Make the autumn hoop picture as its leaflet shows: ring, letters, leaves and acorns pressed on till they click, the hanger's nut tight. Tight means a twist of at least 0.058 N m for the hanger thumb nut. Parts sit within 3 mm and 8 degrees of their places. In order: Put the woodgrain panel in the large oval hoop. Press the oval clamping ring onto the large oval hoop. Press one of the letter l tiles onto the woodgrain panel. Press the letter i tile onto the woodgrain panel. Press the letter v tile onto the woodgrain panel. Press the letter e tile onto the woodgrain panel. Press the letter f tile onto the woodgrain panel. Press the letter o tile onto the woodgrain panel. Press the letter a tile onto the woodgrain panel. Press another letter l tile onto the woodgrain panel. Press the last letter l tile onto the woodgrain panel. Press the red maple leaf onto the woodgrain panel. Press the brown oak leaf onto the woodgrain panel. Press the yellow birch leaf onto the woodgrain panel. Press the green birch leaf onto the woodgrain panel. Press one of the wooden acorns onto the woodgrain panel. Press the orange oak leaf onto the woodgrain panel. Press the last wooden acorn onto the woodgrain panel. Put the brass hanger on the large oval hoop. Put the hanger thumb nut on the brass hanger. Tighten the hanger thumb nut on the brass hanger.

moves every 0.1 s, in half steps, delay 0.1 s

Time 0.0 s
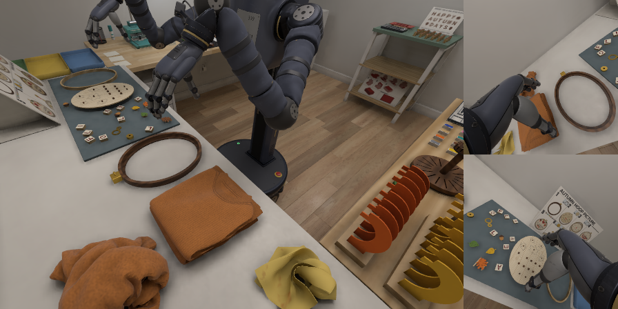C544 R388566465500600500425500434096t515488623i521606624m504606625r487607622l472604602e412580530 L467568366500600500576500565096t515512623i521394624m504394625r487393622l472396602e536581379

hold
Rm500498500
Ri498500500m500481499r500489501l500498501
Ri496500500m500456485r500458494l502476507
Ri495500500m502445462r502436467l506446496
Rm502458456r503448447l507438468
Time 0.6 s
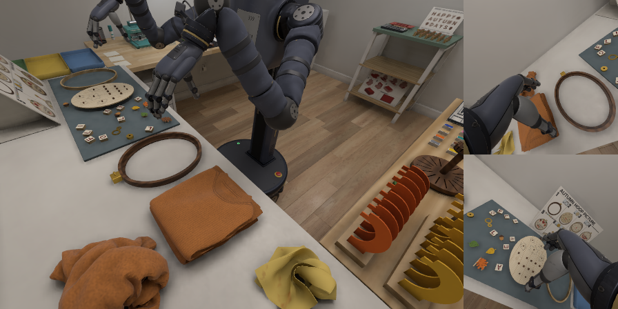C544 R388566465500600500425500434081t515488623i517606624m504562610r488564614l474578609e412580530 L467568366500600500576500565096t515512623i521394624m504394625r487393622l472396602e536581379

Ri498500500m502481468r502476456l504462454
Rm501495487l502488462
Rm500499494l500500484
Rm500500495r500501495l501500495
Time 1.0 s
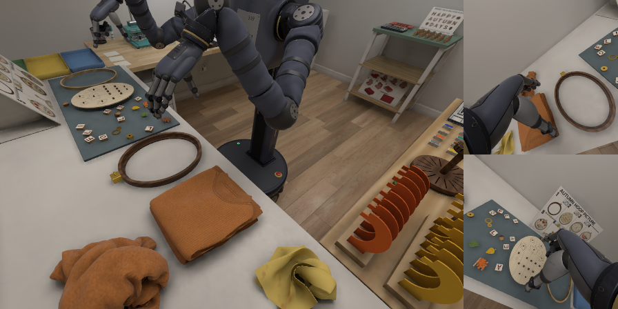C544 R388566465500600500425500434072t515488623i516605624m506543578r490540570l479539562e412580530 L467568366500600500576500565096t515512623i521394624m504394625r487393622l472396602e536581379

Rr500500498 B500500504
Rr500500498 B500500515
Rr500500498l500500499 B500500531
R502500496r500500498 L503500498 B500500545
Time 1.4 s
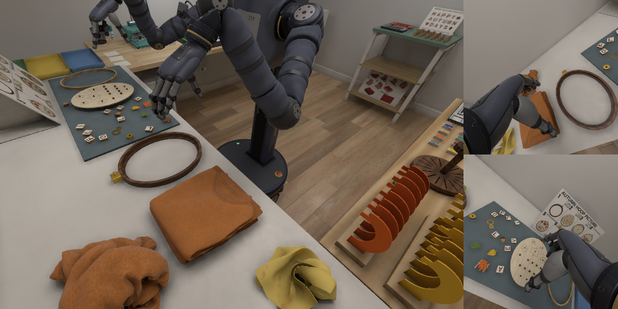C544 R390566459500600500428500431072t515488623i516605624m506543574r490540567l479539560e411580525 L472568364500600499573500568096t515512623i521394624m504394625r487393622l472396602e541581379

R504498495 L505500496 B500500556
B500500564
R502500499 L503500500 B500500570
L503500500 B500500571
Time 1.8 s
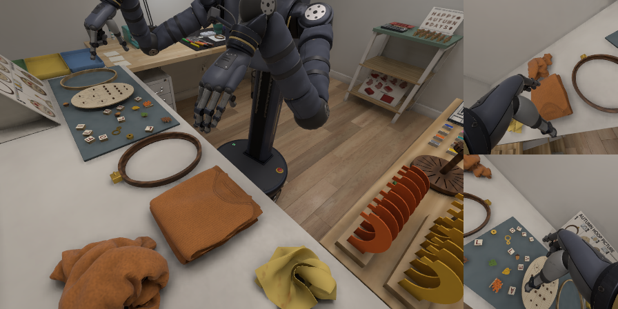C544 R401566431500600500442500418072t515488623i516605624m506543574r490540566l479539559e409580500 L500568354500600500559500581096t515512623i521394624m504394625r487393622l472396602e564581382

B500500570
B500500564
B500500556
B500500545
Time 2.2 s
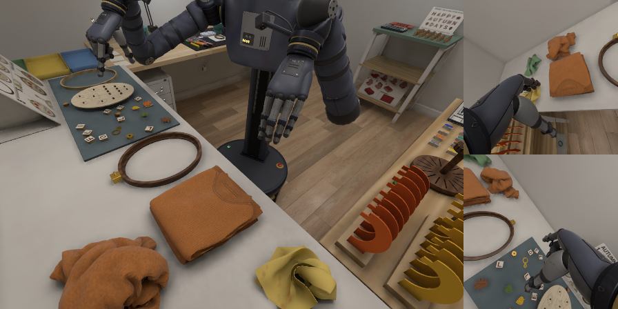C544 R418566406500600500459500409072t515488623i516605624m506543574r490540566l479539559e411580475 L531568350500600500542500591096t515512623i521394624m504394625r487393622l472396602e588582390

B500500532
R497500502 L496500501 B500500517
R496500505 L493500500
L496498501
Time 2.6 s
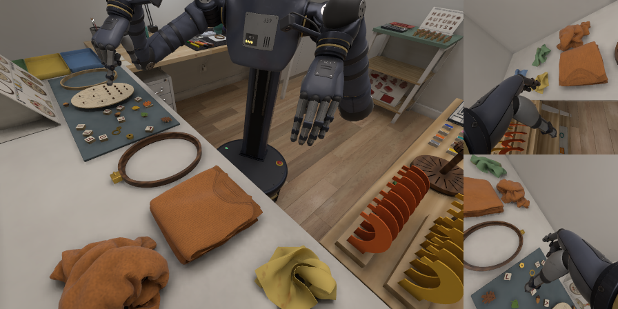C544 R424566399500600500465500406072t515488623i516605624m506543574r490540566l479539559e413580468 L540568350500600500536500593096t515512623i521394624m504394625r487393622l472396602e594582394

R498500501 L498498501
hold
hold
R488508514500504500500t500508501i500492501e485498527 L517496509500498500500e526492501
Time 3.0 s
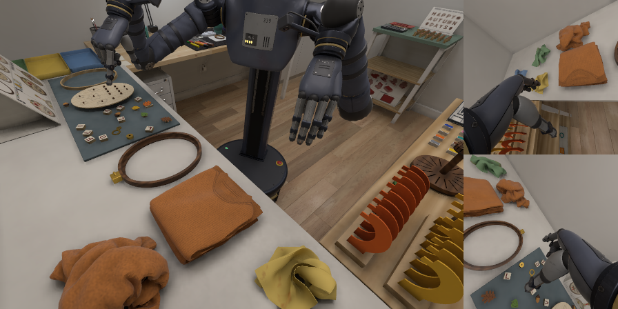C544 R424566399500600500465500406072t515488623i516605624m506543574r490540566l479539559e413580468 L539568350500600500536500593096t515512623i521394624m504394625r487393622l472396602e594581393

R473516533500508500500t500512501i500489501e468494557 L537488522500496500500e557480502
R457528556500512500500t500512501i500488501e453490596 L564478537500492500500e589466508
R446540571500516500500t500511498i499487492e447478631 L585472549500490500500e611454516
R436546581500518500500t500511491i500486486e449464654 L598470556500488500500e624446531
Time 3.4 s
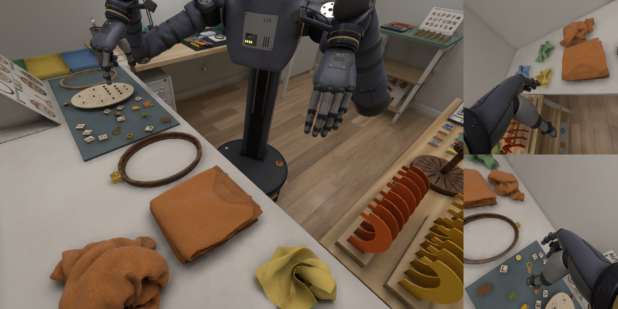C544 R414572410500600500457500410050t515502624i515590624m506543574r490540566l479539559e404577488 L552564357500600499531501595096t515512623i521394624m504394625r487393622l472396602e612575395

R429546585500518500500t501513483i501488483e469466654 L603468560500488500500e636434550
R431544581499518498500t500510485i501490490e494486630 L602470558501488502500e636422570
R436540574500518500500t500511490i501490496e514520595 L598472556503488500500e635412591
R446534561501514502500t501511496i501490499e525536562 L581478547503490500500e605422591
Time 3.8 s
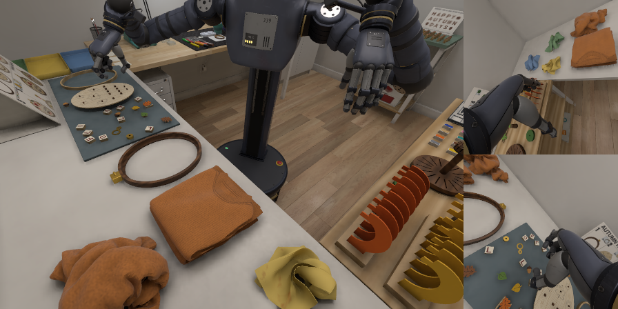C544 R399582427500600499445499417028t516516608i516574608m506543574r490540566l479539559e401575516 L574558370500600499522501598096t515512623i521394624m504394625r487393622l472396602e642558410

R460528546503510500500t501510499i501489500e521530544 L558484534
R466526538503510500500t502509500i501495500 L544490524502496499500
R470524533502510499500t501506500i501495500 L541490521502494499500
R471522535500508500500t500505500 L543486523e555386614
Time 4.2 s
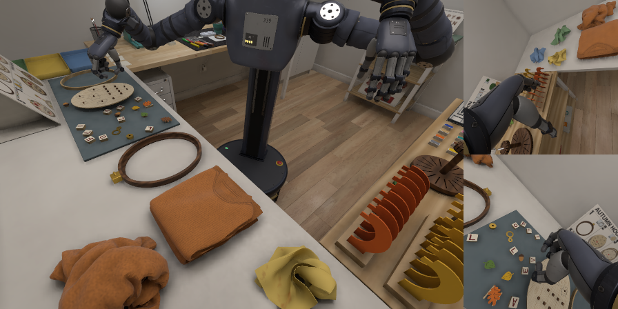C544 R391587436501600500439500421011t518528607i518565608m506543574r490540566l479539559e406581525 L585555376500600500517500599096t515512623i521394624m504394625r487393622l472396602e655546427

R461528548501510502500t499497499i500496498 L555482533500494500500e546358653
R444538565501516502500i500499500 L574476547498490501500e529390669
R434546578500518500500t500500499i500499499 L572478545498490501500
R432548582500520500500t501508497i501493497m500500498r500501498l500501499 L554486532501494502500
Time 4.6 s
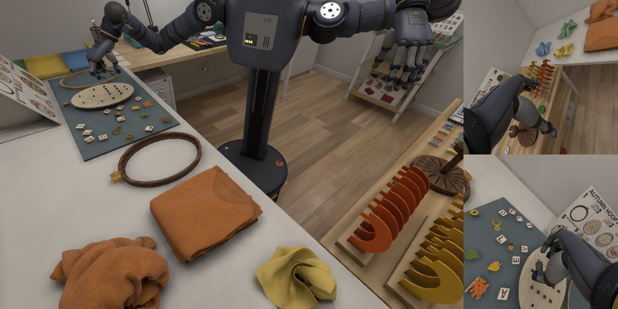C544 R382594448500600499432500427012t517526606i518563607m506543574r490540566l479539559e411586531 L597551384500600499512501599096t515512623i521394624m504394625r487393622l472396602e662525453

R438556570503518500500t502514495i503487493m500500497r500500497l501500497 L531494514501496502500
R452570552503514500500t501500501i500500501m500500501r500500501l501500500 L512498503
R469570531501508502500t500497502i499506503r500500501 L503500500
R485556517t499495503r500500502l500500502
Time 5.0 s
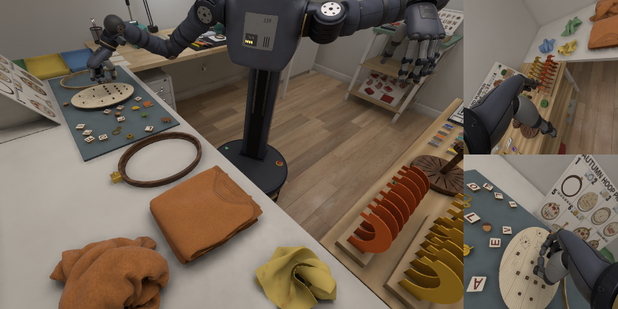C544 R369609462500600500423500436003t518533605i519559606m506543574r490540566l479539559e424597540 L603550387499600500510500600096t515512623i521394624m504394625r487393622l472396602e662522466

R496536505
hold
hold
hold
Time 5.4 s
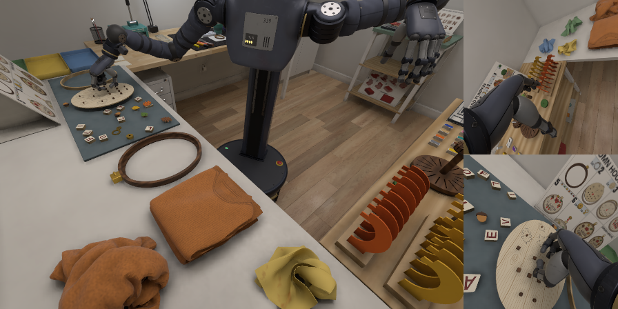C544 R369613463500600500423500436006t517532606i518562607m506543574r490540566l479539560e426598540 L603550387500600500510500600096t515512623i521394624m504394625r487393622l472396602e662522466

hold
hold
hold
R500500497
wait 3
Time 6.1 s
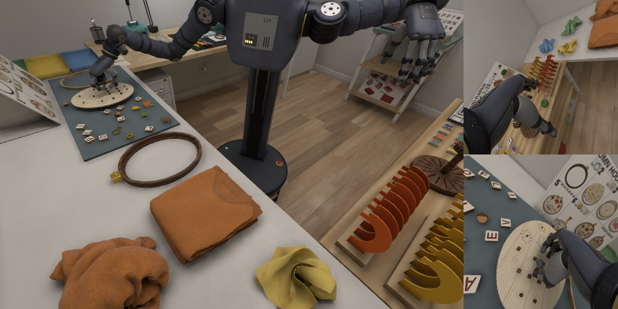C544 R369613462500600500423500436006t517532606i518562607m506543574r490540566l479539560e426598540 L603550387500600500510500600096t515512623i521394624m504394625r487393622l472396602e662522466

R501508502
R501518502500502500500
R501522502
R500520500
R500518500
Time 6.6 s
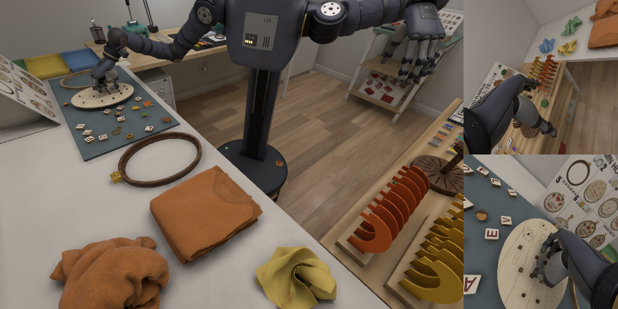C544 R369617463500600500423500436006t517532606i518562607m506543574r490540566l479539560e428600541 L603550387500600500510500600096t515512623i521394624m504394625r487393622l472396602e662522466

R500514500
R500508500
hold
Rt500500501
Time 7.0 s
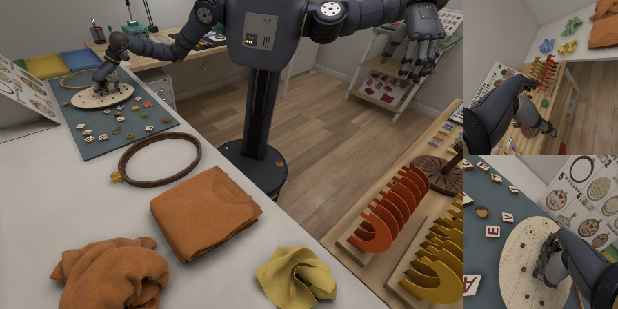C544 R369619463500600500423500436006t517532606i518562607m506543574r490540566l479539560e428600541 L603550387500600500510500600096t515512623i521394624m504394625r487393622l472396602e662522466

hold
Rt500504501i500496501
Rt500505500
Ri500495500
Ri500494500
hold
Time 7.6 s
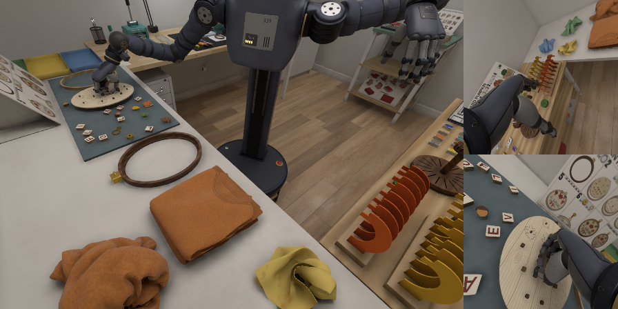C544 R369619463500600500423500436000t517536607i518558608m506543574r490540566l479539560e428600541 L603550387500600500510500600096t515512623i521394624m504394625r487393622l472396602e662522466

R498504501t500501500i500500499
Rt501500498i501497498
R501506502t501501498i501496498m500500498r500500498l500500499
Rl500501498
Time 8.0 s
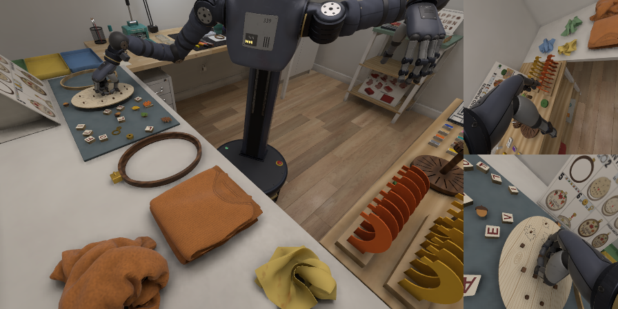C544 R369619463500600500423500436000t518536606i519556607m506543574r490540566l479539560e429600541 L603550387500600500510500600096t515512623i521394624m504394625r487393622l472396602e662522466

Rt500502499m500500497r500500497
R500506500t500503499r500501498l501501498
Rt500504499i500496499m500500498r500501498
Rt500505498m500500498r500501498l500500498
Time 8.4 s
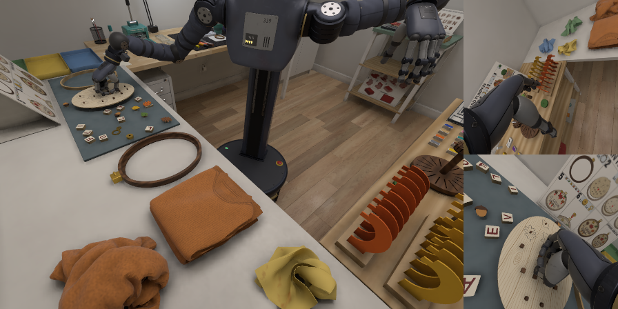C544 R369619463499600500423499436000t518535606i519555607m506543571r490541563l479540557e429600541 L603550387500600500510500600096t515512623i521394624m504394625r487393622l472396602e662522466

Ri501495498
Rt501506497i501494497m500501498r500500498
Rt501507497
hold
Rt501509496i502492496m500500499r500501499l501501499
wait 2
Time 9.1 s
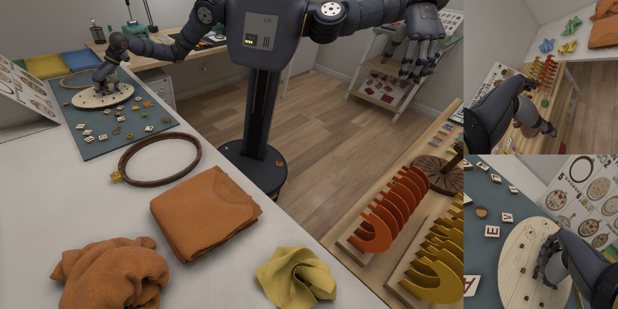C544 R369619463499600500423499436000t518536606i520554607m506544568r490541560l479541555e429600541 L603550387500600500510500600096t515512623i521394624m504394625r487393622l472396602e662522466

Rt500510495i500491495m500500498r500500498l500500499
R502508499
R502506499t501511494i501490494l500500499
R500508503
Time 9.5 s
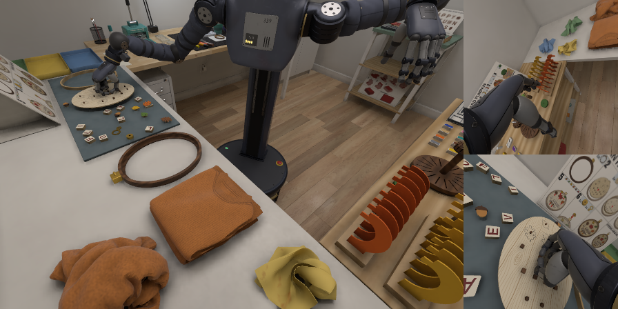C544 R369619462499600500423499436000t517536606i519554607m506544566r490541559l478541554e429600541 L603550387500600500510500600096t515512623i521394624m504394625r487393622l472396602e662522466

Rt502513493i502489493m500500499r500501499l500500499 L497498500
hold
Rt502514493i502487493m500501498r500501499l500501499
R499498498500500500500
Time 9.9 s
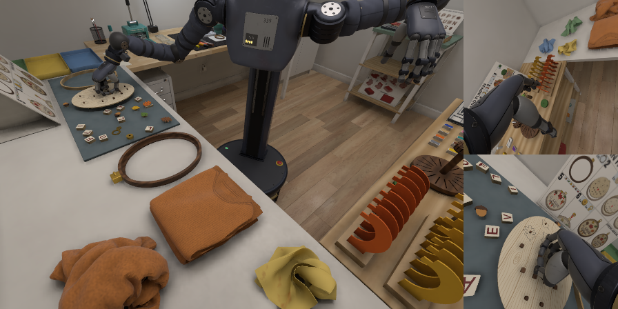C544 R369619463499600499423499437000t518536606i521554607m506544565r490542558l478541553e429600541 L603550387500600500510500600096t515512623i521394624m504394625r487393622l472396602e662522466

R500488497502500499500t501515492i501486492r499501499l500501499
R502474496
R515452486
R530440470
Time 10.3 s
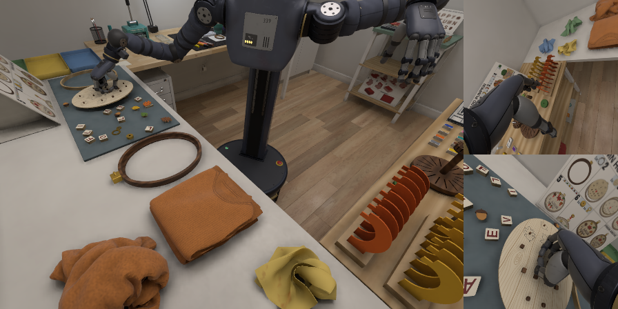C544 R370614461500600500423500437000t517536606i519554609m506545564r490543557l478542552e426599539 L603550387500600500510500600096t515512623i521394624m504394625r487393622l472396602e662522466

R555458443500498500500
R575486420
R583498411
R586500409
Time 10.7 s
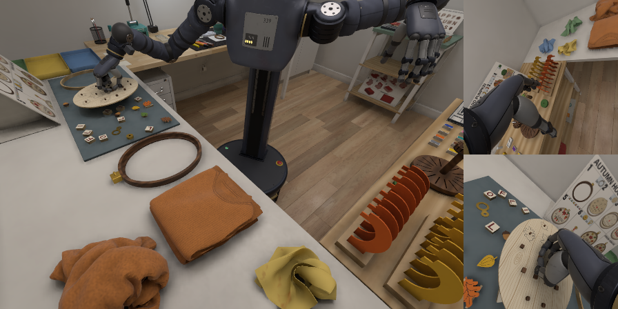C544 R385609446500600500423500436000t517536606i519554609m506545564r489543557l478542552e420598531 L603550387500600500510500600096t515512623i521394624m504394625r487393622l472396602e662522466

R586498409
R585498410
R585502410
R588504410
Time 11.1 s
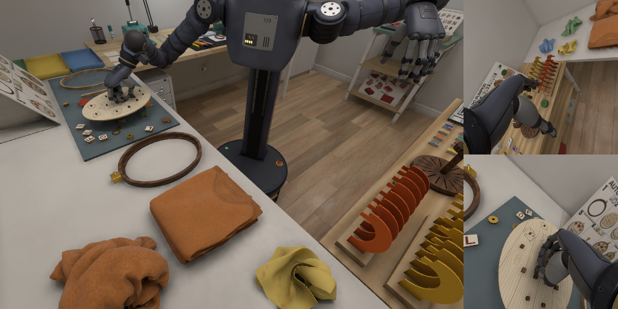C544 R404609426500600500423500436000t517536606i519554609m506545564r489543557l478542552e417600512 L603550387500600500510500600096t515512623i521394624m504394625r487393622l472396602e662522466

R589502412
R589498415
R589498415t503515491i503486489m500500499r500500499l501500499
R587498413
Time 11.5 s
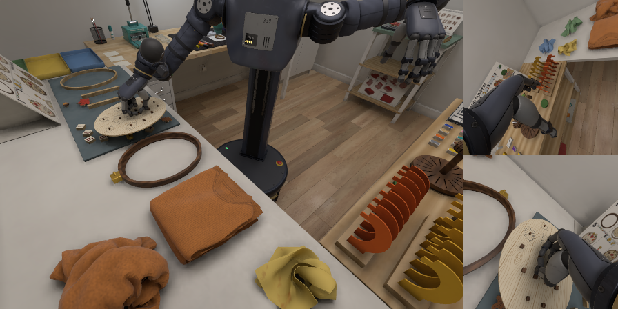C544 R421609409500600500423500436000t517536606i519554609m506545564r489543557l478542552e422603494 L603550387500600500510500600096t515512623i521394624m504394625r487393622l472396602e662522466

R584498413
R582500413
R580502411
R579504415
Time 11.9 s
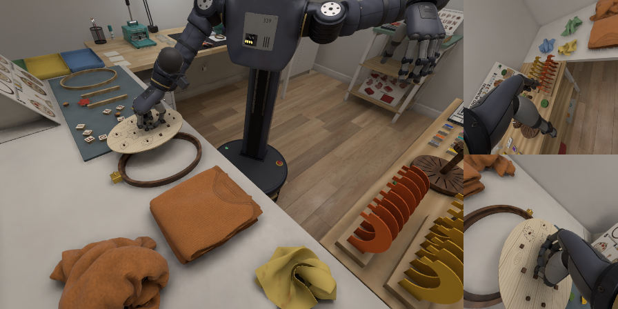C544 R441609387500600501423500436000t517536606i519554609m506545563r490543556l478542551e436603466 L603550387500600500510500600096t515512623i521394624m504394625r487393622l472396602e662522466

R567514426
R550526444
R528532471e519502488
R510528493
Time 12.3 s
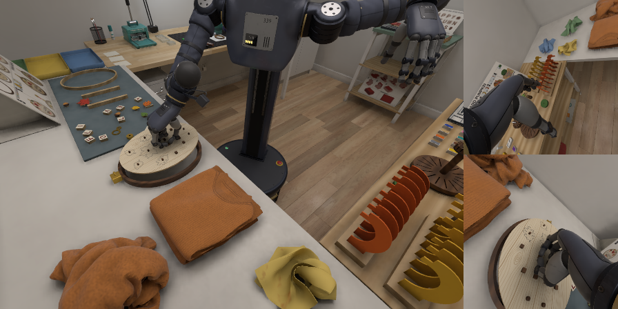C544 R453614375500600501423500436000t518536606i519554609m506545563r490543556l478542551e445602457 L603550387500600500510500600096t515512623i521394624m504394625r487393622l472396602e662522466

R500518503
hold
hold
hold
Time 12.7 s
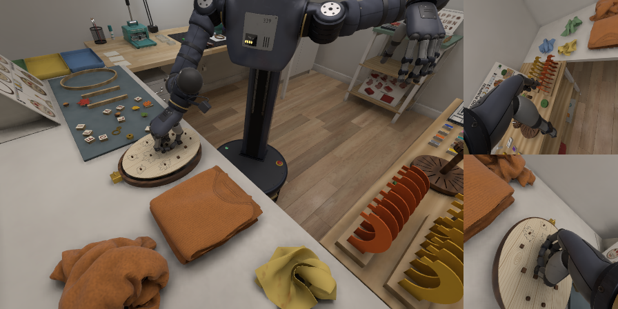C544 R453616375500600500423500436000t518536606i519554609m506545563r490543556l478542551e445603458 L603550387500600500510500600096t515512623i521394624m504394625r487393622l472396602e662522466

hold
hold
hold
R500500503
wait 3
R500502500
R500506500
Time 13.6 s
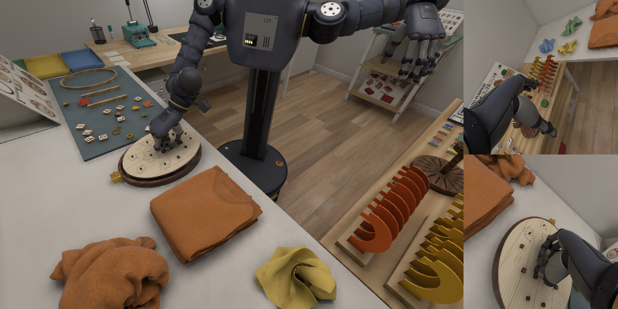C544 R453616375500600500423500436000t518536606i519554609m506545563r490543556l478542551e445603459 L603550387500600500510500600096t515512623i521394624m504394625r487393622l472396602e662522466

R500508500
R498508501
R498510501
R500508500
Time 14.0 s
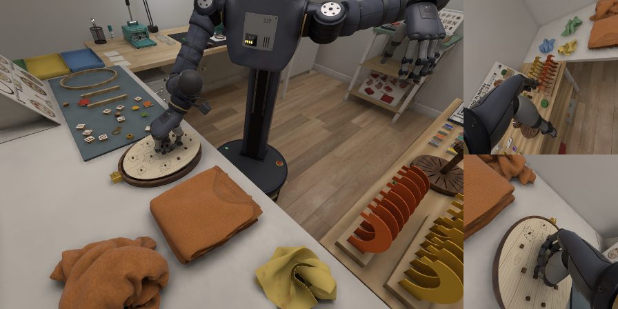C544 R453618375500600500423500436000t518536606i519554609m506545563r490543556l478542551e445604460 L603550387500600500510500600096t515512623i521394624m504394625r487393622l472396602e662522466

R498506497
R495504496
R493506498
R496506498
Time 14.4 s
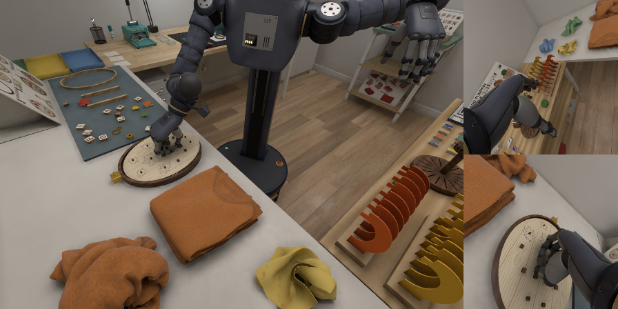C544 R452620375500600500423500436000t518536606i519554609m506545563r490543556l478542551e445604460 L603550387500600500510500600096t515512623i521394624m504394625r487393622l472396602e662522466

R497508500
R498510501
R500512500500502500500
R500512500
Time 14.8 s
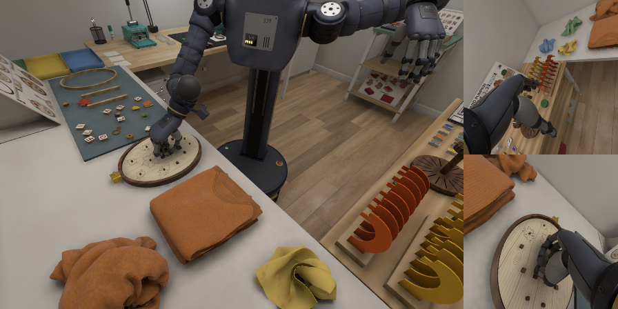C544 R452622374500600500423500436000t518536606i519554609m506545563r490543556l478542551e445605461 L603550387500600500510500600096t515512623i521394624m504394625r487393622l472396602e662522466

R501510502
R500508500
R500510500
R500508500
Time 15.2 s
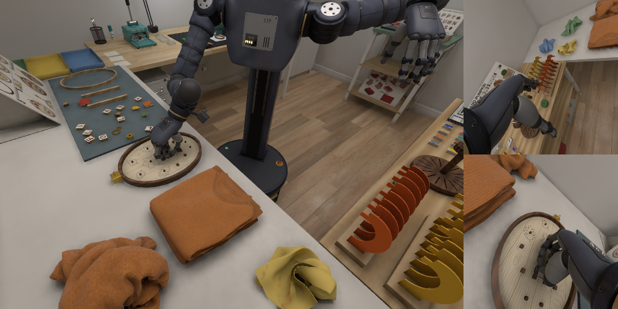C544 R452624374500600500423500437000t518536606i519554608m506545563r490543556l478542551e445605461 L603550387500600500510500600096t515512623i521394624m504394625r487393622l472396602e662522466

R500498500
Rt503514492
hold
hold
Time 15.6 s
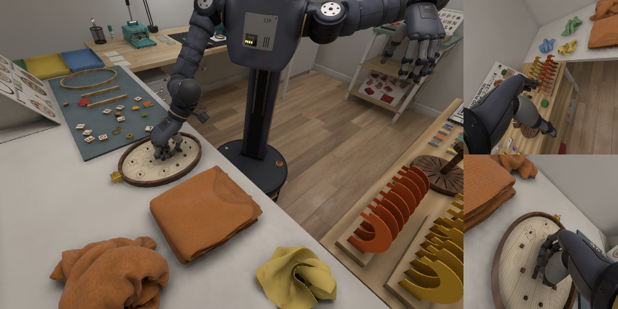C544 R452624374500600500423500437000t518536606i520554608m506545563r490543556l478542551e446605461 L603550387500600500510500600096t515512623i521394624m504394625r487393622l472396602e662522466

hold
hold
R500500500t502509495i501491494
Rt500502499i500498499
Rt500499500i500501500
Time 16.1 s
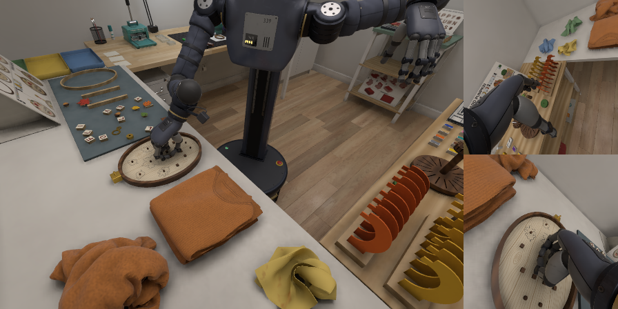C544 R452624374500600500423500436000t518536606i519554608m506545563r490543556l478542551e446605461 L603550387500600500510500600096t515512623i521394624m504394625r487393622l472396602e662522466

Rt500497500i500503500
Rt500496500i500504500
Rt500494501i500508500m500500502r500499501l500499501
Rt500498500i499506500m500499505r500500503
Rm500498507r500499504l501498505
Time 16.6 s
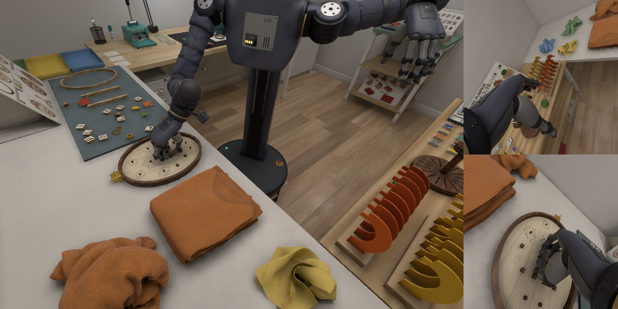C544 R452624374500600500423500437007t518531607i519560608m506545564r490542557l478541551e446605461 L603550387500600500510500600096t515512623i521394624m504394625r487393622l472396602e662522466

Rm500499508r500497504l500499503
Rr500498506l501499506
R501494502m500500504
R501480502m500500502l501499504
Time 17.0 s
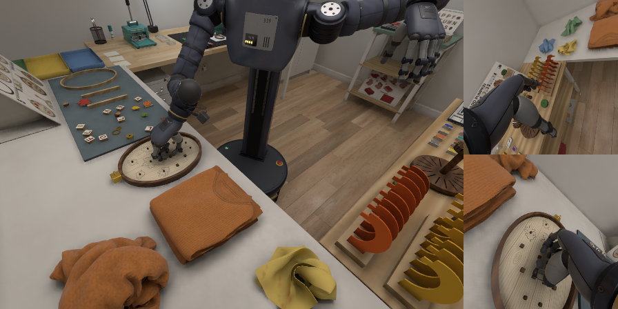C544 R452624374500600500423500437007t518531606i518563608m506543572r490540563l478540557e446605461 L603550387500600500510500600096t515512623i521394624m504394625r487393622l472396602e662522466

R501464502r500500502l500500502
R501448502l500500501
R500442500e480470477
R500452500e471466479
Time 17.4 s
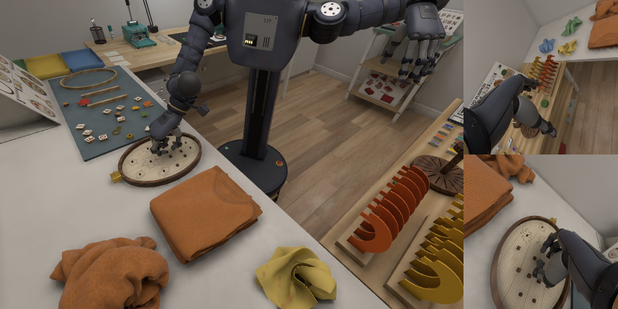C544 R452615375500600500423500437007t518531606i518563608m506543574r490540566l479539559e444601457 L603550387500600500510500600096t515512623i521394624m504394625r487393622l472396602e662522466

R497470500
R500486500
R500494500
hold
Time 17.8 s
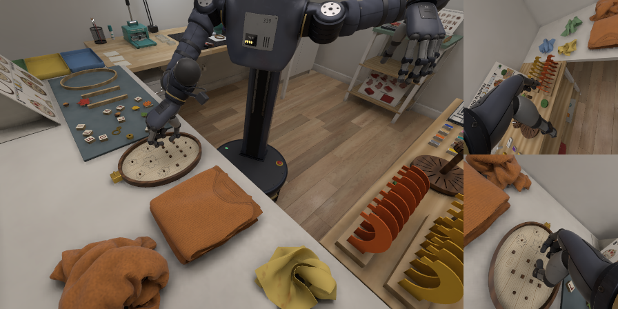C544 R452609375500600500423500437007t518531606i518563608m506543574r490540566l479539559e442599455 L603550387500600500510500600096t515512623i521394624m504394625r487393622l472396602e662522466

hold
Rt500500501i500501501m500500501
Rt500495507i499507509m499500509
Rt500481516i500522516m498508528
Rt499466517i501536515m499535546
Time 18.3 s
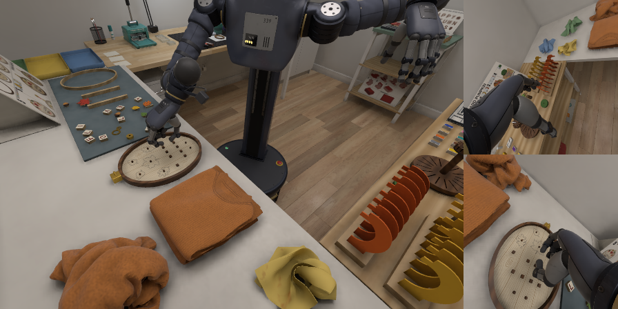C544 R452609375500600500423500437012t518529610i517567614m506543579r490540566l479539559e442599455 L603550387500600500510500600096t515512623i521394624m504394625r487393622l472396602e662522466

Rt499466510i504533506m500557540
Rt498475501i506519500m501549522
Rt498487498i505507499m502532505
Rm501514500
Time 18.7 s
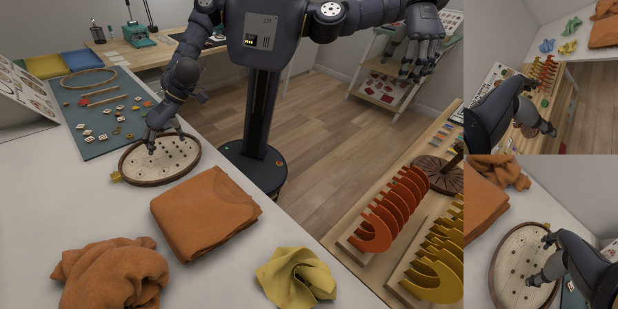C544 R452609375500600500423500437094t516492624i522605625m505597626r490540566l479539559e442599455 L603550387500600500510500600096t515512623i521394624m504394625r487393622l472396602e662522466

Ri501501500
hold
R495500506t500506502i500493501m500493500
R486498521t500515502i500486501m500488500
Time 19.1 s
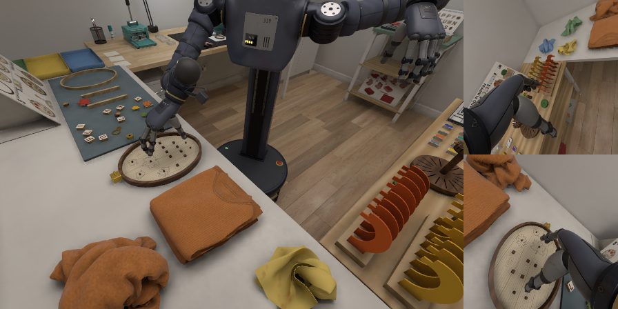C544 R452609375500600500423500437096t515488623i524605624m506606625r490540566l479539559e441599456 L603550387500600500510500600096t515512623i521394624m504394625r487393622l472396602e662522466

R470498543t500516501i500486500m500488500
R452502569i500490500m500488500
R440504586t500508499i500489500m500488500
R433504597t500512500i500488500m500488500
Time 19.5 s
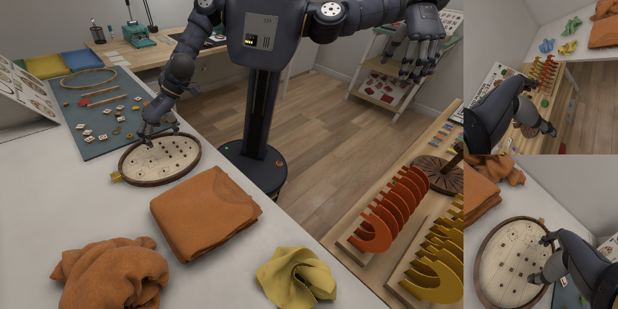C544 R444609386500600500423500437071t515504624i523589625m506591625r490540566l479539559e433603468 L603550387500600500510500600096t515512623i521394624m504394625r487393622l472396602e662522466

R432502602t500514500i500489500m500488500e442506602
R432498599t500512500i500488500m500488500
R434496598t500510500i500489500m500488500
R434498601t500509500i500494500m500495500
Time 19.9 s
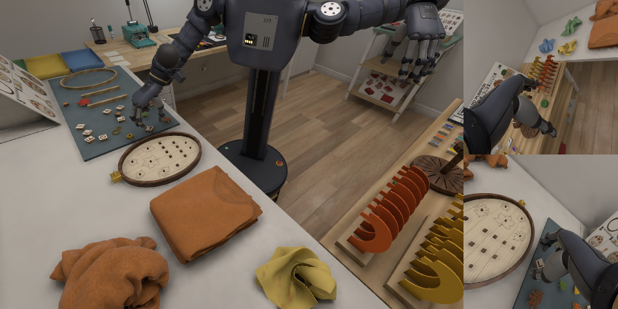C544 R429609408500600499423500437041t515518624i523573626m506575626r490540566l479539559e422603491 L603550387500600500510500600096t515512623i521394624m504394625r487393622l472396602e662522466

R432500602t500502500i500496500m500494500
R430500603t500503500
R430500603t500503499i500497499m500497499
R431500601t500501500i500499500m500499500
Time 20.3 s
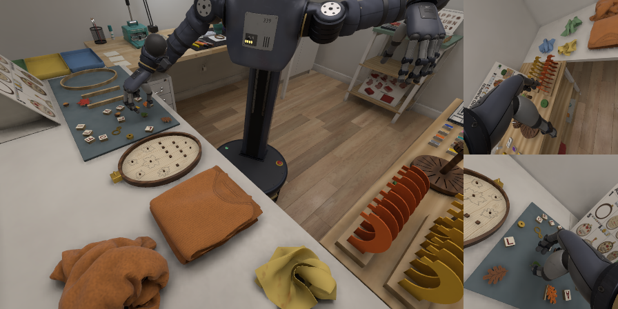C544 R414609431500600500423500436029t515524625i523568626m506568626r490540566l479539559e416597520 L603550387500600500510500600096t515512623i521394624m504394625r487393622l472396602e662522466

R432498599t500504499i500498499m500497499
R431498601t500500501i500501500m500499500e546492606
R426500601t500501500
R428500603m500501500
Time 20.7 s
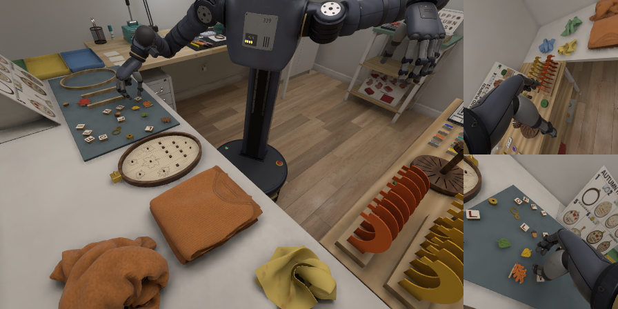C544 R399609453501600500423500436025t515527624i523566625m506566625r490540566l479539559e424594544 L603550387500600500510500600096t515512623i521394624m504394625r487393622l472396602e662522466

R429500602
R429500602
R429500602
R428498603
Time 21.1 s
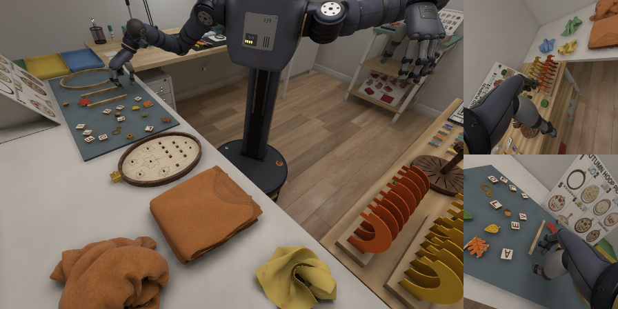C544 R383609475500600500423500436026t515527624i523567625m506567625r490540566l479539559e437595556 L603550387500600500510500600096t515512623i521394624m504394625r487393622l472396602e662522466

R427496606
R428496607
R430498606
R430500603
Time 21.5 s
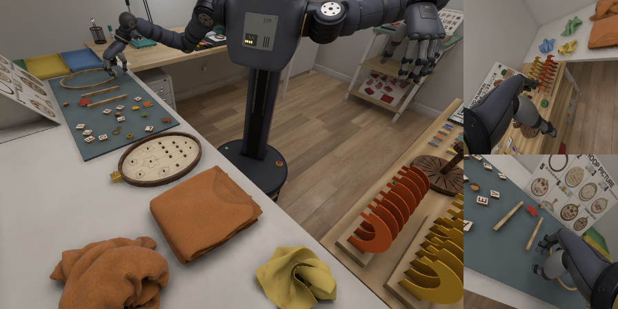C544 R367608498500600500423500436026t515527624i523567625m506567625r490540566l479539559e441593561 L603550387500600500510500600096t515512623i521394624m504394625r487393622l472396602e662522466

R431502601
R436506594
R448514577
R470526546
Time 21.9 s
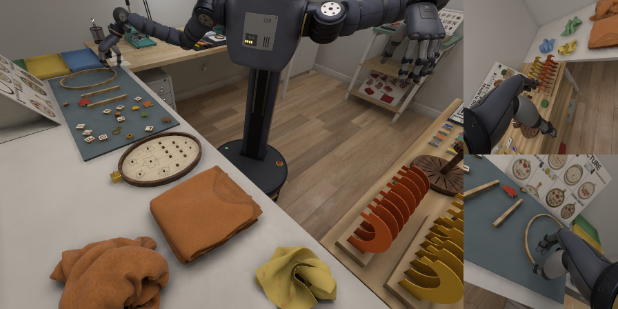C544 R354609518500600499423500436026t515527624i523567625m506567625r490540566l479539559e439590562 L603550387500600500510500600096t515512623i521394624m504394625r487393622l472396602e662522466

R486528518
R496518505
hold
hold
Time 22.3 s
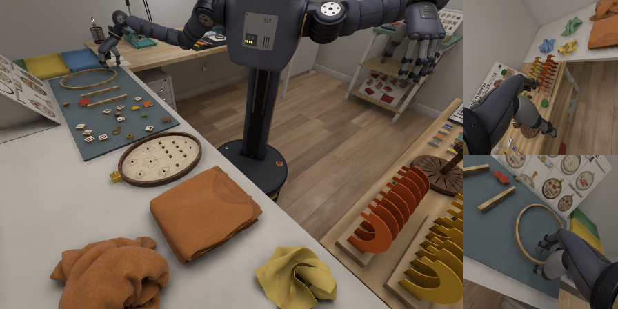C544 R350614524500600500423500436026t515527624i523567625m506567625r490540566l479539559e439590562 L603550387500600500510500600096t515512623i521394624m504394625r487393622l472396602e662522466

hold
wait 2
R500498497
hold
R502500499500498500500
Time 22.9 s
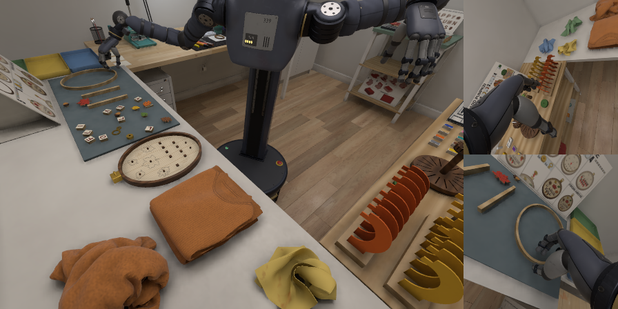C544 R350614524500600500423500437026t515527624i523567625m506567625r490540566l479539559e439590562 L603550387500600500510500600096t515512623i521394624m504394625r487393622l472396602e662522466

R500500500
hold
R500500500
R502508499
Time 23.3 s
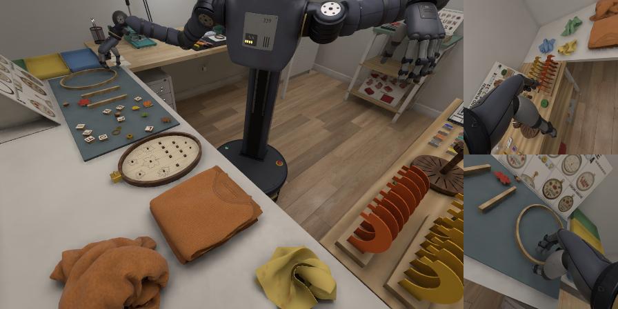C544 R350614524500600500423500436026t515527624i523567625m506567625r490540566l479539559e439590562 L603550387500600500510500600096t515512623i521394624m504394625r487393622l472396602e662522466

R503516500
R503520500
R500518500
R500516500
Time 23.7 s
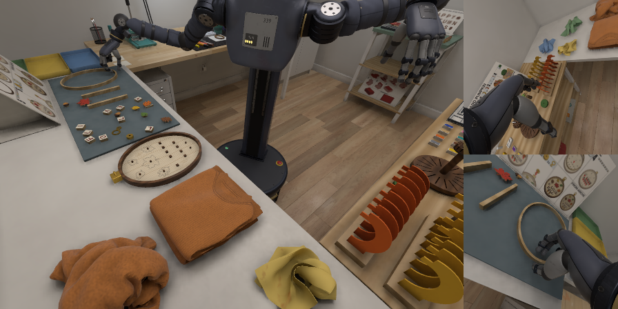C544 R350617524500600500423500436026t515527624i523567625m506567625r490540566l479539559e440591562 L603550387500600500510500600096t515512623i521394624m504394625r487393622l472396602e662522466

R499514498
R499510498
hold
hold
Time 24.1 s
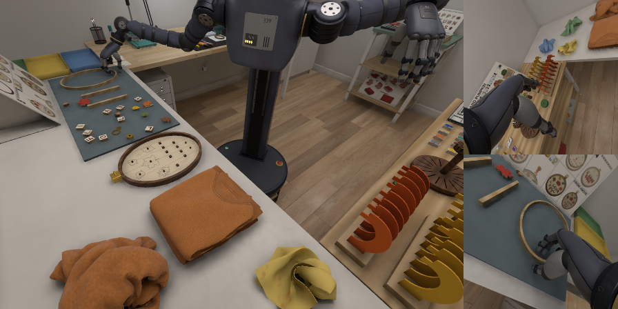C544 R350619524500600500423500436026t515527624i523567625m506567625r490540566l479539559e440592561 L603550387500600500510500600096t515512623i521394624m504394625r487393622l472396602e662522466

Rt500502500i500499500m500498500
Rt500504500i500496500m500496500
Rt500504500
Rt500504500i500496500m500496500
Rt500504500i500496500m500496500
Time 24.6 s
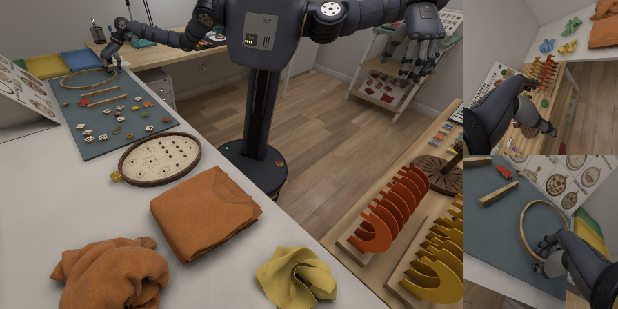C544 R350619524500600500423500436019t515530624i523564625m506563625r490540566l479539559e440592561 L603550387500600500510500600096t515512623i521394624m504394625r487393622l472396602e662522466

Ri500496500m500496500
Rt500504500i500496500m500496500
Rt500504500i500496500m500496500
Rt500504500i500496500m500496500
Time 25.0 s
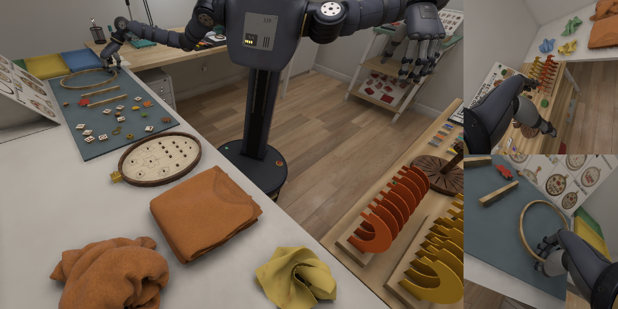C544 R350619524500600500423500436009t515534624i523559625m506558625r490540566l479539559e440592561 L603550387500600500510500600096t515512623i521394624m504394625r487393622l472396602e662522466

Rt500504500i500496500m500496500
Rt500504500i500496500m500496500
Rt499500500i500495500m500501500
Rt501510497i499496499m500496498
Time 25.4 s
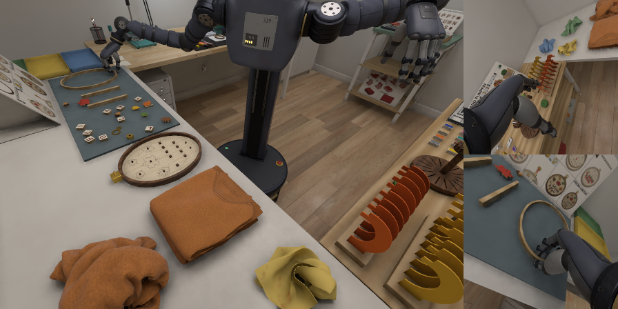C544 R350619524500600500423500436005t515536625i524555626m506556626r490540566l479539559e440592561 L603550387500600500510500600096t515512623i521394624m504394625r487393622l472396602e662522466

Rt502523490i498490495m499490494r500500497l500500498
Rt504534482i496485492m499484491l501500497
Rt504534483r500500497
Ri497484493r500500497l501501497
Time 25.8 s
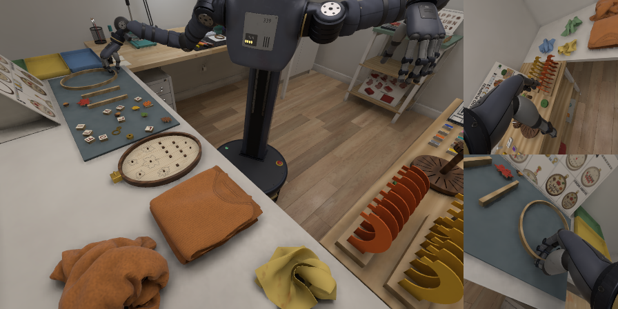C544 R350620524500600500423500436001t514539624i522555625m504555625r490540563l479539557e440592561 L603550387500600500510500600096t515512623i521394624m504394625r487393622l472396602e662522466

Rt505532484i498483492
Rr500500497l500500498
Rm501485492r500501497l500500498
hold
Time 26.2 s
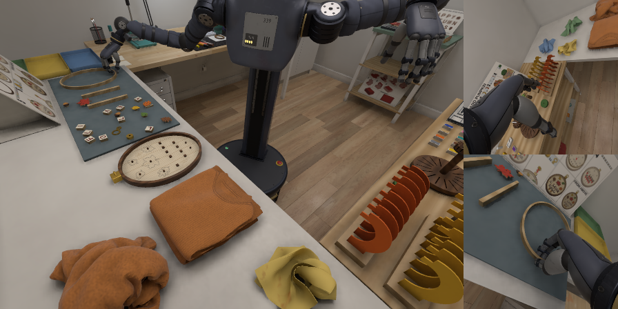C544 R350620524500600500423500436001t514539624i520555625m504554624r490540560l479540554e440592561 L603550387500600500510500600096t515512623i521394624m504394625r487393622l472396602e662522466

Rr500501497l500501498
hold
hold
R501490502r500501499l500501499
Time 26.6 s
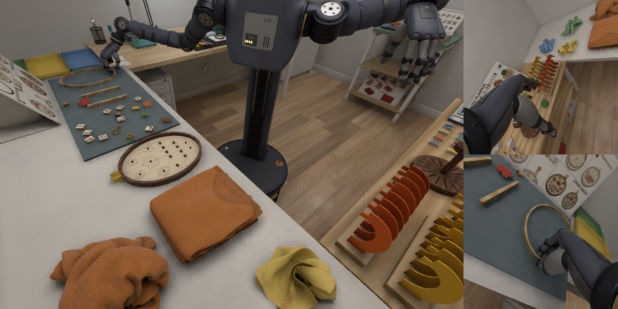C544 R350620524500600500423500436001t514539624i519555625m503553624r490541557l478541552e440592561 L603550387500600500510500600096t515512623i521394624m504394625r487393622l472396602e662522466

R503478500498500501500
R502464499496500505500
R502454499495500506500t504532484r500501499l500500499
R505446494495500506500
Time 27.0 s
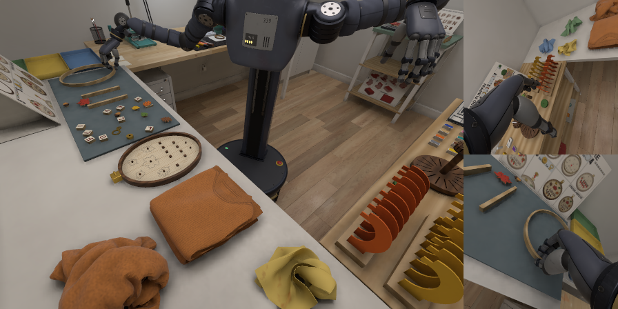C544 R350612523497600498423496436000t515539624i519556625m503553624r490542556l478542551e440591562 L603550387500600500510500600096t515512623i521394624m504394625r487393622l472396602e662522466

R512442483495500506500t502531484i500480491
R530458460496500505500
R546480435
R554492416498500501500i493486493
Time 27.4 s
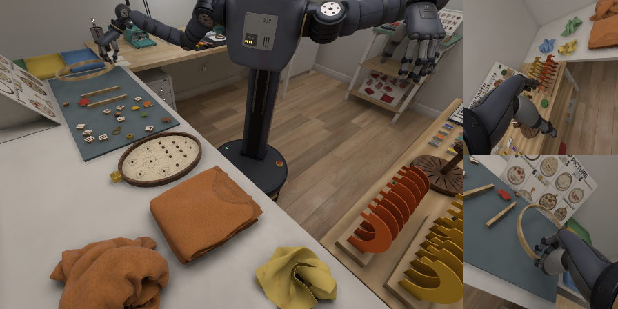C544 R356604515494600495424492436001t514537624i529552624m502555625r490543556l478541551e442592562 L603550387500600500510500600096t515512623i521394624m504394625r487393622l472396602e662522466

R558496405i492489495m502484491e506512495
R560498401
R563498401t505533484i495485493
R565496400m495485492
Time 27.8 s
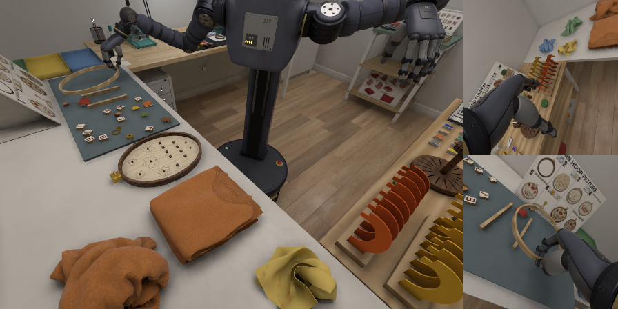C544 R370603494493600495424491436000t511540623i524553625m510556626r490543556l478541551e442594560 L603550387500600500510500600096t515512623i521394624m504394625r487393622l472396602e662523466

R566496399t508530485m495483490
R568498398t510529485i495489494m495480488
R568498398t513529485m497478487
R570500404
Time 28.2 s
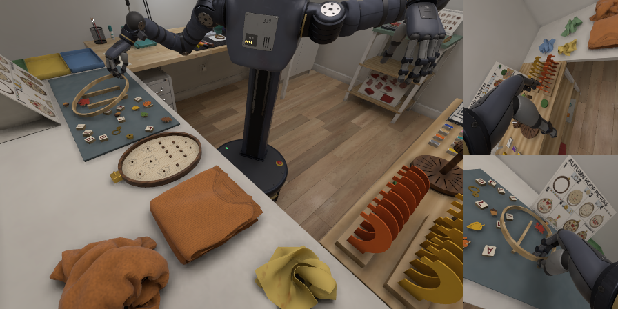C544 R385602471493600495424491436000t507541622i525552624m505558626r490543556l478541551e434595554 L603550387500600500510500600096t515512623i521394624m504394625r487393622l472396602e662523466

R572502410t515529485i495487493
R575502410
R578502411
R580502414t515529485i497485493
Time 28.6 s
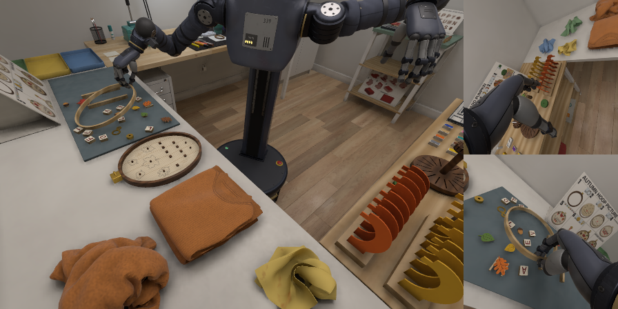C544 R401603451493600495424491436000t510541623i522554624m507557626r490543556l478541551e421593542 L603550387500600500510500600096t515512623i521394624m504394625r487393622l472396602e662523466

R581502418
R586502422
R590502424
R593502424t508530485i501482492m498483489
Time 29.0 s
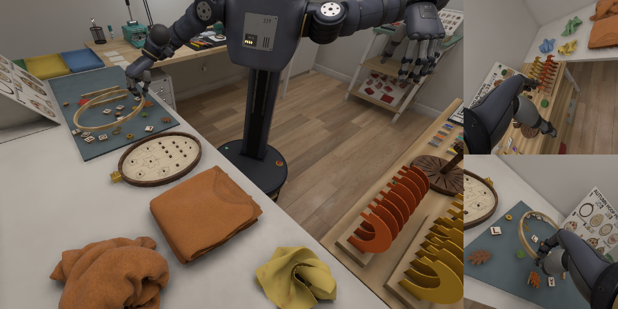C544 R420603434493600495423491437000t520540623i518556625m506552624r490543556l478541551e412594518 L603550387500600500510500600096t515512623i521394624m504394625r487393622l472396602e662523466

R596500424t502529485m499487492
R589498432499498498500t493525487i500480490m499494496e503498382
R572498445t487524488i497478489m500500501e458432406
R558500458e447404417
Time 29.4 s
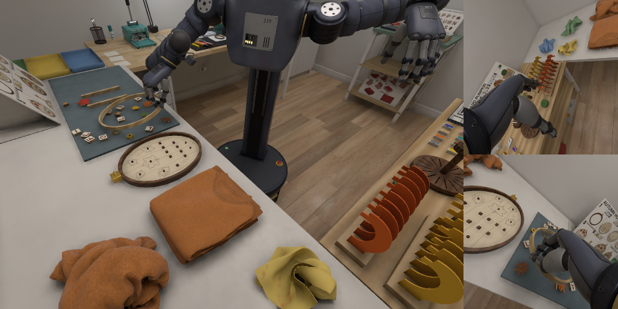C544 R439603419493600494424491436000t530544622i524556626m504546620r490543556l478541551e412592491 L603550387500600500510500600096t515512623i521394624m504394625r487393622l472396602e662522466

R560502457t485525488i495479490e465404408
R570500449t484525487m500495497e488410396
R576500445e512422390
R576500445t483526486i495480490e530438397
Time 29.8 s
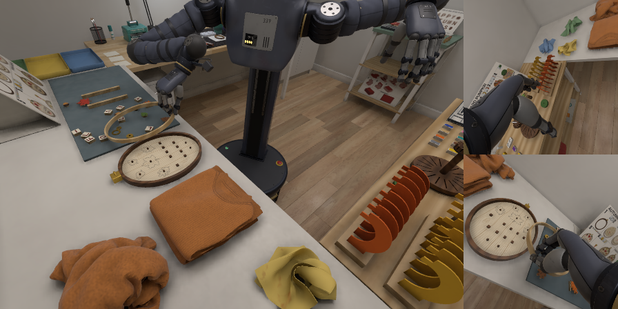C544 R453603408493600494424491436000t529542622i524556626m506548622r490543556l478541551e409573469 L603550387500600500510500600096t515512623i521394624m504394625r487393622l472396602e662522466

R571500451e539452410
R561498458t482526486i495482492m500495497e541470428
R551500464t481527485e540482444
R540504470i495480490m499491495e533482457
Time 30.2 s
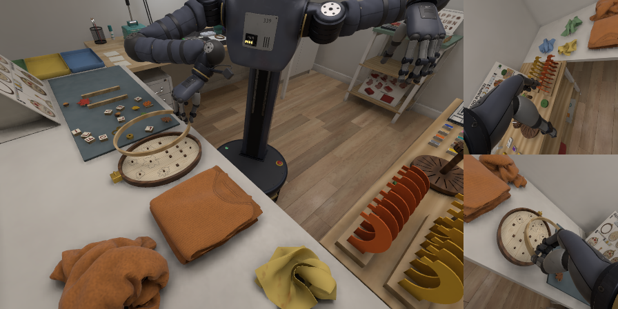C544 R467603398493600494424491436000t522542623i520557626m507552624r490543556l478541551e418566452 L603550387500600500510500600096t515512623i521394624m504394625r487393622l472396602e662522466

R530508477t486525486i499478489e523478467
R519510488e513482480
R509510496t492527486i495483492m500484490e506488491
Rt507525489i496491496m500480488
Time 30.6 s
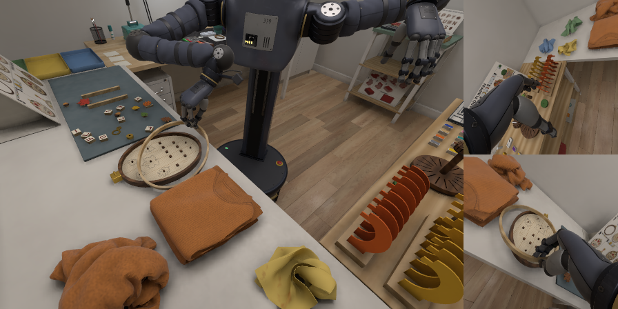C544 R472606395493600494424491436000t501542620i524549623m504556626r490543556l478541551e421562447 L603550387500600500510500600096t515512623i521394624m504394625r487393622l472396602e662523466

Rt512524491
Rt515525490m502480488
Ri498489495
Rt514525489i498488494
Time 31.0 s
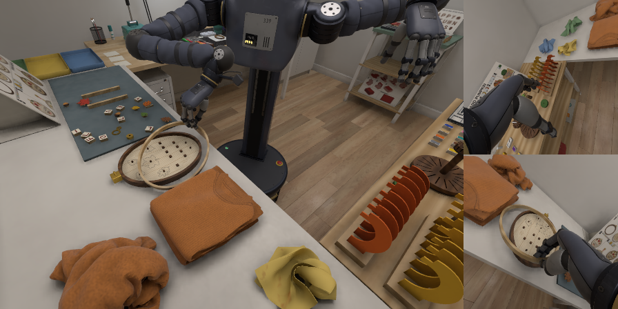C544 R472606395493600494424491436000t503542621i522550624m506556626r490543556l478541551e421562447 L603550387500600500510500600096t515512623i521394624m504394625r487393622l472396602e662522466

hold
R500498500t515526489m498481488
R502490499
R502482499500502500500t517526488i500487493e500476493
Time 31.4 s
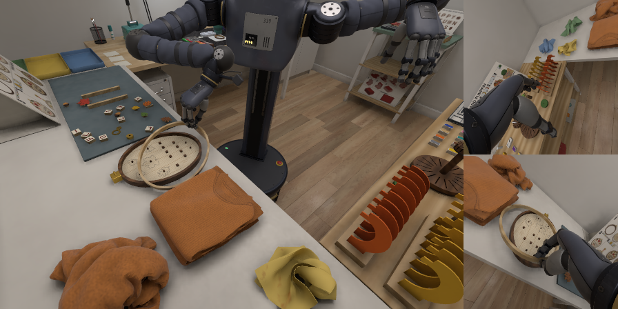C544 R472605395494600494424491436000t504542622i520551624m506556626r490543556l478541551e421562447 L603550387500600500510500600096t515512623i521394624m504394625r487393622l472396602e662522466

R500484497499512498500e503468488
R498490494496522495500t518527488m498480487e509472486
R497500492494532495500t518527488i497489495e515474481
R497506492492540493500e519472478
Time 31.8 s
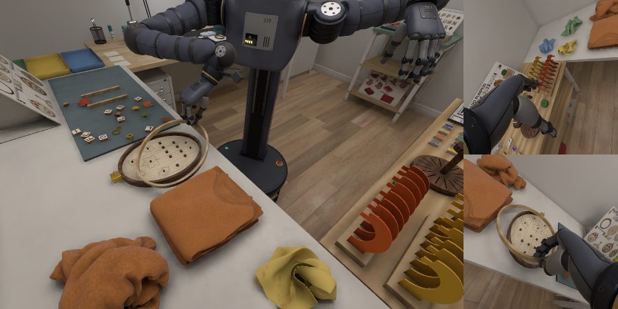C544 R472603394495600492414492449000t505542622i523549623m508556626r490543556l478541551e423555444 L603550387500600500510500600096t515512623i521394624m504394625r487393622l472396602e662522466

R498508491492542493500t519527487m497479486e523474477
R498506491492538496500e520472480
R498506494493532498500t521527487i499487493m497478486e521476481
R499504496495526496500e515478486
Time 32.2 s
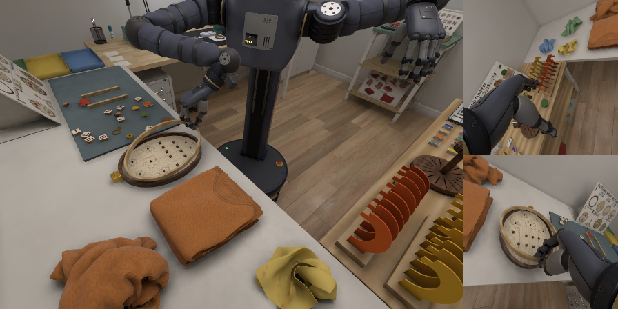C544 R471605392496599488403493476000t506541622i520552624m506556626r490543556l478541551e428550440 L603550387500600500510500600096t515512623i521394624m504394625r487393622l472396602e662522466

R500502497496518498500
R500500500497512500500e510490493
Rt511529486i501483492m499482489
R500500500500502500500t496526487i501481490m500494496
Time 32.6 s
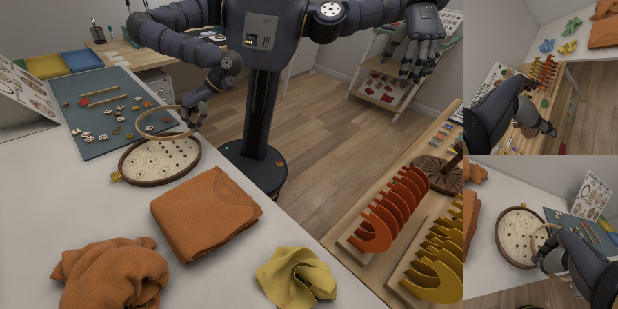C544 R471605392496599486401494486000t530546621i518554624m505540617r490543556l478541551e429548438 L603550387500600500510500600096t515512623i521394624m504394625r487393622l472396602e662523466

Rt488517491i501487494m500504504
Rt486510495m500504504
Ri499494498
Rt486505499i500496499m500502502r499501500
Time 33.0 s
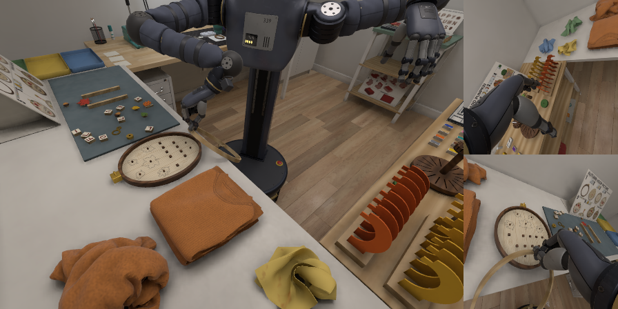C544 R471605392496599486401494487000t533560615i521545621m505541618r490543556l478541551e430547438 L603550387500600500510500600096t515512623i521394624m504394625r487393622l472396602e662522466

Rt486501501i500497500m500503502
Ri500497499m500502502
Rt486502500
Ri500496498m500499500
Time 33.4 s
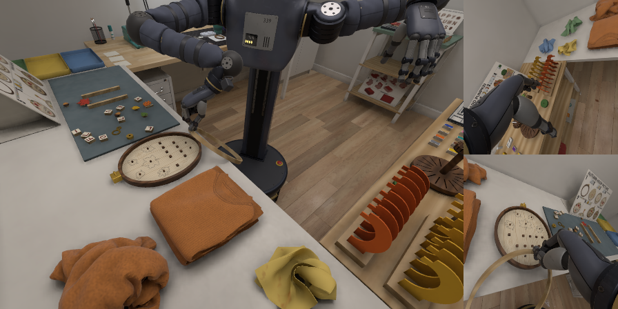C544 R472605392496599486401494487000t533559615i521546622m505543620r489543556l478541551e430547438 L603550387500600500510500600096t515512623i521394624m504394625r487393622l472396602e662522466

Rt486503500
Rt486504499m500499499
Ri499495498m500499499
hold
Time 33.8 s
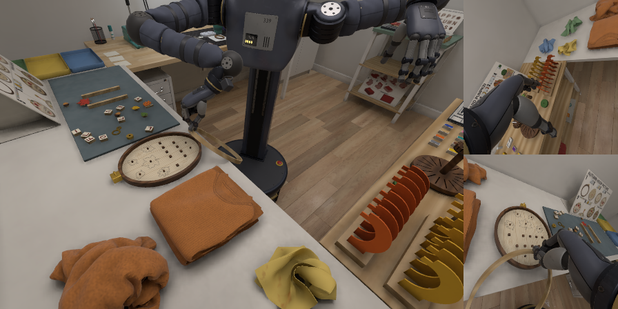C544 R471605392496599486401494487000t534560615i522546622m505542620r489543556l478541551e430547438 L603550387500600500510500600096t515512623i521394624m504394625r487393622l472396602e662522466

Rt486505498
Ri499494497
Rm500499499
Rt487506497
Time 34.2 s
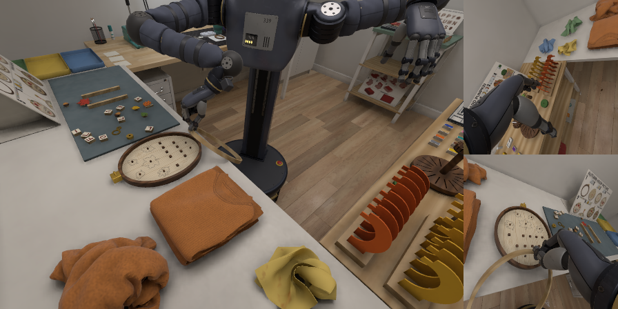C544 R471605392496599486401494487000t533560615i521546622m505541619r489543556l478541551e430547438 L603550387500600500510500600096t515512623i521394624m504394625r487393622l472396602e662522466

Rt487507497
Ri499493497m500499500
Rt487508497
Rt488508496
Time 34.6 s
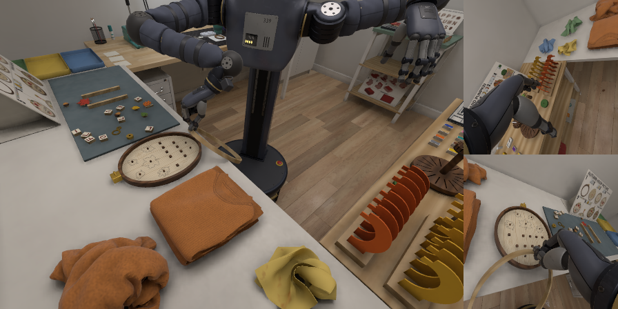C544 R471605392496599486401494487000t532560615i520546622m505540619r489543556l478541551e430547438 L603550387500600500510500600096t515512623i521394624m504394625r487393622l472396602e662522466

Rt488509495i500492496m500498499
R497502500t488510495i500491496
R495506496t488510495e502490499
R492508493t487511494e497482500
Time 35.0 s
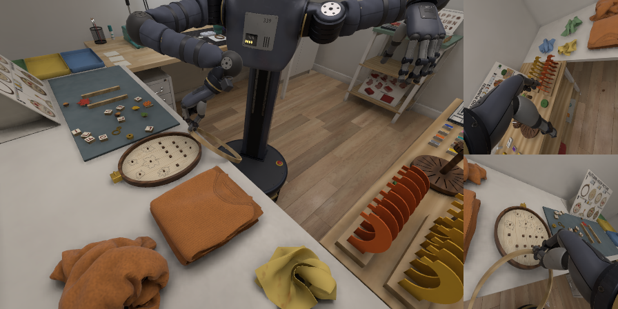C544 R471606391496599486401494487000t535559615i523545622m505539618r489543556l478541551e429547438 L603550387500600500510500600096t515512623i521394624m504394625r487393622l472396602e662522466

R491508492e500484500 Le500502500
R491508494e500488500
R500500500e500500500 L500500500e500502500
hold
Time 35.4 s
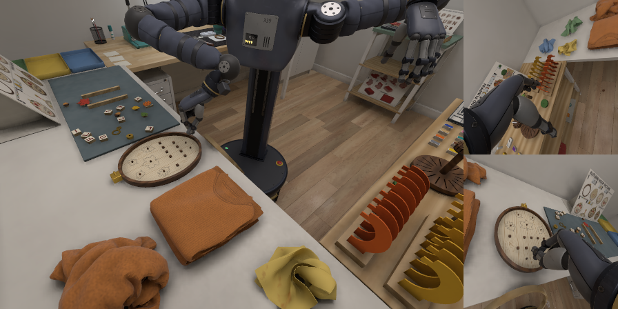C544 R469607390496599486401494487000t535557616i523545622m505539618r489543556l478541551e429544438 L603550387500600500510500600096t515512623i521394624m504394625r487393622l472396602e662522466

hold
R500498500
hold
hold
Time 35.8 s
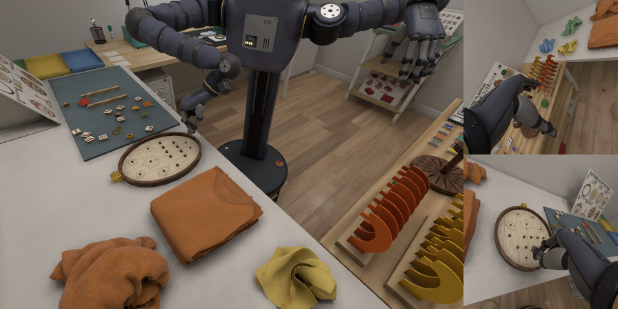C544 R470607390496599486401494487000t535557616i523545622m505539618r489543556l478541551e429545438 L603550387500600500510500600096t515512623i521394624m504394625r487393622l472396602e662523465

hold
hold
hold
hold
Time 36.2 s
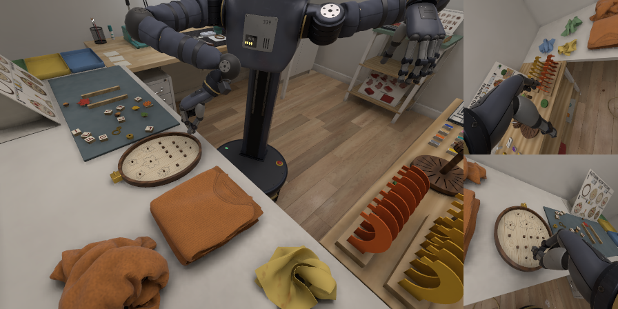C544 R470607390496599486401494487000t535557616i523545622m505539618r489543556l478541551e429545438 L603550387500600500510500600096t515512623i521394624m504394625r487393622l472396602e662523465

hold
hold
hold
hold
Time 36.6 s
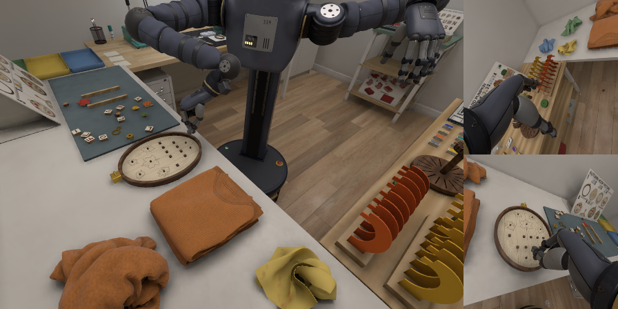C544 R470607390496599486401494487000t535557616i523545622m505539618r489543556l478541551e429545438 L603550387500600500510500600096t515512623i521394624m504394625r487393622l472396602e662523465

hold
hold
hold
hold
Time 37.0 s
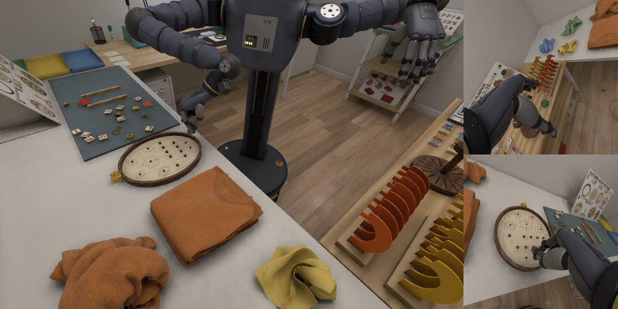C544 R470607390496599486401494487000t535557616i523545622m505539618r489543556l478541551e429545438 L603550387500600500510500600096t515512623i521394624m504394625r487393622l472396602e662523465

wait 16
R500484500t490510495i497495497m500501501r500500501l500500501e500478500 L486518495
R500466503500496500500t487496502i500504500m500511504r500499502l501499503e501448502 L473538491500498500500
R497464512503474500500t487476508i502515503m501523507r500499505l501498507e485428517 L455562484500496500500
R492474526507450500500t487469509i502517503r500498505l501499504e461438538 L440578480500494500500
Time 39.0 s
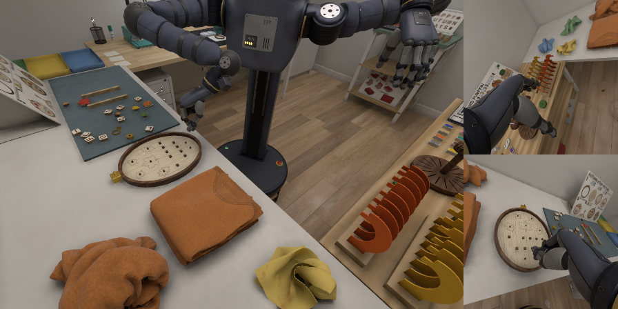C544 R470602391496599486402494483000t534557616i522546622m505544620r490543557l478541553e428536439 L599556385500600500509500600096t515512623i521394624m504394625r487393622l472396602e662524459

R491484537509434498500t487470508m501518504e441460555 L430590478500494500500
R490494543510426500500i502517503r500500502l500500502e434476565 L425594474499494498500
R490496543511422502500t491493501i500508501r500500502e433492574 L425598474499492498500
R493496540510422503500m500502500 L429600473500492500500e452642381
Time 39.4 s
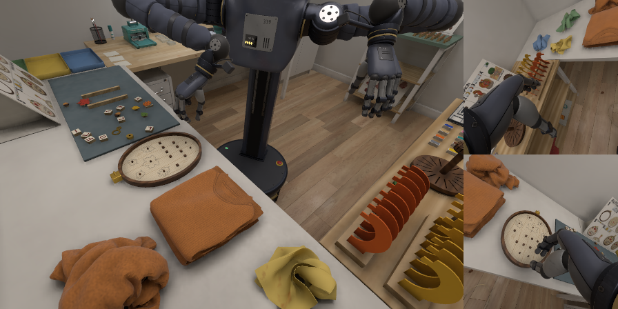C544 R468599399502600493423497436024t521527625i524564625m506566625r490541562l478540557e415530453 L584576380500600500504500600096t515512623i521394624m504394625r487393622l472396602e658541433

R495496536508428504500r500500502l501500502 L432596477500494500500
R495496534505438504500r500500502 L435584481497494500500
R497498525504454502500 L452564486
R498498517504470502500r500499501l500499501 L470540490499498498500
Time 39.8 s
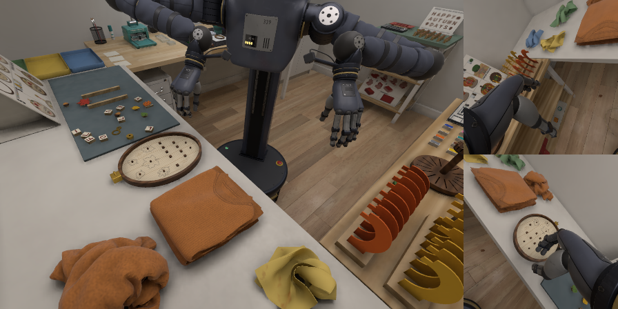C544 R467599407501600499464499407026t515526625i523567625m506567625r490541565l479540559e405529467 L569596375500600500499500600096t515512623i521394624m504394625r487393622l472396602e646565418

R500498507501484502500 L486520495
R500500503500496500500r500499501 L496506498
hold
hold
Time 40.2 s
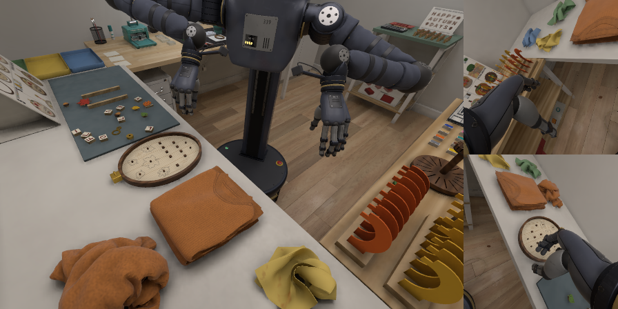C544 R467598409500600500474500403026t515526625i523567625m506567625r490540566l478539560e404530470 L567600374500600499498501600096t515512623i521394624m504394625r487393622l472396602e644568416

R499500498 B500500499
B497500492
B490500479
B483501464
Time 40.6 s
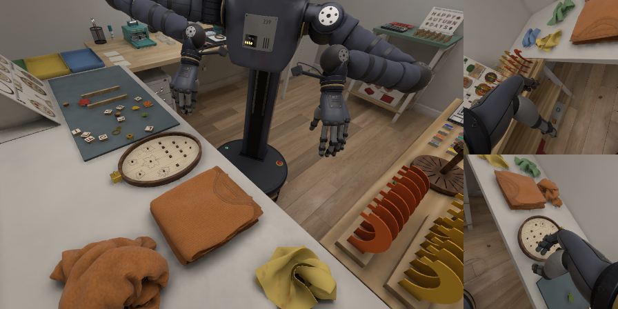C544 R466599410500600500472500404026t515526625i523567625m506567625r490540566l478539560e404530475 L565600374500600500500500600096t515512623i521394624m504394625r487393622l472396602e642568415

L499496506 B478501450
R498498507 L496496505 B474501441
B470502433
L499500498 B468502428
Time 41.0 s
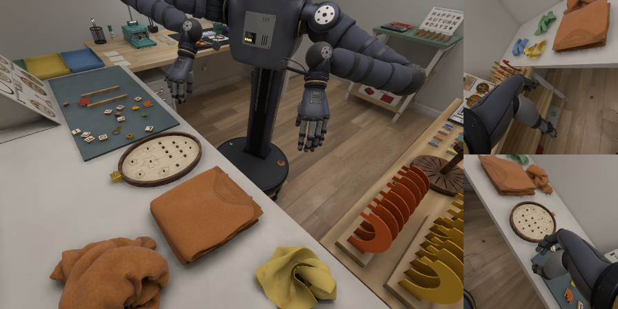C544 R456599432500600500458500409026t515526625i523567625m506567625r490540566l478539560e406530508 L549599381500600499515501599096t515512623i521394624m504394625r487393622l472396602e630568408

B467502428
R501498502 B468502430
B471502435
B475502444
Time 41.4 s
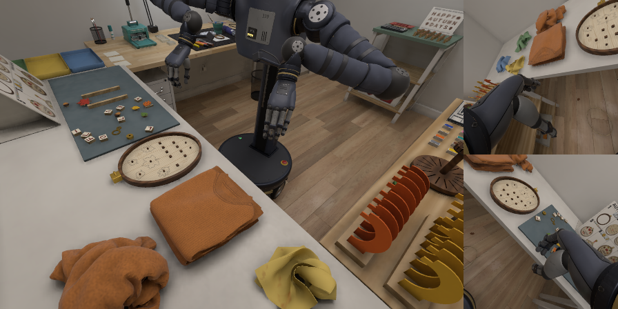C544 R450598464500600500439500421026t515526625i523567625m506567625r490540566l478539560e416530548 L529599393500600499536501593096t515512623i521394624m504394625r487393622l472396602e614568402

L500502497 B479501456
L502502499 B485501469
R500500497 B492501484
R501502494 L502502496
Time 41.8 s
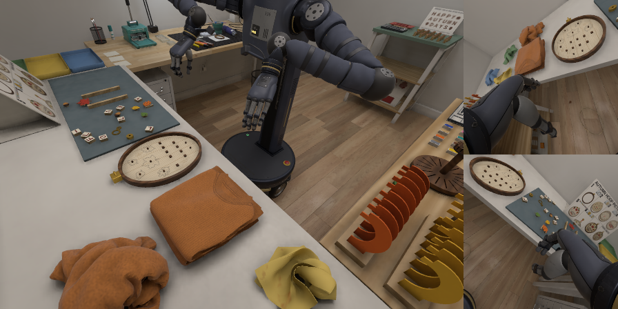C544 R449598482500600499430500429026t515526625i523567625m506567625r490540566l478539560e424530566 L519599403500600499548501588096t515512623i521394624m504394625r487393622l472396602e606568401

hold
hold
hold
hold
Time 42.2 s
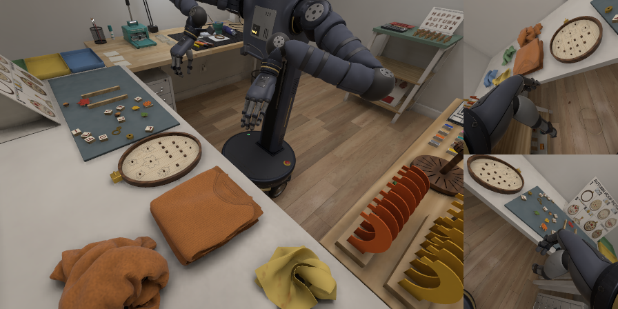C544 R449599481500600500430500429026t515526625i523567625m506567625r490540566l478539560e424530565 L519600402500600499548500588096t515512623i521394624m504394625r487393622l472396602e607568401

hold
L500500500
hold
hold
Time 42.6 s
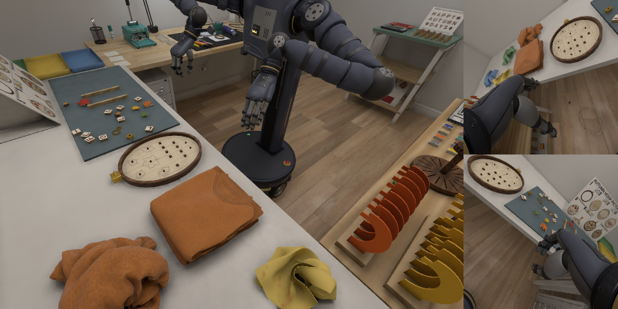C544 R449599481500600500430500429026t515526625i523567625m506567625r490540566l478539560e424530565 L519600402500600499548501588096t515512623i521394624m504394625r487393622l472396602e607568401

B500500500
R500504500 L500504500
R500510500e500510500 L500510500e500510500
R500516500e500518500 L500516500e500518500
R500522500e501524502 L500522500e500524500
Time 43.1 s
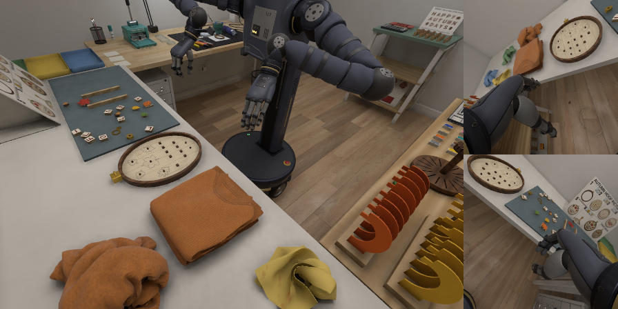C544 R449600481500600500430500429026t515526625i523567625m506567625r490540566l478539560e424532565 L519601402500600499548501588096t515512623i521394624m504394625r487393622l472396602e607570401

R500528500e500528500 L500530500e500530500
R500536500e500536500 L500536500e500536500
R500542500e500540500 L500540500e500540500
R500546500e500544500 L500546500e501542502
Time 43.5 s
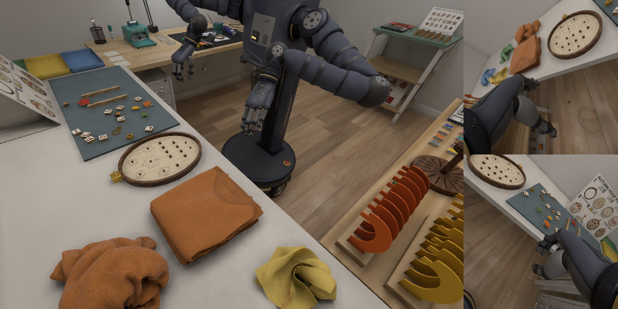C544 R449607481500600500430500429026t515526625i523567625m506567625r490540566l478539560e424539565 L519608402500600499548501588096t515512623i521394624m504394625r487393622l472396602e607577401

R500548500e499546498 L500550500e501542502
R500546500e499544498 L500546500e501542502
R501542502e500540500 L500540500e500540500
R500538500e500540500 L500538500e499540498
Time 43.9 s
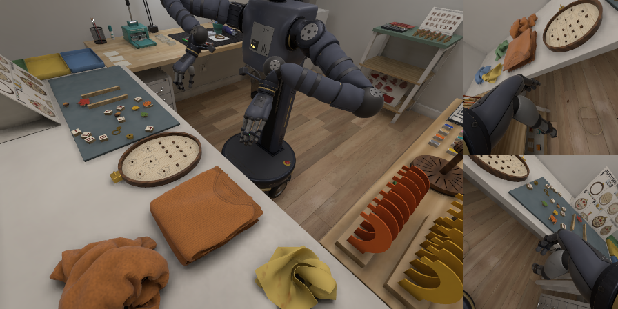C544 R449618481500600500430500429026t515526625i523567625m506567625r490540566l478539560e424549565 L519619402500600499548501588096t515512623i521394624m504394625r487393622l472396602e608587402

R500540500e500542500 L501542502e500542500
R500542500e500542500 L501542502e500542500
R500542500e500544500 L500542500e500542500
R500542500e500544500 L500542500e500542500
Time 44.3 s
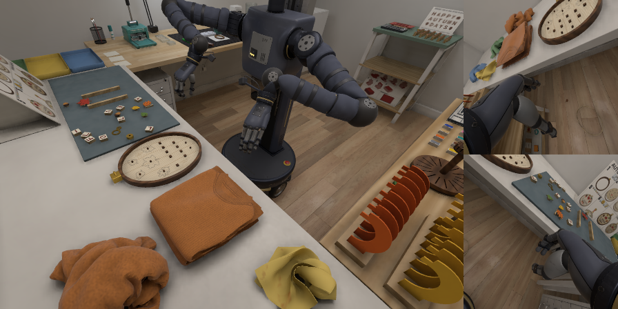C544 R449627481500600500430500429026t515526625i523567625m506567625r490540566l478539560e424559565 L519628402500600499548501588096t515512623i521394624m504394625r487393622l472396602e608596401

R500544500e500542500 L500542500e500544500
R501546502e500544500 L500544500e500544500
R500540500e500542500 L500542500e497544500
R500540500e500542500 L500542500e500544500
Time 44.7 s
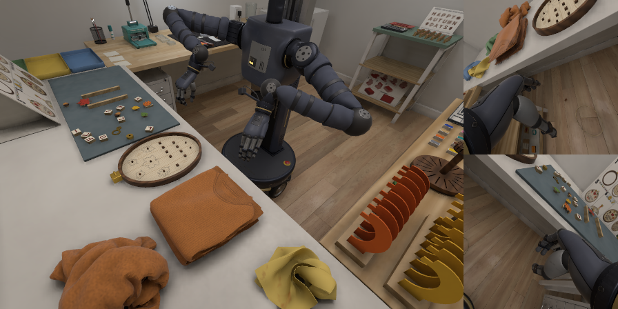C544 R449637481500600500430500429026t515526625i523567625m506567625r490540566l478539560e424568565 L519638402500600499548501588096t515512623i521394624m504394625r487393622l472396602e608606401

R500540500e500542500 L498540501e500542500
R500540500e500540500 L498538501e500538500
R500536500e500536500 L500534500e500536500
R500536500e500536500 L500536500e500536500
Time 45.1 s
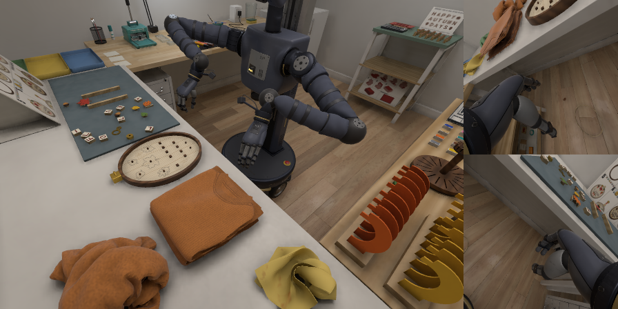C544 R449645481500600500430500429026t515526625i523567625m506567625r490540566l478539560e424577565 L519646402500600499548501588096t515512623i521394624m504394625r487393622l472396602e608614402

R500536500e500536500 L500538500e500536500
R500534500e501536502 L500534500e500536500
R500536500e501536502 L500534500e500538500
R501540502e500540500 L500540500e500540500
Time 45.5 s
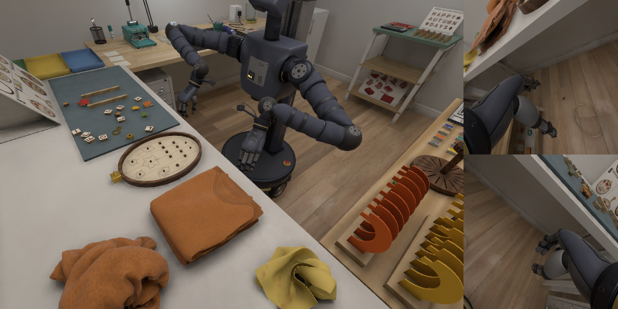C544 R449653481500600500430500429026t515526625i523567625m506567625r490540566l478539560e424585565 L519654402500600499548501588096t515512623i521394624m504394625r487393622l472396602e608622402

R501540502e500540500 L500542500e500540500
R500538500e500538500 L500538500e500538500
R500536500e500536500 L500536500e500536500
R500536500e500536500 L501536502e500536500
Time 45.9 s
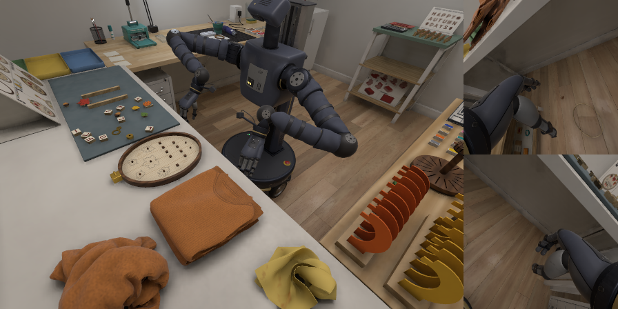C544 R449662481500600500430500429026t515526625i523567625m506567625r490540566l478539560e424593565 L519663402500600499548501588096t515512623i521394624m504394625r487393622l472396602e608631402

R500540500e500538500 L500538500e500538500
R500538500e500538500 L500536500e500538500
R500538500e500538500 L500538500e500538500
R500538500e500538500 L500538500e500540500
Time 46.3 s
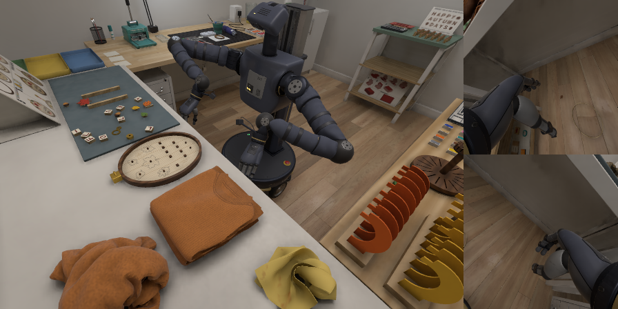C544 R449670481500600500430500429026t515526625i523567625m506567625r490540566l478539560e424602565 L519671402500600499548501588096t515512623i521394624m504394625r487393622l472396602e608639401

R500538500e500538500 L500538500e500540500
R500538500e500540500 L500538500e500538500
R500538500e500540500 L501540502e500538500
R500540500e500540500 L500540500e500540500
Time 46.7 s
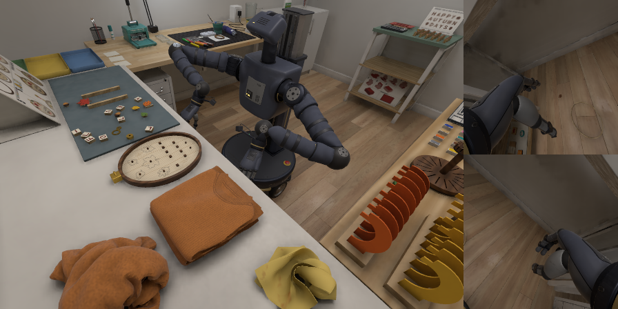C544 R449679481500600500430500429026t515526625i523567625m506567625r490540566l478539560e424610565 L519680402500600499548501588096t515512623i521394624m504394625r487393622l472396602e608648402

R500538500e500538500 L500538500e500540500
R500538500e500538500 L500538500e500538500
R500536500e500538500 L500538500e500538500
R500534500e501536502 L500534500e499536498
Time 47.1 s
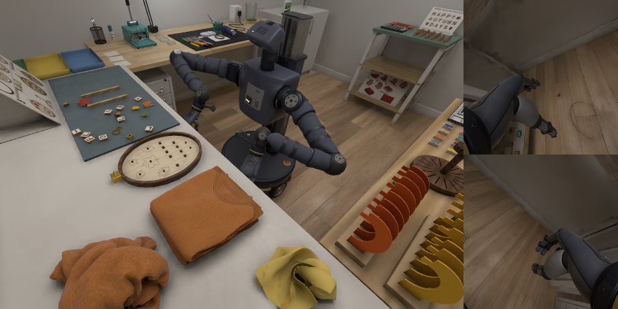C544 R449687481500600500430500429026t515526625i523567625m506567625r490540566l478539560e424619565 L519688402500600499548501588096t515512623i521394624m504394625r487393622l472396602e608657402

R500528500e502532503 L500528500e498538497
R501522502e501524502 L500520500e499530498
R500512500e501516502 L500512500e500516500
R500506500
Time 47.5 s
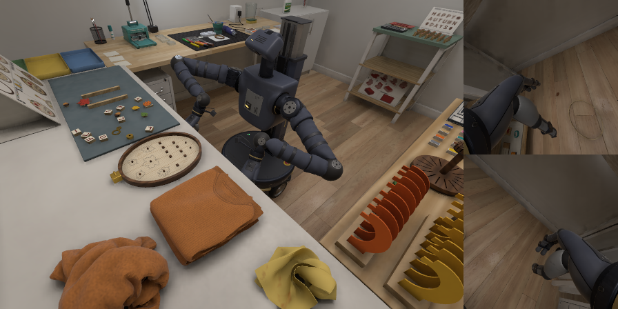C544 R449693481500600500430500429026t515526625i523567625m506567625r490540566l478539560e424624565 L519694402500600499548501588096t515512623i521394624m504394625r487393622l472396602e607662401

L500504500
L500502500
hold
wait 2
R500506500 L500506500
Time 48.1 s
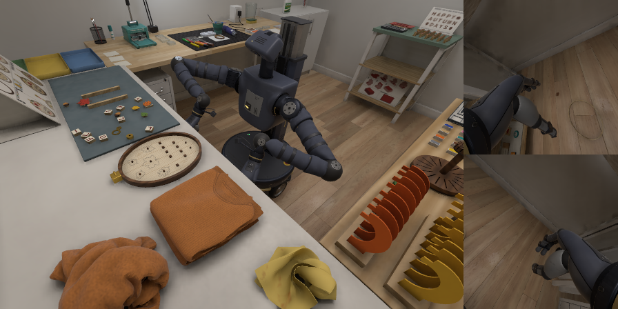C544 R449694481500600500430500429026t515526625i523567625m506567625r490540566l478539560e424625565 L519694402500600499548501588096t515512623i521394624m504394625r487393622l472396602e607663401

R500516500e500514500 L500516500e500516500
R500526500e501526502 L500526500e500530500
R500534500e501536502 L500534500e500538500
R500540500e500542500 L500540500e500540500
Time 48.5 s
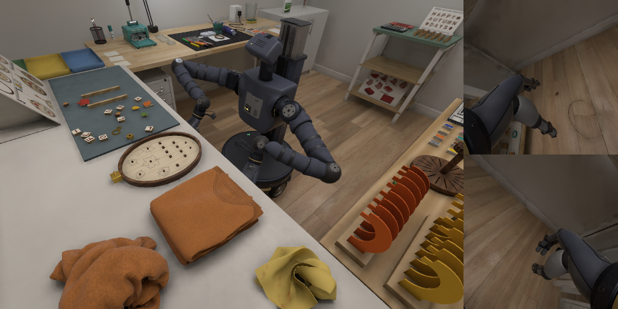C544 R449699481500600500430500429026t515526625i523567625m506567625r490540566l478539560e424630565 L519700402500600499548501588096t515512623i521394624m504394625r487393622l472396602e607668401

R498550501e499548498 L500550500e501544502
R500552500e499548498 L500552500e502544503
R500546500e499542498 L500546500e501540502
R500540500e500540500 L500540500e500538500
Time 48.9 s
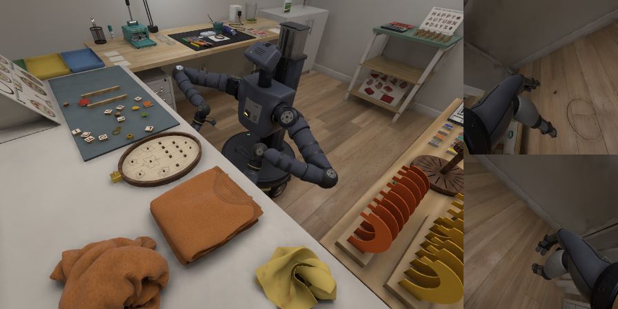C544 R449710481500600500430500429026t515526625i523567625m506567625r490540566l478539560e424640565 L519711402500600499548500588096t515512623i521394624m504394625r487393622l472396602e608678402

R500538500e500540500 L500538500e500540500
R500538500e500538500 L501538502e500540500
R500540500e500540500 L500540500e500540500
R500538500e500540500 L500538500e499540498
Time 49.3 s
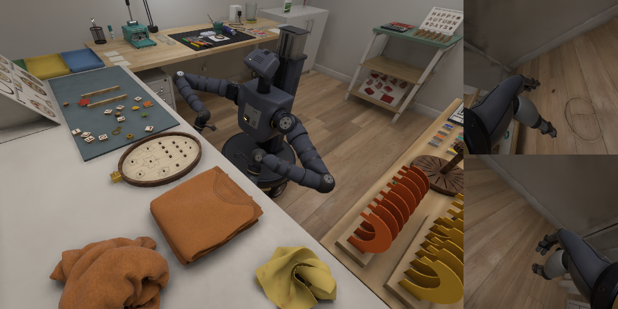C544 R449717481500600500430500429026t515526625i523567625m506567625r490540566l478539560e424646565 L519718402500600499548501588096t515512623i521394624m504394625r487393622l472396602e608684402

R500540500e500542500 L500540500e499542498
R500542500e500544500 L500542500e500544500
R500544500e500544500 L500544500e500542500
R500544500e500542500 L500544500e500542500
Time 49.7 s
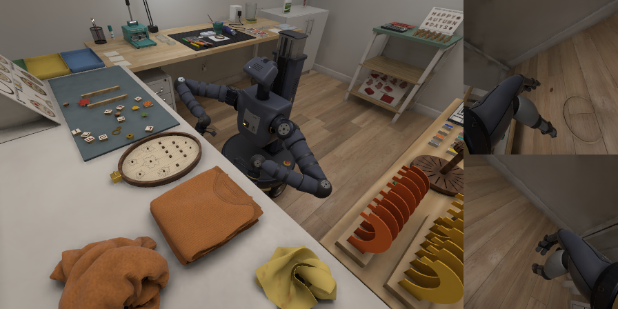C544 R449728481500600500430500429026t515526625i523567625m506567625r490540566l478539560e424658565 L519729402500600499548501588096t515512623i521394624m504394625r487393622l472396602e608696401

R500542500e500542500 L500542500e500544500
R500540500e500542500 L500540500e500544500
R500542500e500542500 L500542500e500542500
R500544500e500544500 L500544500e500542500
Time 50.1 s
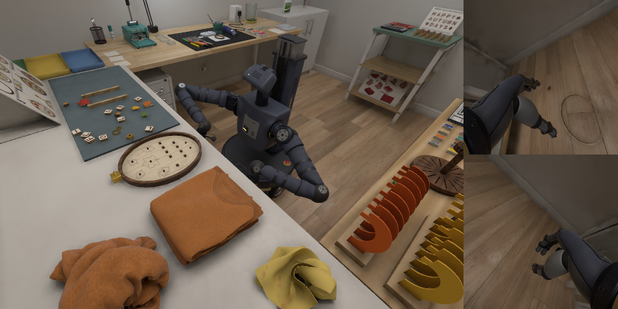C544 R449737481500600500430500429026t515526625i523567625m506567625r490540566l478539560e424668565 L519738402500600499548501588096t515512623i521394624m504394625r487393622l472396602e608705401

R500542500e500542500 L500542500e500542500
R500542500e500542500 L500540500e500542500
R501540502e500542500 L501540502e500542500
R501540502e501540502 L501540502e500542500
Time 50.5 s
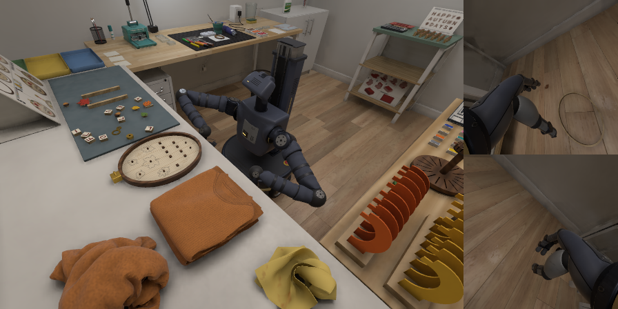C544 R449746481500600500430500429026t515526625i523567625m506567625r490540566l478539560e424677565 L519747402500600499548501588096t515512623i521394624m504394625r487393622l472396602e608714401

R500532500e501536502 L500534500e496542498
R500524500e501528502 L500524500e496532498
R500514500e501516502 L500514500e496518501
hold
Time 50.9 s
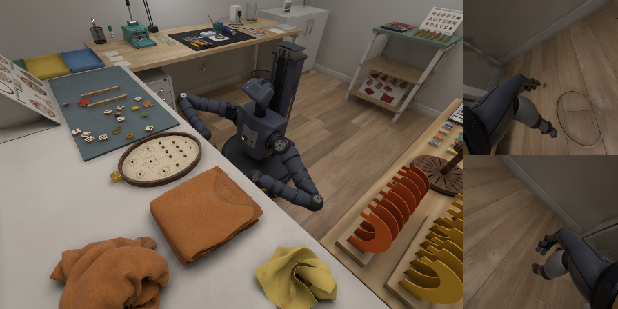C544 R449752481500600500430500429026t515526625i523567625m506567625r490540566l478539560e424683565 L519753402500600499548501588096t515512623i521394624m504394625r487393622l472396602e607721401

hold
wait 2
Li501500500r500513502l500503502
Li502500500m501500500r500540494l502524507
Lm502500500r502561468l506556494
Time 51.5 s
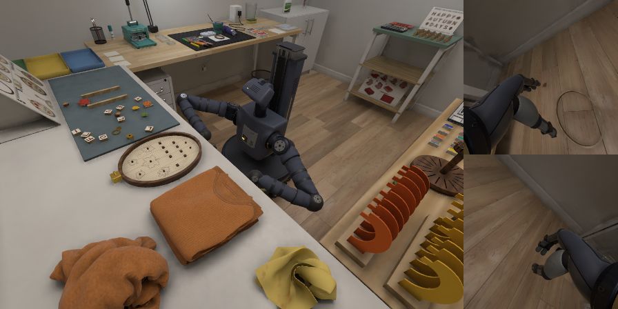C544 R449752481500600500430500429026t515526625i523567625m506567625r490540566l478539560e424683565 L519753402500600499548501588096t515512623i522394624m504394625r487401623l472398603e607721401

Li502500500r503552450l507561465
Lr502525452l504539454
Lr501505473l502510464
Ll500500488
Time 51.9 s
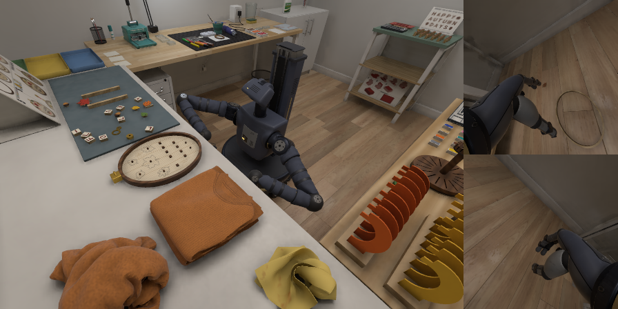C544 R449752481500600500430500429026t515526625i523567625m506567625r490540566l478539560e424683565 L519753402500600499548501588096t515512623i524395624m506394625r490460571l478463569e607721401

Lt500499501i500503501m500502500l501499495
L497508490t500490501i500513501m500510500
L495520476t500489501i500515501m500512500
L491536459500498500500t500485501i500512500m500512500
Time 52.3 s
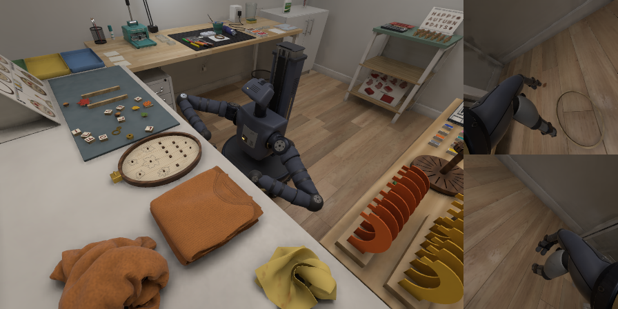C544 R449752481500600500430500429026t515526625i523567625m506567625r490540566l478539560e424683565 L519754401500600499548501588090t515506624i524403626m506400625r490460566l479461560e608722402

L488550441500496500500t500487500i500510499m500512500l500500499
L486564425500494500500t500487500i500511500m500512500
L485572414t500488500i500511500m500512500
L484576409498496501500t500495500i500505500m500505500
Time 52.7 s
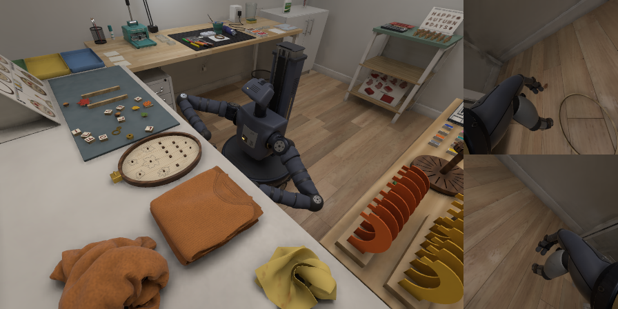C544 R449752481500600500430500429026t515526625i523567625m506567625r490540566l478539560e424683565 L516766387501600500545500589059t515490624i524418625m506415625r490460566l479461560e608725403

L482576411498494501500t500497500i500503500m500505500
L480576412498494501500t500501500m500501500
L482576413498494501500t500492499i500505499m500505499r500500499l500500499
L483572412t499500500i500501500m500501500r500499500l501500500
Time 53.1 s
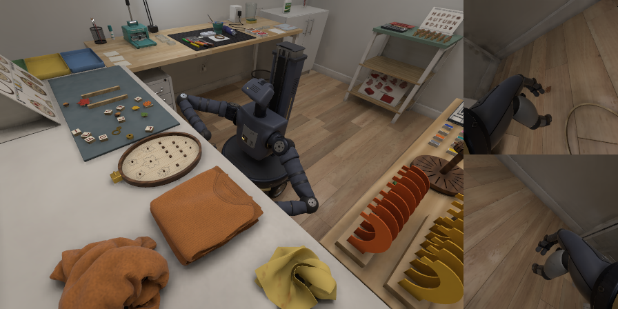C544 R449752481500600500430500429026t515526625i523567625m506567625r490540566l478539560e424683565 L513781369501600500542500591050t515486624i524422625m506420625r490460566l479461560e603730403

L485570411498496501500t500491499i500504500m500505499r500500499l500500499
L483570412498494501500t500501500i500498500m501500500r500500501l500500501e444526500
L481574416498494501500t500501500i500498500
L482576431498496501500
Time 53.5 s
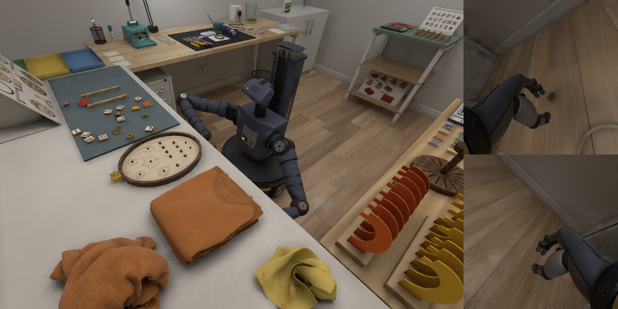C544 R449752481500600500430500429026t515526625i523567625m506567625r490540566l478539560e424683565 L509799348501600500538499592042t515481624i524425625m506424625r490460566l478461559e589739404

L485580451
L491566472498498501500
L496546488
L498524497
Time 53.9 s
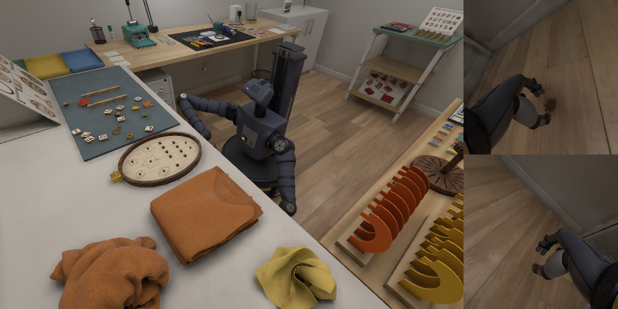C544 R449752481500600500430500429026t515526625i523567625m506567625r490540566l478539560e424683565 L507814339501600501537499593046t515483624i524423625m507423625r490460566l478461560e579744406

L498510501
hold
hold
L500510500498498501500
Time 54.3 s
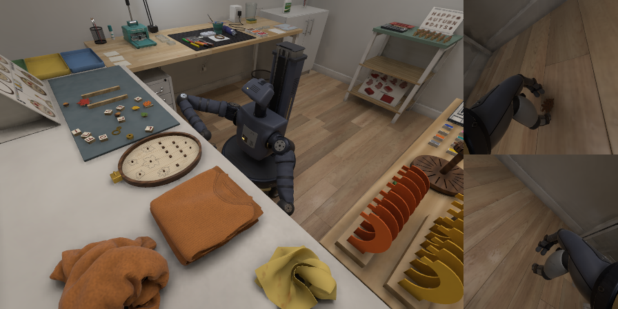C544 R449752481500600500430500429026t515526625i523567625m506567625r490540566l478539560e424683565 L506817339500600500537500593046t515484624i524423625m507423625r490460566l478461560e578744406

L501522502
L500526503
L498522501
L501514502
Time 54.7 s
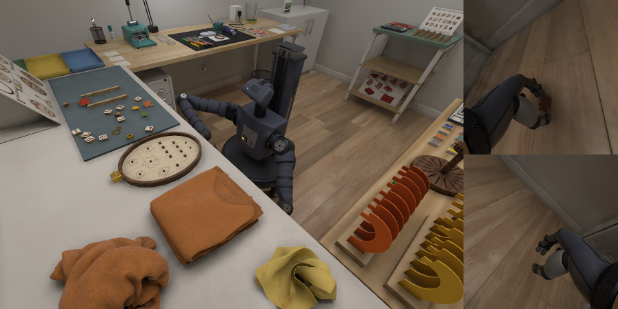C544 R449752481500600500430500429026t515526625i523567625m506567625r490540566l478539560e424683565 L506820339500600499536501593046t515484624i524423625m507423625r490460566l478461560e577746407

hold
L500502500
hold
Lt500496500i500504500m500503500
Lm500504500
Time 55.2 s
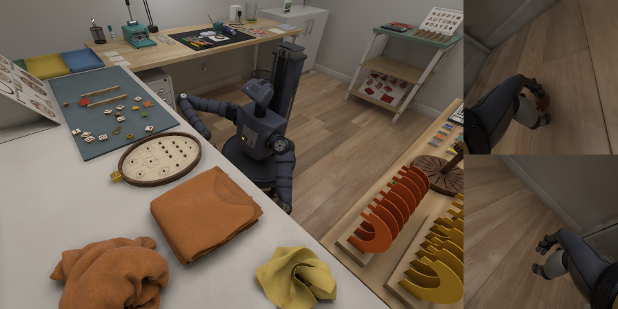C544 R449752481500600500430500429026t515526625i523567625m506567625r490540566l478539560e424683565 L507822339500600499536501593046t515484624i524423625m507423625r490460566l478461560e576746408

Lt500495500i500505500m500504500
Li500505500m500504500
Lt500495500i500505500m500504500
Li500505500m500504500
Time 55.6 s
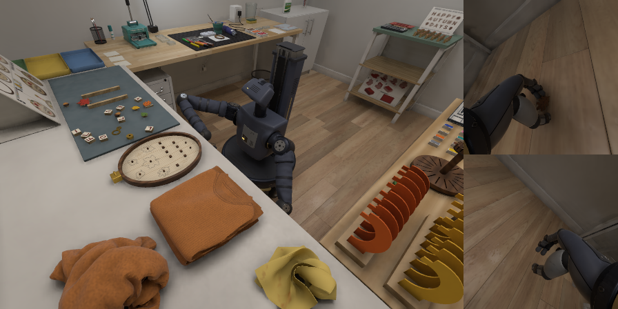C544 R449752481500600500430500429026t515526625i523567625m506567625r490540566l478539560e424683565 L507822339500600500536500593038t515482624i524429625m507429625r490460566l478461560e576746408

Lt501500500i500505500m500504500
Lt501500500i500504500m500504500
Li500505500m500504500
Li500505500m500504500
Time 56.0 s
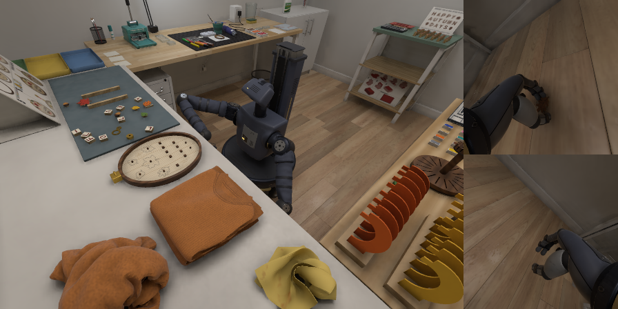C544 R449752481500600500430500429026t515526625i523567625m506567625r490540566l478539560e424683565 L507822339500600500536500593034t515482624i524434625m507434625r490460566l478461560e576746408

Li500505500m500504500
Lt500499500i500505500m500504501
Li500506500m500504501
Li500506500m500505500
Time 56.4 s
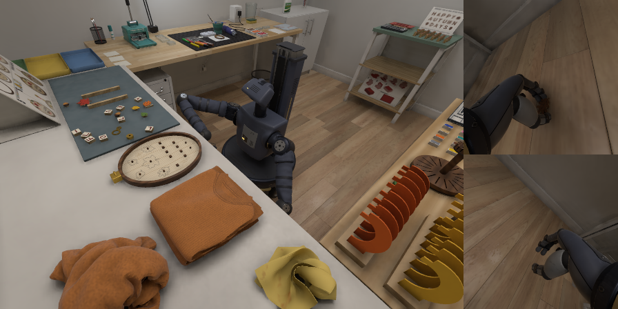C544 R449752481500600500430500429026t515526625i523567625m506567625r490540566l478539560e424683565 L507822339500600499536501593029t515483625i524439626m507438626r490460566l478461560e576746408

Li499507500m500506500
Lt500495500i499503499m500502499
Lt500489499i499504498m499502499r500500498l501500498
Lt501486498i499505497m499502498r500500497
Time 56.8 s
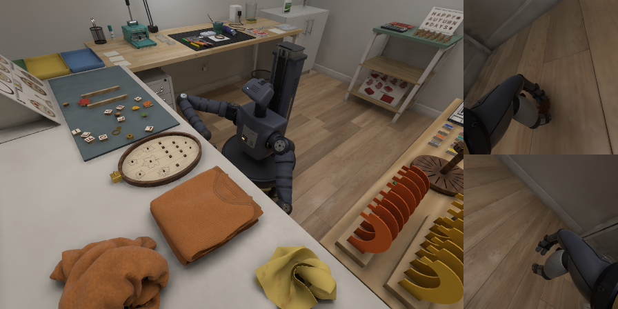C544 R449752481500600500430500429026t515526625i523567625m506567625r490540566l478539560e424683565 L506822338500600499536501593028t515483625i524441627m507441626r490460566l478461560e576746408

Lm499504498l501499497
Lt501488498i499508498m500506498r500500497l501500497
Lr500500497l501500497
Lr500500497l500500498
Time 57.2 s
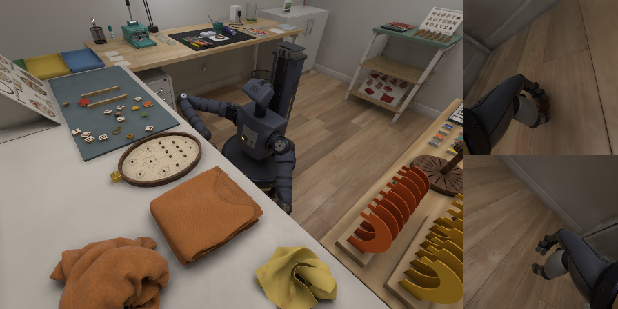C544 R449752481500600500430500429026t515526625i523567625m506567625r490540566l478539560e424683565 L507822339500600499536501593026t515481625i524440626m506440626r490460562l479461556e576746408

L500492503r500500497l500500498
L501476504
L503448508t501490499i498506498m499505498r500499497l500499498
L507430520e548472484
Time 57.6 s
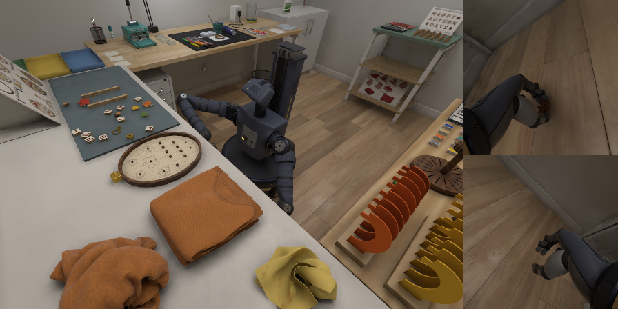C544 R449752481500600500430500429026t515526625i523567625m506567625r490540566l478539560e424683565 L507816340500600499536501593026t515481625i524441626m506440626r490460559l479461554e580745407

L514420542500504500500
L521418567502506499500t501488498r499498499l500499499
L523418583502506499500t501487498i499507498m500505498
L525420592502506499500r500499499l500499499
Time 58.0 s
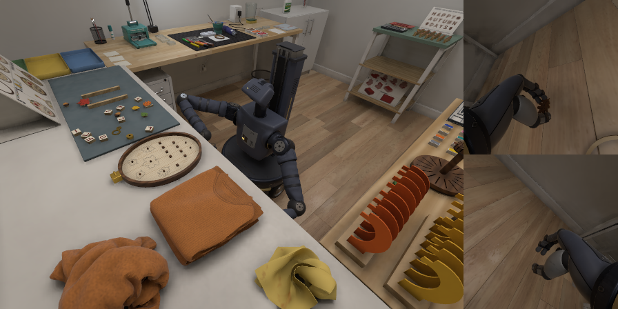C544 R449752481500600500430500429026t515526625i523567625m506567625r490540566l478539560e424683565 L511798353500600499539501592026t515481625i524441626m506441626r490458557l478459552e596738404

L526420591r500499499l500499499
L528422589503506500500
L525422586503506500500r500499499
L524422587502506499500
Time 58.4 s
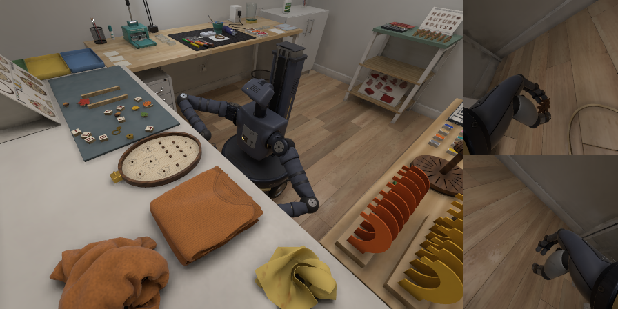C544 R449752481500600500430500429026t515526625i523567625m506567625r490540566l478539560e424683565 L516781372499600499542501591026t515481625i524441626m506441626r490457556l478458551e608728404

L522420589502506499500
L522418589502506499500e524454495
L519426578502506499500
L515438566
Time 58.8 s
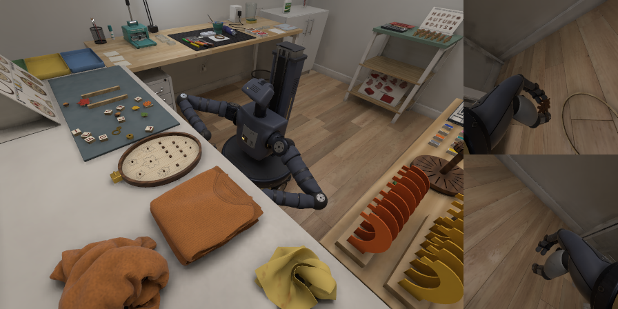C544 R449752481500600500430500429026t515526625i523567625m506567625r490540566l478539560e424683565 L521766389500600498546502589026t515481625i524441626m506441626r490457556l478458551e613721404

L510456550503502498500
L507470532502502499500
L503484518t500488498m500504498
L502494506t500490498i499506498
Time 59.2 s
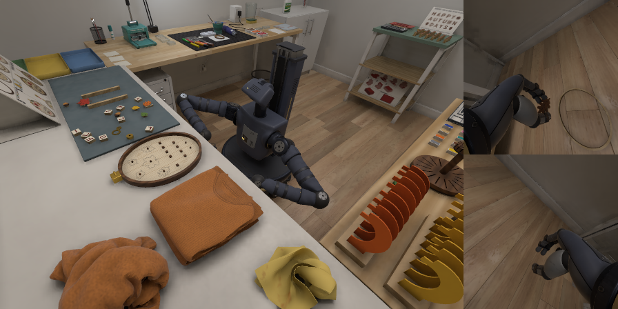C544 R449752481500600500430500429026t515526625i523567625m506567625r490540566l478539560e424683565 L523757399500600499547501588026t515481625i524441626m506441626r490457556l478458551e614717403

Lr500501501l501501501
Lr500501502
Lm500503499
B498500505
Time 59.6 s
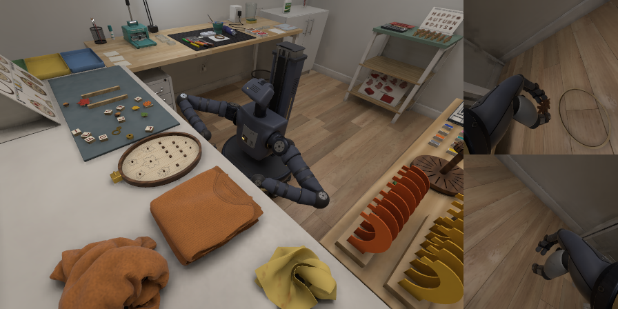C544 R449752481500600500430500429026t515526625i523567625m506567625r490540566l478539560e424683565 L523757399500600499547501588026t514482624i524441626m506441626r490458558l479459552e614717403

B494500516
B488500530
L503498500 B483499544
R500500497 L503498500 B478499556
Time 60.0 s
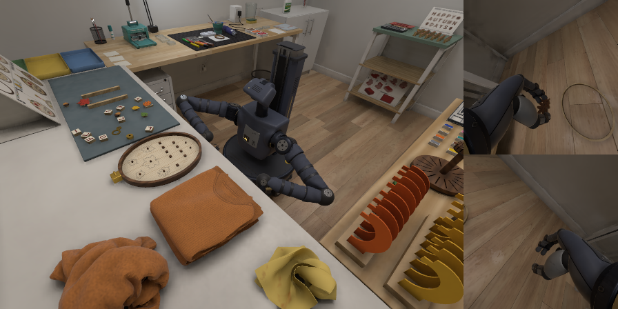C544 R457752476500600500436500423026t515526625i523567625m506567625r490540566l478539560e425683558 L538757400500600499540501592026t514482624i524441626m507440626r490458558l479459552e628717412

B475499564
B473498569
L502500499t502490499l500500501 B472498573
B472498571
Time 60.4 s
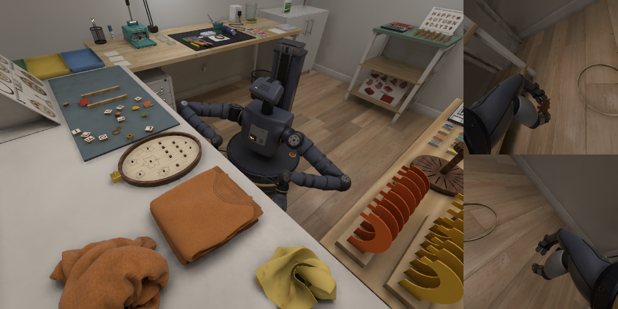C544 R479752465500600500453500412026t515526625i523567625m506567625r490540566l478539560e430683538 L573757407500600499520501598026t514482624i524441626m507440626r490458558l479459552e659717438

B473498567
B475498562
B479499553
L498500501 B483499541
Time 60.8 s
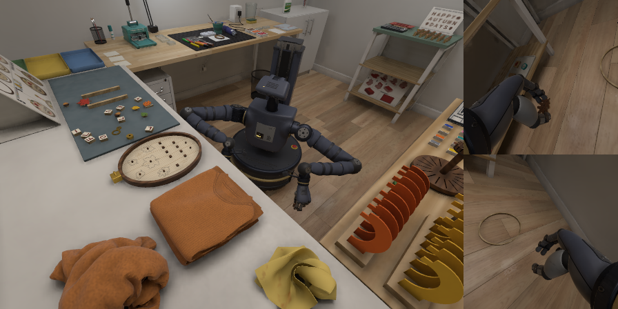C544 R498752459500600500469500405026t515526625i523567625m506567625r490540566l478539560e437683524 L601757419500600499502501600026t515482625i524441626m507440626r490458558l478459553e678717461

R498500501 B488499528
L497500500 B494500514
R498500501
hold
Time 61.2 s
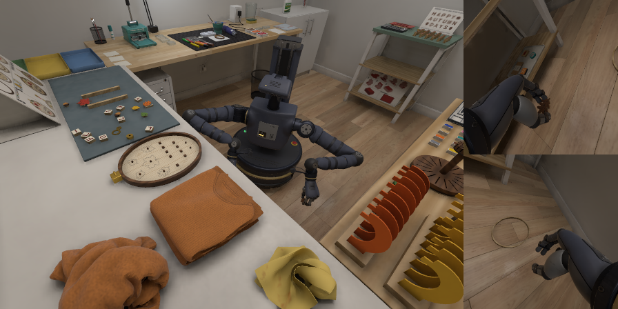C544 R506752459500600500476500403026t515526625i523567625m506567625r490540566l478539560e442683518 L612757426500600499495501600026t515482625i524441626m507440626r490458558l478459553e687717476

hold
R502502499
R508516491500504500500
R518536481500506500500
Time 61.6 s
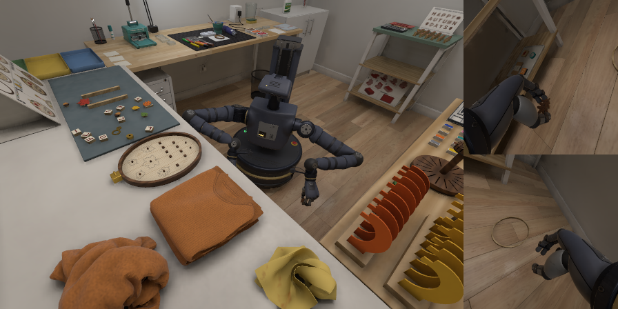C544 R507753458500600500475500403026t515526625i523567625m506567625r490540566l478539560e442684516 L612757426500600499495501600026t515482625i524441626m507440626r490458558l478459553e687717476

R533562467500510500500
R546582455500516500500e553550414
R553594447500518500500e571558408
R553596444500518500500e574566419 Le500500500
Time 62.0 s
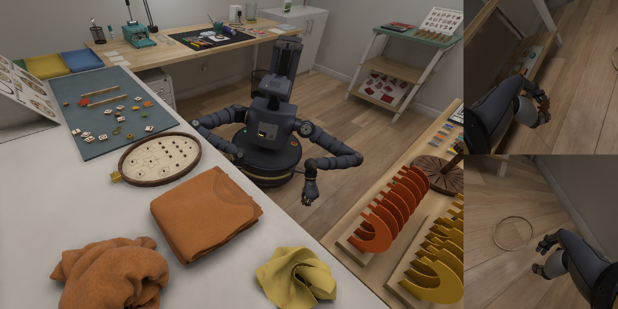C544 R516770449500600501465501406026t515526625i523567625m506567625r490540566l478539560e453694499 L612757426501600499495501600026t515482625i524441626m507440626r490458558l478459553e687717476

R552598446498520501500e576576432
R552600446497520500500e578574443
R552600446499518498500
R548598448500518500500
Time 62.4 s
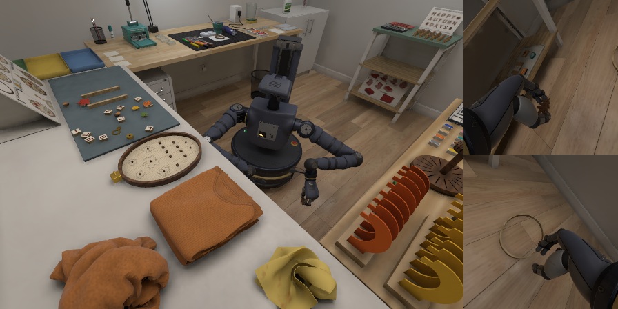C544 R526789438500600500453501412026t515526625i523567625m506567625r490540566l478539560e466706488 L612757426501600499495501600026t515482625i524441626m507440626r490458558l478459553e687717476

R538602458498514501500e576574477
R529600468497510500500e567568489
R517578482e544552499
R507550492e524532502
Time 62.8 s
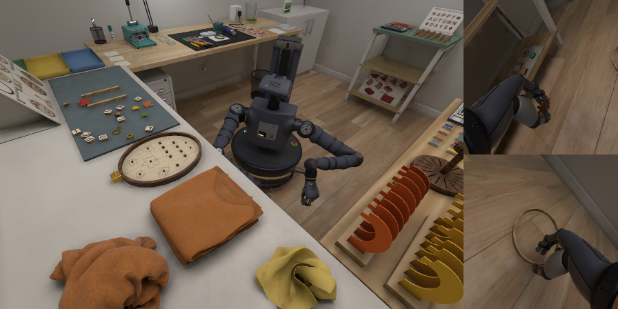C544 R534813430500600501445501416026t515526625i523567625m506567625r490540566l478539560e485725483 L612757426501600499495501600026t515482625i524441626m507440626r490458558l478459553e687717476

R500524497
R497508500
hold
hold
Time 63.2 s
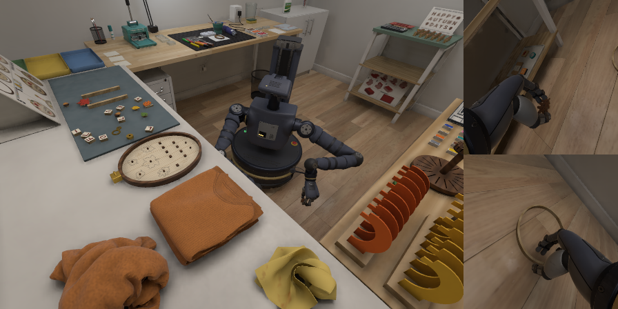C544 R534816429500600500445500416026t515526625i523567625m506567625r490540566l478539560e486727483 L612757426500600499495501600026t515482625i524441626m507440626r490458558l478459553e687717476

R501508502500502500500
R504516502
R504520502
R501518502
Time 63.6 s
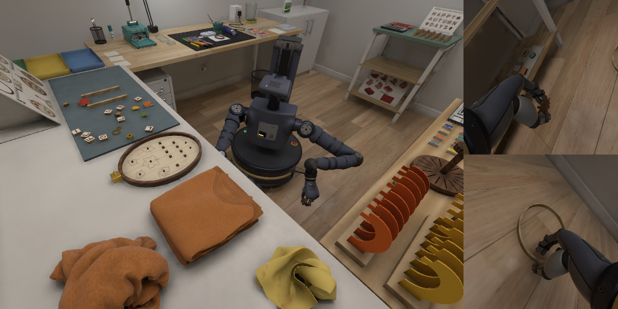C544 R534819430500600500444500417026t515526625i523567625m506567625r490540566l478539560e488729484 L612757426500600499495501600026t515482625i524441626m507440626r490458558l478459553e687717476

R498516501
R497514500e502514506
R499510498e500514507
hold
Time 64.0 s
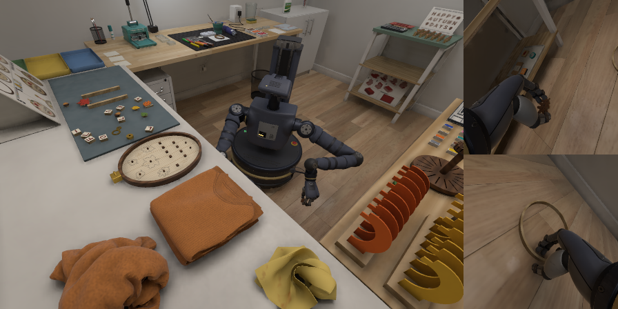C544 R534822430500600500444500417026t515526625i523567625m506567625r490540566l478539560e488731485 L612757426500600499495501600026t515482625i524441626m507440626r490458558l478459553e687717476

hold
Rt500506500i500496500m500496500 Lt503490499i499505499
Rt500507500i500495500m500495500
Ri500495500m500495500
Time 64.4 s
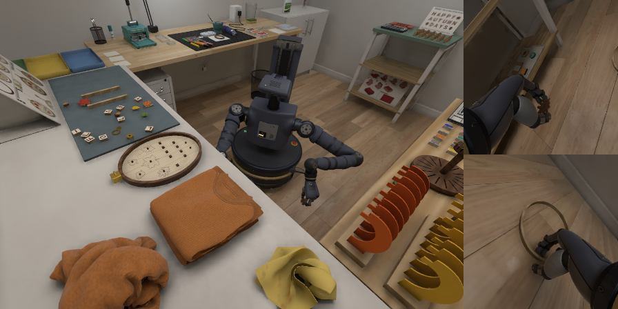C544 R534822430501600500444500417022t514527625i523564625m506564625r490540566l478539560e488732485 L612757426500600499495501600026t516481625i524440627m507440626r490458558l478459553e687717476

Rt501509499i500495500m500495500
Rt501509499i500495500m500495500 Lt500490499i499506498
Ri500495500m500495500
Rt500506500i500495500m500494500
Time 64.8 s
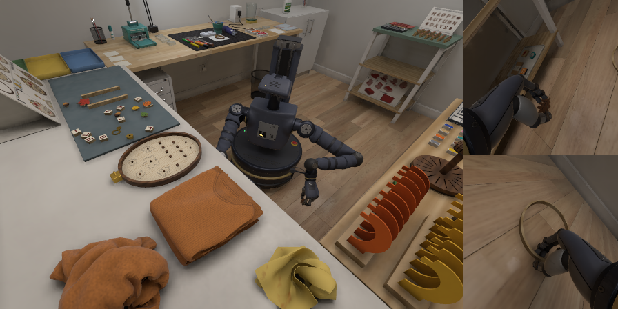C544 R534822430501600500444500417009t515535625i523559626m506558626r490540566l478539560e488732485 L612757426500600499495501600026t516481625i524441627m507440626r490458558l478459553e687717476

Rt500506500i500494500m500494500
Rt500506500i500494500m500494500
Rt500505498i500498499m500498499
Rt501517494i498493497m499493496r500500499l501501498
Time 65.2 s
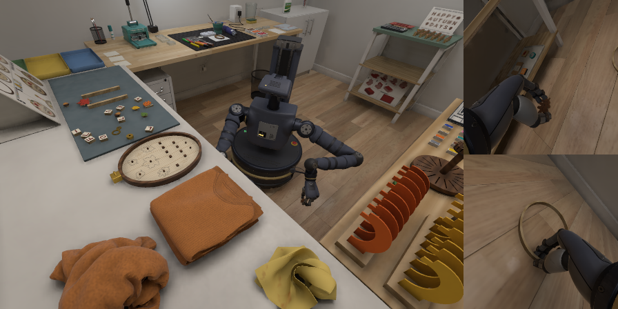C544 R534821430500600500444500417004t515536626i524555626m507554627r490540566l478539560e488732485 L612757426500600499495501600026t516481625i524441627m507440626r490458558l478459553e687717476

Rt503530486i497488494m499488492r500500497
Rt505538480i496484492m498484490l501501497 Lt499490498
Rt505536481r500500497
Ri497483492m497483491r500500497l501500498
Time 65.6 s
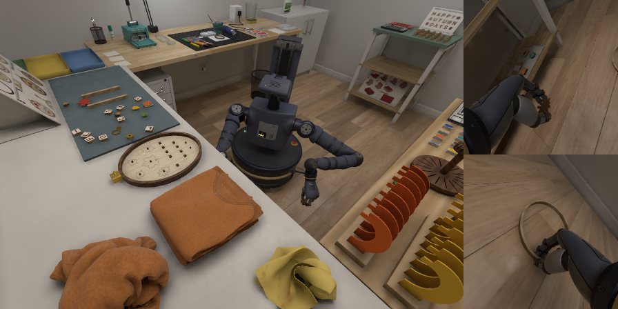C544 R534822430500600500444500417000t516539625i521554625m509554625r490540563l479540557e488732485 L612757426500600499495501600026t515481625i524441626m507440626r490458558l478459553e687717476

Rt504535482l501500498
Rr500500497l500500498
hold
Ri496484493r500501497l500500498
hold
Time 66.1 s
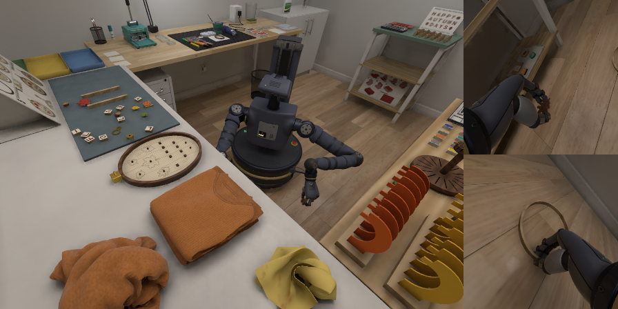C544 R534822430500600500444500417001t516538625i525554625m505554626r490541559l479540554e488732485 L612757426500600499495501600026t514481625i524441626m507440626r490458558l478459553e687717476

Rr500501497l500501498
Lt502490499
hold
Ri494483492r500501499l500501499
R500500500
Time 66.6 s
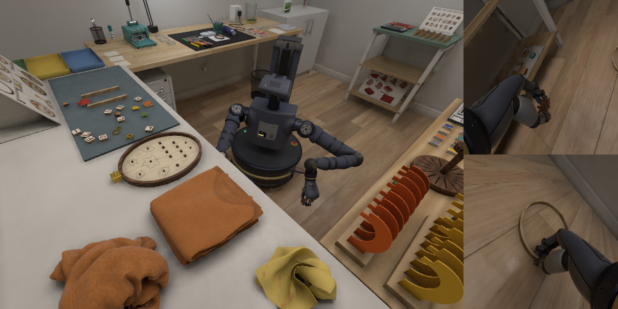C544 R534822430500600500444500417001t516538625i525554625m505554626r490542556l478541552e488732485 L612757426500600499495501600026t515481625i524441626m507440626r490458558l478459553e687717476

R500498500
R500494500
R500490500
R500484500
R499478498
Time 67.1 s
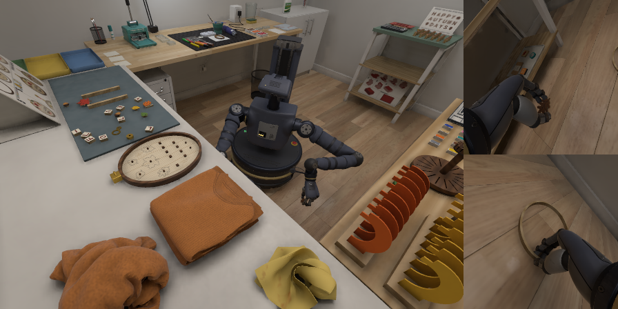C544 R534820430500600500444500417001t515538625i525554625m505554626r490542556l478542551e487731485 L612757426500600499495501600026t515481625i524441626m507440626r490458558l478459553e687717476

R499472498
R502468499
R500462500
R500456500e490472493
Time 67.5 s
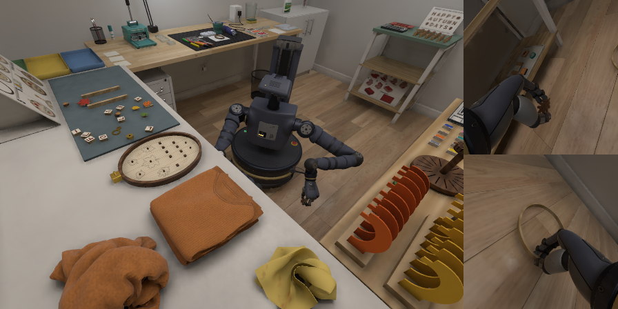C544 R534815430501600500444500417001t515539625i525554625m505554626r490542556l478542551e486728484 L612757426500600499495501600026t515481625i524441626m507440626r490458558l478459553e687717476

R501452502i494482491m500482489r500501499e488466491
R498450504500502500500
R499450506
R499452506503502500500
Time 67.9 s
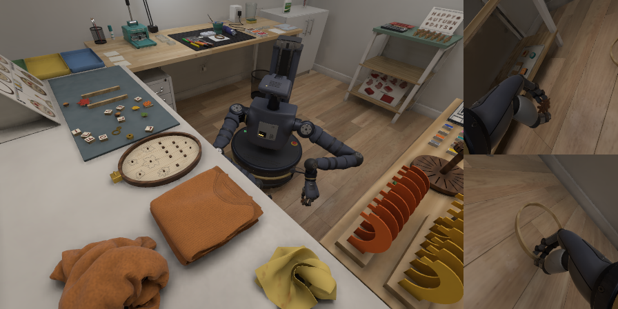C544 R534805430501600500444500417001t514538625i528552625m505555626r490543556l478542551e482722483 L612757426500600500495501600026t515481625i524441626m507440626r490458558l478459553e687717476

R500454507503504500500t507536482m500480488
R500456510502506499500
R501458512503506498500e489474498
R501464512503506498500t508536482i491483492m499480488
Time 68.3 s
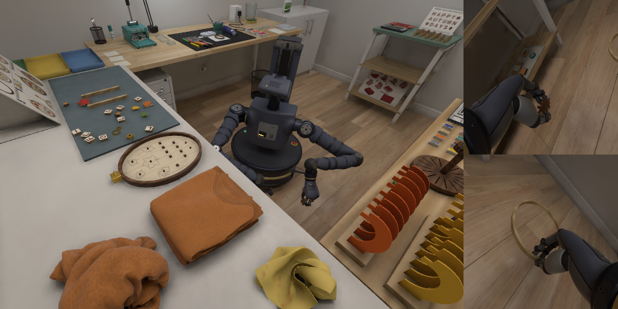C544 R534794432501600501441502419000t513538625i528551624m505556626r490543556l478542551e480717483 L612757426500600499495501600026t515481625i524441626m507440626r490458558l478459553e687717476

R503472513502506499500
R502478516503506498500
R501482517503508498500
R501488517503510498500t510535482i497483491m497481489
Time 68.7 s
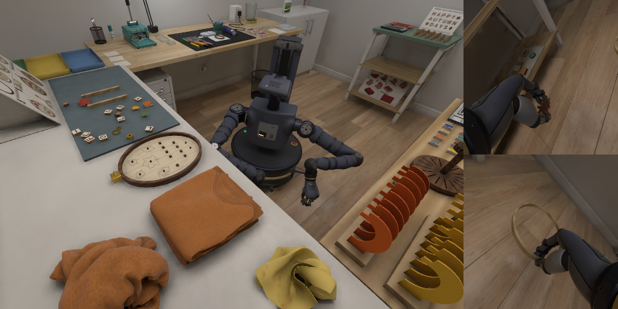C544 R534788435503600503438504422000t512539624i523553625m508555626r490543556l478542551e478714483 L612757426500600499495501600026t515481625i524441626m507440626r490458558l478459553e687717476

R498494517503510498500
R499496518503508498500
R500498520503508498500i501484493
R502500519503508498500
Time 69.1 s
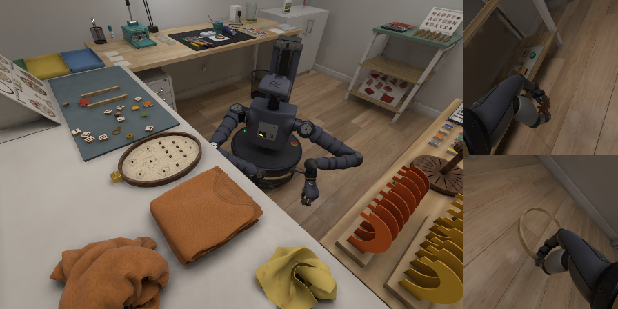C544 R534786440506600505432508427000t515539625i517554625m506553625r490543556l478542551e477714484 L612757426500600499495501600026t515481625i524441626m507440626r490458558l478459553e687717476

R501502517503508498500
R499500516503508498500
R499500516503508498500t505534482i502482491
R501498514503506498500e496494501
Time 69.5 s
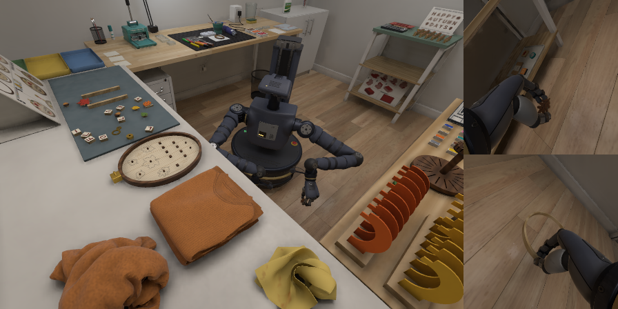C544 R535786444508599507428511432000t517539624i518555626m506553625r490543556l478542551e476716484 L612757426500600499495501600026t515481625i524441626m507440626r490458558l478459553e687717476

R500500513503504498500
R498500511502504499500
R499500508502504499500t503533483i499480491
R499498506502504499500
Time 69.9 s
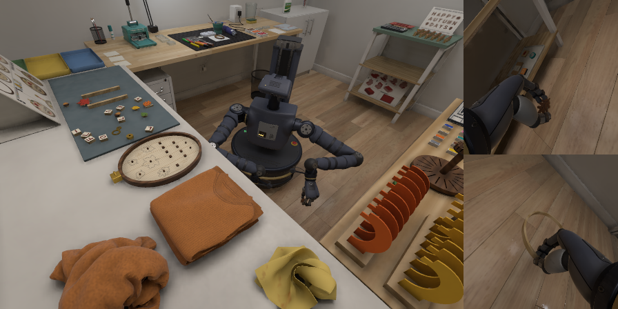C544 R535786446510599509426513435000t517540624i521556625m506553625r490543556l478542551e475715485 L612757426500600499495501600026t515481625i524441626m507440626r490458558l478459553e687717476

R499500506
R501500504500502500500t501533483
hold
hold
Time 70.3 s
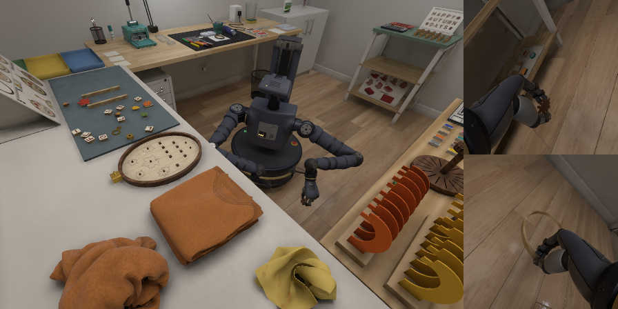C544 R535786447511599509424514436000t517539624i522556625m506553625r490543556l478542551e475715485 L612757426500600499495501600026t515481625i524441626m507440626r490458558l478459553e687717476

hold
R500498500 L500498500
R500494500 L500494500
R500486500e498486501 L500486500e500486500
R499478498t500533483e498478501 L500480500e500476500
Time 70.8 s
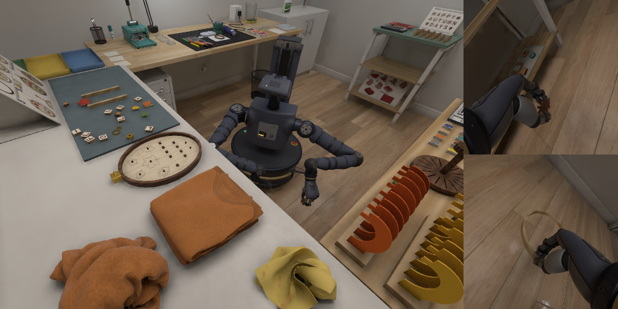C544 R535785447511599509424514436000t517539624i522556625m506553625r490543556l478542551e475715485 L612756426500600499495501600026t515481625i524441626m507440626r490458558l478459553e687717476

R499474498e500472500 L500474500e500472500
R500470500e500468500 L500468500e500468500
R500460500e500460500 L500460500e500462500
R500456500e500458500 L500456500e500460500
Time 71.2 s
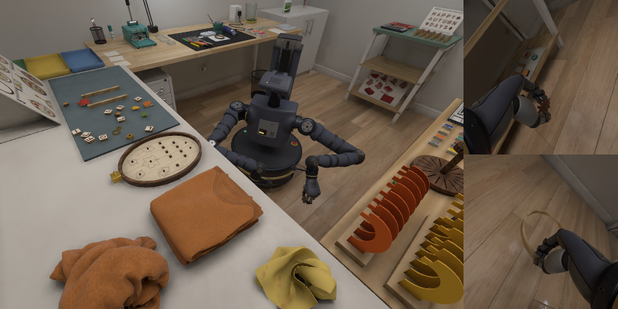C544 R535778447511599509424514436000t517539624i522555625m506553625r490543556l478542551e475707485 L612749426500600499495501600026t515481625i524441626m507440626r490458558l478459553e687709476

R500452500t499533483i498481491e498456501 L500452500e499458498
R500448500e497452500 L498448501e499456498
R500450500e500454500 L500452500e500456500
R500454500i501480491e500456500 L500456500e500456500
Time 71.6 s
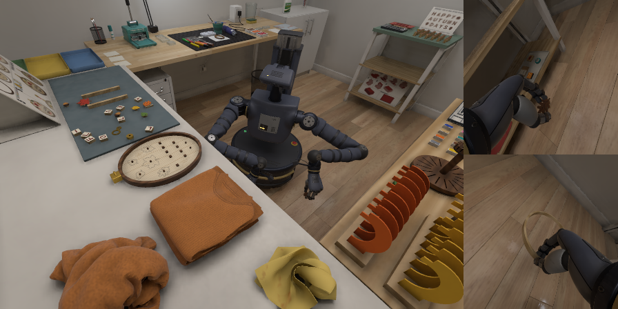C544 R534767447511599509424514436000t516540624i518556625m506553625r490543556l478542551e475697485 L611738426500600499495501600026t515481625i524441626m507440626r490458558l478459553e687699475

R501458502e500456500 L500458500e500456500
R500456500t499532484e500456500 L500454500e500456500
R500456500i496484493m498481488e500456500 L500456500e500456500
R500456500t503534483i495487494e500456500 L500456500e500456500
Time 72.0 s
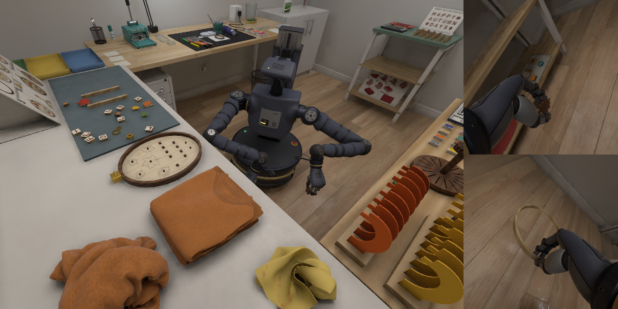C544 R535758447511599509424514436000t512539624i526552625m507556626r490543556l478542551e475687485 L612728426500600499495501600026t515481625i524441626m507440626r490458558l478459553e687689475

R500456500e500456500 L500456500e500456500
R500456500e500456500 L500456500e500456500
R500456500t506534483m498479486e500456500 L500456500e500456500
R500458500e500456500 L500458500e500456500
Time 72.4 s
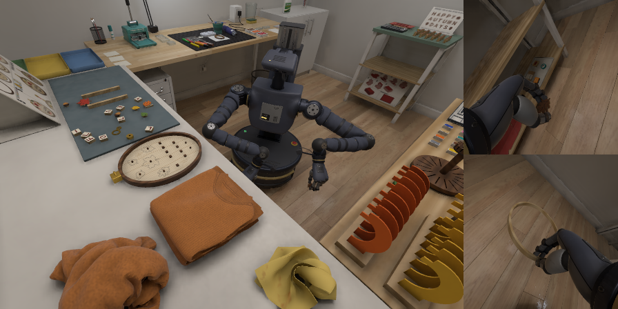C544 R535748447511599509424514436000t511539624i525552625m507556626r490543556l478542551e475677485 L612719426500600499495501600026t515481625i524441626m507440626r490458558l478459553e687680475

R500456500t507534483e500456500 L500456500e500456500
R500454500e500456500 L500454500e500456500
R500456500e500456500 L500458500e500456500
R500458500t508534483i495487494m499478487e500456500 L500458500e500456500
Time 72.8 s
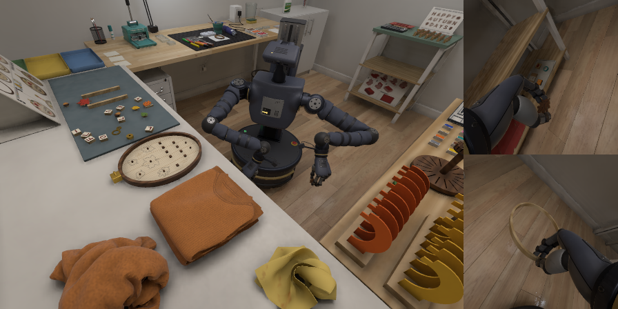C544 R535738447511599509424514436000t511539624i525552625m506556626r490543556l478542551e475668485 L612709426500600499495501600026t515481625i524441626m507440626r490458558l478459553e687670475

R500456500e500456500 L500454500e500456500
R500456500e500456500 L500456500e500456500
R500456500t509534483i498484493e500456500 L500458500e500456500
R500456500e500456500 L500456500e500456500
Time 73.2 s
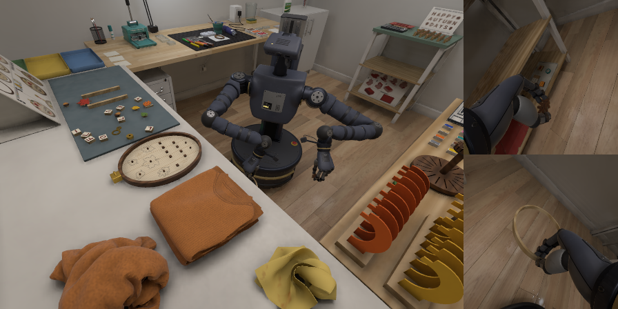C544 R535730447511599509424514436000t511539624i522553625m506555626r490543556l478542551e475660485 L612701426500600499495501600026t515481625i524441626m507440626r490458558l478459553e687663475

R500454500e500456500 L500454503e500456500
R501456502e500456500 L500456503e500458500
R500460500t510535483i492487494e500458500 L500460500e500458500
R500458500e500458500 L500458500e500458500
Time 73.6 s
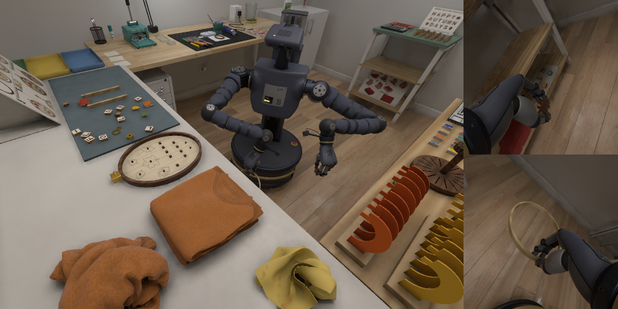C544 R535719447511599509424514436000t512538624i528551625m506555626r490543556l478542551e475648485 L612690426500600499495501600026t515481625i524441626m507440626r490458558l478459553e687651475

R500456500e498458501 L500456500e500458500
R500458500t511535483i493484492e500458500 L500458500e500458500
R500458500e500458500 L500458500e500458500
R500458500e500458500 L500458500e500458500
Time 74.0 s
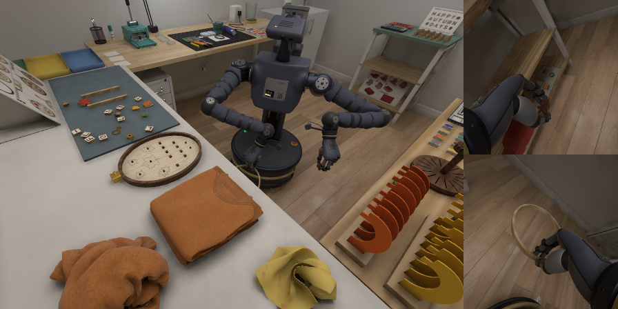C544 R535710447511599509424514436000t512539625i527552625m506555626r490543556l478542551e475639485 L612681426500600499495501600026t515481625i524441626m507440626r490458558l478459553e687641475

R500458500t512535482i492484492e500458500 L500458500e500458500
R500460500e500458500 L500458500e500458500
R500458500e500458500 L500458500e500458500
R500456500e498458501 L500458500e500458500
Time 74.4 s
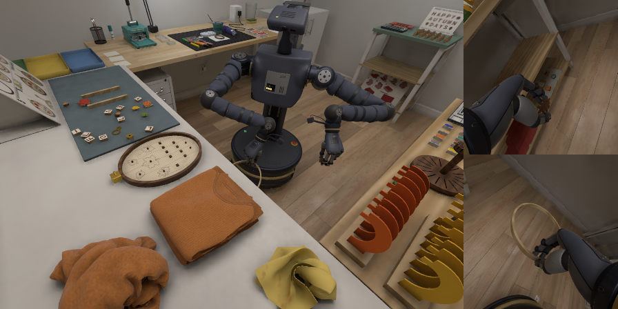C544 R535701447511599509424514436000t513538625i526552625m506555626r490543556l478542551e475630485 L612671426500600499495501600026t515481625i524441626m507440626r490458558l478459553e687632475

R500458500e498458501 L500460500e500458500
R500466500t513536482i493483491e500460500 L500464500e501458502
R500472500e500466500 L500472500e501462502
R500478500e500474500 L500478500e501472502
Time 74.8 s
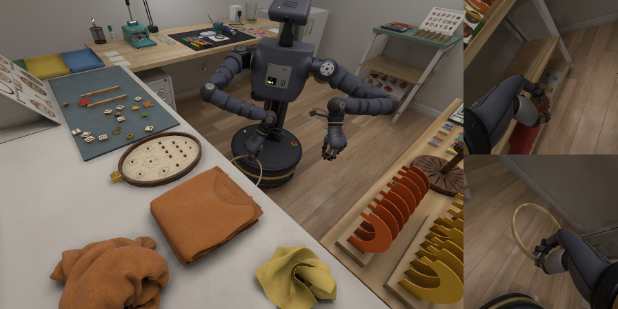C544 R535693447511599509424514436000t513538625i526552625m506555626r490543556l478542551e475623485 L612664426500600499495501600026t515481625i524441626m507440626r490458558l478459553e687625476

R498484501e500484500 L500484500e500484500
Rt506535482m499484490e500492500
R500496500t497533483m499491494 L500496500
Rt487526486i497478489m500499500
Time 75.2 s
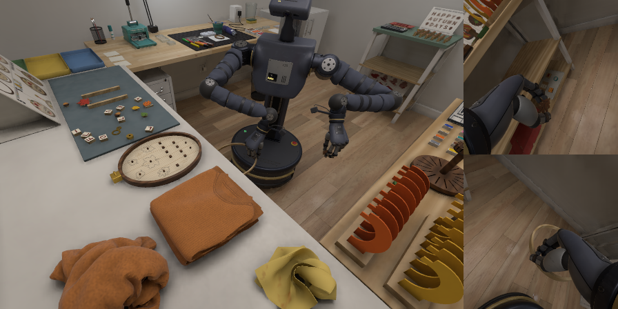C544 R534690447511599509424514436000t534550620i521554625m505538616r490543556l478542551e475619485 L612661426500600499495501600026t515481625i524441626m507440626r490458558l478459553e687621476

Rt487515491i499486493m500502502
Rt487511494i499490495
hold
Ri498492496
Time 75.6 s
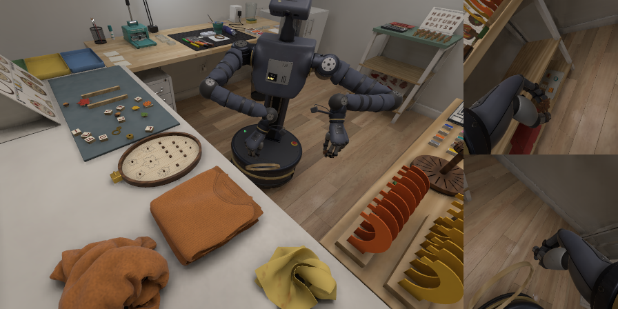C544 R535690447511599509424514436000t533559616i522546622m505539618r490543556l478542551e475619485 L612660426500600499495501600026t515481625i524441626m507440626r490458558l478459553e687621476

Rt487513493m500499500
hold
Ri500491496
Rt490510494 Lt500490498
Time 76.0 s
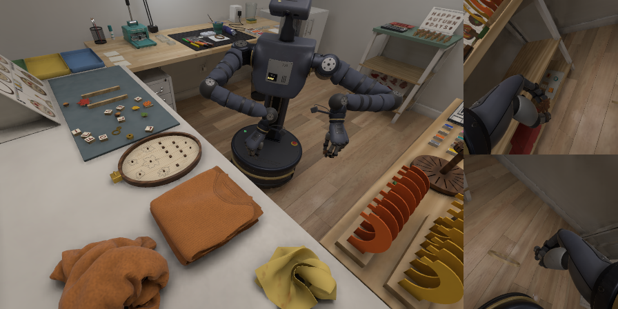C544 R535690447511599509424514436000t530561615i519547622m505538617r490543556l478542551e475619485 L612660426500600499495501600026t515481625i524441626m507440626r490458558l478459553e687621476

hold
hold
hold
hold
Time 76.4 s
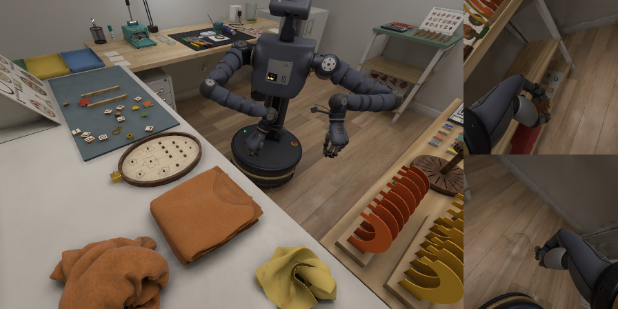C544 R535690447511599509424514436000t529562615i518547622m505538617r490543556l478542551e475619485 L612660426500600499495501600026t514481624i524441626m507440626r490458558l478459553e687621476

hold
hold
hold
hold
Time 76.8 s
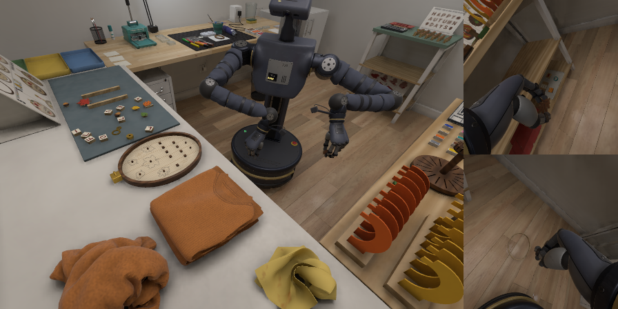C544 R535690447511599509424514436000t529562615i518547622m505538617r490543556l478542551e475619485 L612660426500600499495501600026t514481624i524441626m507440626r490458558l478459553e687621476

hold
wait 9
Lt502490499
hold
hold
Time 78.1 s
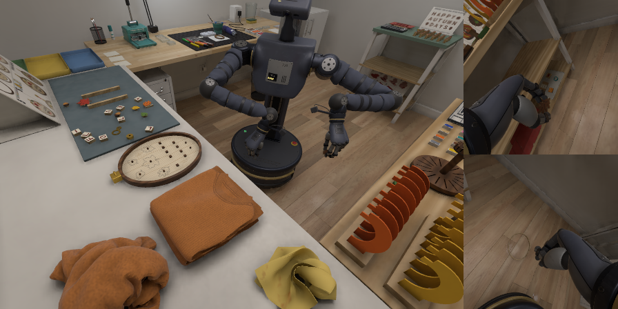C544 R535690447511599509424514436000t529562615i518547622m505538617r490543556l478542551e475619485 L612660426500600499495501600026t515481625i524441626m507440626r490458558l478459553e687621476

hold
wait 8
R500504500 L500504500
R500510500e498512501 L498510501e500512500
R500518500e498520501 L498518501e500522500
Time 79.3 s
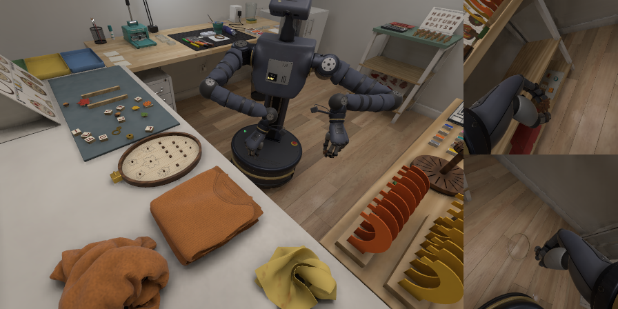C544 R535690447511599509424514436000t529562615i518547622m505538617r490543556l478542551e475620485 L612661426501600499495501600026t515481625i524441626m507440626r490458558l478459553e687622476

R500524500e498526501 L500524500e500528500
R500530500e498530501 L500530500e500532500
R500536500e500534500 L500536500e500534500
R500542500e500538500 L500542500e501536502
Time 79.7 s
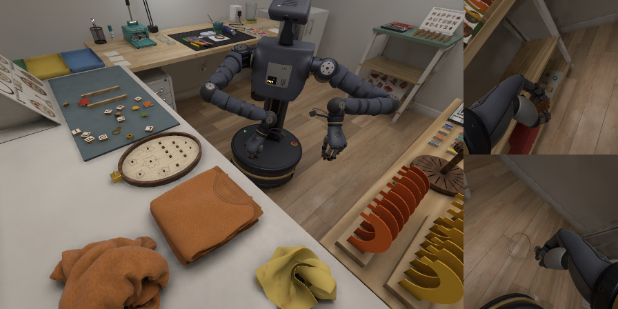C544 R535696447511599509424514436000t529562615i518547622m505538617r490543556l478542551e475627485 L611667426500600499495501600026t515481625i524441626m507440626r490458558l478459553e687629476

R500546500e500542500 L500546500e501538502
R498544501e498542501 L500542500e501540502
R498538501e498538501 L500536500e501538502
R500534500e500534500 L500536500e500534500
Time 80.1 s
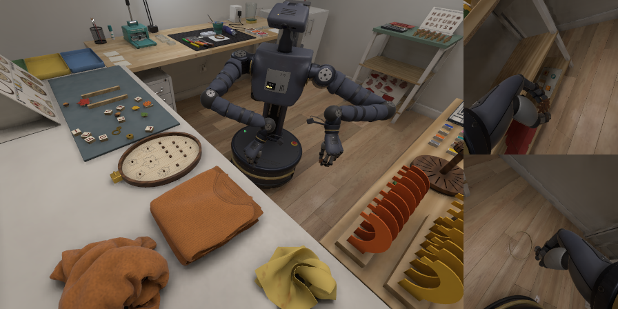C544 R534706447511599509424514436000t529562615i518547622m505538617r490543556l478542551e475636485 L612677426500600499495501600026t515481625i524441626m507440626r490458558l478459553e687637476

R500532500e500534500 L500534500e500534500
R500532500e500534500 L500532500e500534500
R501532502e500534500 L498532501e500534500
R501534502e500532500 L500532500e500534500
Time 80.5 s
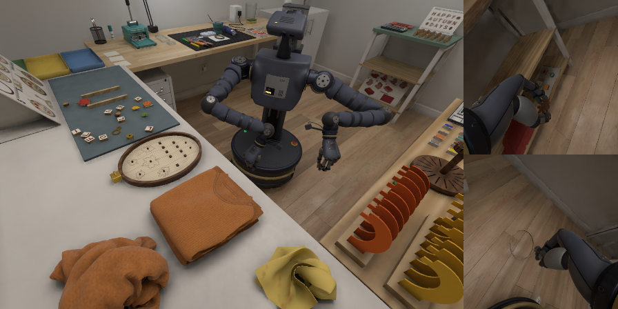C544 R534713447511599509424514436000t529562615i518547622m505538617r490543556l478542551e475643485 L612684426500600499495501600026t515481625i524441626m507440626r490458558l478459553e687645476

R500534500e500534500 L500534500e500534500
R499536498e500534500 L500534500e500534500
R500534500e499532498 L500532500e500532500
R500532500e499534498 L500534500e500534500
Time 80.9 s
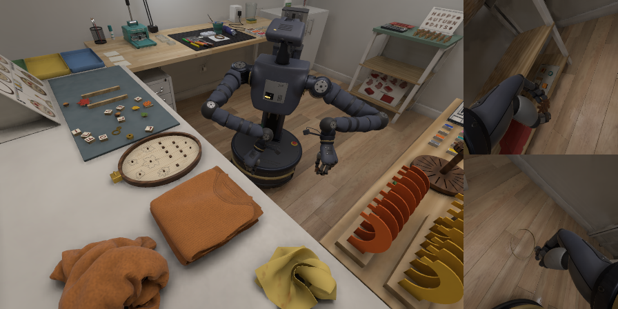C544 R534721447511599509424514436000t529562615i518547622m505538617r490543556l478542551e476651485 L612692426500600499495501600026t515481625i524441626m507440626r490458558l478459553e687652476

R500534500e498536501 L500536500e500538500
R500538500e498538501 L500536500e500536500
R500538500e500538500 L500536500e500536500
R500534500e499536498 L500534500e500536500
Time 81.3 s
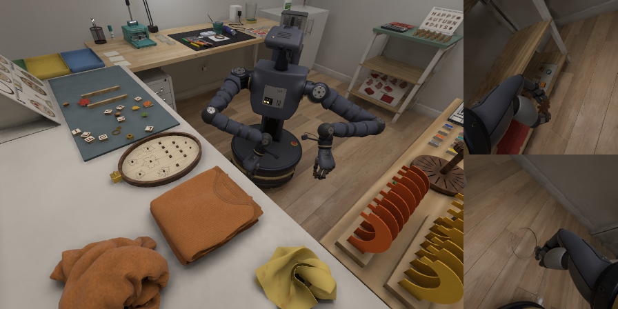C544 R535728447511599509424514436000t529562615i518547622m505538617r490543556l478542551e475657485 L612699426500600499495501600026t515481625i524441626m507440626r490458558l478459553e687658476

R500538500e500538500 L500540500e500540500
R500540500e498540501 L501540502e501540502
R500540500e498540501 L500540500e500540500
R500538500e498538501 L500538500e500538500
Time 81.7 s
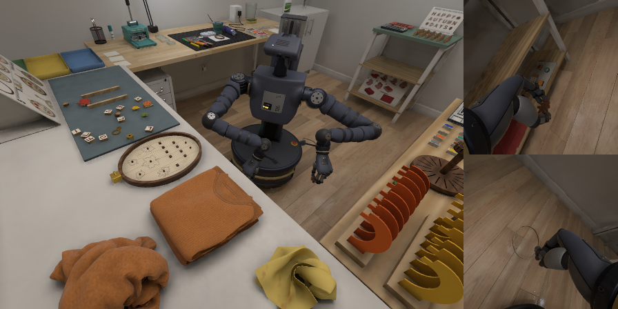C544 R535738447511599509424514436000t529562615i518547622m505538617r490543556l478542551e475668485 L612709426500600499495501600026t515481625i524441626m507440626r490458558l478459553e687669476

R498536501e498534501 L498534501e500536500
R500532500e497532500 L498530501e500534500
R500534500e500534500 L500534500e500534500
R500532500e500534500 L500534500e500534500
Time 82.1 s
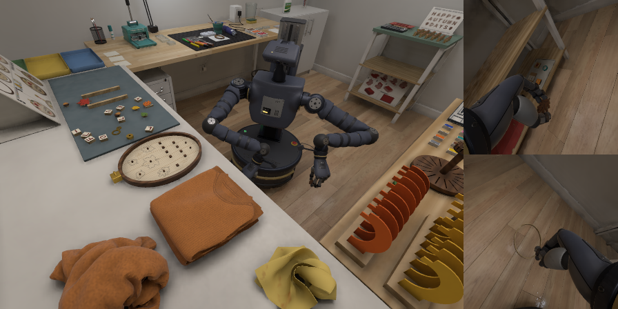C544 R535745447511599509424514436000t529562615i518547622m505538617r490543556l478542551e475675485 L611716426500600499495501600026t515481625i524441626m507440626r490458558l478459553e687677476

R500534500e500534500 L500534500e500534500
R500532500e499534498 L500532500e500534500
R500538500e500536500 L500538500e500536500
R500534500e500534500 L500534500e500534500
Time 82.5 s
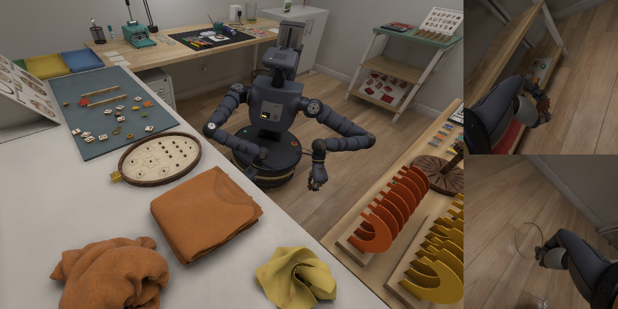C544 R535753447511599509424514436000t529562615i518547622m505538617r490543556l478542551e475683485 L612724426500600499495501600026t515481625i524441626m507440626r490458558l478459553e687684476

R501534502e500534500 L500534500e500534500
R501534502e500534500 L500534500e500534500
R500534500e498534501 L500534500e500534500
R500534500e498534501 L500532500e500534500
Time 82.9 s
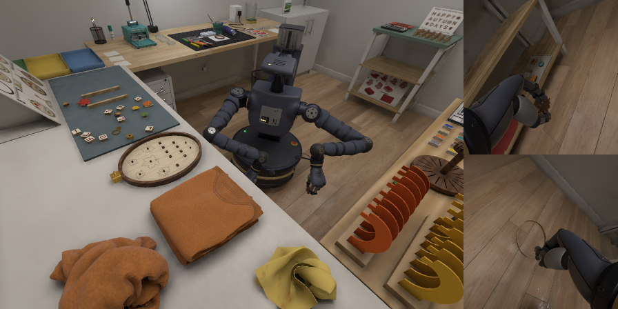C544 R535761447511599509424514436000t529562615i518547622m505538617r490543556l478542551e476691485 L612732426500600499495501600026t515481625i524441626m507440626r490458558l478459553e687692476

R500532500e497534500 L500532500e500534500
R500534500e497534500 L500534500e500536500
R500534500e497534500 L500534500e500536500
R500538500e498536501 L500538500t500490499e500536500
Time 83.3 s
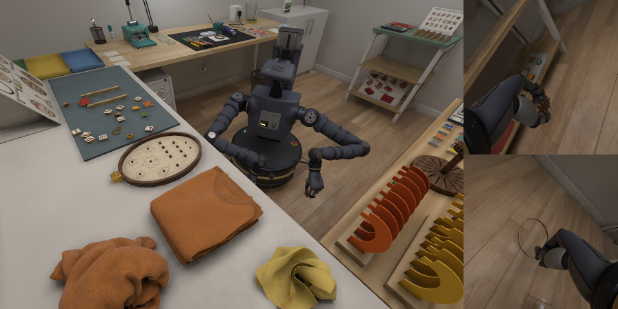C544 R535768447511599509424514436000t529562615i518547622m505538617r490543556l478542551e475698485 L612739426500600499495501600026t515481625i524441626m507440626r490458558l478459553e687700476

R500536500e498536501 L500536500e500536500
R500536500e500536500 L500536500e500536500
R500536500e498536501 L500536500e500536500
R500534500e498534501 L500534500e500534500
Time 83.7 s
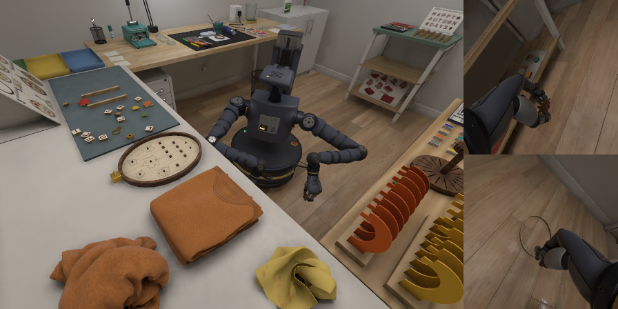C544 R535776447511599509424514436000t529562615i518547622m505538617r490543556l478542551e475706485 L612747426500600499495501600026t515481625i524441626m507440626r490458558l478459553e687708476

R500532500e497532500 L500532500e500534500
R500530500e497532500 L500530500e502534499
R500526500e497530500 L501524502e500536497
R500518500e497522500 L498518501e500526497
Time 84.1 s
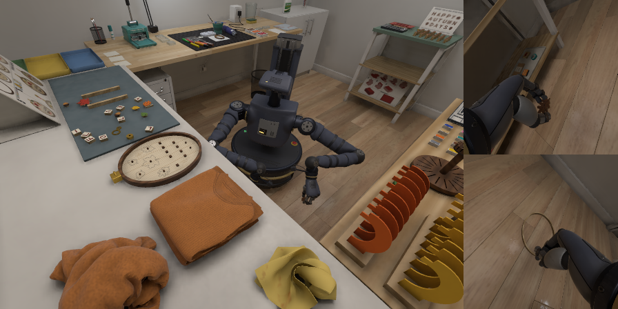C544 R535783447511599509424514436000t529562615i518547622m505538617r490543556l478542551e475713485 L612754426500600499495501600026t515481625i524441626m507440626r490458558l478459553e687715476

R500512500 L498512501e499514498
L500506500e501506502
hold
hold
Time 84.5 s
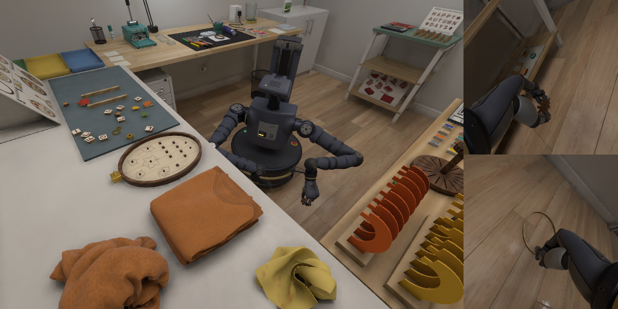C544 R535785447511599509424514436000t529562615i518547622m505538617r490543556l478542551e475715485 L612756426500600499495501600026t515481625i524441626m507440626r490458558l478459553e687717476

Rt493509494
Rt492502498i503494497m500506502r500500501l500500501
Rt491484506i504505501m501515506r500499504l500500503
Rt489472509i504515503m501527508r500498508l501498504
Rt489469509i502516503m501524506r500498506l501498507
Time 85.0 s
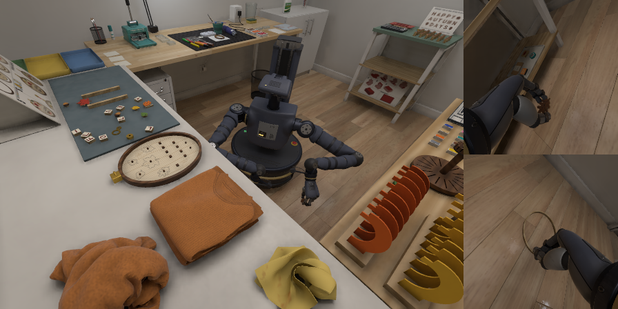C544 R535786447511599509424514436000t531555617i520546621m506552623r490541560l478541554e475715485 L612756426500600499495501600026t515481625i524441626m507440626r490458558l478459553e687717476

Rt488471508i502516504r500499503l501498505
Rt490478505i503517503r500500502l500499504
Rt492493501r500500502
hold
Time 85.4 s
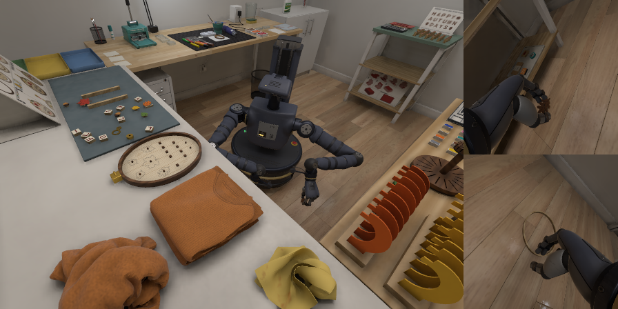C544 R535786447511599509424514436025t519527625i523566625m506567625r490541564l478539560e475715485 L612756426500600499495501600026t515481625i524441626m507440626r490458558l478459553e687717476

Rr500500502
hold
R490508503498494501500
R475520504497488502500
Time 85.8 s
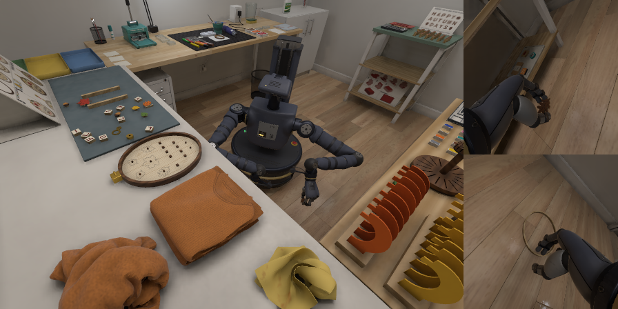C544 R534786447510599509425513435026t515526625i524567625m506567625r490540566l478539560e474715485 L612756426500600499495501600026t515481625i524441626m507440626r490458558l478459553e687717476

R459538509495480504500
R441554512492472506500
R431566515490464507500e443504541 Lt502490498
R427570516489462508500e446506544
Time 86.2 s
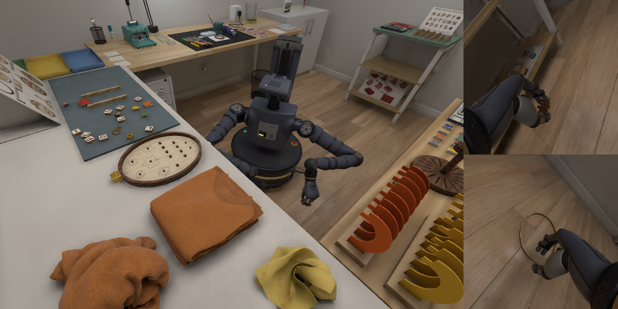C544 R522797450504600505440507420026t515526625i524567625m506567625r490540566l478539560e465717492 L612756426500600499495501600026t515481625i524441626m507440626r490458558l478459553e687717476

R440574513490470507500e461516538
R460578510492480503500e481528527
R479564506496488501500
R492544503
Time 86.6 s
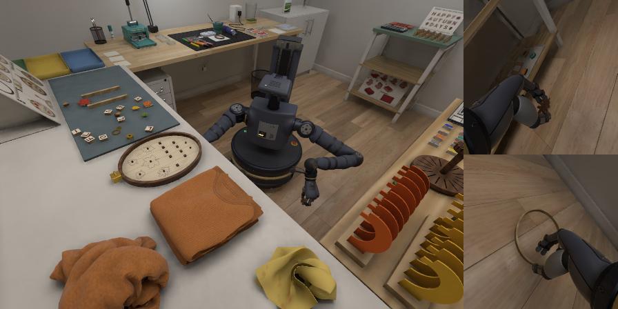C544 R512813452501600500455500411026t515527625i524567625m506567625r490540566l478539560e459722498 L612756426500600499495501600026t515481625i524441626m507440626r490458558l478459553e687717476

R498522501
hold
hold
R500510500
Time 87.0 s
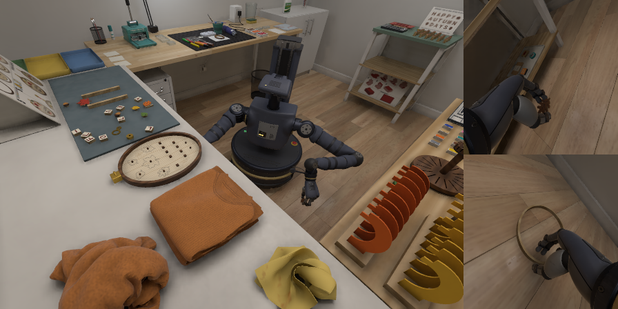C544 R512816452501600500455500411026t515527625i524567625m506567625r490540566l478539560e460724499 L612756426500600499495501600026t515481625i524441626m507440626r490458558l478459553e687717476

R498518501498502501500
R498520501
R500518500
R500516500
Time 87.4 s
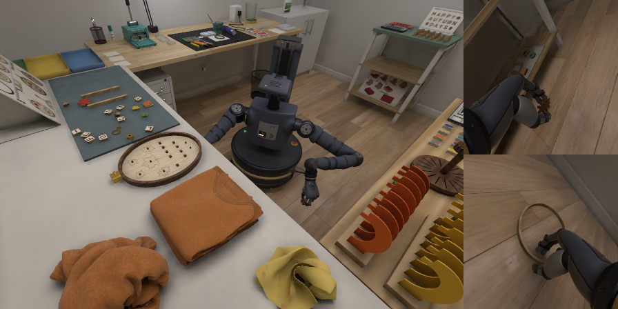C544 R512819452500600499454499411026t515527625i524567625m506567625r490540566l478539560e461726499 L612756426500600499495501600026t515481625i524441626m507440626r490458558l478459553e687717476

R497514500
R498508501
hold
R500502500
hold
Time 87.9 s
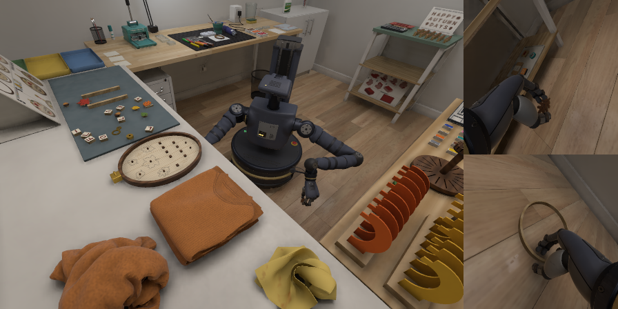C544 R511822452500600499454499411026t515527625i524567625m506567625r490540566l478539560e462728499 L612756426500600499495501600026t515481625i524441626m507440626r490458558l478459553e687717476

Rt500505500i500497501m500495500
Rt500506500
Rt501507500i500495500m500495500
R498502501501500502500t501508499i500493499m500494499
Rt501509499i500493500m500495500
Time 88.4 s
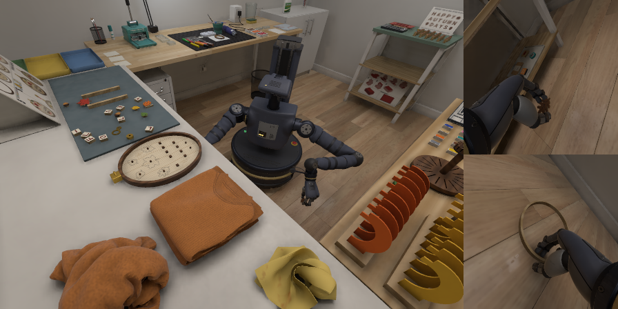C544 R512821452500600500454500411017t515530625i524562625m506561625r490540566l478539560e462728499 L612756426500600499495501600026t515481625i524441626m507440626r490458558l478459553e687717476

R499502498t500509499i500495500m500495500
Ri500495500m500495500
R499502498t500507500i500494500m500495500
Rt500507500i500494500m500495500
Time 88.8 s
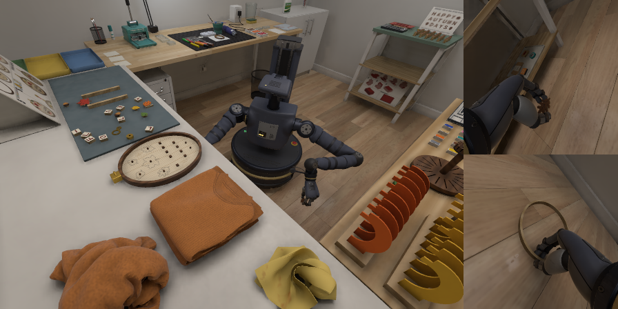C544 R512822452500600500454500411005t515536625i524556626m506556626r490540566l478539560e462728499 L612756426500600499495501600026t515481625i524441626m507440626r490458558l478459553e687717476

Rt501509497i499496498m500497498
Rt503524489i497490495m499490494r500500498l501501498
Rt505538480i496484492m499484490r500500497
Rt506540477i496482491m499482490l501500497
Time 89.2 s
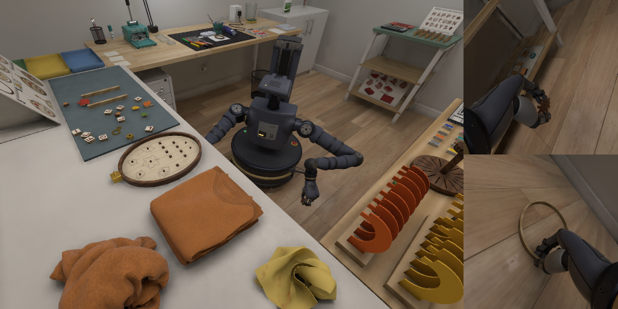C544 R512822452500600500454500411002t515538625i524554625m505554625r490541564l479540558e462728499 L612756426500600499495501600026t515481625i524441626m507440626r490458558l478459553e687717476

Ri495481491r500500497l501500497
Rm501482489r500500497
Rl500500498 Lt500490499i499506498
Rr500500497l500500498
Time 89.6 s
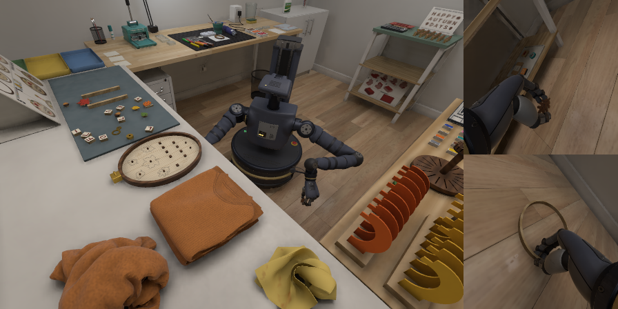C544 R511822452499600500454500411001t515538624i527553625m506554625r491540561l479540555e462728499 L612756426500600499495501600026t515481625i524441626m507440626r490458558l478459553e687717476

hold
Rr499500497l500501498
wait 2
Rt497502499i496497498m498496497r500501499l500500499
Rt497503500i496495497m498494496
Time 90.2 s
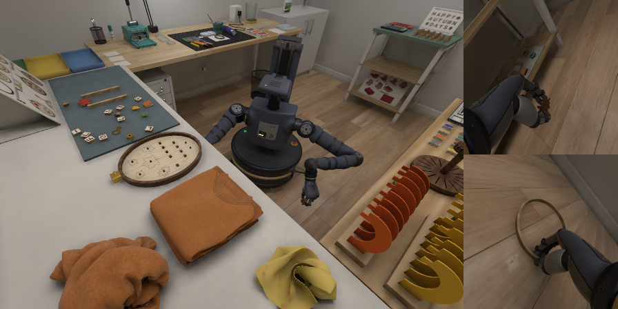C544 R511822452499600500454500411001t515538624i526553625m507555625r490540558l478540553e462728499 L612756426500600499495501600026t515481625i524441626m507440626r490458558l478459553e687717476

Rt497503500i496494497m498492495
Rt498506499i496492496m499490494
Rt499510498i496491497m500489494
Rt501514496m500488494
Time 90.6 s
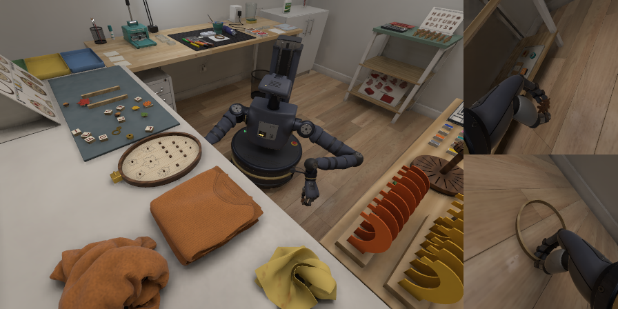C544 R512821452500600500454500411003t512534626i521551624m504552623r490541557l478540552e462728499 L612756426500600499495501600026t515481625i524441626m507440626r490458558l478459553e687717476

hold
hold
Rt501508497i501501500m501502501
Rt503513495i502502500m501504502
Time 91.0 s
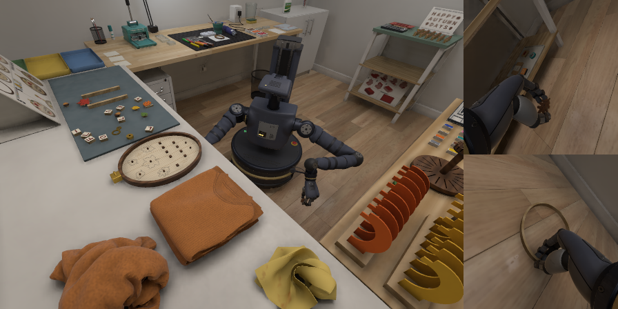C544 R512821452500600500454500411003t512534626i520551624m502551623r490541557l478540552e462728499 L612756426500600499495501600026t515481625i524441626m507440626r490458558l478459553e687717476

Rt504518493i502502500m501505503
Rt505522491i501500499m502503502
Rt505521491i499495498m503498500
Rt504521492i497489496m503494497
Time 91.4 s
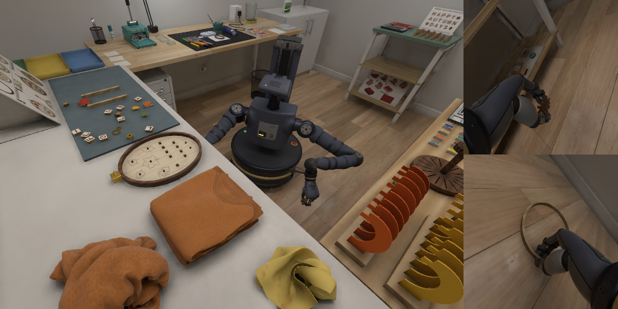C544 R511822452500600500454500411003t515540623i523558625m503557626r490541557l478540552e462728499 L612756426500600499495501600026t515481625i524441626m507440626r490458558l478459553e687717476

Rt503521492i497485493m501487492
Rm500485491
Ri499484493m500486492
Rt503522491i500486494m500487493
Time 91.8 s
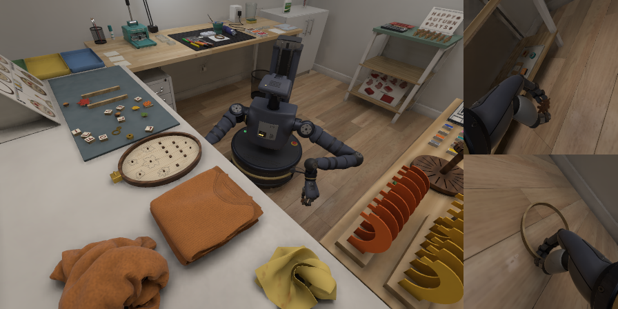C544 R511822452499600500454500411001t516540624i520556624m506556625r490541557l478540552e462728499 L612756426500600499495501600026t515481625i524441626m507440626r490458558l478459553e687717476

Rm499488494
Lt502490499
hold
hold
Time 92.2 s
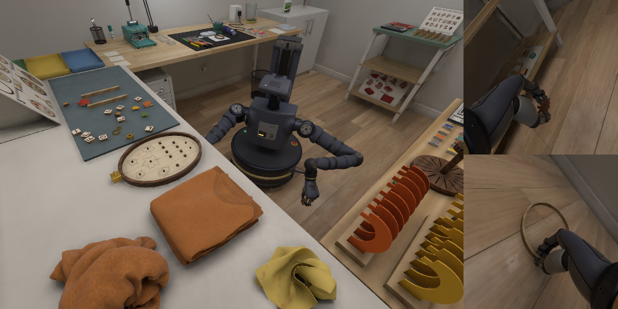C544 R511822452500600500454500411001t516540624i521556624m505556625r490541557l478540552e462728499 L612756426500600499495501600026t515481625i524441626m507440626r490458558l478459553e687717476

hold
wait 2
R500498500
R500492500e498490497
R499482498e496484495
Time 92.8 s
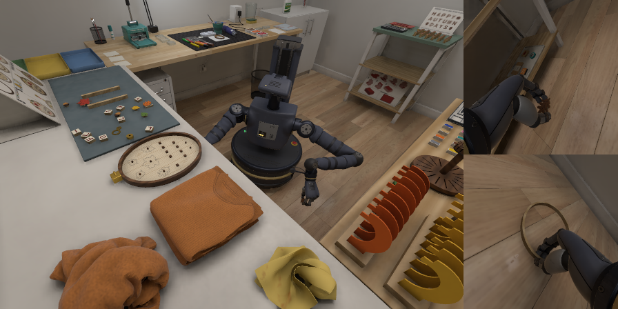C544 R511821452500600500454500411001t516540624i521556624m505556625r490541557l478540552e462728499 L612756426500600499495501600026t515481625i524441626m507440626r490458558l478459553e687717476

R500474500e493482498
R500466500e490482500
R500460500e487476500
R499456498e487472500
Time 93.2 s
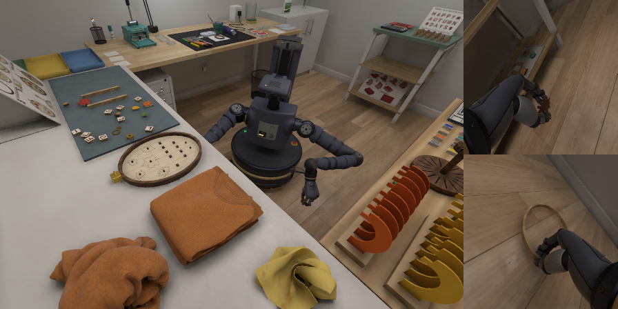C544 R511815452500600500454500411001t516540624i521556625m505555625r490541557l478540552e460724499 L612757426500600499495501600026t515481625i524441626m507440626r490458558l478459553e687717476

R500456500e487470500
R500456500
R500460500
R500464500
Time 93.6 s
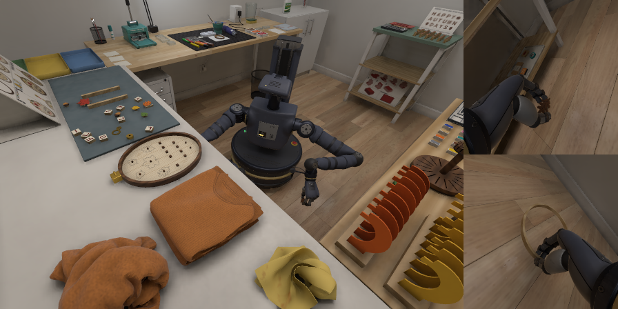C544 R511805452500600500454500411001t516540624i521556625m505555625r490541557l478540552e457717499 L612756426500600499495501600026t515481625i524441626m507440626r490458558l478459553e687717476

R500472500
R500480500
R500488500
R500492500
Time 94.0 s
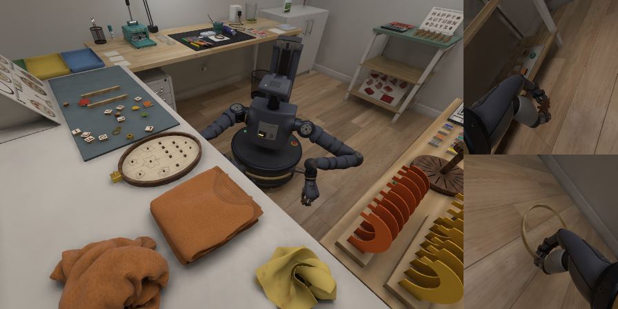C544 R511800452500600500454500411001t516540624i521556625m505555625r490541557l478540552e456715499 L612756426500600499495501600026t515481625i524441626m507440626r490458558l478459553e687717476

hold
hold
hold
hold
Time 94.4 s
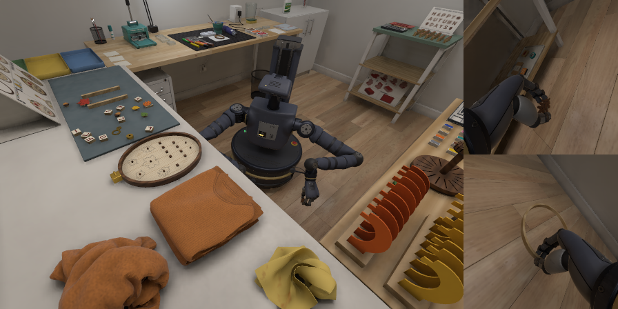C544 R511800452500600500454500411001t516540624i521556625m505555625r490541557l478540552e456714499 L612756426500600499495501600026t515481625i524441626m507440626r490458558l478459553e687717476

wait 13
R506494498500502500500
R513486497500504500500
R522478496500508500500e518494481
R529474495500510500500e522490476
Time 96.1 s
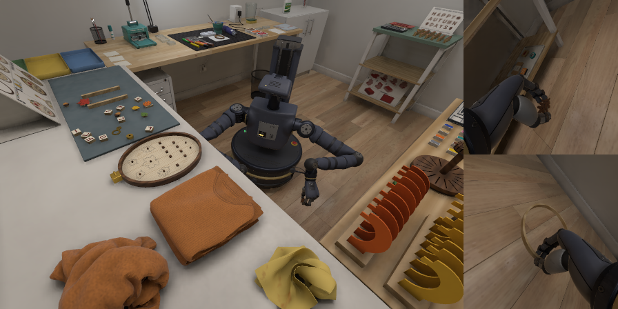C544 R514797451500600500451500413001t516540624i521556625m505555625r490541557l478540552e458714497 L612756426501600499495501600026t515481625i524441626m507440626r490458558l478459553e687717476

R536466495498514501500
R541462494500516500500
R548458491500518500500
R551456491500518500500
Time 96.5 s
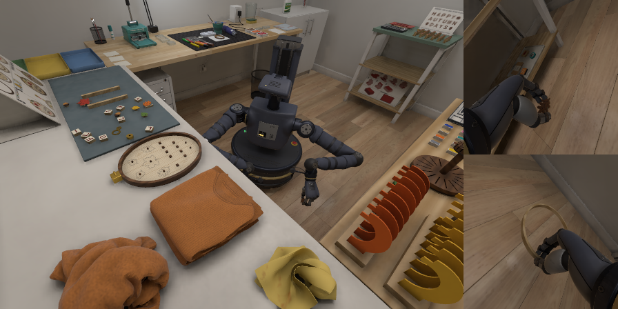C544 R523789450500600500441500419001t516540624i521556625m505555625r490541557l478540552e465713491 L612756426501600499495501600026t515481625i524441626m507440626r490458558l478459553e687717476

R548458494500516500500e546492468
R542462493500516500500e541490471 Lt500490498
R535468493500514500500e537492476
R526474498500510500500
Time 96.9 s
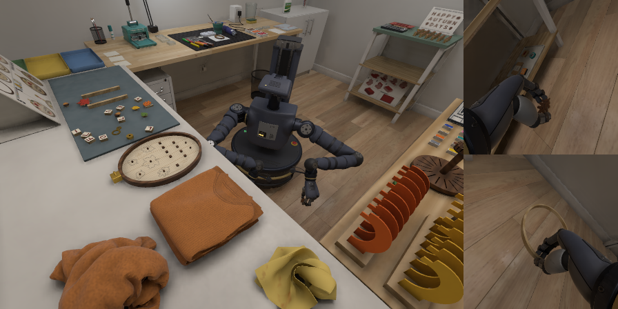C544 R532780449500600500432500427001t516540624i521556625m505555625r490541557l478540552e474712485 L612756426500600499495501600026t515481625i524441626m507440626r490458558l478459553e687717476

R519482498500506500500
R513490497500504500500
hold
R503498500
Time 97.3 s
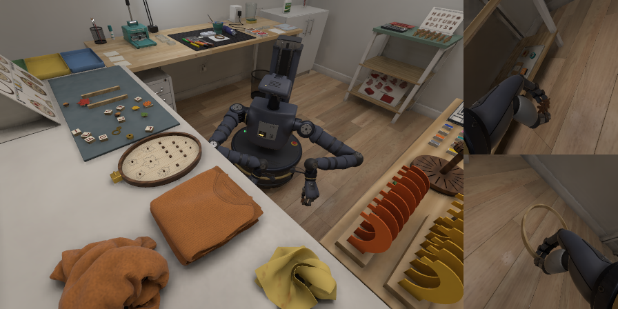C544 R536778448500600500430500429001t516540624i521556625m505555625r490541557l478540552e477711483 L612756426500600499495501600026t515481625i524441626m507440626r490458558l478459553e687717476

hold
hold
hold
R500496500 L500496500
R500488500e500490500 L500488500e500488500
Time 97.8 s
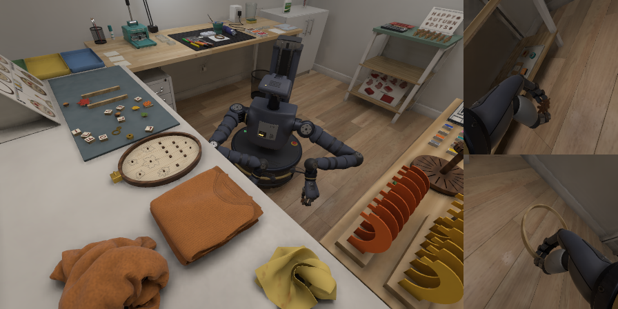C544 R536778448500600500430500429001t516540624i521556625m505555625r490541557l478540552e477711483 L612756426500600499495501600026t515481625i524441626m507440626r490458558l478459553e687717476

R499480498e500480500 L500480500e500480500
R500476500e502474499 L500474500e500474500
R500470500e502468499 L500470500e500468500
R500460500e500462500 L500462500e500462500
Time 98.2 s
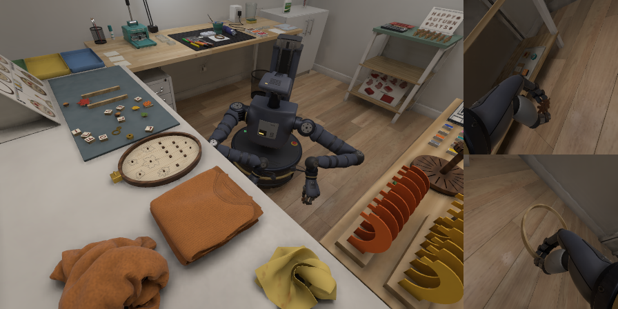C544 R536773448500600500430500429001t516540624i521556625m505555625r490541557l478540552e477705483 L612752426500600499495501600026t515481625i524441626m507440626r490458558l478459553e687711476

R500454500e500458500 L500456500e500460500
R500450500e500456500 L500450500e499458498
R500452500e500456500 L500452500e499458498
R498458501e500458500 L500456500t502490499e500458500
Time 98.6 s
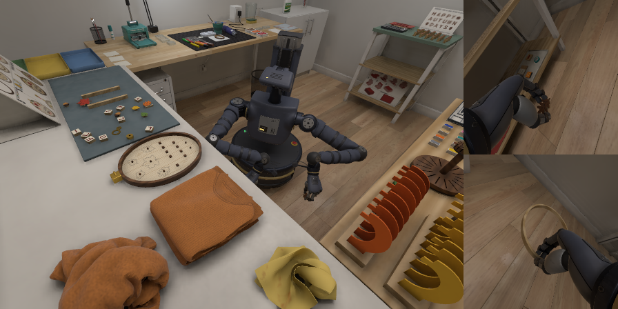C544 R536762448500600500430500429001t516540624i521556625m505555625r490541557l478540552e477696483 L612741426500600499495501600026t515481625i524441626m507440626r490458558l478459553e687702475

R500460500e500460500 L500460500e500458500
R500460500e502460499 L500460500e500460500
R500460500e502460499 L500460500e500462500
R500462500e500462500 L500462500e500462500
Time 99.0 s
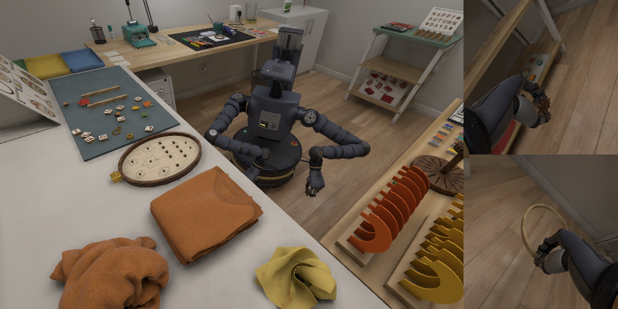C544 R536754448500600500430500429001t516540624i521556625m505555625r490541557l478540552e477687483 L612732426500600499495501600026t515481625i524441626m507440626r490458558l478459553e687693475

R500462500e500462500 L498464501e500462500
R500460500e500460500 L500460500e500460500
R500460500e500460500 L500460500e500460500
R500462500e500460500 L500462500e500460500
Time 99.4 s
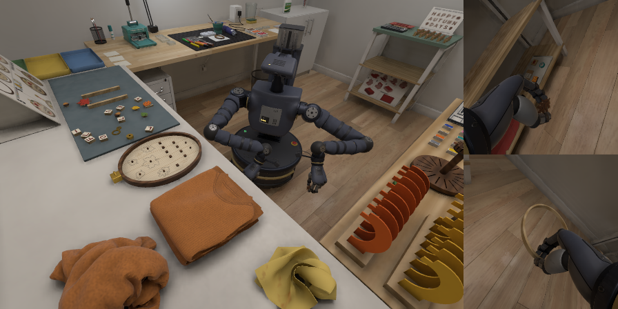C544 R536745448500600500430500429001t516540624i521556625m505555625r490541557l478540552e477678483 L612724426500600499495501600026t515481625i524441626m507440626r490458558l478459553e687685475

R500460500e500460500 L500460500e500460500
R500458500e500460500 L500458500e500460500
R500460500e500460500 L500460500e500460500
R500462500e500460500 L500462500e500460500
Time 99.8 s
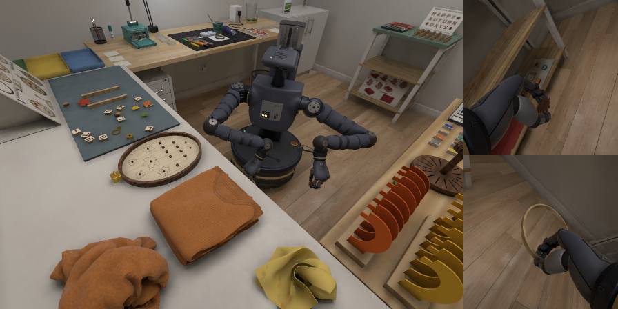C544 R536736448500600500430500429001t516540624i521556625m505555625r490541557l478540552e477669483 L612715426500600499495501600026t515481625i524441626m507440626r490458558l478459553e687676475

R500462500e500462500 L500462500e500460500
R500458500e500460500 L500458500e500460500
R500458500e500458500 L500458500e500460500
R500460500e500460500 L498460501e500460500
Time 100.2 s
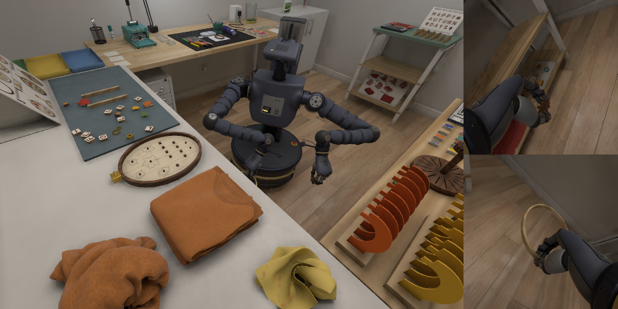C544 R536727448500600500430500429001t516540624i521556625m505555625r490541557l478540552e477661483 L612706426500600499495501600026t515481625i524441626m507440626r490458558l478459553e687667475

R500460500e500460500 L498460501e500460500
R500456500e500458500 L500458500e500458500
R500456500e500456500 L500456500e501458502
R500458500e500456500 L500458500e501456502
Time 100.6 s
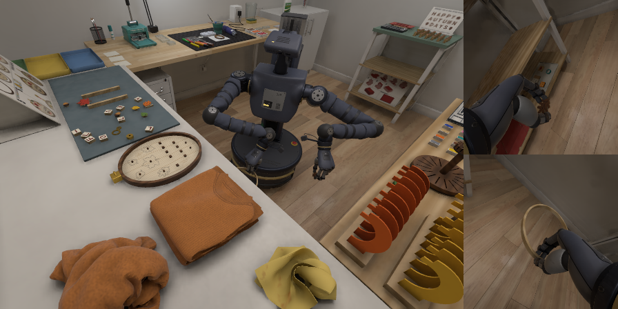C544 R536718448500600500430500429001t516540624i521556625m505555625r490541557l478540552e477651483 L612697426500600499495501600026t515481625i524441626m507440626r490458558l478459553e687658475

R500456500e500456500 L500456500e501456502
R500456500e500456500 L500454500e501454502
R500454500e500454500 L500454500e500454500
R498454501e500454500 L500454500e500454500
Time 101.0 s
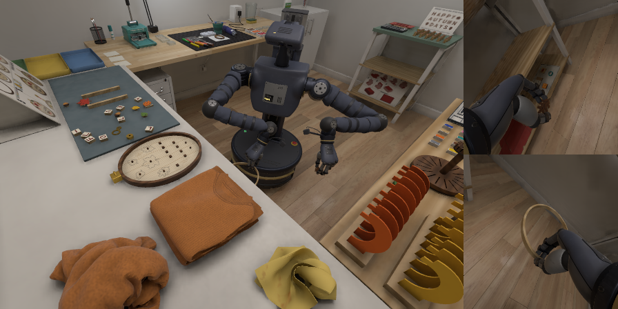C544 R536710448500600500430500429001t516540624i521556625m505555625r490541557l478540552e477644483 L612688426500600499495501600026t515481625i524441626m507440626r490458558l478459553e687650475

R498454501e500456500 L500456500e500456500
R500456500e502458499 L500458500e501458502
R500458500e502458499 L500458500e501458502
R500462500e502458499 L500460500e501458502
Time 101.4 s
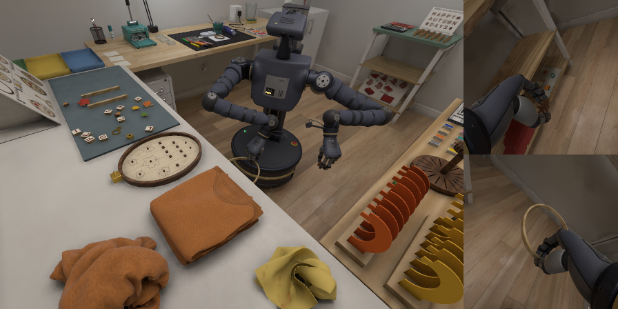C544 R536699448500600500430500429001t516540624i521556625m505555625r490541557l478540552e477632483 L612678426500600499495501600026t515481625i524441626m507440626r490458558l478459553e687638475

R500468500e503462500 L500466500e501458502
R500476500e503472500 L500476500e501468502
R500484500e502482499 L500484500e501480502
R500490500 L501490502
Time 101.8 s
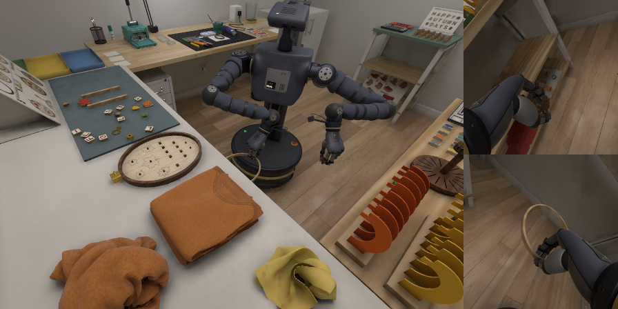C544 R536692448500600500430500429001t516540624i521556625m505555625r490541557l478540552e477625483 L612671426500600499495501600026t515481625i524441626m507440626r490458558l478459553e687631476

hold
hold
hold
hold
R500496500 L498496501
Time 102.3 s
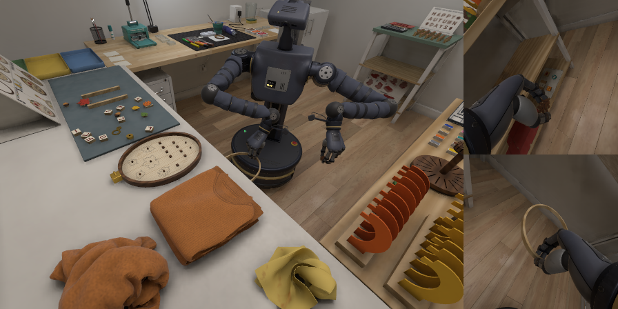C544 R536692448500600500430500429001t516540624i521556625m505555625r490541557l478540552e477625483 L612670426500600499495501600026t515481625i524441626m507440626r490458558l478459553e688631476

R500490500e502490499 L498490501e499492498
R500482500e502480499 L499482498e500482500
R501474502e502474499 L500474500e500474500
R501470502e500470500 L500470500e500468500
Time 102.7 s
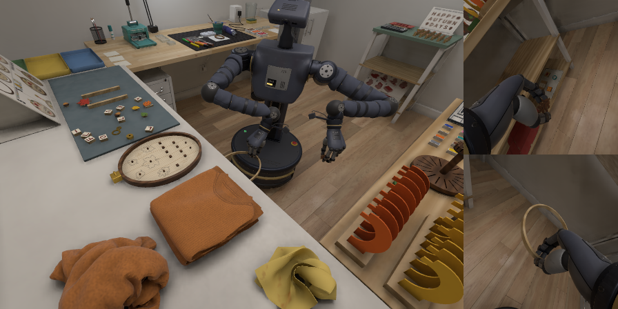C544 R536688448500600500430500429001t516540624i521556625m505555625r490541557l478540552e477621483 L612667426500600499495501600026t515481625i524441626m507440626r490458558l478459553e687627476

R500462500e500464500 L500464500e500462500
R500456500e500458500 L500456500e500460500
R498450501e500456500 L500450500e500458500
R500448500e500454500 L500448500e499456498
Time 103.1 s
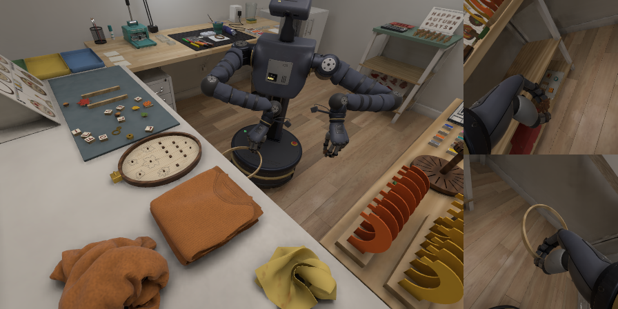C544 R536678448500600500430500429001t516540624i521556625m505555625r490541557l478540552e477613483 L612657426500600499495501600026t515481625i524441626m507440626r490458558l478459553e687619476

R500452500e500454500 L500450500e499456498
R500458500e500456500 L498456501e500458500
R500456500e500456500 L498458501e500456500
R500456500e500456500 L500458500e501454502
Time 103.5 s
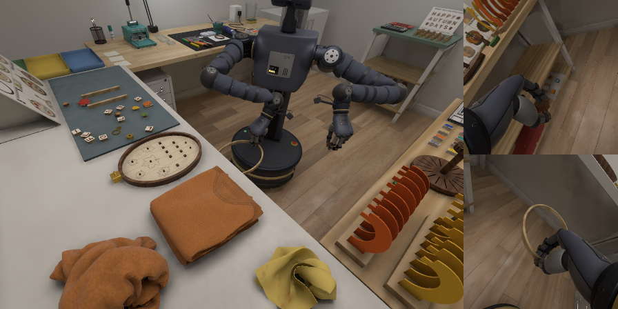C544 R536668448500600500430500429001t516540624i521556625m505555625r490541557l478540552e477603483 L611647426500600499495501600026t515481625i524441626m507440626r490458558l478459553e687609475

R500454500e500454500 L502454499e501454502
R500454500e500454500 L500454500e500456500
R500454500e500456500 L500454500e500456500
R498454501e500456500 L500454500e500454500
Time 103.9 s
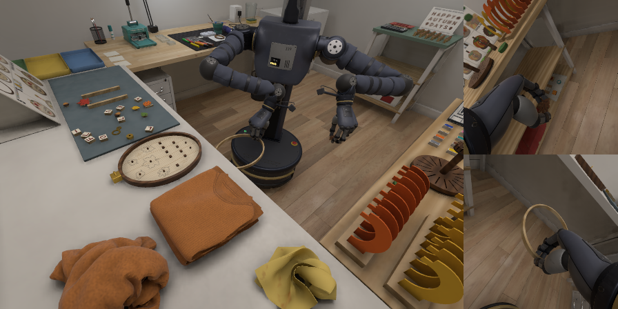C544 R536658448500600500430500429001t516540624i521556625m505555625r490541557l478540552e477593483 L612637426500600499495501600026t515481625i524441626m507440626r490458558l478459553e687599475

R498454501e500454500 L501454502e500454500
R500458500e502456499 L500458500e500456500
R500458500e502458499 L500458500e500458500
R500458500e500460500 L500458500e500460500
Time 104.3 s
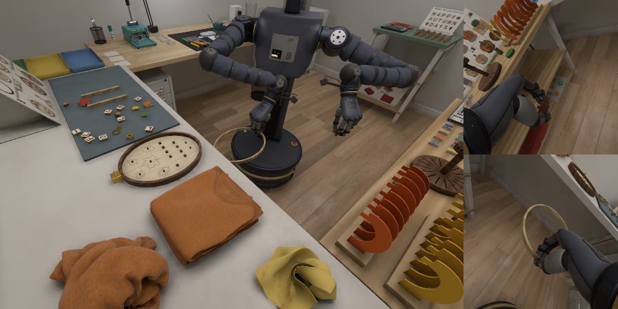C544 R536649448500600500430500429001t516540624i521556625m505555625r490541557l478540552e477583483 L612627426500600499495501600026t515481625i524441626m507440626r490458558l478459553e687589475

R500460500e500460500 L498460501e500460500
R500458500e502458499 L498458501e500458500
R500458500e502458499 L500458500e500458500
R500458500e500460500 L500458500e500460500
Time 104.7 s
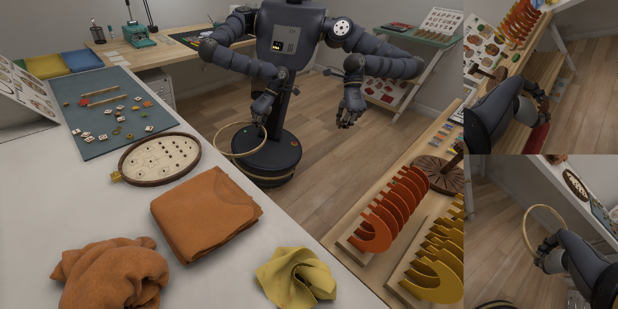C544 R536639448500600500430500429001t516540624i521556625m505555625r490541557l478540552e477574483 L612618426500600499495501600026t515481625i524441626m507440626r490458558l478459553e687580475

R500460500e500460500 L500460500e501458502
R500456500e500456500 L501456502e501456502
R500454500e500456500 L501456502e500456500
R500456500e500458500 L500456500e500458500
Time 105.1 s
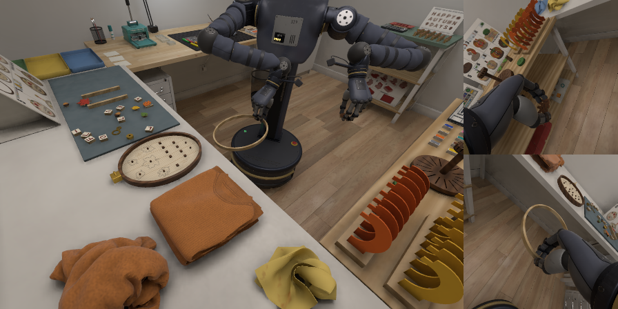C544 R536630448500600500430500429001t516540624i521556625m505555625r490541557l478540552e477564483 L612609426501600499495501600026t515481625i524441626m507440626r490458558l478459553e687571475

R498460501e500458500 L500458500e500458500
R498462501e500460500 L498462501e500460500
R500458500e502460499 L498460501e500460500
R500458500e502458499 L500460500e500460500
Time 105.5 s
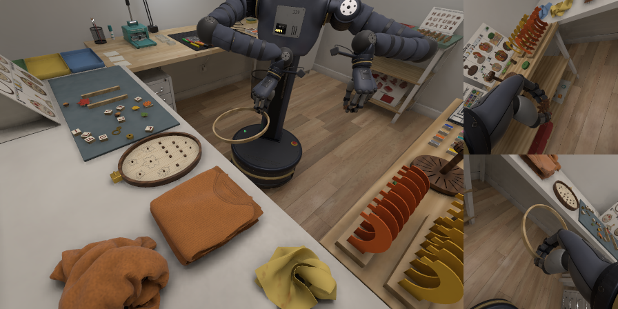C544 R536622448500600500430500429001t516540624i521556625m505555625r490541557l478540552e477558483 L612601426500600499495501600026t515481625i524441626m507440626r490458558l478459553e687564475

R500460500e502460499 L500460500e500460500
R500460500e500460500 L500458500e500460500
R500458500e502460499 L500458500e500458500
R500460500e502460499 L500462500e500460500
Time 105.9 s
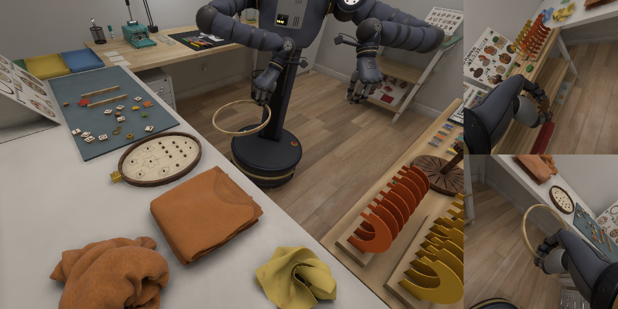C544 R536612448500600500430500429001t516540624i521556625m505555625r490541557l478540552e477546483 L612591426500600499495501600026t515481625i524441626m507440626r490458558l478459553e687553475

R500466500e502464499 L500466500e501462502
R500472500e503466500 L500472500t500490498e500464503
R501478502e503474500 L500480500e500472503
R501486502e500486500 L498486501e500484500
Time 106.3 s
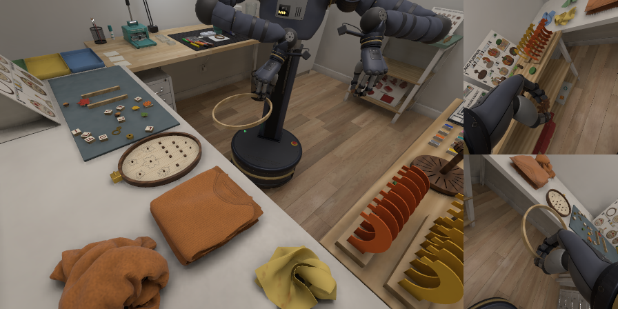C544 R536606448500600500430500429001t516540624i521556625m505555625r490541557l478540552e477539483 L612585426500600499495501600026t515481625i524441626m507440626r490458558l478459553e687545476

Re500496500
hold
hold
R498498501
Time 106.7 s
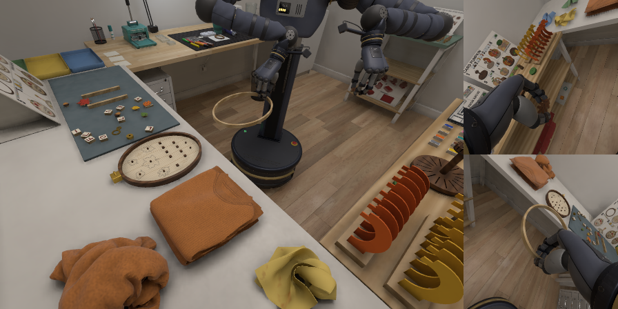C544 R536605448500600500430500429001t516540624i521556625m505555625r490541557l478540552e477539483 L611584426500600500495501600026t514481624i524441626m507440626r490458558l478459553e687545476

hold
hold
B505500497
B515500492
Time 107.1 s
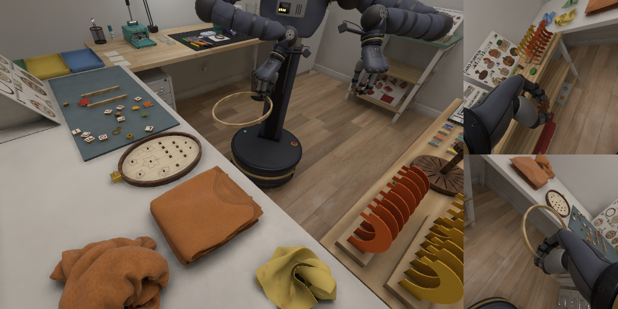C544 R535605448500600500429500429001t516540624i521556625m505555625r490541557l478540552e477539482 L611584425500600499495501600026t514481624i524441626m507440626r490458558l478459553e687544475

B527500485
B538499479
B547499473
B555498471
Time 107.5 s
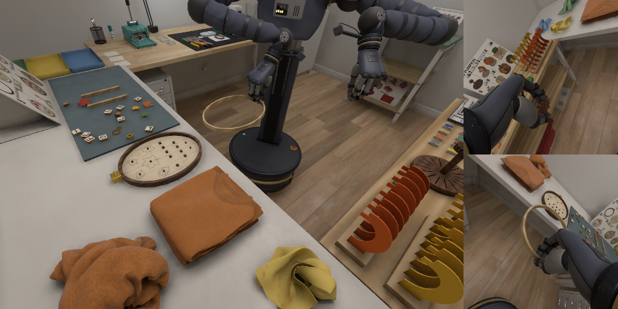C544 R524605436500600500426500433001t516540624i521556625m505555625r490541557l478540552e467539473 L598584409500600499501501600026t514481624i524441626m507440626r490458558l478459553e677544454

R497500500 B560498468
B564498467
Lt502490499 B565498467
B564498467
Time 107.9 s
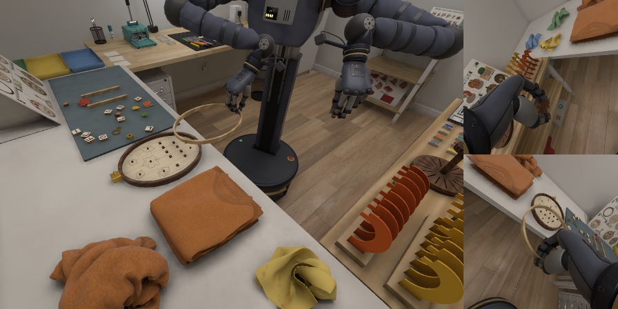C544 R501605415500600500419500441001t516540624i521556625m505555625r490541557l478540552e449539459 L573584381500600499511501599026t515481624i524441626m507440626r490458558l478459553e656544418

B560498469
L500498503 B554498472
B547499476
B538499482
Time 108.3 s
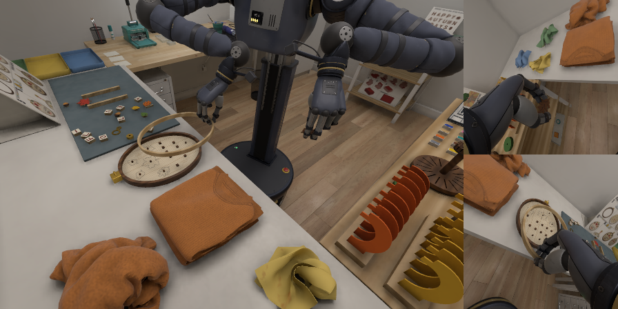C544 R480605400501600500414501448001t516540624i521556625m505555625r490541557l478540552e432539448 L548584359501600500520500598026t515481625i524441626m507440626r490458558l478459553e634545389

R504496502 B527499487
L505496504 B515500492
hold
L505496506
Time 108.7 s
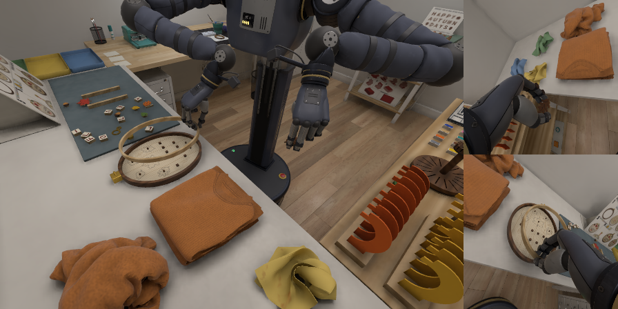C544 R473605395501600500413501451001t516540624i521556625m505555625r490541557l478540552e427539444 L540584352501600500523500597026t515481625i524441626m507440626r490458558l478459553e627544380

hold
hold
hold
R499502498500496500500
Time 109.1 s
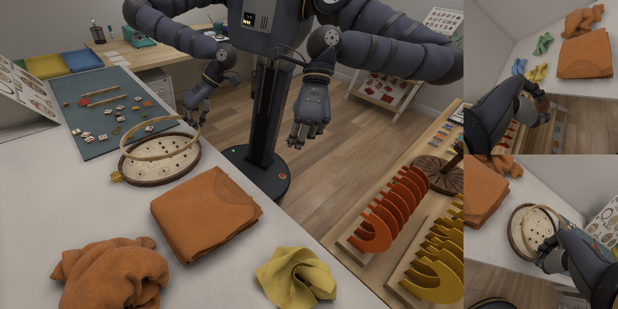C544 R474605395500600500413500451001t516540624i521556625m505555625r490541557l478540552e427539445 L541584353500600499523501597026t515481625i524441626m507440626r490458558l478459553e627544380

R500500500500492500500
R497500502500490500500
R494500499502486499500
R493500498502482499500
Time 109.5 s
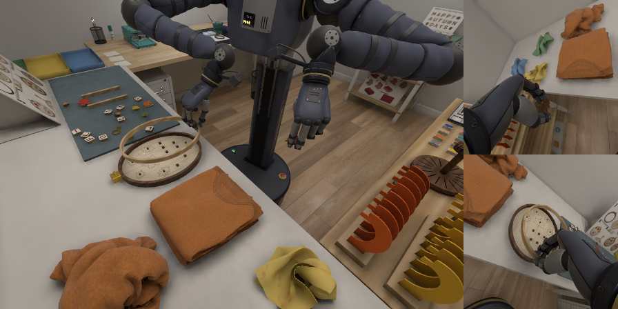C544 R473605395501600501416501445001t516540624i521556625m505555625r490541557l478540552e426538445 L541584353500600499523501597026t515481625i524441626m507440626r490458558l478459553e627544380

R492502499502480499500
R494502499500482500500
R494500499500486500500
R494500499500490500500
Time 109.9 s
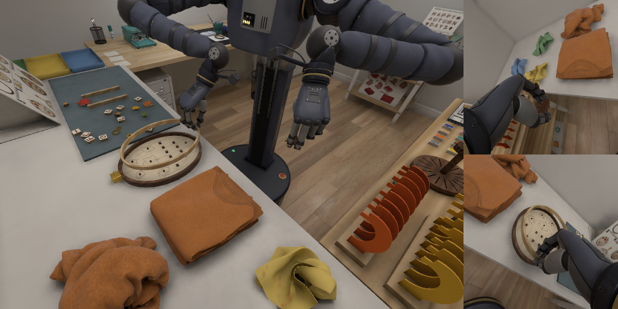C544 R472606395501600502425502434001t516540624i521556625m505555625r490541557l478540552e422536449 L541584353500600499523501597026t515481625i524441626m507440626r490458558l478459553e627544380

R497500500500492500500
hold
hold
R503510500502500499500
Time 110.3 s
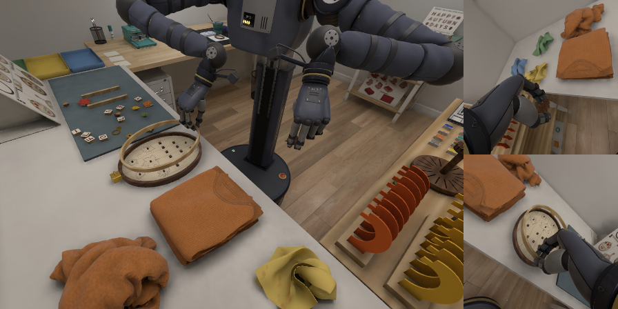C544 R471606395501600502428502431001t516540624i521556625m505555625r490541557l478540552e421536449 L541584353500600499523501597026t515481625i524441626m507440626r490458558l478459553e627544380

R504522499
R503528500502500499500e505510496
R499526498
R494518495
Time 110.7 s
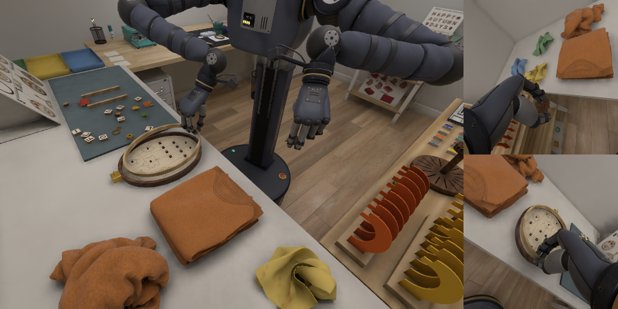C544 R472611395502600503428504431001t516540624i521556625m505555625r490541557l478540552e422538449 L541584353500600499523501597026t515481625i524441626m507440626r490458558l478459553e627545380

R490510490
R488508491
R491510494
R495514496
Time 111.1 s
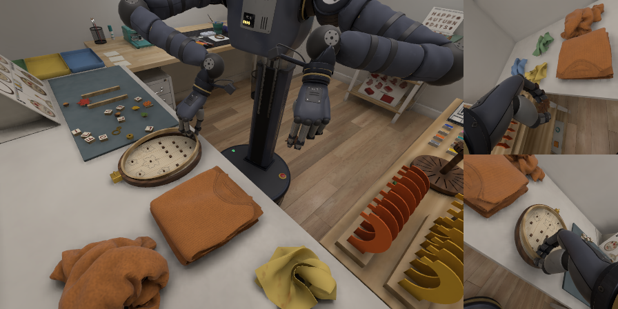C544 R470614393502600503428504431001t516540624i521556624m505555625r490541557l478540552e422540449 L541584353500600499523501597026t515481625i524441626m507440626r490458558l478459553e627545380

R499516498
R500510500
hold
hold
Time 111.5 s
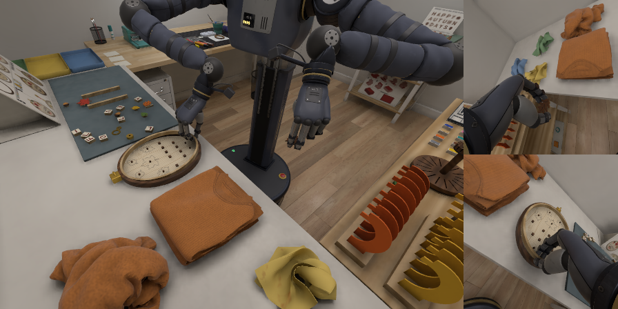C544 R470616392502600503428504431001t516540624i521556624m505555624r490541557l478540552e422541450 L541584353500600499523501597026t515481625i524441626m507440626r490458558l478459553e627545380

hold
R500504500
R500510500
R498512501
R498510501
R500500500
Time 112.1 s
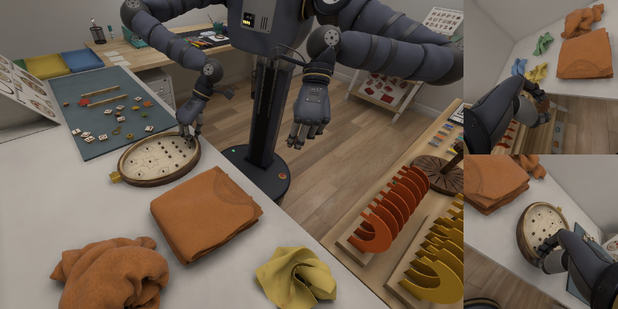C544 R470617392502600503428503431001t516540624i521556624m505555624r490541557l478540552e423542450 L541584353500600499523501597026t515481625i524441626m507440626r490458558l478459553e627545380

hold
hold
hold
hold
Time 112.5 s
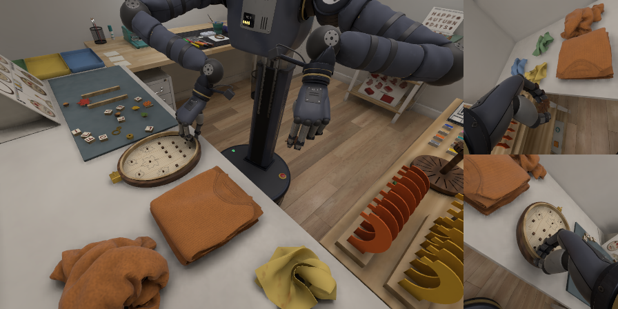C544 R470617392502600503428504431001t517539624i521556624m505555624r490541557l478540552e423542450 L541584353500600499523501597026t515481625i524441626m507440626r490458558l478459553e627545380

hold
Rt501512496i500493497m500494497
Rt501500500i500499500m500499500
Rt500499500i500502500m500502500
Rt500498500i499503500m500503500
Rt500497500i499504500m500504500
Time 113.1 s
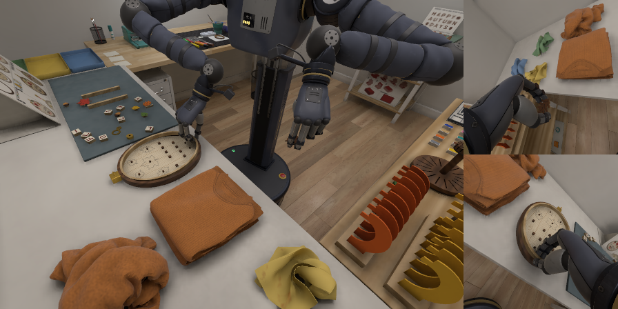C544 R470617392502600503428504431005t517537625i521558625m505557625r490541557l478540552e423542450 L541584353500600499523501597026t515481625i524441626m507440626r490458558l478459553e627545380

Rt500497500m500504500
Ri500501500m500502500
Rt499496500i502500500m500502500r500499503l500500502
Ri503501500m501501500r500499506l500499505
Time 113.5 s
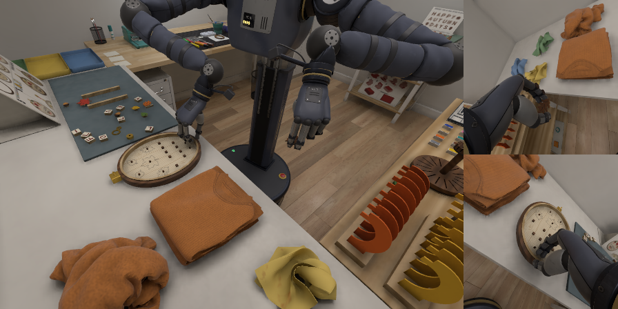C544 R470617392502600503428504431011t517534625i520561625m505560625r490541557l478540552e423542450 L541584353500600499523501597026t515481625i524441626m507440626r490458558l478459553e627545380

hold
R498490501t499499500m501501501r500500503
R498474501r500500502l501500502
R498464501r500500502
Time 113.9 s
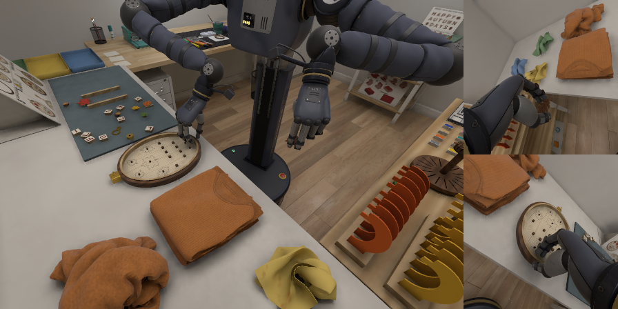C544 R469615392502600503428504431016t516531625i523562625m506562625r490540563l478539557e422541450 L541584353500600499523501597026t515481625i524441626m507440626r490458558l478459553e627545380

R500464500r500500502l501500502
R500474500r500500502
hold
R500498500
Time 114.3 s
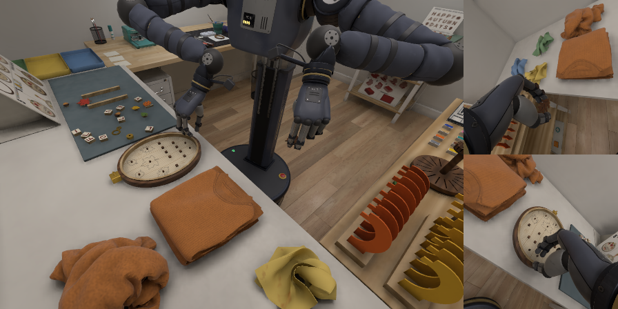C544 R469609393502600503428504431016t515531625i523562625m506562626r490540565l479539559e421538450 L541584353500600499523501597026t515481625i524441626m507440626r490458558l478459553e627545380

hold
hold
Rt500498500i501504501m500501499
Rt499483502i502522501m500512501r500500506l500500502
Rt499458498i500541497m500536499r498509529l500500517
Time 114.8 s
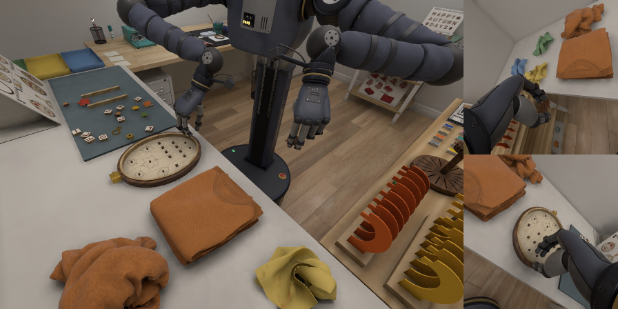C544 R469609393502600503428504431024t515528625i524568626m506565626r490540567l479539560e421538450 L541584353500600499523501597026t515481625i524441626m507440626r490458558l478459553e627545380

Rt500443487i498553487m499554490r496544548l497519540
Rt500450481i497544484m498553483r496578536l492560539
Ri497526487r498574513l490581511
Rt500488491i498513491m499516491r502550491l490565486
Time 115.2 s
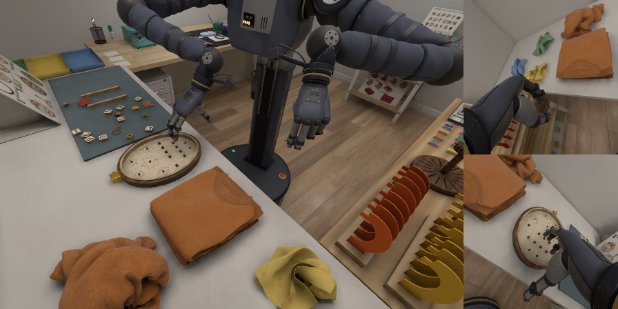C544 R469609393502600503428504431096t515468610i522624612m505625612r486608615l472593605e421538450 L541584353500600499523501597026t515481625i524441626m507440626r490458558l478459553e627545380

Rt500496496i499506495m499506496l498532479
Rr501510494
R496498498500494500500
R488500491500482500500m500500499l500502497
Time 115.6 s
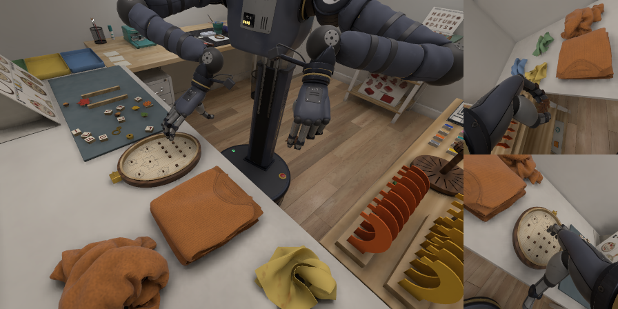C544 R469609392502600503429504430096t515464607i521630607m504631609r487630605l469624585e421538451 L541584353500600499523501597026t515481625i524441626m507440626r490458558l478459553e627545380

R478500484498464501500e475476524
R465498477496446501500e463470541
R459498476496434501500e457470553
R460500478497426500500e462468552
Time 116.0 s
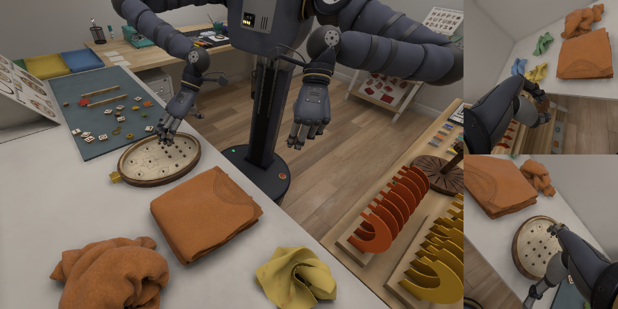C544 R462609388500600502460502408096t515464607i521630607m504630608r487630604l470623586e414532458 L541584353500600499523501597026t515481625i524441626m507440626r490458558l478459553e627544380

R471500482496422498500e472464542
R483500488498420497500
R492498493499430498500
R495498496497446500500
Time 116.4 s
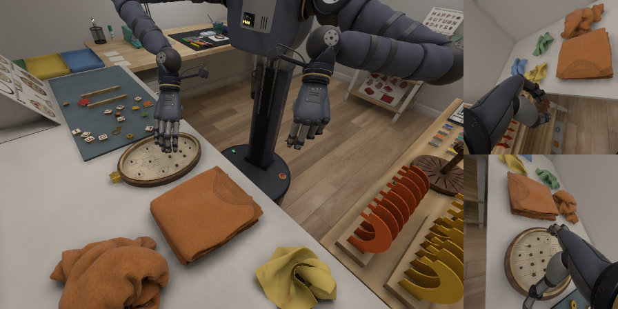C544 R458609384500600501516501401096t515464607i521630607m504630608r487630604l470623586e410523464 L541584353500600499523501597026t515481625i524441626m507440626r490458558l478459553e627544380

R500500500499456498500
R500500500502460499500
R499504498500462500500e514474482
R498512497498466501500e495526504
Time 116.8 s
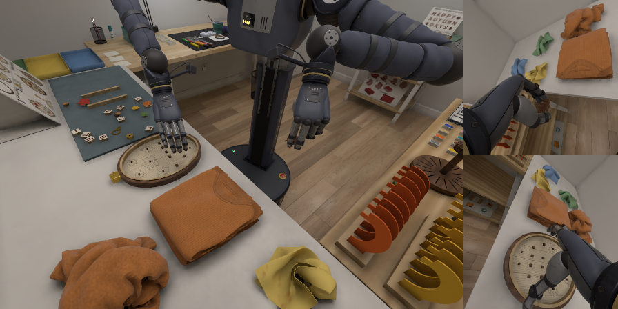C544 R458609384500600501547501412096t515464607i521630607m504630608r487630604l470623586e413515460 L541584353500600499523501597026t515481625i524441626m507440626r490458558l478459553e627544380

R497522500500466500500e481570522
R498526501499468498500e484582522
R498530504499482498500e492562516
R501526502500494500500e499538506
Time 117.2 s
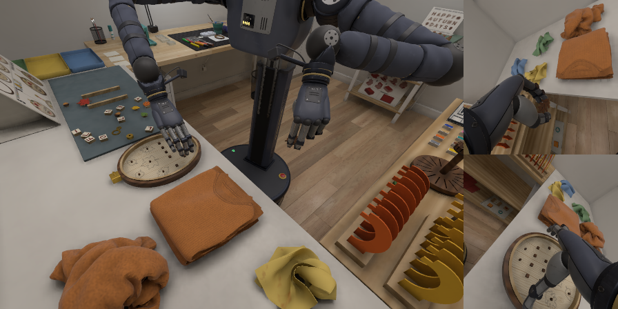C544 R458615384500600500564500423096t515464607i521630607m504630608r487630604l470623586e410529464 L540584353500600499523501597026t515481625i524441626m507440626r490458558l478459553e627545380

R503514500
hold
hold
hold
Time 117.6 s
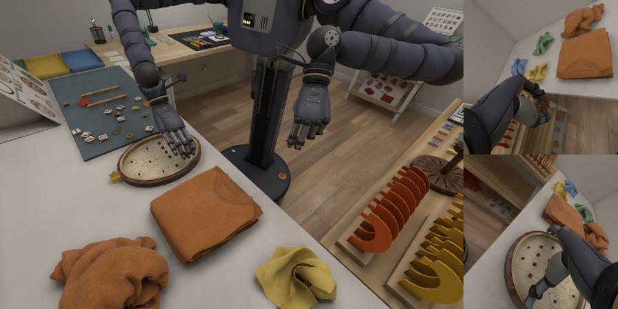C544 R458617384500600500564500423096t515464607i521630607m504630608r487630604l470623586e410532464 L541584353500600499523501597026t515481625i524441626m507440626r490458558l478459553e627544380

R500502500
R500506500
R502510499
R502512499
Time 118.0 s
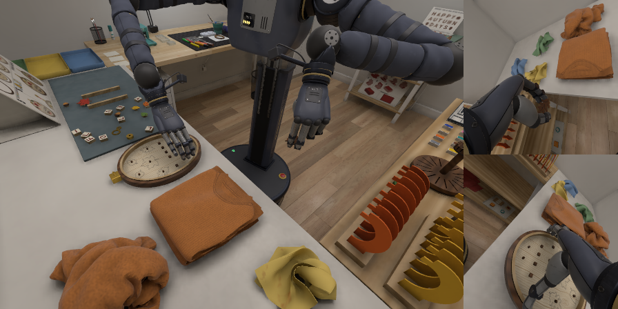C544 R458618384500600500564500423096t515464607i521630607m504630608r487630604l470623586e410532464 L541584353500600499523501597026t515481625i524441626m507440626r490458558l478459553e627544380

R500510500
R498508501
R498508501
R498510501
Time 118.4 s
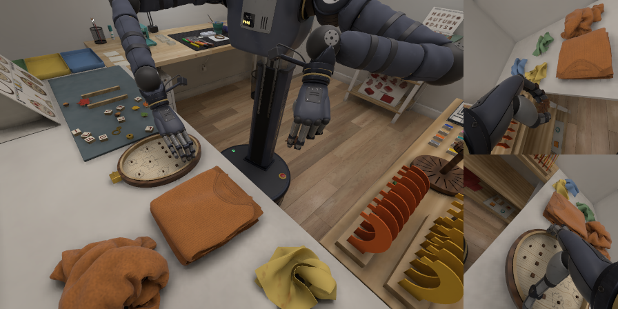C544 R458620384500600500564500423096t515464607i521630607m504630608r487630604l470623586e410534464 L541584353500600499523501597026t515481625i524441626m507440626r490458558l478459553e627544380

R499510498
R499510498
R500512500m500500501
R500514500
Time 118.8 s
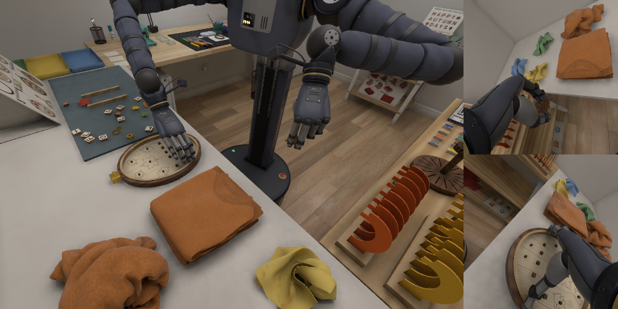C544 R458621384501600499564499423096t515463606i521630607m504631607r487630604l470623586e411535464 L541584353500600499523501597026t515481625i524441626m507440626r490458558l478459553e627544380

R499502498500500500500
R500500500
hold
hold
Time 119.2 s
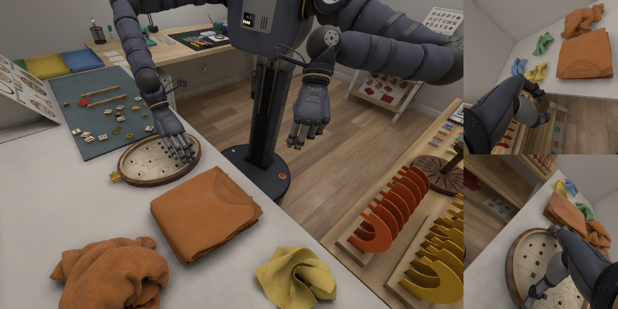C544 R458621384501600499564499423096t515463606i521630607m504631608r487630604l470623586e410535464 L541584353500600499523501597026t515481625i524441626m507440626r490458558l478459553e627544380

hold
hold
R501500502503498500500
R501490502t500501500m500499500
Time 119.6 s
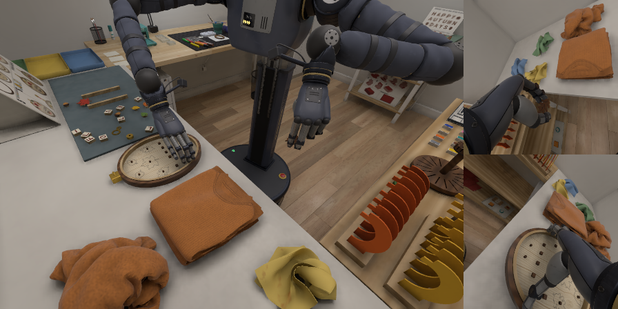C544 R458621384501600499564499423096t515463606i521630607m504631608r487630604l470623586e410535464 L541584353500600499523501597026t515481625i524441626m507440626r490458558l478459553e627544380

R500476500m500498501
R500458500m500499500
R503452500
R502458499t500499500m500501500
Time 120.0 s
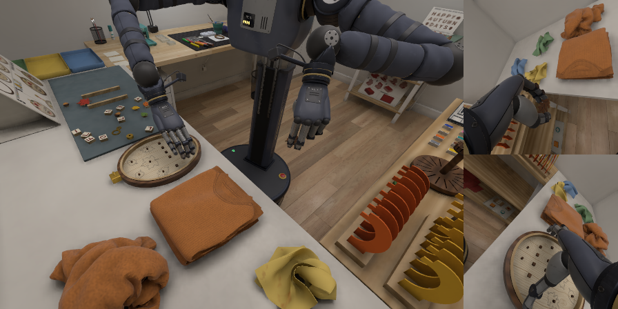C544 R458615384500600500564500423096t515464606i521630607m504630608r487630604l470623586e410532465 L541584353500600499523501597026t515481625i524441626m507440626r490458558l478459553e627544380

R499472498
R500486500
hold
R498500501
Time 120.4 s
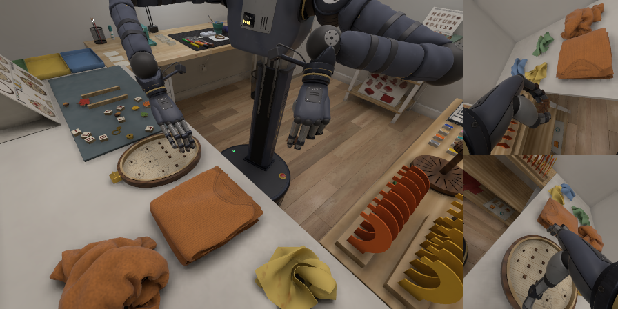C544 R458609384500600500564500424096t515463606i521630607m504631608r487630604l470623586e409529466 L541584353500600499523501597026t515481625i524441626m507440626r490458558l478459553e627544380

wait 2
Rt500502503i499497504m500492503r500499501
Rt500509509i497490510m500461507r499482507l500495505
Rt501516513i496484513m501428490r500435504l503460520
Rt502520513i495479513m502426467r502418477l507426504
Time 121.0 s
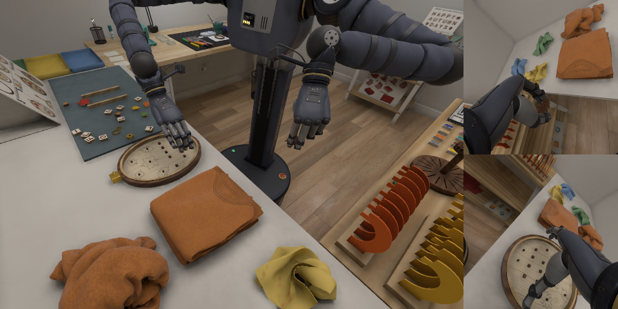C544 R458610384500600500564500423096t515471614i518622616m504591614r487606613l471613596e409529466 L541584353500600499523501597026t515481625i524441626m507440626r490458558l478459553e627544380

Rt500517509i497484508m502453460r503434454l509425469
Rt499510504l506458456
hold
Rl500500490
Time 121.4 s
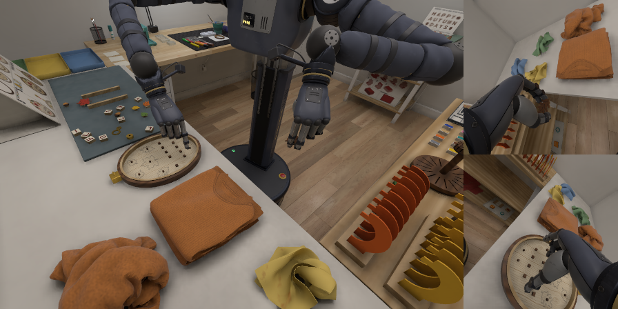C544 R458610384500600500564500423072t515488623i515606623m506544575r490540568l478540564e409529466 L541584353500600499523501597026t515481625i524441626m507440626r490458558l478459553e627544380

Rr500500498l501499496
Re498512507
Re495536516
R500500500l500500499e496554521
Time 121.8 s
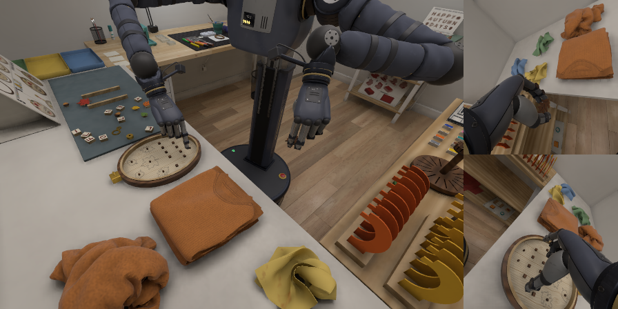C544 R458609384500600500564500423072t515488623i515606623m506544574r490540566l479539560e408533467 L541584353500600499523501597026t515481625i524441626m507440626r490458558l478459553e627544380

Re501560517
Re503560520
Re507564520
Re511562517
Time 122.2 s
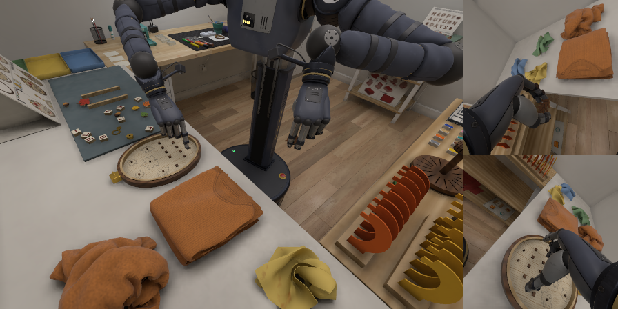C544 R458610384500600500564500424072t515488623i515606623m506544574r490540566l479539560e408542471 L541584353500600499523501597026t515481625i524441626m507440626r490458558l478459553e627544380

Re514560515
Re518560514
Re523560510
Re527560509
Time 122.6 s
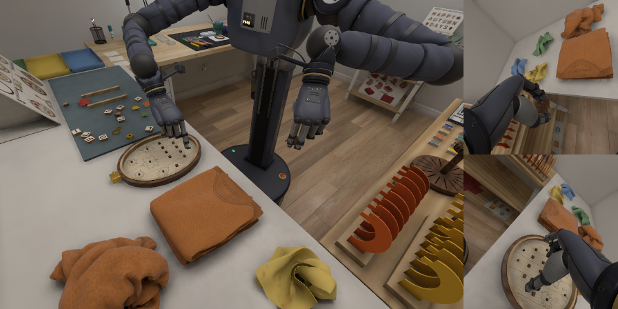C544 R458610384501600500564500424072t515488623i515606623m506544574r490540566l479539560e413559475 L541584353500600499523501597026t515481625i524441626m507440626r490458558l478459553e627544380

Re530560507
Re535558506 Lt500490499
Re532550503
hold
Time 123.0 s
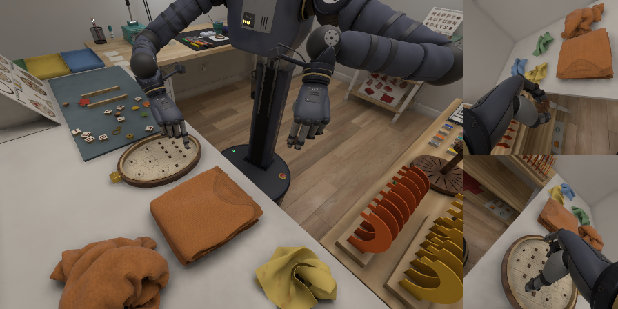C544 R458610384501600500564500423072t515488623i515606623m506544574r490540566l479539560e420572476 L541584353500600499523501597026t515481625i524441626m507440626r490458558l478459553e627544380

R500500500
hold
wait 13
Lt502490498
hold
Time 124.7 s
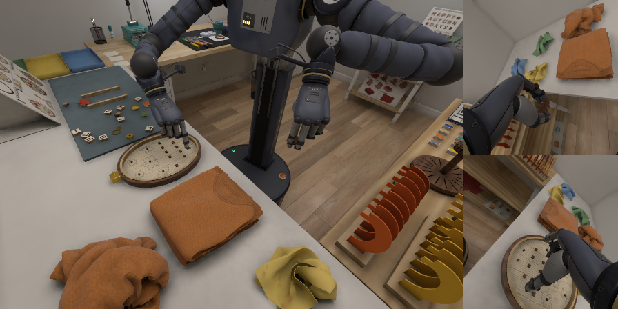C544 R458610384500600500564500423072t515488623i515606623m506544574r490540566l479539560e420572476 L541584353500600499523501597026t514481625i524441626m507440626r490458558l478459553e627545380

hold
hold
hold
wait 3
R500482500
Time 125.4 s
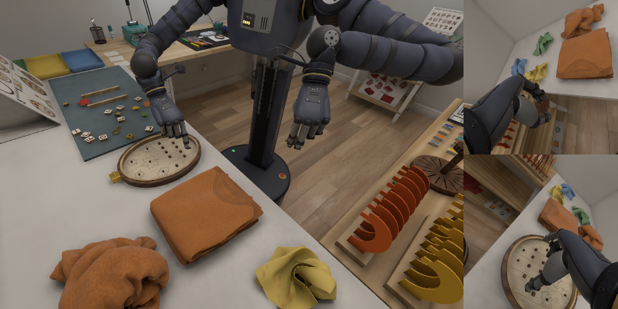C544 R458610384500600500564500423072t515488623i515606623m506544574r490540566l479539560e420572476 L541584353500600499523501597026t515481624i524441626m507440626r490458558l478459553e627545380

R495462504500504500500
R472456516500526500500
R446460531500548500500 L497500502
R424478543500566500500 L486500511500504500500
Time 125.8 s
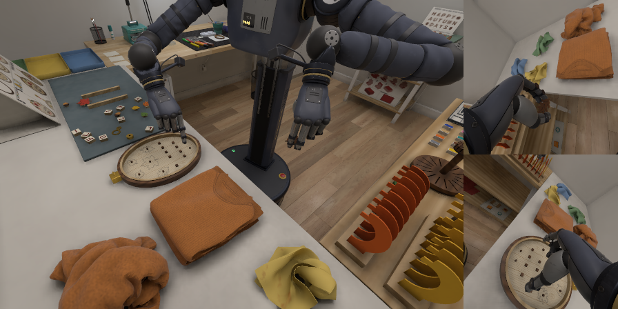C544 R454602386500600500554500416072t515488623i515606623m506544574r490540566l479539560e416570482 L541584353500600499523501597026t515481624i524441626m507440626r490458558l478459553e627545380

R411494548500578500500 L472504519500510500500
R408502550500582500500 L453510531500516500500
R408500548501582502500 L438516540500520500500
R408500548501582502500 L425518547500524500500
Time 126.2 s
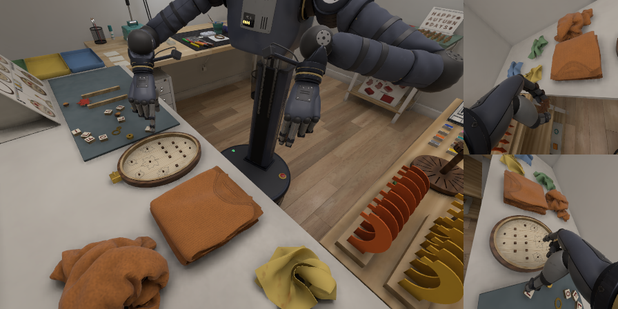C544 R435600397500600500498500400072t515488623i515606623m506544574r490540566l479539560e413570498 L533586358500600500532500595026t515481624i524441626m507440626r490458558l478459553e619553377

R409500549500584500500 L418518550500526500500
R409500552502584499500 L413518551500526500500
R407500553503582500500 L413516551500526500500e413542485
R407502553501582502500 L414518553500528500500
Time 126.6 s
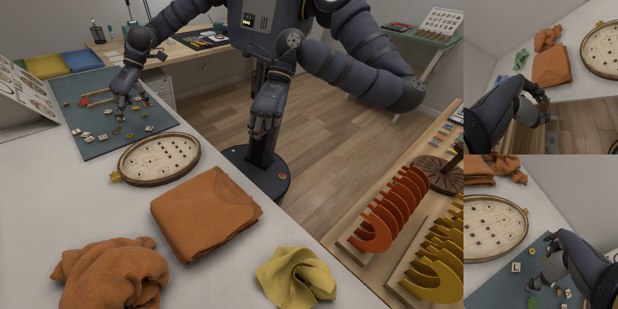C544 R414600408501600500439500421072t515488623i515606623m506544574r490540566l479539560e413570505 L514590369500600500549500587026t515481624i524441626m507440626r490458558l478459553e600565373

R408502550501584502500 L416522554500528500500
R406504549503584500500 L416520554500528500500
R405504547503582500500 L414516553501526502500
R406504549501582502500 L413516551501526502500
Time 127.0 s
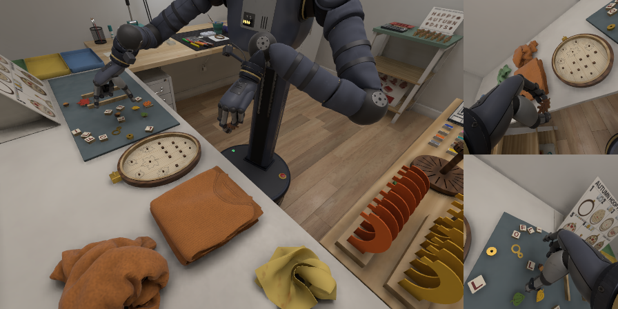C544 R394600419500600500404500472072t515488623i515606623m506544574r490540566l479539560e414572504 L496594381501600499567500575026t515481624i524441626m507440626r490458558l478459553e581573373

R409502552502584499500 L415516550498528501500e424512505
R409500549502584499500 L415516550498528501500e425508507
R410500546503582500500 L414518553501528502500t501489499m499505499e424508513
R414500545503576500500 L416518554501526502500t501488498i499507498m499505498r500500499l500500499
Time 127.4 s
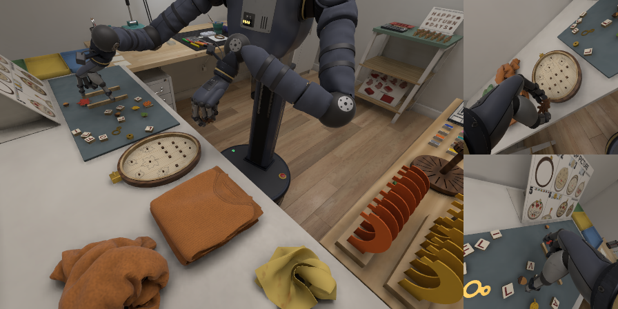C544 R373600430500600499406500534072t515488623i515606623m506544574r490540566l479539560e414571497 L476597392501600499581500559026t515481624i524441626m507440626r490458558l478459553e564575375

R424500543502568499500 L416516554501526502500t501487498r500499498
R450510530500548500500 L414516555501528502500l500499498
R474520515501528502500 L414518553500528500500
R489516506 L416518551500526500500
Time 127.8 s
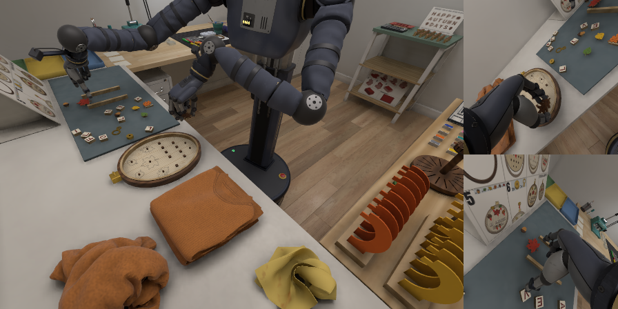C544 R359602438500600500429500571072t515488623i515606623m506544574r490540566l479539560e413569490 L457601404501600500591500541026t515481625i524441626m506440626r490457557l478458552e547576380

L415518550500526503500e432488527
R502500499500500500500 L417520553500528503500
L423522551501526502500
L439538539501520502500
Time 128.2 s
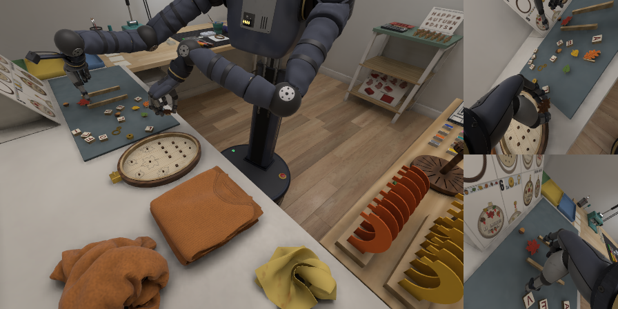C544 R358603438500600500431500573072t515488623i515606623m506544574r490540566l479539560e414569490 L439606415500600499598500521026t515481625i524441626m506440626r490457556l478458551e532573388

L458552524501512502500e475498519
L482550509501506502500e490490500
L498536501e499488488
L503520498e503492490
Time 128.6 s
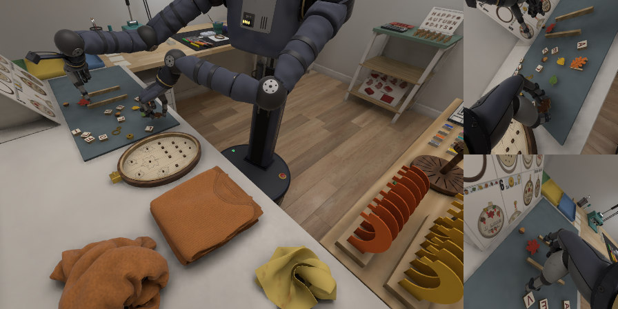C544 R358603438500600500431500573072t515488623i515606623m506544574r490540566l479539560e414569490 L431616420500600499599500513026t515481625i524441626m506440626r490457556l478458551e528572389

Lt501490499i499506498m500503499
Lr500500501l501501501
hold
Lr500501502
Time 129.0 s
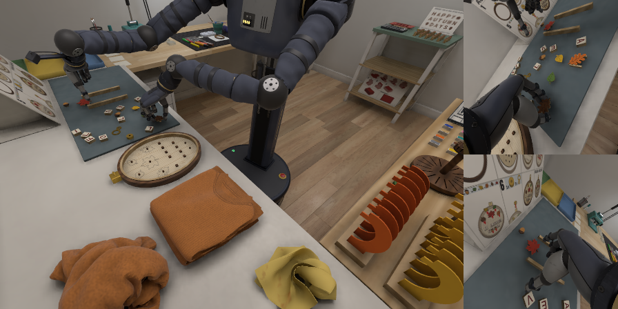C544 R358603438500600500431500573072t515488623i515606623m506544574r490540566l479539560e414569490 L431617420500600499599500513026t515482625i525441626m506440626r490457557l478459552e528571389

L502502499
L502506499
L500510500
L500510500
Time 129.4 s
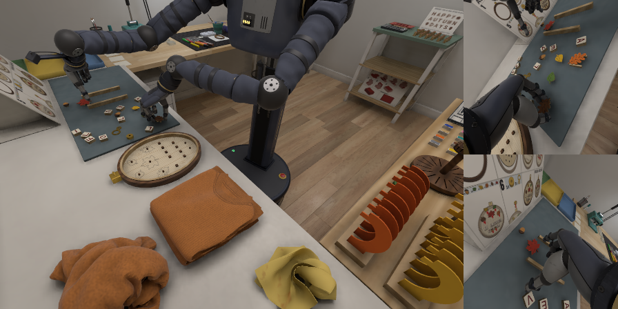C544 R358603438500600500431500573072t515488623i515606623m506544574r490540566l479539560e414569490 L431618420500600500599500513026t515482625i525441626m506440626r490458558l479459552e529572389

L501508502
hold
L500500500
hold
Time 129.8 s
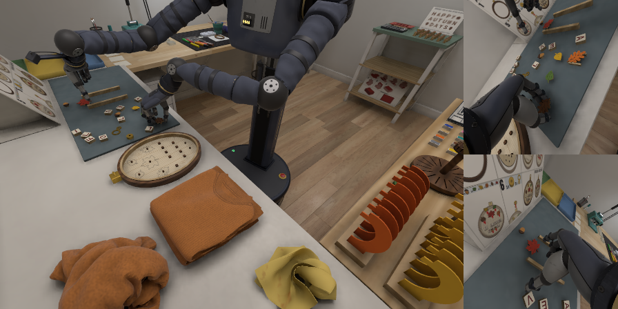C544 R358603438500600500431500573072t515488623i515606623m506544574r490540566l479539560e414569490 L431619420500600500599500513026t515482625i525441626m506440626r490458558l479459552e529572389

hold
Lt501492499i499504499m500502499l500500501
Lt500497500i500501500m500501500l500500501
Lt500501500i500499500m500499500l500500499
Lt500502500i500498500m500498500l500500499
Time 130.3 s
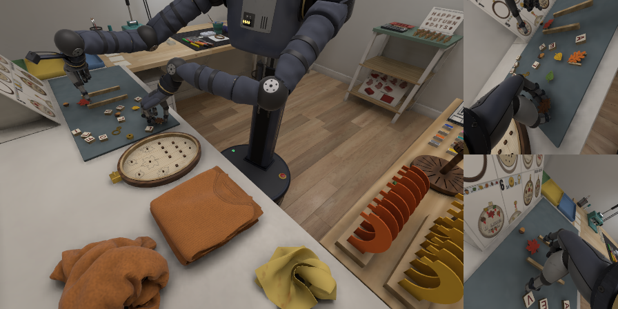C544 R358603438500600500431500573072t515488623i515606623m506544574r490540566l479539560e414569490 L431619420500600500599500513028t515483625i525440627m506440626r490458558l478459553e529572389

Lt500503500i500497500m500497500
Lt500504500i500496500m500495500
Lt500509499i499481498m500484499r500500502l500500502
Lt500509499i499480499m500482499l501501505
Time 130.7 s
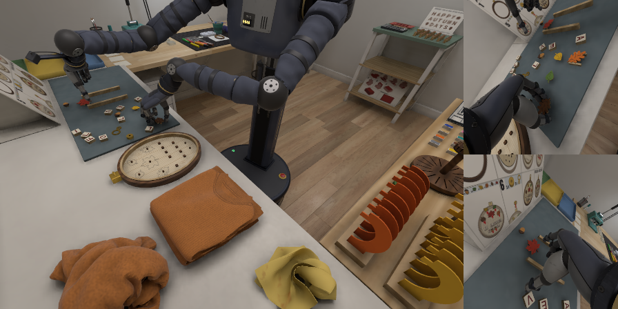C544 R358603438500600500431500573072t515488623i515606623m506544574r490540566l479539560e414569490 L431619420500600500599500513039t515487625i525434626m506433626r490458559l478459552e529572389

Lt500504499r500503504
Lt500498500i500494500r500502504l500500503
Lt500496500i500499500l500500502
Lt500496500r500500502l500500502
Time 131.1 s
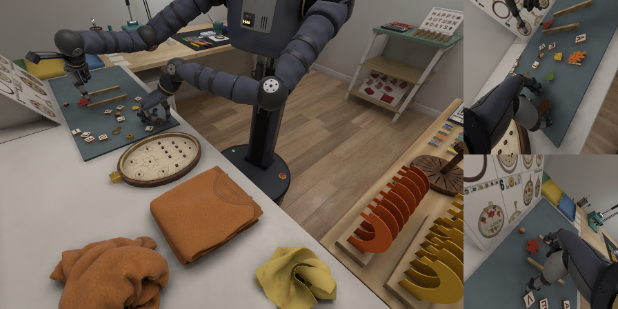C544 R358603438500600500431500573072t515488623i515606623m506544574r490540566l479539560e414569490 L431619420500600500599500513056t515489624i524419625m506419625r490460564l479460557e529572389

Lr500500502
hold
Ll500501501
Lr500499501
L500498500
L500486500
L500468500
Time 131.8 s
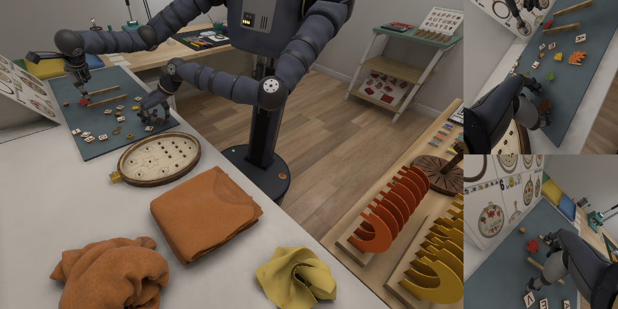C544 R358603438500600500431500573072t515488623i515606623m506544574r490540566l479539560e414569490 L431618420500600500599500513054t515488624i524419625m506419625r491460566l478461559e529572389

L502454499
L503446498
L517432489500496500500
L537422476500490500500
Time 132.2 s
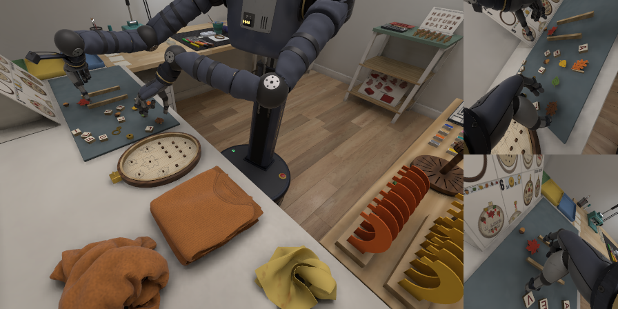C544 R358603438500600500431500573072t515488623i515606623m506544574r490540566l479539560e414569490 L432608420500600500599500513054t515488624i524419625m506419625r490459566l478461559e528569387

L565432463500482500500e540480454
L589450455500478497500
L601458448500476497500
L604462448502476499500
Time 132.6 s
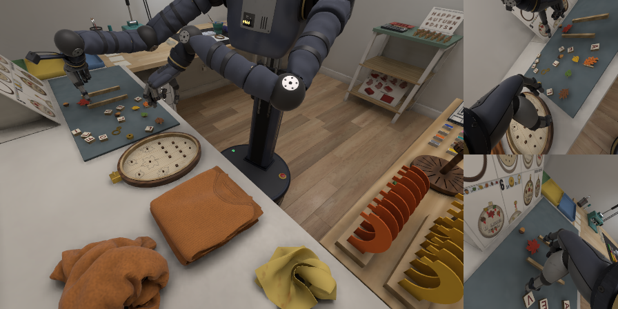C544 R358603438500600500431500573072t515488623i515606623m506544574r490540566l479539560e414569490 L450593410500600499596501529054t515488624i524419625m506419625r490459566l478461559e541565376

L603464447500476500500
L604464446499476498500e585486463
L606464444500474497500e587480466
L606466447500474497500e589480472
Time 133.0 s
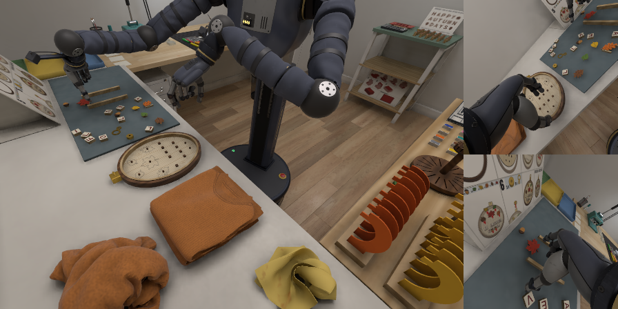C544 R358603438500600500431500573072t515488623i515606623m506544574r490540566l479539560e414569490 L473585398499600499589501546054t515488624i524419625m506419625r490459566l478461559e560563368

R501500502 L605466450500476497500
L604466448500476497500
L603466447502476499500
L602466445502476499500
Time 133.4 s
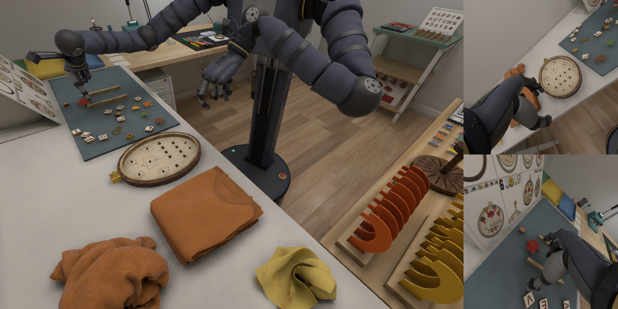C544 R358603439500600500431500573072t515488623i515606623m506544574r490540566l479539560e414569490 L495577387499600500579501562054t515488624i524419625m506419625r490459566l478461559e581558365

L600468444500474497500
L599468445500474497500
L602466445500476500500e619440525
L605462443500476500500
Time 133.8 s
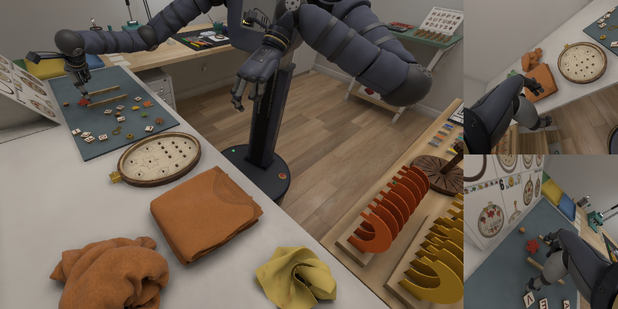C544 R358603439500600500431500573072t515488623i515606623m506544574r490540566l479539560e414569490 L517570375500600500566501575054t515488624i524419625m506419625r490459566l478461559e606548368

L605458443502476499500
L603460447502476499500
L601462448499476498500
L600462449499476498500
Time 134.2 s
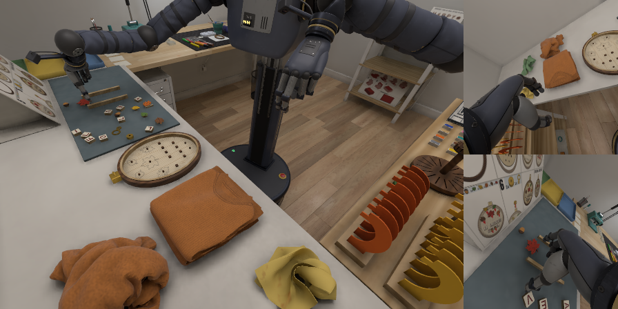C544 R359603438500600500431500573072t515488623i515606623m506544574r490540566l479539560e414569490 L540561363500600500551500586054t515488624i524419625m506419625r490459566l478461559e632530382

L593464454500476500500
L584466459500478500500
L563476467500484500500e534452562
L541486478500490500500
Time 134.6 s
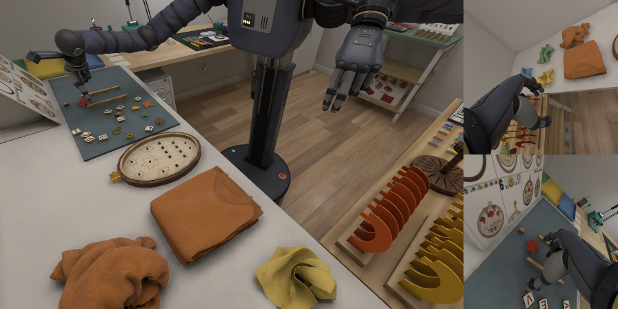C544 R359603439500600500431500573072t515488623i515606623m506544574r490540566l479539560e414569490 L558554354500600500537500593054t515488624i524419625m506419625r490459566l478461559e645513400

L519494488
hold
L500500500
hold
hold
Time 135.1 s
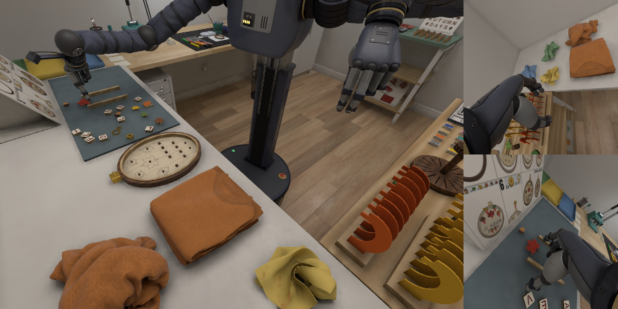C544 R358603439500600500431500573072t515488623i515606623m506544574r490540566l479539560e414569490 L561554352500600500535500594054t515488624i524419625m506419625r490459566l478461559e646512402

hold
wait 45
R508490497500492500500
R521484494500480500500
R544488492500460500500
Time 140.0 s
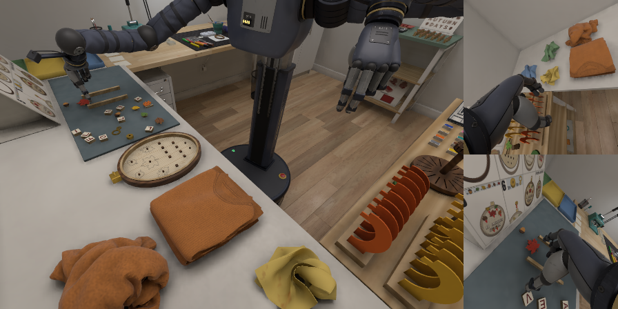C544 R361601438500600500426500567072t515488623i515606623m506544574r490540566l479539560e413569492 L561554352500600500535500594054t515488624i524419625m506419625r490459566l478461559e646512402

R566496487500440500500e499512564
R579500485502426499500
R582500483500420497500
R584502481499418498500
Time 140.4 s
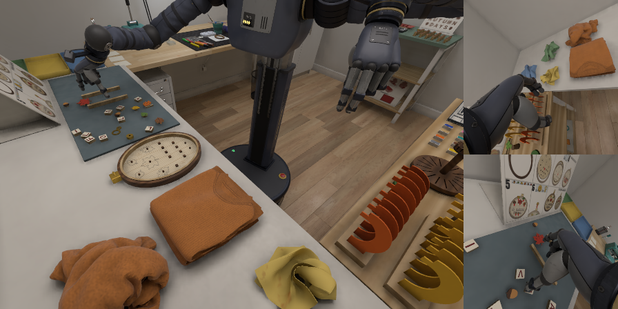C544 R376601435500600501402500521072t515488623i515606623m506544574r490540566l479539560e414571506 L561554353500600500535500594054t515488624i524419625m506419625r490459566l478461559e646512402

R584502481499418498500
R585500483499418498500
R585500483499418498500e494474558
R584500481499418498500
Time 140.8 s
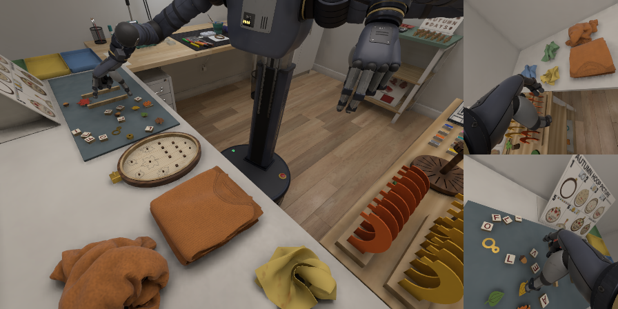C544 R395601431500600500408500460072t515488623i515606623m506544574r490540566l479539560e413568520 L561554352500600500535500594054t515488624i524419625m506419625r490459566l478461559e646512402

R583500480499418498500
R585500480499418498500
R585500483499418498500
R579500482499424498500
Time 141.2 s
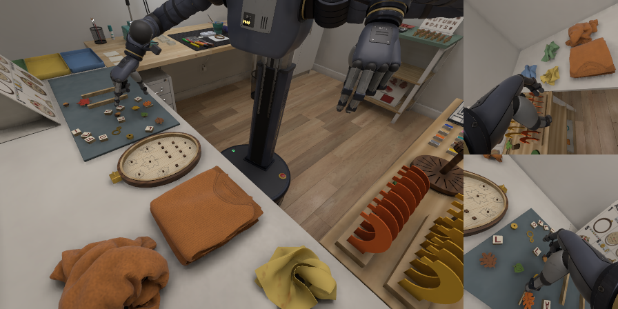C544 R414601427500600501449500414072t515488623i515606623m506544574r490540566l479539560e412564526 L561554352500600500535500594054t515488624i524419625m506419625r490459566l478461559e646512402

R568502483499434498500
R547512486499452498500
R524518492499472498500
R509512496
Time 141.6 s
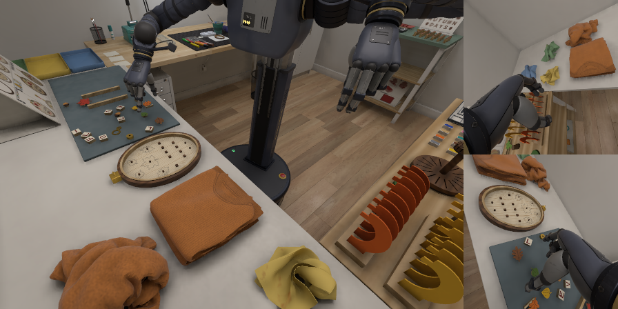C544 R425604424500600500484500401072t515488623i515606623m506544574r490540566l479539560e412563526 L561554352500600500535500594054t515488624i524419625m506419625r490459566l478461559e646512402

hold
R500500500500500500500
hold
hold
B507500509
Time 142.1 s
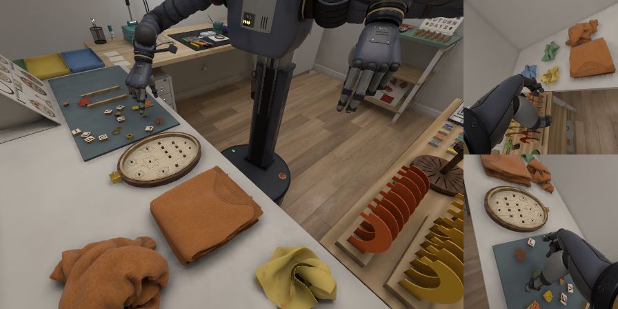C544 R425604424500600500485500401072t515488623i515606623m506544574r490540566l479539560e412563526 L561554352500600500535500594054t515488624i524419625m506419625r490459566l478461559e646512402

B519500524
L499502496 B526501532
R497504490 B522500526
hold
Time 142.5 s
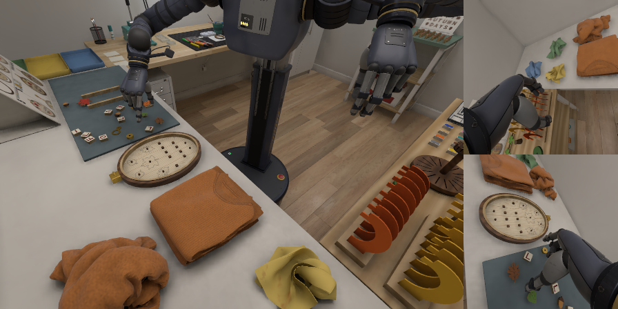C544 R426604408500600500492500400072t515488623i515606623m506544574r490540566l479539560e406563512 L566554348500600500528500596054t515488624i524419625m506419625r490459566l478461559e648512404

R502496509 L502496509
hold
hold
hold
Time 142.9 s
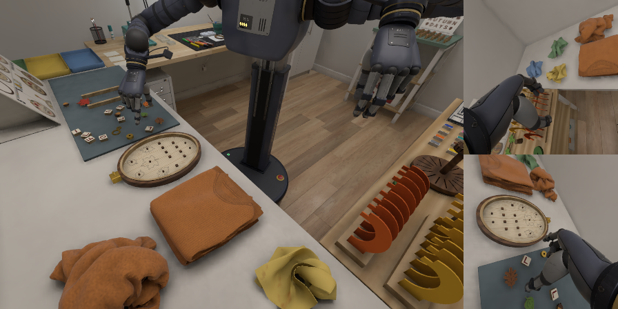C544 R426604408500600500492500400072t515488623i515606623m506544574r490540566l479539560e404563508 L566553348500600499527501596054t515488624i524419625m506419625r490459566l478461559e647512403

L498504491
hold
hold
hold
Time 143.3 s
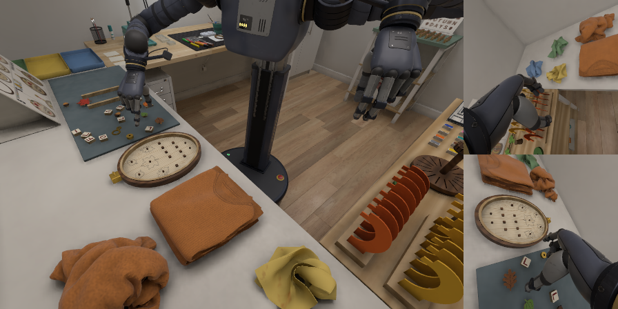C544 R426604407500600500493500400072t515488623i515606623m506544574r490540566l479539560e404563508 L566554347500600500527500596054t515488624i524419625m506419625r490459566l478461559e647512403

hold
hold
hold
hold
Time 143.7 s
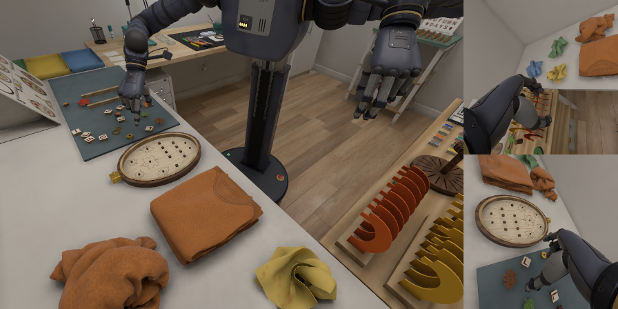C544 R426604407500600500493500400072t515488623i515606623m506544574r490540566l479539560e404563508 L566554347500600500527500596054t515488624i524419625m506419625r490459566l478461559e647512403

hold
hold
hold
hold
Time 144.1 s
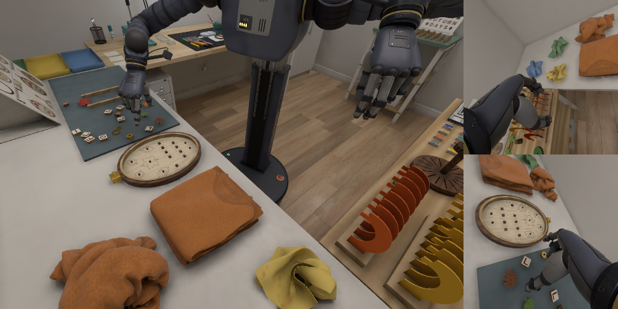C544 R426604407500600500493500400072t515488623i515606623m506544574r490540566l479539560e404563508 L566554347500600500527500596054t515488624i524419625m506419625r490459566l478461559e647512403

hold
R501520502t500511502i500489502
R503540500t500518502i500482502
R503546498i500484501
R502540496t500512500i500488500
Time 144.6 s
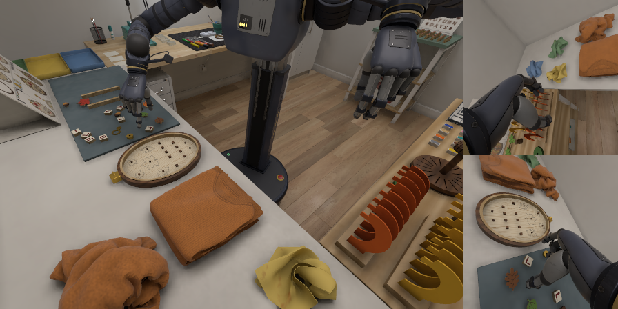C544 R426610407500600500493500400053t515500625i515592626m506544574r490540566l479539560e405566508 L566554347500600500527500596054t515488624i524419625m506419625r490459566l478461559e647512403

R500524497t500511500i500488500
Rt500513500i500488500
R500500500t500512500i500489500
Rt500509500i500495500
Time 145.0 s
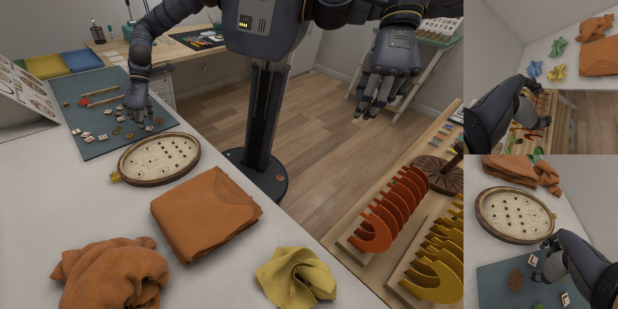C544 R426614407500600500493500400031t515515625i515578625m506544574r490540566l479539560e406567508 L566554347500600500527500596054t515488624i524419625m506419625r490459566l478461559e647512403

Rt500501500i500496500
Rt500502500
R501504502t500504499i500493499m500500499
R501514502t501502500i500498500m501500500
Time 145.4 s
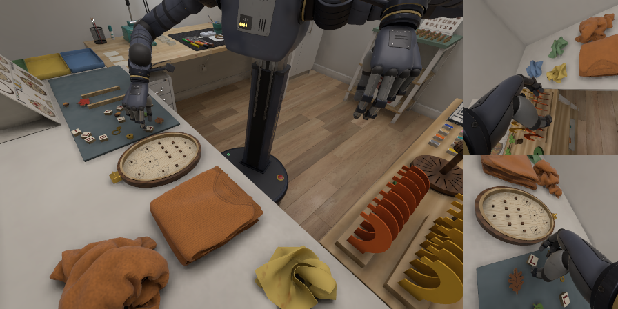C544 R426614407500600500493500400024t515520625i515573625m506543574r490540566l479539560e406567508 L566554347500600500527500596054t515488624i524419625m506419625r490459566l478461559e647512403

R502522503500498500500i499500500
R500526503t500499500m500500501
R498522501
Ri500501500
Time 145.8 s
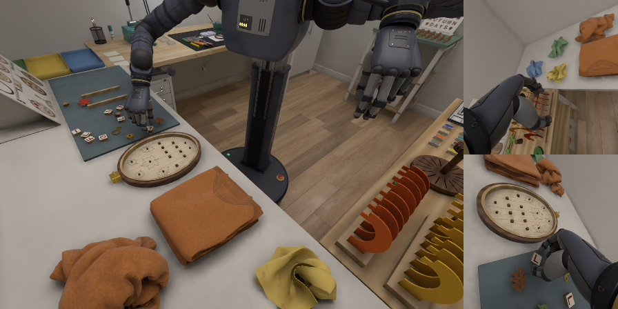C544 R426619407500600500494500400021t515522625i515572625m507543574r490540566l479539560e407569509 L566554347500600500527500596054t515488624i524419625m506419625r490459566l478461559e647512403

hold
R500500500
hold
Rt500505500i500495500
hold
Ri500495500
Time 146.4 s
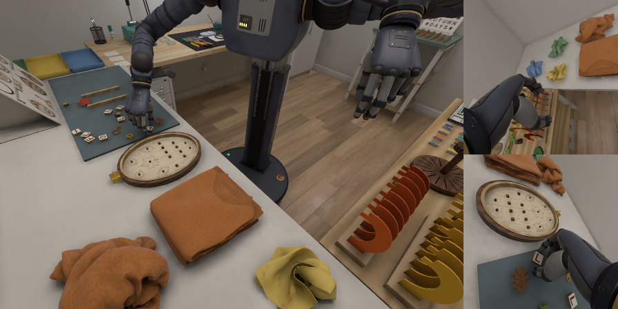C544 R426619407500600500493500400019t515524624i515571625m506543574r490540566l479539560e407569509 L566554347500600500527500596054t515488624i524419625m506419625r490459566l478461559e647512403

Rt500504500i500495500
Rt500504500i500495500
Rt500504500i500494500
Rt500504500i501494500
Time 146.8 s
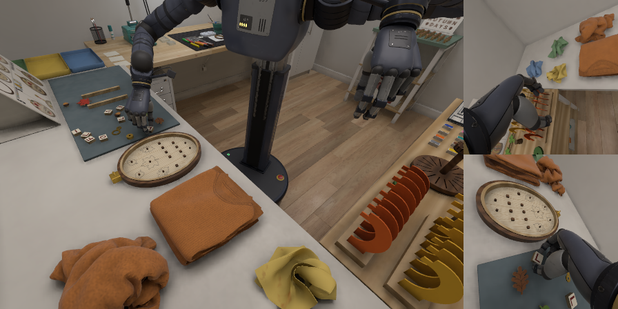C544 R426619407500600500493500400011t515529624i515565626m506543574r490540566l479539560e407569509 L566554347500600500527500596054t515488624i524419625m506419625r490459566l478461559e647512403

Rt500502499i501496499
Rt500506498i501492497m500500498r500500498l500500498
Rt501511497i502489496m500500497r500500497l501500497
Rt501512497
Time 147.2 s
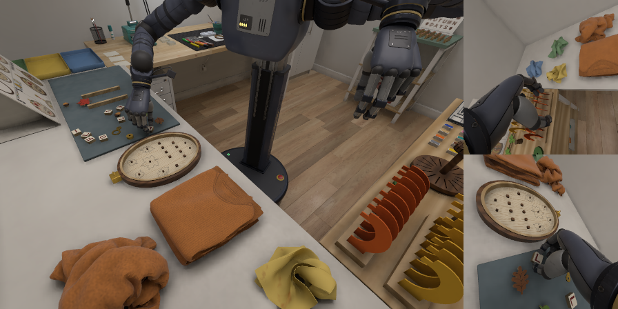C544 R426619407500600500493500400010t515528624i516563625m506544573r490540564l479539558e407569509 L566554347500600500527500596054t515488624i524419625m506419625r490459566l478461559e647512403

Ri501490497m500500497r500500497l501501497
Rm500500497r500500497
Rm500500497l501500498
Rt501512497m500500497r500500497l500500498
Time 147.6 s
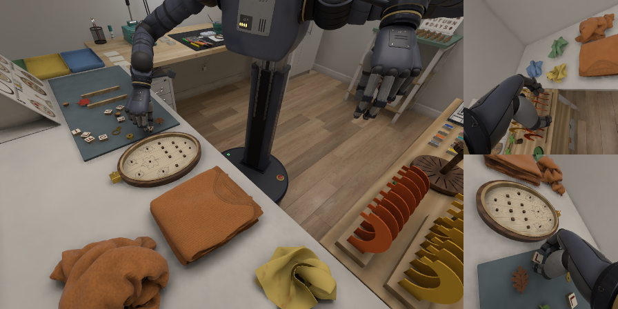C544 R426619407500600500493500400010t515529624i515563625m506544569r490540561l479540555e407569509 L566554347500600500527500596054t515488624i524419625m506419625r490459566l478461559e647512403

R500494500
R500478500m500500497r500501497l500500498
R507462492500506500500
R522452473500520500500m500500497r500501498l500501498
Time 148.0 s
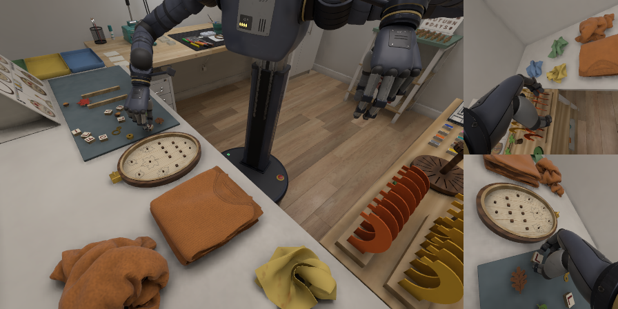C544 R427615406500600500492500400010t515529624i515563625m506544566r490541558l479540553e407568508 L566554347500600500527500596054t515488624i524419625m506419625r490459566l478461559e647512403

R540458450500534500500
R553478424500550500500
R565496410501560502500m500501498r500501499l500501499
R570500407501564502500
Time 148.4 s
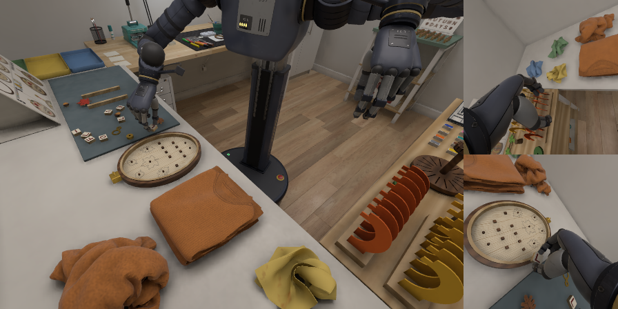C544 R436610394501600500464500407010t515529624i515563625m507544564r490541557l478541552e412578494 L566554347500600500527500596054t515488624i524419625m506419625r490459566l478461559e647512403

R569502412500562500500e590544358
R562510423498556501500r499502499e586524382
R548520441500544503500
R529526468501526502500
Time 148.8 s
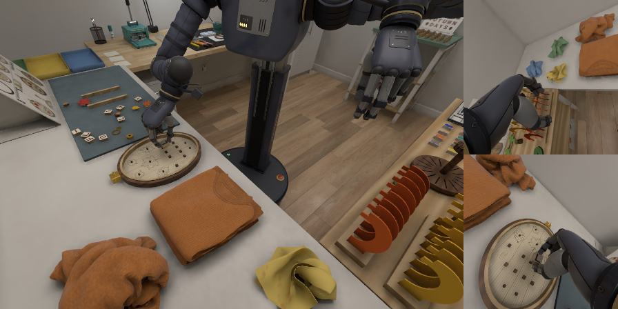C544 R451612375500600500425500434010t515529624i515563625m507545563r490543556l478542551e435589461 L567554347500600500527500596054t515488624i524419625m506419625r490459566l478461559e647512403

R510526490
R502516499
hold
hold
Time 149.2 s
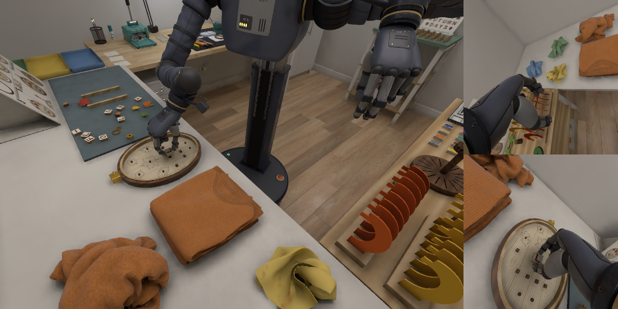C544 R452615374500600500422500437010t515529624i515563625m507545563r489543556l478542551e438590459 L566554347500600500527500596054t515488624i524419625m506419625r490459566l478461559e647512403

hold
R500504500500502500500
R499508498
R499510498
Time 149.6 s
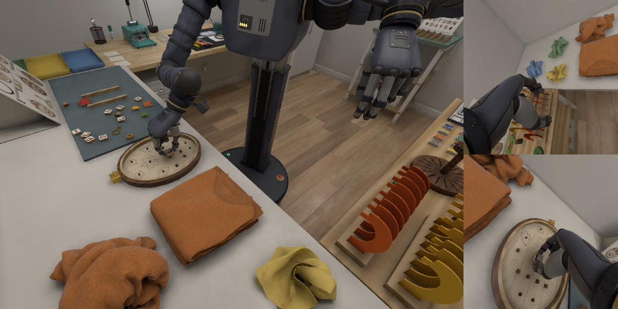C544 R452616374500600500422500438010t515529624i515563625m507545563r489543556l478542551e438590459 L566554347500600500527500596054t515488624i524419625m506419625r490459566l478461559e647512403

R499510498
R500510500
R500510500
R500506500
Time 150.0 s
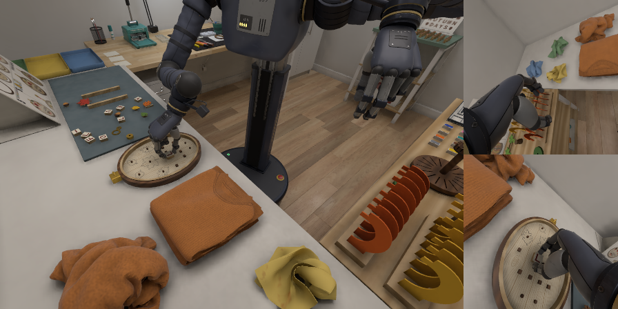C544 R452618373500600500422500438010t515529624i515563625m507545563r489543556l478542551e439591460 L566554347500600500527500596054t515488624i524419625m506419625r490459566l478461559e647512403

hold
hold
Rt502514496i502489497
R500506500t502517495i502486496
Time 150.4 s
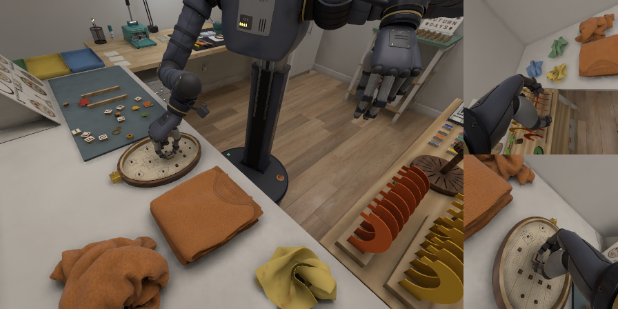C544 R452619373500600500422500438010t515529624i515563625m507545563r489543556l478542551e439591460 L566554347500600500527500596054t515488624i524419625m506419625r490459566l478461559e647512403

R500512500i502485495
R500514500t502517495
R500510500
R500510500
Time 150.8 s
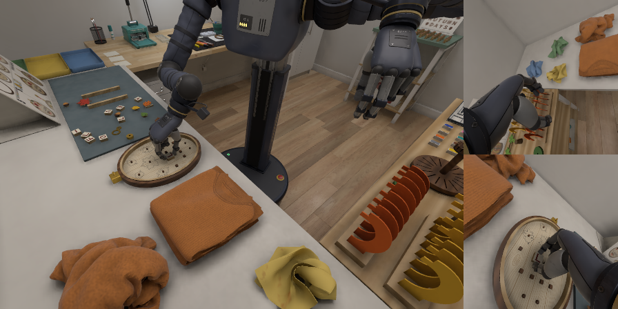C544 R452620373500600500422500438009t515530624i515563625m507545563r489543556l478542551e439591460 L567554347500600500527500596054t515488624i524419625m506419625r490459566l478461559e647512403

hold
R499502498500500500500
hold
hold
hold
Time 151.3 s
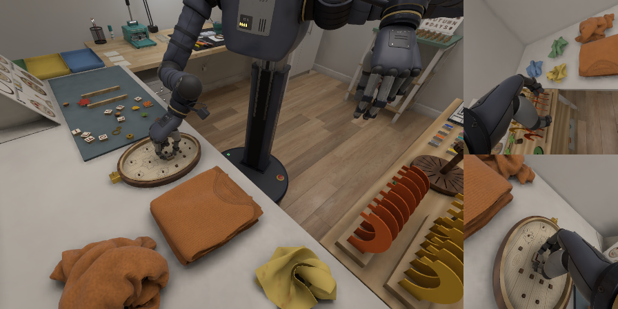C544 R452620373500600500422499438009t515530624i515563625m507545563r489543556l478542551e439591460 L566554347500600500527500596054t515488624i524419625m506419625r490459566l478461559e647512403

R500502500
hold
Rt502516495i502486496
Rt501508498i501493498
Rt500499500i500501500
Rt500498500i500502500
Rt500497500i500503500
Rt500497500i500503500
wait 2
Rt500498500i500502500
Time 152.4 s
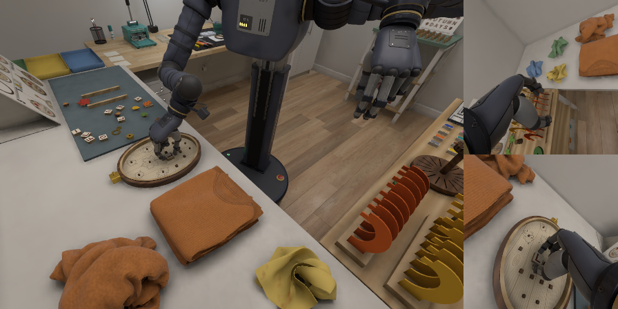C544 R452620373500600500422500438015t515526624i515567625m507545563r489543556l478542551e439591460 L566554347500600500527500596054t515488624i524419625m506419625r490459566l478461559e647512403

Rt501497500
hold
R500488503
R500468503
R478452507500510500500t499503500i500498500m500499511r501497510l501498508
R445450514500526500500t500508499i501493499m500499509r501497508l501498507
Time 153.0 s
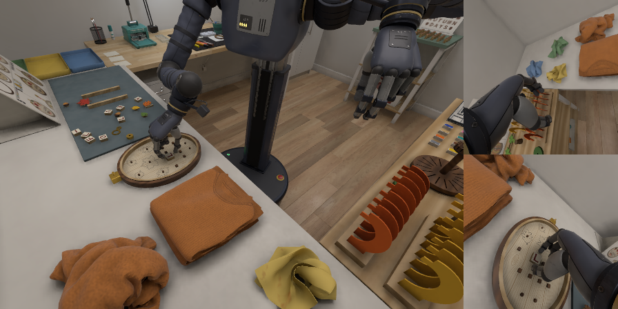C544 R452615374500600500421500438018t516524624i515568625m507545563r489543556l478542551e438590459 L566554347500600500527500596054t515488624i524419625m506419625r490459566l478461559e647512403

R413464524500540500500t499502500i500499500m500500509r500498509l501498507
R390484531502550499500t500498501i500503501m500500502r500500502l500500502e473488511
R380500534502554499500i499505501m500500502r500500502l500500502
R379504532500554500500
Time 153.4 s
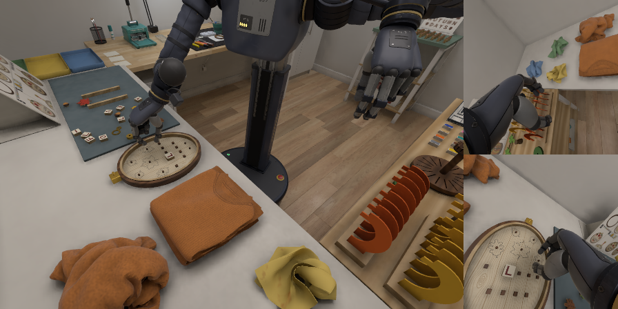C544 R431609379501600500406501467014t515526624i515567625m507544573r490540565l479539559e433588461 L566554347500600500527500596054t515488624i524419625m506419625r490459566l478461559e647512403

R381504533501554502500t500499500
R381502533501556502500
R383500534500556503500e475480497
R383500534500554503500e471474492
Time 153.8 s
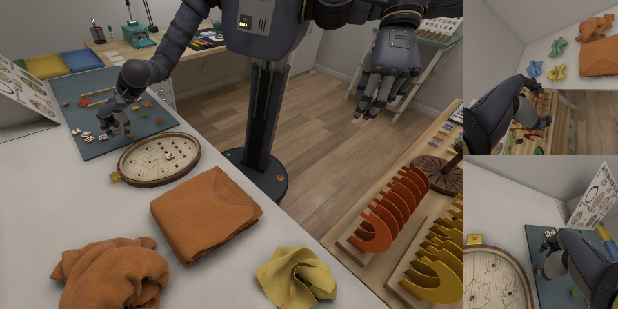C544 R405610387501600500400501508016t515525625i515569626m507543574r490540566l479539560e428585461 L566554347500600500527500596054t515488624i524419625m506419625r490459566l478461559e647512403

R381500535500554500500
R381498535500554500500
R387498533501552502500
R393504531501550502500
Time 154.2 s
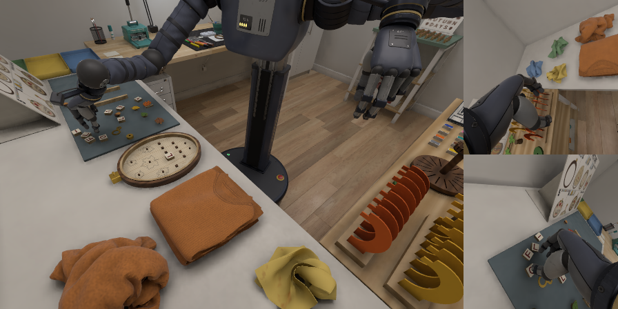C544 R382610393501600500410501543017t515525624i515569626m507543574r490540566l479539560e424580458 L566554347500600500527500596054t515488624i524419625m506419625r490459566l478461559e647512403

R420516523500536503500
R455526514500520503500
R484522505
R497510500
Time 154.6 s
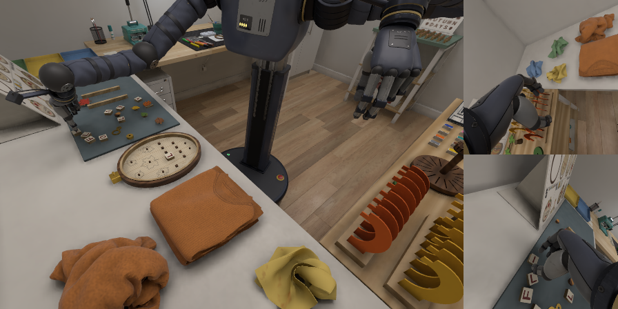C544 R364614399501600500426500567017t515525624i515569626m507544574r490540566l479539560e421573452 L566554347500600500527500596054t515488624i524419625m506419625r490459566l478461559e647512403

hold
R500500500500500500500
hold
R500500500
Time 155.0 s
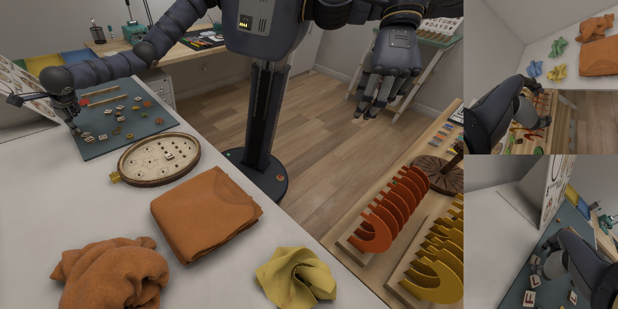C544 R364615399500600500426500567017t515525624i515569626m507544574r490540566l479539560e422573452 L566554347500600500527500596054t515488624i524419625m506419625r490459566l478461559e647512403

R503506500t500499500i500501500
R504518499
R503524500
R501524502
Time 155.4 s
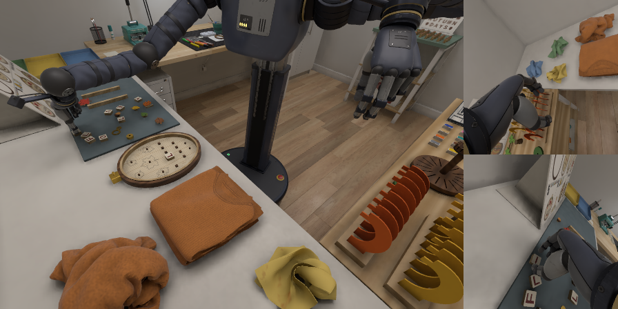C544 R365617399500600500426500567018t515524624i515570626m507544574r490540566l479539560e422574452 L566554347500600500527500596054t515488624i524419625m506419625r490459566l478461559e647512403

R501516502
R500506500
hold
hold
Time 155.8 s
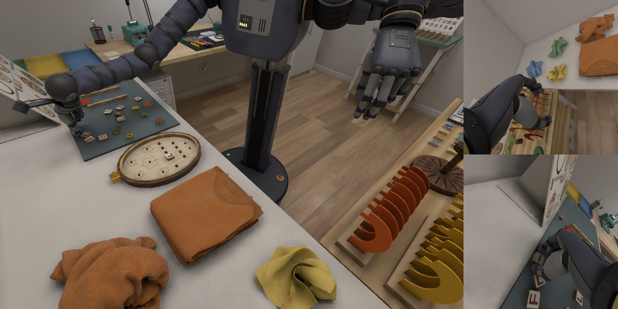C544 R365619399500600500426500567018t515524624i515570625m507544574r490540566l479539560e423574452 L567554347500600500527500596054t515488624i524419625m506419625r490459566l478461559e647512403

hold
Rt500505500i500495500
hold
Rt500505500i500494500
Rt500505500i501493500
Rt500504500i501493500
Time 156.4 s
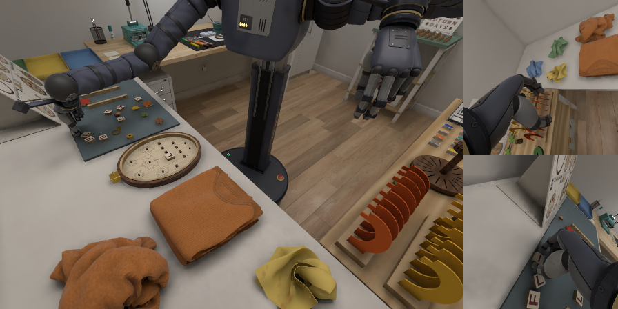C544 R365619399500600500426500567012t515529624i515567626m507543574r490540566l479539560e423574452 L566554347500600500527500596054t515488624i524419625m506419625r490459566l478461559e647512403

Rt500502500i501491499
Rt500503499i501492498
Rt500508497i501489496m500500498r500500498l500500498
Rt501513496i502487496m500500497r500500497l501500497
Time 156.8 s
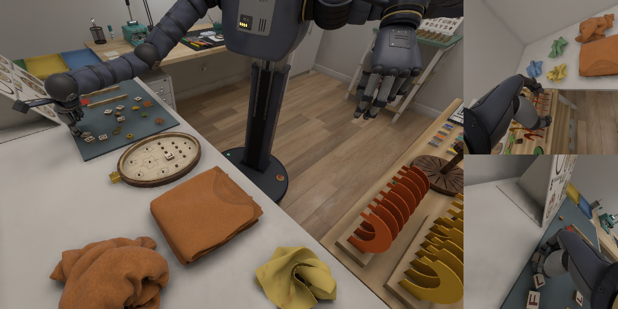C544 R365619399500600500426499567010t515529625i515564626m507543574r490540566l479539560e423574452 L566554347500600500527500596054t515488624i524419625m506419625r490459566l478461559e647512403

Rm500500497
Rm500500497r500500497l501501497
Rm500500497r500500497
Rm500500497l500500498
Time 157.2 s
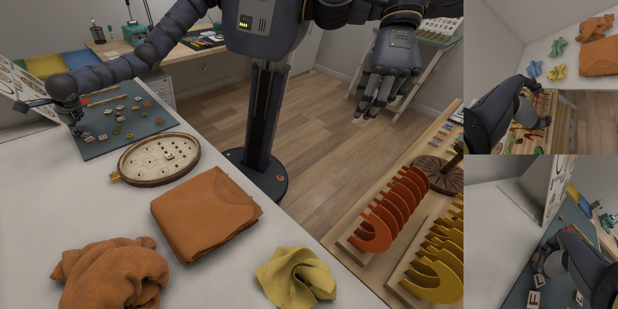C544 R365619399500600500426500567009t515530624i515564626m507544570r490540562l479540556e423574452 L567554347500600500527500596054t515488624i524419625m506419625r490459566l478461559e647512403

Rm500500497r500500497l500500498
R500496500
R500478500m500500497r500501497l500501498
R510460497500496500500
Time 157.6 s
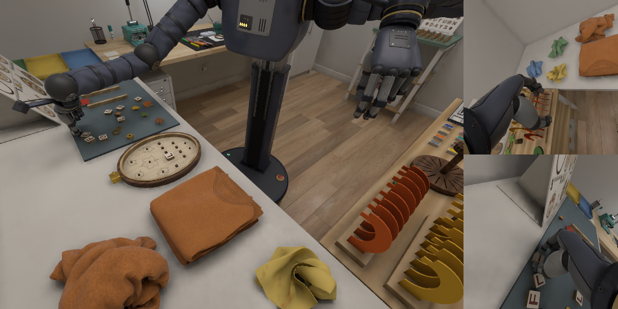C544 R365619399500600500426500567009t515530624i515564626m507544567r490540559l479540554e422574453 L566554347500600500527500596054t515488624i524419625m506419625r490459566l478461559e647512403

R539450485500484500500m500500497l500501498e497506515
R571458474500470500500m500501498r499501498
R597478466500460500500
R612494462500454500500
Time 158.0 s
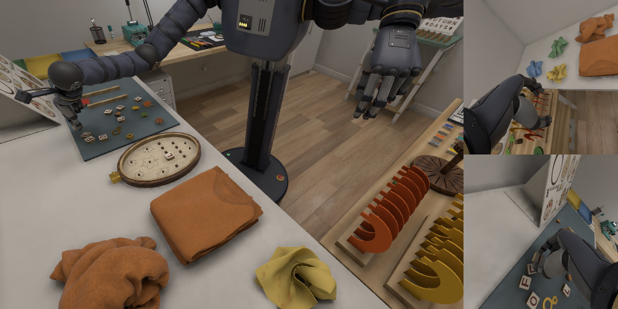C544 R376609395499600500416500554009t515530624i515564626m507544563r490541557l478541552e424578456 L566554347500600500527500596054t515488624i524419625m506419625r490459566l478461559e647512403

R618500460502452499500
R617500459500452497500t502512497r500502499e525524506
R614498455499450498500e522518499
R614500455500450500500e525516493
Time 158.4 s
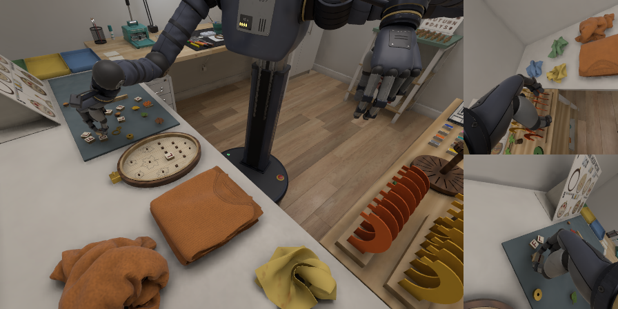C544 R401609386500600500402500520009t515530624i515564626m507545563r490543556l478541551e430584458 L566554347500600500527500596054t515488624i524419625m506419625r490459566l478461559e647512403

R614500458502452499500e527514492
R614502461500452497500e527512489
R612502459499452498500e528510484
R613502457500452500500e529506478
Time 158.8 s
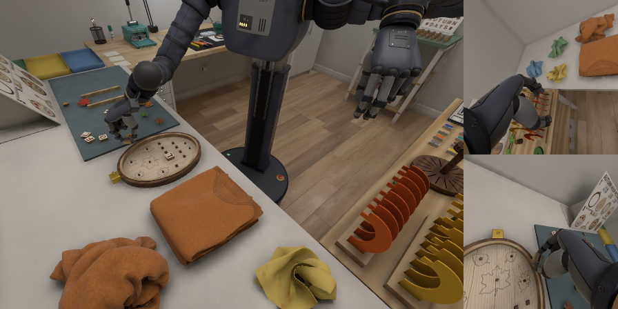C544 R427609377500600500401500483009t516530624i515564626m507545563r490543556l478541551e436587455 L566554347500600500527500596054t515488624i524419625m506419625r490459566l478461559e647512403

R613500457500452500500e529502475
R607502459499452498500
R599510462500456497500
R580518469499466498500
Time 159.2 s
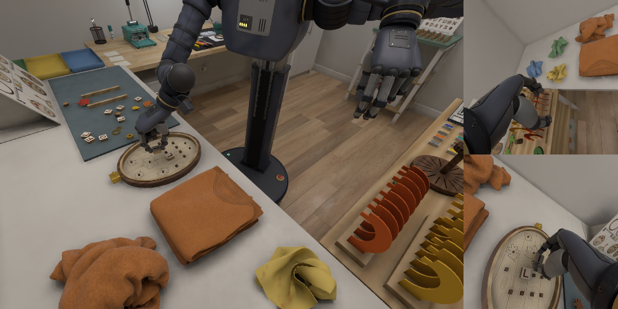C544 R451610367500600500414500449009t516530624i515564626m507545563r490543556l478541551e443587450 L566554347500600500527500596054t515488624i524419625m506419625r490459566l478461559e647512403

R545528483499480498500
R516530495500492500500
R504516499
R500504500
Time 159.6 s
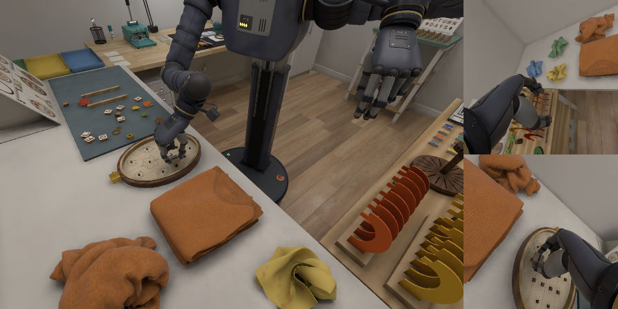C544 R460615364500600500422500438009t516530624i515564626m507545563r490543556l478541551e446589450 L566554347500600500527500596054t515488624i524419625m506419625r490459566l478461559e647512403

hold
hold
R499504498500498500500
R499510498500496500500
R499514498
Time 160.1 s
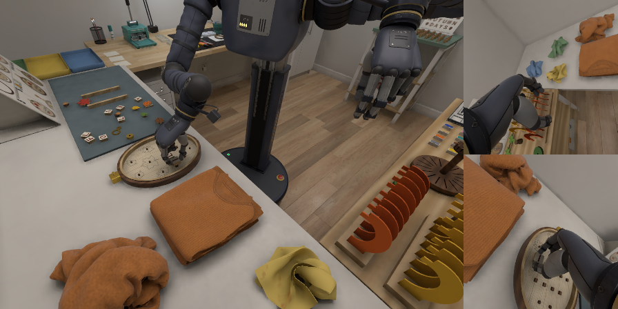C544 R460616364500600500422500437009t516530624i515564626m507545563r490543556l478541551e445589450 L566554347500600500527500596054t515488624i524419625m506419625r490459566l478461559e647512403

R499512498
R500510500
R501510502
hold
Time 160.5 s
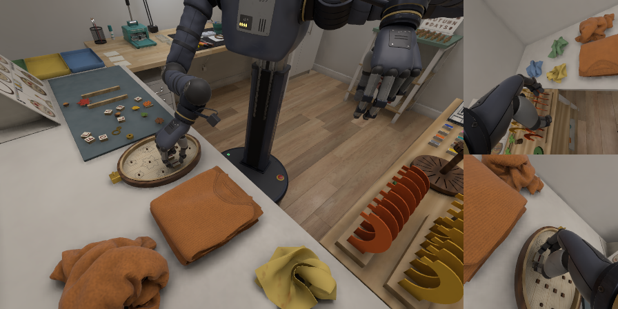C544 R460618363500600500423500437009t516530624i515564626m507545563r490543556l478541551e446589451 L566554347500600500527500596054t515488624i524419625m506419625r490459566l478461559e647512403

R500504500t500511497
hold
hold
hold
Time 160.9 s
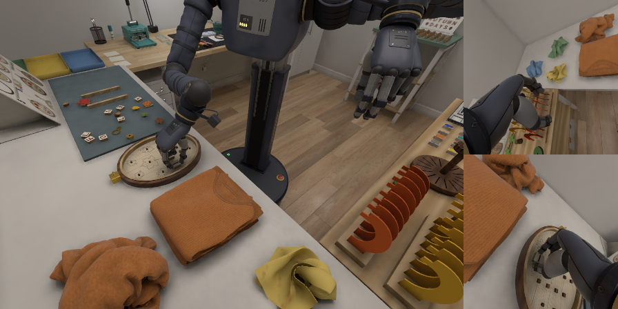C544 R460619363500600500423500437009t516530624i515564626m507545563r490543556l478541551e446590451 L566554347500600500527500596054t515488624i524419625m506419625r490459566l478461559e647512403

hold
R498502501t501516495i503484495
R500506500t501517494i503483494
R500510500t501518494i503482494
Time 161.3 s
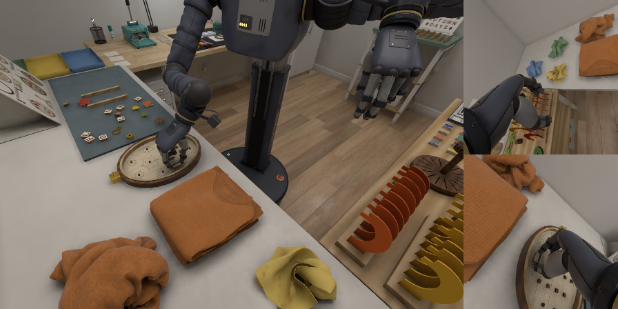C544 R460619364500600500423500437009t516530624i516564626m507545563r490543556l478541551e446590451 L566554347500600500527500596054t515488624i524419625m506419625r490459566l478461559e647512403

R500512500
R500514500
R499500498500500500500
R500500500
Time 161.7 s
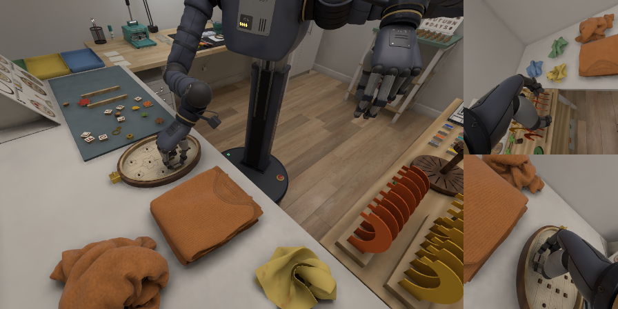C544 R460620363499600499423499437009t515530624i516563626m507545563r490543556l478541551e446590451 L567553347500600500527500596054t515488624i524419625m506419625r490459566l478461559e647512403

hold
Rt502516495i502486495
hold
hold
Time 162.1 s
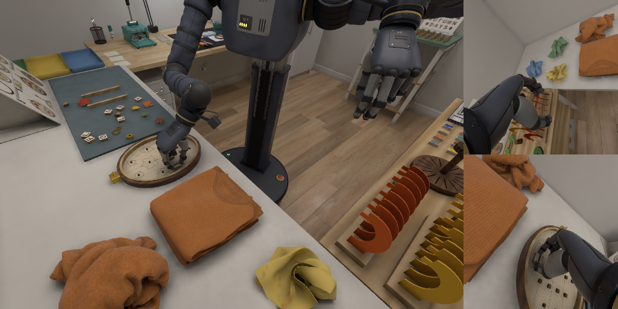C544 R460620363499600499422499437008t515531624i516562625m507545563r490544555l478541551e446590451 L566554347500600500527500596054t515488624i524419625m506419625r490459566l478461559e647512403

hold
R500502500502498499500t501508498i501492498
Rt500501500i500499500
Rt500499500i500501500
Rt500498500i500502500
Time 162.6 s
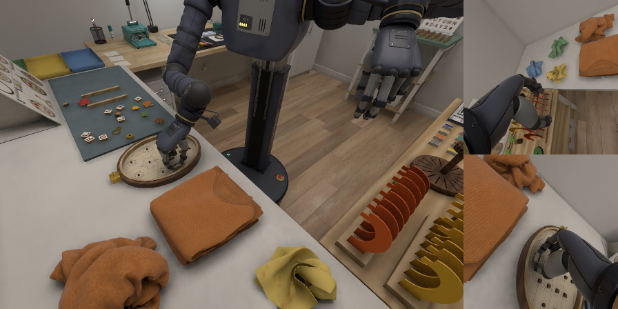C544 R460620363500600500423500436012t515529624i516565626m507545563r490544555l478541551e446590451 L566554347500600500527500596054t515488624i524419625m506419625r490459566l478461559e647512403

Rt500497500i500503500
Ri500503500
Ri500503500
Ri500503500
Ri500503500
Ri500503500
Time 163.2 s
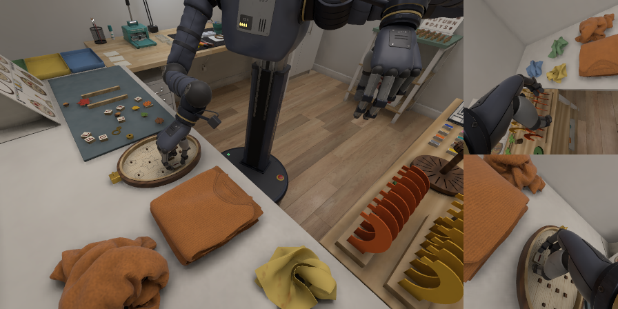C544 R460620363500600500423500436015t515527624i516569625m507545563r490544555l478541551e446590451 L566554347500600500527500596054t515488624i524419625m506419625r490459566l478461559e647512403

Rt500499499
hold
R498488501
R497468500
R480452513500486500500i500499500m500499504r500499502l500499502
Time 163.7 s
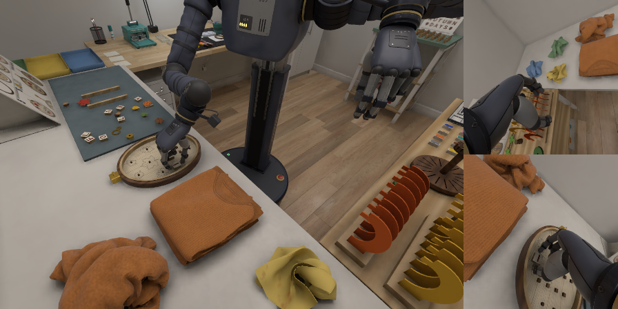C544 R460617363500600500423500436017t515526623i516570625m507545563r490544555l478541551e446589450 L566554347500600500527500596054t515488624i524419625m506419625r490459566l478461559e647512403

R455450537500462500500t500499501i499499500m500500506r500497504l500499503
R428466560500440500500m499500506r500498504
R409486575500424497500m499500506r500498507l500499505e378472621
R402498582500414497500m500499504e377450639
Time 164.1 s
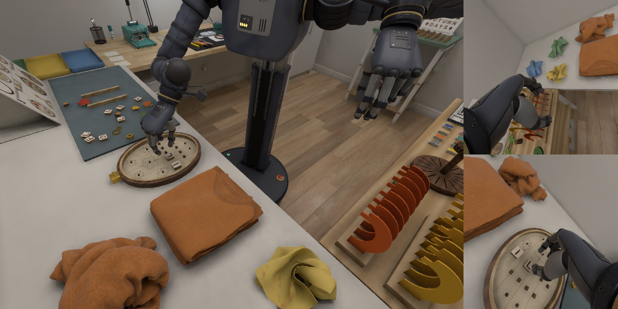C544 R445610375500600501455500411017t515525624i515569625m506544570r490541560l478540555e426586467 L566554347500600500527500596054t515488624i524419625m506419625r490459566l478461559e647512403

R402500582500412497500m500499504l501499504
R409498579499416498500m500500502r500500502
R413496574499422498500m500500502r500500502
R416496571499426498500l500500501
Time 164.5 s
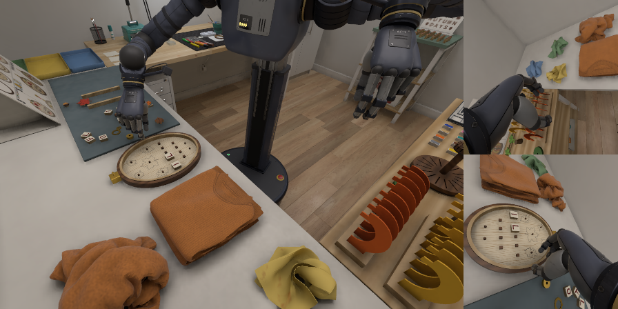C544 R426609392499600501517501401017t515525624i515569625m506543574r490540565l479539559e406570493 L566554347500600500527500596054t515488624i524419625m506419625r490459566l478461559e647512403

R415498570500428497500
R416500571500428497500
R415502573499426498500
R414504575500422500500
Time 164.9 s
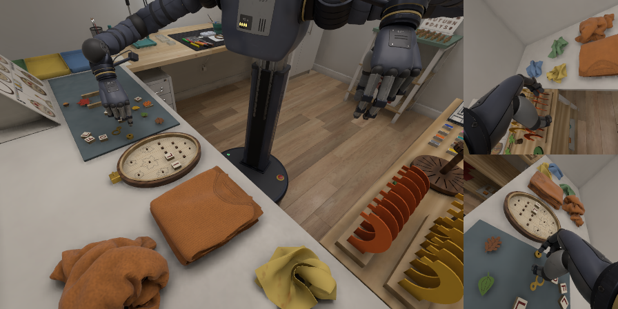C544 R408609408499600500566500425017t515525624i515569625m507543574r490540566l479539560e401560502 L566554347500600500527500596054t515488624i524419625m506419625r490459566l478461559e647512403

R411502578502416499500
R407500579502414499500e486478463
R410504576502418499500e486474455
R415510570502424499500
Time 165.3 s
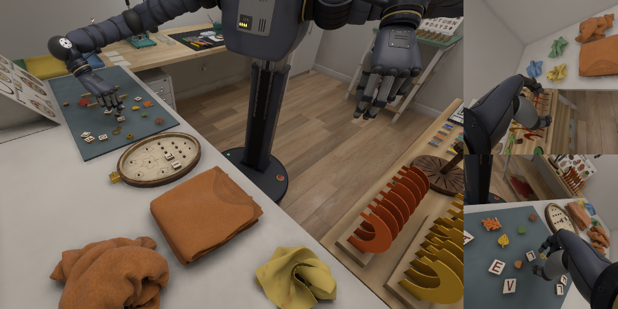C544 R388610425500600499598500478017t515525624i515569625m507543574r490540566l479539560e399556496 L566554347500600500527500596054t515488624i524419625m506419625r490459566l478461559e647512403

R439522549502446499500
R468530524503472500500
R487524510504488502500
hold
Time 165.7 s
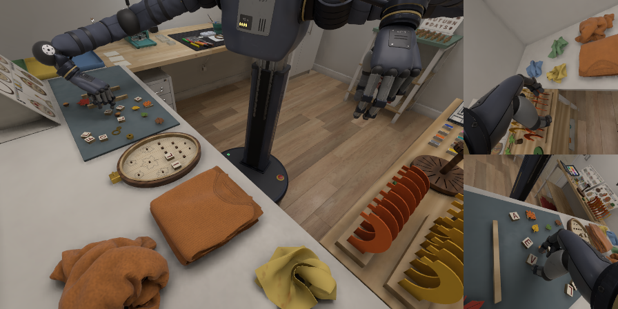C544 R379614431500600500600500505017t515525624i515569625m507543574r490540566l479539560e399556489 L566554347500600500527500596054t515488624i524419625m506419625r490459566l478461559e647512403

hold
R501500502
Rt500497500i500503500
R500510503
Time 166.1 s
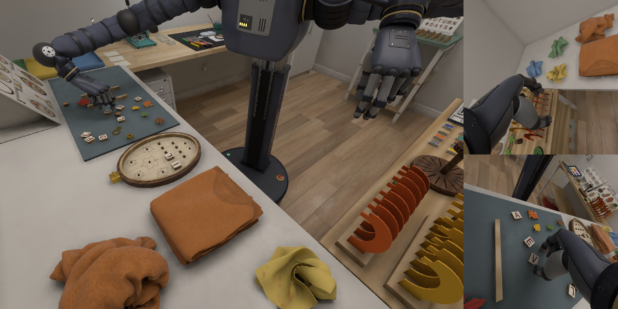C544 R379615432500600500600500505017t515524624i515570625m507543574r490540566l479539560e399556489 L566554347500600500527500596054t515488624i524419625m506419625r490459566l478461559e647512403

R500518503t500497500
R500522500
R500522500
R498516501
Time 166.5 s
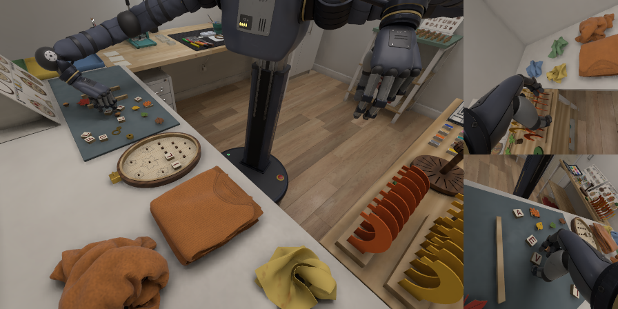C544 R379619432500600500600500505021t515521624i515572625m507543574r490540566l479539560e400557488 L566554347500600500527500596054t515488624i524419625m506419625r490459566l478461559e647512403

hold
R500502500
hold
Rt500503500i500498500
Rt500506500i500496500
hold
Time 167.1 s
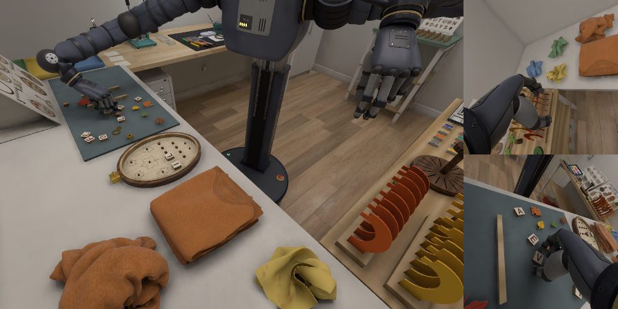C544 R379619432500600500600500505019t515523624i515572625m507543574r490540566l479539560e400557488 L566554347500600500527500596054t515488624i524419625m506419625r490459566l478461559e647512403

Rt500505500i500495500
Rt500504500i500495500
Rt500504500i500495500
Rt500504500i500494500
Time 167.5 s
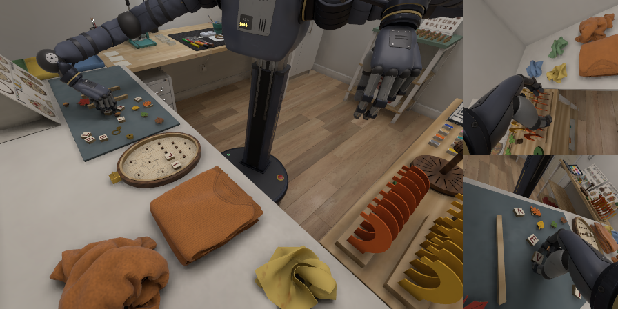C544 R379619432500600500600500505012t515529624i515568626m507543574r490540566l479539560e400557488 L567554347500600500527500596054t515488624i524419625m506419625r490459566l478461559e647512403

Rt500504500i500494500
Rt500499500i500495500
Rt500504499i501494498m500500499
Rt500509497i501490497m500500497r500500498l500500498
Rt501513496i502488496r500500497l501500497
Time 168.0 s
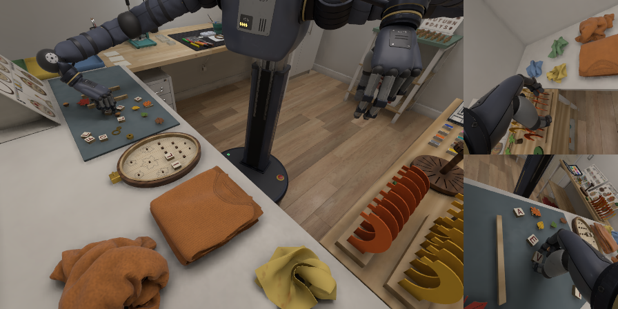C544 R379619432500600500600500505010t515530625i515565626m507543574r490540566l479539560e400557488 L567554347500600500527500596054t515488624i524419625m506419625r490459566l478461559e647512403

Rm500500497
Ri502488497m500500497r500500497l501501497
Rm500500497r500500497
R498488501m500500497l500500498
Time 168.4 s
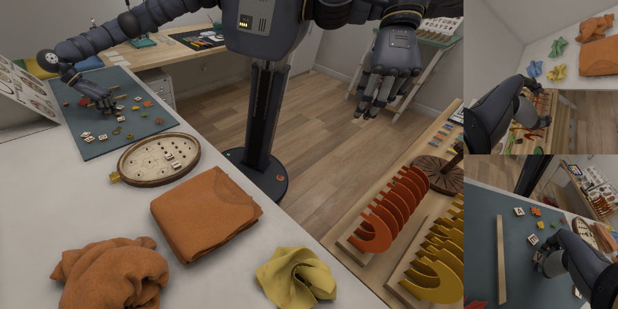C544 R379619432500600500600500505008t515531624i515565625m507544570r490540562l479540556e400557488 L567554347500600500527500596054t515488624i524419625m506419625r490459566l478461559e647512403

R498468501m500500497r500500497l500500498
R514454489500518500500
R538450471500544500500m500500497r500501497l500501498
R557466456500564500500
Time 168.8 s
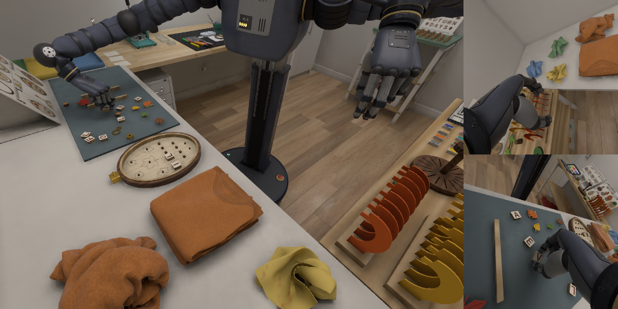C544 R381612430500600500600500495008t515531624i515565626m507544567r490540559l479540554e399556493 L566554347500600500527500596054t515488624i524419625m506419625r490459566l478461559e647512403

R568486448500578500500m500500497r500501498l500501498e503498563
R576500445499586498500e504494565
R579504445497588500500
R576502447498582501500m500501499r499501499l500501499
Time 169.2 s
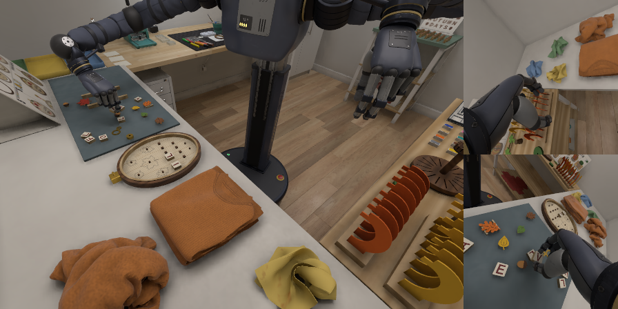C544 R396610419500600501580501440008t515531624i515565626m507544564r490541557l478541551e400555506 L566554347500600500527500596054t515488624i524419625m506419625r490459566l478461559e647512403

R570500449497576500500
R565498450497572500500
R564500451497568500500e509526496
R562498453497566500500e525562481
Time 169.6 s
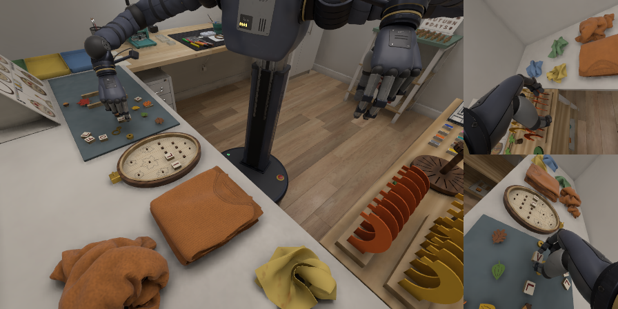C544 R411610408500600501535501406009t515531624i515565626m507545563r490542556l478542551e401557508 L566554347500600500527500596054t515488624i524419625m506419625r490459566l478461559e647512403

R566500452500570500500e546600462
R571500448500578500500e561612436
R572500443498584501500e570604411
R571500441500588503500
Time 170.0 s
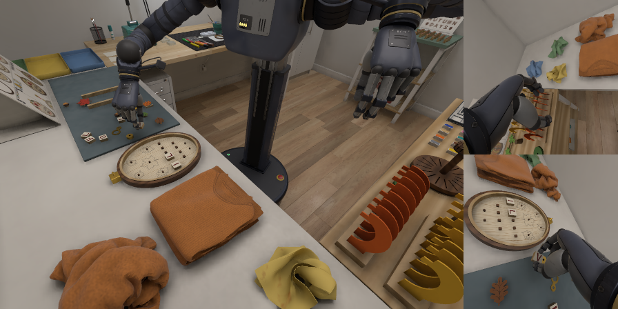C544 R426610397501600501481501402009t515531624i515565626m507545563r490542556l478542551e413579495 L566554347500600500527500596054t515488624i524419625m506419625r490459566l478461559e647512403

R571502441500586503500
R569508445501580502500
R555518460501560502500
R533530480501532502500
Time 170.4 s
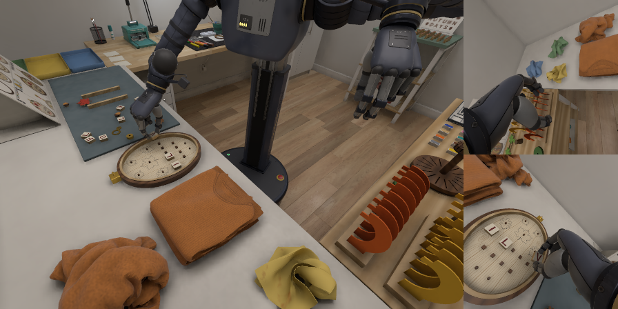C544 R441611385501600499428500431009t515531624i515565626m507545563r490542556l478542551e432592472 L566554347500600500527500596054t515488624i524419625m506419625r490459566l478461559e647512403

R514528495501512502500
R503514500
R500504500
hold
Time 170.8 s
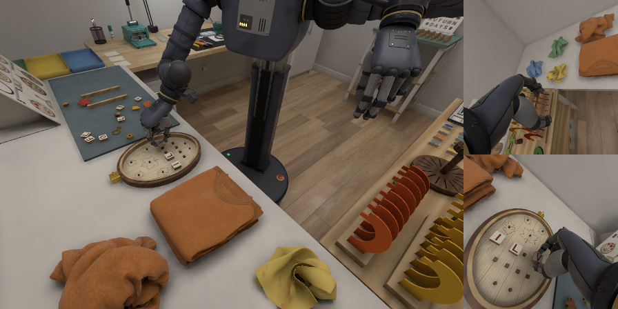C544 R444615384500600500422500438009t515531624i515565626m507545563r490542556l478542551e435593471 L566554347500600500527500596054t515488624i524419625m506419625r490459566l478461559e647512403

hold
R500506500500502500500
R500512500
R501514502500502500500
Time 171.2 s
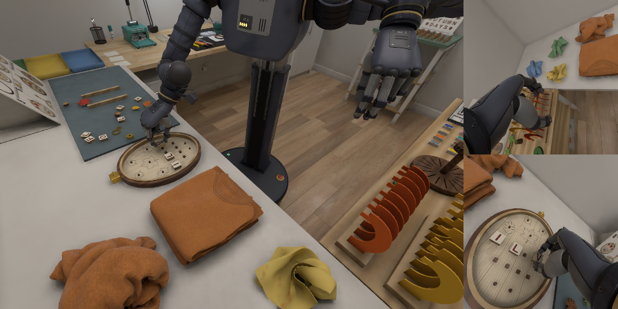C544 R444616384500600500421500438009t515531624i515565626m507545563r490542556l478542551e435593471 L566554347500600500527500596054t515488624i524419625m506419625r490459566l478461559e647512403

R501512502500502500500
R502510499
R502510499
hold
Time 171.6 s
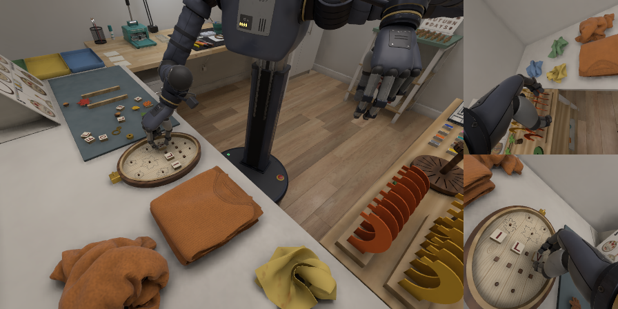C544 R444618384500600500421500439009t515531624i515565626m507545563r490542556l478542551e436594471 L566554347500600500527500596054t515488624i524419625m506419625r490459566l478461559e647512403

Rt502511497r500501500
hold
hold
R498506501t503515496i502484495
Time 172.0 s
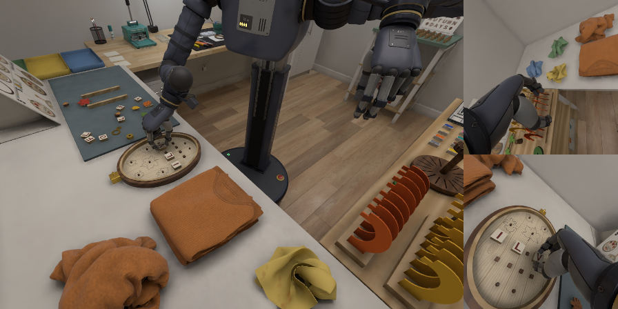C544 R444619384500600500421500439009t515531624i515565626m507545563r490543556l478542551e436594471 L566554347500600500527500596054t515488624i524419625m506419625r490459566l478461559e647512403

R498510501t503516495i503483494
R500514503
R500510500t502517495
R500512500
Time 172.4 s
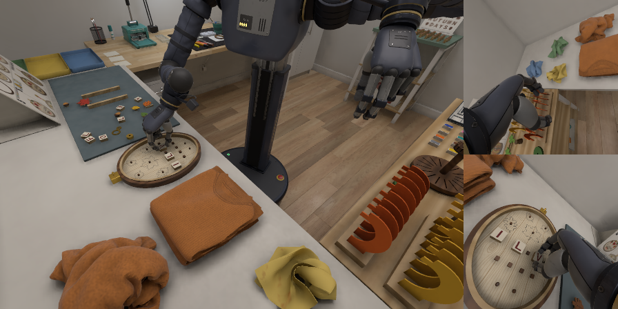C544 R444620384500600499421500439009t516531624i516564625m507545563r490543556l478542551e436594472 L566554347500600500527500596054t515488624i524419625m506419625r490459566l478461559e647512403

hold
R500500500
hold
hold
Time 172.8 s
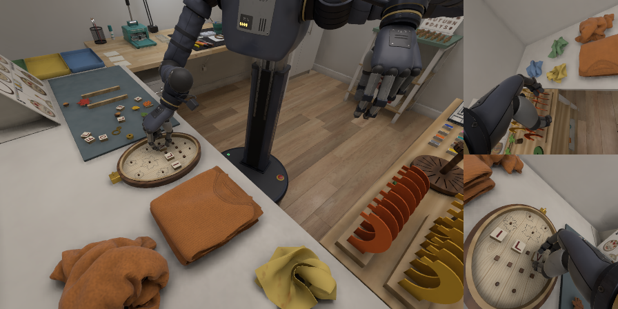C544 R444620384500600500421500439009t517531624i516564625m507545563r490543556l478542551e436594472 L566554347500600500527500596054t515488624i524419625m506419625r490459566l478461559e647512403

hold
hold
hold
Rt500509498i500492498
Rt500501500i500500501
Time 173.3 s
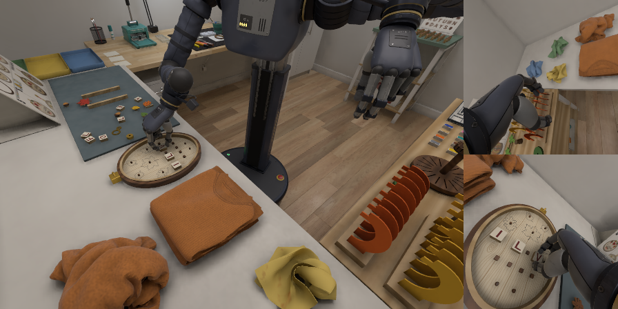C544 R444620384500600500421500439011t516529625i516566626m507545563r490543556l478542551e436594472 L566554347500600500527500596054t515488624i524419625m506419625r490459566l478461559e647512403

Rt500499500i500502500
R500502500t500497500i501502500
Ri500503499
Rt500497500i500502500
Ri500502500
Ri500499500
Rt500497500
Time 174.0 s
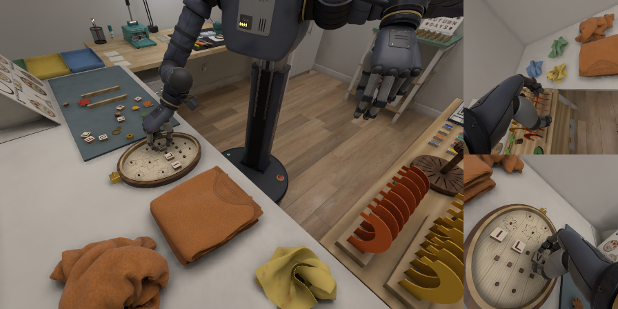C544 R444620384500600500421500439014t516527624i516568625m507545563r490543556l478542551e436594472 L566554347500600500527500596054t515488624i524419625m506419625r490459566l478461559e647512403

Ri500498500
R500490500t501497500
R498470501
R487456513500488500500t500499500m500500501r500500501l500500501
R467452533500464500500i500501500m500499505r500499504l500499501
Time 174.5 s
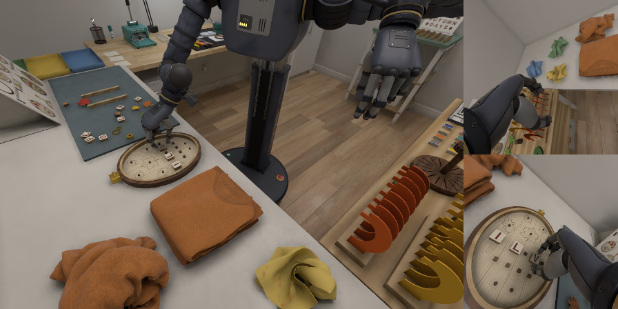C544 R443614385500600500423500436016t517525624i516566625m507545563r490543556l478542551e434593472 L567554347500600500527500596054t515488624i524419625m506419625r490459566l478461559e647512403

R446464554500440500500t498500500i499502500m500499506l501498505
R429482572502424499500m500500506r500497504l501499503
R422496579500416497500m499500506r500499505l501499506
R422500579499412498500m499500505r500499505
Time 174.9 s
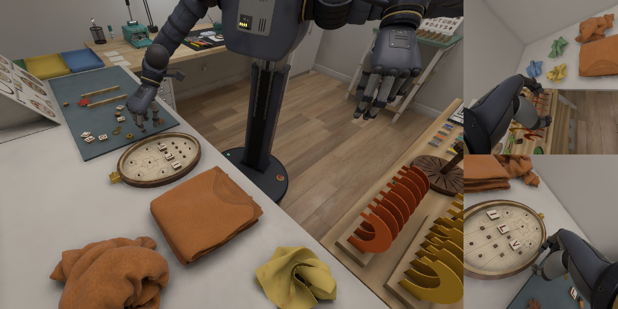C544 R429610399500600501466501406017t515525624i515568625m507544570r490540562l478540555e415581497 L566554347500600500527500596054t515488624i524419625m506419625r490459566l478461559e647512403

R426500574499416498500r500501503l500499504
R431498565499426498500m500500502r500500502
R433498561499432498500e464402555
R435498560500434497500
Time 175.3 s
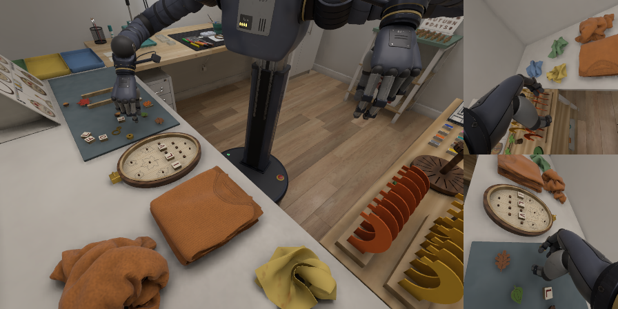C544 R414610414499600501524501403017t515524624i515569625m506543574r490540565l478539559e403558516 L566554347500600500527500596054t515488624i524419625m506419625r490459566l478461559e647512403

R438500560500436497500
R436502561499432498500
R428504567500422500500
R423504571500416500500
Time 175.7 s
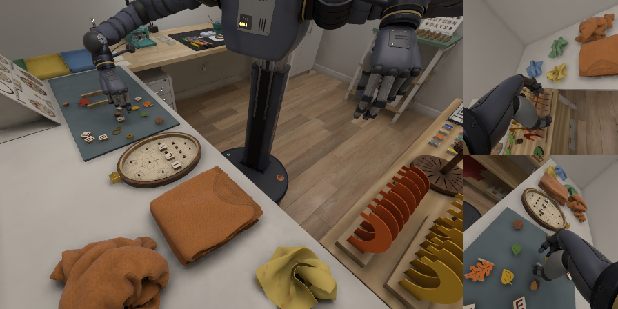C544 R402610426499600500564501423017t515524624i515569625m506543574r490540566l478539559e402552518 L566554347500600500527500596054t515488624i524419625m506419625r490459566l478461559e647512403

R428504570500420497500
R442510559502434499500
R466524538503458500500
R489530518503480500500
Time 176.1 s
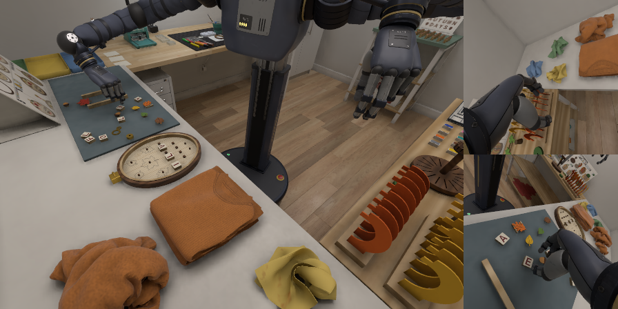C544 R387612440500600499595499469017t515524624i515569625m506543574r490540566l478539559e401555512 L566554347500600500527500596054t515488624i524419625m506419625r490459566l478461559e647512403

R498518507
hold
hold
R502512499t500497500i500503500
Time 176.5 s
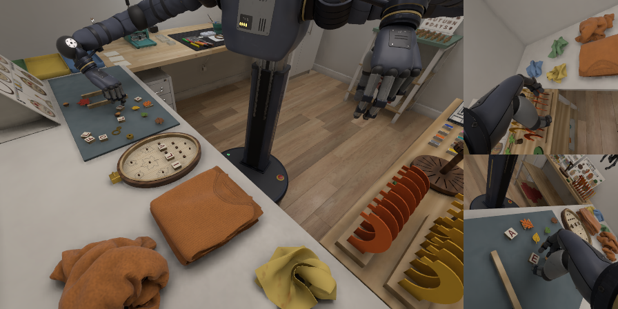C544 R387614440500600500596500471017t515524624i515569625m506543574r490540566l478539559e401556511 L566554347500600500527500596054t515488624i524419625m506419625r490459566l478461559e647512403

R503524498501500502500i500504500
R503528498
R502524499
R501514502
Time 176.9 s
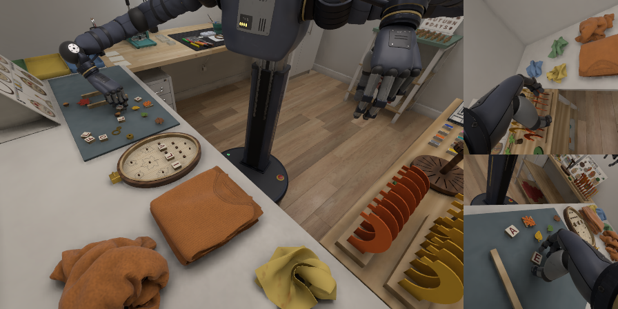C544 R388619440500600500596500471021t515522624i515572625m506543574r490540566l478539559e402558509 L566554347500600500527500596054t515488624i524419625m506419625r490459566l478461559e647512403

hold
R500504500
hold
Rt500504500i500498500
Rt500506500i500496500
hold
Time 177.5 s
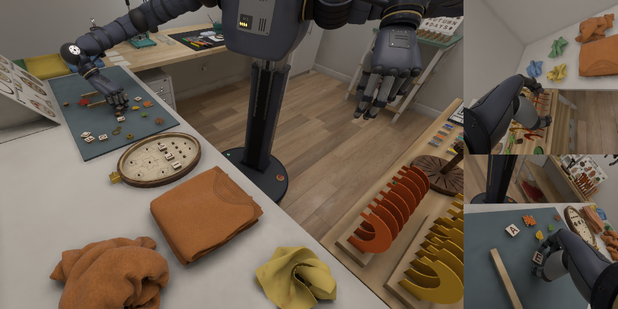C544 R388619440500600500596500471020t515523625i515572625m506543574r490540566l478539559e402558509 L567554347500600500527500596054t515488624i524419625m506419625r490459566l478461559e647512403

Rt500506500i500496500
Rt500505500i500496500
Rt500505500i500495500
Rt500506500i500495500
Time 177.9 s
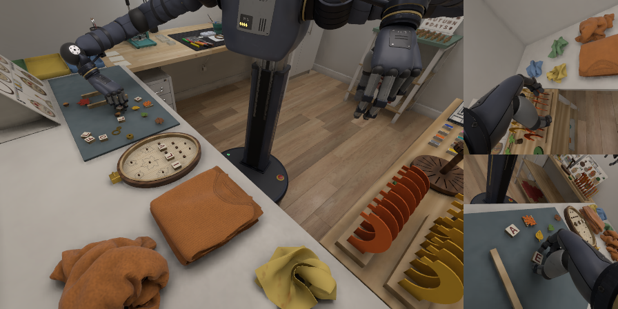C544 R388619440500600500596500471014t515527625i515568626m506543574r490540566l478539559e402558509 L567554347500600500527500596054t515488624i524419625m506419625r490459566l478461559e647512403

Ri500495500
Rt500506500i500494500
Rt500503499i500497499
R498506501t501507498i501493498m500500499
Rt501511496i502489496m500500497r500500497l501500497
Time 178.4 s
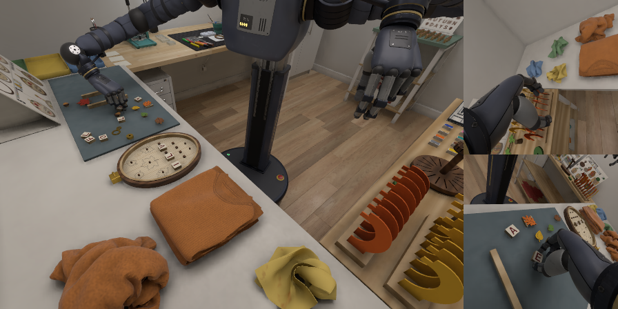C544 R388619440500600500596500471010t515531625i515567626m506543574r490540566l478539559e402558509 L567554347500600500527500596054t515488624i524419625m506419625r490459566l478461559e647512403

Rt501513496i502487497
Ri501488497m500500497r500500497
R500502500i501489497m500500497r500500497l501501498
R500488500m500500497l501501498
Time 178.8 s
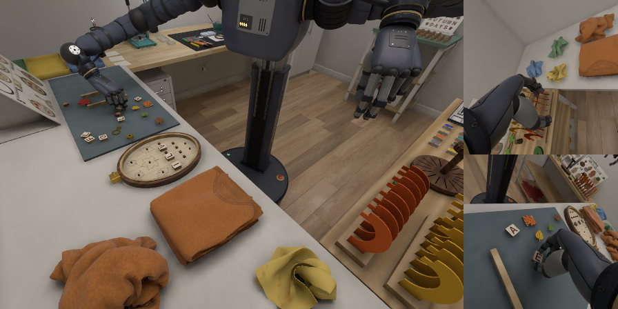C544 R388619440500600500596500471008t515531624i515565625m506544571r490540562l479539556e402558509 L567554347500600500527500596054t515488624i524419625m506419625r490459566l478461559e647512403

R502466496500502500500
R518452481500522500500m500500497r500501497l500500498
R539452462500546500500
R557470446500568500500
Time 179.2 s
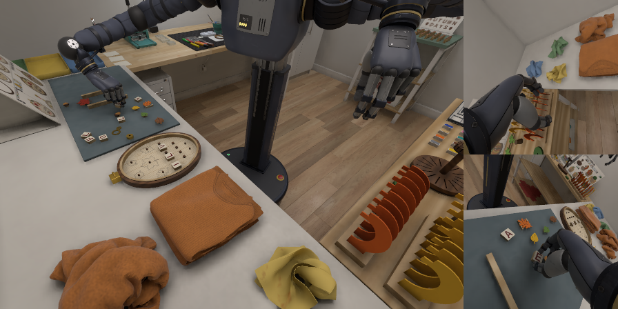C544 R390612437500600501592501460008t515532624i515565625m506544567r490541559l479540554e401554513 L566554347500600500527500596054t515488624i524419625m506419625r490459566l478461559e647512403

R567490436500580500500m500500497r500501498l500501498e504478538
R567500436500580500500
R561500441497574500500
R559500445497570500500m500501499r500501499l500501499
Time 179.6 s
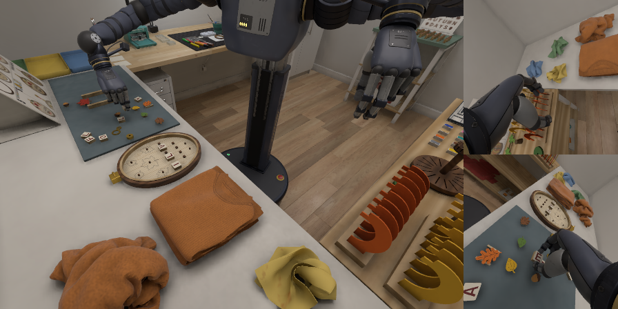C544 R404610424500600502556502417008t515532624i515565625m506544564r490542557l478541552e402551519 L566554347500600500527500596054t515488624i524419625m506419625r490459566l478461559e647512403

R560498447497568500500e512538493
R560498447498566501500e527578477
R561500441500572500500e540604454
R562500433498580501500e550614424
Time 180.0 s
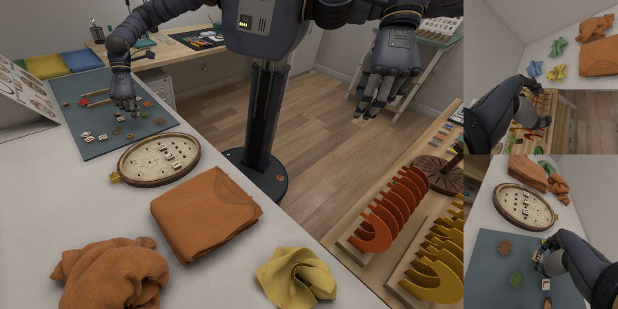C544 R417610413500600501508501400009t515532624i515565625m506545563r490542556l478542551e407566513 L566554347500600500527500596054t515488624i524419625m506419625r490459566l478461559e647512403

R564498429500584503500
R567498426500586503500
R567502429500584503500
R566510435501578502500
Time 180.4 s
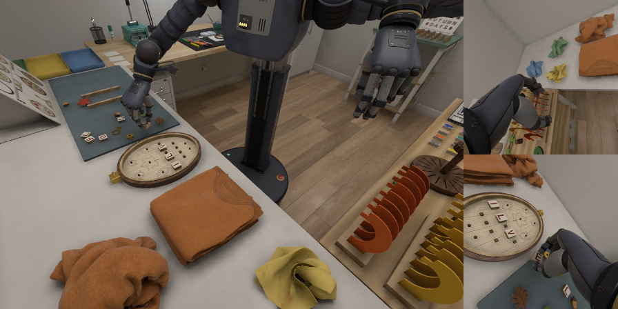C544 R429610399501600500454501411009t515532624i515565625m506545563r490542556l478542551e418584495 L566554347500600500527500596054t515488624i524419625m506419625r490459566l478461559e647512403

R548520454501556502500
R526532478501528502500
R508528494501510502500
hold
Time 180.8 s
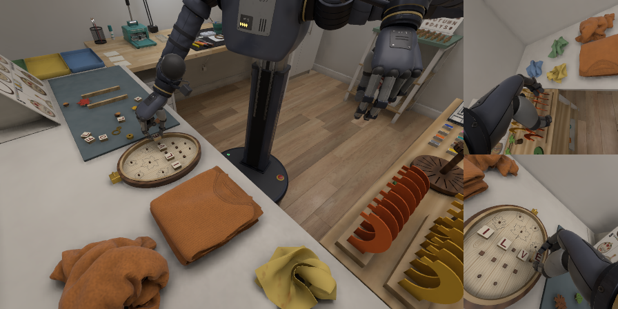C544 R440614389501600500422500438009t515532624i515565625m506545563r490542556l478542551e434594476 L567554347500600500527500596054t515488624i524419625m506419625r490459566l478461559e647512403

hold
hold
R502506499
R501512502
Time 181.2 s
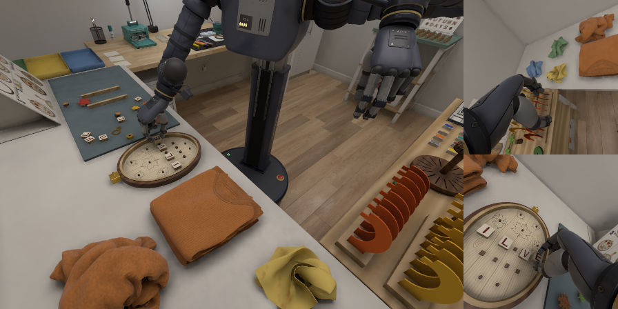C544 R440615389500600500421500438009t515532624i515565625m506545563r490542556l478542551e434594476 L566554347500600500527500596054t515488624i524419625m506419625r490459566l478461559e647512403

R501514502
R501512502
R501510502
R501510502
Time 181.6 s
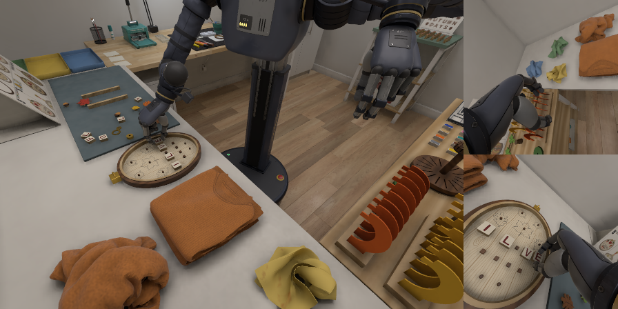C544 R440618389500600500421500438009t515532624i515565625m506545563r490542556l478542551e435595478 L566554347500600500527500596054t515488624i524419625m506419625r490459566l478461559e647512403

hold
hold
hold
R500502500t501516495i502484495r499501499
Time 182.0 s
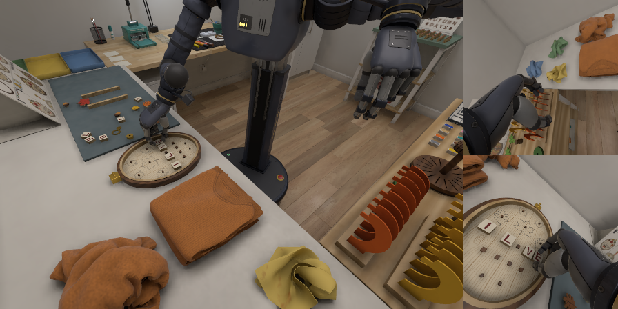C544 R440619389500600500421500438009t515532624i515566625m506545563r490542556l478542551e435595478 L566554347500600500527500596054t515488624i524419625m506419625r490459566l478461559e647512403

R500506500t502517495i503483495
R500510500
R500512500t502517494
R501514502
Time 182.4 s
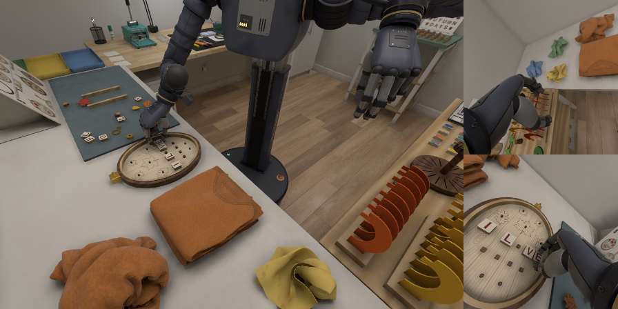C544 R440620389500600500421500438008t515532624i516565625m506545563r490543556l478542551e435595478 L567554347500600500527500596054t515488624i524419625m506419625r490459566l478461559e647512403

R499500498500500500500
R499500498
hold
hold
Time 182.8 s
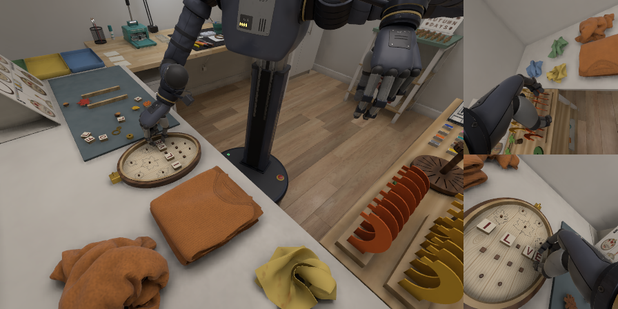C544 R440620389500600500421500438008t515532624i516565625m506545563r490543556l478542551e435595478 L566554347500600500527500596054t515488624i524419625m506419625r490459566l478461559e647512403

hold
hold
Rt501514496i501487496
R501502502502500499500t500505499i500495499
Rt500499500i500501500
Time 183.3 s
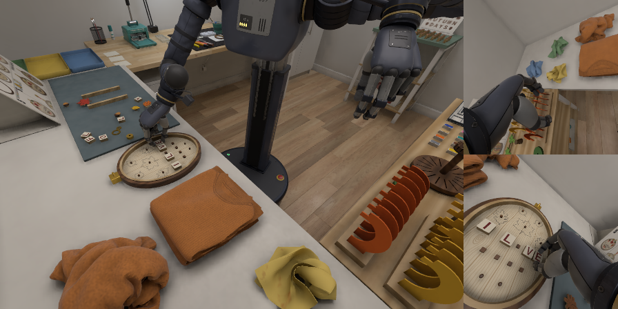C544 R440620389500600500421500438009t515532624i515566625m506545563r490543556l478542551e435595478 L566554347500600500527500596054t515488624i524419625m506419625r490459566l478461559e647512403

Rt500498500i501502500
Rt500497500i501503500
Rt500497500
Ri500502500
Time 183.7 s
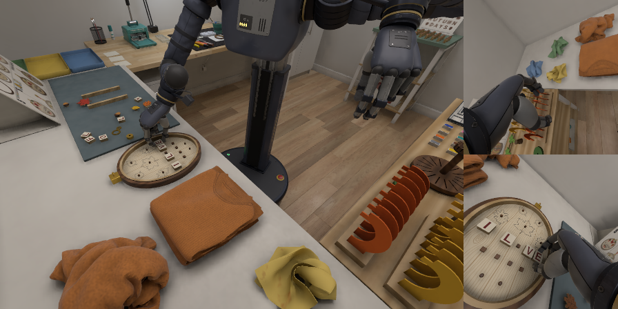C544 R440620389500600500421500438013t515529624i516568625m506545563r490543556l478542551e435595478 L566554347500600500527500596054t515488624i524419625m506419625r490459566l478461559e647512403

Ri500502500
Ri500502500
hold
R500498500i500502501
R500484500
R496464498
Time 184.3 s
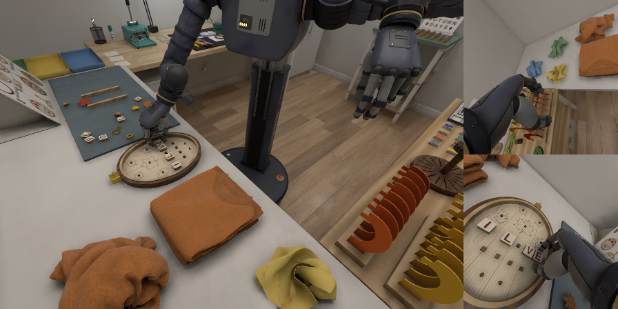C544 R440618390500600500421500438015t515528624i516571626m506545563r490543556l478542551e435595478 L566554347500600500527500596054t515488624i524419625m506419625r490459566l478461559e647512403

R472452499500496500500t500498500i499498500m500499505r500498504l501498503
R443452501500490500500m500500506r500499503l500499503
R414470503500484500500t500498500m500500506r500498507l501498506
R393488501500482500500m500500506r500500504l500499504
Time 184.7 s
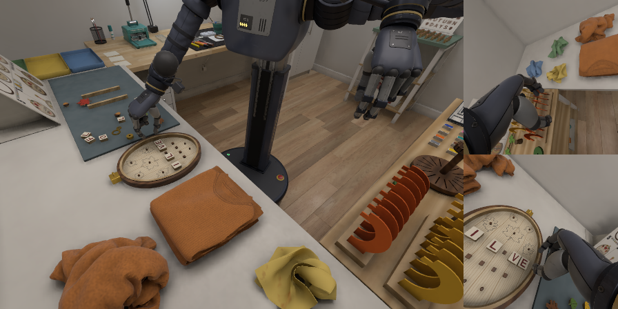C544 R429609389500600500426500433016t515526624i515569626m507544569r490541560l478540554e428591479 L567554347500600500527500596054t515488624i524419625m506419625r490459566l478461559e647512403

R380498501500480500500t500499500r500500504l500500503
R377498501500480500500r500500502l500500502e444456538
R378498502497480500500m500500502r500500502
R381498503497480500500l501499502
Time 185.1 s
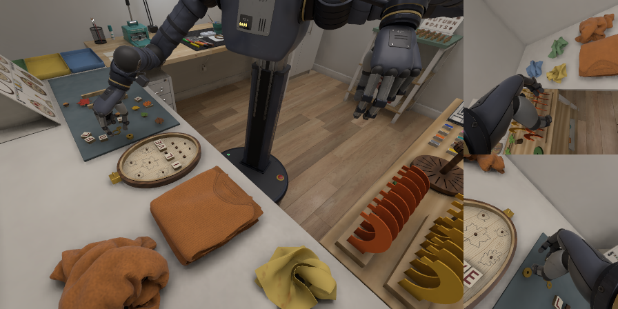C544 R406609389500600501435501424017t515525624i515569626m507544573r490541564l478540558e419584485 L566554347500600500527500596054t515488624i524419625m506419625r490459566l478461559e647512403

R390502504498480501500r500500502
R403510501498484501500r500499501
R436522501500490500500
R468528501500494500500r500499501
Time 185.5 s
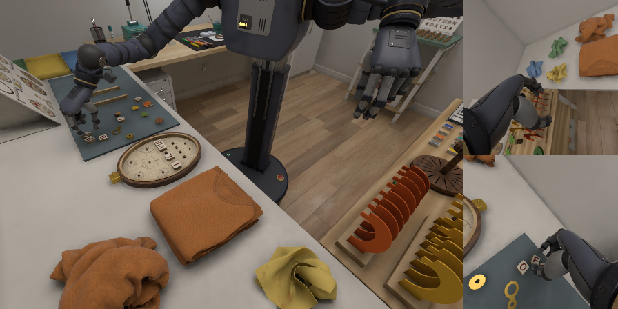C544 R382611390501600501447501415017t515525624i515569626m507544574r490540566l479539560e411576488 L566554347500600500527500596054t515488624i524419625m506419625r490459566l478461559e647512403

R491520502
R500508500
hold
hold
R503512500t500497500i500502499
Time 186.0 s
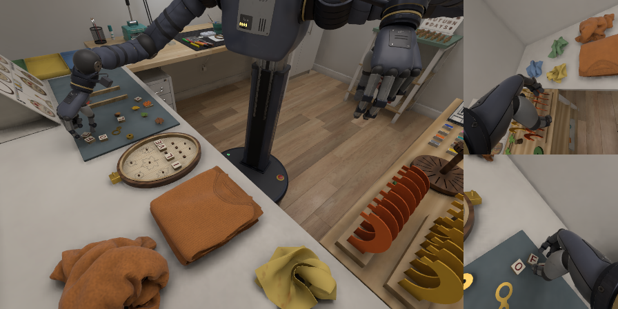C544 R381614390500600500448500415017t515525624i515569626m507544574r490540566l479539560e411576488 L566554347500600500527500596054t515488624i524419625m506419625r490459566l478461559e647512403

R504524502t500496500i500503499
R503528500i500503500
R502524499
R500514500
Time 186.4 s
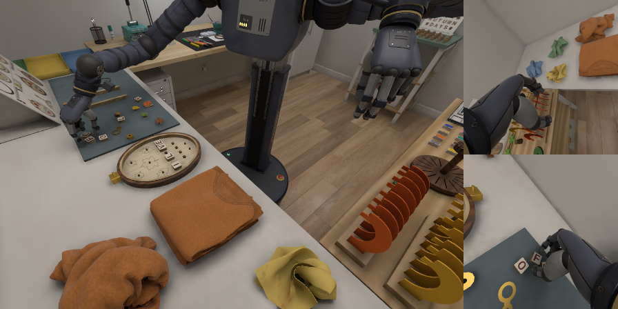C544 R381618390500600500448500415021t515522624i515572625m507544574r490540566l479539560e412578488 L566554347500600500527500596054t515488624i524419625m506419625r490459566l478461559e647512403

hold
hold
R500504500t501506500i500495500
hold
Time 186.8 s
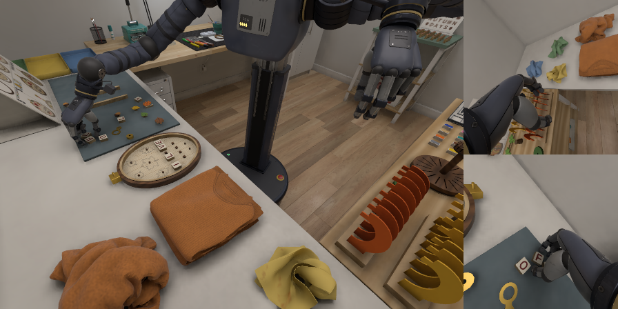C544 R381619390500600500448500415021t515522624i515572626m507544574r490540566l479539560e413578488 L566554347500600500527500596054t515488624i524419625m506419625r490459566l478461559e647512403

R500504500500500500500t500505500i500494500
Rt500504500i500493500
Rt500504500i500493499
Rt500504500i501492499
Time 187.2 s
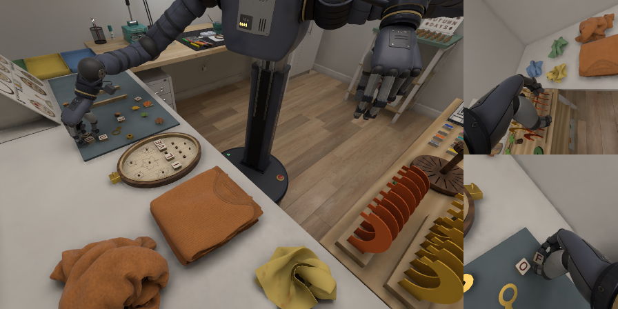C544 R381619389500600499448499415012t515528624i515566626m507544574r490540566l479539560e413578488 L566554347500600500527500596054t515488624i524419625m506419625r490459566l478461559e647512403

Rt500504500i501493499
Rt500502499i501495499r500500499
Rt500507498i501492498m500500498r500501498l500501498
Rt501511496i502488496m500500497r500500497l501500497
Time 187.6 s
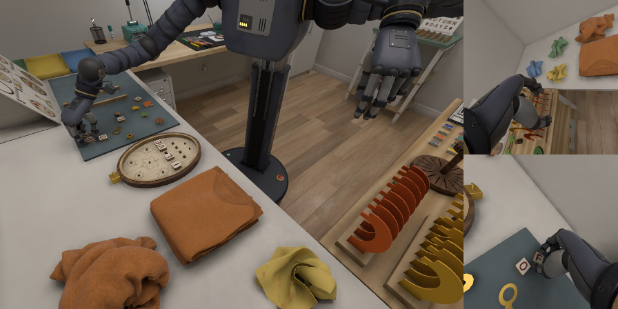C544 R381619389500600499448499415010t515529624i515564626m507544574r490540566l479539559e413578488 L566554347500600500527500596054t515488624i524419625m506419625r490459566l478461559e647512403

Rt501511497m500500497r500500497l501500497
Rt501511497i502488496m500500497r500500497l501501497
Ri501488497m500500497r500500497l501500498
Rm500500497r500500497l500500498
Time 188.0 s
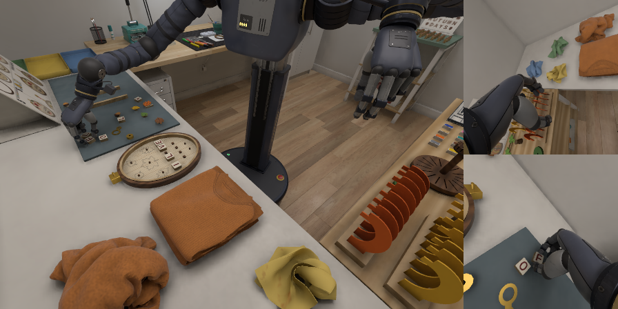C544 R381619389500600499448499415009t515530624i516564625m507544570r490540562l479540555e413578488 L566554347500600500527500596054t515488624i524419625m506419625r490459566l478461559e647512403

Rm500500497r500500497l500500498
R500494503
R500476500m500500497r500501497l500501498
R515456496500502500500
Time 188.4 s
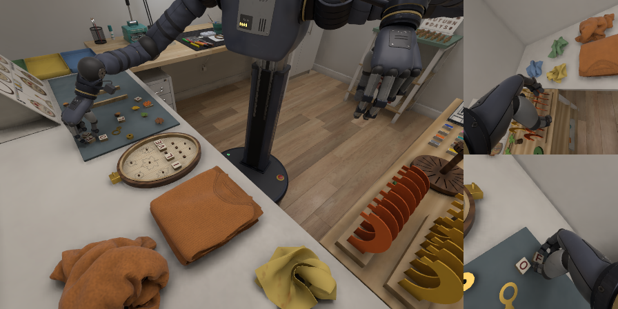C544 R381617390500600500448500415009t515530624i515563626m507544567r490540559l479540553e412578488 L566554347500600500527500596054t515488624i524419625m506419625r490459566l478461559e647512403

R542446493500506500500m500500497l500501498
R573456487500510500500
R600480479500512500500m500501498r500501499l500501499
R615498475502514499500
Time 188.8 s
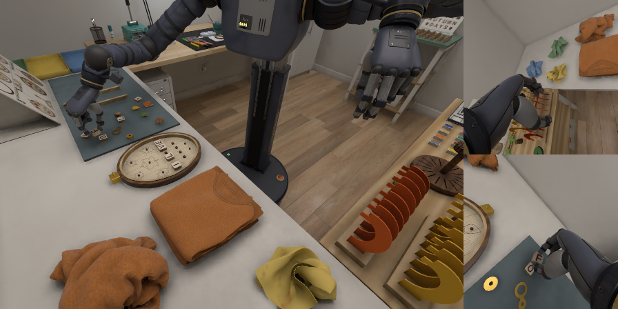C544 R396609387500600499442499419009t515530624i515563626m507544564r490541557l478541551e415580485 L566554347500600500527500596054t515488624i524419625m506419625r490459566l478461559e647512403

R616504477502514499500
R615504480501514502500r500501499
R615504480501514502500
R617502479502514499500e550526447
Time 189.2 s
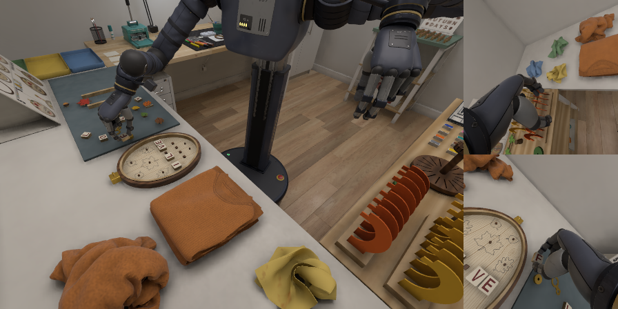C544 R419610383499600500434499425010t515530624i515563626m507545563r490542556l478542551e422586479 L566554347500600500527500596054t515488624i524419625m506419625r490459566l478461559e647512403

R619500477502514499500
R617498476500514500500
R616500477500514500500
R610504479500512500500
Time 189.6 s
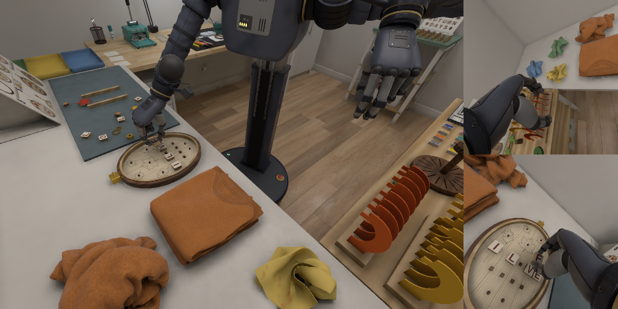C544 R448610377500600500425500433010t515530624i515563626m507545563r490542556l478542551e439593464 L566554347500600500527500596054t515488624i524419625m506419625r490459566l478461559e647512403

R601512481500512500500e563508454
R576522487502510499500
R539530495
R513528500
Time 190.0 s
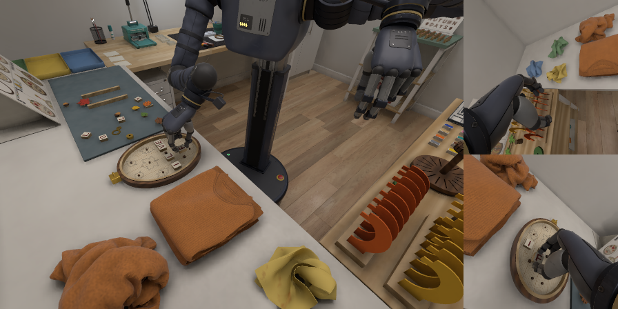C544 R464614375500600500421500439010t515530624i515563626m507545563r490542556l478542551e450595457 L567554347500600500527500596054t515488624i524419625m506419625r490459566l478461559e647512403

hold
hold
hold
R497506500500498500500
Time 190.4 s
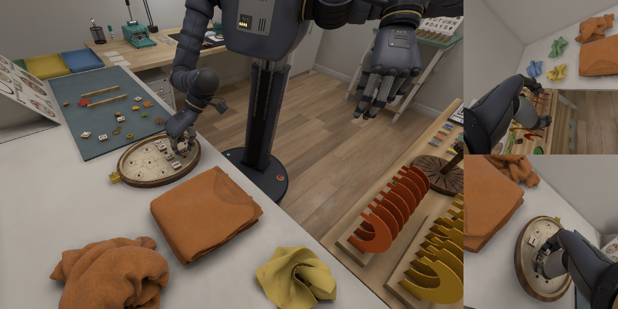C544 R464616375500600500421500438010t515530624i515563626m507545563r490542556l478542551e450595458 L566554347500600500527500596054t515488624i524419625m506419625r490459566l478461559e647512403

R496510498
R496512498500498500500
R497510500
R498510501
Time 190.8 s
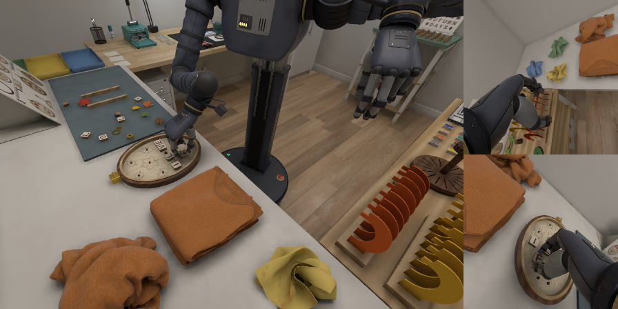C544 R464618374500600500422500437010t515530624i515563626m507545563r490542556l478542551e450595459 L566554347500600500527500596054t515488624i524419625m506419625r490459566l478461559e647512403

R500508500
R500506500
hold
hold
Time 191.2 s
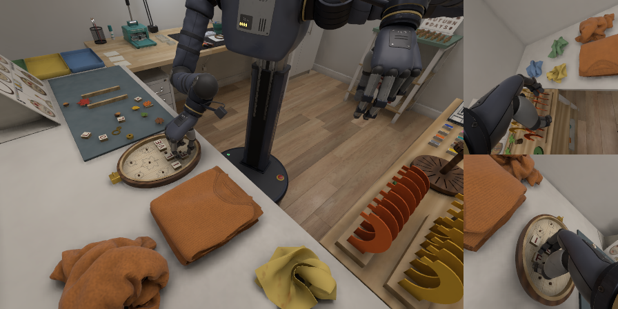C544 R464619374500600500422500437010t515530624i515563626m507545563r490542556l478542551e450596459 L566554347500600500527500596054t515488624i524419625m506419625r490459566l478461559e647512403

hold
R499502498t502516496i503484495r499501500
R499506498t502517495i503483494
R500508500
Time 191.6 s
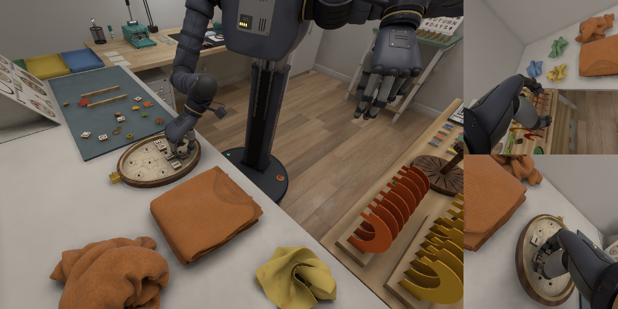C544 R464620374500600500422500437010t515530624i516563625m507545563r490543556l478542551e450596459 L566554347500600500527500596054t515488624i524419625m506419625r490459566l478461559e647512403

R500512500
R500514500
R500500500500500500500
hold
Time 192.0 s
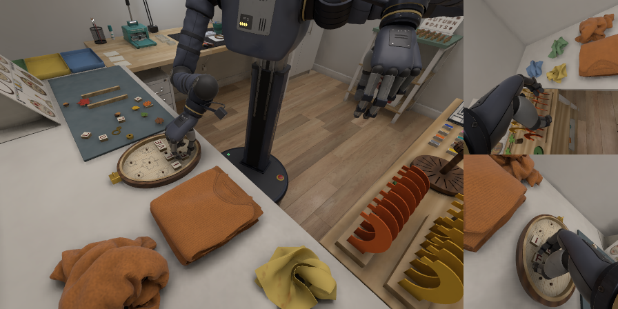C544 R464620374500600500422500437010t515529624i515563625m507545563r490543556l478542551e450596460 L567554347500600500527500596054t515488624i524419625m506419625r490459566l478461559e647512403

hold
hold
hold
hold
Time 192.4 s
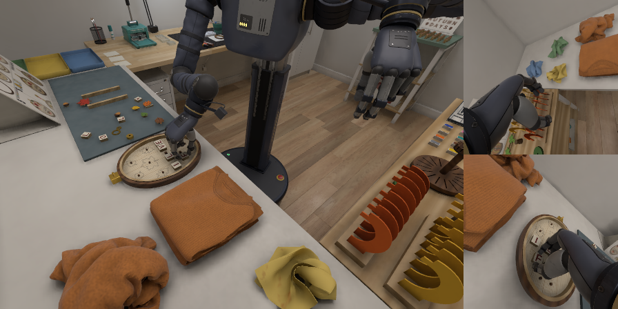C544 R464620374500600499422500437012t516528625i516564625m507545563r490543556l478542551e450596460 L566554347500600500527500596054t515488624i524419625m506419625r490459566l478461559e647512403

Rt502515496i502487496
Rt501507499i501494499
R498502501t500499500i500501500
Rt500498500i500502500
Rt500497500i500503500
Rt500497500i500503500
hold
Rt500497500i500503500
hold
Rt500497500
R500500500
R500486500
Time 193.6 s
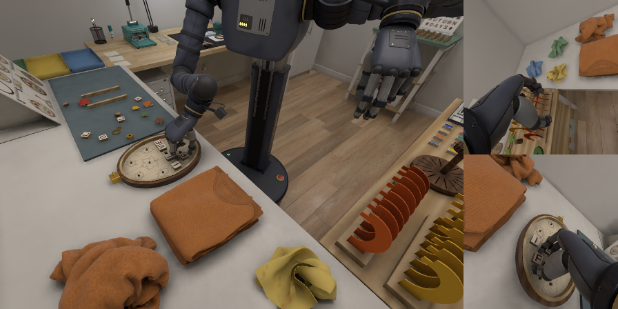C544 R464620374500600500422500437017t516525624i516567625m507545563r490543556l478542551e450596460 L566554347500600500527500596054t515488624i524419625m506419625r490459566l478461559e647512403

R497466500i499502500
R474450505t500501500m500499504r500498503l501498502
R444448515m500498507r501497504l501497503
R413464524502502499500t499502500m499498508r500498506l500499504
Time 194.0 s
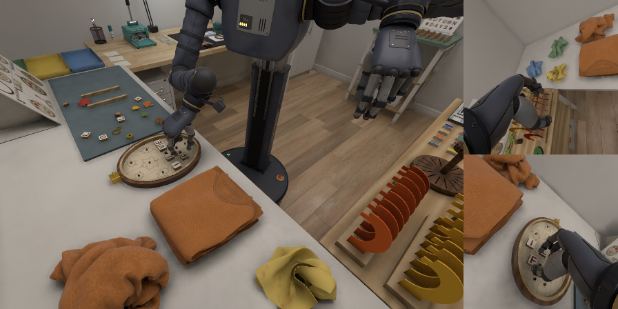C544 R460612375500600499422500437018t516523624i515569625m507544565r490542558l478540552e446594459 L567554347500600500527500596054t515488624i524419625m506419625r490459566l478461559e647512403

R392486527m499500506r500500504l500499503e438488540
R382500530500502500500m500500502r500500503e435486550
R379502529i500499500m500500502r500500502l501500502e440484553
R382500530500504500500m500500502r500500502l501500502e446482551
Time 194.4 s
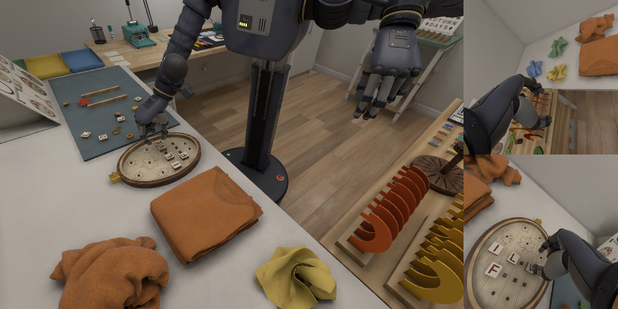C544 R436609381500600500421500438016t515525624i515570625m506543571r490540563l478539556e433591469 L566554347500600500527500596054t515488624i524419625m506419625r490459566l478461559e647512403

R381500533r500500502
R383500531r500500502l500500502
R386500529500502500500m500501501r500500502l500500502
R393502528498504501500
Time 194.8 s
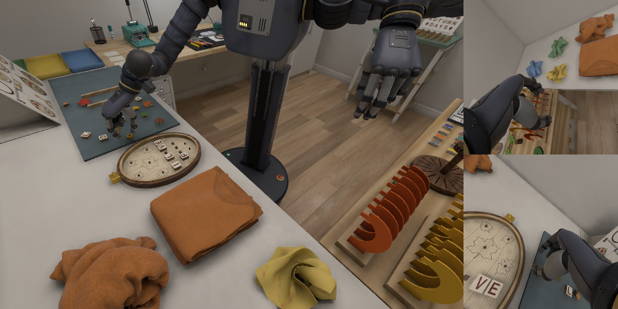C544 R410609387501600500420501440016t515525624i515569625m506543573r490540565l479539558e423587479 L566554347500600500527500596054t515488624i524419625m506419625r490459566l478461559e647512403

R402508530
R431518522
R467528510
R490522503
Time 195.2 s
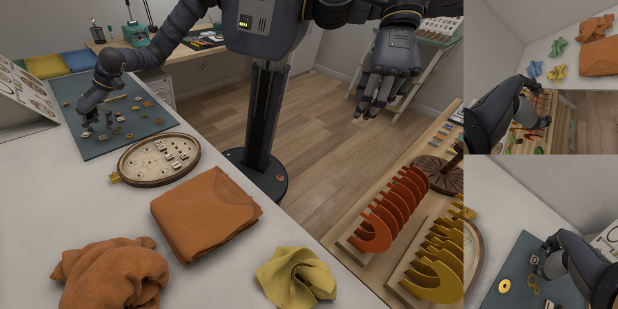C544 R392612393501600500419500441016t515525624i515569625m506543574r490541566l479539559e419584485 L566554347500600500527500596054t515488624i524419625m506419625r490459566l478461559e647512403

hold
R500500500
hold
R500502500t500497500i500503500
R502510499t500496500
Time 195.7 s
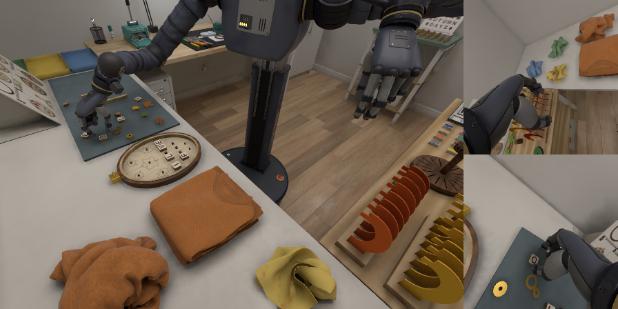C544 R391614393500600500419500441016t515525624i515569625m506543574r490541566l479539559e419585486 L566554347500600500527500596054t515488624i524419625m506419625r490459566l478461559e647512403

R503520498503502500500e502500499
R503526498
R502524499500500500500
R500516500
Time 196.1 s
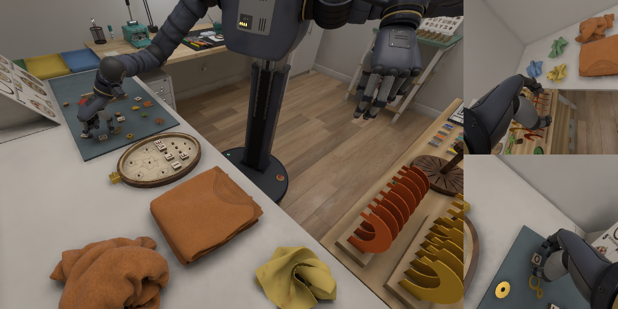C544 R392618392500600501419500442022t515521624i515572625m506544574r490541566l479539559e420585486 L566554347500600500527500596054t515488624i524419625m506419625r490459566l478461559e647512403

hold
hold
Rt500501500
Rt500506500i500496500
hold
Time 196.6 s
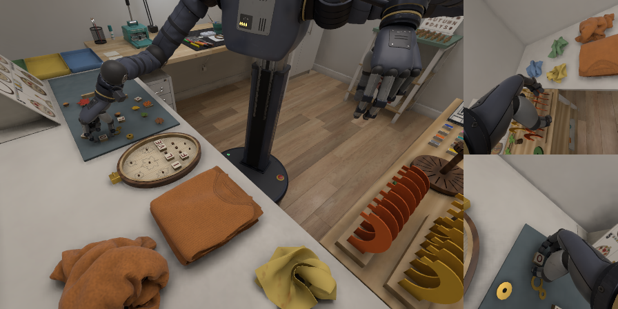C544 R392619392500600501419500442020t515523624i515571625m506544574r490541566l479539559e420585486 L566554347500600500527500596054t515488624i524419625m506419625r490459566l478461559e647512403

Ri500496500
Rt500504500i500496500
Rt500504500i500496500
Ri500495500
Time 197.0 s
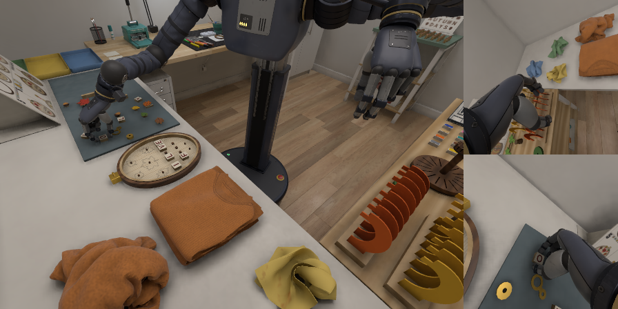C544 R392619392500600501419500442012t515529624i515567625m506544574r490541566l479539559e420585486 L566554347500600500527500596054t515488624i524419625m506419625r490459566l478461559e647512403

Rt500504500i500495500
Rt500501499i500498499
Rt501505498i501494498m500500499r500500499l500500499
Rt501510497i502490497m500500497r500500497l501500497
Rt501511497i501490497
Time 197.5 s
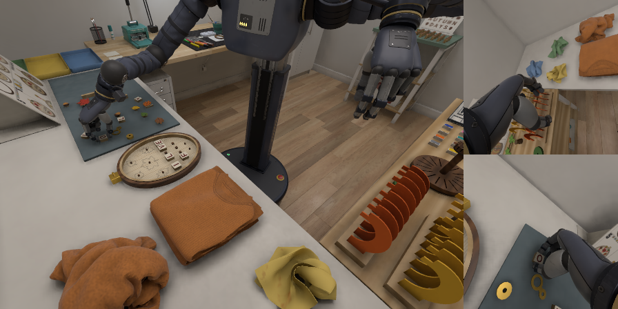C544 R392619392500600501419500442010t515529624i515565625m506544574r490541566l479539559e420585486 L566554347500600500527500596054t515488624i524419625m506419625r490459566l478461559e647512403

Rm500500497r500500497l501501497
Rm500500497r500500497l501501497
Rm500500497
Rm500500497r500500497l500500498
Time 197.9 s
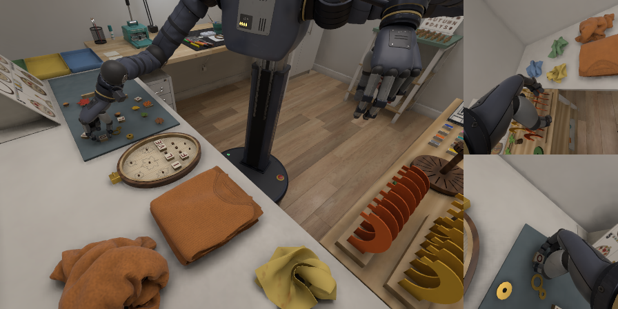C544 R392619392500600501419500442009t515530624i515564625m507544570r490541562l479540555e420585486 L566554347500600500527500596054t515488624i524419625m506419625r490459566l478461559e647512403

R500488500
R500468500m500500497r500501497l500500498
R516454495
R544452489
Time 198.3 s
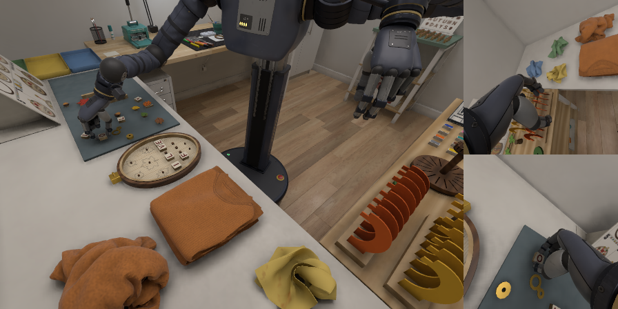C544 R392615392500600501419500442009t515530624i515564625m507544566r490541559l479540553e419584485 L566554347500600500527500596054t515488624i524419625m506419625r490459566l478461559e647512403

R578464481500498500500m500500497r500501498l500501499
R602484475
R615498473500496500500
R614500471m500501499r499501499l500501499e538520458
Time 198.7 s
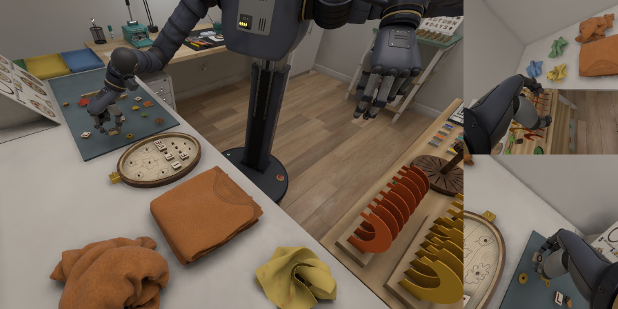C544 R410609388500600500420500441009t515530624i515564625m507544563r490542557l479541551e425588478 L566554347500600500527500596054t515488624i524419625m506419625r490459566l478461559e647512403

R614500471500498500500e539518452
R617502469500496500500
R613506469
R599512472502498499500
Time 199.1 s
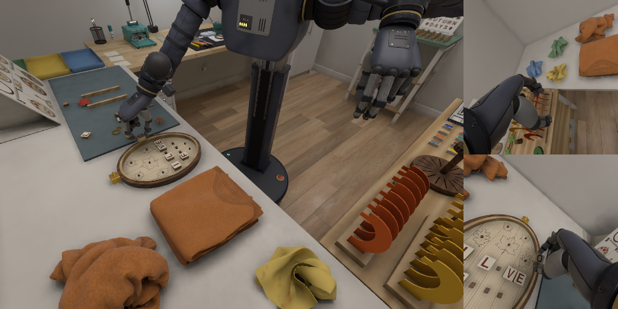C544 R436609381500600500421499438010t515530624i515564625m507545562r490543556l478542551e436592467 L566554347500600500527500596054t515488624i524419625m506419625r490459566l478461559e647512403

R571522481
R534530492
R510526500499498498500
hold
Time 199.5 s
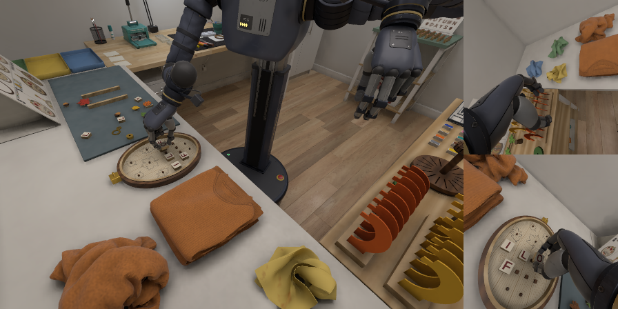C544 R449614378500600501421500438010t515530624i515564625m507545562r490543556l478542551e442595465 L567554347500600500527500596054t515488624i524419625m506419625r490459566l478461559e647512403

hold
hold
hold
R500506497
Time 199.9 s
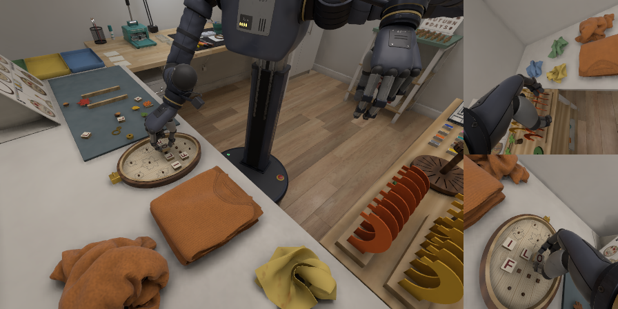C544 R449615378500600500422500437010t515530624i515564625m507545562r490543556l478542551e442595465 L566554347500600500527500596054t515488624i524419625m506419625r490459566l478461559e647512403

R500512497
R500512497
R500510497
R502510499
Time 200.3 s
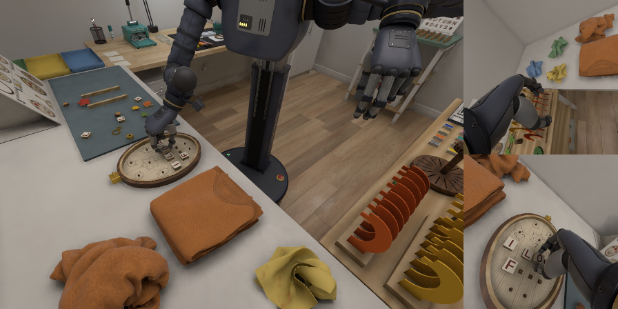C544 R449617377500600500422500438010t515530624i515564625m507545562r490543556l478542551e442595465 L566554347500600500527500596054t515488624i524419625m506419625r490459566l478461559e647512403

R500510500
hold
R498502501
R498502501
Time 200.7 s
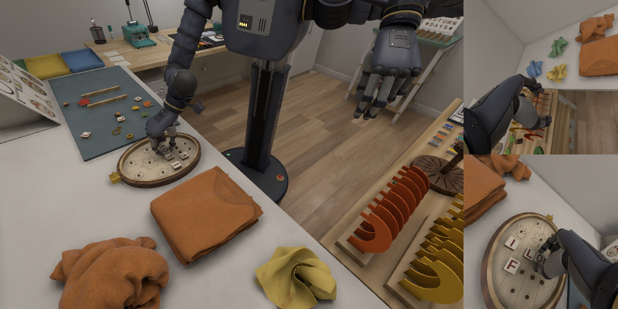C544 R449618377500600500422500437009t515530624i515564625m507545562r490543556l478542551e443595465 L566554347500600500527500596054t515488624i524419625m506419625r490459566l478461559e647512403

hold
Rt500512497i502488497
R500506500t500515496i502486496
R500512500t500516495i502485495
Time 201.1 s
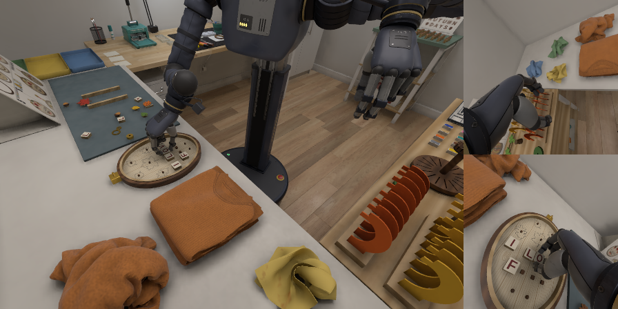C544 R449619377500600500422500437009t515530624i515564625m507545562r490543556l478542551e443595465 L567554347500600500527500596054t515488624i524419625m506419625r490459566l478461559e647512403

R498514501t501516495
R499512498e496498501
hold
R499500498
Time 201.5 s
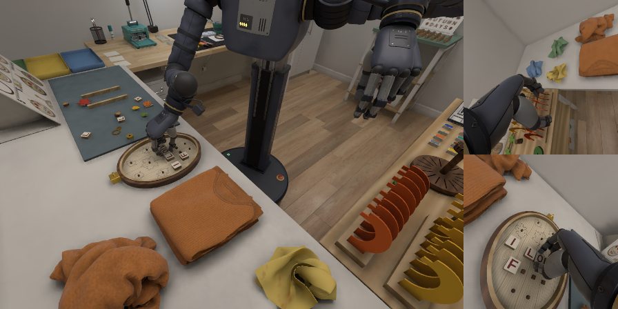C544 R449620377500600500422500438009t514531624i515564625m507545562r490543556l478542551e442595466 L567553347500600500527500596054t515488624i524419625m506419625r490459566l478461559e647512403

hold
hold
hold
hold
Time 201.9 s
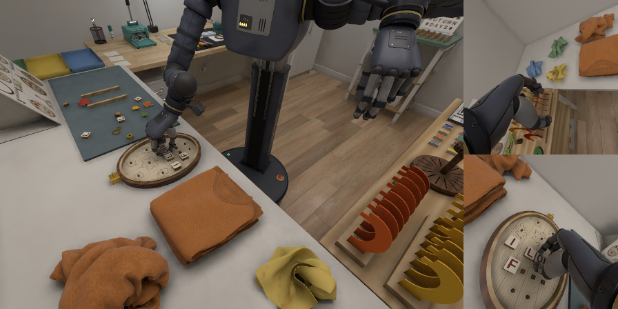C544 R449620377500600500422500438009t514530624i515564625m507545562r490543556l478542551e442595466 L566554347500600500527500596054t515488624i524419625m506419625r490459566l478461559e647512403

hold
Rt502512497i502490497
Rt501503499i501497499
Rt500499500i500501500
Rt500498500i500502500
Rt500498500i500502500
hold
Rt500499500
Rt500499500
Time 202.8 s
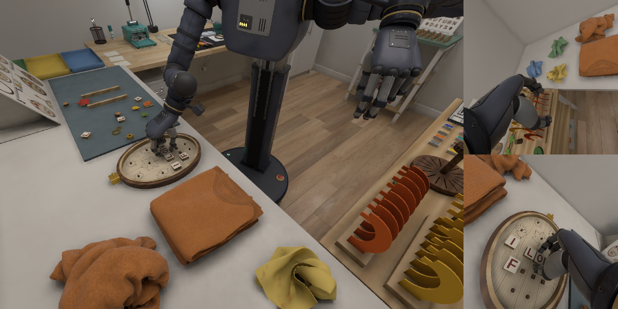C544 R449620377500600500422500437013t514528624i515567625m507545562r490543556l478542551e442595466 L566554347500600500527500596054t515488624i524419625m506419625r490459566l478461559e647512403

R501496502
R500478500
R495460504500496500500t500499500m500500501
R487452523500474500500t500498500m500499503r500499502l500499501
R474454542500448500500t501498500m500499507r501497503l501498505
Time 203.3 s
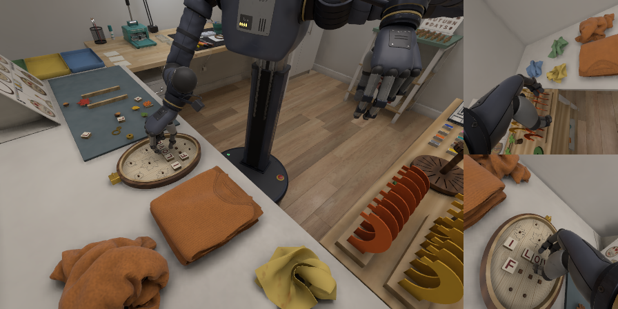C544 R448614378500600500424500435014t514527624i515567625m507545563r490543556l478542551e439594467 L567554347500600500527500596054t515488624i524419625m506419625r490459566l478461559e647512403

R464472558500428500500i500501501m500498507r500498506l500499504
R460490566500418500500t501499501m500499507l501498504
R459500572502414499500m499500505r500500503l500499504
R457502573502412499500m500500502r500500502l501499504
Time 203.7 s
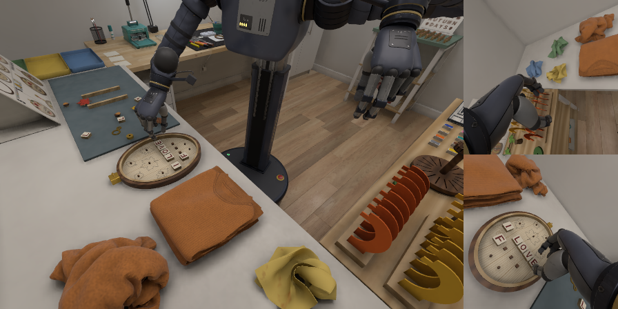C544 R441609389499600500462500407016t515525624i515568626m507543570r490540561l478540555e425589482 L566554347500600500527500596054t515488624i524419625m506419625r490459566l478461559e647512403

R456502571499412498500m500501502r500500502
R455502572500414497500r500500502
R456500571500414497500r500500502
R458496570499414498500r500500502l500500501
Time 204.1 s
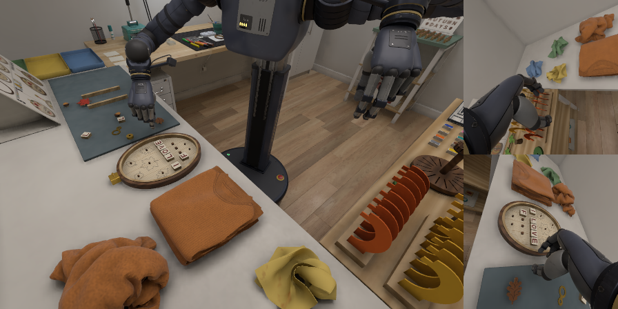C544 R431609406499600501535501406017t515525625i515568626m507543574r490540564l479539559e406568507 L566554347500600500527500596054t515488624i524419625m506419625r490459566l478461559e647512403

R458498570500414497500
R458502570500414497500
R456502571500412497500
R456502571502412499500
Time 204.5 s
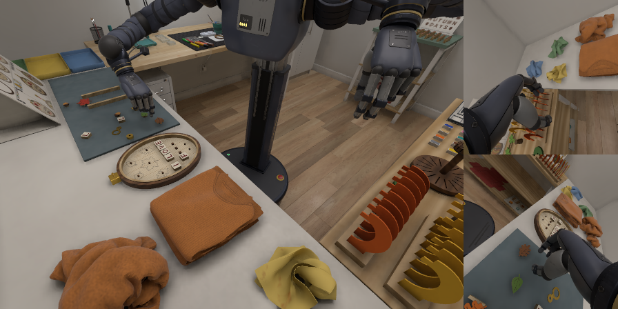C544 R423609421499600500585500447017t515525625i515568626m507544574r490540566l479539560e403560510 L566554347500600500527500596054t515488624i524419625m506419625r490459566l478461559e647512403

R456502571502412499500
R458500570503412500500
R458500570503412500500
R458502570503412500500e490482487
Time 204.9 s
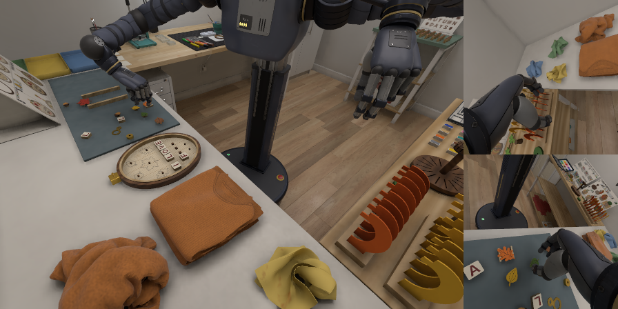C544 R413609437500600499599501510017t515525625i515568626m507544574r490540566l479539560e401558508 L566554347500600500527500596054t515488624i524419625m506419625r490459566l478461559e647512403

R458504570503412500500e482460493
R458504567503414500500e480448500
R460506563503418500500e485456504
R464510555503428500500e493470510
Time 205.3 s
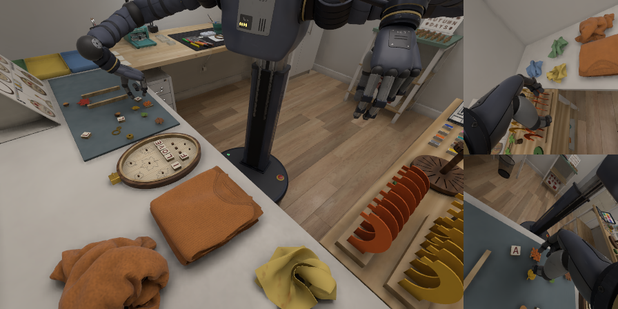C544 R405610452500600499573501569017t515525625i515568626m507544574r490540566l479539560e398548508 L566554347500600500527500596054t515488624i524419625m506419625r490459566l478461559e647512403

R476520538503454500500e498488507
R489528518501478502500
R496520505501492502500
hold
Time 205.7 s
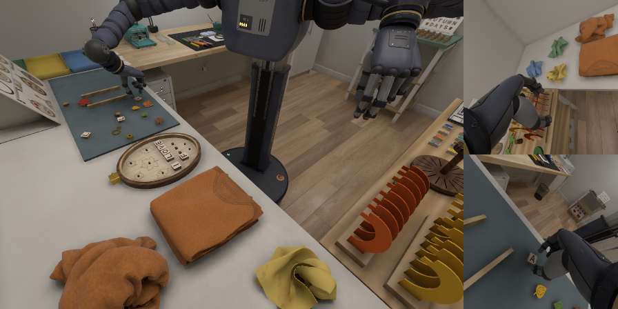C544 R400614459500600500549500587017t515525625i515568626m507544574r490540566l479539560e398547509 L566554347500600500527500596054t515488624i524419625m506419625r490459566l478461559e647512403

R500500500
hold
R501502502t500497500i499504500
R501512502
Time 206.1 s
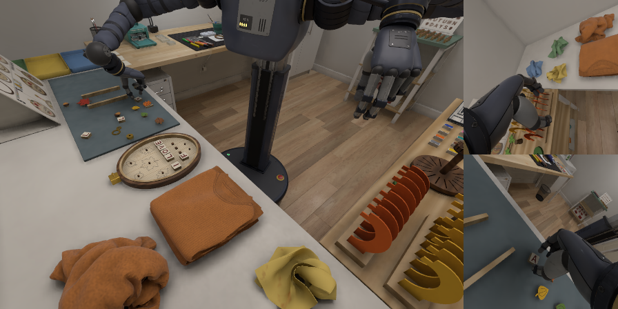C544 R400615459500600500549500587017t515524625i515569626m507544574r490540566l479539560e398547509 L566554347500600500527500596054t515488624i524419625m506419625r490459566l478461559e647512403

R500520503
R498524501
R498522501
R501512502
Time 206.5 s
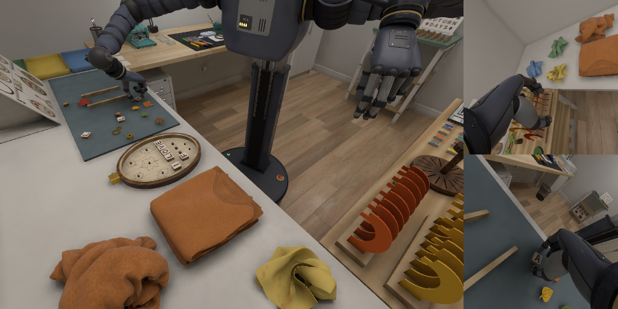C544 R400619459500600500549500587021t515522625i515572626m507544574r490540566l479539560e398549508 L566554347500600500527500596054t515488624i524419625m506419625r490459566l478461559e647512403

hold
hold
Ri500501500
Rt500507500i500494500
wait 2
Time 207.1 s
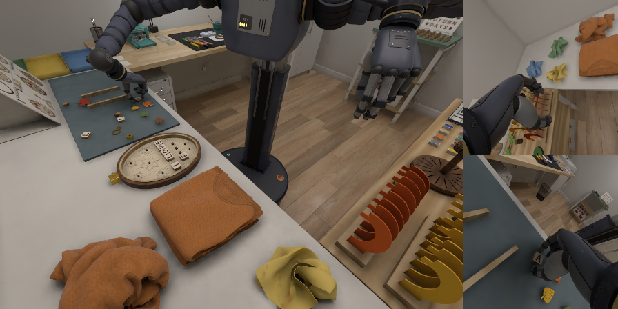C544 R400619459500600500549500587021t515522625i515572626m507544574r490540566l479539560e398549508 L566554347500600500527500596054t515488624i524419625m506419625r490459566l478461559e647512403

Rt500506500i500493500
Rt500505500i501493500
R499504498t500505499i501492499
Rt500502499i501494499
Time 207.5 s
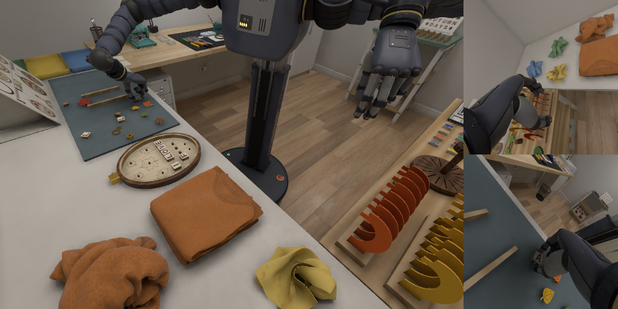C544 R401619459500600501549500587010t515530625i515567627m507544574r490540566l479539560e398549508 L567554347500600500527500596054t515488624i524419625m506419625r490459566l478461559e647512403

Rt501506498i502490497m500500499r500500499l500500499
Rt501511497i502486496m500500497r500500497l501500497
Rt501513497i502485496
Rm500500497r500500497l501501497
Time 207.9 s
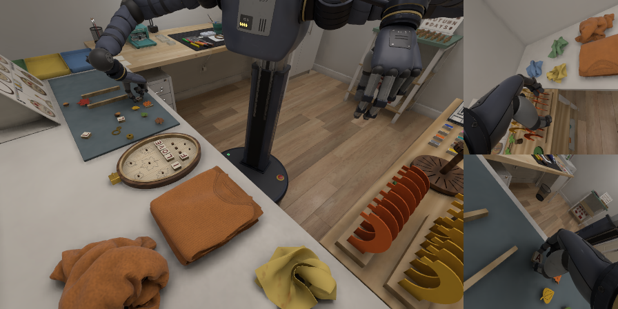C544 R400619459500600501549499587009t515530624i515565626m507544572r490540564l479539558e398549508 L567554347500600500527500596054t515488624i524419625m506419625r490459566l478461559e647512403

Rm500500497r500500497l501501497
Rm500500497
Rm500500497r500500497l500500498
R499494498m500500497r500501497l500500498
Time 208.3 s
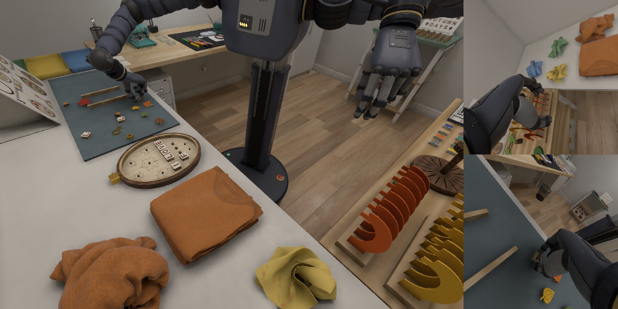C544 R400619459500600501549499587009t515531625i515565626m507544569r490540561l479540555e398549508 L567554347500600500527500596054t515488624i524419625m506419625r490459566l478461559e647512403

R500476500
R507458492498512501500m500500497r500501498l500501498
R522450473500536500500
R535458453500560500500i502487496m500500497r500501498
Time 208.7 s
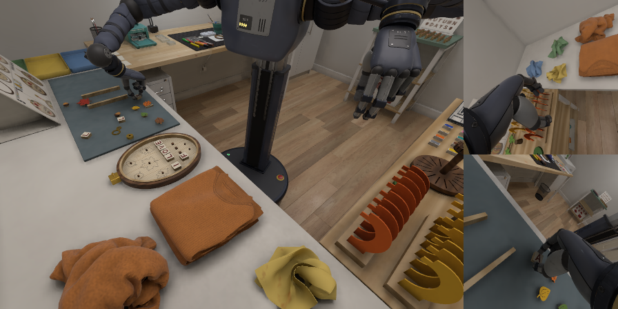C544 R402613458499600500555500583009t515531625i515564626m507544565r490541558l479540553e398547509 L566554347500600500527500596054t515488624i524419625m506419625r490459566l478461559e647512403

R544480439500576500500
R549498432499584498500m500501498r499501499l500501499
R551502431499586498500
R551502431499588498500e502502506
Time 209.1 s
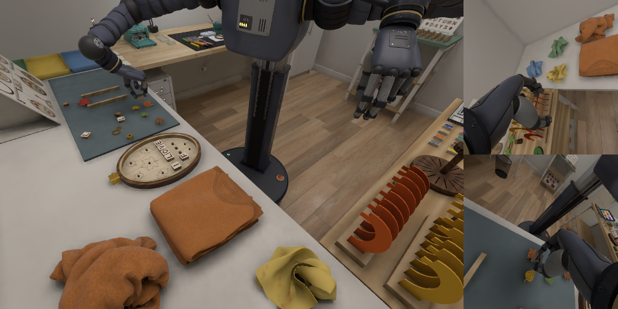C544 R411609444499600500592500540009t515530625i515564626m507545563r490542556l478541552e398550507 L566554347500600500527500596054t515488624i524419625m506419625r490459566l478461559e647512403

R552502430497588500500
R552502430498588501500
R552502430498588501500
R551500431497586500500
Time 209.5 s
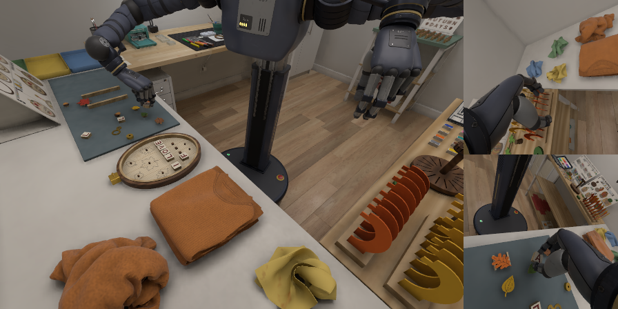C544 R423610429499600501597501475009t515530625i515564626m507545562r490542556l478542551e399550509 L566554347500600500527500596054t515488624i524419625m506419625r490459566l478461559e647512403

R550500434497584500500
R548500438498582501500
R547500439498580501500
R548500438496576501500e519558475
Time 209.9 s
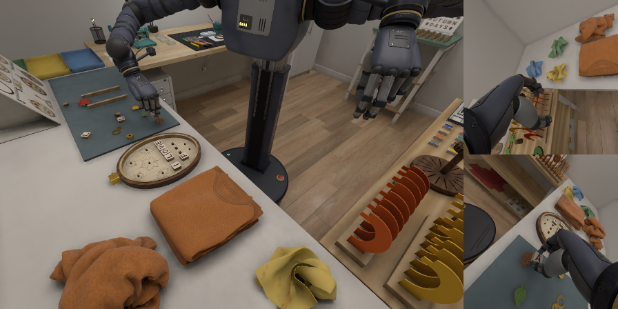C544 R433610415500600502563502422009t515530625i515564626m507545562r490542556l478542551e399554507 L566554347500600500527500596054t515488624i524419625m506419625r490459566l478461559e647512403

R548502438496578501500e536590462
R547502436498582501500e546598442
R549500432498586501500
R554500429498588504500
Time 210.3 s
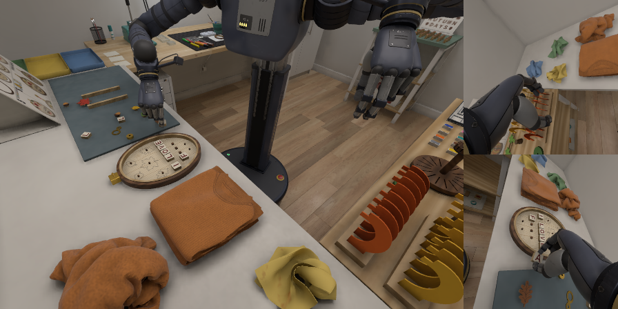C544 R443610401501600501508501400009t515530625i515564626m507545562r490542556l478542551e409573494 L566553347500600500527500596054t515488624i524419625m506419625r490459566l478461559e647512403

R554500429498588504500
R552498430500588503500
R551502436500584503500t502513496r500501499
R546508442500576503500
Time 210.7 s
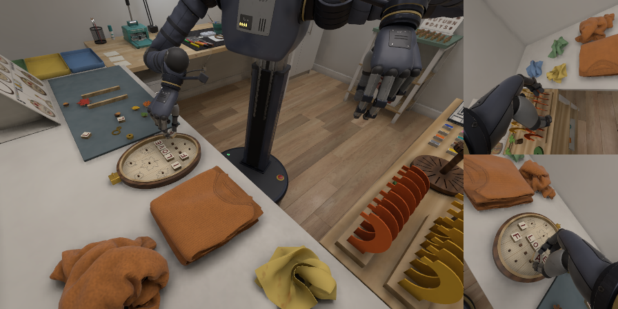C544 R455610386502600500445501416009t515530625i515564626m507545562r490542556l478542551e430589469 L566554347500600500527500596054t515488624i524419625m506419625r490459566l478461559e647512403

R529522463500550503500e569514435
R512534483500524503500e530506477
R502526496
R498510501
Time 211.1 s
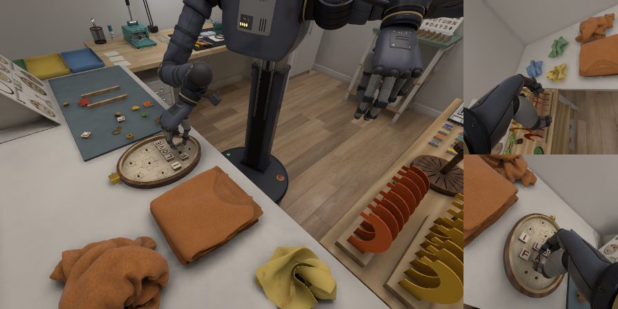C544 R460615379500600500422500438009t516530625i515564626m507545562r490543556l478542551e440592461 L567554347500600500527500596054t515488624i524419625m506419625r490459566l478461559e647512403

hold
hold
R499506498
R497514500500498500500
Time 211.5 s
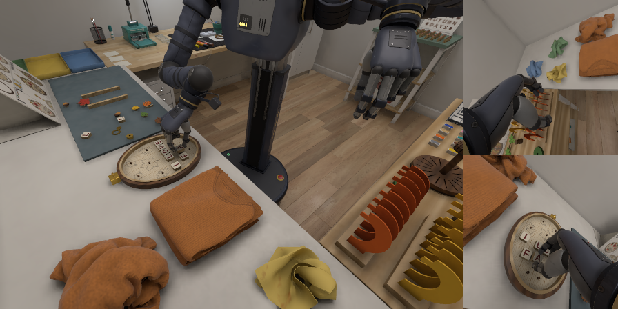C544 R460616379500600500422500438009t516530625i515564626m507545562r490543556l478542551e440592461 L567554347500600500527500596054t515488624i524419625m506419625r490459566l478461559e647512403

R497516500
R497512500
R498508501
hold
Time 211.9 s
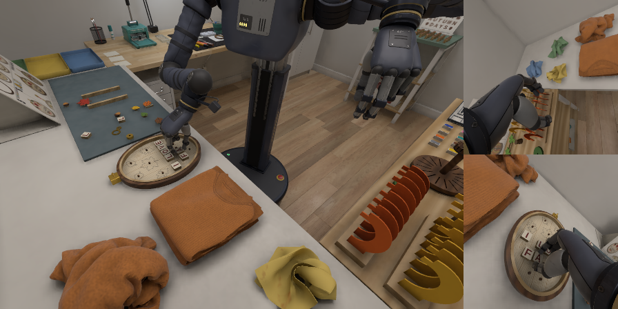C544 R459618379500600500422500437009t515530625i515564626m507545562r490543556l478542551e440592462 L566554347500600500527500596054t515488624i524419625m506419625r490459566l478461559e647512403

hold
hold
R498506501t502518494i503484495
R498510501t502519494i503483495
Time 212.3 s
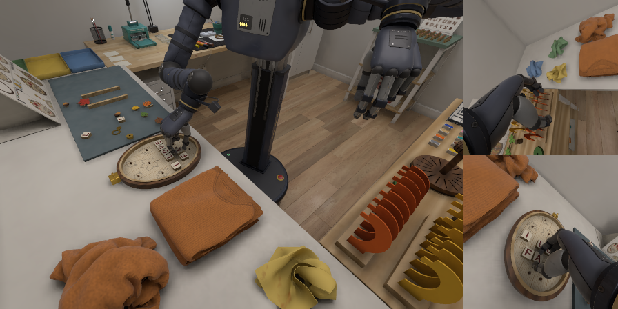C544 R459618379500600499422500437009t516530625i515564626m507545562r490543556l478542551e440592462 L566554347500600500527500596054t515488624i524419625m506419625r490459566l478461559e647512403

R498514501i503482494
R498518501
hold
R500500500
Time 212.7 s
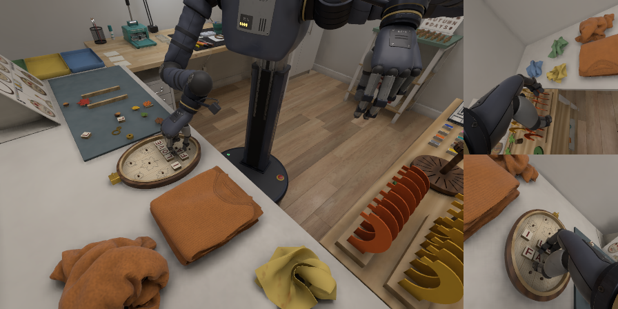C544 R459620379500600499422500437009t516530624i515563626m507545562r490543556l478542551e440593463 L567554347500600500527500596054t515488624i524419625m506419625r490459566l478461559e647512403

hold
hold
hold
hold
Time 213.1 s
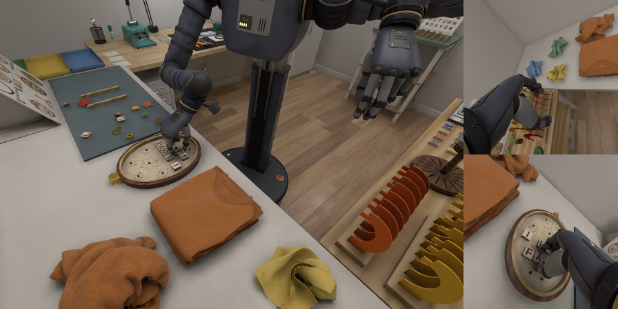C544 R459620379500600500422500437009t516530625i515563626m507545562r490543556l478542551e440593462 L566554347500600500527500596054t515488624i524419625m506419625r490459566l478461559e647512403

hold
R498502501t501514496i502487496
Rt500505499i500496499
Rt500499500i500501500
Rt500498500i500502500
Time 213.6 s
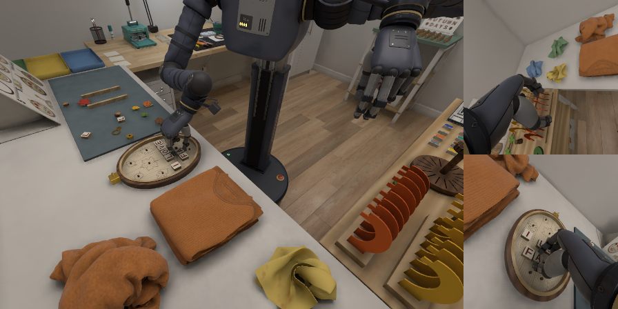C544 R459620379500600500422500437010t516530625i515564626m507545562r490543556l478542551e440593463 L566554347500600500527500596054t515488624i524419625m506419625r490459566l478461559e647512403

Rt500497500i500503500
Rt500496500i500504500
Rt500496500i500505500m500499505r500499504l500499501
Ri500505500m500498507r500499503l501498505
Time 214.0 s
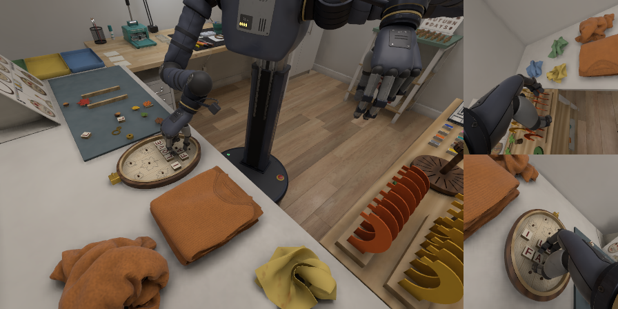C544 R459620379500600500422500437014t516526625i515566625m507545562r490543556l478542551e440593463 L566554347500600500527500596054t515488624i524419625m506419625r490459566l478461559e647512403

Ri499506500m499499508r500498507l500499504
Rt499498500m499500503r500499504l500499503
R499498498i499506501m500500502l500500502
R500486500m500500502r500500502
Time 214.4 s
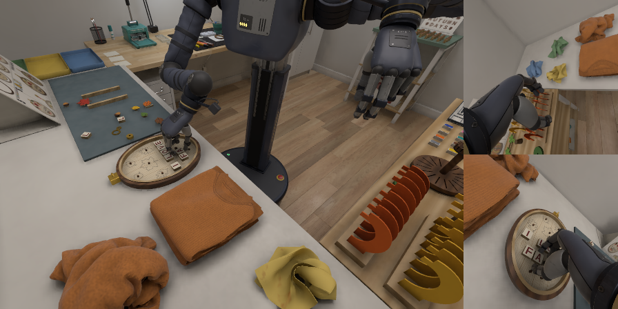C544 R459620379500600500422500437016t515525624i515568625m506543570r490541562l478540555e440593463 L567554347500600500527500596054t515488624i524419625m506419625r490459566l478461559e647512403

R498474501500500503500r500500502l501500502
R494474495495500506500t500500499m500500502r500500502
R490482490491498512500t500501500i500498500m500500502r500500502l500500502
R486492488488498514500i500497500m500500502r500500502l500500502
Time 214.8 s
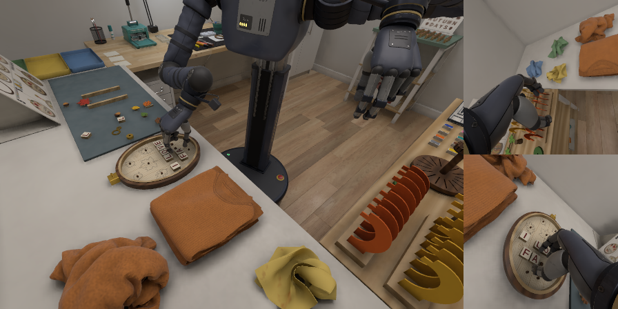C544 R458615378497600497422496437019t515524624i515572626m506543572r490541564l479540558e439592461 L566554347500600500527500596054t515488624i524419625m506419625r490459566l478461559e647512403

R486496488488500514500
R491500492491500512500i500498500
R494500495493500508500
hold
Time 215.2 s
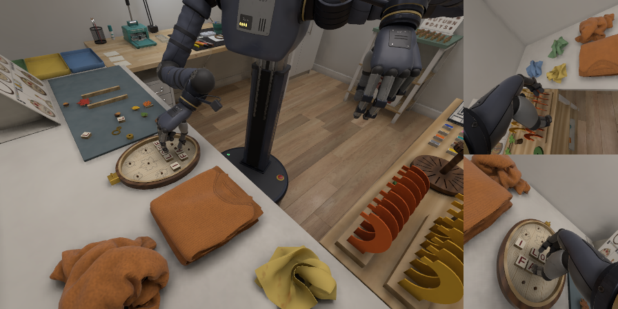C544 R455614376487599490424484437017t515524625i515570626m506543574r490541566l478540559e438591462 L566554347500600500527500596054t515488624i524419625m506419625r490459566l478461559e647512403

hold
R500500500
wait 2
R499504498
R499506498
R499508498
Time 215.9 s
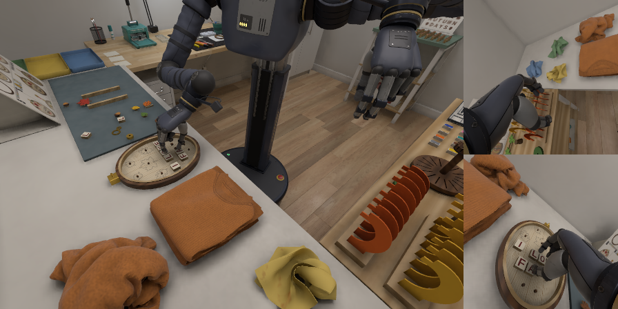C544 R455615375487599489424483438017t515524625i515569626m506543574r490541566l478540559e438592462 L566554347500600500527500596054t515488624i524419625m506419625r490459566l478461559e647512403

R500510500
R500510500
R498512501
R498516501
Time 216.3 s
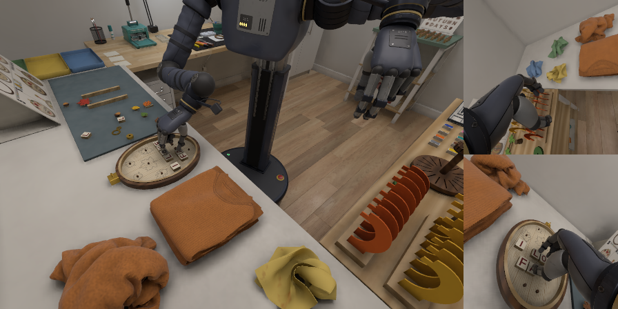C544 R455616375487598489424483438016t514526624i515569626m506543574r490541566l478540559e438592463 L567554347500600500527500596054t515488624i524419625m506419625r490459566l478461559e647512403

R497500500t501499500
R497500500
Rt500498500
hold
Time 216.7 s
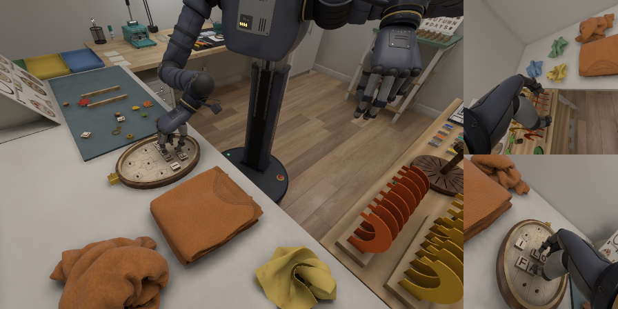C544 R455616375487599489424483438016t515525624i515569626m506543574r490541566l478540559e438592463 L566554347500600500527500596054t515488624i524419625m506419625r490459566l478461559e647512403

hold
hold
R498482501t500495501i500503500
R494464505t500494501
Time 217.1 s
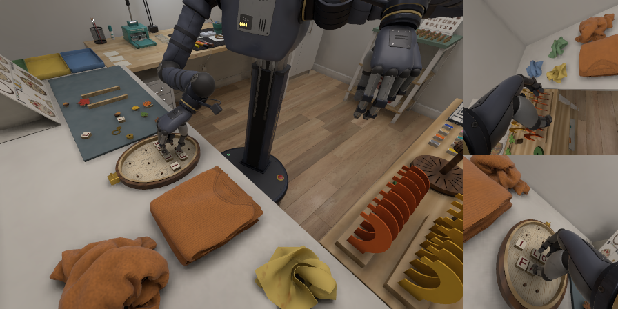C544 R455616375487599489424483438017t515525624i515569626m506543574r490541566l478540559e438592462 L566554347500600500527500596054t515488624i524419625m506419625r490459566l478461559e647512403

R468464524502502499500t500496500
R438476547505506496500t500499500
R416488564505506494500t500501500e444486565
R405496570505506494500t500501500e438480580
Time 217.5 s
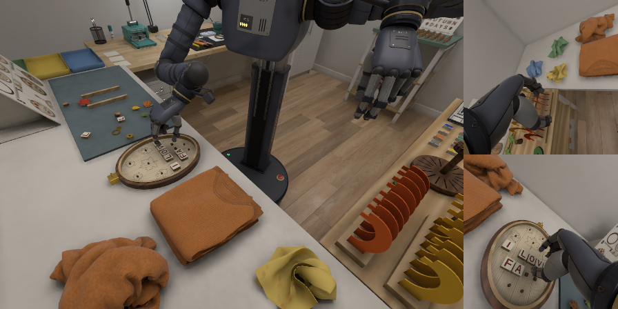C544 R446609382488599491422486439023t515520625i515572626m506543574r490541566l478540559e430590470 L567554347500600500527500596054t515488624i524419625m506419625r490459566l478461559e647512403

R405500573505506494500e441478588
R406500574505506494500e446474591
R409498575505506494500e450466593
R407498573504506495500e455458592
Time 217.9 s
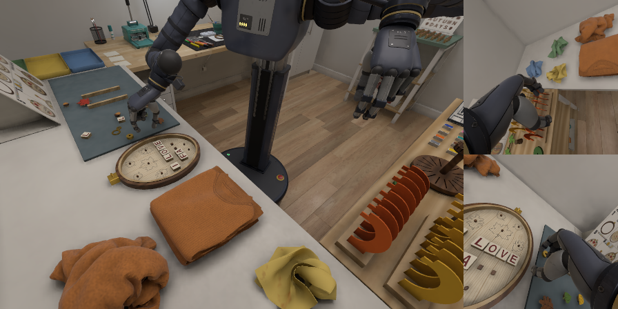C544 R425609399493600495419492442022t515521625i515572626m506543574r490541566l478540559e418583490 L566554347500600500527500596054t515488624i524419625m506419625r490459566l478461559e647512403

R406498572504506495500e460452589
R408498570505506494500e466446584
R414504565505506494500e473444576
R424510555504506495500e480448566
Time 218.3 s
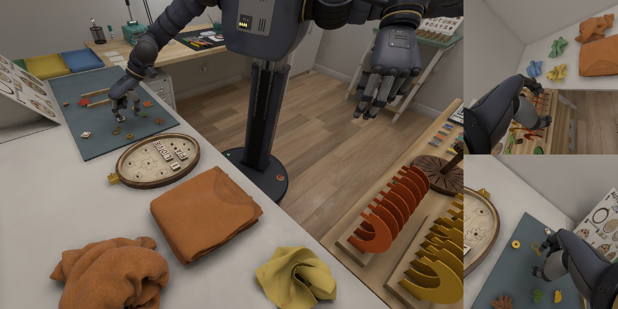C544 R405609415498600499416497446022t515521625i515572626m506543574r490541566l478540559e410572509 L566554347500600500527500596054t515488624i524419625m506419625r490459566l478461559e647512403

R449520536
R475528517502502499500
R492520506
R498506501
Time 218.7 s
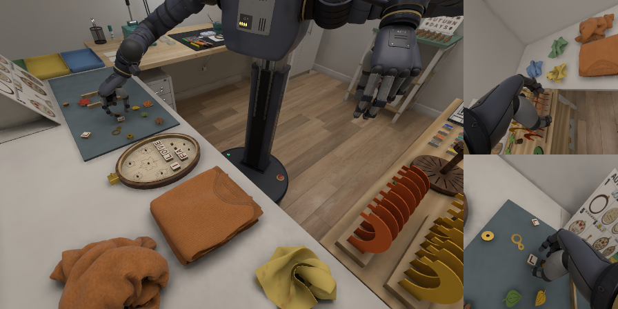C544 R395613421500600500415500448022t515521625i515572626m506543574r490541566l478540559e409568515 L566554347500600500527500596054t515488624i524419625m506419625r490459566l478461559e647512403

hold
hold
R503512498
R505524496
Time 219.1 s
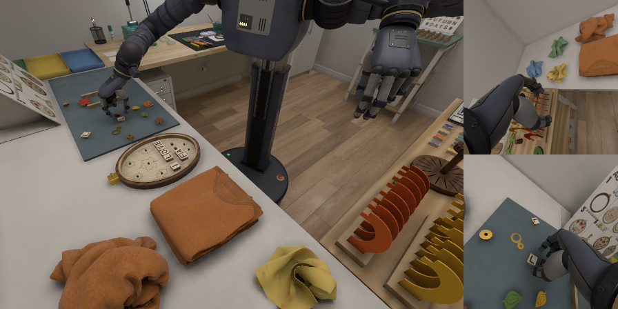C544 R396614421500600500415500448022t515521625i515572626m506543574r490541566l478540559e409569515 L566554347500600500527500596054t515488624i524419625m506419625r490459566l478461559e647512403

R505530496
R502526499
R500514500
hold
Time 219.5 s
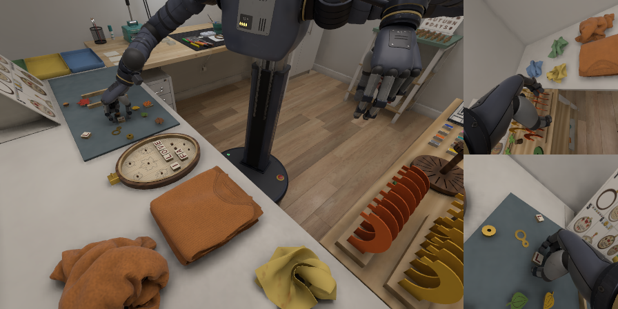C544 R396619421500600500415500448022t515521625i515572626m506543574r490541566l478540559e411571515 L566554347500600500527500596054t515488624i524419625m506419625r490459566l478461559e647512403

hold
hold
Rt500505500i500494500
hold
Rt500505500i500493500
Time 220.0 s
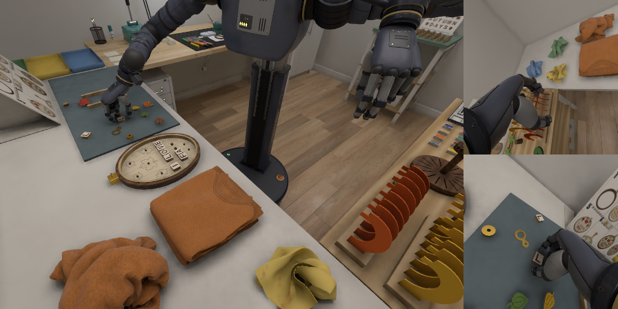C544 R396619421500600500415500448017t515525625i515570626m506543574r490541566l478540559e411571515 L566554347500600500527500596054t515488624i524419625m506419625r490459566l478461559e647512403

Rt500505500i500492500
Rt500505500i501492500
Rt500505500i501491499
Rt500501500i501494499
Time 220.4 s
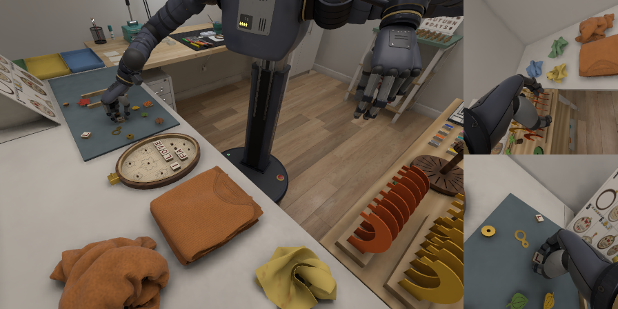C544 R396619421499600500415500448011t515528625i515564627m506543574r490541566l478540559e411571515 L566554347500600500527500596054t515488624i524419625m506419625r490459566l478461559e647512403

Rt500505498i501491497m500500499r500500499l501500499
Rt501510497i502487496m500500497r500500497l501500498
Rt501513496i502486496l501500497
Ri502488496m500500497r500500497
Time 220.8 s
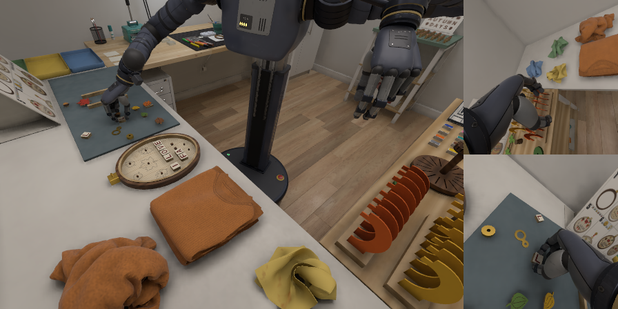C544 R396619421500600500415500448010t515528624i515562626m506543572r490541564l479540557e411571515 L566554347500600500527500596054t515488624i524419625m506419625r490459566l478461559e647512403

Rm500500497r500500497l501500498
Ri502487496m500500497l500500498
Rm500500497r500500497l500500498
hold
R502492499m500500497r500501497l500501498
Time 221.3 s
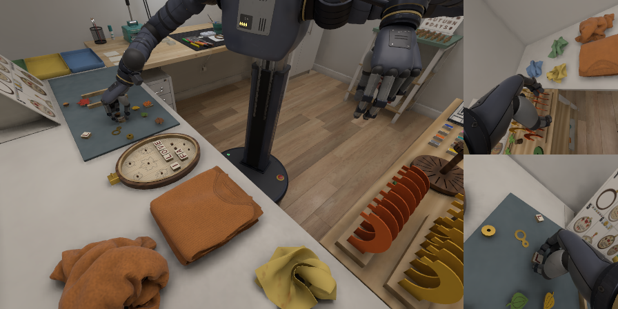C544 R396619421500600500415500448010t515529624i515562626m507544567r490540560l479540554e411571515 L566554347500600500527500596054t515488624i524419625m506419625r490459566l478461559e647512403

R503476500
R514458492500498500500
R537450479m500501497r500501498l500501498
R562460463500496500500
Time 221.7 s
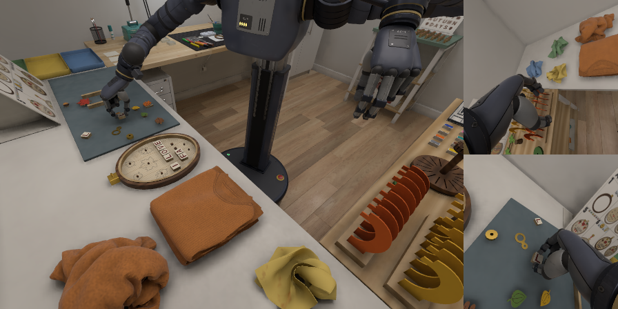C544 R398613420500600500415500447010t515529624i515562626m507544565r490541558l478541553e410570514 L566554347500600500527500596054t515488624i524419625m506419625r490459566l478461559e647512403

R583480447500494500500
R594494438500494500500r499501499e526550415
R599500435500494500500e531548409
R599502435500494500500e540544407
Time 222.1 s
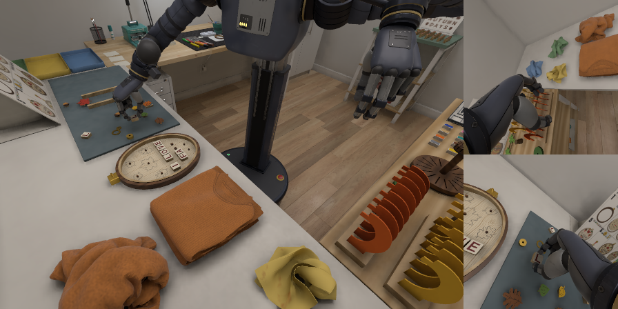C544 R420609406500600500418500443010t515529624i515562626m507545563r490542556l478542551e415581495 L566554347500600500527500596054t515488624i524419625m506419625r490459566l478461559e647512403

R600500436500494500500e545538408
R600500436500494500500e549530410
R600500436500494500500e554524409
R595506443e555518420
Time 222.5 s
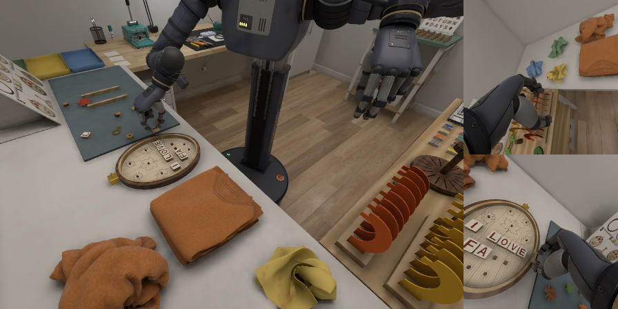C544 R442609392499600500420500440010t515529624i515562626m507545563r489543556l478542551e426588474 L566554347500600500527500596054t515488624i524419625m506419625r490459566l478461559e647512403

R584514451499496498500e551514436
R561522464499496498500
R529528483
R509524496
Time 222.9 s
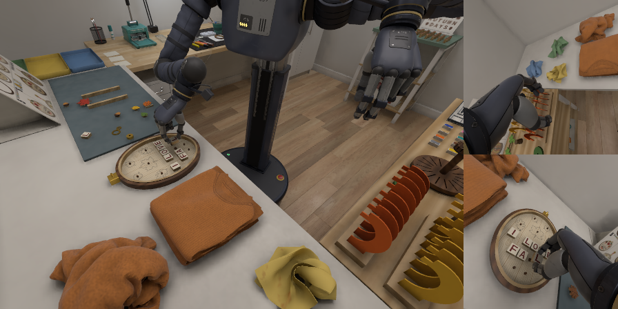C544 R455614384500600500421500438010t515529624i515562626m507545563r489543556l478542551e435591465 L567554347500600500527500596054t515488624i524419625m506419625r490459566l478461559e647512403

R503512500
hold
hold
R497506500
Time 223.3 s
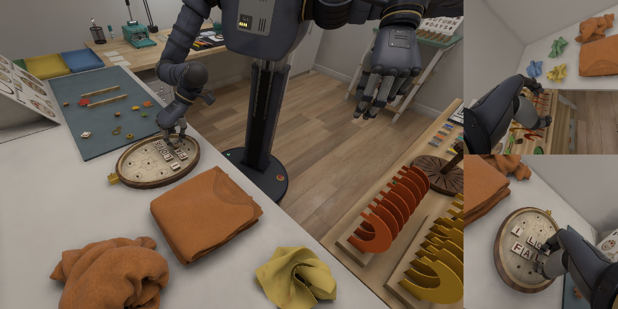C544 R456615384500600500421500438010t515529624i515562626m507545563r489543556l478542551e435591465 L566554347500600500527500596054t515488624i524419625m506419625r490459566l478461559e647512403

R493510498
R493512500t502512497
R496510501
R498510501
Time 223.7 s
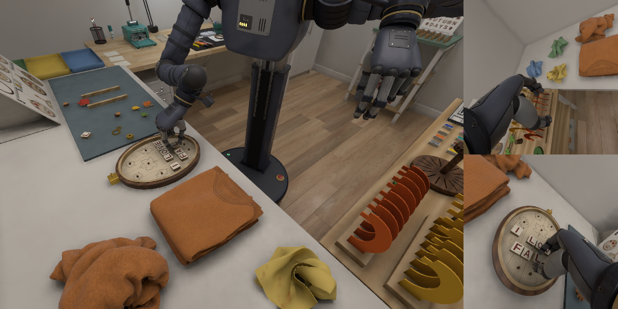C544 R455618384500600500421500438010t516529624i515562626m507545563r489543556l478542551e435592467 L566554347500600500527500596054t515488624i524419625m506419625r490459566l478461559e647512403

R498508501
R498506501
hold
hold
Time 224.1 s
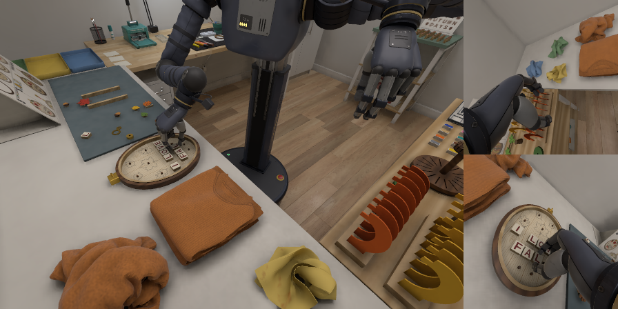C544 R454619384500600500421500438010t516529624i515562626m507545563r489543556l478542551e435592467 L566554347500600500527500596054t515488624i524419625m506419625r490459566l478461559e647512403

hold
R500500500t501517495i502484495
R500504500t501518494i503483494
R499510498t501519494i503482494
R500512500
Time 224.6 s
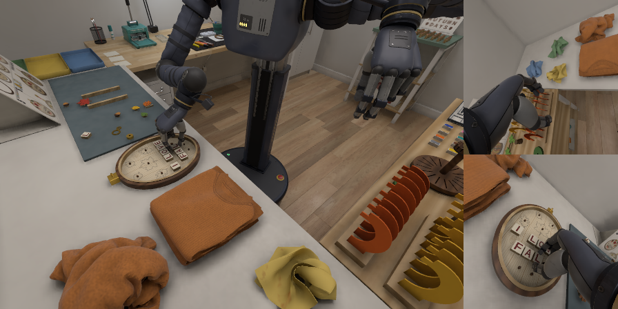C544 R454620384500600500421500438010t516529624i515562626m507545563r489543556l478542551e435592467 L566554347500600500527500596054t515488624i524419625m506419625r490459566l478461559e647512403

R500512500t501518495i503483494
R498512501
R499500498
R500500500
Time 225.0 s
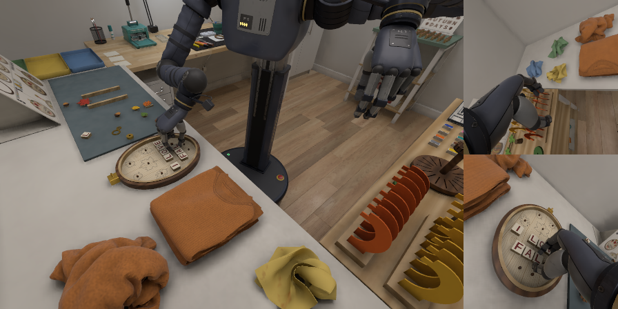C544 R454620384500600499421499438010t516528624i516562626m507545563r489543556l478542551e435592467 L567554347500600500527500596054t515488624i524419625m506419625r490459566l478461559e647512403

hold
hold
R500502500
hold
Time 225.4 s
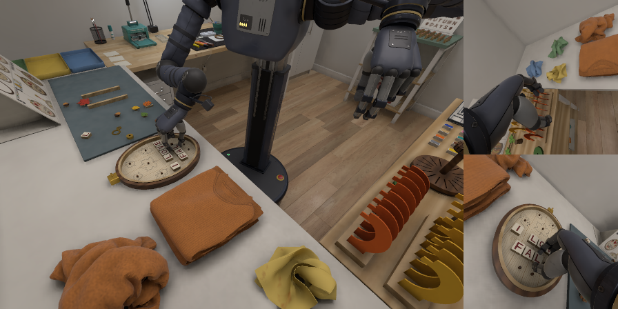C544 R454620384500600500421500438010t516528624i516562626m507545563r489543556l478542551e435592467 L566554347500600500527500596054t515488624i524419625m506419625r490459566l478461559e647512403

Rt500512497i501489497
Rt500503499i500497499
Rt500499500i500501500
Rt500498500i500502500
Rt500497500i500504500
Rt500497500
Ri500504500
hold
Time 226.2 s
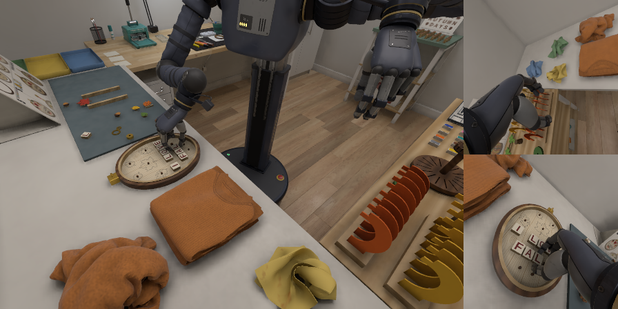C544 R454620384500600500421500438015t516524624i516564625m507545563r489543556l478542551e435592467 L566554347500600500527500596054t515488624i524419625m506419625r490459566l478461559e647512403

hold
Rt500498500i500504501
R498496501
R500480500i500505501
R492462499500504500500t501501500i500504500m500500501r500500501
R470450503500508500500t500502500m500499502r500499502l500499501
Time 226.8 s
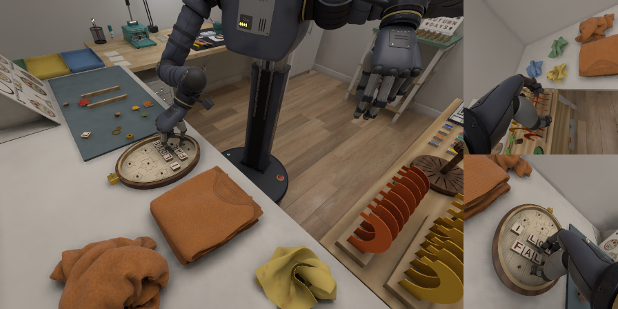C544 R454617384500600500421500439019t516523624i516569626m507545563r489543556l478542551e435592466 L566554347500600500527500596054t515488624i524419625m506419625r490459566l478461559e647512403

R442454509500514500500i500499500m500499506r501498503l500499503
R413474511500522500500t499502500i499498500m500500506r501497504l500499503
R394492513500528500500m500500506r500499506l501498504e465482519
R388500515500530500500m500500502l501499505
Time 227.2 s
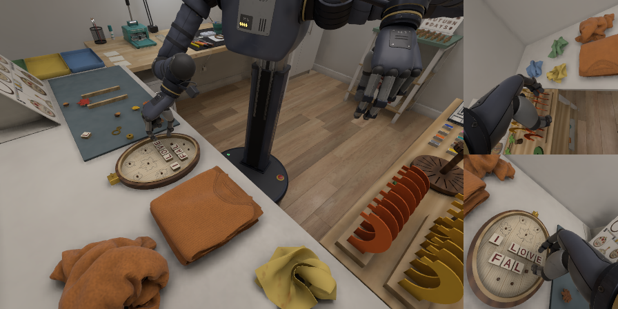C544 R439609386500600500414500450016t516525624i515568626m507544569r490540560l478540554e429588468 L566554347500600500527500596054t515488624i524419625m506419625r490459566l478461559e647512403

R388502515501530502500m499500502r500500504
R389502516501530502500m499500502
R391500518500530500500r500500502l500500502
R389498519500528500500m500500502e471480515
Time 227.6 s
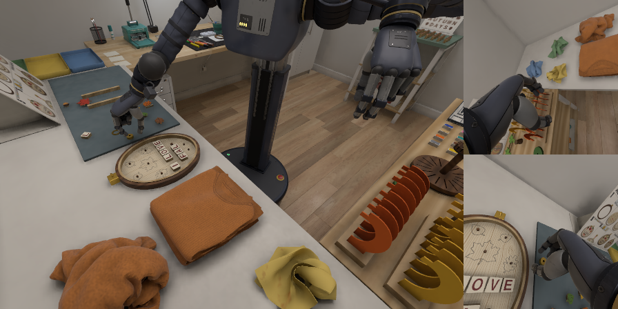C544 R418609389500600500405500468016t515525624i515568626m506544571r490540565l479539558e424586471 L566554347500600500527500596054t515488624i524419625m506419625r490459566l478461559e647512403

R386496519500528500500m500500502e470476510
R388496518498530501500m500500502e475478504
R395500517500528503500e480480497
R407506516501526502500e485482494
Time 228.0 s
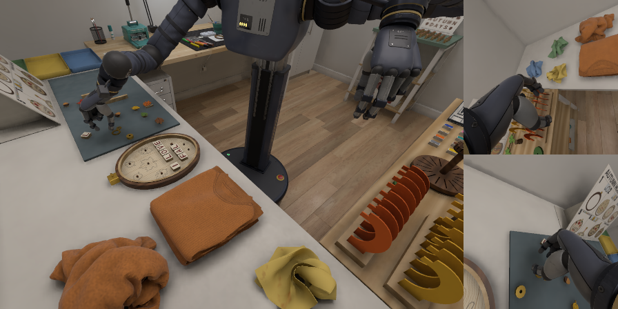C544 R390609393501600500400501492015t515525624i515568626m506543574r490540566l478539560e417580473 L566554347500600500527500596054t515488624i524419625m506419625r490459566l478461559e647512403

R423514514500522500500
R452522509498512501500
R479524506500506503500
R495516504
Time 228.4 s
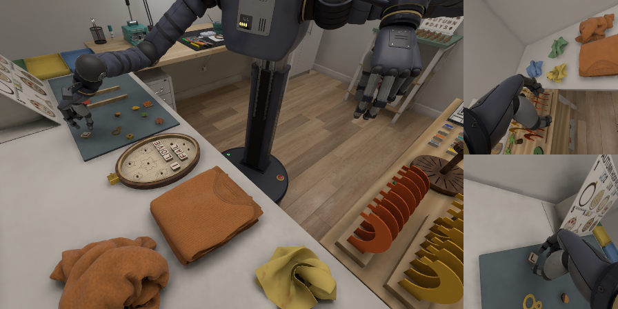C544 R376612395501600500400501505015t515525624i515568626m506543574r490540566l478539560e416579472 L566554347500600500527500596054t515488624i524419625m506419625r490459566l478461559e647512403

hold
hold
hold
R497512500t499496500i500504500
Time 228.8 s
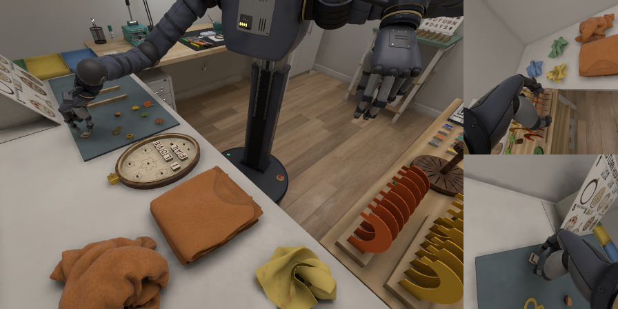C544 R376614396500600500400500506015t515525624i515568626m506543574r490540566l478539560e417579473 L566554347500600500527500596054t515488624i524419625m506419625r490459566l478461559e647512403

R497522500
R498526501t500496500
R501524502
R501516502500498500500
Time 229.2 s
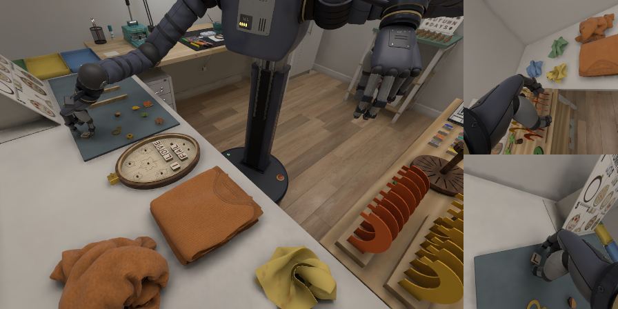C544 R375618396500600500400500506021t515522624i515572626m506543574r490540566l478539560e418580473 L566554347500600500527500596054t515488624i524419625m506419625r490459566l478461559e647512403

hold
hold
hold
Rt500506500i500494500
hold
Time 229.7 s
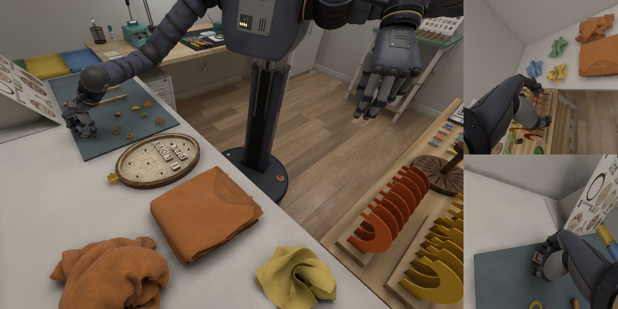C544 R375619396499600500400499505021t515522624i515572626m506543574r490540566l478539560e418581473 L566554347500600500527500596054t515488624i524419625m506419625r490459566l478461559e647512403

hold
Rt500505500i500493500
Ri500493500
Rt500504500i501492499
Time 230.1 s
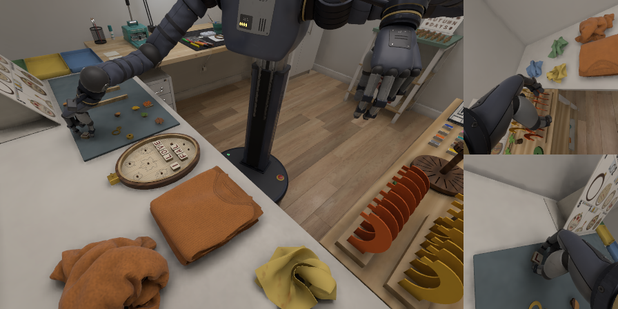C544 R375619396499600500400499505011t515529624i515567626m506543574r490540566l478539560e418581473 L566554347500600500527500596054t515488624i524419625m506419625r490459566l478461559e647512403

Rt500504500i501491499
Rt500503499i501493498
Rt500508498i501489497m500500498r500500498l500500498
Rt501512496i502486495m500500497r500500497l501500497
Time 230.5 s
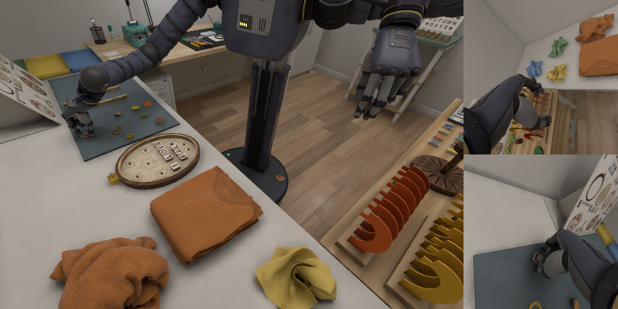C544 R375619396499600500400499505010t515529625i515563626m506543574r490540566l478539559e418581473 L566554347500600500527500596054t515488624i524419625m506419625r490459566l478461559e647512403

Rt501513496i502487496m500500497
Rt501513496m500500497r500500497l501501497
Rt501512497m500500497r500500497
Rm500500497l500500498
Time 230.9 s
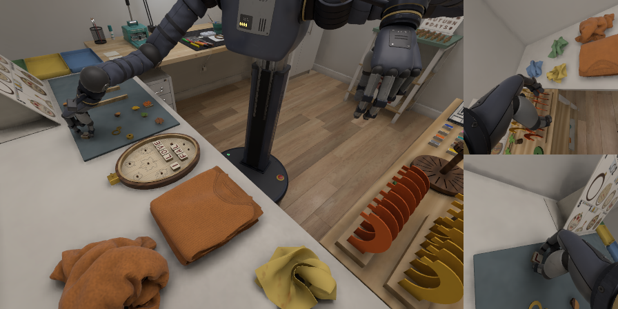C544 R375619396499600500400499505009t515529624i515563626m506544570r490540562l479540556e418581473 L566554347500600500527500596054t515488624i524419625m506419625r490459566l478461559e647512403

Rm500500497r500500497l500500498
R500492500
R498474501m500500497r500501497l500501498
R517456499499496498500
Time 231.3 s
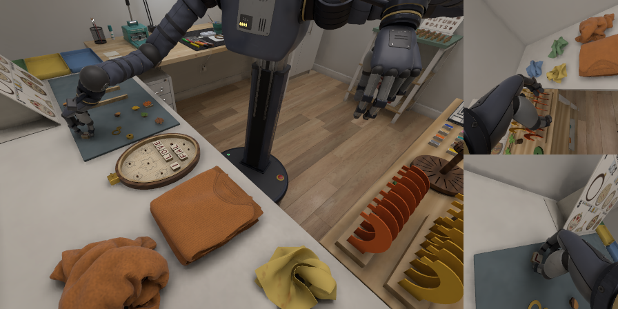C544 R375617396500600500400500505010t515529624i515563626m506544567r490540559l479540553e417580473 L566554347500600500527500596054t515488624i524419625m506419625r490459566l478461559e647512403

R552450496499486498500m500500497r500501498l500501498
R584460494500476500500e501504512
R606480490500470500500e508512514
R617496489502468499500m500501499r500501499l500501499e516520508
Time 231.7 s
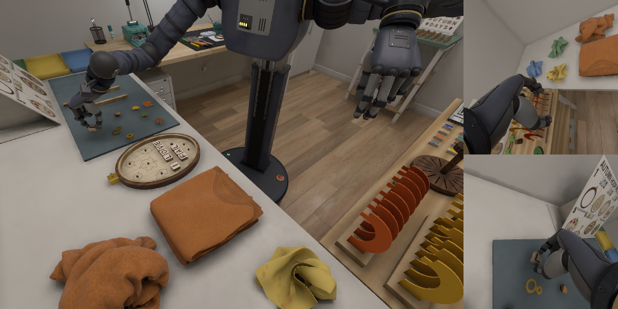C544 R392609395500600499401500489010t515529624i515563626m506544564r490541557l478541552e418581476 L566554347500600500527500596054t515488624i524419625m506419625r490459566l478461559e647512403

R620502489502466499500e521522504
R618500490500464500500e521520501
R620502489502466499500e524518495
R622502488502466499500e526518485
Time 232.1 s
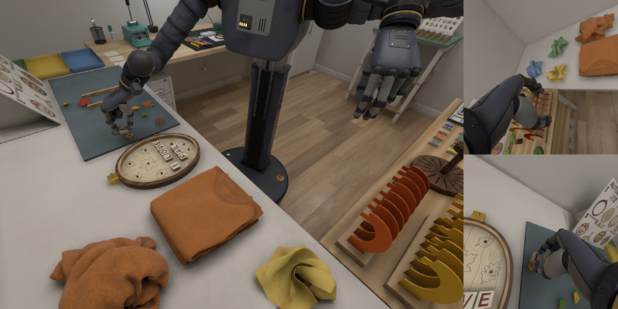C544 R418609392500600500407500464010t515529624i515563626m506545563r490542556l478542551e423586476 L566554347500600500527500596054t515488624i524419625m506419625r490459566l478461559e647512403

R624502488499466498500e529518483
R620506489499468498500e530518480
R609510488502470499500
R581518491502476499500
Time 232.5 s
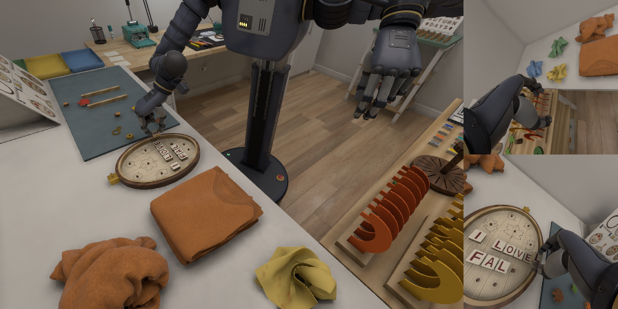C544 R444610390500600500418500442010t515529624i515563626m506545563r490542556l478542551e429590471 L566554347500600500527500596054t515488624i524419625m506419625r490459566l478461559e647512403

R544528494499486498500
R514528499
R503516500
hold
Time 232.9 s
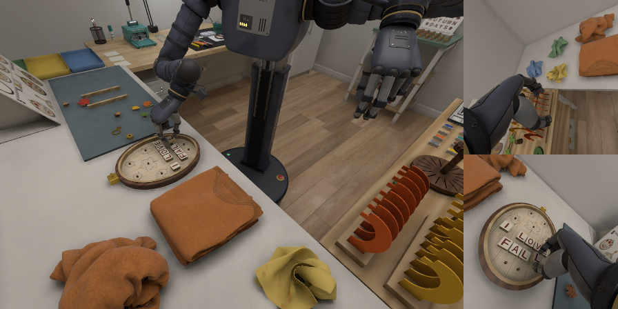C544 R450615389500600500422500437010t515529624i515563626m506545563r490542556l478542551e432592472 L566554347500600500527500596054t515488624i524419625m506419625r490459566l478461559e647512403

Rt502513497i502488497r499501500
hold
R498502501
R498506501
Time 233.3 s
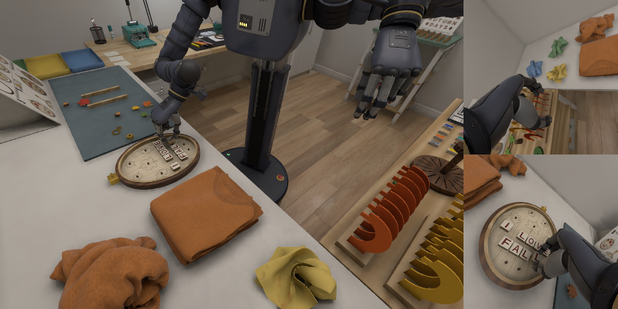C544 R450616389501600500422500437010t516530624i516563626m506545563r490543556l478542551e432592472 L566554347500600500527500596054t515488624i524419625m506419625r490459566l478461559e647512403

R500510500500502500500
R500512500
R500512500
R500512500
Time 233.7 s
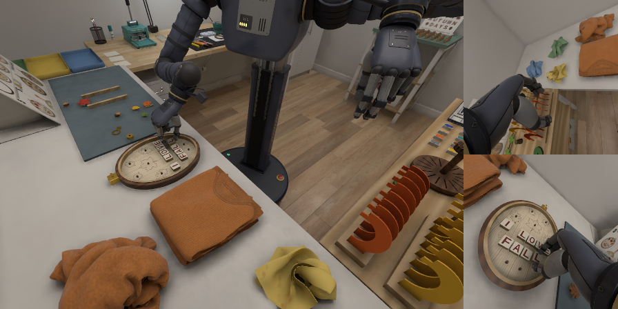C544 R450618389500600500421500438010t516530624i516563626m506545563r489543556l478542551e432592473 L566554347500600500527500596054t515488624i524419625m506419625r490459566l478461559e647512403

R500508500
hold
hold
R500498500
R501494502501500502500
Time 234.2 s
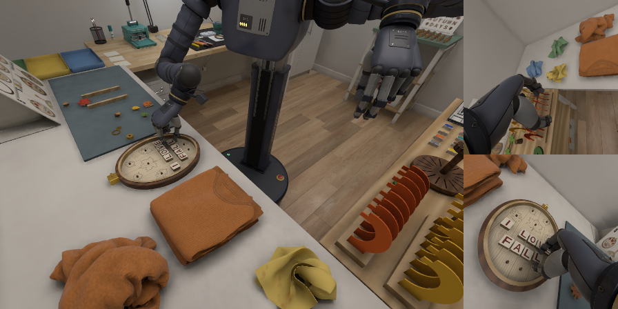C544 R450618389500600500421500438010t516530624i516563626m506545563r489543556l478542551e432592473 L566554347500600500527500596054t515488624i524419625m506419625r490459566l478461559e647512403

R501494502500500503500
hold
R500498500498500501500
R501500502498500504500
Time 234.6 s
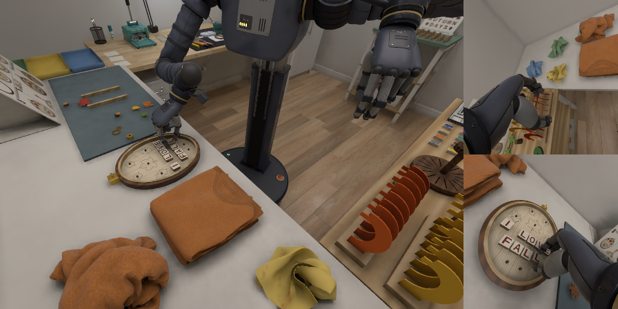C544 R450618389499600500421499438010t516530624i516563626m506545563r489543556l478542551e433592473 L566554347500600500527500596054t515488624i524419625m506419625r490459566l478461559e647512403

R501500502498498504500
R501500502
R501500502498500501500
R500502500498500504500
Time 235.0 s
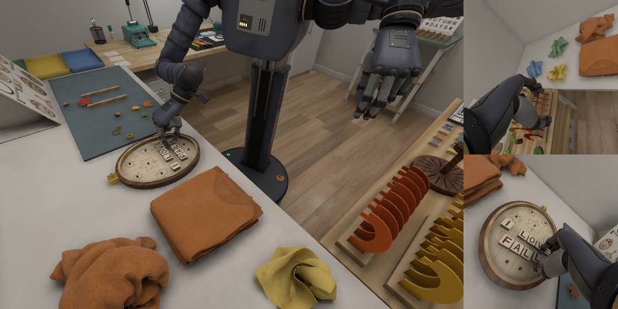C544 R450617389497600498422497437010t516530624i516563626m506545563r489543556l478542551e432592473 L566554347500600500527500596054t515488624i524419625m506419625r490459566l478461559e647512403

R500500500
R501500502498500501500
R501500502498500501500
R501500502498498504500
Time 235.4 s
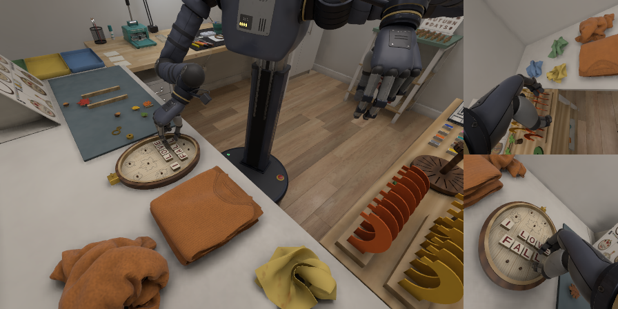C544 R450618389495600497422494437010t516530624i516563626m506545563r489543556l478542551e433593474 L566554347500600500527500596054t515488624i524419625m506419625r490459566l478461559e647512403

R500500500
R498504501498500501500
R500508503
R501508502
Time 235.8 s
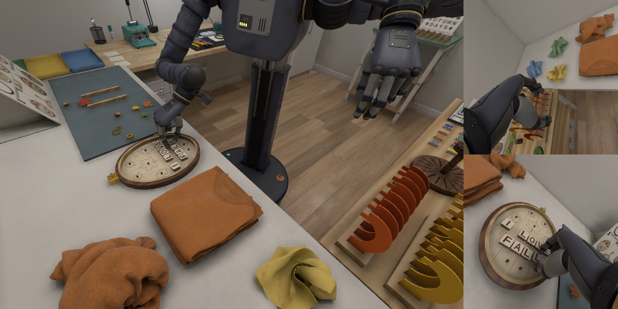C544 R450618390493600496423492437010t516530624i516563626m506545563r489543556l478542551e432593475 L566554347500600500527500596054t515488624i524419625m506419625r490459566l478461559e647512403

R500504500
R500502500
hold
hold
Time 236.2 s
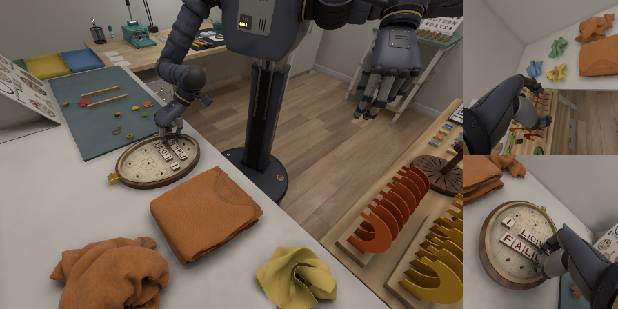C544 R450619390493600496423492437010t516530624i516563626m506545563r489543556l478542551e433593475 L566554347500600500527500596054t515488624i524419625m506419625r490459566l478461559e647512403

Rt501515495i502485495
R500504500t502518494i503482494
R500510500
R501512502
R500516500i502481494
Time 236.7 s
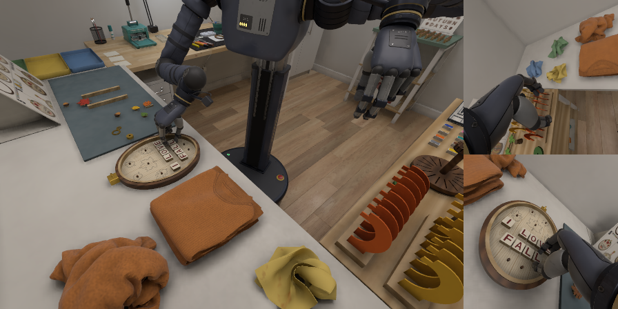C544 R451619390493600495423492437009t516531624i516564626m506545563r489543556l478542551e433593475 L567554347500600500527500596054t515488624i524419625m506419625r490459566l478461559e647512403

R499500498
hold
hold
hold
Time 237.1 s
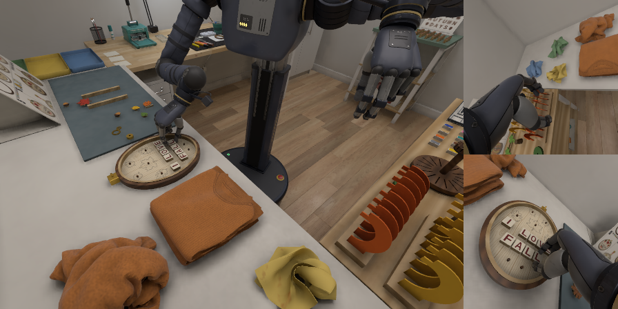C544 R450619389494600496423492437009t516531624i515564626m506545563r489543556l478542551e433593475 L566554347500600500527500596054t515488624i524419625m506419625r490459566l478461559e647512403

hold
hold
Rt500509498i501490497
R501500502t499500500i500500501
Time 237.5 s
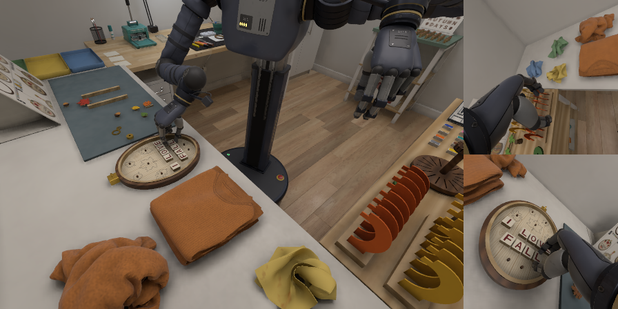C544 R450619389493600496423492437009t517530624i515564626m506545563r489543556l478542551e433593475 L566554347500600500527500596054t515488624i524419625m506419625r490459566l478461559e647512403

Rt500499500i500502500
Rt500497500i500502500
Rt501496500i500503499
Rt500494500i500506499m500500502r500499502l500499501
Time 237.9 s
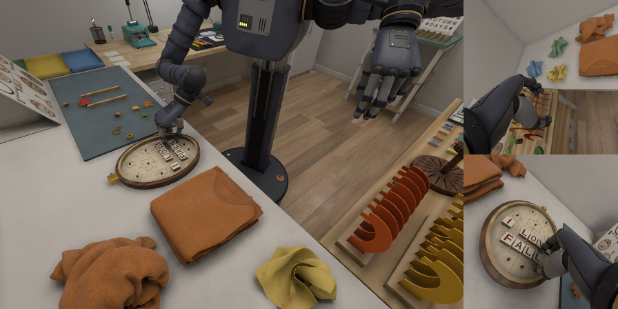C544 R451619390493600496423492437013t516528624i515567626m506545563r489543556l478542551e433593475 L566554347500600500527500596054t515488624i524419625m506419625r490459566l478461559e647512403

Rt499493500i500504499m500499505r500499504l501498505
Rt498493500i500501499m500499504l500499503
R500492500m500499507r500499506l501498505
R498478501t498496501l501499504
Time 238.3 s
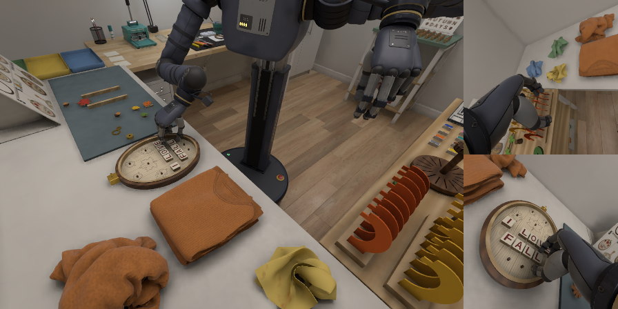C544 R451619390494600496423492437020t515521624i515569625m506543568r490541561l478540555e433593475 L566554347500600500527500596054t515488624i524419625m506419625r490459566l478461559e647512403

R494472495498500504500t500501500m500500505r500499505
R483478485492500509500t500504500i500499500r500500502
R481488482490500510500m500500502r500500502l500500502
R483496485493500508500t500503500r500500501
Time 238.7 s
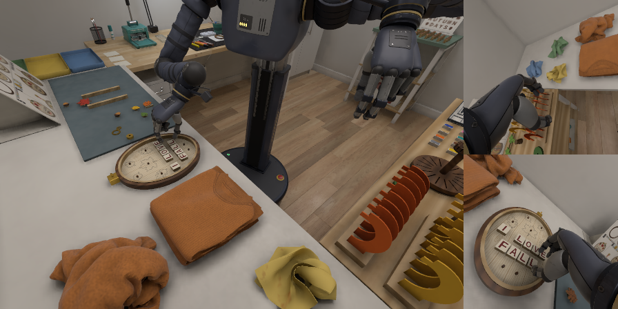C544 R448614387488599491423486438018t515523624i515569625m506543573r490541565l479539559e432592473 L566554347500600500527500596054t515488624i524419625m506419625r490459566l478461559e647512403

R490500490495500504500
hold
hold
hold
R500502500
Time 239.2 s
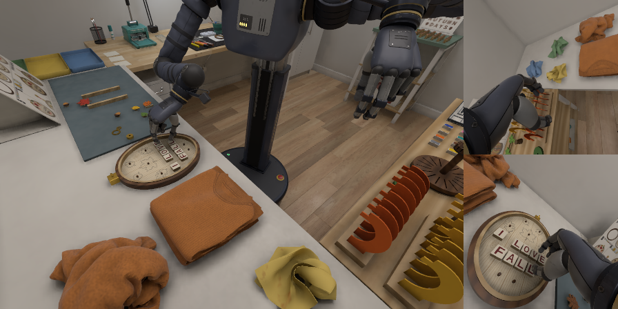C544 R446614386487599489423483438017t515525624i515569625m506543574r490541566l478539560e431592473 L566554347500600500527500596054t515488624i524419625m506419625r490459566l478461559e647512403

R500506500498498501500
R500510500
R500510500
R501510502
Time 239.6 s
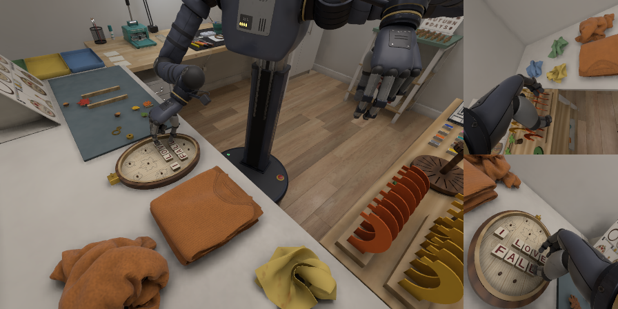C544 R446616386486598489424482437017t515525624i515569625m506543574r490541566l478539560e431592474 L566554347500600500527500596054t515488624i524419625m506419625r490459566l478461559e647512403

R501512502
R501514502
R500500500
Rt501498501
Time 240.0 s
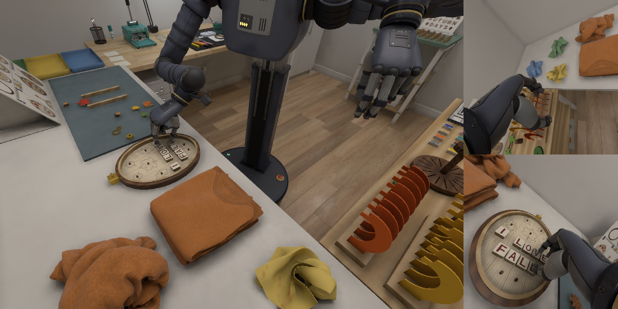C544 R447616386487598489424483437015t515526624i515569625m506543574r490541566l478539560e432592474 L567554347500600500527500596054t515488624i524419625m506419625r490459566l478461559e647512403

hold
hold
hold
hold
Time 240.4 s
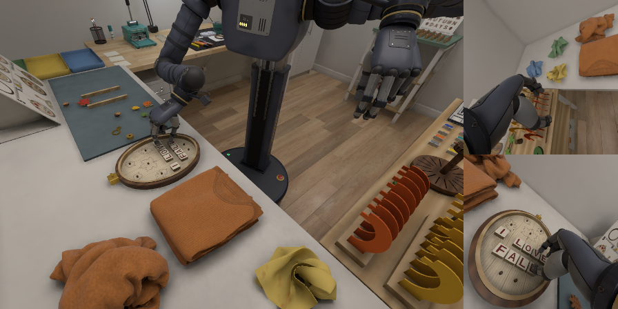C544 R447616386487598489424482437016t515526624i515569625m506543574r490541566l478539560e432592474 L566554347500600500527500596054t515488624i524419625m506419625r490459566l478461559e647512403

R500488500
R500472500
R500466500t500499500
R500470500
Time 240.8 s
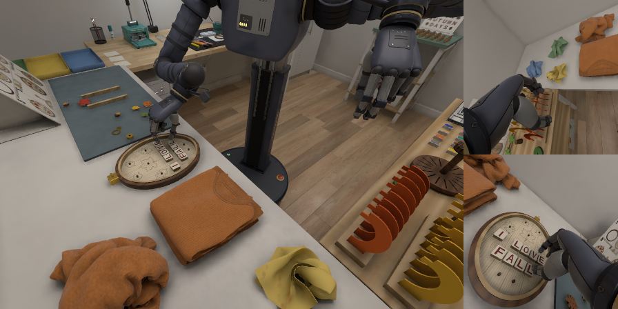C544 R447611386487598489424482437017t515525624i515569625m506543574r490541566l478539560e431592473 L566554347500600500527500596054t515488624i524419625m506419625r490459566l478461559e647512403

R498482501
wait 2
Rt500501500
hold
Rt500497501i500505502m499500505
Rt499485502i501516502m499506523
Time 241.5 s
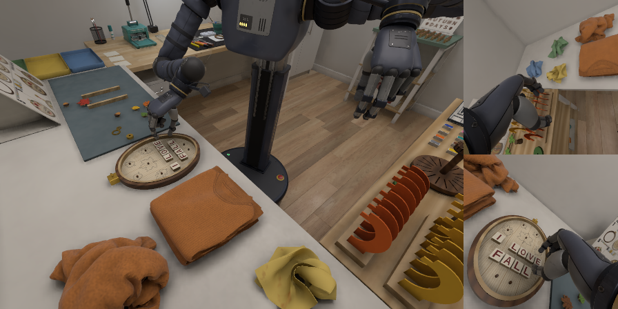C544 R447609386486598489424482437017t515525624i515569625m506543574r490541566l478539560e431591472 L566554347500600500527500596054t515488624i524419625m506419625r490459566l478461559e647512403

Rt500472501i504527501m498529544
Rt500469498i507526499m498552545
Rt500477496i506521496m499550527
Rt500488497i505510497m503535507
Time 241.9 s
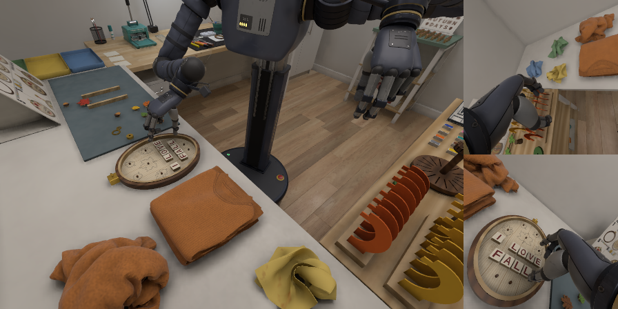C544 R447609386486598489424482437078t515496625i520598626m503579623r490541566l478539560e431591472 L566554347500600500527500596054t515488624i524419625m506419625r490459566l478461559e647512403

Rm503518500
hold
hold
R484498509500504500500t500502501i501501500m500497500
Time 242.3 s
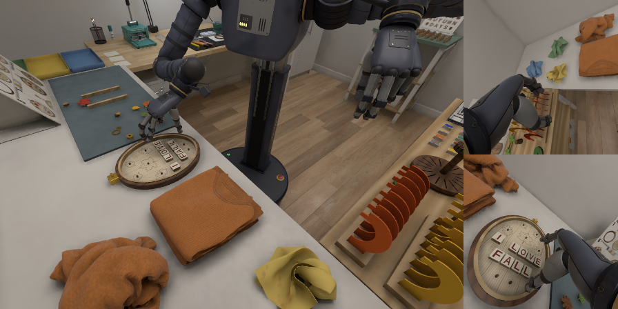C544 R447609386486598489424482437096t515488623i523601626m507605625r490541566l478539560e431591472 L566554347500600500527500596054t515488624i524419625m506419625r490459566l478461559e647512403

R466498521502508499500t500511502i500492500m500488500
R442500536503512498500t500511501i500491499e471488537
R422500549502516496500t500513501i500491499m500488500e461484555
R411498558502518496500i500491499m500489500e460480563
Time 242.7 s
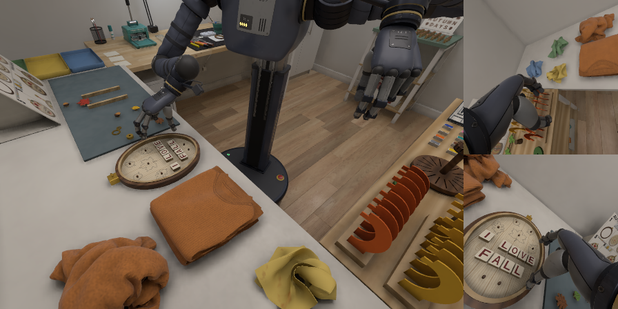C544 R439609390487599491421484442085t515495624i523594626m507596625r490541566l478539560e428590477 L567554347500600500527500596054t515488624i524419625m506419625r490459566l478461559e647512403

R406498559502520496500i500495500m500495500e463478564
R402498557502520496500t500503498i500495500m500495500e465474562
R401502558504520495500t500497499m500499500e467470563
R399502559504520495500t500504500i500495500m500494499r500500499l501500499e470466563
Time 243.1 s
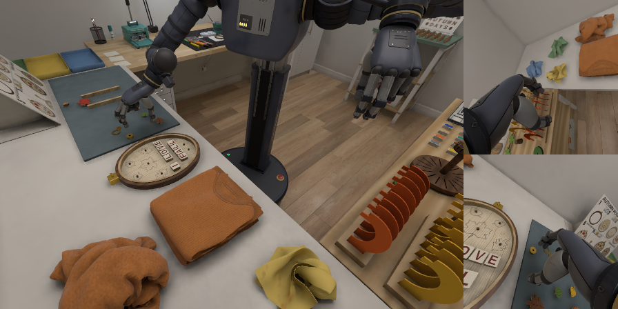C544 R416609405489599494411488455067t515505625i523586625m507586625r490541566l478539560e417583495 L566554347500600500527500596054t515488624i524419625m506419625r490459566l478461559e647512403

R399498559502520496500t500504500i500499500m500499500r500499500l501500500e472462562
R402498562502522496500t500508500i500497500m500497500r500500499l500500499e473460561
R403500567502522496500t500502500i500502500m500502500r500500501l500500501
R401500565502520496500t500501500m500501500
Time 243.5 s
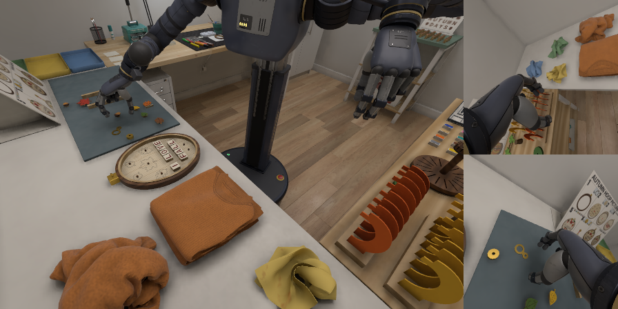C544 R394609418493600497405492470059t515509624i523583625m507583625r490540565l479539559e412575508 L566554347500600500527500596054t515488624i524419625m506419625r490459566l478461559e647512403

R399500562502520496500
R398500560502520496500
R398500560500520497500e485458534
R398498560500520497500
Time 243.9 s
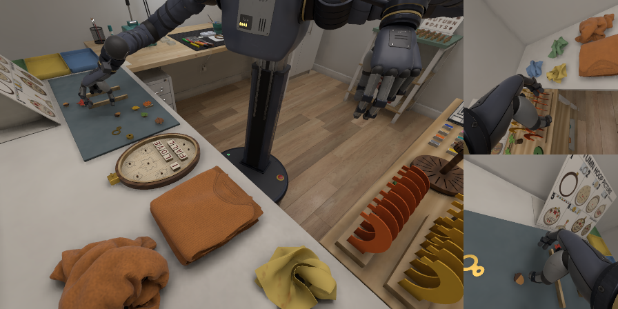C544 R375609431496600499402496483061t515509625i523585625m507585625r490540566l479539560e409568516 L566554347500600500527500596054t515488624i524419625m506419625r490459566l478461559e647512403

R400496561502520496500
R411502555501520494500
R424510545500516497500
R452520529500510500500
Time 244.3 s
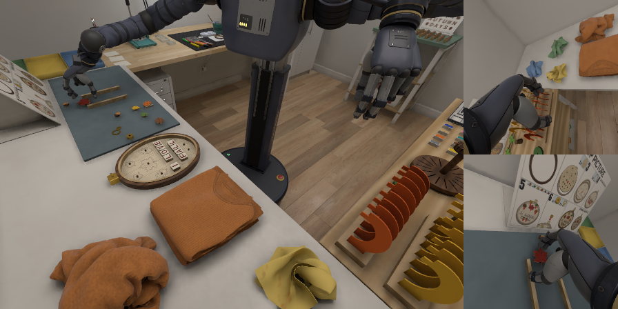C544 R352609445500600500400500499061t515509625i523585625m507585625r490540566l479539560e407561520 L566554347500600500527500596054t515488624i524419625m506419625r490459566l478461559e647512403

R479526516
R495520506500502500500
hold
hold
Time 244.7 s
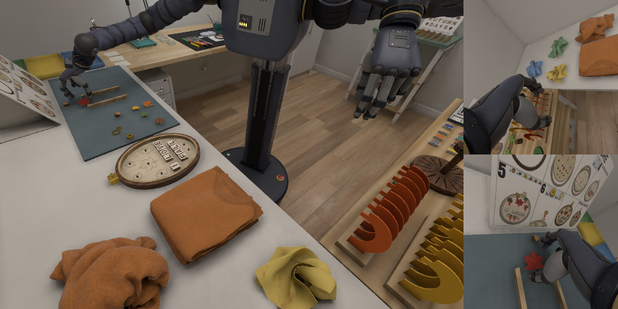C544 R347614448500600500400500503061t515509625i523585625m507585625r490540566l479539560e407562520 L566554347500600500527500596054t515488624i524419625m506419625r490459566l478461559e647512403

hold
R504512499
R506524501
R504528502
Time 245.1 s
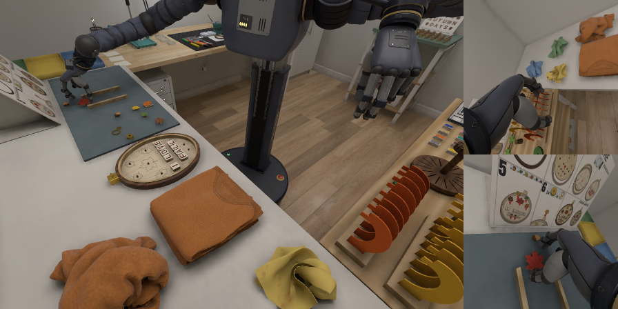C544 R347616448500600500400500503061t515509625i523585625m507585625r490540566l479539560e408563520 L566554347500600500527500596054t515488624i524419625m506419625r490459566l478461559e647512403

R503524500
R502514499501500502500
hold
hold
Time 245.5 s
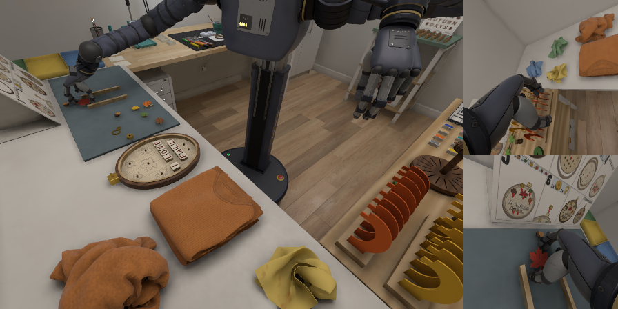C544 R348619448500600500400500503061t515509625i523585625m507585625r490540566l479539560e409565520 L566554347500600500527500596054t515488624i524419625m506419625r490459566l478461559e647512403

Rt500504500i500496500m500496500
Ri500495500m500495500
Rt500504500i500495500m500495500
Rt500504500i500495500m500495500
Rt500504500i500495500m500495500
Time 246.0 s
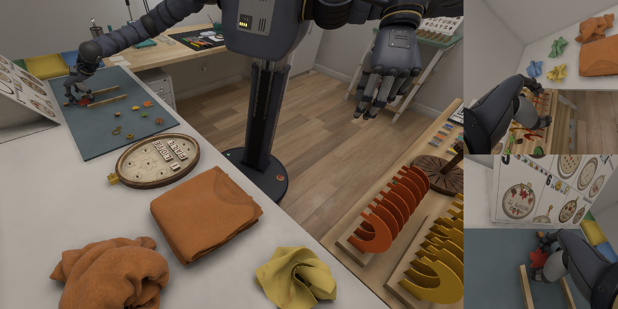C544 R348619448500600500400500503052t515513625i523580625m507580625r490540566l479539560e409565520 L566554347500600500527500596054t515488624i524419625m506419625r490459566l478461559e647512403

Rt500504500i500495500m500495500
Rt500504500i500495500m500495500
Rt500500499i501500500m499500500
Rt500505500i500499500m500499500r500500499l500500499
Rt500510499i500497500m500497499r500500497l500500497
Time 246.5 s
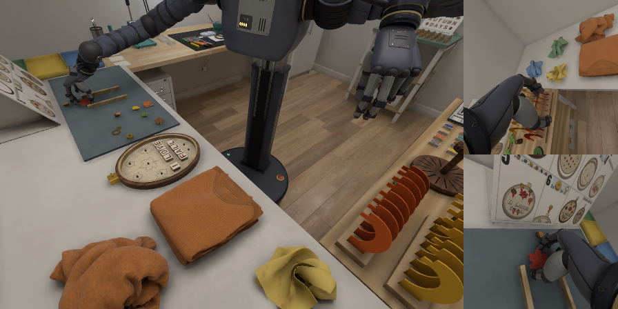C544 R348619448500600500400500503047t515514624i524576625m506575625r490540566l479539560e409565520 L566554347500600500527500596054t515488624i524419625m506419625r490459566l478461559e647512403

Ri499496499l501500497
Rt500509499i499494499m500495499r500500497
Rt501509499m500494499r500500497l501501497
hold
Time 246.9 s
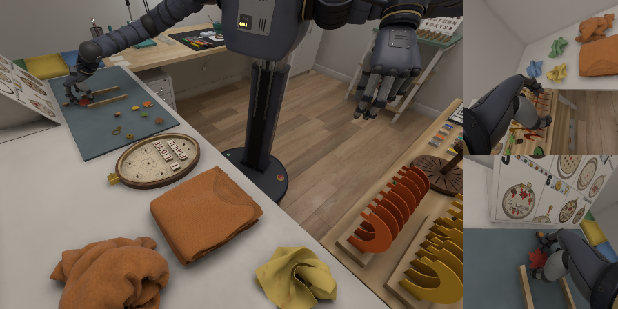C544 R348619448500600500400500503044t515516625i523576625m507575625r490540563l479539557e409565520 L566554347500600500527500596054t515488624i524419625m506419625r490459566l478461559e647512403

Rm499495499r500500497
R501498502m499496499r500500497l500500498
R501482502
R503464498r500501497l500500498
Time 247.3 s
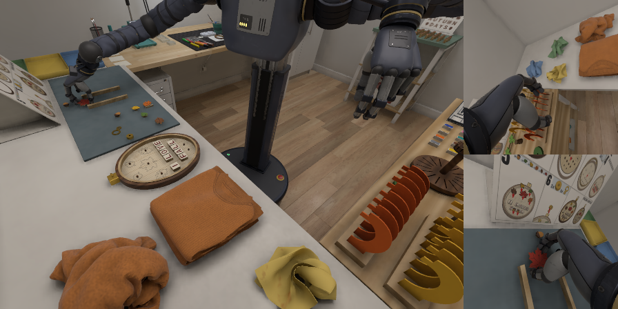C544 R348619448500600501400500503044t515516625i523576625m506574625r490540560l479540554e408564520 L566554347500600500527500596054t515488624i524419625m506419625r490459566l478461559e647512403

R521454479e489484496
R543454457500498500500r500501498l500501498
R567472439500496500500
R583492427499494498500
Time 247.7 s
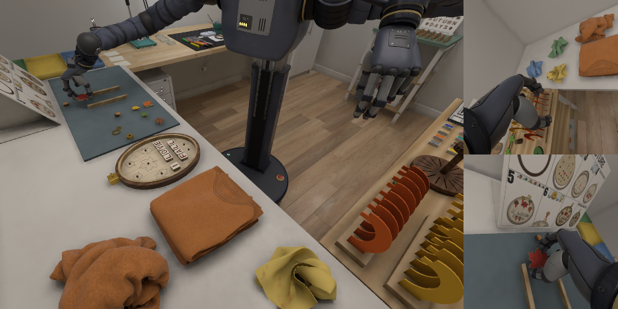C544 R352610443499600500400499502044t515516625i523576625m506574625r490541557l478540552e407563519 L566554347500600500527500596054t515488624i524419625m506419625r490459566l478461559e647512403

R585500420t500510499m500496499r500501499l500501499
R584500419502496499500
R585500420502494499500
R585498420500494500500
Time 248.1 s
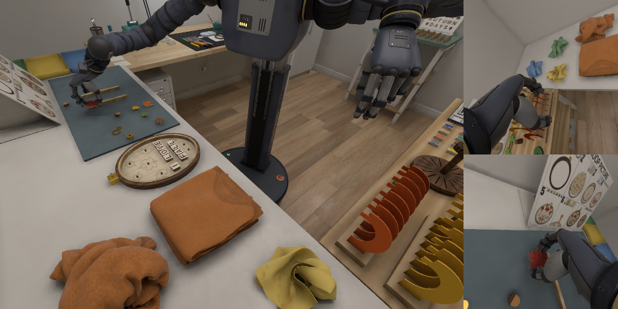C544 R373609424500600500400500498044t515516625i523576625m506574625r490542556l478542551e410574502 L566554347500600500527500596054t515488624i524419625m506419625r490459566l478461559e647512403

R587498419500494500500e518530421
R584498419e520524417
R584498419500496500500
R587498416499494498500
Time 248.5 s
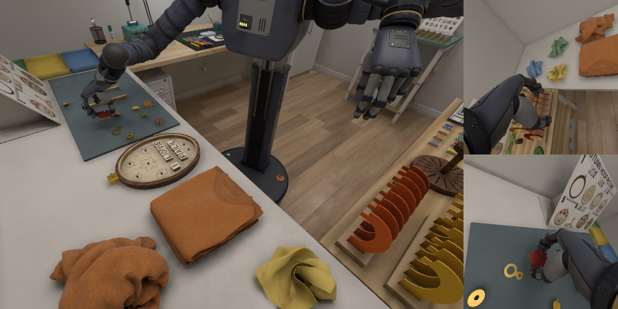C544 R390609409500600500400500495044t515516625i523576625m506574625r490542556l478542551e413579489 L566554347500600500527500596054t515488624i524419625m506419625r490459566l478461559e647512403

R587498419499494498500
R585500423500494500500
R583500421e540504417
R582500420500496500500
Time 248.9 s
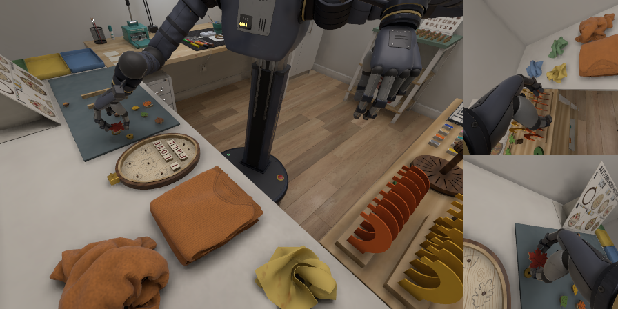C544 R411609389500600500400500490044t515516625i523576625m506574625r490542556l478542551e424583465 L566554347500600500527500596054t515488624i524419625m506419625r490459566l478461559e647512403

R585500420499494498500
R587504423499494498500
R582512433500496500500
R570518444498496501500
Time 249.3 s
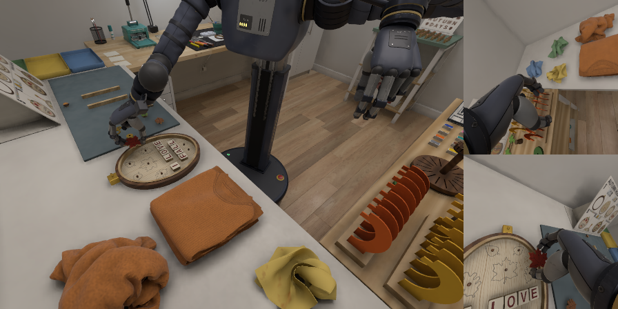C544 R430609372500600500401500487044t515516625i523576625m506574625r490542556l478542551e436582448 L566554347500600500527500596054t515488624i524419625m506419625r490459566l478461559e647512403

R542526466e528498474
R515530486
R502520499
hold
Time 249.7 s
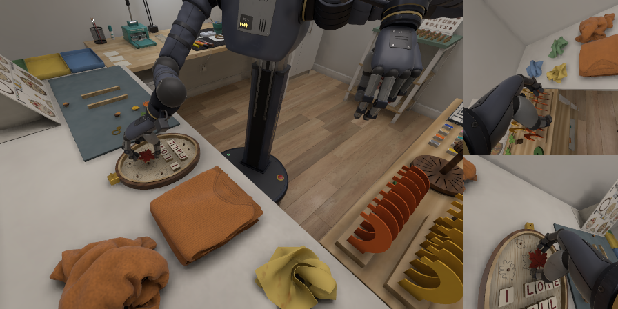C544 R438615365500600500401500485044t515516625i523576625m506574625r490542556l478542551e441583445 L566554347500600500527500596054t515488624i524419625m506419625r490459566l478461559e647512403

hold
hold
R497506500500496500500
R496512501500494500500
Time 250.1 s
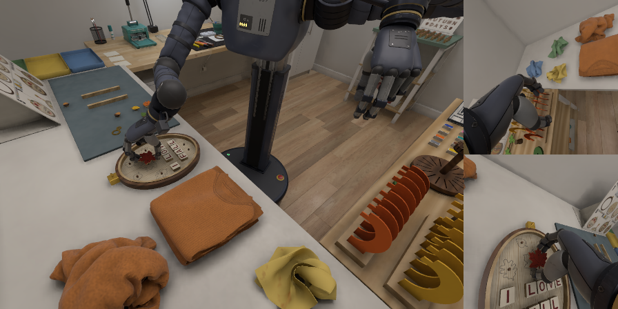C544 R438615365500600500401500485044t515516625i523576625m506574625r490542556l478542551e440583446 L567554347500600500527500596054t515488624i524419625m506419625r490459566l478461559e647512403

R497514500
R499510498
R500510500
R500510500
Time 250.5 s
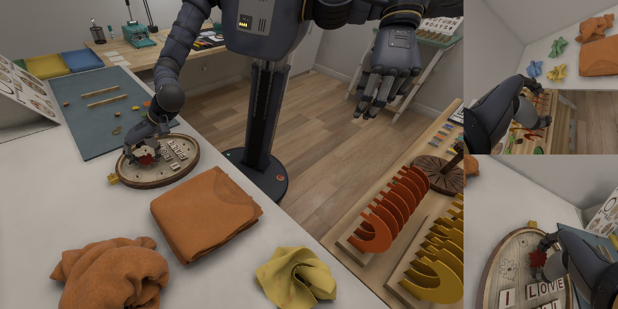C544 R437618365500600500402500483044t515516625i523576625m506574625r490542556l478542551e441584446 L566554347500600500527500596054t515488624i524419625m506419625r490459566l478461559e647512403

R500506500
hold
hold
Rt500511498i500494499m500495498r499501500
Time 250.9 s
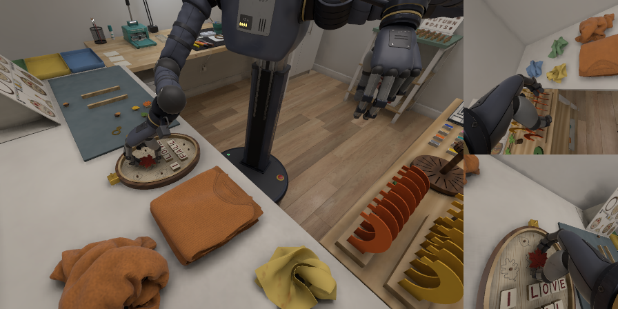C544 R437619365500600500402500483044t515516625i523576625m506574625r490542556l478542551e441584446 L566554347500600500527500596054t515488624i524419625m506419625r490459566l478461559e647512403

R500506500t500515497i500492499m500493498
R500510500
R500512500i500492499
R502512499t502512498i500492499m499493499
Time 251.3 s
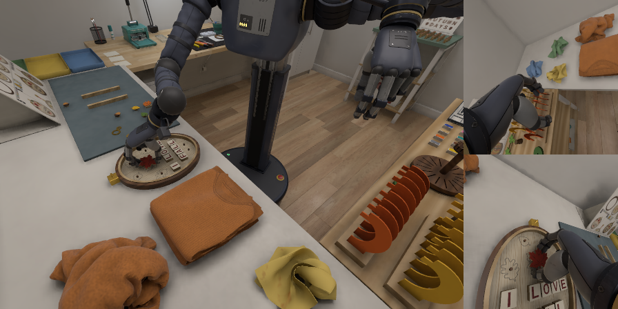C544 R437620365500600500401500483036t514522623i523573625m507572624r489543556l478542551e441584447 L566554347500600500527500596054t515488624i524419625m506419625r490459566l478461559e647512403

Rt501506499i500493499m500495499
R500500500500500500500m500496500
R502500499502500499500t500504500i500493500m500497500
Rt500504500i500495500m500497500
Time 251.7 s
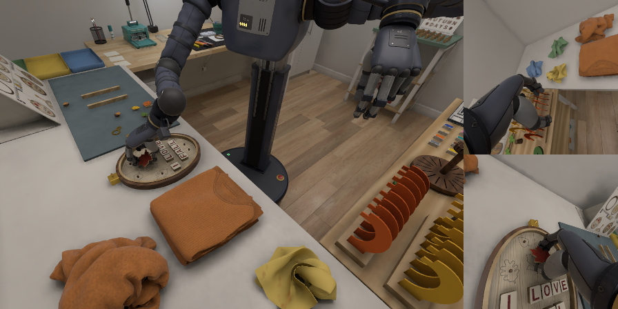C544 R437620365499600499401499483015t516534621i523564624m506563623r489543556l478542551e441584446 L566554347500600500527500596054t515488624i524419625m506419625r490459566l478461559e647512403

R501500502t500504500i500496500m500496500
Rt500504500i499496500m500496500
Rt500498501i500499500m500499501l501500501
Ri500499501m500499501r501499502l501499502
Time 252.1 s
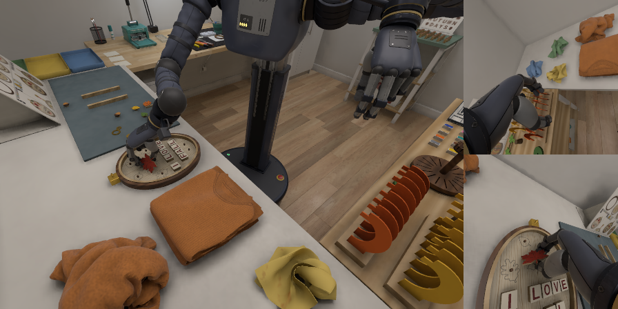C544 R437620365500600500401499483007t516538622i523560624m506559623r489543556l478542551e441584446 L567554347500600500527500596054t515488624i524419625m506419625r490459566l478461559e647512403

R500500500t499498501
R503484500502498499500t499494501i501505501m500505501l501499502
R503468500t499483502i501516501m500516501r500500502l501498503
R500460500t500475502i501523501m500523501r500498506l500499504
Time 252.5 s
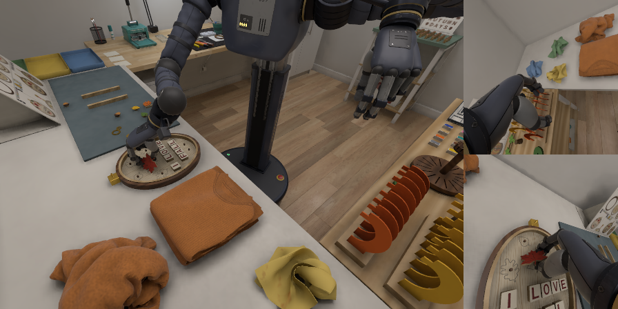C544 R437619365500600500402500482010t515535623i523560625m506560624r490542558l479541553e441584446 L566554347500600500527500596054t515488624i524419625m506419625r490459566l478461559e647512403

R500464500t500479501i500520500m500520500r500500505
R500478500l500500502
R500492500r500500502l500500502
Rt500498500
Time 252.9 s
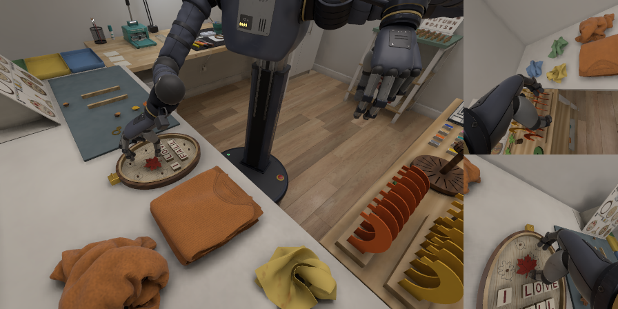C544 R437612365500600500402500482059t515510625i524584625m506584625r490542563l479540557e440582445 L566554347500600500527500596054t515488624i524419625m506419625r490459566l478461559e647512403

Rl500500502
Rr500500502
R508506497500506500500r500499502
R518510494500512500500
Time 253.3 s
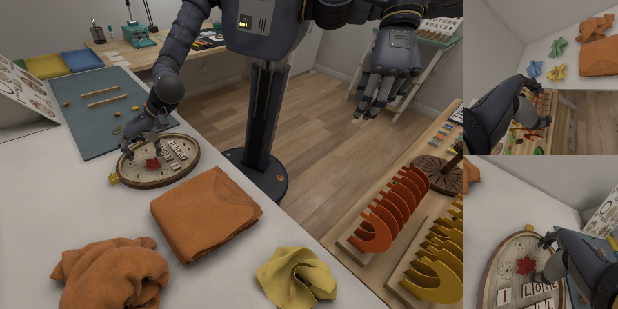C544 R438612365500600500401500484061t515509625i524585625m506585625r490541566l479540559e441582444 L566554347500600500527500596054t515488624i524419625m506419625r490459566l478461559e647512403

R521510491500514500500
R521508491500512500500
R512506496
R503502500500502500500
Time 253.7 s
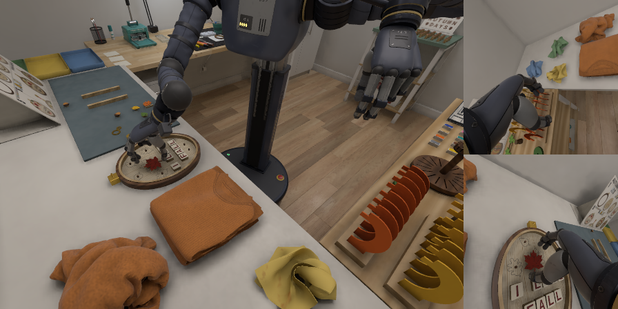C544 R442614363500600500400500492061t515509625i524585625m506585625r490540567l479540559e445582441 L567554347500600500527500596054t515488624i524419625m506419625r490459566l478461559e647512403

hold
R500500500
hold
R502510499
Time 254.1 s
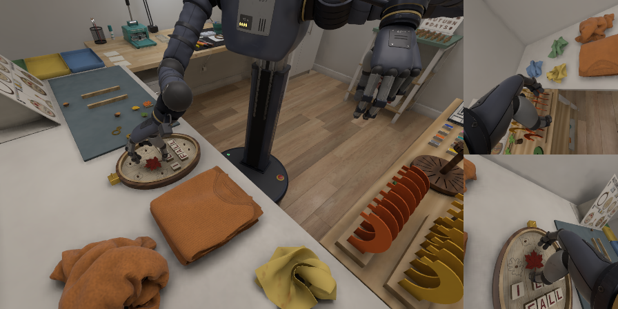C544 R442614363500600500400500492061t515509625i524585625m506585625r490540567l479540559e446582441 L566554347500600500527500596054t515488624i524419625m506419625r490459566l478461559e647512403

R501520502498500501500
R501526502
R500524500
R500514500
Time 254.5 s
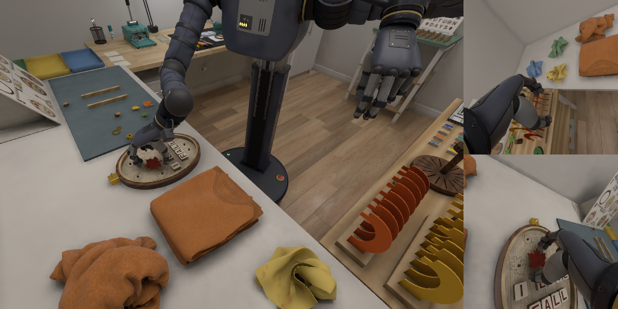C544 R442619363500600500400500492061t515509625i524585625m506585625r490540567l479540559e447583442 L566554347500600500527500596054t515488624i524419625m506419625r490459566l478461559e647512403

hold
hold
Rt500503500i500496500m500497500
Rt500504500i500495500m500495500
Rt500504500i500495500
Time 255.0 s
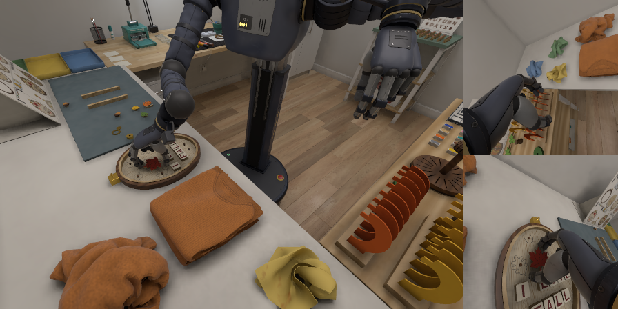C544 R442620363500600500400500492059t515510625i524583625m506583625r490540567l479540559e447584442 L566554347500600500527500596054t515488624i524419625m506419625r490459566l478461559e647512403

Rt500504500i500495500m500495500
Rt500504500i500495500m500495500
Rt500504500i500495500m500495500
Rt500504500i500495500m500495500
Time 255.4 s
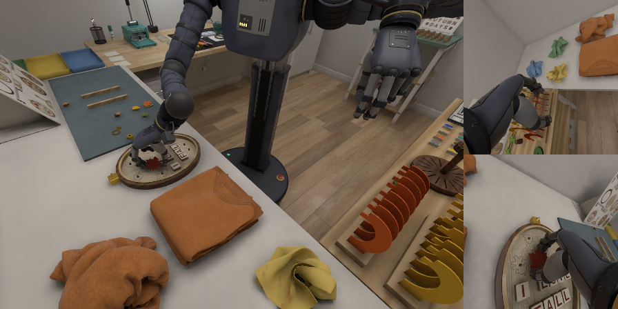C544 R442620363500600500400500492047t515514625i524576625m506576625r490540567l479540559e447584442 L566554347500600500527500596054t515488624i524419625m506419625r490459566l478461559e647512403

Rt500499500i500501500m500495500
Rt500504500i500499500m500499500r500500499
Rt500509499i499497500m500499500r500500497l500500498
Rt500511498i499494499m500498499
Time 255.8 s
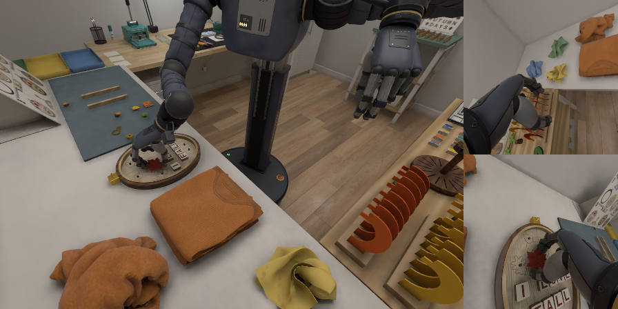C544 R442620363500600500400500492044t515516625i524576626m506574625r490540565l479540559e447584442 L566554347500600500527500596054t515488624i524419625m506419625r490459566l478461559e647512403

Ri499493499m500496499r500500497l501500497
Rt501508499i500492499m500495499r500500497
Ri500493499l501501498
Rr500500497l500500498
R500498500i500495499r500500497l500500498
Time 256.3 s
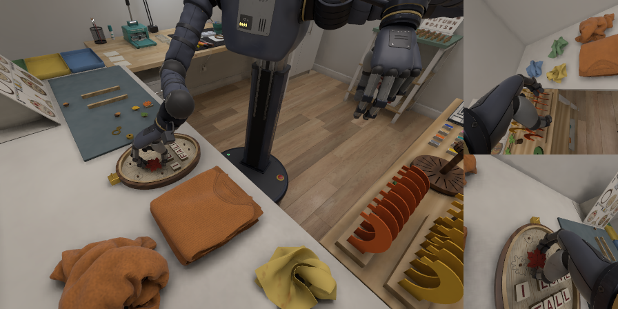C544 R442620363500600500400500492042t515517624i524574625m506572625r491540561l479540555e447584442 L566554347500600500527500596054t515488624i524419625m506419625r490459566l478461559e647512403

R500484500
R497466502r500501497l500501498
R485460507500494500500e474490505
R473466511500486500500e461490515
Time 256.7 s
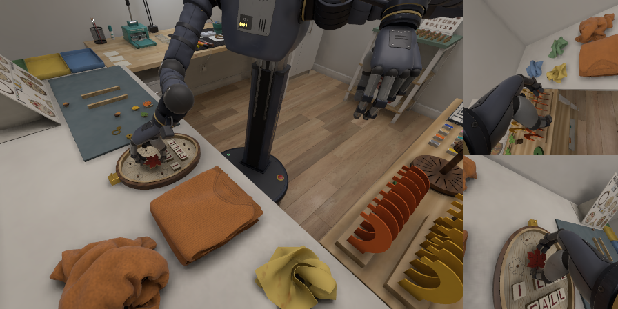C544 R441614364500600499400500490042t515517624i524574625m506572625r491540558l479541553e444582442 L567554347500600500527500596054t515488624i524419625m506419625r490459566l478461559e647512403

R477494510502488499500r499501499l500501498
R489520506
R500522503
R501508502t502509499r500501499
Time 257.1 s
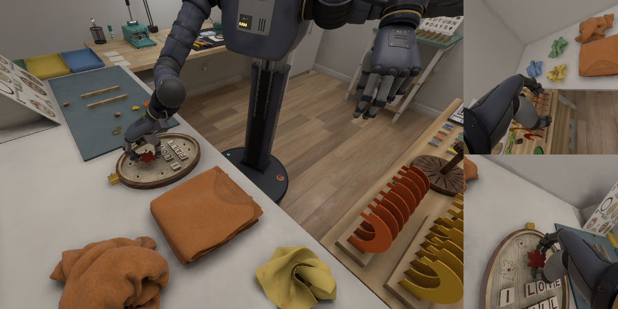C544 R438615365500600500401500485042t515517624i524574625m506572625r490541557l478542551e441583445 L566554347500600500527500596054t515488624i524419625m506419625r490459566l478461559e647512403

R500500500
hold
hold
hold
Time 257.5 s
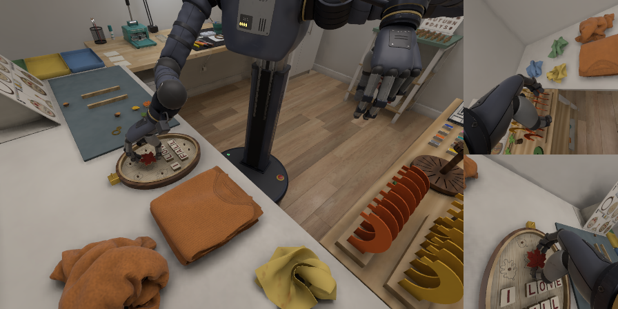C544 R438615365500600500401500485042t516517624i524574625m506572625r490542556l478542551e441583445 L566554347500600500527500596054t515488624i524419625m506419625r490459566l478461559e647512403

R498502501500494500500
R494504502500490500500
R492506503500488500500
R495508504500488500500
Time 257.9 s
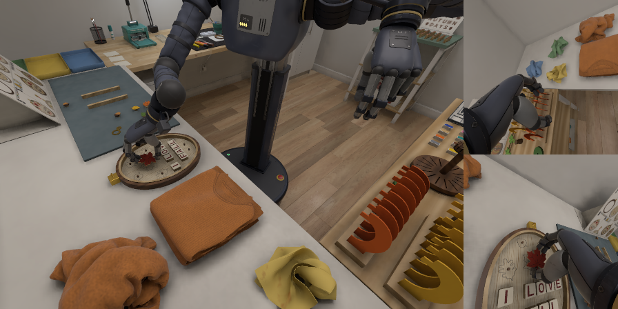C544 R437616365500600500402500479042t516517624i524574625m506572625r490542556l478542551e440583447 L566554347500600500527500596054t515488624i524419625m506419625r490459566l478461559e647512403

R498510504500490500500
R498510504500494500500
R498512501
R498512501
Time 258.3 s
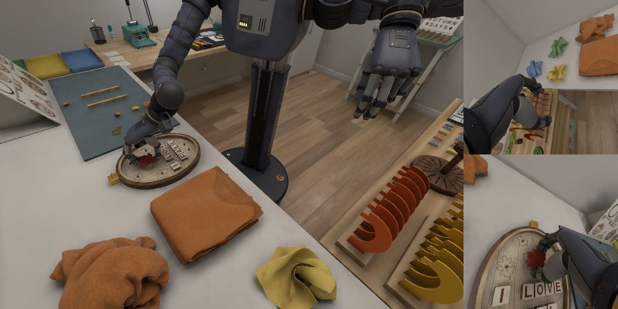C544 R436618366500600500403500474042t516517624i524574625m506572625r490542556l478542551e439584449 L566554347500600500527500596054t515488624i524419625m506419625r490459566l478461559e647512403

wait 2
R500500500
hold
Rt500511499i499494499r500501500
R500504500t500515498i499492499m500495499
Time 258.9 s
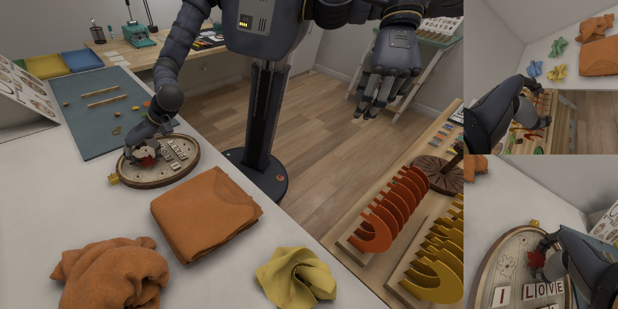C544 R436619366500600500403500474042t516517624i524574625m506572625r490542556l478542551e439584449 L566554347500600500527500596054t515488624i524419625m506419625r490459566l478461559e647512403

R500508500
R500512500t501516497i499491498m499493498
R500512500
R500512500
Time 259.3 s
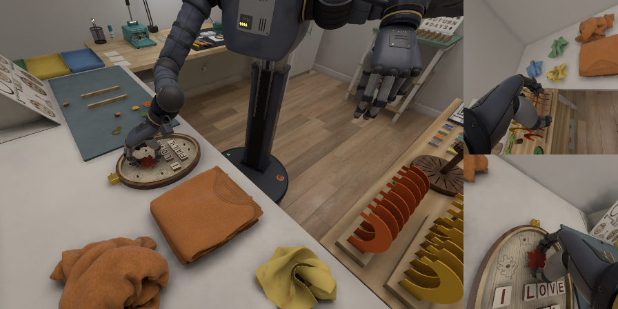C544 R437620366500600500403500474040t515518624i523573625m506571625r490543556l478542551e439585449 L567554347500600500527500596054t515488624i524419625m506419625r490459566l478461559e647512403

R500500500i500491499
hold
hold
hold
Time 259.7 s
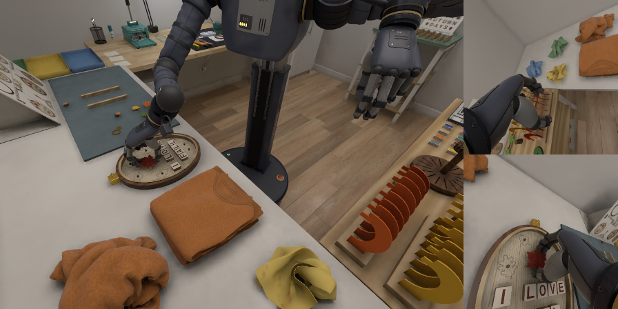C544 R436620366500600500403500474040t515518624i524573625m506571625r490543556l478542551e439585449 L566554347500600500527500596054t515488624i524419625m506419625r490459566l478461559e647512403

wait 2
Rt501508499i499496499m500497499
Rt500501500i500500501m500499500
Rt500499500i500502500m500502500
Rt500497500i500503500m500503500
Rt500497500i500504500m500504500
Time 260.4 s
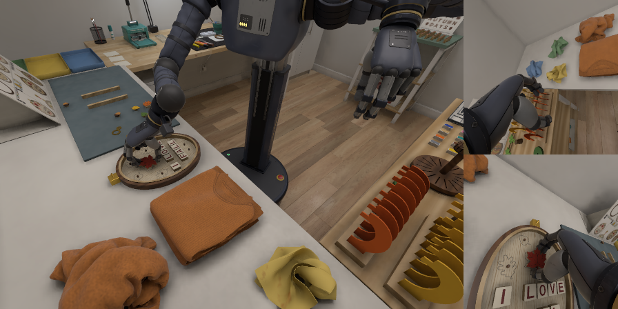C544 R437620366500600500403500474043t515516624i524575626m506573625r490543556l478542551e439585449 L566554347500600500527500596054t515488624i524419625m506419625r490459566l478461559e647512403

R498502501t500496500i500506500m500506500r500499502l500499501
Ri500506500m500505500r500499504l500498505
Ri500506500m500504500l500499504
Rt500501500r500499507l501498504
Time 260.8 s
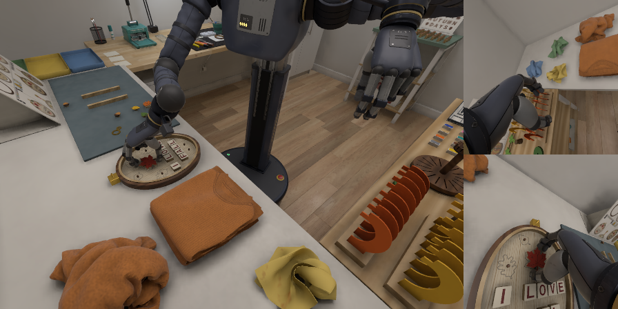C544 R437620366500600500403500474053t515512624i524580625m506579625r490542560l478540554e439585449 L567554347500600500527500596054t515488624i524419625m506419625r490459566l478461559e647512403

Rr500499505l501499504
Rr500499505l501499504
hold
R498492501t500501500
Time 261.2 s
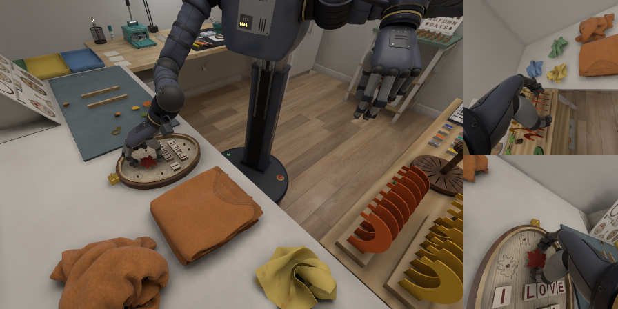C544 R437620366500600500403500474053t515513624i524581625m506580625r490540566l479539559e439585449 L567554347500600500527500596054t515488624i524419625m506419625r490459566l478461559e647512403

R498474501l500500501
R498456514500494500500i500499500
R499448538500482500500i500498500
R495458566500468500500
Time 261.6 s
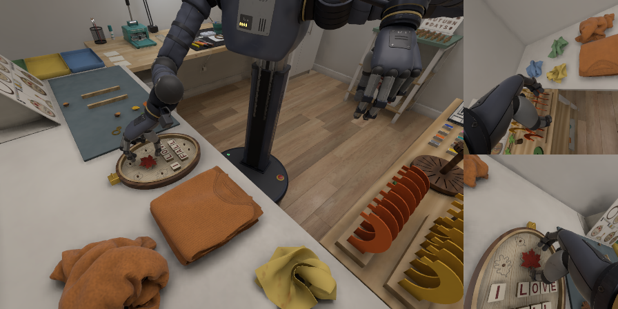C544 R436613368500600500404500471053t515513624i524582626m506580625r490540566l479539559e437584450 L566554347500600500527500596054t515488624i524419625m506419625r490459566l478461559e647512403

R491482590499456498500
R488498607500450497500e429502627
R492502612502448499500e429486637
R492502612500448500500e435472643
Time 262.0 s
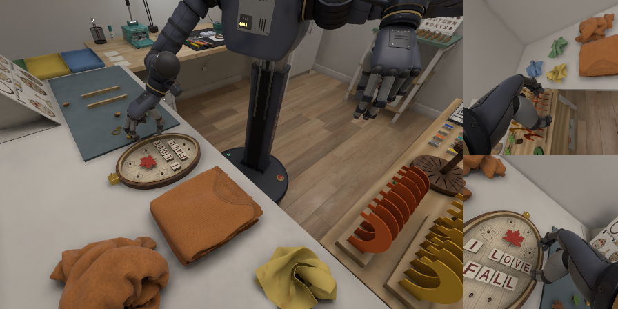C544 R434609391500600500422500437052t515513624i524581626m506580625r490540566l479539559e421584478 L566554347500600500527500596054t515488624i524419625m506419625r490459566l478461559e647512403

R492504612500446500500e438452650
R494506608502448499500
R494510598502454499500
R496518574500466500500
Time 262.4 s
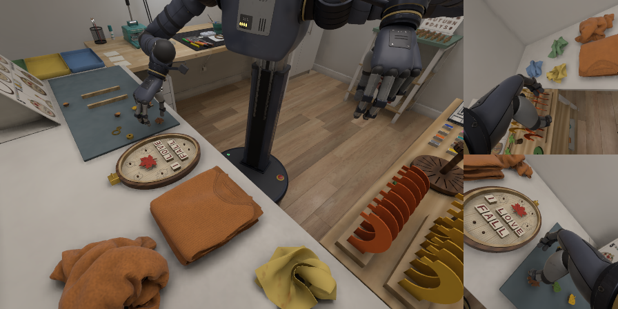C544 R433611415500600500452500412052t515513624i524581626m506580625r490540566l479539559e409571509 L566554347500600500527500596054t515488624i524419625m506419625r490459566l478461559e647512403

R496524538499482498500
R498522514
R498512501502500499500
R500504500
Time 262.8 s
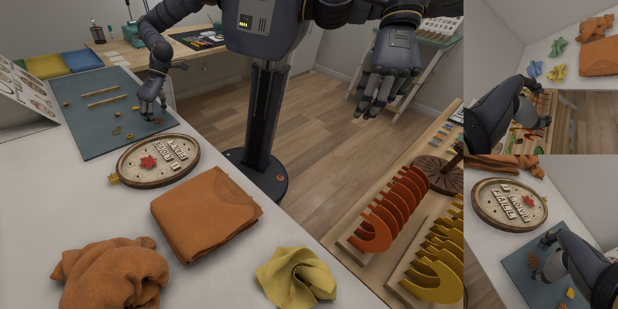C544 R432614420500600500459500409052t515513624i524581626m506580625r490540566l479539559e408566516 L566554347500600500527500596054t515488624i524419625m506419625r490459566l478461559e647512403

hold
hold
hold
R500510500t500503500i500497500m500497500
R500520503t500504500i500498500m500498500
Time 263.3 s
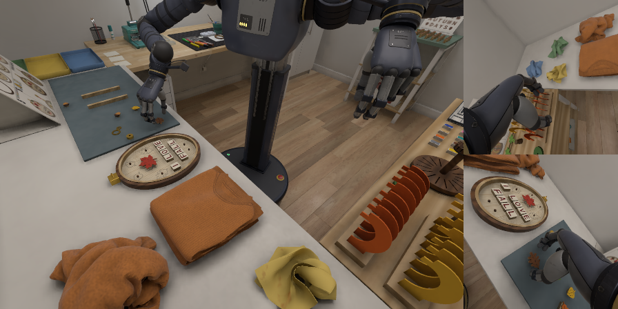C544 R432615420500600500459500409052t515513624i524581626m506580625r490540566l479539559e408566516 L566554347500600500527500596054t515488624i524419625m506419625r490459566l478461559e647512403

R500524503t500502500i500497500m500498500
R500524500t500504500i500497500m500498500
R500516500t499500500i500499500m500499500
Rt500499500
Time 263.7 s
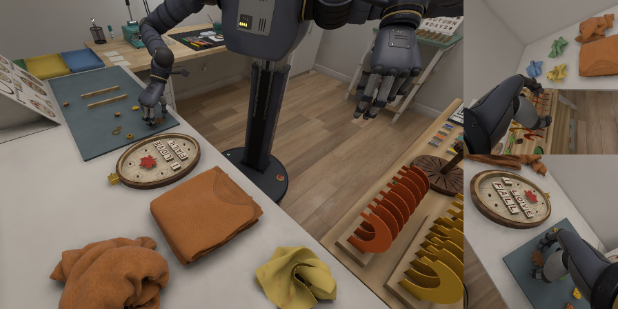C544 R432620420500600500459500409046t515517624i524577626m506577625r490540566l479539559e409567517 L566554347500600500527500596054t515488624i524419625m506419625r490459566l478461559e647512403

Rt500499500
hold
Rt500504500i500496500m500496500
Rt500505500i500495500
Rm500495500
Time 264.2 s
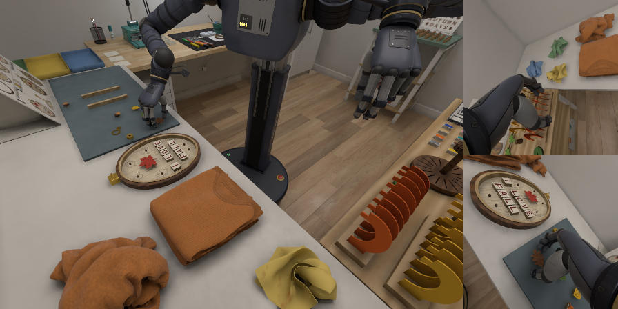C544 R432620420500600500459500409043t515517624i524575626m506574625r490540566l479539559e409567517 L566554347500600500527500596054t515488624i524419625m506419625r490459566l478461559e647512403

Rt500505500i500494500m500496500
Rt500505500i500494500m500496500
Rt500505500i500494500m500496500
Rt500505500i500494500m500496501
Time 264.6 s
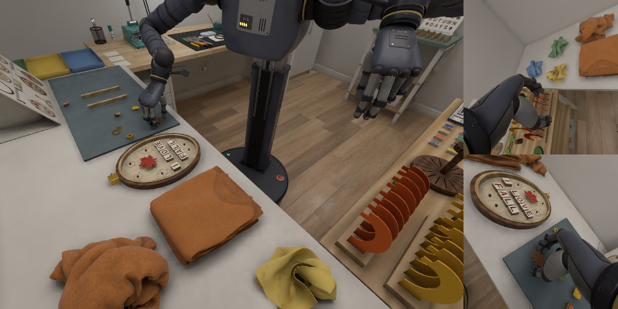C544 R432619420500600500459500409035t515520625i524570626m506569625r490540566l479539559e409567517 L567554347500600500527500596054t515488624i524419625m506419625r490459566l478461559e647512403

Rt500506500i500493500m500496501
Rt500507500i500493500m500495500
Rt500507499i500493499m500494499
Rt500502499i500498499m500497499
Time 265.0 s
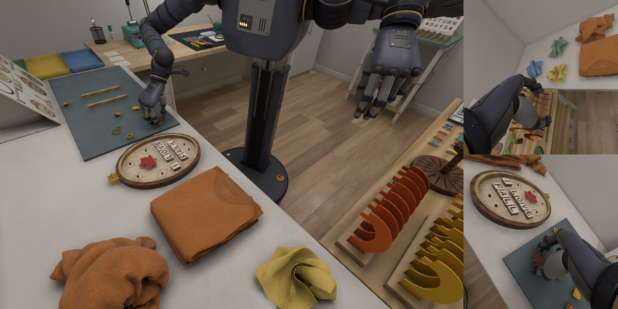C544 R432619420500600500459500409028t515522625i524565626m506565626r490540566l479539559e409567517 L567554347500600500527500596054t515488624i524419625m506419625r490459566l478461559e647512403

Rt501507498i499496498
Rt501512497i499494498m500497498r500500497l500500498
Rt501512498l501500497
R500500500
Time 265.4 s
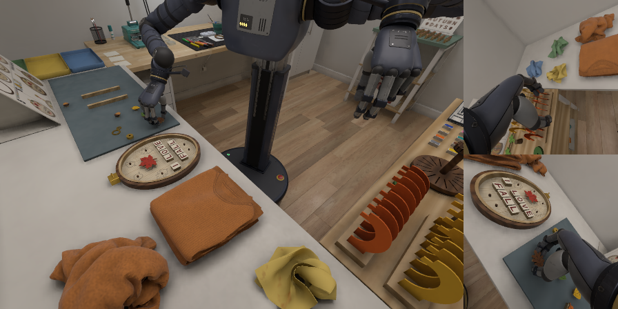C544 R432620420500600500459500409026t515523624i524564625m506564625r490540564l479539558e409567517 L567554347500600500527500596054t515488624i524419625m506419625r490459566l478461559e647512403

R500486500r500500497l501501497
R500468497m500496499
R507452477500510500500t501509498m500497499r500500497l500500498
R515450451501524502500t501508499i499495499r500500497l500500498
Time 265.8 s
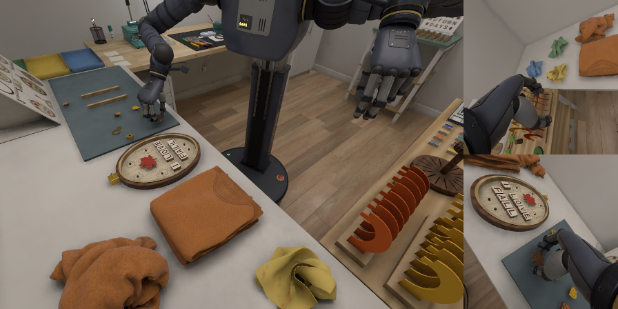C544 R433613418501600500456500410026t515524624i525564626m506564625r491540561l479540555e409568514 L566554347500600500527500596054t515488624i524419625m506419625r490459566l478461559e647512403

R523468417501536502500e533578379
R527490394500544500500r499501498l500501499e552580350
R529498387500548500500t501510498i499494499l500501499
R532498393500550500500t501511498m500496499
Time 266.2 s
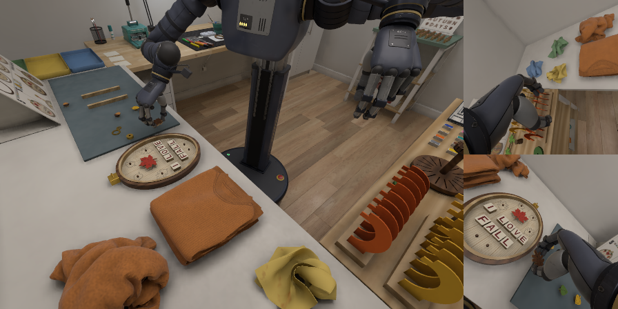C544 R438609398501600500431501428026t515523625i524564626m506564625r490541558l479540553e419584484 L566554347500600500527500596054t515488624i524419625m506419625r490459566l478461559e647512403

R531498396500550500500r500501499l500501499
R532498393501548502500i498493498r500501498l500501499
R531498389500548503500l500501499
R534502389498548501500r500501499l500501499
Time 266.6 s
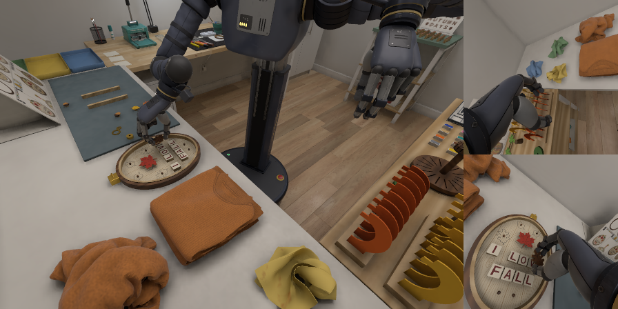C544 R445609374501600501409501459026t515524625i524564626m506564625r490542557l478541552e437587454 L566554347500600500527500596054t515488624i524419625m506419625r490459566l478461559e647512403

R530510401498542501500e577464396
R524516419498536501500e557456416
R512524450498522501500e527466449
R503528480498510501500e503482480
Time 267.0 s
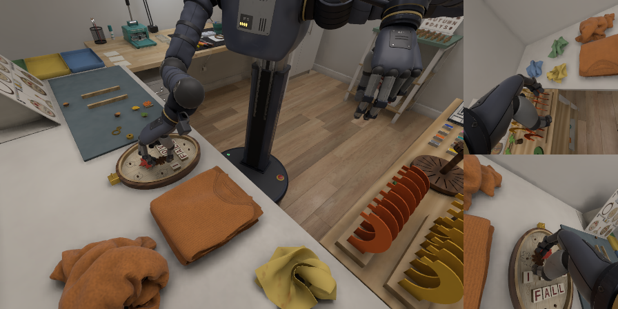C544 R451612357500600501401500484026t515524625i524564626m506564625r490542557l478542551e450578436 L567554347500600500527500596054t515488624i524419625m506419625r490459566l478461559e647512403

R496520495e493494498
R497508500499500498500
hold
hold
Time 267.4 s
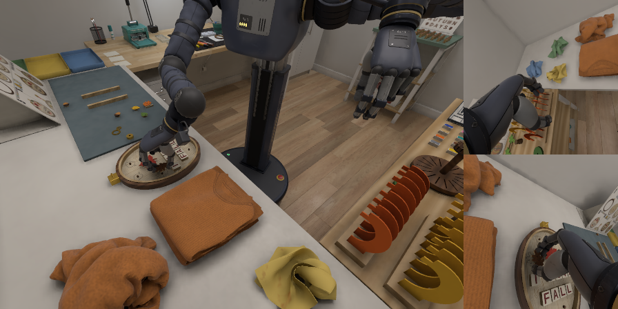C544 R451615356500600500401500485026t515524625i524564626m506564625r490542557l478542551e449578435 L566554347500600500527500596054t515488624i524419625m506419625r490459566l478461559e647512403

R498502501500494500500
R496506501500490500500
R496508501500488500500
R497508500500488500500
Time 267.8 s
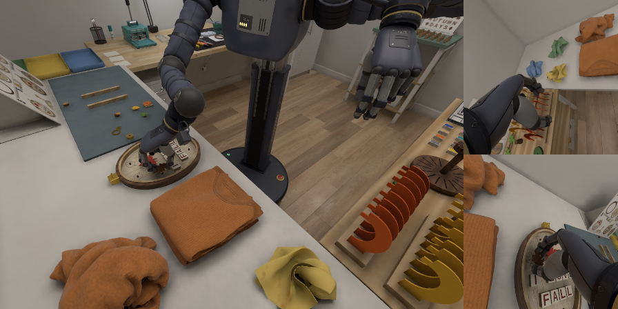C544 R450616356500600500402500479026t515524625i524564626m506564625r490542557l478542551e447578437 L566554347500600500527500596054t515488624i524419625m506419625r490459566l478461559e647512403

R497508500500490500500
R497510500500492500500
R498514501
R500514500
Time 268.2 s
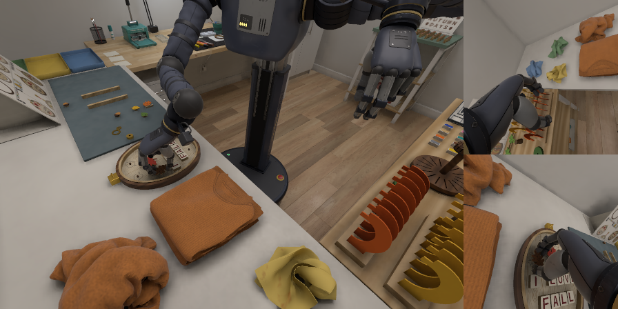C544 R450618356500600500404500473026t515524625i524564626m506564625r490542557l478542551e446579438 L566554347500600500527500596054t515488624i524419625m506419625r490459566l478461559e647512403

R500508500
hold
hold
Rt502513497r500501499
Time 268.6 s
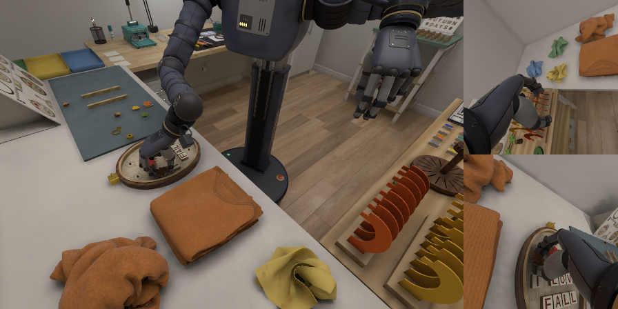C544 R450619356500600500404500473026t515524625i524564626m506564625r490542557l478542551e447580438 L566554347500600500527500596054t515488624i524419625m506419625r490459566l478461559e647512403

R500504500t502516496i499491497m500494498
R499508498t502517496
R500510500
R498514501
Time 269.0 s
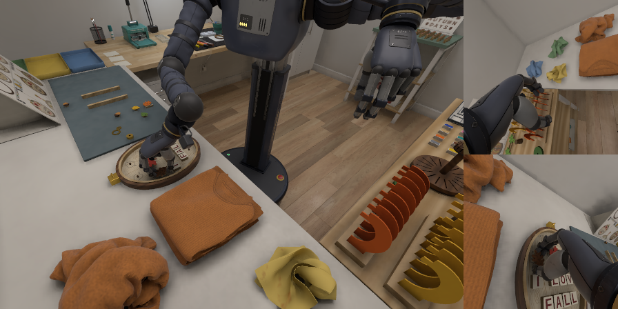C544 R450620356500600500404500473025t515524625i524564626m506564625r490543556l478542551e447580438 L567554347500600500527500596054t515488624i524419625m506419625r490459566l478461559e647512403

hold
R499502498
hold
hold
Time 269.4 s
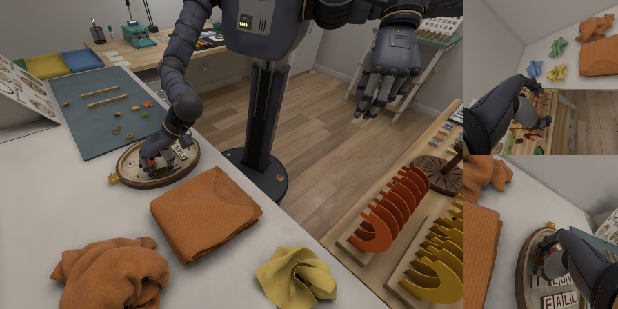C544 R450620356500600500404500473025t514524625i524564625m506564625r490543556l478542551e447580438 L566554347500600500527500596054t515488624i524419625m506419625r490459566l478461559e647512403

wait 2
R500502500
Rt501510498i499495499m500496499
Rt500502500i500499500m500499500
Rt500499500i500501500m500501500
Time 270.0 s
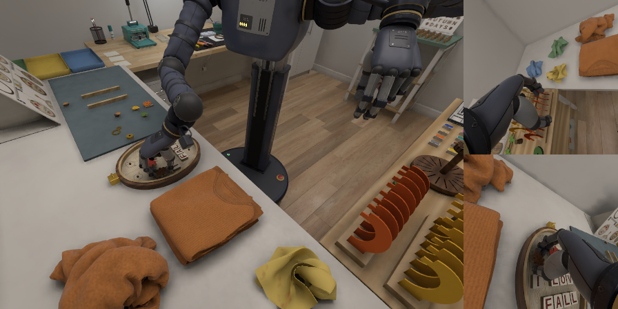C544 R450620356500600500404500473025t514524625i524564626m506564625r490543556l478542551e447580438 L566554347500600500527500596054t515488624i524419625m506419625r490459566l478461559e647512403

Rt500498500i500503500m500503500
Rt500497500i500504500m500504500
hold
Rt500497500m500502500
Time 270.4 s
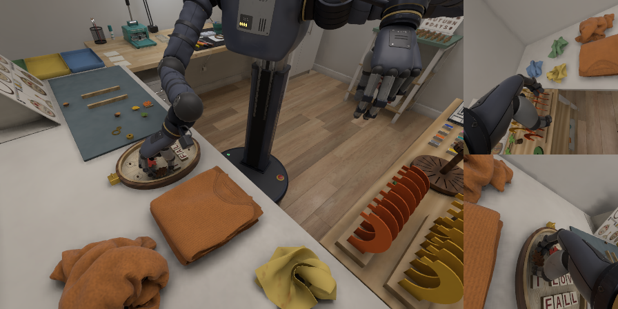C544 R450620356500600500404500473031t514522625i524567626m506567625r490543556l478542551e447580438 L566554347500600500527500596054t515488624i524419625m506419625r490459566l478461559e647512403

Rt501497500
R498496501
R498482501t501498500i500502500
R497472500500500503500t500502500i500503500m500502500r500498502l500499502
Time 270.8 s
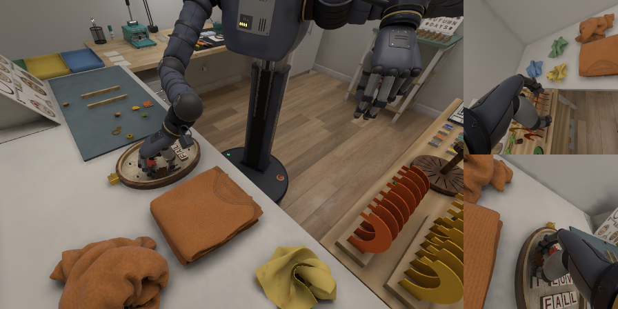C544 R450618356500600500404500473035t515519625i524569626m506569625r490543556l478542551e447579438 L566554347500600500527500596054t515488624i524419625m506419625r490459566l478461559e647512403

R493476498497500510500t500504500i500502500r500499504l500499503
R488486497495500516500m500501500r500498507l501498505
R485494497495500519500l500499503
R485498497495500516500r500500504l501498504
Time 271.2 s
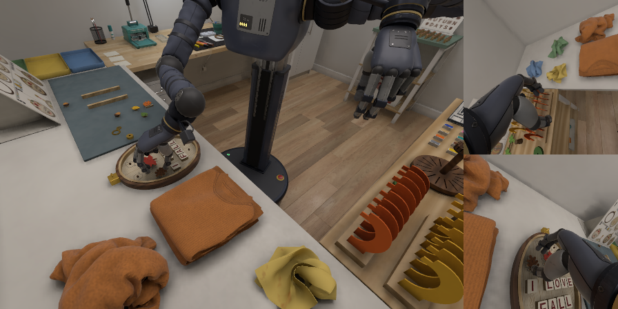C544 R447615355490599497404489473033t515523625i524571626m506570625r490541562l478540556e446578437 L566554347500600500527500596054t515488624i524419625m506419625r490459566l478461559e647512403

R489500498497500512500t500501500i499499500r500500502
R494500499499500508500r500500502l501499503
hold
Rr500500502
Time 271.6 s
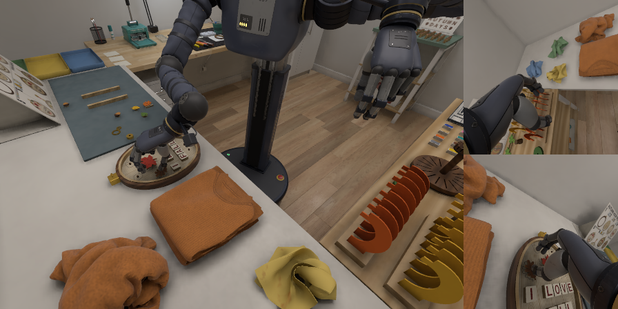C544 R445614354483598496405483474032t515523625i523570626m506570625r490541566l479539559e446578437 L566554347500600500527500596054t515488624i524419625m506419625r490459566l478461559e647512403

Rr500499501
R498500501
hold
R498506501
R500510500
R500510500
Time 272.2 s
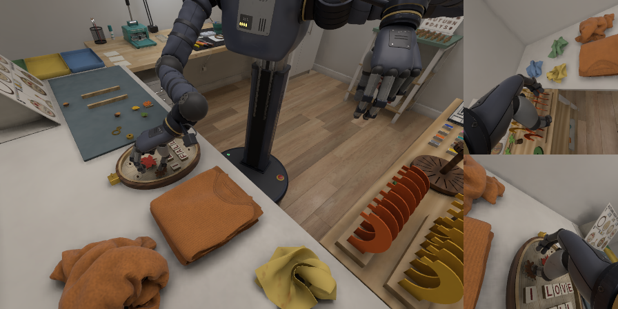C544 R445615355483598496405483474032t515523625i523570626m506570625r490540566l479539559e446579438 L566554347500600500527500596054t515488624i524419625m506419625r490459566l478461559e647512403

R500508500
R498512501
R498514501
R497500500
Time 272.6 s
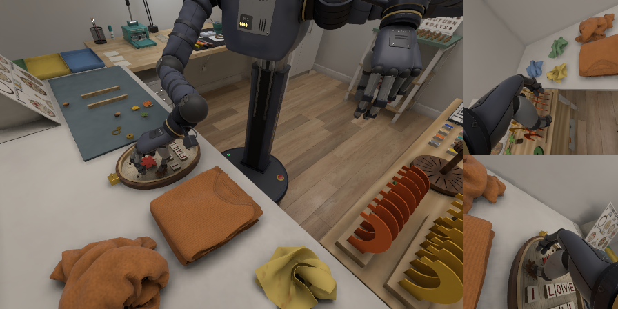C544 R445616355483598495405483474031t515525624i523570626m506570625r490540566l479539559e446579438 L567554347500600500527500596054t515488624i524419625m506419625r490459566l478461559e647512403

R497500500
Rt500498500
Rt500499500
hold
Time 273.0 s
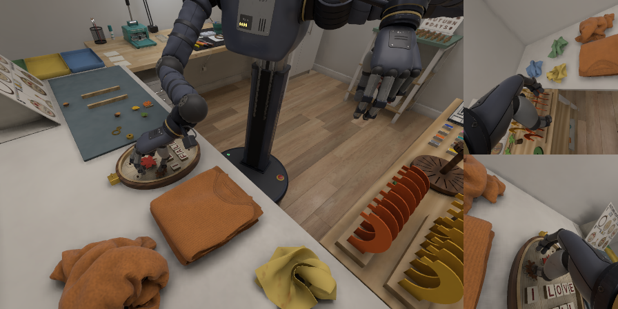C544 R445616354483599496405483474031t515524624i523570626m506570625r490540566l479539559e446579438 L566554347500600500527500596054t515488624i524419625m506419625r490459566l478461559e647512403

hold
R498480504t500497500i500502500m500502500
R494460512499496498500
R477462545500486497500t500498500
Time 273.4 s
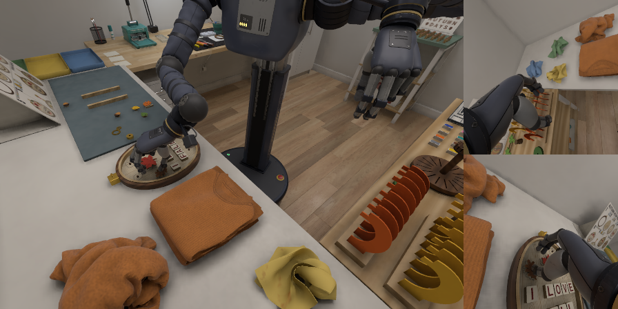C544 R445613355483599495405483473034t515522624i523571626m506571625r490540566l479539559e444578438 L566554347500600500527500596054t515488624i524419625m506419625r490459566l478461559e647512403

R459478584502476496500
R447492608502470493500e403518614
R442496615502466493500t500501500e401504631
R442498615504466495500e410490639
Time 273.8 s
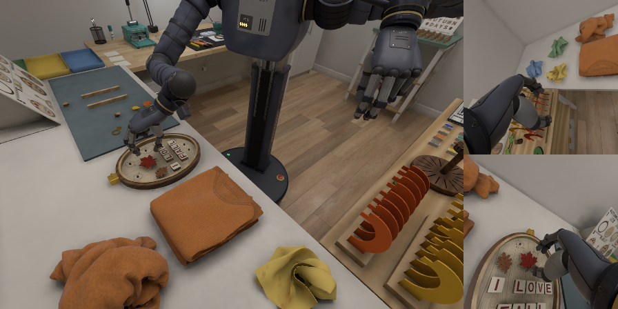C544 R436609373488599493411486456036t515521624i523572626m506572626r490540566l479539559e425582461 L566554347500600500527500596054t515488624i524419625m506419625r490459566l478461559e647512403

R445500615505466494500e419476645
R446500614505466494500e428458650
R446502611504466495500e435436653
R444502611504466495500
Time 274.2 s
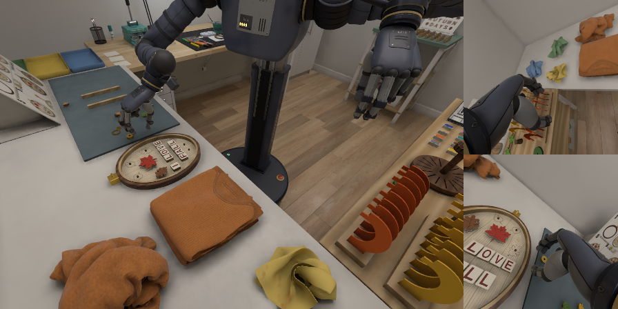C544 R425609395493600494423491436035t515522624i523572626m506572626r490540566l479539559e412577486 L566554347500600500527500596054t515488624i524419625m506419625r490459566l478461559e647512403

R445502612506466495500
R445502612506466495500
R444504611506466495500
R446504604505468496500
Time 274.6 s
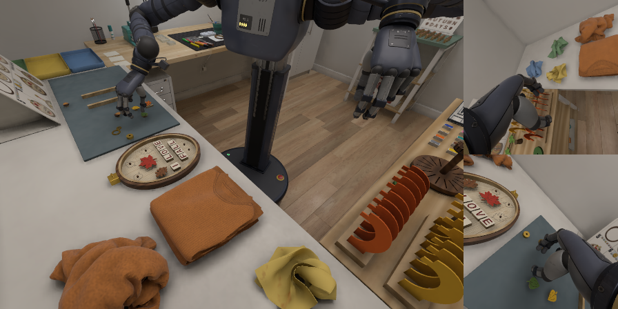C544 R411609423498600497445496416035t515522624i523572626m506572626r490540566l479539559e402544524 L566554347500600500527500596054t515488624i524419625m506419625r490459566l478461559e647512403

R453504594505472496500
R466518564503480498500
R481530532502490499500
R494522512
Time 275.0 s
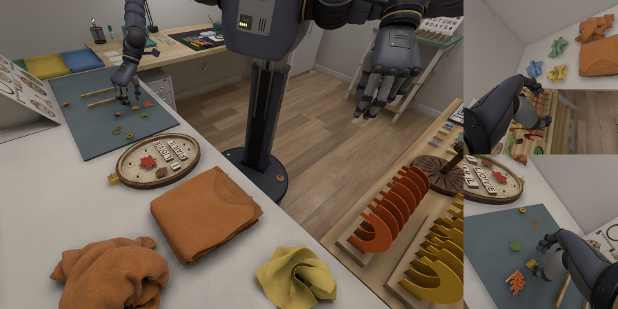C544 R403612440500600499461500408035t515522624i523572626m506572626r490540566l479539559e403524532 L567554347500600500527500596054t515488624i524419625m506419625r490459566l478461559e647512403

R498508504
hold
hold
R503510498
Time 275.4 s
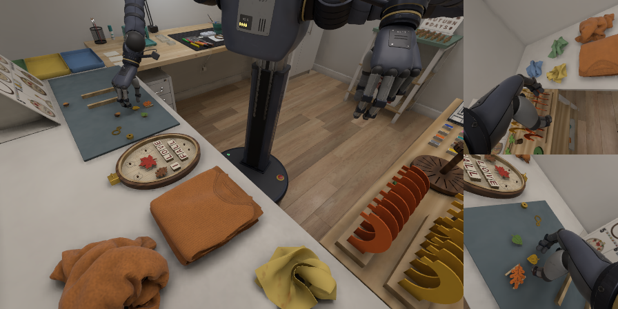C544 R403614441500600500462500408035t515522624i523572626m506572626r490540566l479539559e403524532 L566554347500600500527500596054t515488624i524419625m506419625r490459566l478461559e647512403

R502522496
R502526499
R501522502
R501512502
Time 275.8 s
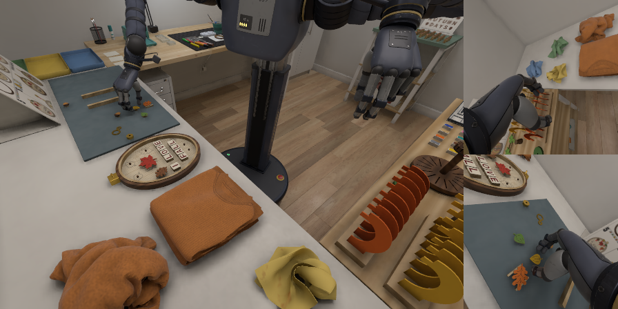C544 R403618441500600500462500408035t515522624i523572626m506572626r490540566l479539559e402528531 L566554347500600500527500596054t515488624i524419625m506419625r490459566l478461559e647512403

hold
R500500500
hold
Rt500504500i500495500m500495500
Rt500505500i500494500
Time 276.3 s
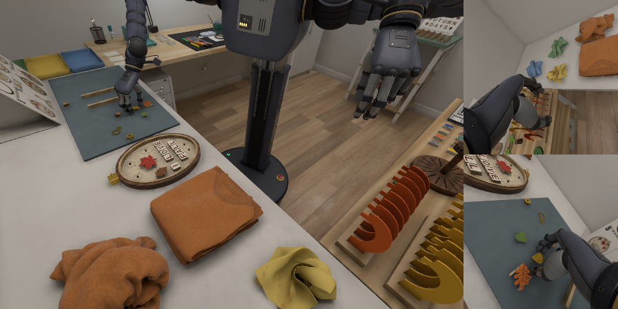C544 R403619441500600500462500408034t515523624i523571626m506571626r490540566l479539559e402529531 L566554347500600500527500596054t515488624i524419625m506419625r490459566l478461559e647512403

Ri500494500m500494500
Rt500504500i500494500m500494500
Rt500504500i500494500m500494500
Rt500504500i500493500m500494500
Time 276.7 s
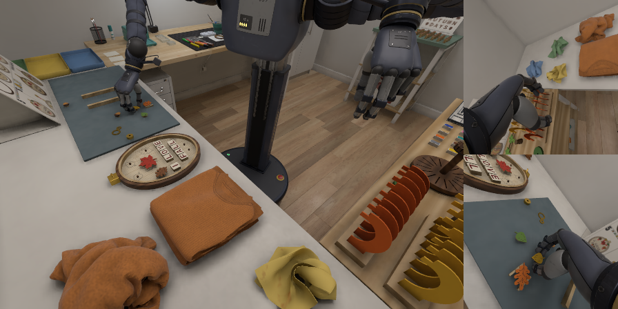C544 R403619441500600500462500408021t515528624i523563626m506564626r490540566l479539559e402529531 L566554347500600500527500596054t515488624i524419625m506419625r490459566l478461559e647512403

Rt500499500i500493500m500494500
Rt500504499i500497499m500498499
Rt501509498i499497498m500498498r500501498l500501498
Rt501512497m500498498r500500497l501500497
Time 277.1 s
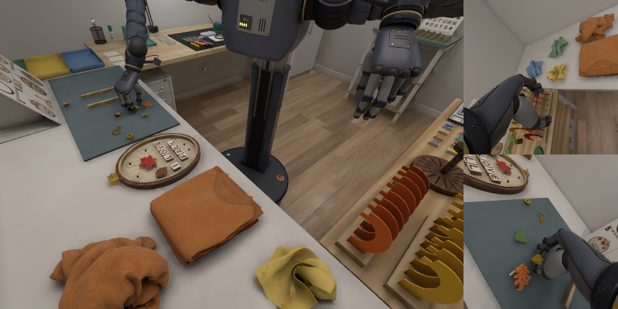C544 R403619441500600500462500408018t515528625i524560626m507561626r490540565l479539559e402529531 L566554347500600500527500596054t515488624i524419625m506419625r490459566l478461559e647512403

Rt501512497i499496498m500496498l501500497
Rt500507498i500496499r500500497l501500498
Rr500500497l500500498
Rl500500498
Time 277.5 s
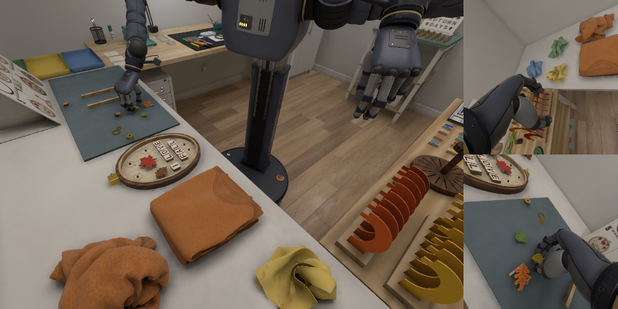C544 R403619441500600500462500408018t515529624i524561625m507562625r490540562l479539555e402529531 L566554347500600500527500596054t515488624i524419625m506419625r491459566l478461559e647512403

Rr500501498l500501498
R500498500
R500482500
R501466494500504500500t501508499r499501498l500501499
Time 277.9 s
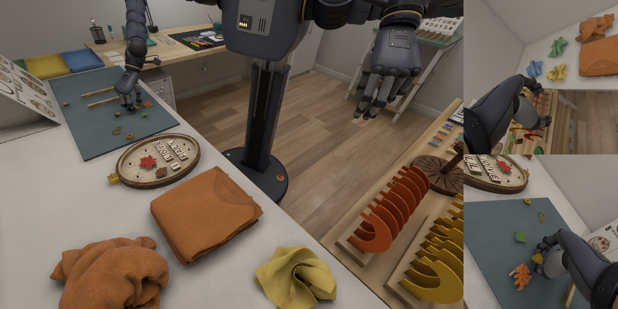C544 R403618441500600500462500408018t515529624i524560625m507562625r491541560l479540554e402527531 L566554347500600500527500596054t515488624i524419625m506419625r490459566l478461559e647512403

R510454470500514500500
R519450443500526500500t501508498
R528470418500540500500r500501499
R533492402501550502500t501509498i499496499e498662406
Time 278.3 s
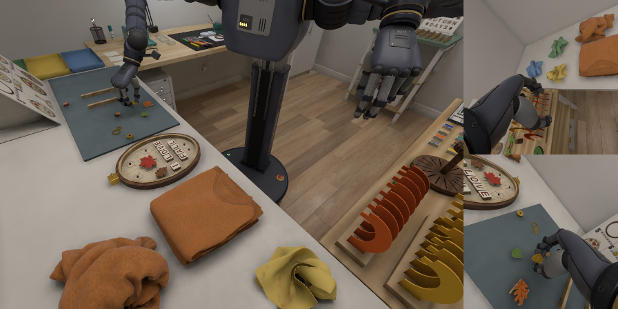C544 R407609430500600500445500417017t516529624i524560626m507562625r490542558l479541553e402540526 L567554347500600500527500596054t515488624i524419625m506419625r490459566l478461559e647512403

R534504393501554502500t501510498i499495499r500501499l500500499
R535504391500554500500r500501498
R538502391500556500500m499495498l500501499
R538498391501556502500
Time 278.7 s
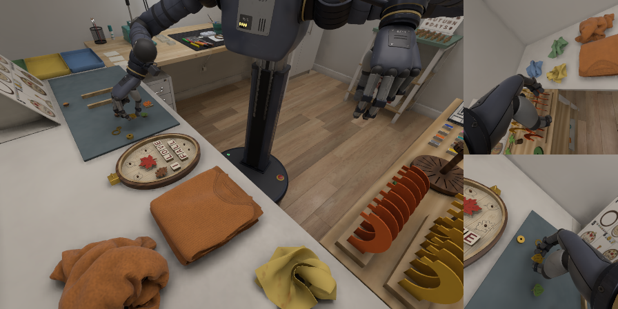C544 R414610407501600500416501446017t516529625i524560626m507562625r490543557l478541552e407571496 L566554347500600500527500596054t515488624i524419625m506419625r490459566l478461559e647512403

R538498388501556502500
R538500388501554502500e567530338
R539500390500554503500e575508347
R539500390500554503500e584494356
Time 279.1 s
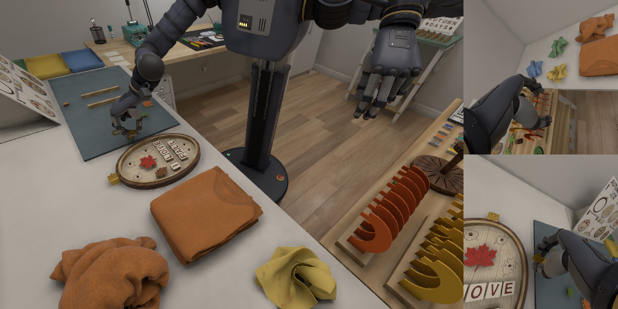C544 R422609382500600500401500485017t516530625i524560626m506562625r490543556l478542551e422579461 L566554347500600500527500596054t515488624i524419625m506419625r490459566l478461559e647512403

R540500394500552500500e584474366
R536502399498550501500e584456376
R529506413498544501500e581450395
R525514428498536501500e574446413
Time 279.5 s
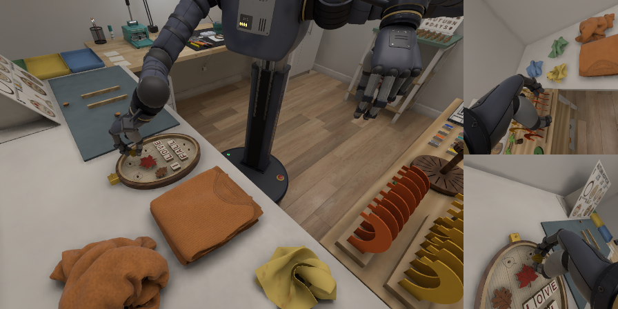C544 R431610361500600500403500523017t516530625i524560626m506562625r490543556l478542551e441570433 L567554347500600500527500596054t515488624i524419625m506419625r490459566l478461559e647512403

R520518444498528501500e562442430
R511524469498518501500e538458458
R502526489e515482483
R499518498
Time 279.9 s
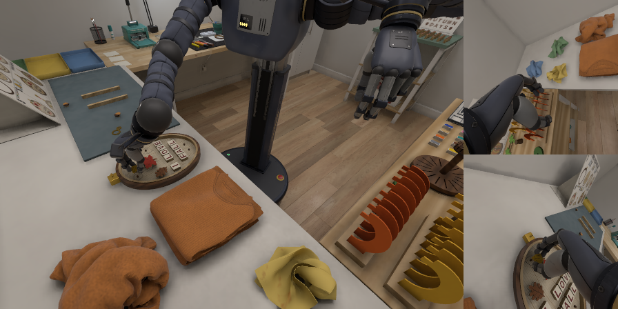C544 R434615353499600500407499537017t516530625i524560626m506562625r490543556l478542551e450561423 L567554347500600500527500596054t515488624i524419625m506419625r490459566l478461559e647512403

R498504501499500498500
Rt500509497m500495499l500500499
R500500500
hold
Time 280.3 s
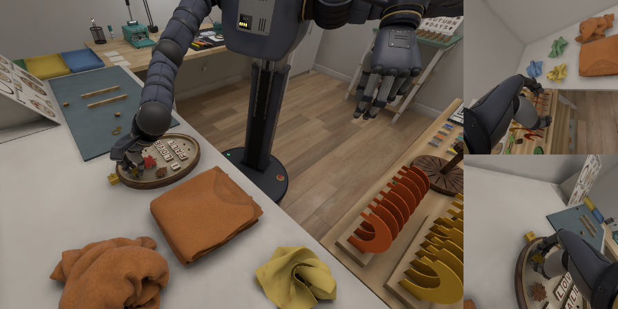C544 R434615353500600500407500537017t516530624i524560626m506562626r490543556l478542551e450562423 L566554347500600500527500596054t515488624i524419625m506419625r490459566l478461559e647512403

hold
R497506500
R494510499500498500500
R497512500e494494499
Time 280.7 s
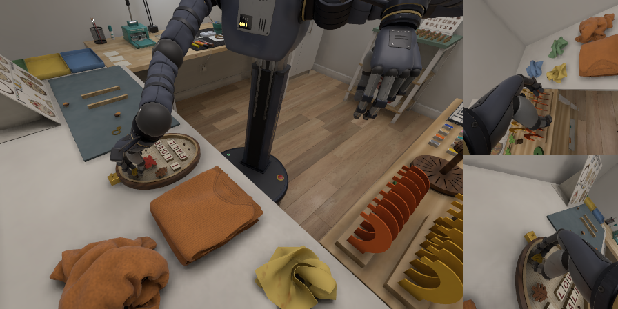C544 R433617352500600500407500536017t516530624i524560626m506562626r490543556l478542551e450562423 L566554347500600500527500596054t515488624i524419625m506419625r491459566l478461559e647512403

R498510501e493492498
R498508501e497496500
R500508500e499498498
R499506498
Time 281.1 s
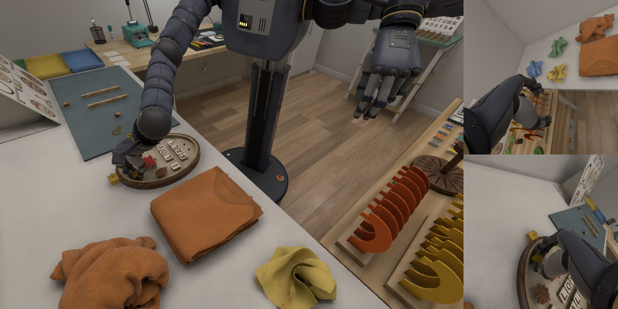C544 R433619352500600500407500536017t515530624i524560626m506562626r490543556l478542551e450560423 L566554347500600500527500596054t515488624i524419625m506419625r490459566l478461559e647512403

hold
Rm500496498
hold
Rt500510498i499495498m500495498
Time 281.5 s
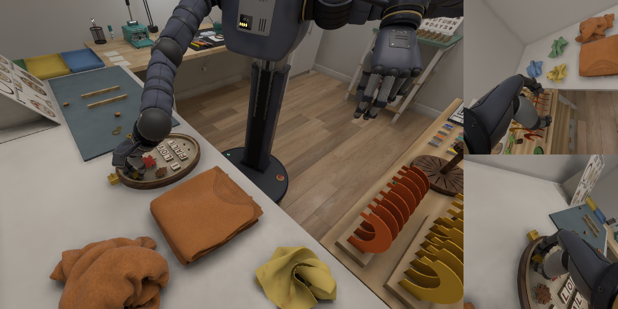C544 R433619352500600500407500536015t515530624i524559626m506561626r490543556l478542550e450560422 L566554347500600500527500596054t515488624i524419625m506419625r491459566l478461559e647512403

R500500500500504500500t501514496i498493497m500493497
R500502500500508500500t501515496
R500504500e505490494
R500508500t502516496e499492496
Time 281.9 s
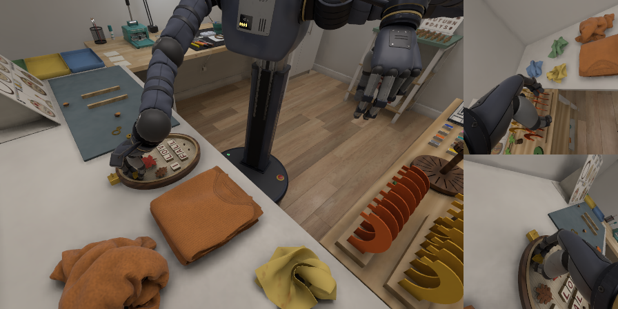C544 R433619352500600500408500539016t515530624i524559625m506561625r490543556l478542550e451559421 L567554347500600500527500596054t515488624i524419625m506419625r491459566l478461559e647512403

R498510501e500494497
R500512500t502515496e503496498
hold
R499502498
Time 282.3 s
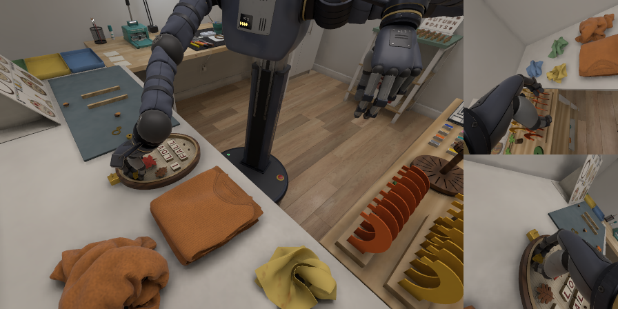C544 R433620352500600499408500539015t515530624i524559625m506561625r490543556l478542550e451558421 L567554347500600500527500596054t515488624i524419625m506419625r491459566l478461559e647512403

R497502500
hold
Rm500494498
hold
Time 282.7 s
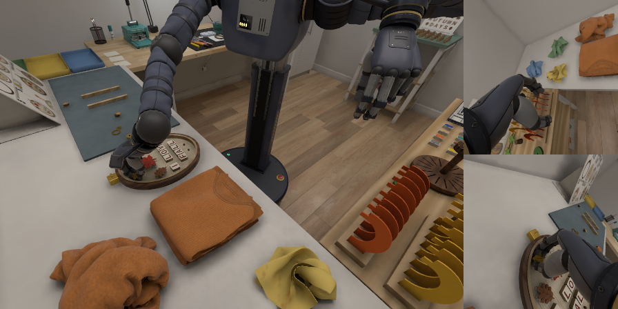C544 R433620352500600500408500539011t515533624i523557624m506560625r490543556l478542550e451558421 L567554347500600500527500596054t515488624i524419625m506419625r491459566l478461559e647512403

Ri499495499
Rt501510497i499496499m500495498
R500502503t500504499i500498499m500498499
Rt500501500i500500499m500500499
Rt500499500i500501500m500502500
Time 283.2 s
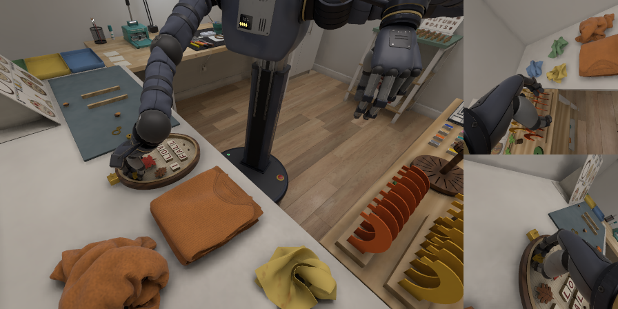C544 R433620352500600500408500539015t516530624i524559625m506561625r490543556l478542550e450558421 L566554347500600500527500596054t515488624i524419625m506419625r491459566l478461559e647512403

Rt500498500i499502500m500503500
Rt500497500i499503500m500503500
R500502500t499497500i499506500m500505500r500500503l500499501
Rt499496500i500506500m501505500r500499504l501498505
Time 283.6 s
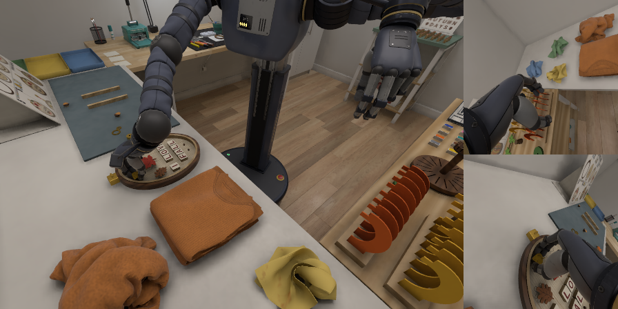C544 R433620352500600500408500539022t516528624i523563625m506565625r490543557l478542551e450558421 L566554347500600500527500596054t515488624i524419625m506419625r491459566l478461559e647512403

Rt499496500m501503500r500496505l500498504
Rt499496500i500501500r500498506l501498506
Ri500501500r500500504
Rt499497500r500501503l501500504
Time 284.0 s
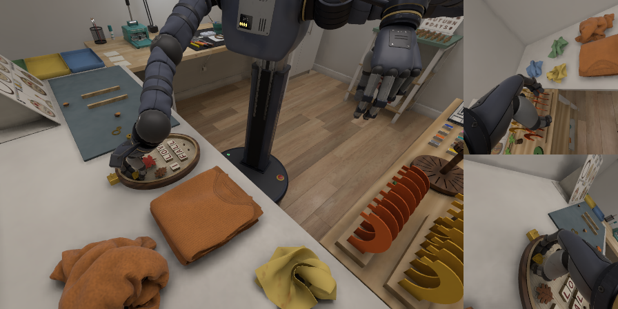C544 R433620352500600500408500539028t515525624i524567625m507568625r490540563l479539556e450558421 L566554347500600500527500596054t515488624i524419625m506419625r491459566l478461559e647512403

R500500500t500501500m500499500r500500503
R500482500t501507499i500498500m500497499r500499501l500500501
R500462500t501513498i499495499m500495498r500500497l500500498e478484504
R494458515500488500500t501514497i499494499m499494498r500500497e444494522
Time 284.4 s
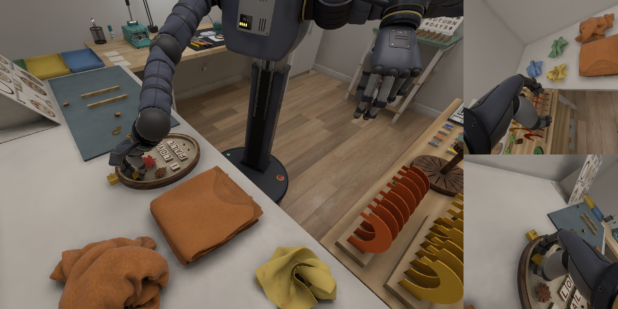C544 R433616352500600500408500539021t516530623i523566625m507565624r490540565l479539559e448556421 L566554347500600500527500596054t515488624i524419625m506419625r491459566l478461559e647512403

R489466536500476500500t499496501i500502500m500502501r500500501l500500501e417512546
R486472548500470500500i501504501r500500502l500500502
R485478557500464500500
R485490572502452499500r500500501l500500501
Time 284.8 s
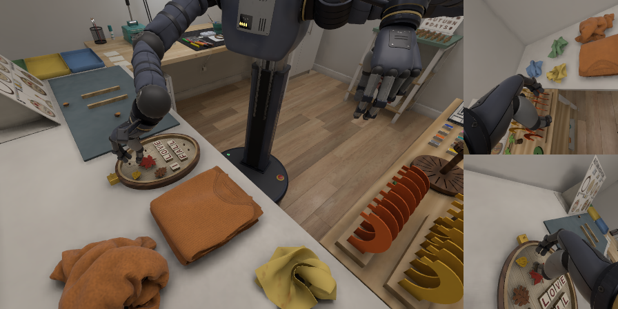C544 R430609362500600499402500517025t515527624i524567625m506566625r490540565l479539559e430559433 L566554347500600500527500596054t515488624i524419625m506419625r491459566l478461559e648512403

R483498583502444499500m500501500
R477500598500434500500
R471500617500424500500e396478650
R470498629502418499500e407466674
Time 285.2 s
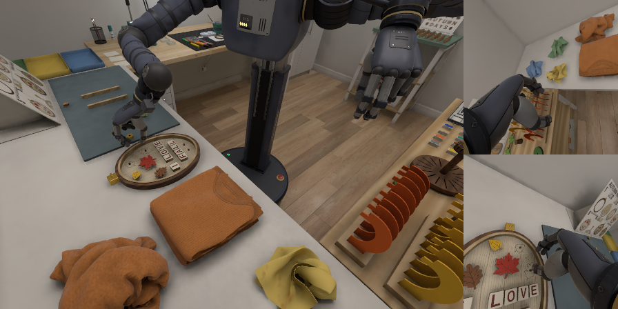C544 R425609383499600499405499468027t514526624i524567625m506567625r490540566l479539560e408559460 L566554347500600500527500596054t515488624i524419625m506419625r491459566l478461559e647512403

R473496629502416499500
R473496626502416499500
R472500625502416499500
R471506620500418497500
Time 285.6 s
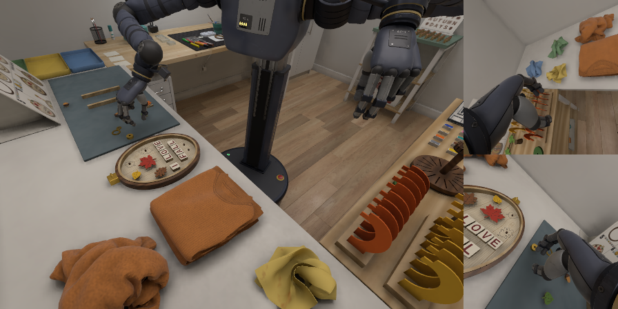C544 R419609408499600501436500423027t514526624i524567625m506567625r490540566l479539560e397551491 L566554347500600500527500596054t515488624i524419625m506419625r491459566l478461559e647512403

R473508613500424497500
R480514583499444498500
R488526544499468498500
R494526515499486498500
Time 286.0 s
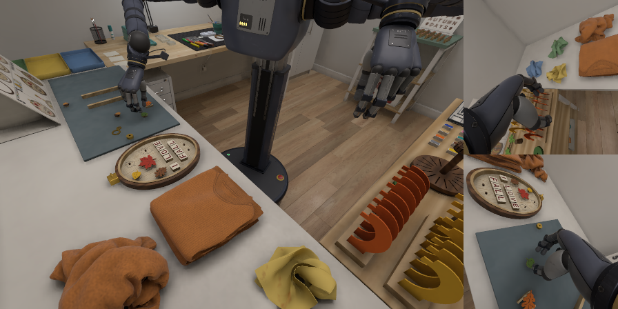C544 R415611429499600500480500402027t514526624i524567625m506567625r490540566l479539560e399533523 L566553347500600500527500596054t515488624i524419625m506419625r491459566l478461559e647512403

R497514502
hold
hold
R500500500t501499500i500501500m500501500
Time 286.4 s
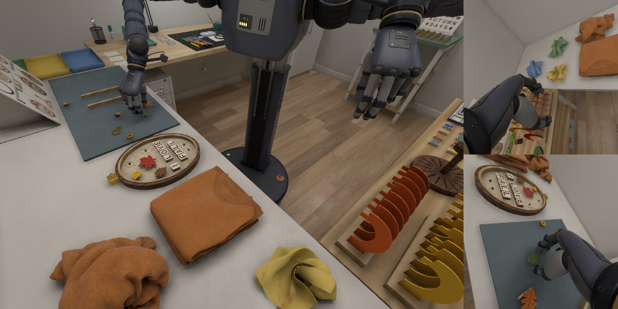C544 R415614430500600500483500401027t514526624i524567625m506567625r490540566l479539560e400532525 L566554347500600500527500596054t515488624i524419625m506419625r491459566l478461559e647512403

R503510498t501496500i500505500m500505500
R506522498500502500500
R506526498t500497500m500503500
R504524499
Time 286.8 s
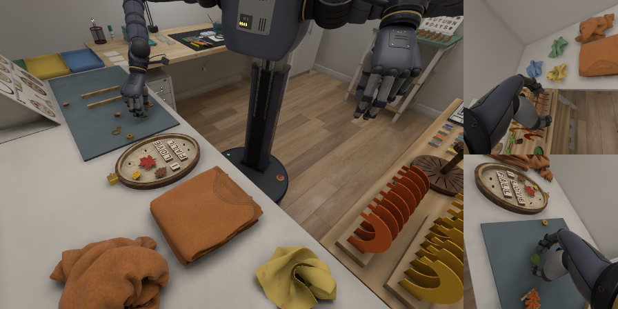C544 R416618429500600500482500402035t515522624i524572625m506572625r490540566l479539560e399534523 L566554347500600500527500596054t515488624i524419625m506419625r491459566l478461559e647512403

R501514502
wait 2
Rt500499500
Rt500504500i500496500m500496500
Rt500505500i500495500m500495500
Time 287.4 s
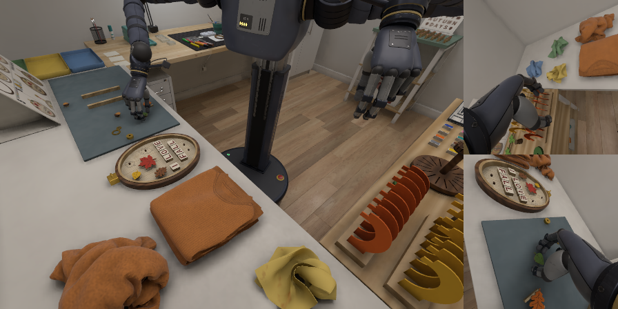C544 R416620429500600500482500402035t515522624i524572625m506572625r490540566l479539560e399535523 L566554347500600500527500596054t515488624i524419625m506419625r491459566l478461559e647512403

Ri500495500
Rt500504500i500495500m500495500
Rt500504500i500495500m500495500
Rt500504500i500495500m500495500
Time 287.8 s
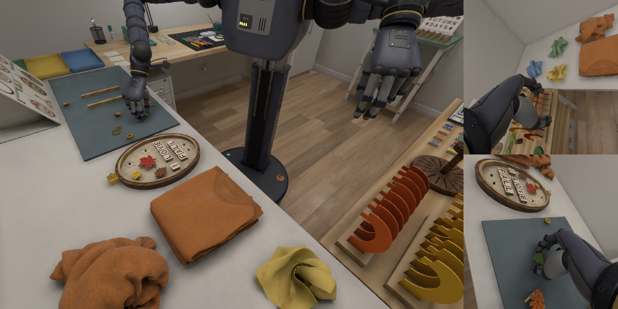C544 R416619430500600500482500402024t515527624i524566625m506566625r490540566l479539560e399535523 L566554347500600500527500596054t515488624i524419625m506419625r491459566l478461559e647512403

Rt500504500i500495500m500495500
Rt499500500i500495500m499500500
Ri500494500m500501500
Rt500505499i499499499m500497499
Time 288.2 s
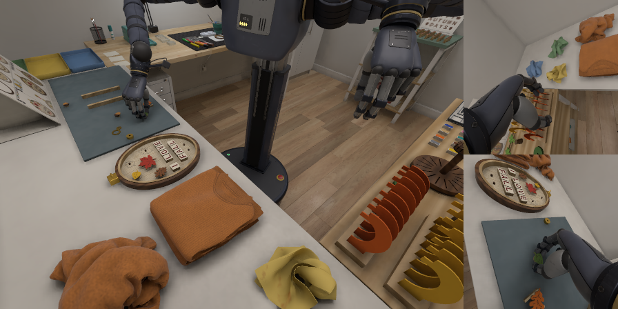C544 R416619429500600500482500402019t515528625i524561626m506563626r490540566l479539560e399535523 L566554347500600500527500596054t515488624i524419625m506419625r491459566l478461559e647512403

R500502500t501511497i499498498m500495498r500500497l500500498
Rl501500497
Rr500500497
Rt501508498i499496499r500500497l501501497
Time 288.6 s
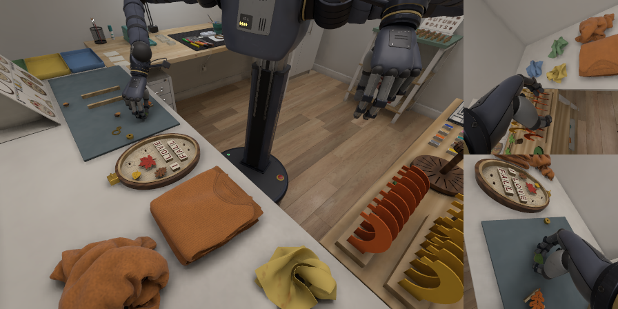C544 R416620430500600500482500402017t515530624i524561625m506562625r490540563l479539557e399535523 L566554347500600500527500596054t515488624i524419625m506419625r491459566l478461559e647512403

R500498500r500500497
R500484500l500500498
R499466496r500500497l500500498
R502452476500496500500l500500498
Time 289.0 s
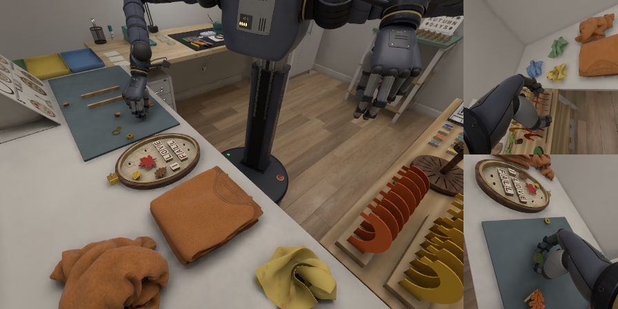C544 R416617429500600500482500402017t515530624i523561625m506562625r490540560l479540555e399534524 L566554347500600500527500596054t515488624i524419625m506419625r491459566l478461559e647512403

R508448451500492500500r500501497l500501498
R511466422500488500500l500501498
R511488399500486500500e479534410
R511500389500484500500r499501499l500501499
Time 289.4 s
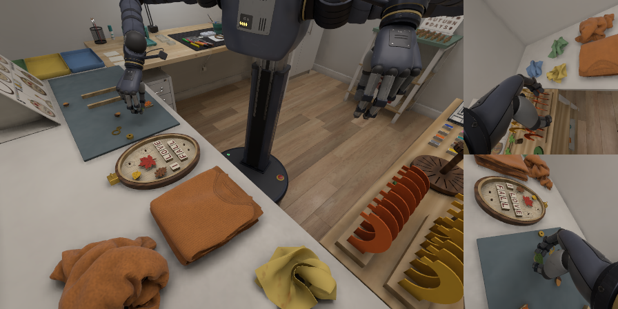C544 R417609416500600500489500401017t515530624i523561625m506562625r491541557l479541552e396538511 L567554347500600500527500596054t515488624i524419625m506419625r491459566l478461559e647512403

R511500386500484500500
R512500387500484500500
R512498387500486500500m500495498r500502499
R512498387498486501500
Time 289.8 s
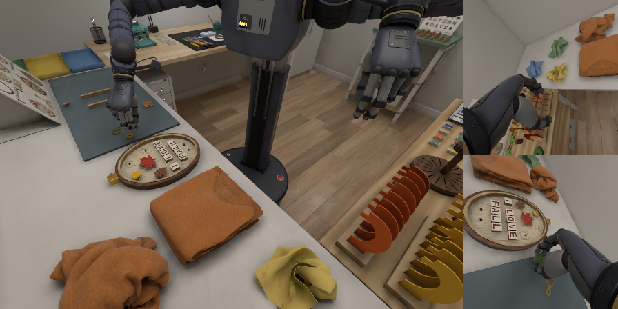C544 R420609391500600501502501400017t515530624i523561625m506562625r490542556l478542551e396545487 L566554347500600500527500596054t515488624i524419625m506419625r491459566l478461559e647511403

R514502389498484501500
R512510400498486501500
R510518417498488501500
R506526452
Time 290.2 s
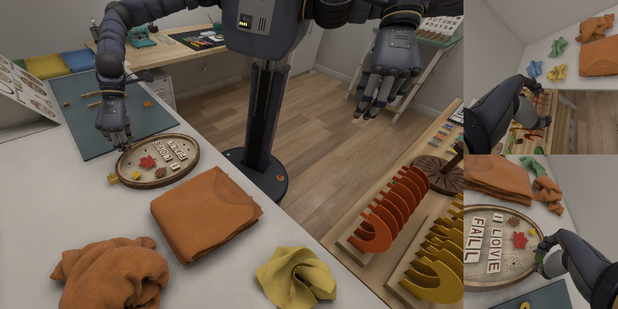C544 R423610368500600501513501401017t515530624i523561625m506562625r490543556l478542551e401549467 L566554347500600500527500596054t515488624i524419625m506419625r491459566l478461559e647511403

R502530483498498501500
R500520500e502504496
R498506501
hold
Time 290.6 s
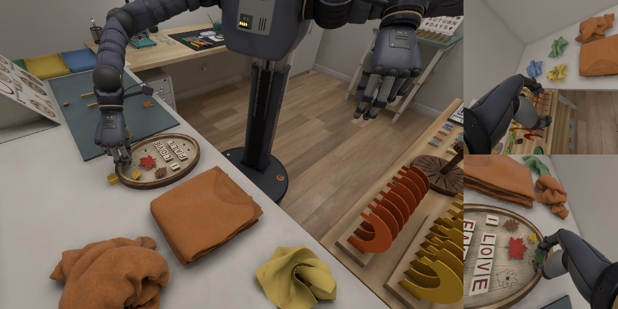C544 R424615364500600500515500401017t515530624i523561625m506562625r490543556l478542551e402550464 L566554347500600500527500596054t515488624i524419625m506419625r491459566l478461559e647512403

hold
R501504502500496500500
R500506503500492500500
R500508503499490498500
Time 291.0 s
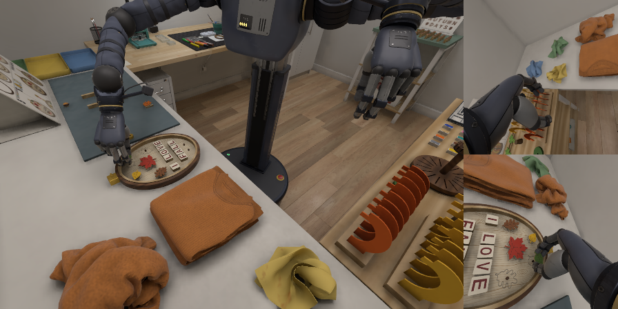C544 R423615364500600500517500401017t515530624i523561625m506562625r490543556l478542551e402550464 L566554347500600500527500596054t515488624i524419625m506419625r491459566l478461559e647512403

R501508502499490498500
R498508501500490500500
R500508500500492500500
R500510500
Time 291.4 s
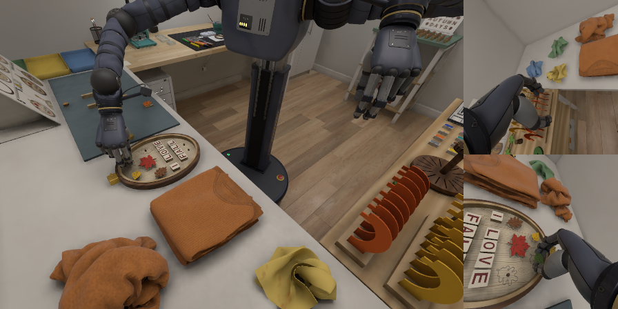C544 R423617364500600500524500403017t515530624i523561625m506562625r490543556l478542551e403551464 L566554347500600500527500596054t515488624i524419625m506419625r491459566l478461559e647512403

R498512501
hold
hold
hold
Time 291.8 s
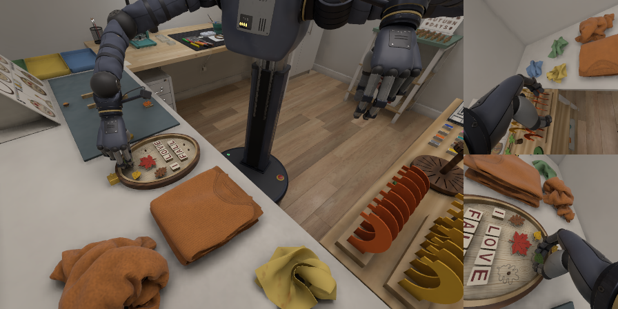C544 R423619364500600500525500403017t515530624i523561625m506562625r490543556l478542551e403552464 L566554347500600500527500596054t515488624i524419625m506419625r491459566l478461559e647512403

R500502500t500512497i499494499m500493498
R500506500t500514496i499493498m500493497
R500510500
R500512500
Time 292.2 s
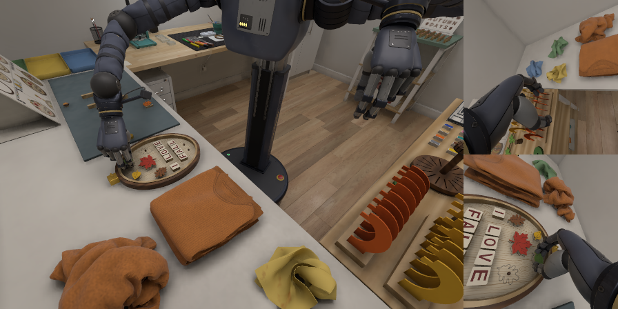C544 R423620364500600500525500403017t515530624i523560625m506562625r490543556l478542551e403552464 L566554347500600500527500596054t515488624i524419625m506419625r491459566l478461559e647512403

R501512502
hold
R500502500
hold
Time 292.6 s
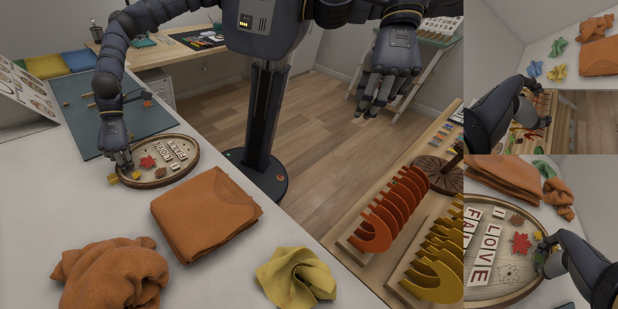C544 R423620364500600500525500403016t515530624i524560625m506562625r490543556l478542551e403553463 L567554347500600500527500596054t515488624i524419625m506419625r491459566l478461559e647512403

hold
R498502501
hold
hold
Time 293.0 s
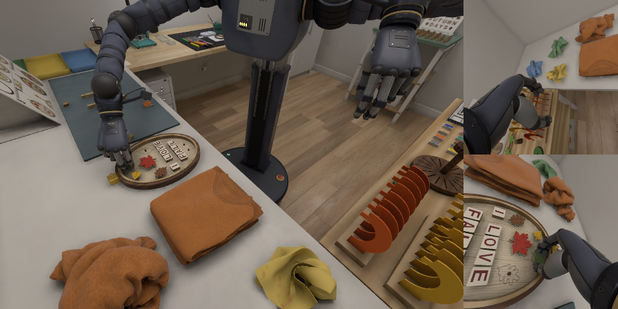C544 R423620364500600500525500403017t515530624i524561625m507562625r490543556l478542551e403553463 L567554347500600500527500596054t515488624i524419625m506419625r491459566l478461559e647512403

Rt500507498i500497499m500496499
Rt500501500i500500501m500499500
Rt500498500i500502500m500502500
Rt500497500i500503500m500503500
Rt500497500i500504500m500504500
Rt500496500i500504500
Rt500496500i500504500m500502500
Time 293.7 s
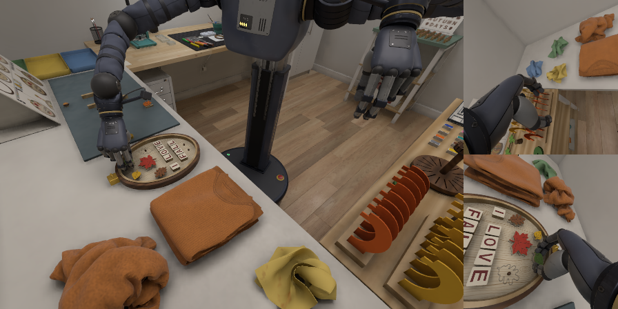C544 R423620364500600500525500403022t515527624i524563625m507566625r490543556l478542551e403553464 L566554347500600500527500596054t515488624i524419625m506419625r491459566l478461559e647512403

Rt500496500i500504500
hold
Rt500497500m500501500
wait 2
R500490500
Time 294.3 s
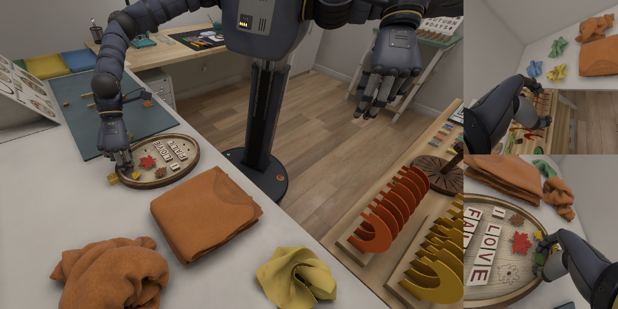C544 R423620364500600500525500403029t515523624i524566625m507567625r490543556l478542551e403553464 L566554347500600500527500596054t515488624i524419625m506419625r491459566l478461559e647512403

R500472500
R494452512500492500500t500502501i500502500m500501500r500498502l500499502
R478444537501476502500r500499504l501497503
R463456566500460500500i500501500r500498507l501498505
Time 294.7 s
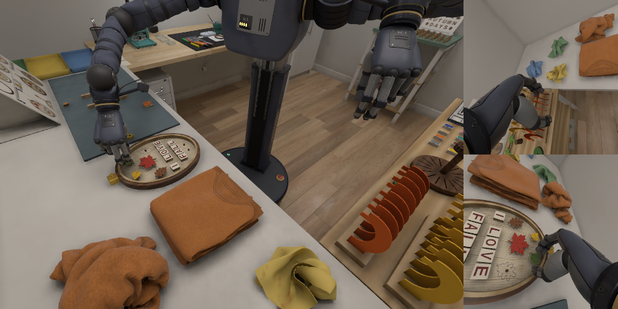C544 R421611368499600500533500405030t515524624i524569625m507568625r490542558l478540553e400549467 L567554347500600500527500596054t515488624i524419625m506419625r491459566l478461559e647512403

R451478590502448499500
R443496604502440499500r500500504
R444502608500436497500r500500502l500500502
R444502608500436497500r500500502
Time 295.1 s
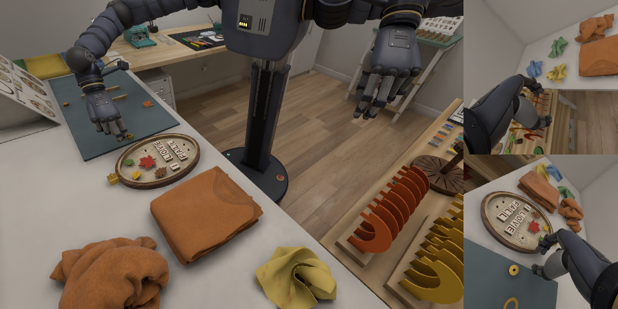C544 R410609389500600500569500428029t515525625i524569625m507568625r490541563l479539557e397547482 L566554347500600500527500596054t515488624i524419625m506419625r491459566l478461559e647512403

R443500606500436500500l500500502e492488539
R440502606500436500500r500500502l500500502
R439500604502436499500r500499501
R444504601504438499500r500499501
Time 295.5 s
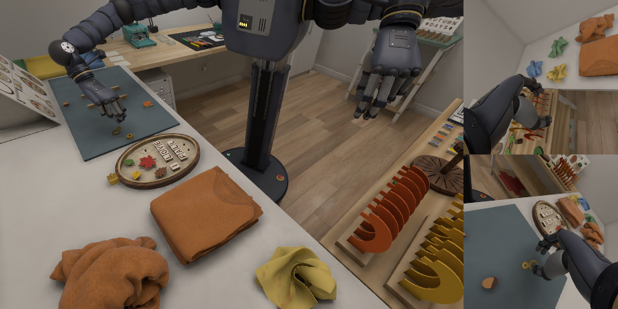C544 R397609412500600499595500468029t515525625i524569625m507568625r490541566l478539559e395545490 L566554347500600500527500596054t515488624i524419625m506419625r491459566l478461559e647512403

R450508593503442500500
R465518572502456499500
R482526542502476499500
R492526516503490500500
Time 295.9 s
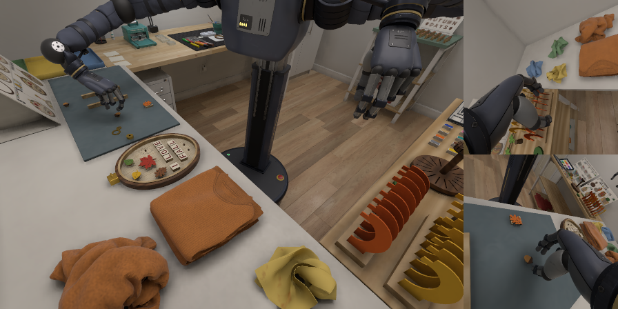C544 R389612427500600499600500499029t515525625i524569625m507568625r490540566l478539560e395545493 L566554347500600500527500596054t515488624i524419625m506419625r491459566l478461559e647512403

R498514504
hold
hold
hold
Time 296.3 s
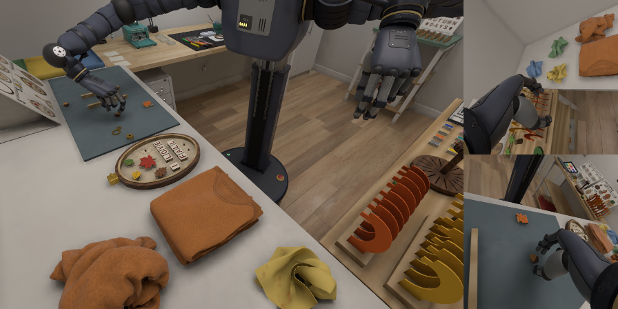C544 R389614428500600500600500500029t515525625i524569625m507568625r490540566l478539560e396546492 L566554347500600500527500596054t515488624i524419625m506419625r491459566l478461559e647512403

R503512500500496500500t500499500i500502500m500502500
R504524499500494500500
R503526500500496500500i500501500
R501522502e501502494
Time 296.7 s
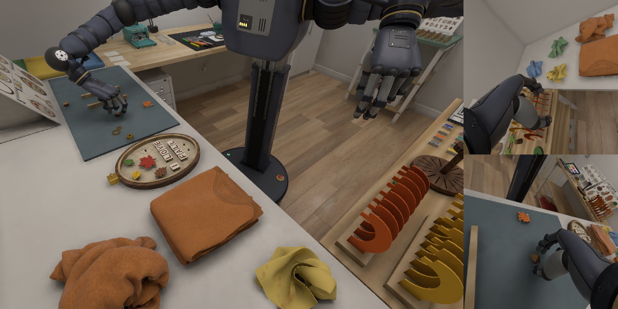C544 R390618428500600500600500503032t515524625i524570625m507570625r490540566l478539560e396548491 L566554347500600500527500596054t515488624i524419625m506419625r491459566l478461559e647512403

R501514502
R500504500
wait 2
Rt500506500i500496500m500495500
hold
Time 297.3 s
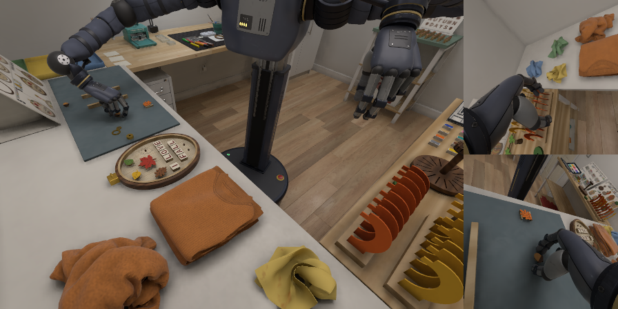C544 R390619428500600500600500503031t515524625i524570625m507570625r490540566l478539560e396548490 L566554347500600500527500596054t515488624i524419625m506419625r491459566l478461559e647512403

Rt500506500i500495500m500495500
Rt500506500i500495500m500495500
Rt500505500i500495500m500495500
Rt500505500i500495500m500495500
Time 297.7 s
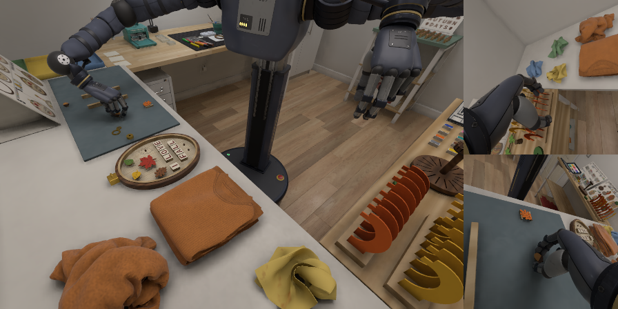C544 R390619428500600500600500503018t515531625i524564625m507564625r490540566l478539560e396547490 L566554347500600500527500596054t515488624i524419625m506419625r491459566l478461559e647512403

Rt500501499i500495500m499500500
Rt500505498i500499499m500498499
Rt501510497i499498499m500496498r500500498l501500498
Rt500510497i499498499m500495498r500500497
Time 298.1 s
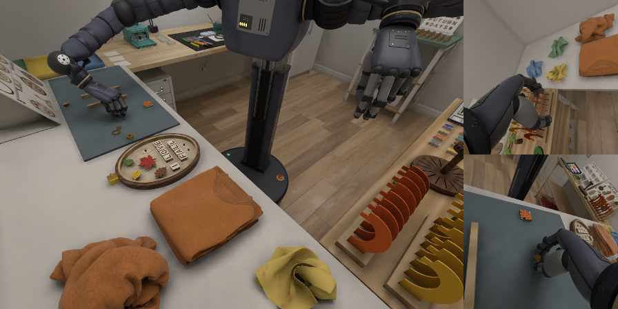C544 R390619428500600500600500503015t515532624i524560625m506563626r490540566l478539560e396548490 L566554347500600500527500596054t515488624i524419625m506419625r491459566l478461559e647512403

Rt500507498l501500497
Rr500500497
Rr500500497l500500497
Ri500498499r500500497
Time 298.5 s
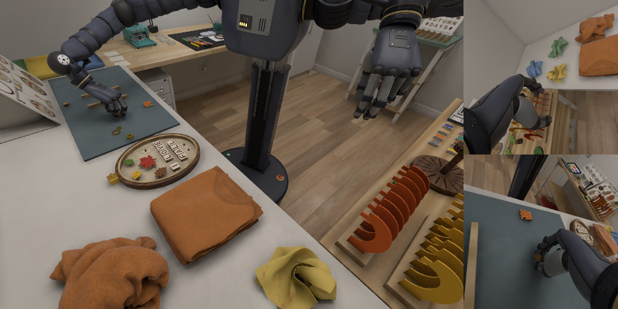C544 R390619428500600500600500503013t516533624i523560625m506563625r490540562l479539556e396548490 L566554347500600500527500596054t515488624i524419625m506419625r491459566l478461559e647512403

hold
R500490500r500501498l500501498
R499474498
R511458492498504501500
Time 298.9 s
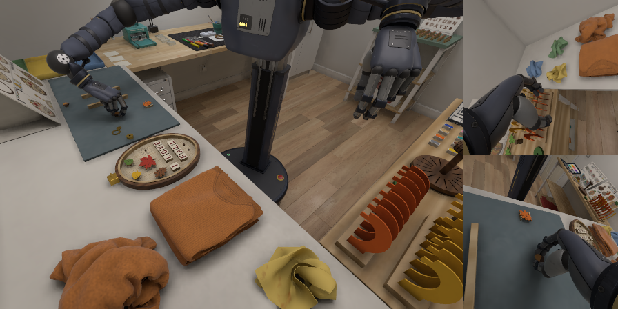C544 R390617428500600500600500503013t516533624i524560625m506563625r490541559l479540553e396547491 L566554347500600500527500596054t515488624i524419625m506419625r491459566l478461559e647512403

R534450479500512500500t499506499r499501499l500501499
R562460466500518500500
R583482454500524500500
R595498450500530500500t500507498r500501499e501504502
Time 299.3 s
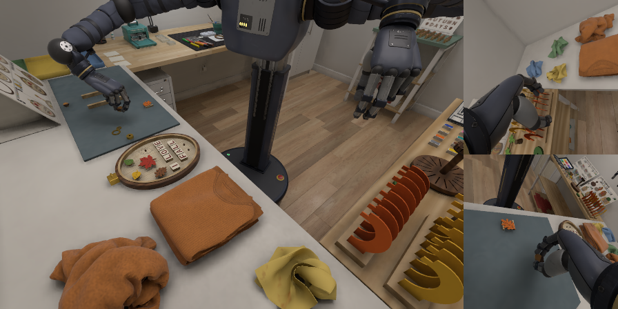C544 R402609421499600500600501491014t515533625i524560625m506563625r490541558l478541553e395545493 L566554347500600500527500596054t515488624i524419625m506419625r491459566l478461559e647512403

R600502446499532498500t500508498m500494498l500500499e501504494
R602500445499530498500t500509497r500501498l500501499e502508486
R604500446499530498500t500509497i499497499e504514479
R604500446499530498500e505514474
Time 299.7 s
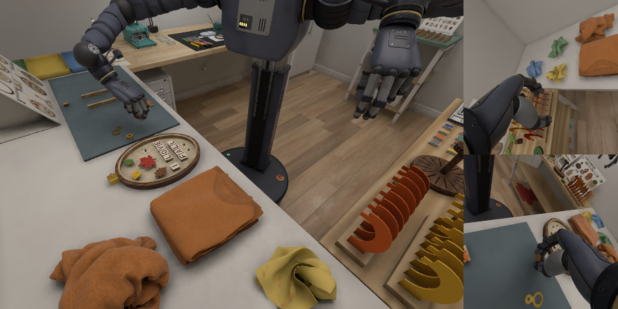C544 R424609409500600501595501468013t515534624i523560625m507563626r490542557l478542552e396547490 L566554347500600500527500596054t515488624i524419625m506419625r491459566l478461559e647512403

R602500445499532498500m499493497r500501499l500500499e505510464
R600500444498532501500e508514454
R600498444498530501500e512516446
R596502447499528498500e515518443
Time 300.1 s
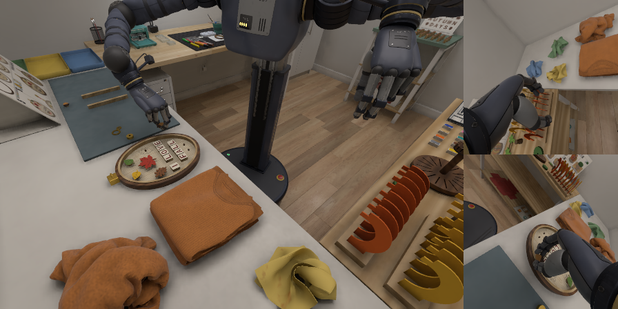C544 R447609397499600501585501447013t515533624i523560624m506562625r490543556l478542551e398550480 L566554347500600500527500596054t515488624i524419625m506419625r491459566l478461559e647512403

R586512452499526498500
R565522463497520500500
R534528482498510501500
R511524494500504500500
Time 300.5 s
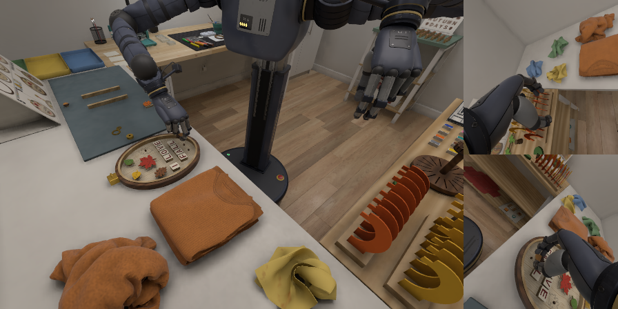C544 R461613389500600500576500435013t515533624i523560624m506562625r490543556l478542551e401554471 L567554347500600500527500596054t515488624i524419625m506419625r491459566l478461559e647512403

hold
R498504501
hold
hold
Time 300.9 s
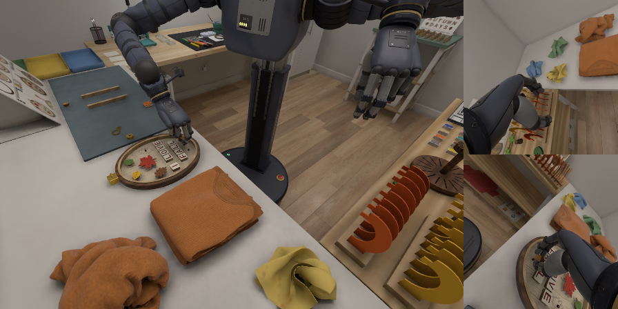C544 R461615389500600500576500435013t515533624i523560624m506562625r490543556l478542551e402555471 L566554347500600500527500596054t515488624i524419625m506419625r491459566l478461559e647512403

R500502500500504500500
R502504499500510500500
R503504500500512500500
R504504502500510500500t499509498i500498500
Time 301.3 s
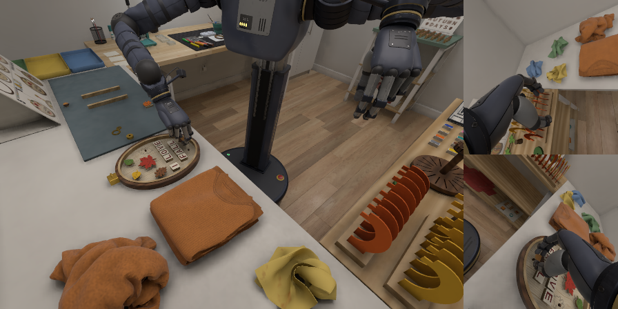C544 R461615389500600500573500431013t515533624i523560624m506562625r490543556l478542551e402556471 L566554347500600500527500596054t515488624i524419625m506419625r491459566l478461559e647512403

R504504502500510500500
R503504500500512500500
R503508500498510501500
R503510500498506501500
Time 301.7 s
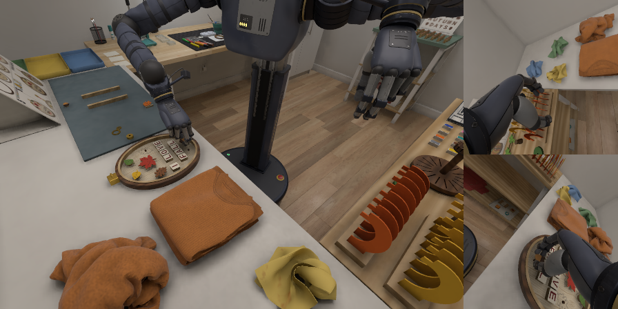C544 R462617389500600500566500425013t515533625i523560625m506562625r490543556l478542551e402557472 L566554347500600500527500596054t515488624i524419625m506419625r491459566l478461559e647512403

R500512500500502500500
R500512500
hold
hold
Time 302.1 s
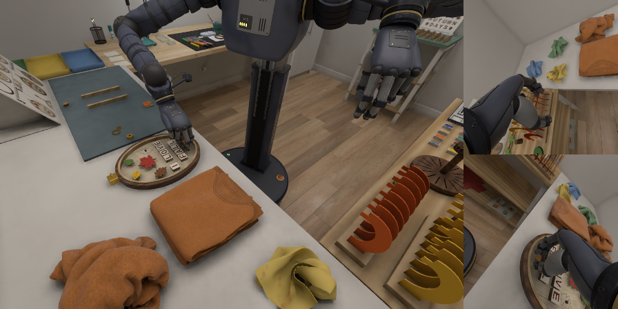C544 R462619389500600500565500424012t515534624i523559625m506562625r490543556l478542551e403558472 L566554347500600500527500596054t515488624i524419625m506419625r491459566l478461559e647512403

Rt499509497i500497499m500492497
hold
hold
R500496500
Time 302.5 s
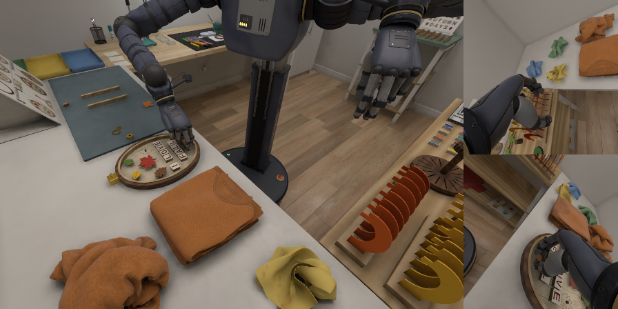C544 R462619389500600500565500424011t514534624i524559625m506562625r490543556l478542551e403558472 L566554347500600500527500596054t515488624i524419625m506419625r491459566l478461559e647512403

R500490500499500498500t499506499i499500500m500494498
Rr500500501l501500501
R500498503497500500500
R500500503496500498500r500499501
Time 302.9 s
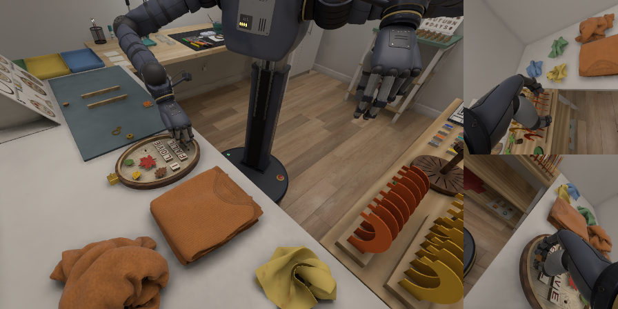C544 R462618389500600499565499424012t514533625i523559625m506562625r490543557l478542551e402558473 L566554347500600500527500596054t515488624i524419625m506419625r491459566l478461559e647512403

R500500500496502498500
R500500500
R498500501497500500500
R498500501496500498500
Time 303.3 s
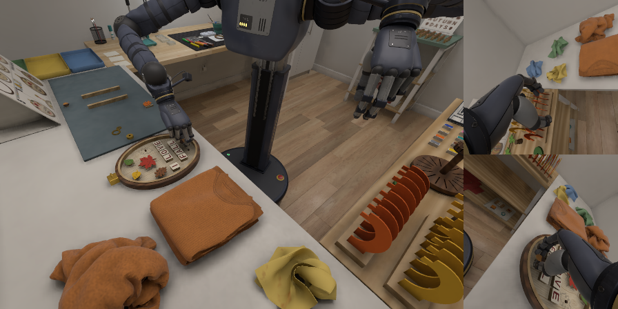C544 R462618389501600496565496424012t514533625i523559625m506562625r490542557l478542552e402558475 L566554347500600500527500596054t515488624i524419625m506419625r491459566l478461559e647512403

hold
R501500502497500500500
R501500502496500498500
hold
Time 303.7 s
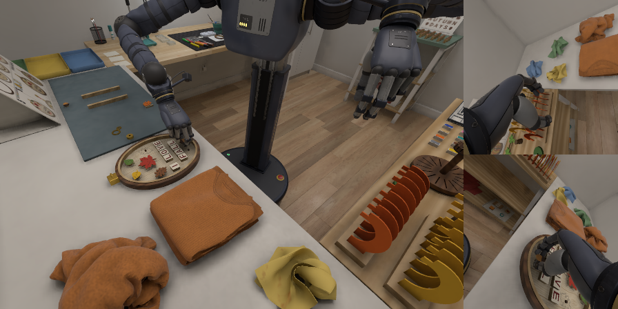C544 R462618389503600494565494424012t514533625i523559625m506562625r490542557l478542552e402558476 L566554347500600500527500596054t515488624i524419625m506419625r491459566l478461559e647512403

R498498501499500498500
R500498503496502498500
hold
R500502500497500500500
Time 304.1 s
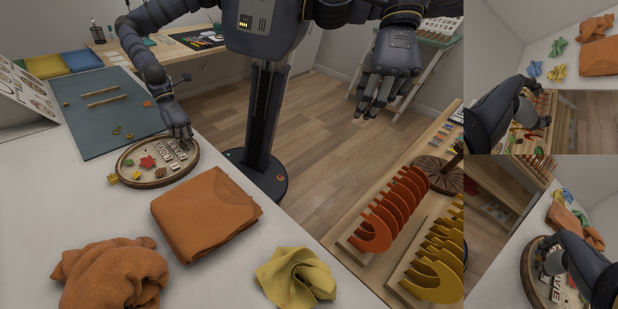C544 R462618390504600492564491424012t514533625i523559625m506562625r490542557l478542552e402559477 L566554347500600500527500596054t515488624i524419625m506419625r491459566l478461559e647512403

R499500498497500500500
R498500501496500498500
hold
R498500501499500498500
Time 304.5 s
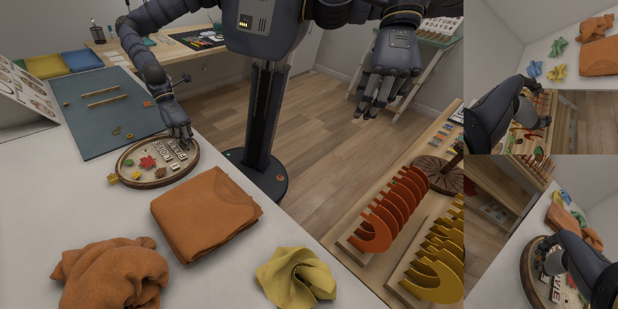C544 R462618390505599489564489424012t514533625i523559625m506562625r490542557l478542552e402559479 L566554347500600500527500596054t515488624i524419625m506419625r491459566l478461559e647512403

R500500500496500498500
hold
R501500502497502500500
R500500503
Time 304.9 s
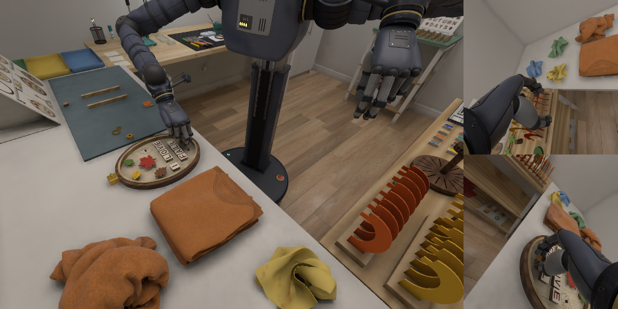C544 R462618389505599487563487424012t514533625i523559625m506562625r490542557l478542552e402559480 L566554347500600500527500596054t515488624i524419625m506419625r491459566l478461559e647512403

R500502503498500497500t500507498i501500500
R500500500496500498500
R500500500
R501500502497500500500
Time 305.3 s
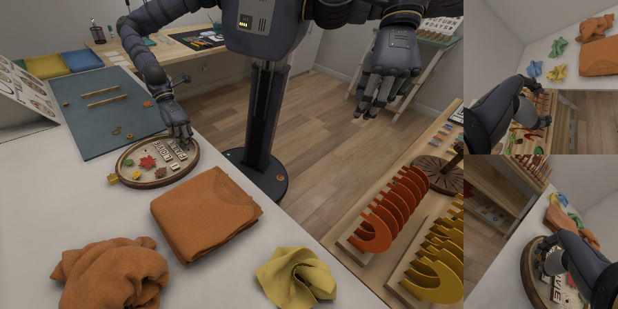C544 R462618390506599485563484424012t515534625i524559625m506562625r490542557l478542552e402560481 L566554347500600500527500596054t515488624i524419625m506419625r491459566l478461559e647512403

R500500503496500498500
hold
R500500500499500498500
R502500499496500498500
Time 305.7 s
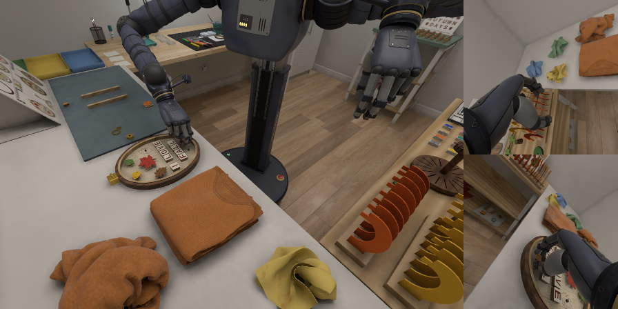C544 R462618390508598483563482424012t515534625i524559625m506562625r490542557l478542552e401560482 L566554347500600500527500596054t515488624i524419625m506419625r491459566l478461559e647512403

hold
R501504502
R501508502
hold
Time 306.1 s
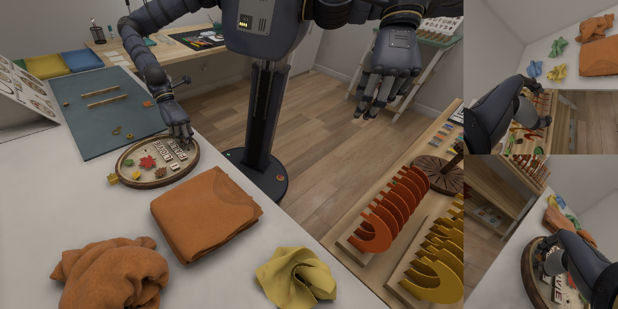C544 R462619390508598482563481424012t515534625i524559625m506562625r490542557l478542552e402560483 L566554347500600500527500596054t515488624i524419625m506419625r491459566l478461559e647512403

hold
hold
R499496498500502500500
R499494498500504500500
R500500500
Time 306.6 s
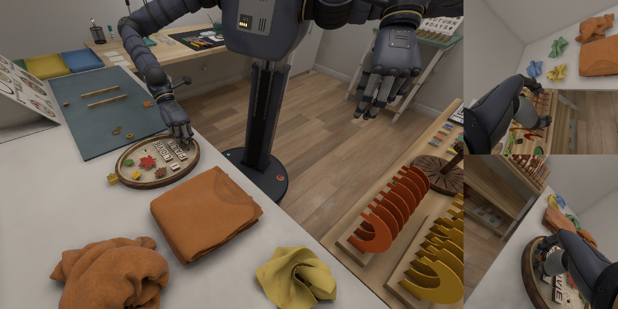C544 R462618390508598482561481423012t515534625i524559625m506562625r490542557l478542552e402561483 L566554347500600500527500596054t515488624i524419625m506419625r491459566l478461559e647512403

R498506501500502500500
R498506501
Rt501507498
hold
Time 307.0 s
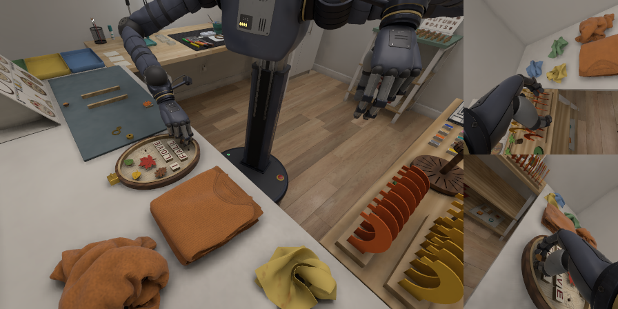C544 R462619390508598482561481423012t515534625i524559625m506562625r490542557l478542552e402561483 L566554347500600500527500596054t515488624i524419625m506419625r491459566l478461559e647512403

Rt501508498i500499500m499493497
Rt501509497i499498499m499492496r500501499
R502498499499498498500
R502494499l500500499
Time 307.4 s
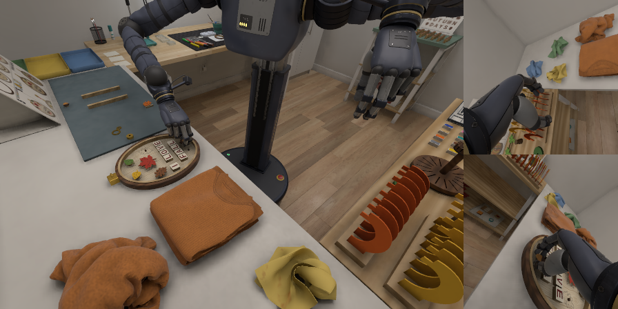C544 R462619390508598481561480423011t516534624i523559625m505561625r490543557l478542552e402561483 L566554347500600500527500596054t515488624i524419625m506419625r491459566l478461559e647512403

R502498499500498500500m500493498
R500504500
R500506500t498506498i500499500m501495498
Rl500500501
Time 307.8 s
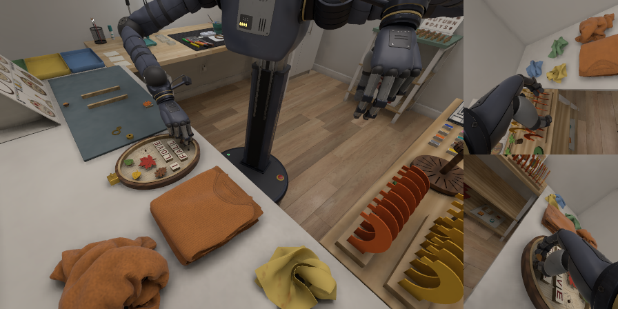C544 R462619390508598481562480424011t516534624i523560625m506561625r490543556l478542551e402561483 L566554347500600500527500596054t515488624i524419625m506419625r491459566l478461559e647512403

Rm500494497
Rt498507498
R500500500t498508498m499493497
R500492500i500498499l501500500
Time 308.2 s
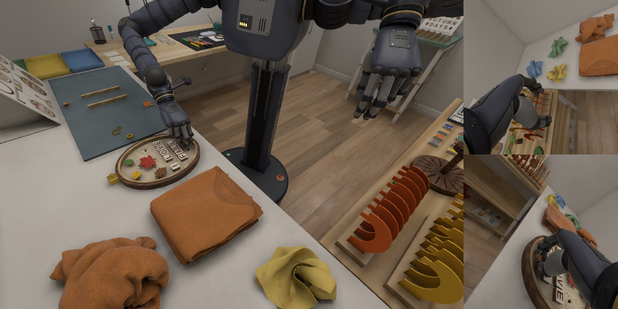C544 R462619390508598482562480424012t515534624i523559625m506562625r490543556l478542552e402561483 L566554347500600500527500596054t515488624i524419625m506419625r491459566l478461559e647512403

R499484498e494488499
R500480500t499509497e495486496
R500484500t500509497i500499500m500493497
R501492502
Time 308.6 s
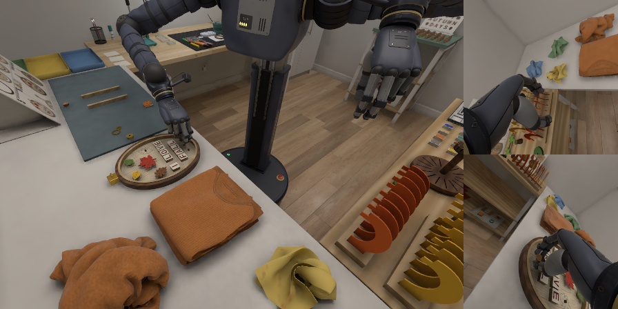C544 R462616390508598482562480424011t515534624i524559624m506562625r490543556l478542551e401559482 L566554347500600500527500596054t515488624i524419625m506419625r491459566l478461559e647512403

R500496500t499507498i500500501l500500499
hold
Ri500499500
Ri499498499
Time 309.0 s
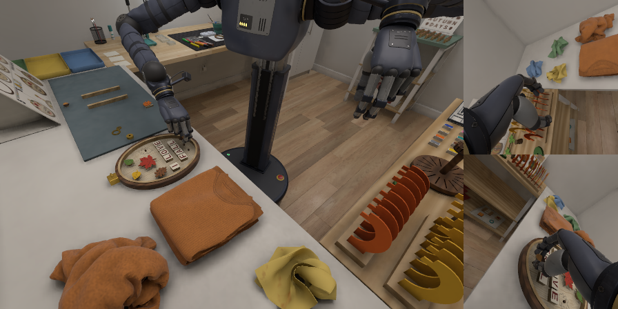C544 R462615390508598482562480424012t515534624i524559625m506562625r490543556l478542551e401558483 L566554347500600500527500596054t515488624i524419625m506419625r491459566l478461559e647512403

R498506501500498500500
R500512503500496500500
R501514502500496500500
R500514500500496500500
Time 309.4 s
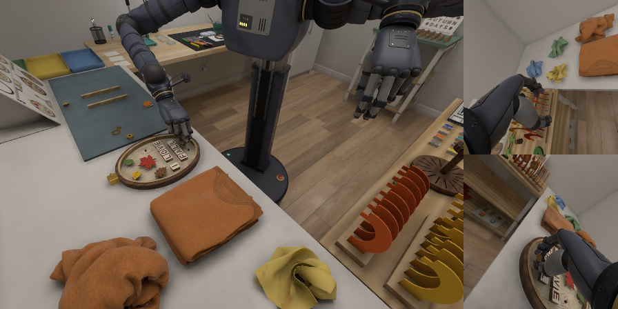C544 R462617390509598482563480425011t515534624i523559625m506561625r490543556l478542551e401558482 L566554347500600500527500596054t515488624i524419625m506419625r491459566l478461559e647512403

R500514500
R500512500t499506498i501500500m500494498l500500501
hold
Rt499507498i500499500
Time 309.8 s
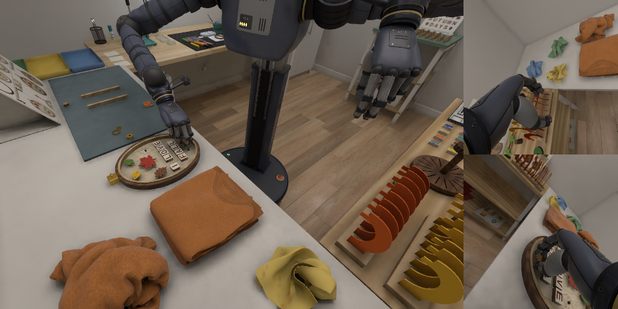C544 R462619390509598482564480426012t515534624i524559625m506562625r490543556l478542551e401559482 L566554347500600500527500596054t515488624i524419625m506419625r491459566l478461559e647512403

Rt499508498i499498499m500493497
Rt500509498m500492497
hold
R500498500l501500500
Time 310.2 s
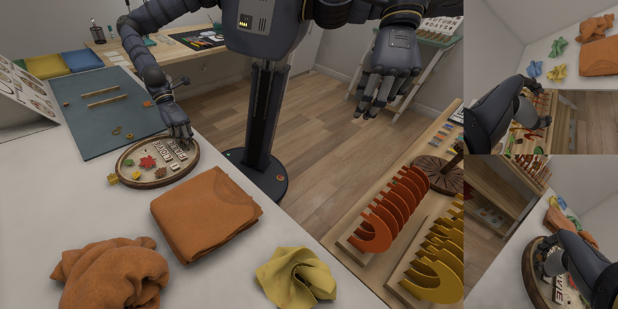C544 R462619390509598482564480426011t515534624i523558624m506562625r490543556l478542551e401559482 L566554347500600500527500596054t515488624i524419625m506419625r491459566l478461559e647512403

R500494500500502500500
R502494499500506500500
R502498499500506500500t499506498i500500501m500494498
R500504500
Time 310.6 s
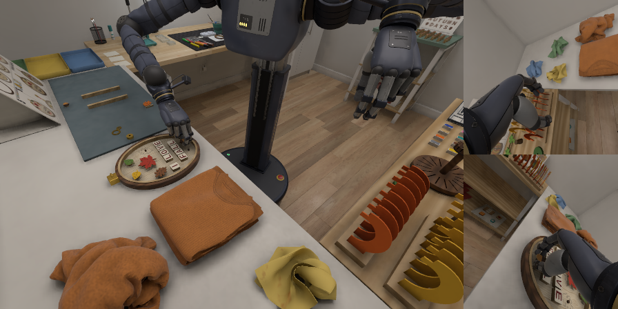C544 R462618390508598482562481424011t515534624i523559625m506562625r490543556l478542551e401560482 L566554347500600500527500596054t515488624i524419625m506419625r491459566l478461559e647512403

R500508500
Ri500499499r500499501
R500504500
Rt499508498i500499499m499493497
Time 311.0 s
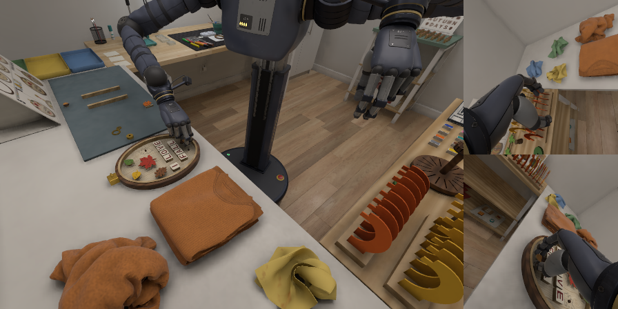C544 R462619390508598482562480424012t515534624i523559625m507562625r490542557l478542551e402560482 L566554347500600500527500596054t515488624i524419625m506419625r491459566l478461559e647512403

Rt500509498r500500499
Ri500498500
R500498500500502500500m500492497
R500494500i500498499r499501499
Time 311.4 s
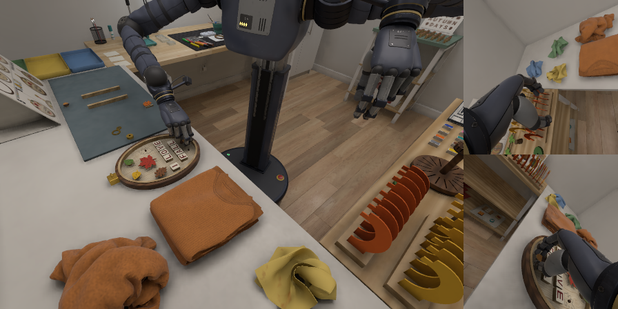C544 R462619390508598482561481423011t515534624i523558625m506562625r490542556l478542551e402560483 L566554347500600500527500596054t515488624i524419625m506419625r491459566l478461559e647512403

R500494500500504500500
R500500500500506500500
R500506500t499506498i500501500m500494497
R500508500
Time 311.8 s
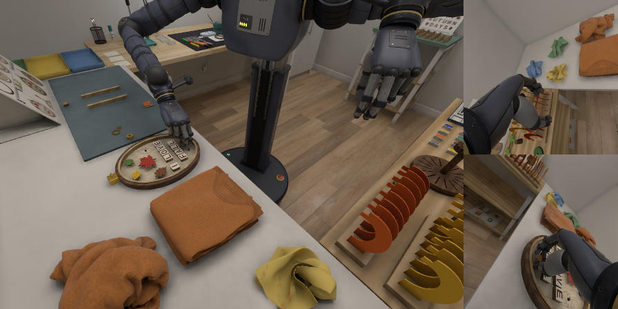C544 R462619390507598482559481422011t515534625i524558624m506561625r489543556l478542551e402561483 L566554347500600500527500596054t515488624i524419625m506419625r491459566l478461559e647512403

Rm500494498r500499501
Rt499507498i499499500
Rt499508498i499498500
Rt500509498m499492497r500501499
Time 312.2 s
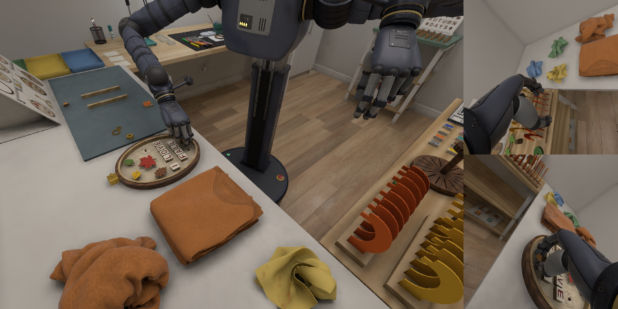C544 R462619390507598481559481422012t515534624i523559625m507562625r490542557l478542551e402561483 L566554347500600500527500596054t515488624i524419625m506419625r491459566l478461559e647512403

Ri500498499
R499498498i500498499
R499494498
R499496498499498498500
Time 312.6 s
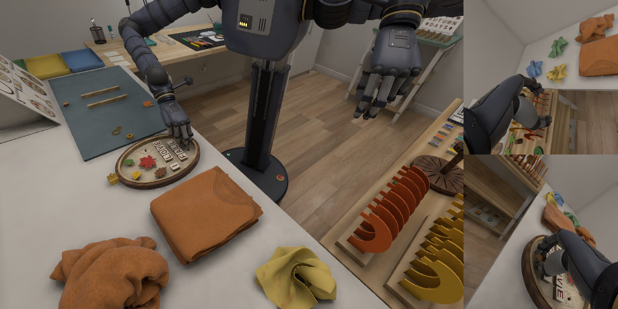C544 R462618389507598482559481422011t515534625i523558624m506561625r490543556l478542551e402561483 L566554347500600500527500596054t515488624i524419625m506419625r491459566l478461559e647512403

R498500501499496498500t499506498i500499500m500494497
R500504503
R501506502r500500501
Rm500495498
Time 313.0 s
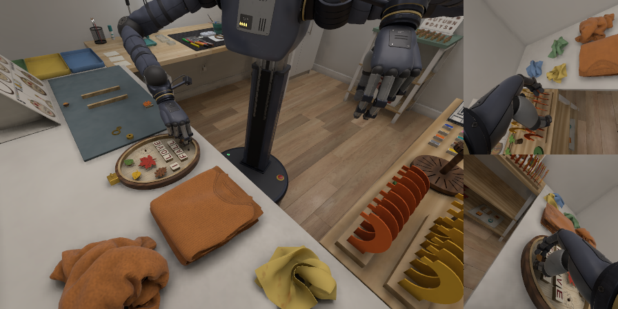C544 R462619390508598481560480423012t515533625i523558625m506561625r490543556l478542551e402561483 L566554347500600500527500596054t515488624i524419625m506419625r491459566l478461559e647512403

R500504500
Rt500508498m500494498
Rt500509497r500500499
R500502500t500510497i500498499m500493497
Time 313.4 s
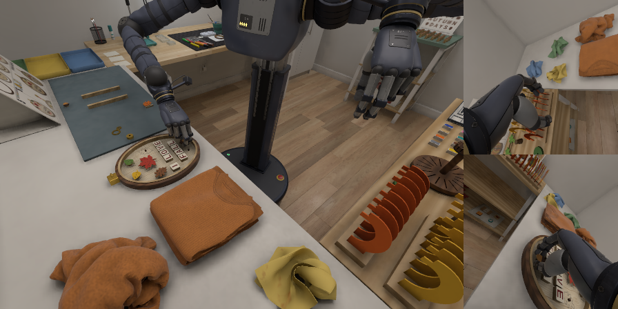C544 R462619390508598481560480423011t515534624i523558625m506562625r490543557l478542551e402561483 L566554347500600500527500596054t515488624i524419625m506419625r491459566l478461559e647512403

R500494500
R502486499t499509498
R502482499t499507498i499499500
R500482500t499506499i499500500m500494498
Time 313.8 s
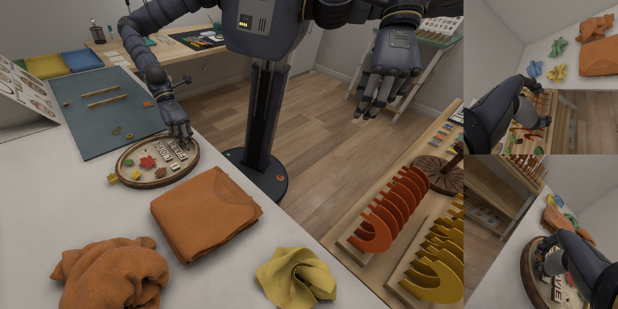C544 R462617390508598481560480423011t515534624i523558624m506561625r490543556l478542551e401560483 L566554347500600500527500596054t515488624i524419625m506419625r491459566l478461559e647512403

hold
Rr500500501
Rt500507498
R500498500
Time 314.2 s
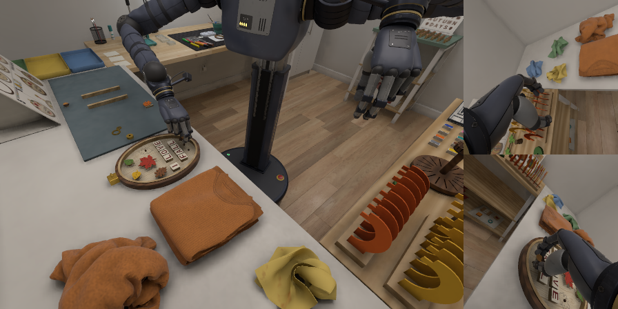C544 R462615390508598481560480423012t515533625i523558624m507562625r490543557l478542551e401559483 L566554347500600500527500596054t515488624i524419625m506419625r491459566l478461559e647512403

R500500500
R499506498
R500514497501502502500
R502514499
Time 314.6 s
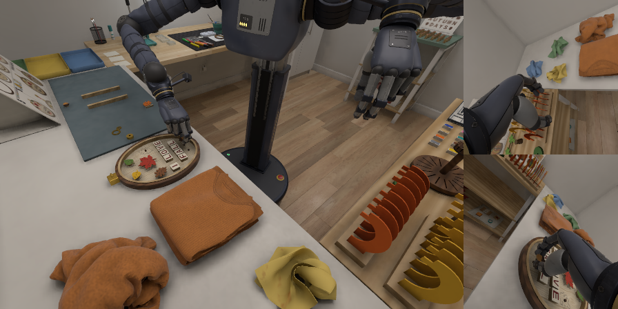C544 R462617389508598482560481422012t515534625i523559624m507562625r490543557l478542551e402560483 L566554347500600500527500596054t515488624i524419625m506419625r491459566l478461559e647512403

R503512500500502500500
R501512502
R500512500
R498508501
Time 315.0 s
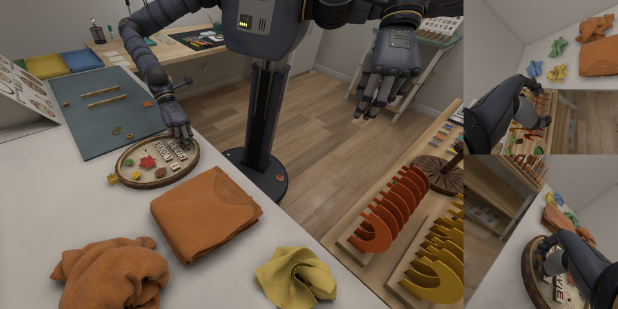C544 R462619389508598481559480422012t515534625i523559624m507562625r490543557l478542551e402561483 L566554347500600500527500596054t515488624i524419625m506419625r491459566l478461559e647512403

Rt499507498i500498500
R500508500500500500500t500508498m499493497r500500499
Rt500509498i500497499
R500506500
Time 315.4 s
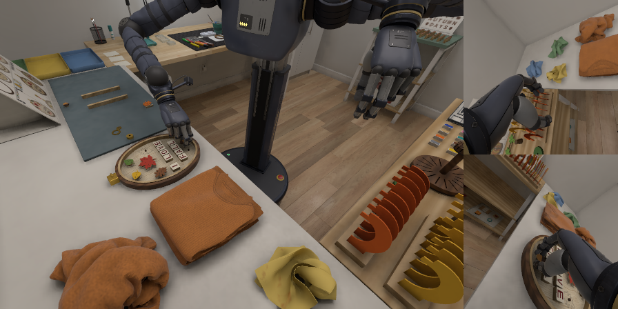C544 R462619389508598481559480422011t515534624i523558625m506562625r490543557l478542551e402561483 L566554347500600500527500596054t515488624i524419625m506419625r491459566l478461559e647512403

R500500500
R499496498
R499494498
Rt499506498i500501500m500494498
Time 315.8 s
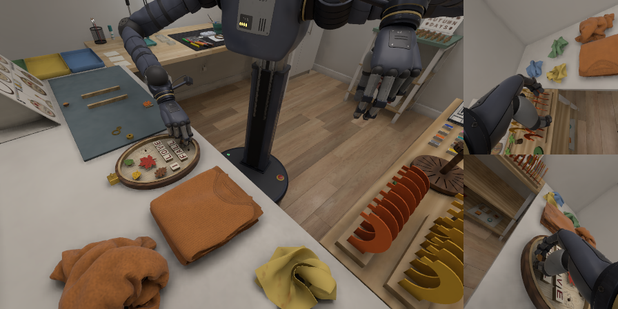C544 R462618389508598481559481422010t515534625i523557624m506562625r490543557l478542551e402561483 L566554347500600500527500596054t515488624i524419625m506419625r491459566l478461559e647512403

R500502503
R501506502
R500506500500498500500i500499500
hold
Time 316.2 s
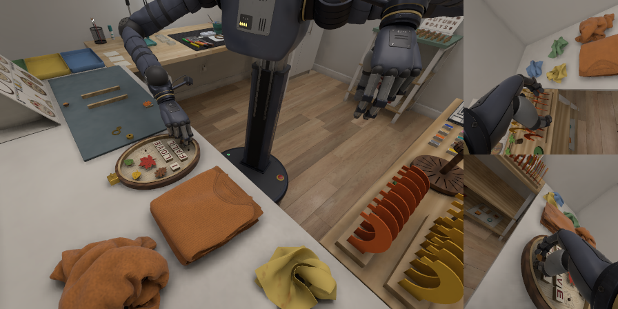C544 R462619389508598481560480422011t515534625i523559624m506562625r490543557l478542551e402561483 L566554347500600500527500596054t515488624i524419625m506419625r491459566l478461559e647512403

Rt499507498i500498499
Rm500493497
Rt499508498
R500496500
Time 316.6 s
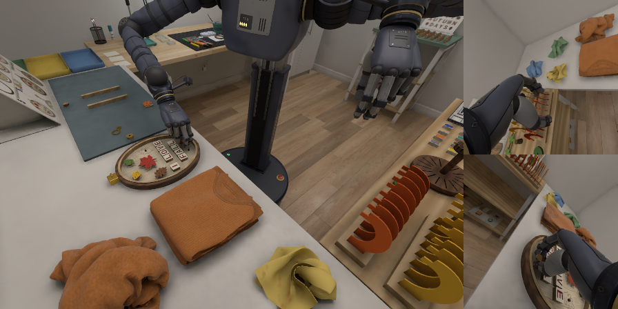C544 R462619389508598481560480422011t515534624i523558624m506562625r490543557l478542551e402561483 L566554347500600500527500596054t515488624i524419625m506419625r491459566l478461559e647512403

R501492502498500501500
Rt499507498i500499500
R501498502500500503500t499506498m500494497
R500500500498500504500
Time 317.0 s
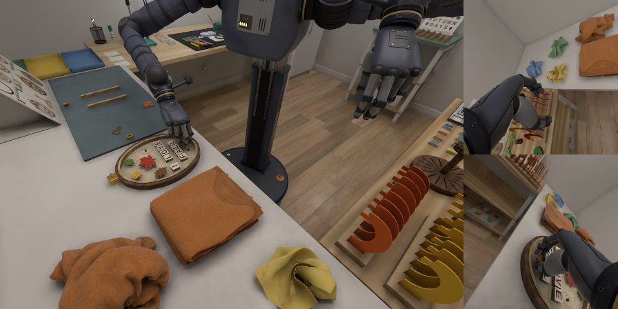C544 R462618390506598481560481422011t515534625i524558624m506561625r490543557l478542551e402561483 L566554347500600500527500596054t515488624i524419625m506419625r491459566l478461559e647512403

R502500499498500504500
R500500500500500503500i499500500m499495498r500500501
R501500502500500503500
R500500503500500503500
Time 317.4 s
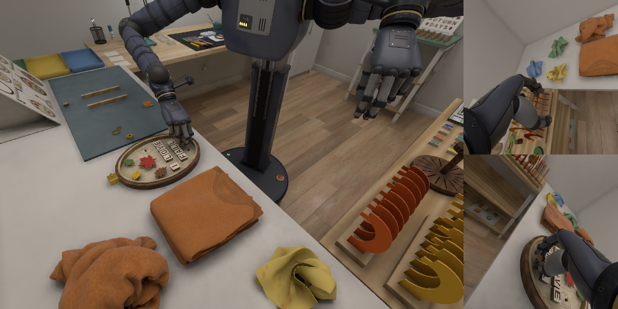C544 R462618389504598480561482423011t515534624i523558624m506561625r490543557l478542551e402561483 L566554347500600500527500596054t515488624i524419625m506419625r491459566l478461559e647512403

R501500502498498504500
hold
R501500502500500503500
R501500502500500503500
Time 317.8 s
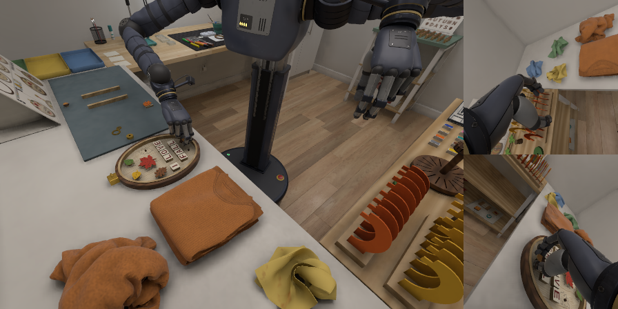C544 R462618390502598479561483423011t515534624i523558624m506561625r490543557l478542551e402562483 L566554347500600500527500596054t515488624i524419625m506419625r491459566l478461559e647512403

R501500502498500504500
hold
R500500500500500503500
R500500500500500503500
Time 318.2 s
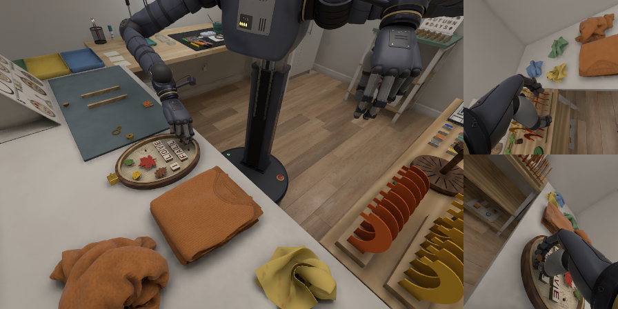C544 R462618390499598478562483423011t515534624i523558624m506561625r490543557l478542551e403562483 L566554347500600500527500596054t515488624i524419625m506419625r491459566l478461559e647512403

R500500500498498504500
hold
R500500500500500503500
R500498500500500503500
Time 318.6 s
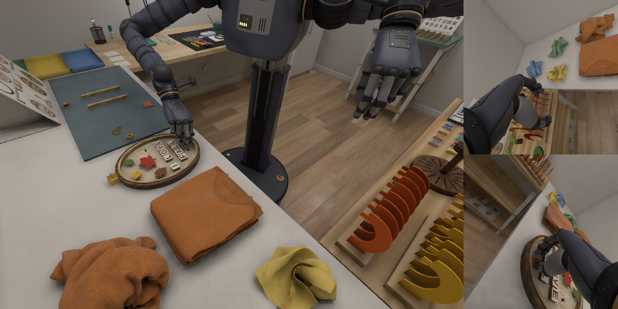C544 R462618390497597477563484424011t515534624i523558624m506561625r490543557l478542551e403562483 L566554347500600500527500596054t515488624i524419625m506419625r491459566l478461559e647512403

R500498500498500504500
R500500500
R501502502498500501500
R500504503
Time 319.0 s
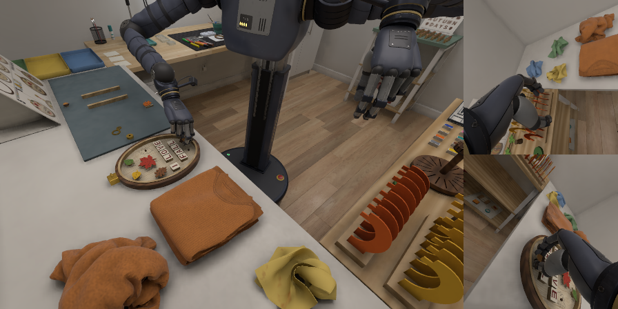C544 R462618390495597476563484424011t515534624i523558624m506561625r490543557l478542551e403563483 L566554347500600500527500596054t515488624i524419625m506419625r491459566l478461559e647512403

R498508501
hold
hold
R500502500
hold
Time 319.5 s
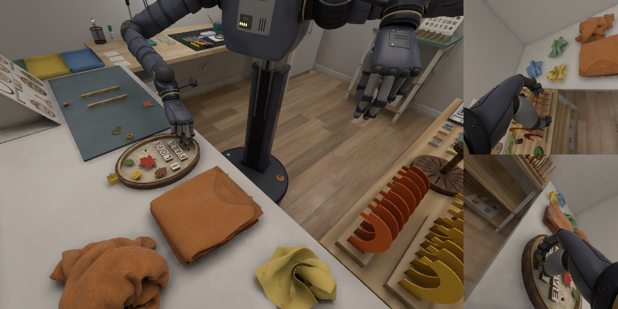C544 R462619390495597476563484424011t515534624i523558624m506561625r490543557l478542551e403563484 L566554347500600500527500596054t515488624i524419625m506419625r491459566l478461559e647512403

Rt499508498i500498500m500494498r500500499
R502498499t499509498
R503494500t499509497i500498499
R502498499m500493497
R500504500t499507498r500500499
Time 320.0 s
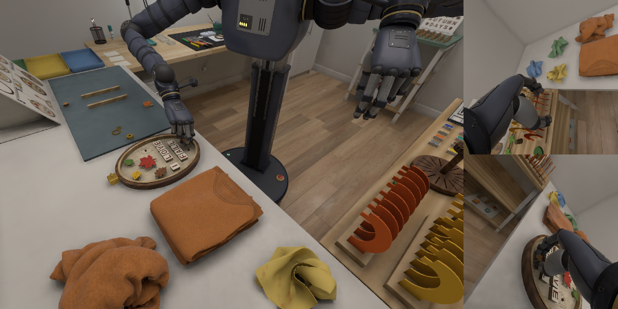C544 R462618390495597476563484424010t514534624i523557624m506562625r490543557l478542551e403563484 L566554347500600500527500596054t515488624i524419625m506419625r491459566l478461559e647512403

Rt499505499i501500500m500494498
R500502500r499500500
Rt502504499i500501501m500500501
Rt502504499i500500501m500501501
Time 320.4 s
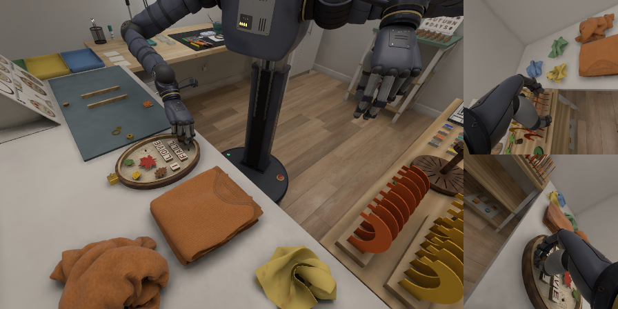C544 R462619390495597476563484424003t514539623i524557624m506556623r490543556l478542551e403564484 L566554347500600500527500596054t515488624i524419625m506419625r491459566l478461559e647512403

Rt501501501i500499501m500499502r500497510l501497508
R500498500501500502500t500489502i500507501m500507501
R500494500506500501500t500482502i500513501m500513501
R499488498509498498500i500512500r500500502
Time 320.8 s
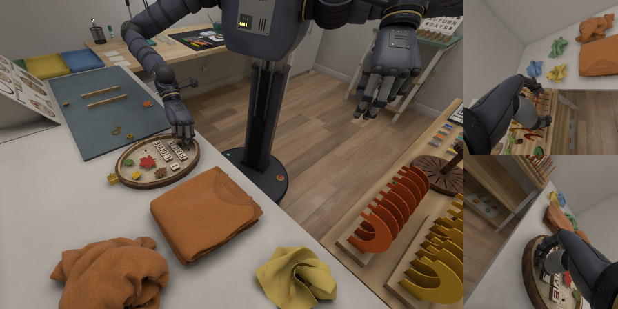C544 R462619390495597477563486424010t515536624i524561625m506560625r490540565l479539558e403563483 L566554347500600500527500596054t515488624i524419625m506419625r491459566l478461559e647512403

R499482496515500496500t500491500
R500480497522500496500
R500478497524500495500e493472465
R500476497521500494500
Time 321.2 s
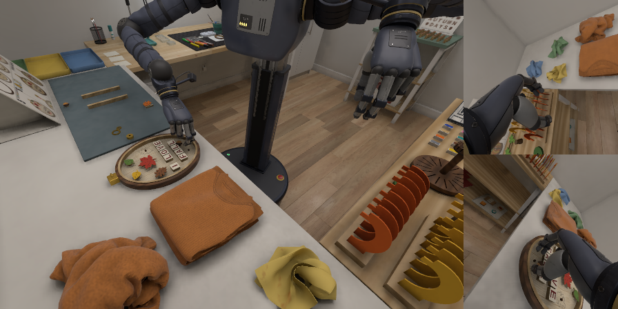C544 R462615390498599490563494423032t515524625i524570625m506570626r490540566l479539559e402558477 L566554347500600500527500596054t515488624i524419625m506419625r491459566l478461559e647512403

R502482499515500496500
R502490499510500500500
R500494500
R500496500502500499500
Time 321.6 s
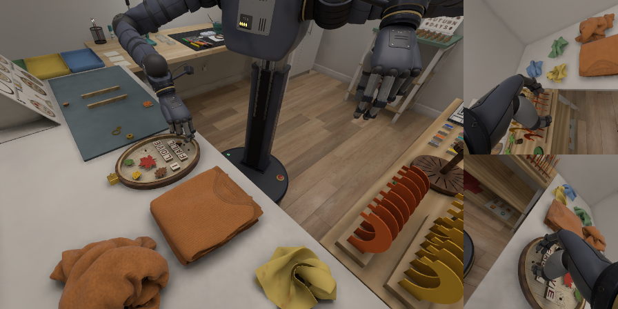C544 R463612390499600500563500422032t515524625i524570625m506570626r490540566l479539559e402556473 L566554347500600500527500596054t515488624i524419625m506419625r491459566l478461559e647512403

hold
hold
R494484499
R489466498
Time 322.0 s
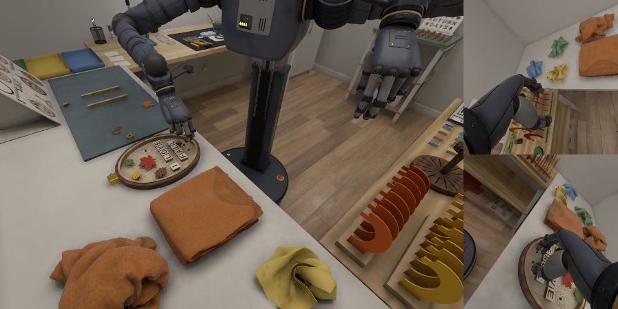C544 R463611390500600500563500422032t515524625i524570625m506570626r490540566l479539559e401555473 L566554347500600500527500596054t515488624i524419625m506419625r491459566l478461559e647512403

R478442497
R466426495
R460422493
R460428493
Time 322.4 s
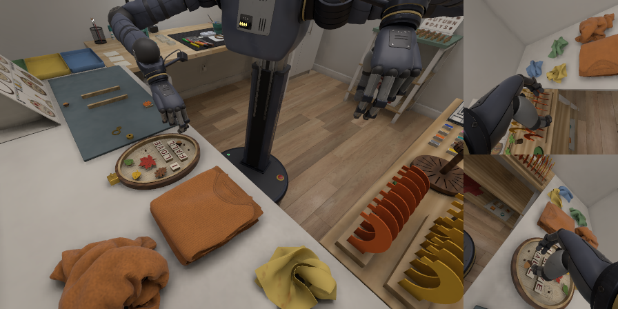C544 R457598389500600500563500422032t515524625i524570625m506570626r490540566l479539559e398548475 L566554347500600500527500596054t515488624i524419625m506419625r491459566l478461559e647512403

R469444496
R480464500
R491482502
R497494500
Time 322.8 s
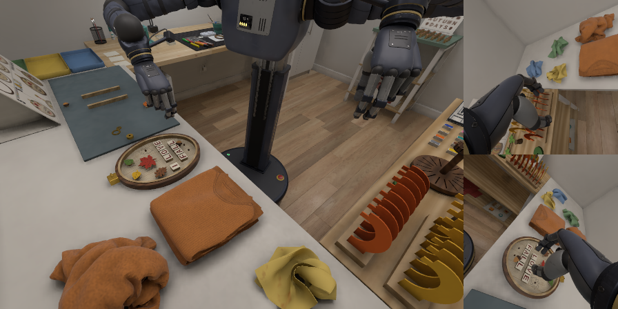C544 R451587388500600500563500422032t515524625i524570625m506570626r490540566l479539559e397544476 L566554347500600500527500596054t515488624i524419625m506419625r491459566l478461559e647512403

hold
hold
hold
Rt500496501i500505502m500496498
Rt499485502i497517503m499483486
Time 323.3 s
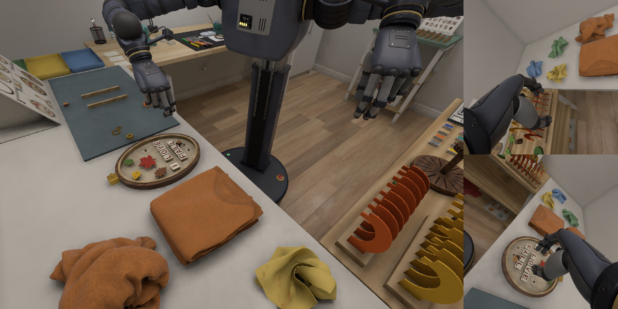C544 R451587388500600500563500422032t515523625i524570625m506570626r490540566l479539559e397544476 L566554347500600500527500596054t515488624i524419625m506419625r491459566l478461559e647512403

Rt500473500i496525501m499476469
Rt500470498i493528497m500478460
Rt501478497i494519496m501490467
Rm501497482
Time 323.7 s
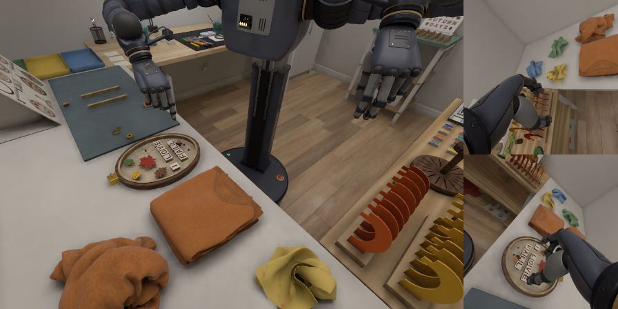C544 R451587388500600500563500422066t515492624i517603625m505543584r490540566l479539559e397544476 L566554347500600500527500596054t515488624i524419625m506419625r491459566l478461559e647512403

Rt500496499m501499493
Rm500501495
R502502499t500503501i500496501
R507516500500498500500t500511501i499489501
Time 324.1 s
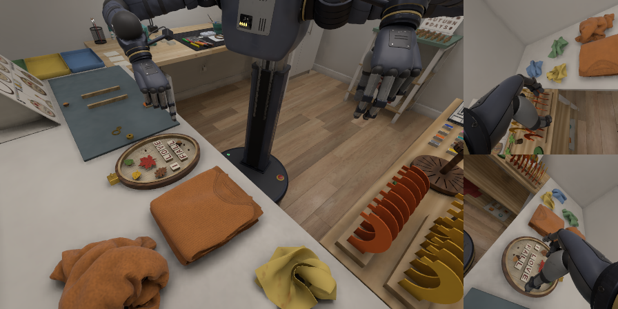C544 R451587388500600500563500422071t515488623i516604624m506544575r490540566l479539559e397544476 L566554347500600500527500596054t515488624i524419625m506419625r491459566l478461559e647512403

R514534502500494500500t500511501i499487501
R524558505500490500500t500512500i500487500e506520495
R529578505500488500500t500511500i500488500
R522588503498490501500t500512500i500487500
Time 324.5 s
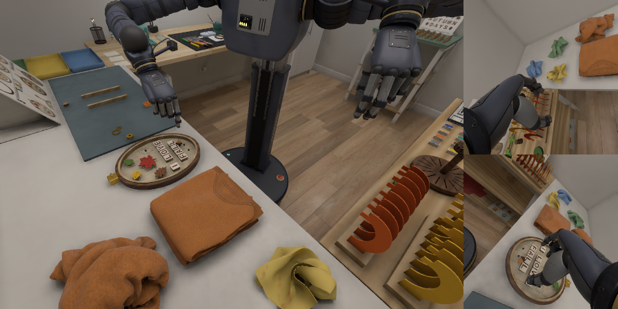C544 R456599389500600501568500427048t515503624i515587625m506544574r490540566l479539559e399549474 L566554347500600500527500596054t515488624i524419625m506419625r491459566l478461559e647512403

R514586502t500513500i500487500
R505566504500498500500t500511500i500489500
R501542502t500510500i500495500
R500520500t500499500
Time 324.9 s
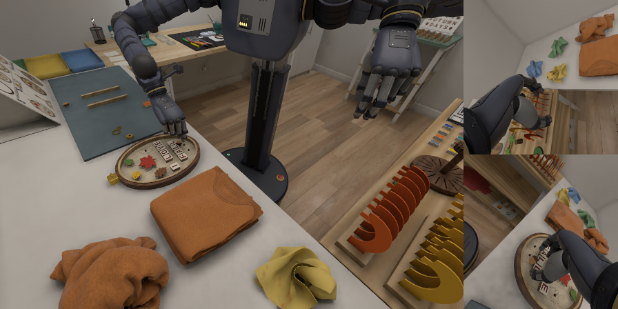C544 R457614389500600500570501429027t515517625i515574625m506544574r490540566l479539559e401556474 L566554347500600500527500596054t515488624i524419625m506419625r491459566l478461559e647512403

Rt500503499i500494499m500500499r500501499l500501499
Rt500503500i500498500m500500501r500501500l500500501
Rt500504500i500497500m500499500l500501500
R500500500i500501500m500500501l500500501
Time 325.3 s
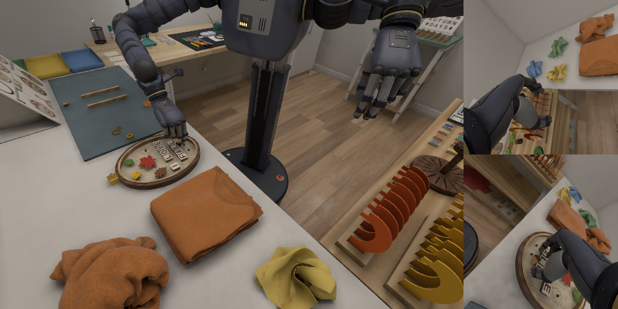C544 R457615389500600500570500429022t515520624i515572625m506543574r490541566l479539559e401556474 L566554347500600500527500596054t515488624i524419625m506419625r491459566l478461559e647512403

R500510500t500503500i500497500
R500520497499502498500t500501500i500501500
R500524497
R502522499
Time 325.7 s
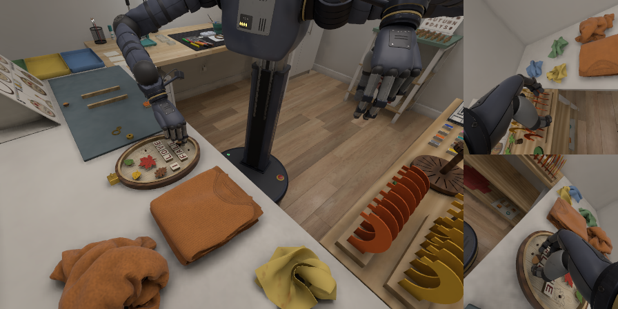C544 R458618389500600500569500428021t515522624i515572625m506544574r490541566l479539560e402558474 L566554347500600500527500596054t515488624i524419625m506419625r491459566l478461559e647512403

R502512499
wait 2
Rt500504500i500497500
Rt500505500i500496500
Ri500496500
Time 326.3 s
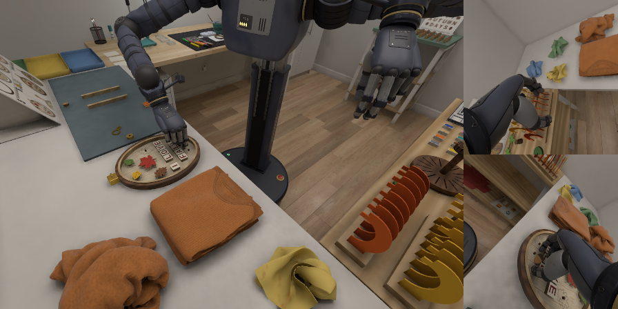C544 R458620389500600500569500428019t516523624i515571625m506544574r490541566l479539560e403559474 L566554347500600500527500596054t515488624i524419625m506419625r491459566l478461559e647512403

Rt500504500i500496500
Rt499504500i499496500
Rt499504500i499496500
Rt500504500i500495500
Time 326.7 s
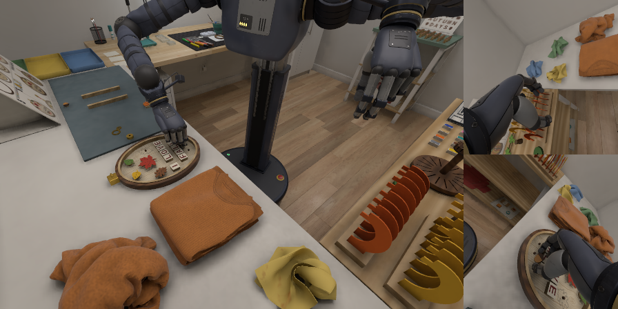C544 R458620389500600500569500428012t515529624i515567625m506544574r490541566l479539560e403559474 L566554347500600500527500596054t515488624i524419625m506419625r491459566l478461559e647512403

Rt500502500i500497500
Rt501504499i501496499m500500499r500500499l500500499
Rt500507498i501493498m500500497r500500497l501500497
hold
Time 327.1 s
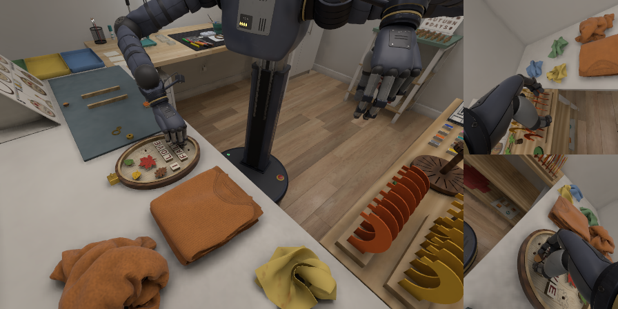C544 R458620389500600500569500428010t515530625i515565626m506544574r490541566l478539559e403559474 L566554347500600500527500596054t515488624i524419625m506419625r491459566l478461559e647512403

Rt500508498i501492498m500500497r500500497
Rm500500497r500500497l500500498
Rt500498501i499502501m500500503r500500503l500500503
Rt500499502i500501502
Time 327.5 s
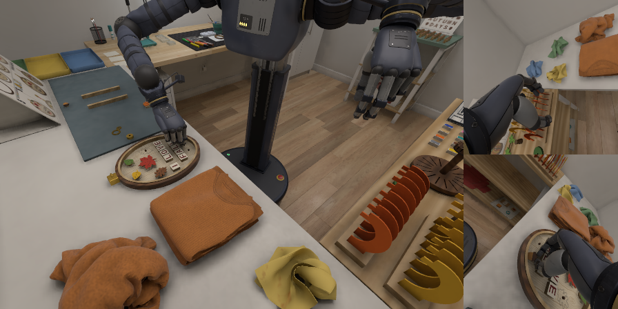C544 R458620389500600500569500428000t515537623i516557624m506544570r490541562l479539556e403559474 L566554347500600500527500596054t515488624i524419625m506419625r491459566l478461559e647512403

hold
Rt500503501i500497501r500500501
Rt500505500i500495500
Rt500506500i500494500
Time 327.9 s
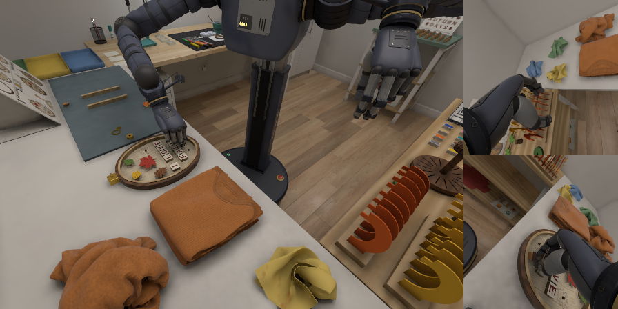C544 R458620389500600500569500428000t515537625i516558626m506544574r490541566l479539560e403559474 L566554347500600500527500596054t515488624i524419625m506419625r491459566l478461559e647512403

Rt500505500i501493500
Rt500504499i501495499l500500499
Rt501508497i502490497m500500497r500500497l500500497
Rt500509497
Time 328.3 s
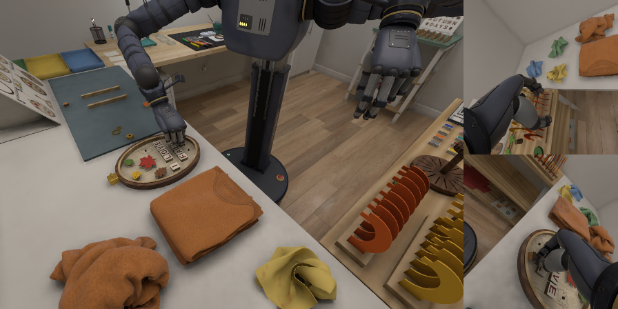C544 R458620389500600500569500428000t515541625i517552626m506544574r490540566l479539559e403559474 L566554347500600500527500596054t515488624i524419625m506419625r491459566l478461559e647512403

Rt500506499i500497499m500500497r500500497
Rt500505499m500500498
Rt500504499i500498499m500499500r500501500
Rt500504499i500499500m500500502r500500501l500500501
Rr500500502l500500502
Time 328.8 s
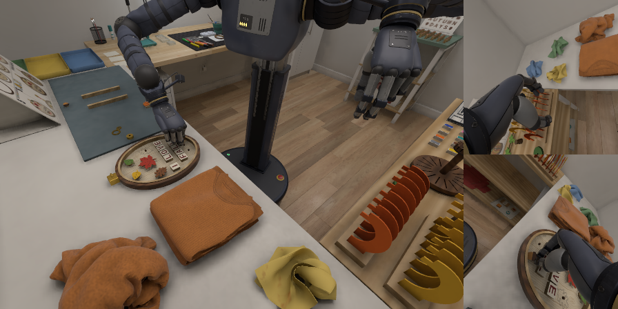C544 R458620389500600500569500428000t515540625i517551625m506543571r490541563l478539557e403559474 L566554347500600500527500596054t515488624i524419625m506419625r491459566l478461559e647512403

Ri500498500m500500502
Rt500509497i501493497m500500499r500500499l501500500
Rt501509497m500500497l501501498
Rt501510497i502491497m500500497r500500497
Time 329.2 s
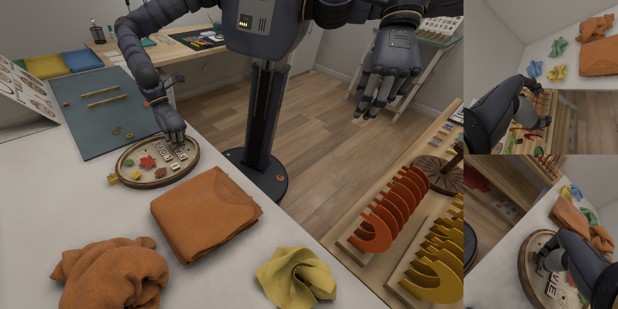C544 R458620389500600500569500428000t515542625i516552626m506543572r490541564l479539558e403559474 L566554347500600500527500596054t515488624i524419625m506419625r491459566l478461559e647512403

Rm500500497r500500497l500500498
Rm500500497r500500497l500500498
Rm500500497r500500497l500500498
Rt501508497m500500497r500501498l500501498
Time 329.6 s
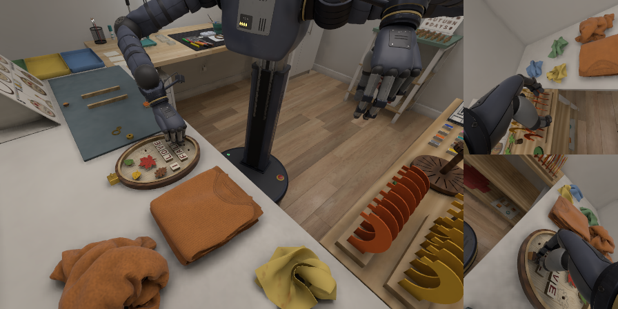C544 R458620389500600500569500428000t515542625i517553626m506543568r490540560l479540555e403559474 L566554347500600500527500596054t515488624i524419625m506419625r491459566l478461559e647512403

Rm500501498l500501498
Rr500501499
hold
Rr500501499
hold
Rt501502499i500498499m500500502r500500501l501500501
Rt500489500i498510500m500499505r500499505l500500503
Rt500480500i497519500m500499508r500499504l500498505
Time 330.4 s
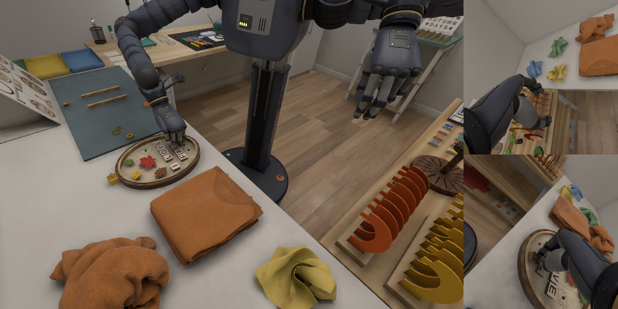C544 R458620389500600500569500428000t515541625i517553626m506544567r490542559l479541553e403559474 L566554347500600500527500596054t515488624i524419625m506419625r491459566l478461559e647512403

Rt500481500i498519500m500500506
Ri499515499m500500503r500500502l501499503
Ri500509499m500500501
Ri500502500m500500501r500500502l501500502
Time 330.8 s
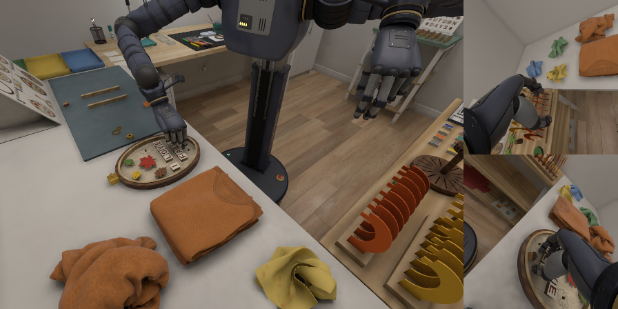C544 R458620389500600500569500428021t515523624i515573625m506544573r490541563l479539558e403559474 L566554347500600500527500596054t515488624i524419625m506419625r491459566l478461559e647512403

Ri500499500r500500502l500500501
hold
Rt500499500i500498500r500499501
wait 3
R500498500t499499500
R500488500
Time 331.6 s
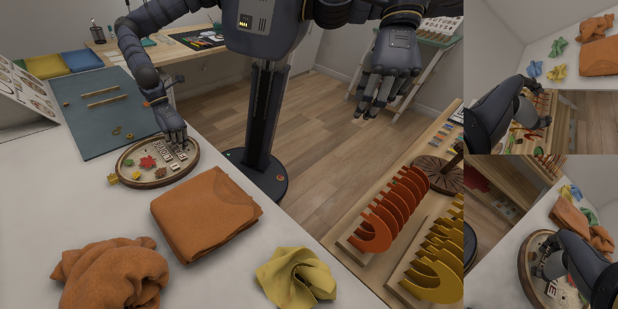C544 R458620389500600500569500428022t515521624i515572625m506544574r490540566l479539560e403559474 L566554347500600500527500596054t515488624i524419625m506419625r491459566l478461559e647512403

R500478500
R498476501t500501500
R498478501t500501500
R498488501
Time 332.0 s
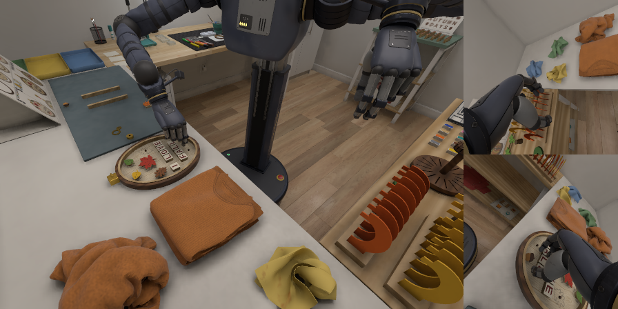C544 R458615389500600500569499428022t515521624i515572625m506544574r490540566l479539560e402557474 L566554347500600500527500596054t515488624i524419625m506419625r491459566l478461559e647512403

hold
hold
R501490502
R501480502
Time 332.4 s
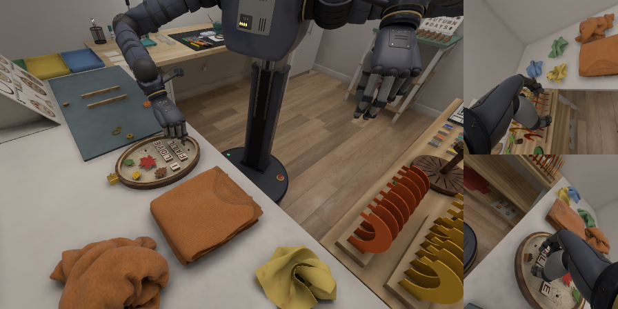C544 R457614389500600500569500428022t515521624i515572625m506544574r490540566l479539560e402557474 L566554347500600500527500596054t515488624i524419625m506419625r491459566l478461559e647512403

R500484500
hold
hold
hold
R504502505500488500500t500501500i500499500
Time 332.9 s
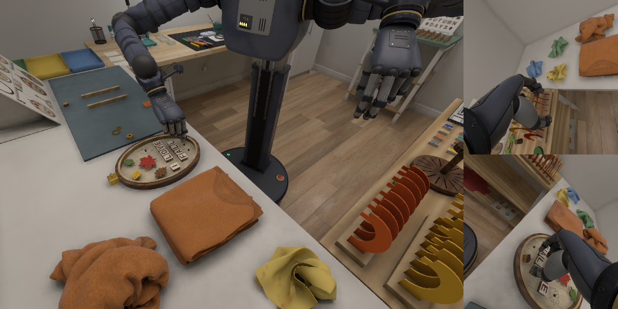C544 R458612389500600500569500428022t515521624i515572625m506544574r490540566l479539560e401556474 L566554347500600500527500596054t515488624i524419625m506419625r491459566l478461559e647512403

R507506510500476500500t500506499i500495499m500500499r500500499l500500499
R508508514500462500500t500503500i500497500m499500500r500500501l501500500
R511508517500454500500t500502500i500498500m499500500r499500500
R508506514500460500500t500505499i500495499m500500498r500500498l500500498
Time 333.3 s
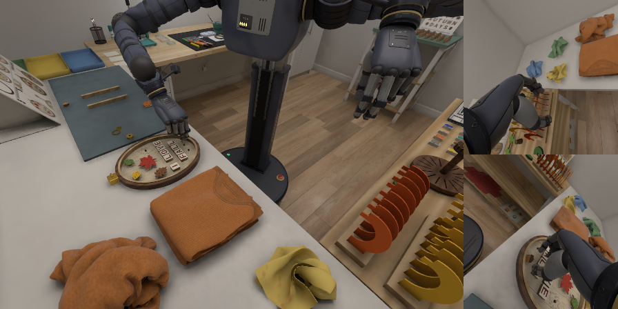C544 R459613391500600500583500445017t515525624i515569625m506544574r490540566l479539559e402556472 L566554347500600500527500596054t515488624i524419625m506419625r491459566l478461559e647512403

R507506510500472500500t501500500i499500500m501500501r499500500l499500500
Rt500504499i500496499m501500499r500500499l500500499
Rt500498501i500501501m500500502r500500502l500500501
Rt500502500i500498500m499500500r500500501
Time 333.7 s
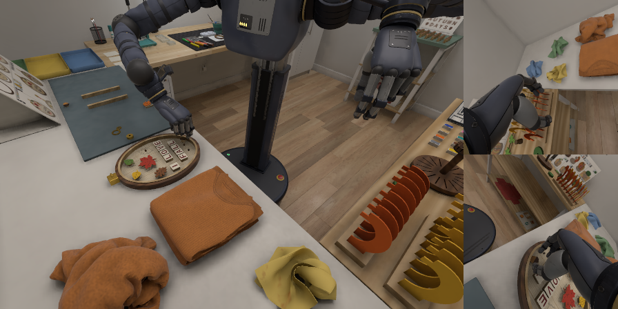C544 R460614393500600499592500460013t515528624i515567625m507543573r490540565l478539559e403557471 L566554347500600500527500596054t515488624i524419625m506419625r491459566l478461559e647512403

Rt500505499i500495499m500500497r500501498l501501498
R498500501500498500500t500499500i499500500m500500501r500500501l501500501
R498500501500494500500i500502501r500500501
R498498501500492500500m500500502
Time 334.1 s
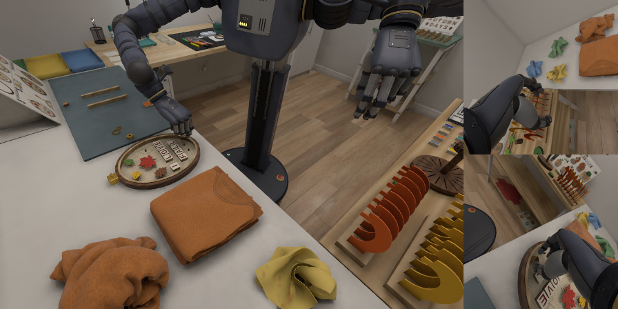C544 R460614393500600500592500462012t515528624i515567625m506543574r490540566l479539559e403557470 L566554347500600500527500596054t515488624i524419625m506419625r491459566l478461559e647512403

R498498501500494500500i500501500m500501501
hold
hold
hold
R500512500501502502500
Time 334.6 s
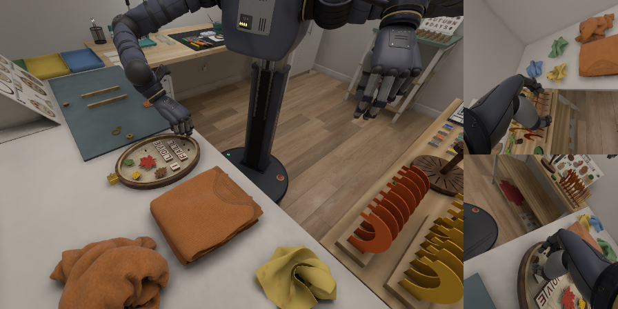C544 R460614393500600500593500464015t515526624i515568625m506544574r490540566l479539560e403557470 L566554347500600500527500596054t515488624i524419625m506419625r491459566l478461559e647512403

R500524500501506502500
R500526500
R499522498
R500514500
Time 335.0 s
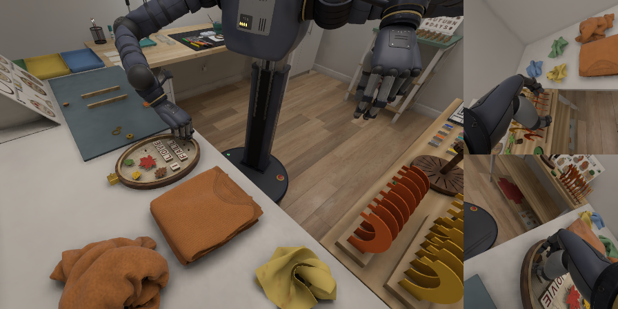C544 R460619393500600500592500461015t515526624i515568625m506544574r490540566l479539560e404559470 L566554347500600500527500596054t515488624i524419625m506419625r491459566l478461559e647512403

hold
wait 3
Rt500503500i500497500
Rt500504500i500496500
Ri500496500
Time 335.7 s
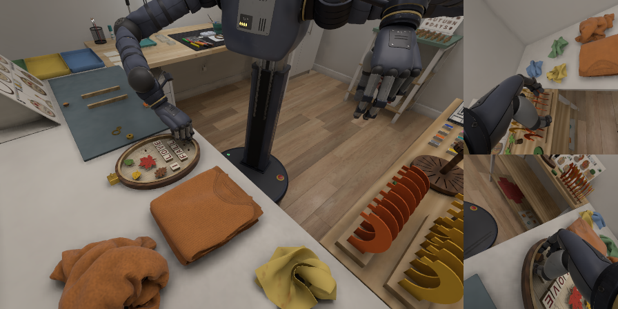C544 R460619393500600500592500462012t515528624i515566625m506544574r490540566l479539560e404559470 L566554347500600500527500596054t515488624i524419625m506419625r491459566l478461559e647512403

Rt500504500i500496500
Ri500496500
Rt500503500i501495500
Rt500502499i500497499m500500499r500500499l500500499
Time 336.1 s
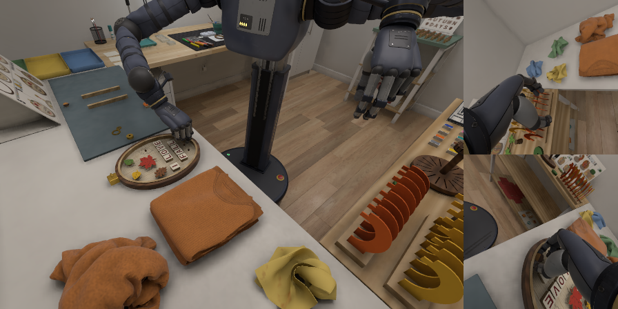C544 R460619393500600500592500462006t515532624i515561625m506544575r490540566l479539560e404559470 L566554347500600500527500596054t515488624i524419625m506419625r491459566l478461559e647512403

Rt500507498i501493498m500500497r500500497l500500498
Rt500503500i500496500m500499500r500500499l500500499
Rt500501501i500498501m500500501r500500501l500500501
Rt500500501i500499501
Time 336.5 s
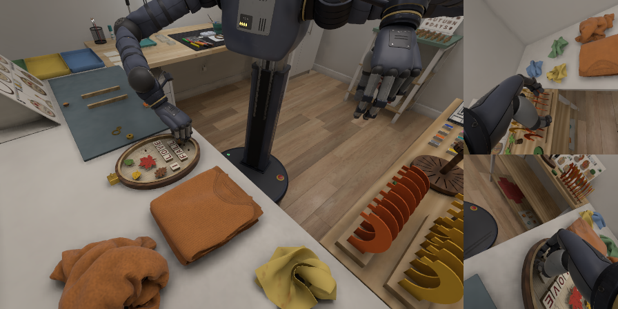C544 R460619393500600500592500462000t515535624i516557625m506543574r490540565l479539559e404559470 L566554347500600500527500596054t515488624i524419625m506419625r491459566l478461559e647512403

Rt500502501i500496501
Rt500504500
Rt500504500i501495499
Rt500505500
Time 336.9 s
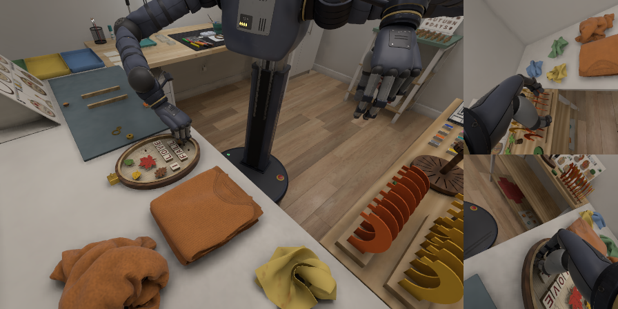C544 R460619393500600500592500462000t515538624i516553626m506544574r490540566l479539560e404559470 L566554347500600500527500596054t515488624i524419625m506419625r491459566l478461559e647512403

Rt500504500
Rt500502500i500499500
Rt500502499i499500500
Rt500504499i500499500
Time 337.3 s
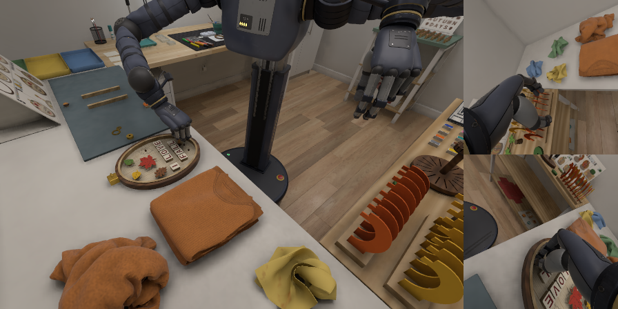C544 R460619393500600500592500462000t515539625i517551625m506544574r490540566l479539560e404559470 L566554347500600500527500596054t515488624i524419625m506419625r491459566l478461559e647512403

Rt501510497i502492497m500500497r500500497l500500498
Rt501509497l501500497
Rt501506498i501495498m500500497r500500497
Rt500502499i499501500m500500497r500501498l500501498
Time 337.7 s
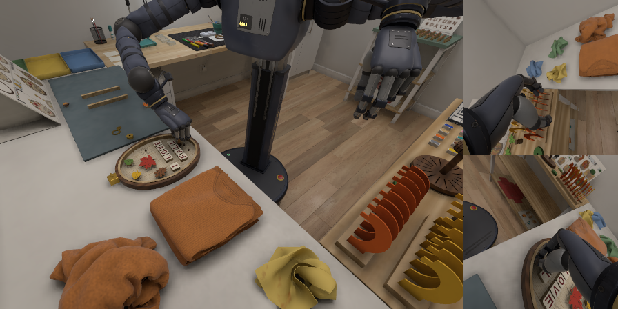C544 R460619393500600500592500462000t515538625i518548625m506544571r490540563l479539557e404559470 L566554347500600500527500596054t515488624i524419625m506419625r491459566l478461559e647512403

Rt500504499i499501500m500499500r500501500l500501500
Ri499500500r500500501l500500501
Ri500499500m500500502
Ri500499500r500500501
Rt501506498i501497499
Rt501508498i501494498m500500499r500500499
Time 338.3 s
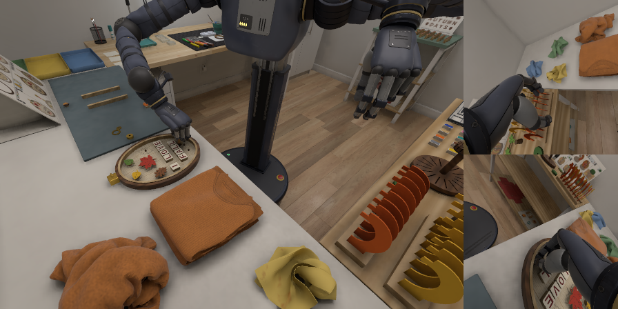C544 R460619393500600500592500462000t515539625i517550625m506544572r490540564l479539558e404559470 L566554347500600500527500596054t515488624i524419625m506419625r491459566l478461559e647512403

Rt501503499i500499500m499500500r499500500
Rt500494500i498512502m500500501r500500501l500500501
Rt501488500i498519502m500500503r500500502l500500502
Rt500488500i498516500
Rt500491500i499512499r500500501
Ri500507497
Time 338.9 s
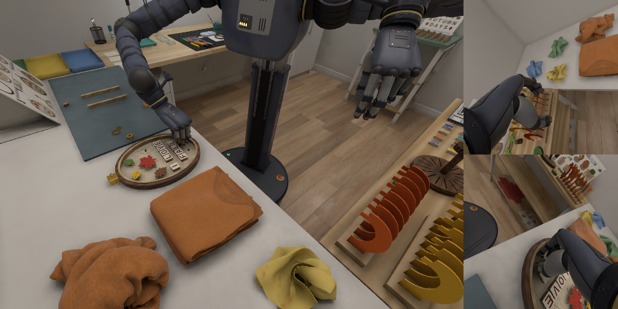C544 R460619393500600500592500462010t515528625i515563627m506544574r490540566l478539560e404559470 L566554347500600500527500596054t515488624i524419625m506419625r491459566l478461559e647512403

hold
hold
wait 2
Ri499501501
hold
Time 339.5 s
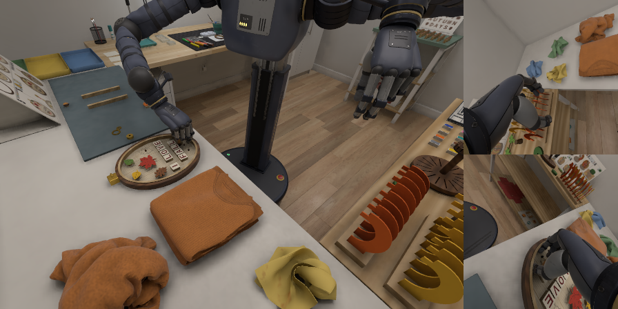C544 R460619393500600500592500462015t515526625i515568626m506544574r490540566l478539560e404559470 L566554347500600500527500596054t515488624i524419625m506419625r491459566l478461559e647512403

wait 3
R500498500
R501488502
R501478502
R501476502
R500478500i500499500
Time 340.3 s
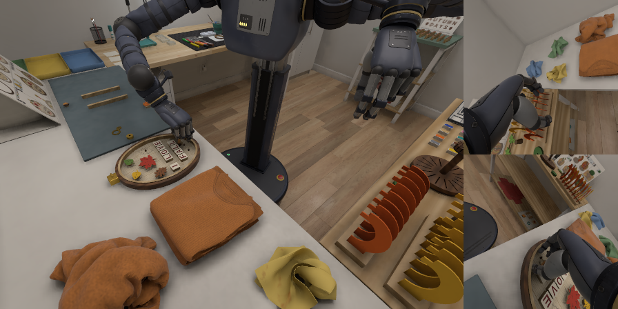C544 R460616393500600500592500462016t515526625i515569626m506544574r490540566l478539560e403557470 L566554347500600500527500596054t515488624i524419625m506419625r491459566l478461559e647512403

R500486500
hold
hold
R499490498
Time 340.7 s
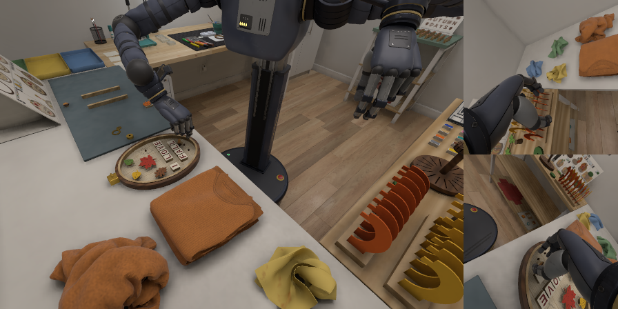C544 R460614393500600500592500462015t515526625i515568626m506544574r490540566l478539560e403557470 L566554347500600500527500596054t515488624i524419625m506419625r491459566l478461559e647512403

R499484498
R499488498
hold
hold
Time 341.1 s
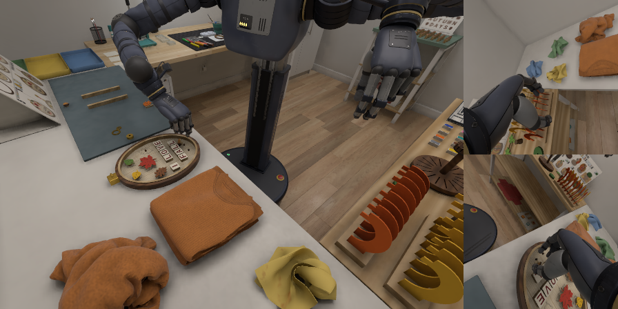C544 R460612393500600500592500462015t515526625i515568626m506544574r490540566l478539560e402556470 L566554347500600500527500596054t515488624i524419625m506419625r491459566l478461559e647512403

hold
R497484500
R492464496
R482442486
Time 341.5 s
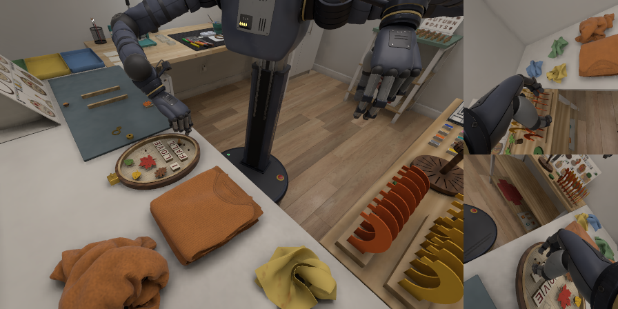C544 R459608393500600500592500461015t515526625i515568626m506544574r490540566l478539560e402554470 L566554347500600500527500596054t515488624i524419625m506419625r491459566l478461559e647512403

R474426479
R467422477
R467428480e492464489
R475446487e494470489
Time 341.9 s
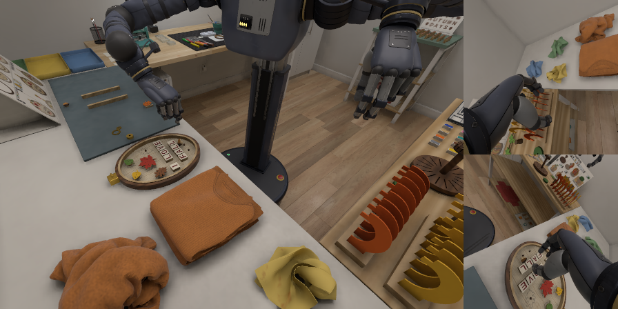C544 R453592388500600500592500462015t515526625i515568626m506544574r490540566l478539560e400547468 L566554347500600500527500596054t515488624i524419625m506419625r491459566l478461559e647512403

R483466491
R491484494
hold
hold
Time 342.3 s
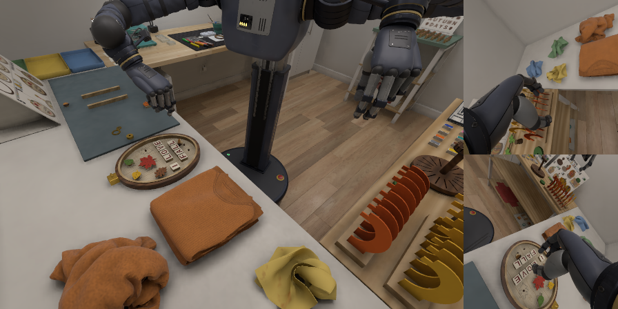C544 R450587387500600500592500462015t515526625i515568626m506544574r490540566l478539560e400545467 L566554347500600500527500596054t515488624i524419625m506419625r491459566l478461559e647512403

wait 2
R504514499503510498500t500497500i500503500
R510530500509520496500t500496500i500504500
R516552501516534491500
R520570503517546487500
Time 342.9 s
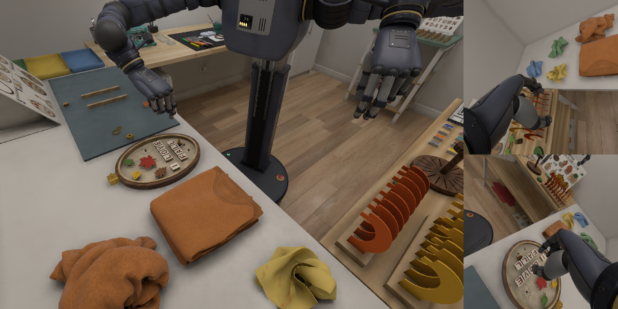C544 R452592387502600505588500452020t515523625i515571626m506544575r490540566l478539560e400548467 L566554347500600500527500596054t515488624i524419625m506419625r491459566l478461559e647512403

R522578506519550485500
R519574508516546485500
R512558506510530490500e504522515
R507542502504514495500e503512508
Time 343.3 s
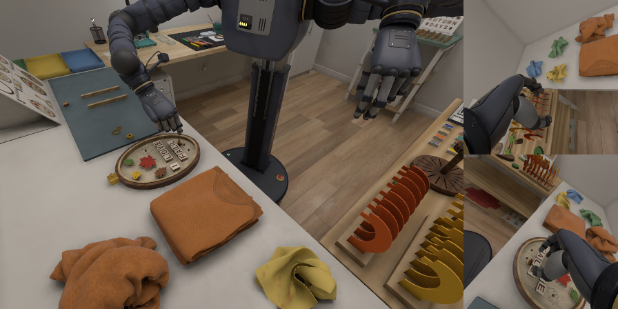C544 R456606388516598515568500427021t515522625i515572626m506544575r490540566l478539560e402554471 L566554347500600500527500596054t515488624i524419625m506419625r491459566l478461559e647512403

R503522500500506497500
R501508502500502500500
hold
hold
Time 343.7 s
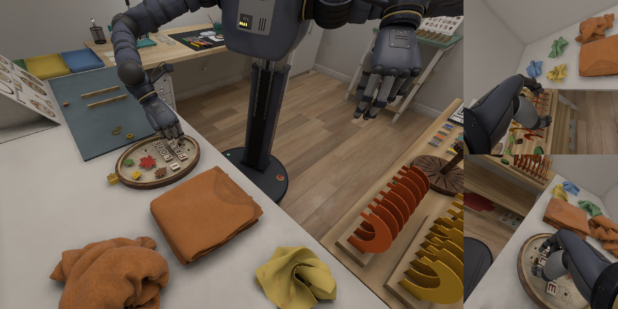C544 R457612389519597516563500422021t515522625i515572626m506544575r490540566l478539560e402556472 L566554347500600500527500596054t515488624i524419625m506419625r491459566l478461559e647512403

R499510498
R499520498
R499524498
R499520498
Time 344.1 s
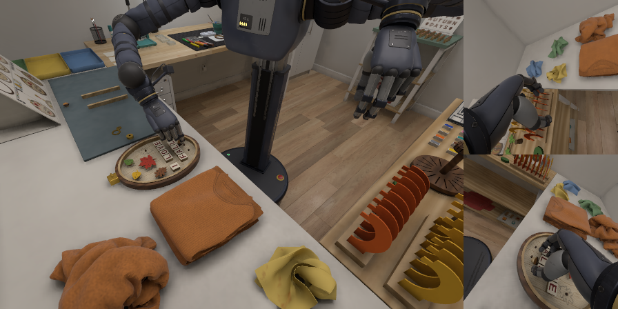C544 R457615388519597515563500422021t515522625i515572626m506544575r490540566l478539560e403557471 L566554347500600500527500596054t515488624i524419625m506419625r491459566l478461559e647512403

R500518500
R502514499
hold
hold
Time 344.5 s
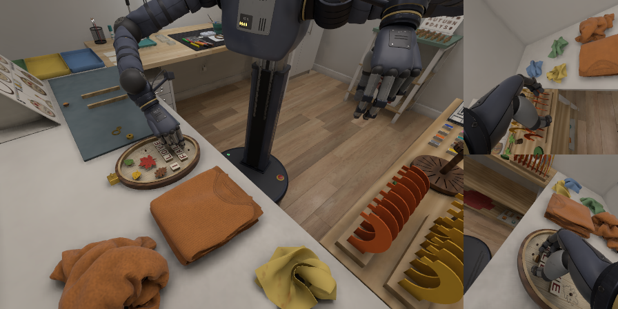C544 R457619388519597515563500422021t515522625i515572626m506544575r490540566l478539560e404559471 L566554347500600500527500596054t515488624i524419625m506419625r491459566l478461559e647512403

R500500500
hold
Rt500506500i500494500
R500500503t500507500i500493500
R501500504t500507500i500493500
R502500503t500506500i500493500
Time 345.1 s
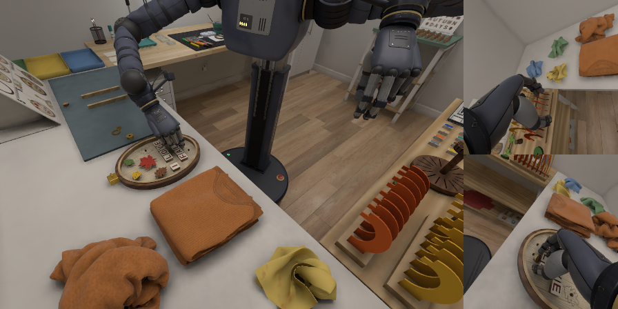C544 R457619388519597515563500422013t515527625i515567626m506544574r490540566l478539560e404559471 L566554347500600500527500596054t515488624i524419625m506419625r491459566l478461559e647512403

Rt500505500i500493500
Rt500501499i500497499
Rt500505498i501493498m500500499r500500499l501500499
Rt501506498m500500497r500500497l501500497
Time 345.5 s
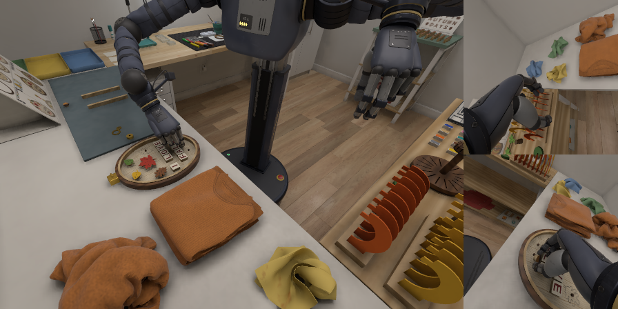C544 R458619388519597515563500422010t515529625i515563626m506544574r490540566l479539560e403559471 L566554347500600500527500596054t515488624i524419625m506419625r491459566l478461559e647512403

Rt501508498i501493498
Rm500500497r500500497
Rm500500497r500500497l500500498
R500498500t500506499m500500497l500500498
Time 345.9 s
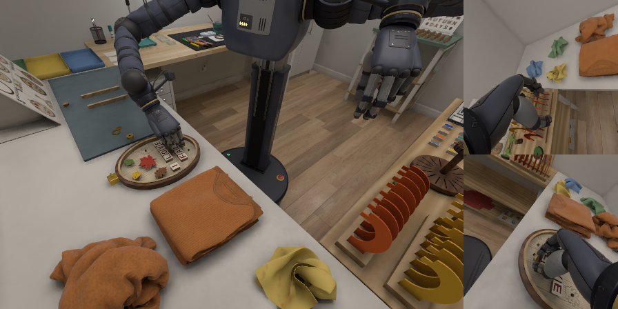C544 R458619388519597515563500422008t515530624i515562626m506544571r490540562l479539556e403559471 L566554347500600500527500596054t515488624i524419625m506419625r491459566l478461559e647512403

R498490501
R497480502m500500497r500501498l500501498
R498476501
R500476500
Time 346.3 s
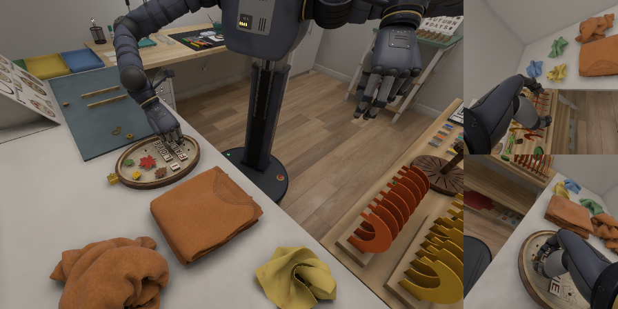C544 R457615389519597515563500422001t515534624i516557624m507544567r490541560l478540554e403557472 L566554347500600500527500596054t515488624i524419625m506419625r491459566l478461559e647512403

R501478502t500502500i500498500m500500499r500501499
R500500500t500499501i500502502m500500507r500499507l500499506
Rt500501501i500500502
R500506500t500503501i500498501
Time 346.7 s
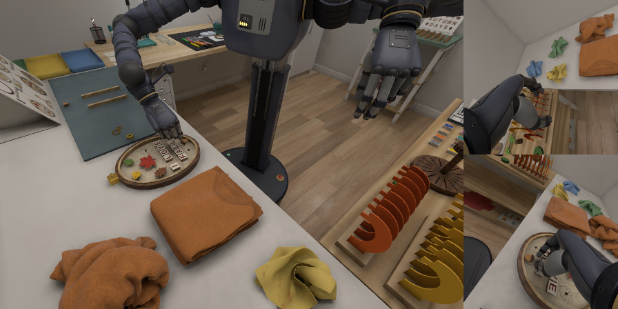C544 R457614389519597515563500422000t515535624i516557626m507544572r490540564l478539558e403557472 L566554347500600500527500596054t515488624i524419625m506419625r491459566l478461559e647512403

Rt500504500i500494500
Rt500505500i501494499
Rt500505500
Rt500505500
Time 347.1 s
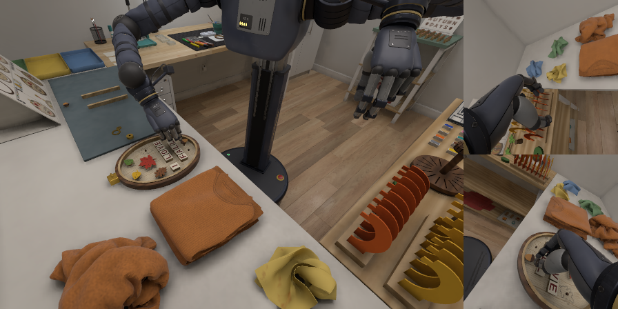C544 R457614389519597515563500422000t515539625i517551626m507544574r490540566l478539560e402557472 L566554347500600500527500596054t515488624i524419625m506419625r491459566l478461559e647512403

Rt500504499i500499500
Rt500503499i500501500
Rt500504499i500499500
Rt500507498i500495498m500500499r500500498l501500499
Ri500496499m500500498l501500498
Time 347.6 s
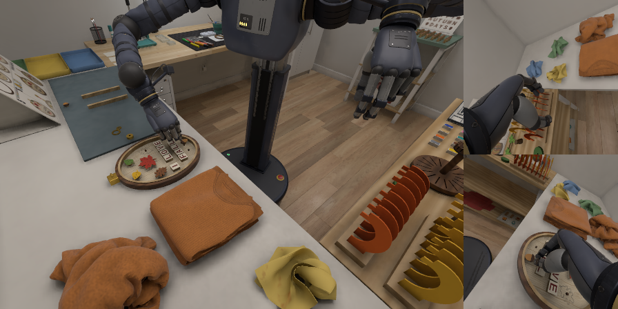C544 R457614389519597515563500422000t515539625i517551626m507544574r490540566l478539560e403557472 L566554347500600500527500596054t515488624i524419625m506419625r491459566l478461559e647512403

Rt501508498i501493498m500500497r500500497l501500497
Rm500500497l500500498
Rt501502499i501497499m500500499
Rt501493499i499509501m500499502r500500501l500500501
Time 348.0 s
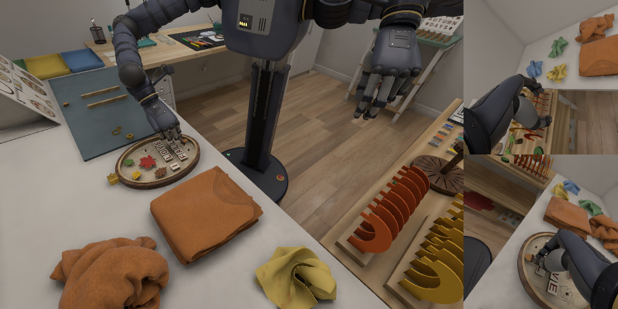C544 R457614389519597515563500422000t515540625i517551625m507544571r490540563l479539557e403557472 L566554347500600500527500596054t515488624i524419625m506419625r491459566l478461559e647512403

Rt500486499i498516500m500499504r500500502l500500502
Rt500487499i498517500
Rt500490500i499513499r500500502l500500502
Ri500506499
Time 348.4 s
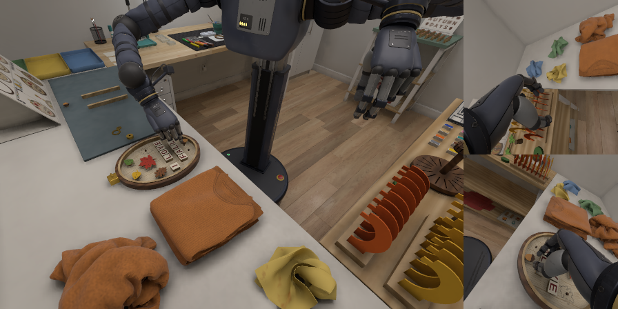C544 R457614389519597515563500422011t515528624i515565626m507543574r490540565l479539559e403557472 L566554347500600500527500596054t515488624i524419625m506419625r491459566l478461559e647512403

hold
hold
hold
hold
R503500500497494502500
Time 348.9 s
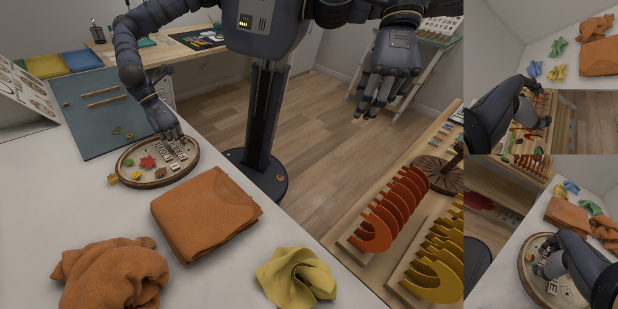C544 R457614389519597515563500422016t515525624i515568625m507543574r490540566l479539560e403557472 L566554347500600500527500596054t515488624i524419625m506419625r491459566l478461559e647512403

R505500504495484506500
R509500508488472511500
R513502510485464514500
R514502512484460515500
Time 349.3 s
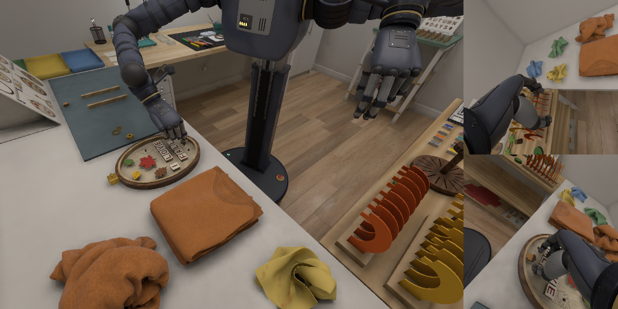C544 R459614390509599510577500436016t515525624i515568625m507543574r490540566l479539560e403557471 L566554347500600500527500596054t515488624i524419625m506419625r491459566l478461559e647512403

R513500510483462513500
R510500507486470508500
R506500505491480504500
R502500503494490502500
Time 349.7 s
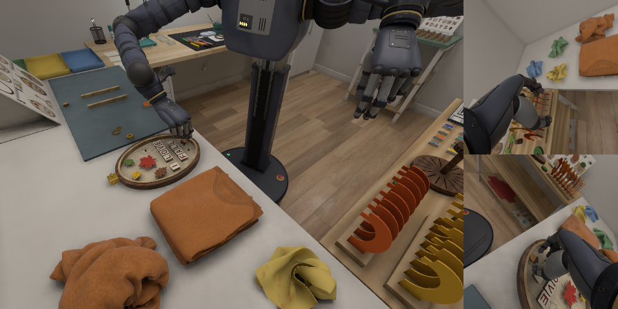C544 R461614391500600501589500455016t515525624i515568625m507543574r490540566l479539560e403557470 L566554347500600500527500596054t515488624i524419625m506419625r491459566l478461559e647512403

hold
R500500500500500500500
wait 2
R500506497
R499516496501498502500
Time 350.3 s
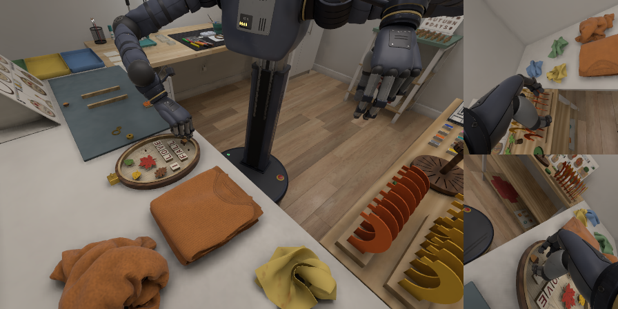C544 R461615391500600500590500456016t515525624i515568625m507543574r490540566l479539560e403558470 L566554347500600500527500596054t515488624i524419625m506419625r491459566l478461559e647512403

R500518497
R500516500
R500514500
R501512502
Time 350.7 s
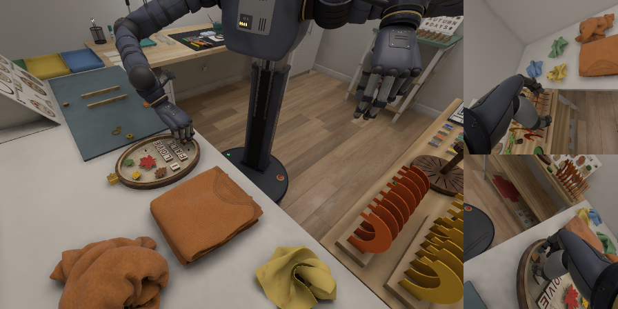C544 R461618391499600500590501457016t515525624i515568625m507543574r490540566l479539560e404559469 L566554347500600500527500596054t515488624i524419625m506419625r491459566l478461559e647512403

hold
hold
hold
Rt500505500i500496500
hold
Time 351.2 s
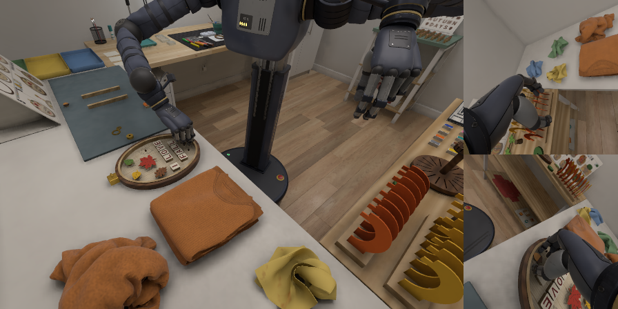C544 R461619391499600500590501457016t515525624i515568625m507543574r490540566l479539560e405559469 L566554347500600500527500596054t515488624i524419625m506419625r491459566l478461559e647512403

Rt500505500
Rt500504500i500496500
Rt500504500i500496500
Rt500499500i500496500
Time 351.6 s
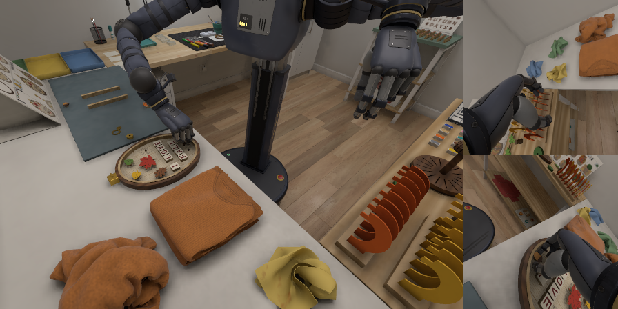C544 R461619391499600500590501457008t515530624i516564625m507543574r490540566l479539560e404559469 L566554347500600500527500596054t515488624i524419625m506419625r491459566l478461559e647512403

Rt500502499i500498499
Rt500507498i501494498m500500498r500501498l500500498
Rt501509498m500500497r500500497
Rm500500497l501500497
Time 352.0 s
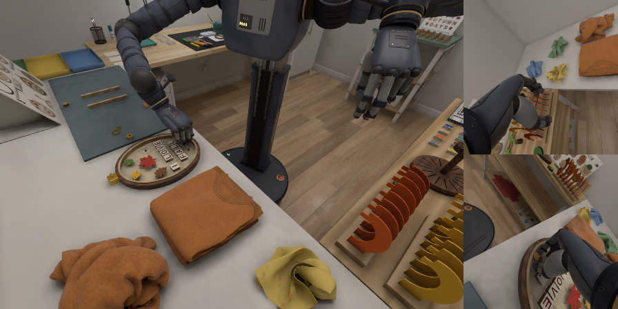C544 R461619391499600500590501457007t515531624i516562625m507543573r490540565l478539559e404559469 L566554347500600500527500596054t515488624i524419625m506419625r491459566l478461559e647512403

Rm500500497r500500497
Rm500500497r500500497l501501498
Rt500506498m500500497r500500497l500500498
R500498500m500500497r500500497l500500498
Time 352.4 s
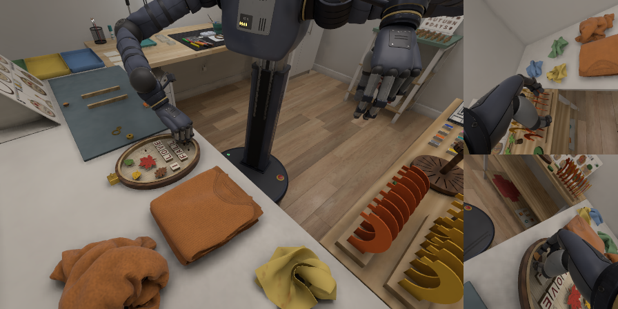C544 R461619391499600500590501457006t515532624i516562625m507543569r491540561l479540556e404559469 L566554347500600500527500596054t515488624i524419625m506419625r491459566l478461559e647512403

R500494500
R498490501m500500497r499501498l500501498
R498490501
R500492500
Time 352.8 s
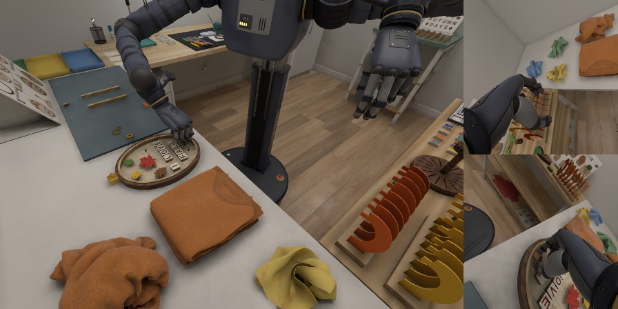C544 R461618391499600500590501457006t515532624i516562625m507543566r490541558l478541553e404559469 L566554347500600500527500596054t515488624i524419625m506419625r491459566l478461559e647512403

Rt501506499m500501498r500501499l500501499
hold
hold
R500500497502504499500
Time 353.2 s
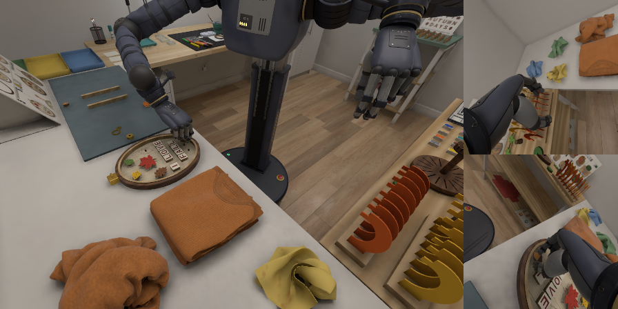C544 R461617391499600500590501457007t515532624i516562625m507544564r490541558l478542552e404559469 L566554347500600500527500596054t515488624i524419625m506419625r491459566l478461559e647512403

R500500497502508499500e497494500
R500500497500510500500
R500500497498510501500
R499502496500510500500
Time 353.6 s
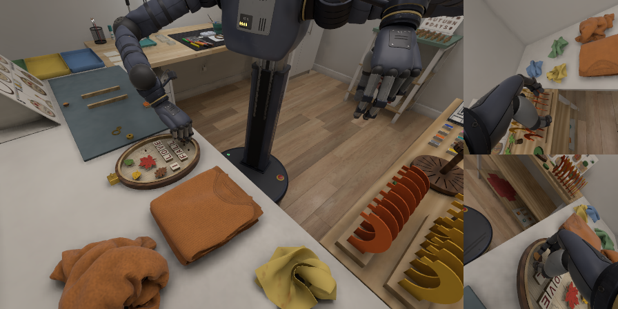C544 R461617390499600501587501451007t515532624i516562625m507544564r490541558l478542552e404558469 L566554347500600500527500596054t515488624i524419625m506419625r491459566l478461559e647512403

R499502496500510500500
R501500494500512500500
R502500496500512500500
R500500497499510498500
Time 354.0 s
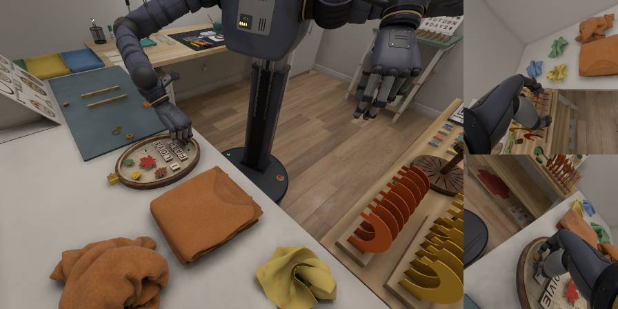C544 R461618389500600501583501444007t515532624i516562625m507544564r490541558l478542552e404558470 L566554347500600500527500596054t515488624i524419625m506419625r491459566l478461559e647512403

R499500498500508500500
R499500498
R502500499500502500500
hold
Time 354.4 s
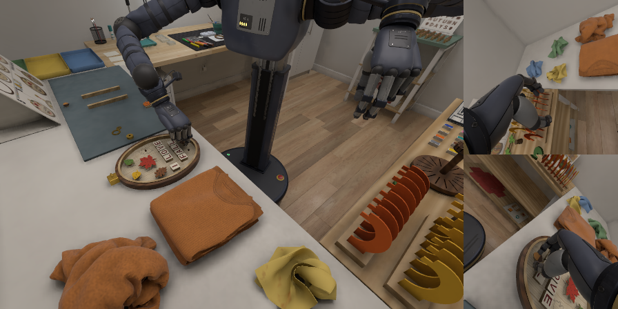C544 R461618389500600501580501440007t515532624i516562625m507544564r490541558l478542552e404558470 L566554347500600500527500596054t515488624i524419625m506419625r491459566l478461559e647512403

R500500500
hold
R499502498
R499506498
R500506500
R500504503t502506498r500501500
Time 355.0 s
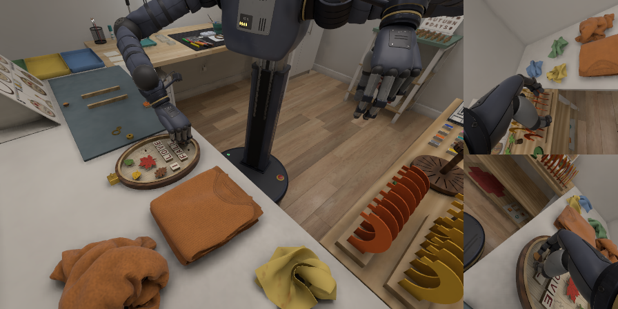C544 R461619388500600501580501440007t515532624i516562625m507544564r490541558l478542552e404559470 L566554347500600500527500596054t515488624i524419625m506419625r491459566l478461559e647512403

R500502503
hold
R500500500
hold
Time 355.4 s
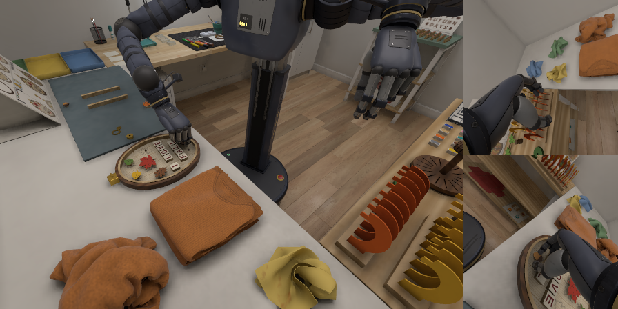C544 R461619389500600501580501440007t516532624i516562625m507544564r490542558l478542552e404559470 L566554347500600500527500596054t515488624i524419625m506419625r491459566l478461559e647512403

Rt500504499i500495499
R500500500t500502500i500498500
Rt500499500i500501500
Rt500498500i500502500
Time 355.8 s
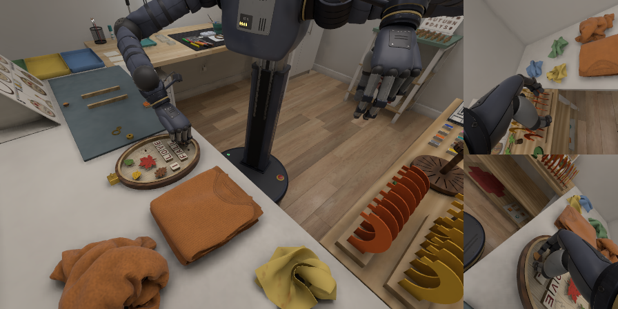C544 R461619389500600501580501440008t516531624i515563626m507544564r490542558l478542552e404559470 L566554347500600500527500596054t515488624i524419625m506419625r491459566l478461559e647512403

Rt500497500i500503500
Rt500498500i500502500
Rm500500502r500500502l500500501
Rt500499500i500501500m500499505r500500503l501498503
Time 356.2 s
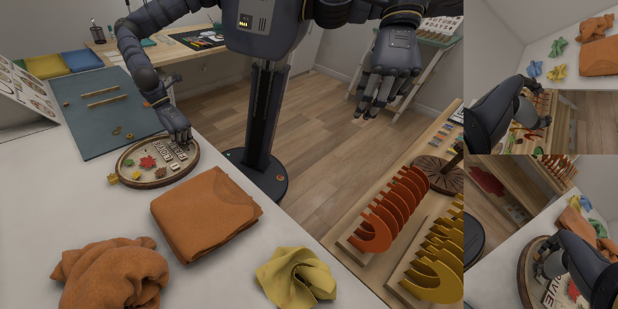C544 R461619389500600501580501440012t516529624i515566625m507544564r490542558l478542553e404559470 L566554347500600500527500596054t515488624i524419625m506419625r491459566l478461559e647512403

R500498500t500498500m500498505r500499504l500499503
R500484500t499498500m500497505r500500504l501497504
R500472500499500498500m499499504r500500502
R505478496495500494500r500500502l501499503
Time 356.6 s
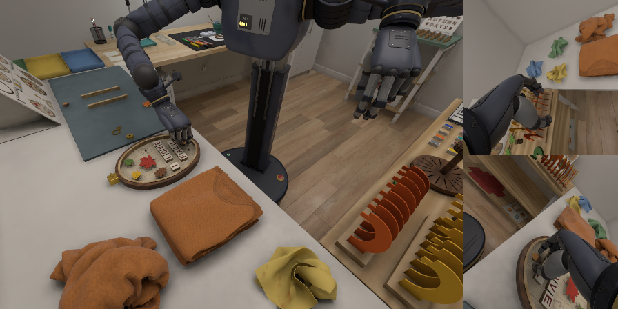C544 R461616388500600500580500440013t515527624i515567626m507541571r490542563l479538557e403558470 L566554347500600500527500596054t515488624i524419625m506419625r491459566l478461559e647512403

R512490493490500487500r500500502
R514496492488500484500m500501502
R512498493486500485500r500499502l500500501
R508500497492500489500
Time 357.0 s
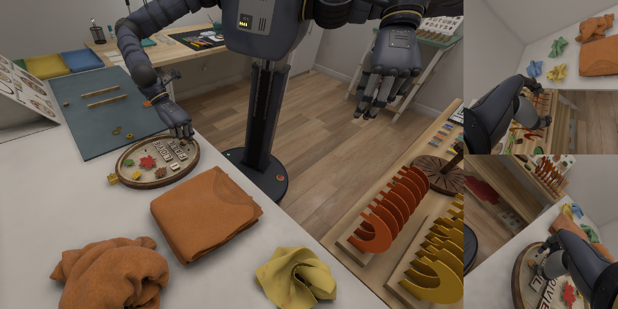C544 R464614386511599492579487441013t515527624i515567626m506542573r490541565l479539559e404560473 L566554347500600500527500596054t515488624i524419625m506419625r491459566l478461559e647512403

R504500499495500494500m500501501
R502500499498500497500m500501501
R502500499499500498500
hold
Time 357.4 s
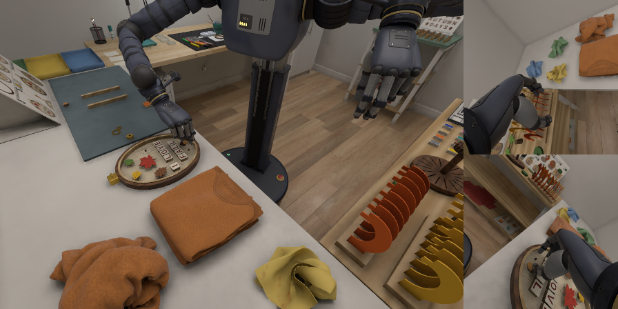C544 R465614386514599490579483441014t515527624i515567626m506543574r490541566l479539559e404561474 L566554347500600500527500596054t515488624i524419625m506419625r491459566l478461559e647512403

hold
hold
R501504502
R503508500
R502510499
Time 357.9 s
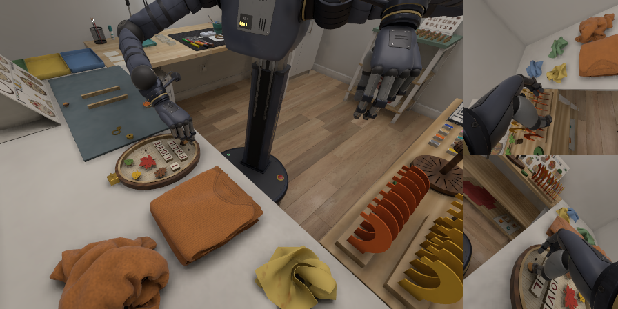C544 R465615386514598490579483441014t515527624i515567626m506543574r490541566l479539559e404562474 L566554347500600500527500596054t515488624i524419625m506419625r491459566l478461559e647512403

R502510499
R500512500
R501512502
R500500500
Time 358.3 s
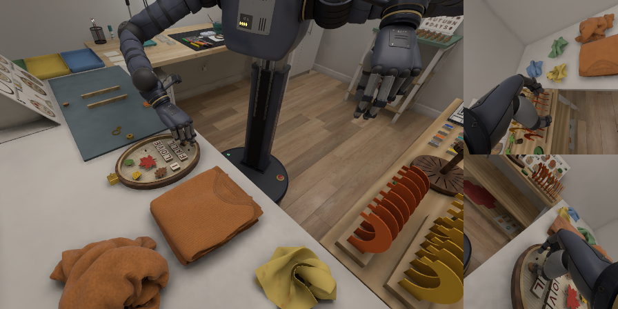C544 R465616386514598489579483441013t515527624i515567626m506543574r490541566l479539559e405562474 L566553347500600500527500596054t515488624i524419625m506419625r491459566l478461559e647511403

Rt500499501
hold
hold
hold
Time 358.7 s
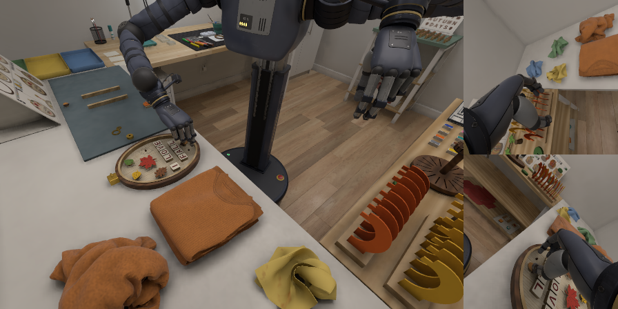C544 R465616386514599490579483441014t515527624i515567626m506543574r490541566l479539559e404562474 L566554347500600500527500596054t515488624i524419625m506419625r491459566l478461559e647512403

hold
R501488502
R501474502
R500466500
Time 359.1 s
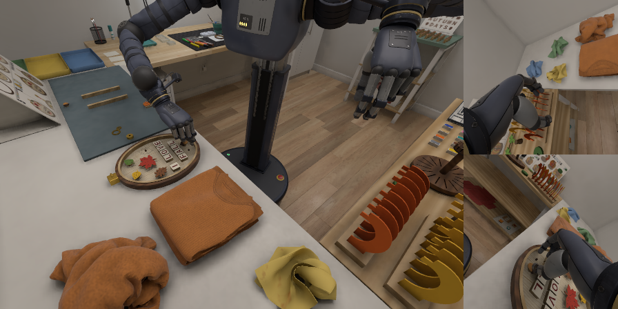C544 R465613386514599490579483441014t515526625i515567626m506543574r490541566l479539559e404561474 L566554347500600500527500596054t515488624i524419625m506419625r491459566l478461559e647512403

R500470500
R500482500
hold
hold
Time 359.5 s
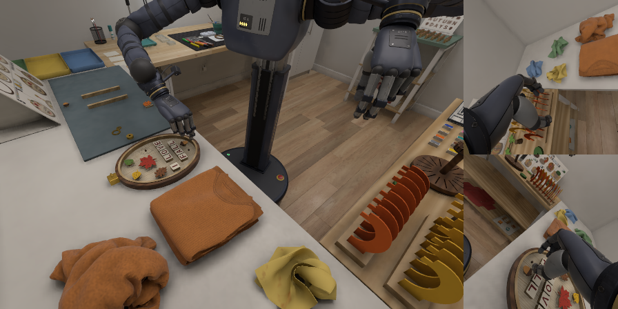C544 R465609386514599490579483441014t515526625i515567626m506543574r490541566l479539559e403560474 L566554347500600500527500596054t515488624i524419625m506419625r491459566l478461559e647512403

hold
Rt500499500i500502500m500500501
Rt500491501i500512502m499501510
Rt500477502i502523502m498509532
Rt500468499i506531499m499536547
Rt500470497i506524497m499558539
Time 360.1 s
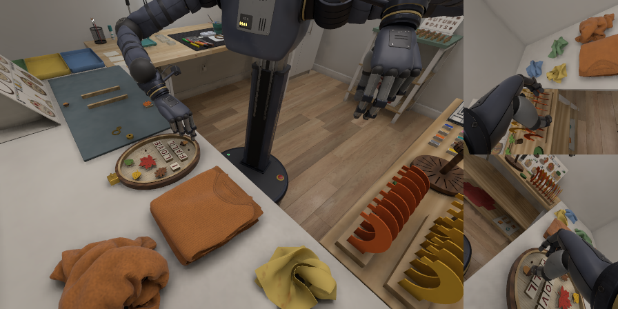C544 R465609386514598490579483441029t515517626i516579628m506544587r490541566l479539559e403560474 L566554347500600500527500596054t515488624i524419625m506419625r491459566l478461559e647512403

Ri506516496m502547519
Ri503508498m502528502
Rm501513499
Ri501501500
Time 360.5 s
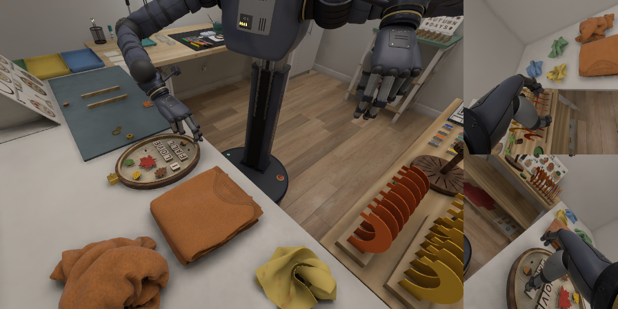C544 R465609386514598490579483441096t515488623i523605624m506599625r490541566l479539559e403560474 L566554347500600500527500596054t515488624i524419625m506419625r491459566l478461559e647512403

hold
R496500505500504500500t500506501i500489501m500490500
R485500519501516502500t500512501i500484501m500487500
R468500540502532503500t500515501i500485501m500487500
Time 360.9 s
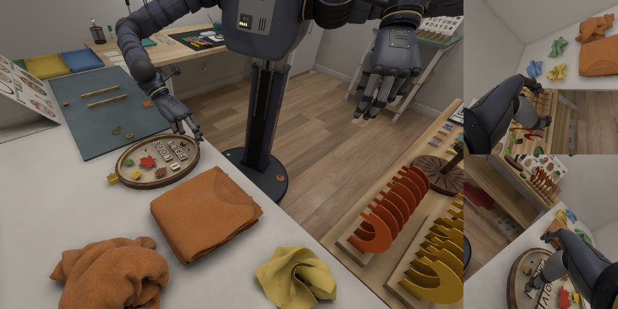C544 R465609387513599489577483439094t515491624i523599625m506601625r490541566l479539559e402559477 L566554347500600500527500596054t515488624i524419625m506419625r491459566l478461559e647512403

R450500563502548503500t500513500i500487500m500487500
R436498581504562502500t500513500i500487500m500488500
R429496592507570502500t500513500m500488500
R428498593507572502500t500506500m500495500
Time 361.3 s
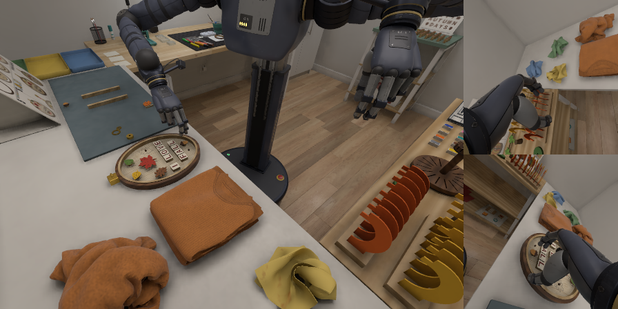C544 R452609402507599488548487413060t515508624i524581625m506584625r490541566l479539559e399554501 L566554347500600500527500596054t515488624i524419625m506419625r491459566l478461559e647512403

R424502591507574502500t500504500m500495500
R421506588508574501500t501500500i500499500m500499500
R424504588510574500500t500505500i500497500m500497500r500500499l500501499
R427504589509576498500t500501500i500499500m501500500r500500501l500501500
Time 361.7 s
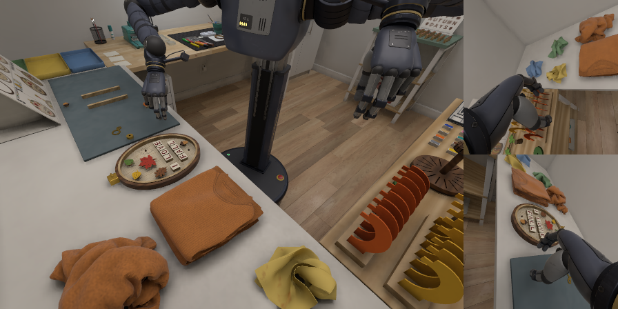C544 R435609422500600492495492400050t515514624i524578625m506579625r490541566l479539559e400543522 L566554347500600500527500596054t515488624i524419625m506419625r491459566l478461559e647512403

R424504588507576500500t500505500i500498500m500497500r500500499
R424504588509572498500t500499500i500501500m500499500r500500501
R426506584508568497500
R438512570506556498500t500499500m500501500
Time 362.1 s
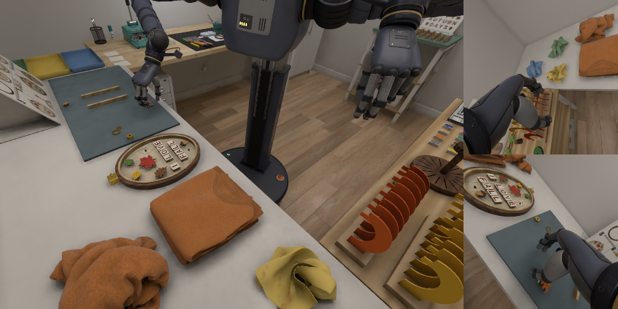C544 R419610442499600498443498418046t515517624i524577625m506577625r490541566l479539559e402528531 L566554347500600500527500596054t515488624i524419625m506419625r491459566l478461559e647512403

R463524544504534499500i500501500
R482528519502516499500
R495518506502506499500
hold
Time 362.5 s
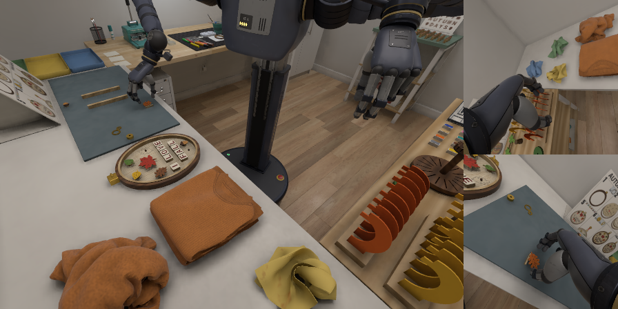C544 R412614450500600499426500432047t515516624i524578625m506578625r490541566l479539559e403526532 L566554347500600500527500596054t515488624i524419625m506419625r491459566l478461559e647512403

R500500500
hold
R500504500
R500514500
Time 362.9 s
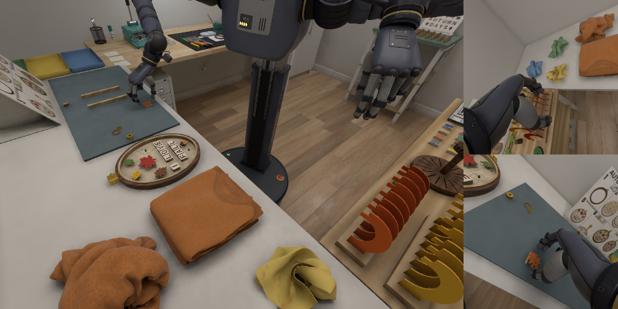C544 R412614450500600500426500433047t515516624i524578625m506578625r490541566l479539559e403527532 L566554347500600500527500596054t515488624i524419625m506419625r491459566l478461559e647512403

R503522500
R503524500
R501520502
R501512502
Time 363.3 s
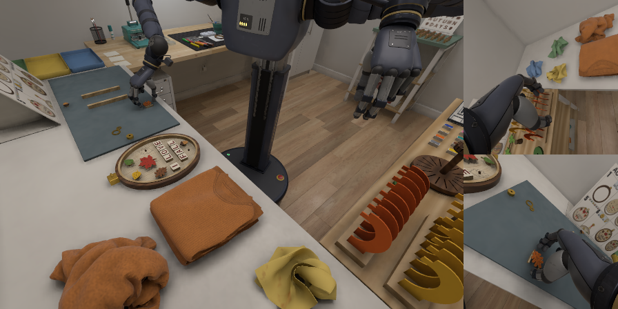C544 R412619450500600500426500433047t515516624i524578625m506578625r490541566l479539559e402531531 L566554347500600500527500596054t515488624i524419625m506419625r491459566l478461559e647512403

hold
hold
Rt500502500i500498500m500498500
Rt500505500i500495500m500495500
hold
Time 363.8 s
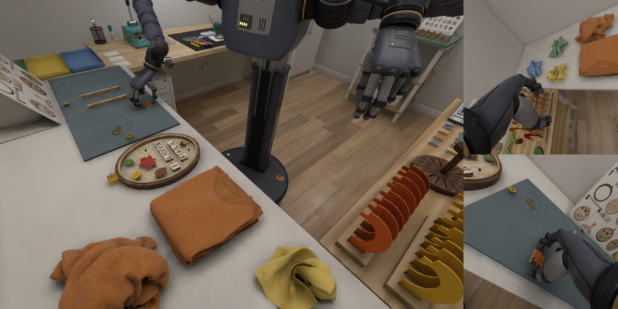C544 R413620450500600500426500433047t515516624i524577625m506577625r490541566l479539559e402531531 L566554347500600500527500596054t515488624i524419625m506419625r491459566l478461559e647512403

R500502500501500502500i500495500m500495500
Rt500505500i500495500m500496500
Ri500495500m500496500
Rt500505500i500495500m500496500
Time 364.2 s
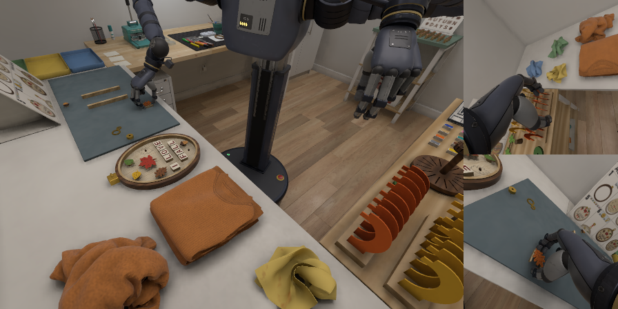C544 R413619450500600500426500433037t515519625i524571625m506571625r490541566l479539559e402531531 L567554347500600500527500596054t515488624i524419625m506419625r491459566l478461559e647512403

Rt500506500i500495500m500496500
Ri500495500m500496500
Rt500506500i500501500m500496500
Rt500507500i500501500m500496501
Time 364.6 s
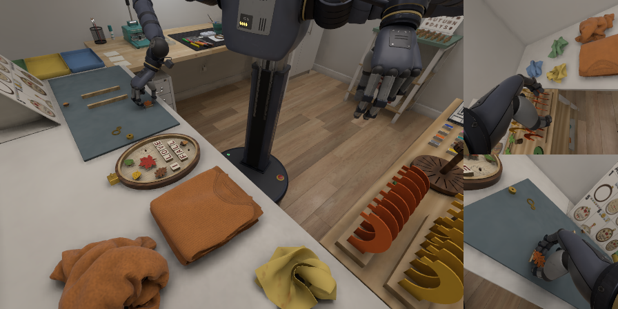C544 R413619450500600500426500433031t515522625i524567626m506567625r490541566l479539559e402531531 L567554347500600500527500596054t515488624i524419625m506419625r491459566l478461559e647512403

Rm500501500
Rt501505499i500497499m500499499
Rt501509498i499494499m500496498r500500498l500500498
Rt501510497i499494499m500494498r500500497
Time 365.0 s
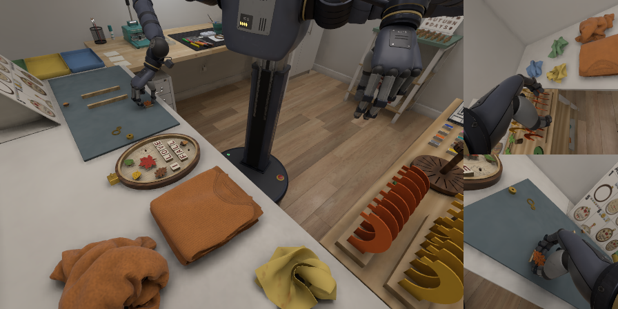C544 R413619450500600500426500433028t515524625i524567625m506566625r490541566l479539559e402531531 L567554347500600500527500596054t515488624i524419625m506419625r491459566l478461559e647512403

Rm500494498l501500497
Rt501510498i500495499r500500497
Rr500500497l501501498
Rl500500498
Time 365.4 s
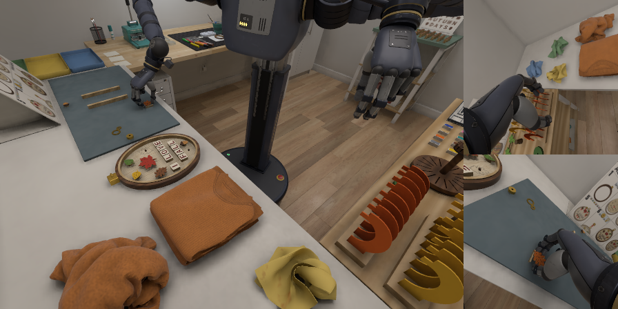C544 R413619450500600500426500433026t515525624i524566625m506565625r490541562l479540556e402531531 L566554347500600500527500596054t515488624i524419625m506419625r491459566l478461559e647512403

Rr500500497l500500498
hold
Rr500500497l500501498
R500488500
R500470500
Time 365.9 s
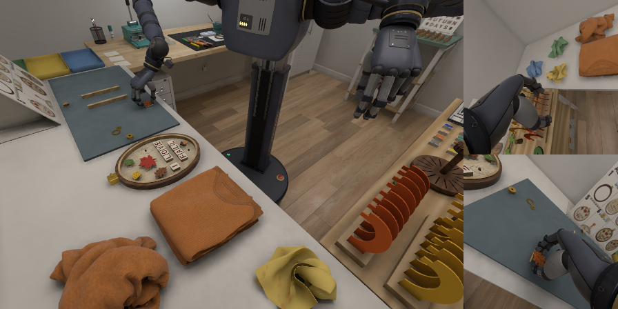C544 R413619450500600500426500433026t515525624i524566625m506565625r491540558l479541553e402530531 L566554347500600500527500596054t515488624i524419625m506419625r491459566l478461559e647512403

R507456480500492500500t500509498r499501498l500501498
R514452452500482500500t500507499i500497500m500496499r499501499
R518466421500472500500r499502500l500501500
R518486398500462500500i499497499r500501501l500500501
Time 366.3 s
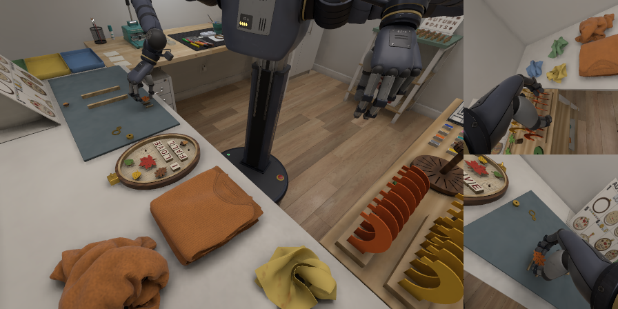C544 R415610440500600500435500424026t515525625i524566626m506565625r490541557l478542551e402533529 L567554347500600500527500596054t515488624i524419625m506419625r491459566l478461559e647512403

R518498391499450498500i499497499e488570444
R517498397499440498500t500508498e488548441
R513496427500430500500t501509498m500495498
R508500461500424500500t501510498i500496499r500501499
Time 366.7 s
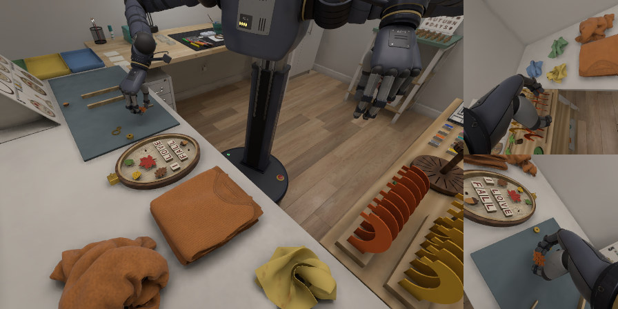C544 R419609419500600501474501403026t515525625i524566626m507565625r490542558l478541552e399544517 L566554347500600500527500596054t515488624i524419625m506419625r491459566l478461559e648511403

R502512486497428500500l501500499
R498524497497436500500
R497532502497458500500r500500499l500500499
R497534502499482498500
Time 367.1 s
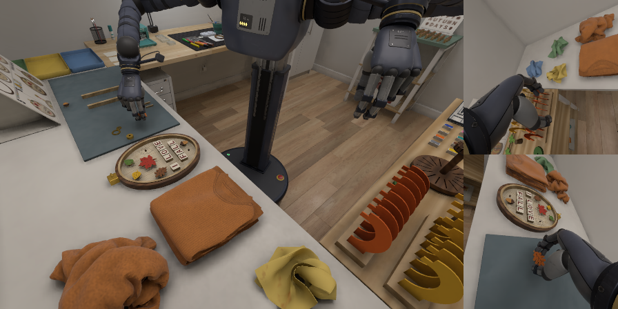C544 R419613417500600500519500402026t515525625i524566625m507565625r490543557l478541551e399544515 L566554347500600500527500596054t515488624i524419625m506419625r491459566l478461559e647511403

R500524503t500508498i499497499
R500510503t500507499m499496499
Rr500500501l501500501
Rt501507499i500498500
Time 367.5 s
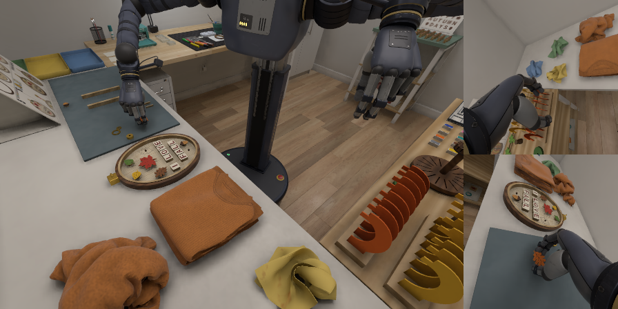C544 R419617417500600500521500402026t515524625i524566625m506565625r490543556l478541551e399545515 L566554347500600500527500596054t515488624i524419625m506419625r491459566l478461559e647511403

R500500500r500500502
R500504500
R500512500
R500514500
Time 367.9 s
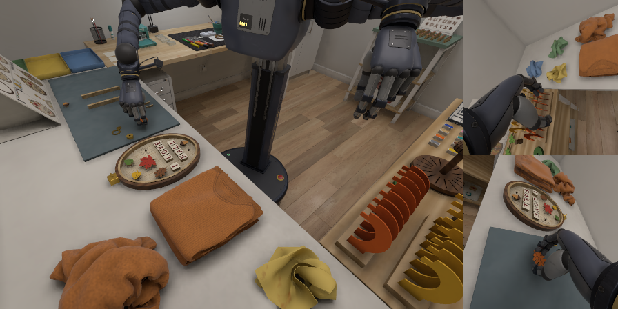C544 R419618417501600500521500402026t515524625i524566626m506565625r490542558l479541552e399545515 L566554347500600500527500596054t515488624i524419625m506419625r491459566l478461559e647511403

R497512500
R497508500
R500504500
Rt500508498i499497499l500499501
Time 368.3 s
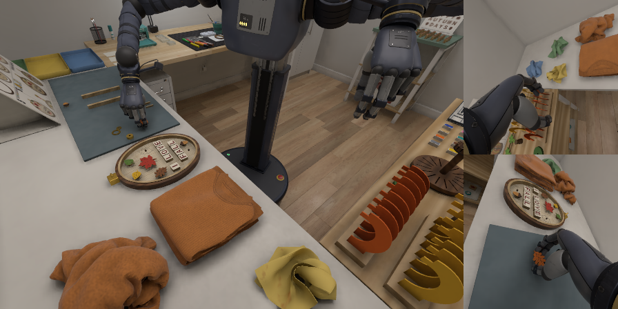C544 R419619417500600500521500402026t515524625i524566626m506565625r490542558l478541553e399546515 L566554347500600500527500596054t515488624i524419625m506419625r491459566l478461559e647511403

Rt500509498i499496499m500495498r500500499
Rt500508498m500496498l500500499
Rt500503500i500499500m500498500l500501499
Rt500499500i500501500m500501500r500500501
Rt500498500i500502500m500502500r500500501
Rt500497500i500504500m500503500
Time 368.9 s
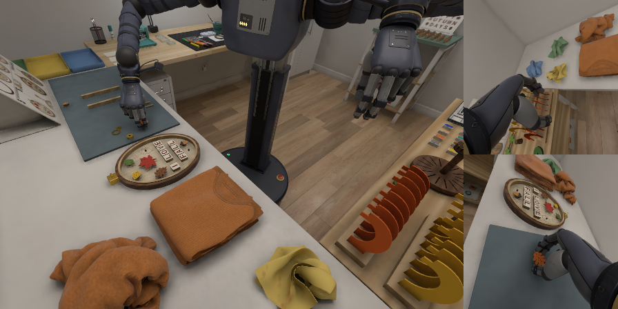C544 R419619417500600500521500402029t515523625i524567626m506566625r490542558l478542552e399546515 L566554347500600500527500596054t515488624i524419625m506419625r491459566l478461559e647511403

Rt500495500i500505500m500504500
Rt500489500i500512500m500511500r500500502l501498502
Rt500488500i500513500r500500503l500499503
Rt500490499i500511499r500498506l500500504
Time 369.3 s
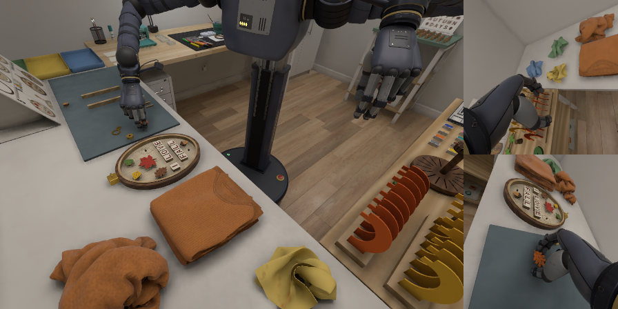C544 R419619417500600500521500402046t515515625i524577626m506575625r490542560l479540554e399546515 L566554347500600500527500596054t515488624i524419625m506419625r491459566l478461559e647511403

Ri500507499m500504500l500500503
R500500500t500501500i500503499l500500503
R500488500t500504500i500497500r500500502
R498470501t500505501i500495501
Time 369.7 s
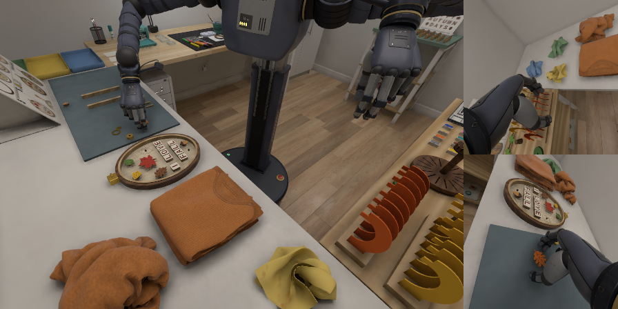C544 R419619417500600500521500402054t515512624i524583625m506579625r490540565l478540557e399546515 L566554347500600500527500596054t515488624i524419625m506419625r491459566l478461559e647511403

R498454501500516500500l500500501
R501448502501538502500m500499500l501499502
R501466502501558502500t500501500i500499500
R499488498500572500500
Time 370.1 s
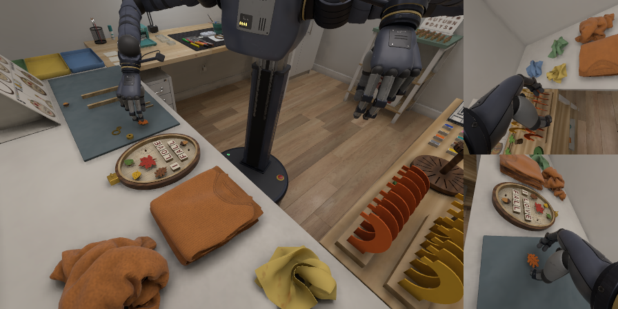C544 R418610418500600501496501400048t515515625i524578626m506579625r490541566l479540559e399543517 L566554347500600500527500596054t515488624i524419625m506419625r491459566l478461559e647511403

R500498497497578500500
R500498497498580501500
R500500497500582500500
R500500497500582500500
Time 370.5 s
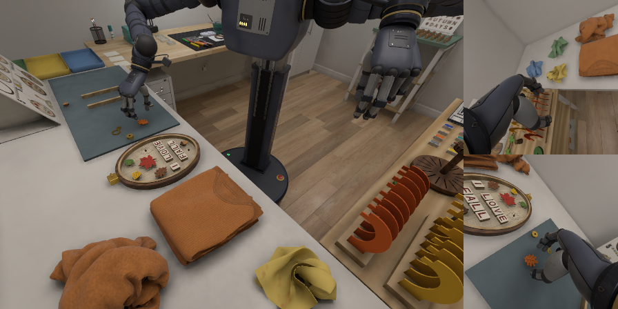C544 R418609417500600499440500420048t515516625i524578625m506578625r490541566l479539560e400553511 L566554347500600500527500596054t515488624i524419625m506419625r491459566l478461559e647511403

R500506500501576502500
R500512500503568500500
R502522499503546500500
R503530500503524500500
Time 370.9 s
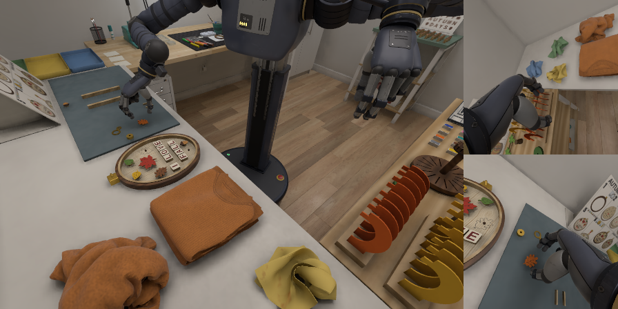C544 R418611417500600499409499458048t515516625i524578625m506578625r490541566l479539560e405566500 L566554347500600500527500596054t515488624i524419625m506419625r491459566l478461559e647511403

R501524502
R501510502500502500500
hold
hold
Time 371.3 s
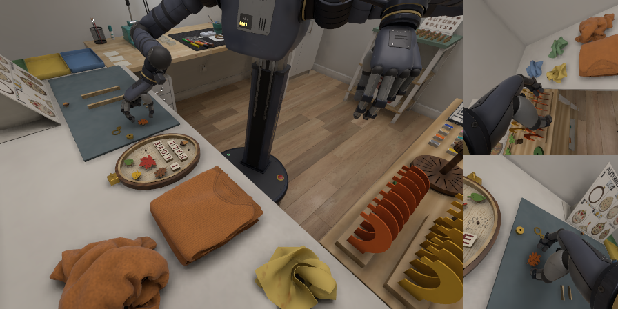C544 R418614417500600499408499462048t515516625i524578625m506578625r490541566l479539560e406568500 L566554347500600500527500596054t515488624i524419625m506419625r491459566l478461559e647511403

R500504500502492499500
R499506498502484499500
R497504500500480500500
R498504501500480500500
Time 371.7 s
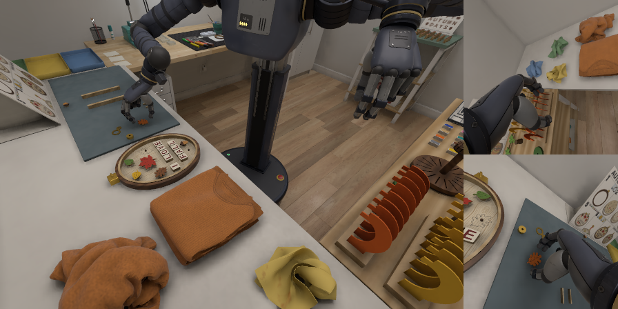C544 R418615417500600500412500453048t515516625i524578625m506578625r490541566l479539560e405566502 L566554347500600500527500596054t515488624i524419625m506419625r491459566l478461559e647511403

R498504501500480500500
R500504500500480500500
R500506500499480498500
R500510500499482498500
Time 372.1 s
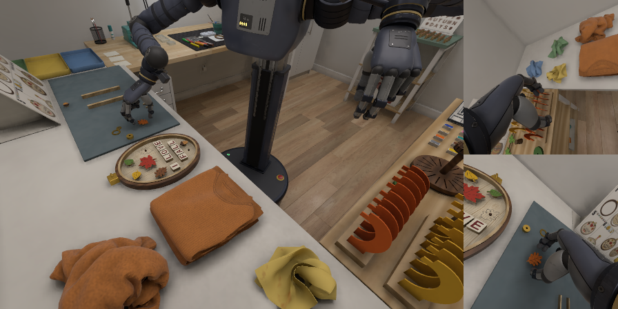C544 R418616417500600500420500440048t515516625i524578625m506578625r490541566l479539560e404563506 L566554347500600500527500596054t515488624i524419625m506419625r491459566l478461559e647511403

R498516501500488500500
R500520500
R500516500
hold
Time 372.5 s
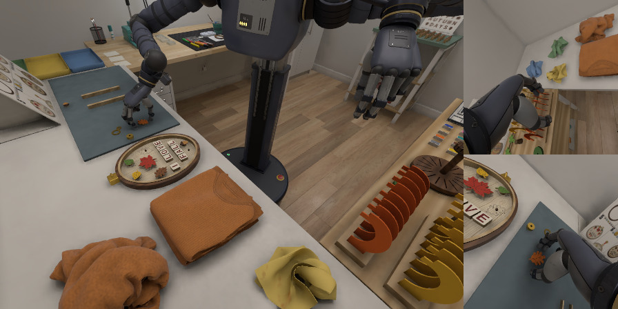C544 R418620417500600500424500436048t515516625i524578625m506578625r490541566l479539560e404563507 L566554347500600500527500596054t515488624i524419625m506419625r491459566l478461559e648511403

hold
Rt500505500i500495500m500495500
hold
Ri500495500m500495500
Rt500505500i500495500m500495500
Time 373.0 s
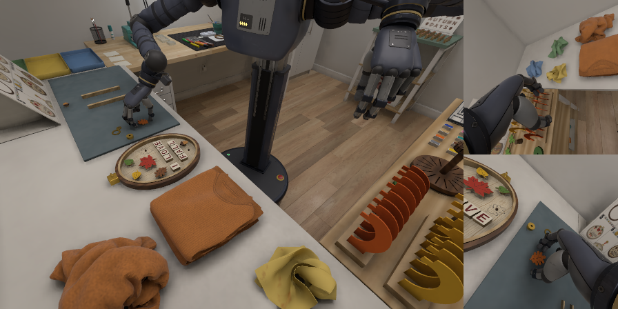C544 R418619417500600500424500436043t515517625i524575625m506575625r490541566l479539560e404563507 L566554347500600500527500596054t515488624i524419625m506419625r491459566l478461559e647511403

Rt500505500i500495500m500495500
Rt500505500i500495500m500495500
Rt500506500i500494500m500495500
Rt500507500i500494500m500495500
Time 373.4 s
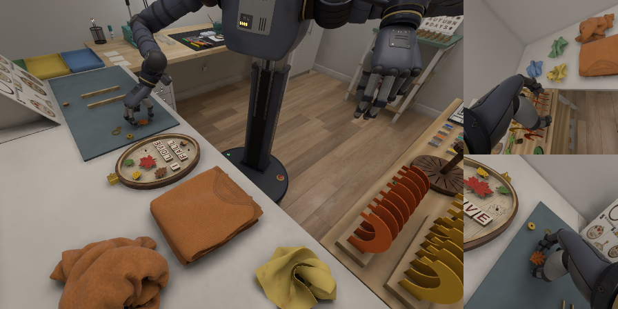C544 R418619417500600500424500436035t514519625i524569626m506568625r490541566l479539560e404563507 L567554347500600500527500596054t515488624i524419625m506419625r491459566l478461559e647511403

Rt501507499i500494500m500495500
Rt501509499i500494500m500495500
Rt501505499i500498500m500499500
Rt501509499i499497499m500498499r500500499l500500499
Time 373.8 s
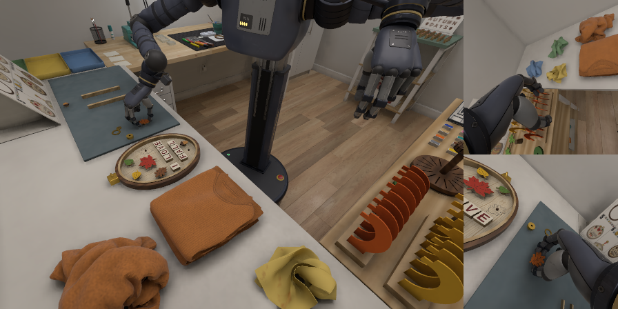C544 R418619417500600500424500436027t515522625i524564626m506564626r490541566l479539560e404563507 L567554347500600500527500596054t515488624i524419625m506419625r491459566l478461559e647511403

Rt501513497i499497498m500496497r500500497l500500497
Rm500496498
R498494501i499495498m500495498r500500497
R498480501r500500497l501501498e493486498
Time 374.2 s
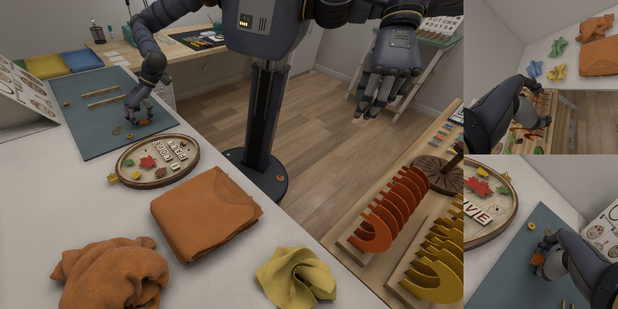C544 R418619417500600500424501436026t515523625i524564625m506564625r490541563l479539557e404563507 L567554347500600500527500596054t515488624i524419625m506419625r491459566l478461559e647511403

R504460489500496500500t500510498i500494499l501501498
R510446470500488500500t500508499i500495500m500495499r500500497l500501498
R519452443500478500500l500500498
R527476414500468500500r499501498l500500498
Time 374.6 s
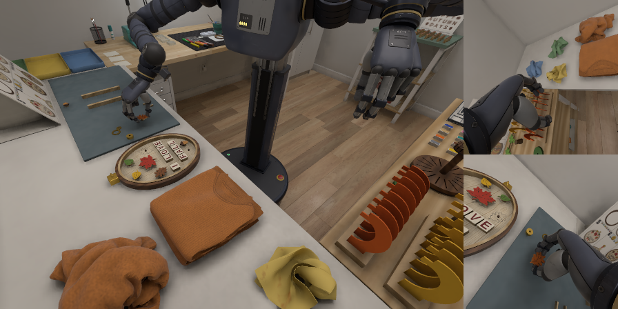C544 R419610413500600500428500431027t515523625i524564626m506564625r491541560l479541555e402561501 L566554347500600500527500596054t515488624i524419625m506419625r491459566l478461559e647511403

R535496398500462500500
R537502396500460500500
R534506406498464501500t501511498i499496498r500501499
R531514419497468500500t501512498i499495498l500501499e511508436
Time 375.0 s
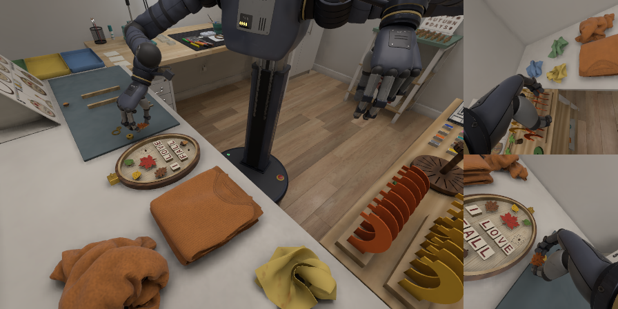C544 R427609391500600501450501413027t514522625i524564626m507564626r490541559l479541553e405567484 L566554347500600500527500596054t515488624i524419625m506419625r491459566l478461559e648511403

R524524442497476500500m499495498r500501498
R510530470498488501500l500501499
R501526492r500501498l500500499
R500514500t501510498i499496499m500495498
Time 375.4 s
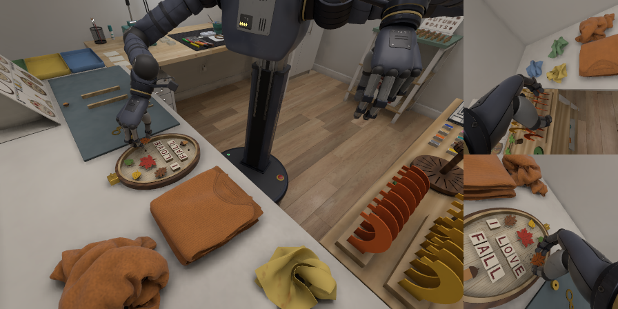C544 R431614380499600500463500407026t515523625i524564626m506564625r490542557l478542552e407568477 L566554347500600500527500596054t515488624i524419625m506419625r491459566l478461559e647512403

R501504502499500498500t501509498m500496498r500501500
Rr500500501l501500501
Rr500499502
R500500500500502500500
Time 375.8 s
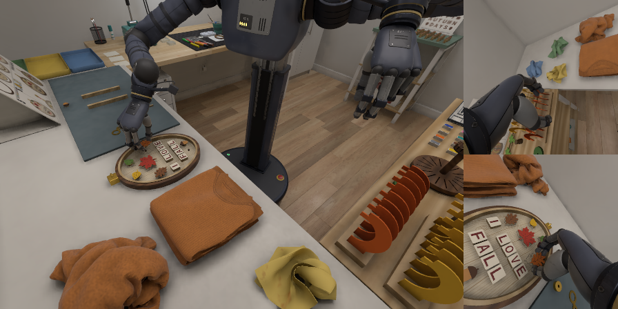C544 R431615380500600500463500407027t515523625i524564626m506564625r490543557l478541552e407569478 L566554347500600500527500596054t515488624i524419625m506419625r491459566l478461559e647512403

R500502500500508500500
R500502500500510500500
R499502498500512500500
R500502497500512500500
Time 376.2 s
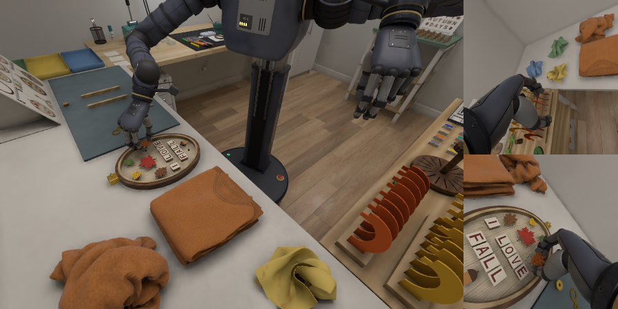C544 R431616380500600500458500409027t515523625i524564626m506564625r490542558l479541552e408570477 L566554347500600500527500596054t515488624i524419625m506419625r491459566l478461559e647512403

R500504497500512500500
R500502497500512500500
R500502497500510500500
R499504498500510500500
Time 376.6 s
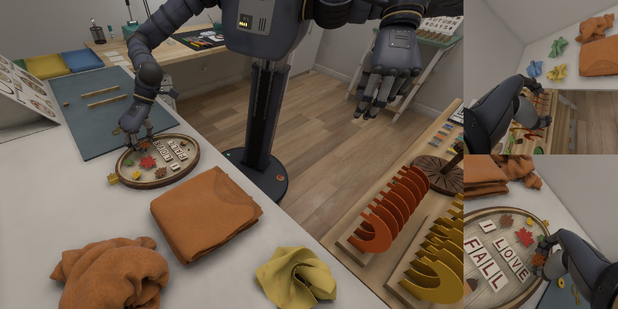C544 R431616380500600500450500413027t515523625i524564626m506564625r490542558l479541552e410571475 L566554347500600500527500596054t515488624i524419625m506419625r491459566l478461559e647512403

R499508498501508502500
R499510498
R500512500500502500500
R500510500
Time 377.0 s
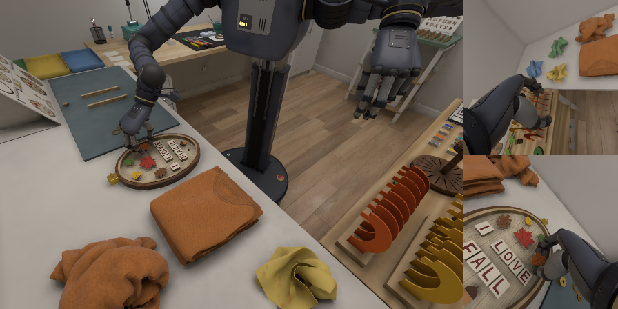C544 R431618379500600500446500416027t515523625i524564626m506564625r490542558l479541552e411573474 L566554347500600500527500596054t515488624i524419625m506419625r491459566l478461559e647512403

hold
hold
R500500500
hold
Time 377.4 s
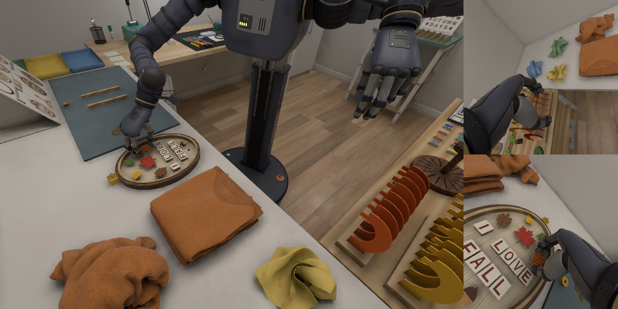C544 R431619379500600500445500416027t515523625i524564626m506564625r490542558l479541552e411573474 L566554347500600500527500596054t515488624i524419625m506419625r491459566l478461559e647512403

R500502500t500512498i500494499m500494499
R500508500t500513497m500494498r500501499
R500510500i499494498r500501498l500500499
R500512500
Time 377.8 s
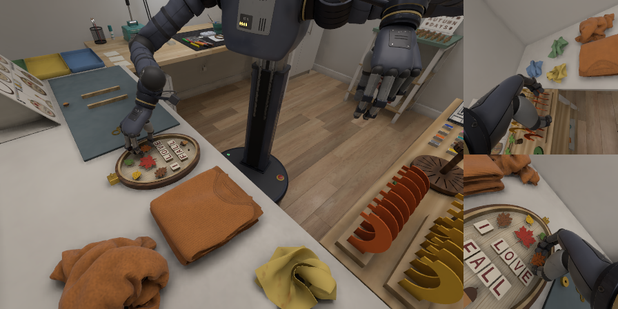C544 R431620379500600500446500416026t514523625i524563626m506564625r490542558l479541552e411573474 L566554347500600500527500596054t515488624i524419625m506419625r491459566l478461559e647512403

R500514500t501515497i499494498m500494498
R500500500t502517497i499494498m500493497
Ri499493498
hold
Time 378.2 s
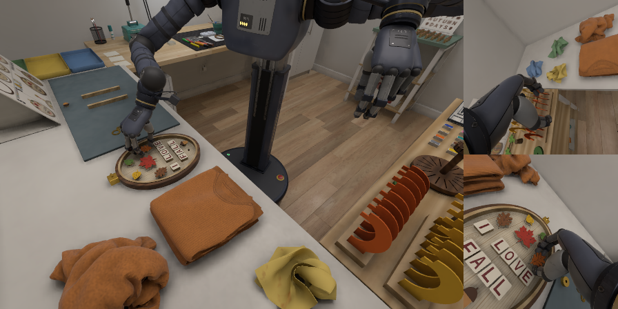C544 R431620379500600500445500416025t514524625i524563625m506563625r490543556l478541551e412573474 L566554347500600500527500596054t515488624i524419625m506419625r491459566l478461559e647512403

hold
hold
hold
Rt501512497i499494498m500494498
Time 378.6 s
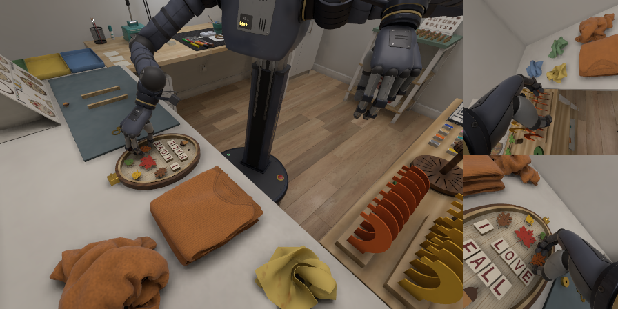C544 R431620379500600500446500416025t514524625i524563625m506563625r490543556l478541551e412573474 L566554347500600500527500596054t515488624i524419625m506419625r491459566l478461559e647512403

Rt500504499i500498499m500498499
Rt500499500i500501500m500501500
R501502502t500499500i500502500m500502500
Rt500498500i500503500m500503500
Rt500496500i500504500m500504500
hold
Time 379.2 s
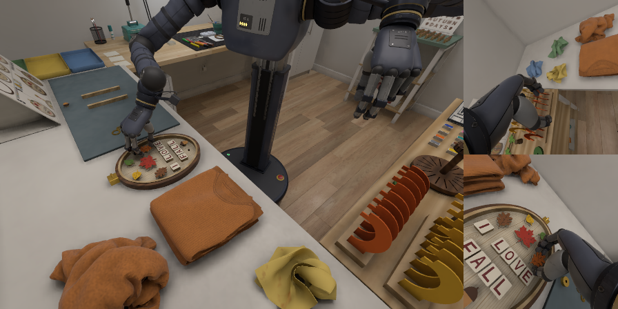C544 R431620379500600500445500416031t514521625i524567625m506567625r490543556l478541551e412573474 L566554347500600500527500596054t515488624i524419625m506419625r491459566l478461559e647512403

Rt500496500
Rt500496500
Rt500495500
R498498501
R498480501
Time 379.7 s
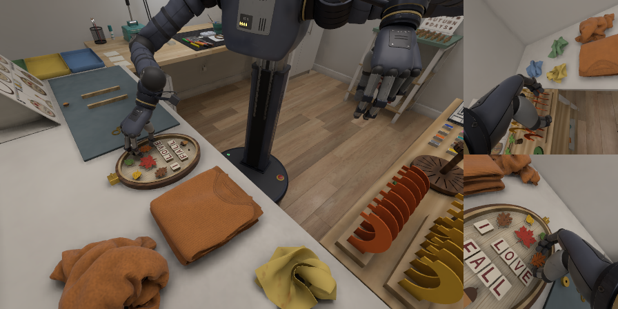C544 R431620379500600500446500416036t514518624i524569625m506569625r490543556l478541551e412573474 L566554347500600500527500596054t515488624i524419625m506419625r491459566l478461559e647512403

R498456501
R497424502t501499500i500502500m500501500r500500501l500500501
R490408513t501504500r500499502
R466430544t501506500m500502500r500498506l500498505
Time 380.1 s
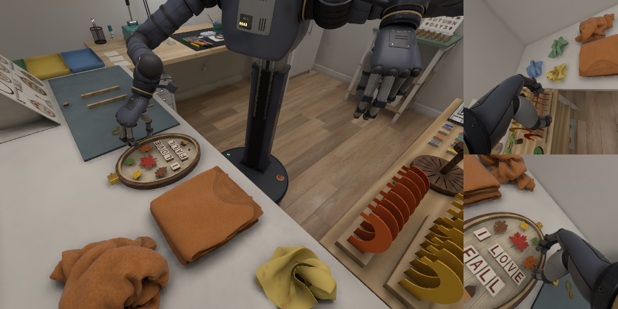C544 R430605380500600500445500416039t514517624i524570625m506570625r490543557l478541552e408569474 L566554347500600500527500596054t515488624i524419625m506419625r491459566l478461559e647512403

R438468577500498500500r500499504l500499504e458458587
R427492596l500499502e459450614
R425498600t500502500r500498503l500500502
R427500599502498499500r500498504
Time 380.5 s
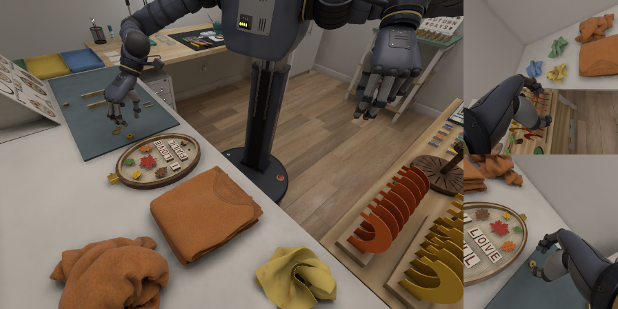C544 R415601400500600499446499416034t515522625i524571625m506571625r490541562l478540556e400558497 L566554347500600500527500596054t515488624i524419625m506419625r491459566l478461559e647512403

R424500595
R423500597l500500502
R421500598r500501501
R424498598500498500500r500501501
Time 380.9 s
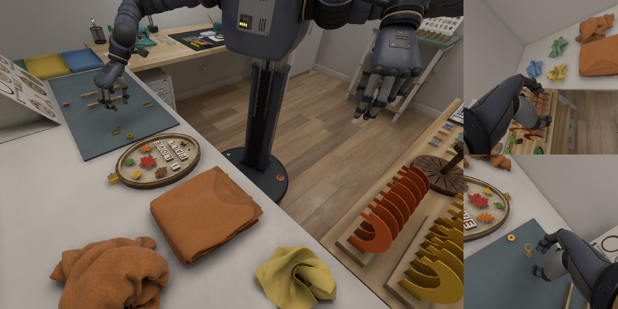C544 R400601418500600500447500415034t515522625i524571625m506571625r490539565l478540558e399546516 L566554347500600500527500596054t515488624i524419625m506419625r491459566l478461559e647512403

R427498599l501499501
R427498599
R426500597
R426502594499498498500
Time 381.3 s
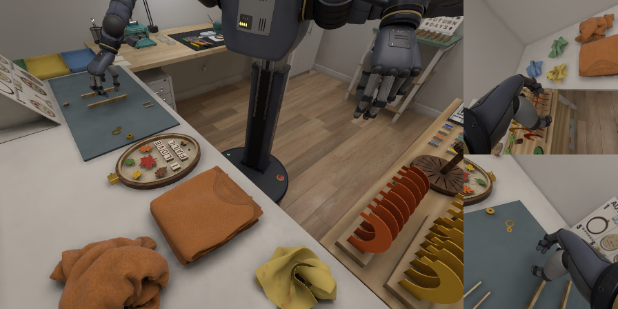C544 R382601443500600500448500415034t515522625i524571625m506571625r490540566l479539559e405517535 L566554347500600500527500596054t515488624i524419625m506419625r491459566l478461559e647512403

R428504593e525432523
R433504587e518448511
R438500577e516468511
R441500575e518498524
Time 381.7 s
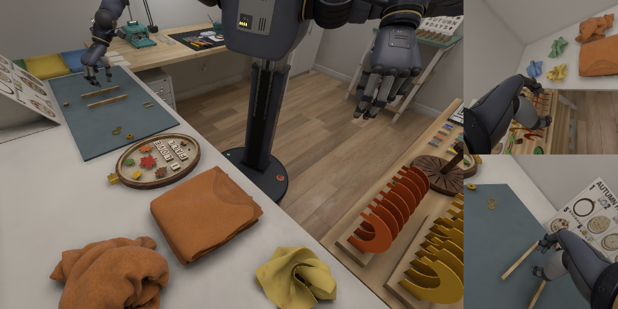C544 R367601462500600500448500414034t515522625i524571625m506571625r490540566l479539559e409505538 L566554347500600500527500596054t515488624i524419625m506419625r491459566l478461559e647512403

R439498574501498502500e519522535
R438500577
R438502580
R436504581500498500500
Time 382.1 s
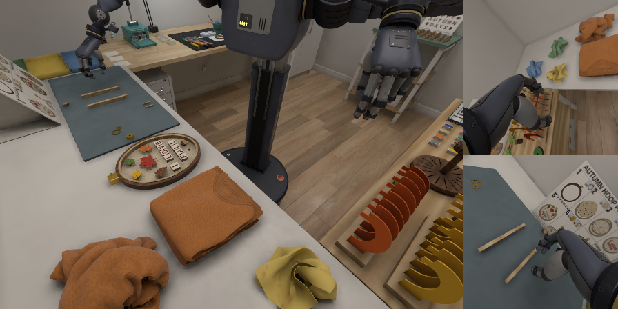C544 R353601479500600500449500414034t515522625i524571625m506571625r490540566l479539559e413510545 L566554347500600500527500596054t515488624i524419625m506419625r491459566l478461559e648511403

R453508564
R475516537
R491514517
hold
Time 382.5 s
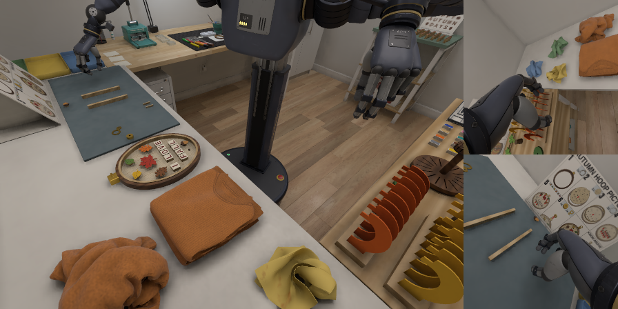C544 R346604488500600499450500414034t515522625i524571625m506571625r490540566l479539559e413515546 L566554347500600500527500596054t515488624i524419625m506419625r491459566l478461559e648511403

hold
hold
R500500500 B506500508
B519500525
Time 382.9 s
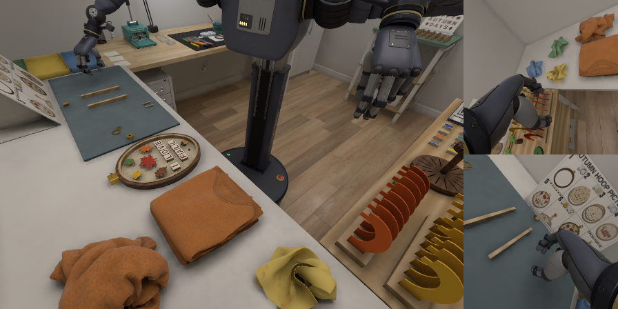C544 R346603488500600500450499414034t515522625i524571625m506571625r490540566l479539559e413514545 L566553347500600500527500596054t515488624i524419625m506419625r491459566l478461559e647511403

R498502494 L499502496 B531501546
R496504485502498499500 B538503561
R499502486 B537503560
B528502546
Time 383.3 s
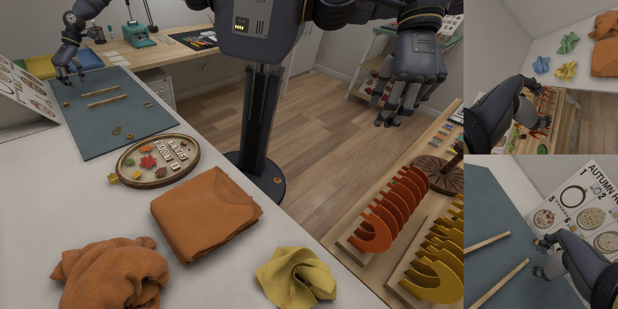C544 R339604448500600500462500407034t515522625i524571625m506571625r490540566l479539559e398515516 L576554338500600500514500599054t515488624i524419625m506419625r491459566l478461559e649511406

R503496510 B514502526
hold
R501496514 L500494510
L497498502
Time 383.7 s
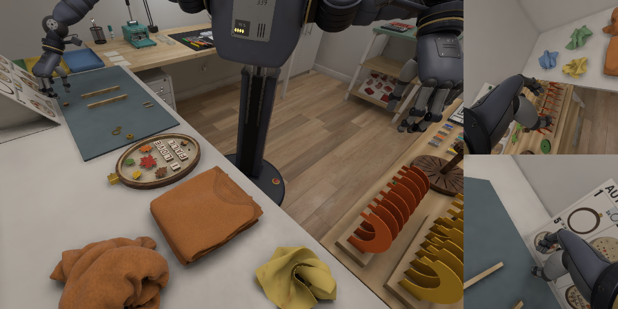C544 R339604438500600500467500406034t515522625i524571625m506571625r490540566l479539559e394515506 L581553339500600500509500600054t515488624i524419625m506419625r491459566l478461559e651511408

R499502496
hold
hold
hold
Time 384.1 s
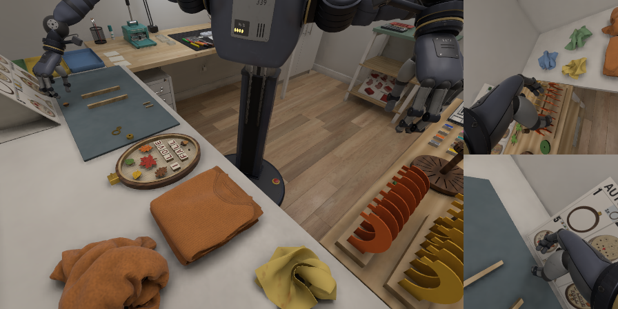C544 R339604438500600500466500406034t515522625i524571625m506571625r490540566l479539559e395515507 L581554338500600500510500600054t515488624i524419625m506419625r491459566l478461559e650511408

hold
hold
R488504504500510500500t500501500i500499500m500499500 B500500500
R475512514500522500500
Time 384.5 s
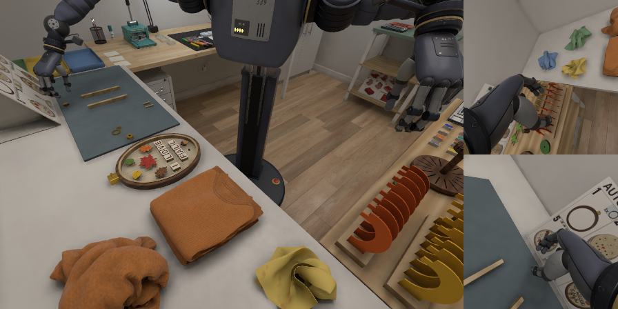C544 R338604438500600500465500406034t515522625i524571625m506571625r490540566l479539559e395515507 L580554338500600500510500600054t515488624i524419625m506419625r491459566l478461559e650511408

R467528520500530500500
R466544521500532500500
R478544511500522500500
R491532504
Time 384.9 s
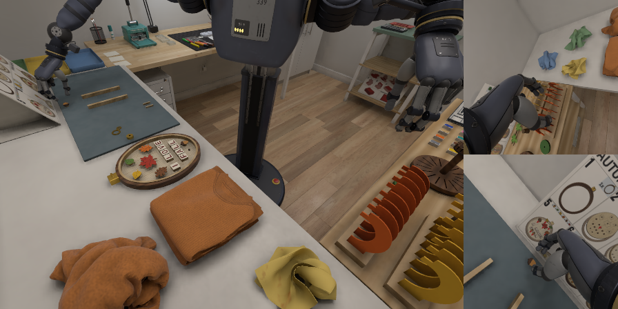C544 R331612443500600500445500416032t515523625i524570625m506570625r490540566l479539559e392517503 L580554338500600500510500600054t515488624i524419625m506419625r491459566l478461559e650511408

R498516501
hold
hold
hold
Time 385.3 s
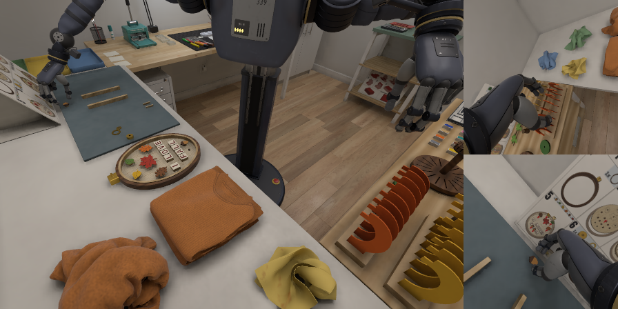C544 R331614443500600500445500417032t515523625i524570625m506570625r490540566l479539559e392518503 L581554338500600500510500600054t515488624i524419625m506419625r491459566l478461559e650511408

R502512499
R503522500500502500500
R503526500
R503522500
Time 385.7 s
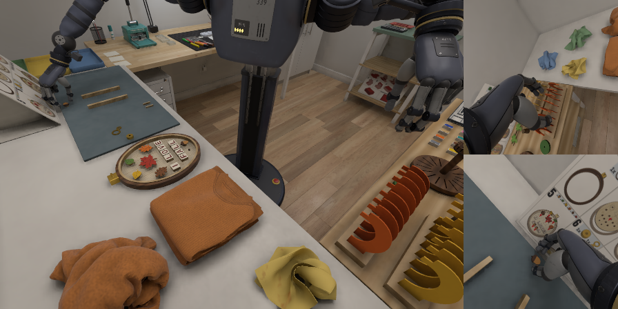C544 R331618443500600500444500417032t515523625i524570625m506570625r490540566l479539559e391519501 L580554338500600500510500600054t515488624i524419625m506419625r491459566l478461559e650511408

R500512500
R500504500
hold
hold
Rt500504500i500496500m500496500
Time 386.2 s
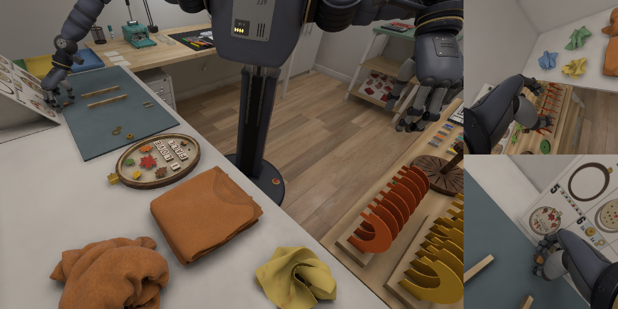C544 R332619443500600500444500417031t515524624i524570625m506570625r490540566l479539559e391520501 L581554338500600500510500600054t515488624i524419625m506419625r491459566l478461559e650511408

Rt500505500i500495500m500495500
Ri500495500m500495500
Rt500506500i500495500m500495500
Rt500505500i500495500m500495500
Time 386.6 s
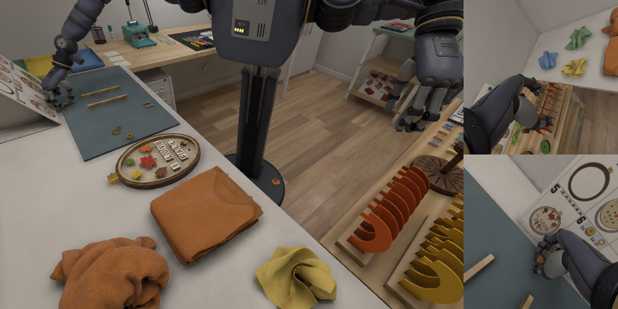C544 R332619443500600500444500417022t515527625i524564625m506565625r490540566l479539559e391520501 L581554338500600500510500600054t515488624i524419625m506419625r491459566l478461559e650511408

Rt500506500i500495500m500495500
Rt500506500i500495500m500495500
Rt500507499i500494500m500495500
Rt500502499i500499500m500495500
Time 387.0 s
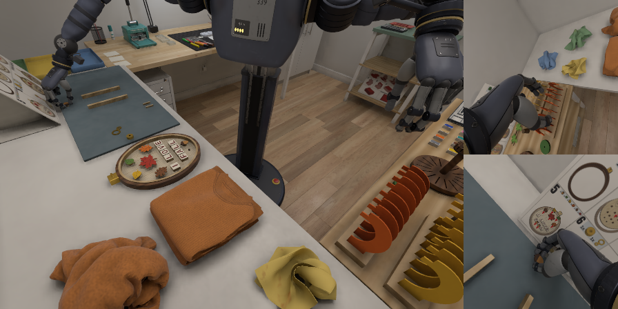C544 R332619443500600500444500417014t515530625i524559626m506559626r490540566l479539559e391520501 L581554338500600500510500600054t515488624i524419625m506419625r491459566l478461559e650511408

Rt501507498i499498499m500499499
Rt501511497i499496498m500498498r500500498l500500499
Rt501515496i499494498m499497498r500500497l501500497
Rm499495498
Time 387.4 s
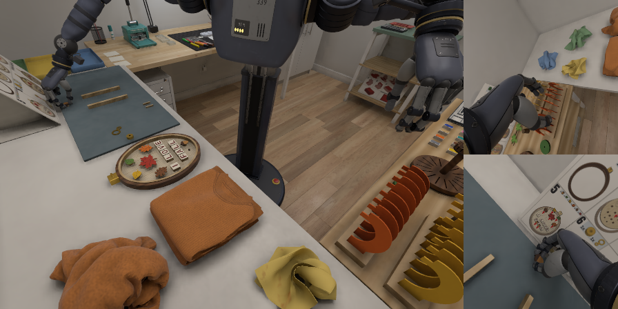C544 R332619443500600500444500417013t515531625i524559626m507559625r490540565l479539559e391520501 L581554338500600500510500600054t515488624i524419625m506419625r491459566l478461559e650511408

Rr500500497l501501497
Rt501512497i498494498r500500497l500500497
Re501506504
Rr500500497l500500498
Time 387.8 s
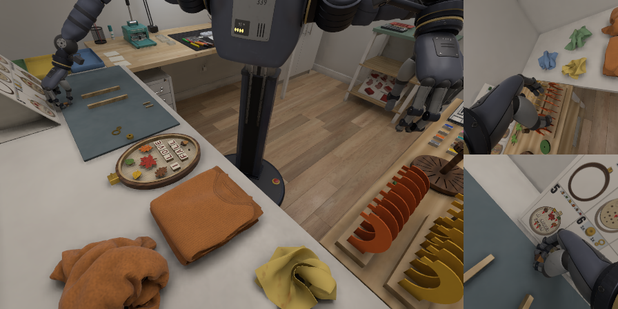C544 R332619443500600500444500417012t514532625i524559626m506559625r491540561l479539555e391521501 L581554338500600500510500600054t515488624i524419625m506419625r491459566l478461559e650511408

Re503510508 Le500500500
Rr500501497l500501498
R499486498e507502515
R500464500e511494522
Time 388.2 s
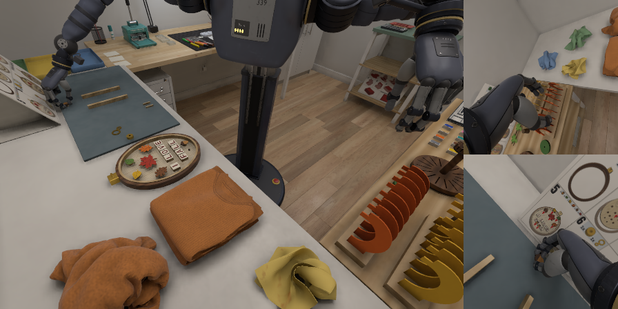C544 R332618443500600500444500417012t514532625i524559626m506559625r491541558l479540552e392522503 L580554338500600500510500600054t515488624i524419625m506419625r491459566l478461559e650511408

R512460496500506500500r499501499l500501499
R533468490500512500500
R541472484501514502500
R542476483500516500500r500501499l500501499
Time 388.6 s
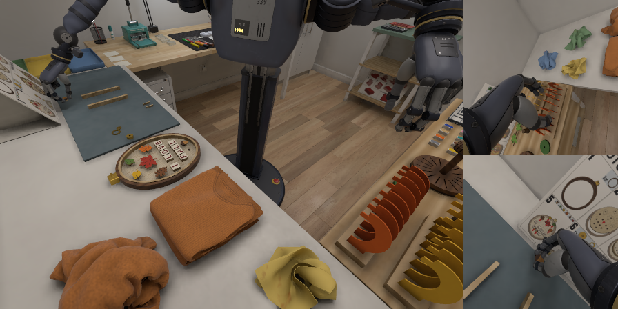C544 R336612441500600500440500420012t514532625i524559626m506559625r490542557l478541552e394517506 L580554338500600500510500600054t515488624i524419625m506419625r491459566l478461559e650511408

R541488481499514498500e503470498
R538498481499514498500e504488502
R535502483500514500500
R536502485500514500500
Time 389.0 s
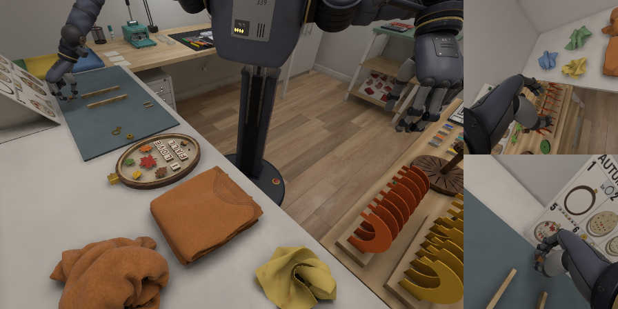C544 R346610437500600500431500428012t514532625i524559626m506559625r490542556l478542551e395510507 L580554338500600500510500600054t515488624i524419625m506419625r491459566l478461559e650511408

R535500483500514500500
R536502485500514500500
R561502474502520499500
R592502460502532499500
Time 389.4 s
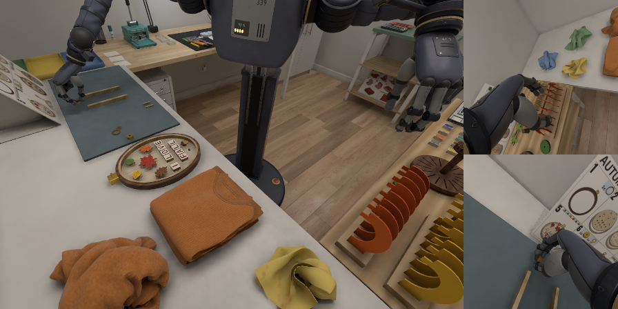C544 R356610433500600501422501437012t514532625i524559626m506559625r490542556l478542551e396514509 L580554338500600500510500600054t515488624i524419625m506419625r491459566l478461559e650511408

R610500454500540500500
R616500454498544501500
R616500454500544500500
R615498453500542500500
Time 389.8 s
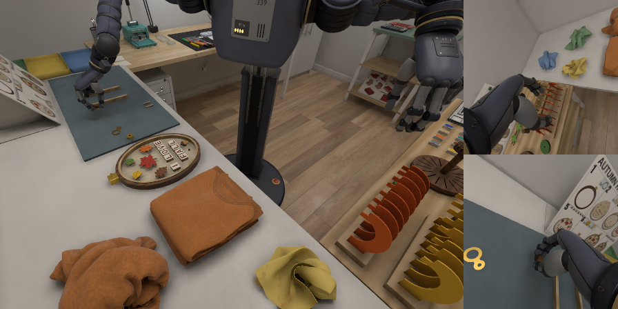C544 R381609423500600500406500465012t514532625i524559626m506559625r490542556l478542551e391521501 L581554338500600500510500600054t515488624i524419625m506419625r491459566l478461559e650511408

R616500451502542499500
R618504453502542499500e465566358
R613512457502540499500e478562346
R601522461502536499500e496560350
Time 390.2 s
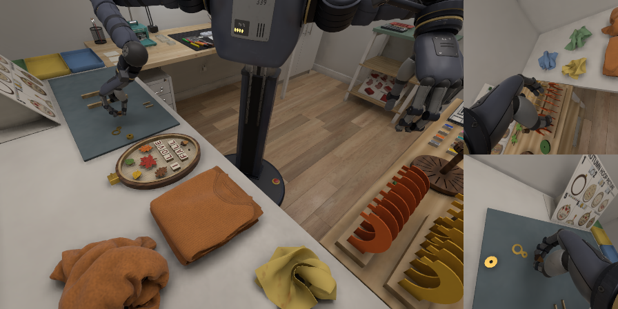C544 R406610413499600499400499495012t514532625i524559626m506559625r490542556l478542551e384534472 L580554338500600500510500600054t515488624i524419625m506419625r491459566l478461559e650511408

R569532475503524498500e509550393
R533540490503512498500e510534444
R510530500
R501514502
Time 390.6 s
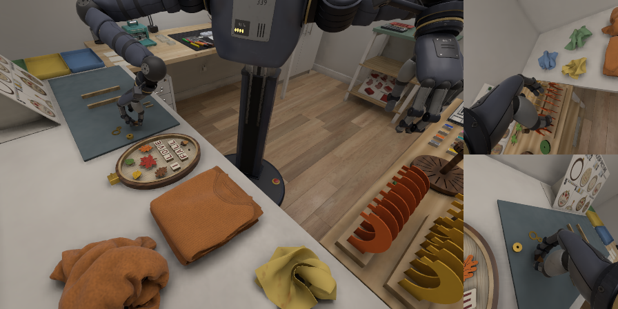C544 R415616409500600500400500507012t514532625i524559626m506559625r490542556l478542551e385541458 L581554338500600500510500600054t515488624i524419625m506419625r491459566l478461559e650511408

hold
hold
R502504499
R502510499
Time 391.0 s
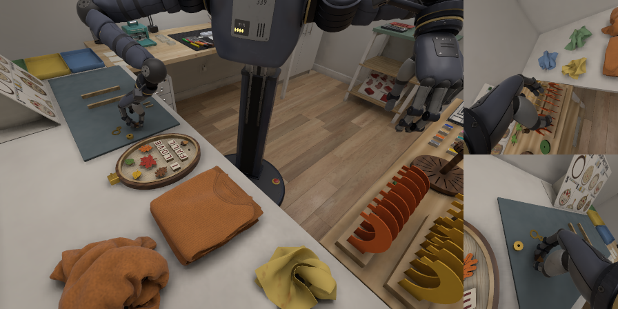C544 R415617409500600500400500507012t514532625i524559626m506559625r490542556l478542551e385542457 L581554338500600500510500600054t515488624i524419625m506419625r491459566l478461559e650511408

R500512500t500511497i499493498r500501499
R500510500
R500506500
hold
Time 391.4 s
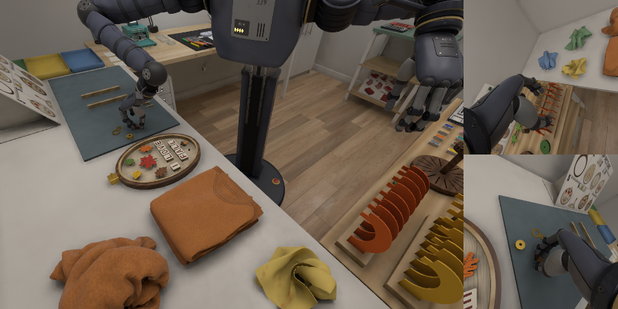C544 R415619409500600500400500507012t514532625i524558626m506559625r490543556l478542551e385543457 L580554338500600500510500600054t515488624i524419625m506419625r491459566l478461559e650511408

hold
Rt501506499i499497499m500497499
R500502500t501500500i500499500m500499500
Rt500499500i500502500m500502500
Rt500497500i500503500m500503500
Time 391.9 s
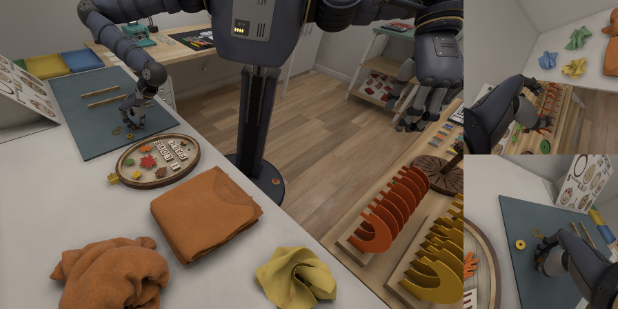C544 R415619409500600500400500507014t514531625i524559626m506559626r490543555l478542551e385543457 L580554338500600500510500600054t515488624i524419625m506419625r491459566l478461559e650511408

Rt500496500i500504500m500504500
Rt500492500i500509500m500508500r500499502l500499501
Rt501490500i500510500m500508500r500498506l501497503
Rt501490499i499509499r500499504l500499504
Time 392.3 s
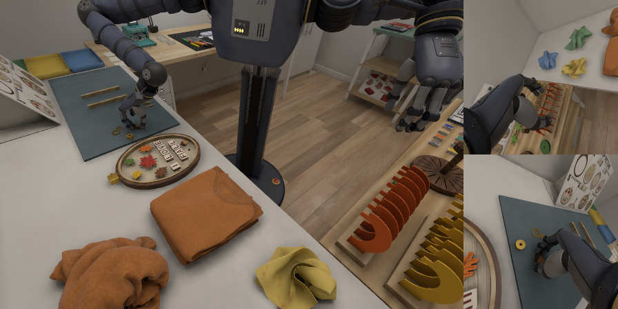C544 R415619409500600500400500507024t514527625i524565626m506566626r490542557l478541551e385543457 L580554338500600500510500600054t515488624i524419625m506419625r491459566l478461559e650511408

Rt502493499i499506499r500497504l500499503
Rr500499505l500500506
R500490500t500503500i500499500m501501500
R500470500
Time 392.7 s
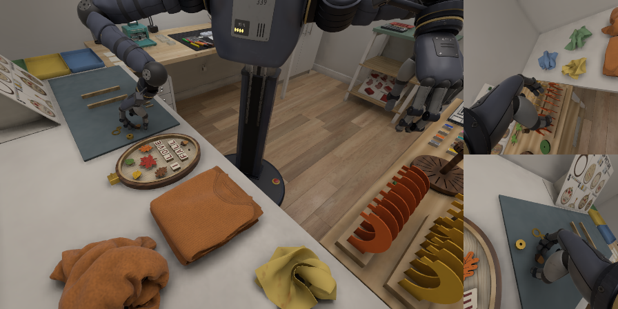C544 R415619409500600500400500507037t516519624i523573625m506569625r490540564l478539558e385543457 L580554338500600500510500600054t515488624i524419625m506419625r491459566l478461559e650511408

R499456498500486500500t499505501i500497501r500500502
R499452498500464500500
R500464500500442500500t500501500
R500482503500426500500
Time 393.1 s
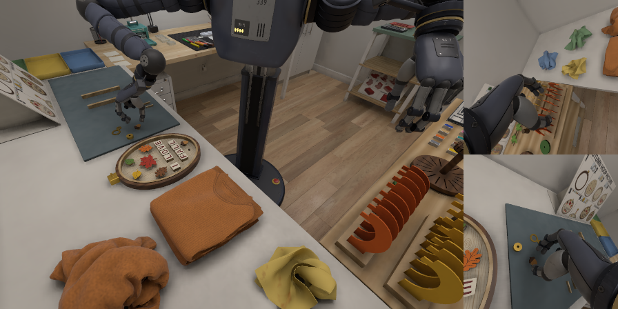C544 R415610409500600500402500482031t515524625i523570626m507570625r490540566l478540559e384537465 L581554338500600500510500600054t515488624i524419625m506419625r491459566l478461559e650511408

R500494500500418500500
R500500500499416498500
R501502502499416498500
R501500502497414500500
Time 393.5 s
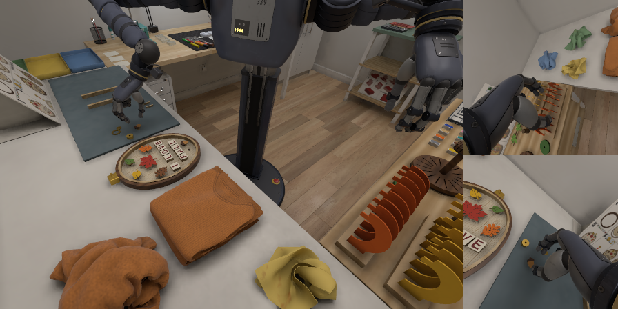C544 R415609409500600501431501427031t515524624i523570626m507570625r490540566l478540559e385530484 L580554338500600500510500600054t515488624i524419625m506419625r491459566l478461559e650511408

R500500500497414500500
R498500501499416498500
R498500501499424498500
R500500500499436498500
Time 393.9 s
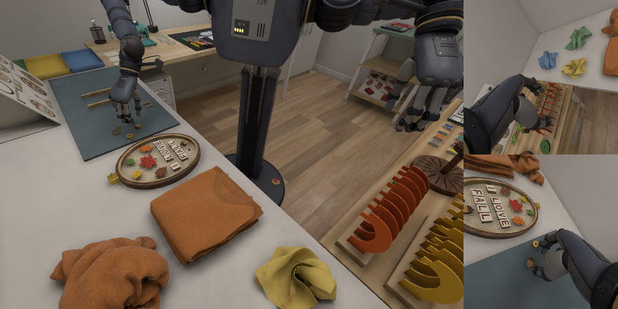C544 R415609409500600501487501401032t515523624i523570626m507570625r490540566l478540559e389523498 L580554338500600500510500600054t515488624i524419625m506419625r491459566l478461559e650511408

R499500498499444498500
R499500498500448500500
R499500498500452500500e496490488 Le501500502
R500500500500454500500
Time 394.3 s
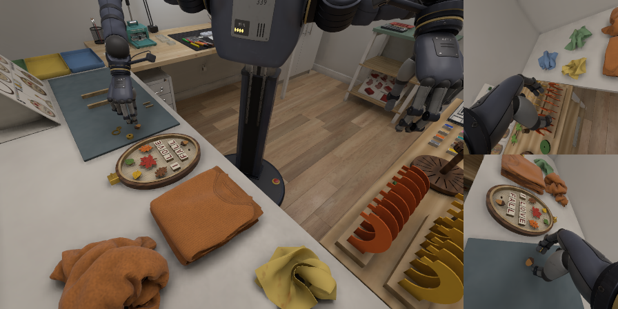C544 R415609409500600501526501404032t515523624i523570626m507570625r490540566l478540559e389521498 L580554338500600500510500600054t515488624i524419625m506419625r491459566l478461559e650511408

R500500500500454500500
R500498497499448498500
R500500500500442500500
R502500499499438498500
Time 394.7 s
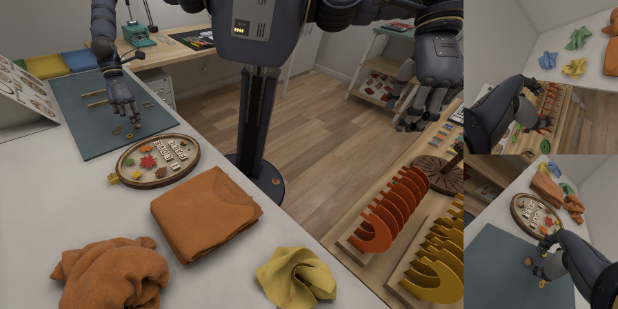C544 R415609408499600500561501421032t515523624i523570626m507570625r490540566l478540559e388523494 L580554338500600500510500600054t515488624i524419625m506419625r491459566l478461559e650511408

R503502500499434498500
R503506500500432500500
R500518500500450500500
R500530500500474500500
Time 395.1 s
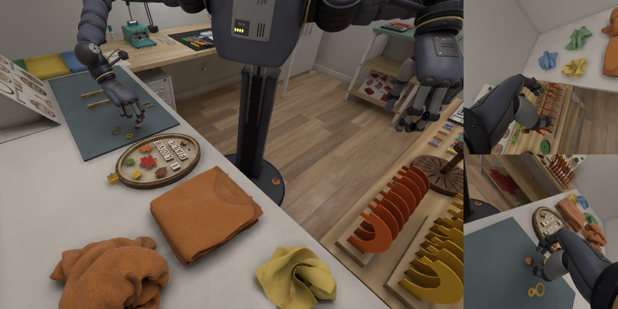C544 R415611408500600500589500455032t515523624i523570626m507570625r490540566l478540559e386528487 L580554338500600500510500600054t515488624i524419625m506419625r491459566l478461559e650511408

R501524502
hold
R500500500500500500500
hold
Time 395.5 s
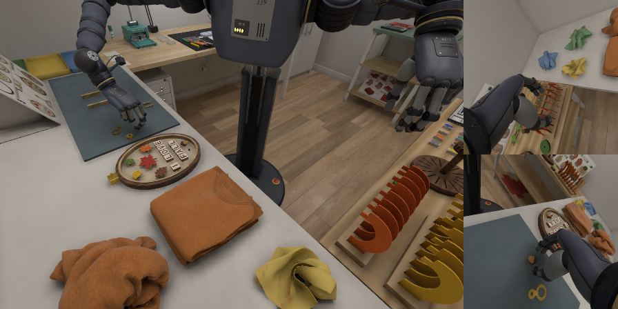C544 R416614408500600500591500459032t515523624i523570626m507570625r490540566l478540559e385530485 L581554338500600500510500600054t515488624i524419625m506419625r491459566l478461559e650511408

R500500500
R500510503501506502500
R498520507501510502500
R498524504500508500500
R500524500
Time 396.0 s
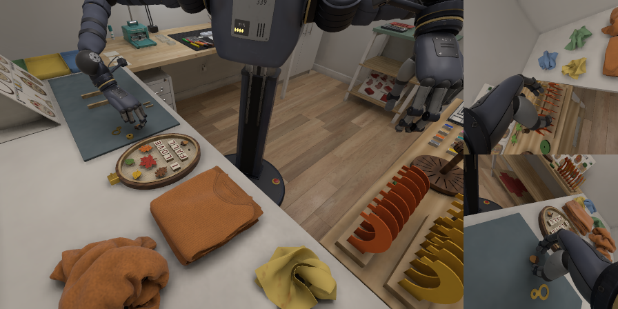C544 R416616409500600500590501456032t515523624i523570626m507570625r490540566l478540559e386530485 L580554338500600500510500600054t515488624i524419625m506419625r491459566l478461559e650511408

R502518499
hold
hold
Rt500503500i500496500m500497500
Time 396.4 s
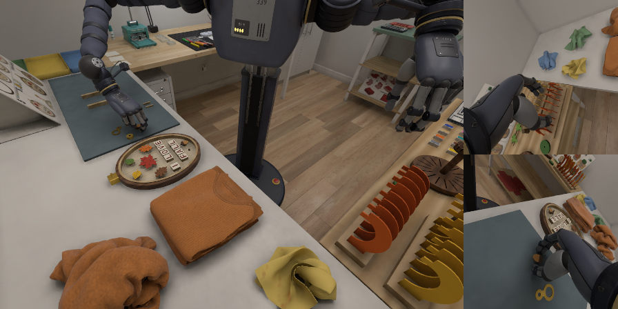C544 R416619409500600500589500454031t515523624i523569626m507570625r490540566l478540559e385531485 L581554338500600500510500600054t515488624i524419625m506419625r491459566l478461559e650511408

Rt500504500i500494500m500495500
Rt500504500m500495500
Rt500504500i500493499m500495500
Rt500504500i500493499m500495500
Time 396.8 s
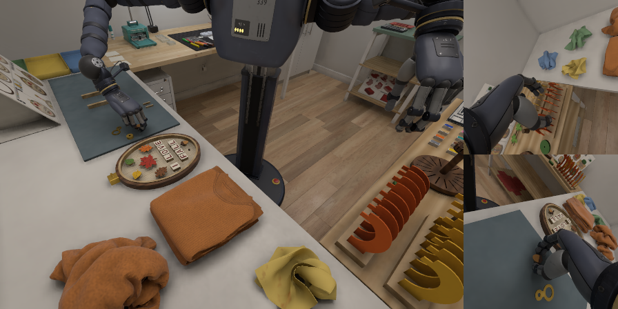C544 R416619409500600500589500454022t515528624i523564626m507564625r490540566l478540559e385532485 L581554338500600500510500600054t515488624i524419625m506419625r491459566l478461559e650511408

Rm500495500
Rt500504500i500495500m500495500
Rt500504500i500496500m500495500
Rt500499500i500496500m500499500
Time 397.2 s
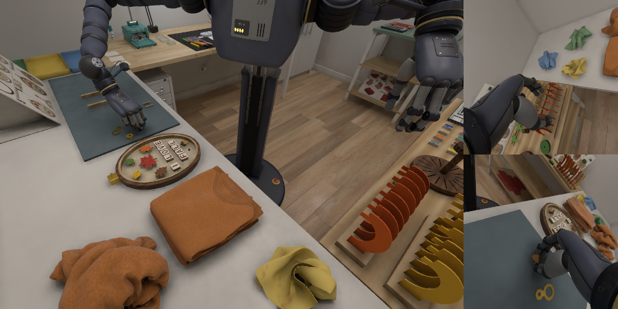C544 R416619409500600500589500454015t515530625i524558625m507559626r490540566l478540559e385531485 L581554338500600500510500600054t515488624i524419625m506419625r491459566l478461559e650511408

Rt500504499i500499500m499498499
Rt501509497i499498499m499497498r500501498l501500498
Rt501512497i499498498m499496498r500500497
Ri499497498m500496498l501500497
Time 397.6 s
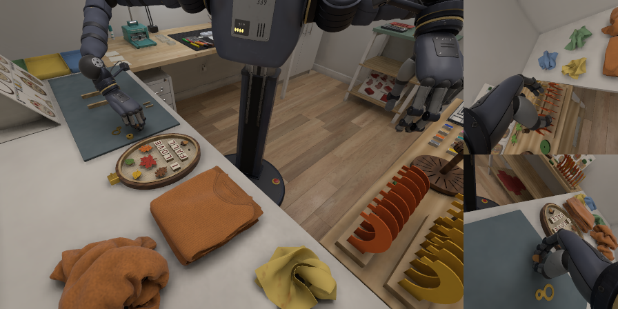C544 R416619409500600500589500454013t515531624i524558625m506559625r490540565l479540558e385531485 L581554338500600500510500600054t515488624i524419625m506419625r491459566l478461559e650511408

Ri499495498m500495498r500500497
Rr500500497l500500498
Rr500500497l500500498
hold
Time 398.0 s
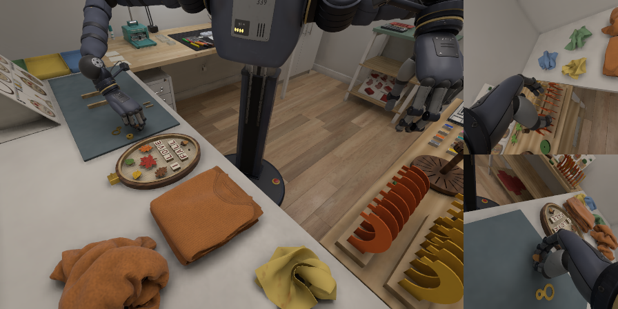C544 R416620409500600500589500454012t515531624i524558625m506559625r491540560l479540555e385531485 L581554338500600500510500600054t515488624i524419625m506419625r491459566l478461559e650511408

Rr500500497l500501498
R500500500
R500484500r500501497l500501498
R503466500
R522454489500504500500
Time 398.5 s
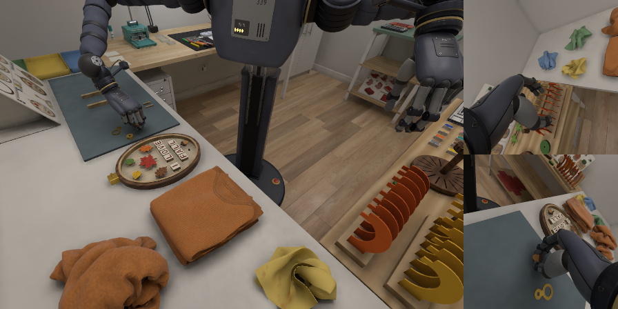C544 R416616409500600500589500454012t515531624i524558625m506559625r491541557l479541552e386530486 L580554338500600500510500600054t515488624i524419625m506419625r491459566l478461559e650511408

R547450476500508500500t500510498r499501499l500501498
R574466461500510500500
R592488450500512500500
R600500446500512500500r500502499
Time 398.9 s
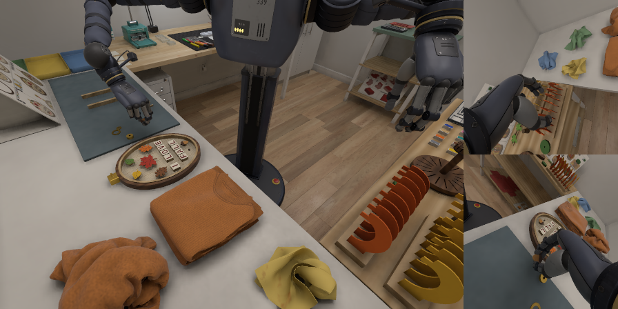C544 R431609401499600500585501448012t515531624i524558625m506559625r490541556l478542551e385533481 L581554338500600500510500600054t515488624i524419625m506419625r491459566l478461559e650511408

R600502446499514498500e497542424
R600502446499514498500
R600498446500516500500
R600498446500524500500
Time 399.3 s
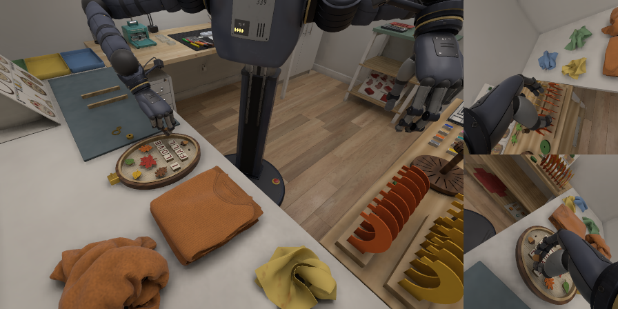C544 R453610389500600501580501439012t515531625i524558625m506559625r490543556l478542550e385543463 L580554338500600500510500600054t515488624i524419625m506419625r491459566l478461559e650511408

R594500448500534500500
R563508467500548500500
R526516488497558500500
R504524499497544500500
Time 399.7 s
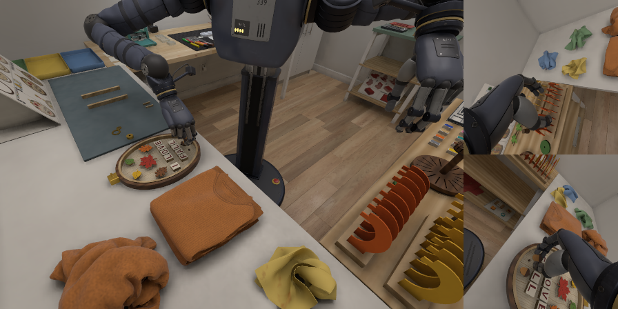C544 R467611382500600501555501417012t515531625i524558625m506559625r490543556l478542550e390556452 L581554337500600500510500600054t515488624i524419625m506419625r491459566l478461559e650511408

R500528500499520498500
R499522498500506500500
hold
hold
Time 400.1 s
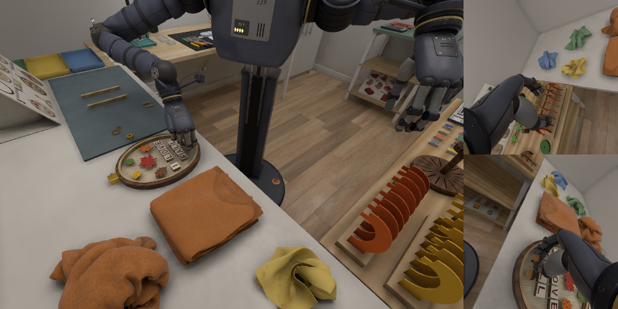C544 R467615382500600500547500412012t515531625i524558625m506559625r490543556l478542550e392559452 L580554338500600500510500600054t515488624i524419625m506419625r491459566l478461559e650511408

hold
hold
hold
R499502498500506500500
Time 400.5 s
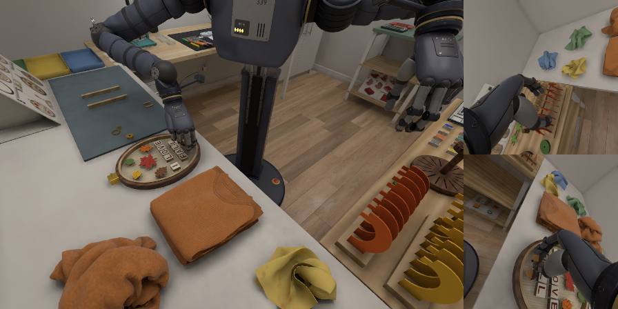C544 R467615382500600500547500412012t515531625i524558625m506559625r490543556l478542550e392559453 L580554338500600500510500600054t515488624i524419625m506419625r491459566l478461559e650511408

R499502498500510500500
R500502500500510500500
R500504503500510500500
R500504503500512500500
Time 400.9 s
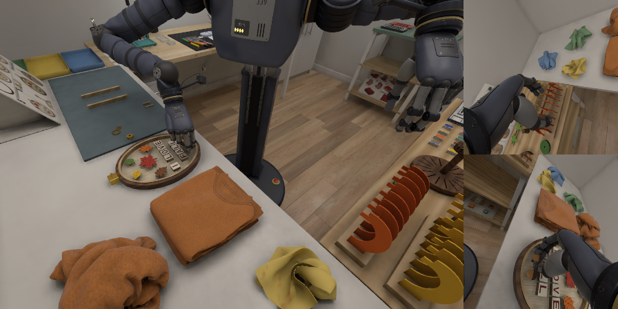C544 R466616382500600500541500409012t515531625i524558625m506559625r490543556l478542550e393561453 L581554338500600500510500600054t515488624i524419625m506419625r491459566l478461559e650511408

R498504501500510500500
R500506500500506500500
R500508500498504501500
hold
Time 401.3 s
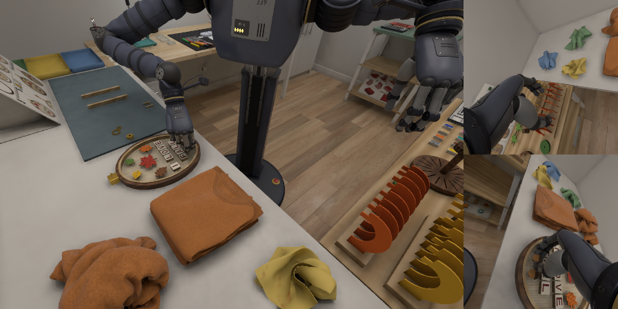C544 R466617382500600500535500406012t515531625i524558625m506559625r490543556l478542550e393563454 L580554338500600500510500600054t515488624i524419625m506419625r491459566l478461559e650511408

hold
hold
R500504500
R500506500
R501506502
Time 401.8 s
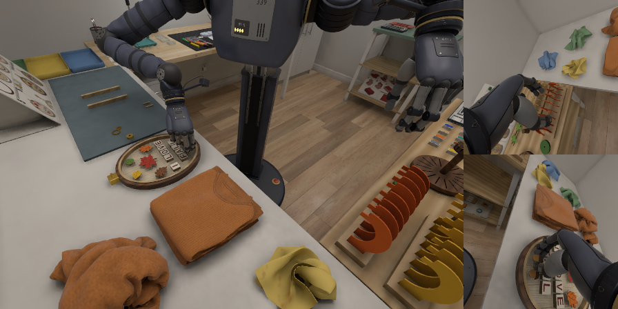C544 R466618382500600500535500406012t515531625i524558625m506559625r490543556l478542550e394563454 L580554338500600500510500600054t515488624i524419625m506419625r491459566l478461559e650511408

R501506502
hold
hold
hold
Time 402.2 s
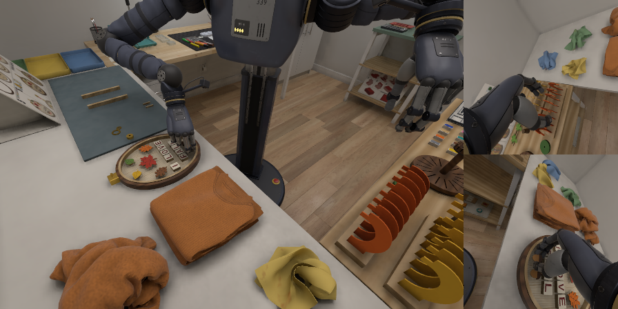C544 R466619382500600500535500406012t514531625i523558625m506559625r490543556l478542550e394564454 L580554338500600500510500600054t515488624i524419625m506419625r491459566l478461559e650511408

hold
Rt501512496i499494498
R498504501t501514495i499493498m500494498
R498508501
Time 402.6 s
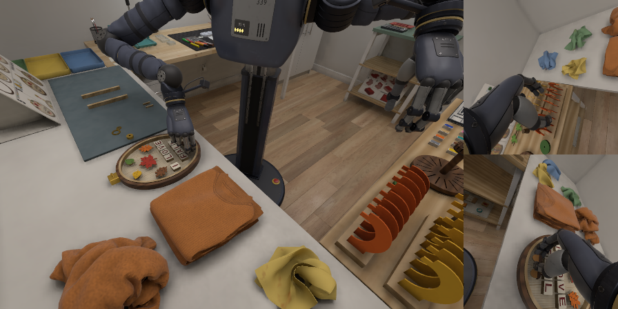C544 R467619382500600500535500406012t514532624i524558625m506559625r490543556l478542550e394564454 L580554338500600500510500600054t515488624i524419625m506419625r491459566l478461559e650511408

R498510501
R501512502t502514496m500493497
hold
R500500500
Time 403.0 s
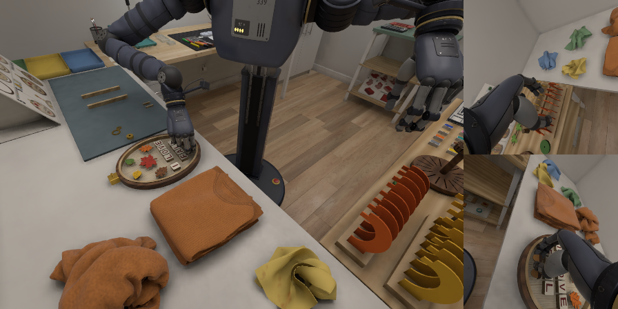C544 R467620382500600499535499406011t514532624i524557625m506559625r490543556l478542550e394564454 L581554338500600500510500600054t515488624i524419625m506419625r491459566l478461559e650511408

R498500501
hold
hold
hold
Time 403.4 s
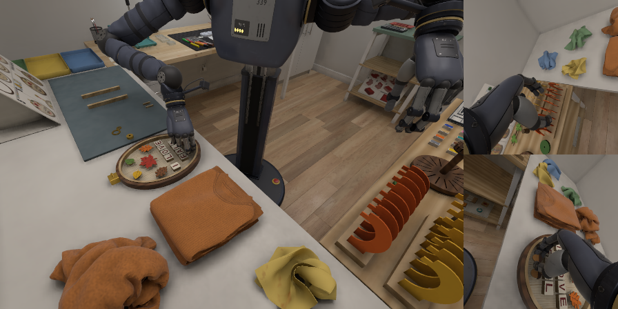C544 R466620382500600500535500406011t514532624i524558625m507559625r490543556l478542550e394564454 L581554338500600500510500600054t515488624i524419625m506419625r491459566l478461559e650511408

hold
Rt502510497i499495498m499495498
Rt500503499i500499499m500499499
Rt500499500i500501500m500501500
Rt500498500i500502500m500502500
R500500500502500499500t500496500i500503500m500503500
Rm500503500
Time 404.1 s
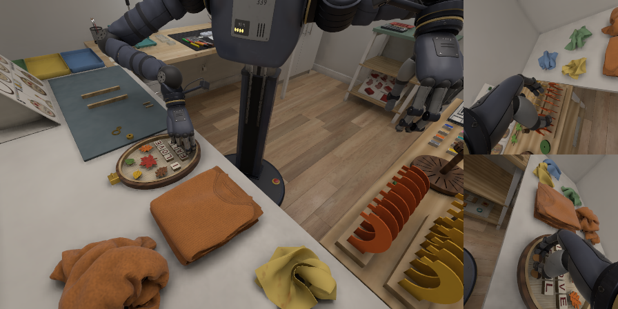C544 R466620382500600500535500406014t514531624i524560625m507560625r490543556l478542550e394564454 L581554338500600500510500600054t515488624i524419625m506419625r491459566l478461559e650511408

Rm500503500
Rt500496501m500504501
Rt500495501
hold
R497500500t500495500m500503501
R497490500t501494500m500504501
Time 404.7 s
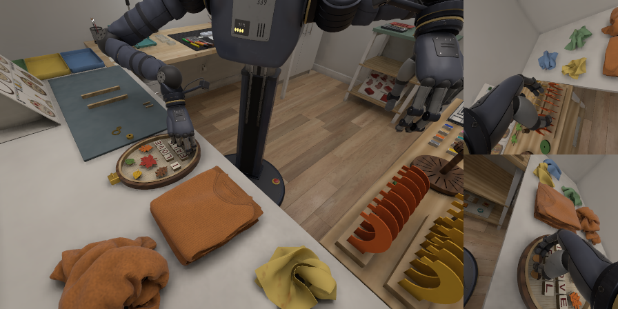C544 R467620382500600500535500406018t514529624i524561625m507562625r490543556l478542550e394564454 L581554338500600500510500600054t515488624i524419625m506419625r491459566l478461559e650511408

R497476500
R500462500t501496501
R500458500t500503501i500502501r500498504l500499503
R501466502t500505500i500503500m500499499
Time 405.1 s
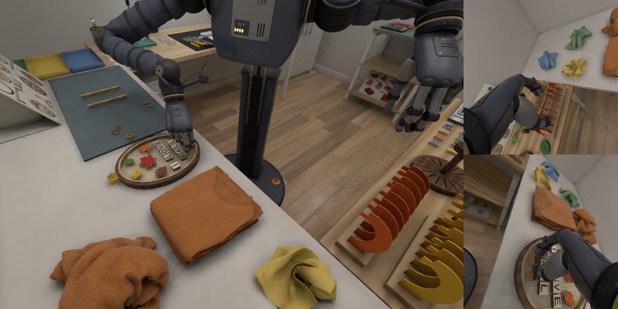C544 R466613382500600500535500406025t515524624i524562625m507566626r490543556l478542551e393561453 L580554338500600500510500600054t515488624i524419625m506419625r491459566l478461559e650511408

R500476500t500505500r500498507l501498506
R500488500m500499500r500499505l500499503
R500496500r500500504
Rr500500502l500500502
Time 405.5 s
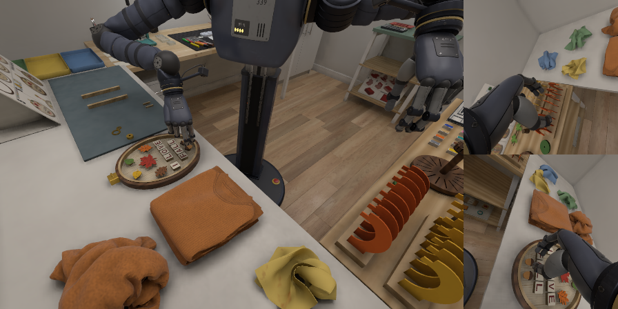C544 R466609382500600500535500406020t515529624i524564625m507565626r490541564l478540556e392560453 L580554338500600500510500600054t515488624i524419625m506419625r491459566l478461559e650511408

Ri499500500r500500502
hold
Rt500495501i499507502m499496497
Rt500482502i498521503m498484484r500500501
Rt500468501i496531501m499478464
Rt500466498i492532497m501485458l500500501
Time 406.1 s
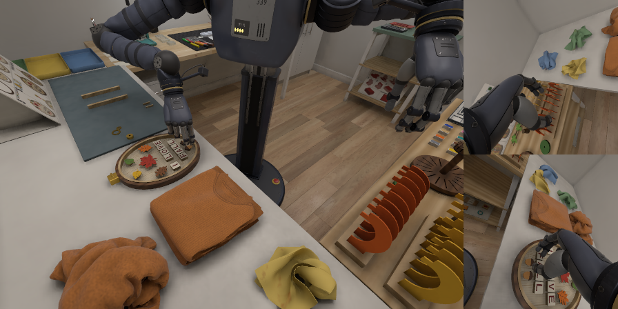C544 R466609382500600500535500406032t515519626i523578628m505553615r490540565l478540558e392560453 L580554338500600500510500600054t515488624i524419625m506419625r491459566l478461559e650511408

Rt500475496i494522495m501494469
hold
Ri499503499m500500495l501500501
Rm500501496
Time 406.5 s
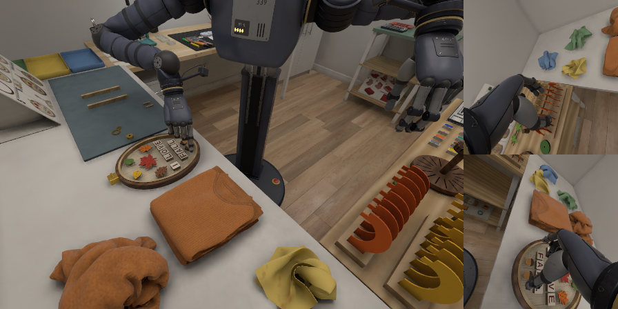C544 R466609382500600500535500406069t515489623i516603625m506542578r490540566l478540559e392560453 L580554338500600500510500600054t515488624i524419625m506419625r491459566l478461559e650511408

Rl501499501
hold
hold
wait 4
R484500505500502500500t500504501i499498500
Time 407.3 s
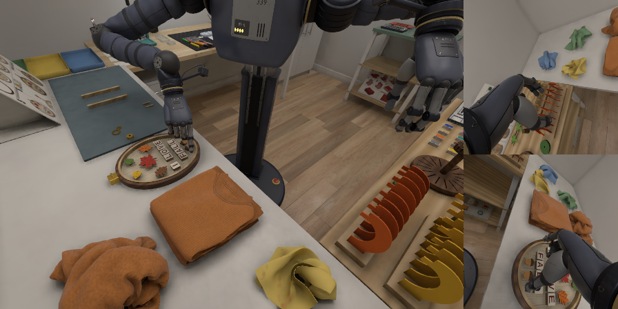C544 R466609382500600500535500406072t515488623i516606624m506543574r490540566l479539560e392560453 L580554338500600500510500600054t515488624i524419625m506419625r491459566l478461559e650511408

R463500514500504500500t500515502i499490502
R435498524500508500500t500517499i499488502
R413498531500512500500t500514496i500485496
R399498536500516500500t500511489i500488493
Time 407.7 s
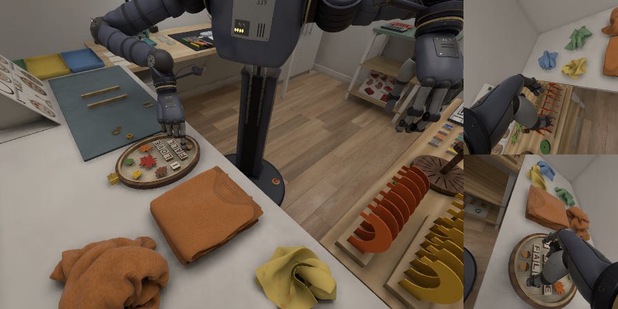C544 R456609386500600500531500405051t515503624i515595626m506543574r490540566l479539560e387551465 L580554338500600500510500600054t515488624i524419625m506419625r491459566l478461559e650511408

R395500537500516500500t501511484i501489485
R395500540500516500500t501510487i501489486
R395500540500516500500t501512492i501490490
R393500541500516500500t501510497i501490496
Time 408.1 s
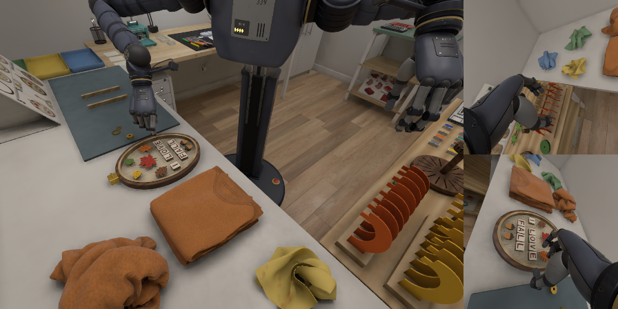C544 R433609394500600500519500402029t516517608i516578610m506543574r490540566l479539560e386534484 L580554338500600500510500600054t515488624i524419625m506419625r491459566l478461559e650511408

R392500540500516500500t500504499i500500499
R392502542500516500500t500504499i500499499m500500498r500500499l500500499
R394504543500516500500t500499500i500496500m501500500r499500500l500501500
R411520535501514502500i501495500m500500501r500500501l500501500
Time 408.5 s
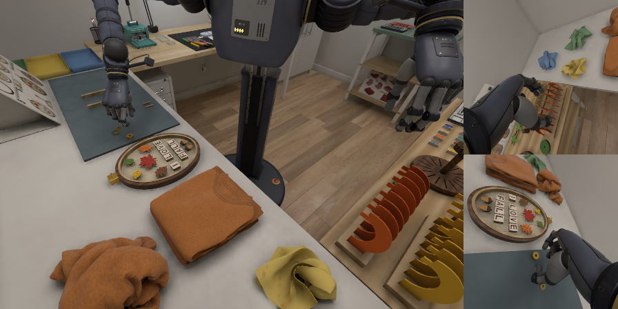C544 R409609403500600500507500400019t516524606i516574607m506543573r490540566l479539559e388519495 L580554338500600500510500600054t515488624i524419625m506419625r491459566l478461559e650511408

R433538524501512502500i500499500m500500501r500500501l500500501
R463544511t500503499i500498499m500500499r500500499l500500499
R488538504t500502500i500499500m500501500r500500499l500499500
R500522500500500500500i500497500m500500499
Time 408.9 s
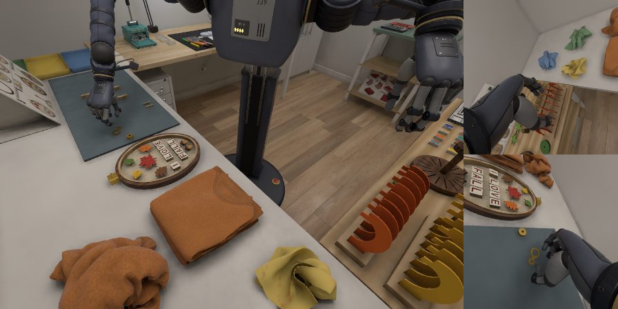C544 R397616408500600500500500400019t517523606i517570607m506543574r490540566l479539560e388519495 L580554338500600500510500600054t515488624i524419625m506419625r491459566l478461559e650511408

Rt501504499i501495499m500500498r500500498l500500498
Rt500501500i500499500m500500501r500500501l501500500
Ri500501500r500500501
Rt500498501m500500502l500500501
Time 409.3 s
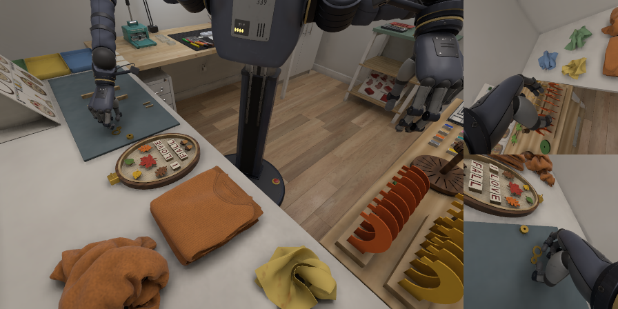C544 R397619408500600500500500400013t517527606i517566607m506544573r490540565l479539559e388521494 L581554338500600500510500600054t515488624i524419625m506419625r491459566l478461559e650511408

R501508502
R502518503
R502520503
R501518502500502500500
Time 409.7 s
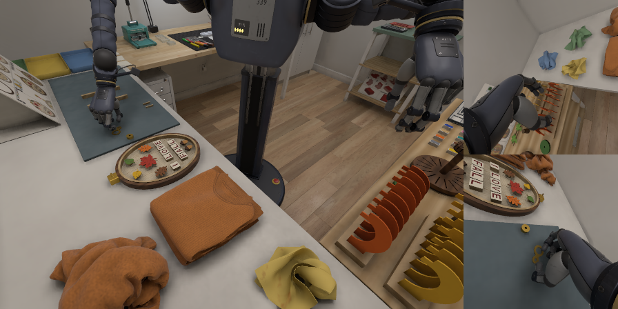C544 R397621408500600500500500400016t517525606i517568607m506544574r490540566l478539559e388523493 L580554338500600500510500600054t515488624i524419625m506419625r491459566l478461559e650511408

R501516502
R500514500
hold
R500502500
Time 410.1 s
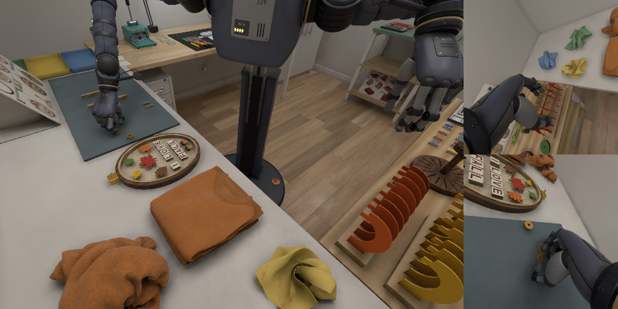C544 R397624408500600500499500400016t517525606i517568607m506544574r490540566l478539559e387524492 L580554338500600500510500600054t515488624i524419625m506419625r491459566l478461559e650511408

Ri500501501
hold
Rt500504500i500497501
R500502500t500505500i500496501
Ri500495500
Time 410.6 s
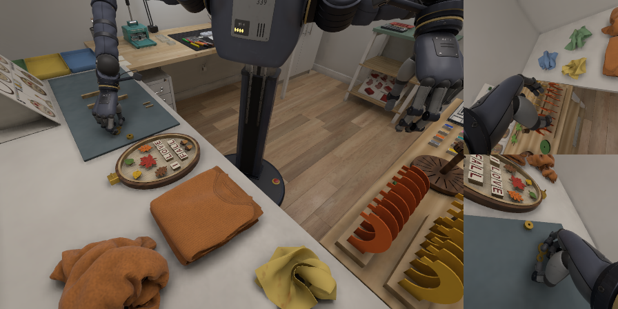C544 R397624408500600500499500400012t517528606i517566608m506544574r490540566l478539559e387524492 L581554338500600500510500600054t515488624i524419625m506419625r491459566l478461559e650511408

Ri500495500
Rt500499499i500499499
Rt501501498i501497498m500500498r500500498l501500498
Rt501502498m500500497r500500497
Rt500504499i500496499m500500497l501500497
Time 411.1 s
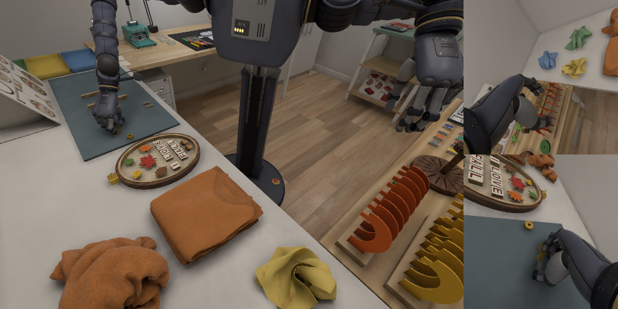C544 R397624408500600500499500400012t517528606i518565607m506544573r490540565l479539558e387524492 L580554338500600500510500600054t515488624i524419625m506419625r491459566l478461559e650511408

Rm500500497r500500497
Rt500503499m500500497r500500497l501500498
Rm500500497l500500498
Rm500500497r500500497l500500498
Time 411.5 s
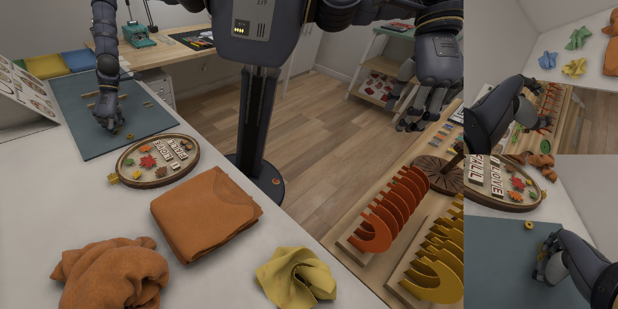C544 R397624408500600500499500400011t517528606i518565607m506544569r490540561l479539556e387524492 L581554338500600500510500600054t515488624i524419625m506419625r491459566l478461559e650511408

hold
Rm500500497r500501498l500501498
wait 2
R500486500m500501499r499501499l500501499
R500468500
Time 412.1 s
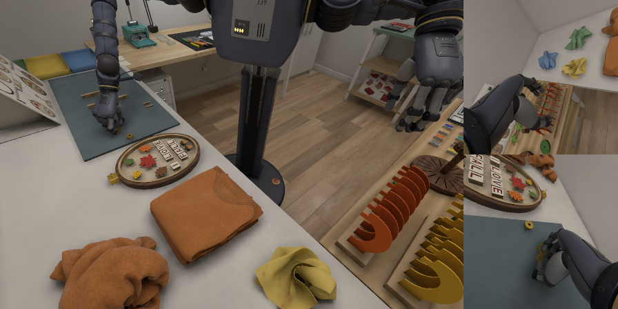C544 R397624408500600500499500400011t517528606i517565608m506544565r490541559l479540553e387524493 L581554338500600500510500600054t515488624i524419625m506419625r491459566l478461559e650511408

R499446498
R502436493500502500500t500502499i501497499r500501500
R511446469500514500500t500501499m500500502r500500501l501500501
R518466441500524500500l501500502
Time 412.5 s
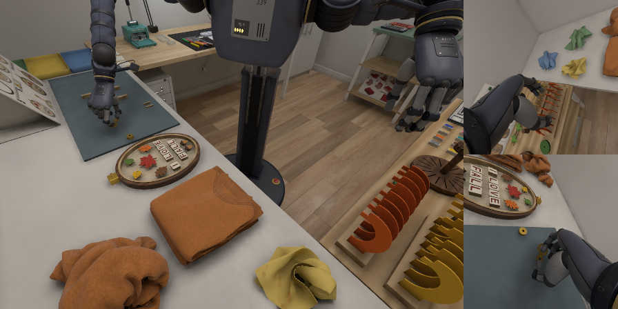C544 R397612407500600500497500400012t517528606i518565608m506545565r490542558l478541552e389519495 L581554338500600500510500600054t515488624i524419625m506419625r491459566l478461559e650511408

R522482423500532500500i500498499m500499503r500500502
R524494419500534500500
R524498416500534500500
R524498416500536500500
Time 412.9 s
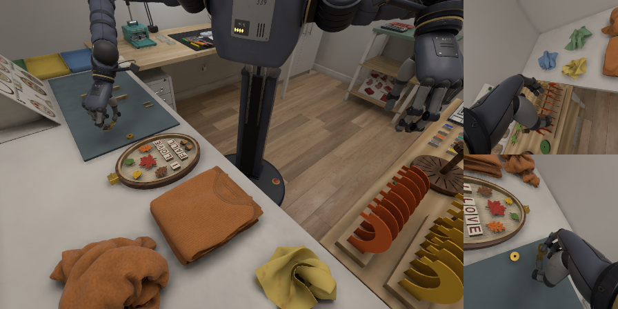C544 R403609391501600500473501404011t517528606i518565608m506544568r490542560l479541554e385533484 L580554338500600500510500600054t515488624i524419625m506419625r491459566l478461559e650511408

R525498418500536503500t500502499i501497499
R525498421500534503500t500503499i501496499m500500499
R526498422501534502500r500500499
R527498419500536500500i500495498m500501498l500500499e522558397
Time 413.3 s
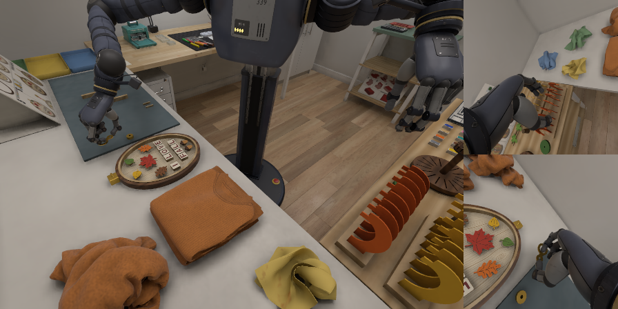C544 R407609375500600500452500413011t518528606i518565608m506544568r490542560l479541554e386546469 L580554338500600500510500600054t515488624i524419625m506419625r491459566l478461559e650511408

R528500418498536501500t500504498r500500498e530550394
R527504419500534503500m500501498r500501498l500500499
R524518429501530502500l500500499
R519530443500524500500i501495498
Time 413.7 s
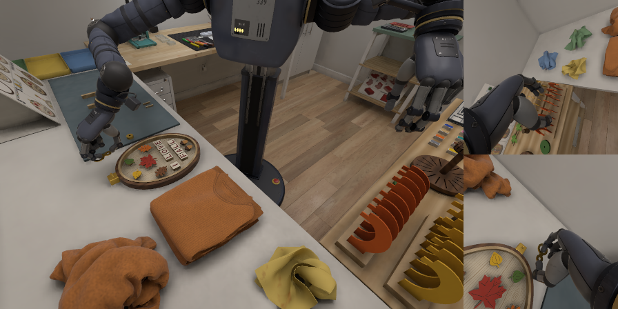C544 R413609357500600500430500429012t517528607i517565608m506545566r490542558l478541553e392558446 L580554338500600500510500600054t515488624i524419625m506419625r491459566l478461559e650511408

R511534469498514501500
R504530489
R500518500
R498504501500500500500
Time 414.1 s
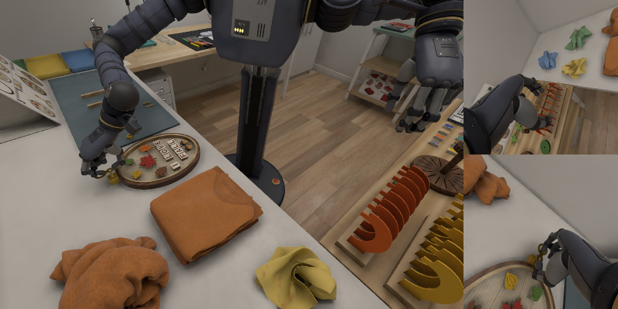C544 R416616349500600500422500438012t517528607i518565608m506545565r490543558l478541552e399564437 L580554338500600500510500600054t515488624i524419625m506419625r491459566l478461559e650511408

hold
hold
R500504500500496500500
R498508501500492500500
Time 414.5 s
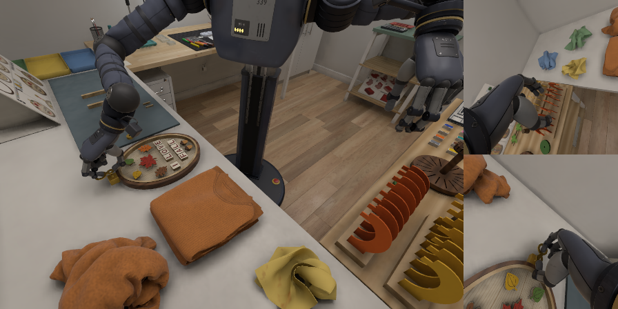C544 R416616349500600500422500438012t517528606i518565608m506545565r490543558l478541552e399564437 L580554338500600500510500600054t515488624i524419625m506419625r491459566l478461559e650511408

R498508501
R500508500
R502508499
R500508500
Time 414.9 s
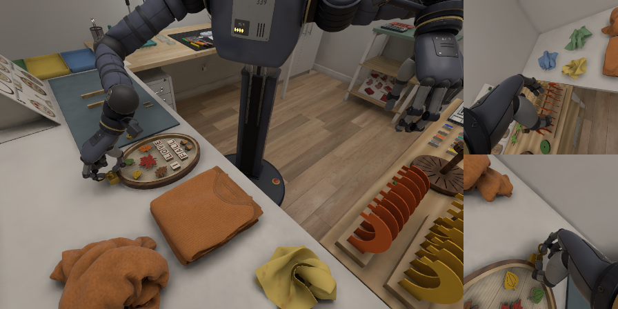C544 R416618349500600500424500435012t517528606i518565608m506545565r490543558l478541552e399565438 L580554338500600500510500600054t515488624i524419625m506419625r491459566l478461559e650511408

hold
hold
hold
R500504500
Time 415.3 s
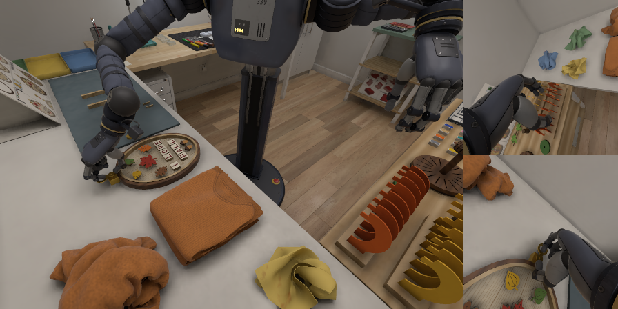C544 R416619349500600500424500435012t517528606i518565608m506545565r490543558l478541552e399565438 L580554338500600500510500600054t515488624i524419625m506419625r491459566l478461559e650511408

R500508500
R500508500
R500506500
R500504500
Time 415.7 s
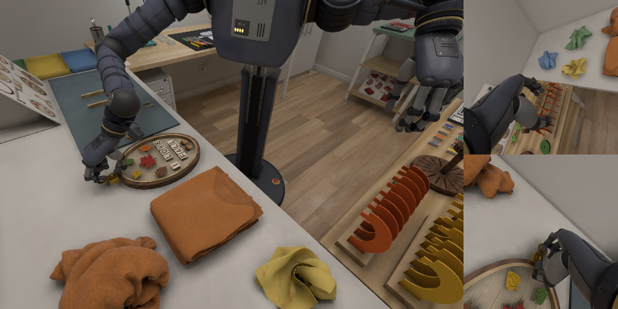C544 R416621349500600500424500435012t517528606i518565608m506545565r490543558l478541552e399565438 L580554338500600500510500600054t515488624i524419625m506419625r491459566l478461559e650511408

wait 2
Rt500502499i501496498
Rt500501500i500499500
Rt500499500i500501500
Rt500498500i500502500
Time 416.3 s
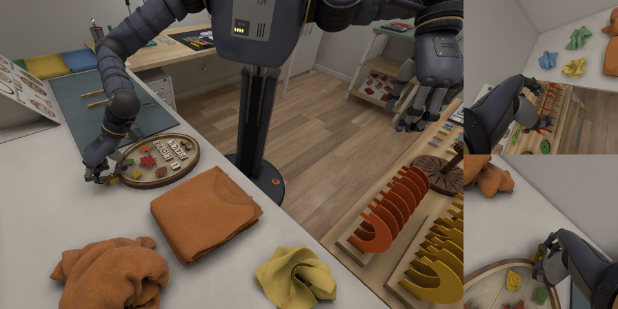C544 R416621349500600500424500435012t517528607i518565608m506545565r490543558l478541552e399565438 L580554338500600500510500600054t515488624i524419625m506419625r491459566l478461559e650511408

Rt500497501i500503500
Rt500498500m500499503r500500502l500500502
Rm500499505r500498504l501498503
Rm500499507r500500504l501498503
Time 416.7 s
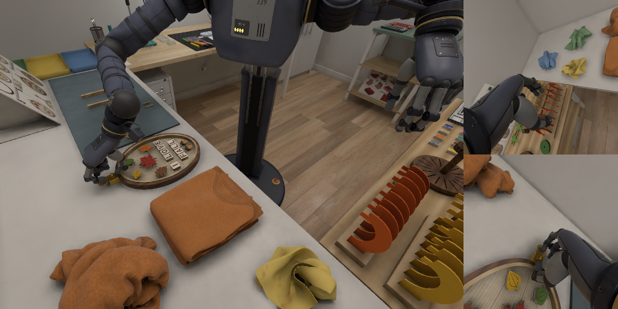C544 R416621349500600500424500435015t517526607i518568608m506544566r490542559l478541553e399565438 L580554338500600500510500600054t515488624i524419625m506419625r491459566l478461559e650511408

Rm500500506r500501503l501499503
R498488501i500500499m500500504r500500503l500499502
R498474501r500500502l500500502
R502460499m500500501l500500502e489480496
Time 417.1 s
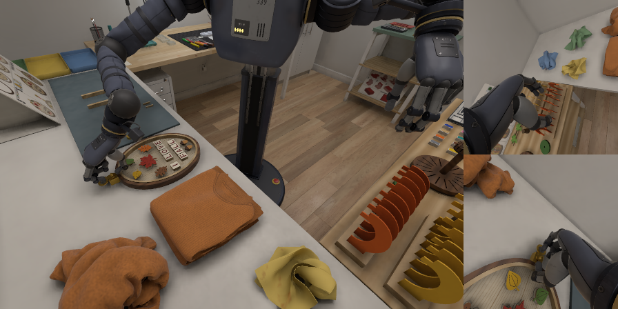C544 R416619349500600500424500435015t518526607i518568608m506544573r490542563l479539557e399565438 L580554338500600500510500600054t515488624i524419625m506419625r491459566l478461559e650511408

R504452499r500499501
R502458499r500499501l500500502
R500472500r500499501
R497486500r500499501
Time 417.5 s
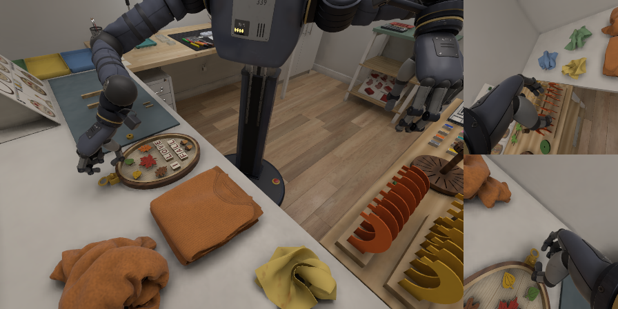C544 R416610349500600500424500435015t518526607i518568607m506544574r490541565l478539559e397561437 L581554338500600500510500600054t515488624i524419625m506419625r491459566l478461559e650511408

Rr500499501
R500500500
hold
Ri500500501
Rt500498504i499504506m500500504
Rt500488513i500516515m499505523
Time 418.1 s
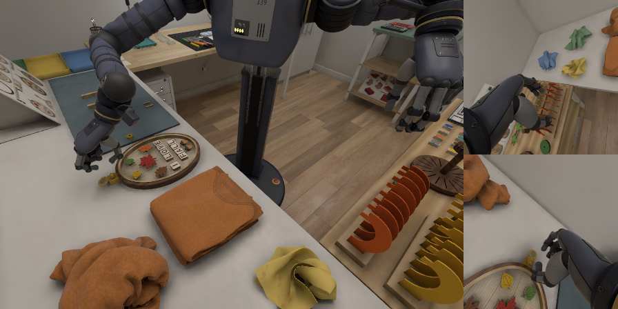C544 R416609349500600500424500435016t518525607i517569609m506544575r490540566l478539560e397561437 L580554338500600500510500600054t515488624i524419625m506419625r491459566l478461559e650511408

Rt500475517i503529516m498528544
Rt500470513i505531510m498552545
Rt500474504i506520502m498551527
Rt498486499m503537507
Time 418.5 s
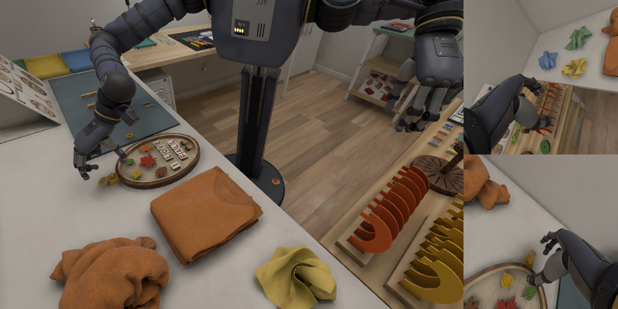C544 R416609349500600500424500435087t518494625i521603625m504588625r490540566l478539560e397561437 L580554338500600500510500600054t515488624i524419625m506419625r491459566l478461559e650511408

Rt498493498i502503499m502518500
Ri501501500
Rm501503500
hold
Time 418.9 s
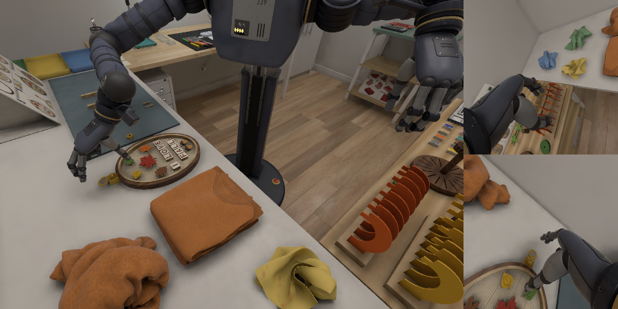C544 R416609349500600500424500435096t516487623i524606624m506606625r490540566l478539560e397561437 L580554338500600500510500600054t515488624i524419625m506419625r491459566l478461559e650511408

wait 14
R500500500500486500500t499509501i500493501m500496500
R498500501500470500500t499517501i500485501m500488500
R498500501500450500500t500516501i500486501m500488500
R498498501500434500500t500513500i500489500m500488500
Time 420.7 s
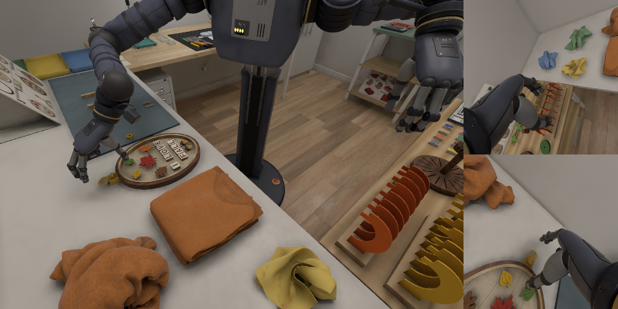C544 R416609349500600501435500424082t515499624i524595626m506598625r490540566l478539560e394559441 L581554338500600500510500600054t515488624i524419625m506419625r491459566l478461559e650511408

R500498503499424498500t500514500i500489500m500488500
R499498508499418498500t500515500i500489500m500488500e473460543
R497498532499418498500t500514500i500489500m500488500
R495498559499422498500t500504500i500489500m500488500
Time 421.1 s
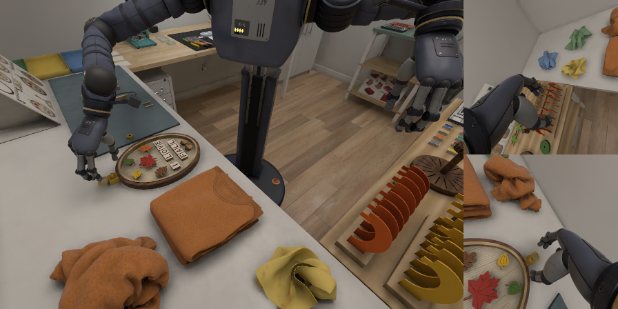C544 R416609350499600501488501401051t515516624i524581626m506584625r490540566l478539560e389551451 L580554338500600500510500600054t515488624i524419625m506419625r491459566l478461559e650511408

R496500591499430498500t500502500i500495500m500490500
R496500614499440498500t500501500i500495500m500495500
R495500622502448499500t500502500m500497500
R494500620502452499500t500501500
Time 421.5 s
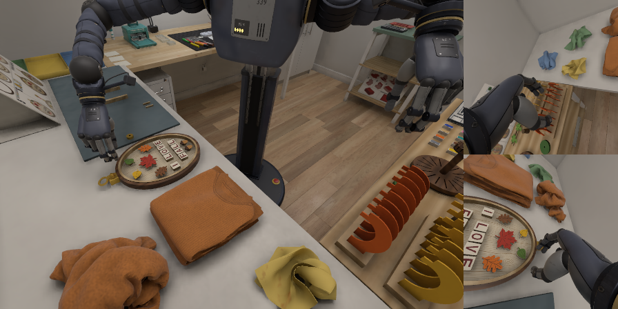C544 R415609371499600500537500407038t515520624i524573626m506573625r490540566l478539560e385541470 L580554338500600500510500600054t515488624i524419625m506419625r491459566l478461559e650511408

R495504612500456497500t500506499i500496499m500496499r500501498l501501498
R494512600500462497500t500501500i500499500m500499500r500501500l501500500
R495520566502474499500i500501500r500500501
R497528532502486499500
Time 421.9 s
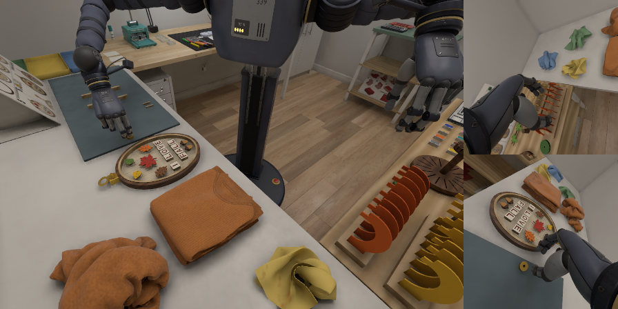C544 R413611394499600499563500422032t515523624i524570625m506570625r490541565l479539559e385532484 L580554338500600500510500600054t515488624i524419625m506419625r491459566l478461559e650511408

R498522511m500501500
hold
hold
hold
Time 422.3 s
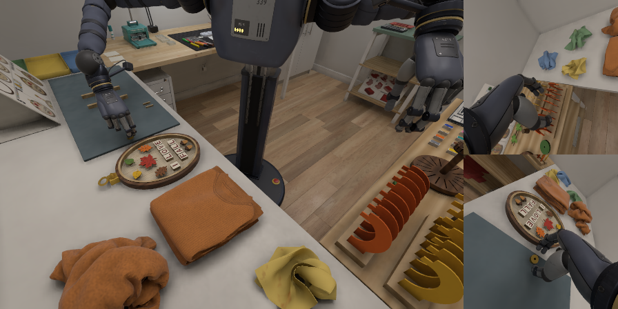C544 R413614396500600500566500425035t515522624i524572625m506571625r490540566l479539560e385533483 L580554338500600500510500600054t515488624i524419625m506419625r491459566l478461559e650511408

hold
R502510499
R500522497501500502500
R499526498
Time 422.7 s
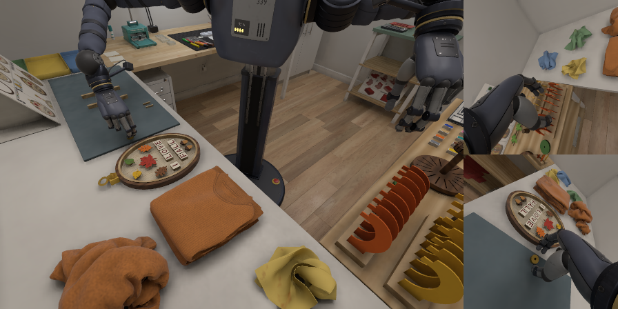C544 R413615396500600500566500425035t515522624i524572625m506571625r490540566l479539560e385533483 L580554338500600500510500600054t515488624i524419625m506419625r491459566l478461559e650511408

R499522498
R500512500
R500504500
hold
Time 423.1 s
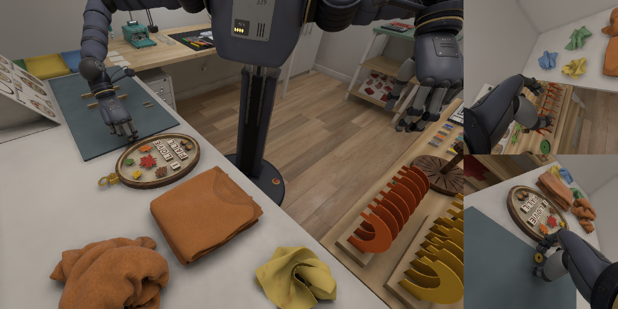C544 R413619395499600500566501425035t515522624i524572625m506571625r490540566l479539560e385535482 L580554338500600500510500600054t515488624i524419625m506419625r491459566l478461559e650511408

hold
Rt500504500i500495500m500496500
Rt500505500m500495500
Ri500495500
Rt500504500i500499500m500495500
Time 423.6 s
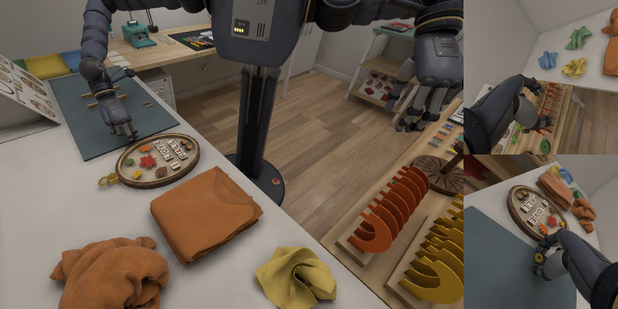C544 R413619395499600500566501425027t515526624i524568626m506567625r490540566l479539560e385535481 L580554338500600500510500600054t515488624i524419625m506419625r491459566l478461559e650511408

Rt500504500m500495500
Rt500504500m500495500
Rt500504500m500495500
Rt500504500m500499500
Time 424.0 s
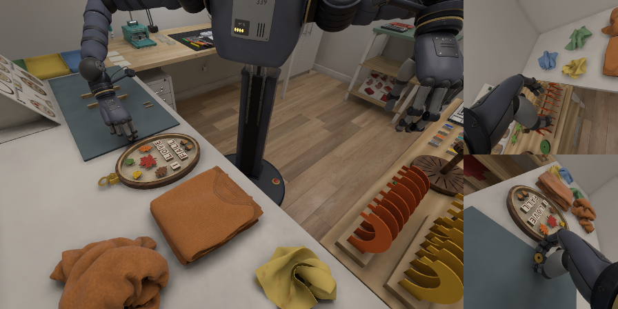C544 R413619395499600500566501425021t515530624i524568626m506562626r490540566l479539560e385535481 L580554338500600500510500600054t515488624i524419625m506419625r491459566l478461559e650511408

Rt500503499i500496499m500499499r500500499l500500499
Rt500505498i499494498m500498498r500500497l500500498
Ri499495499m500497498l500500497
Rt500505499i500497500m500496499r500500497
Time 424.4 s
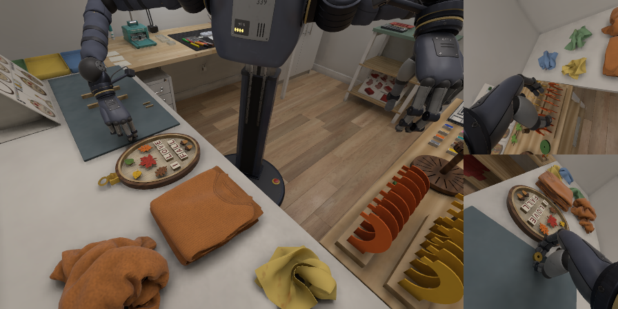C544 R413619395499600500566501425016t515532624i523565625m507561624r490540564l479539558e385535482 L580554338500600500510500600054t515488624i524419625m506419625r491459566l478461559e650511408

Rr500500497l501500497
Rr500500497
Rt500506499i500497499m499496499r500500497l501501498
R500496500r500501497l500501498
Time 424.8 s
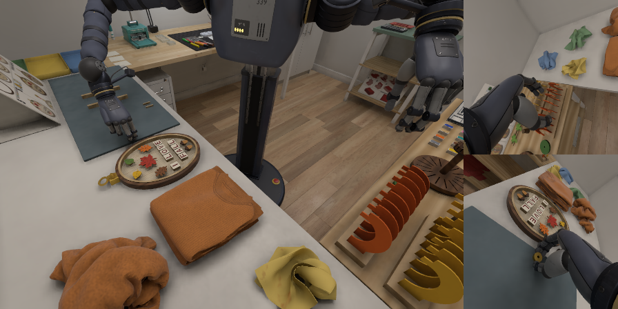C544 R413619395499600500566501425016t515532624i524564625m506561625r491540561l479539555e385535482 L580554338500600500510500600054t515488624i524419625m506419625r491459566l478461559e650511408

R500482500
R501464494500496500500
R501450472500482500500r499501499l500501499
R502446443500464500500
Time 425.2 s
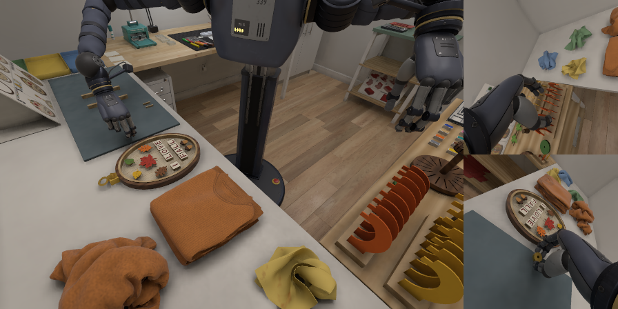C544 R413612393499600500570501429015t515532624i524564625m506560625r490541558l479540553e385535481 L581554338500600500510500600054t515488624i524419625m506419625r491459566l478461559e650511408

R508468411502446499500e497550397
R511492389502432499500e507562351
R511500379500424500500
R511498383500424500500
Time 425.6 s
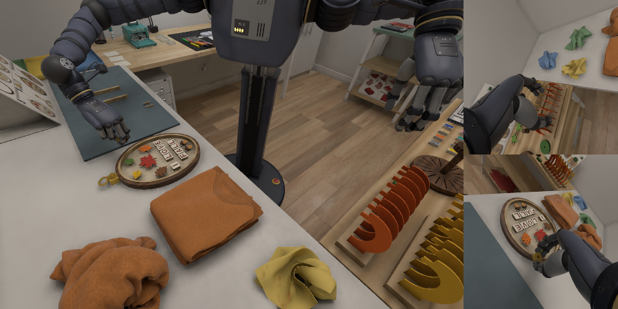C544 R415609371500600500595500470015t515532624i524564625m506560625r490541558l479541553e387547452 L580554338500600500510500600054t515488624i524419625m506419625r491459566l478461559e650511408

R510498394500432500500
R508502406500440500500
R507510434500456503500
R505518464500476503500
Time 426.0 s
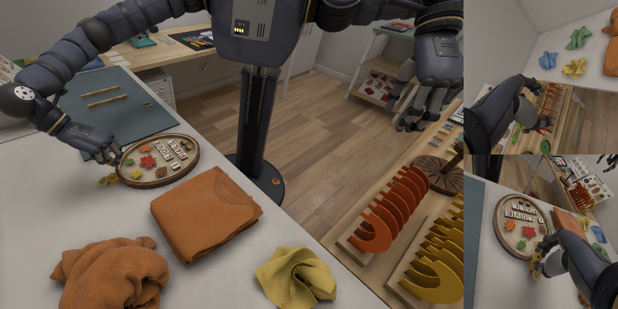C544 R418609350501600500599499514015t515532624i524564625m506560625r490541558l479541553e401550420 L581554338500600500510500600054t515488624i524419625m506419625r491459566l478461559e650511408

R497516487500490503500
hold
hold
hold
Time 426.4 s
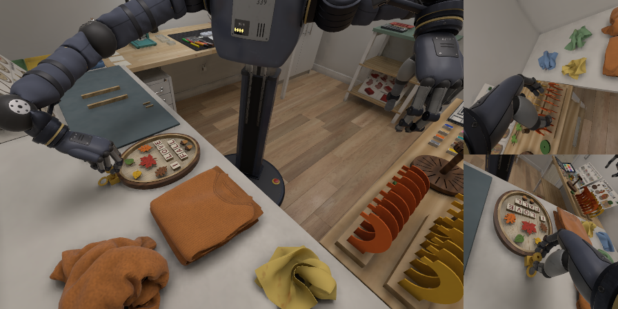C544 R417611349500600500598500519015t515532624i524564625m506560625r490541558l479541553e404550416 L580554338500600500510500600054t515488624i524419625m506419625r491459566l478461559e650511408

R500502500
R499506498
R499508498
R500510500
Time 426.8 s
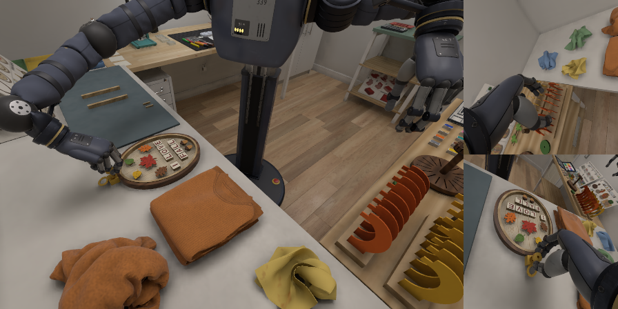C544 R417612348500600500598500519015t515532624i524564625m506560625r490541558l479541553e405550416 L580554338500600500510500600054t515488624i524419625m506419625r491459566l478461559e650511408

R498510501
R498510501
R501512502
R501510502
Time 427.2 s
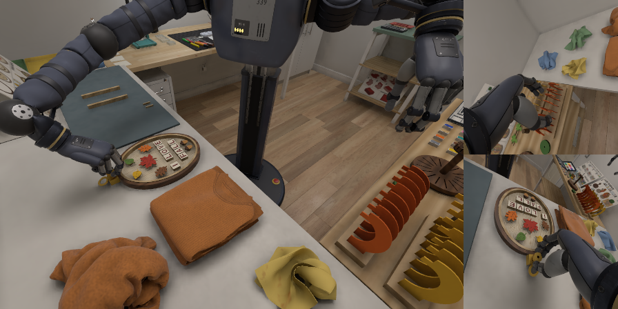C544 R417615349500600500598500519015t515532624i524564625m506560625r490541558l479541553e405552416 L580554338500600500510500600054t515488624i524419625m506419625r491459566l478461559e650511408

R500508500
hold
R500500500
hold
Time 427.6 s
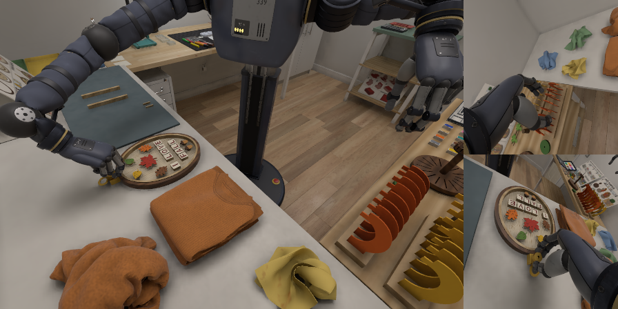C544 R417615349500600500598500519015t515532624i524564625m506560625r490541558l479541553e406552415 L581554338500600500510500600054t515488624i524419625m506419625r491459566l478461559e650511408

R500500500
Rt501507498i499497500r500501499l500500499
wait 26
Rt500507498i499496499m501498500
R500500500500504500500t500509497i499495498m501497499
R500500500500522500500t500510497i499494498m500496499r500501499
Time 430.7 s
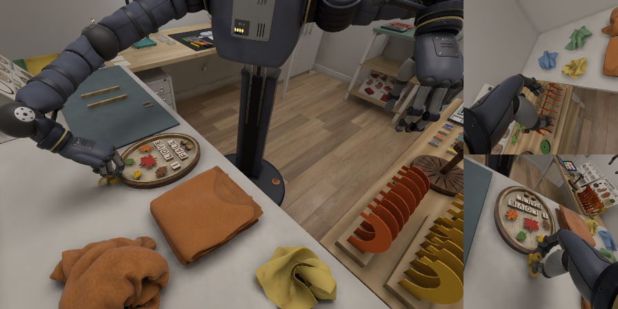C544 R417615349500600500598500519015t515532624i524564626m506560625r490542557l478541552e405552415 L580554338500600500510500600054t515488624i524419625m506419625r491459566l478461559e650511408

R498500501500546500500t501511497l500501499
R497500502500572500500
R497500502500590500500
R497500502500598500500m500495498e453498594
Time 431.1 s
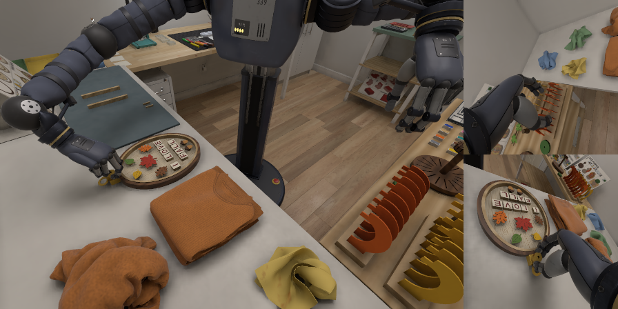C544 R417615348499600501599501486014t514533624i523563625m506560625r490543556l478542551e400554425 L581554338500600500510500600054t515488624i524419625m506419625r491459566l478461559e650511408

R500500503500598500500
R500500503497588500500
R500500503497578500500
R501500504500574500500
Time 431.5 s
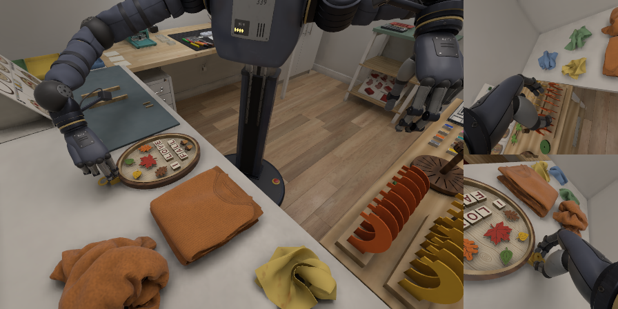C544 R416615349500600501560501420014t514533624i523563625m506560625r490543556l478542551e390552445 L580554338500600500510500600054t515488624i524419625m506419625r491459566l478461559e650511408

R502502503500572500500
R502502503500570500500
R502500503500572500500
R503500500500578500500
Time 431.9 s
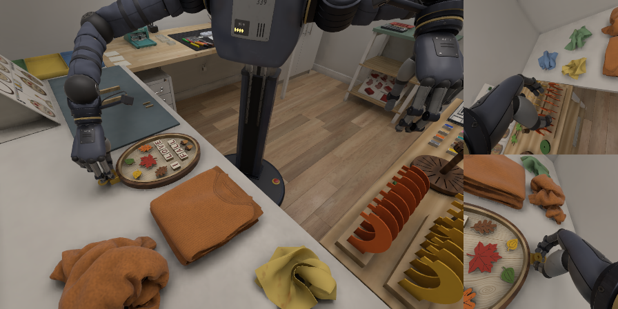C544 R416615350500600501510501401014t514533624i523563625m506560625r490543556l478542551e390552449 L580554338500600500510500600054t515488624i524419625m506419625r491459566l478461559e650511408

R503500500500584500500
R503502500501590502500
R502502499501598502500
R502500499501600502500
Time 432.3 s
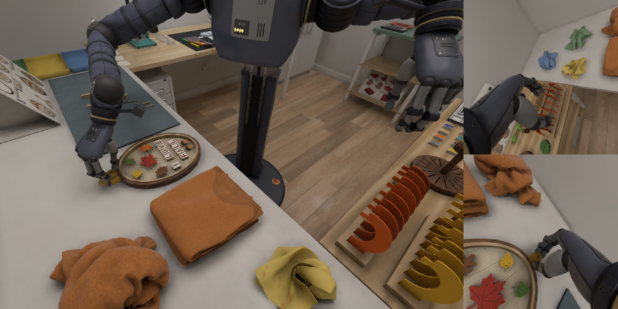C544 R417615350501600500448501414014t514533624i523563625m506560625r490543556l478542551e395561443 L580554338500600500510500600054t515488624i524419625m506419625r491459566l478461559e650511408

R503502500501600502500
R502502499503602500500
R502500499504596502500t503511497r500500499e563528424
R503500500504578502500
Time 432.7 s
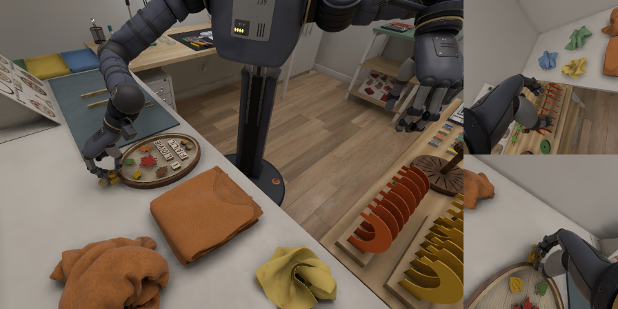C544 R417615350501600499404501473014t514533624i523563625m506560625r490543556l478542551e407570428 L581554338500600500510500600054t515488624i524419625m506419625r491459566l478461559e650511408

R502502499503556500500
R500502500503528500500
hold
hold
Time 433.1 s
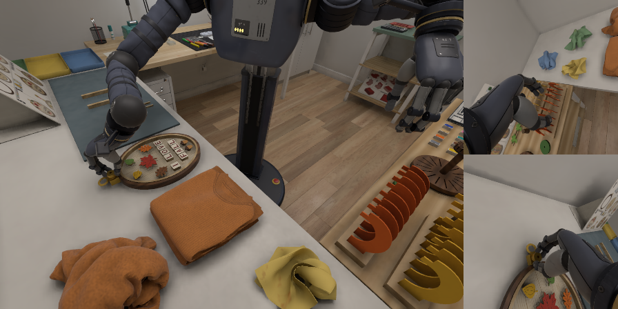C544 R418615350501600500400501507014t515532624i523563625m506559625r490543556l478542551e413571423 L581554338500600500510500600054t515488624i524419625m506419625r491459566l478461559e650511408

hold
R500500500500480500500t502508498i499496499m500497499
R499498498500454500500t500502500i500499500m500499500
R499496498500428500500t500499500i500501500m500501500e448476547
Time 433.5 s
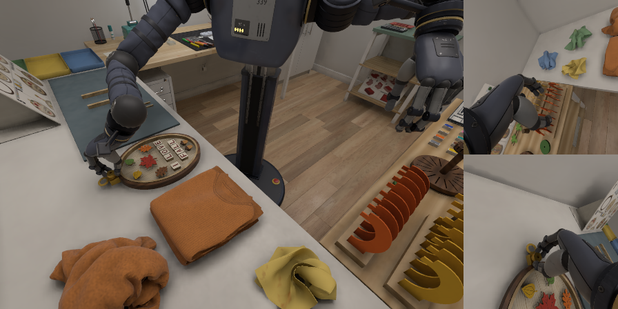C544 R418615350500600500400500501014t515532624i523563625m506559625r490543556l478542551e412571424 L581554338500600500510500600054t515488624i524419625m506419625r491459566l478461559e650511408

R500498500500408500500t500498500i500502500m500503500
R500498500499398498500t500497500i500503500m500504500
R500500500500396497500t500496500i500504500m500506500r500500501
R500500500499396498500t500494500i500507500m500508500r500499502l500500503e451454565
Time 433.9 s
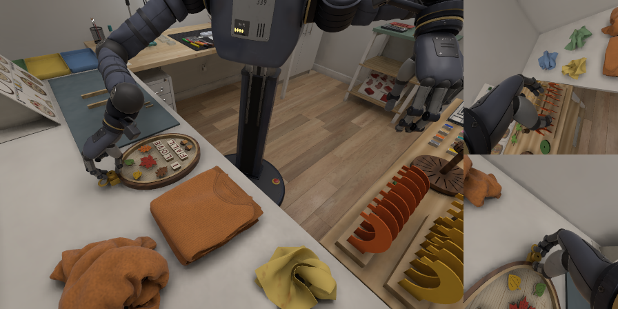C544 R417615349500600501426501433021t515529625i523567625m506563626r490543556l478542551e397563440 L580554338500600500510500600054t515488624i524419625m506419625r491459566l478461559e650511408

R502500499499398498500t500495500i500504500r500498506l501498505
R500498500499406498500i500501500r500499504l501497505e468452534
R500498500499414498500r500497504l501498504
R499498498499422498500t500499500r500498504l500500503
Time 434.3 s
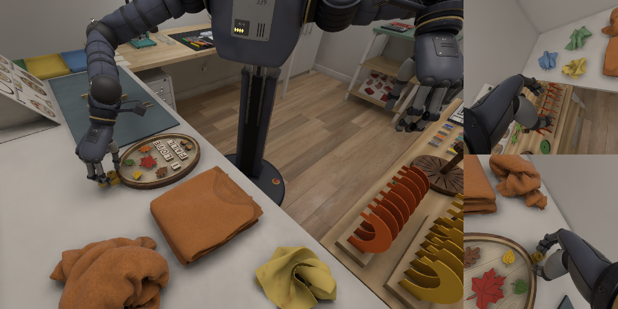C544 R418615349499600502491502400032t515524625i523571625m506570625r490541561l479539556e390553447 L580554338500600500510500600054t515488624i524419625m506419625r491459566l478461559e650511408

R499498498499428498500l500500502
R497498500499430498500l500500502
R496498498499430498500r500501501
R500500497499426498500r500501501
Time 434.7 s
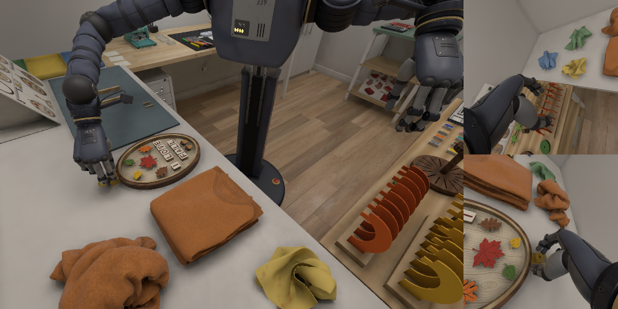C544 R417615349499600501544501410032t515523625i523570625m506570625r490539564l478539559e390551445 L580554338500600500510500600054t515488624i524419625m506419625r491459566l478461559e650511408

R502500499500424497500r500501501
R502498499500416497500
R502498499500404500500r500500501e535504421
R502500499500396500500
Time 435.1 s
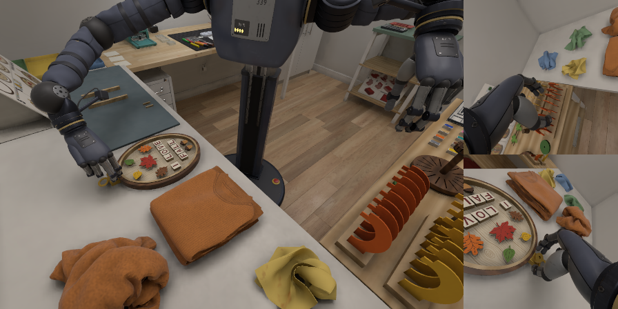C544 R418615349500600501588500452032t515523625i523570625m506570625r490540565l478539559e395553432 L580554338500600500510500600054t515488624i524419625m506419625r491459566l478461559e650511408

R499500498500396500500
R500500500500396500500e564480396
R501498502501396502500
R500498500501412502500
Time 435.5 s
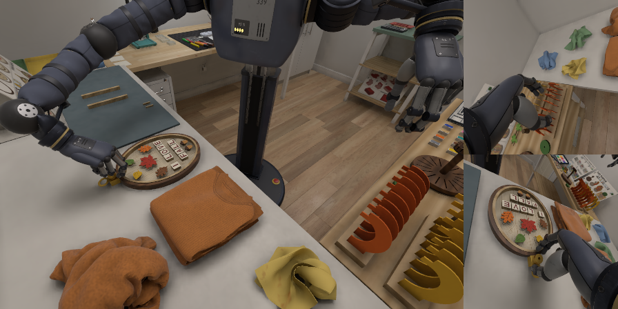C544 R418615349501600500596499528032t515523625i523570625m506570625r490540566l478539559e409550411 L580554338500600500510500600054t515488624i524419625m506419625r491459566l478461559e650511408

R498502501501434502500
R497502500500460503500
hold
R498500501501496502500
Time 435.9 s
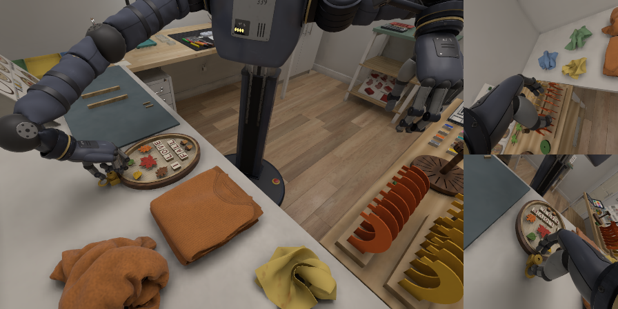C544 R418615349501600500577499564032t515523625i523570625m506570625r490540566l478539559e416548403 L581554338500600500510500600054t515488624i524419625m506419625r491459566l478461559e650511408

hold
hold
Rt500502500i500498500m500498500
Rt500506500i500495500m500495500
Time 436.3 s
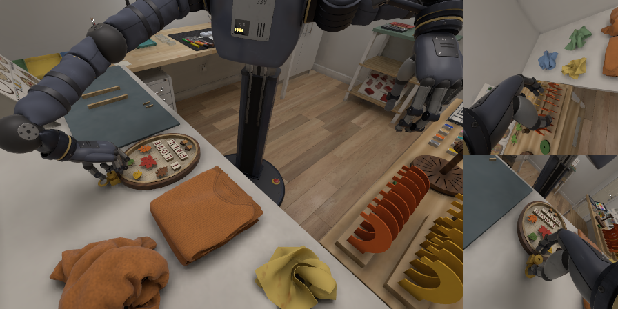C544 R418615349501600500575499566032t515523625i523570625m506570625r490540566l478539559e417548403 L580554338500600500510500600054t515488624i524419625m506419625r491459566l478461559e650511408

Rm500495500
Rt500505500i500495500m500495500
Rt500500499i500495500m500495500
R500500500t500499500i500495500m500495500
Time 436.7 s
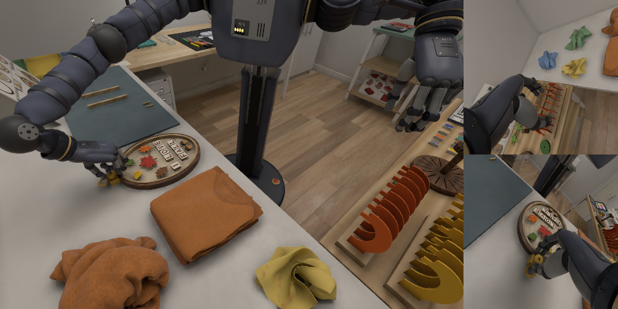C544 R418615349501600500575499566021t515528625i523564625m506564626r490540566l478539559e417548403 L580554338500600500510500600054t515488624i524419625m506419625r491459566l478461559e650511408

Ri500495500m500494500
Ri500495500m500494500
Ri500495500m500500499
R498502501500516500500i500494500
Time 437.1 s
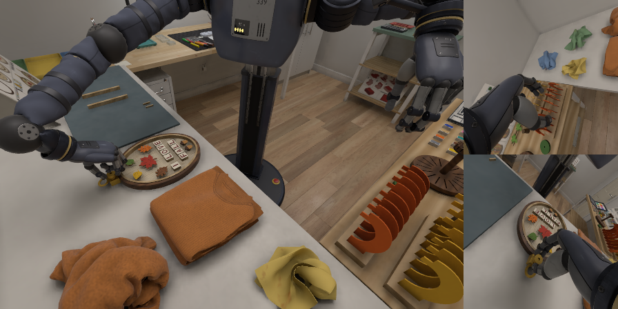C544 R418615349501600500575499566018t515527625i524559626m506560626r490540566l478539559e417548403 L581554338500600500510500600054t515488624i524419625m506419625r491459566l478461559e650511408

R497502500500538500500t500504499i500499499m500497498
R497502500498564501500t501508498i499497498m500494498r500500499l501500499e443506554
R498500501498588501500t501511497i499496498m500492498r500500497l501500497
R498500501500600500500t501511497
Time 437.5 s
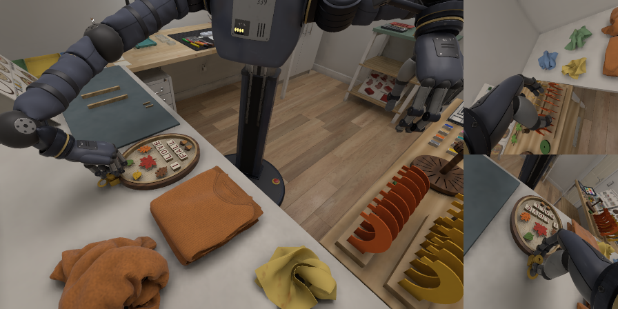C544 R418615349499600500594501535015t515528624i524557625m507560625r490540565l479539559e406550414 L581554338500600500510500600054t515488624i524419625m506419625r491459566l478461559e650511408

R498500501499604498500t501512497i499495498m499492497r500500497
R500500500497604500500r500500497l500500498e440502606
R498500501497604500500l501500498
R498500501499596498500t500512497r500500497l501501498
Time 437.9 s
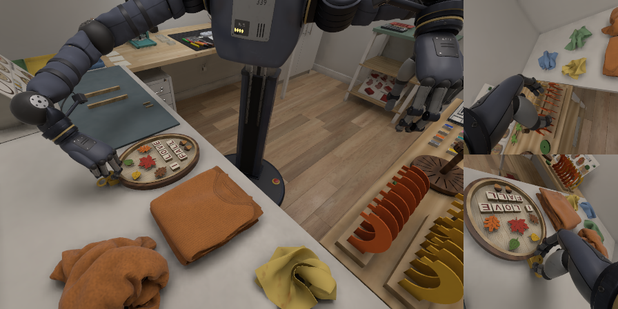C544 R418615349499600500595501468014t516529624i524556625m506559625r490540562l479539556e396552430 L580554338500600500510500600054t515488624i524419625m506419625r491459566l478461559e650511408

R500500500499584498500i499496499r500500497l500501498
R500502500497576500500
R501502502498570501500m500492497r500501498l500500498
R501500502500568500500
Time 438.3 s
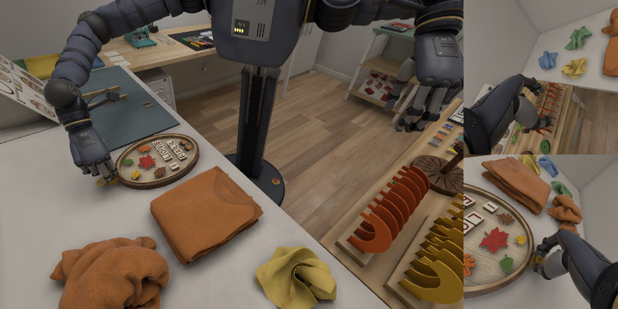C544 R417615349499600500549500413014t515529624i523556625m506559625r491540559l479540553e389548445 L580554338500600500510500600054t515488624i524419625m506419625r491459566l478461559e650511408

R501502502500568500500
R501502502498570501500r499501499l500501499
R501502502498574501500
R502500499500578500500
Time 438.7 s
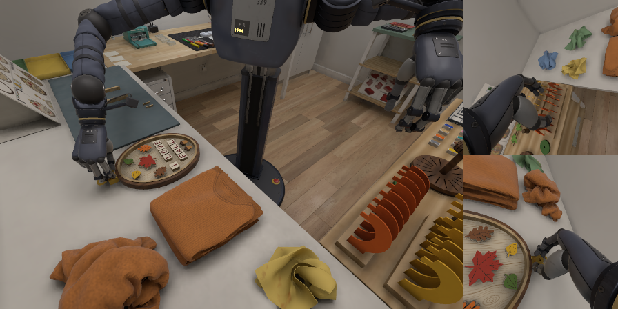C544 R417615349499600500499500400014t515529624i523556625m506559626r490541557l479541552e389551447 L580554338500600500510500600054t515488624i524419625m506419625r491459566l478461559e650511408

R502500499500590500500i500497499r500501499l500501499
R500500500500600503500
R500500500500604503500
R500502500501604502500e553540427
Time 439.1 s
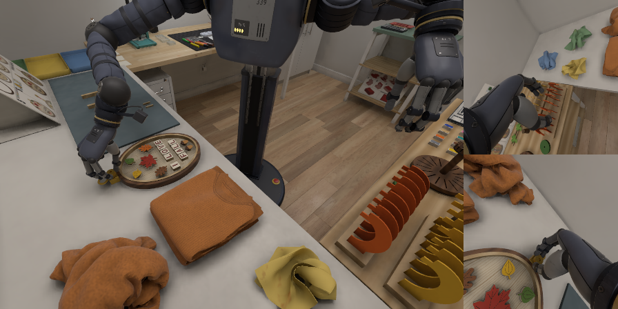C544 R417615349499600499436499424014t515529624i524556625m506559626r490542556l478542551e397561438 L580554338500600500510500600054t515488624i524419625m506419625r491459566l478461559e650511408

R500502500501604502500
R500500500501600502500
R503500500503582500500
R504502502503556500500e539510455
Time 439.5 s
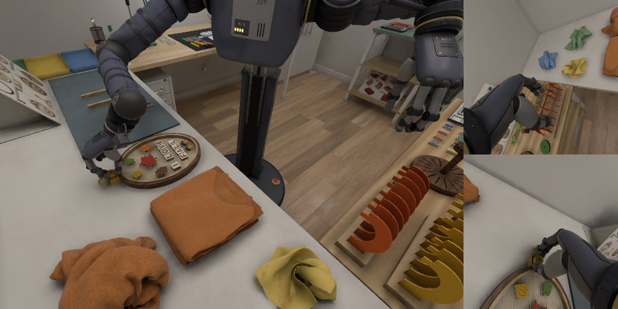C544 R417615349499600499401499488014t515529624i524556625m506559626r490542556l478542551e409568424 L580554338500600500510500600054t515488624i524419625m506419625r491459566l478461559e650511408

R502500503503530500500m499490496r500501499
R501500502
hold
hold
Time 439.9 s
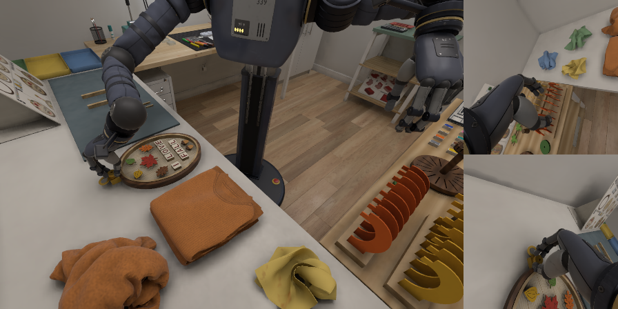C544 R417615349499600500400499507014t515529624i524556625m506559626r490543556l478542551e411568421 L580554338500600500510500600054t515488624i524419625m506419625r491459566l478461559e650511408

R501498502500478500500t500508498i499498499m500493497
R501496502500454500500t500502500i500499500m500498500
R500496503500432500500t499499500i500501500m500501500
R498498501500414500500t499498500i500502500m500503500
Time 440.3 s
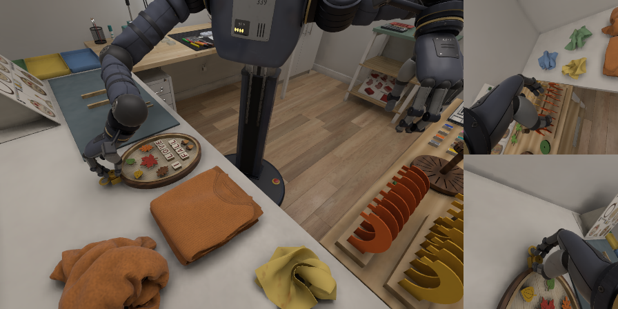C544 R417615349499600500401499484015t516528625i524557625m506559626r490543555l478542551e405566427 L581554338500600500510500600054t515488624i524419625m506419625r491459566l478461559e650511408

R498498501499404498500t499497500i500504500m500504500e439462569
R500498503500402497500t499496500i500506500m500506500r500500501
R500498503500402497500t499493499i500511500m500509499r500499502l500499501
R500500500499402498500t500495499i500510500m500507499r500498506l501498505
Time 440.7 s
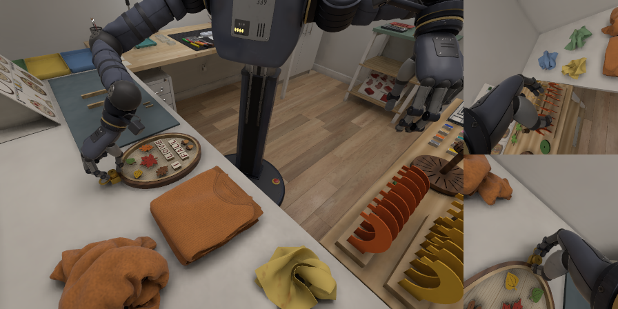C544 R417615349499600501436500423024t515524625i524561625m506564626r490543556l478542551e394558441 L581554338500600500510500600054t515488624i524419625m506419625r491459566l478461559e650511408

R500500500499404498500t500499500r500499504l501497505
R501500502499406498500t500503500r500499507l501498506e474448522
R500498500499418498500e478440504
R499498498499432498500t500502500r500499504l500500503e485438487
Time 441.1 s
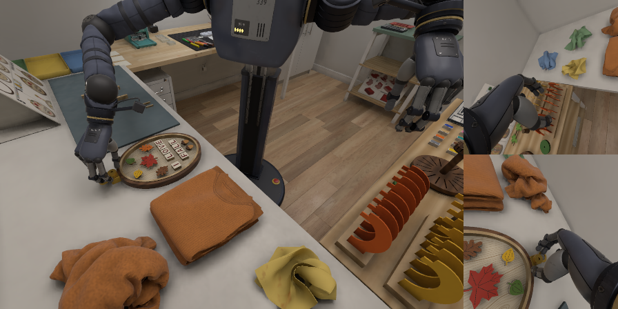C544 R418615349499600501502501400033t515522624i524570625m506570625r490541563l479539557e388548446 L580554338500600500510500600054t515488624i524419625m506419625r491459566l478461559e650511408

R498498497499438498500
R496496498499440498500r500500501l500500501
R499498498500440497500l500500501
R499498498499438498500e509508473
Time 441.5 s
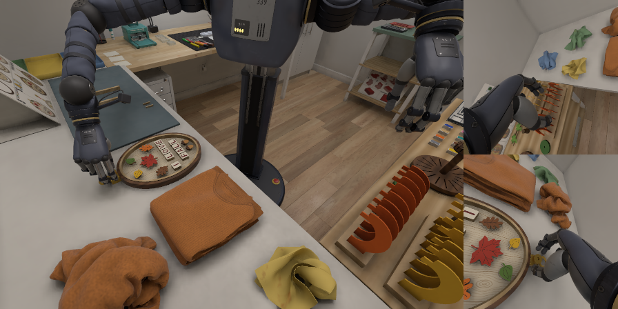C544 R418615349500600500548500412032t515523624i524570625m506570625r490540565l479539559e388543443 L581554338500600500510500600054t515488624i524419625m506419625r491459566l478461559e650511408

R501500502500428500500
R503500500500416500500
R503500500500408500500
R503500500500404500500e543508414
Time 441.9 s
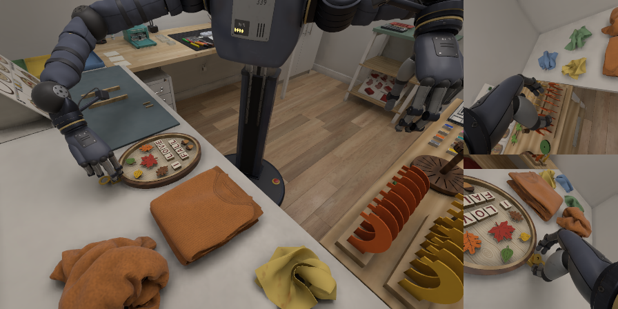C544 R418615349500600500588500452032t515523624i524570625m506570625r490540566l479539559e393547432 L580554338500600500510500600054t515488624i524419625m506419625r491459566l478461559e650511408

R500500500500402500500
R500500500500402500500
R500502503501402502500
R498500501502400503500
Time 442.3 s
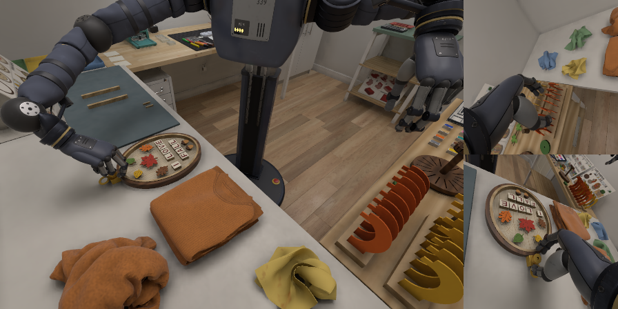C544 R418615349501600499597499523032t515523624i524570625m506570625r490540566l479539559e406547412 L580554338500600500510500600054t515488624i524419625m506419625r491459566l478461559e650511408

R498500501502400503500
R498498501500402503500e565482437
R497500502500414503500
R496502501501432504500
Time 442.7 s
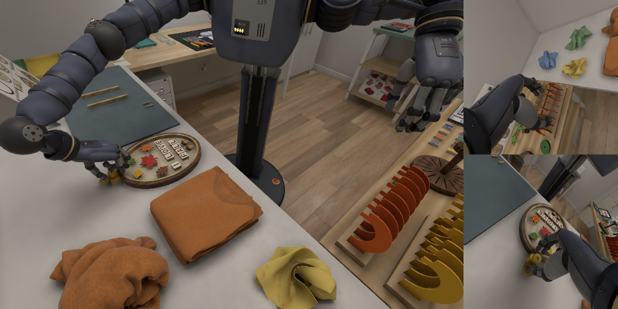C544 R419615350501600500556499583032t515523624i524570625m506570625r490540566l479539559e420545399 L581554338500600500510500600054t515488624i524419625m506419625r491459566l478461559e650511408

R497504500502456503500
R497502500501482502500
R498500501
hold
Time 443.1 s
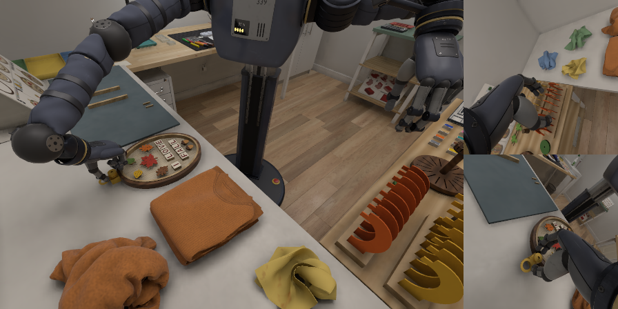C544 R418616350500600501533499595032t515523624i524570625m506570625r490540566l479539559e423545397 L581554338500600500510500600054t515488624i524419625m506419625r491459566l478461559e650511408

hold
Rt500504500i500495500m500495500
hold
Rt500504500
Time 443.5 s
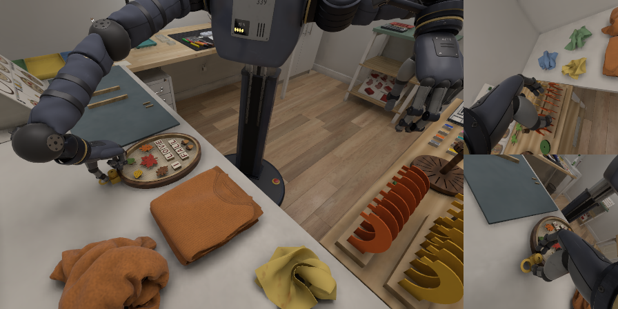C544 R418615350500600501533499594028t515525624i524568625m506568625r490540566l479539559e422545398 L580554338500600500510500600054t515488624i524419625m506419625r491459566l478461559e650511408

Rt500504500i500495500m500495500
Ri500495500m500495500
Rt500504500i500495500
Rt500499500i500495500m500495500
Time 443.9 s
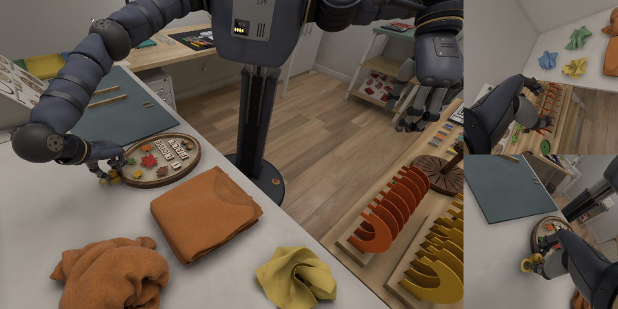C544 R418615350500600501533499594019t515528624i524562625m506562625r490540566l479539559e422545398 L580554338500600500510500600054t515488624i524419625m506419625r491459566l478461559e650511408

Ri500497500m500495500
R500500500500510500500t500504499i499498499m500499499
R500500500500530500500t501510498i499498499m500498498r500500498l500501498
R500500500500556500500t501515496i499496498m500497497r500500497l501500497
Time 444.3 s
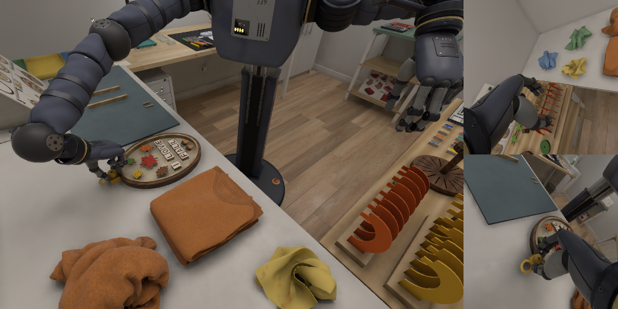C544 R418615350500600501539499592017t515528624i524560625m506560625r490540566l479539559e422545398 L581554338500600500510500600054t515488624i524419625m506419625r491459566l478461559e650511408

R500500500498582501500t501513497l501501497
R502500499497596500500i499495498m500495498r500500497l501501498e432504552
R500500500499598498500m500494498r500500497l500500498
R500500500499598498500l500500498
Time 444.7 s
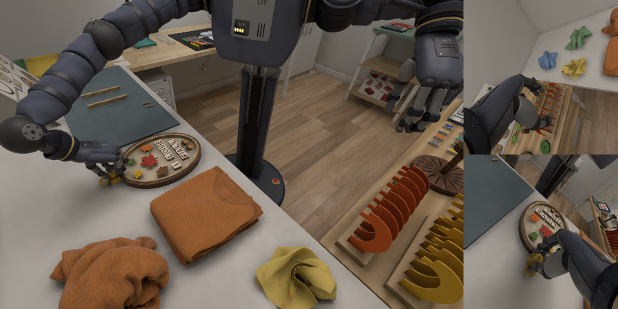C544 R418616350499600500585500552015t515530624i524560625m506561625r490540562l479540556e409546409 L580554338500600500510500600054t515488624i524419625m506419625r491459566l478461559e650511408

R500500500499600498500i499495499r500500497l500500498
R500498500499600498500e431502598
R498498501497600500500r500501497l500501498
R498500501497598500500
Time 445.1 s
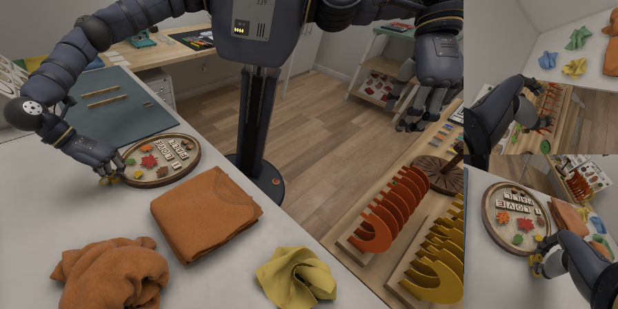C544 R418615349500600501598500480015t515530624i524560625m506561625r491540559l479540554e395547429 L580554338500600500510500600054t515488624i524419625m506419625r491459566l478461559e650511408

R500500500497596500500e461480578
R500500500497588500500t502511497r499501499l500501498e470464556
R500500500499572498500
R500500500499558498500
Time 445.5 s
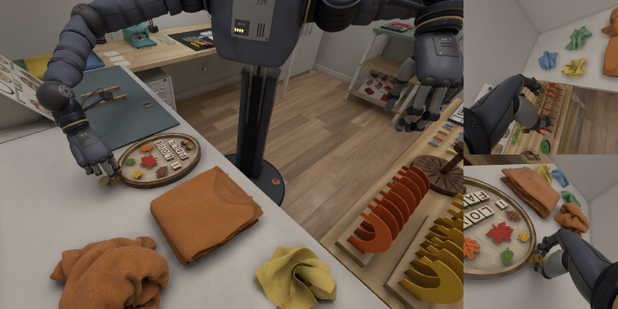C544 R417615349500600500563500422015t515530624i524560625m506561625r490541557l478541552e388542441 L580554338500600500510500600054t515488624i524419625m506419625r491459566l478461559e650511408

R502500499500554500500r500501499e491474512
R503500500500554500500
R501500502500554500500
R501500502500556500500
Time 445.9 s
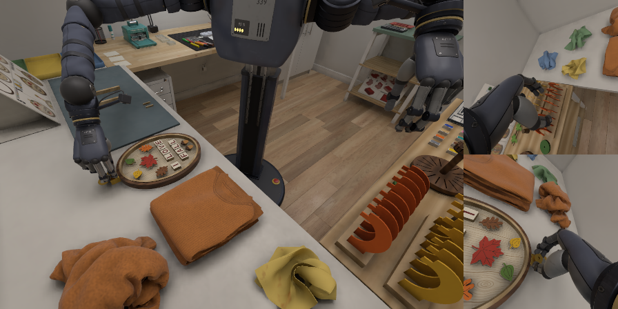C544 R417615349500600500526500404015t515530624i524560625m506561625r490542556l478542551e387538443 L580554338500600500510500600054t515488624i524419625m506419625r491459566l478461559e650511408

R500500500500560500500
R500500500500570500500
R500500500500582500500e513528477
R499500498500592500500
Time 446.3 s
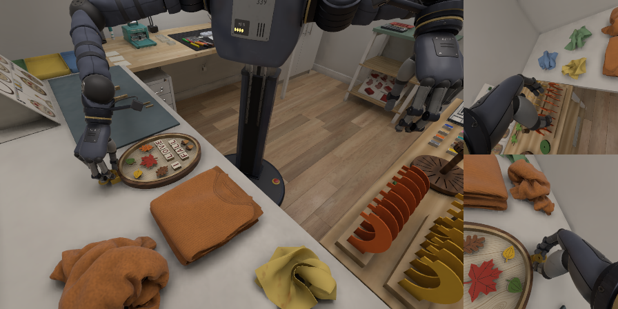C544 R417615350500600500485500401015t515530624i524560625m506561625r490542556l478542551e388542443 L580554338500600500510500600054t515488624i524419625m506419625r491459566l478461559e650511408

R499500498500598500500
R500500500501600502500e537532434
R500500500501600502500
R500500500501600502500
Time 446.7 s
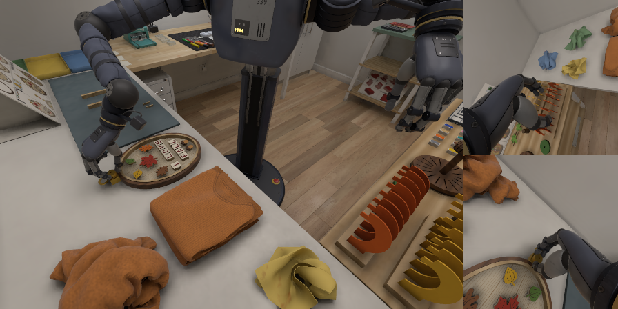C544 R417615350500600499418499442015t516530624i524560625m506561625r490542556l478542551e396551429 L580554338500600500510500600054t515488624i524419625m506419625r491459566l478461559e650511408

R500500503503600500500e553530432
R501500504503584500500
R502500503503562500500
R502500503503536500500
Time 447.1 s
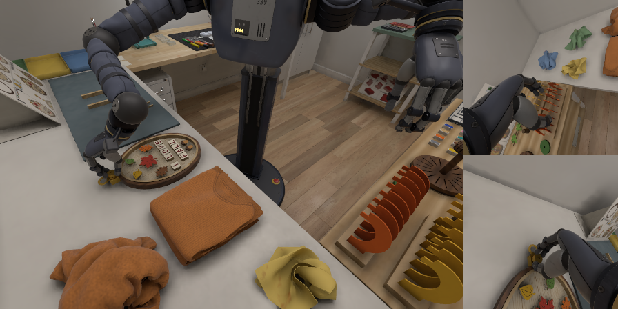C544 R417615350499600499400499505015t516530624i524560625m506561625r490542556l478542551e406556418 L581554338500600500510500600054t515488624i524419625m506419625r491459566l478461559e650511408

R502500503502514499500
hold
hold
R500498500500478500500t500509497m500495498
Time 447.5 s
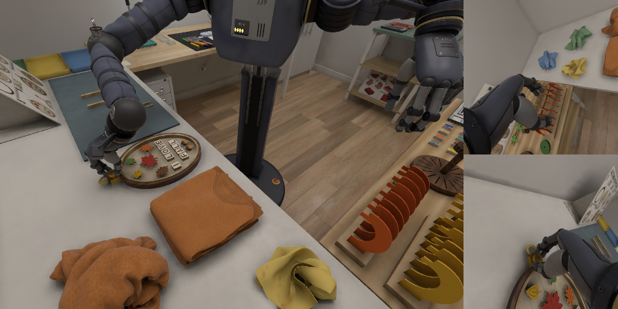C544 R417615350500600499401500516015t516530624i524560625m506561625r490542556l478542551e407557417 L580554338500600500510500600054t515488624i524419625m506419625r491459566l478461559e650511408

R499496498500454500500t500504499i500498499m500498499
R497496500500430500500t500499500i500501500m500501500e458472540
R499496498500412500500t500498500i500502500m500502500
R498498501500402500500t500498500i500503500m500503500
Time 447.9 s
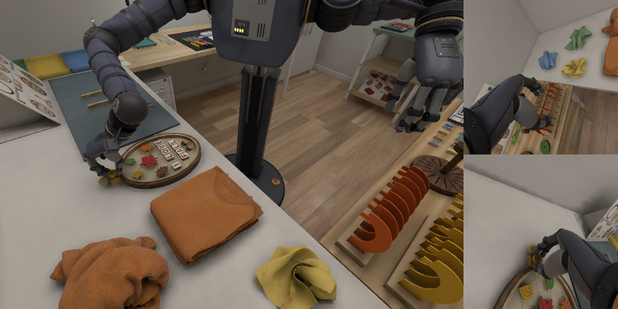C544 R417615350500600500403500476018t516529624i524560625m506562625r490542556l478542551e399552425 L581554338500600500510500600054t515488624i524419625m506419625r491459566l478461559e650511408

R500498503502400499500t500497500i500504500m500504500
R501498502502400499500t500494500i500509500m500507500r500500503l500499503e457462568
R500500500499400498500t499496500m500506500r500499504
R500500500499406498500r500497504l501498506
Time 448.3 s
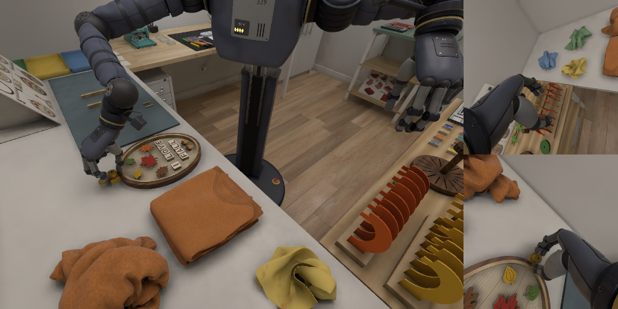C544 R417615350500600501446501416028t516524624i524567625m506567625r490542558l478541552e390545439 L580554338500600500510500600054t515488624i524419625m506419625r491459566l478461559e650511408

R501500502500410497500m500502500r500499505l500499504e480458530
R500498500499422498500l500500503
R497498500499436498500r500500504l500500502
R500500500499444498500r500500502
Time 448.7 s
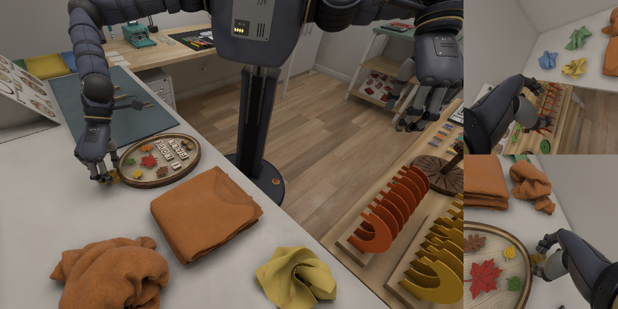C544 R418615350499600501506501400033t515523624i524571625m506570625r490541563l478540557e387538443 L580554338500600500510500600054t515488624i524419625m506419625r491459566l478461559e650511408

R499498498499446498500r500500502l500500501
R497500500500446500500l500500501
R499500498500444500500r500500501e505502484
R502500499500444500500
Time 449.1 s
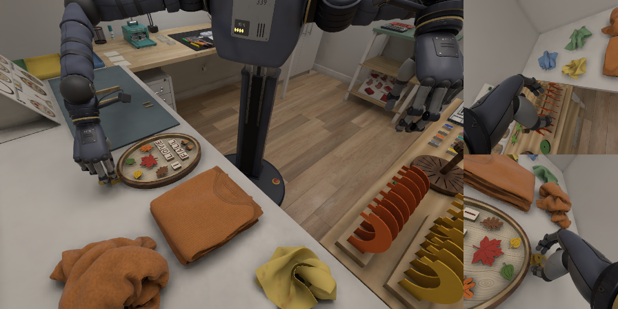C544 R417615350500600501546501411033t515523624i524571625m506570625r490541565l478540559e387537441 L580554338500600500510500600054t515488624i524419625m506419625r491459566l478461559e650511408

R500498500500436500500
R501500502502424499500l501499501
R500500500502414499500e529520443
R502500499500406500500
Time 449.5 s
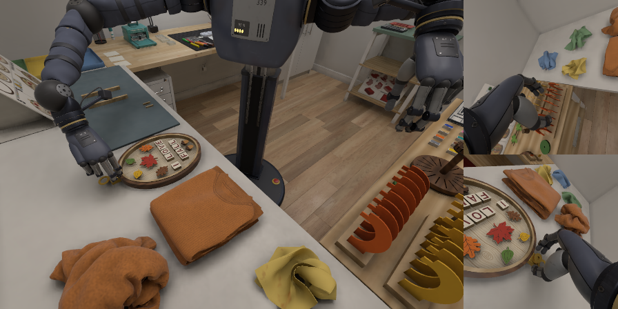C544 R418615350500600501584501446033t515523624i524571625m506570625r490540566l479539559e392542432 L580554338500600500510500600054t515488624i524419625m506419625r491459566l478461559e650511408

R502500499500402500500
R501502502500400500500
R500500503500400500500e568502408
R498500501501400502500
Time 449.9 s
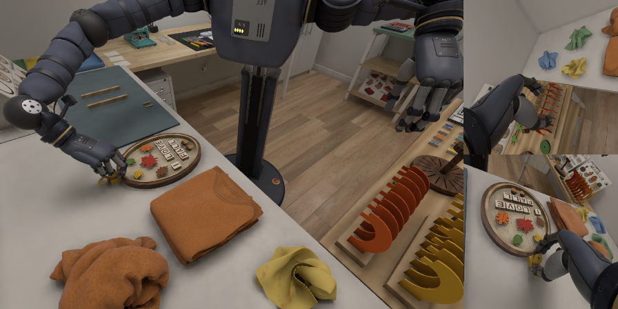C544 R418615350500600500599500516033t515523624i524571625m506570625r490540566l479539560e404545414 L580554338500600500510500600054t515488624i524419625m506419625r491459566l478461559e650511408

R498498501502400503500
R498500501502400503500
R497500500500406503500e558488451
R497500500500424503500
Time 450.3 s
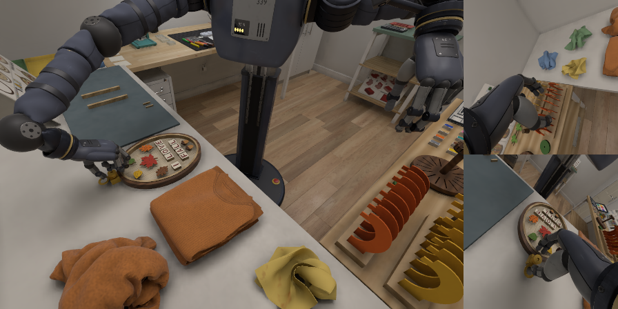C544 R418615350501600500561499579033t515523624i524571625m506570625r490540566l479539560e419543400 L581554338500600500510500600054t515488624i524419625m506419625r491459566l478461559e650511408

R497502502502448503500
R498502501501474502500
hold
R497500500
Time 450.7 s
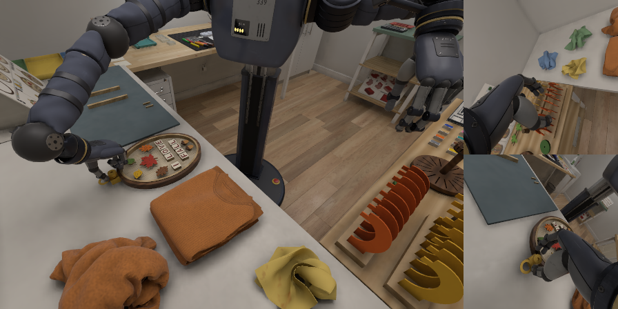C544 R418615350500600500532500595033t515523624i524571625m506570625r490540566l479539560e422543397 L581554338500600500510500600054t515488624i524419625m506419625r491459566l478461559e650511408

hold
hold
Rt500505500i500495500m500495500
hold
Rt500505500i500495500m500495500
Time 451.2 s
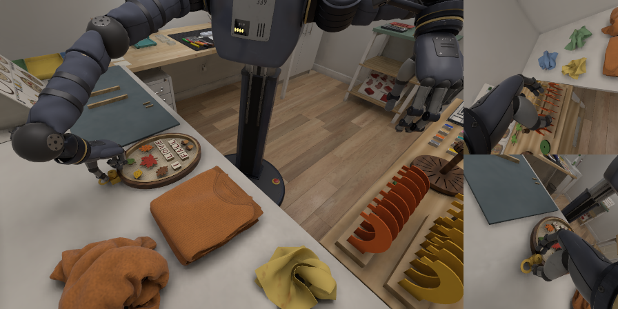C544 R418615350500600500533500594026t515526624i524567625m506567625r490540566l479539560e422543397 L580554338500600500510500600054t515488624i524419625m506419625r491459566l478461559e650511408

Rt500504500i499495500m500495500
Rt500499500i500495500m500495500
Rt500499500i500495500m500495500
Ri500495500m500495500
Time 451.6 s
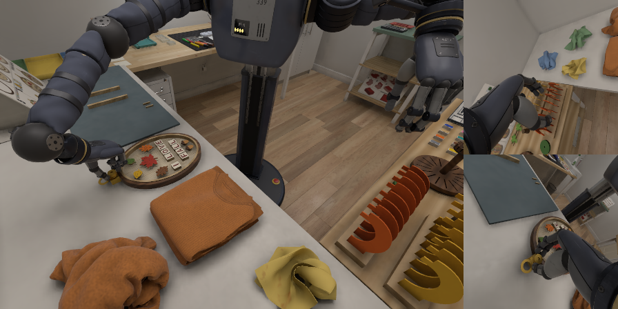C544 R418615350500600500533500594020t515527625i524562625m506562625r490540566l479539560e422543397 L580554338500600500510500600054t515488624i524419625m506419625r491459566l478461559e650511408

Ri500495500m500495500
R500500500500506500500m500499500
R500500500500524500500t500506499i499498499m500498499
R500502500498548501500t501511498i499497499m500497498r500500498l500500498
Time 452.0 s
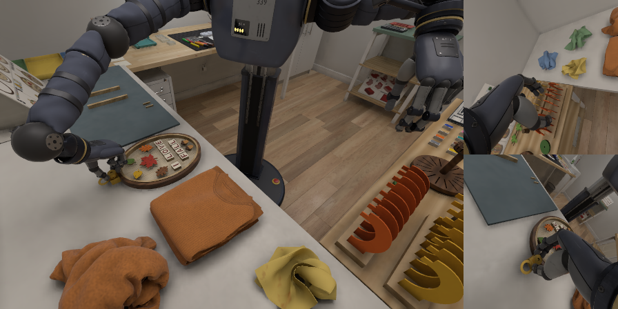C544 R418615350500600501540500592018t515526625i524558626m506559626r490540566l479539560e421543398 L581554338500600500510500600054t515488624i524419625m506419625r491459566l478461559e650511408

R500502500498574501500t501511498r500500497l501500497
R500500500500592500500i499497499e446502544
R500500500500598500500i499496498m499496498r500500497l501500497
R499500498499600498500t502511497i499495498m499495498r500500497
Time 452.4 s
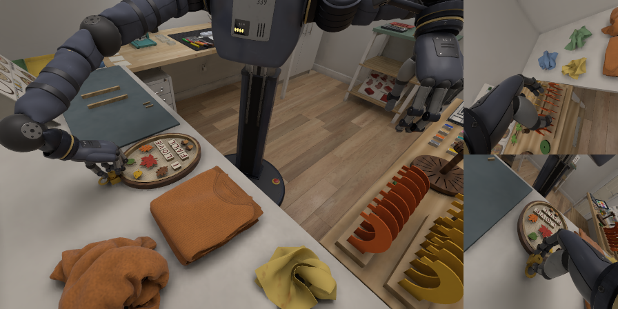C544 R418615350499600501587501549016t514528625i524559626m506559625r490540563l479539557e410544407 L581554338500600500510500600054t515488624i524419625m506419625r491459566l478461559e650511408

R499500498497600500500l500500498e422500589
R500500500497600500500i499494498r500500497l500500498
R500500500497600500500m500494498l500500498e436488594
R497500500497600500500r500501497l500501498
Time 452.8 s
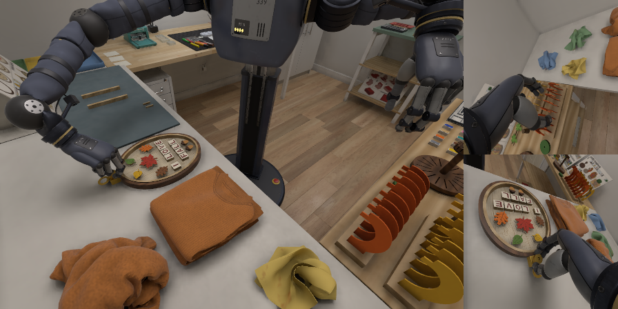C544 R418615349499600501597501476016t515529624i524559625m506559625r491540559l479539554e395543426 L580554338500600500510500600054t515488624i524419625m506419625r491459566l478461559e650511408

R498500501497598500500
R500500500497592500500e469468559
R501500502497574500500r499501499l500501499
R501500502498556501500e488464517
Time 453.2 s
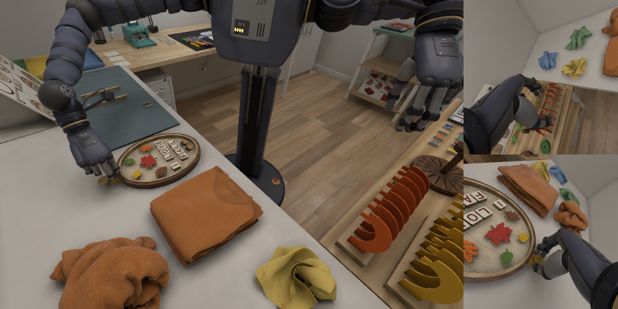C544 R417615349499600501566501424016t515528624i524559625m506559625r491541558l479540552e389539437 L580553338500600500510500600054t515488624i524419625m506419625r491459566l478461559e650511408

R503502500500548500500
R502502499500548500500t501511497r500501499l500501499e498466494
R501500502500548500500
R501502502499548498500
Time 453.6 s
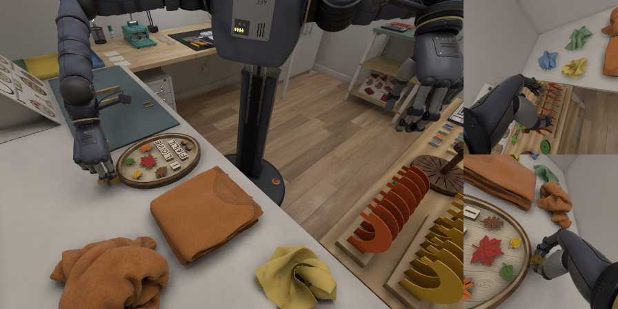C544 R417615349499600501529501404016t515528624i524558625m506559625r490542556l478542551e387531439 L580554338500600500510500600054t515488624i524419625m506419625r491459566l478461559e650511408

R501502502499548498500
R500500503500548500500
R498502501501562502500e505526494
R498502501501580502500
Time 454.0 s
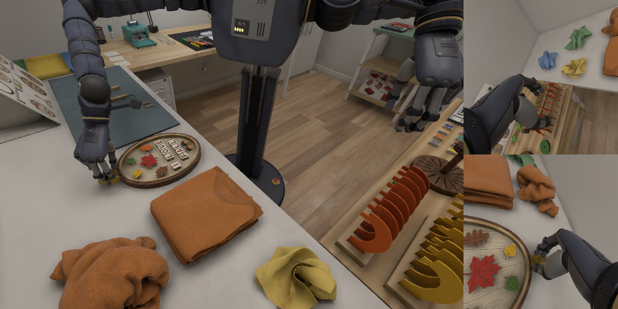C544 R417616350499600501490501401015t514528624i524558625m506559625r490542556l478542551e387535440 L580554338500600500510500600054t515488624i524419625m506419625r491459566l478461559e650511408

R500500500500592500500
R499500498500598500500e526530448
R499500498498602501500
R500500500500602503500
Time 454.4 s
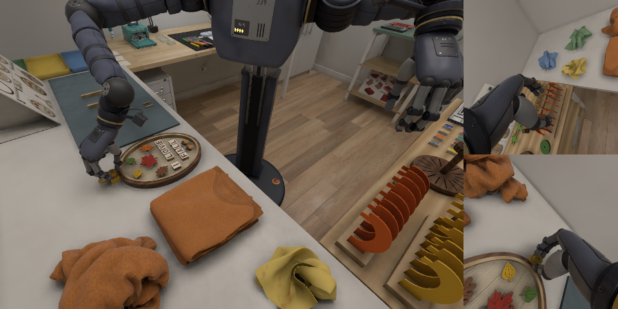C544 R417615350500600500427500432016t514528624i524558625m506559625r490542556l478542551e392542430 L580554338500600500510500600054t515488624i524419625m506419625r491459566l478461559e650511408

R500502500501600502500e548528428
R500502500503600500500
R501500502503588500500
R501500504503568500500
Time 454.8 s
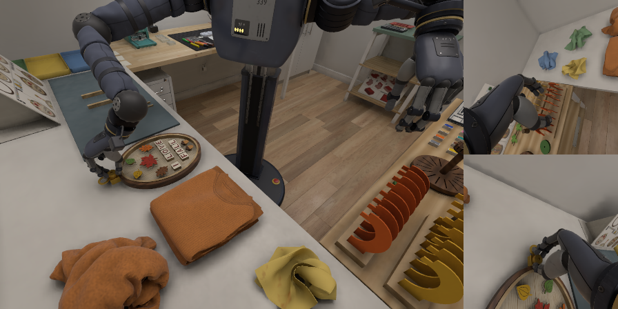C544 R417615350499600500400499497016t514528624i524558625m506559626r490542556l478542551e402548417 L581554338500600500510500600054t515488624i524419625m506419625r491459566l478461559e650511408

R501500504502542499500
R500500503502518499500t502508498i499497499m500496498r500501499e510500487
R501500502r500501500
R501500502
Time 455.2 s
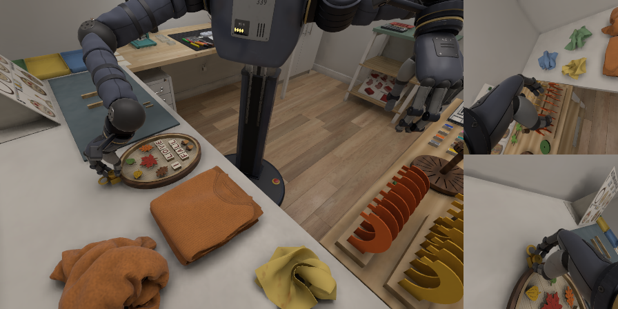C544 R417615350500600500401500516016t515528624i524559625m506559625r490543556l478542551e405549414 L580554338500600500510500600054t515488624i524419625m506419625r491459566l478461559e650511408

Rt501508498
hold
R500500500500494500500t500505499i500497499m500497499
R500498500500476500500t500502500i500499500m500499500
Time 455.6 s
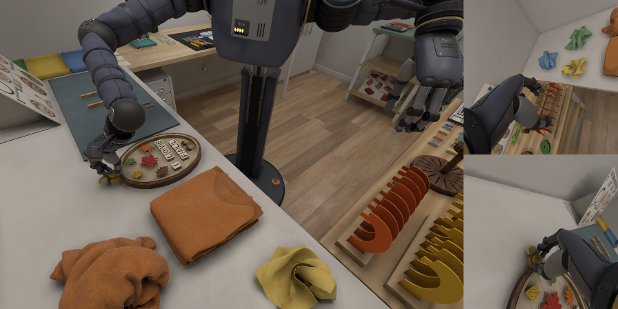C544 R417616350500600501401500514016t515528624i524559625m506559625r490543556l478542551e405549414 L581554338500600500510500600054t515488624i524419625m506419625r491459566l478461559e650511408

R498498501500454500500t500499500i500501500m500501500
R498498501500430500500t500498500i500502500m500502500
R500498500500410500500t500497500i500504500m500504500e453468554
R500498500500402500500t500496500i500505500m500506500
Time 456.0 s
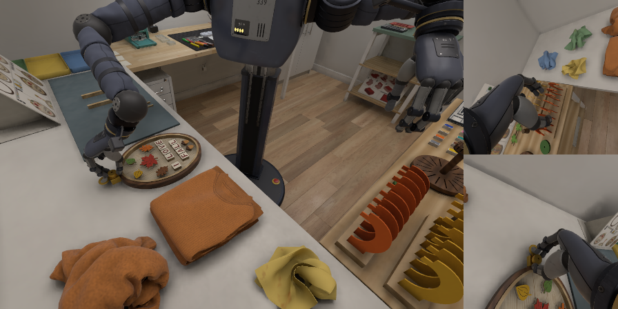C544 R417615350499600501406499465021t515526624i524561625m506561626r490543556l478542551e398545422 L580554338500600500510500600054t515488624i524419625m506419625r491459566l478461559e650511408

R501498502499400498500t500496500i500509500m500509500r500500503l500499501
R501500502500400497500t500498500r500498506l501498505e461470568
R502500499500400497500r500499504l500498504
R502500499499402498500t500501500r500498506
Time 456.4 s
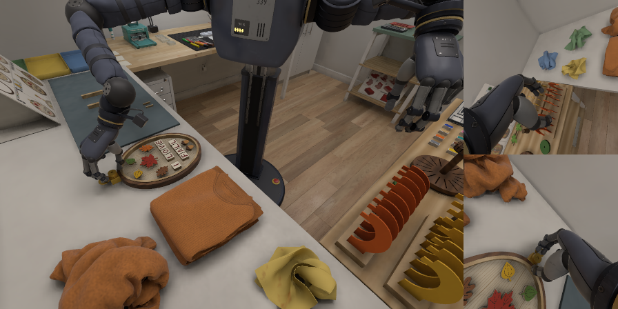C544 R417615350499600501456501410033t515522624i524570625m506570626r490542561l479540555e389538436 L580554338500600500510500600054t515488624i524419625m506419625r491459566l478461559e650511408

R500500500499408498500r500498504l501499503e483460531
R499498498499428498500l501499503
R499496498499446498500r500500502
R500500500500454497500l500500502e502468486
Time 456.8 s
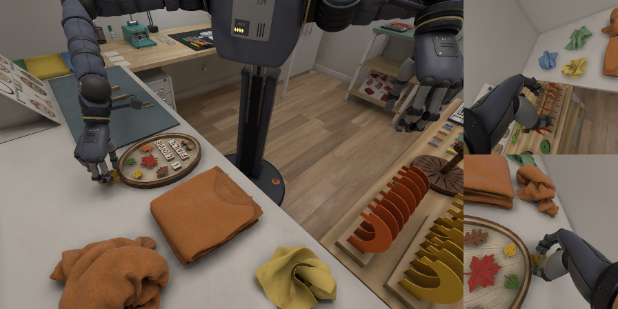C544 R418615350499600501507501400032t515523624i524570625m506570626r490540565l479539558e387532440 L580554338500600500510500600054t515488624i524419625m506419625r491459566l478461559e650511408

R499500498499456498500
R498498497498456501500e503496490
R499500498500456500500e501526502
R500500500502456499500e502548509
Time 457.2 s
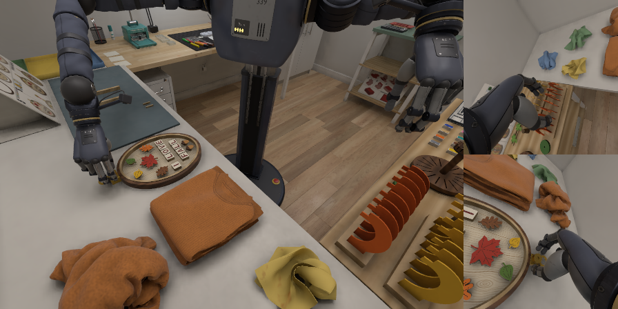C544 R417615349499600500539501408032t515523624i524570625m506570626r490540566l479539559e388528438 L581554338500600500510500600054t515488624i524419625m506419625r491459566l478461559e650511408

R500500503500454500500
R500500503500450500500
R503498500500436500500
R503500500500420500500
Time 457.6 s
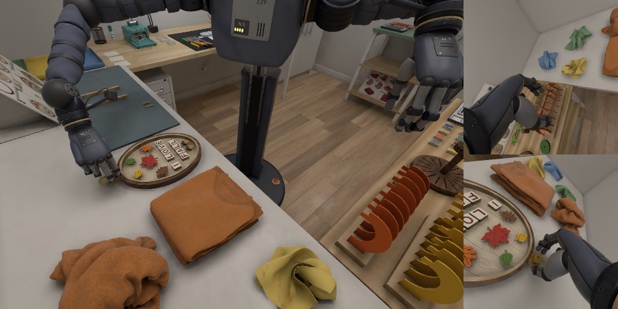C544 R418615350499600501575501434032t515523624i524570625m506570626r490540566l479539559e389539436 L580554338500600500510500600054t515488624i524419625m506419625r491459566l478461559e650511408

R502502499500408500500
R500502500502402499500e547516419
R500500500502400499500
R500500500501400502500
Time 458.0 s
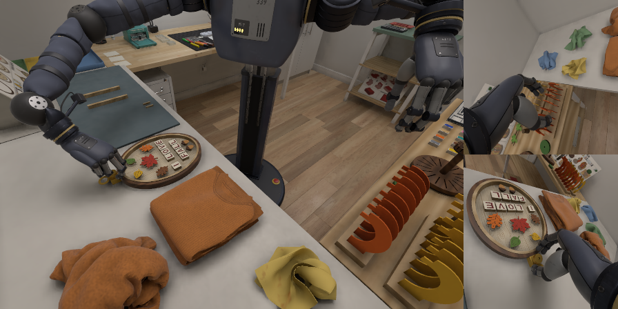C544 R418615350500600500600500500032t515523624i524570625m506570626r490540566l479539559e399543420 L580554338500600500510500600054t515488624i524419625m506419625r491459566l478461559e650511408

R500500500501400502500
R498498501501400502500e580494414
R498498501500400503500
R496498498501402504500
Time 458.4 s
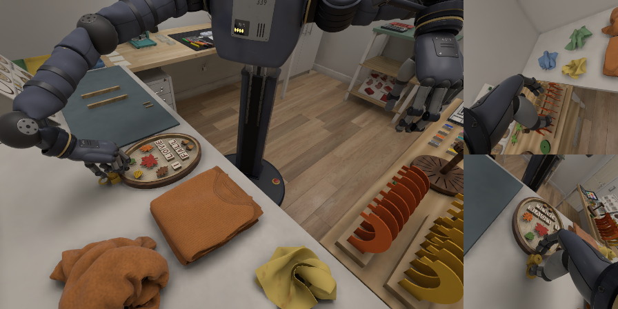C544 R419615350501600499573499568032t515523624i524570625m506570626r490540566l479539559e415543403 L581554338500600500510500600054t515488624i524419625m506419625r491459566l478461559e650511408

R497500500501416504500
R497502500501438504500
R496502501501464504500
hold
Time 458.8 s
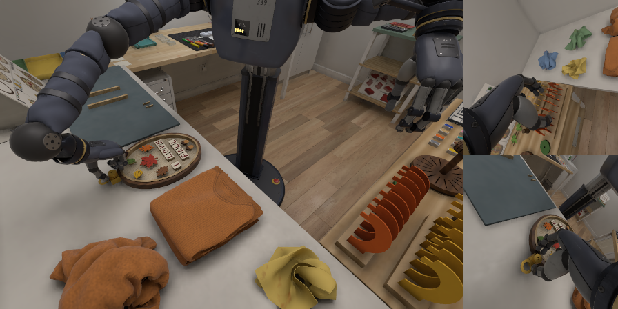C544 R418616350500600500534500594032t515523624i524570625m506570626r490540566l479539559e422543397 L581554338500600500510500600054t515488624i524419625m506419625r491459566l478461559e650511408

hold
R500500500500500500500
hold
Rt500503500i500497500m500497500
Rt500505500i500495500m500494500
Ri500495500
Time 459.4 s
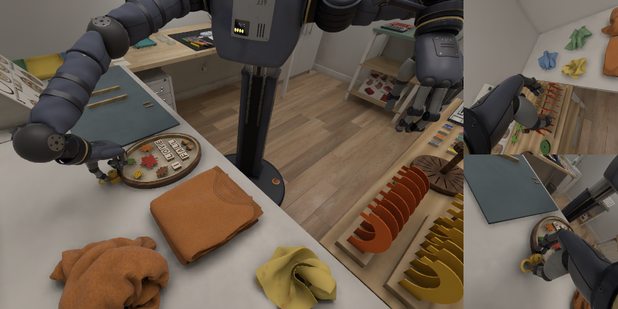C544 R418616350500600500533500594027t515526624i524568626m506568626r490540566l479539559e422543397 L580554338500600500510500600054t515488624i524419625m506419625r491459566l478461559e650511408

Rt500504500i500494500m500494500
Rt500504500i500494500m500494500
Rt500504500i500494500m500494500
Rt500499500i500494500m500494500
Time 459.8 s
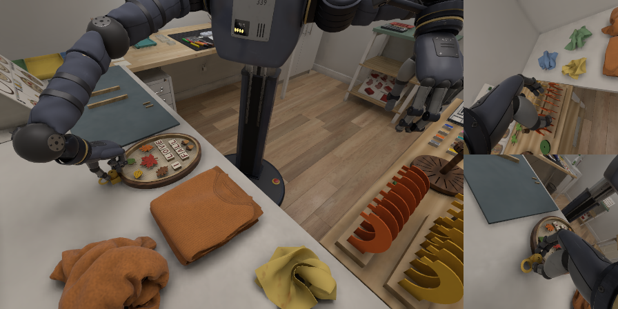C544 R418616350500600500533500594017t515529625i524561626m506561626r490540566l479539559e422543397 L581554338500600500510500600054t515488624i524419625m506419625r491459566l478461559e650511408

Rm500499499
Rt500506498i499498499m500497498
Rt500513497i499498498m500496497r500500497l500501498
Rt501514497i499497498m500495498l501500497
R500500500500516500500t501510498m500496499r500500497l501501497
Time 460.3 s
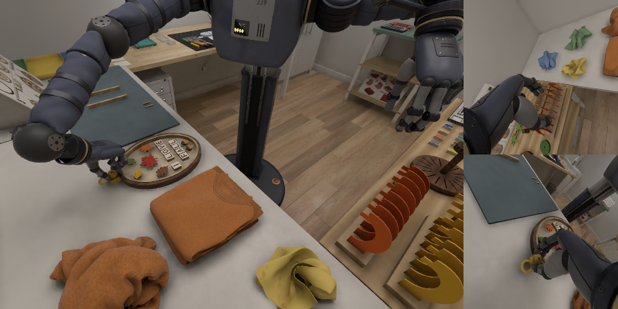C544 R418616350500600500533500594016t515529624i524560625m506560625r490540565l479539558e422543397 L580554338500600500510500600054t515488624i524419625m506419625r491459566l478461559e650511408

R500498500500538500500m500495498r500500497l501501498
R498500501500564500500r500500497l500500498e476500518
R500500500500586500500r500500497l500500498
R500500500500598500500t501510498i499495499r500500497l500500498
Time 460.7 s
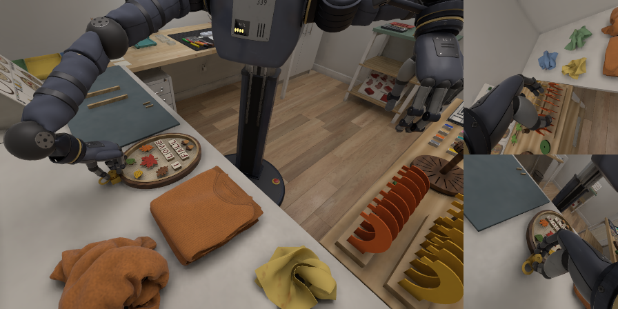C544 R418616350499600501564500577015t515530624i524560625m507560626r490540561l479540555e417544401 L581554338500600500510500600054t515488624i524419625m506419625r491459566l478461559e650511408

R498500501500600500500t501511497m499494498l500501498e420500576
R498500501497600500500t501512497r500501497l500501498
R498500501497600500500i499494498e422496595
R500500500499600498500l500501499
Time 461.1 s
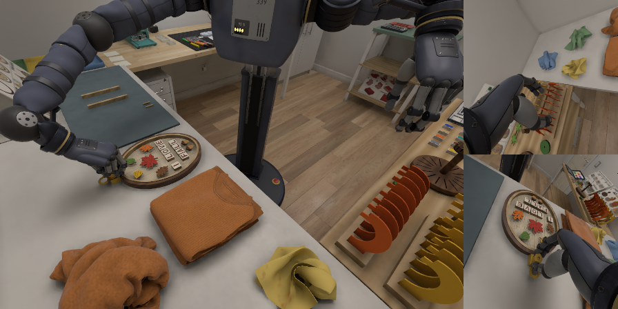C544 R418616350499600501598501521015t515530624i524560626m506560626r490541558l479540553e404544414 L580554338500600500510500600054t515488624i524419625m506419625r491459566l478461559e650511408

R500500500499600498500m500494497r499501499l500501499e444486591
R500500500499598498500
R500500500497594500500
R500500500498580501500r500501499e476464544
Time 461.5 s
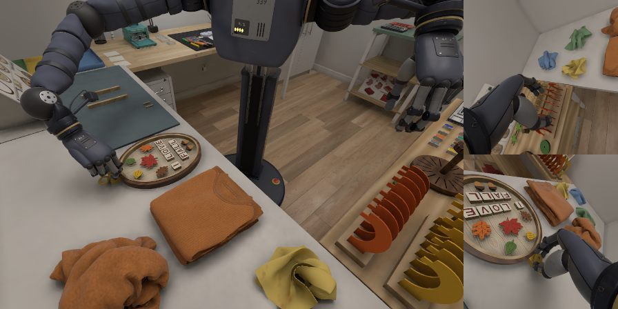C544 R418616349500600501581501441014t515531624i524559625m506559625r490542557l478542551e390540436 L580554338500600500510500600054t515488624i524419625m506419625r491459566l478461559e650511408

R500500500498562501500e485454519
R500500500499550498500
R500500500499546498500
R500500500500544500500
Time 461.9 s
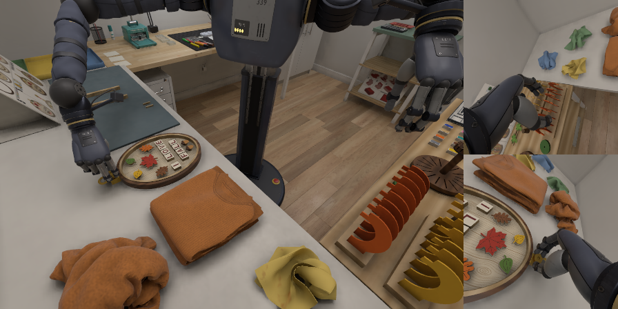C544 R417616349500600501550501414014t515530624i524559625m506559625r490542556l478542551e388533439 L581554338500600500510500600054t515488624i524419625m506419625r491459566l478461559e650511408

R501500502500544500500e502468489
R503500500500544500500
R503500500500542500500
R500500500500542500500
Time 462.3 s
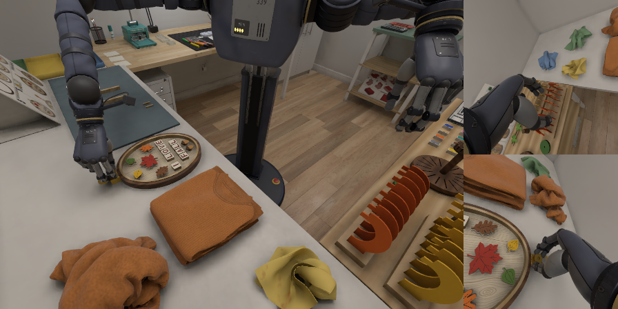C544 R418616350500600500520500402014t515531624i524559625m506559625r490542556l478542551e387528438 L580554338500600500510500600054t515488624i524419625m506419625r491459566l478461559e650511408

R500500500500556500500
R498500501500576500500
R497500500500590500500e514530472
R499500498500596500500
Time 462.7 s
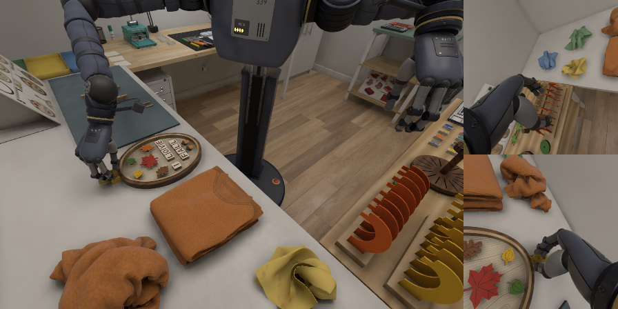C544 R417616350501600500468501405014t515531624i524559625m506559625r490542556l478542551e389536437 L580554338500600500510500600054t515488624i524419625m506419625r491459566l478461559e650511408

R499500498501600502500
R500500500501600502500e539526430
R500500500501600502500
R500500500501600502500t503512497i498494498m500495499r500501500
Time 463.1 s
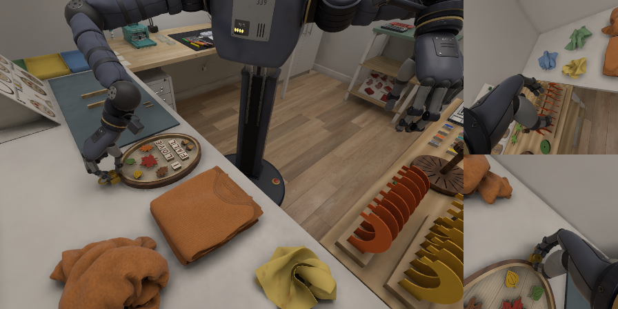C544 R417616350501600499412500452014t515531624i524559625m506559625r490542556l478542551e396542423 L580554338500600500510500600054t515488624i524419625m506419625r491459566l478461559e650511408

R501500502503592500500e548524441
R500500503503572500500
R500500503503546500500
R500500503500522500500
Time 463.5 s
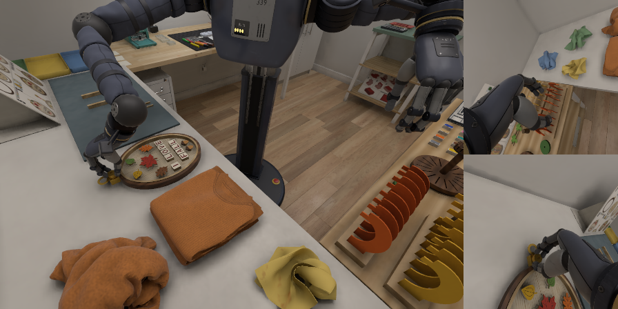C544 R417616350500600499401500511014t516531625i524560625m506559626r490543556l478542551e404546414 L581554338500600500510500600054t515488624i524419625m506419625r491459566l478461559e650511408

R501500502500506500500t500510497m500497498
Rt500508497i499495498
Rt500508498
R500498500500490500500t500505499i499497499m500498500
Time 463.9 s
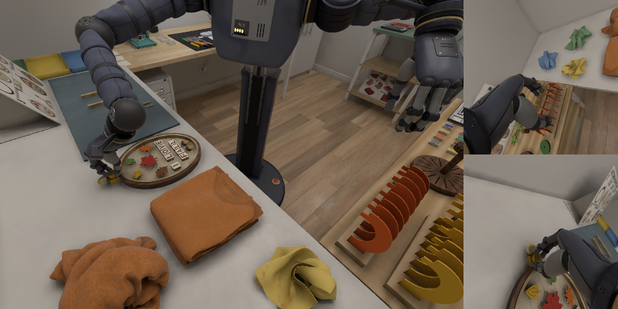C544 R417616350500600500401500516014t516530624i524560625m506559625r490543556l478542551e405547413 L580554338500600500510500600054t515488624i524419625m506419625r491459566l478461559e650511408

R500496500500470500500t500501500i500499500m500499500
R500496500500448500500t500499500i500501500m500501500
R499496498500424500500t500498500i500502500m500503500e462474542
R499498498500410500500t500497500i500504500m500504500
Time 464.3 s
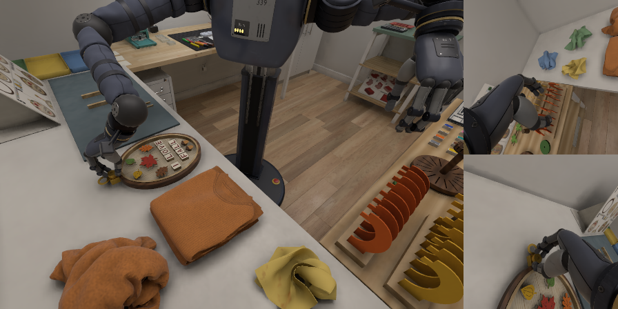C544 R417615350500600500401500487017t516529625i524561626m506560626r490543556l478542551e399544419 L580554338500600500510500600054t515488624i524419625m506419625r491459566l478461559e650511408

R500498500500404497500t500494500i500508500m500509500r500499502l500499501e455468562
R500500500500404497500t499492500i500508500m500509500r500498503l500499504
R500498500499404498500t499496500m500506500r500496505l500499503
R501500502499404498500t499500500r500499506l501499505e471472557
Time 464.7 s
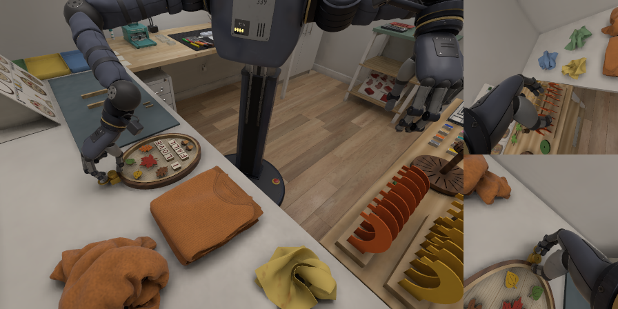C544 R417615350500600501434501425033t516522625i524569626m506570626r490542558l478541553e391538433 L580554338500600500510500600054t515488624i524419625m506419625r491459566l478461559e650511408

R500500500499406498500r500500504l500500503
R500500500499414498500r500501503l500500503
R500502500499432498500r500500502l500500502
R499500498499454498500r500500502
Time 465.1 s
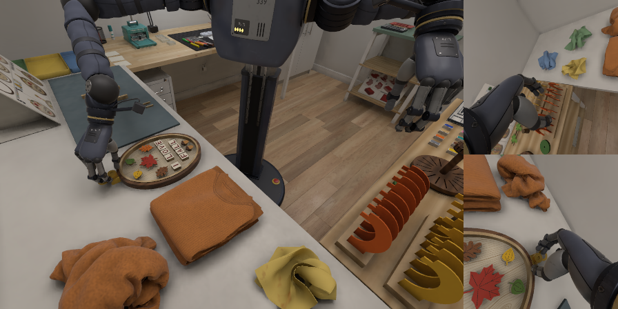C544 R417615350500600501495501400033t515523625i524571626m506570626r490541564l478540557e387532439 L580554338500600500510500600054t515488624i524419625m506419625r491459566l478461559e650511408

R499500498499478498500r500500502
Rl501499501
hold
hold
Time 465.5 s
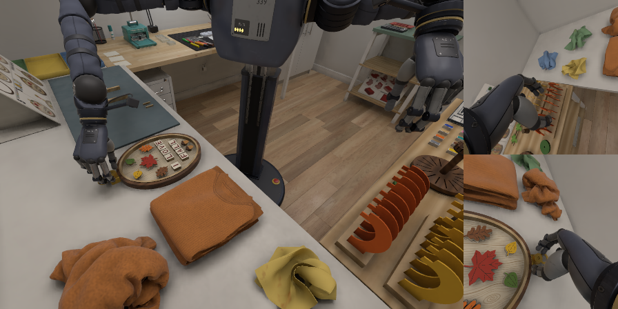C544 R417616349500600500510500401033t515523625i524571626m506570626r490541566l479539559e387530439 L581554338500600500510500600054t515488624i524419625m506419625r491459566l478461559e650511408

Rt500506500i500494500m501494500
hold
Rt500506500i500494500m500494500
Rt500505500i499494500m500494500
Rt500505500i500494500m500494500
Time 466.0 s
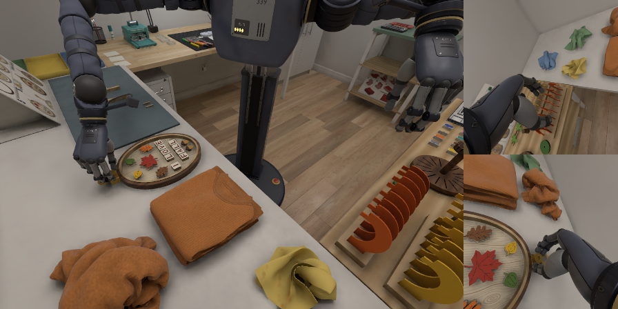C544 R417616349500600500510500401021t515529625i524565626m506565626r490541566l479539559e387530439 L580554338500600500510500600054t515488624i524419625m506419625r491459566l478461559e650511408

Rt500505500i500494500m500496500
R500500500500508500500t500503499i500498499m500497498e500496497
R500500500501528502500t500508497i499497498m500496497r500500499l500500499
R500500500501550502500t501512496i498496498m500494497r500500497l500500497
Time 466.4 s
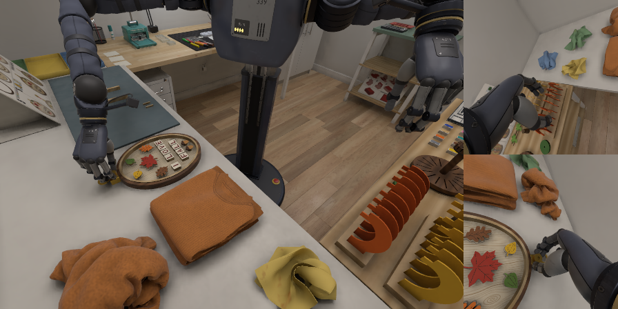C544 R417616349500600501505500400016t515530625i524561626m506562626r490541566l479539559e387531439 L580554338500600500510500600054t515488624i524419625m506419625r491459566l478461559e650511408

R500500500500574500500t501510497i499496499m500495498
R500498500500592500500t501511497i499495499m499494498r500500497
R499498498498600501500t501512497r500500497l501501498e526528448
R499500498498602501500i499494498l501501498
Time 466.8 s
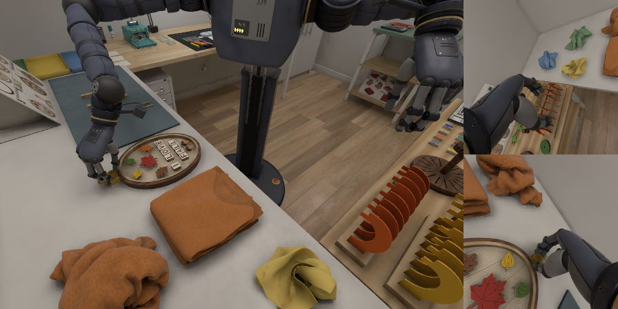C544 R417616350501600501448501414015t515532624i524561626m506561626r490541563l479539556e390538433 L580554338500600500510500600054t515488624i524419625m506419625r491459566l478461559e650511408

R499500498500602500500r500500497l501501498e541528431
R500500500503602500500i499494498m500494498r500500497l500500498
R500500500503602500500e551524431
R501500502501602502500r500501497l500500498
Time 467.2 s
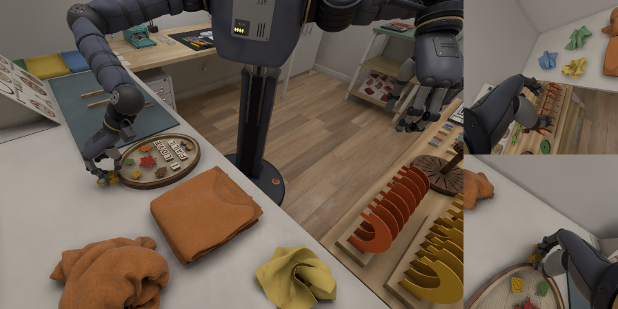C544 R417616350501600500403501475013t515533624i524561625m506560625r490541559l479540554e400544419 L580554338500600500510500600054t515488624i524419625m506419625r491459566l478461559e650511408

R501500502501602502500
R501500502502602499500e554526452
R501500502502602499500t501512496r499501499l500501499
R503500500500594500500
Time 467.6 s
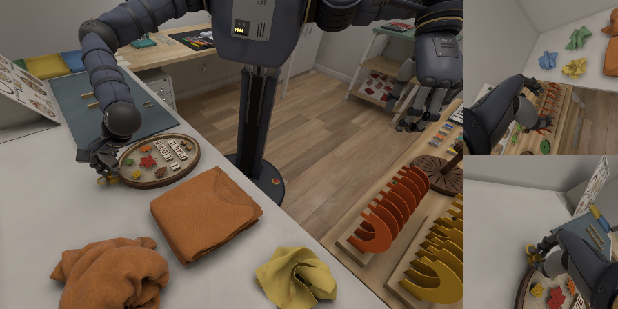C544 R417615350500600499413501550011t515534624i524560625m506560625r490541557l479540552e412550408 L580554338500600500510500600054t515488624i524419625m506419625r491459566l478461559e650511408

R503500500500574500500
R501500502500552500500e523500480
R501500502500526500500
Rt501510497m500496498r500501499l500501499
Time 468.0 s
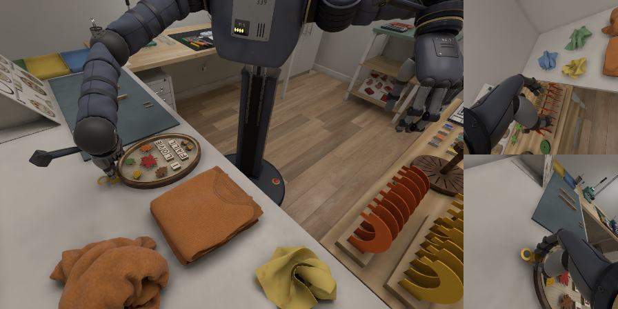C544 R418616350500600499448500586013t515532624i524561625m506560625r490542556l479541551e417551404 L580554338500600500510500600054t515488624i524419625m506419625r491459566l478461559e650511408

Rt501509498i498495499
Rr500501500
R500500500500494500500t500506499i499496499m500497499
R500498500500474500500t500502500i500499500m500499500
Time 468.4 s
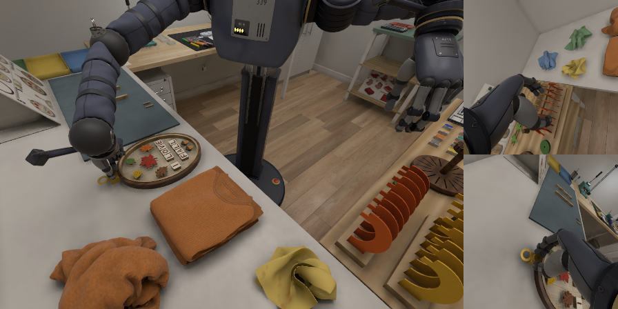C544 R418616350500600499448500586014t515532624i524561626m505560625r490543556l478542551e417551404 L580554338500600500510500600054t515488624i524419625m506419625r491459566l478461559e650511408

R500496500500450500500t500499500i500501500m500501500r500499500
R498498501500424500500t500498500i500502500m500502500
R497498500500406500500t500497499i500503499m500504499e453478534
R497498500500400500500t500495499i500505499m500507499r500500501l500499501
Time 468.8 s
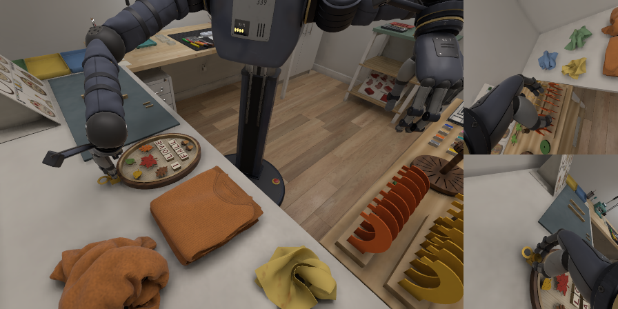C544 R418615350500600500416500554018t516530625i524563626m505562626r490542556l478542551e410549409 L581554338500600500510500600054t515488624i524419625m506419625r491459566l478461559e650511408

R498500501500400500500t499492500i500507500m501510500r500499504
R500500500500400500500t499494500m501507500l500499504e447468553
R500500500500400500500t500498500m501503500r500498507l501497505
R500498500500400500500i499501500r500499505l501498506
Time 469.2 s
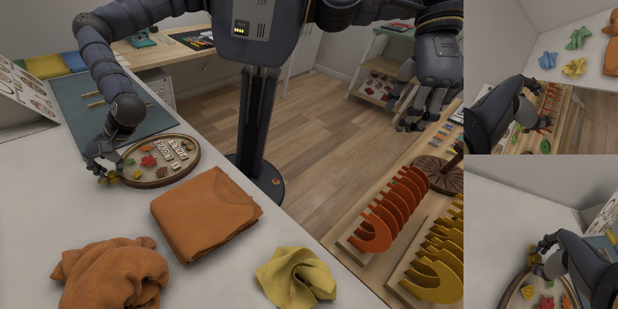C544 R417615350500600500402500480033t515522624i524570626m506571625r490541560l478541553e398542420 L580554338500600500510500600054t515488624i524419625m506419625r491459566l478461559e650511408

R500500503500398500500r500499504l500500503e452470572
R498500501499398498500r500500502l500501503
R500500500499400498500r500500502l500500502
R500500500499400498500e474468552
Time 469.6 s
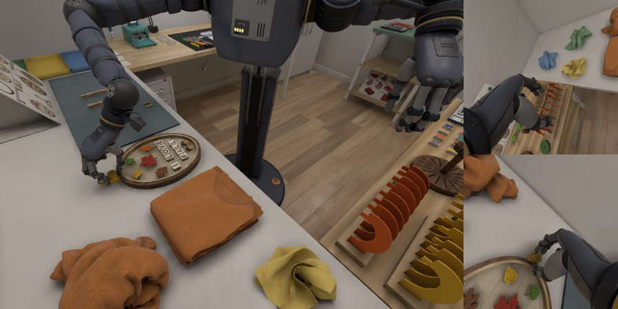C544 R417615350500600501444500417032t515523624i523570626m506571625r490540565l478540558e389537435 L580554338500600500510500600054t515488624i524419625m506419625r491459566l478461559e650511408

R500502500500406497500e483452528
R496500498499426498500
R495500496497450500500
R498500497499474498500
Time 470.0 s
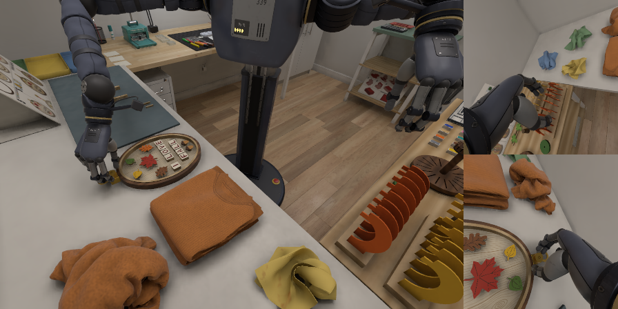C544 R417616350500600500503500400032t515523624i523570626m506571625r490540566l479539559e387529439 L581554338500600500510500600054t515488624i524419625m506419625r491459566l478461559e650511408

hold
hold
hold
Rt500504500i500494500m500495500
hold
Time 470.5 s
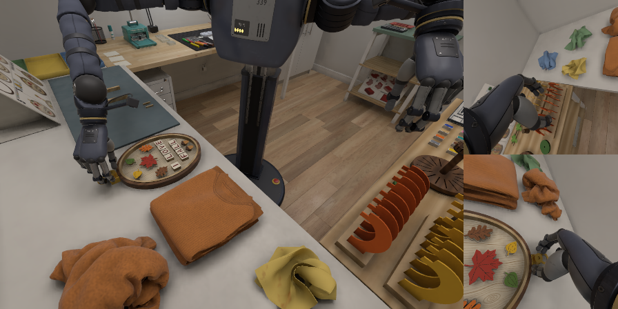C544 R417616350500600500511500401032t515523624i523570626m506571625r490540566l479539559e387528438 L580554338500600500510500600054t515488624i524419625m506419625r491459566l478461559e650511408

Rt500504500i500494500
Rt500504500i500494499m500495500
Ri500494499
Rt500503500i500494500m500495500
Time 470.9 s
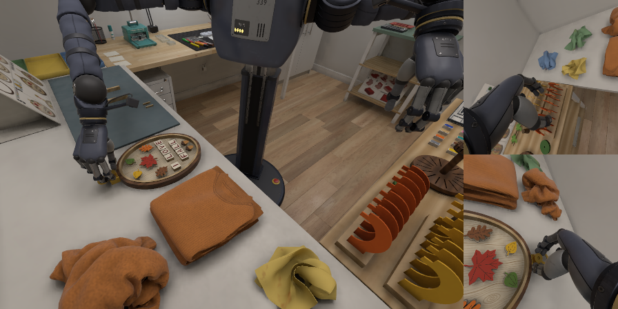C544 R417616350500600500510500401022t515528624i524563626m506565625r490540566l479539559e387528438 L580554338500600500510500600054t515488624i524419625m506419625r491459566l478461559e650511408

R498500501t500504500i500501500m500495500
Rt500501500i500499500m500499500
Rt500505499i499497499m500498499r500500499
Rt500507498i499494498m500497498r500500497l501500497
R500500500500506500500i499495498
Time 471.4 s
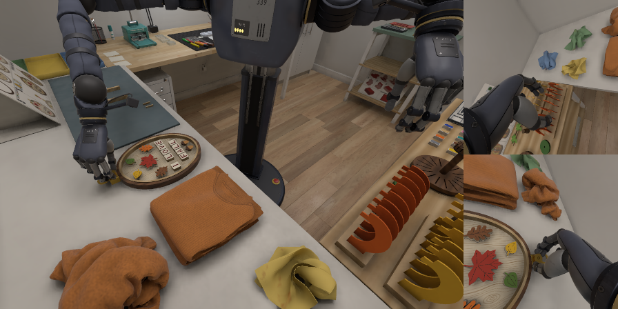C544 R417616350500600500510500401016t515530624i524561626m507562625r490540565l479539559e387528438 L581554338500600500510500600054t515488624i524419625m506419625r491459566l478461559e650511408

R500500500500520500500t500508498i499494498m500495498r500500497
R498500501500536500500i499495499r500500497l501500498
R498500501500556500500t501508498l501500498
R500500500500570500500m499496499r500500497l500500498e508522484
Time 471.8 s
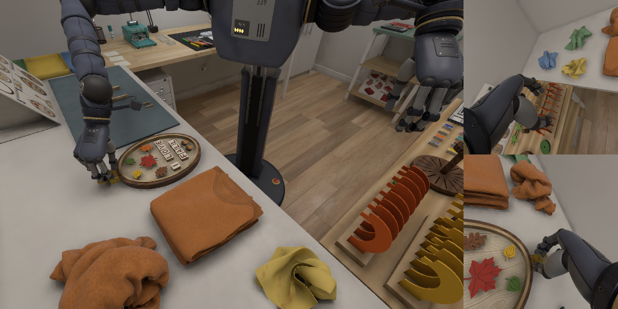C544 R417616350500600500490500400015t515530624i524560625m507561625r490540562l479539556e387531439 L580554338500600500510500600054t515488624i524419625m506419625r491459566l478461559e650511408

R500500500500574500500t502509498r500500497l500500498
R500500497501570502500t502510497i499494498m499495498l500500498
R500500497501556502500t502512497m500495498r500501498l500501498
R500500500500538500500i499494498r500501498
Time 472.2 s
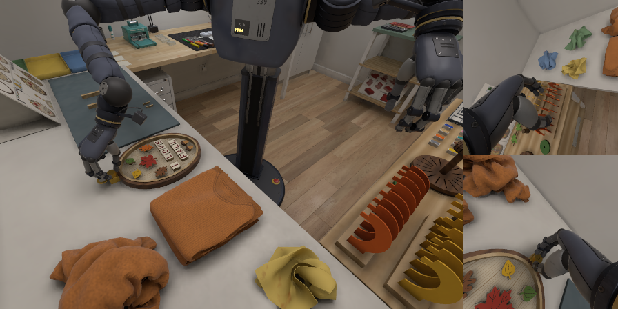C544 R417616350500600500438500422015t515531624i524560625m506561625r490540558l479539553e391537432 L581554338500600500510500600054t515488624i524419625m506419625r491459566l478461559e650511408

R500498500500518500500t501510497m500496498l500501499
Rt501508498i499496499m500497499r500501499l500501499
Rl500501499
Rr499502499
R500500500500496500500t501505499i499497499m500498499r500501500
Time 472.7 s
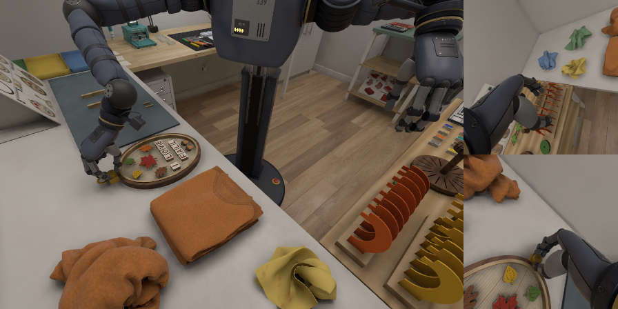C544 R417616350500600500432500427015t515531624i524560626m506561625r490541557l478541551e391538431 L580554338500600500510500600054t515488624i524419625m506419625r491459566l478461559e650511408

R500498500500480500500t500501500i500499500m500499500r500499500
R500496500500460500500t500499500i500501500m500501500e487482523
R501496502500438500500t500498500i500502500m500502500
R501498502500422500500t500497500i500504500m500504500
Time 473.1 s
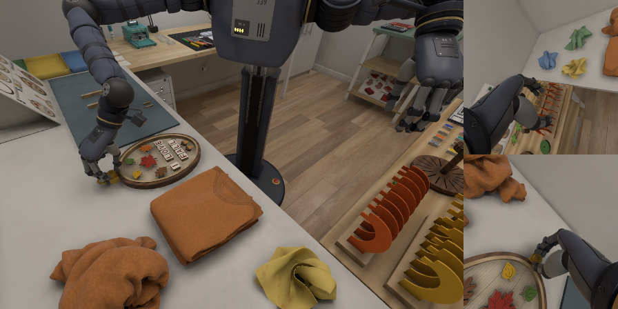C544 R417615349500600500449500414018t515529625i524561626m506562626r490541557l478541551e389535435 L580554338500600500510500600054t515488624i524419625m506419625r491459566l478461559e650511408

R501500502500418500500t500495500i500507500m500506500r500500501l500499501e486470528
R500500503500422500500t500495500i500508500m500507500r500500502
R498500501499436498500r500499506l501498505
R499502498499456498500r500499504
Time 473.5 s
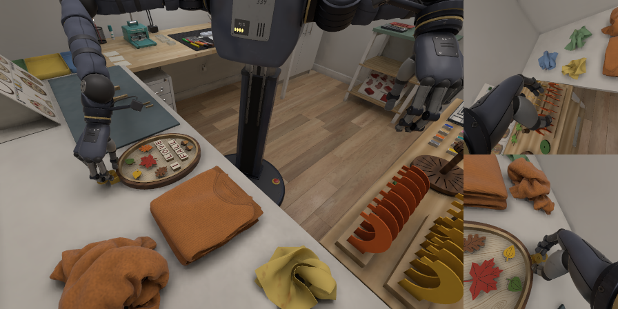C544 R417615350499600501505501400030t515524625i524569626m506569626r490541558l478540552e387528439 L580554338500600500510500600054t515488624i524419625m506419625r491459566l478461559e650511408

R499500498500478500500r500500503
R500500500500492500500r500500502l500500502
Rl500500502
Rr500500502
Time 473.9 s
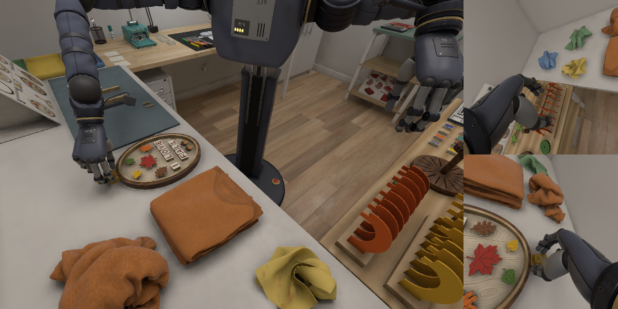C544 R417615350500600500521500402032t515523624i524570626m506571626r490540562l479539556e387526438 L581554338500600500510500600054t515488624i524419625m506419625r491459566l478461559e650511408

Rr500500502l500500502
Rt500501500i500497500m500499500r500500503l500500502
Rt500505500i500493500m500495500
hold
Rt500505500i500493500m500494500
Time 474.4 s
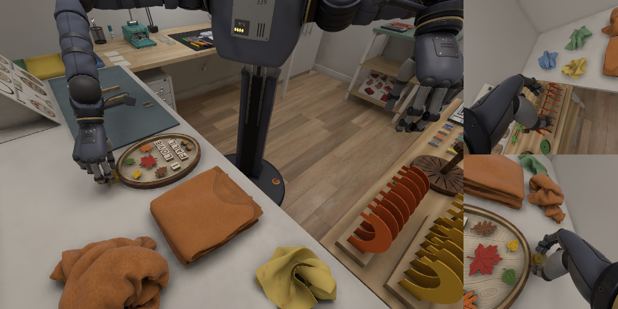C544 R417616350500600500521500402027t515526624i524566626m506568626r491540566l479539559e387527438 L580554338500600500510500600054t515488624i524419625m506419625r491459566l478461559e650511408

Rt500505500i500493500m500494500
Rt500504500i500493500m500494500
Rt500504500i500498499m500494500
Rt500504499i499496499m500498499
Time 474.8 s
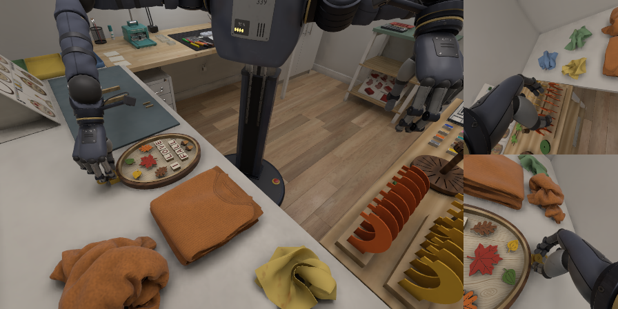C544 R417615350500600500521500402016t515530625i524560626m506562626r491540566l479539560e387527438 L581554338500600500510500600054t515488624i524419625m506419625r491459566l478461559e650511408

Rt501511496i498493497m500496497r500500498l500501498
Rt501513496i498492498m500495497r500500497l501500497
Rl501501497
Ri499492498m500494498r500500497l501501497
Rr500500497
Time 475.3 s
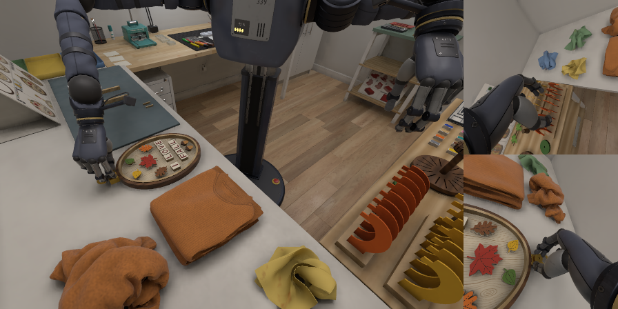C544 R417616350500600500521500402015t515531624i524559626m506561625r491540564l479539557e387527438 L580554338500600500510500600054t515488624i524419625m506419625r491459566l478461559e650511408

R500500500500512500500l500500498
R501500502500530500500r500500497l500500498
R501500502500552500500
R500500500500572500500t502514496r500500497l500501498
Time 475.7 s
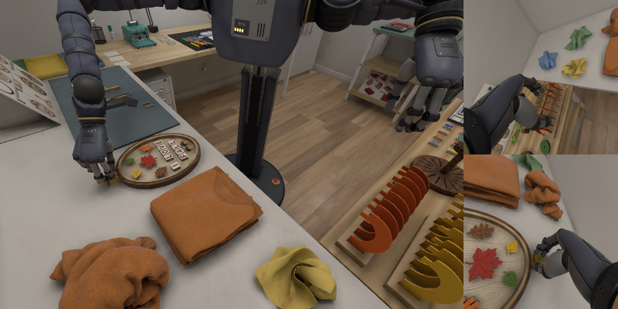C544 R417616350500600500505501400014t515531624i525558626m506561625r491540560l479540554e387531439 L580554338500600500510500600054t515488624i524419625m506419625r491459566l478461559e650511408

R499500498500584500500t503515496i498492497m500493497r499501498l500501498
R499500498500588500500t503517495i498491497m500492497
R499500498501576502500t503518494i498490496r499501499l500501499
R500500500501558502500r500501499l500501499
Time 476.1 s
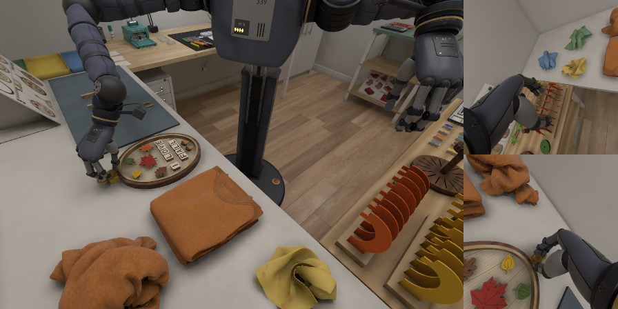C544 R417616350501600500446500416014t515531624i525558626m506560625r490540558l479541552e390538434 L581554338500600500510500600054t515488624i524419625m506419625r491459566l478461559e650511408

R500498500501542502500
R500498500500530500500t503515495i497492497m500494497r500501499
R500498500500530500500t502512497i497493498m500495498r500501499
R500498500501536502500
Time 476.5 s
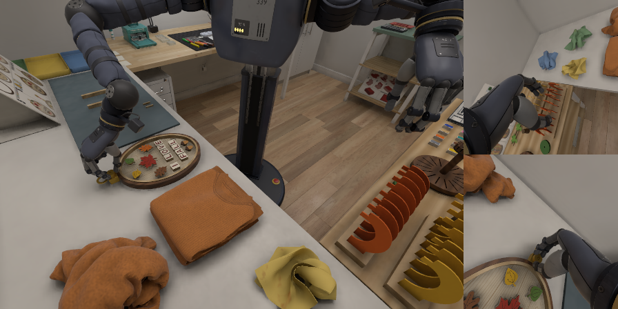C544 R416616350500600500423500436014t515531624i525558626m506561625r490541557l478542551e393541429 L580554338500600500510500600054t515488624i524419625m506419625r491459566l478461559e650511408

R502498499500542500500r500502499e519506468
R501500502500544500500
R501500502501544502500
R501500502503544500500t503513496e521506469
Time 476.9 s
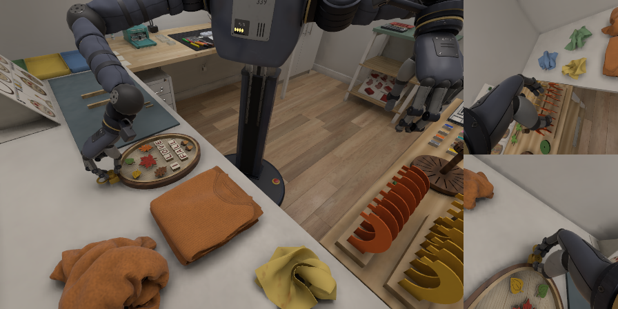C544 R416616350500600500407500463014t515531624i524559626m507561626r490543556l478542551e397543422 L580554338500600500510500600054t515488624i524419625m506419625r491459566l478461559e650511408

R501498502502544499500t503514496m499494497
R500498500500546500500e523504470
R500500500500546500500
R500498500500544500500
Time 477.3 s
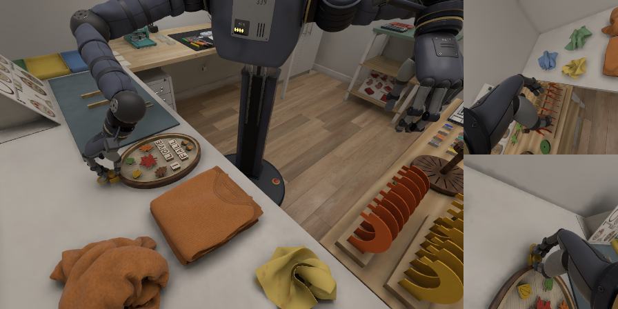C544 R417615350500600500400500497014t516531624i524559626m506560625r490543556l478542551e402545416 L580554338500600500510500600054t515488624i524419625m506419625r491459566l478461559e650511408

R501498502500544500500
R501500502500544500500
R501500502501544502500
R500498500501544502500e525506476
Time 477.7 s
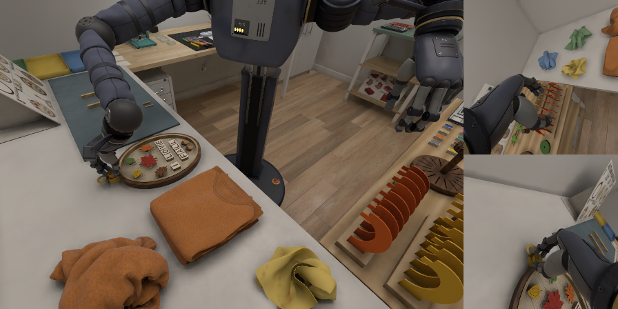C544 R417616350501600500405501531014t516531624i524559626m505560625r490543556l478542551e408548411 L580554338500600500510500600054t515488624i524419625m506419625r491459566l478461559e650511408

R500500500500544500500
R500500500500544500500
R500500500502544499500
R500500500500544500500
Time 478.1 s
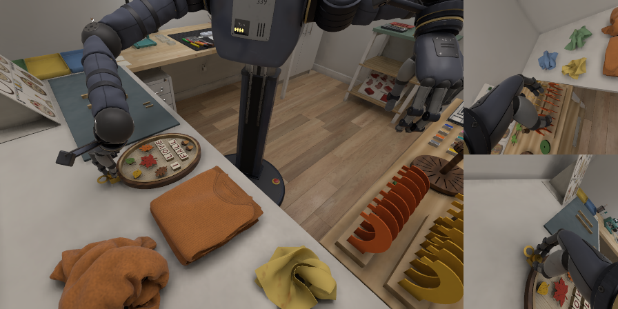C544 R417616350500600500421500561014t516531624i524559626m505560625r490543556l478542551e413550407 L580554338500600500510500600054t515488624i524419625m506419625r491459566l478461559e650511408

R501500502500544500500t501513496i498491497m500495498
R501498502500544500500
R500498500500538500500e515498486
R500500500500530500500
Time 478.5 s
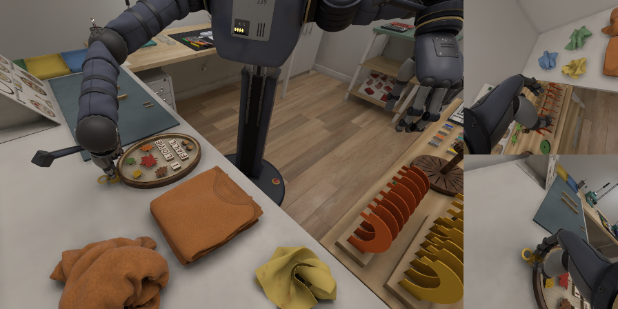C544 R417616351500600500442500582014t516531624i524559626m505560625r490543556l478542551e416552405 L580554338500600500510500600054t515488624i524419625m506419625r491459566l478461559e650511408

R500498500500518500500
hold
hold
hold
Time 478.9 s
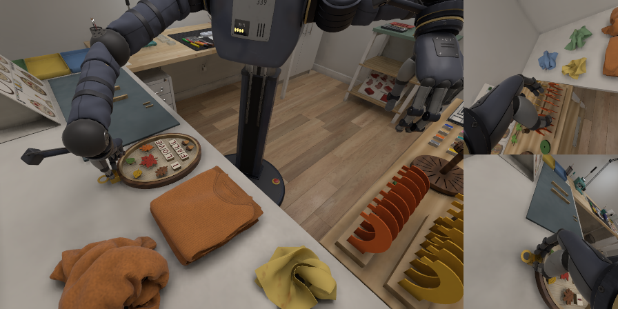C544 R417616350501600500455500589014t515531624i524559626m505561625r490543556l478542551e418551403 L580554338500600500510500600054t515488624i524419625m506419625r491459566l478461559e650511408

R498496501500482500500t501510498i499494498m500496499
R498494501500458500500t500503499i500498499m500499499
R500494500498436501500t500499500i500501500m500501500e467482520
R500498500498418501500t500498500i500502500m500502500
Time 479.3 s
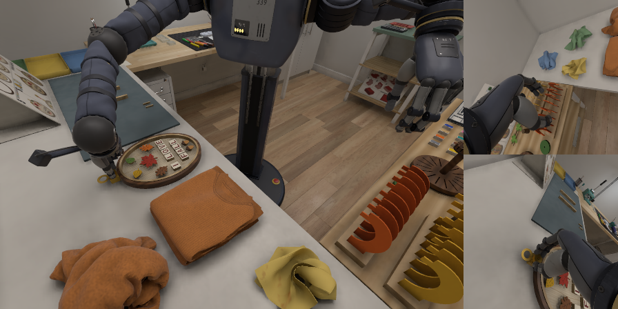C544 R417615350500600500431500572016t515530625i524560626m505561625r490543556l478542551e414550406 L580554338500600500510500600054t515488624i524419625m506419625r491459566l478461559e650511408

R500498500500410500500t500497500i499503500m500503500
R500500500500408500500t500496500i499505500m500505500e454476538
R498502501500410500500t500491500i500510500m500507500r500499502l500500503
R498502501500410500500t500495500i500508499m501506500r500498506l501498505
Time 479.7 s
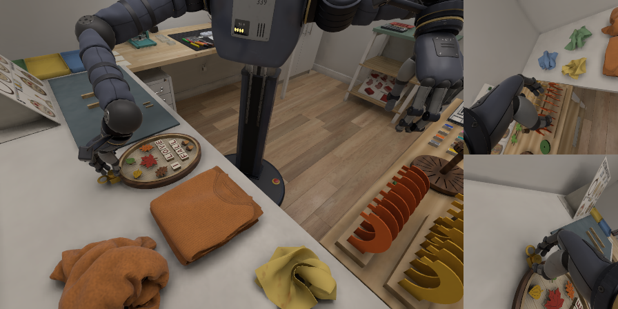C544 R417615350500600500401500512026t515525625i523565626m505567625r490543556l478542551e404545414 L581554338500600500510500600054t515488624i524419625m506419625r491459566l478461559e650511408

R500500500500410500500t500498500r500498504l501498506e453472554
R501500502500412500500r500498506l500499503
R501500502499428498500r500499505l500500502
R501504502499450498500l500500502
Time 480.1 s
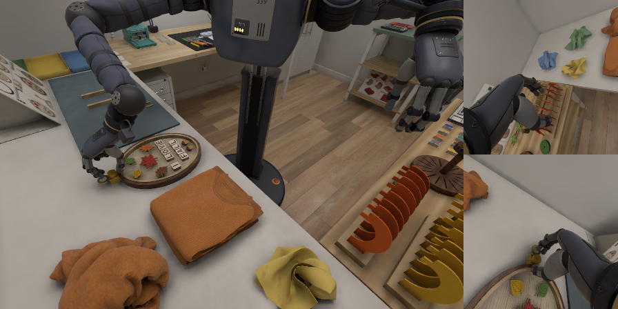C544 R417615351500600500413500450033t515523625i523570625m506570625r490540563l478540557e395540425 L580554338500600500510500600054t515488624i524419625m506419625r491459566l478461559e650511408

R500502500499474498500e488488517
R500502500500492500500r500500501
Rl500499501
hold
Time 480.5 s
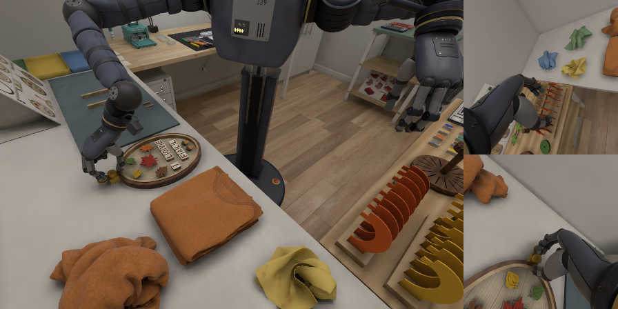C544 R417615350500600500420500440033t515523625i523571625m506570625r490540566l478540559e393538427 L581554338500600500510500600054t515488624i524419625m506419625r491459566l478461559e650511408

Rt500505500i500496500m500496500
Rt500506500m500495500
Rt500506500i500496500m500495500
Rt500505500i500495500m500495500
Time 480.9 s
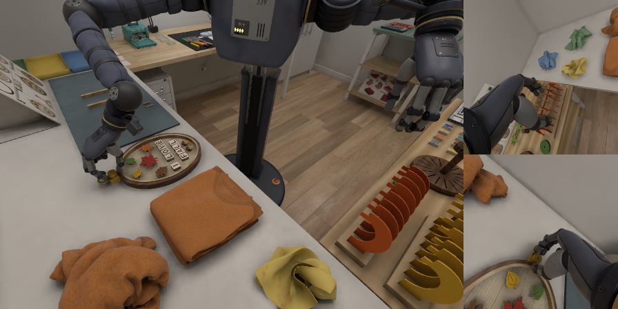C544 R417616350500600500420500440023t515528625i523567625m506566625r490540566l478539559e393538427 L580554338500600500510500600054t515488624i524419625m506419625r491459566l478461559e650511408

Rt500505500m500495500
Rt500500499i500495500m500495500
Rt500499500i500495500m500495500
Rt500503499i500499500m500499499
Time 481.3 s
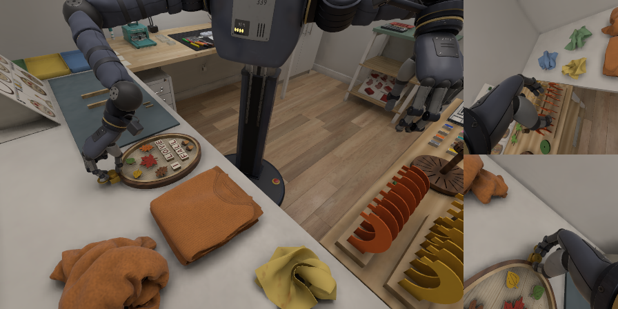C544 R417615350500600500420500440018t515529624i524562626m506561626r490540566l478539559e393538427 L580554338500600500510500600054t515488624i524419625m506419625r491459566l478461559e650511408

Rt501511498i500498499m500497498r500500499
Rt501518495i499496498m500495497r500500497l501500497
Rt502520494i499493497m499493497
Rt502518494i498492497r500500497
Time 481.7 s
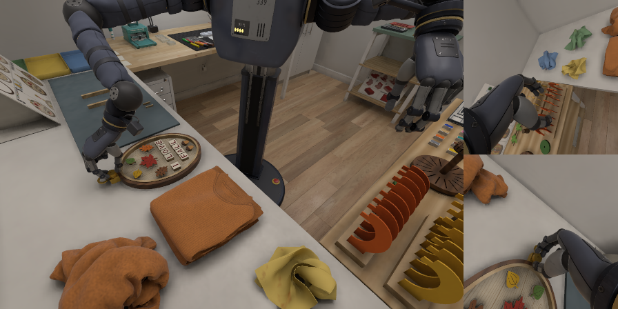C544 R417616351500600500420500440015t515532624i524563625m506561625r490540563l479539557e393538427 L581554338500600500510500600054t515488624i524419625m506419625r491459566l478461559e650511408

Rm499492497r500500497l501501498
R499498498500510500500l501501498
R497498500500520500500r500500497l500500498
R500498500500532500500r500500497l500500498
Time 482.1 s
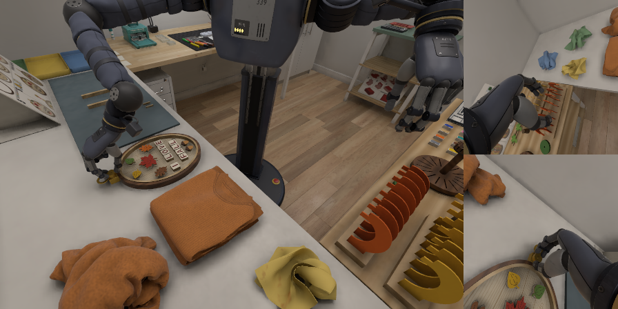C544 R417616350500600500416500446014t515533624i523563625m505560625r491540560l479540555e394539426 L580554338500600500510500600054t515488624i524419625m506419625r491459566l478461559e650511408

R500498500500542500500
R500498500500544500500t501516495r500501498l500501498
R500498500500546500500
R500500500500546500500e523508470
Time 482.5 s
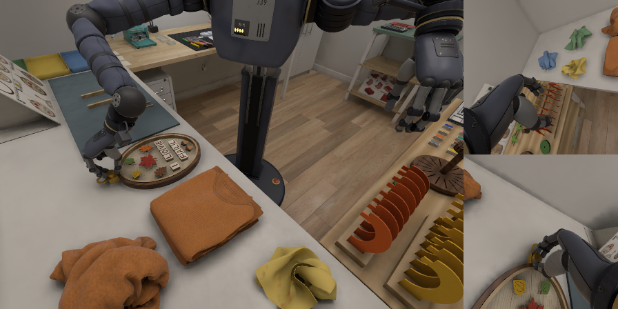C544 R417616351500600500403500477014t515533624i523563625m505560625r491541558l479541552e399543420 L580554338500600500510500600054t515488624i524419625m506419625r491459566l478461559e650511408

R500498500500544500500i499491498r499501499l500501499
R500498500500544500500
R500500500500546500500
R501500502501546502500i499491497r500501499
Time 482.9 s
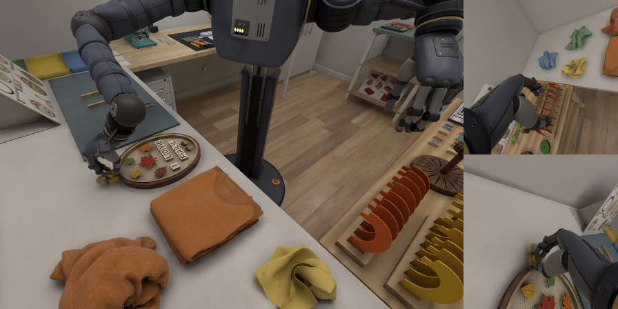C544 R417616351500600499401500511014t515533624i524562626m505560625r490541557l478542551e404545414 L580554338500600500510500600054t515488624i524419625m506419625r491459566l478461559e650511408

R501498502502546499500
R500498500502546499500e525508476
R500500500500544500500
R501498502500544500500
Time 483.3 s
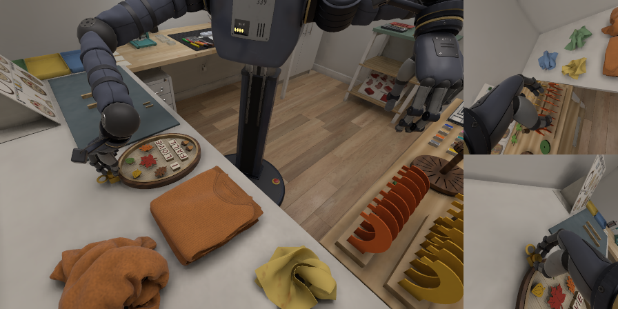C544 R417616351500600500411500545014t513532624i524562625m505561625r490542556l478542551e409548410 L580554338500600500510500600054t515488624i524419625m506419625r491459566l478461559e650511408

R500498503500546500500
R500500500500546500500
R500500500500544500500t505516495r500501499
R501498502500536500500
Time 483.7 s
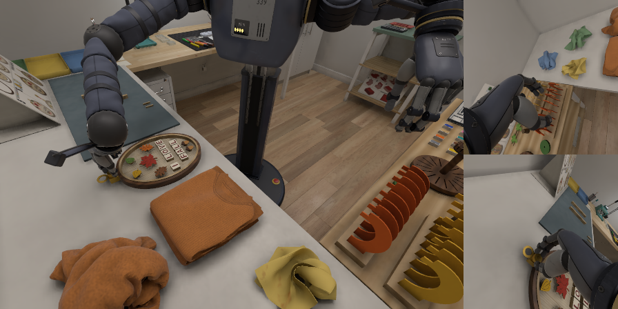C544 R417616351500600500431500572014t512533624i524561625m505561625r490542556l478542551e414550406 L580554338500600500510500600054t515488624i524419625m506419625r491459566l478461559e650511408

R501498502500524500500
R500498500500512500500
Rt507517495i498492497m500491496
hold
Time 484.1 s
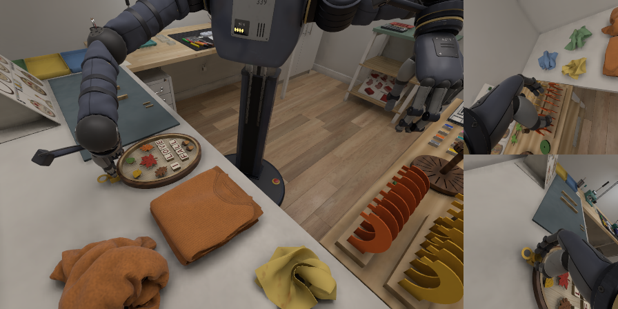C544 R417615351500600500440500580014t512533624i524561625m506561625r490543556l478542551e415551405 L580554338500600500510500600054t515488624i524419625m506419625r491459566l478461559e650511408

hold
hold
R500498500500502500500
hold
hold
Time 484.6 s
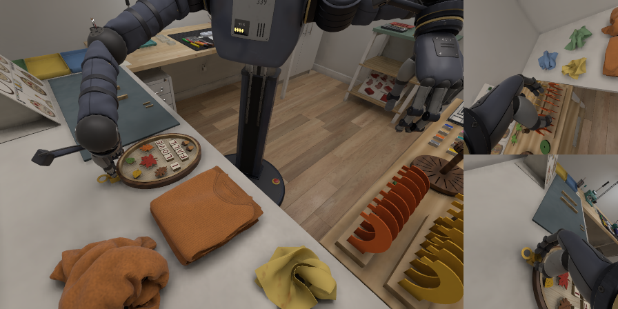C544 R417615351500600500440500580014t513533624i524562625m506561625r490543556l478542551e415551405 L580554338500600500510500600054t515488624i524419625m506419625r491459566l478461559e650511408

Rt508517495
Rt504509498i499495499m500495498
Rt500501500i500499500m500499500
Rt499499500i500501500m500501500
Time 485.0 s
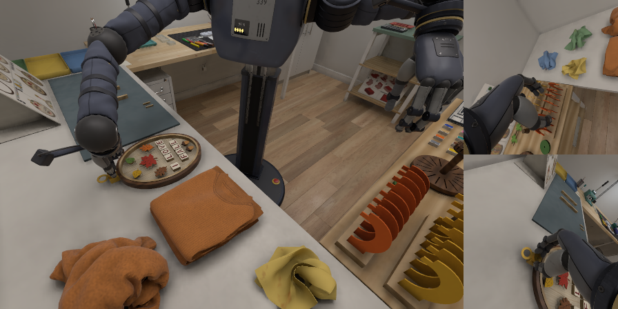C544 R417615351500600500440500580015t514532624i524562625m506561625r490543556l478542551e415551405 L580554338500600500510500600054t515488624i524419625m506419625r491459566l478461559e650511408

Rt500498500i500503500m500503500
R500500500t500497500i500504500m500504500
Rt501493500i500507500m500508500r500499502l500499501
Rt501489500i500510500m500511500r500498504
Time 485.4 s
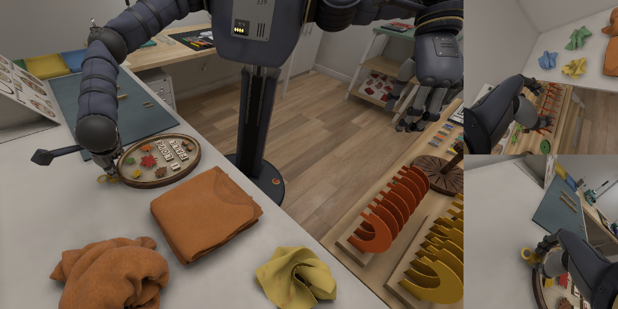C544 R417615351500600500440500580021t513529625i524566625m506565626r490543556l478542551e415551405 L581554338500600500510500600054t515488624i524419625m506419625r491459566l478461559e650511408

Rt502491500i500507500r500498507l500498505
Rl500499504
hold
Rr500500502l501500502
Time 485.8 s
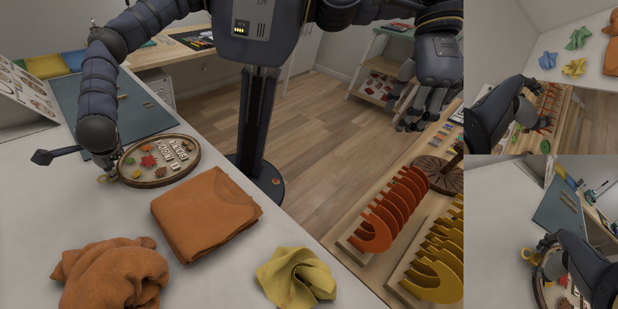C544 R417615351500600500440500580040t515519625i524574625m506574626r490541562l478540556e415551405 L580554338500600500510500600054t515488624i524419625m506419625r491459566l478461559e650511408

Rr500500502
R500492500r500500502l500500502
R498474501r500500502l500500502e490478497
R499452506500492500500e475458507
R499434516500474500500e459440516
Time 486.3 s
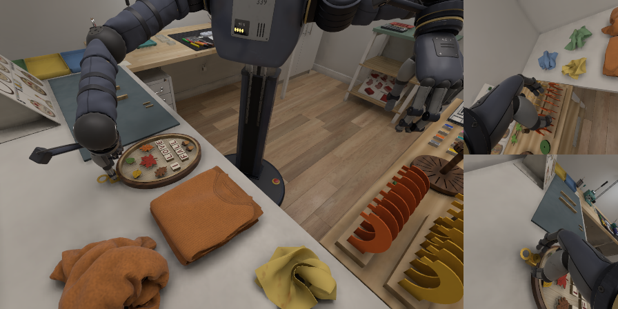C544 R417611351500600500440500580041t515519625i524574625m506575626r490541565l478540558e413546405 L580554338500600500510500600054t515488624i524419625m506419625r491459566l478461559e650511408

R500432530500454500500l500499501e446426528
R498446544500436500500e442414539
R498460554500424500500e443408551
R498466557502420499500e446424561
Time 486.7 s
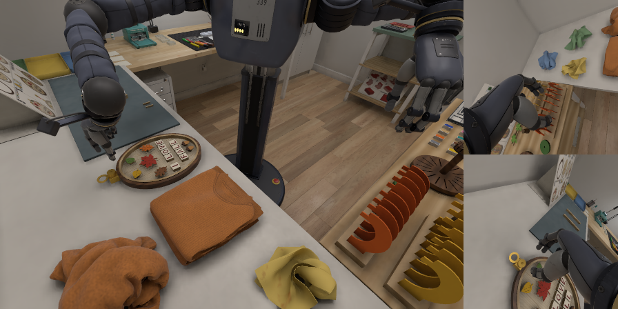C544 R417599358500600499414500550041t515519625i524574625m506575626r490541566l478539559e400528414 L581554338500600500510500600054t515488624i524419625m506419625r491459566l478461559e650511408

R501468557502420499500l501500500e450450573
R502468556502420499500e450466586
R501464554502420499500e454468595
R501464554500420500500e458482607
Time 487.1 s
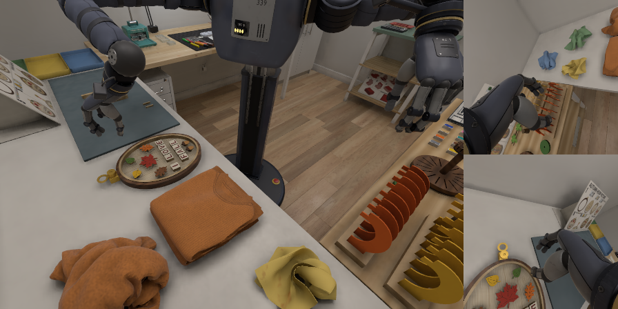C544 R417591371500600500400500491041t515519625i524574625m506575626r490541566l479539560e389519433 L580554338500600500510500600054t515488624i524419625m506419625r491459566l478461559e650511408

R500466553500422500500
R499468548500428500500
R499474541500440500500
R499482528500458500500
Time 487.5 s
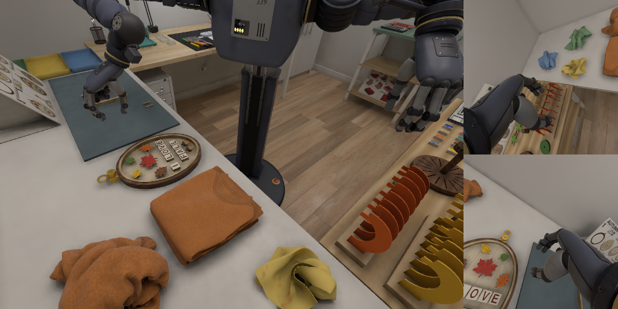C544 R416584382500600500421500439041t515519625i524574625m506575626r490541566l479539559e383519458 L580554338500600500510500600054t515488624i524419625m506419625r491459566l478461559e650511408

R499488516500476500500
hold
R500500500
hold
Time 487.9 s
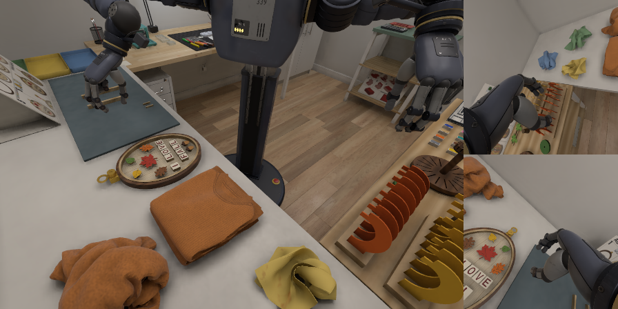C544 R416582385500600500431500427041t515519625i524574625m506575626r490541566l479539559e383519465 L581554338500600500510500600054t515488624i524419625m506419625r491459566l478461559e650511408

hold
hold
hold
hold
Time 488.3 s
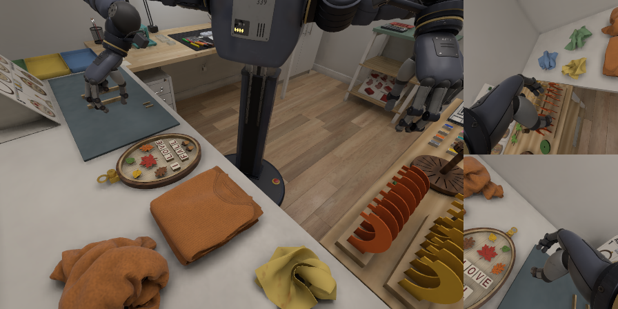C544 R416582385500600500431500427041t515519625i524574625m506575626r490541566l479539560e383519464 L580554338500600500510500600054t515488624i524419625m506419625r491459566l478461559e650511408

hold
hold
hold
hold
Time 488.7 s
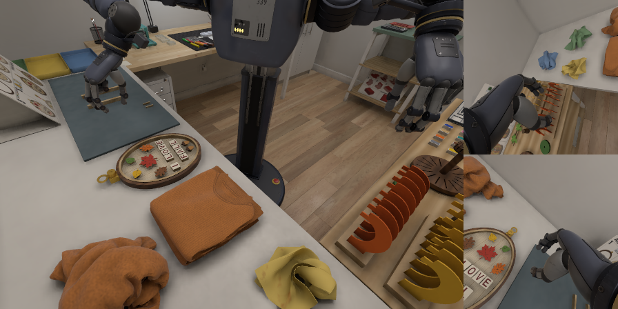C544 R416582385500600500431500428041t515519625i524574625m506575626r490541566l479539560e383519464 L580554338500600500510500600054t515488624i524419625m506419625r491459566l478461559e650511408

done
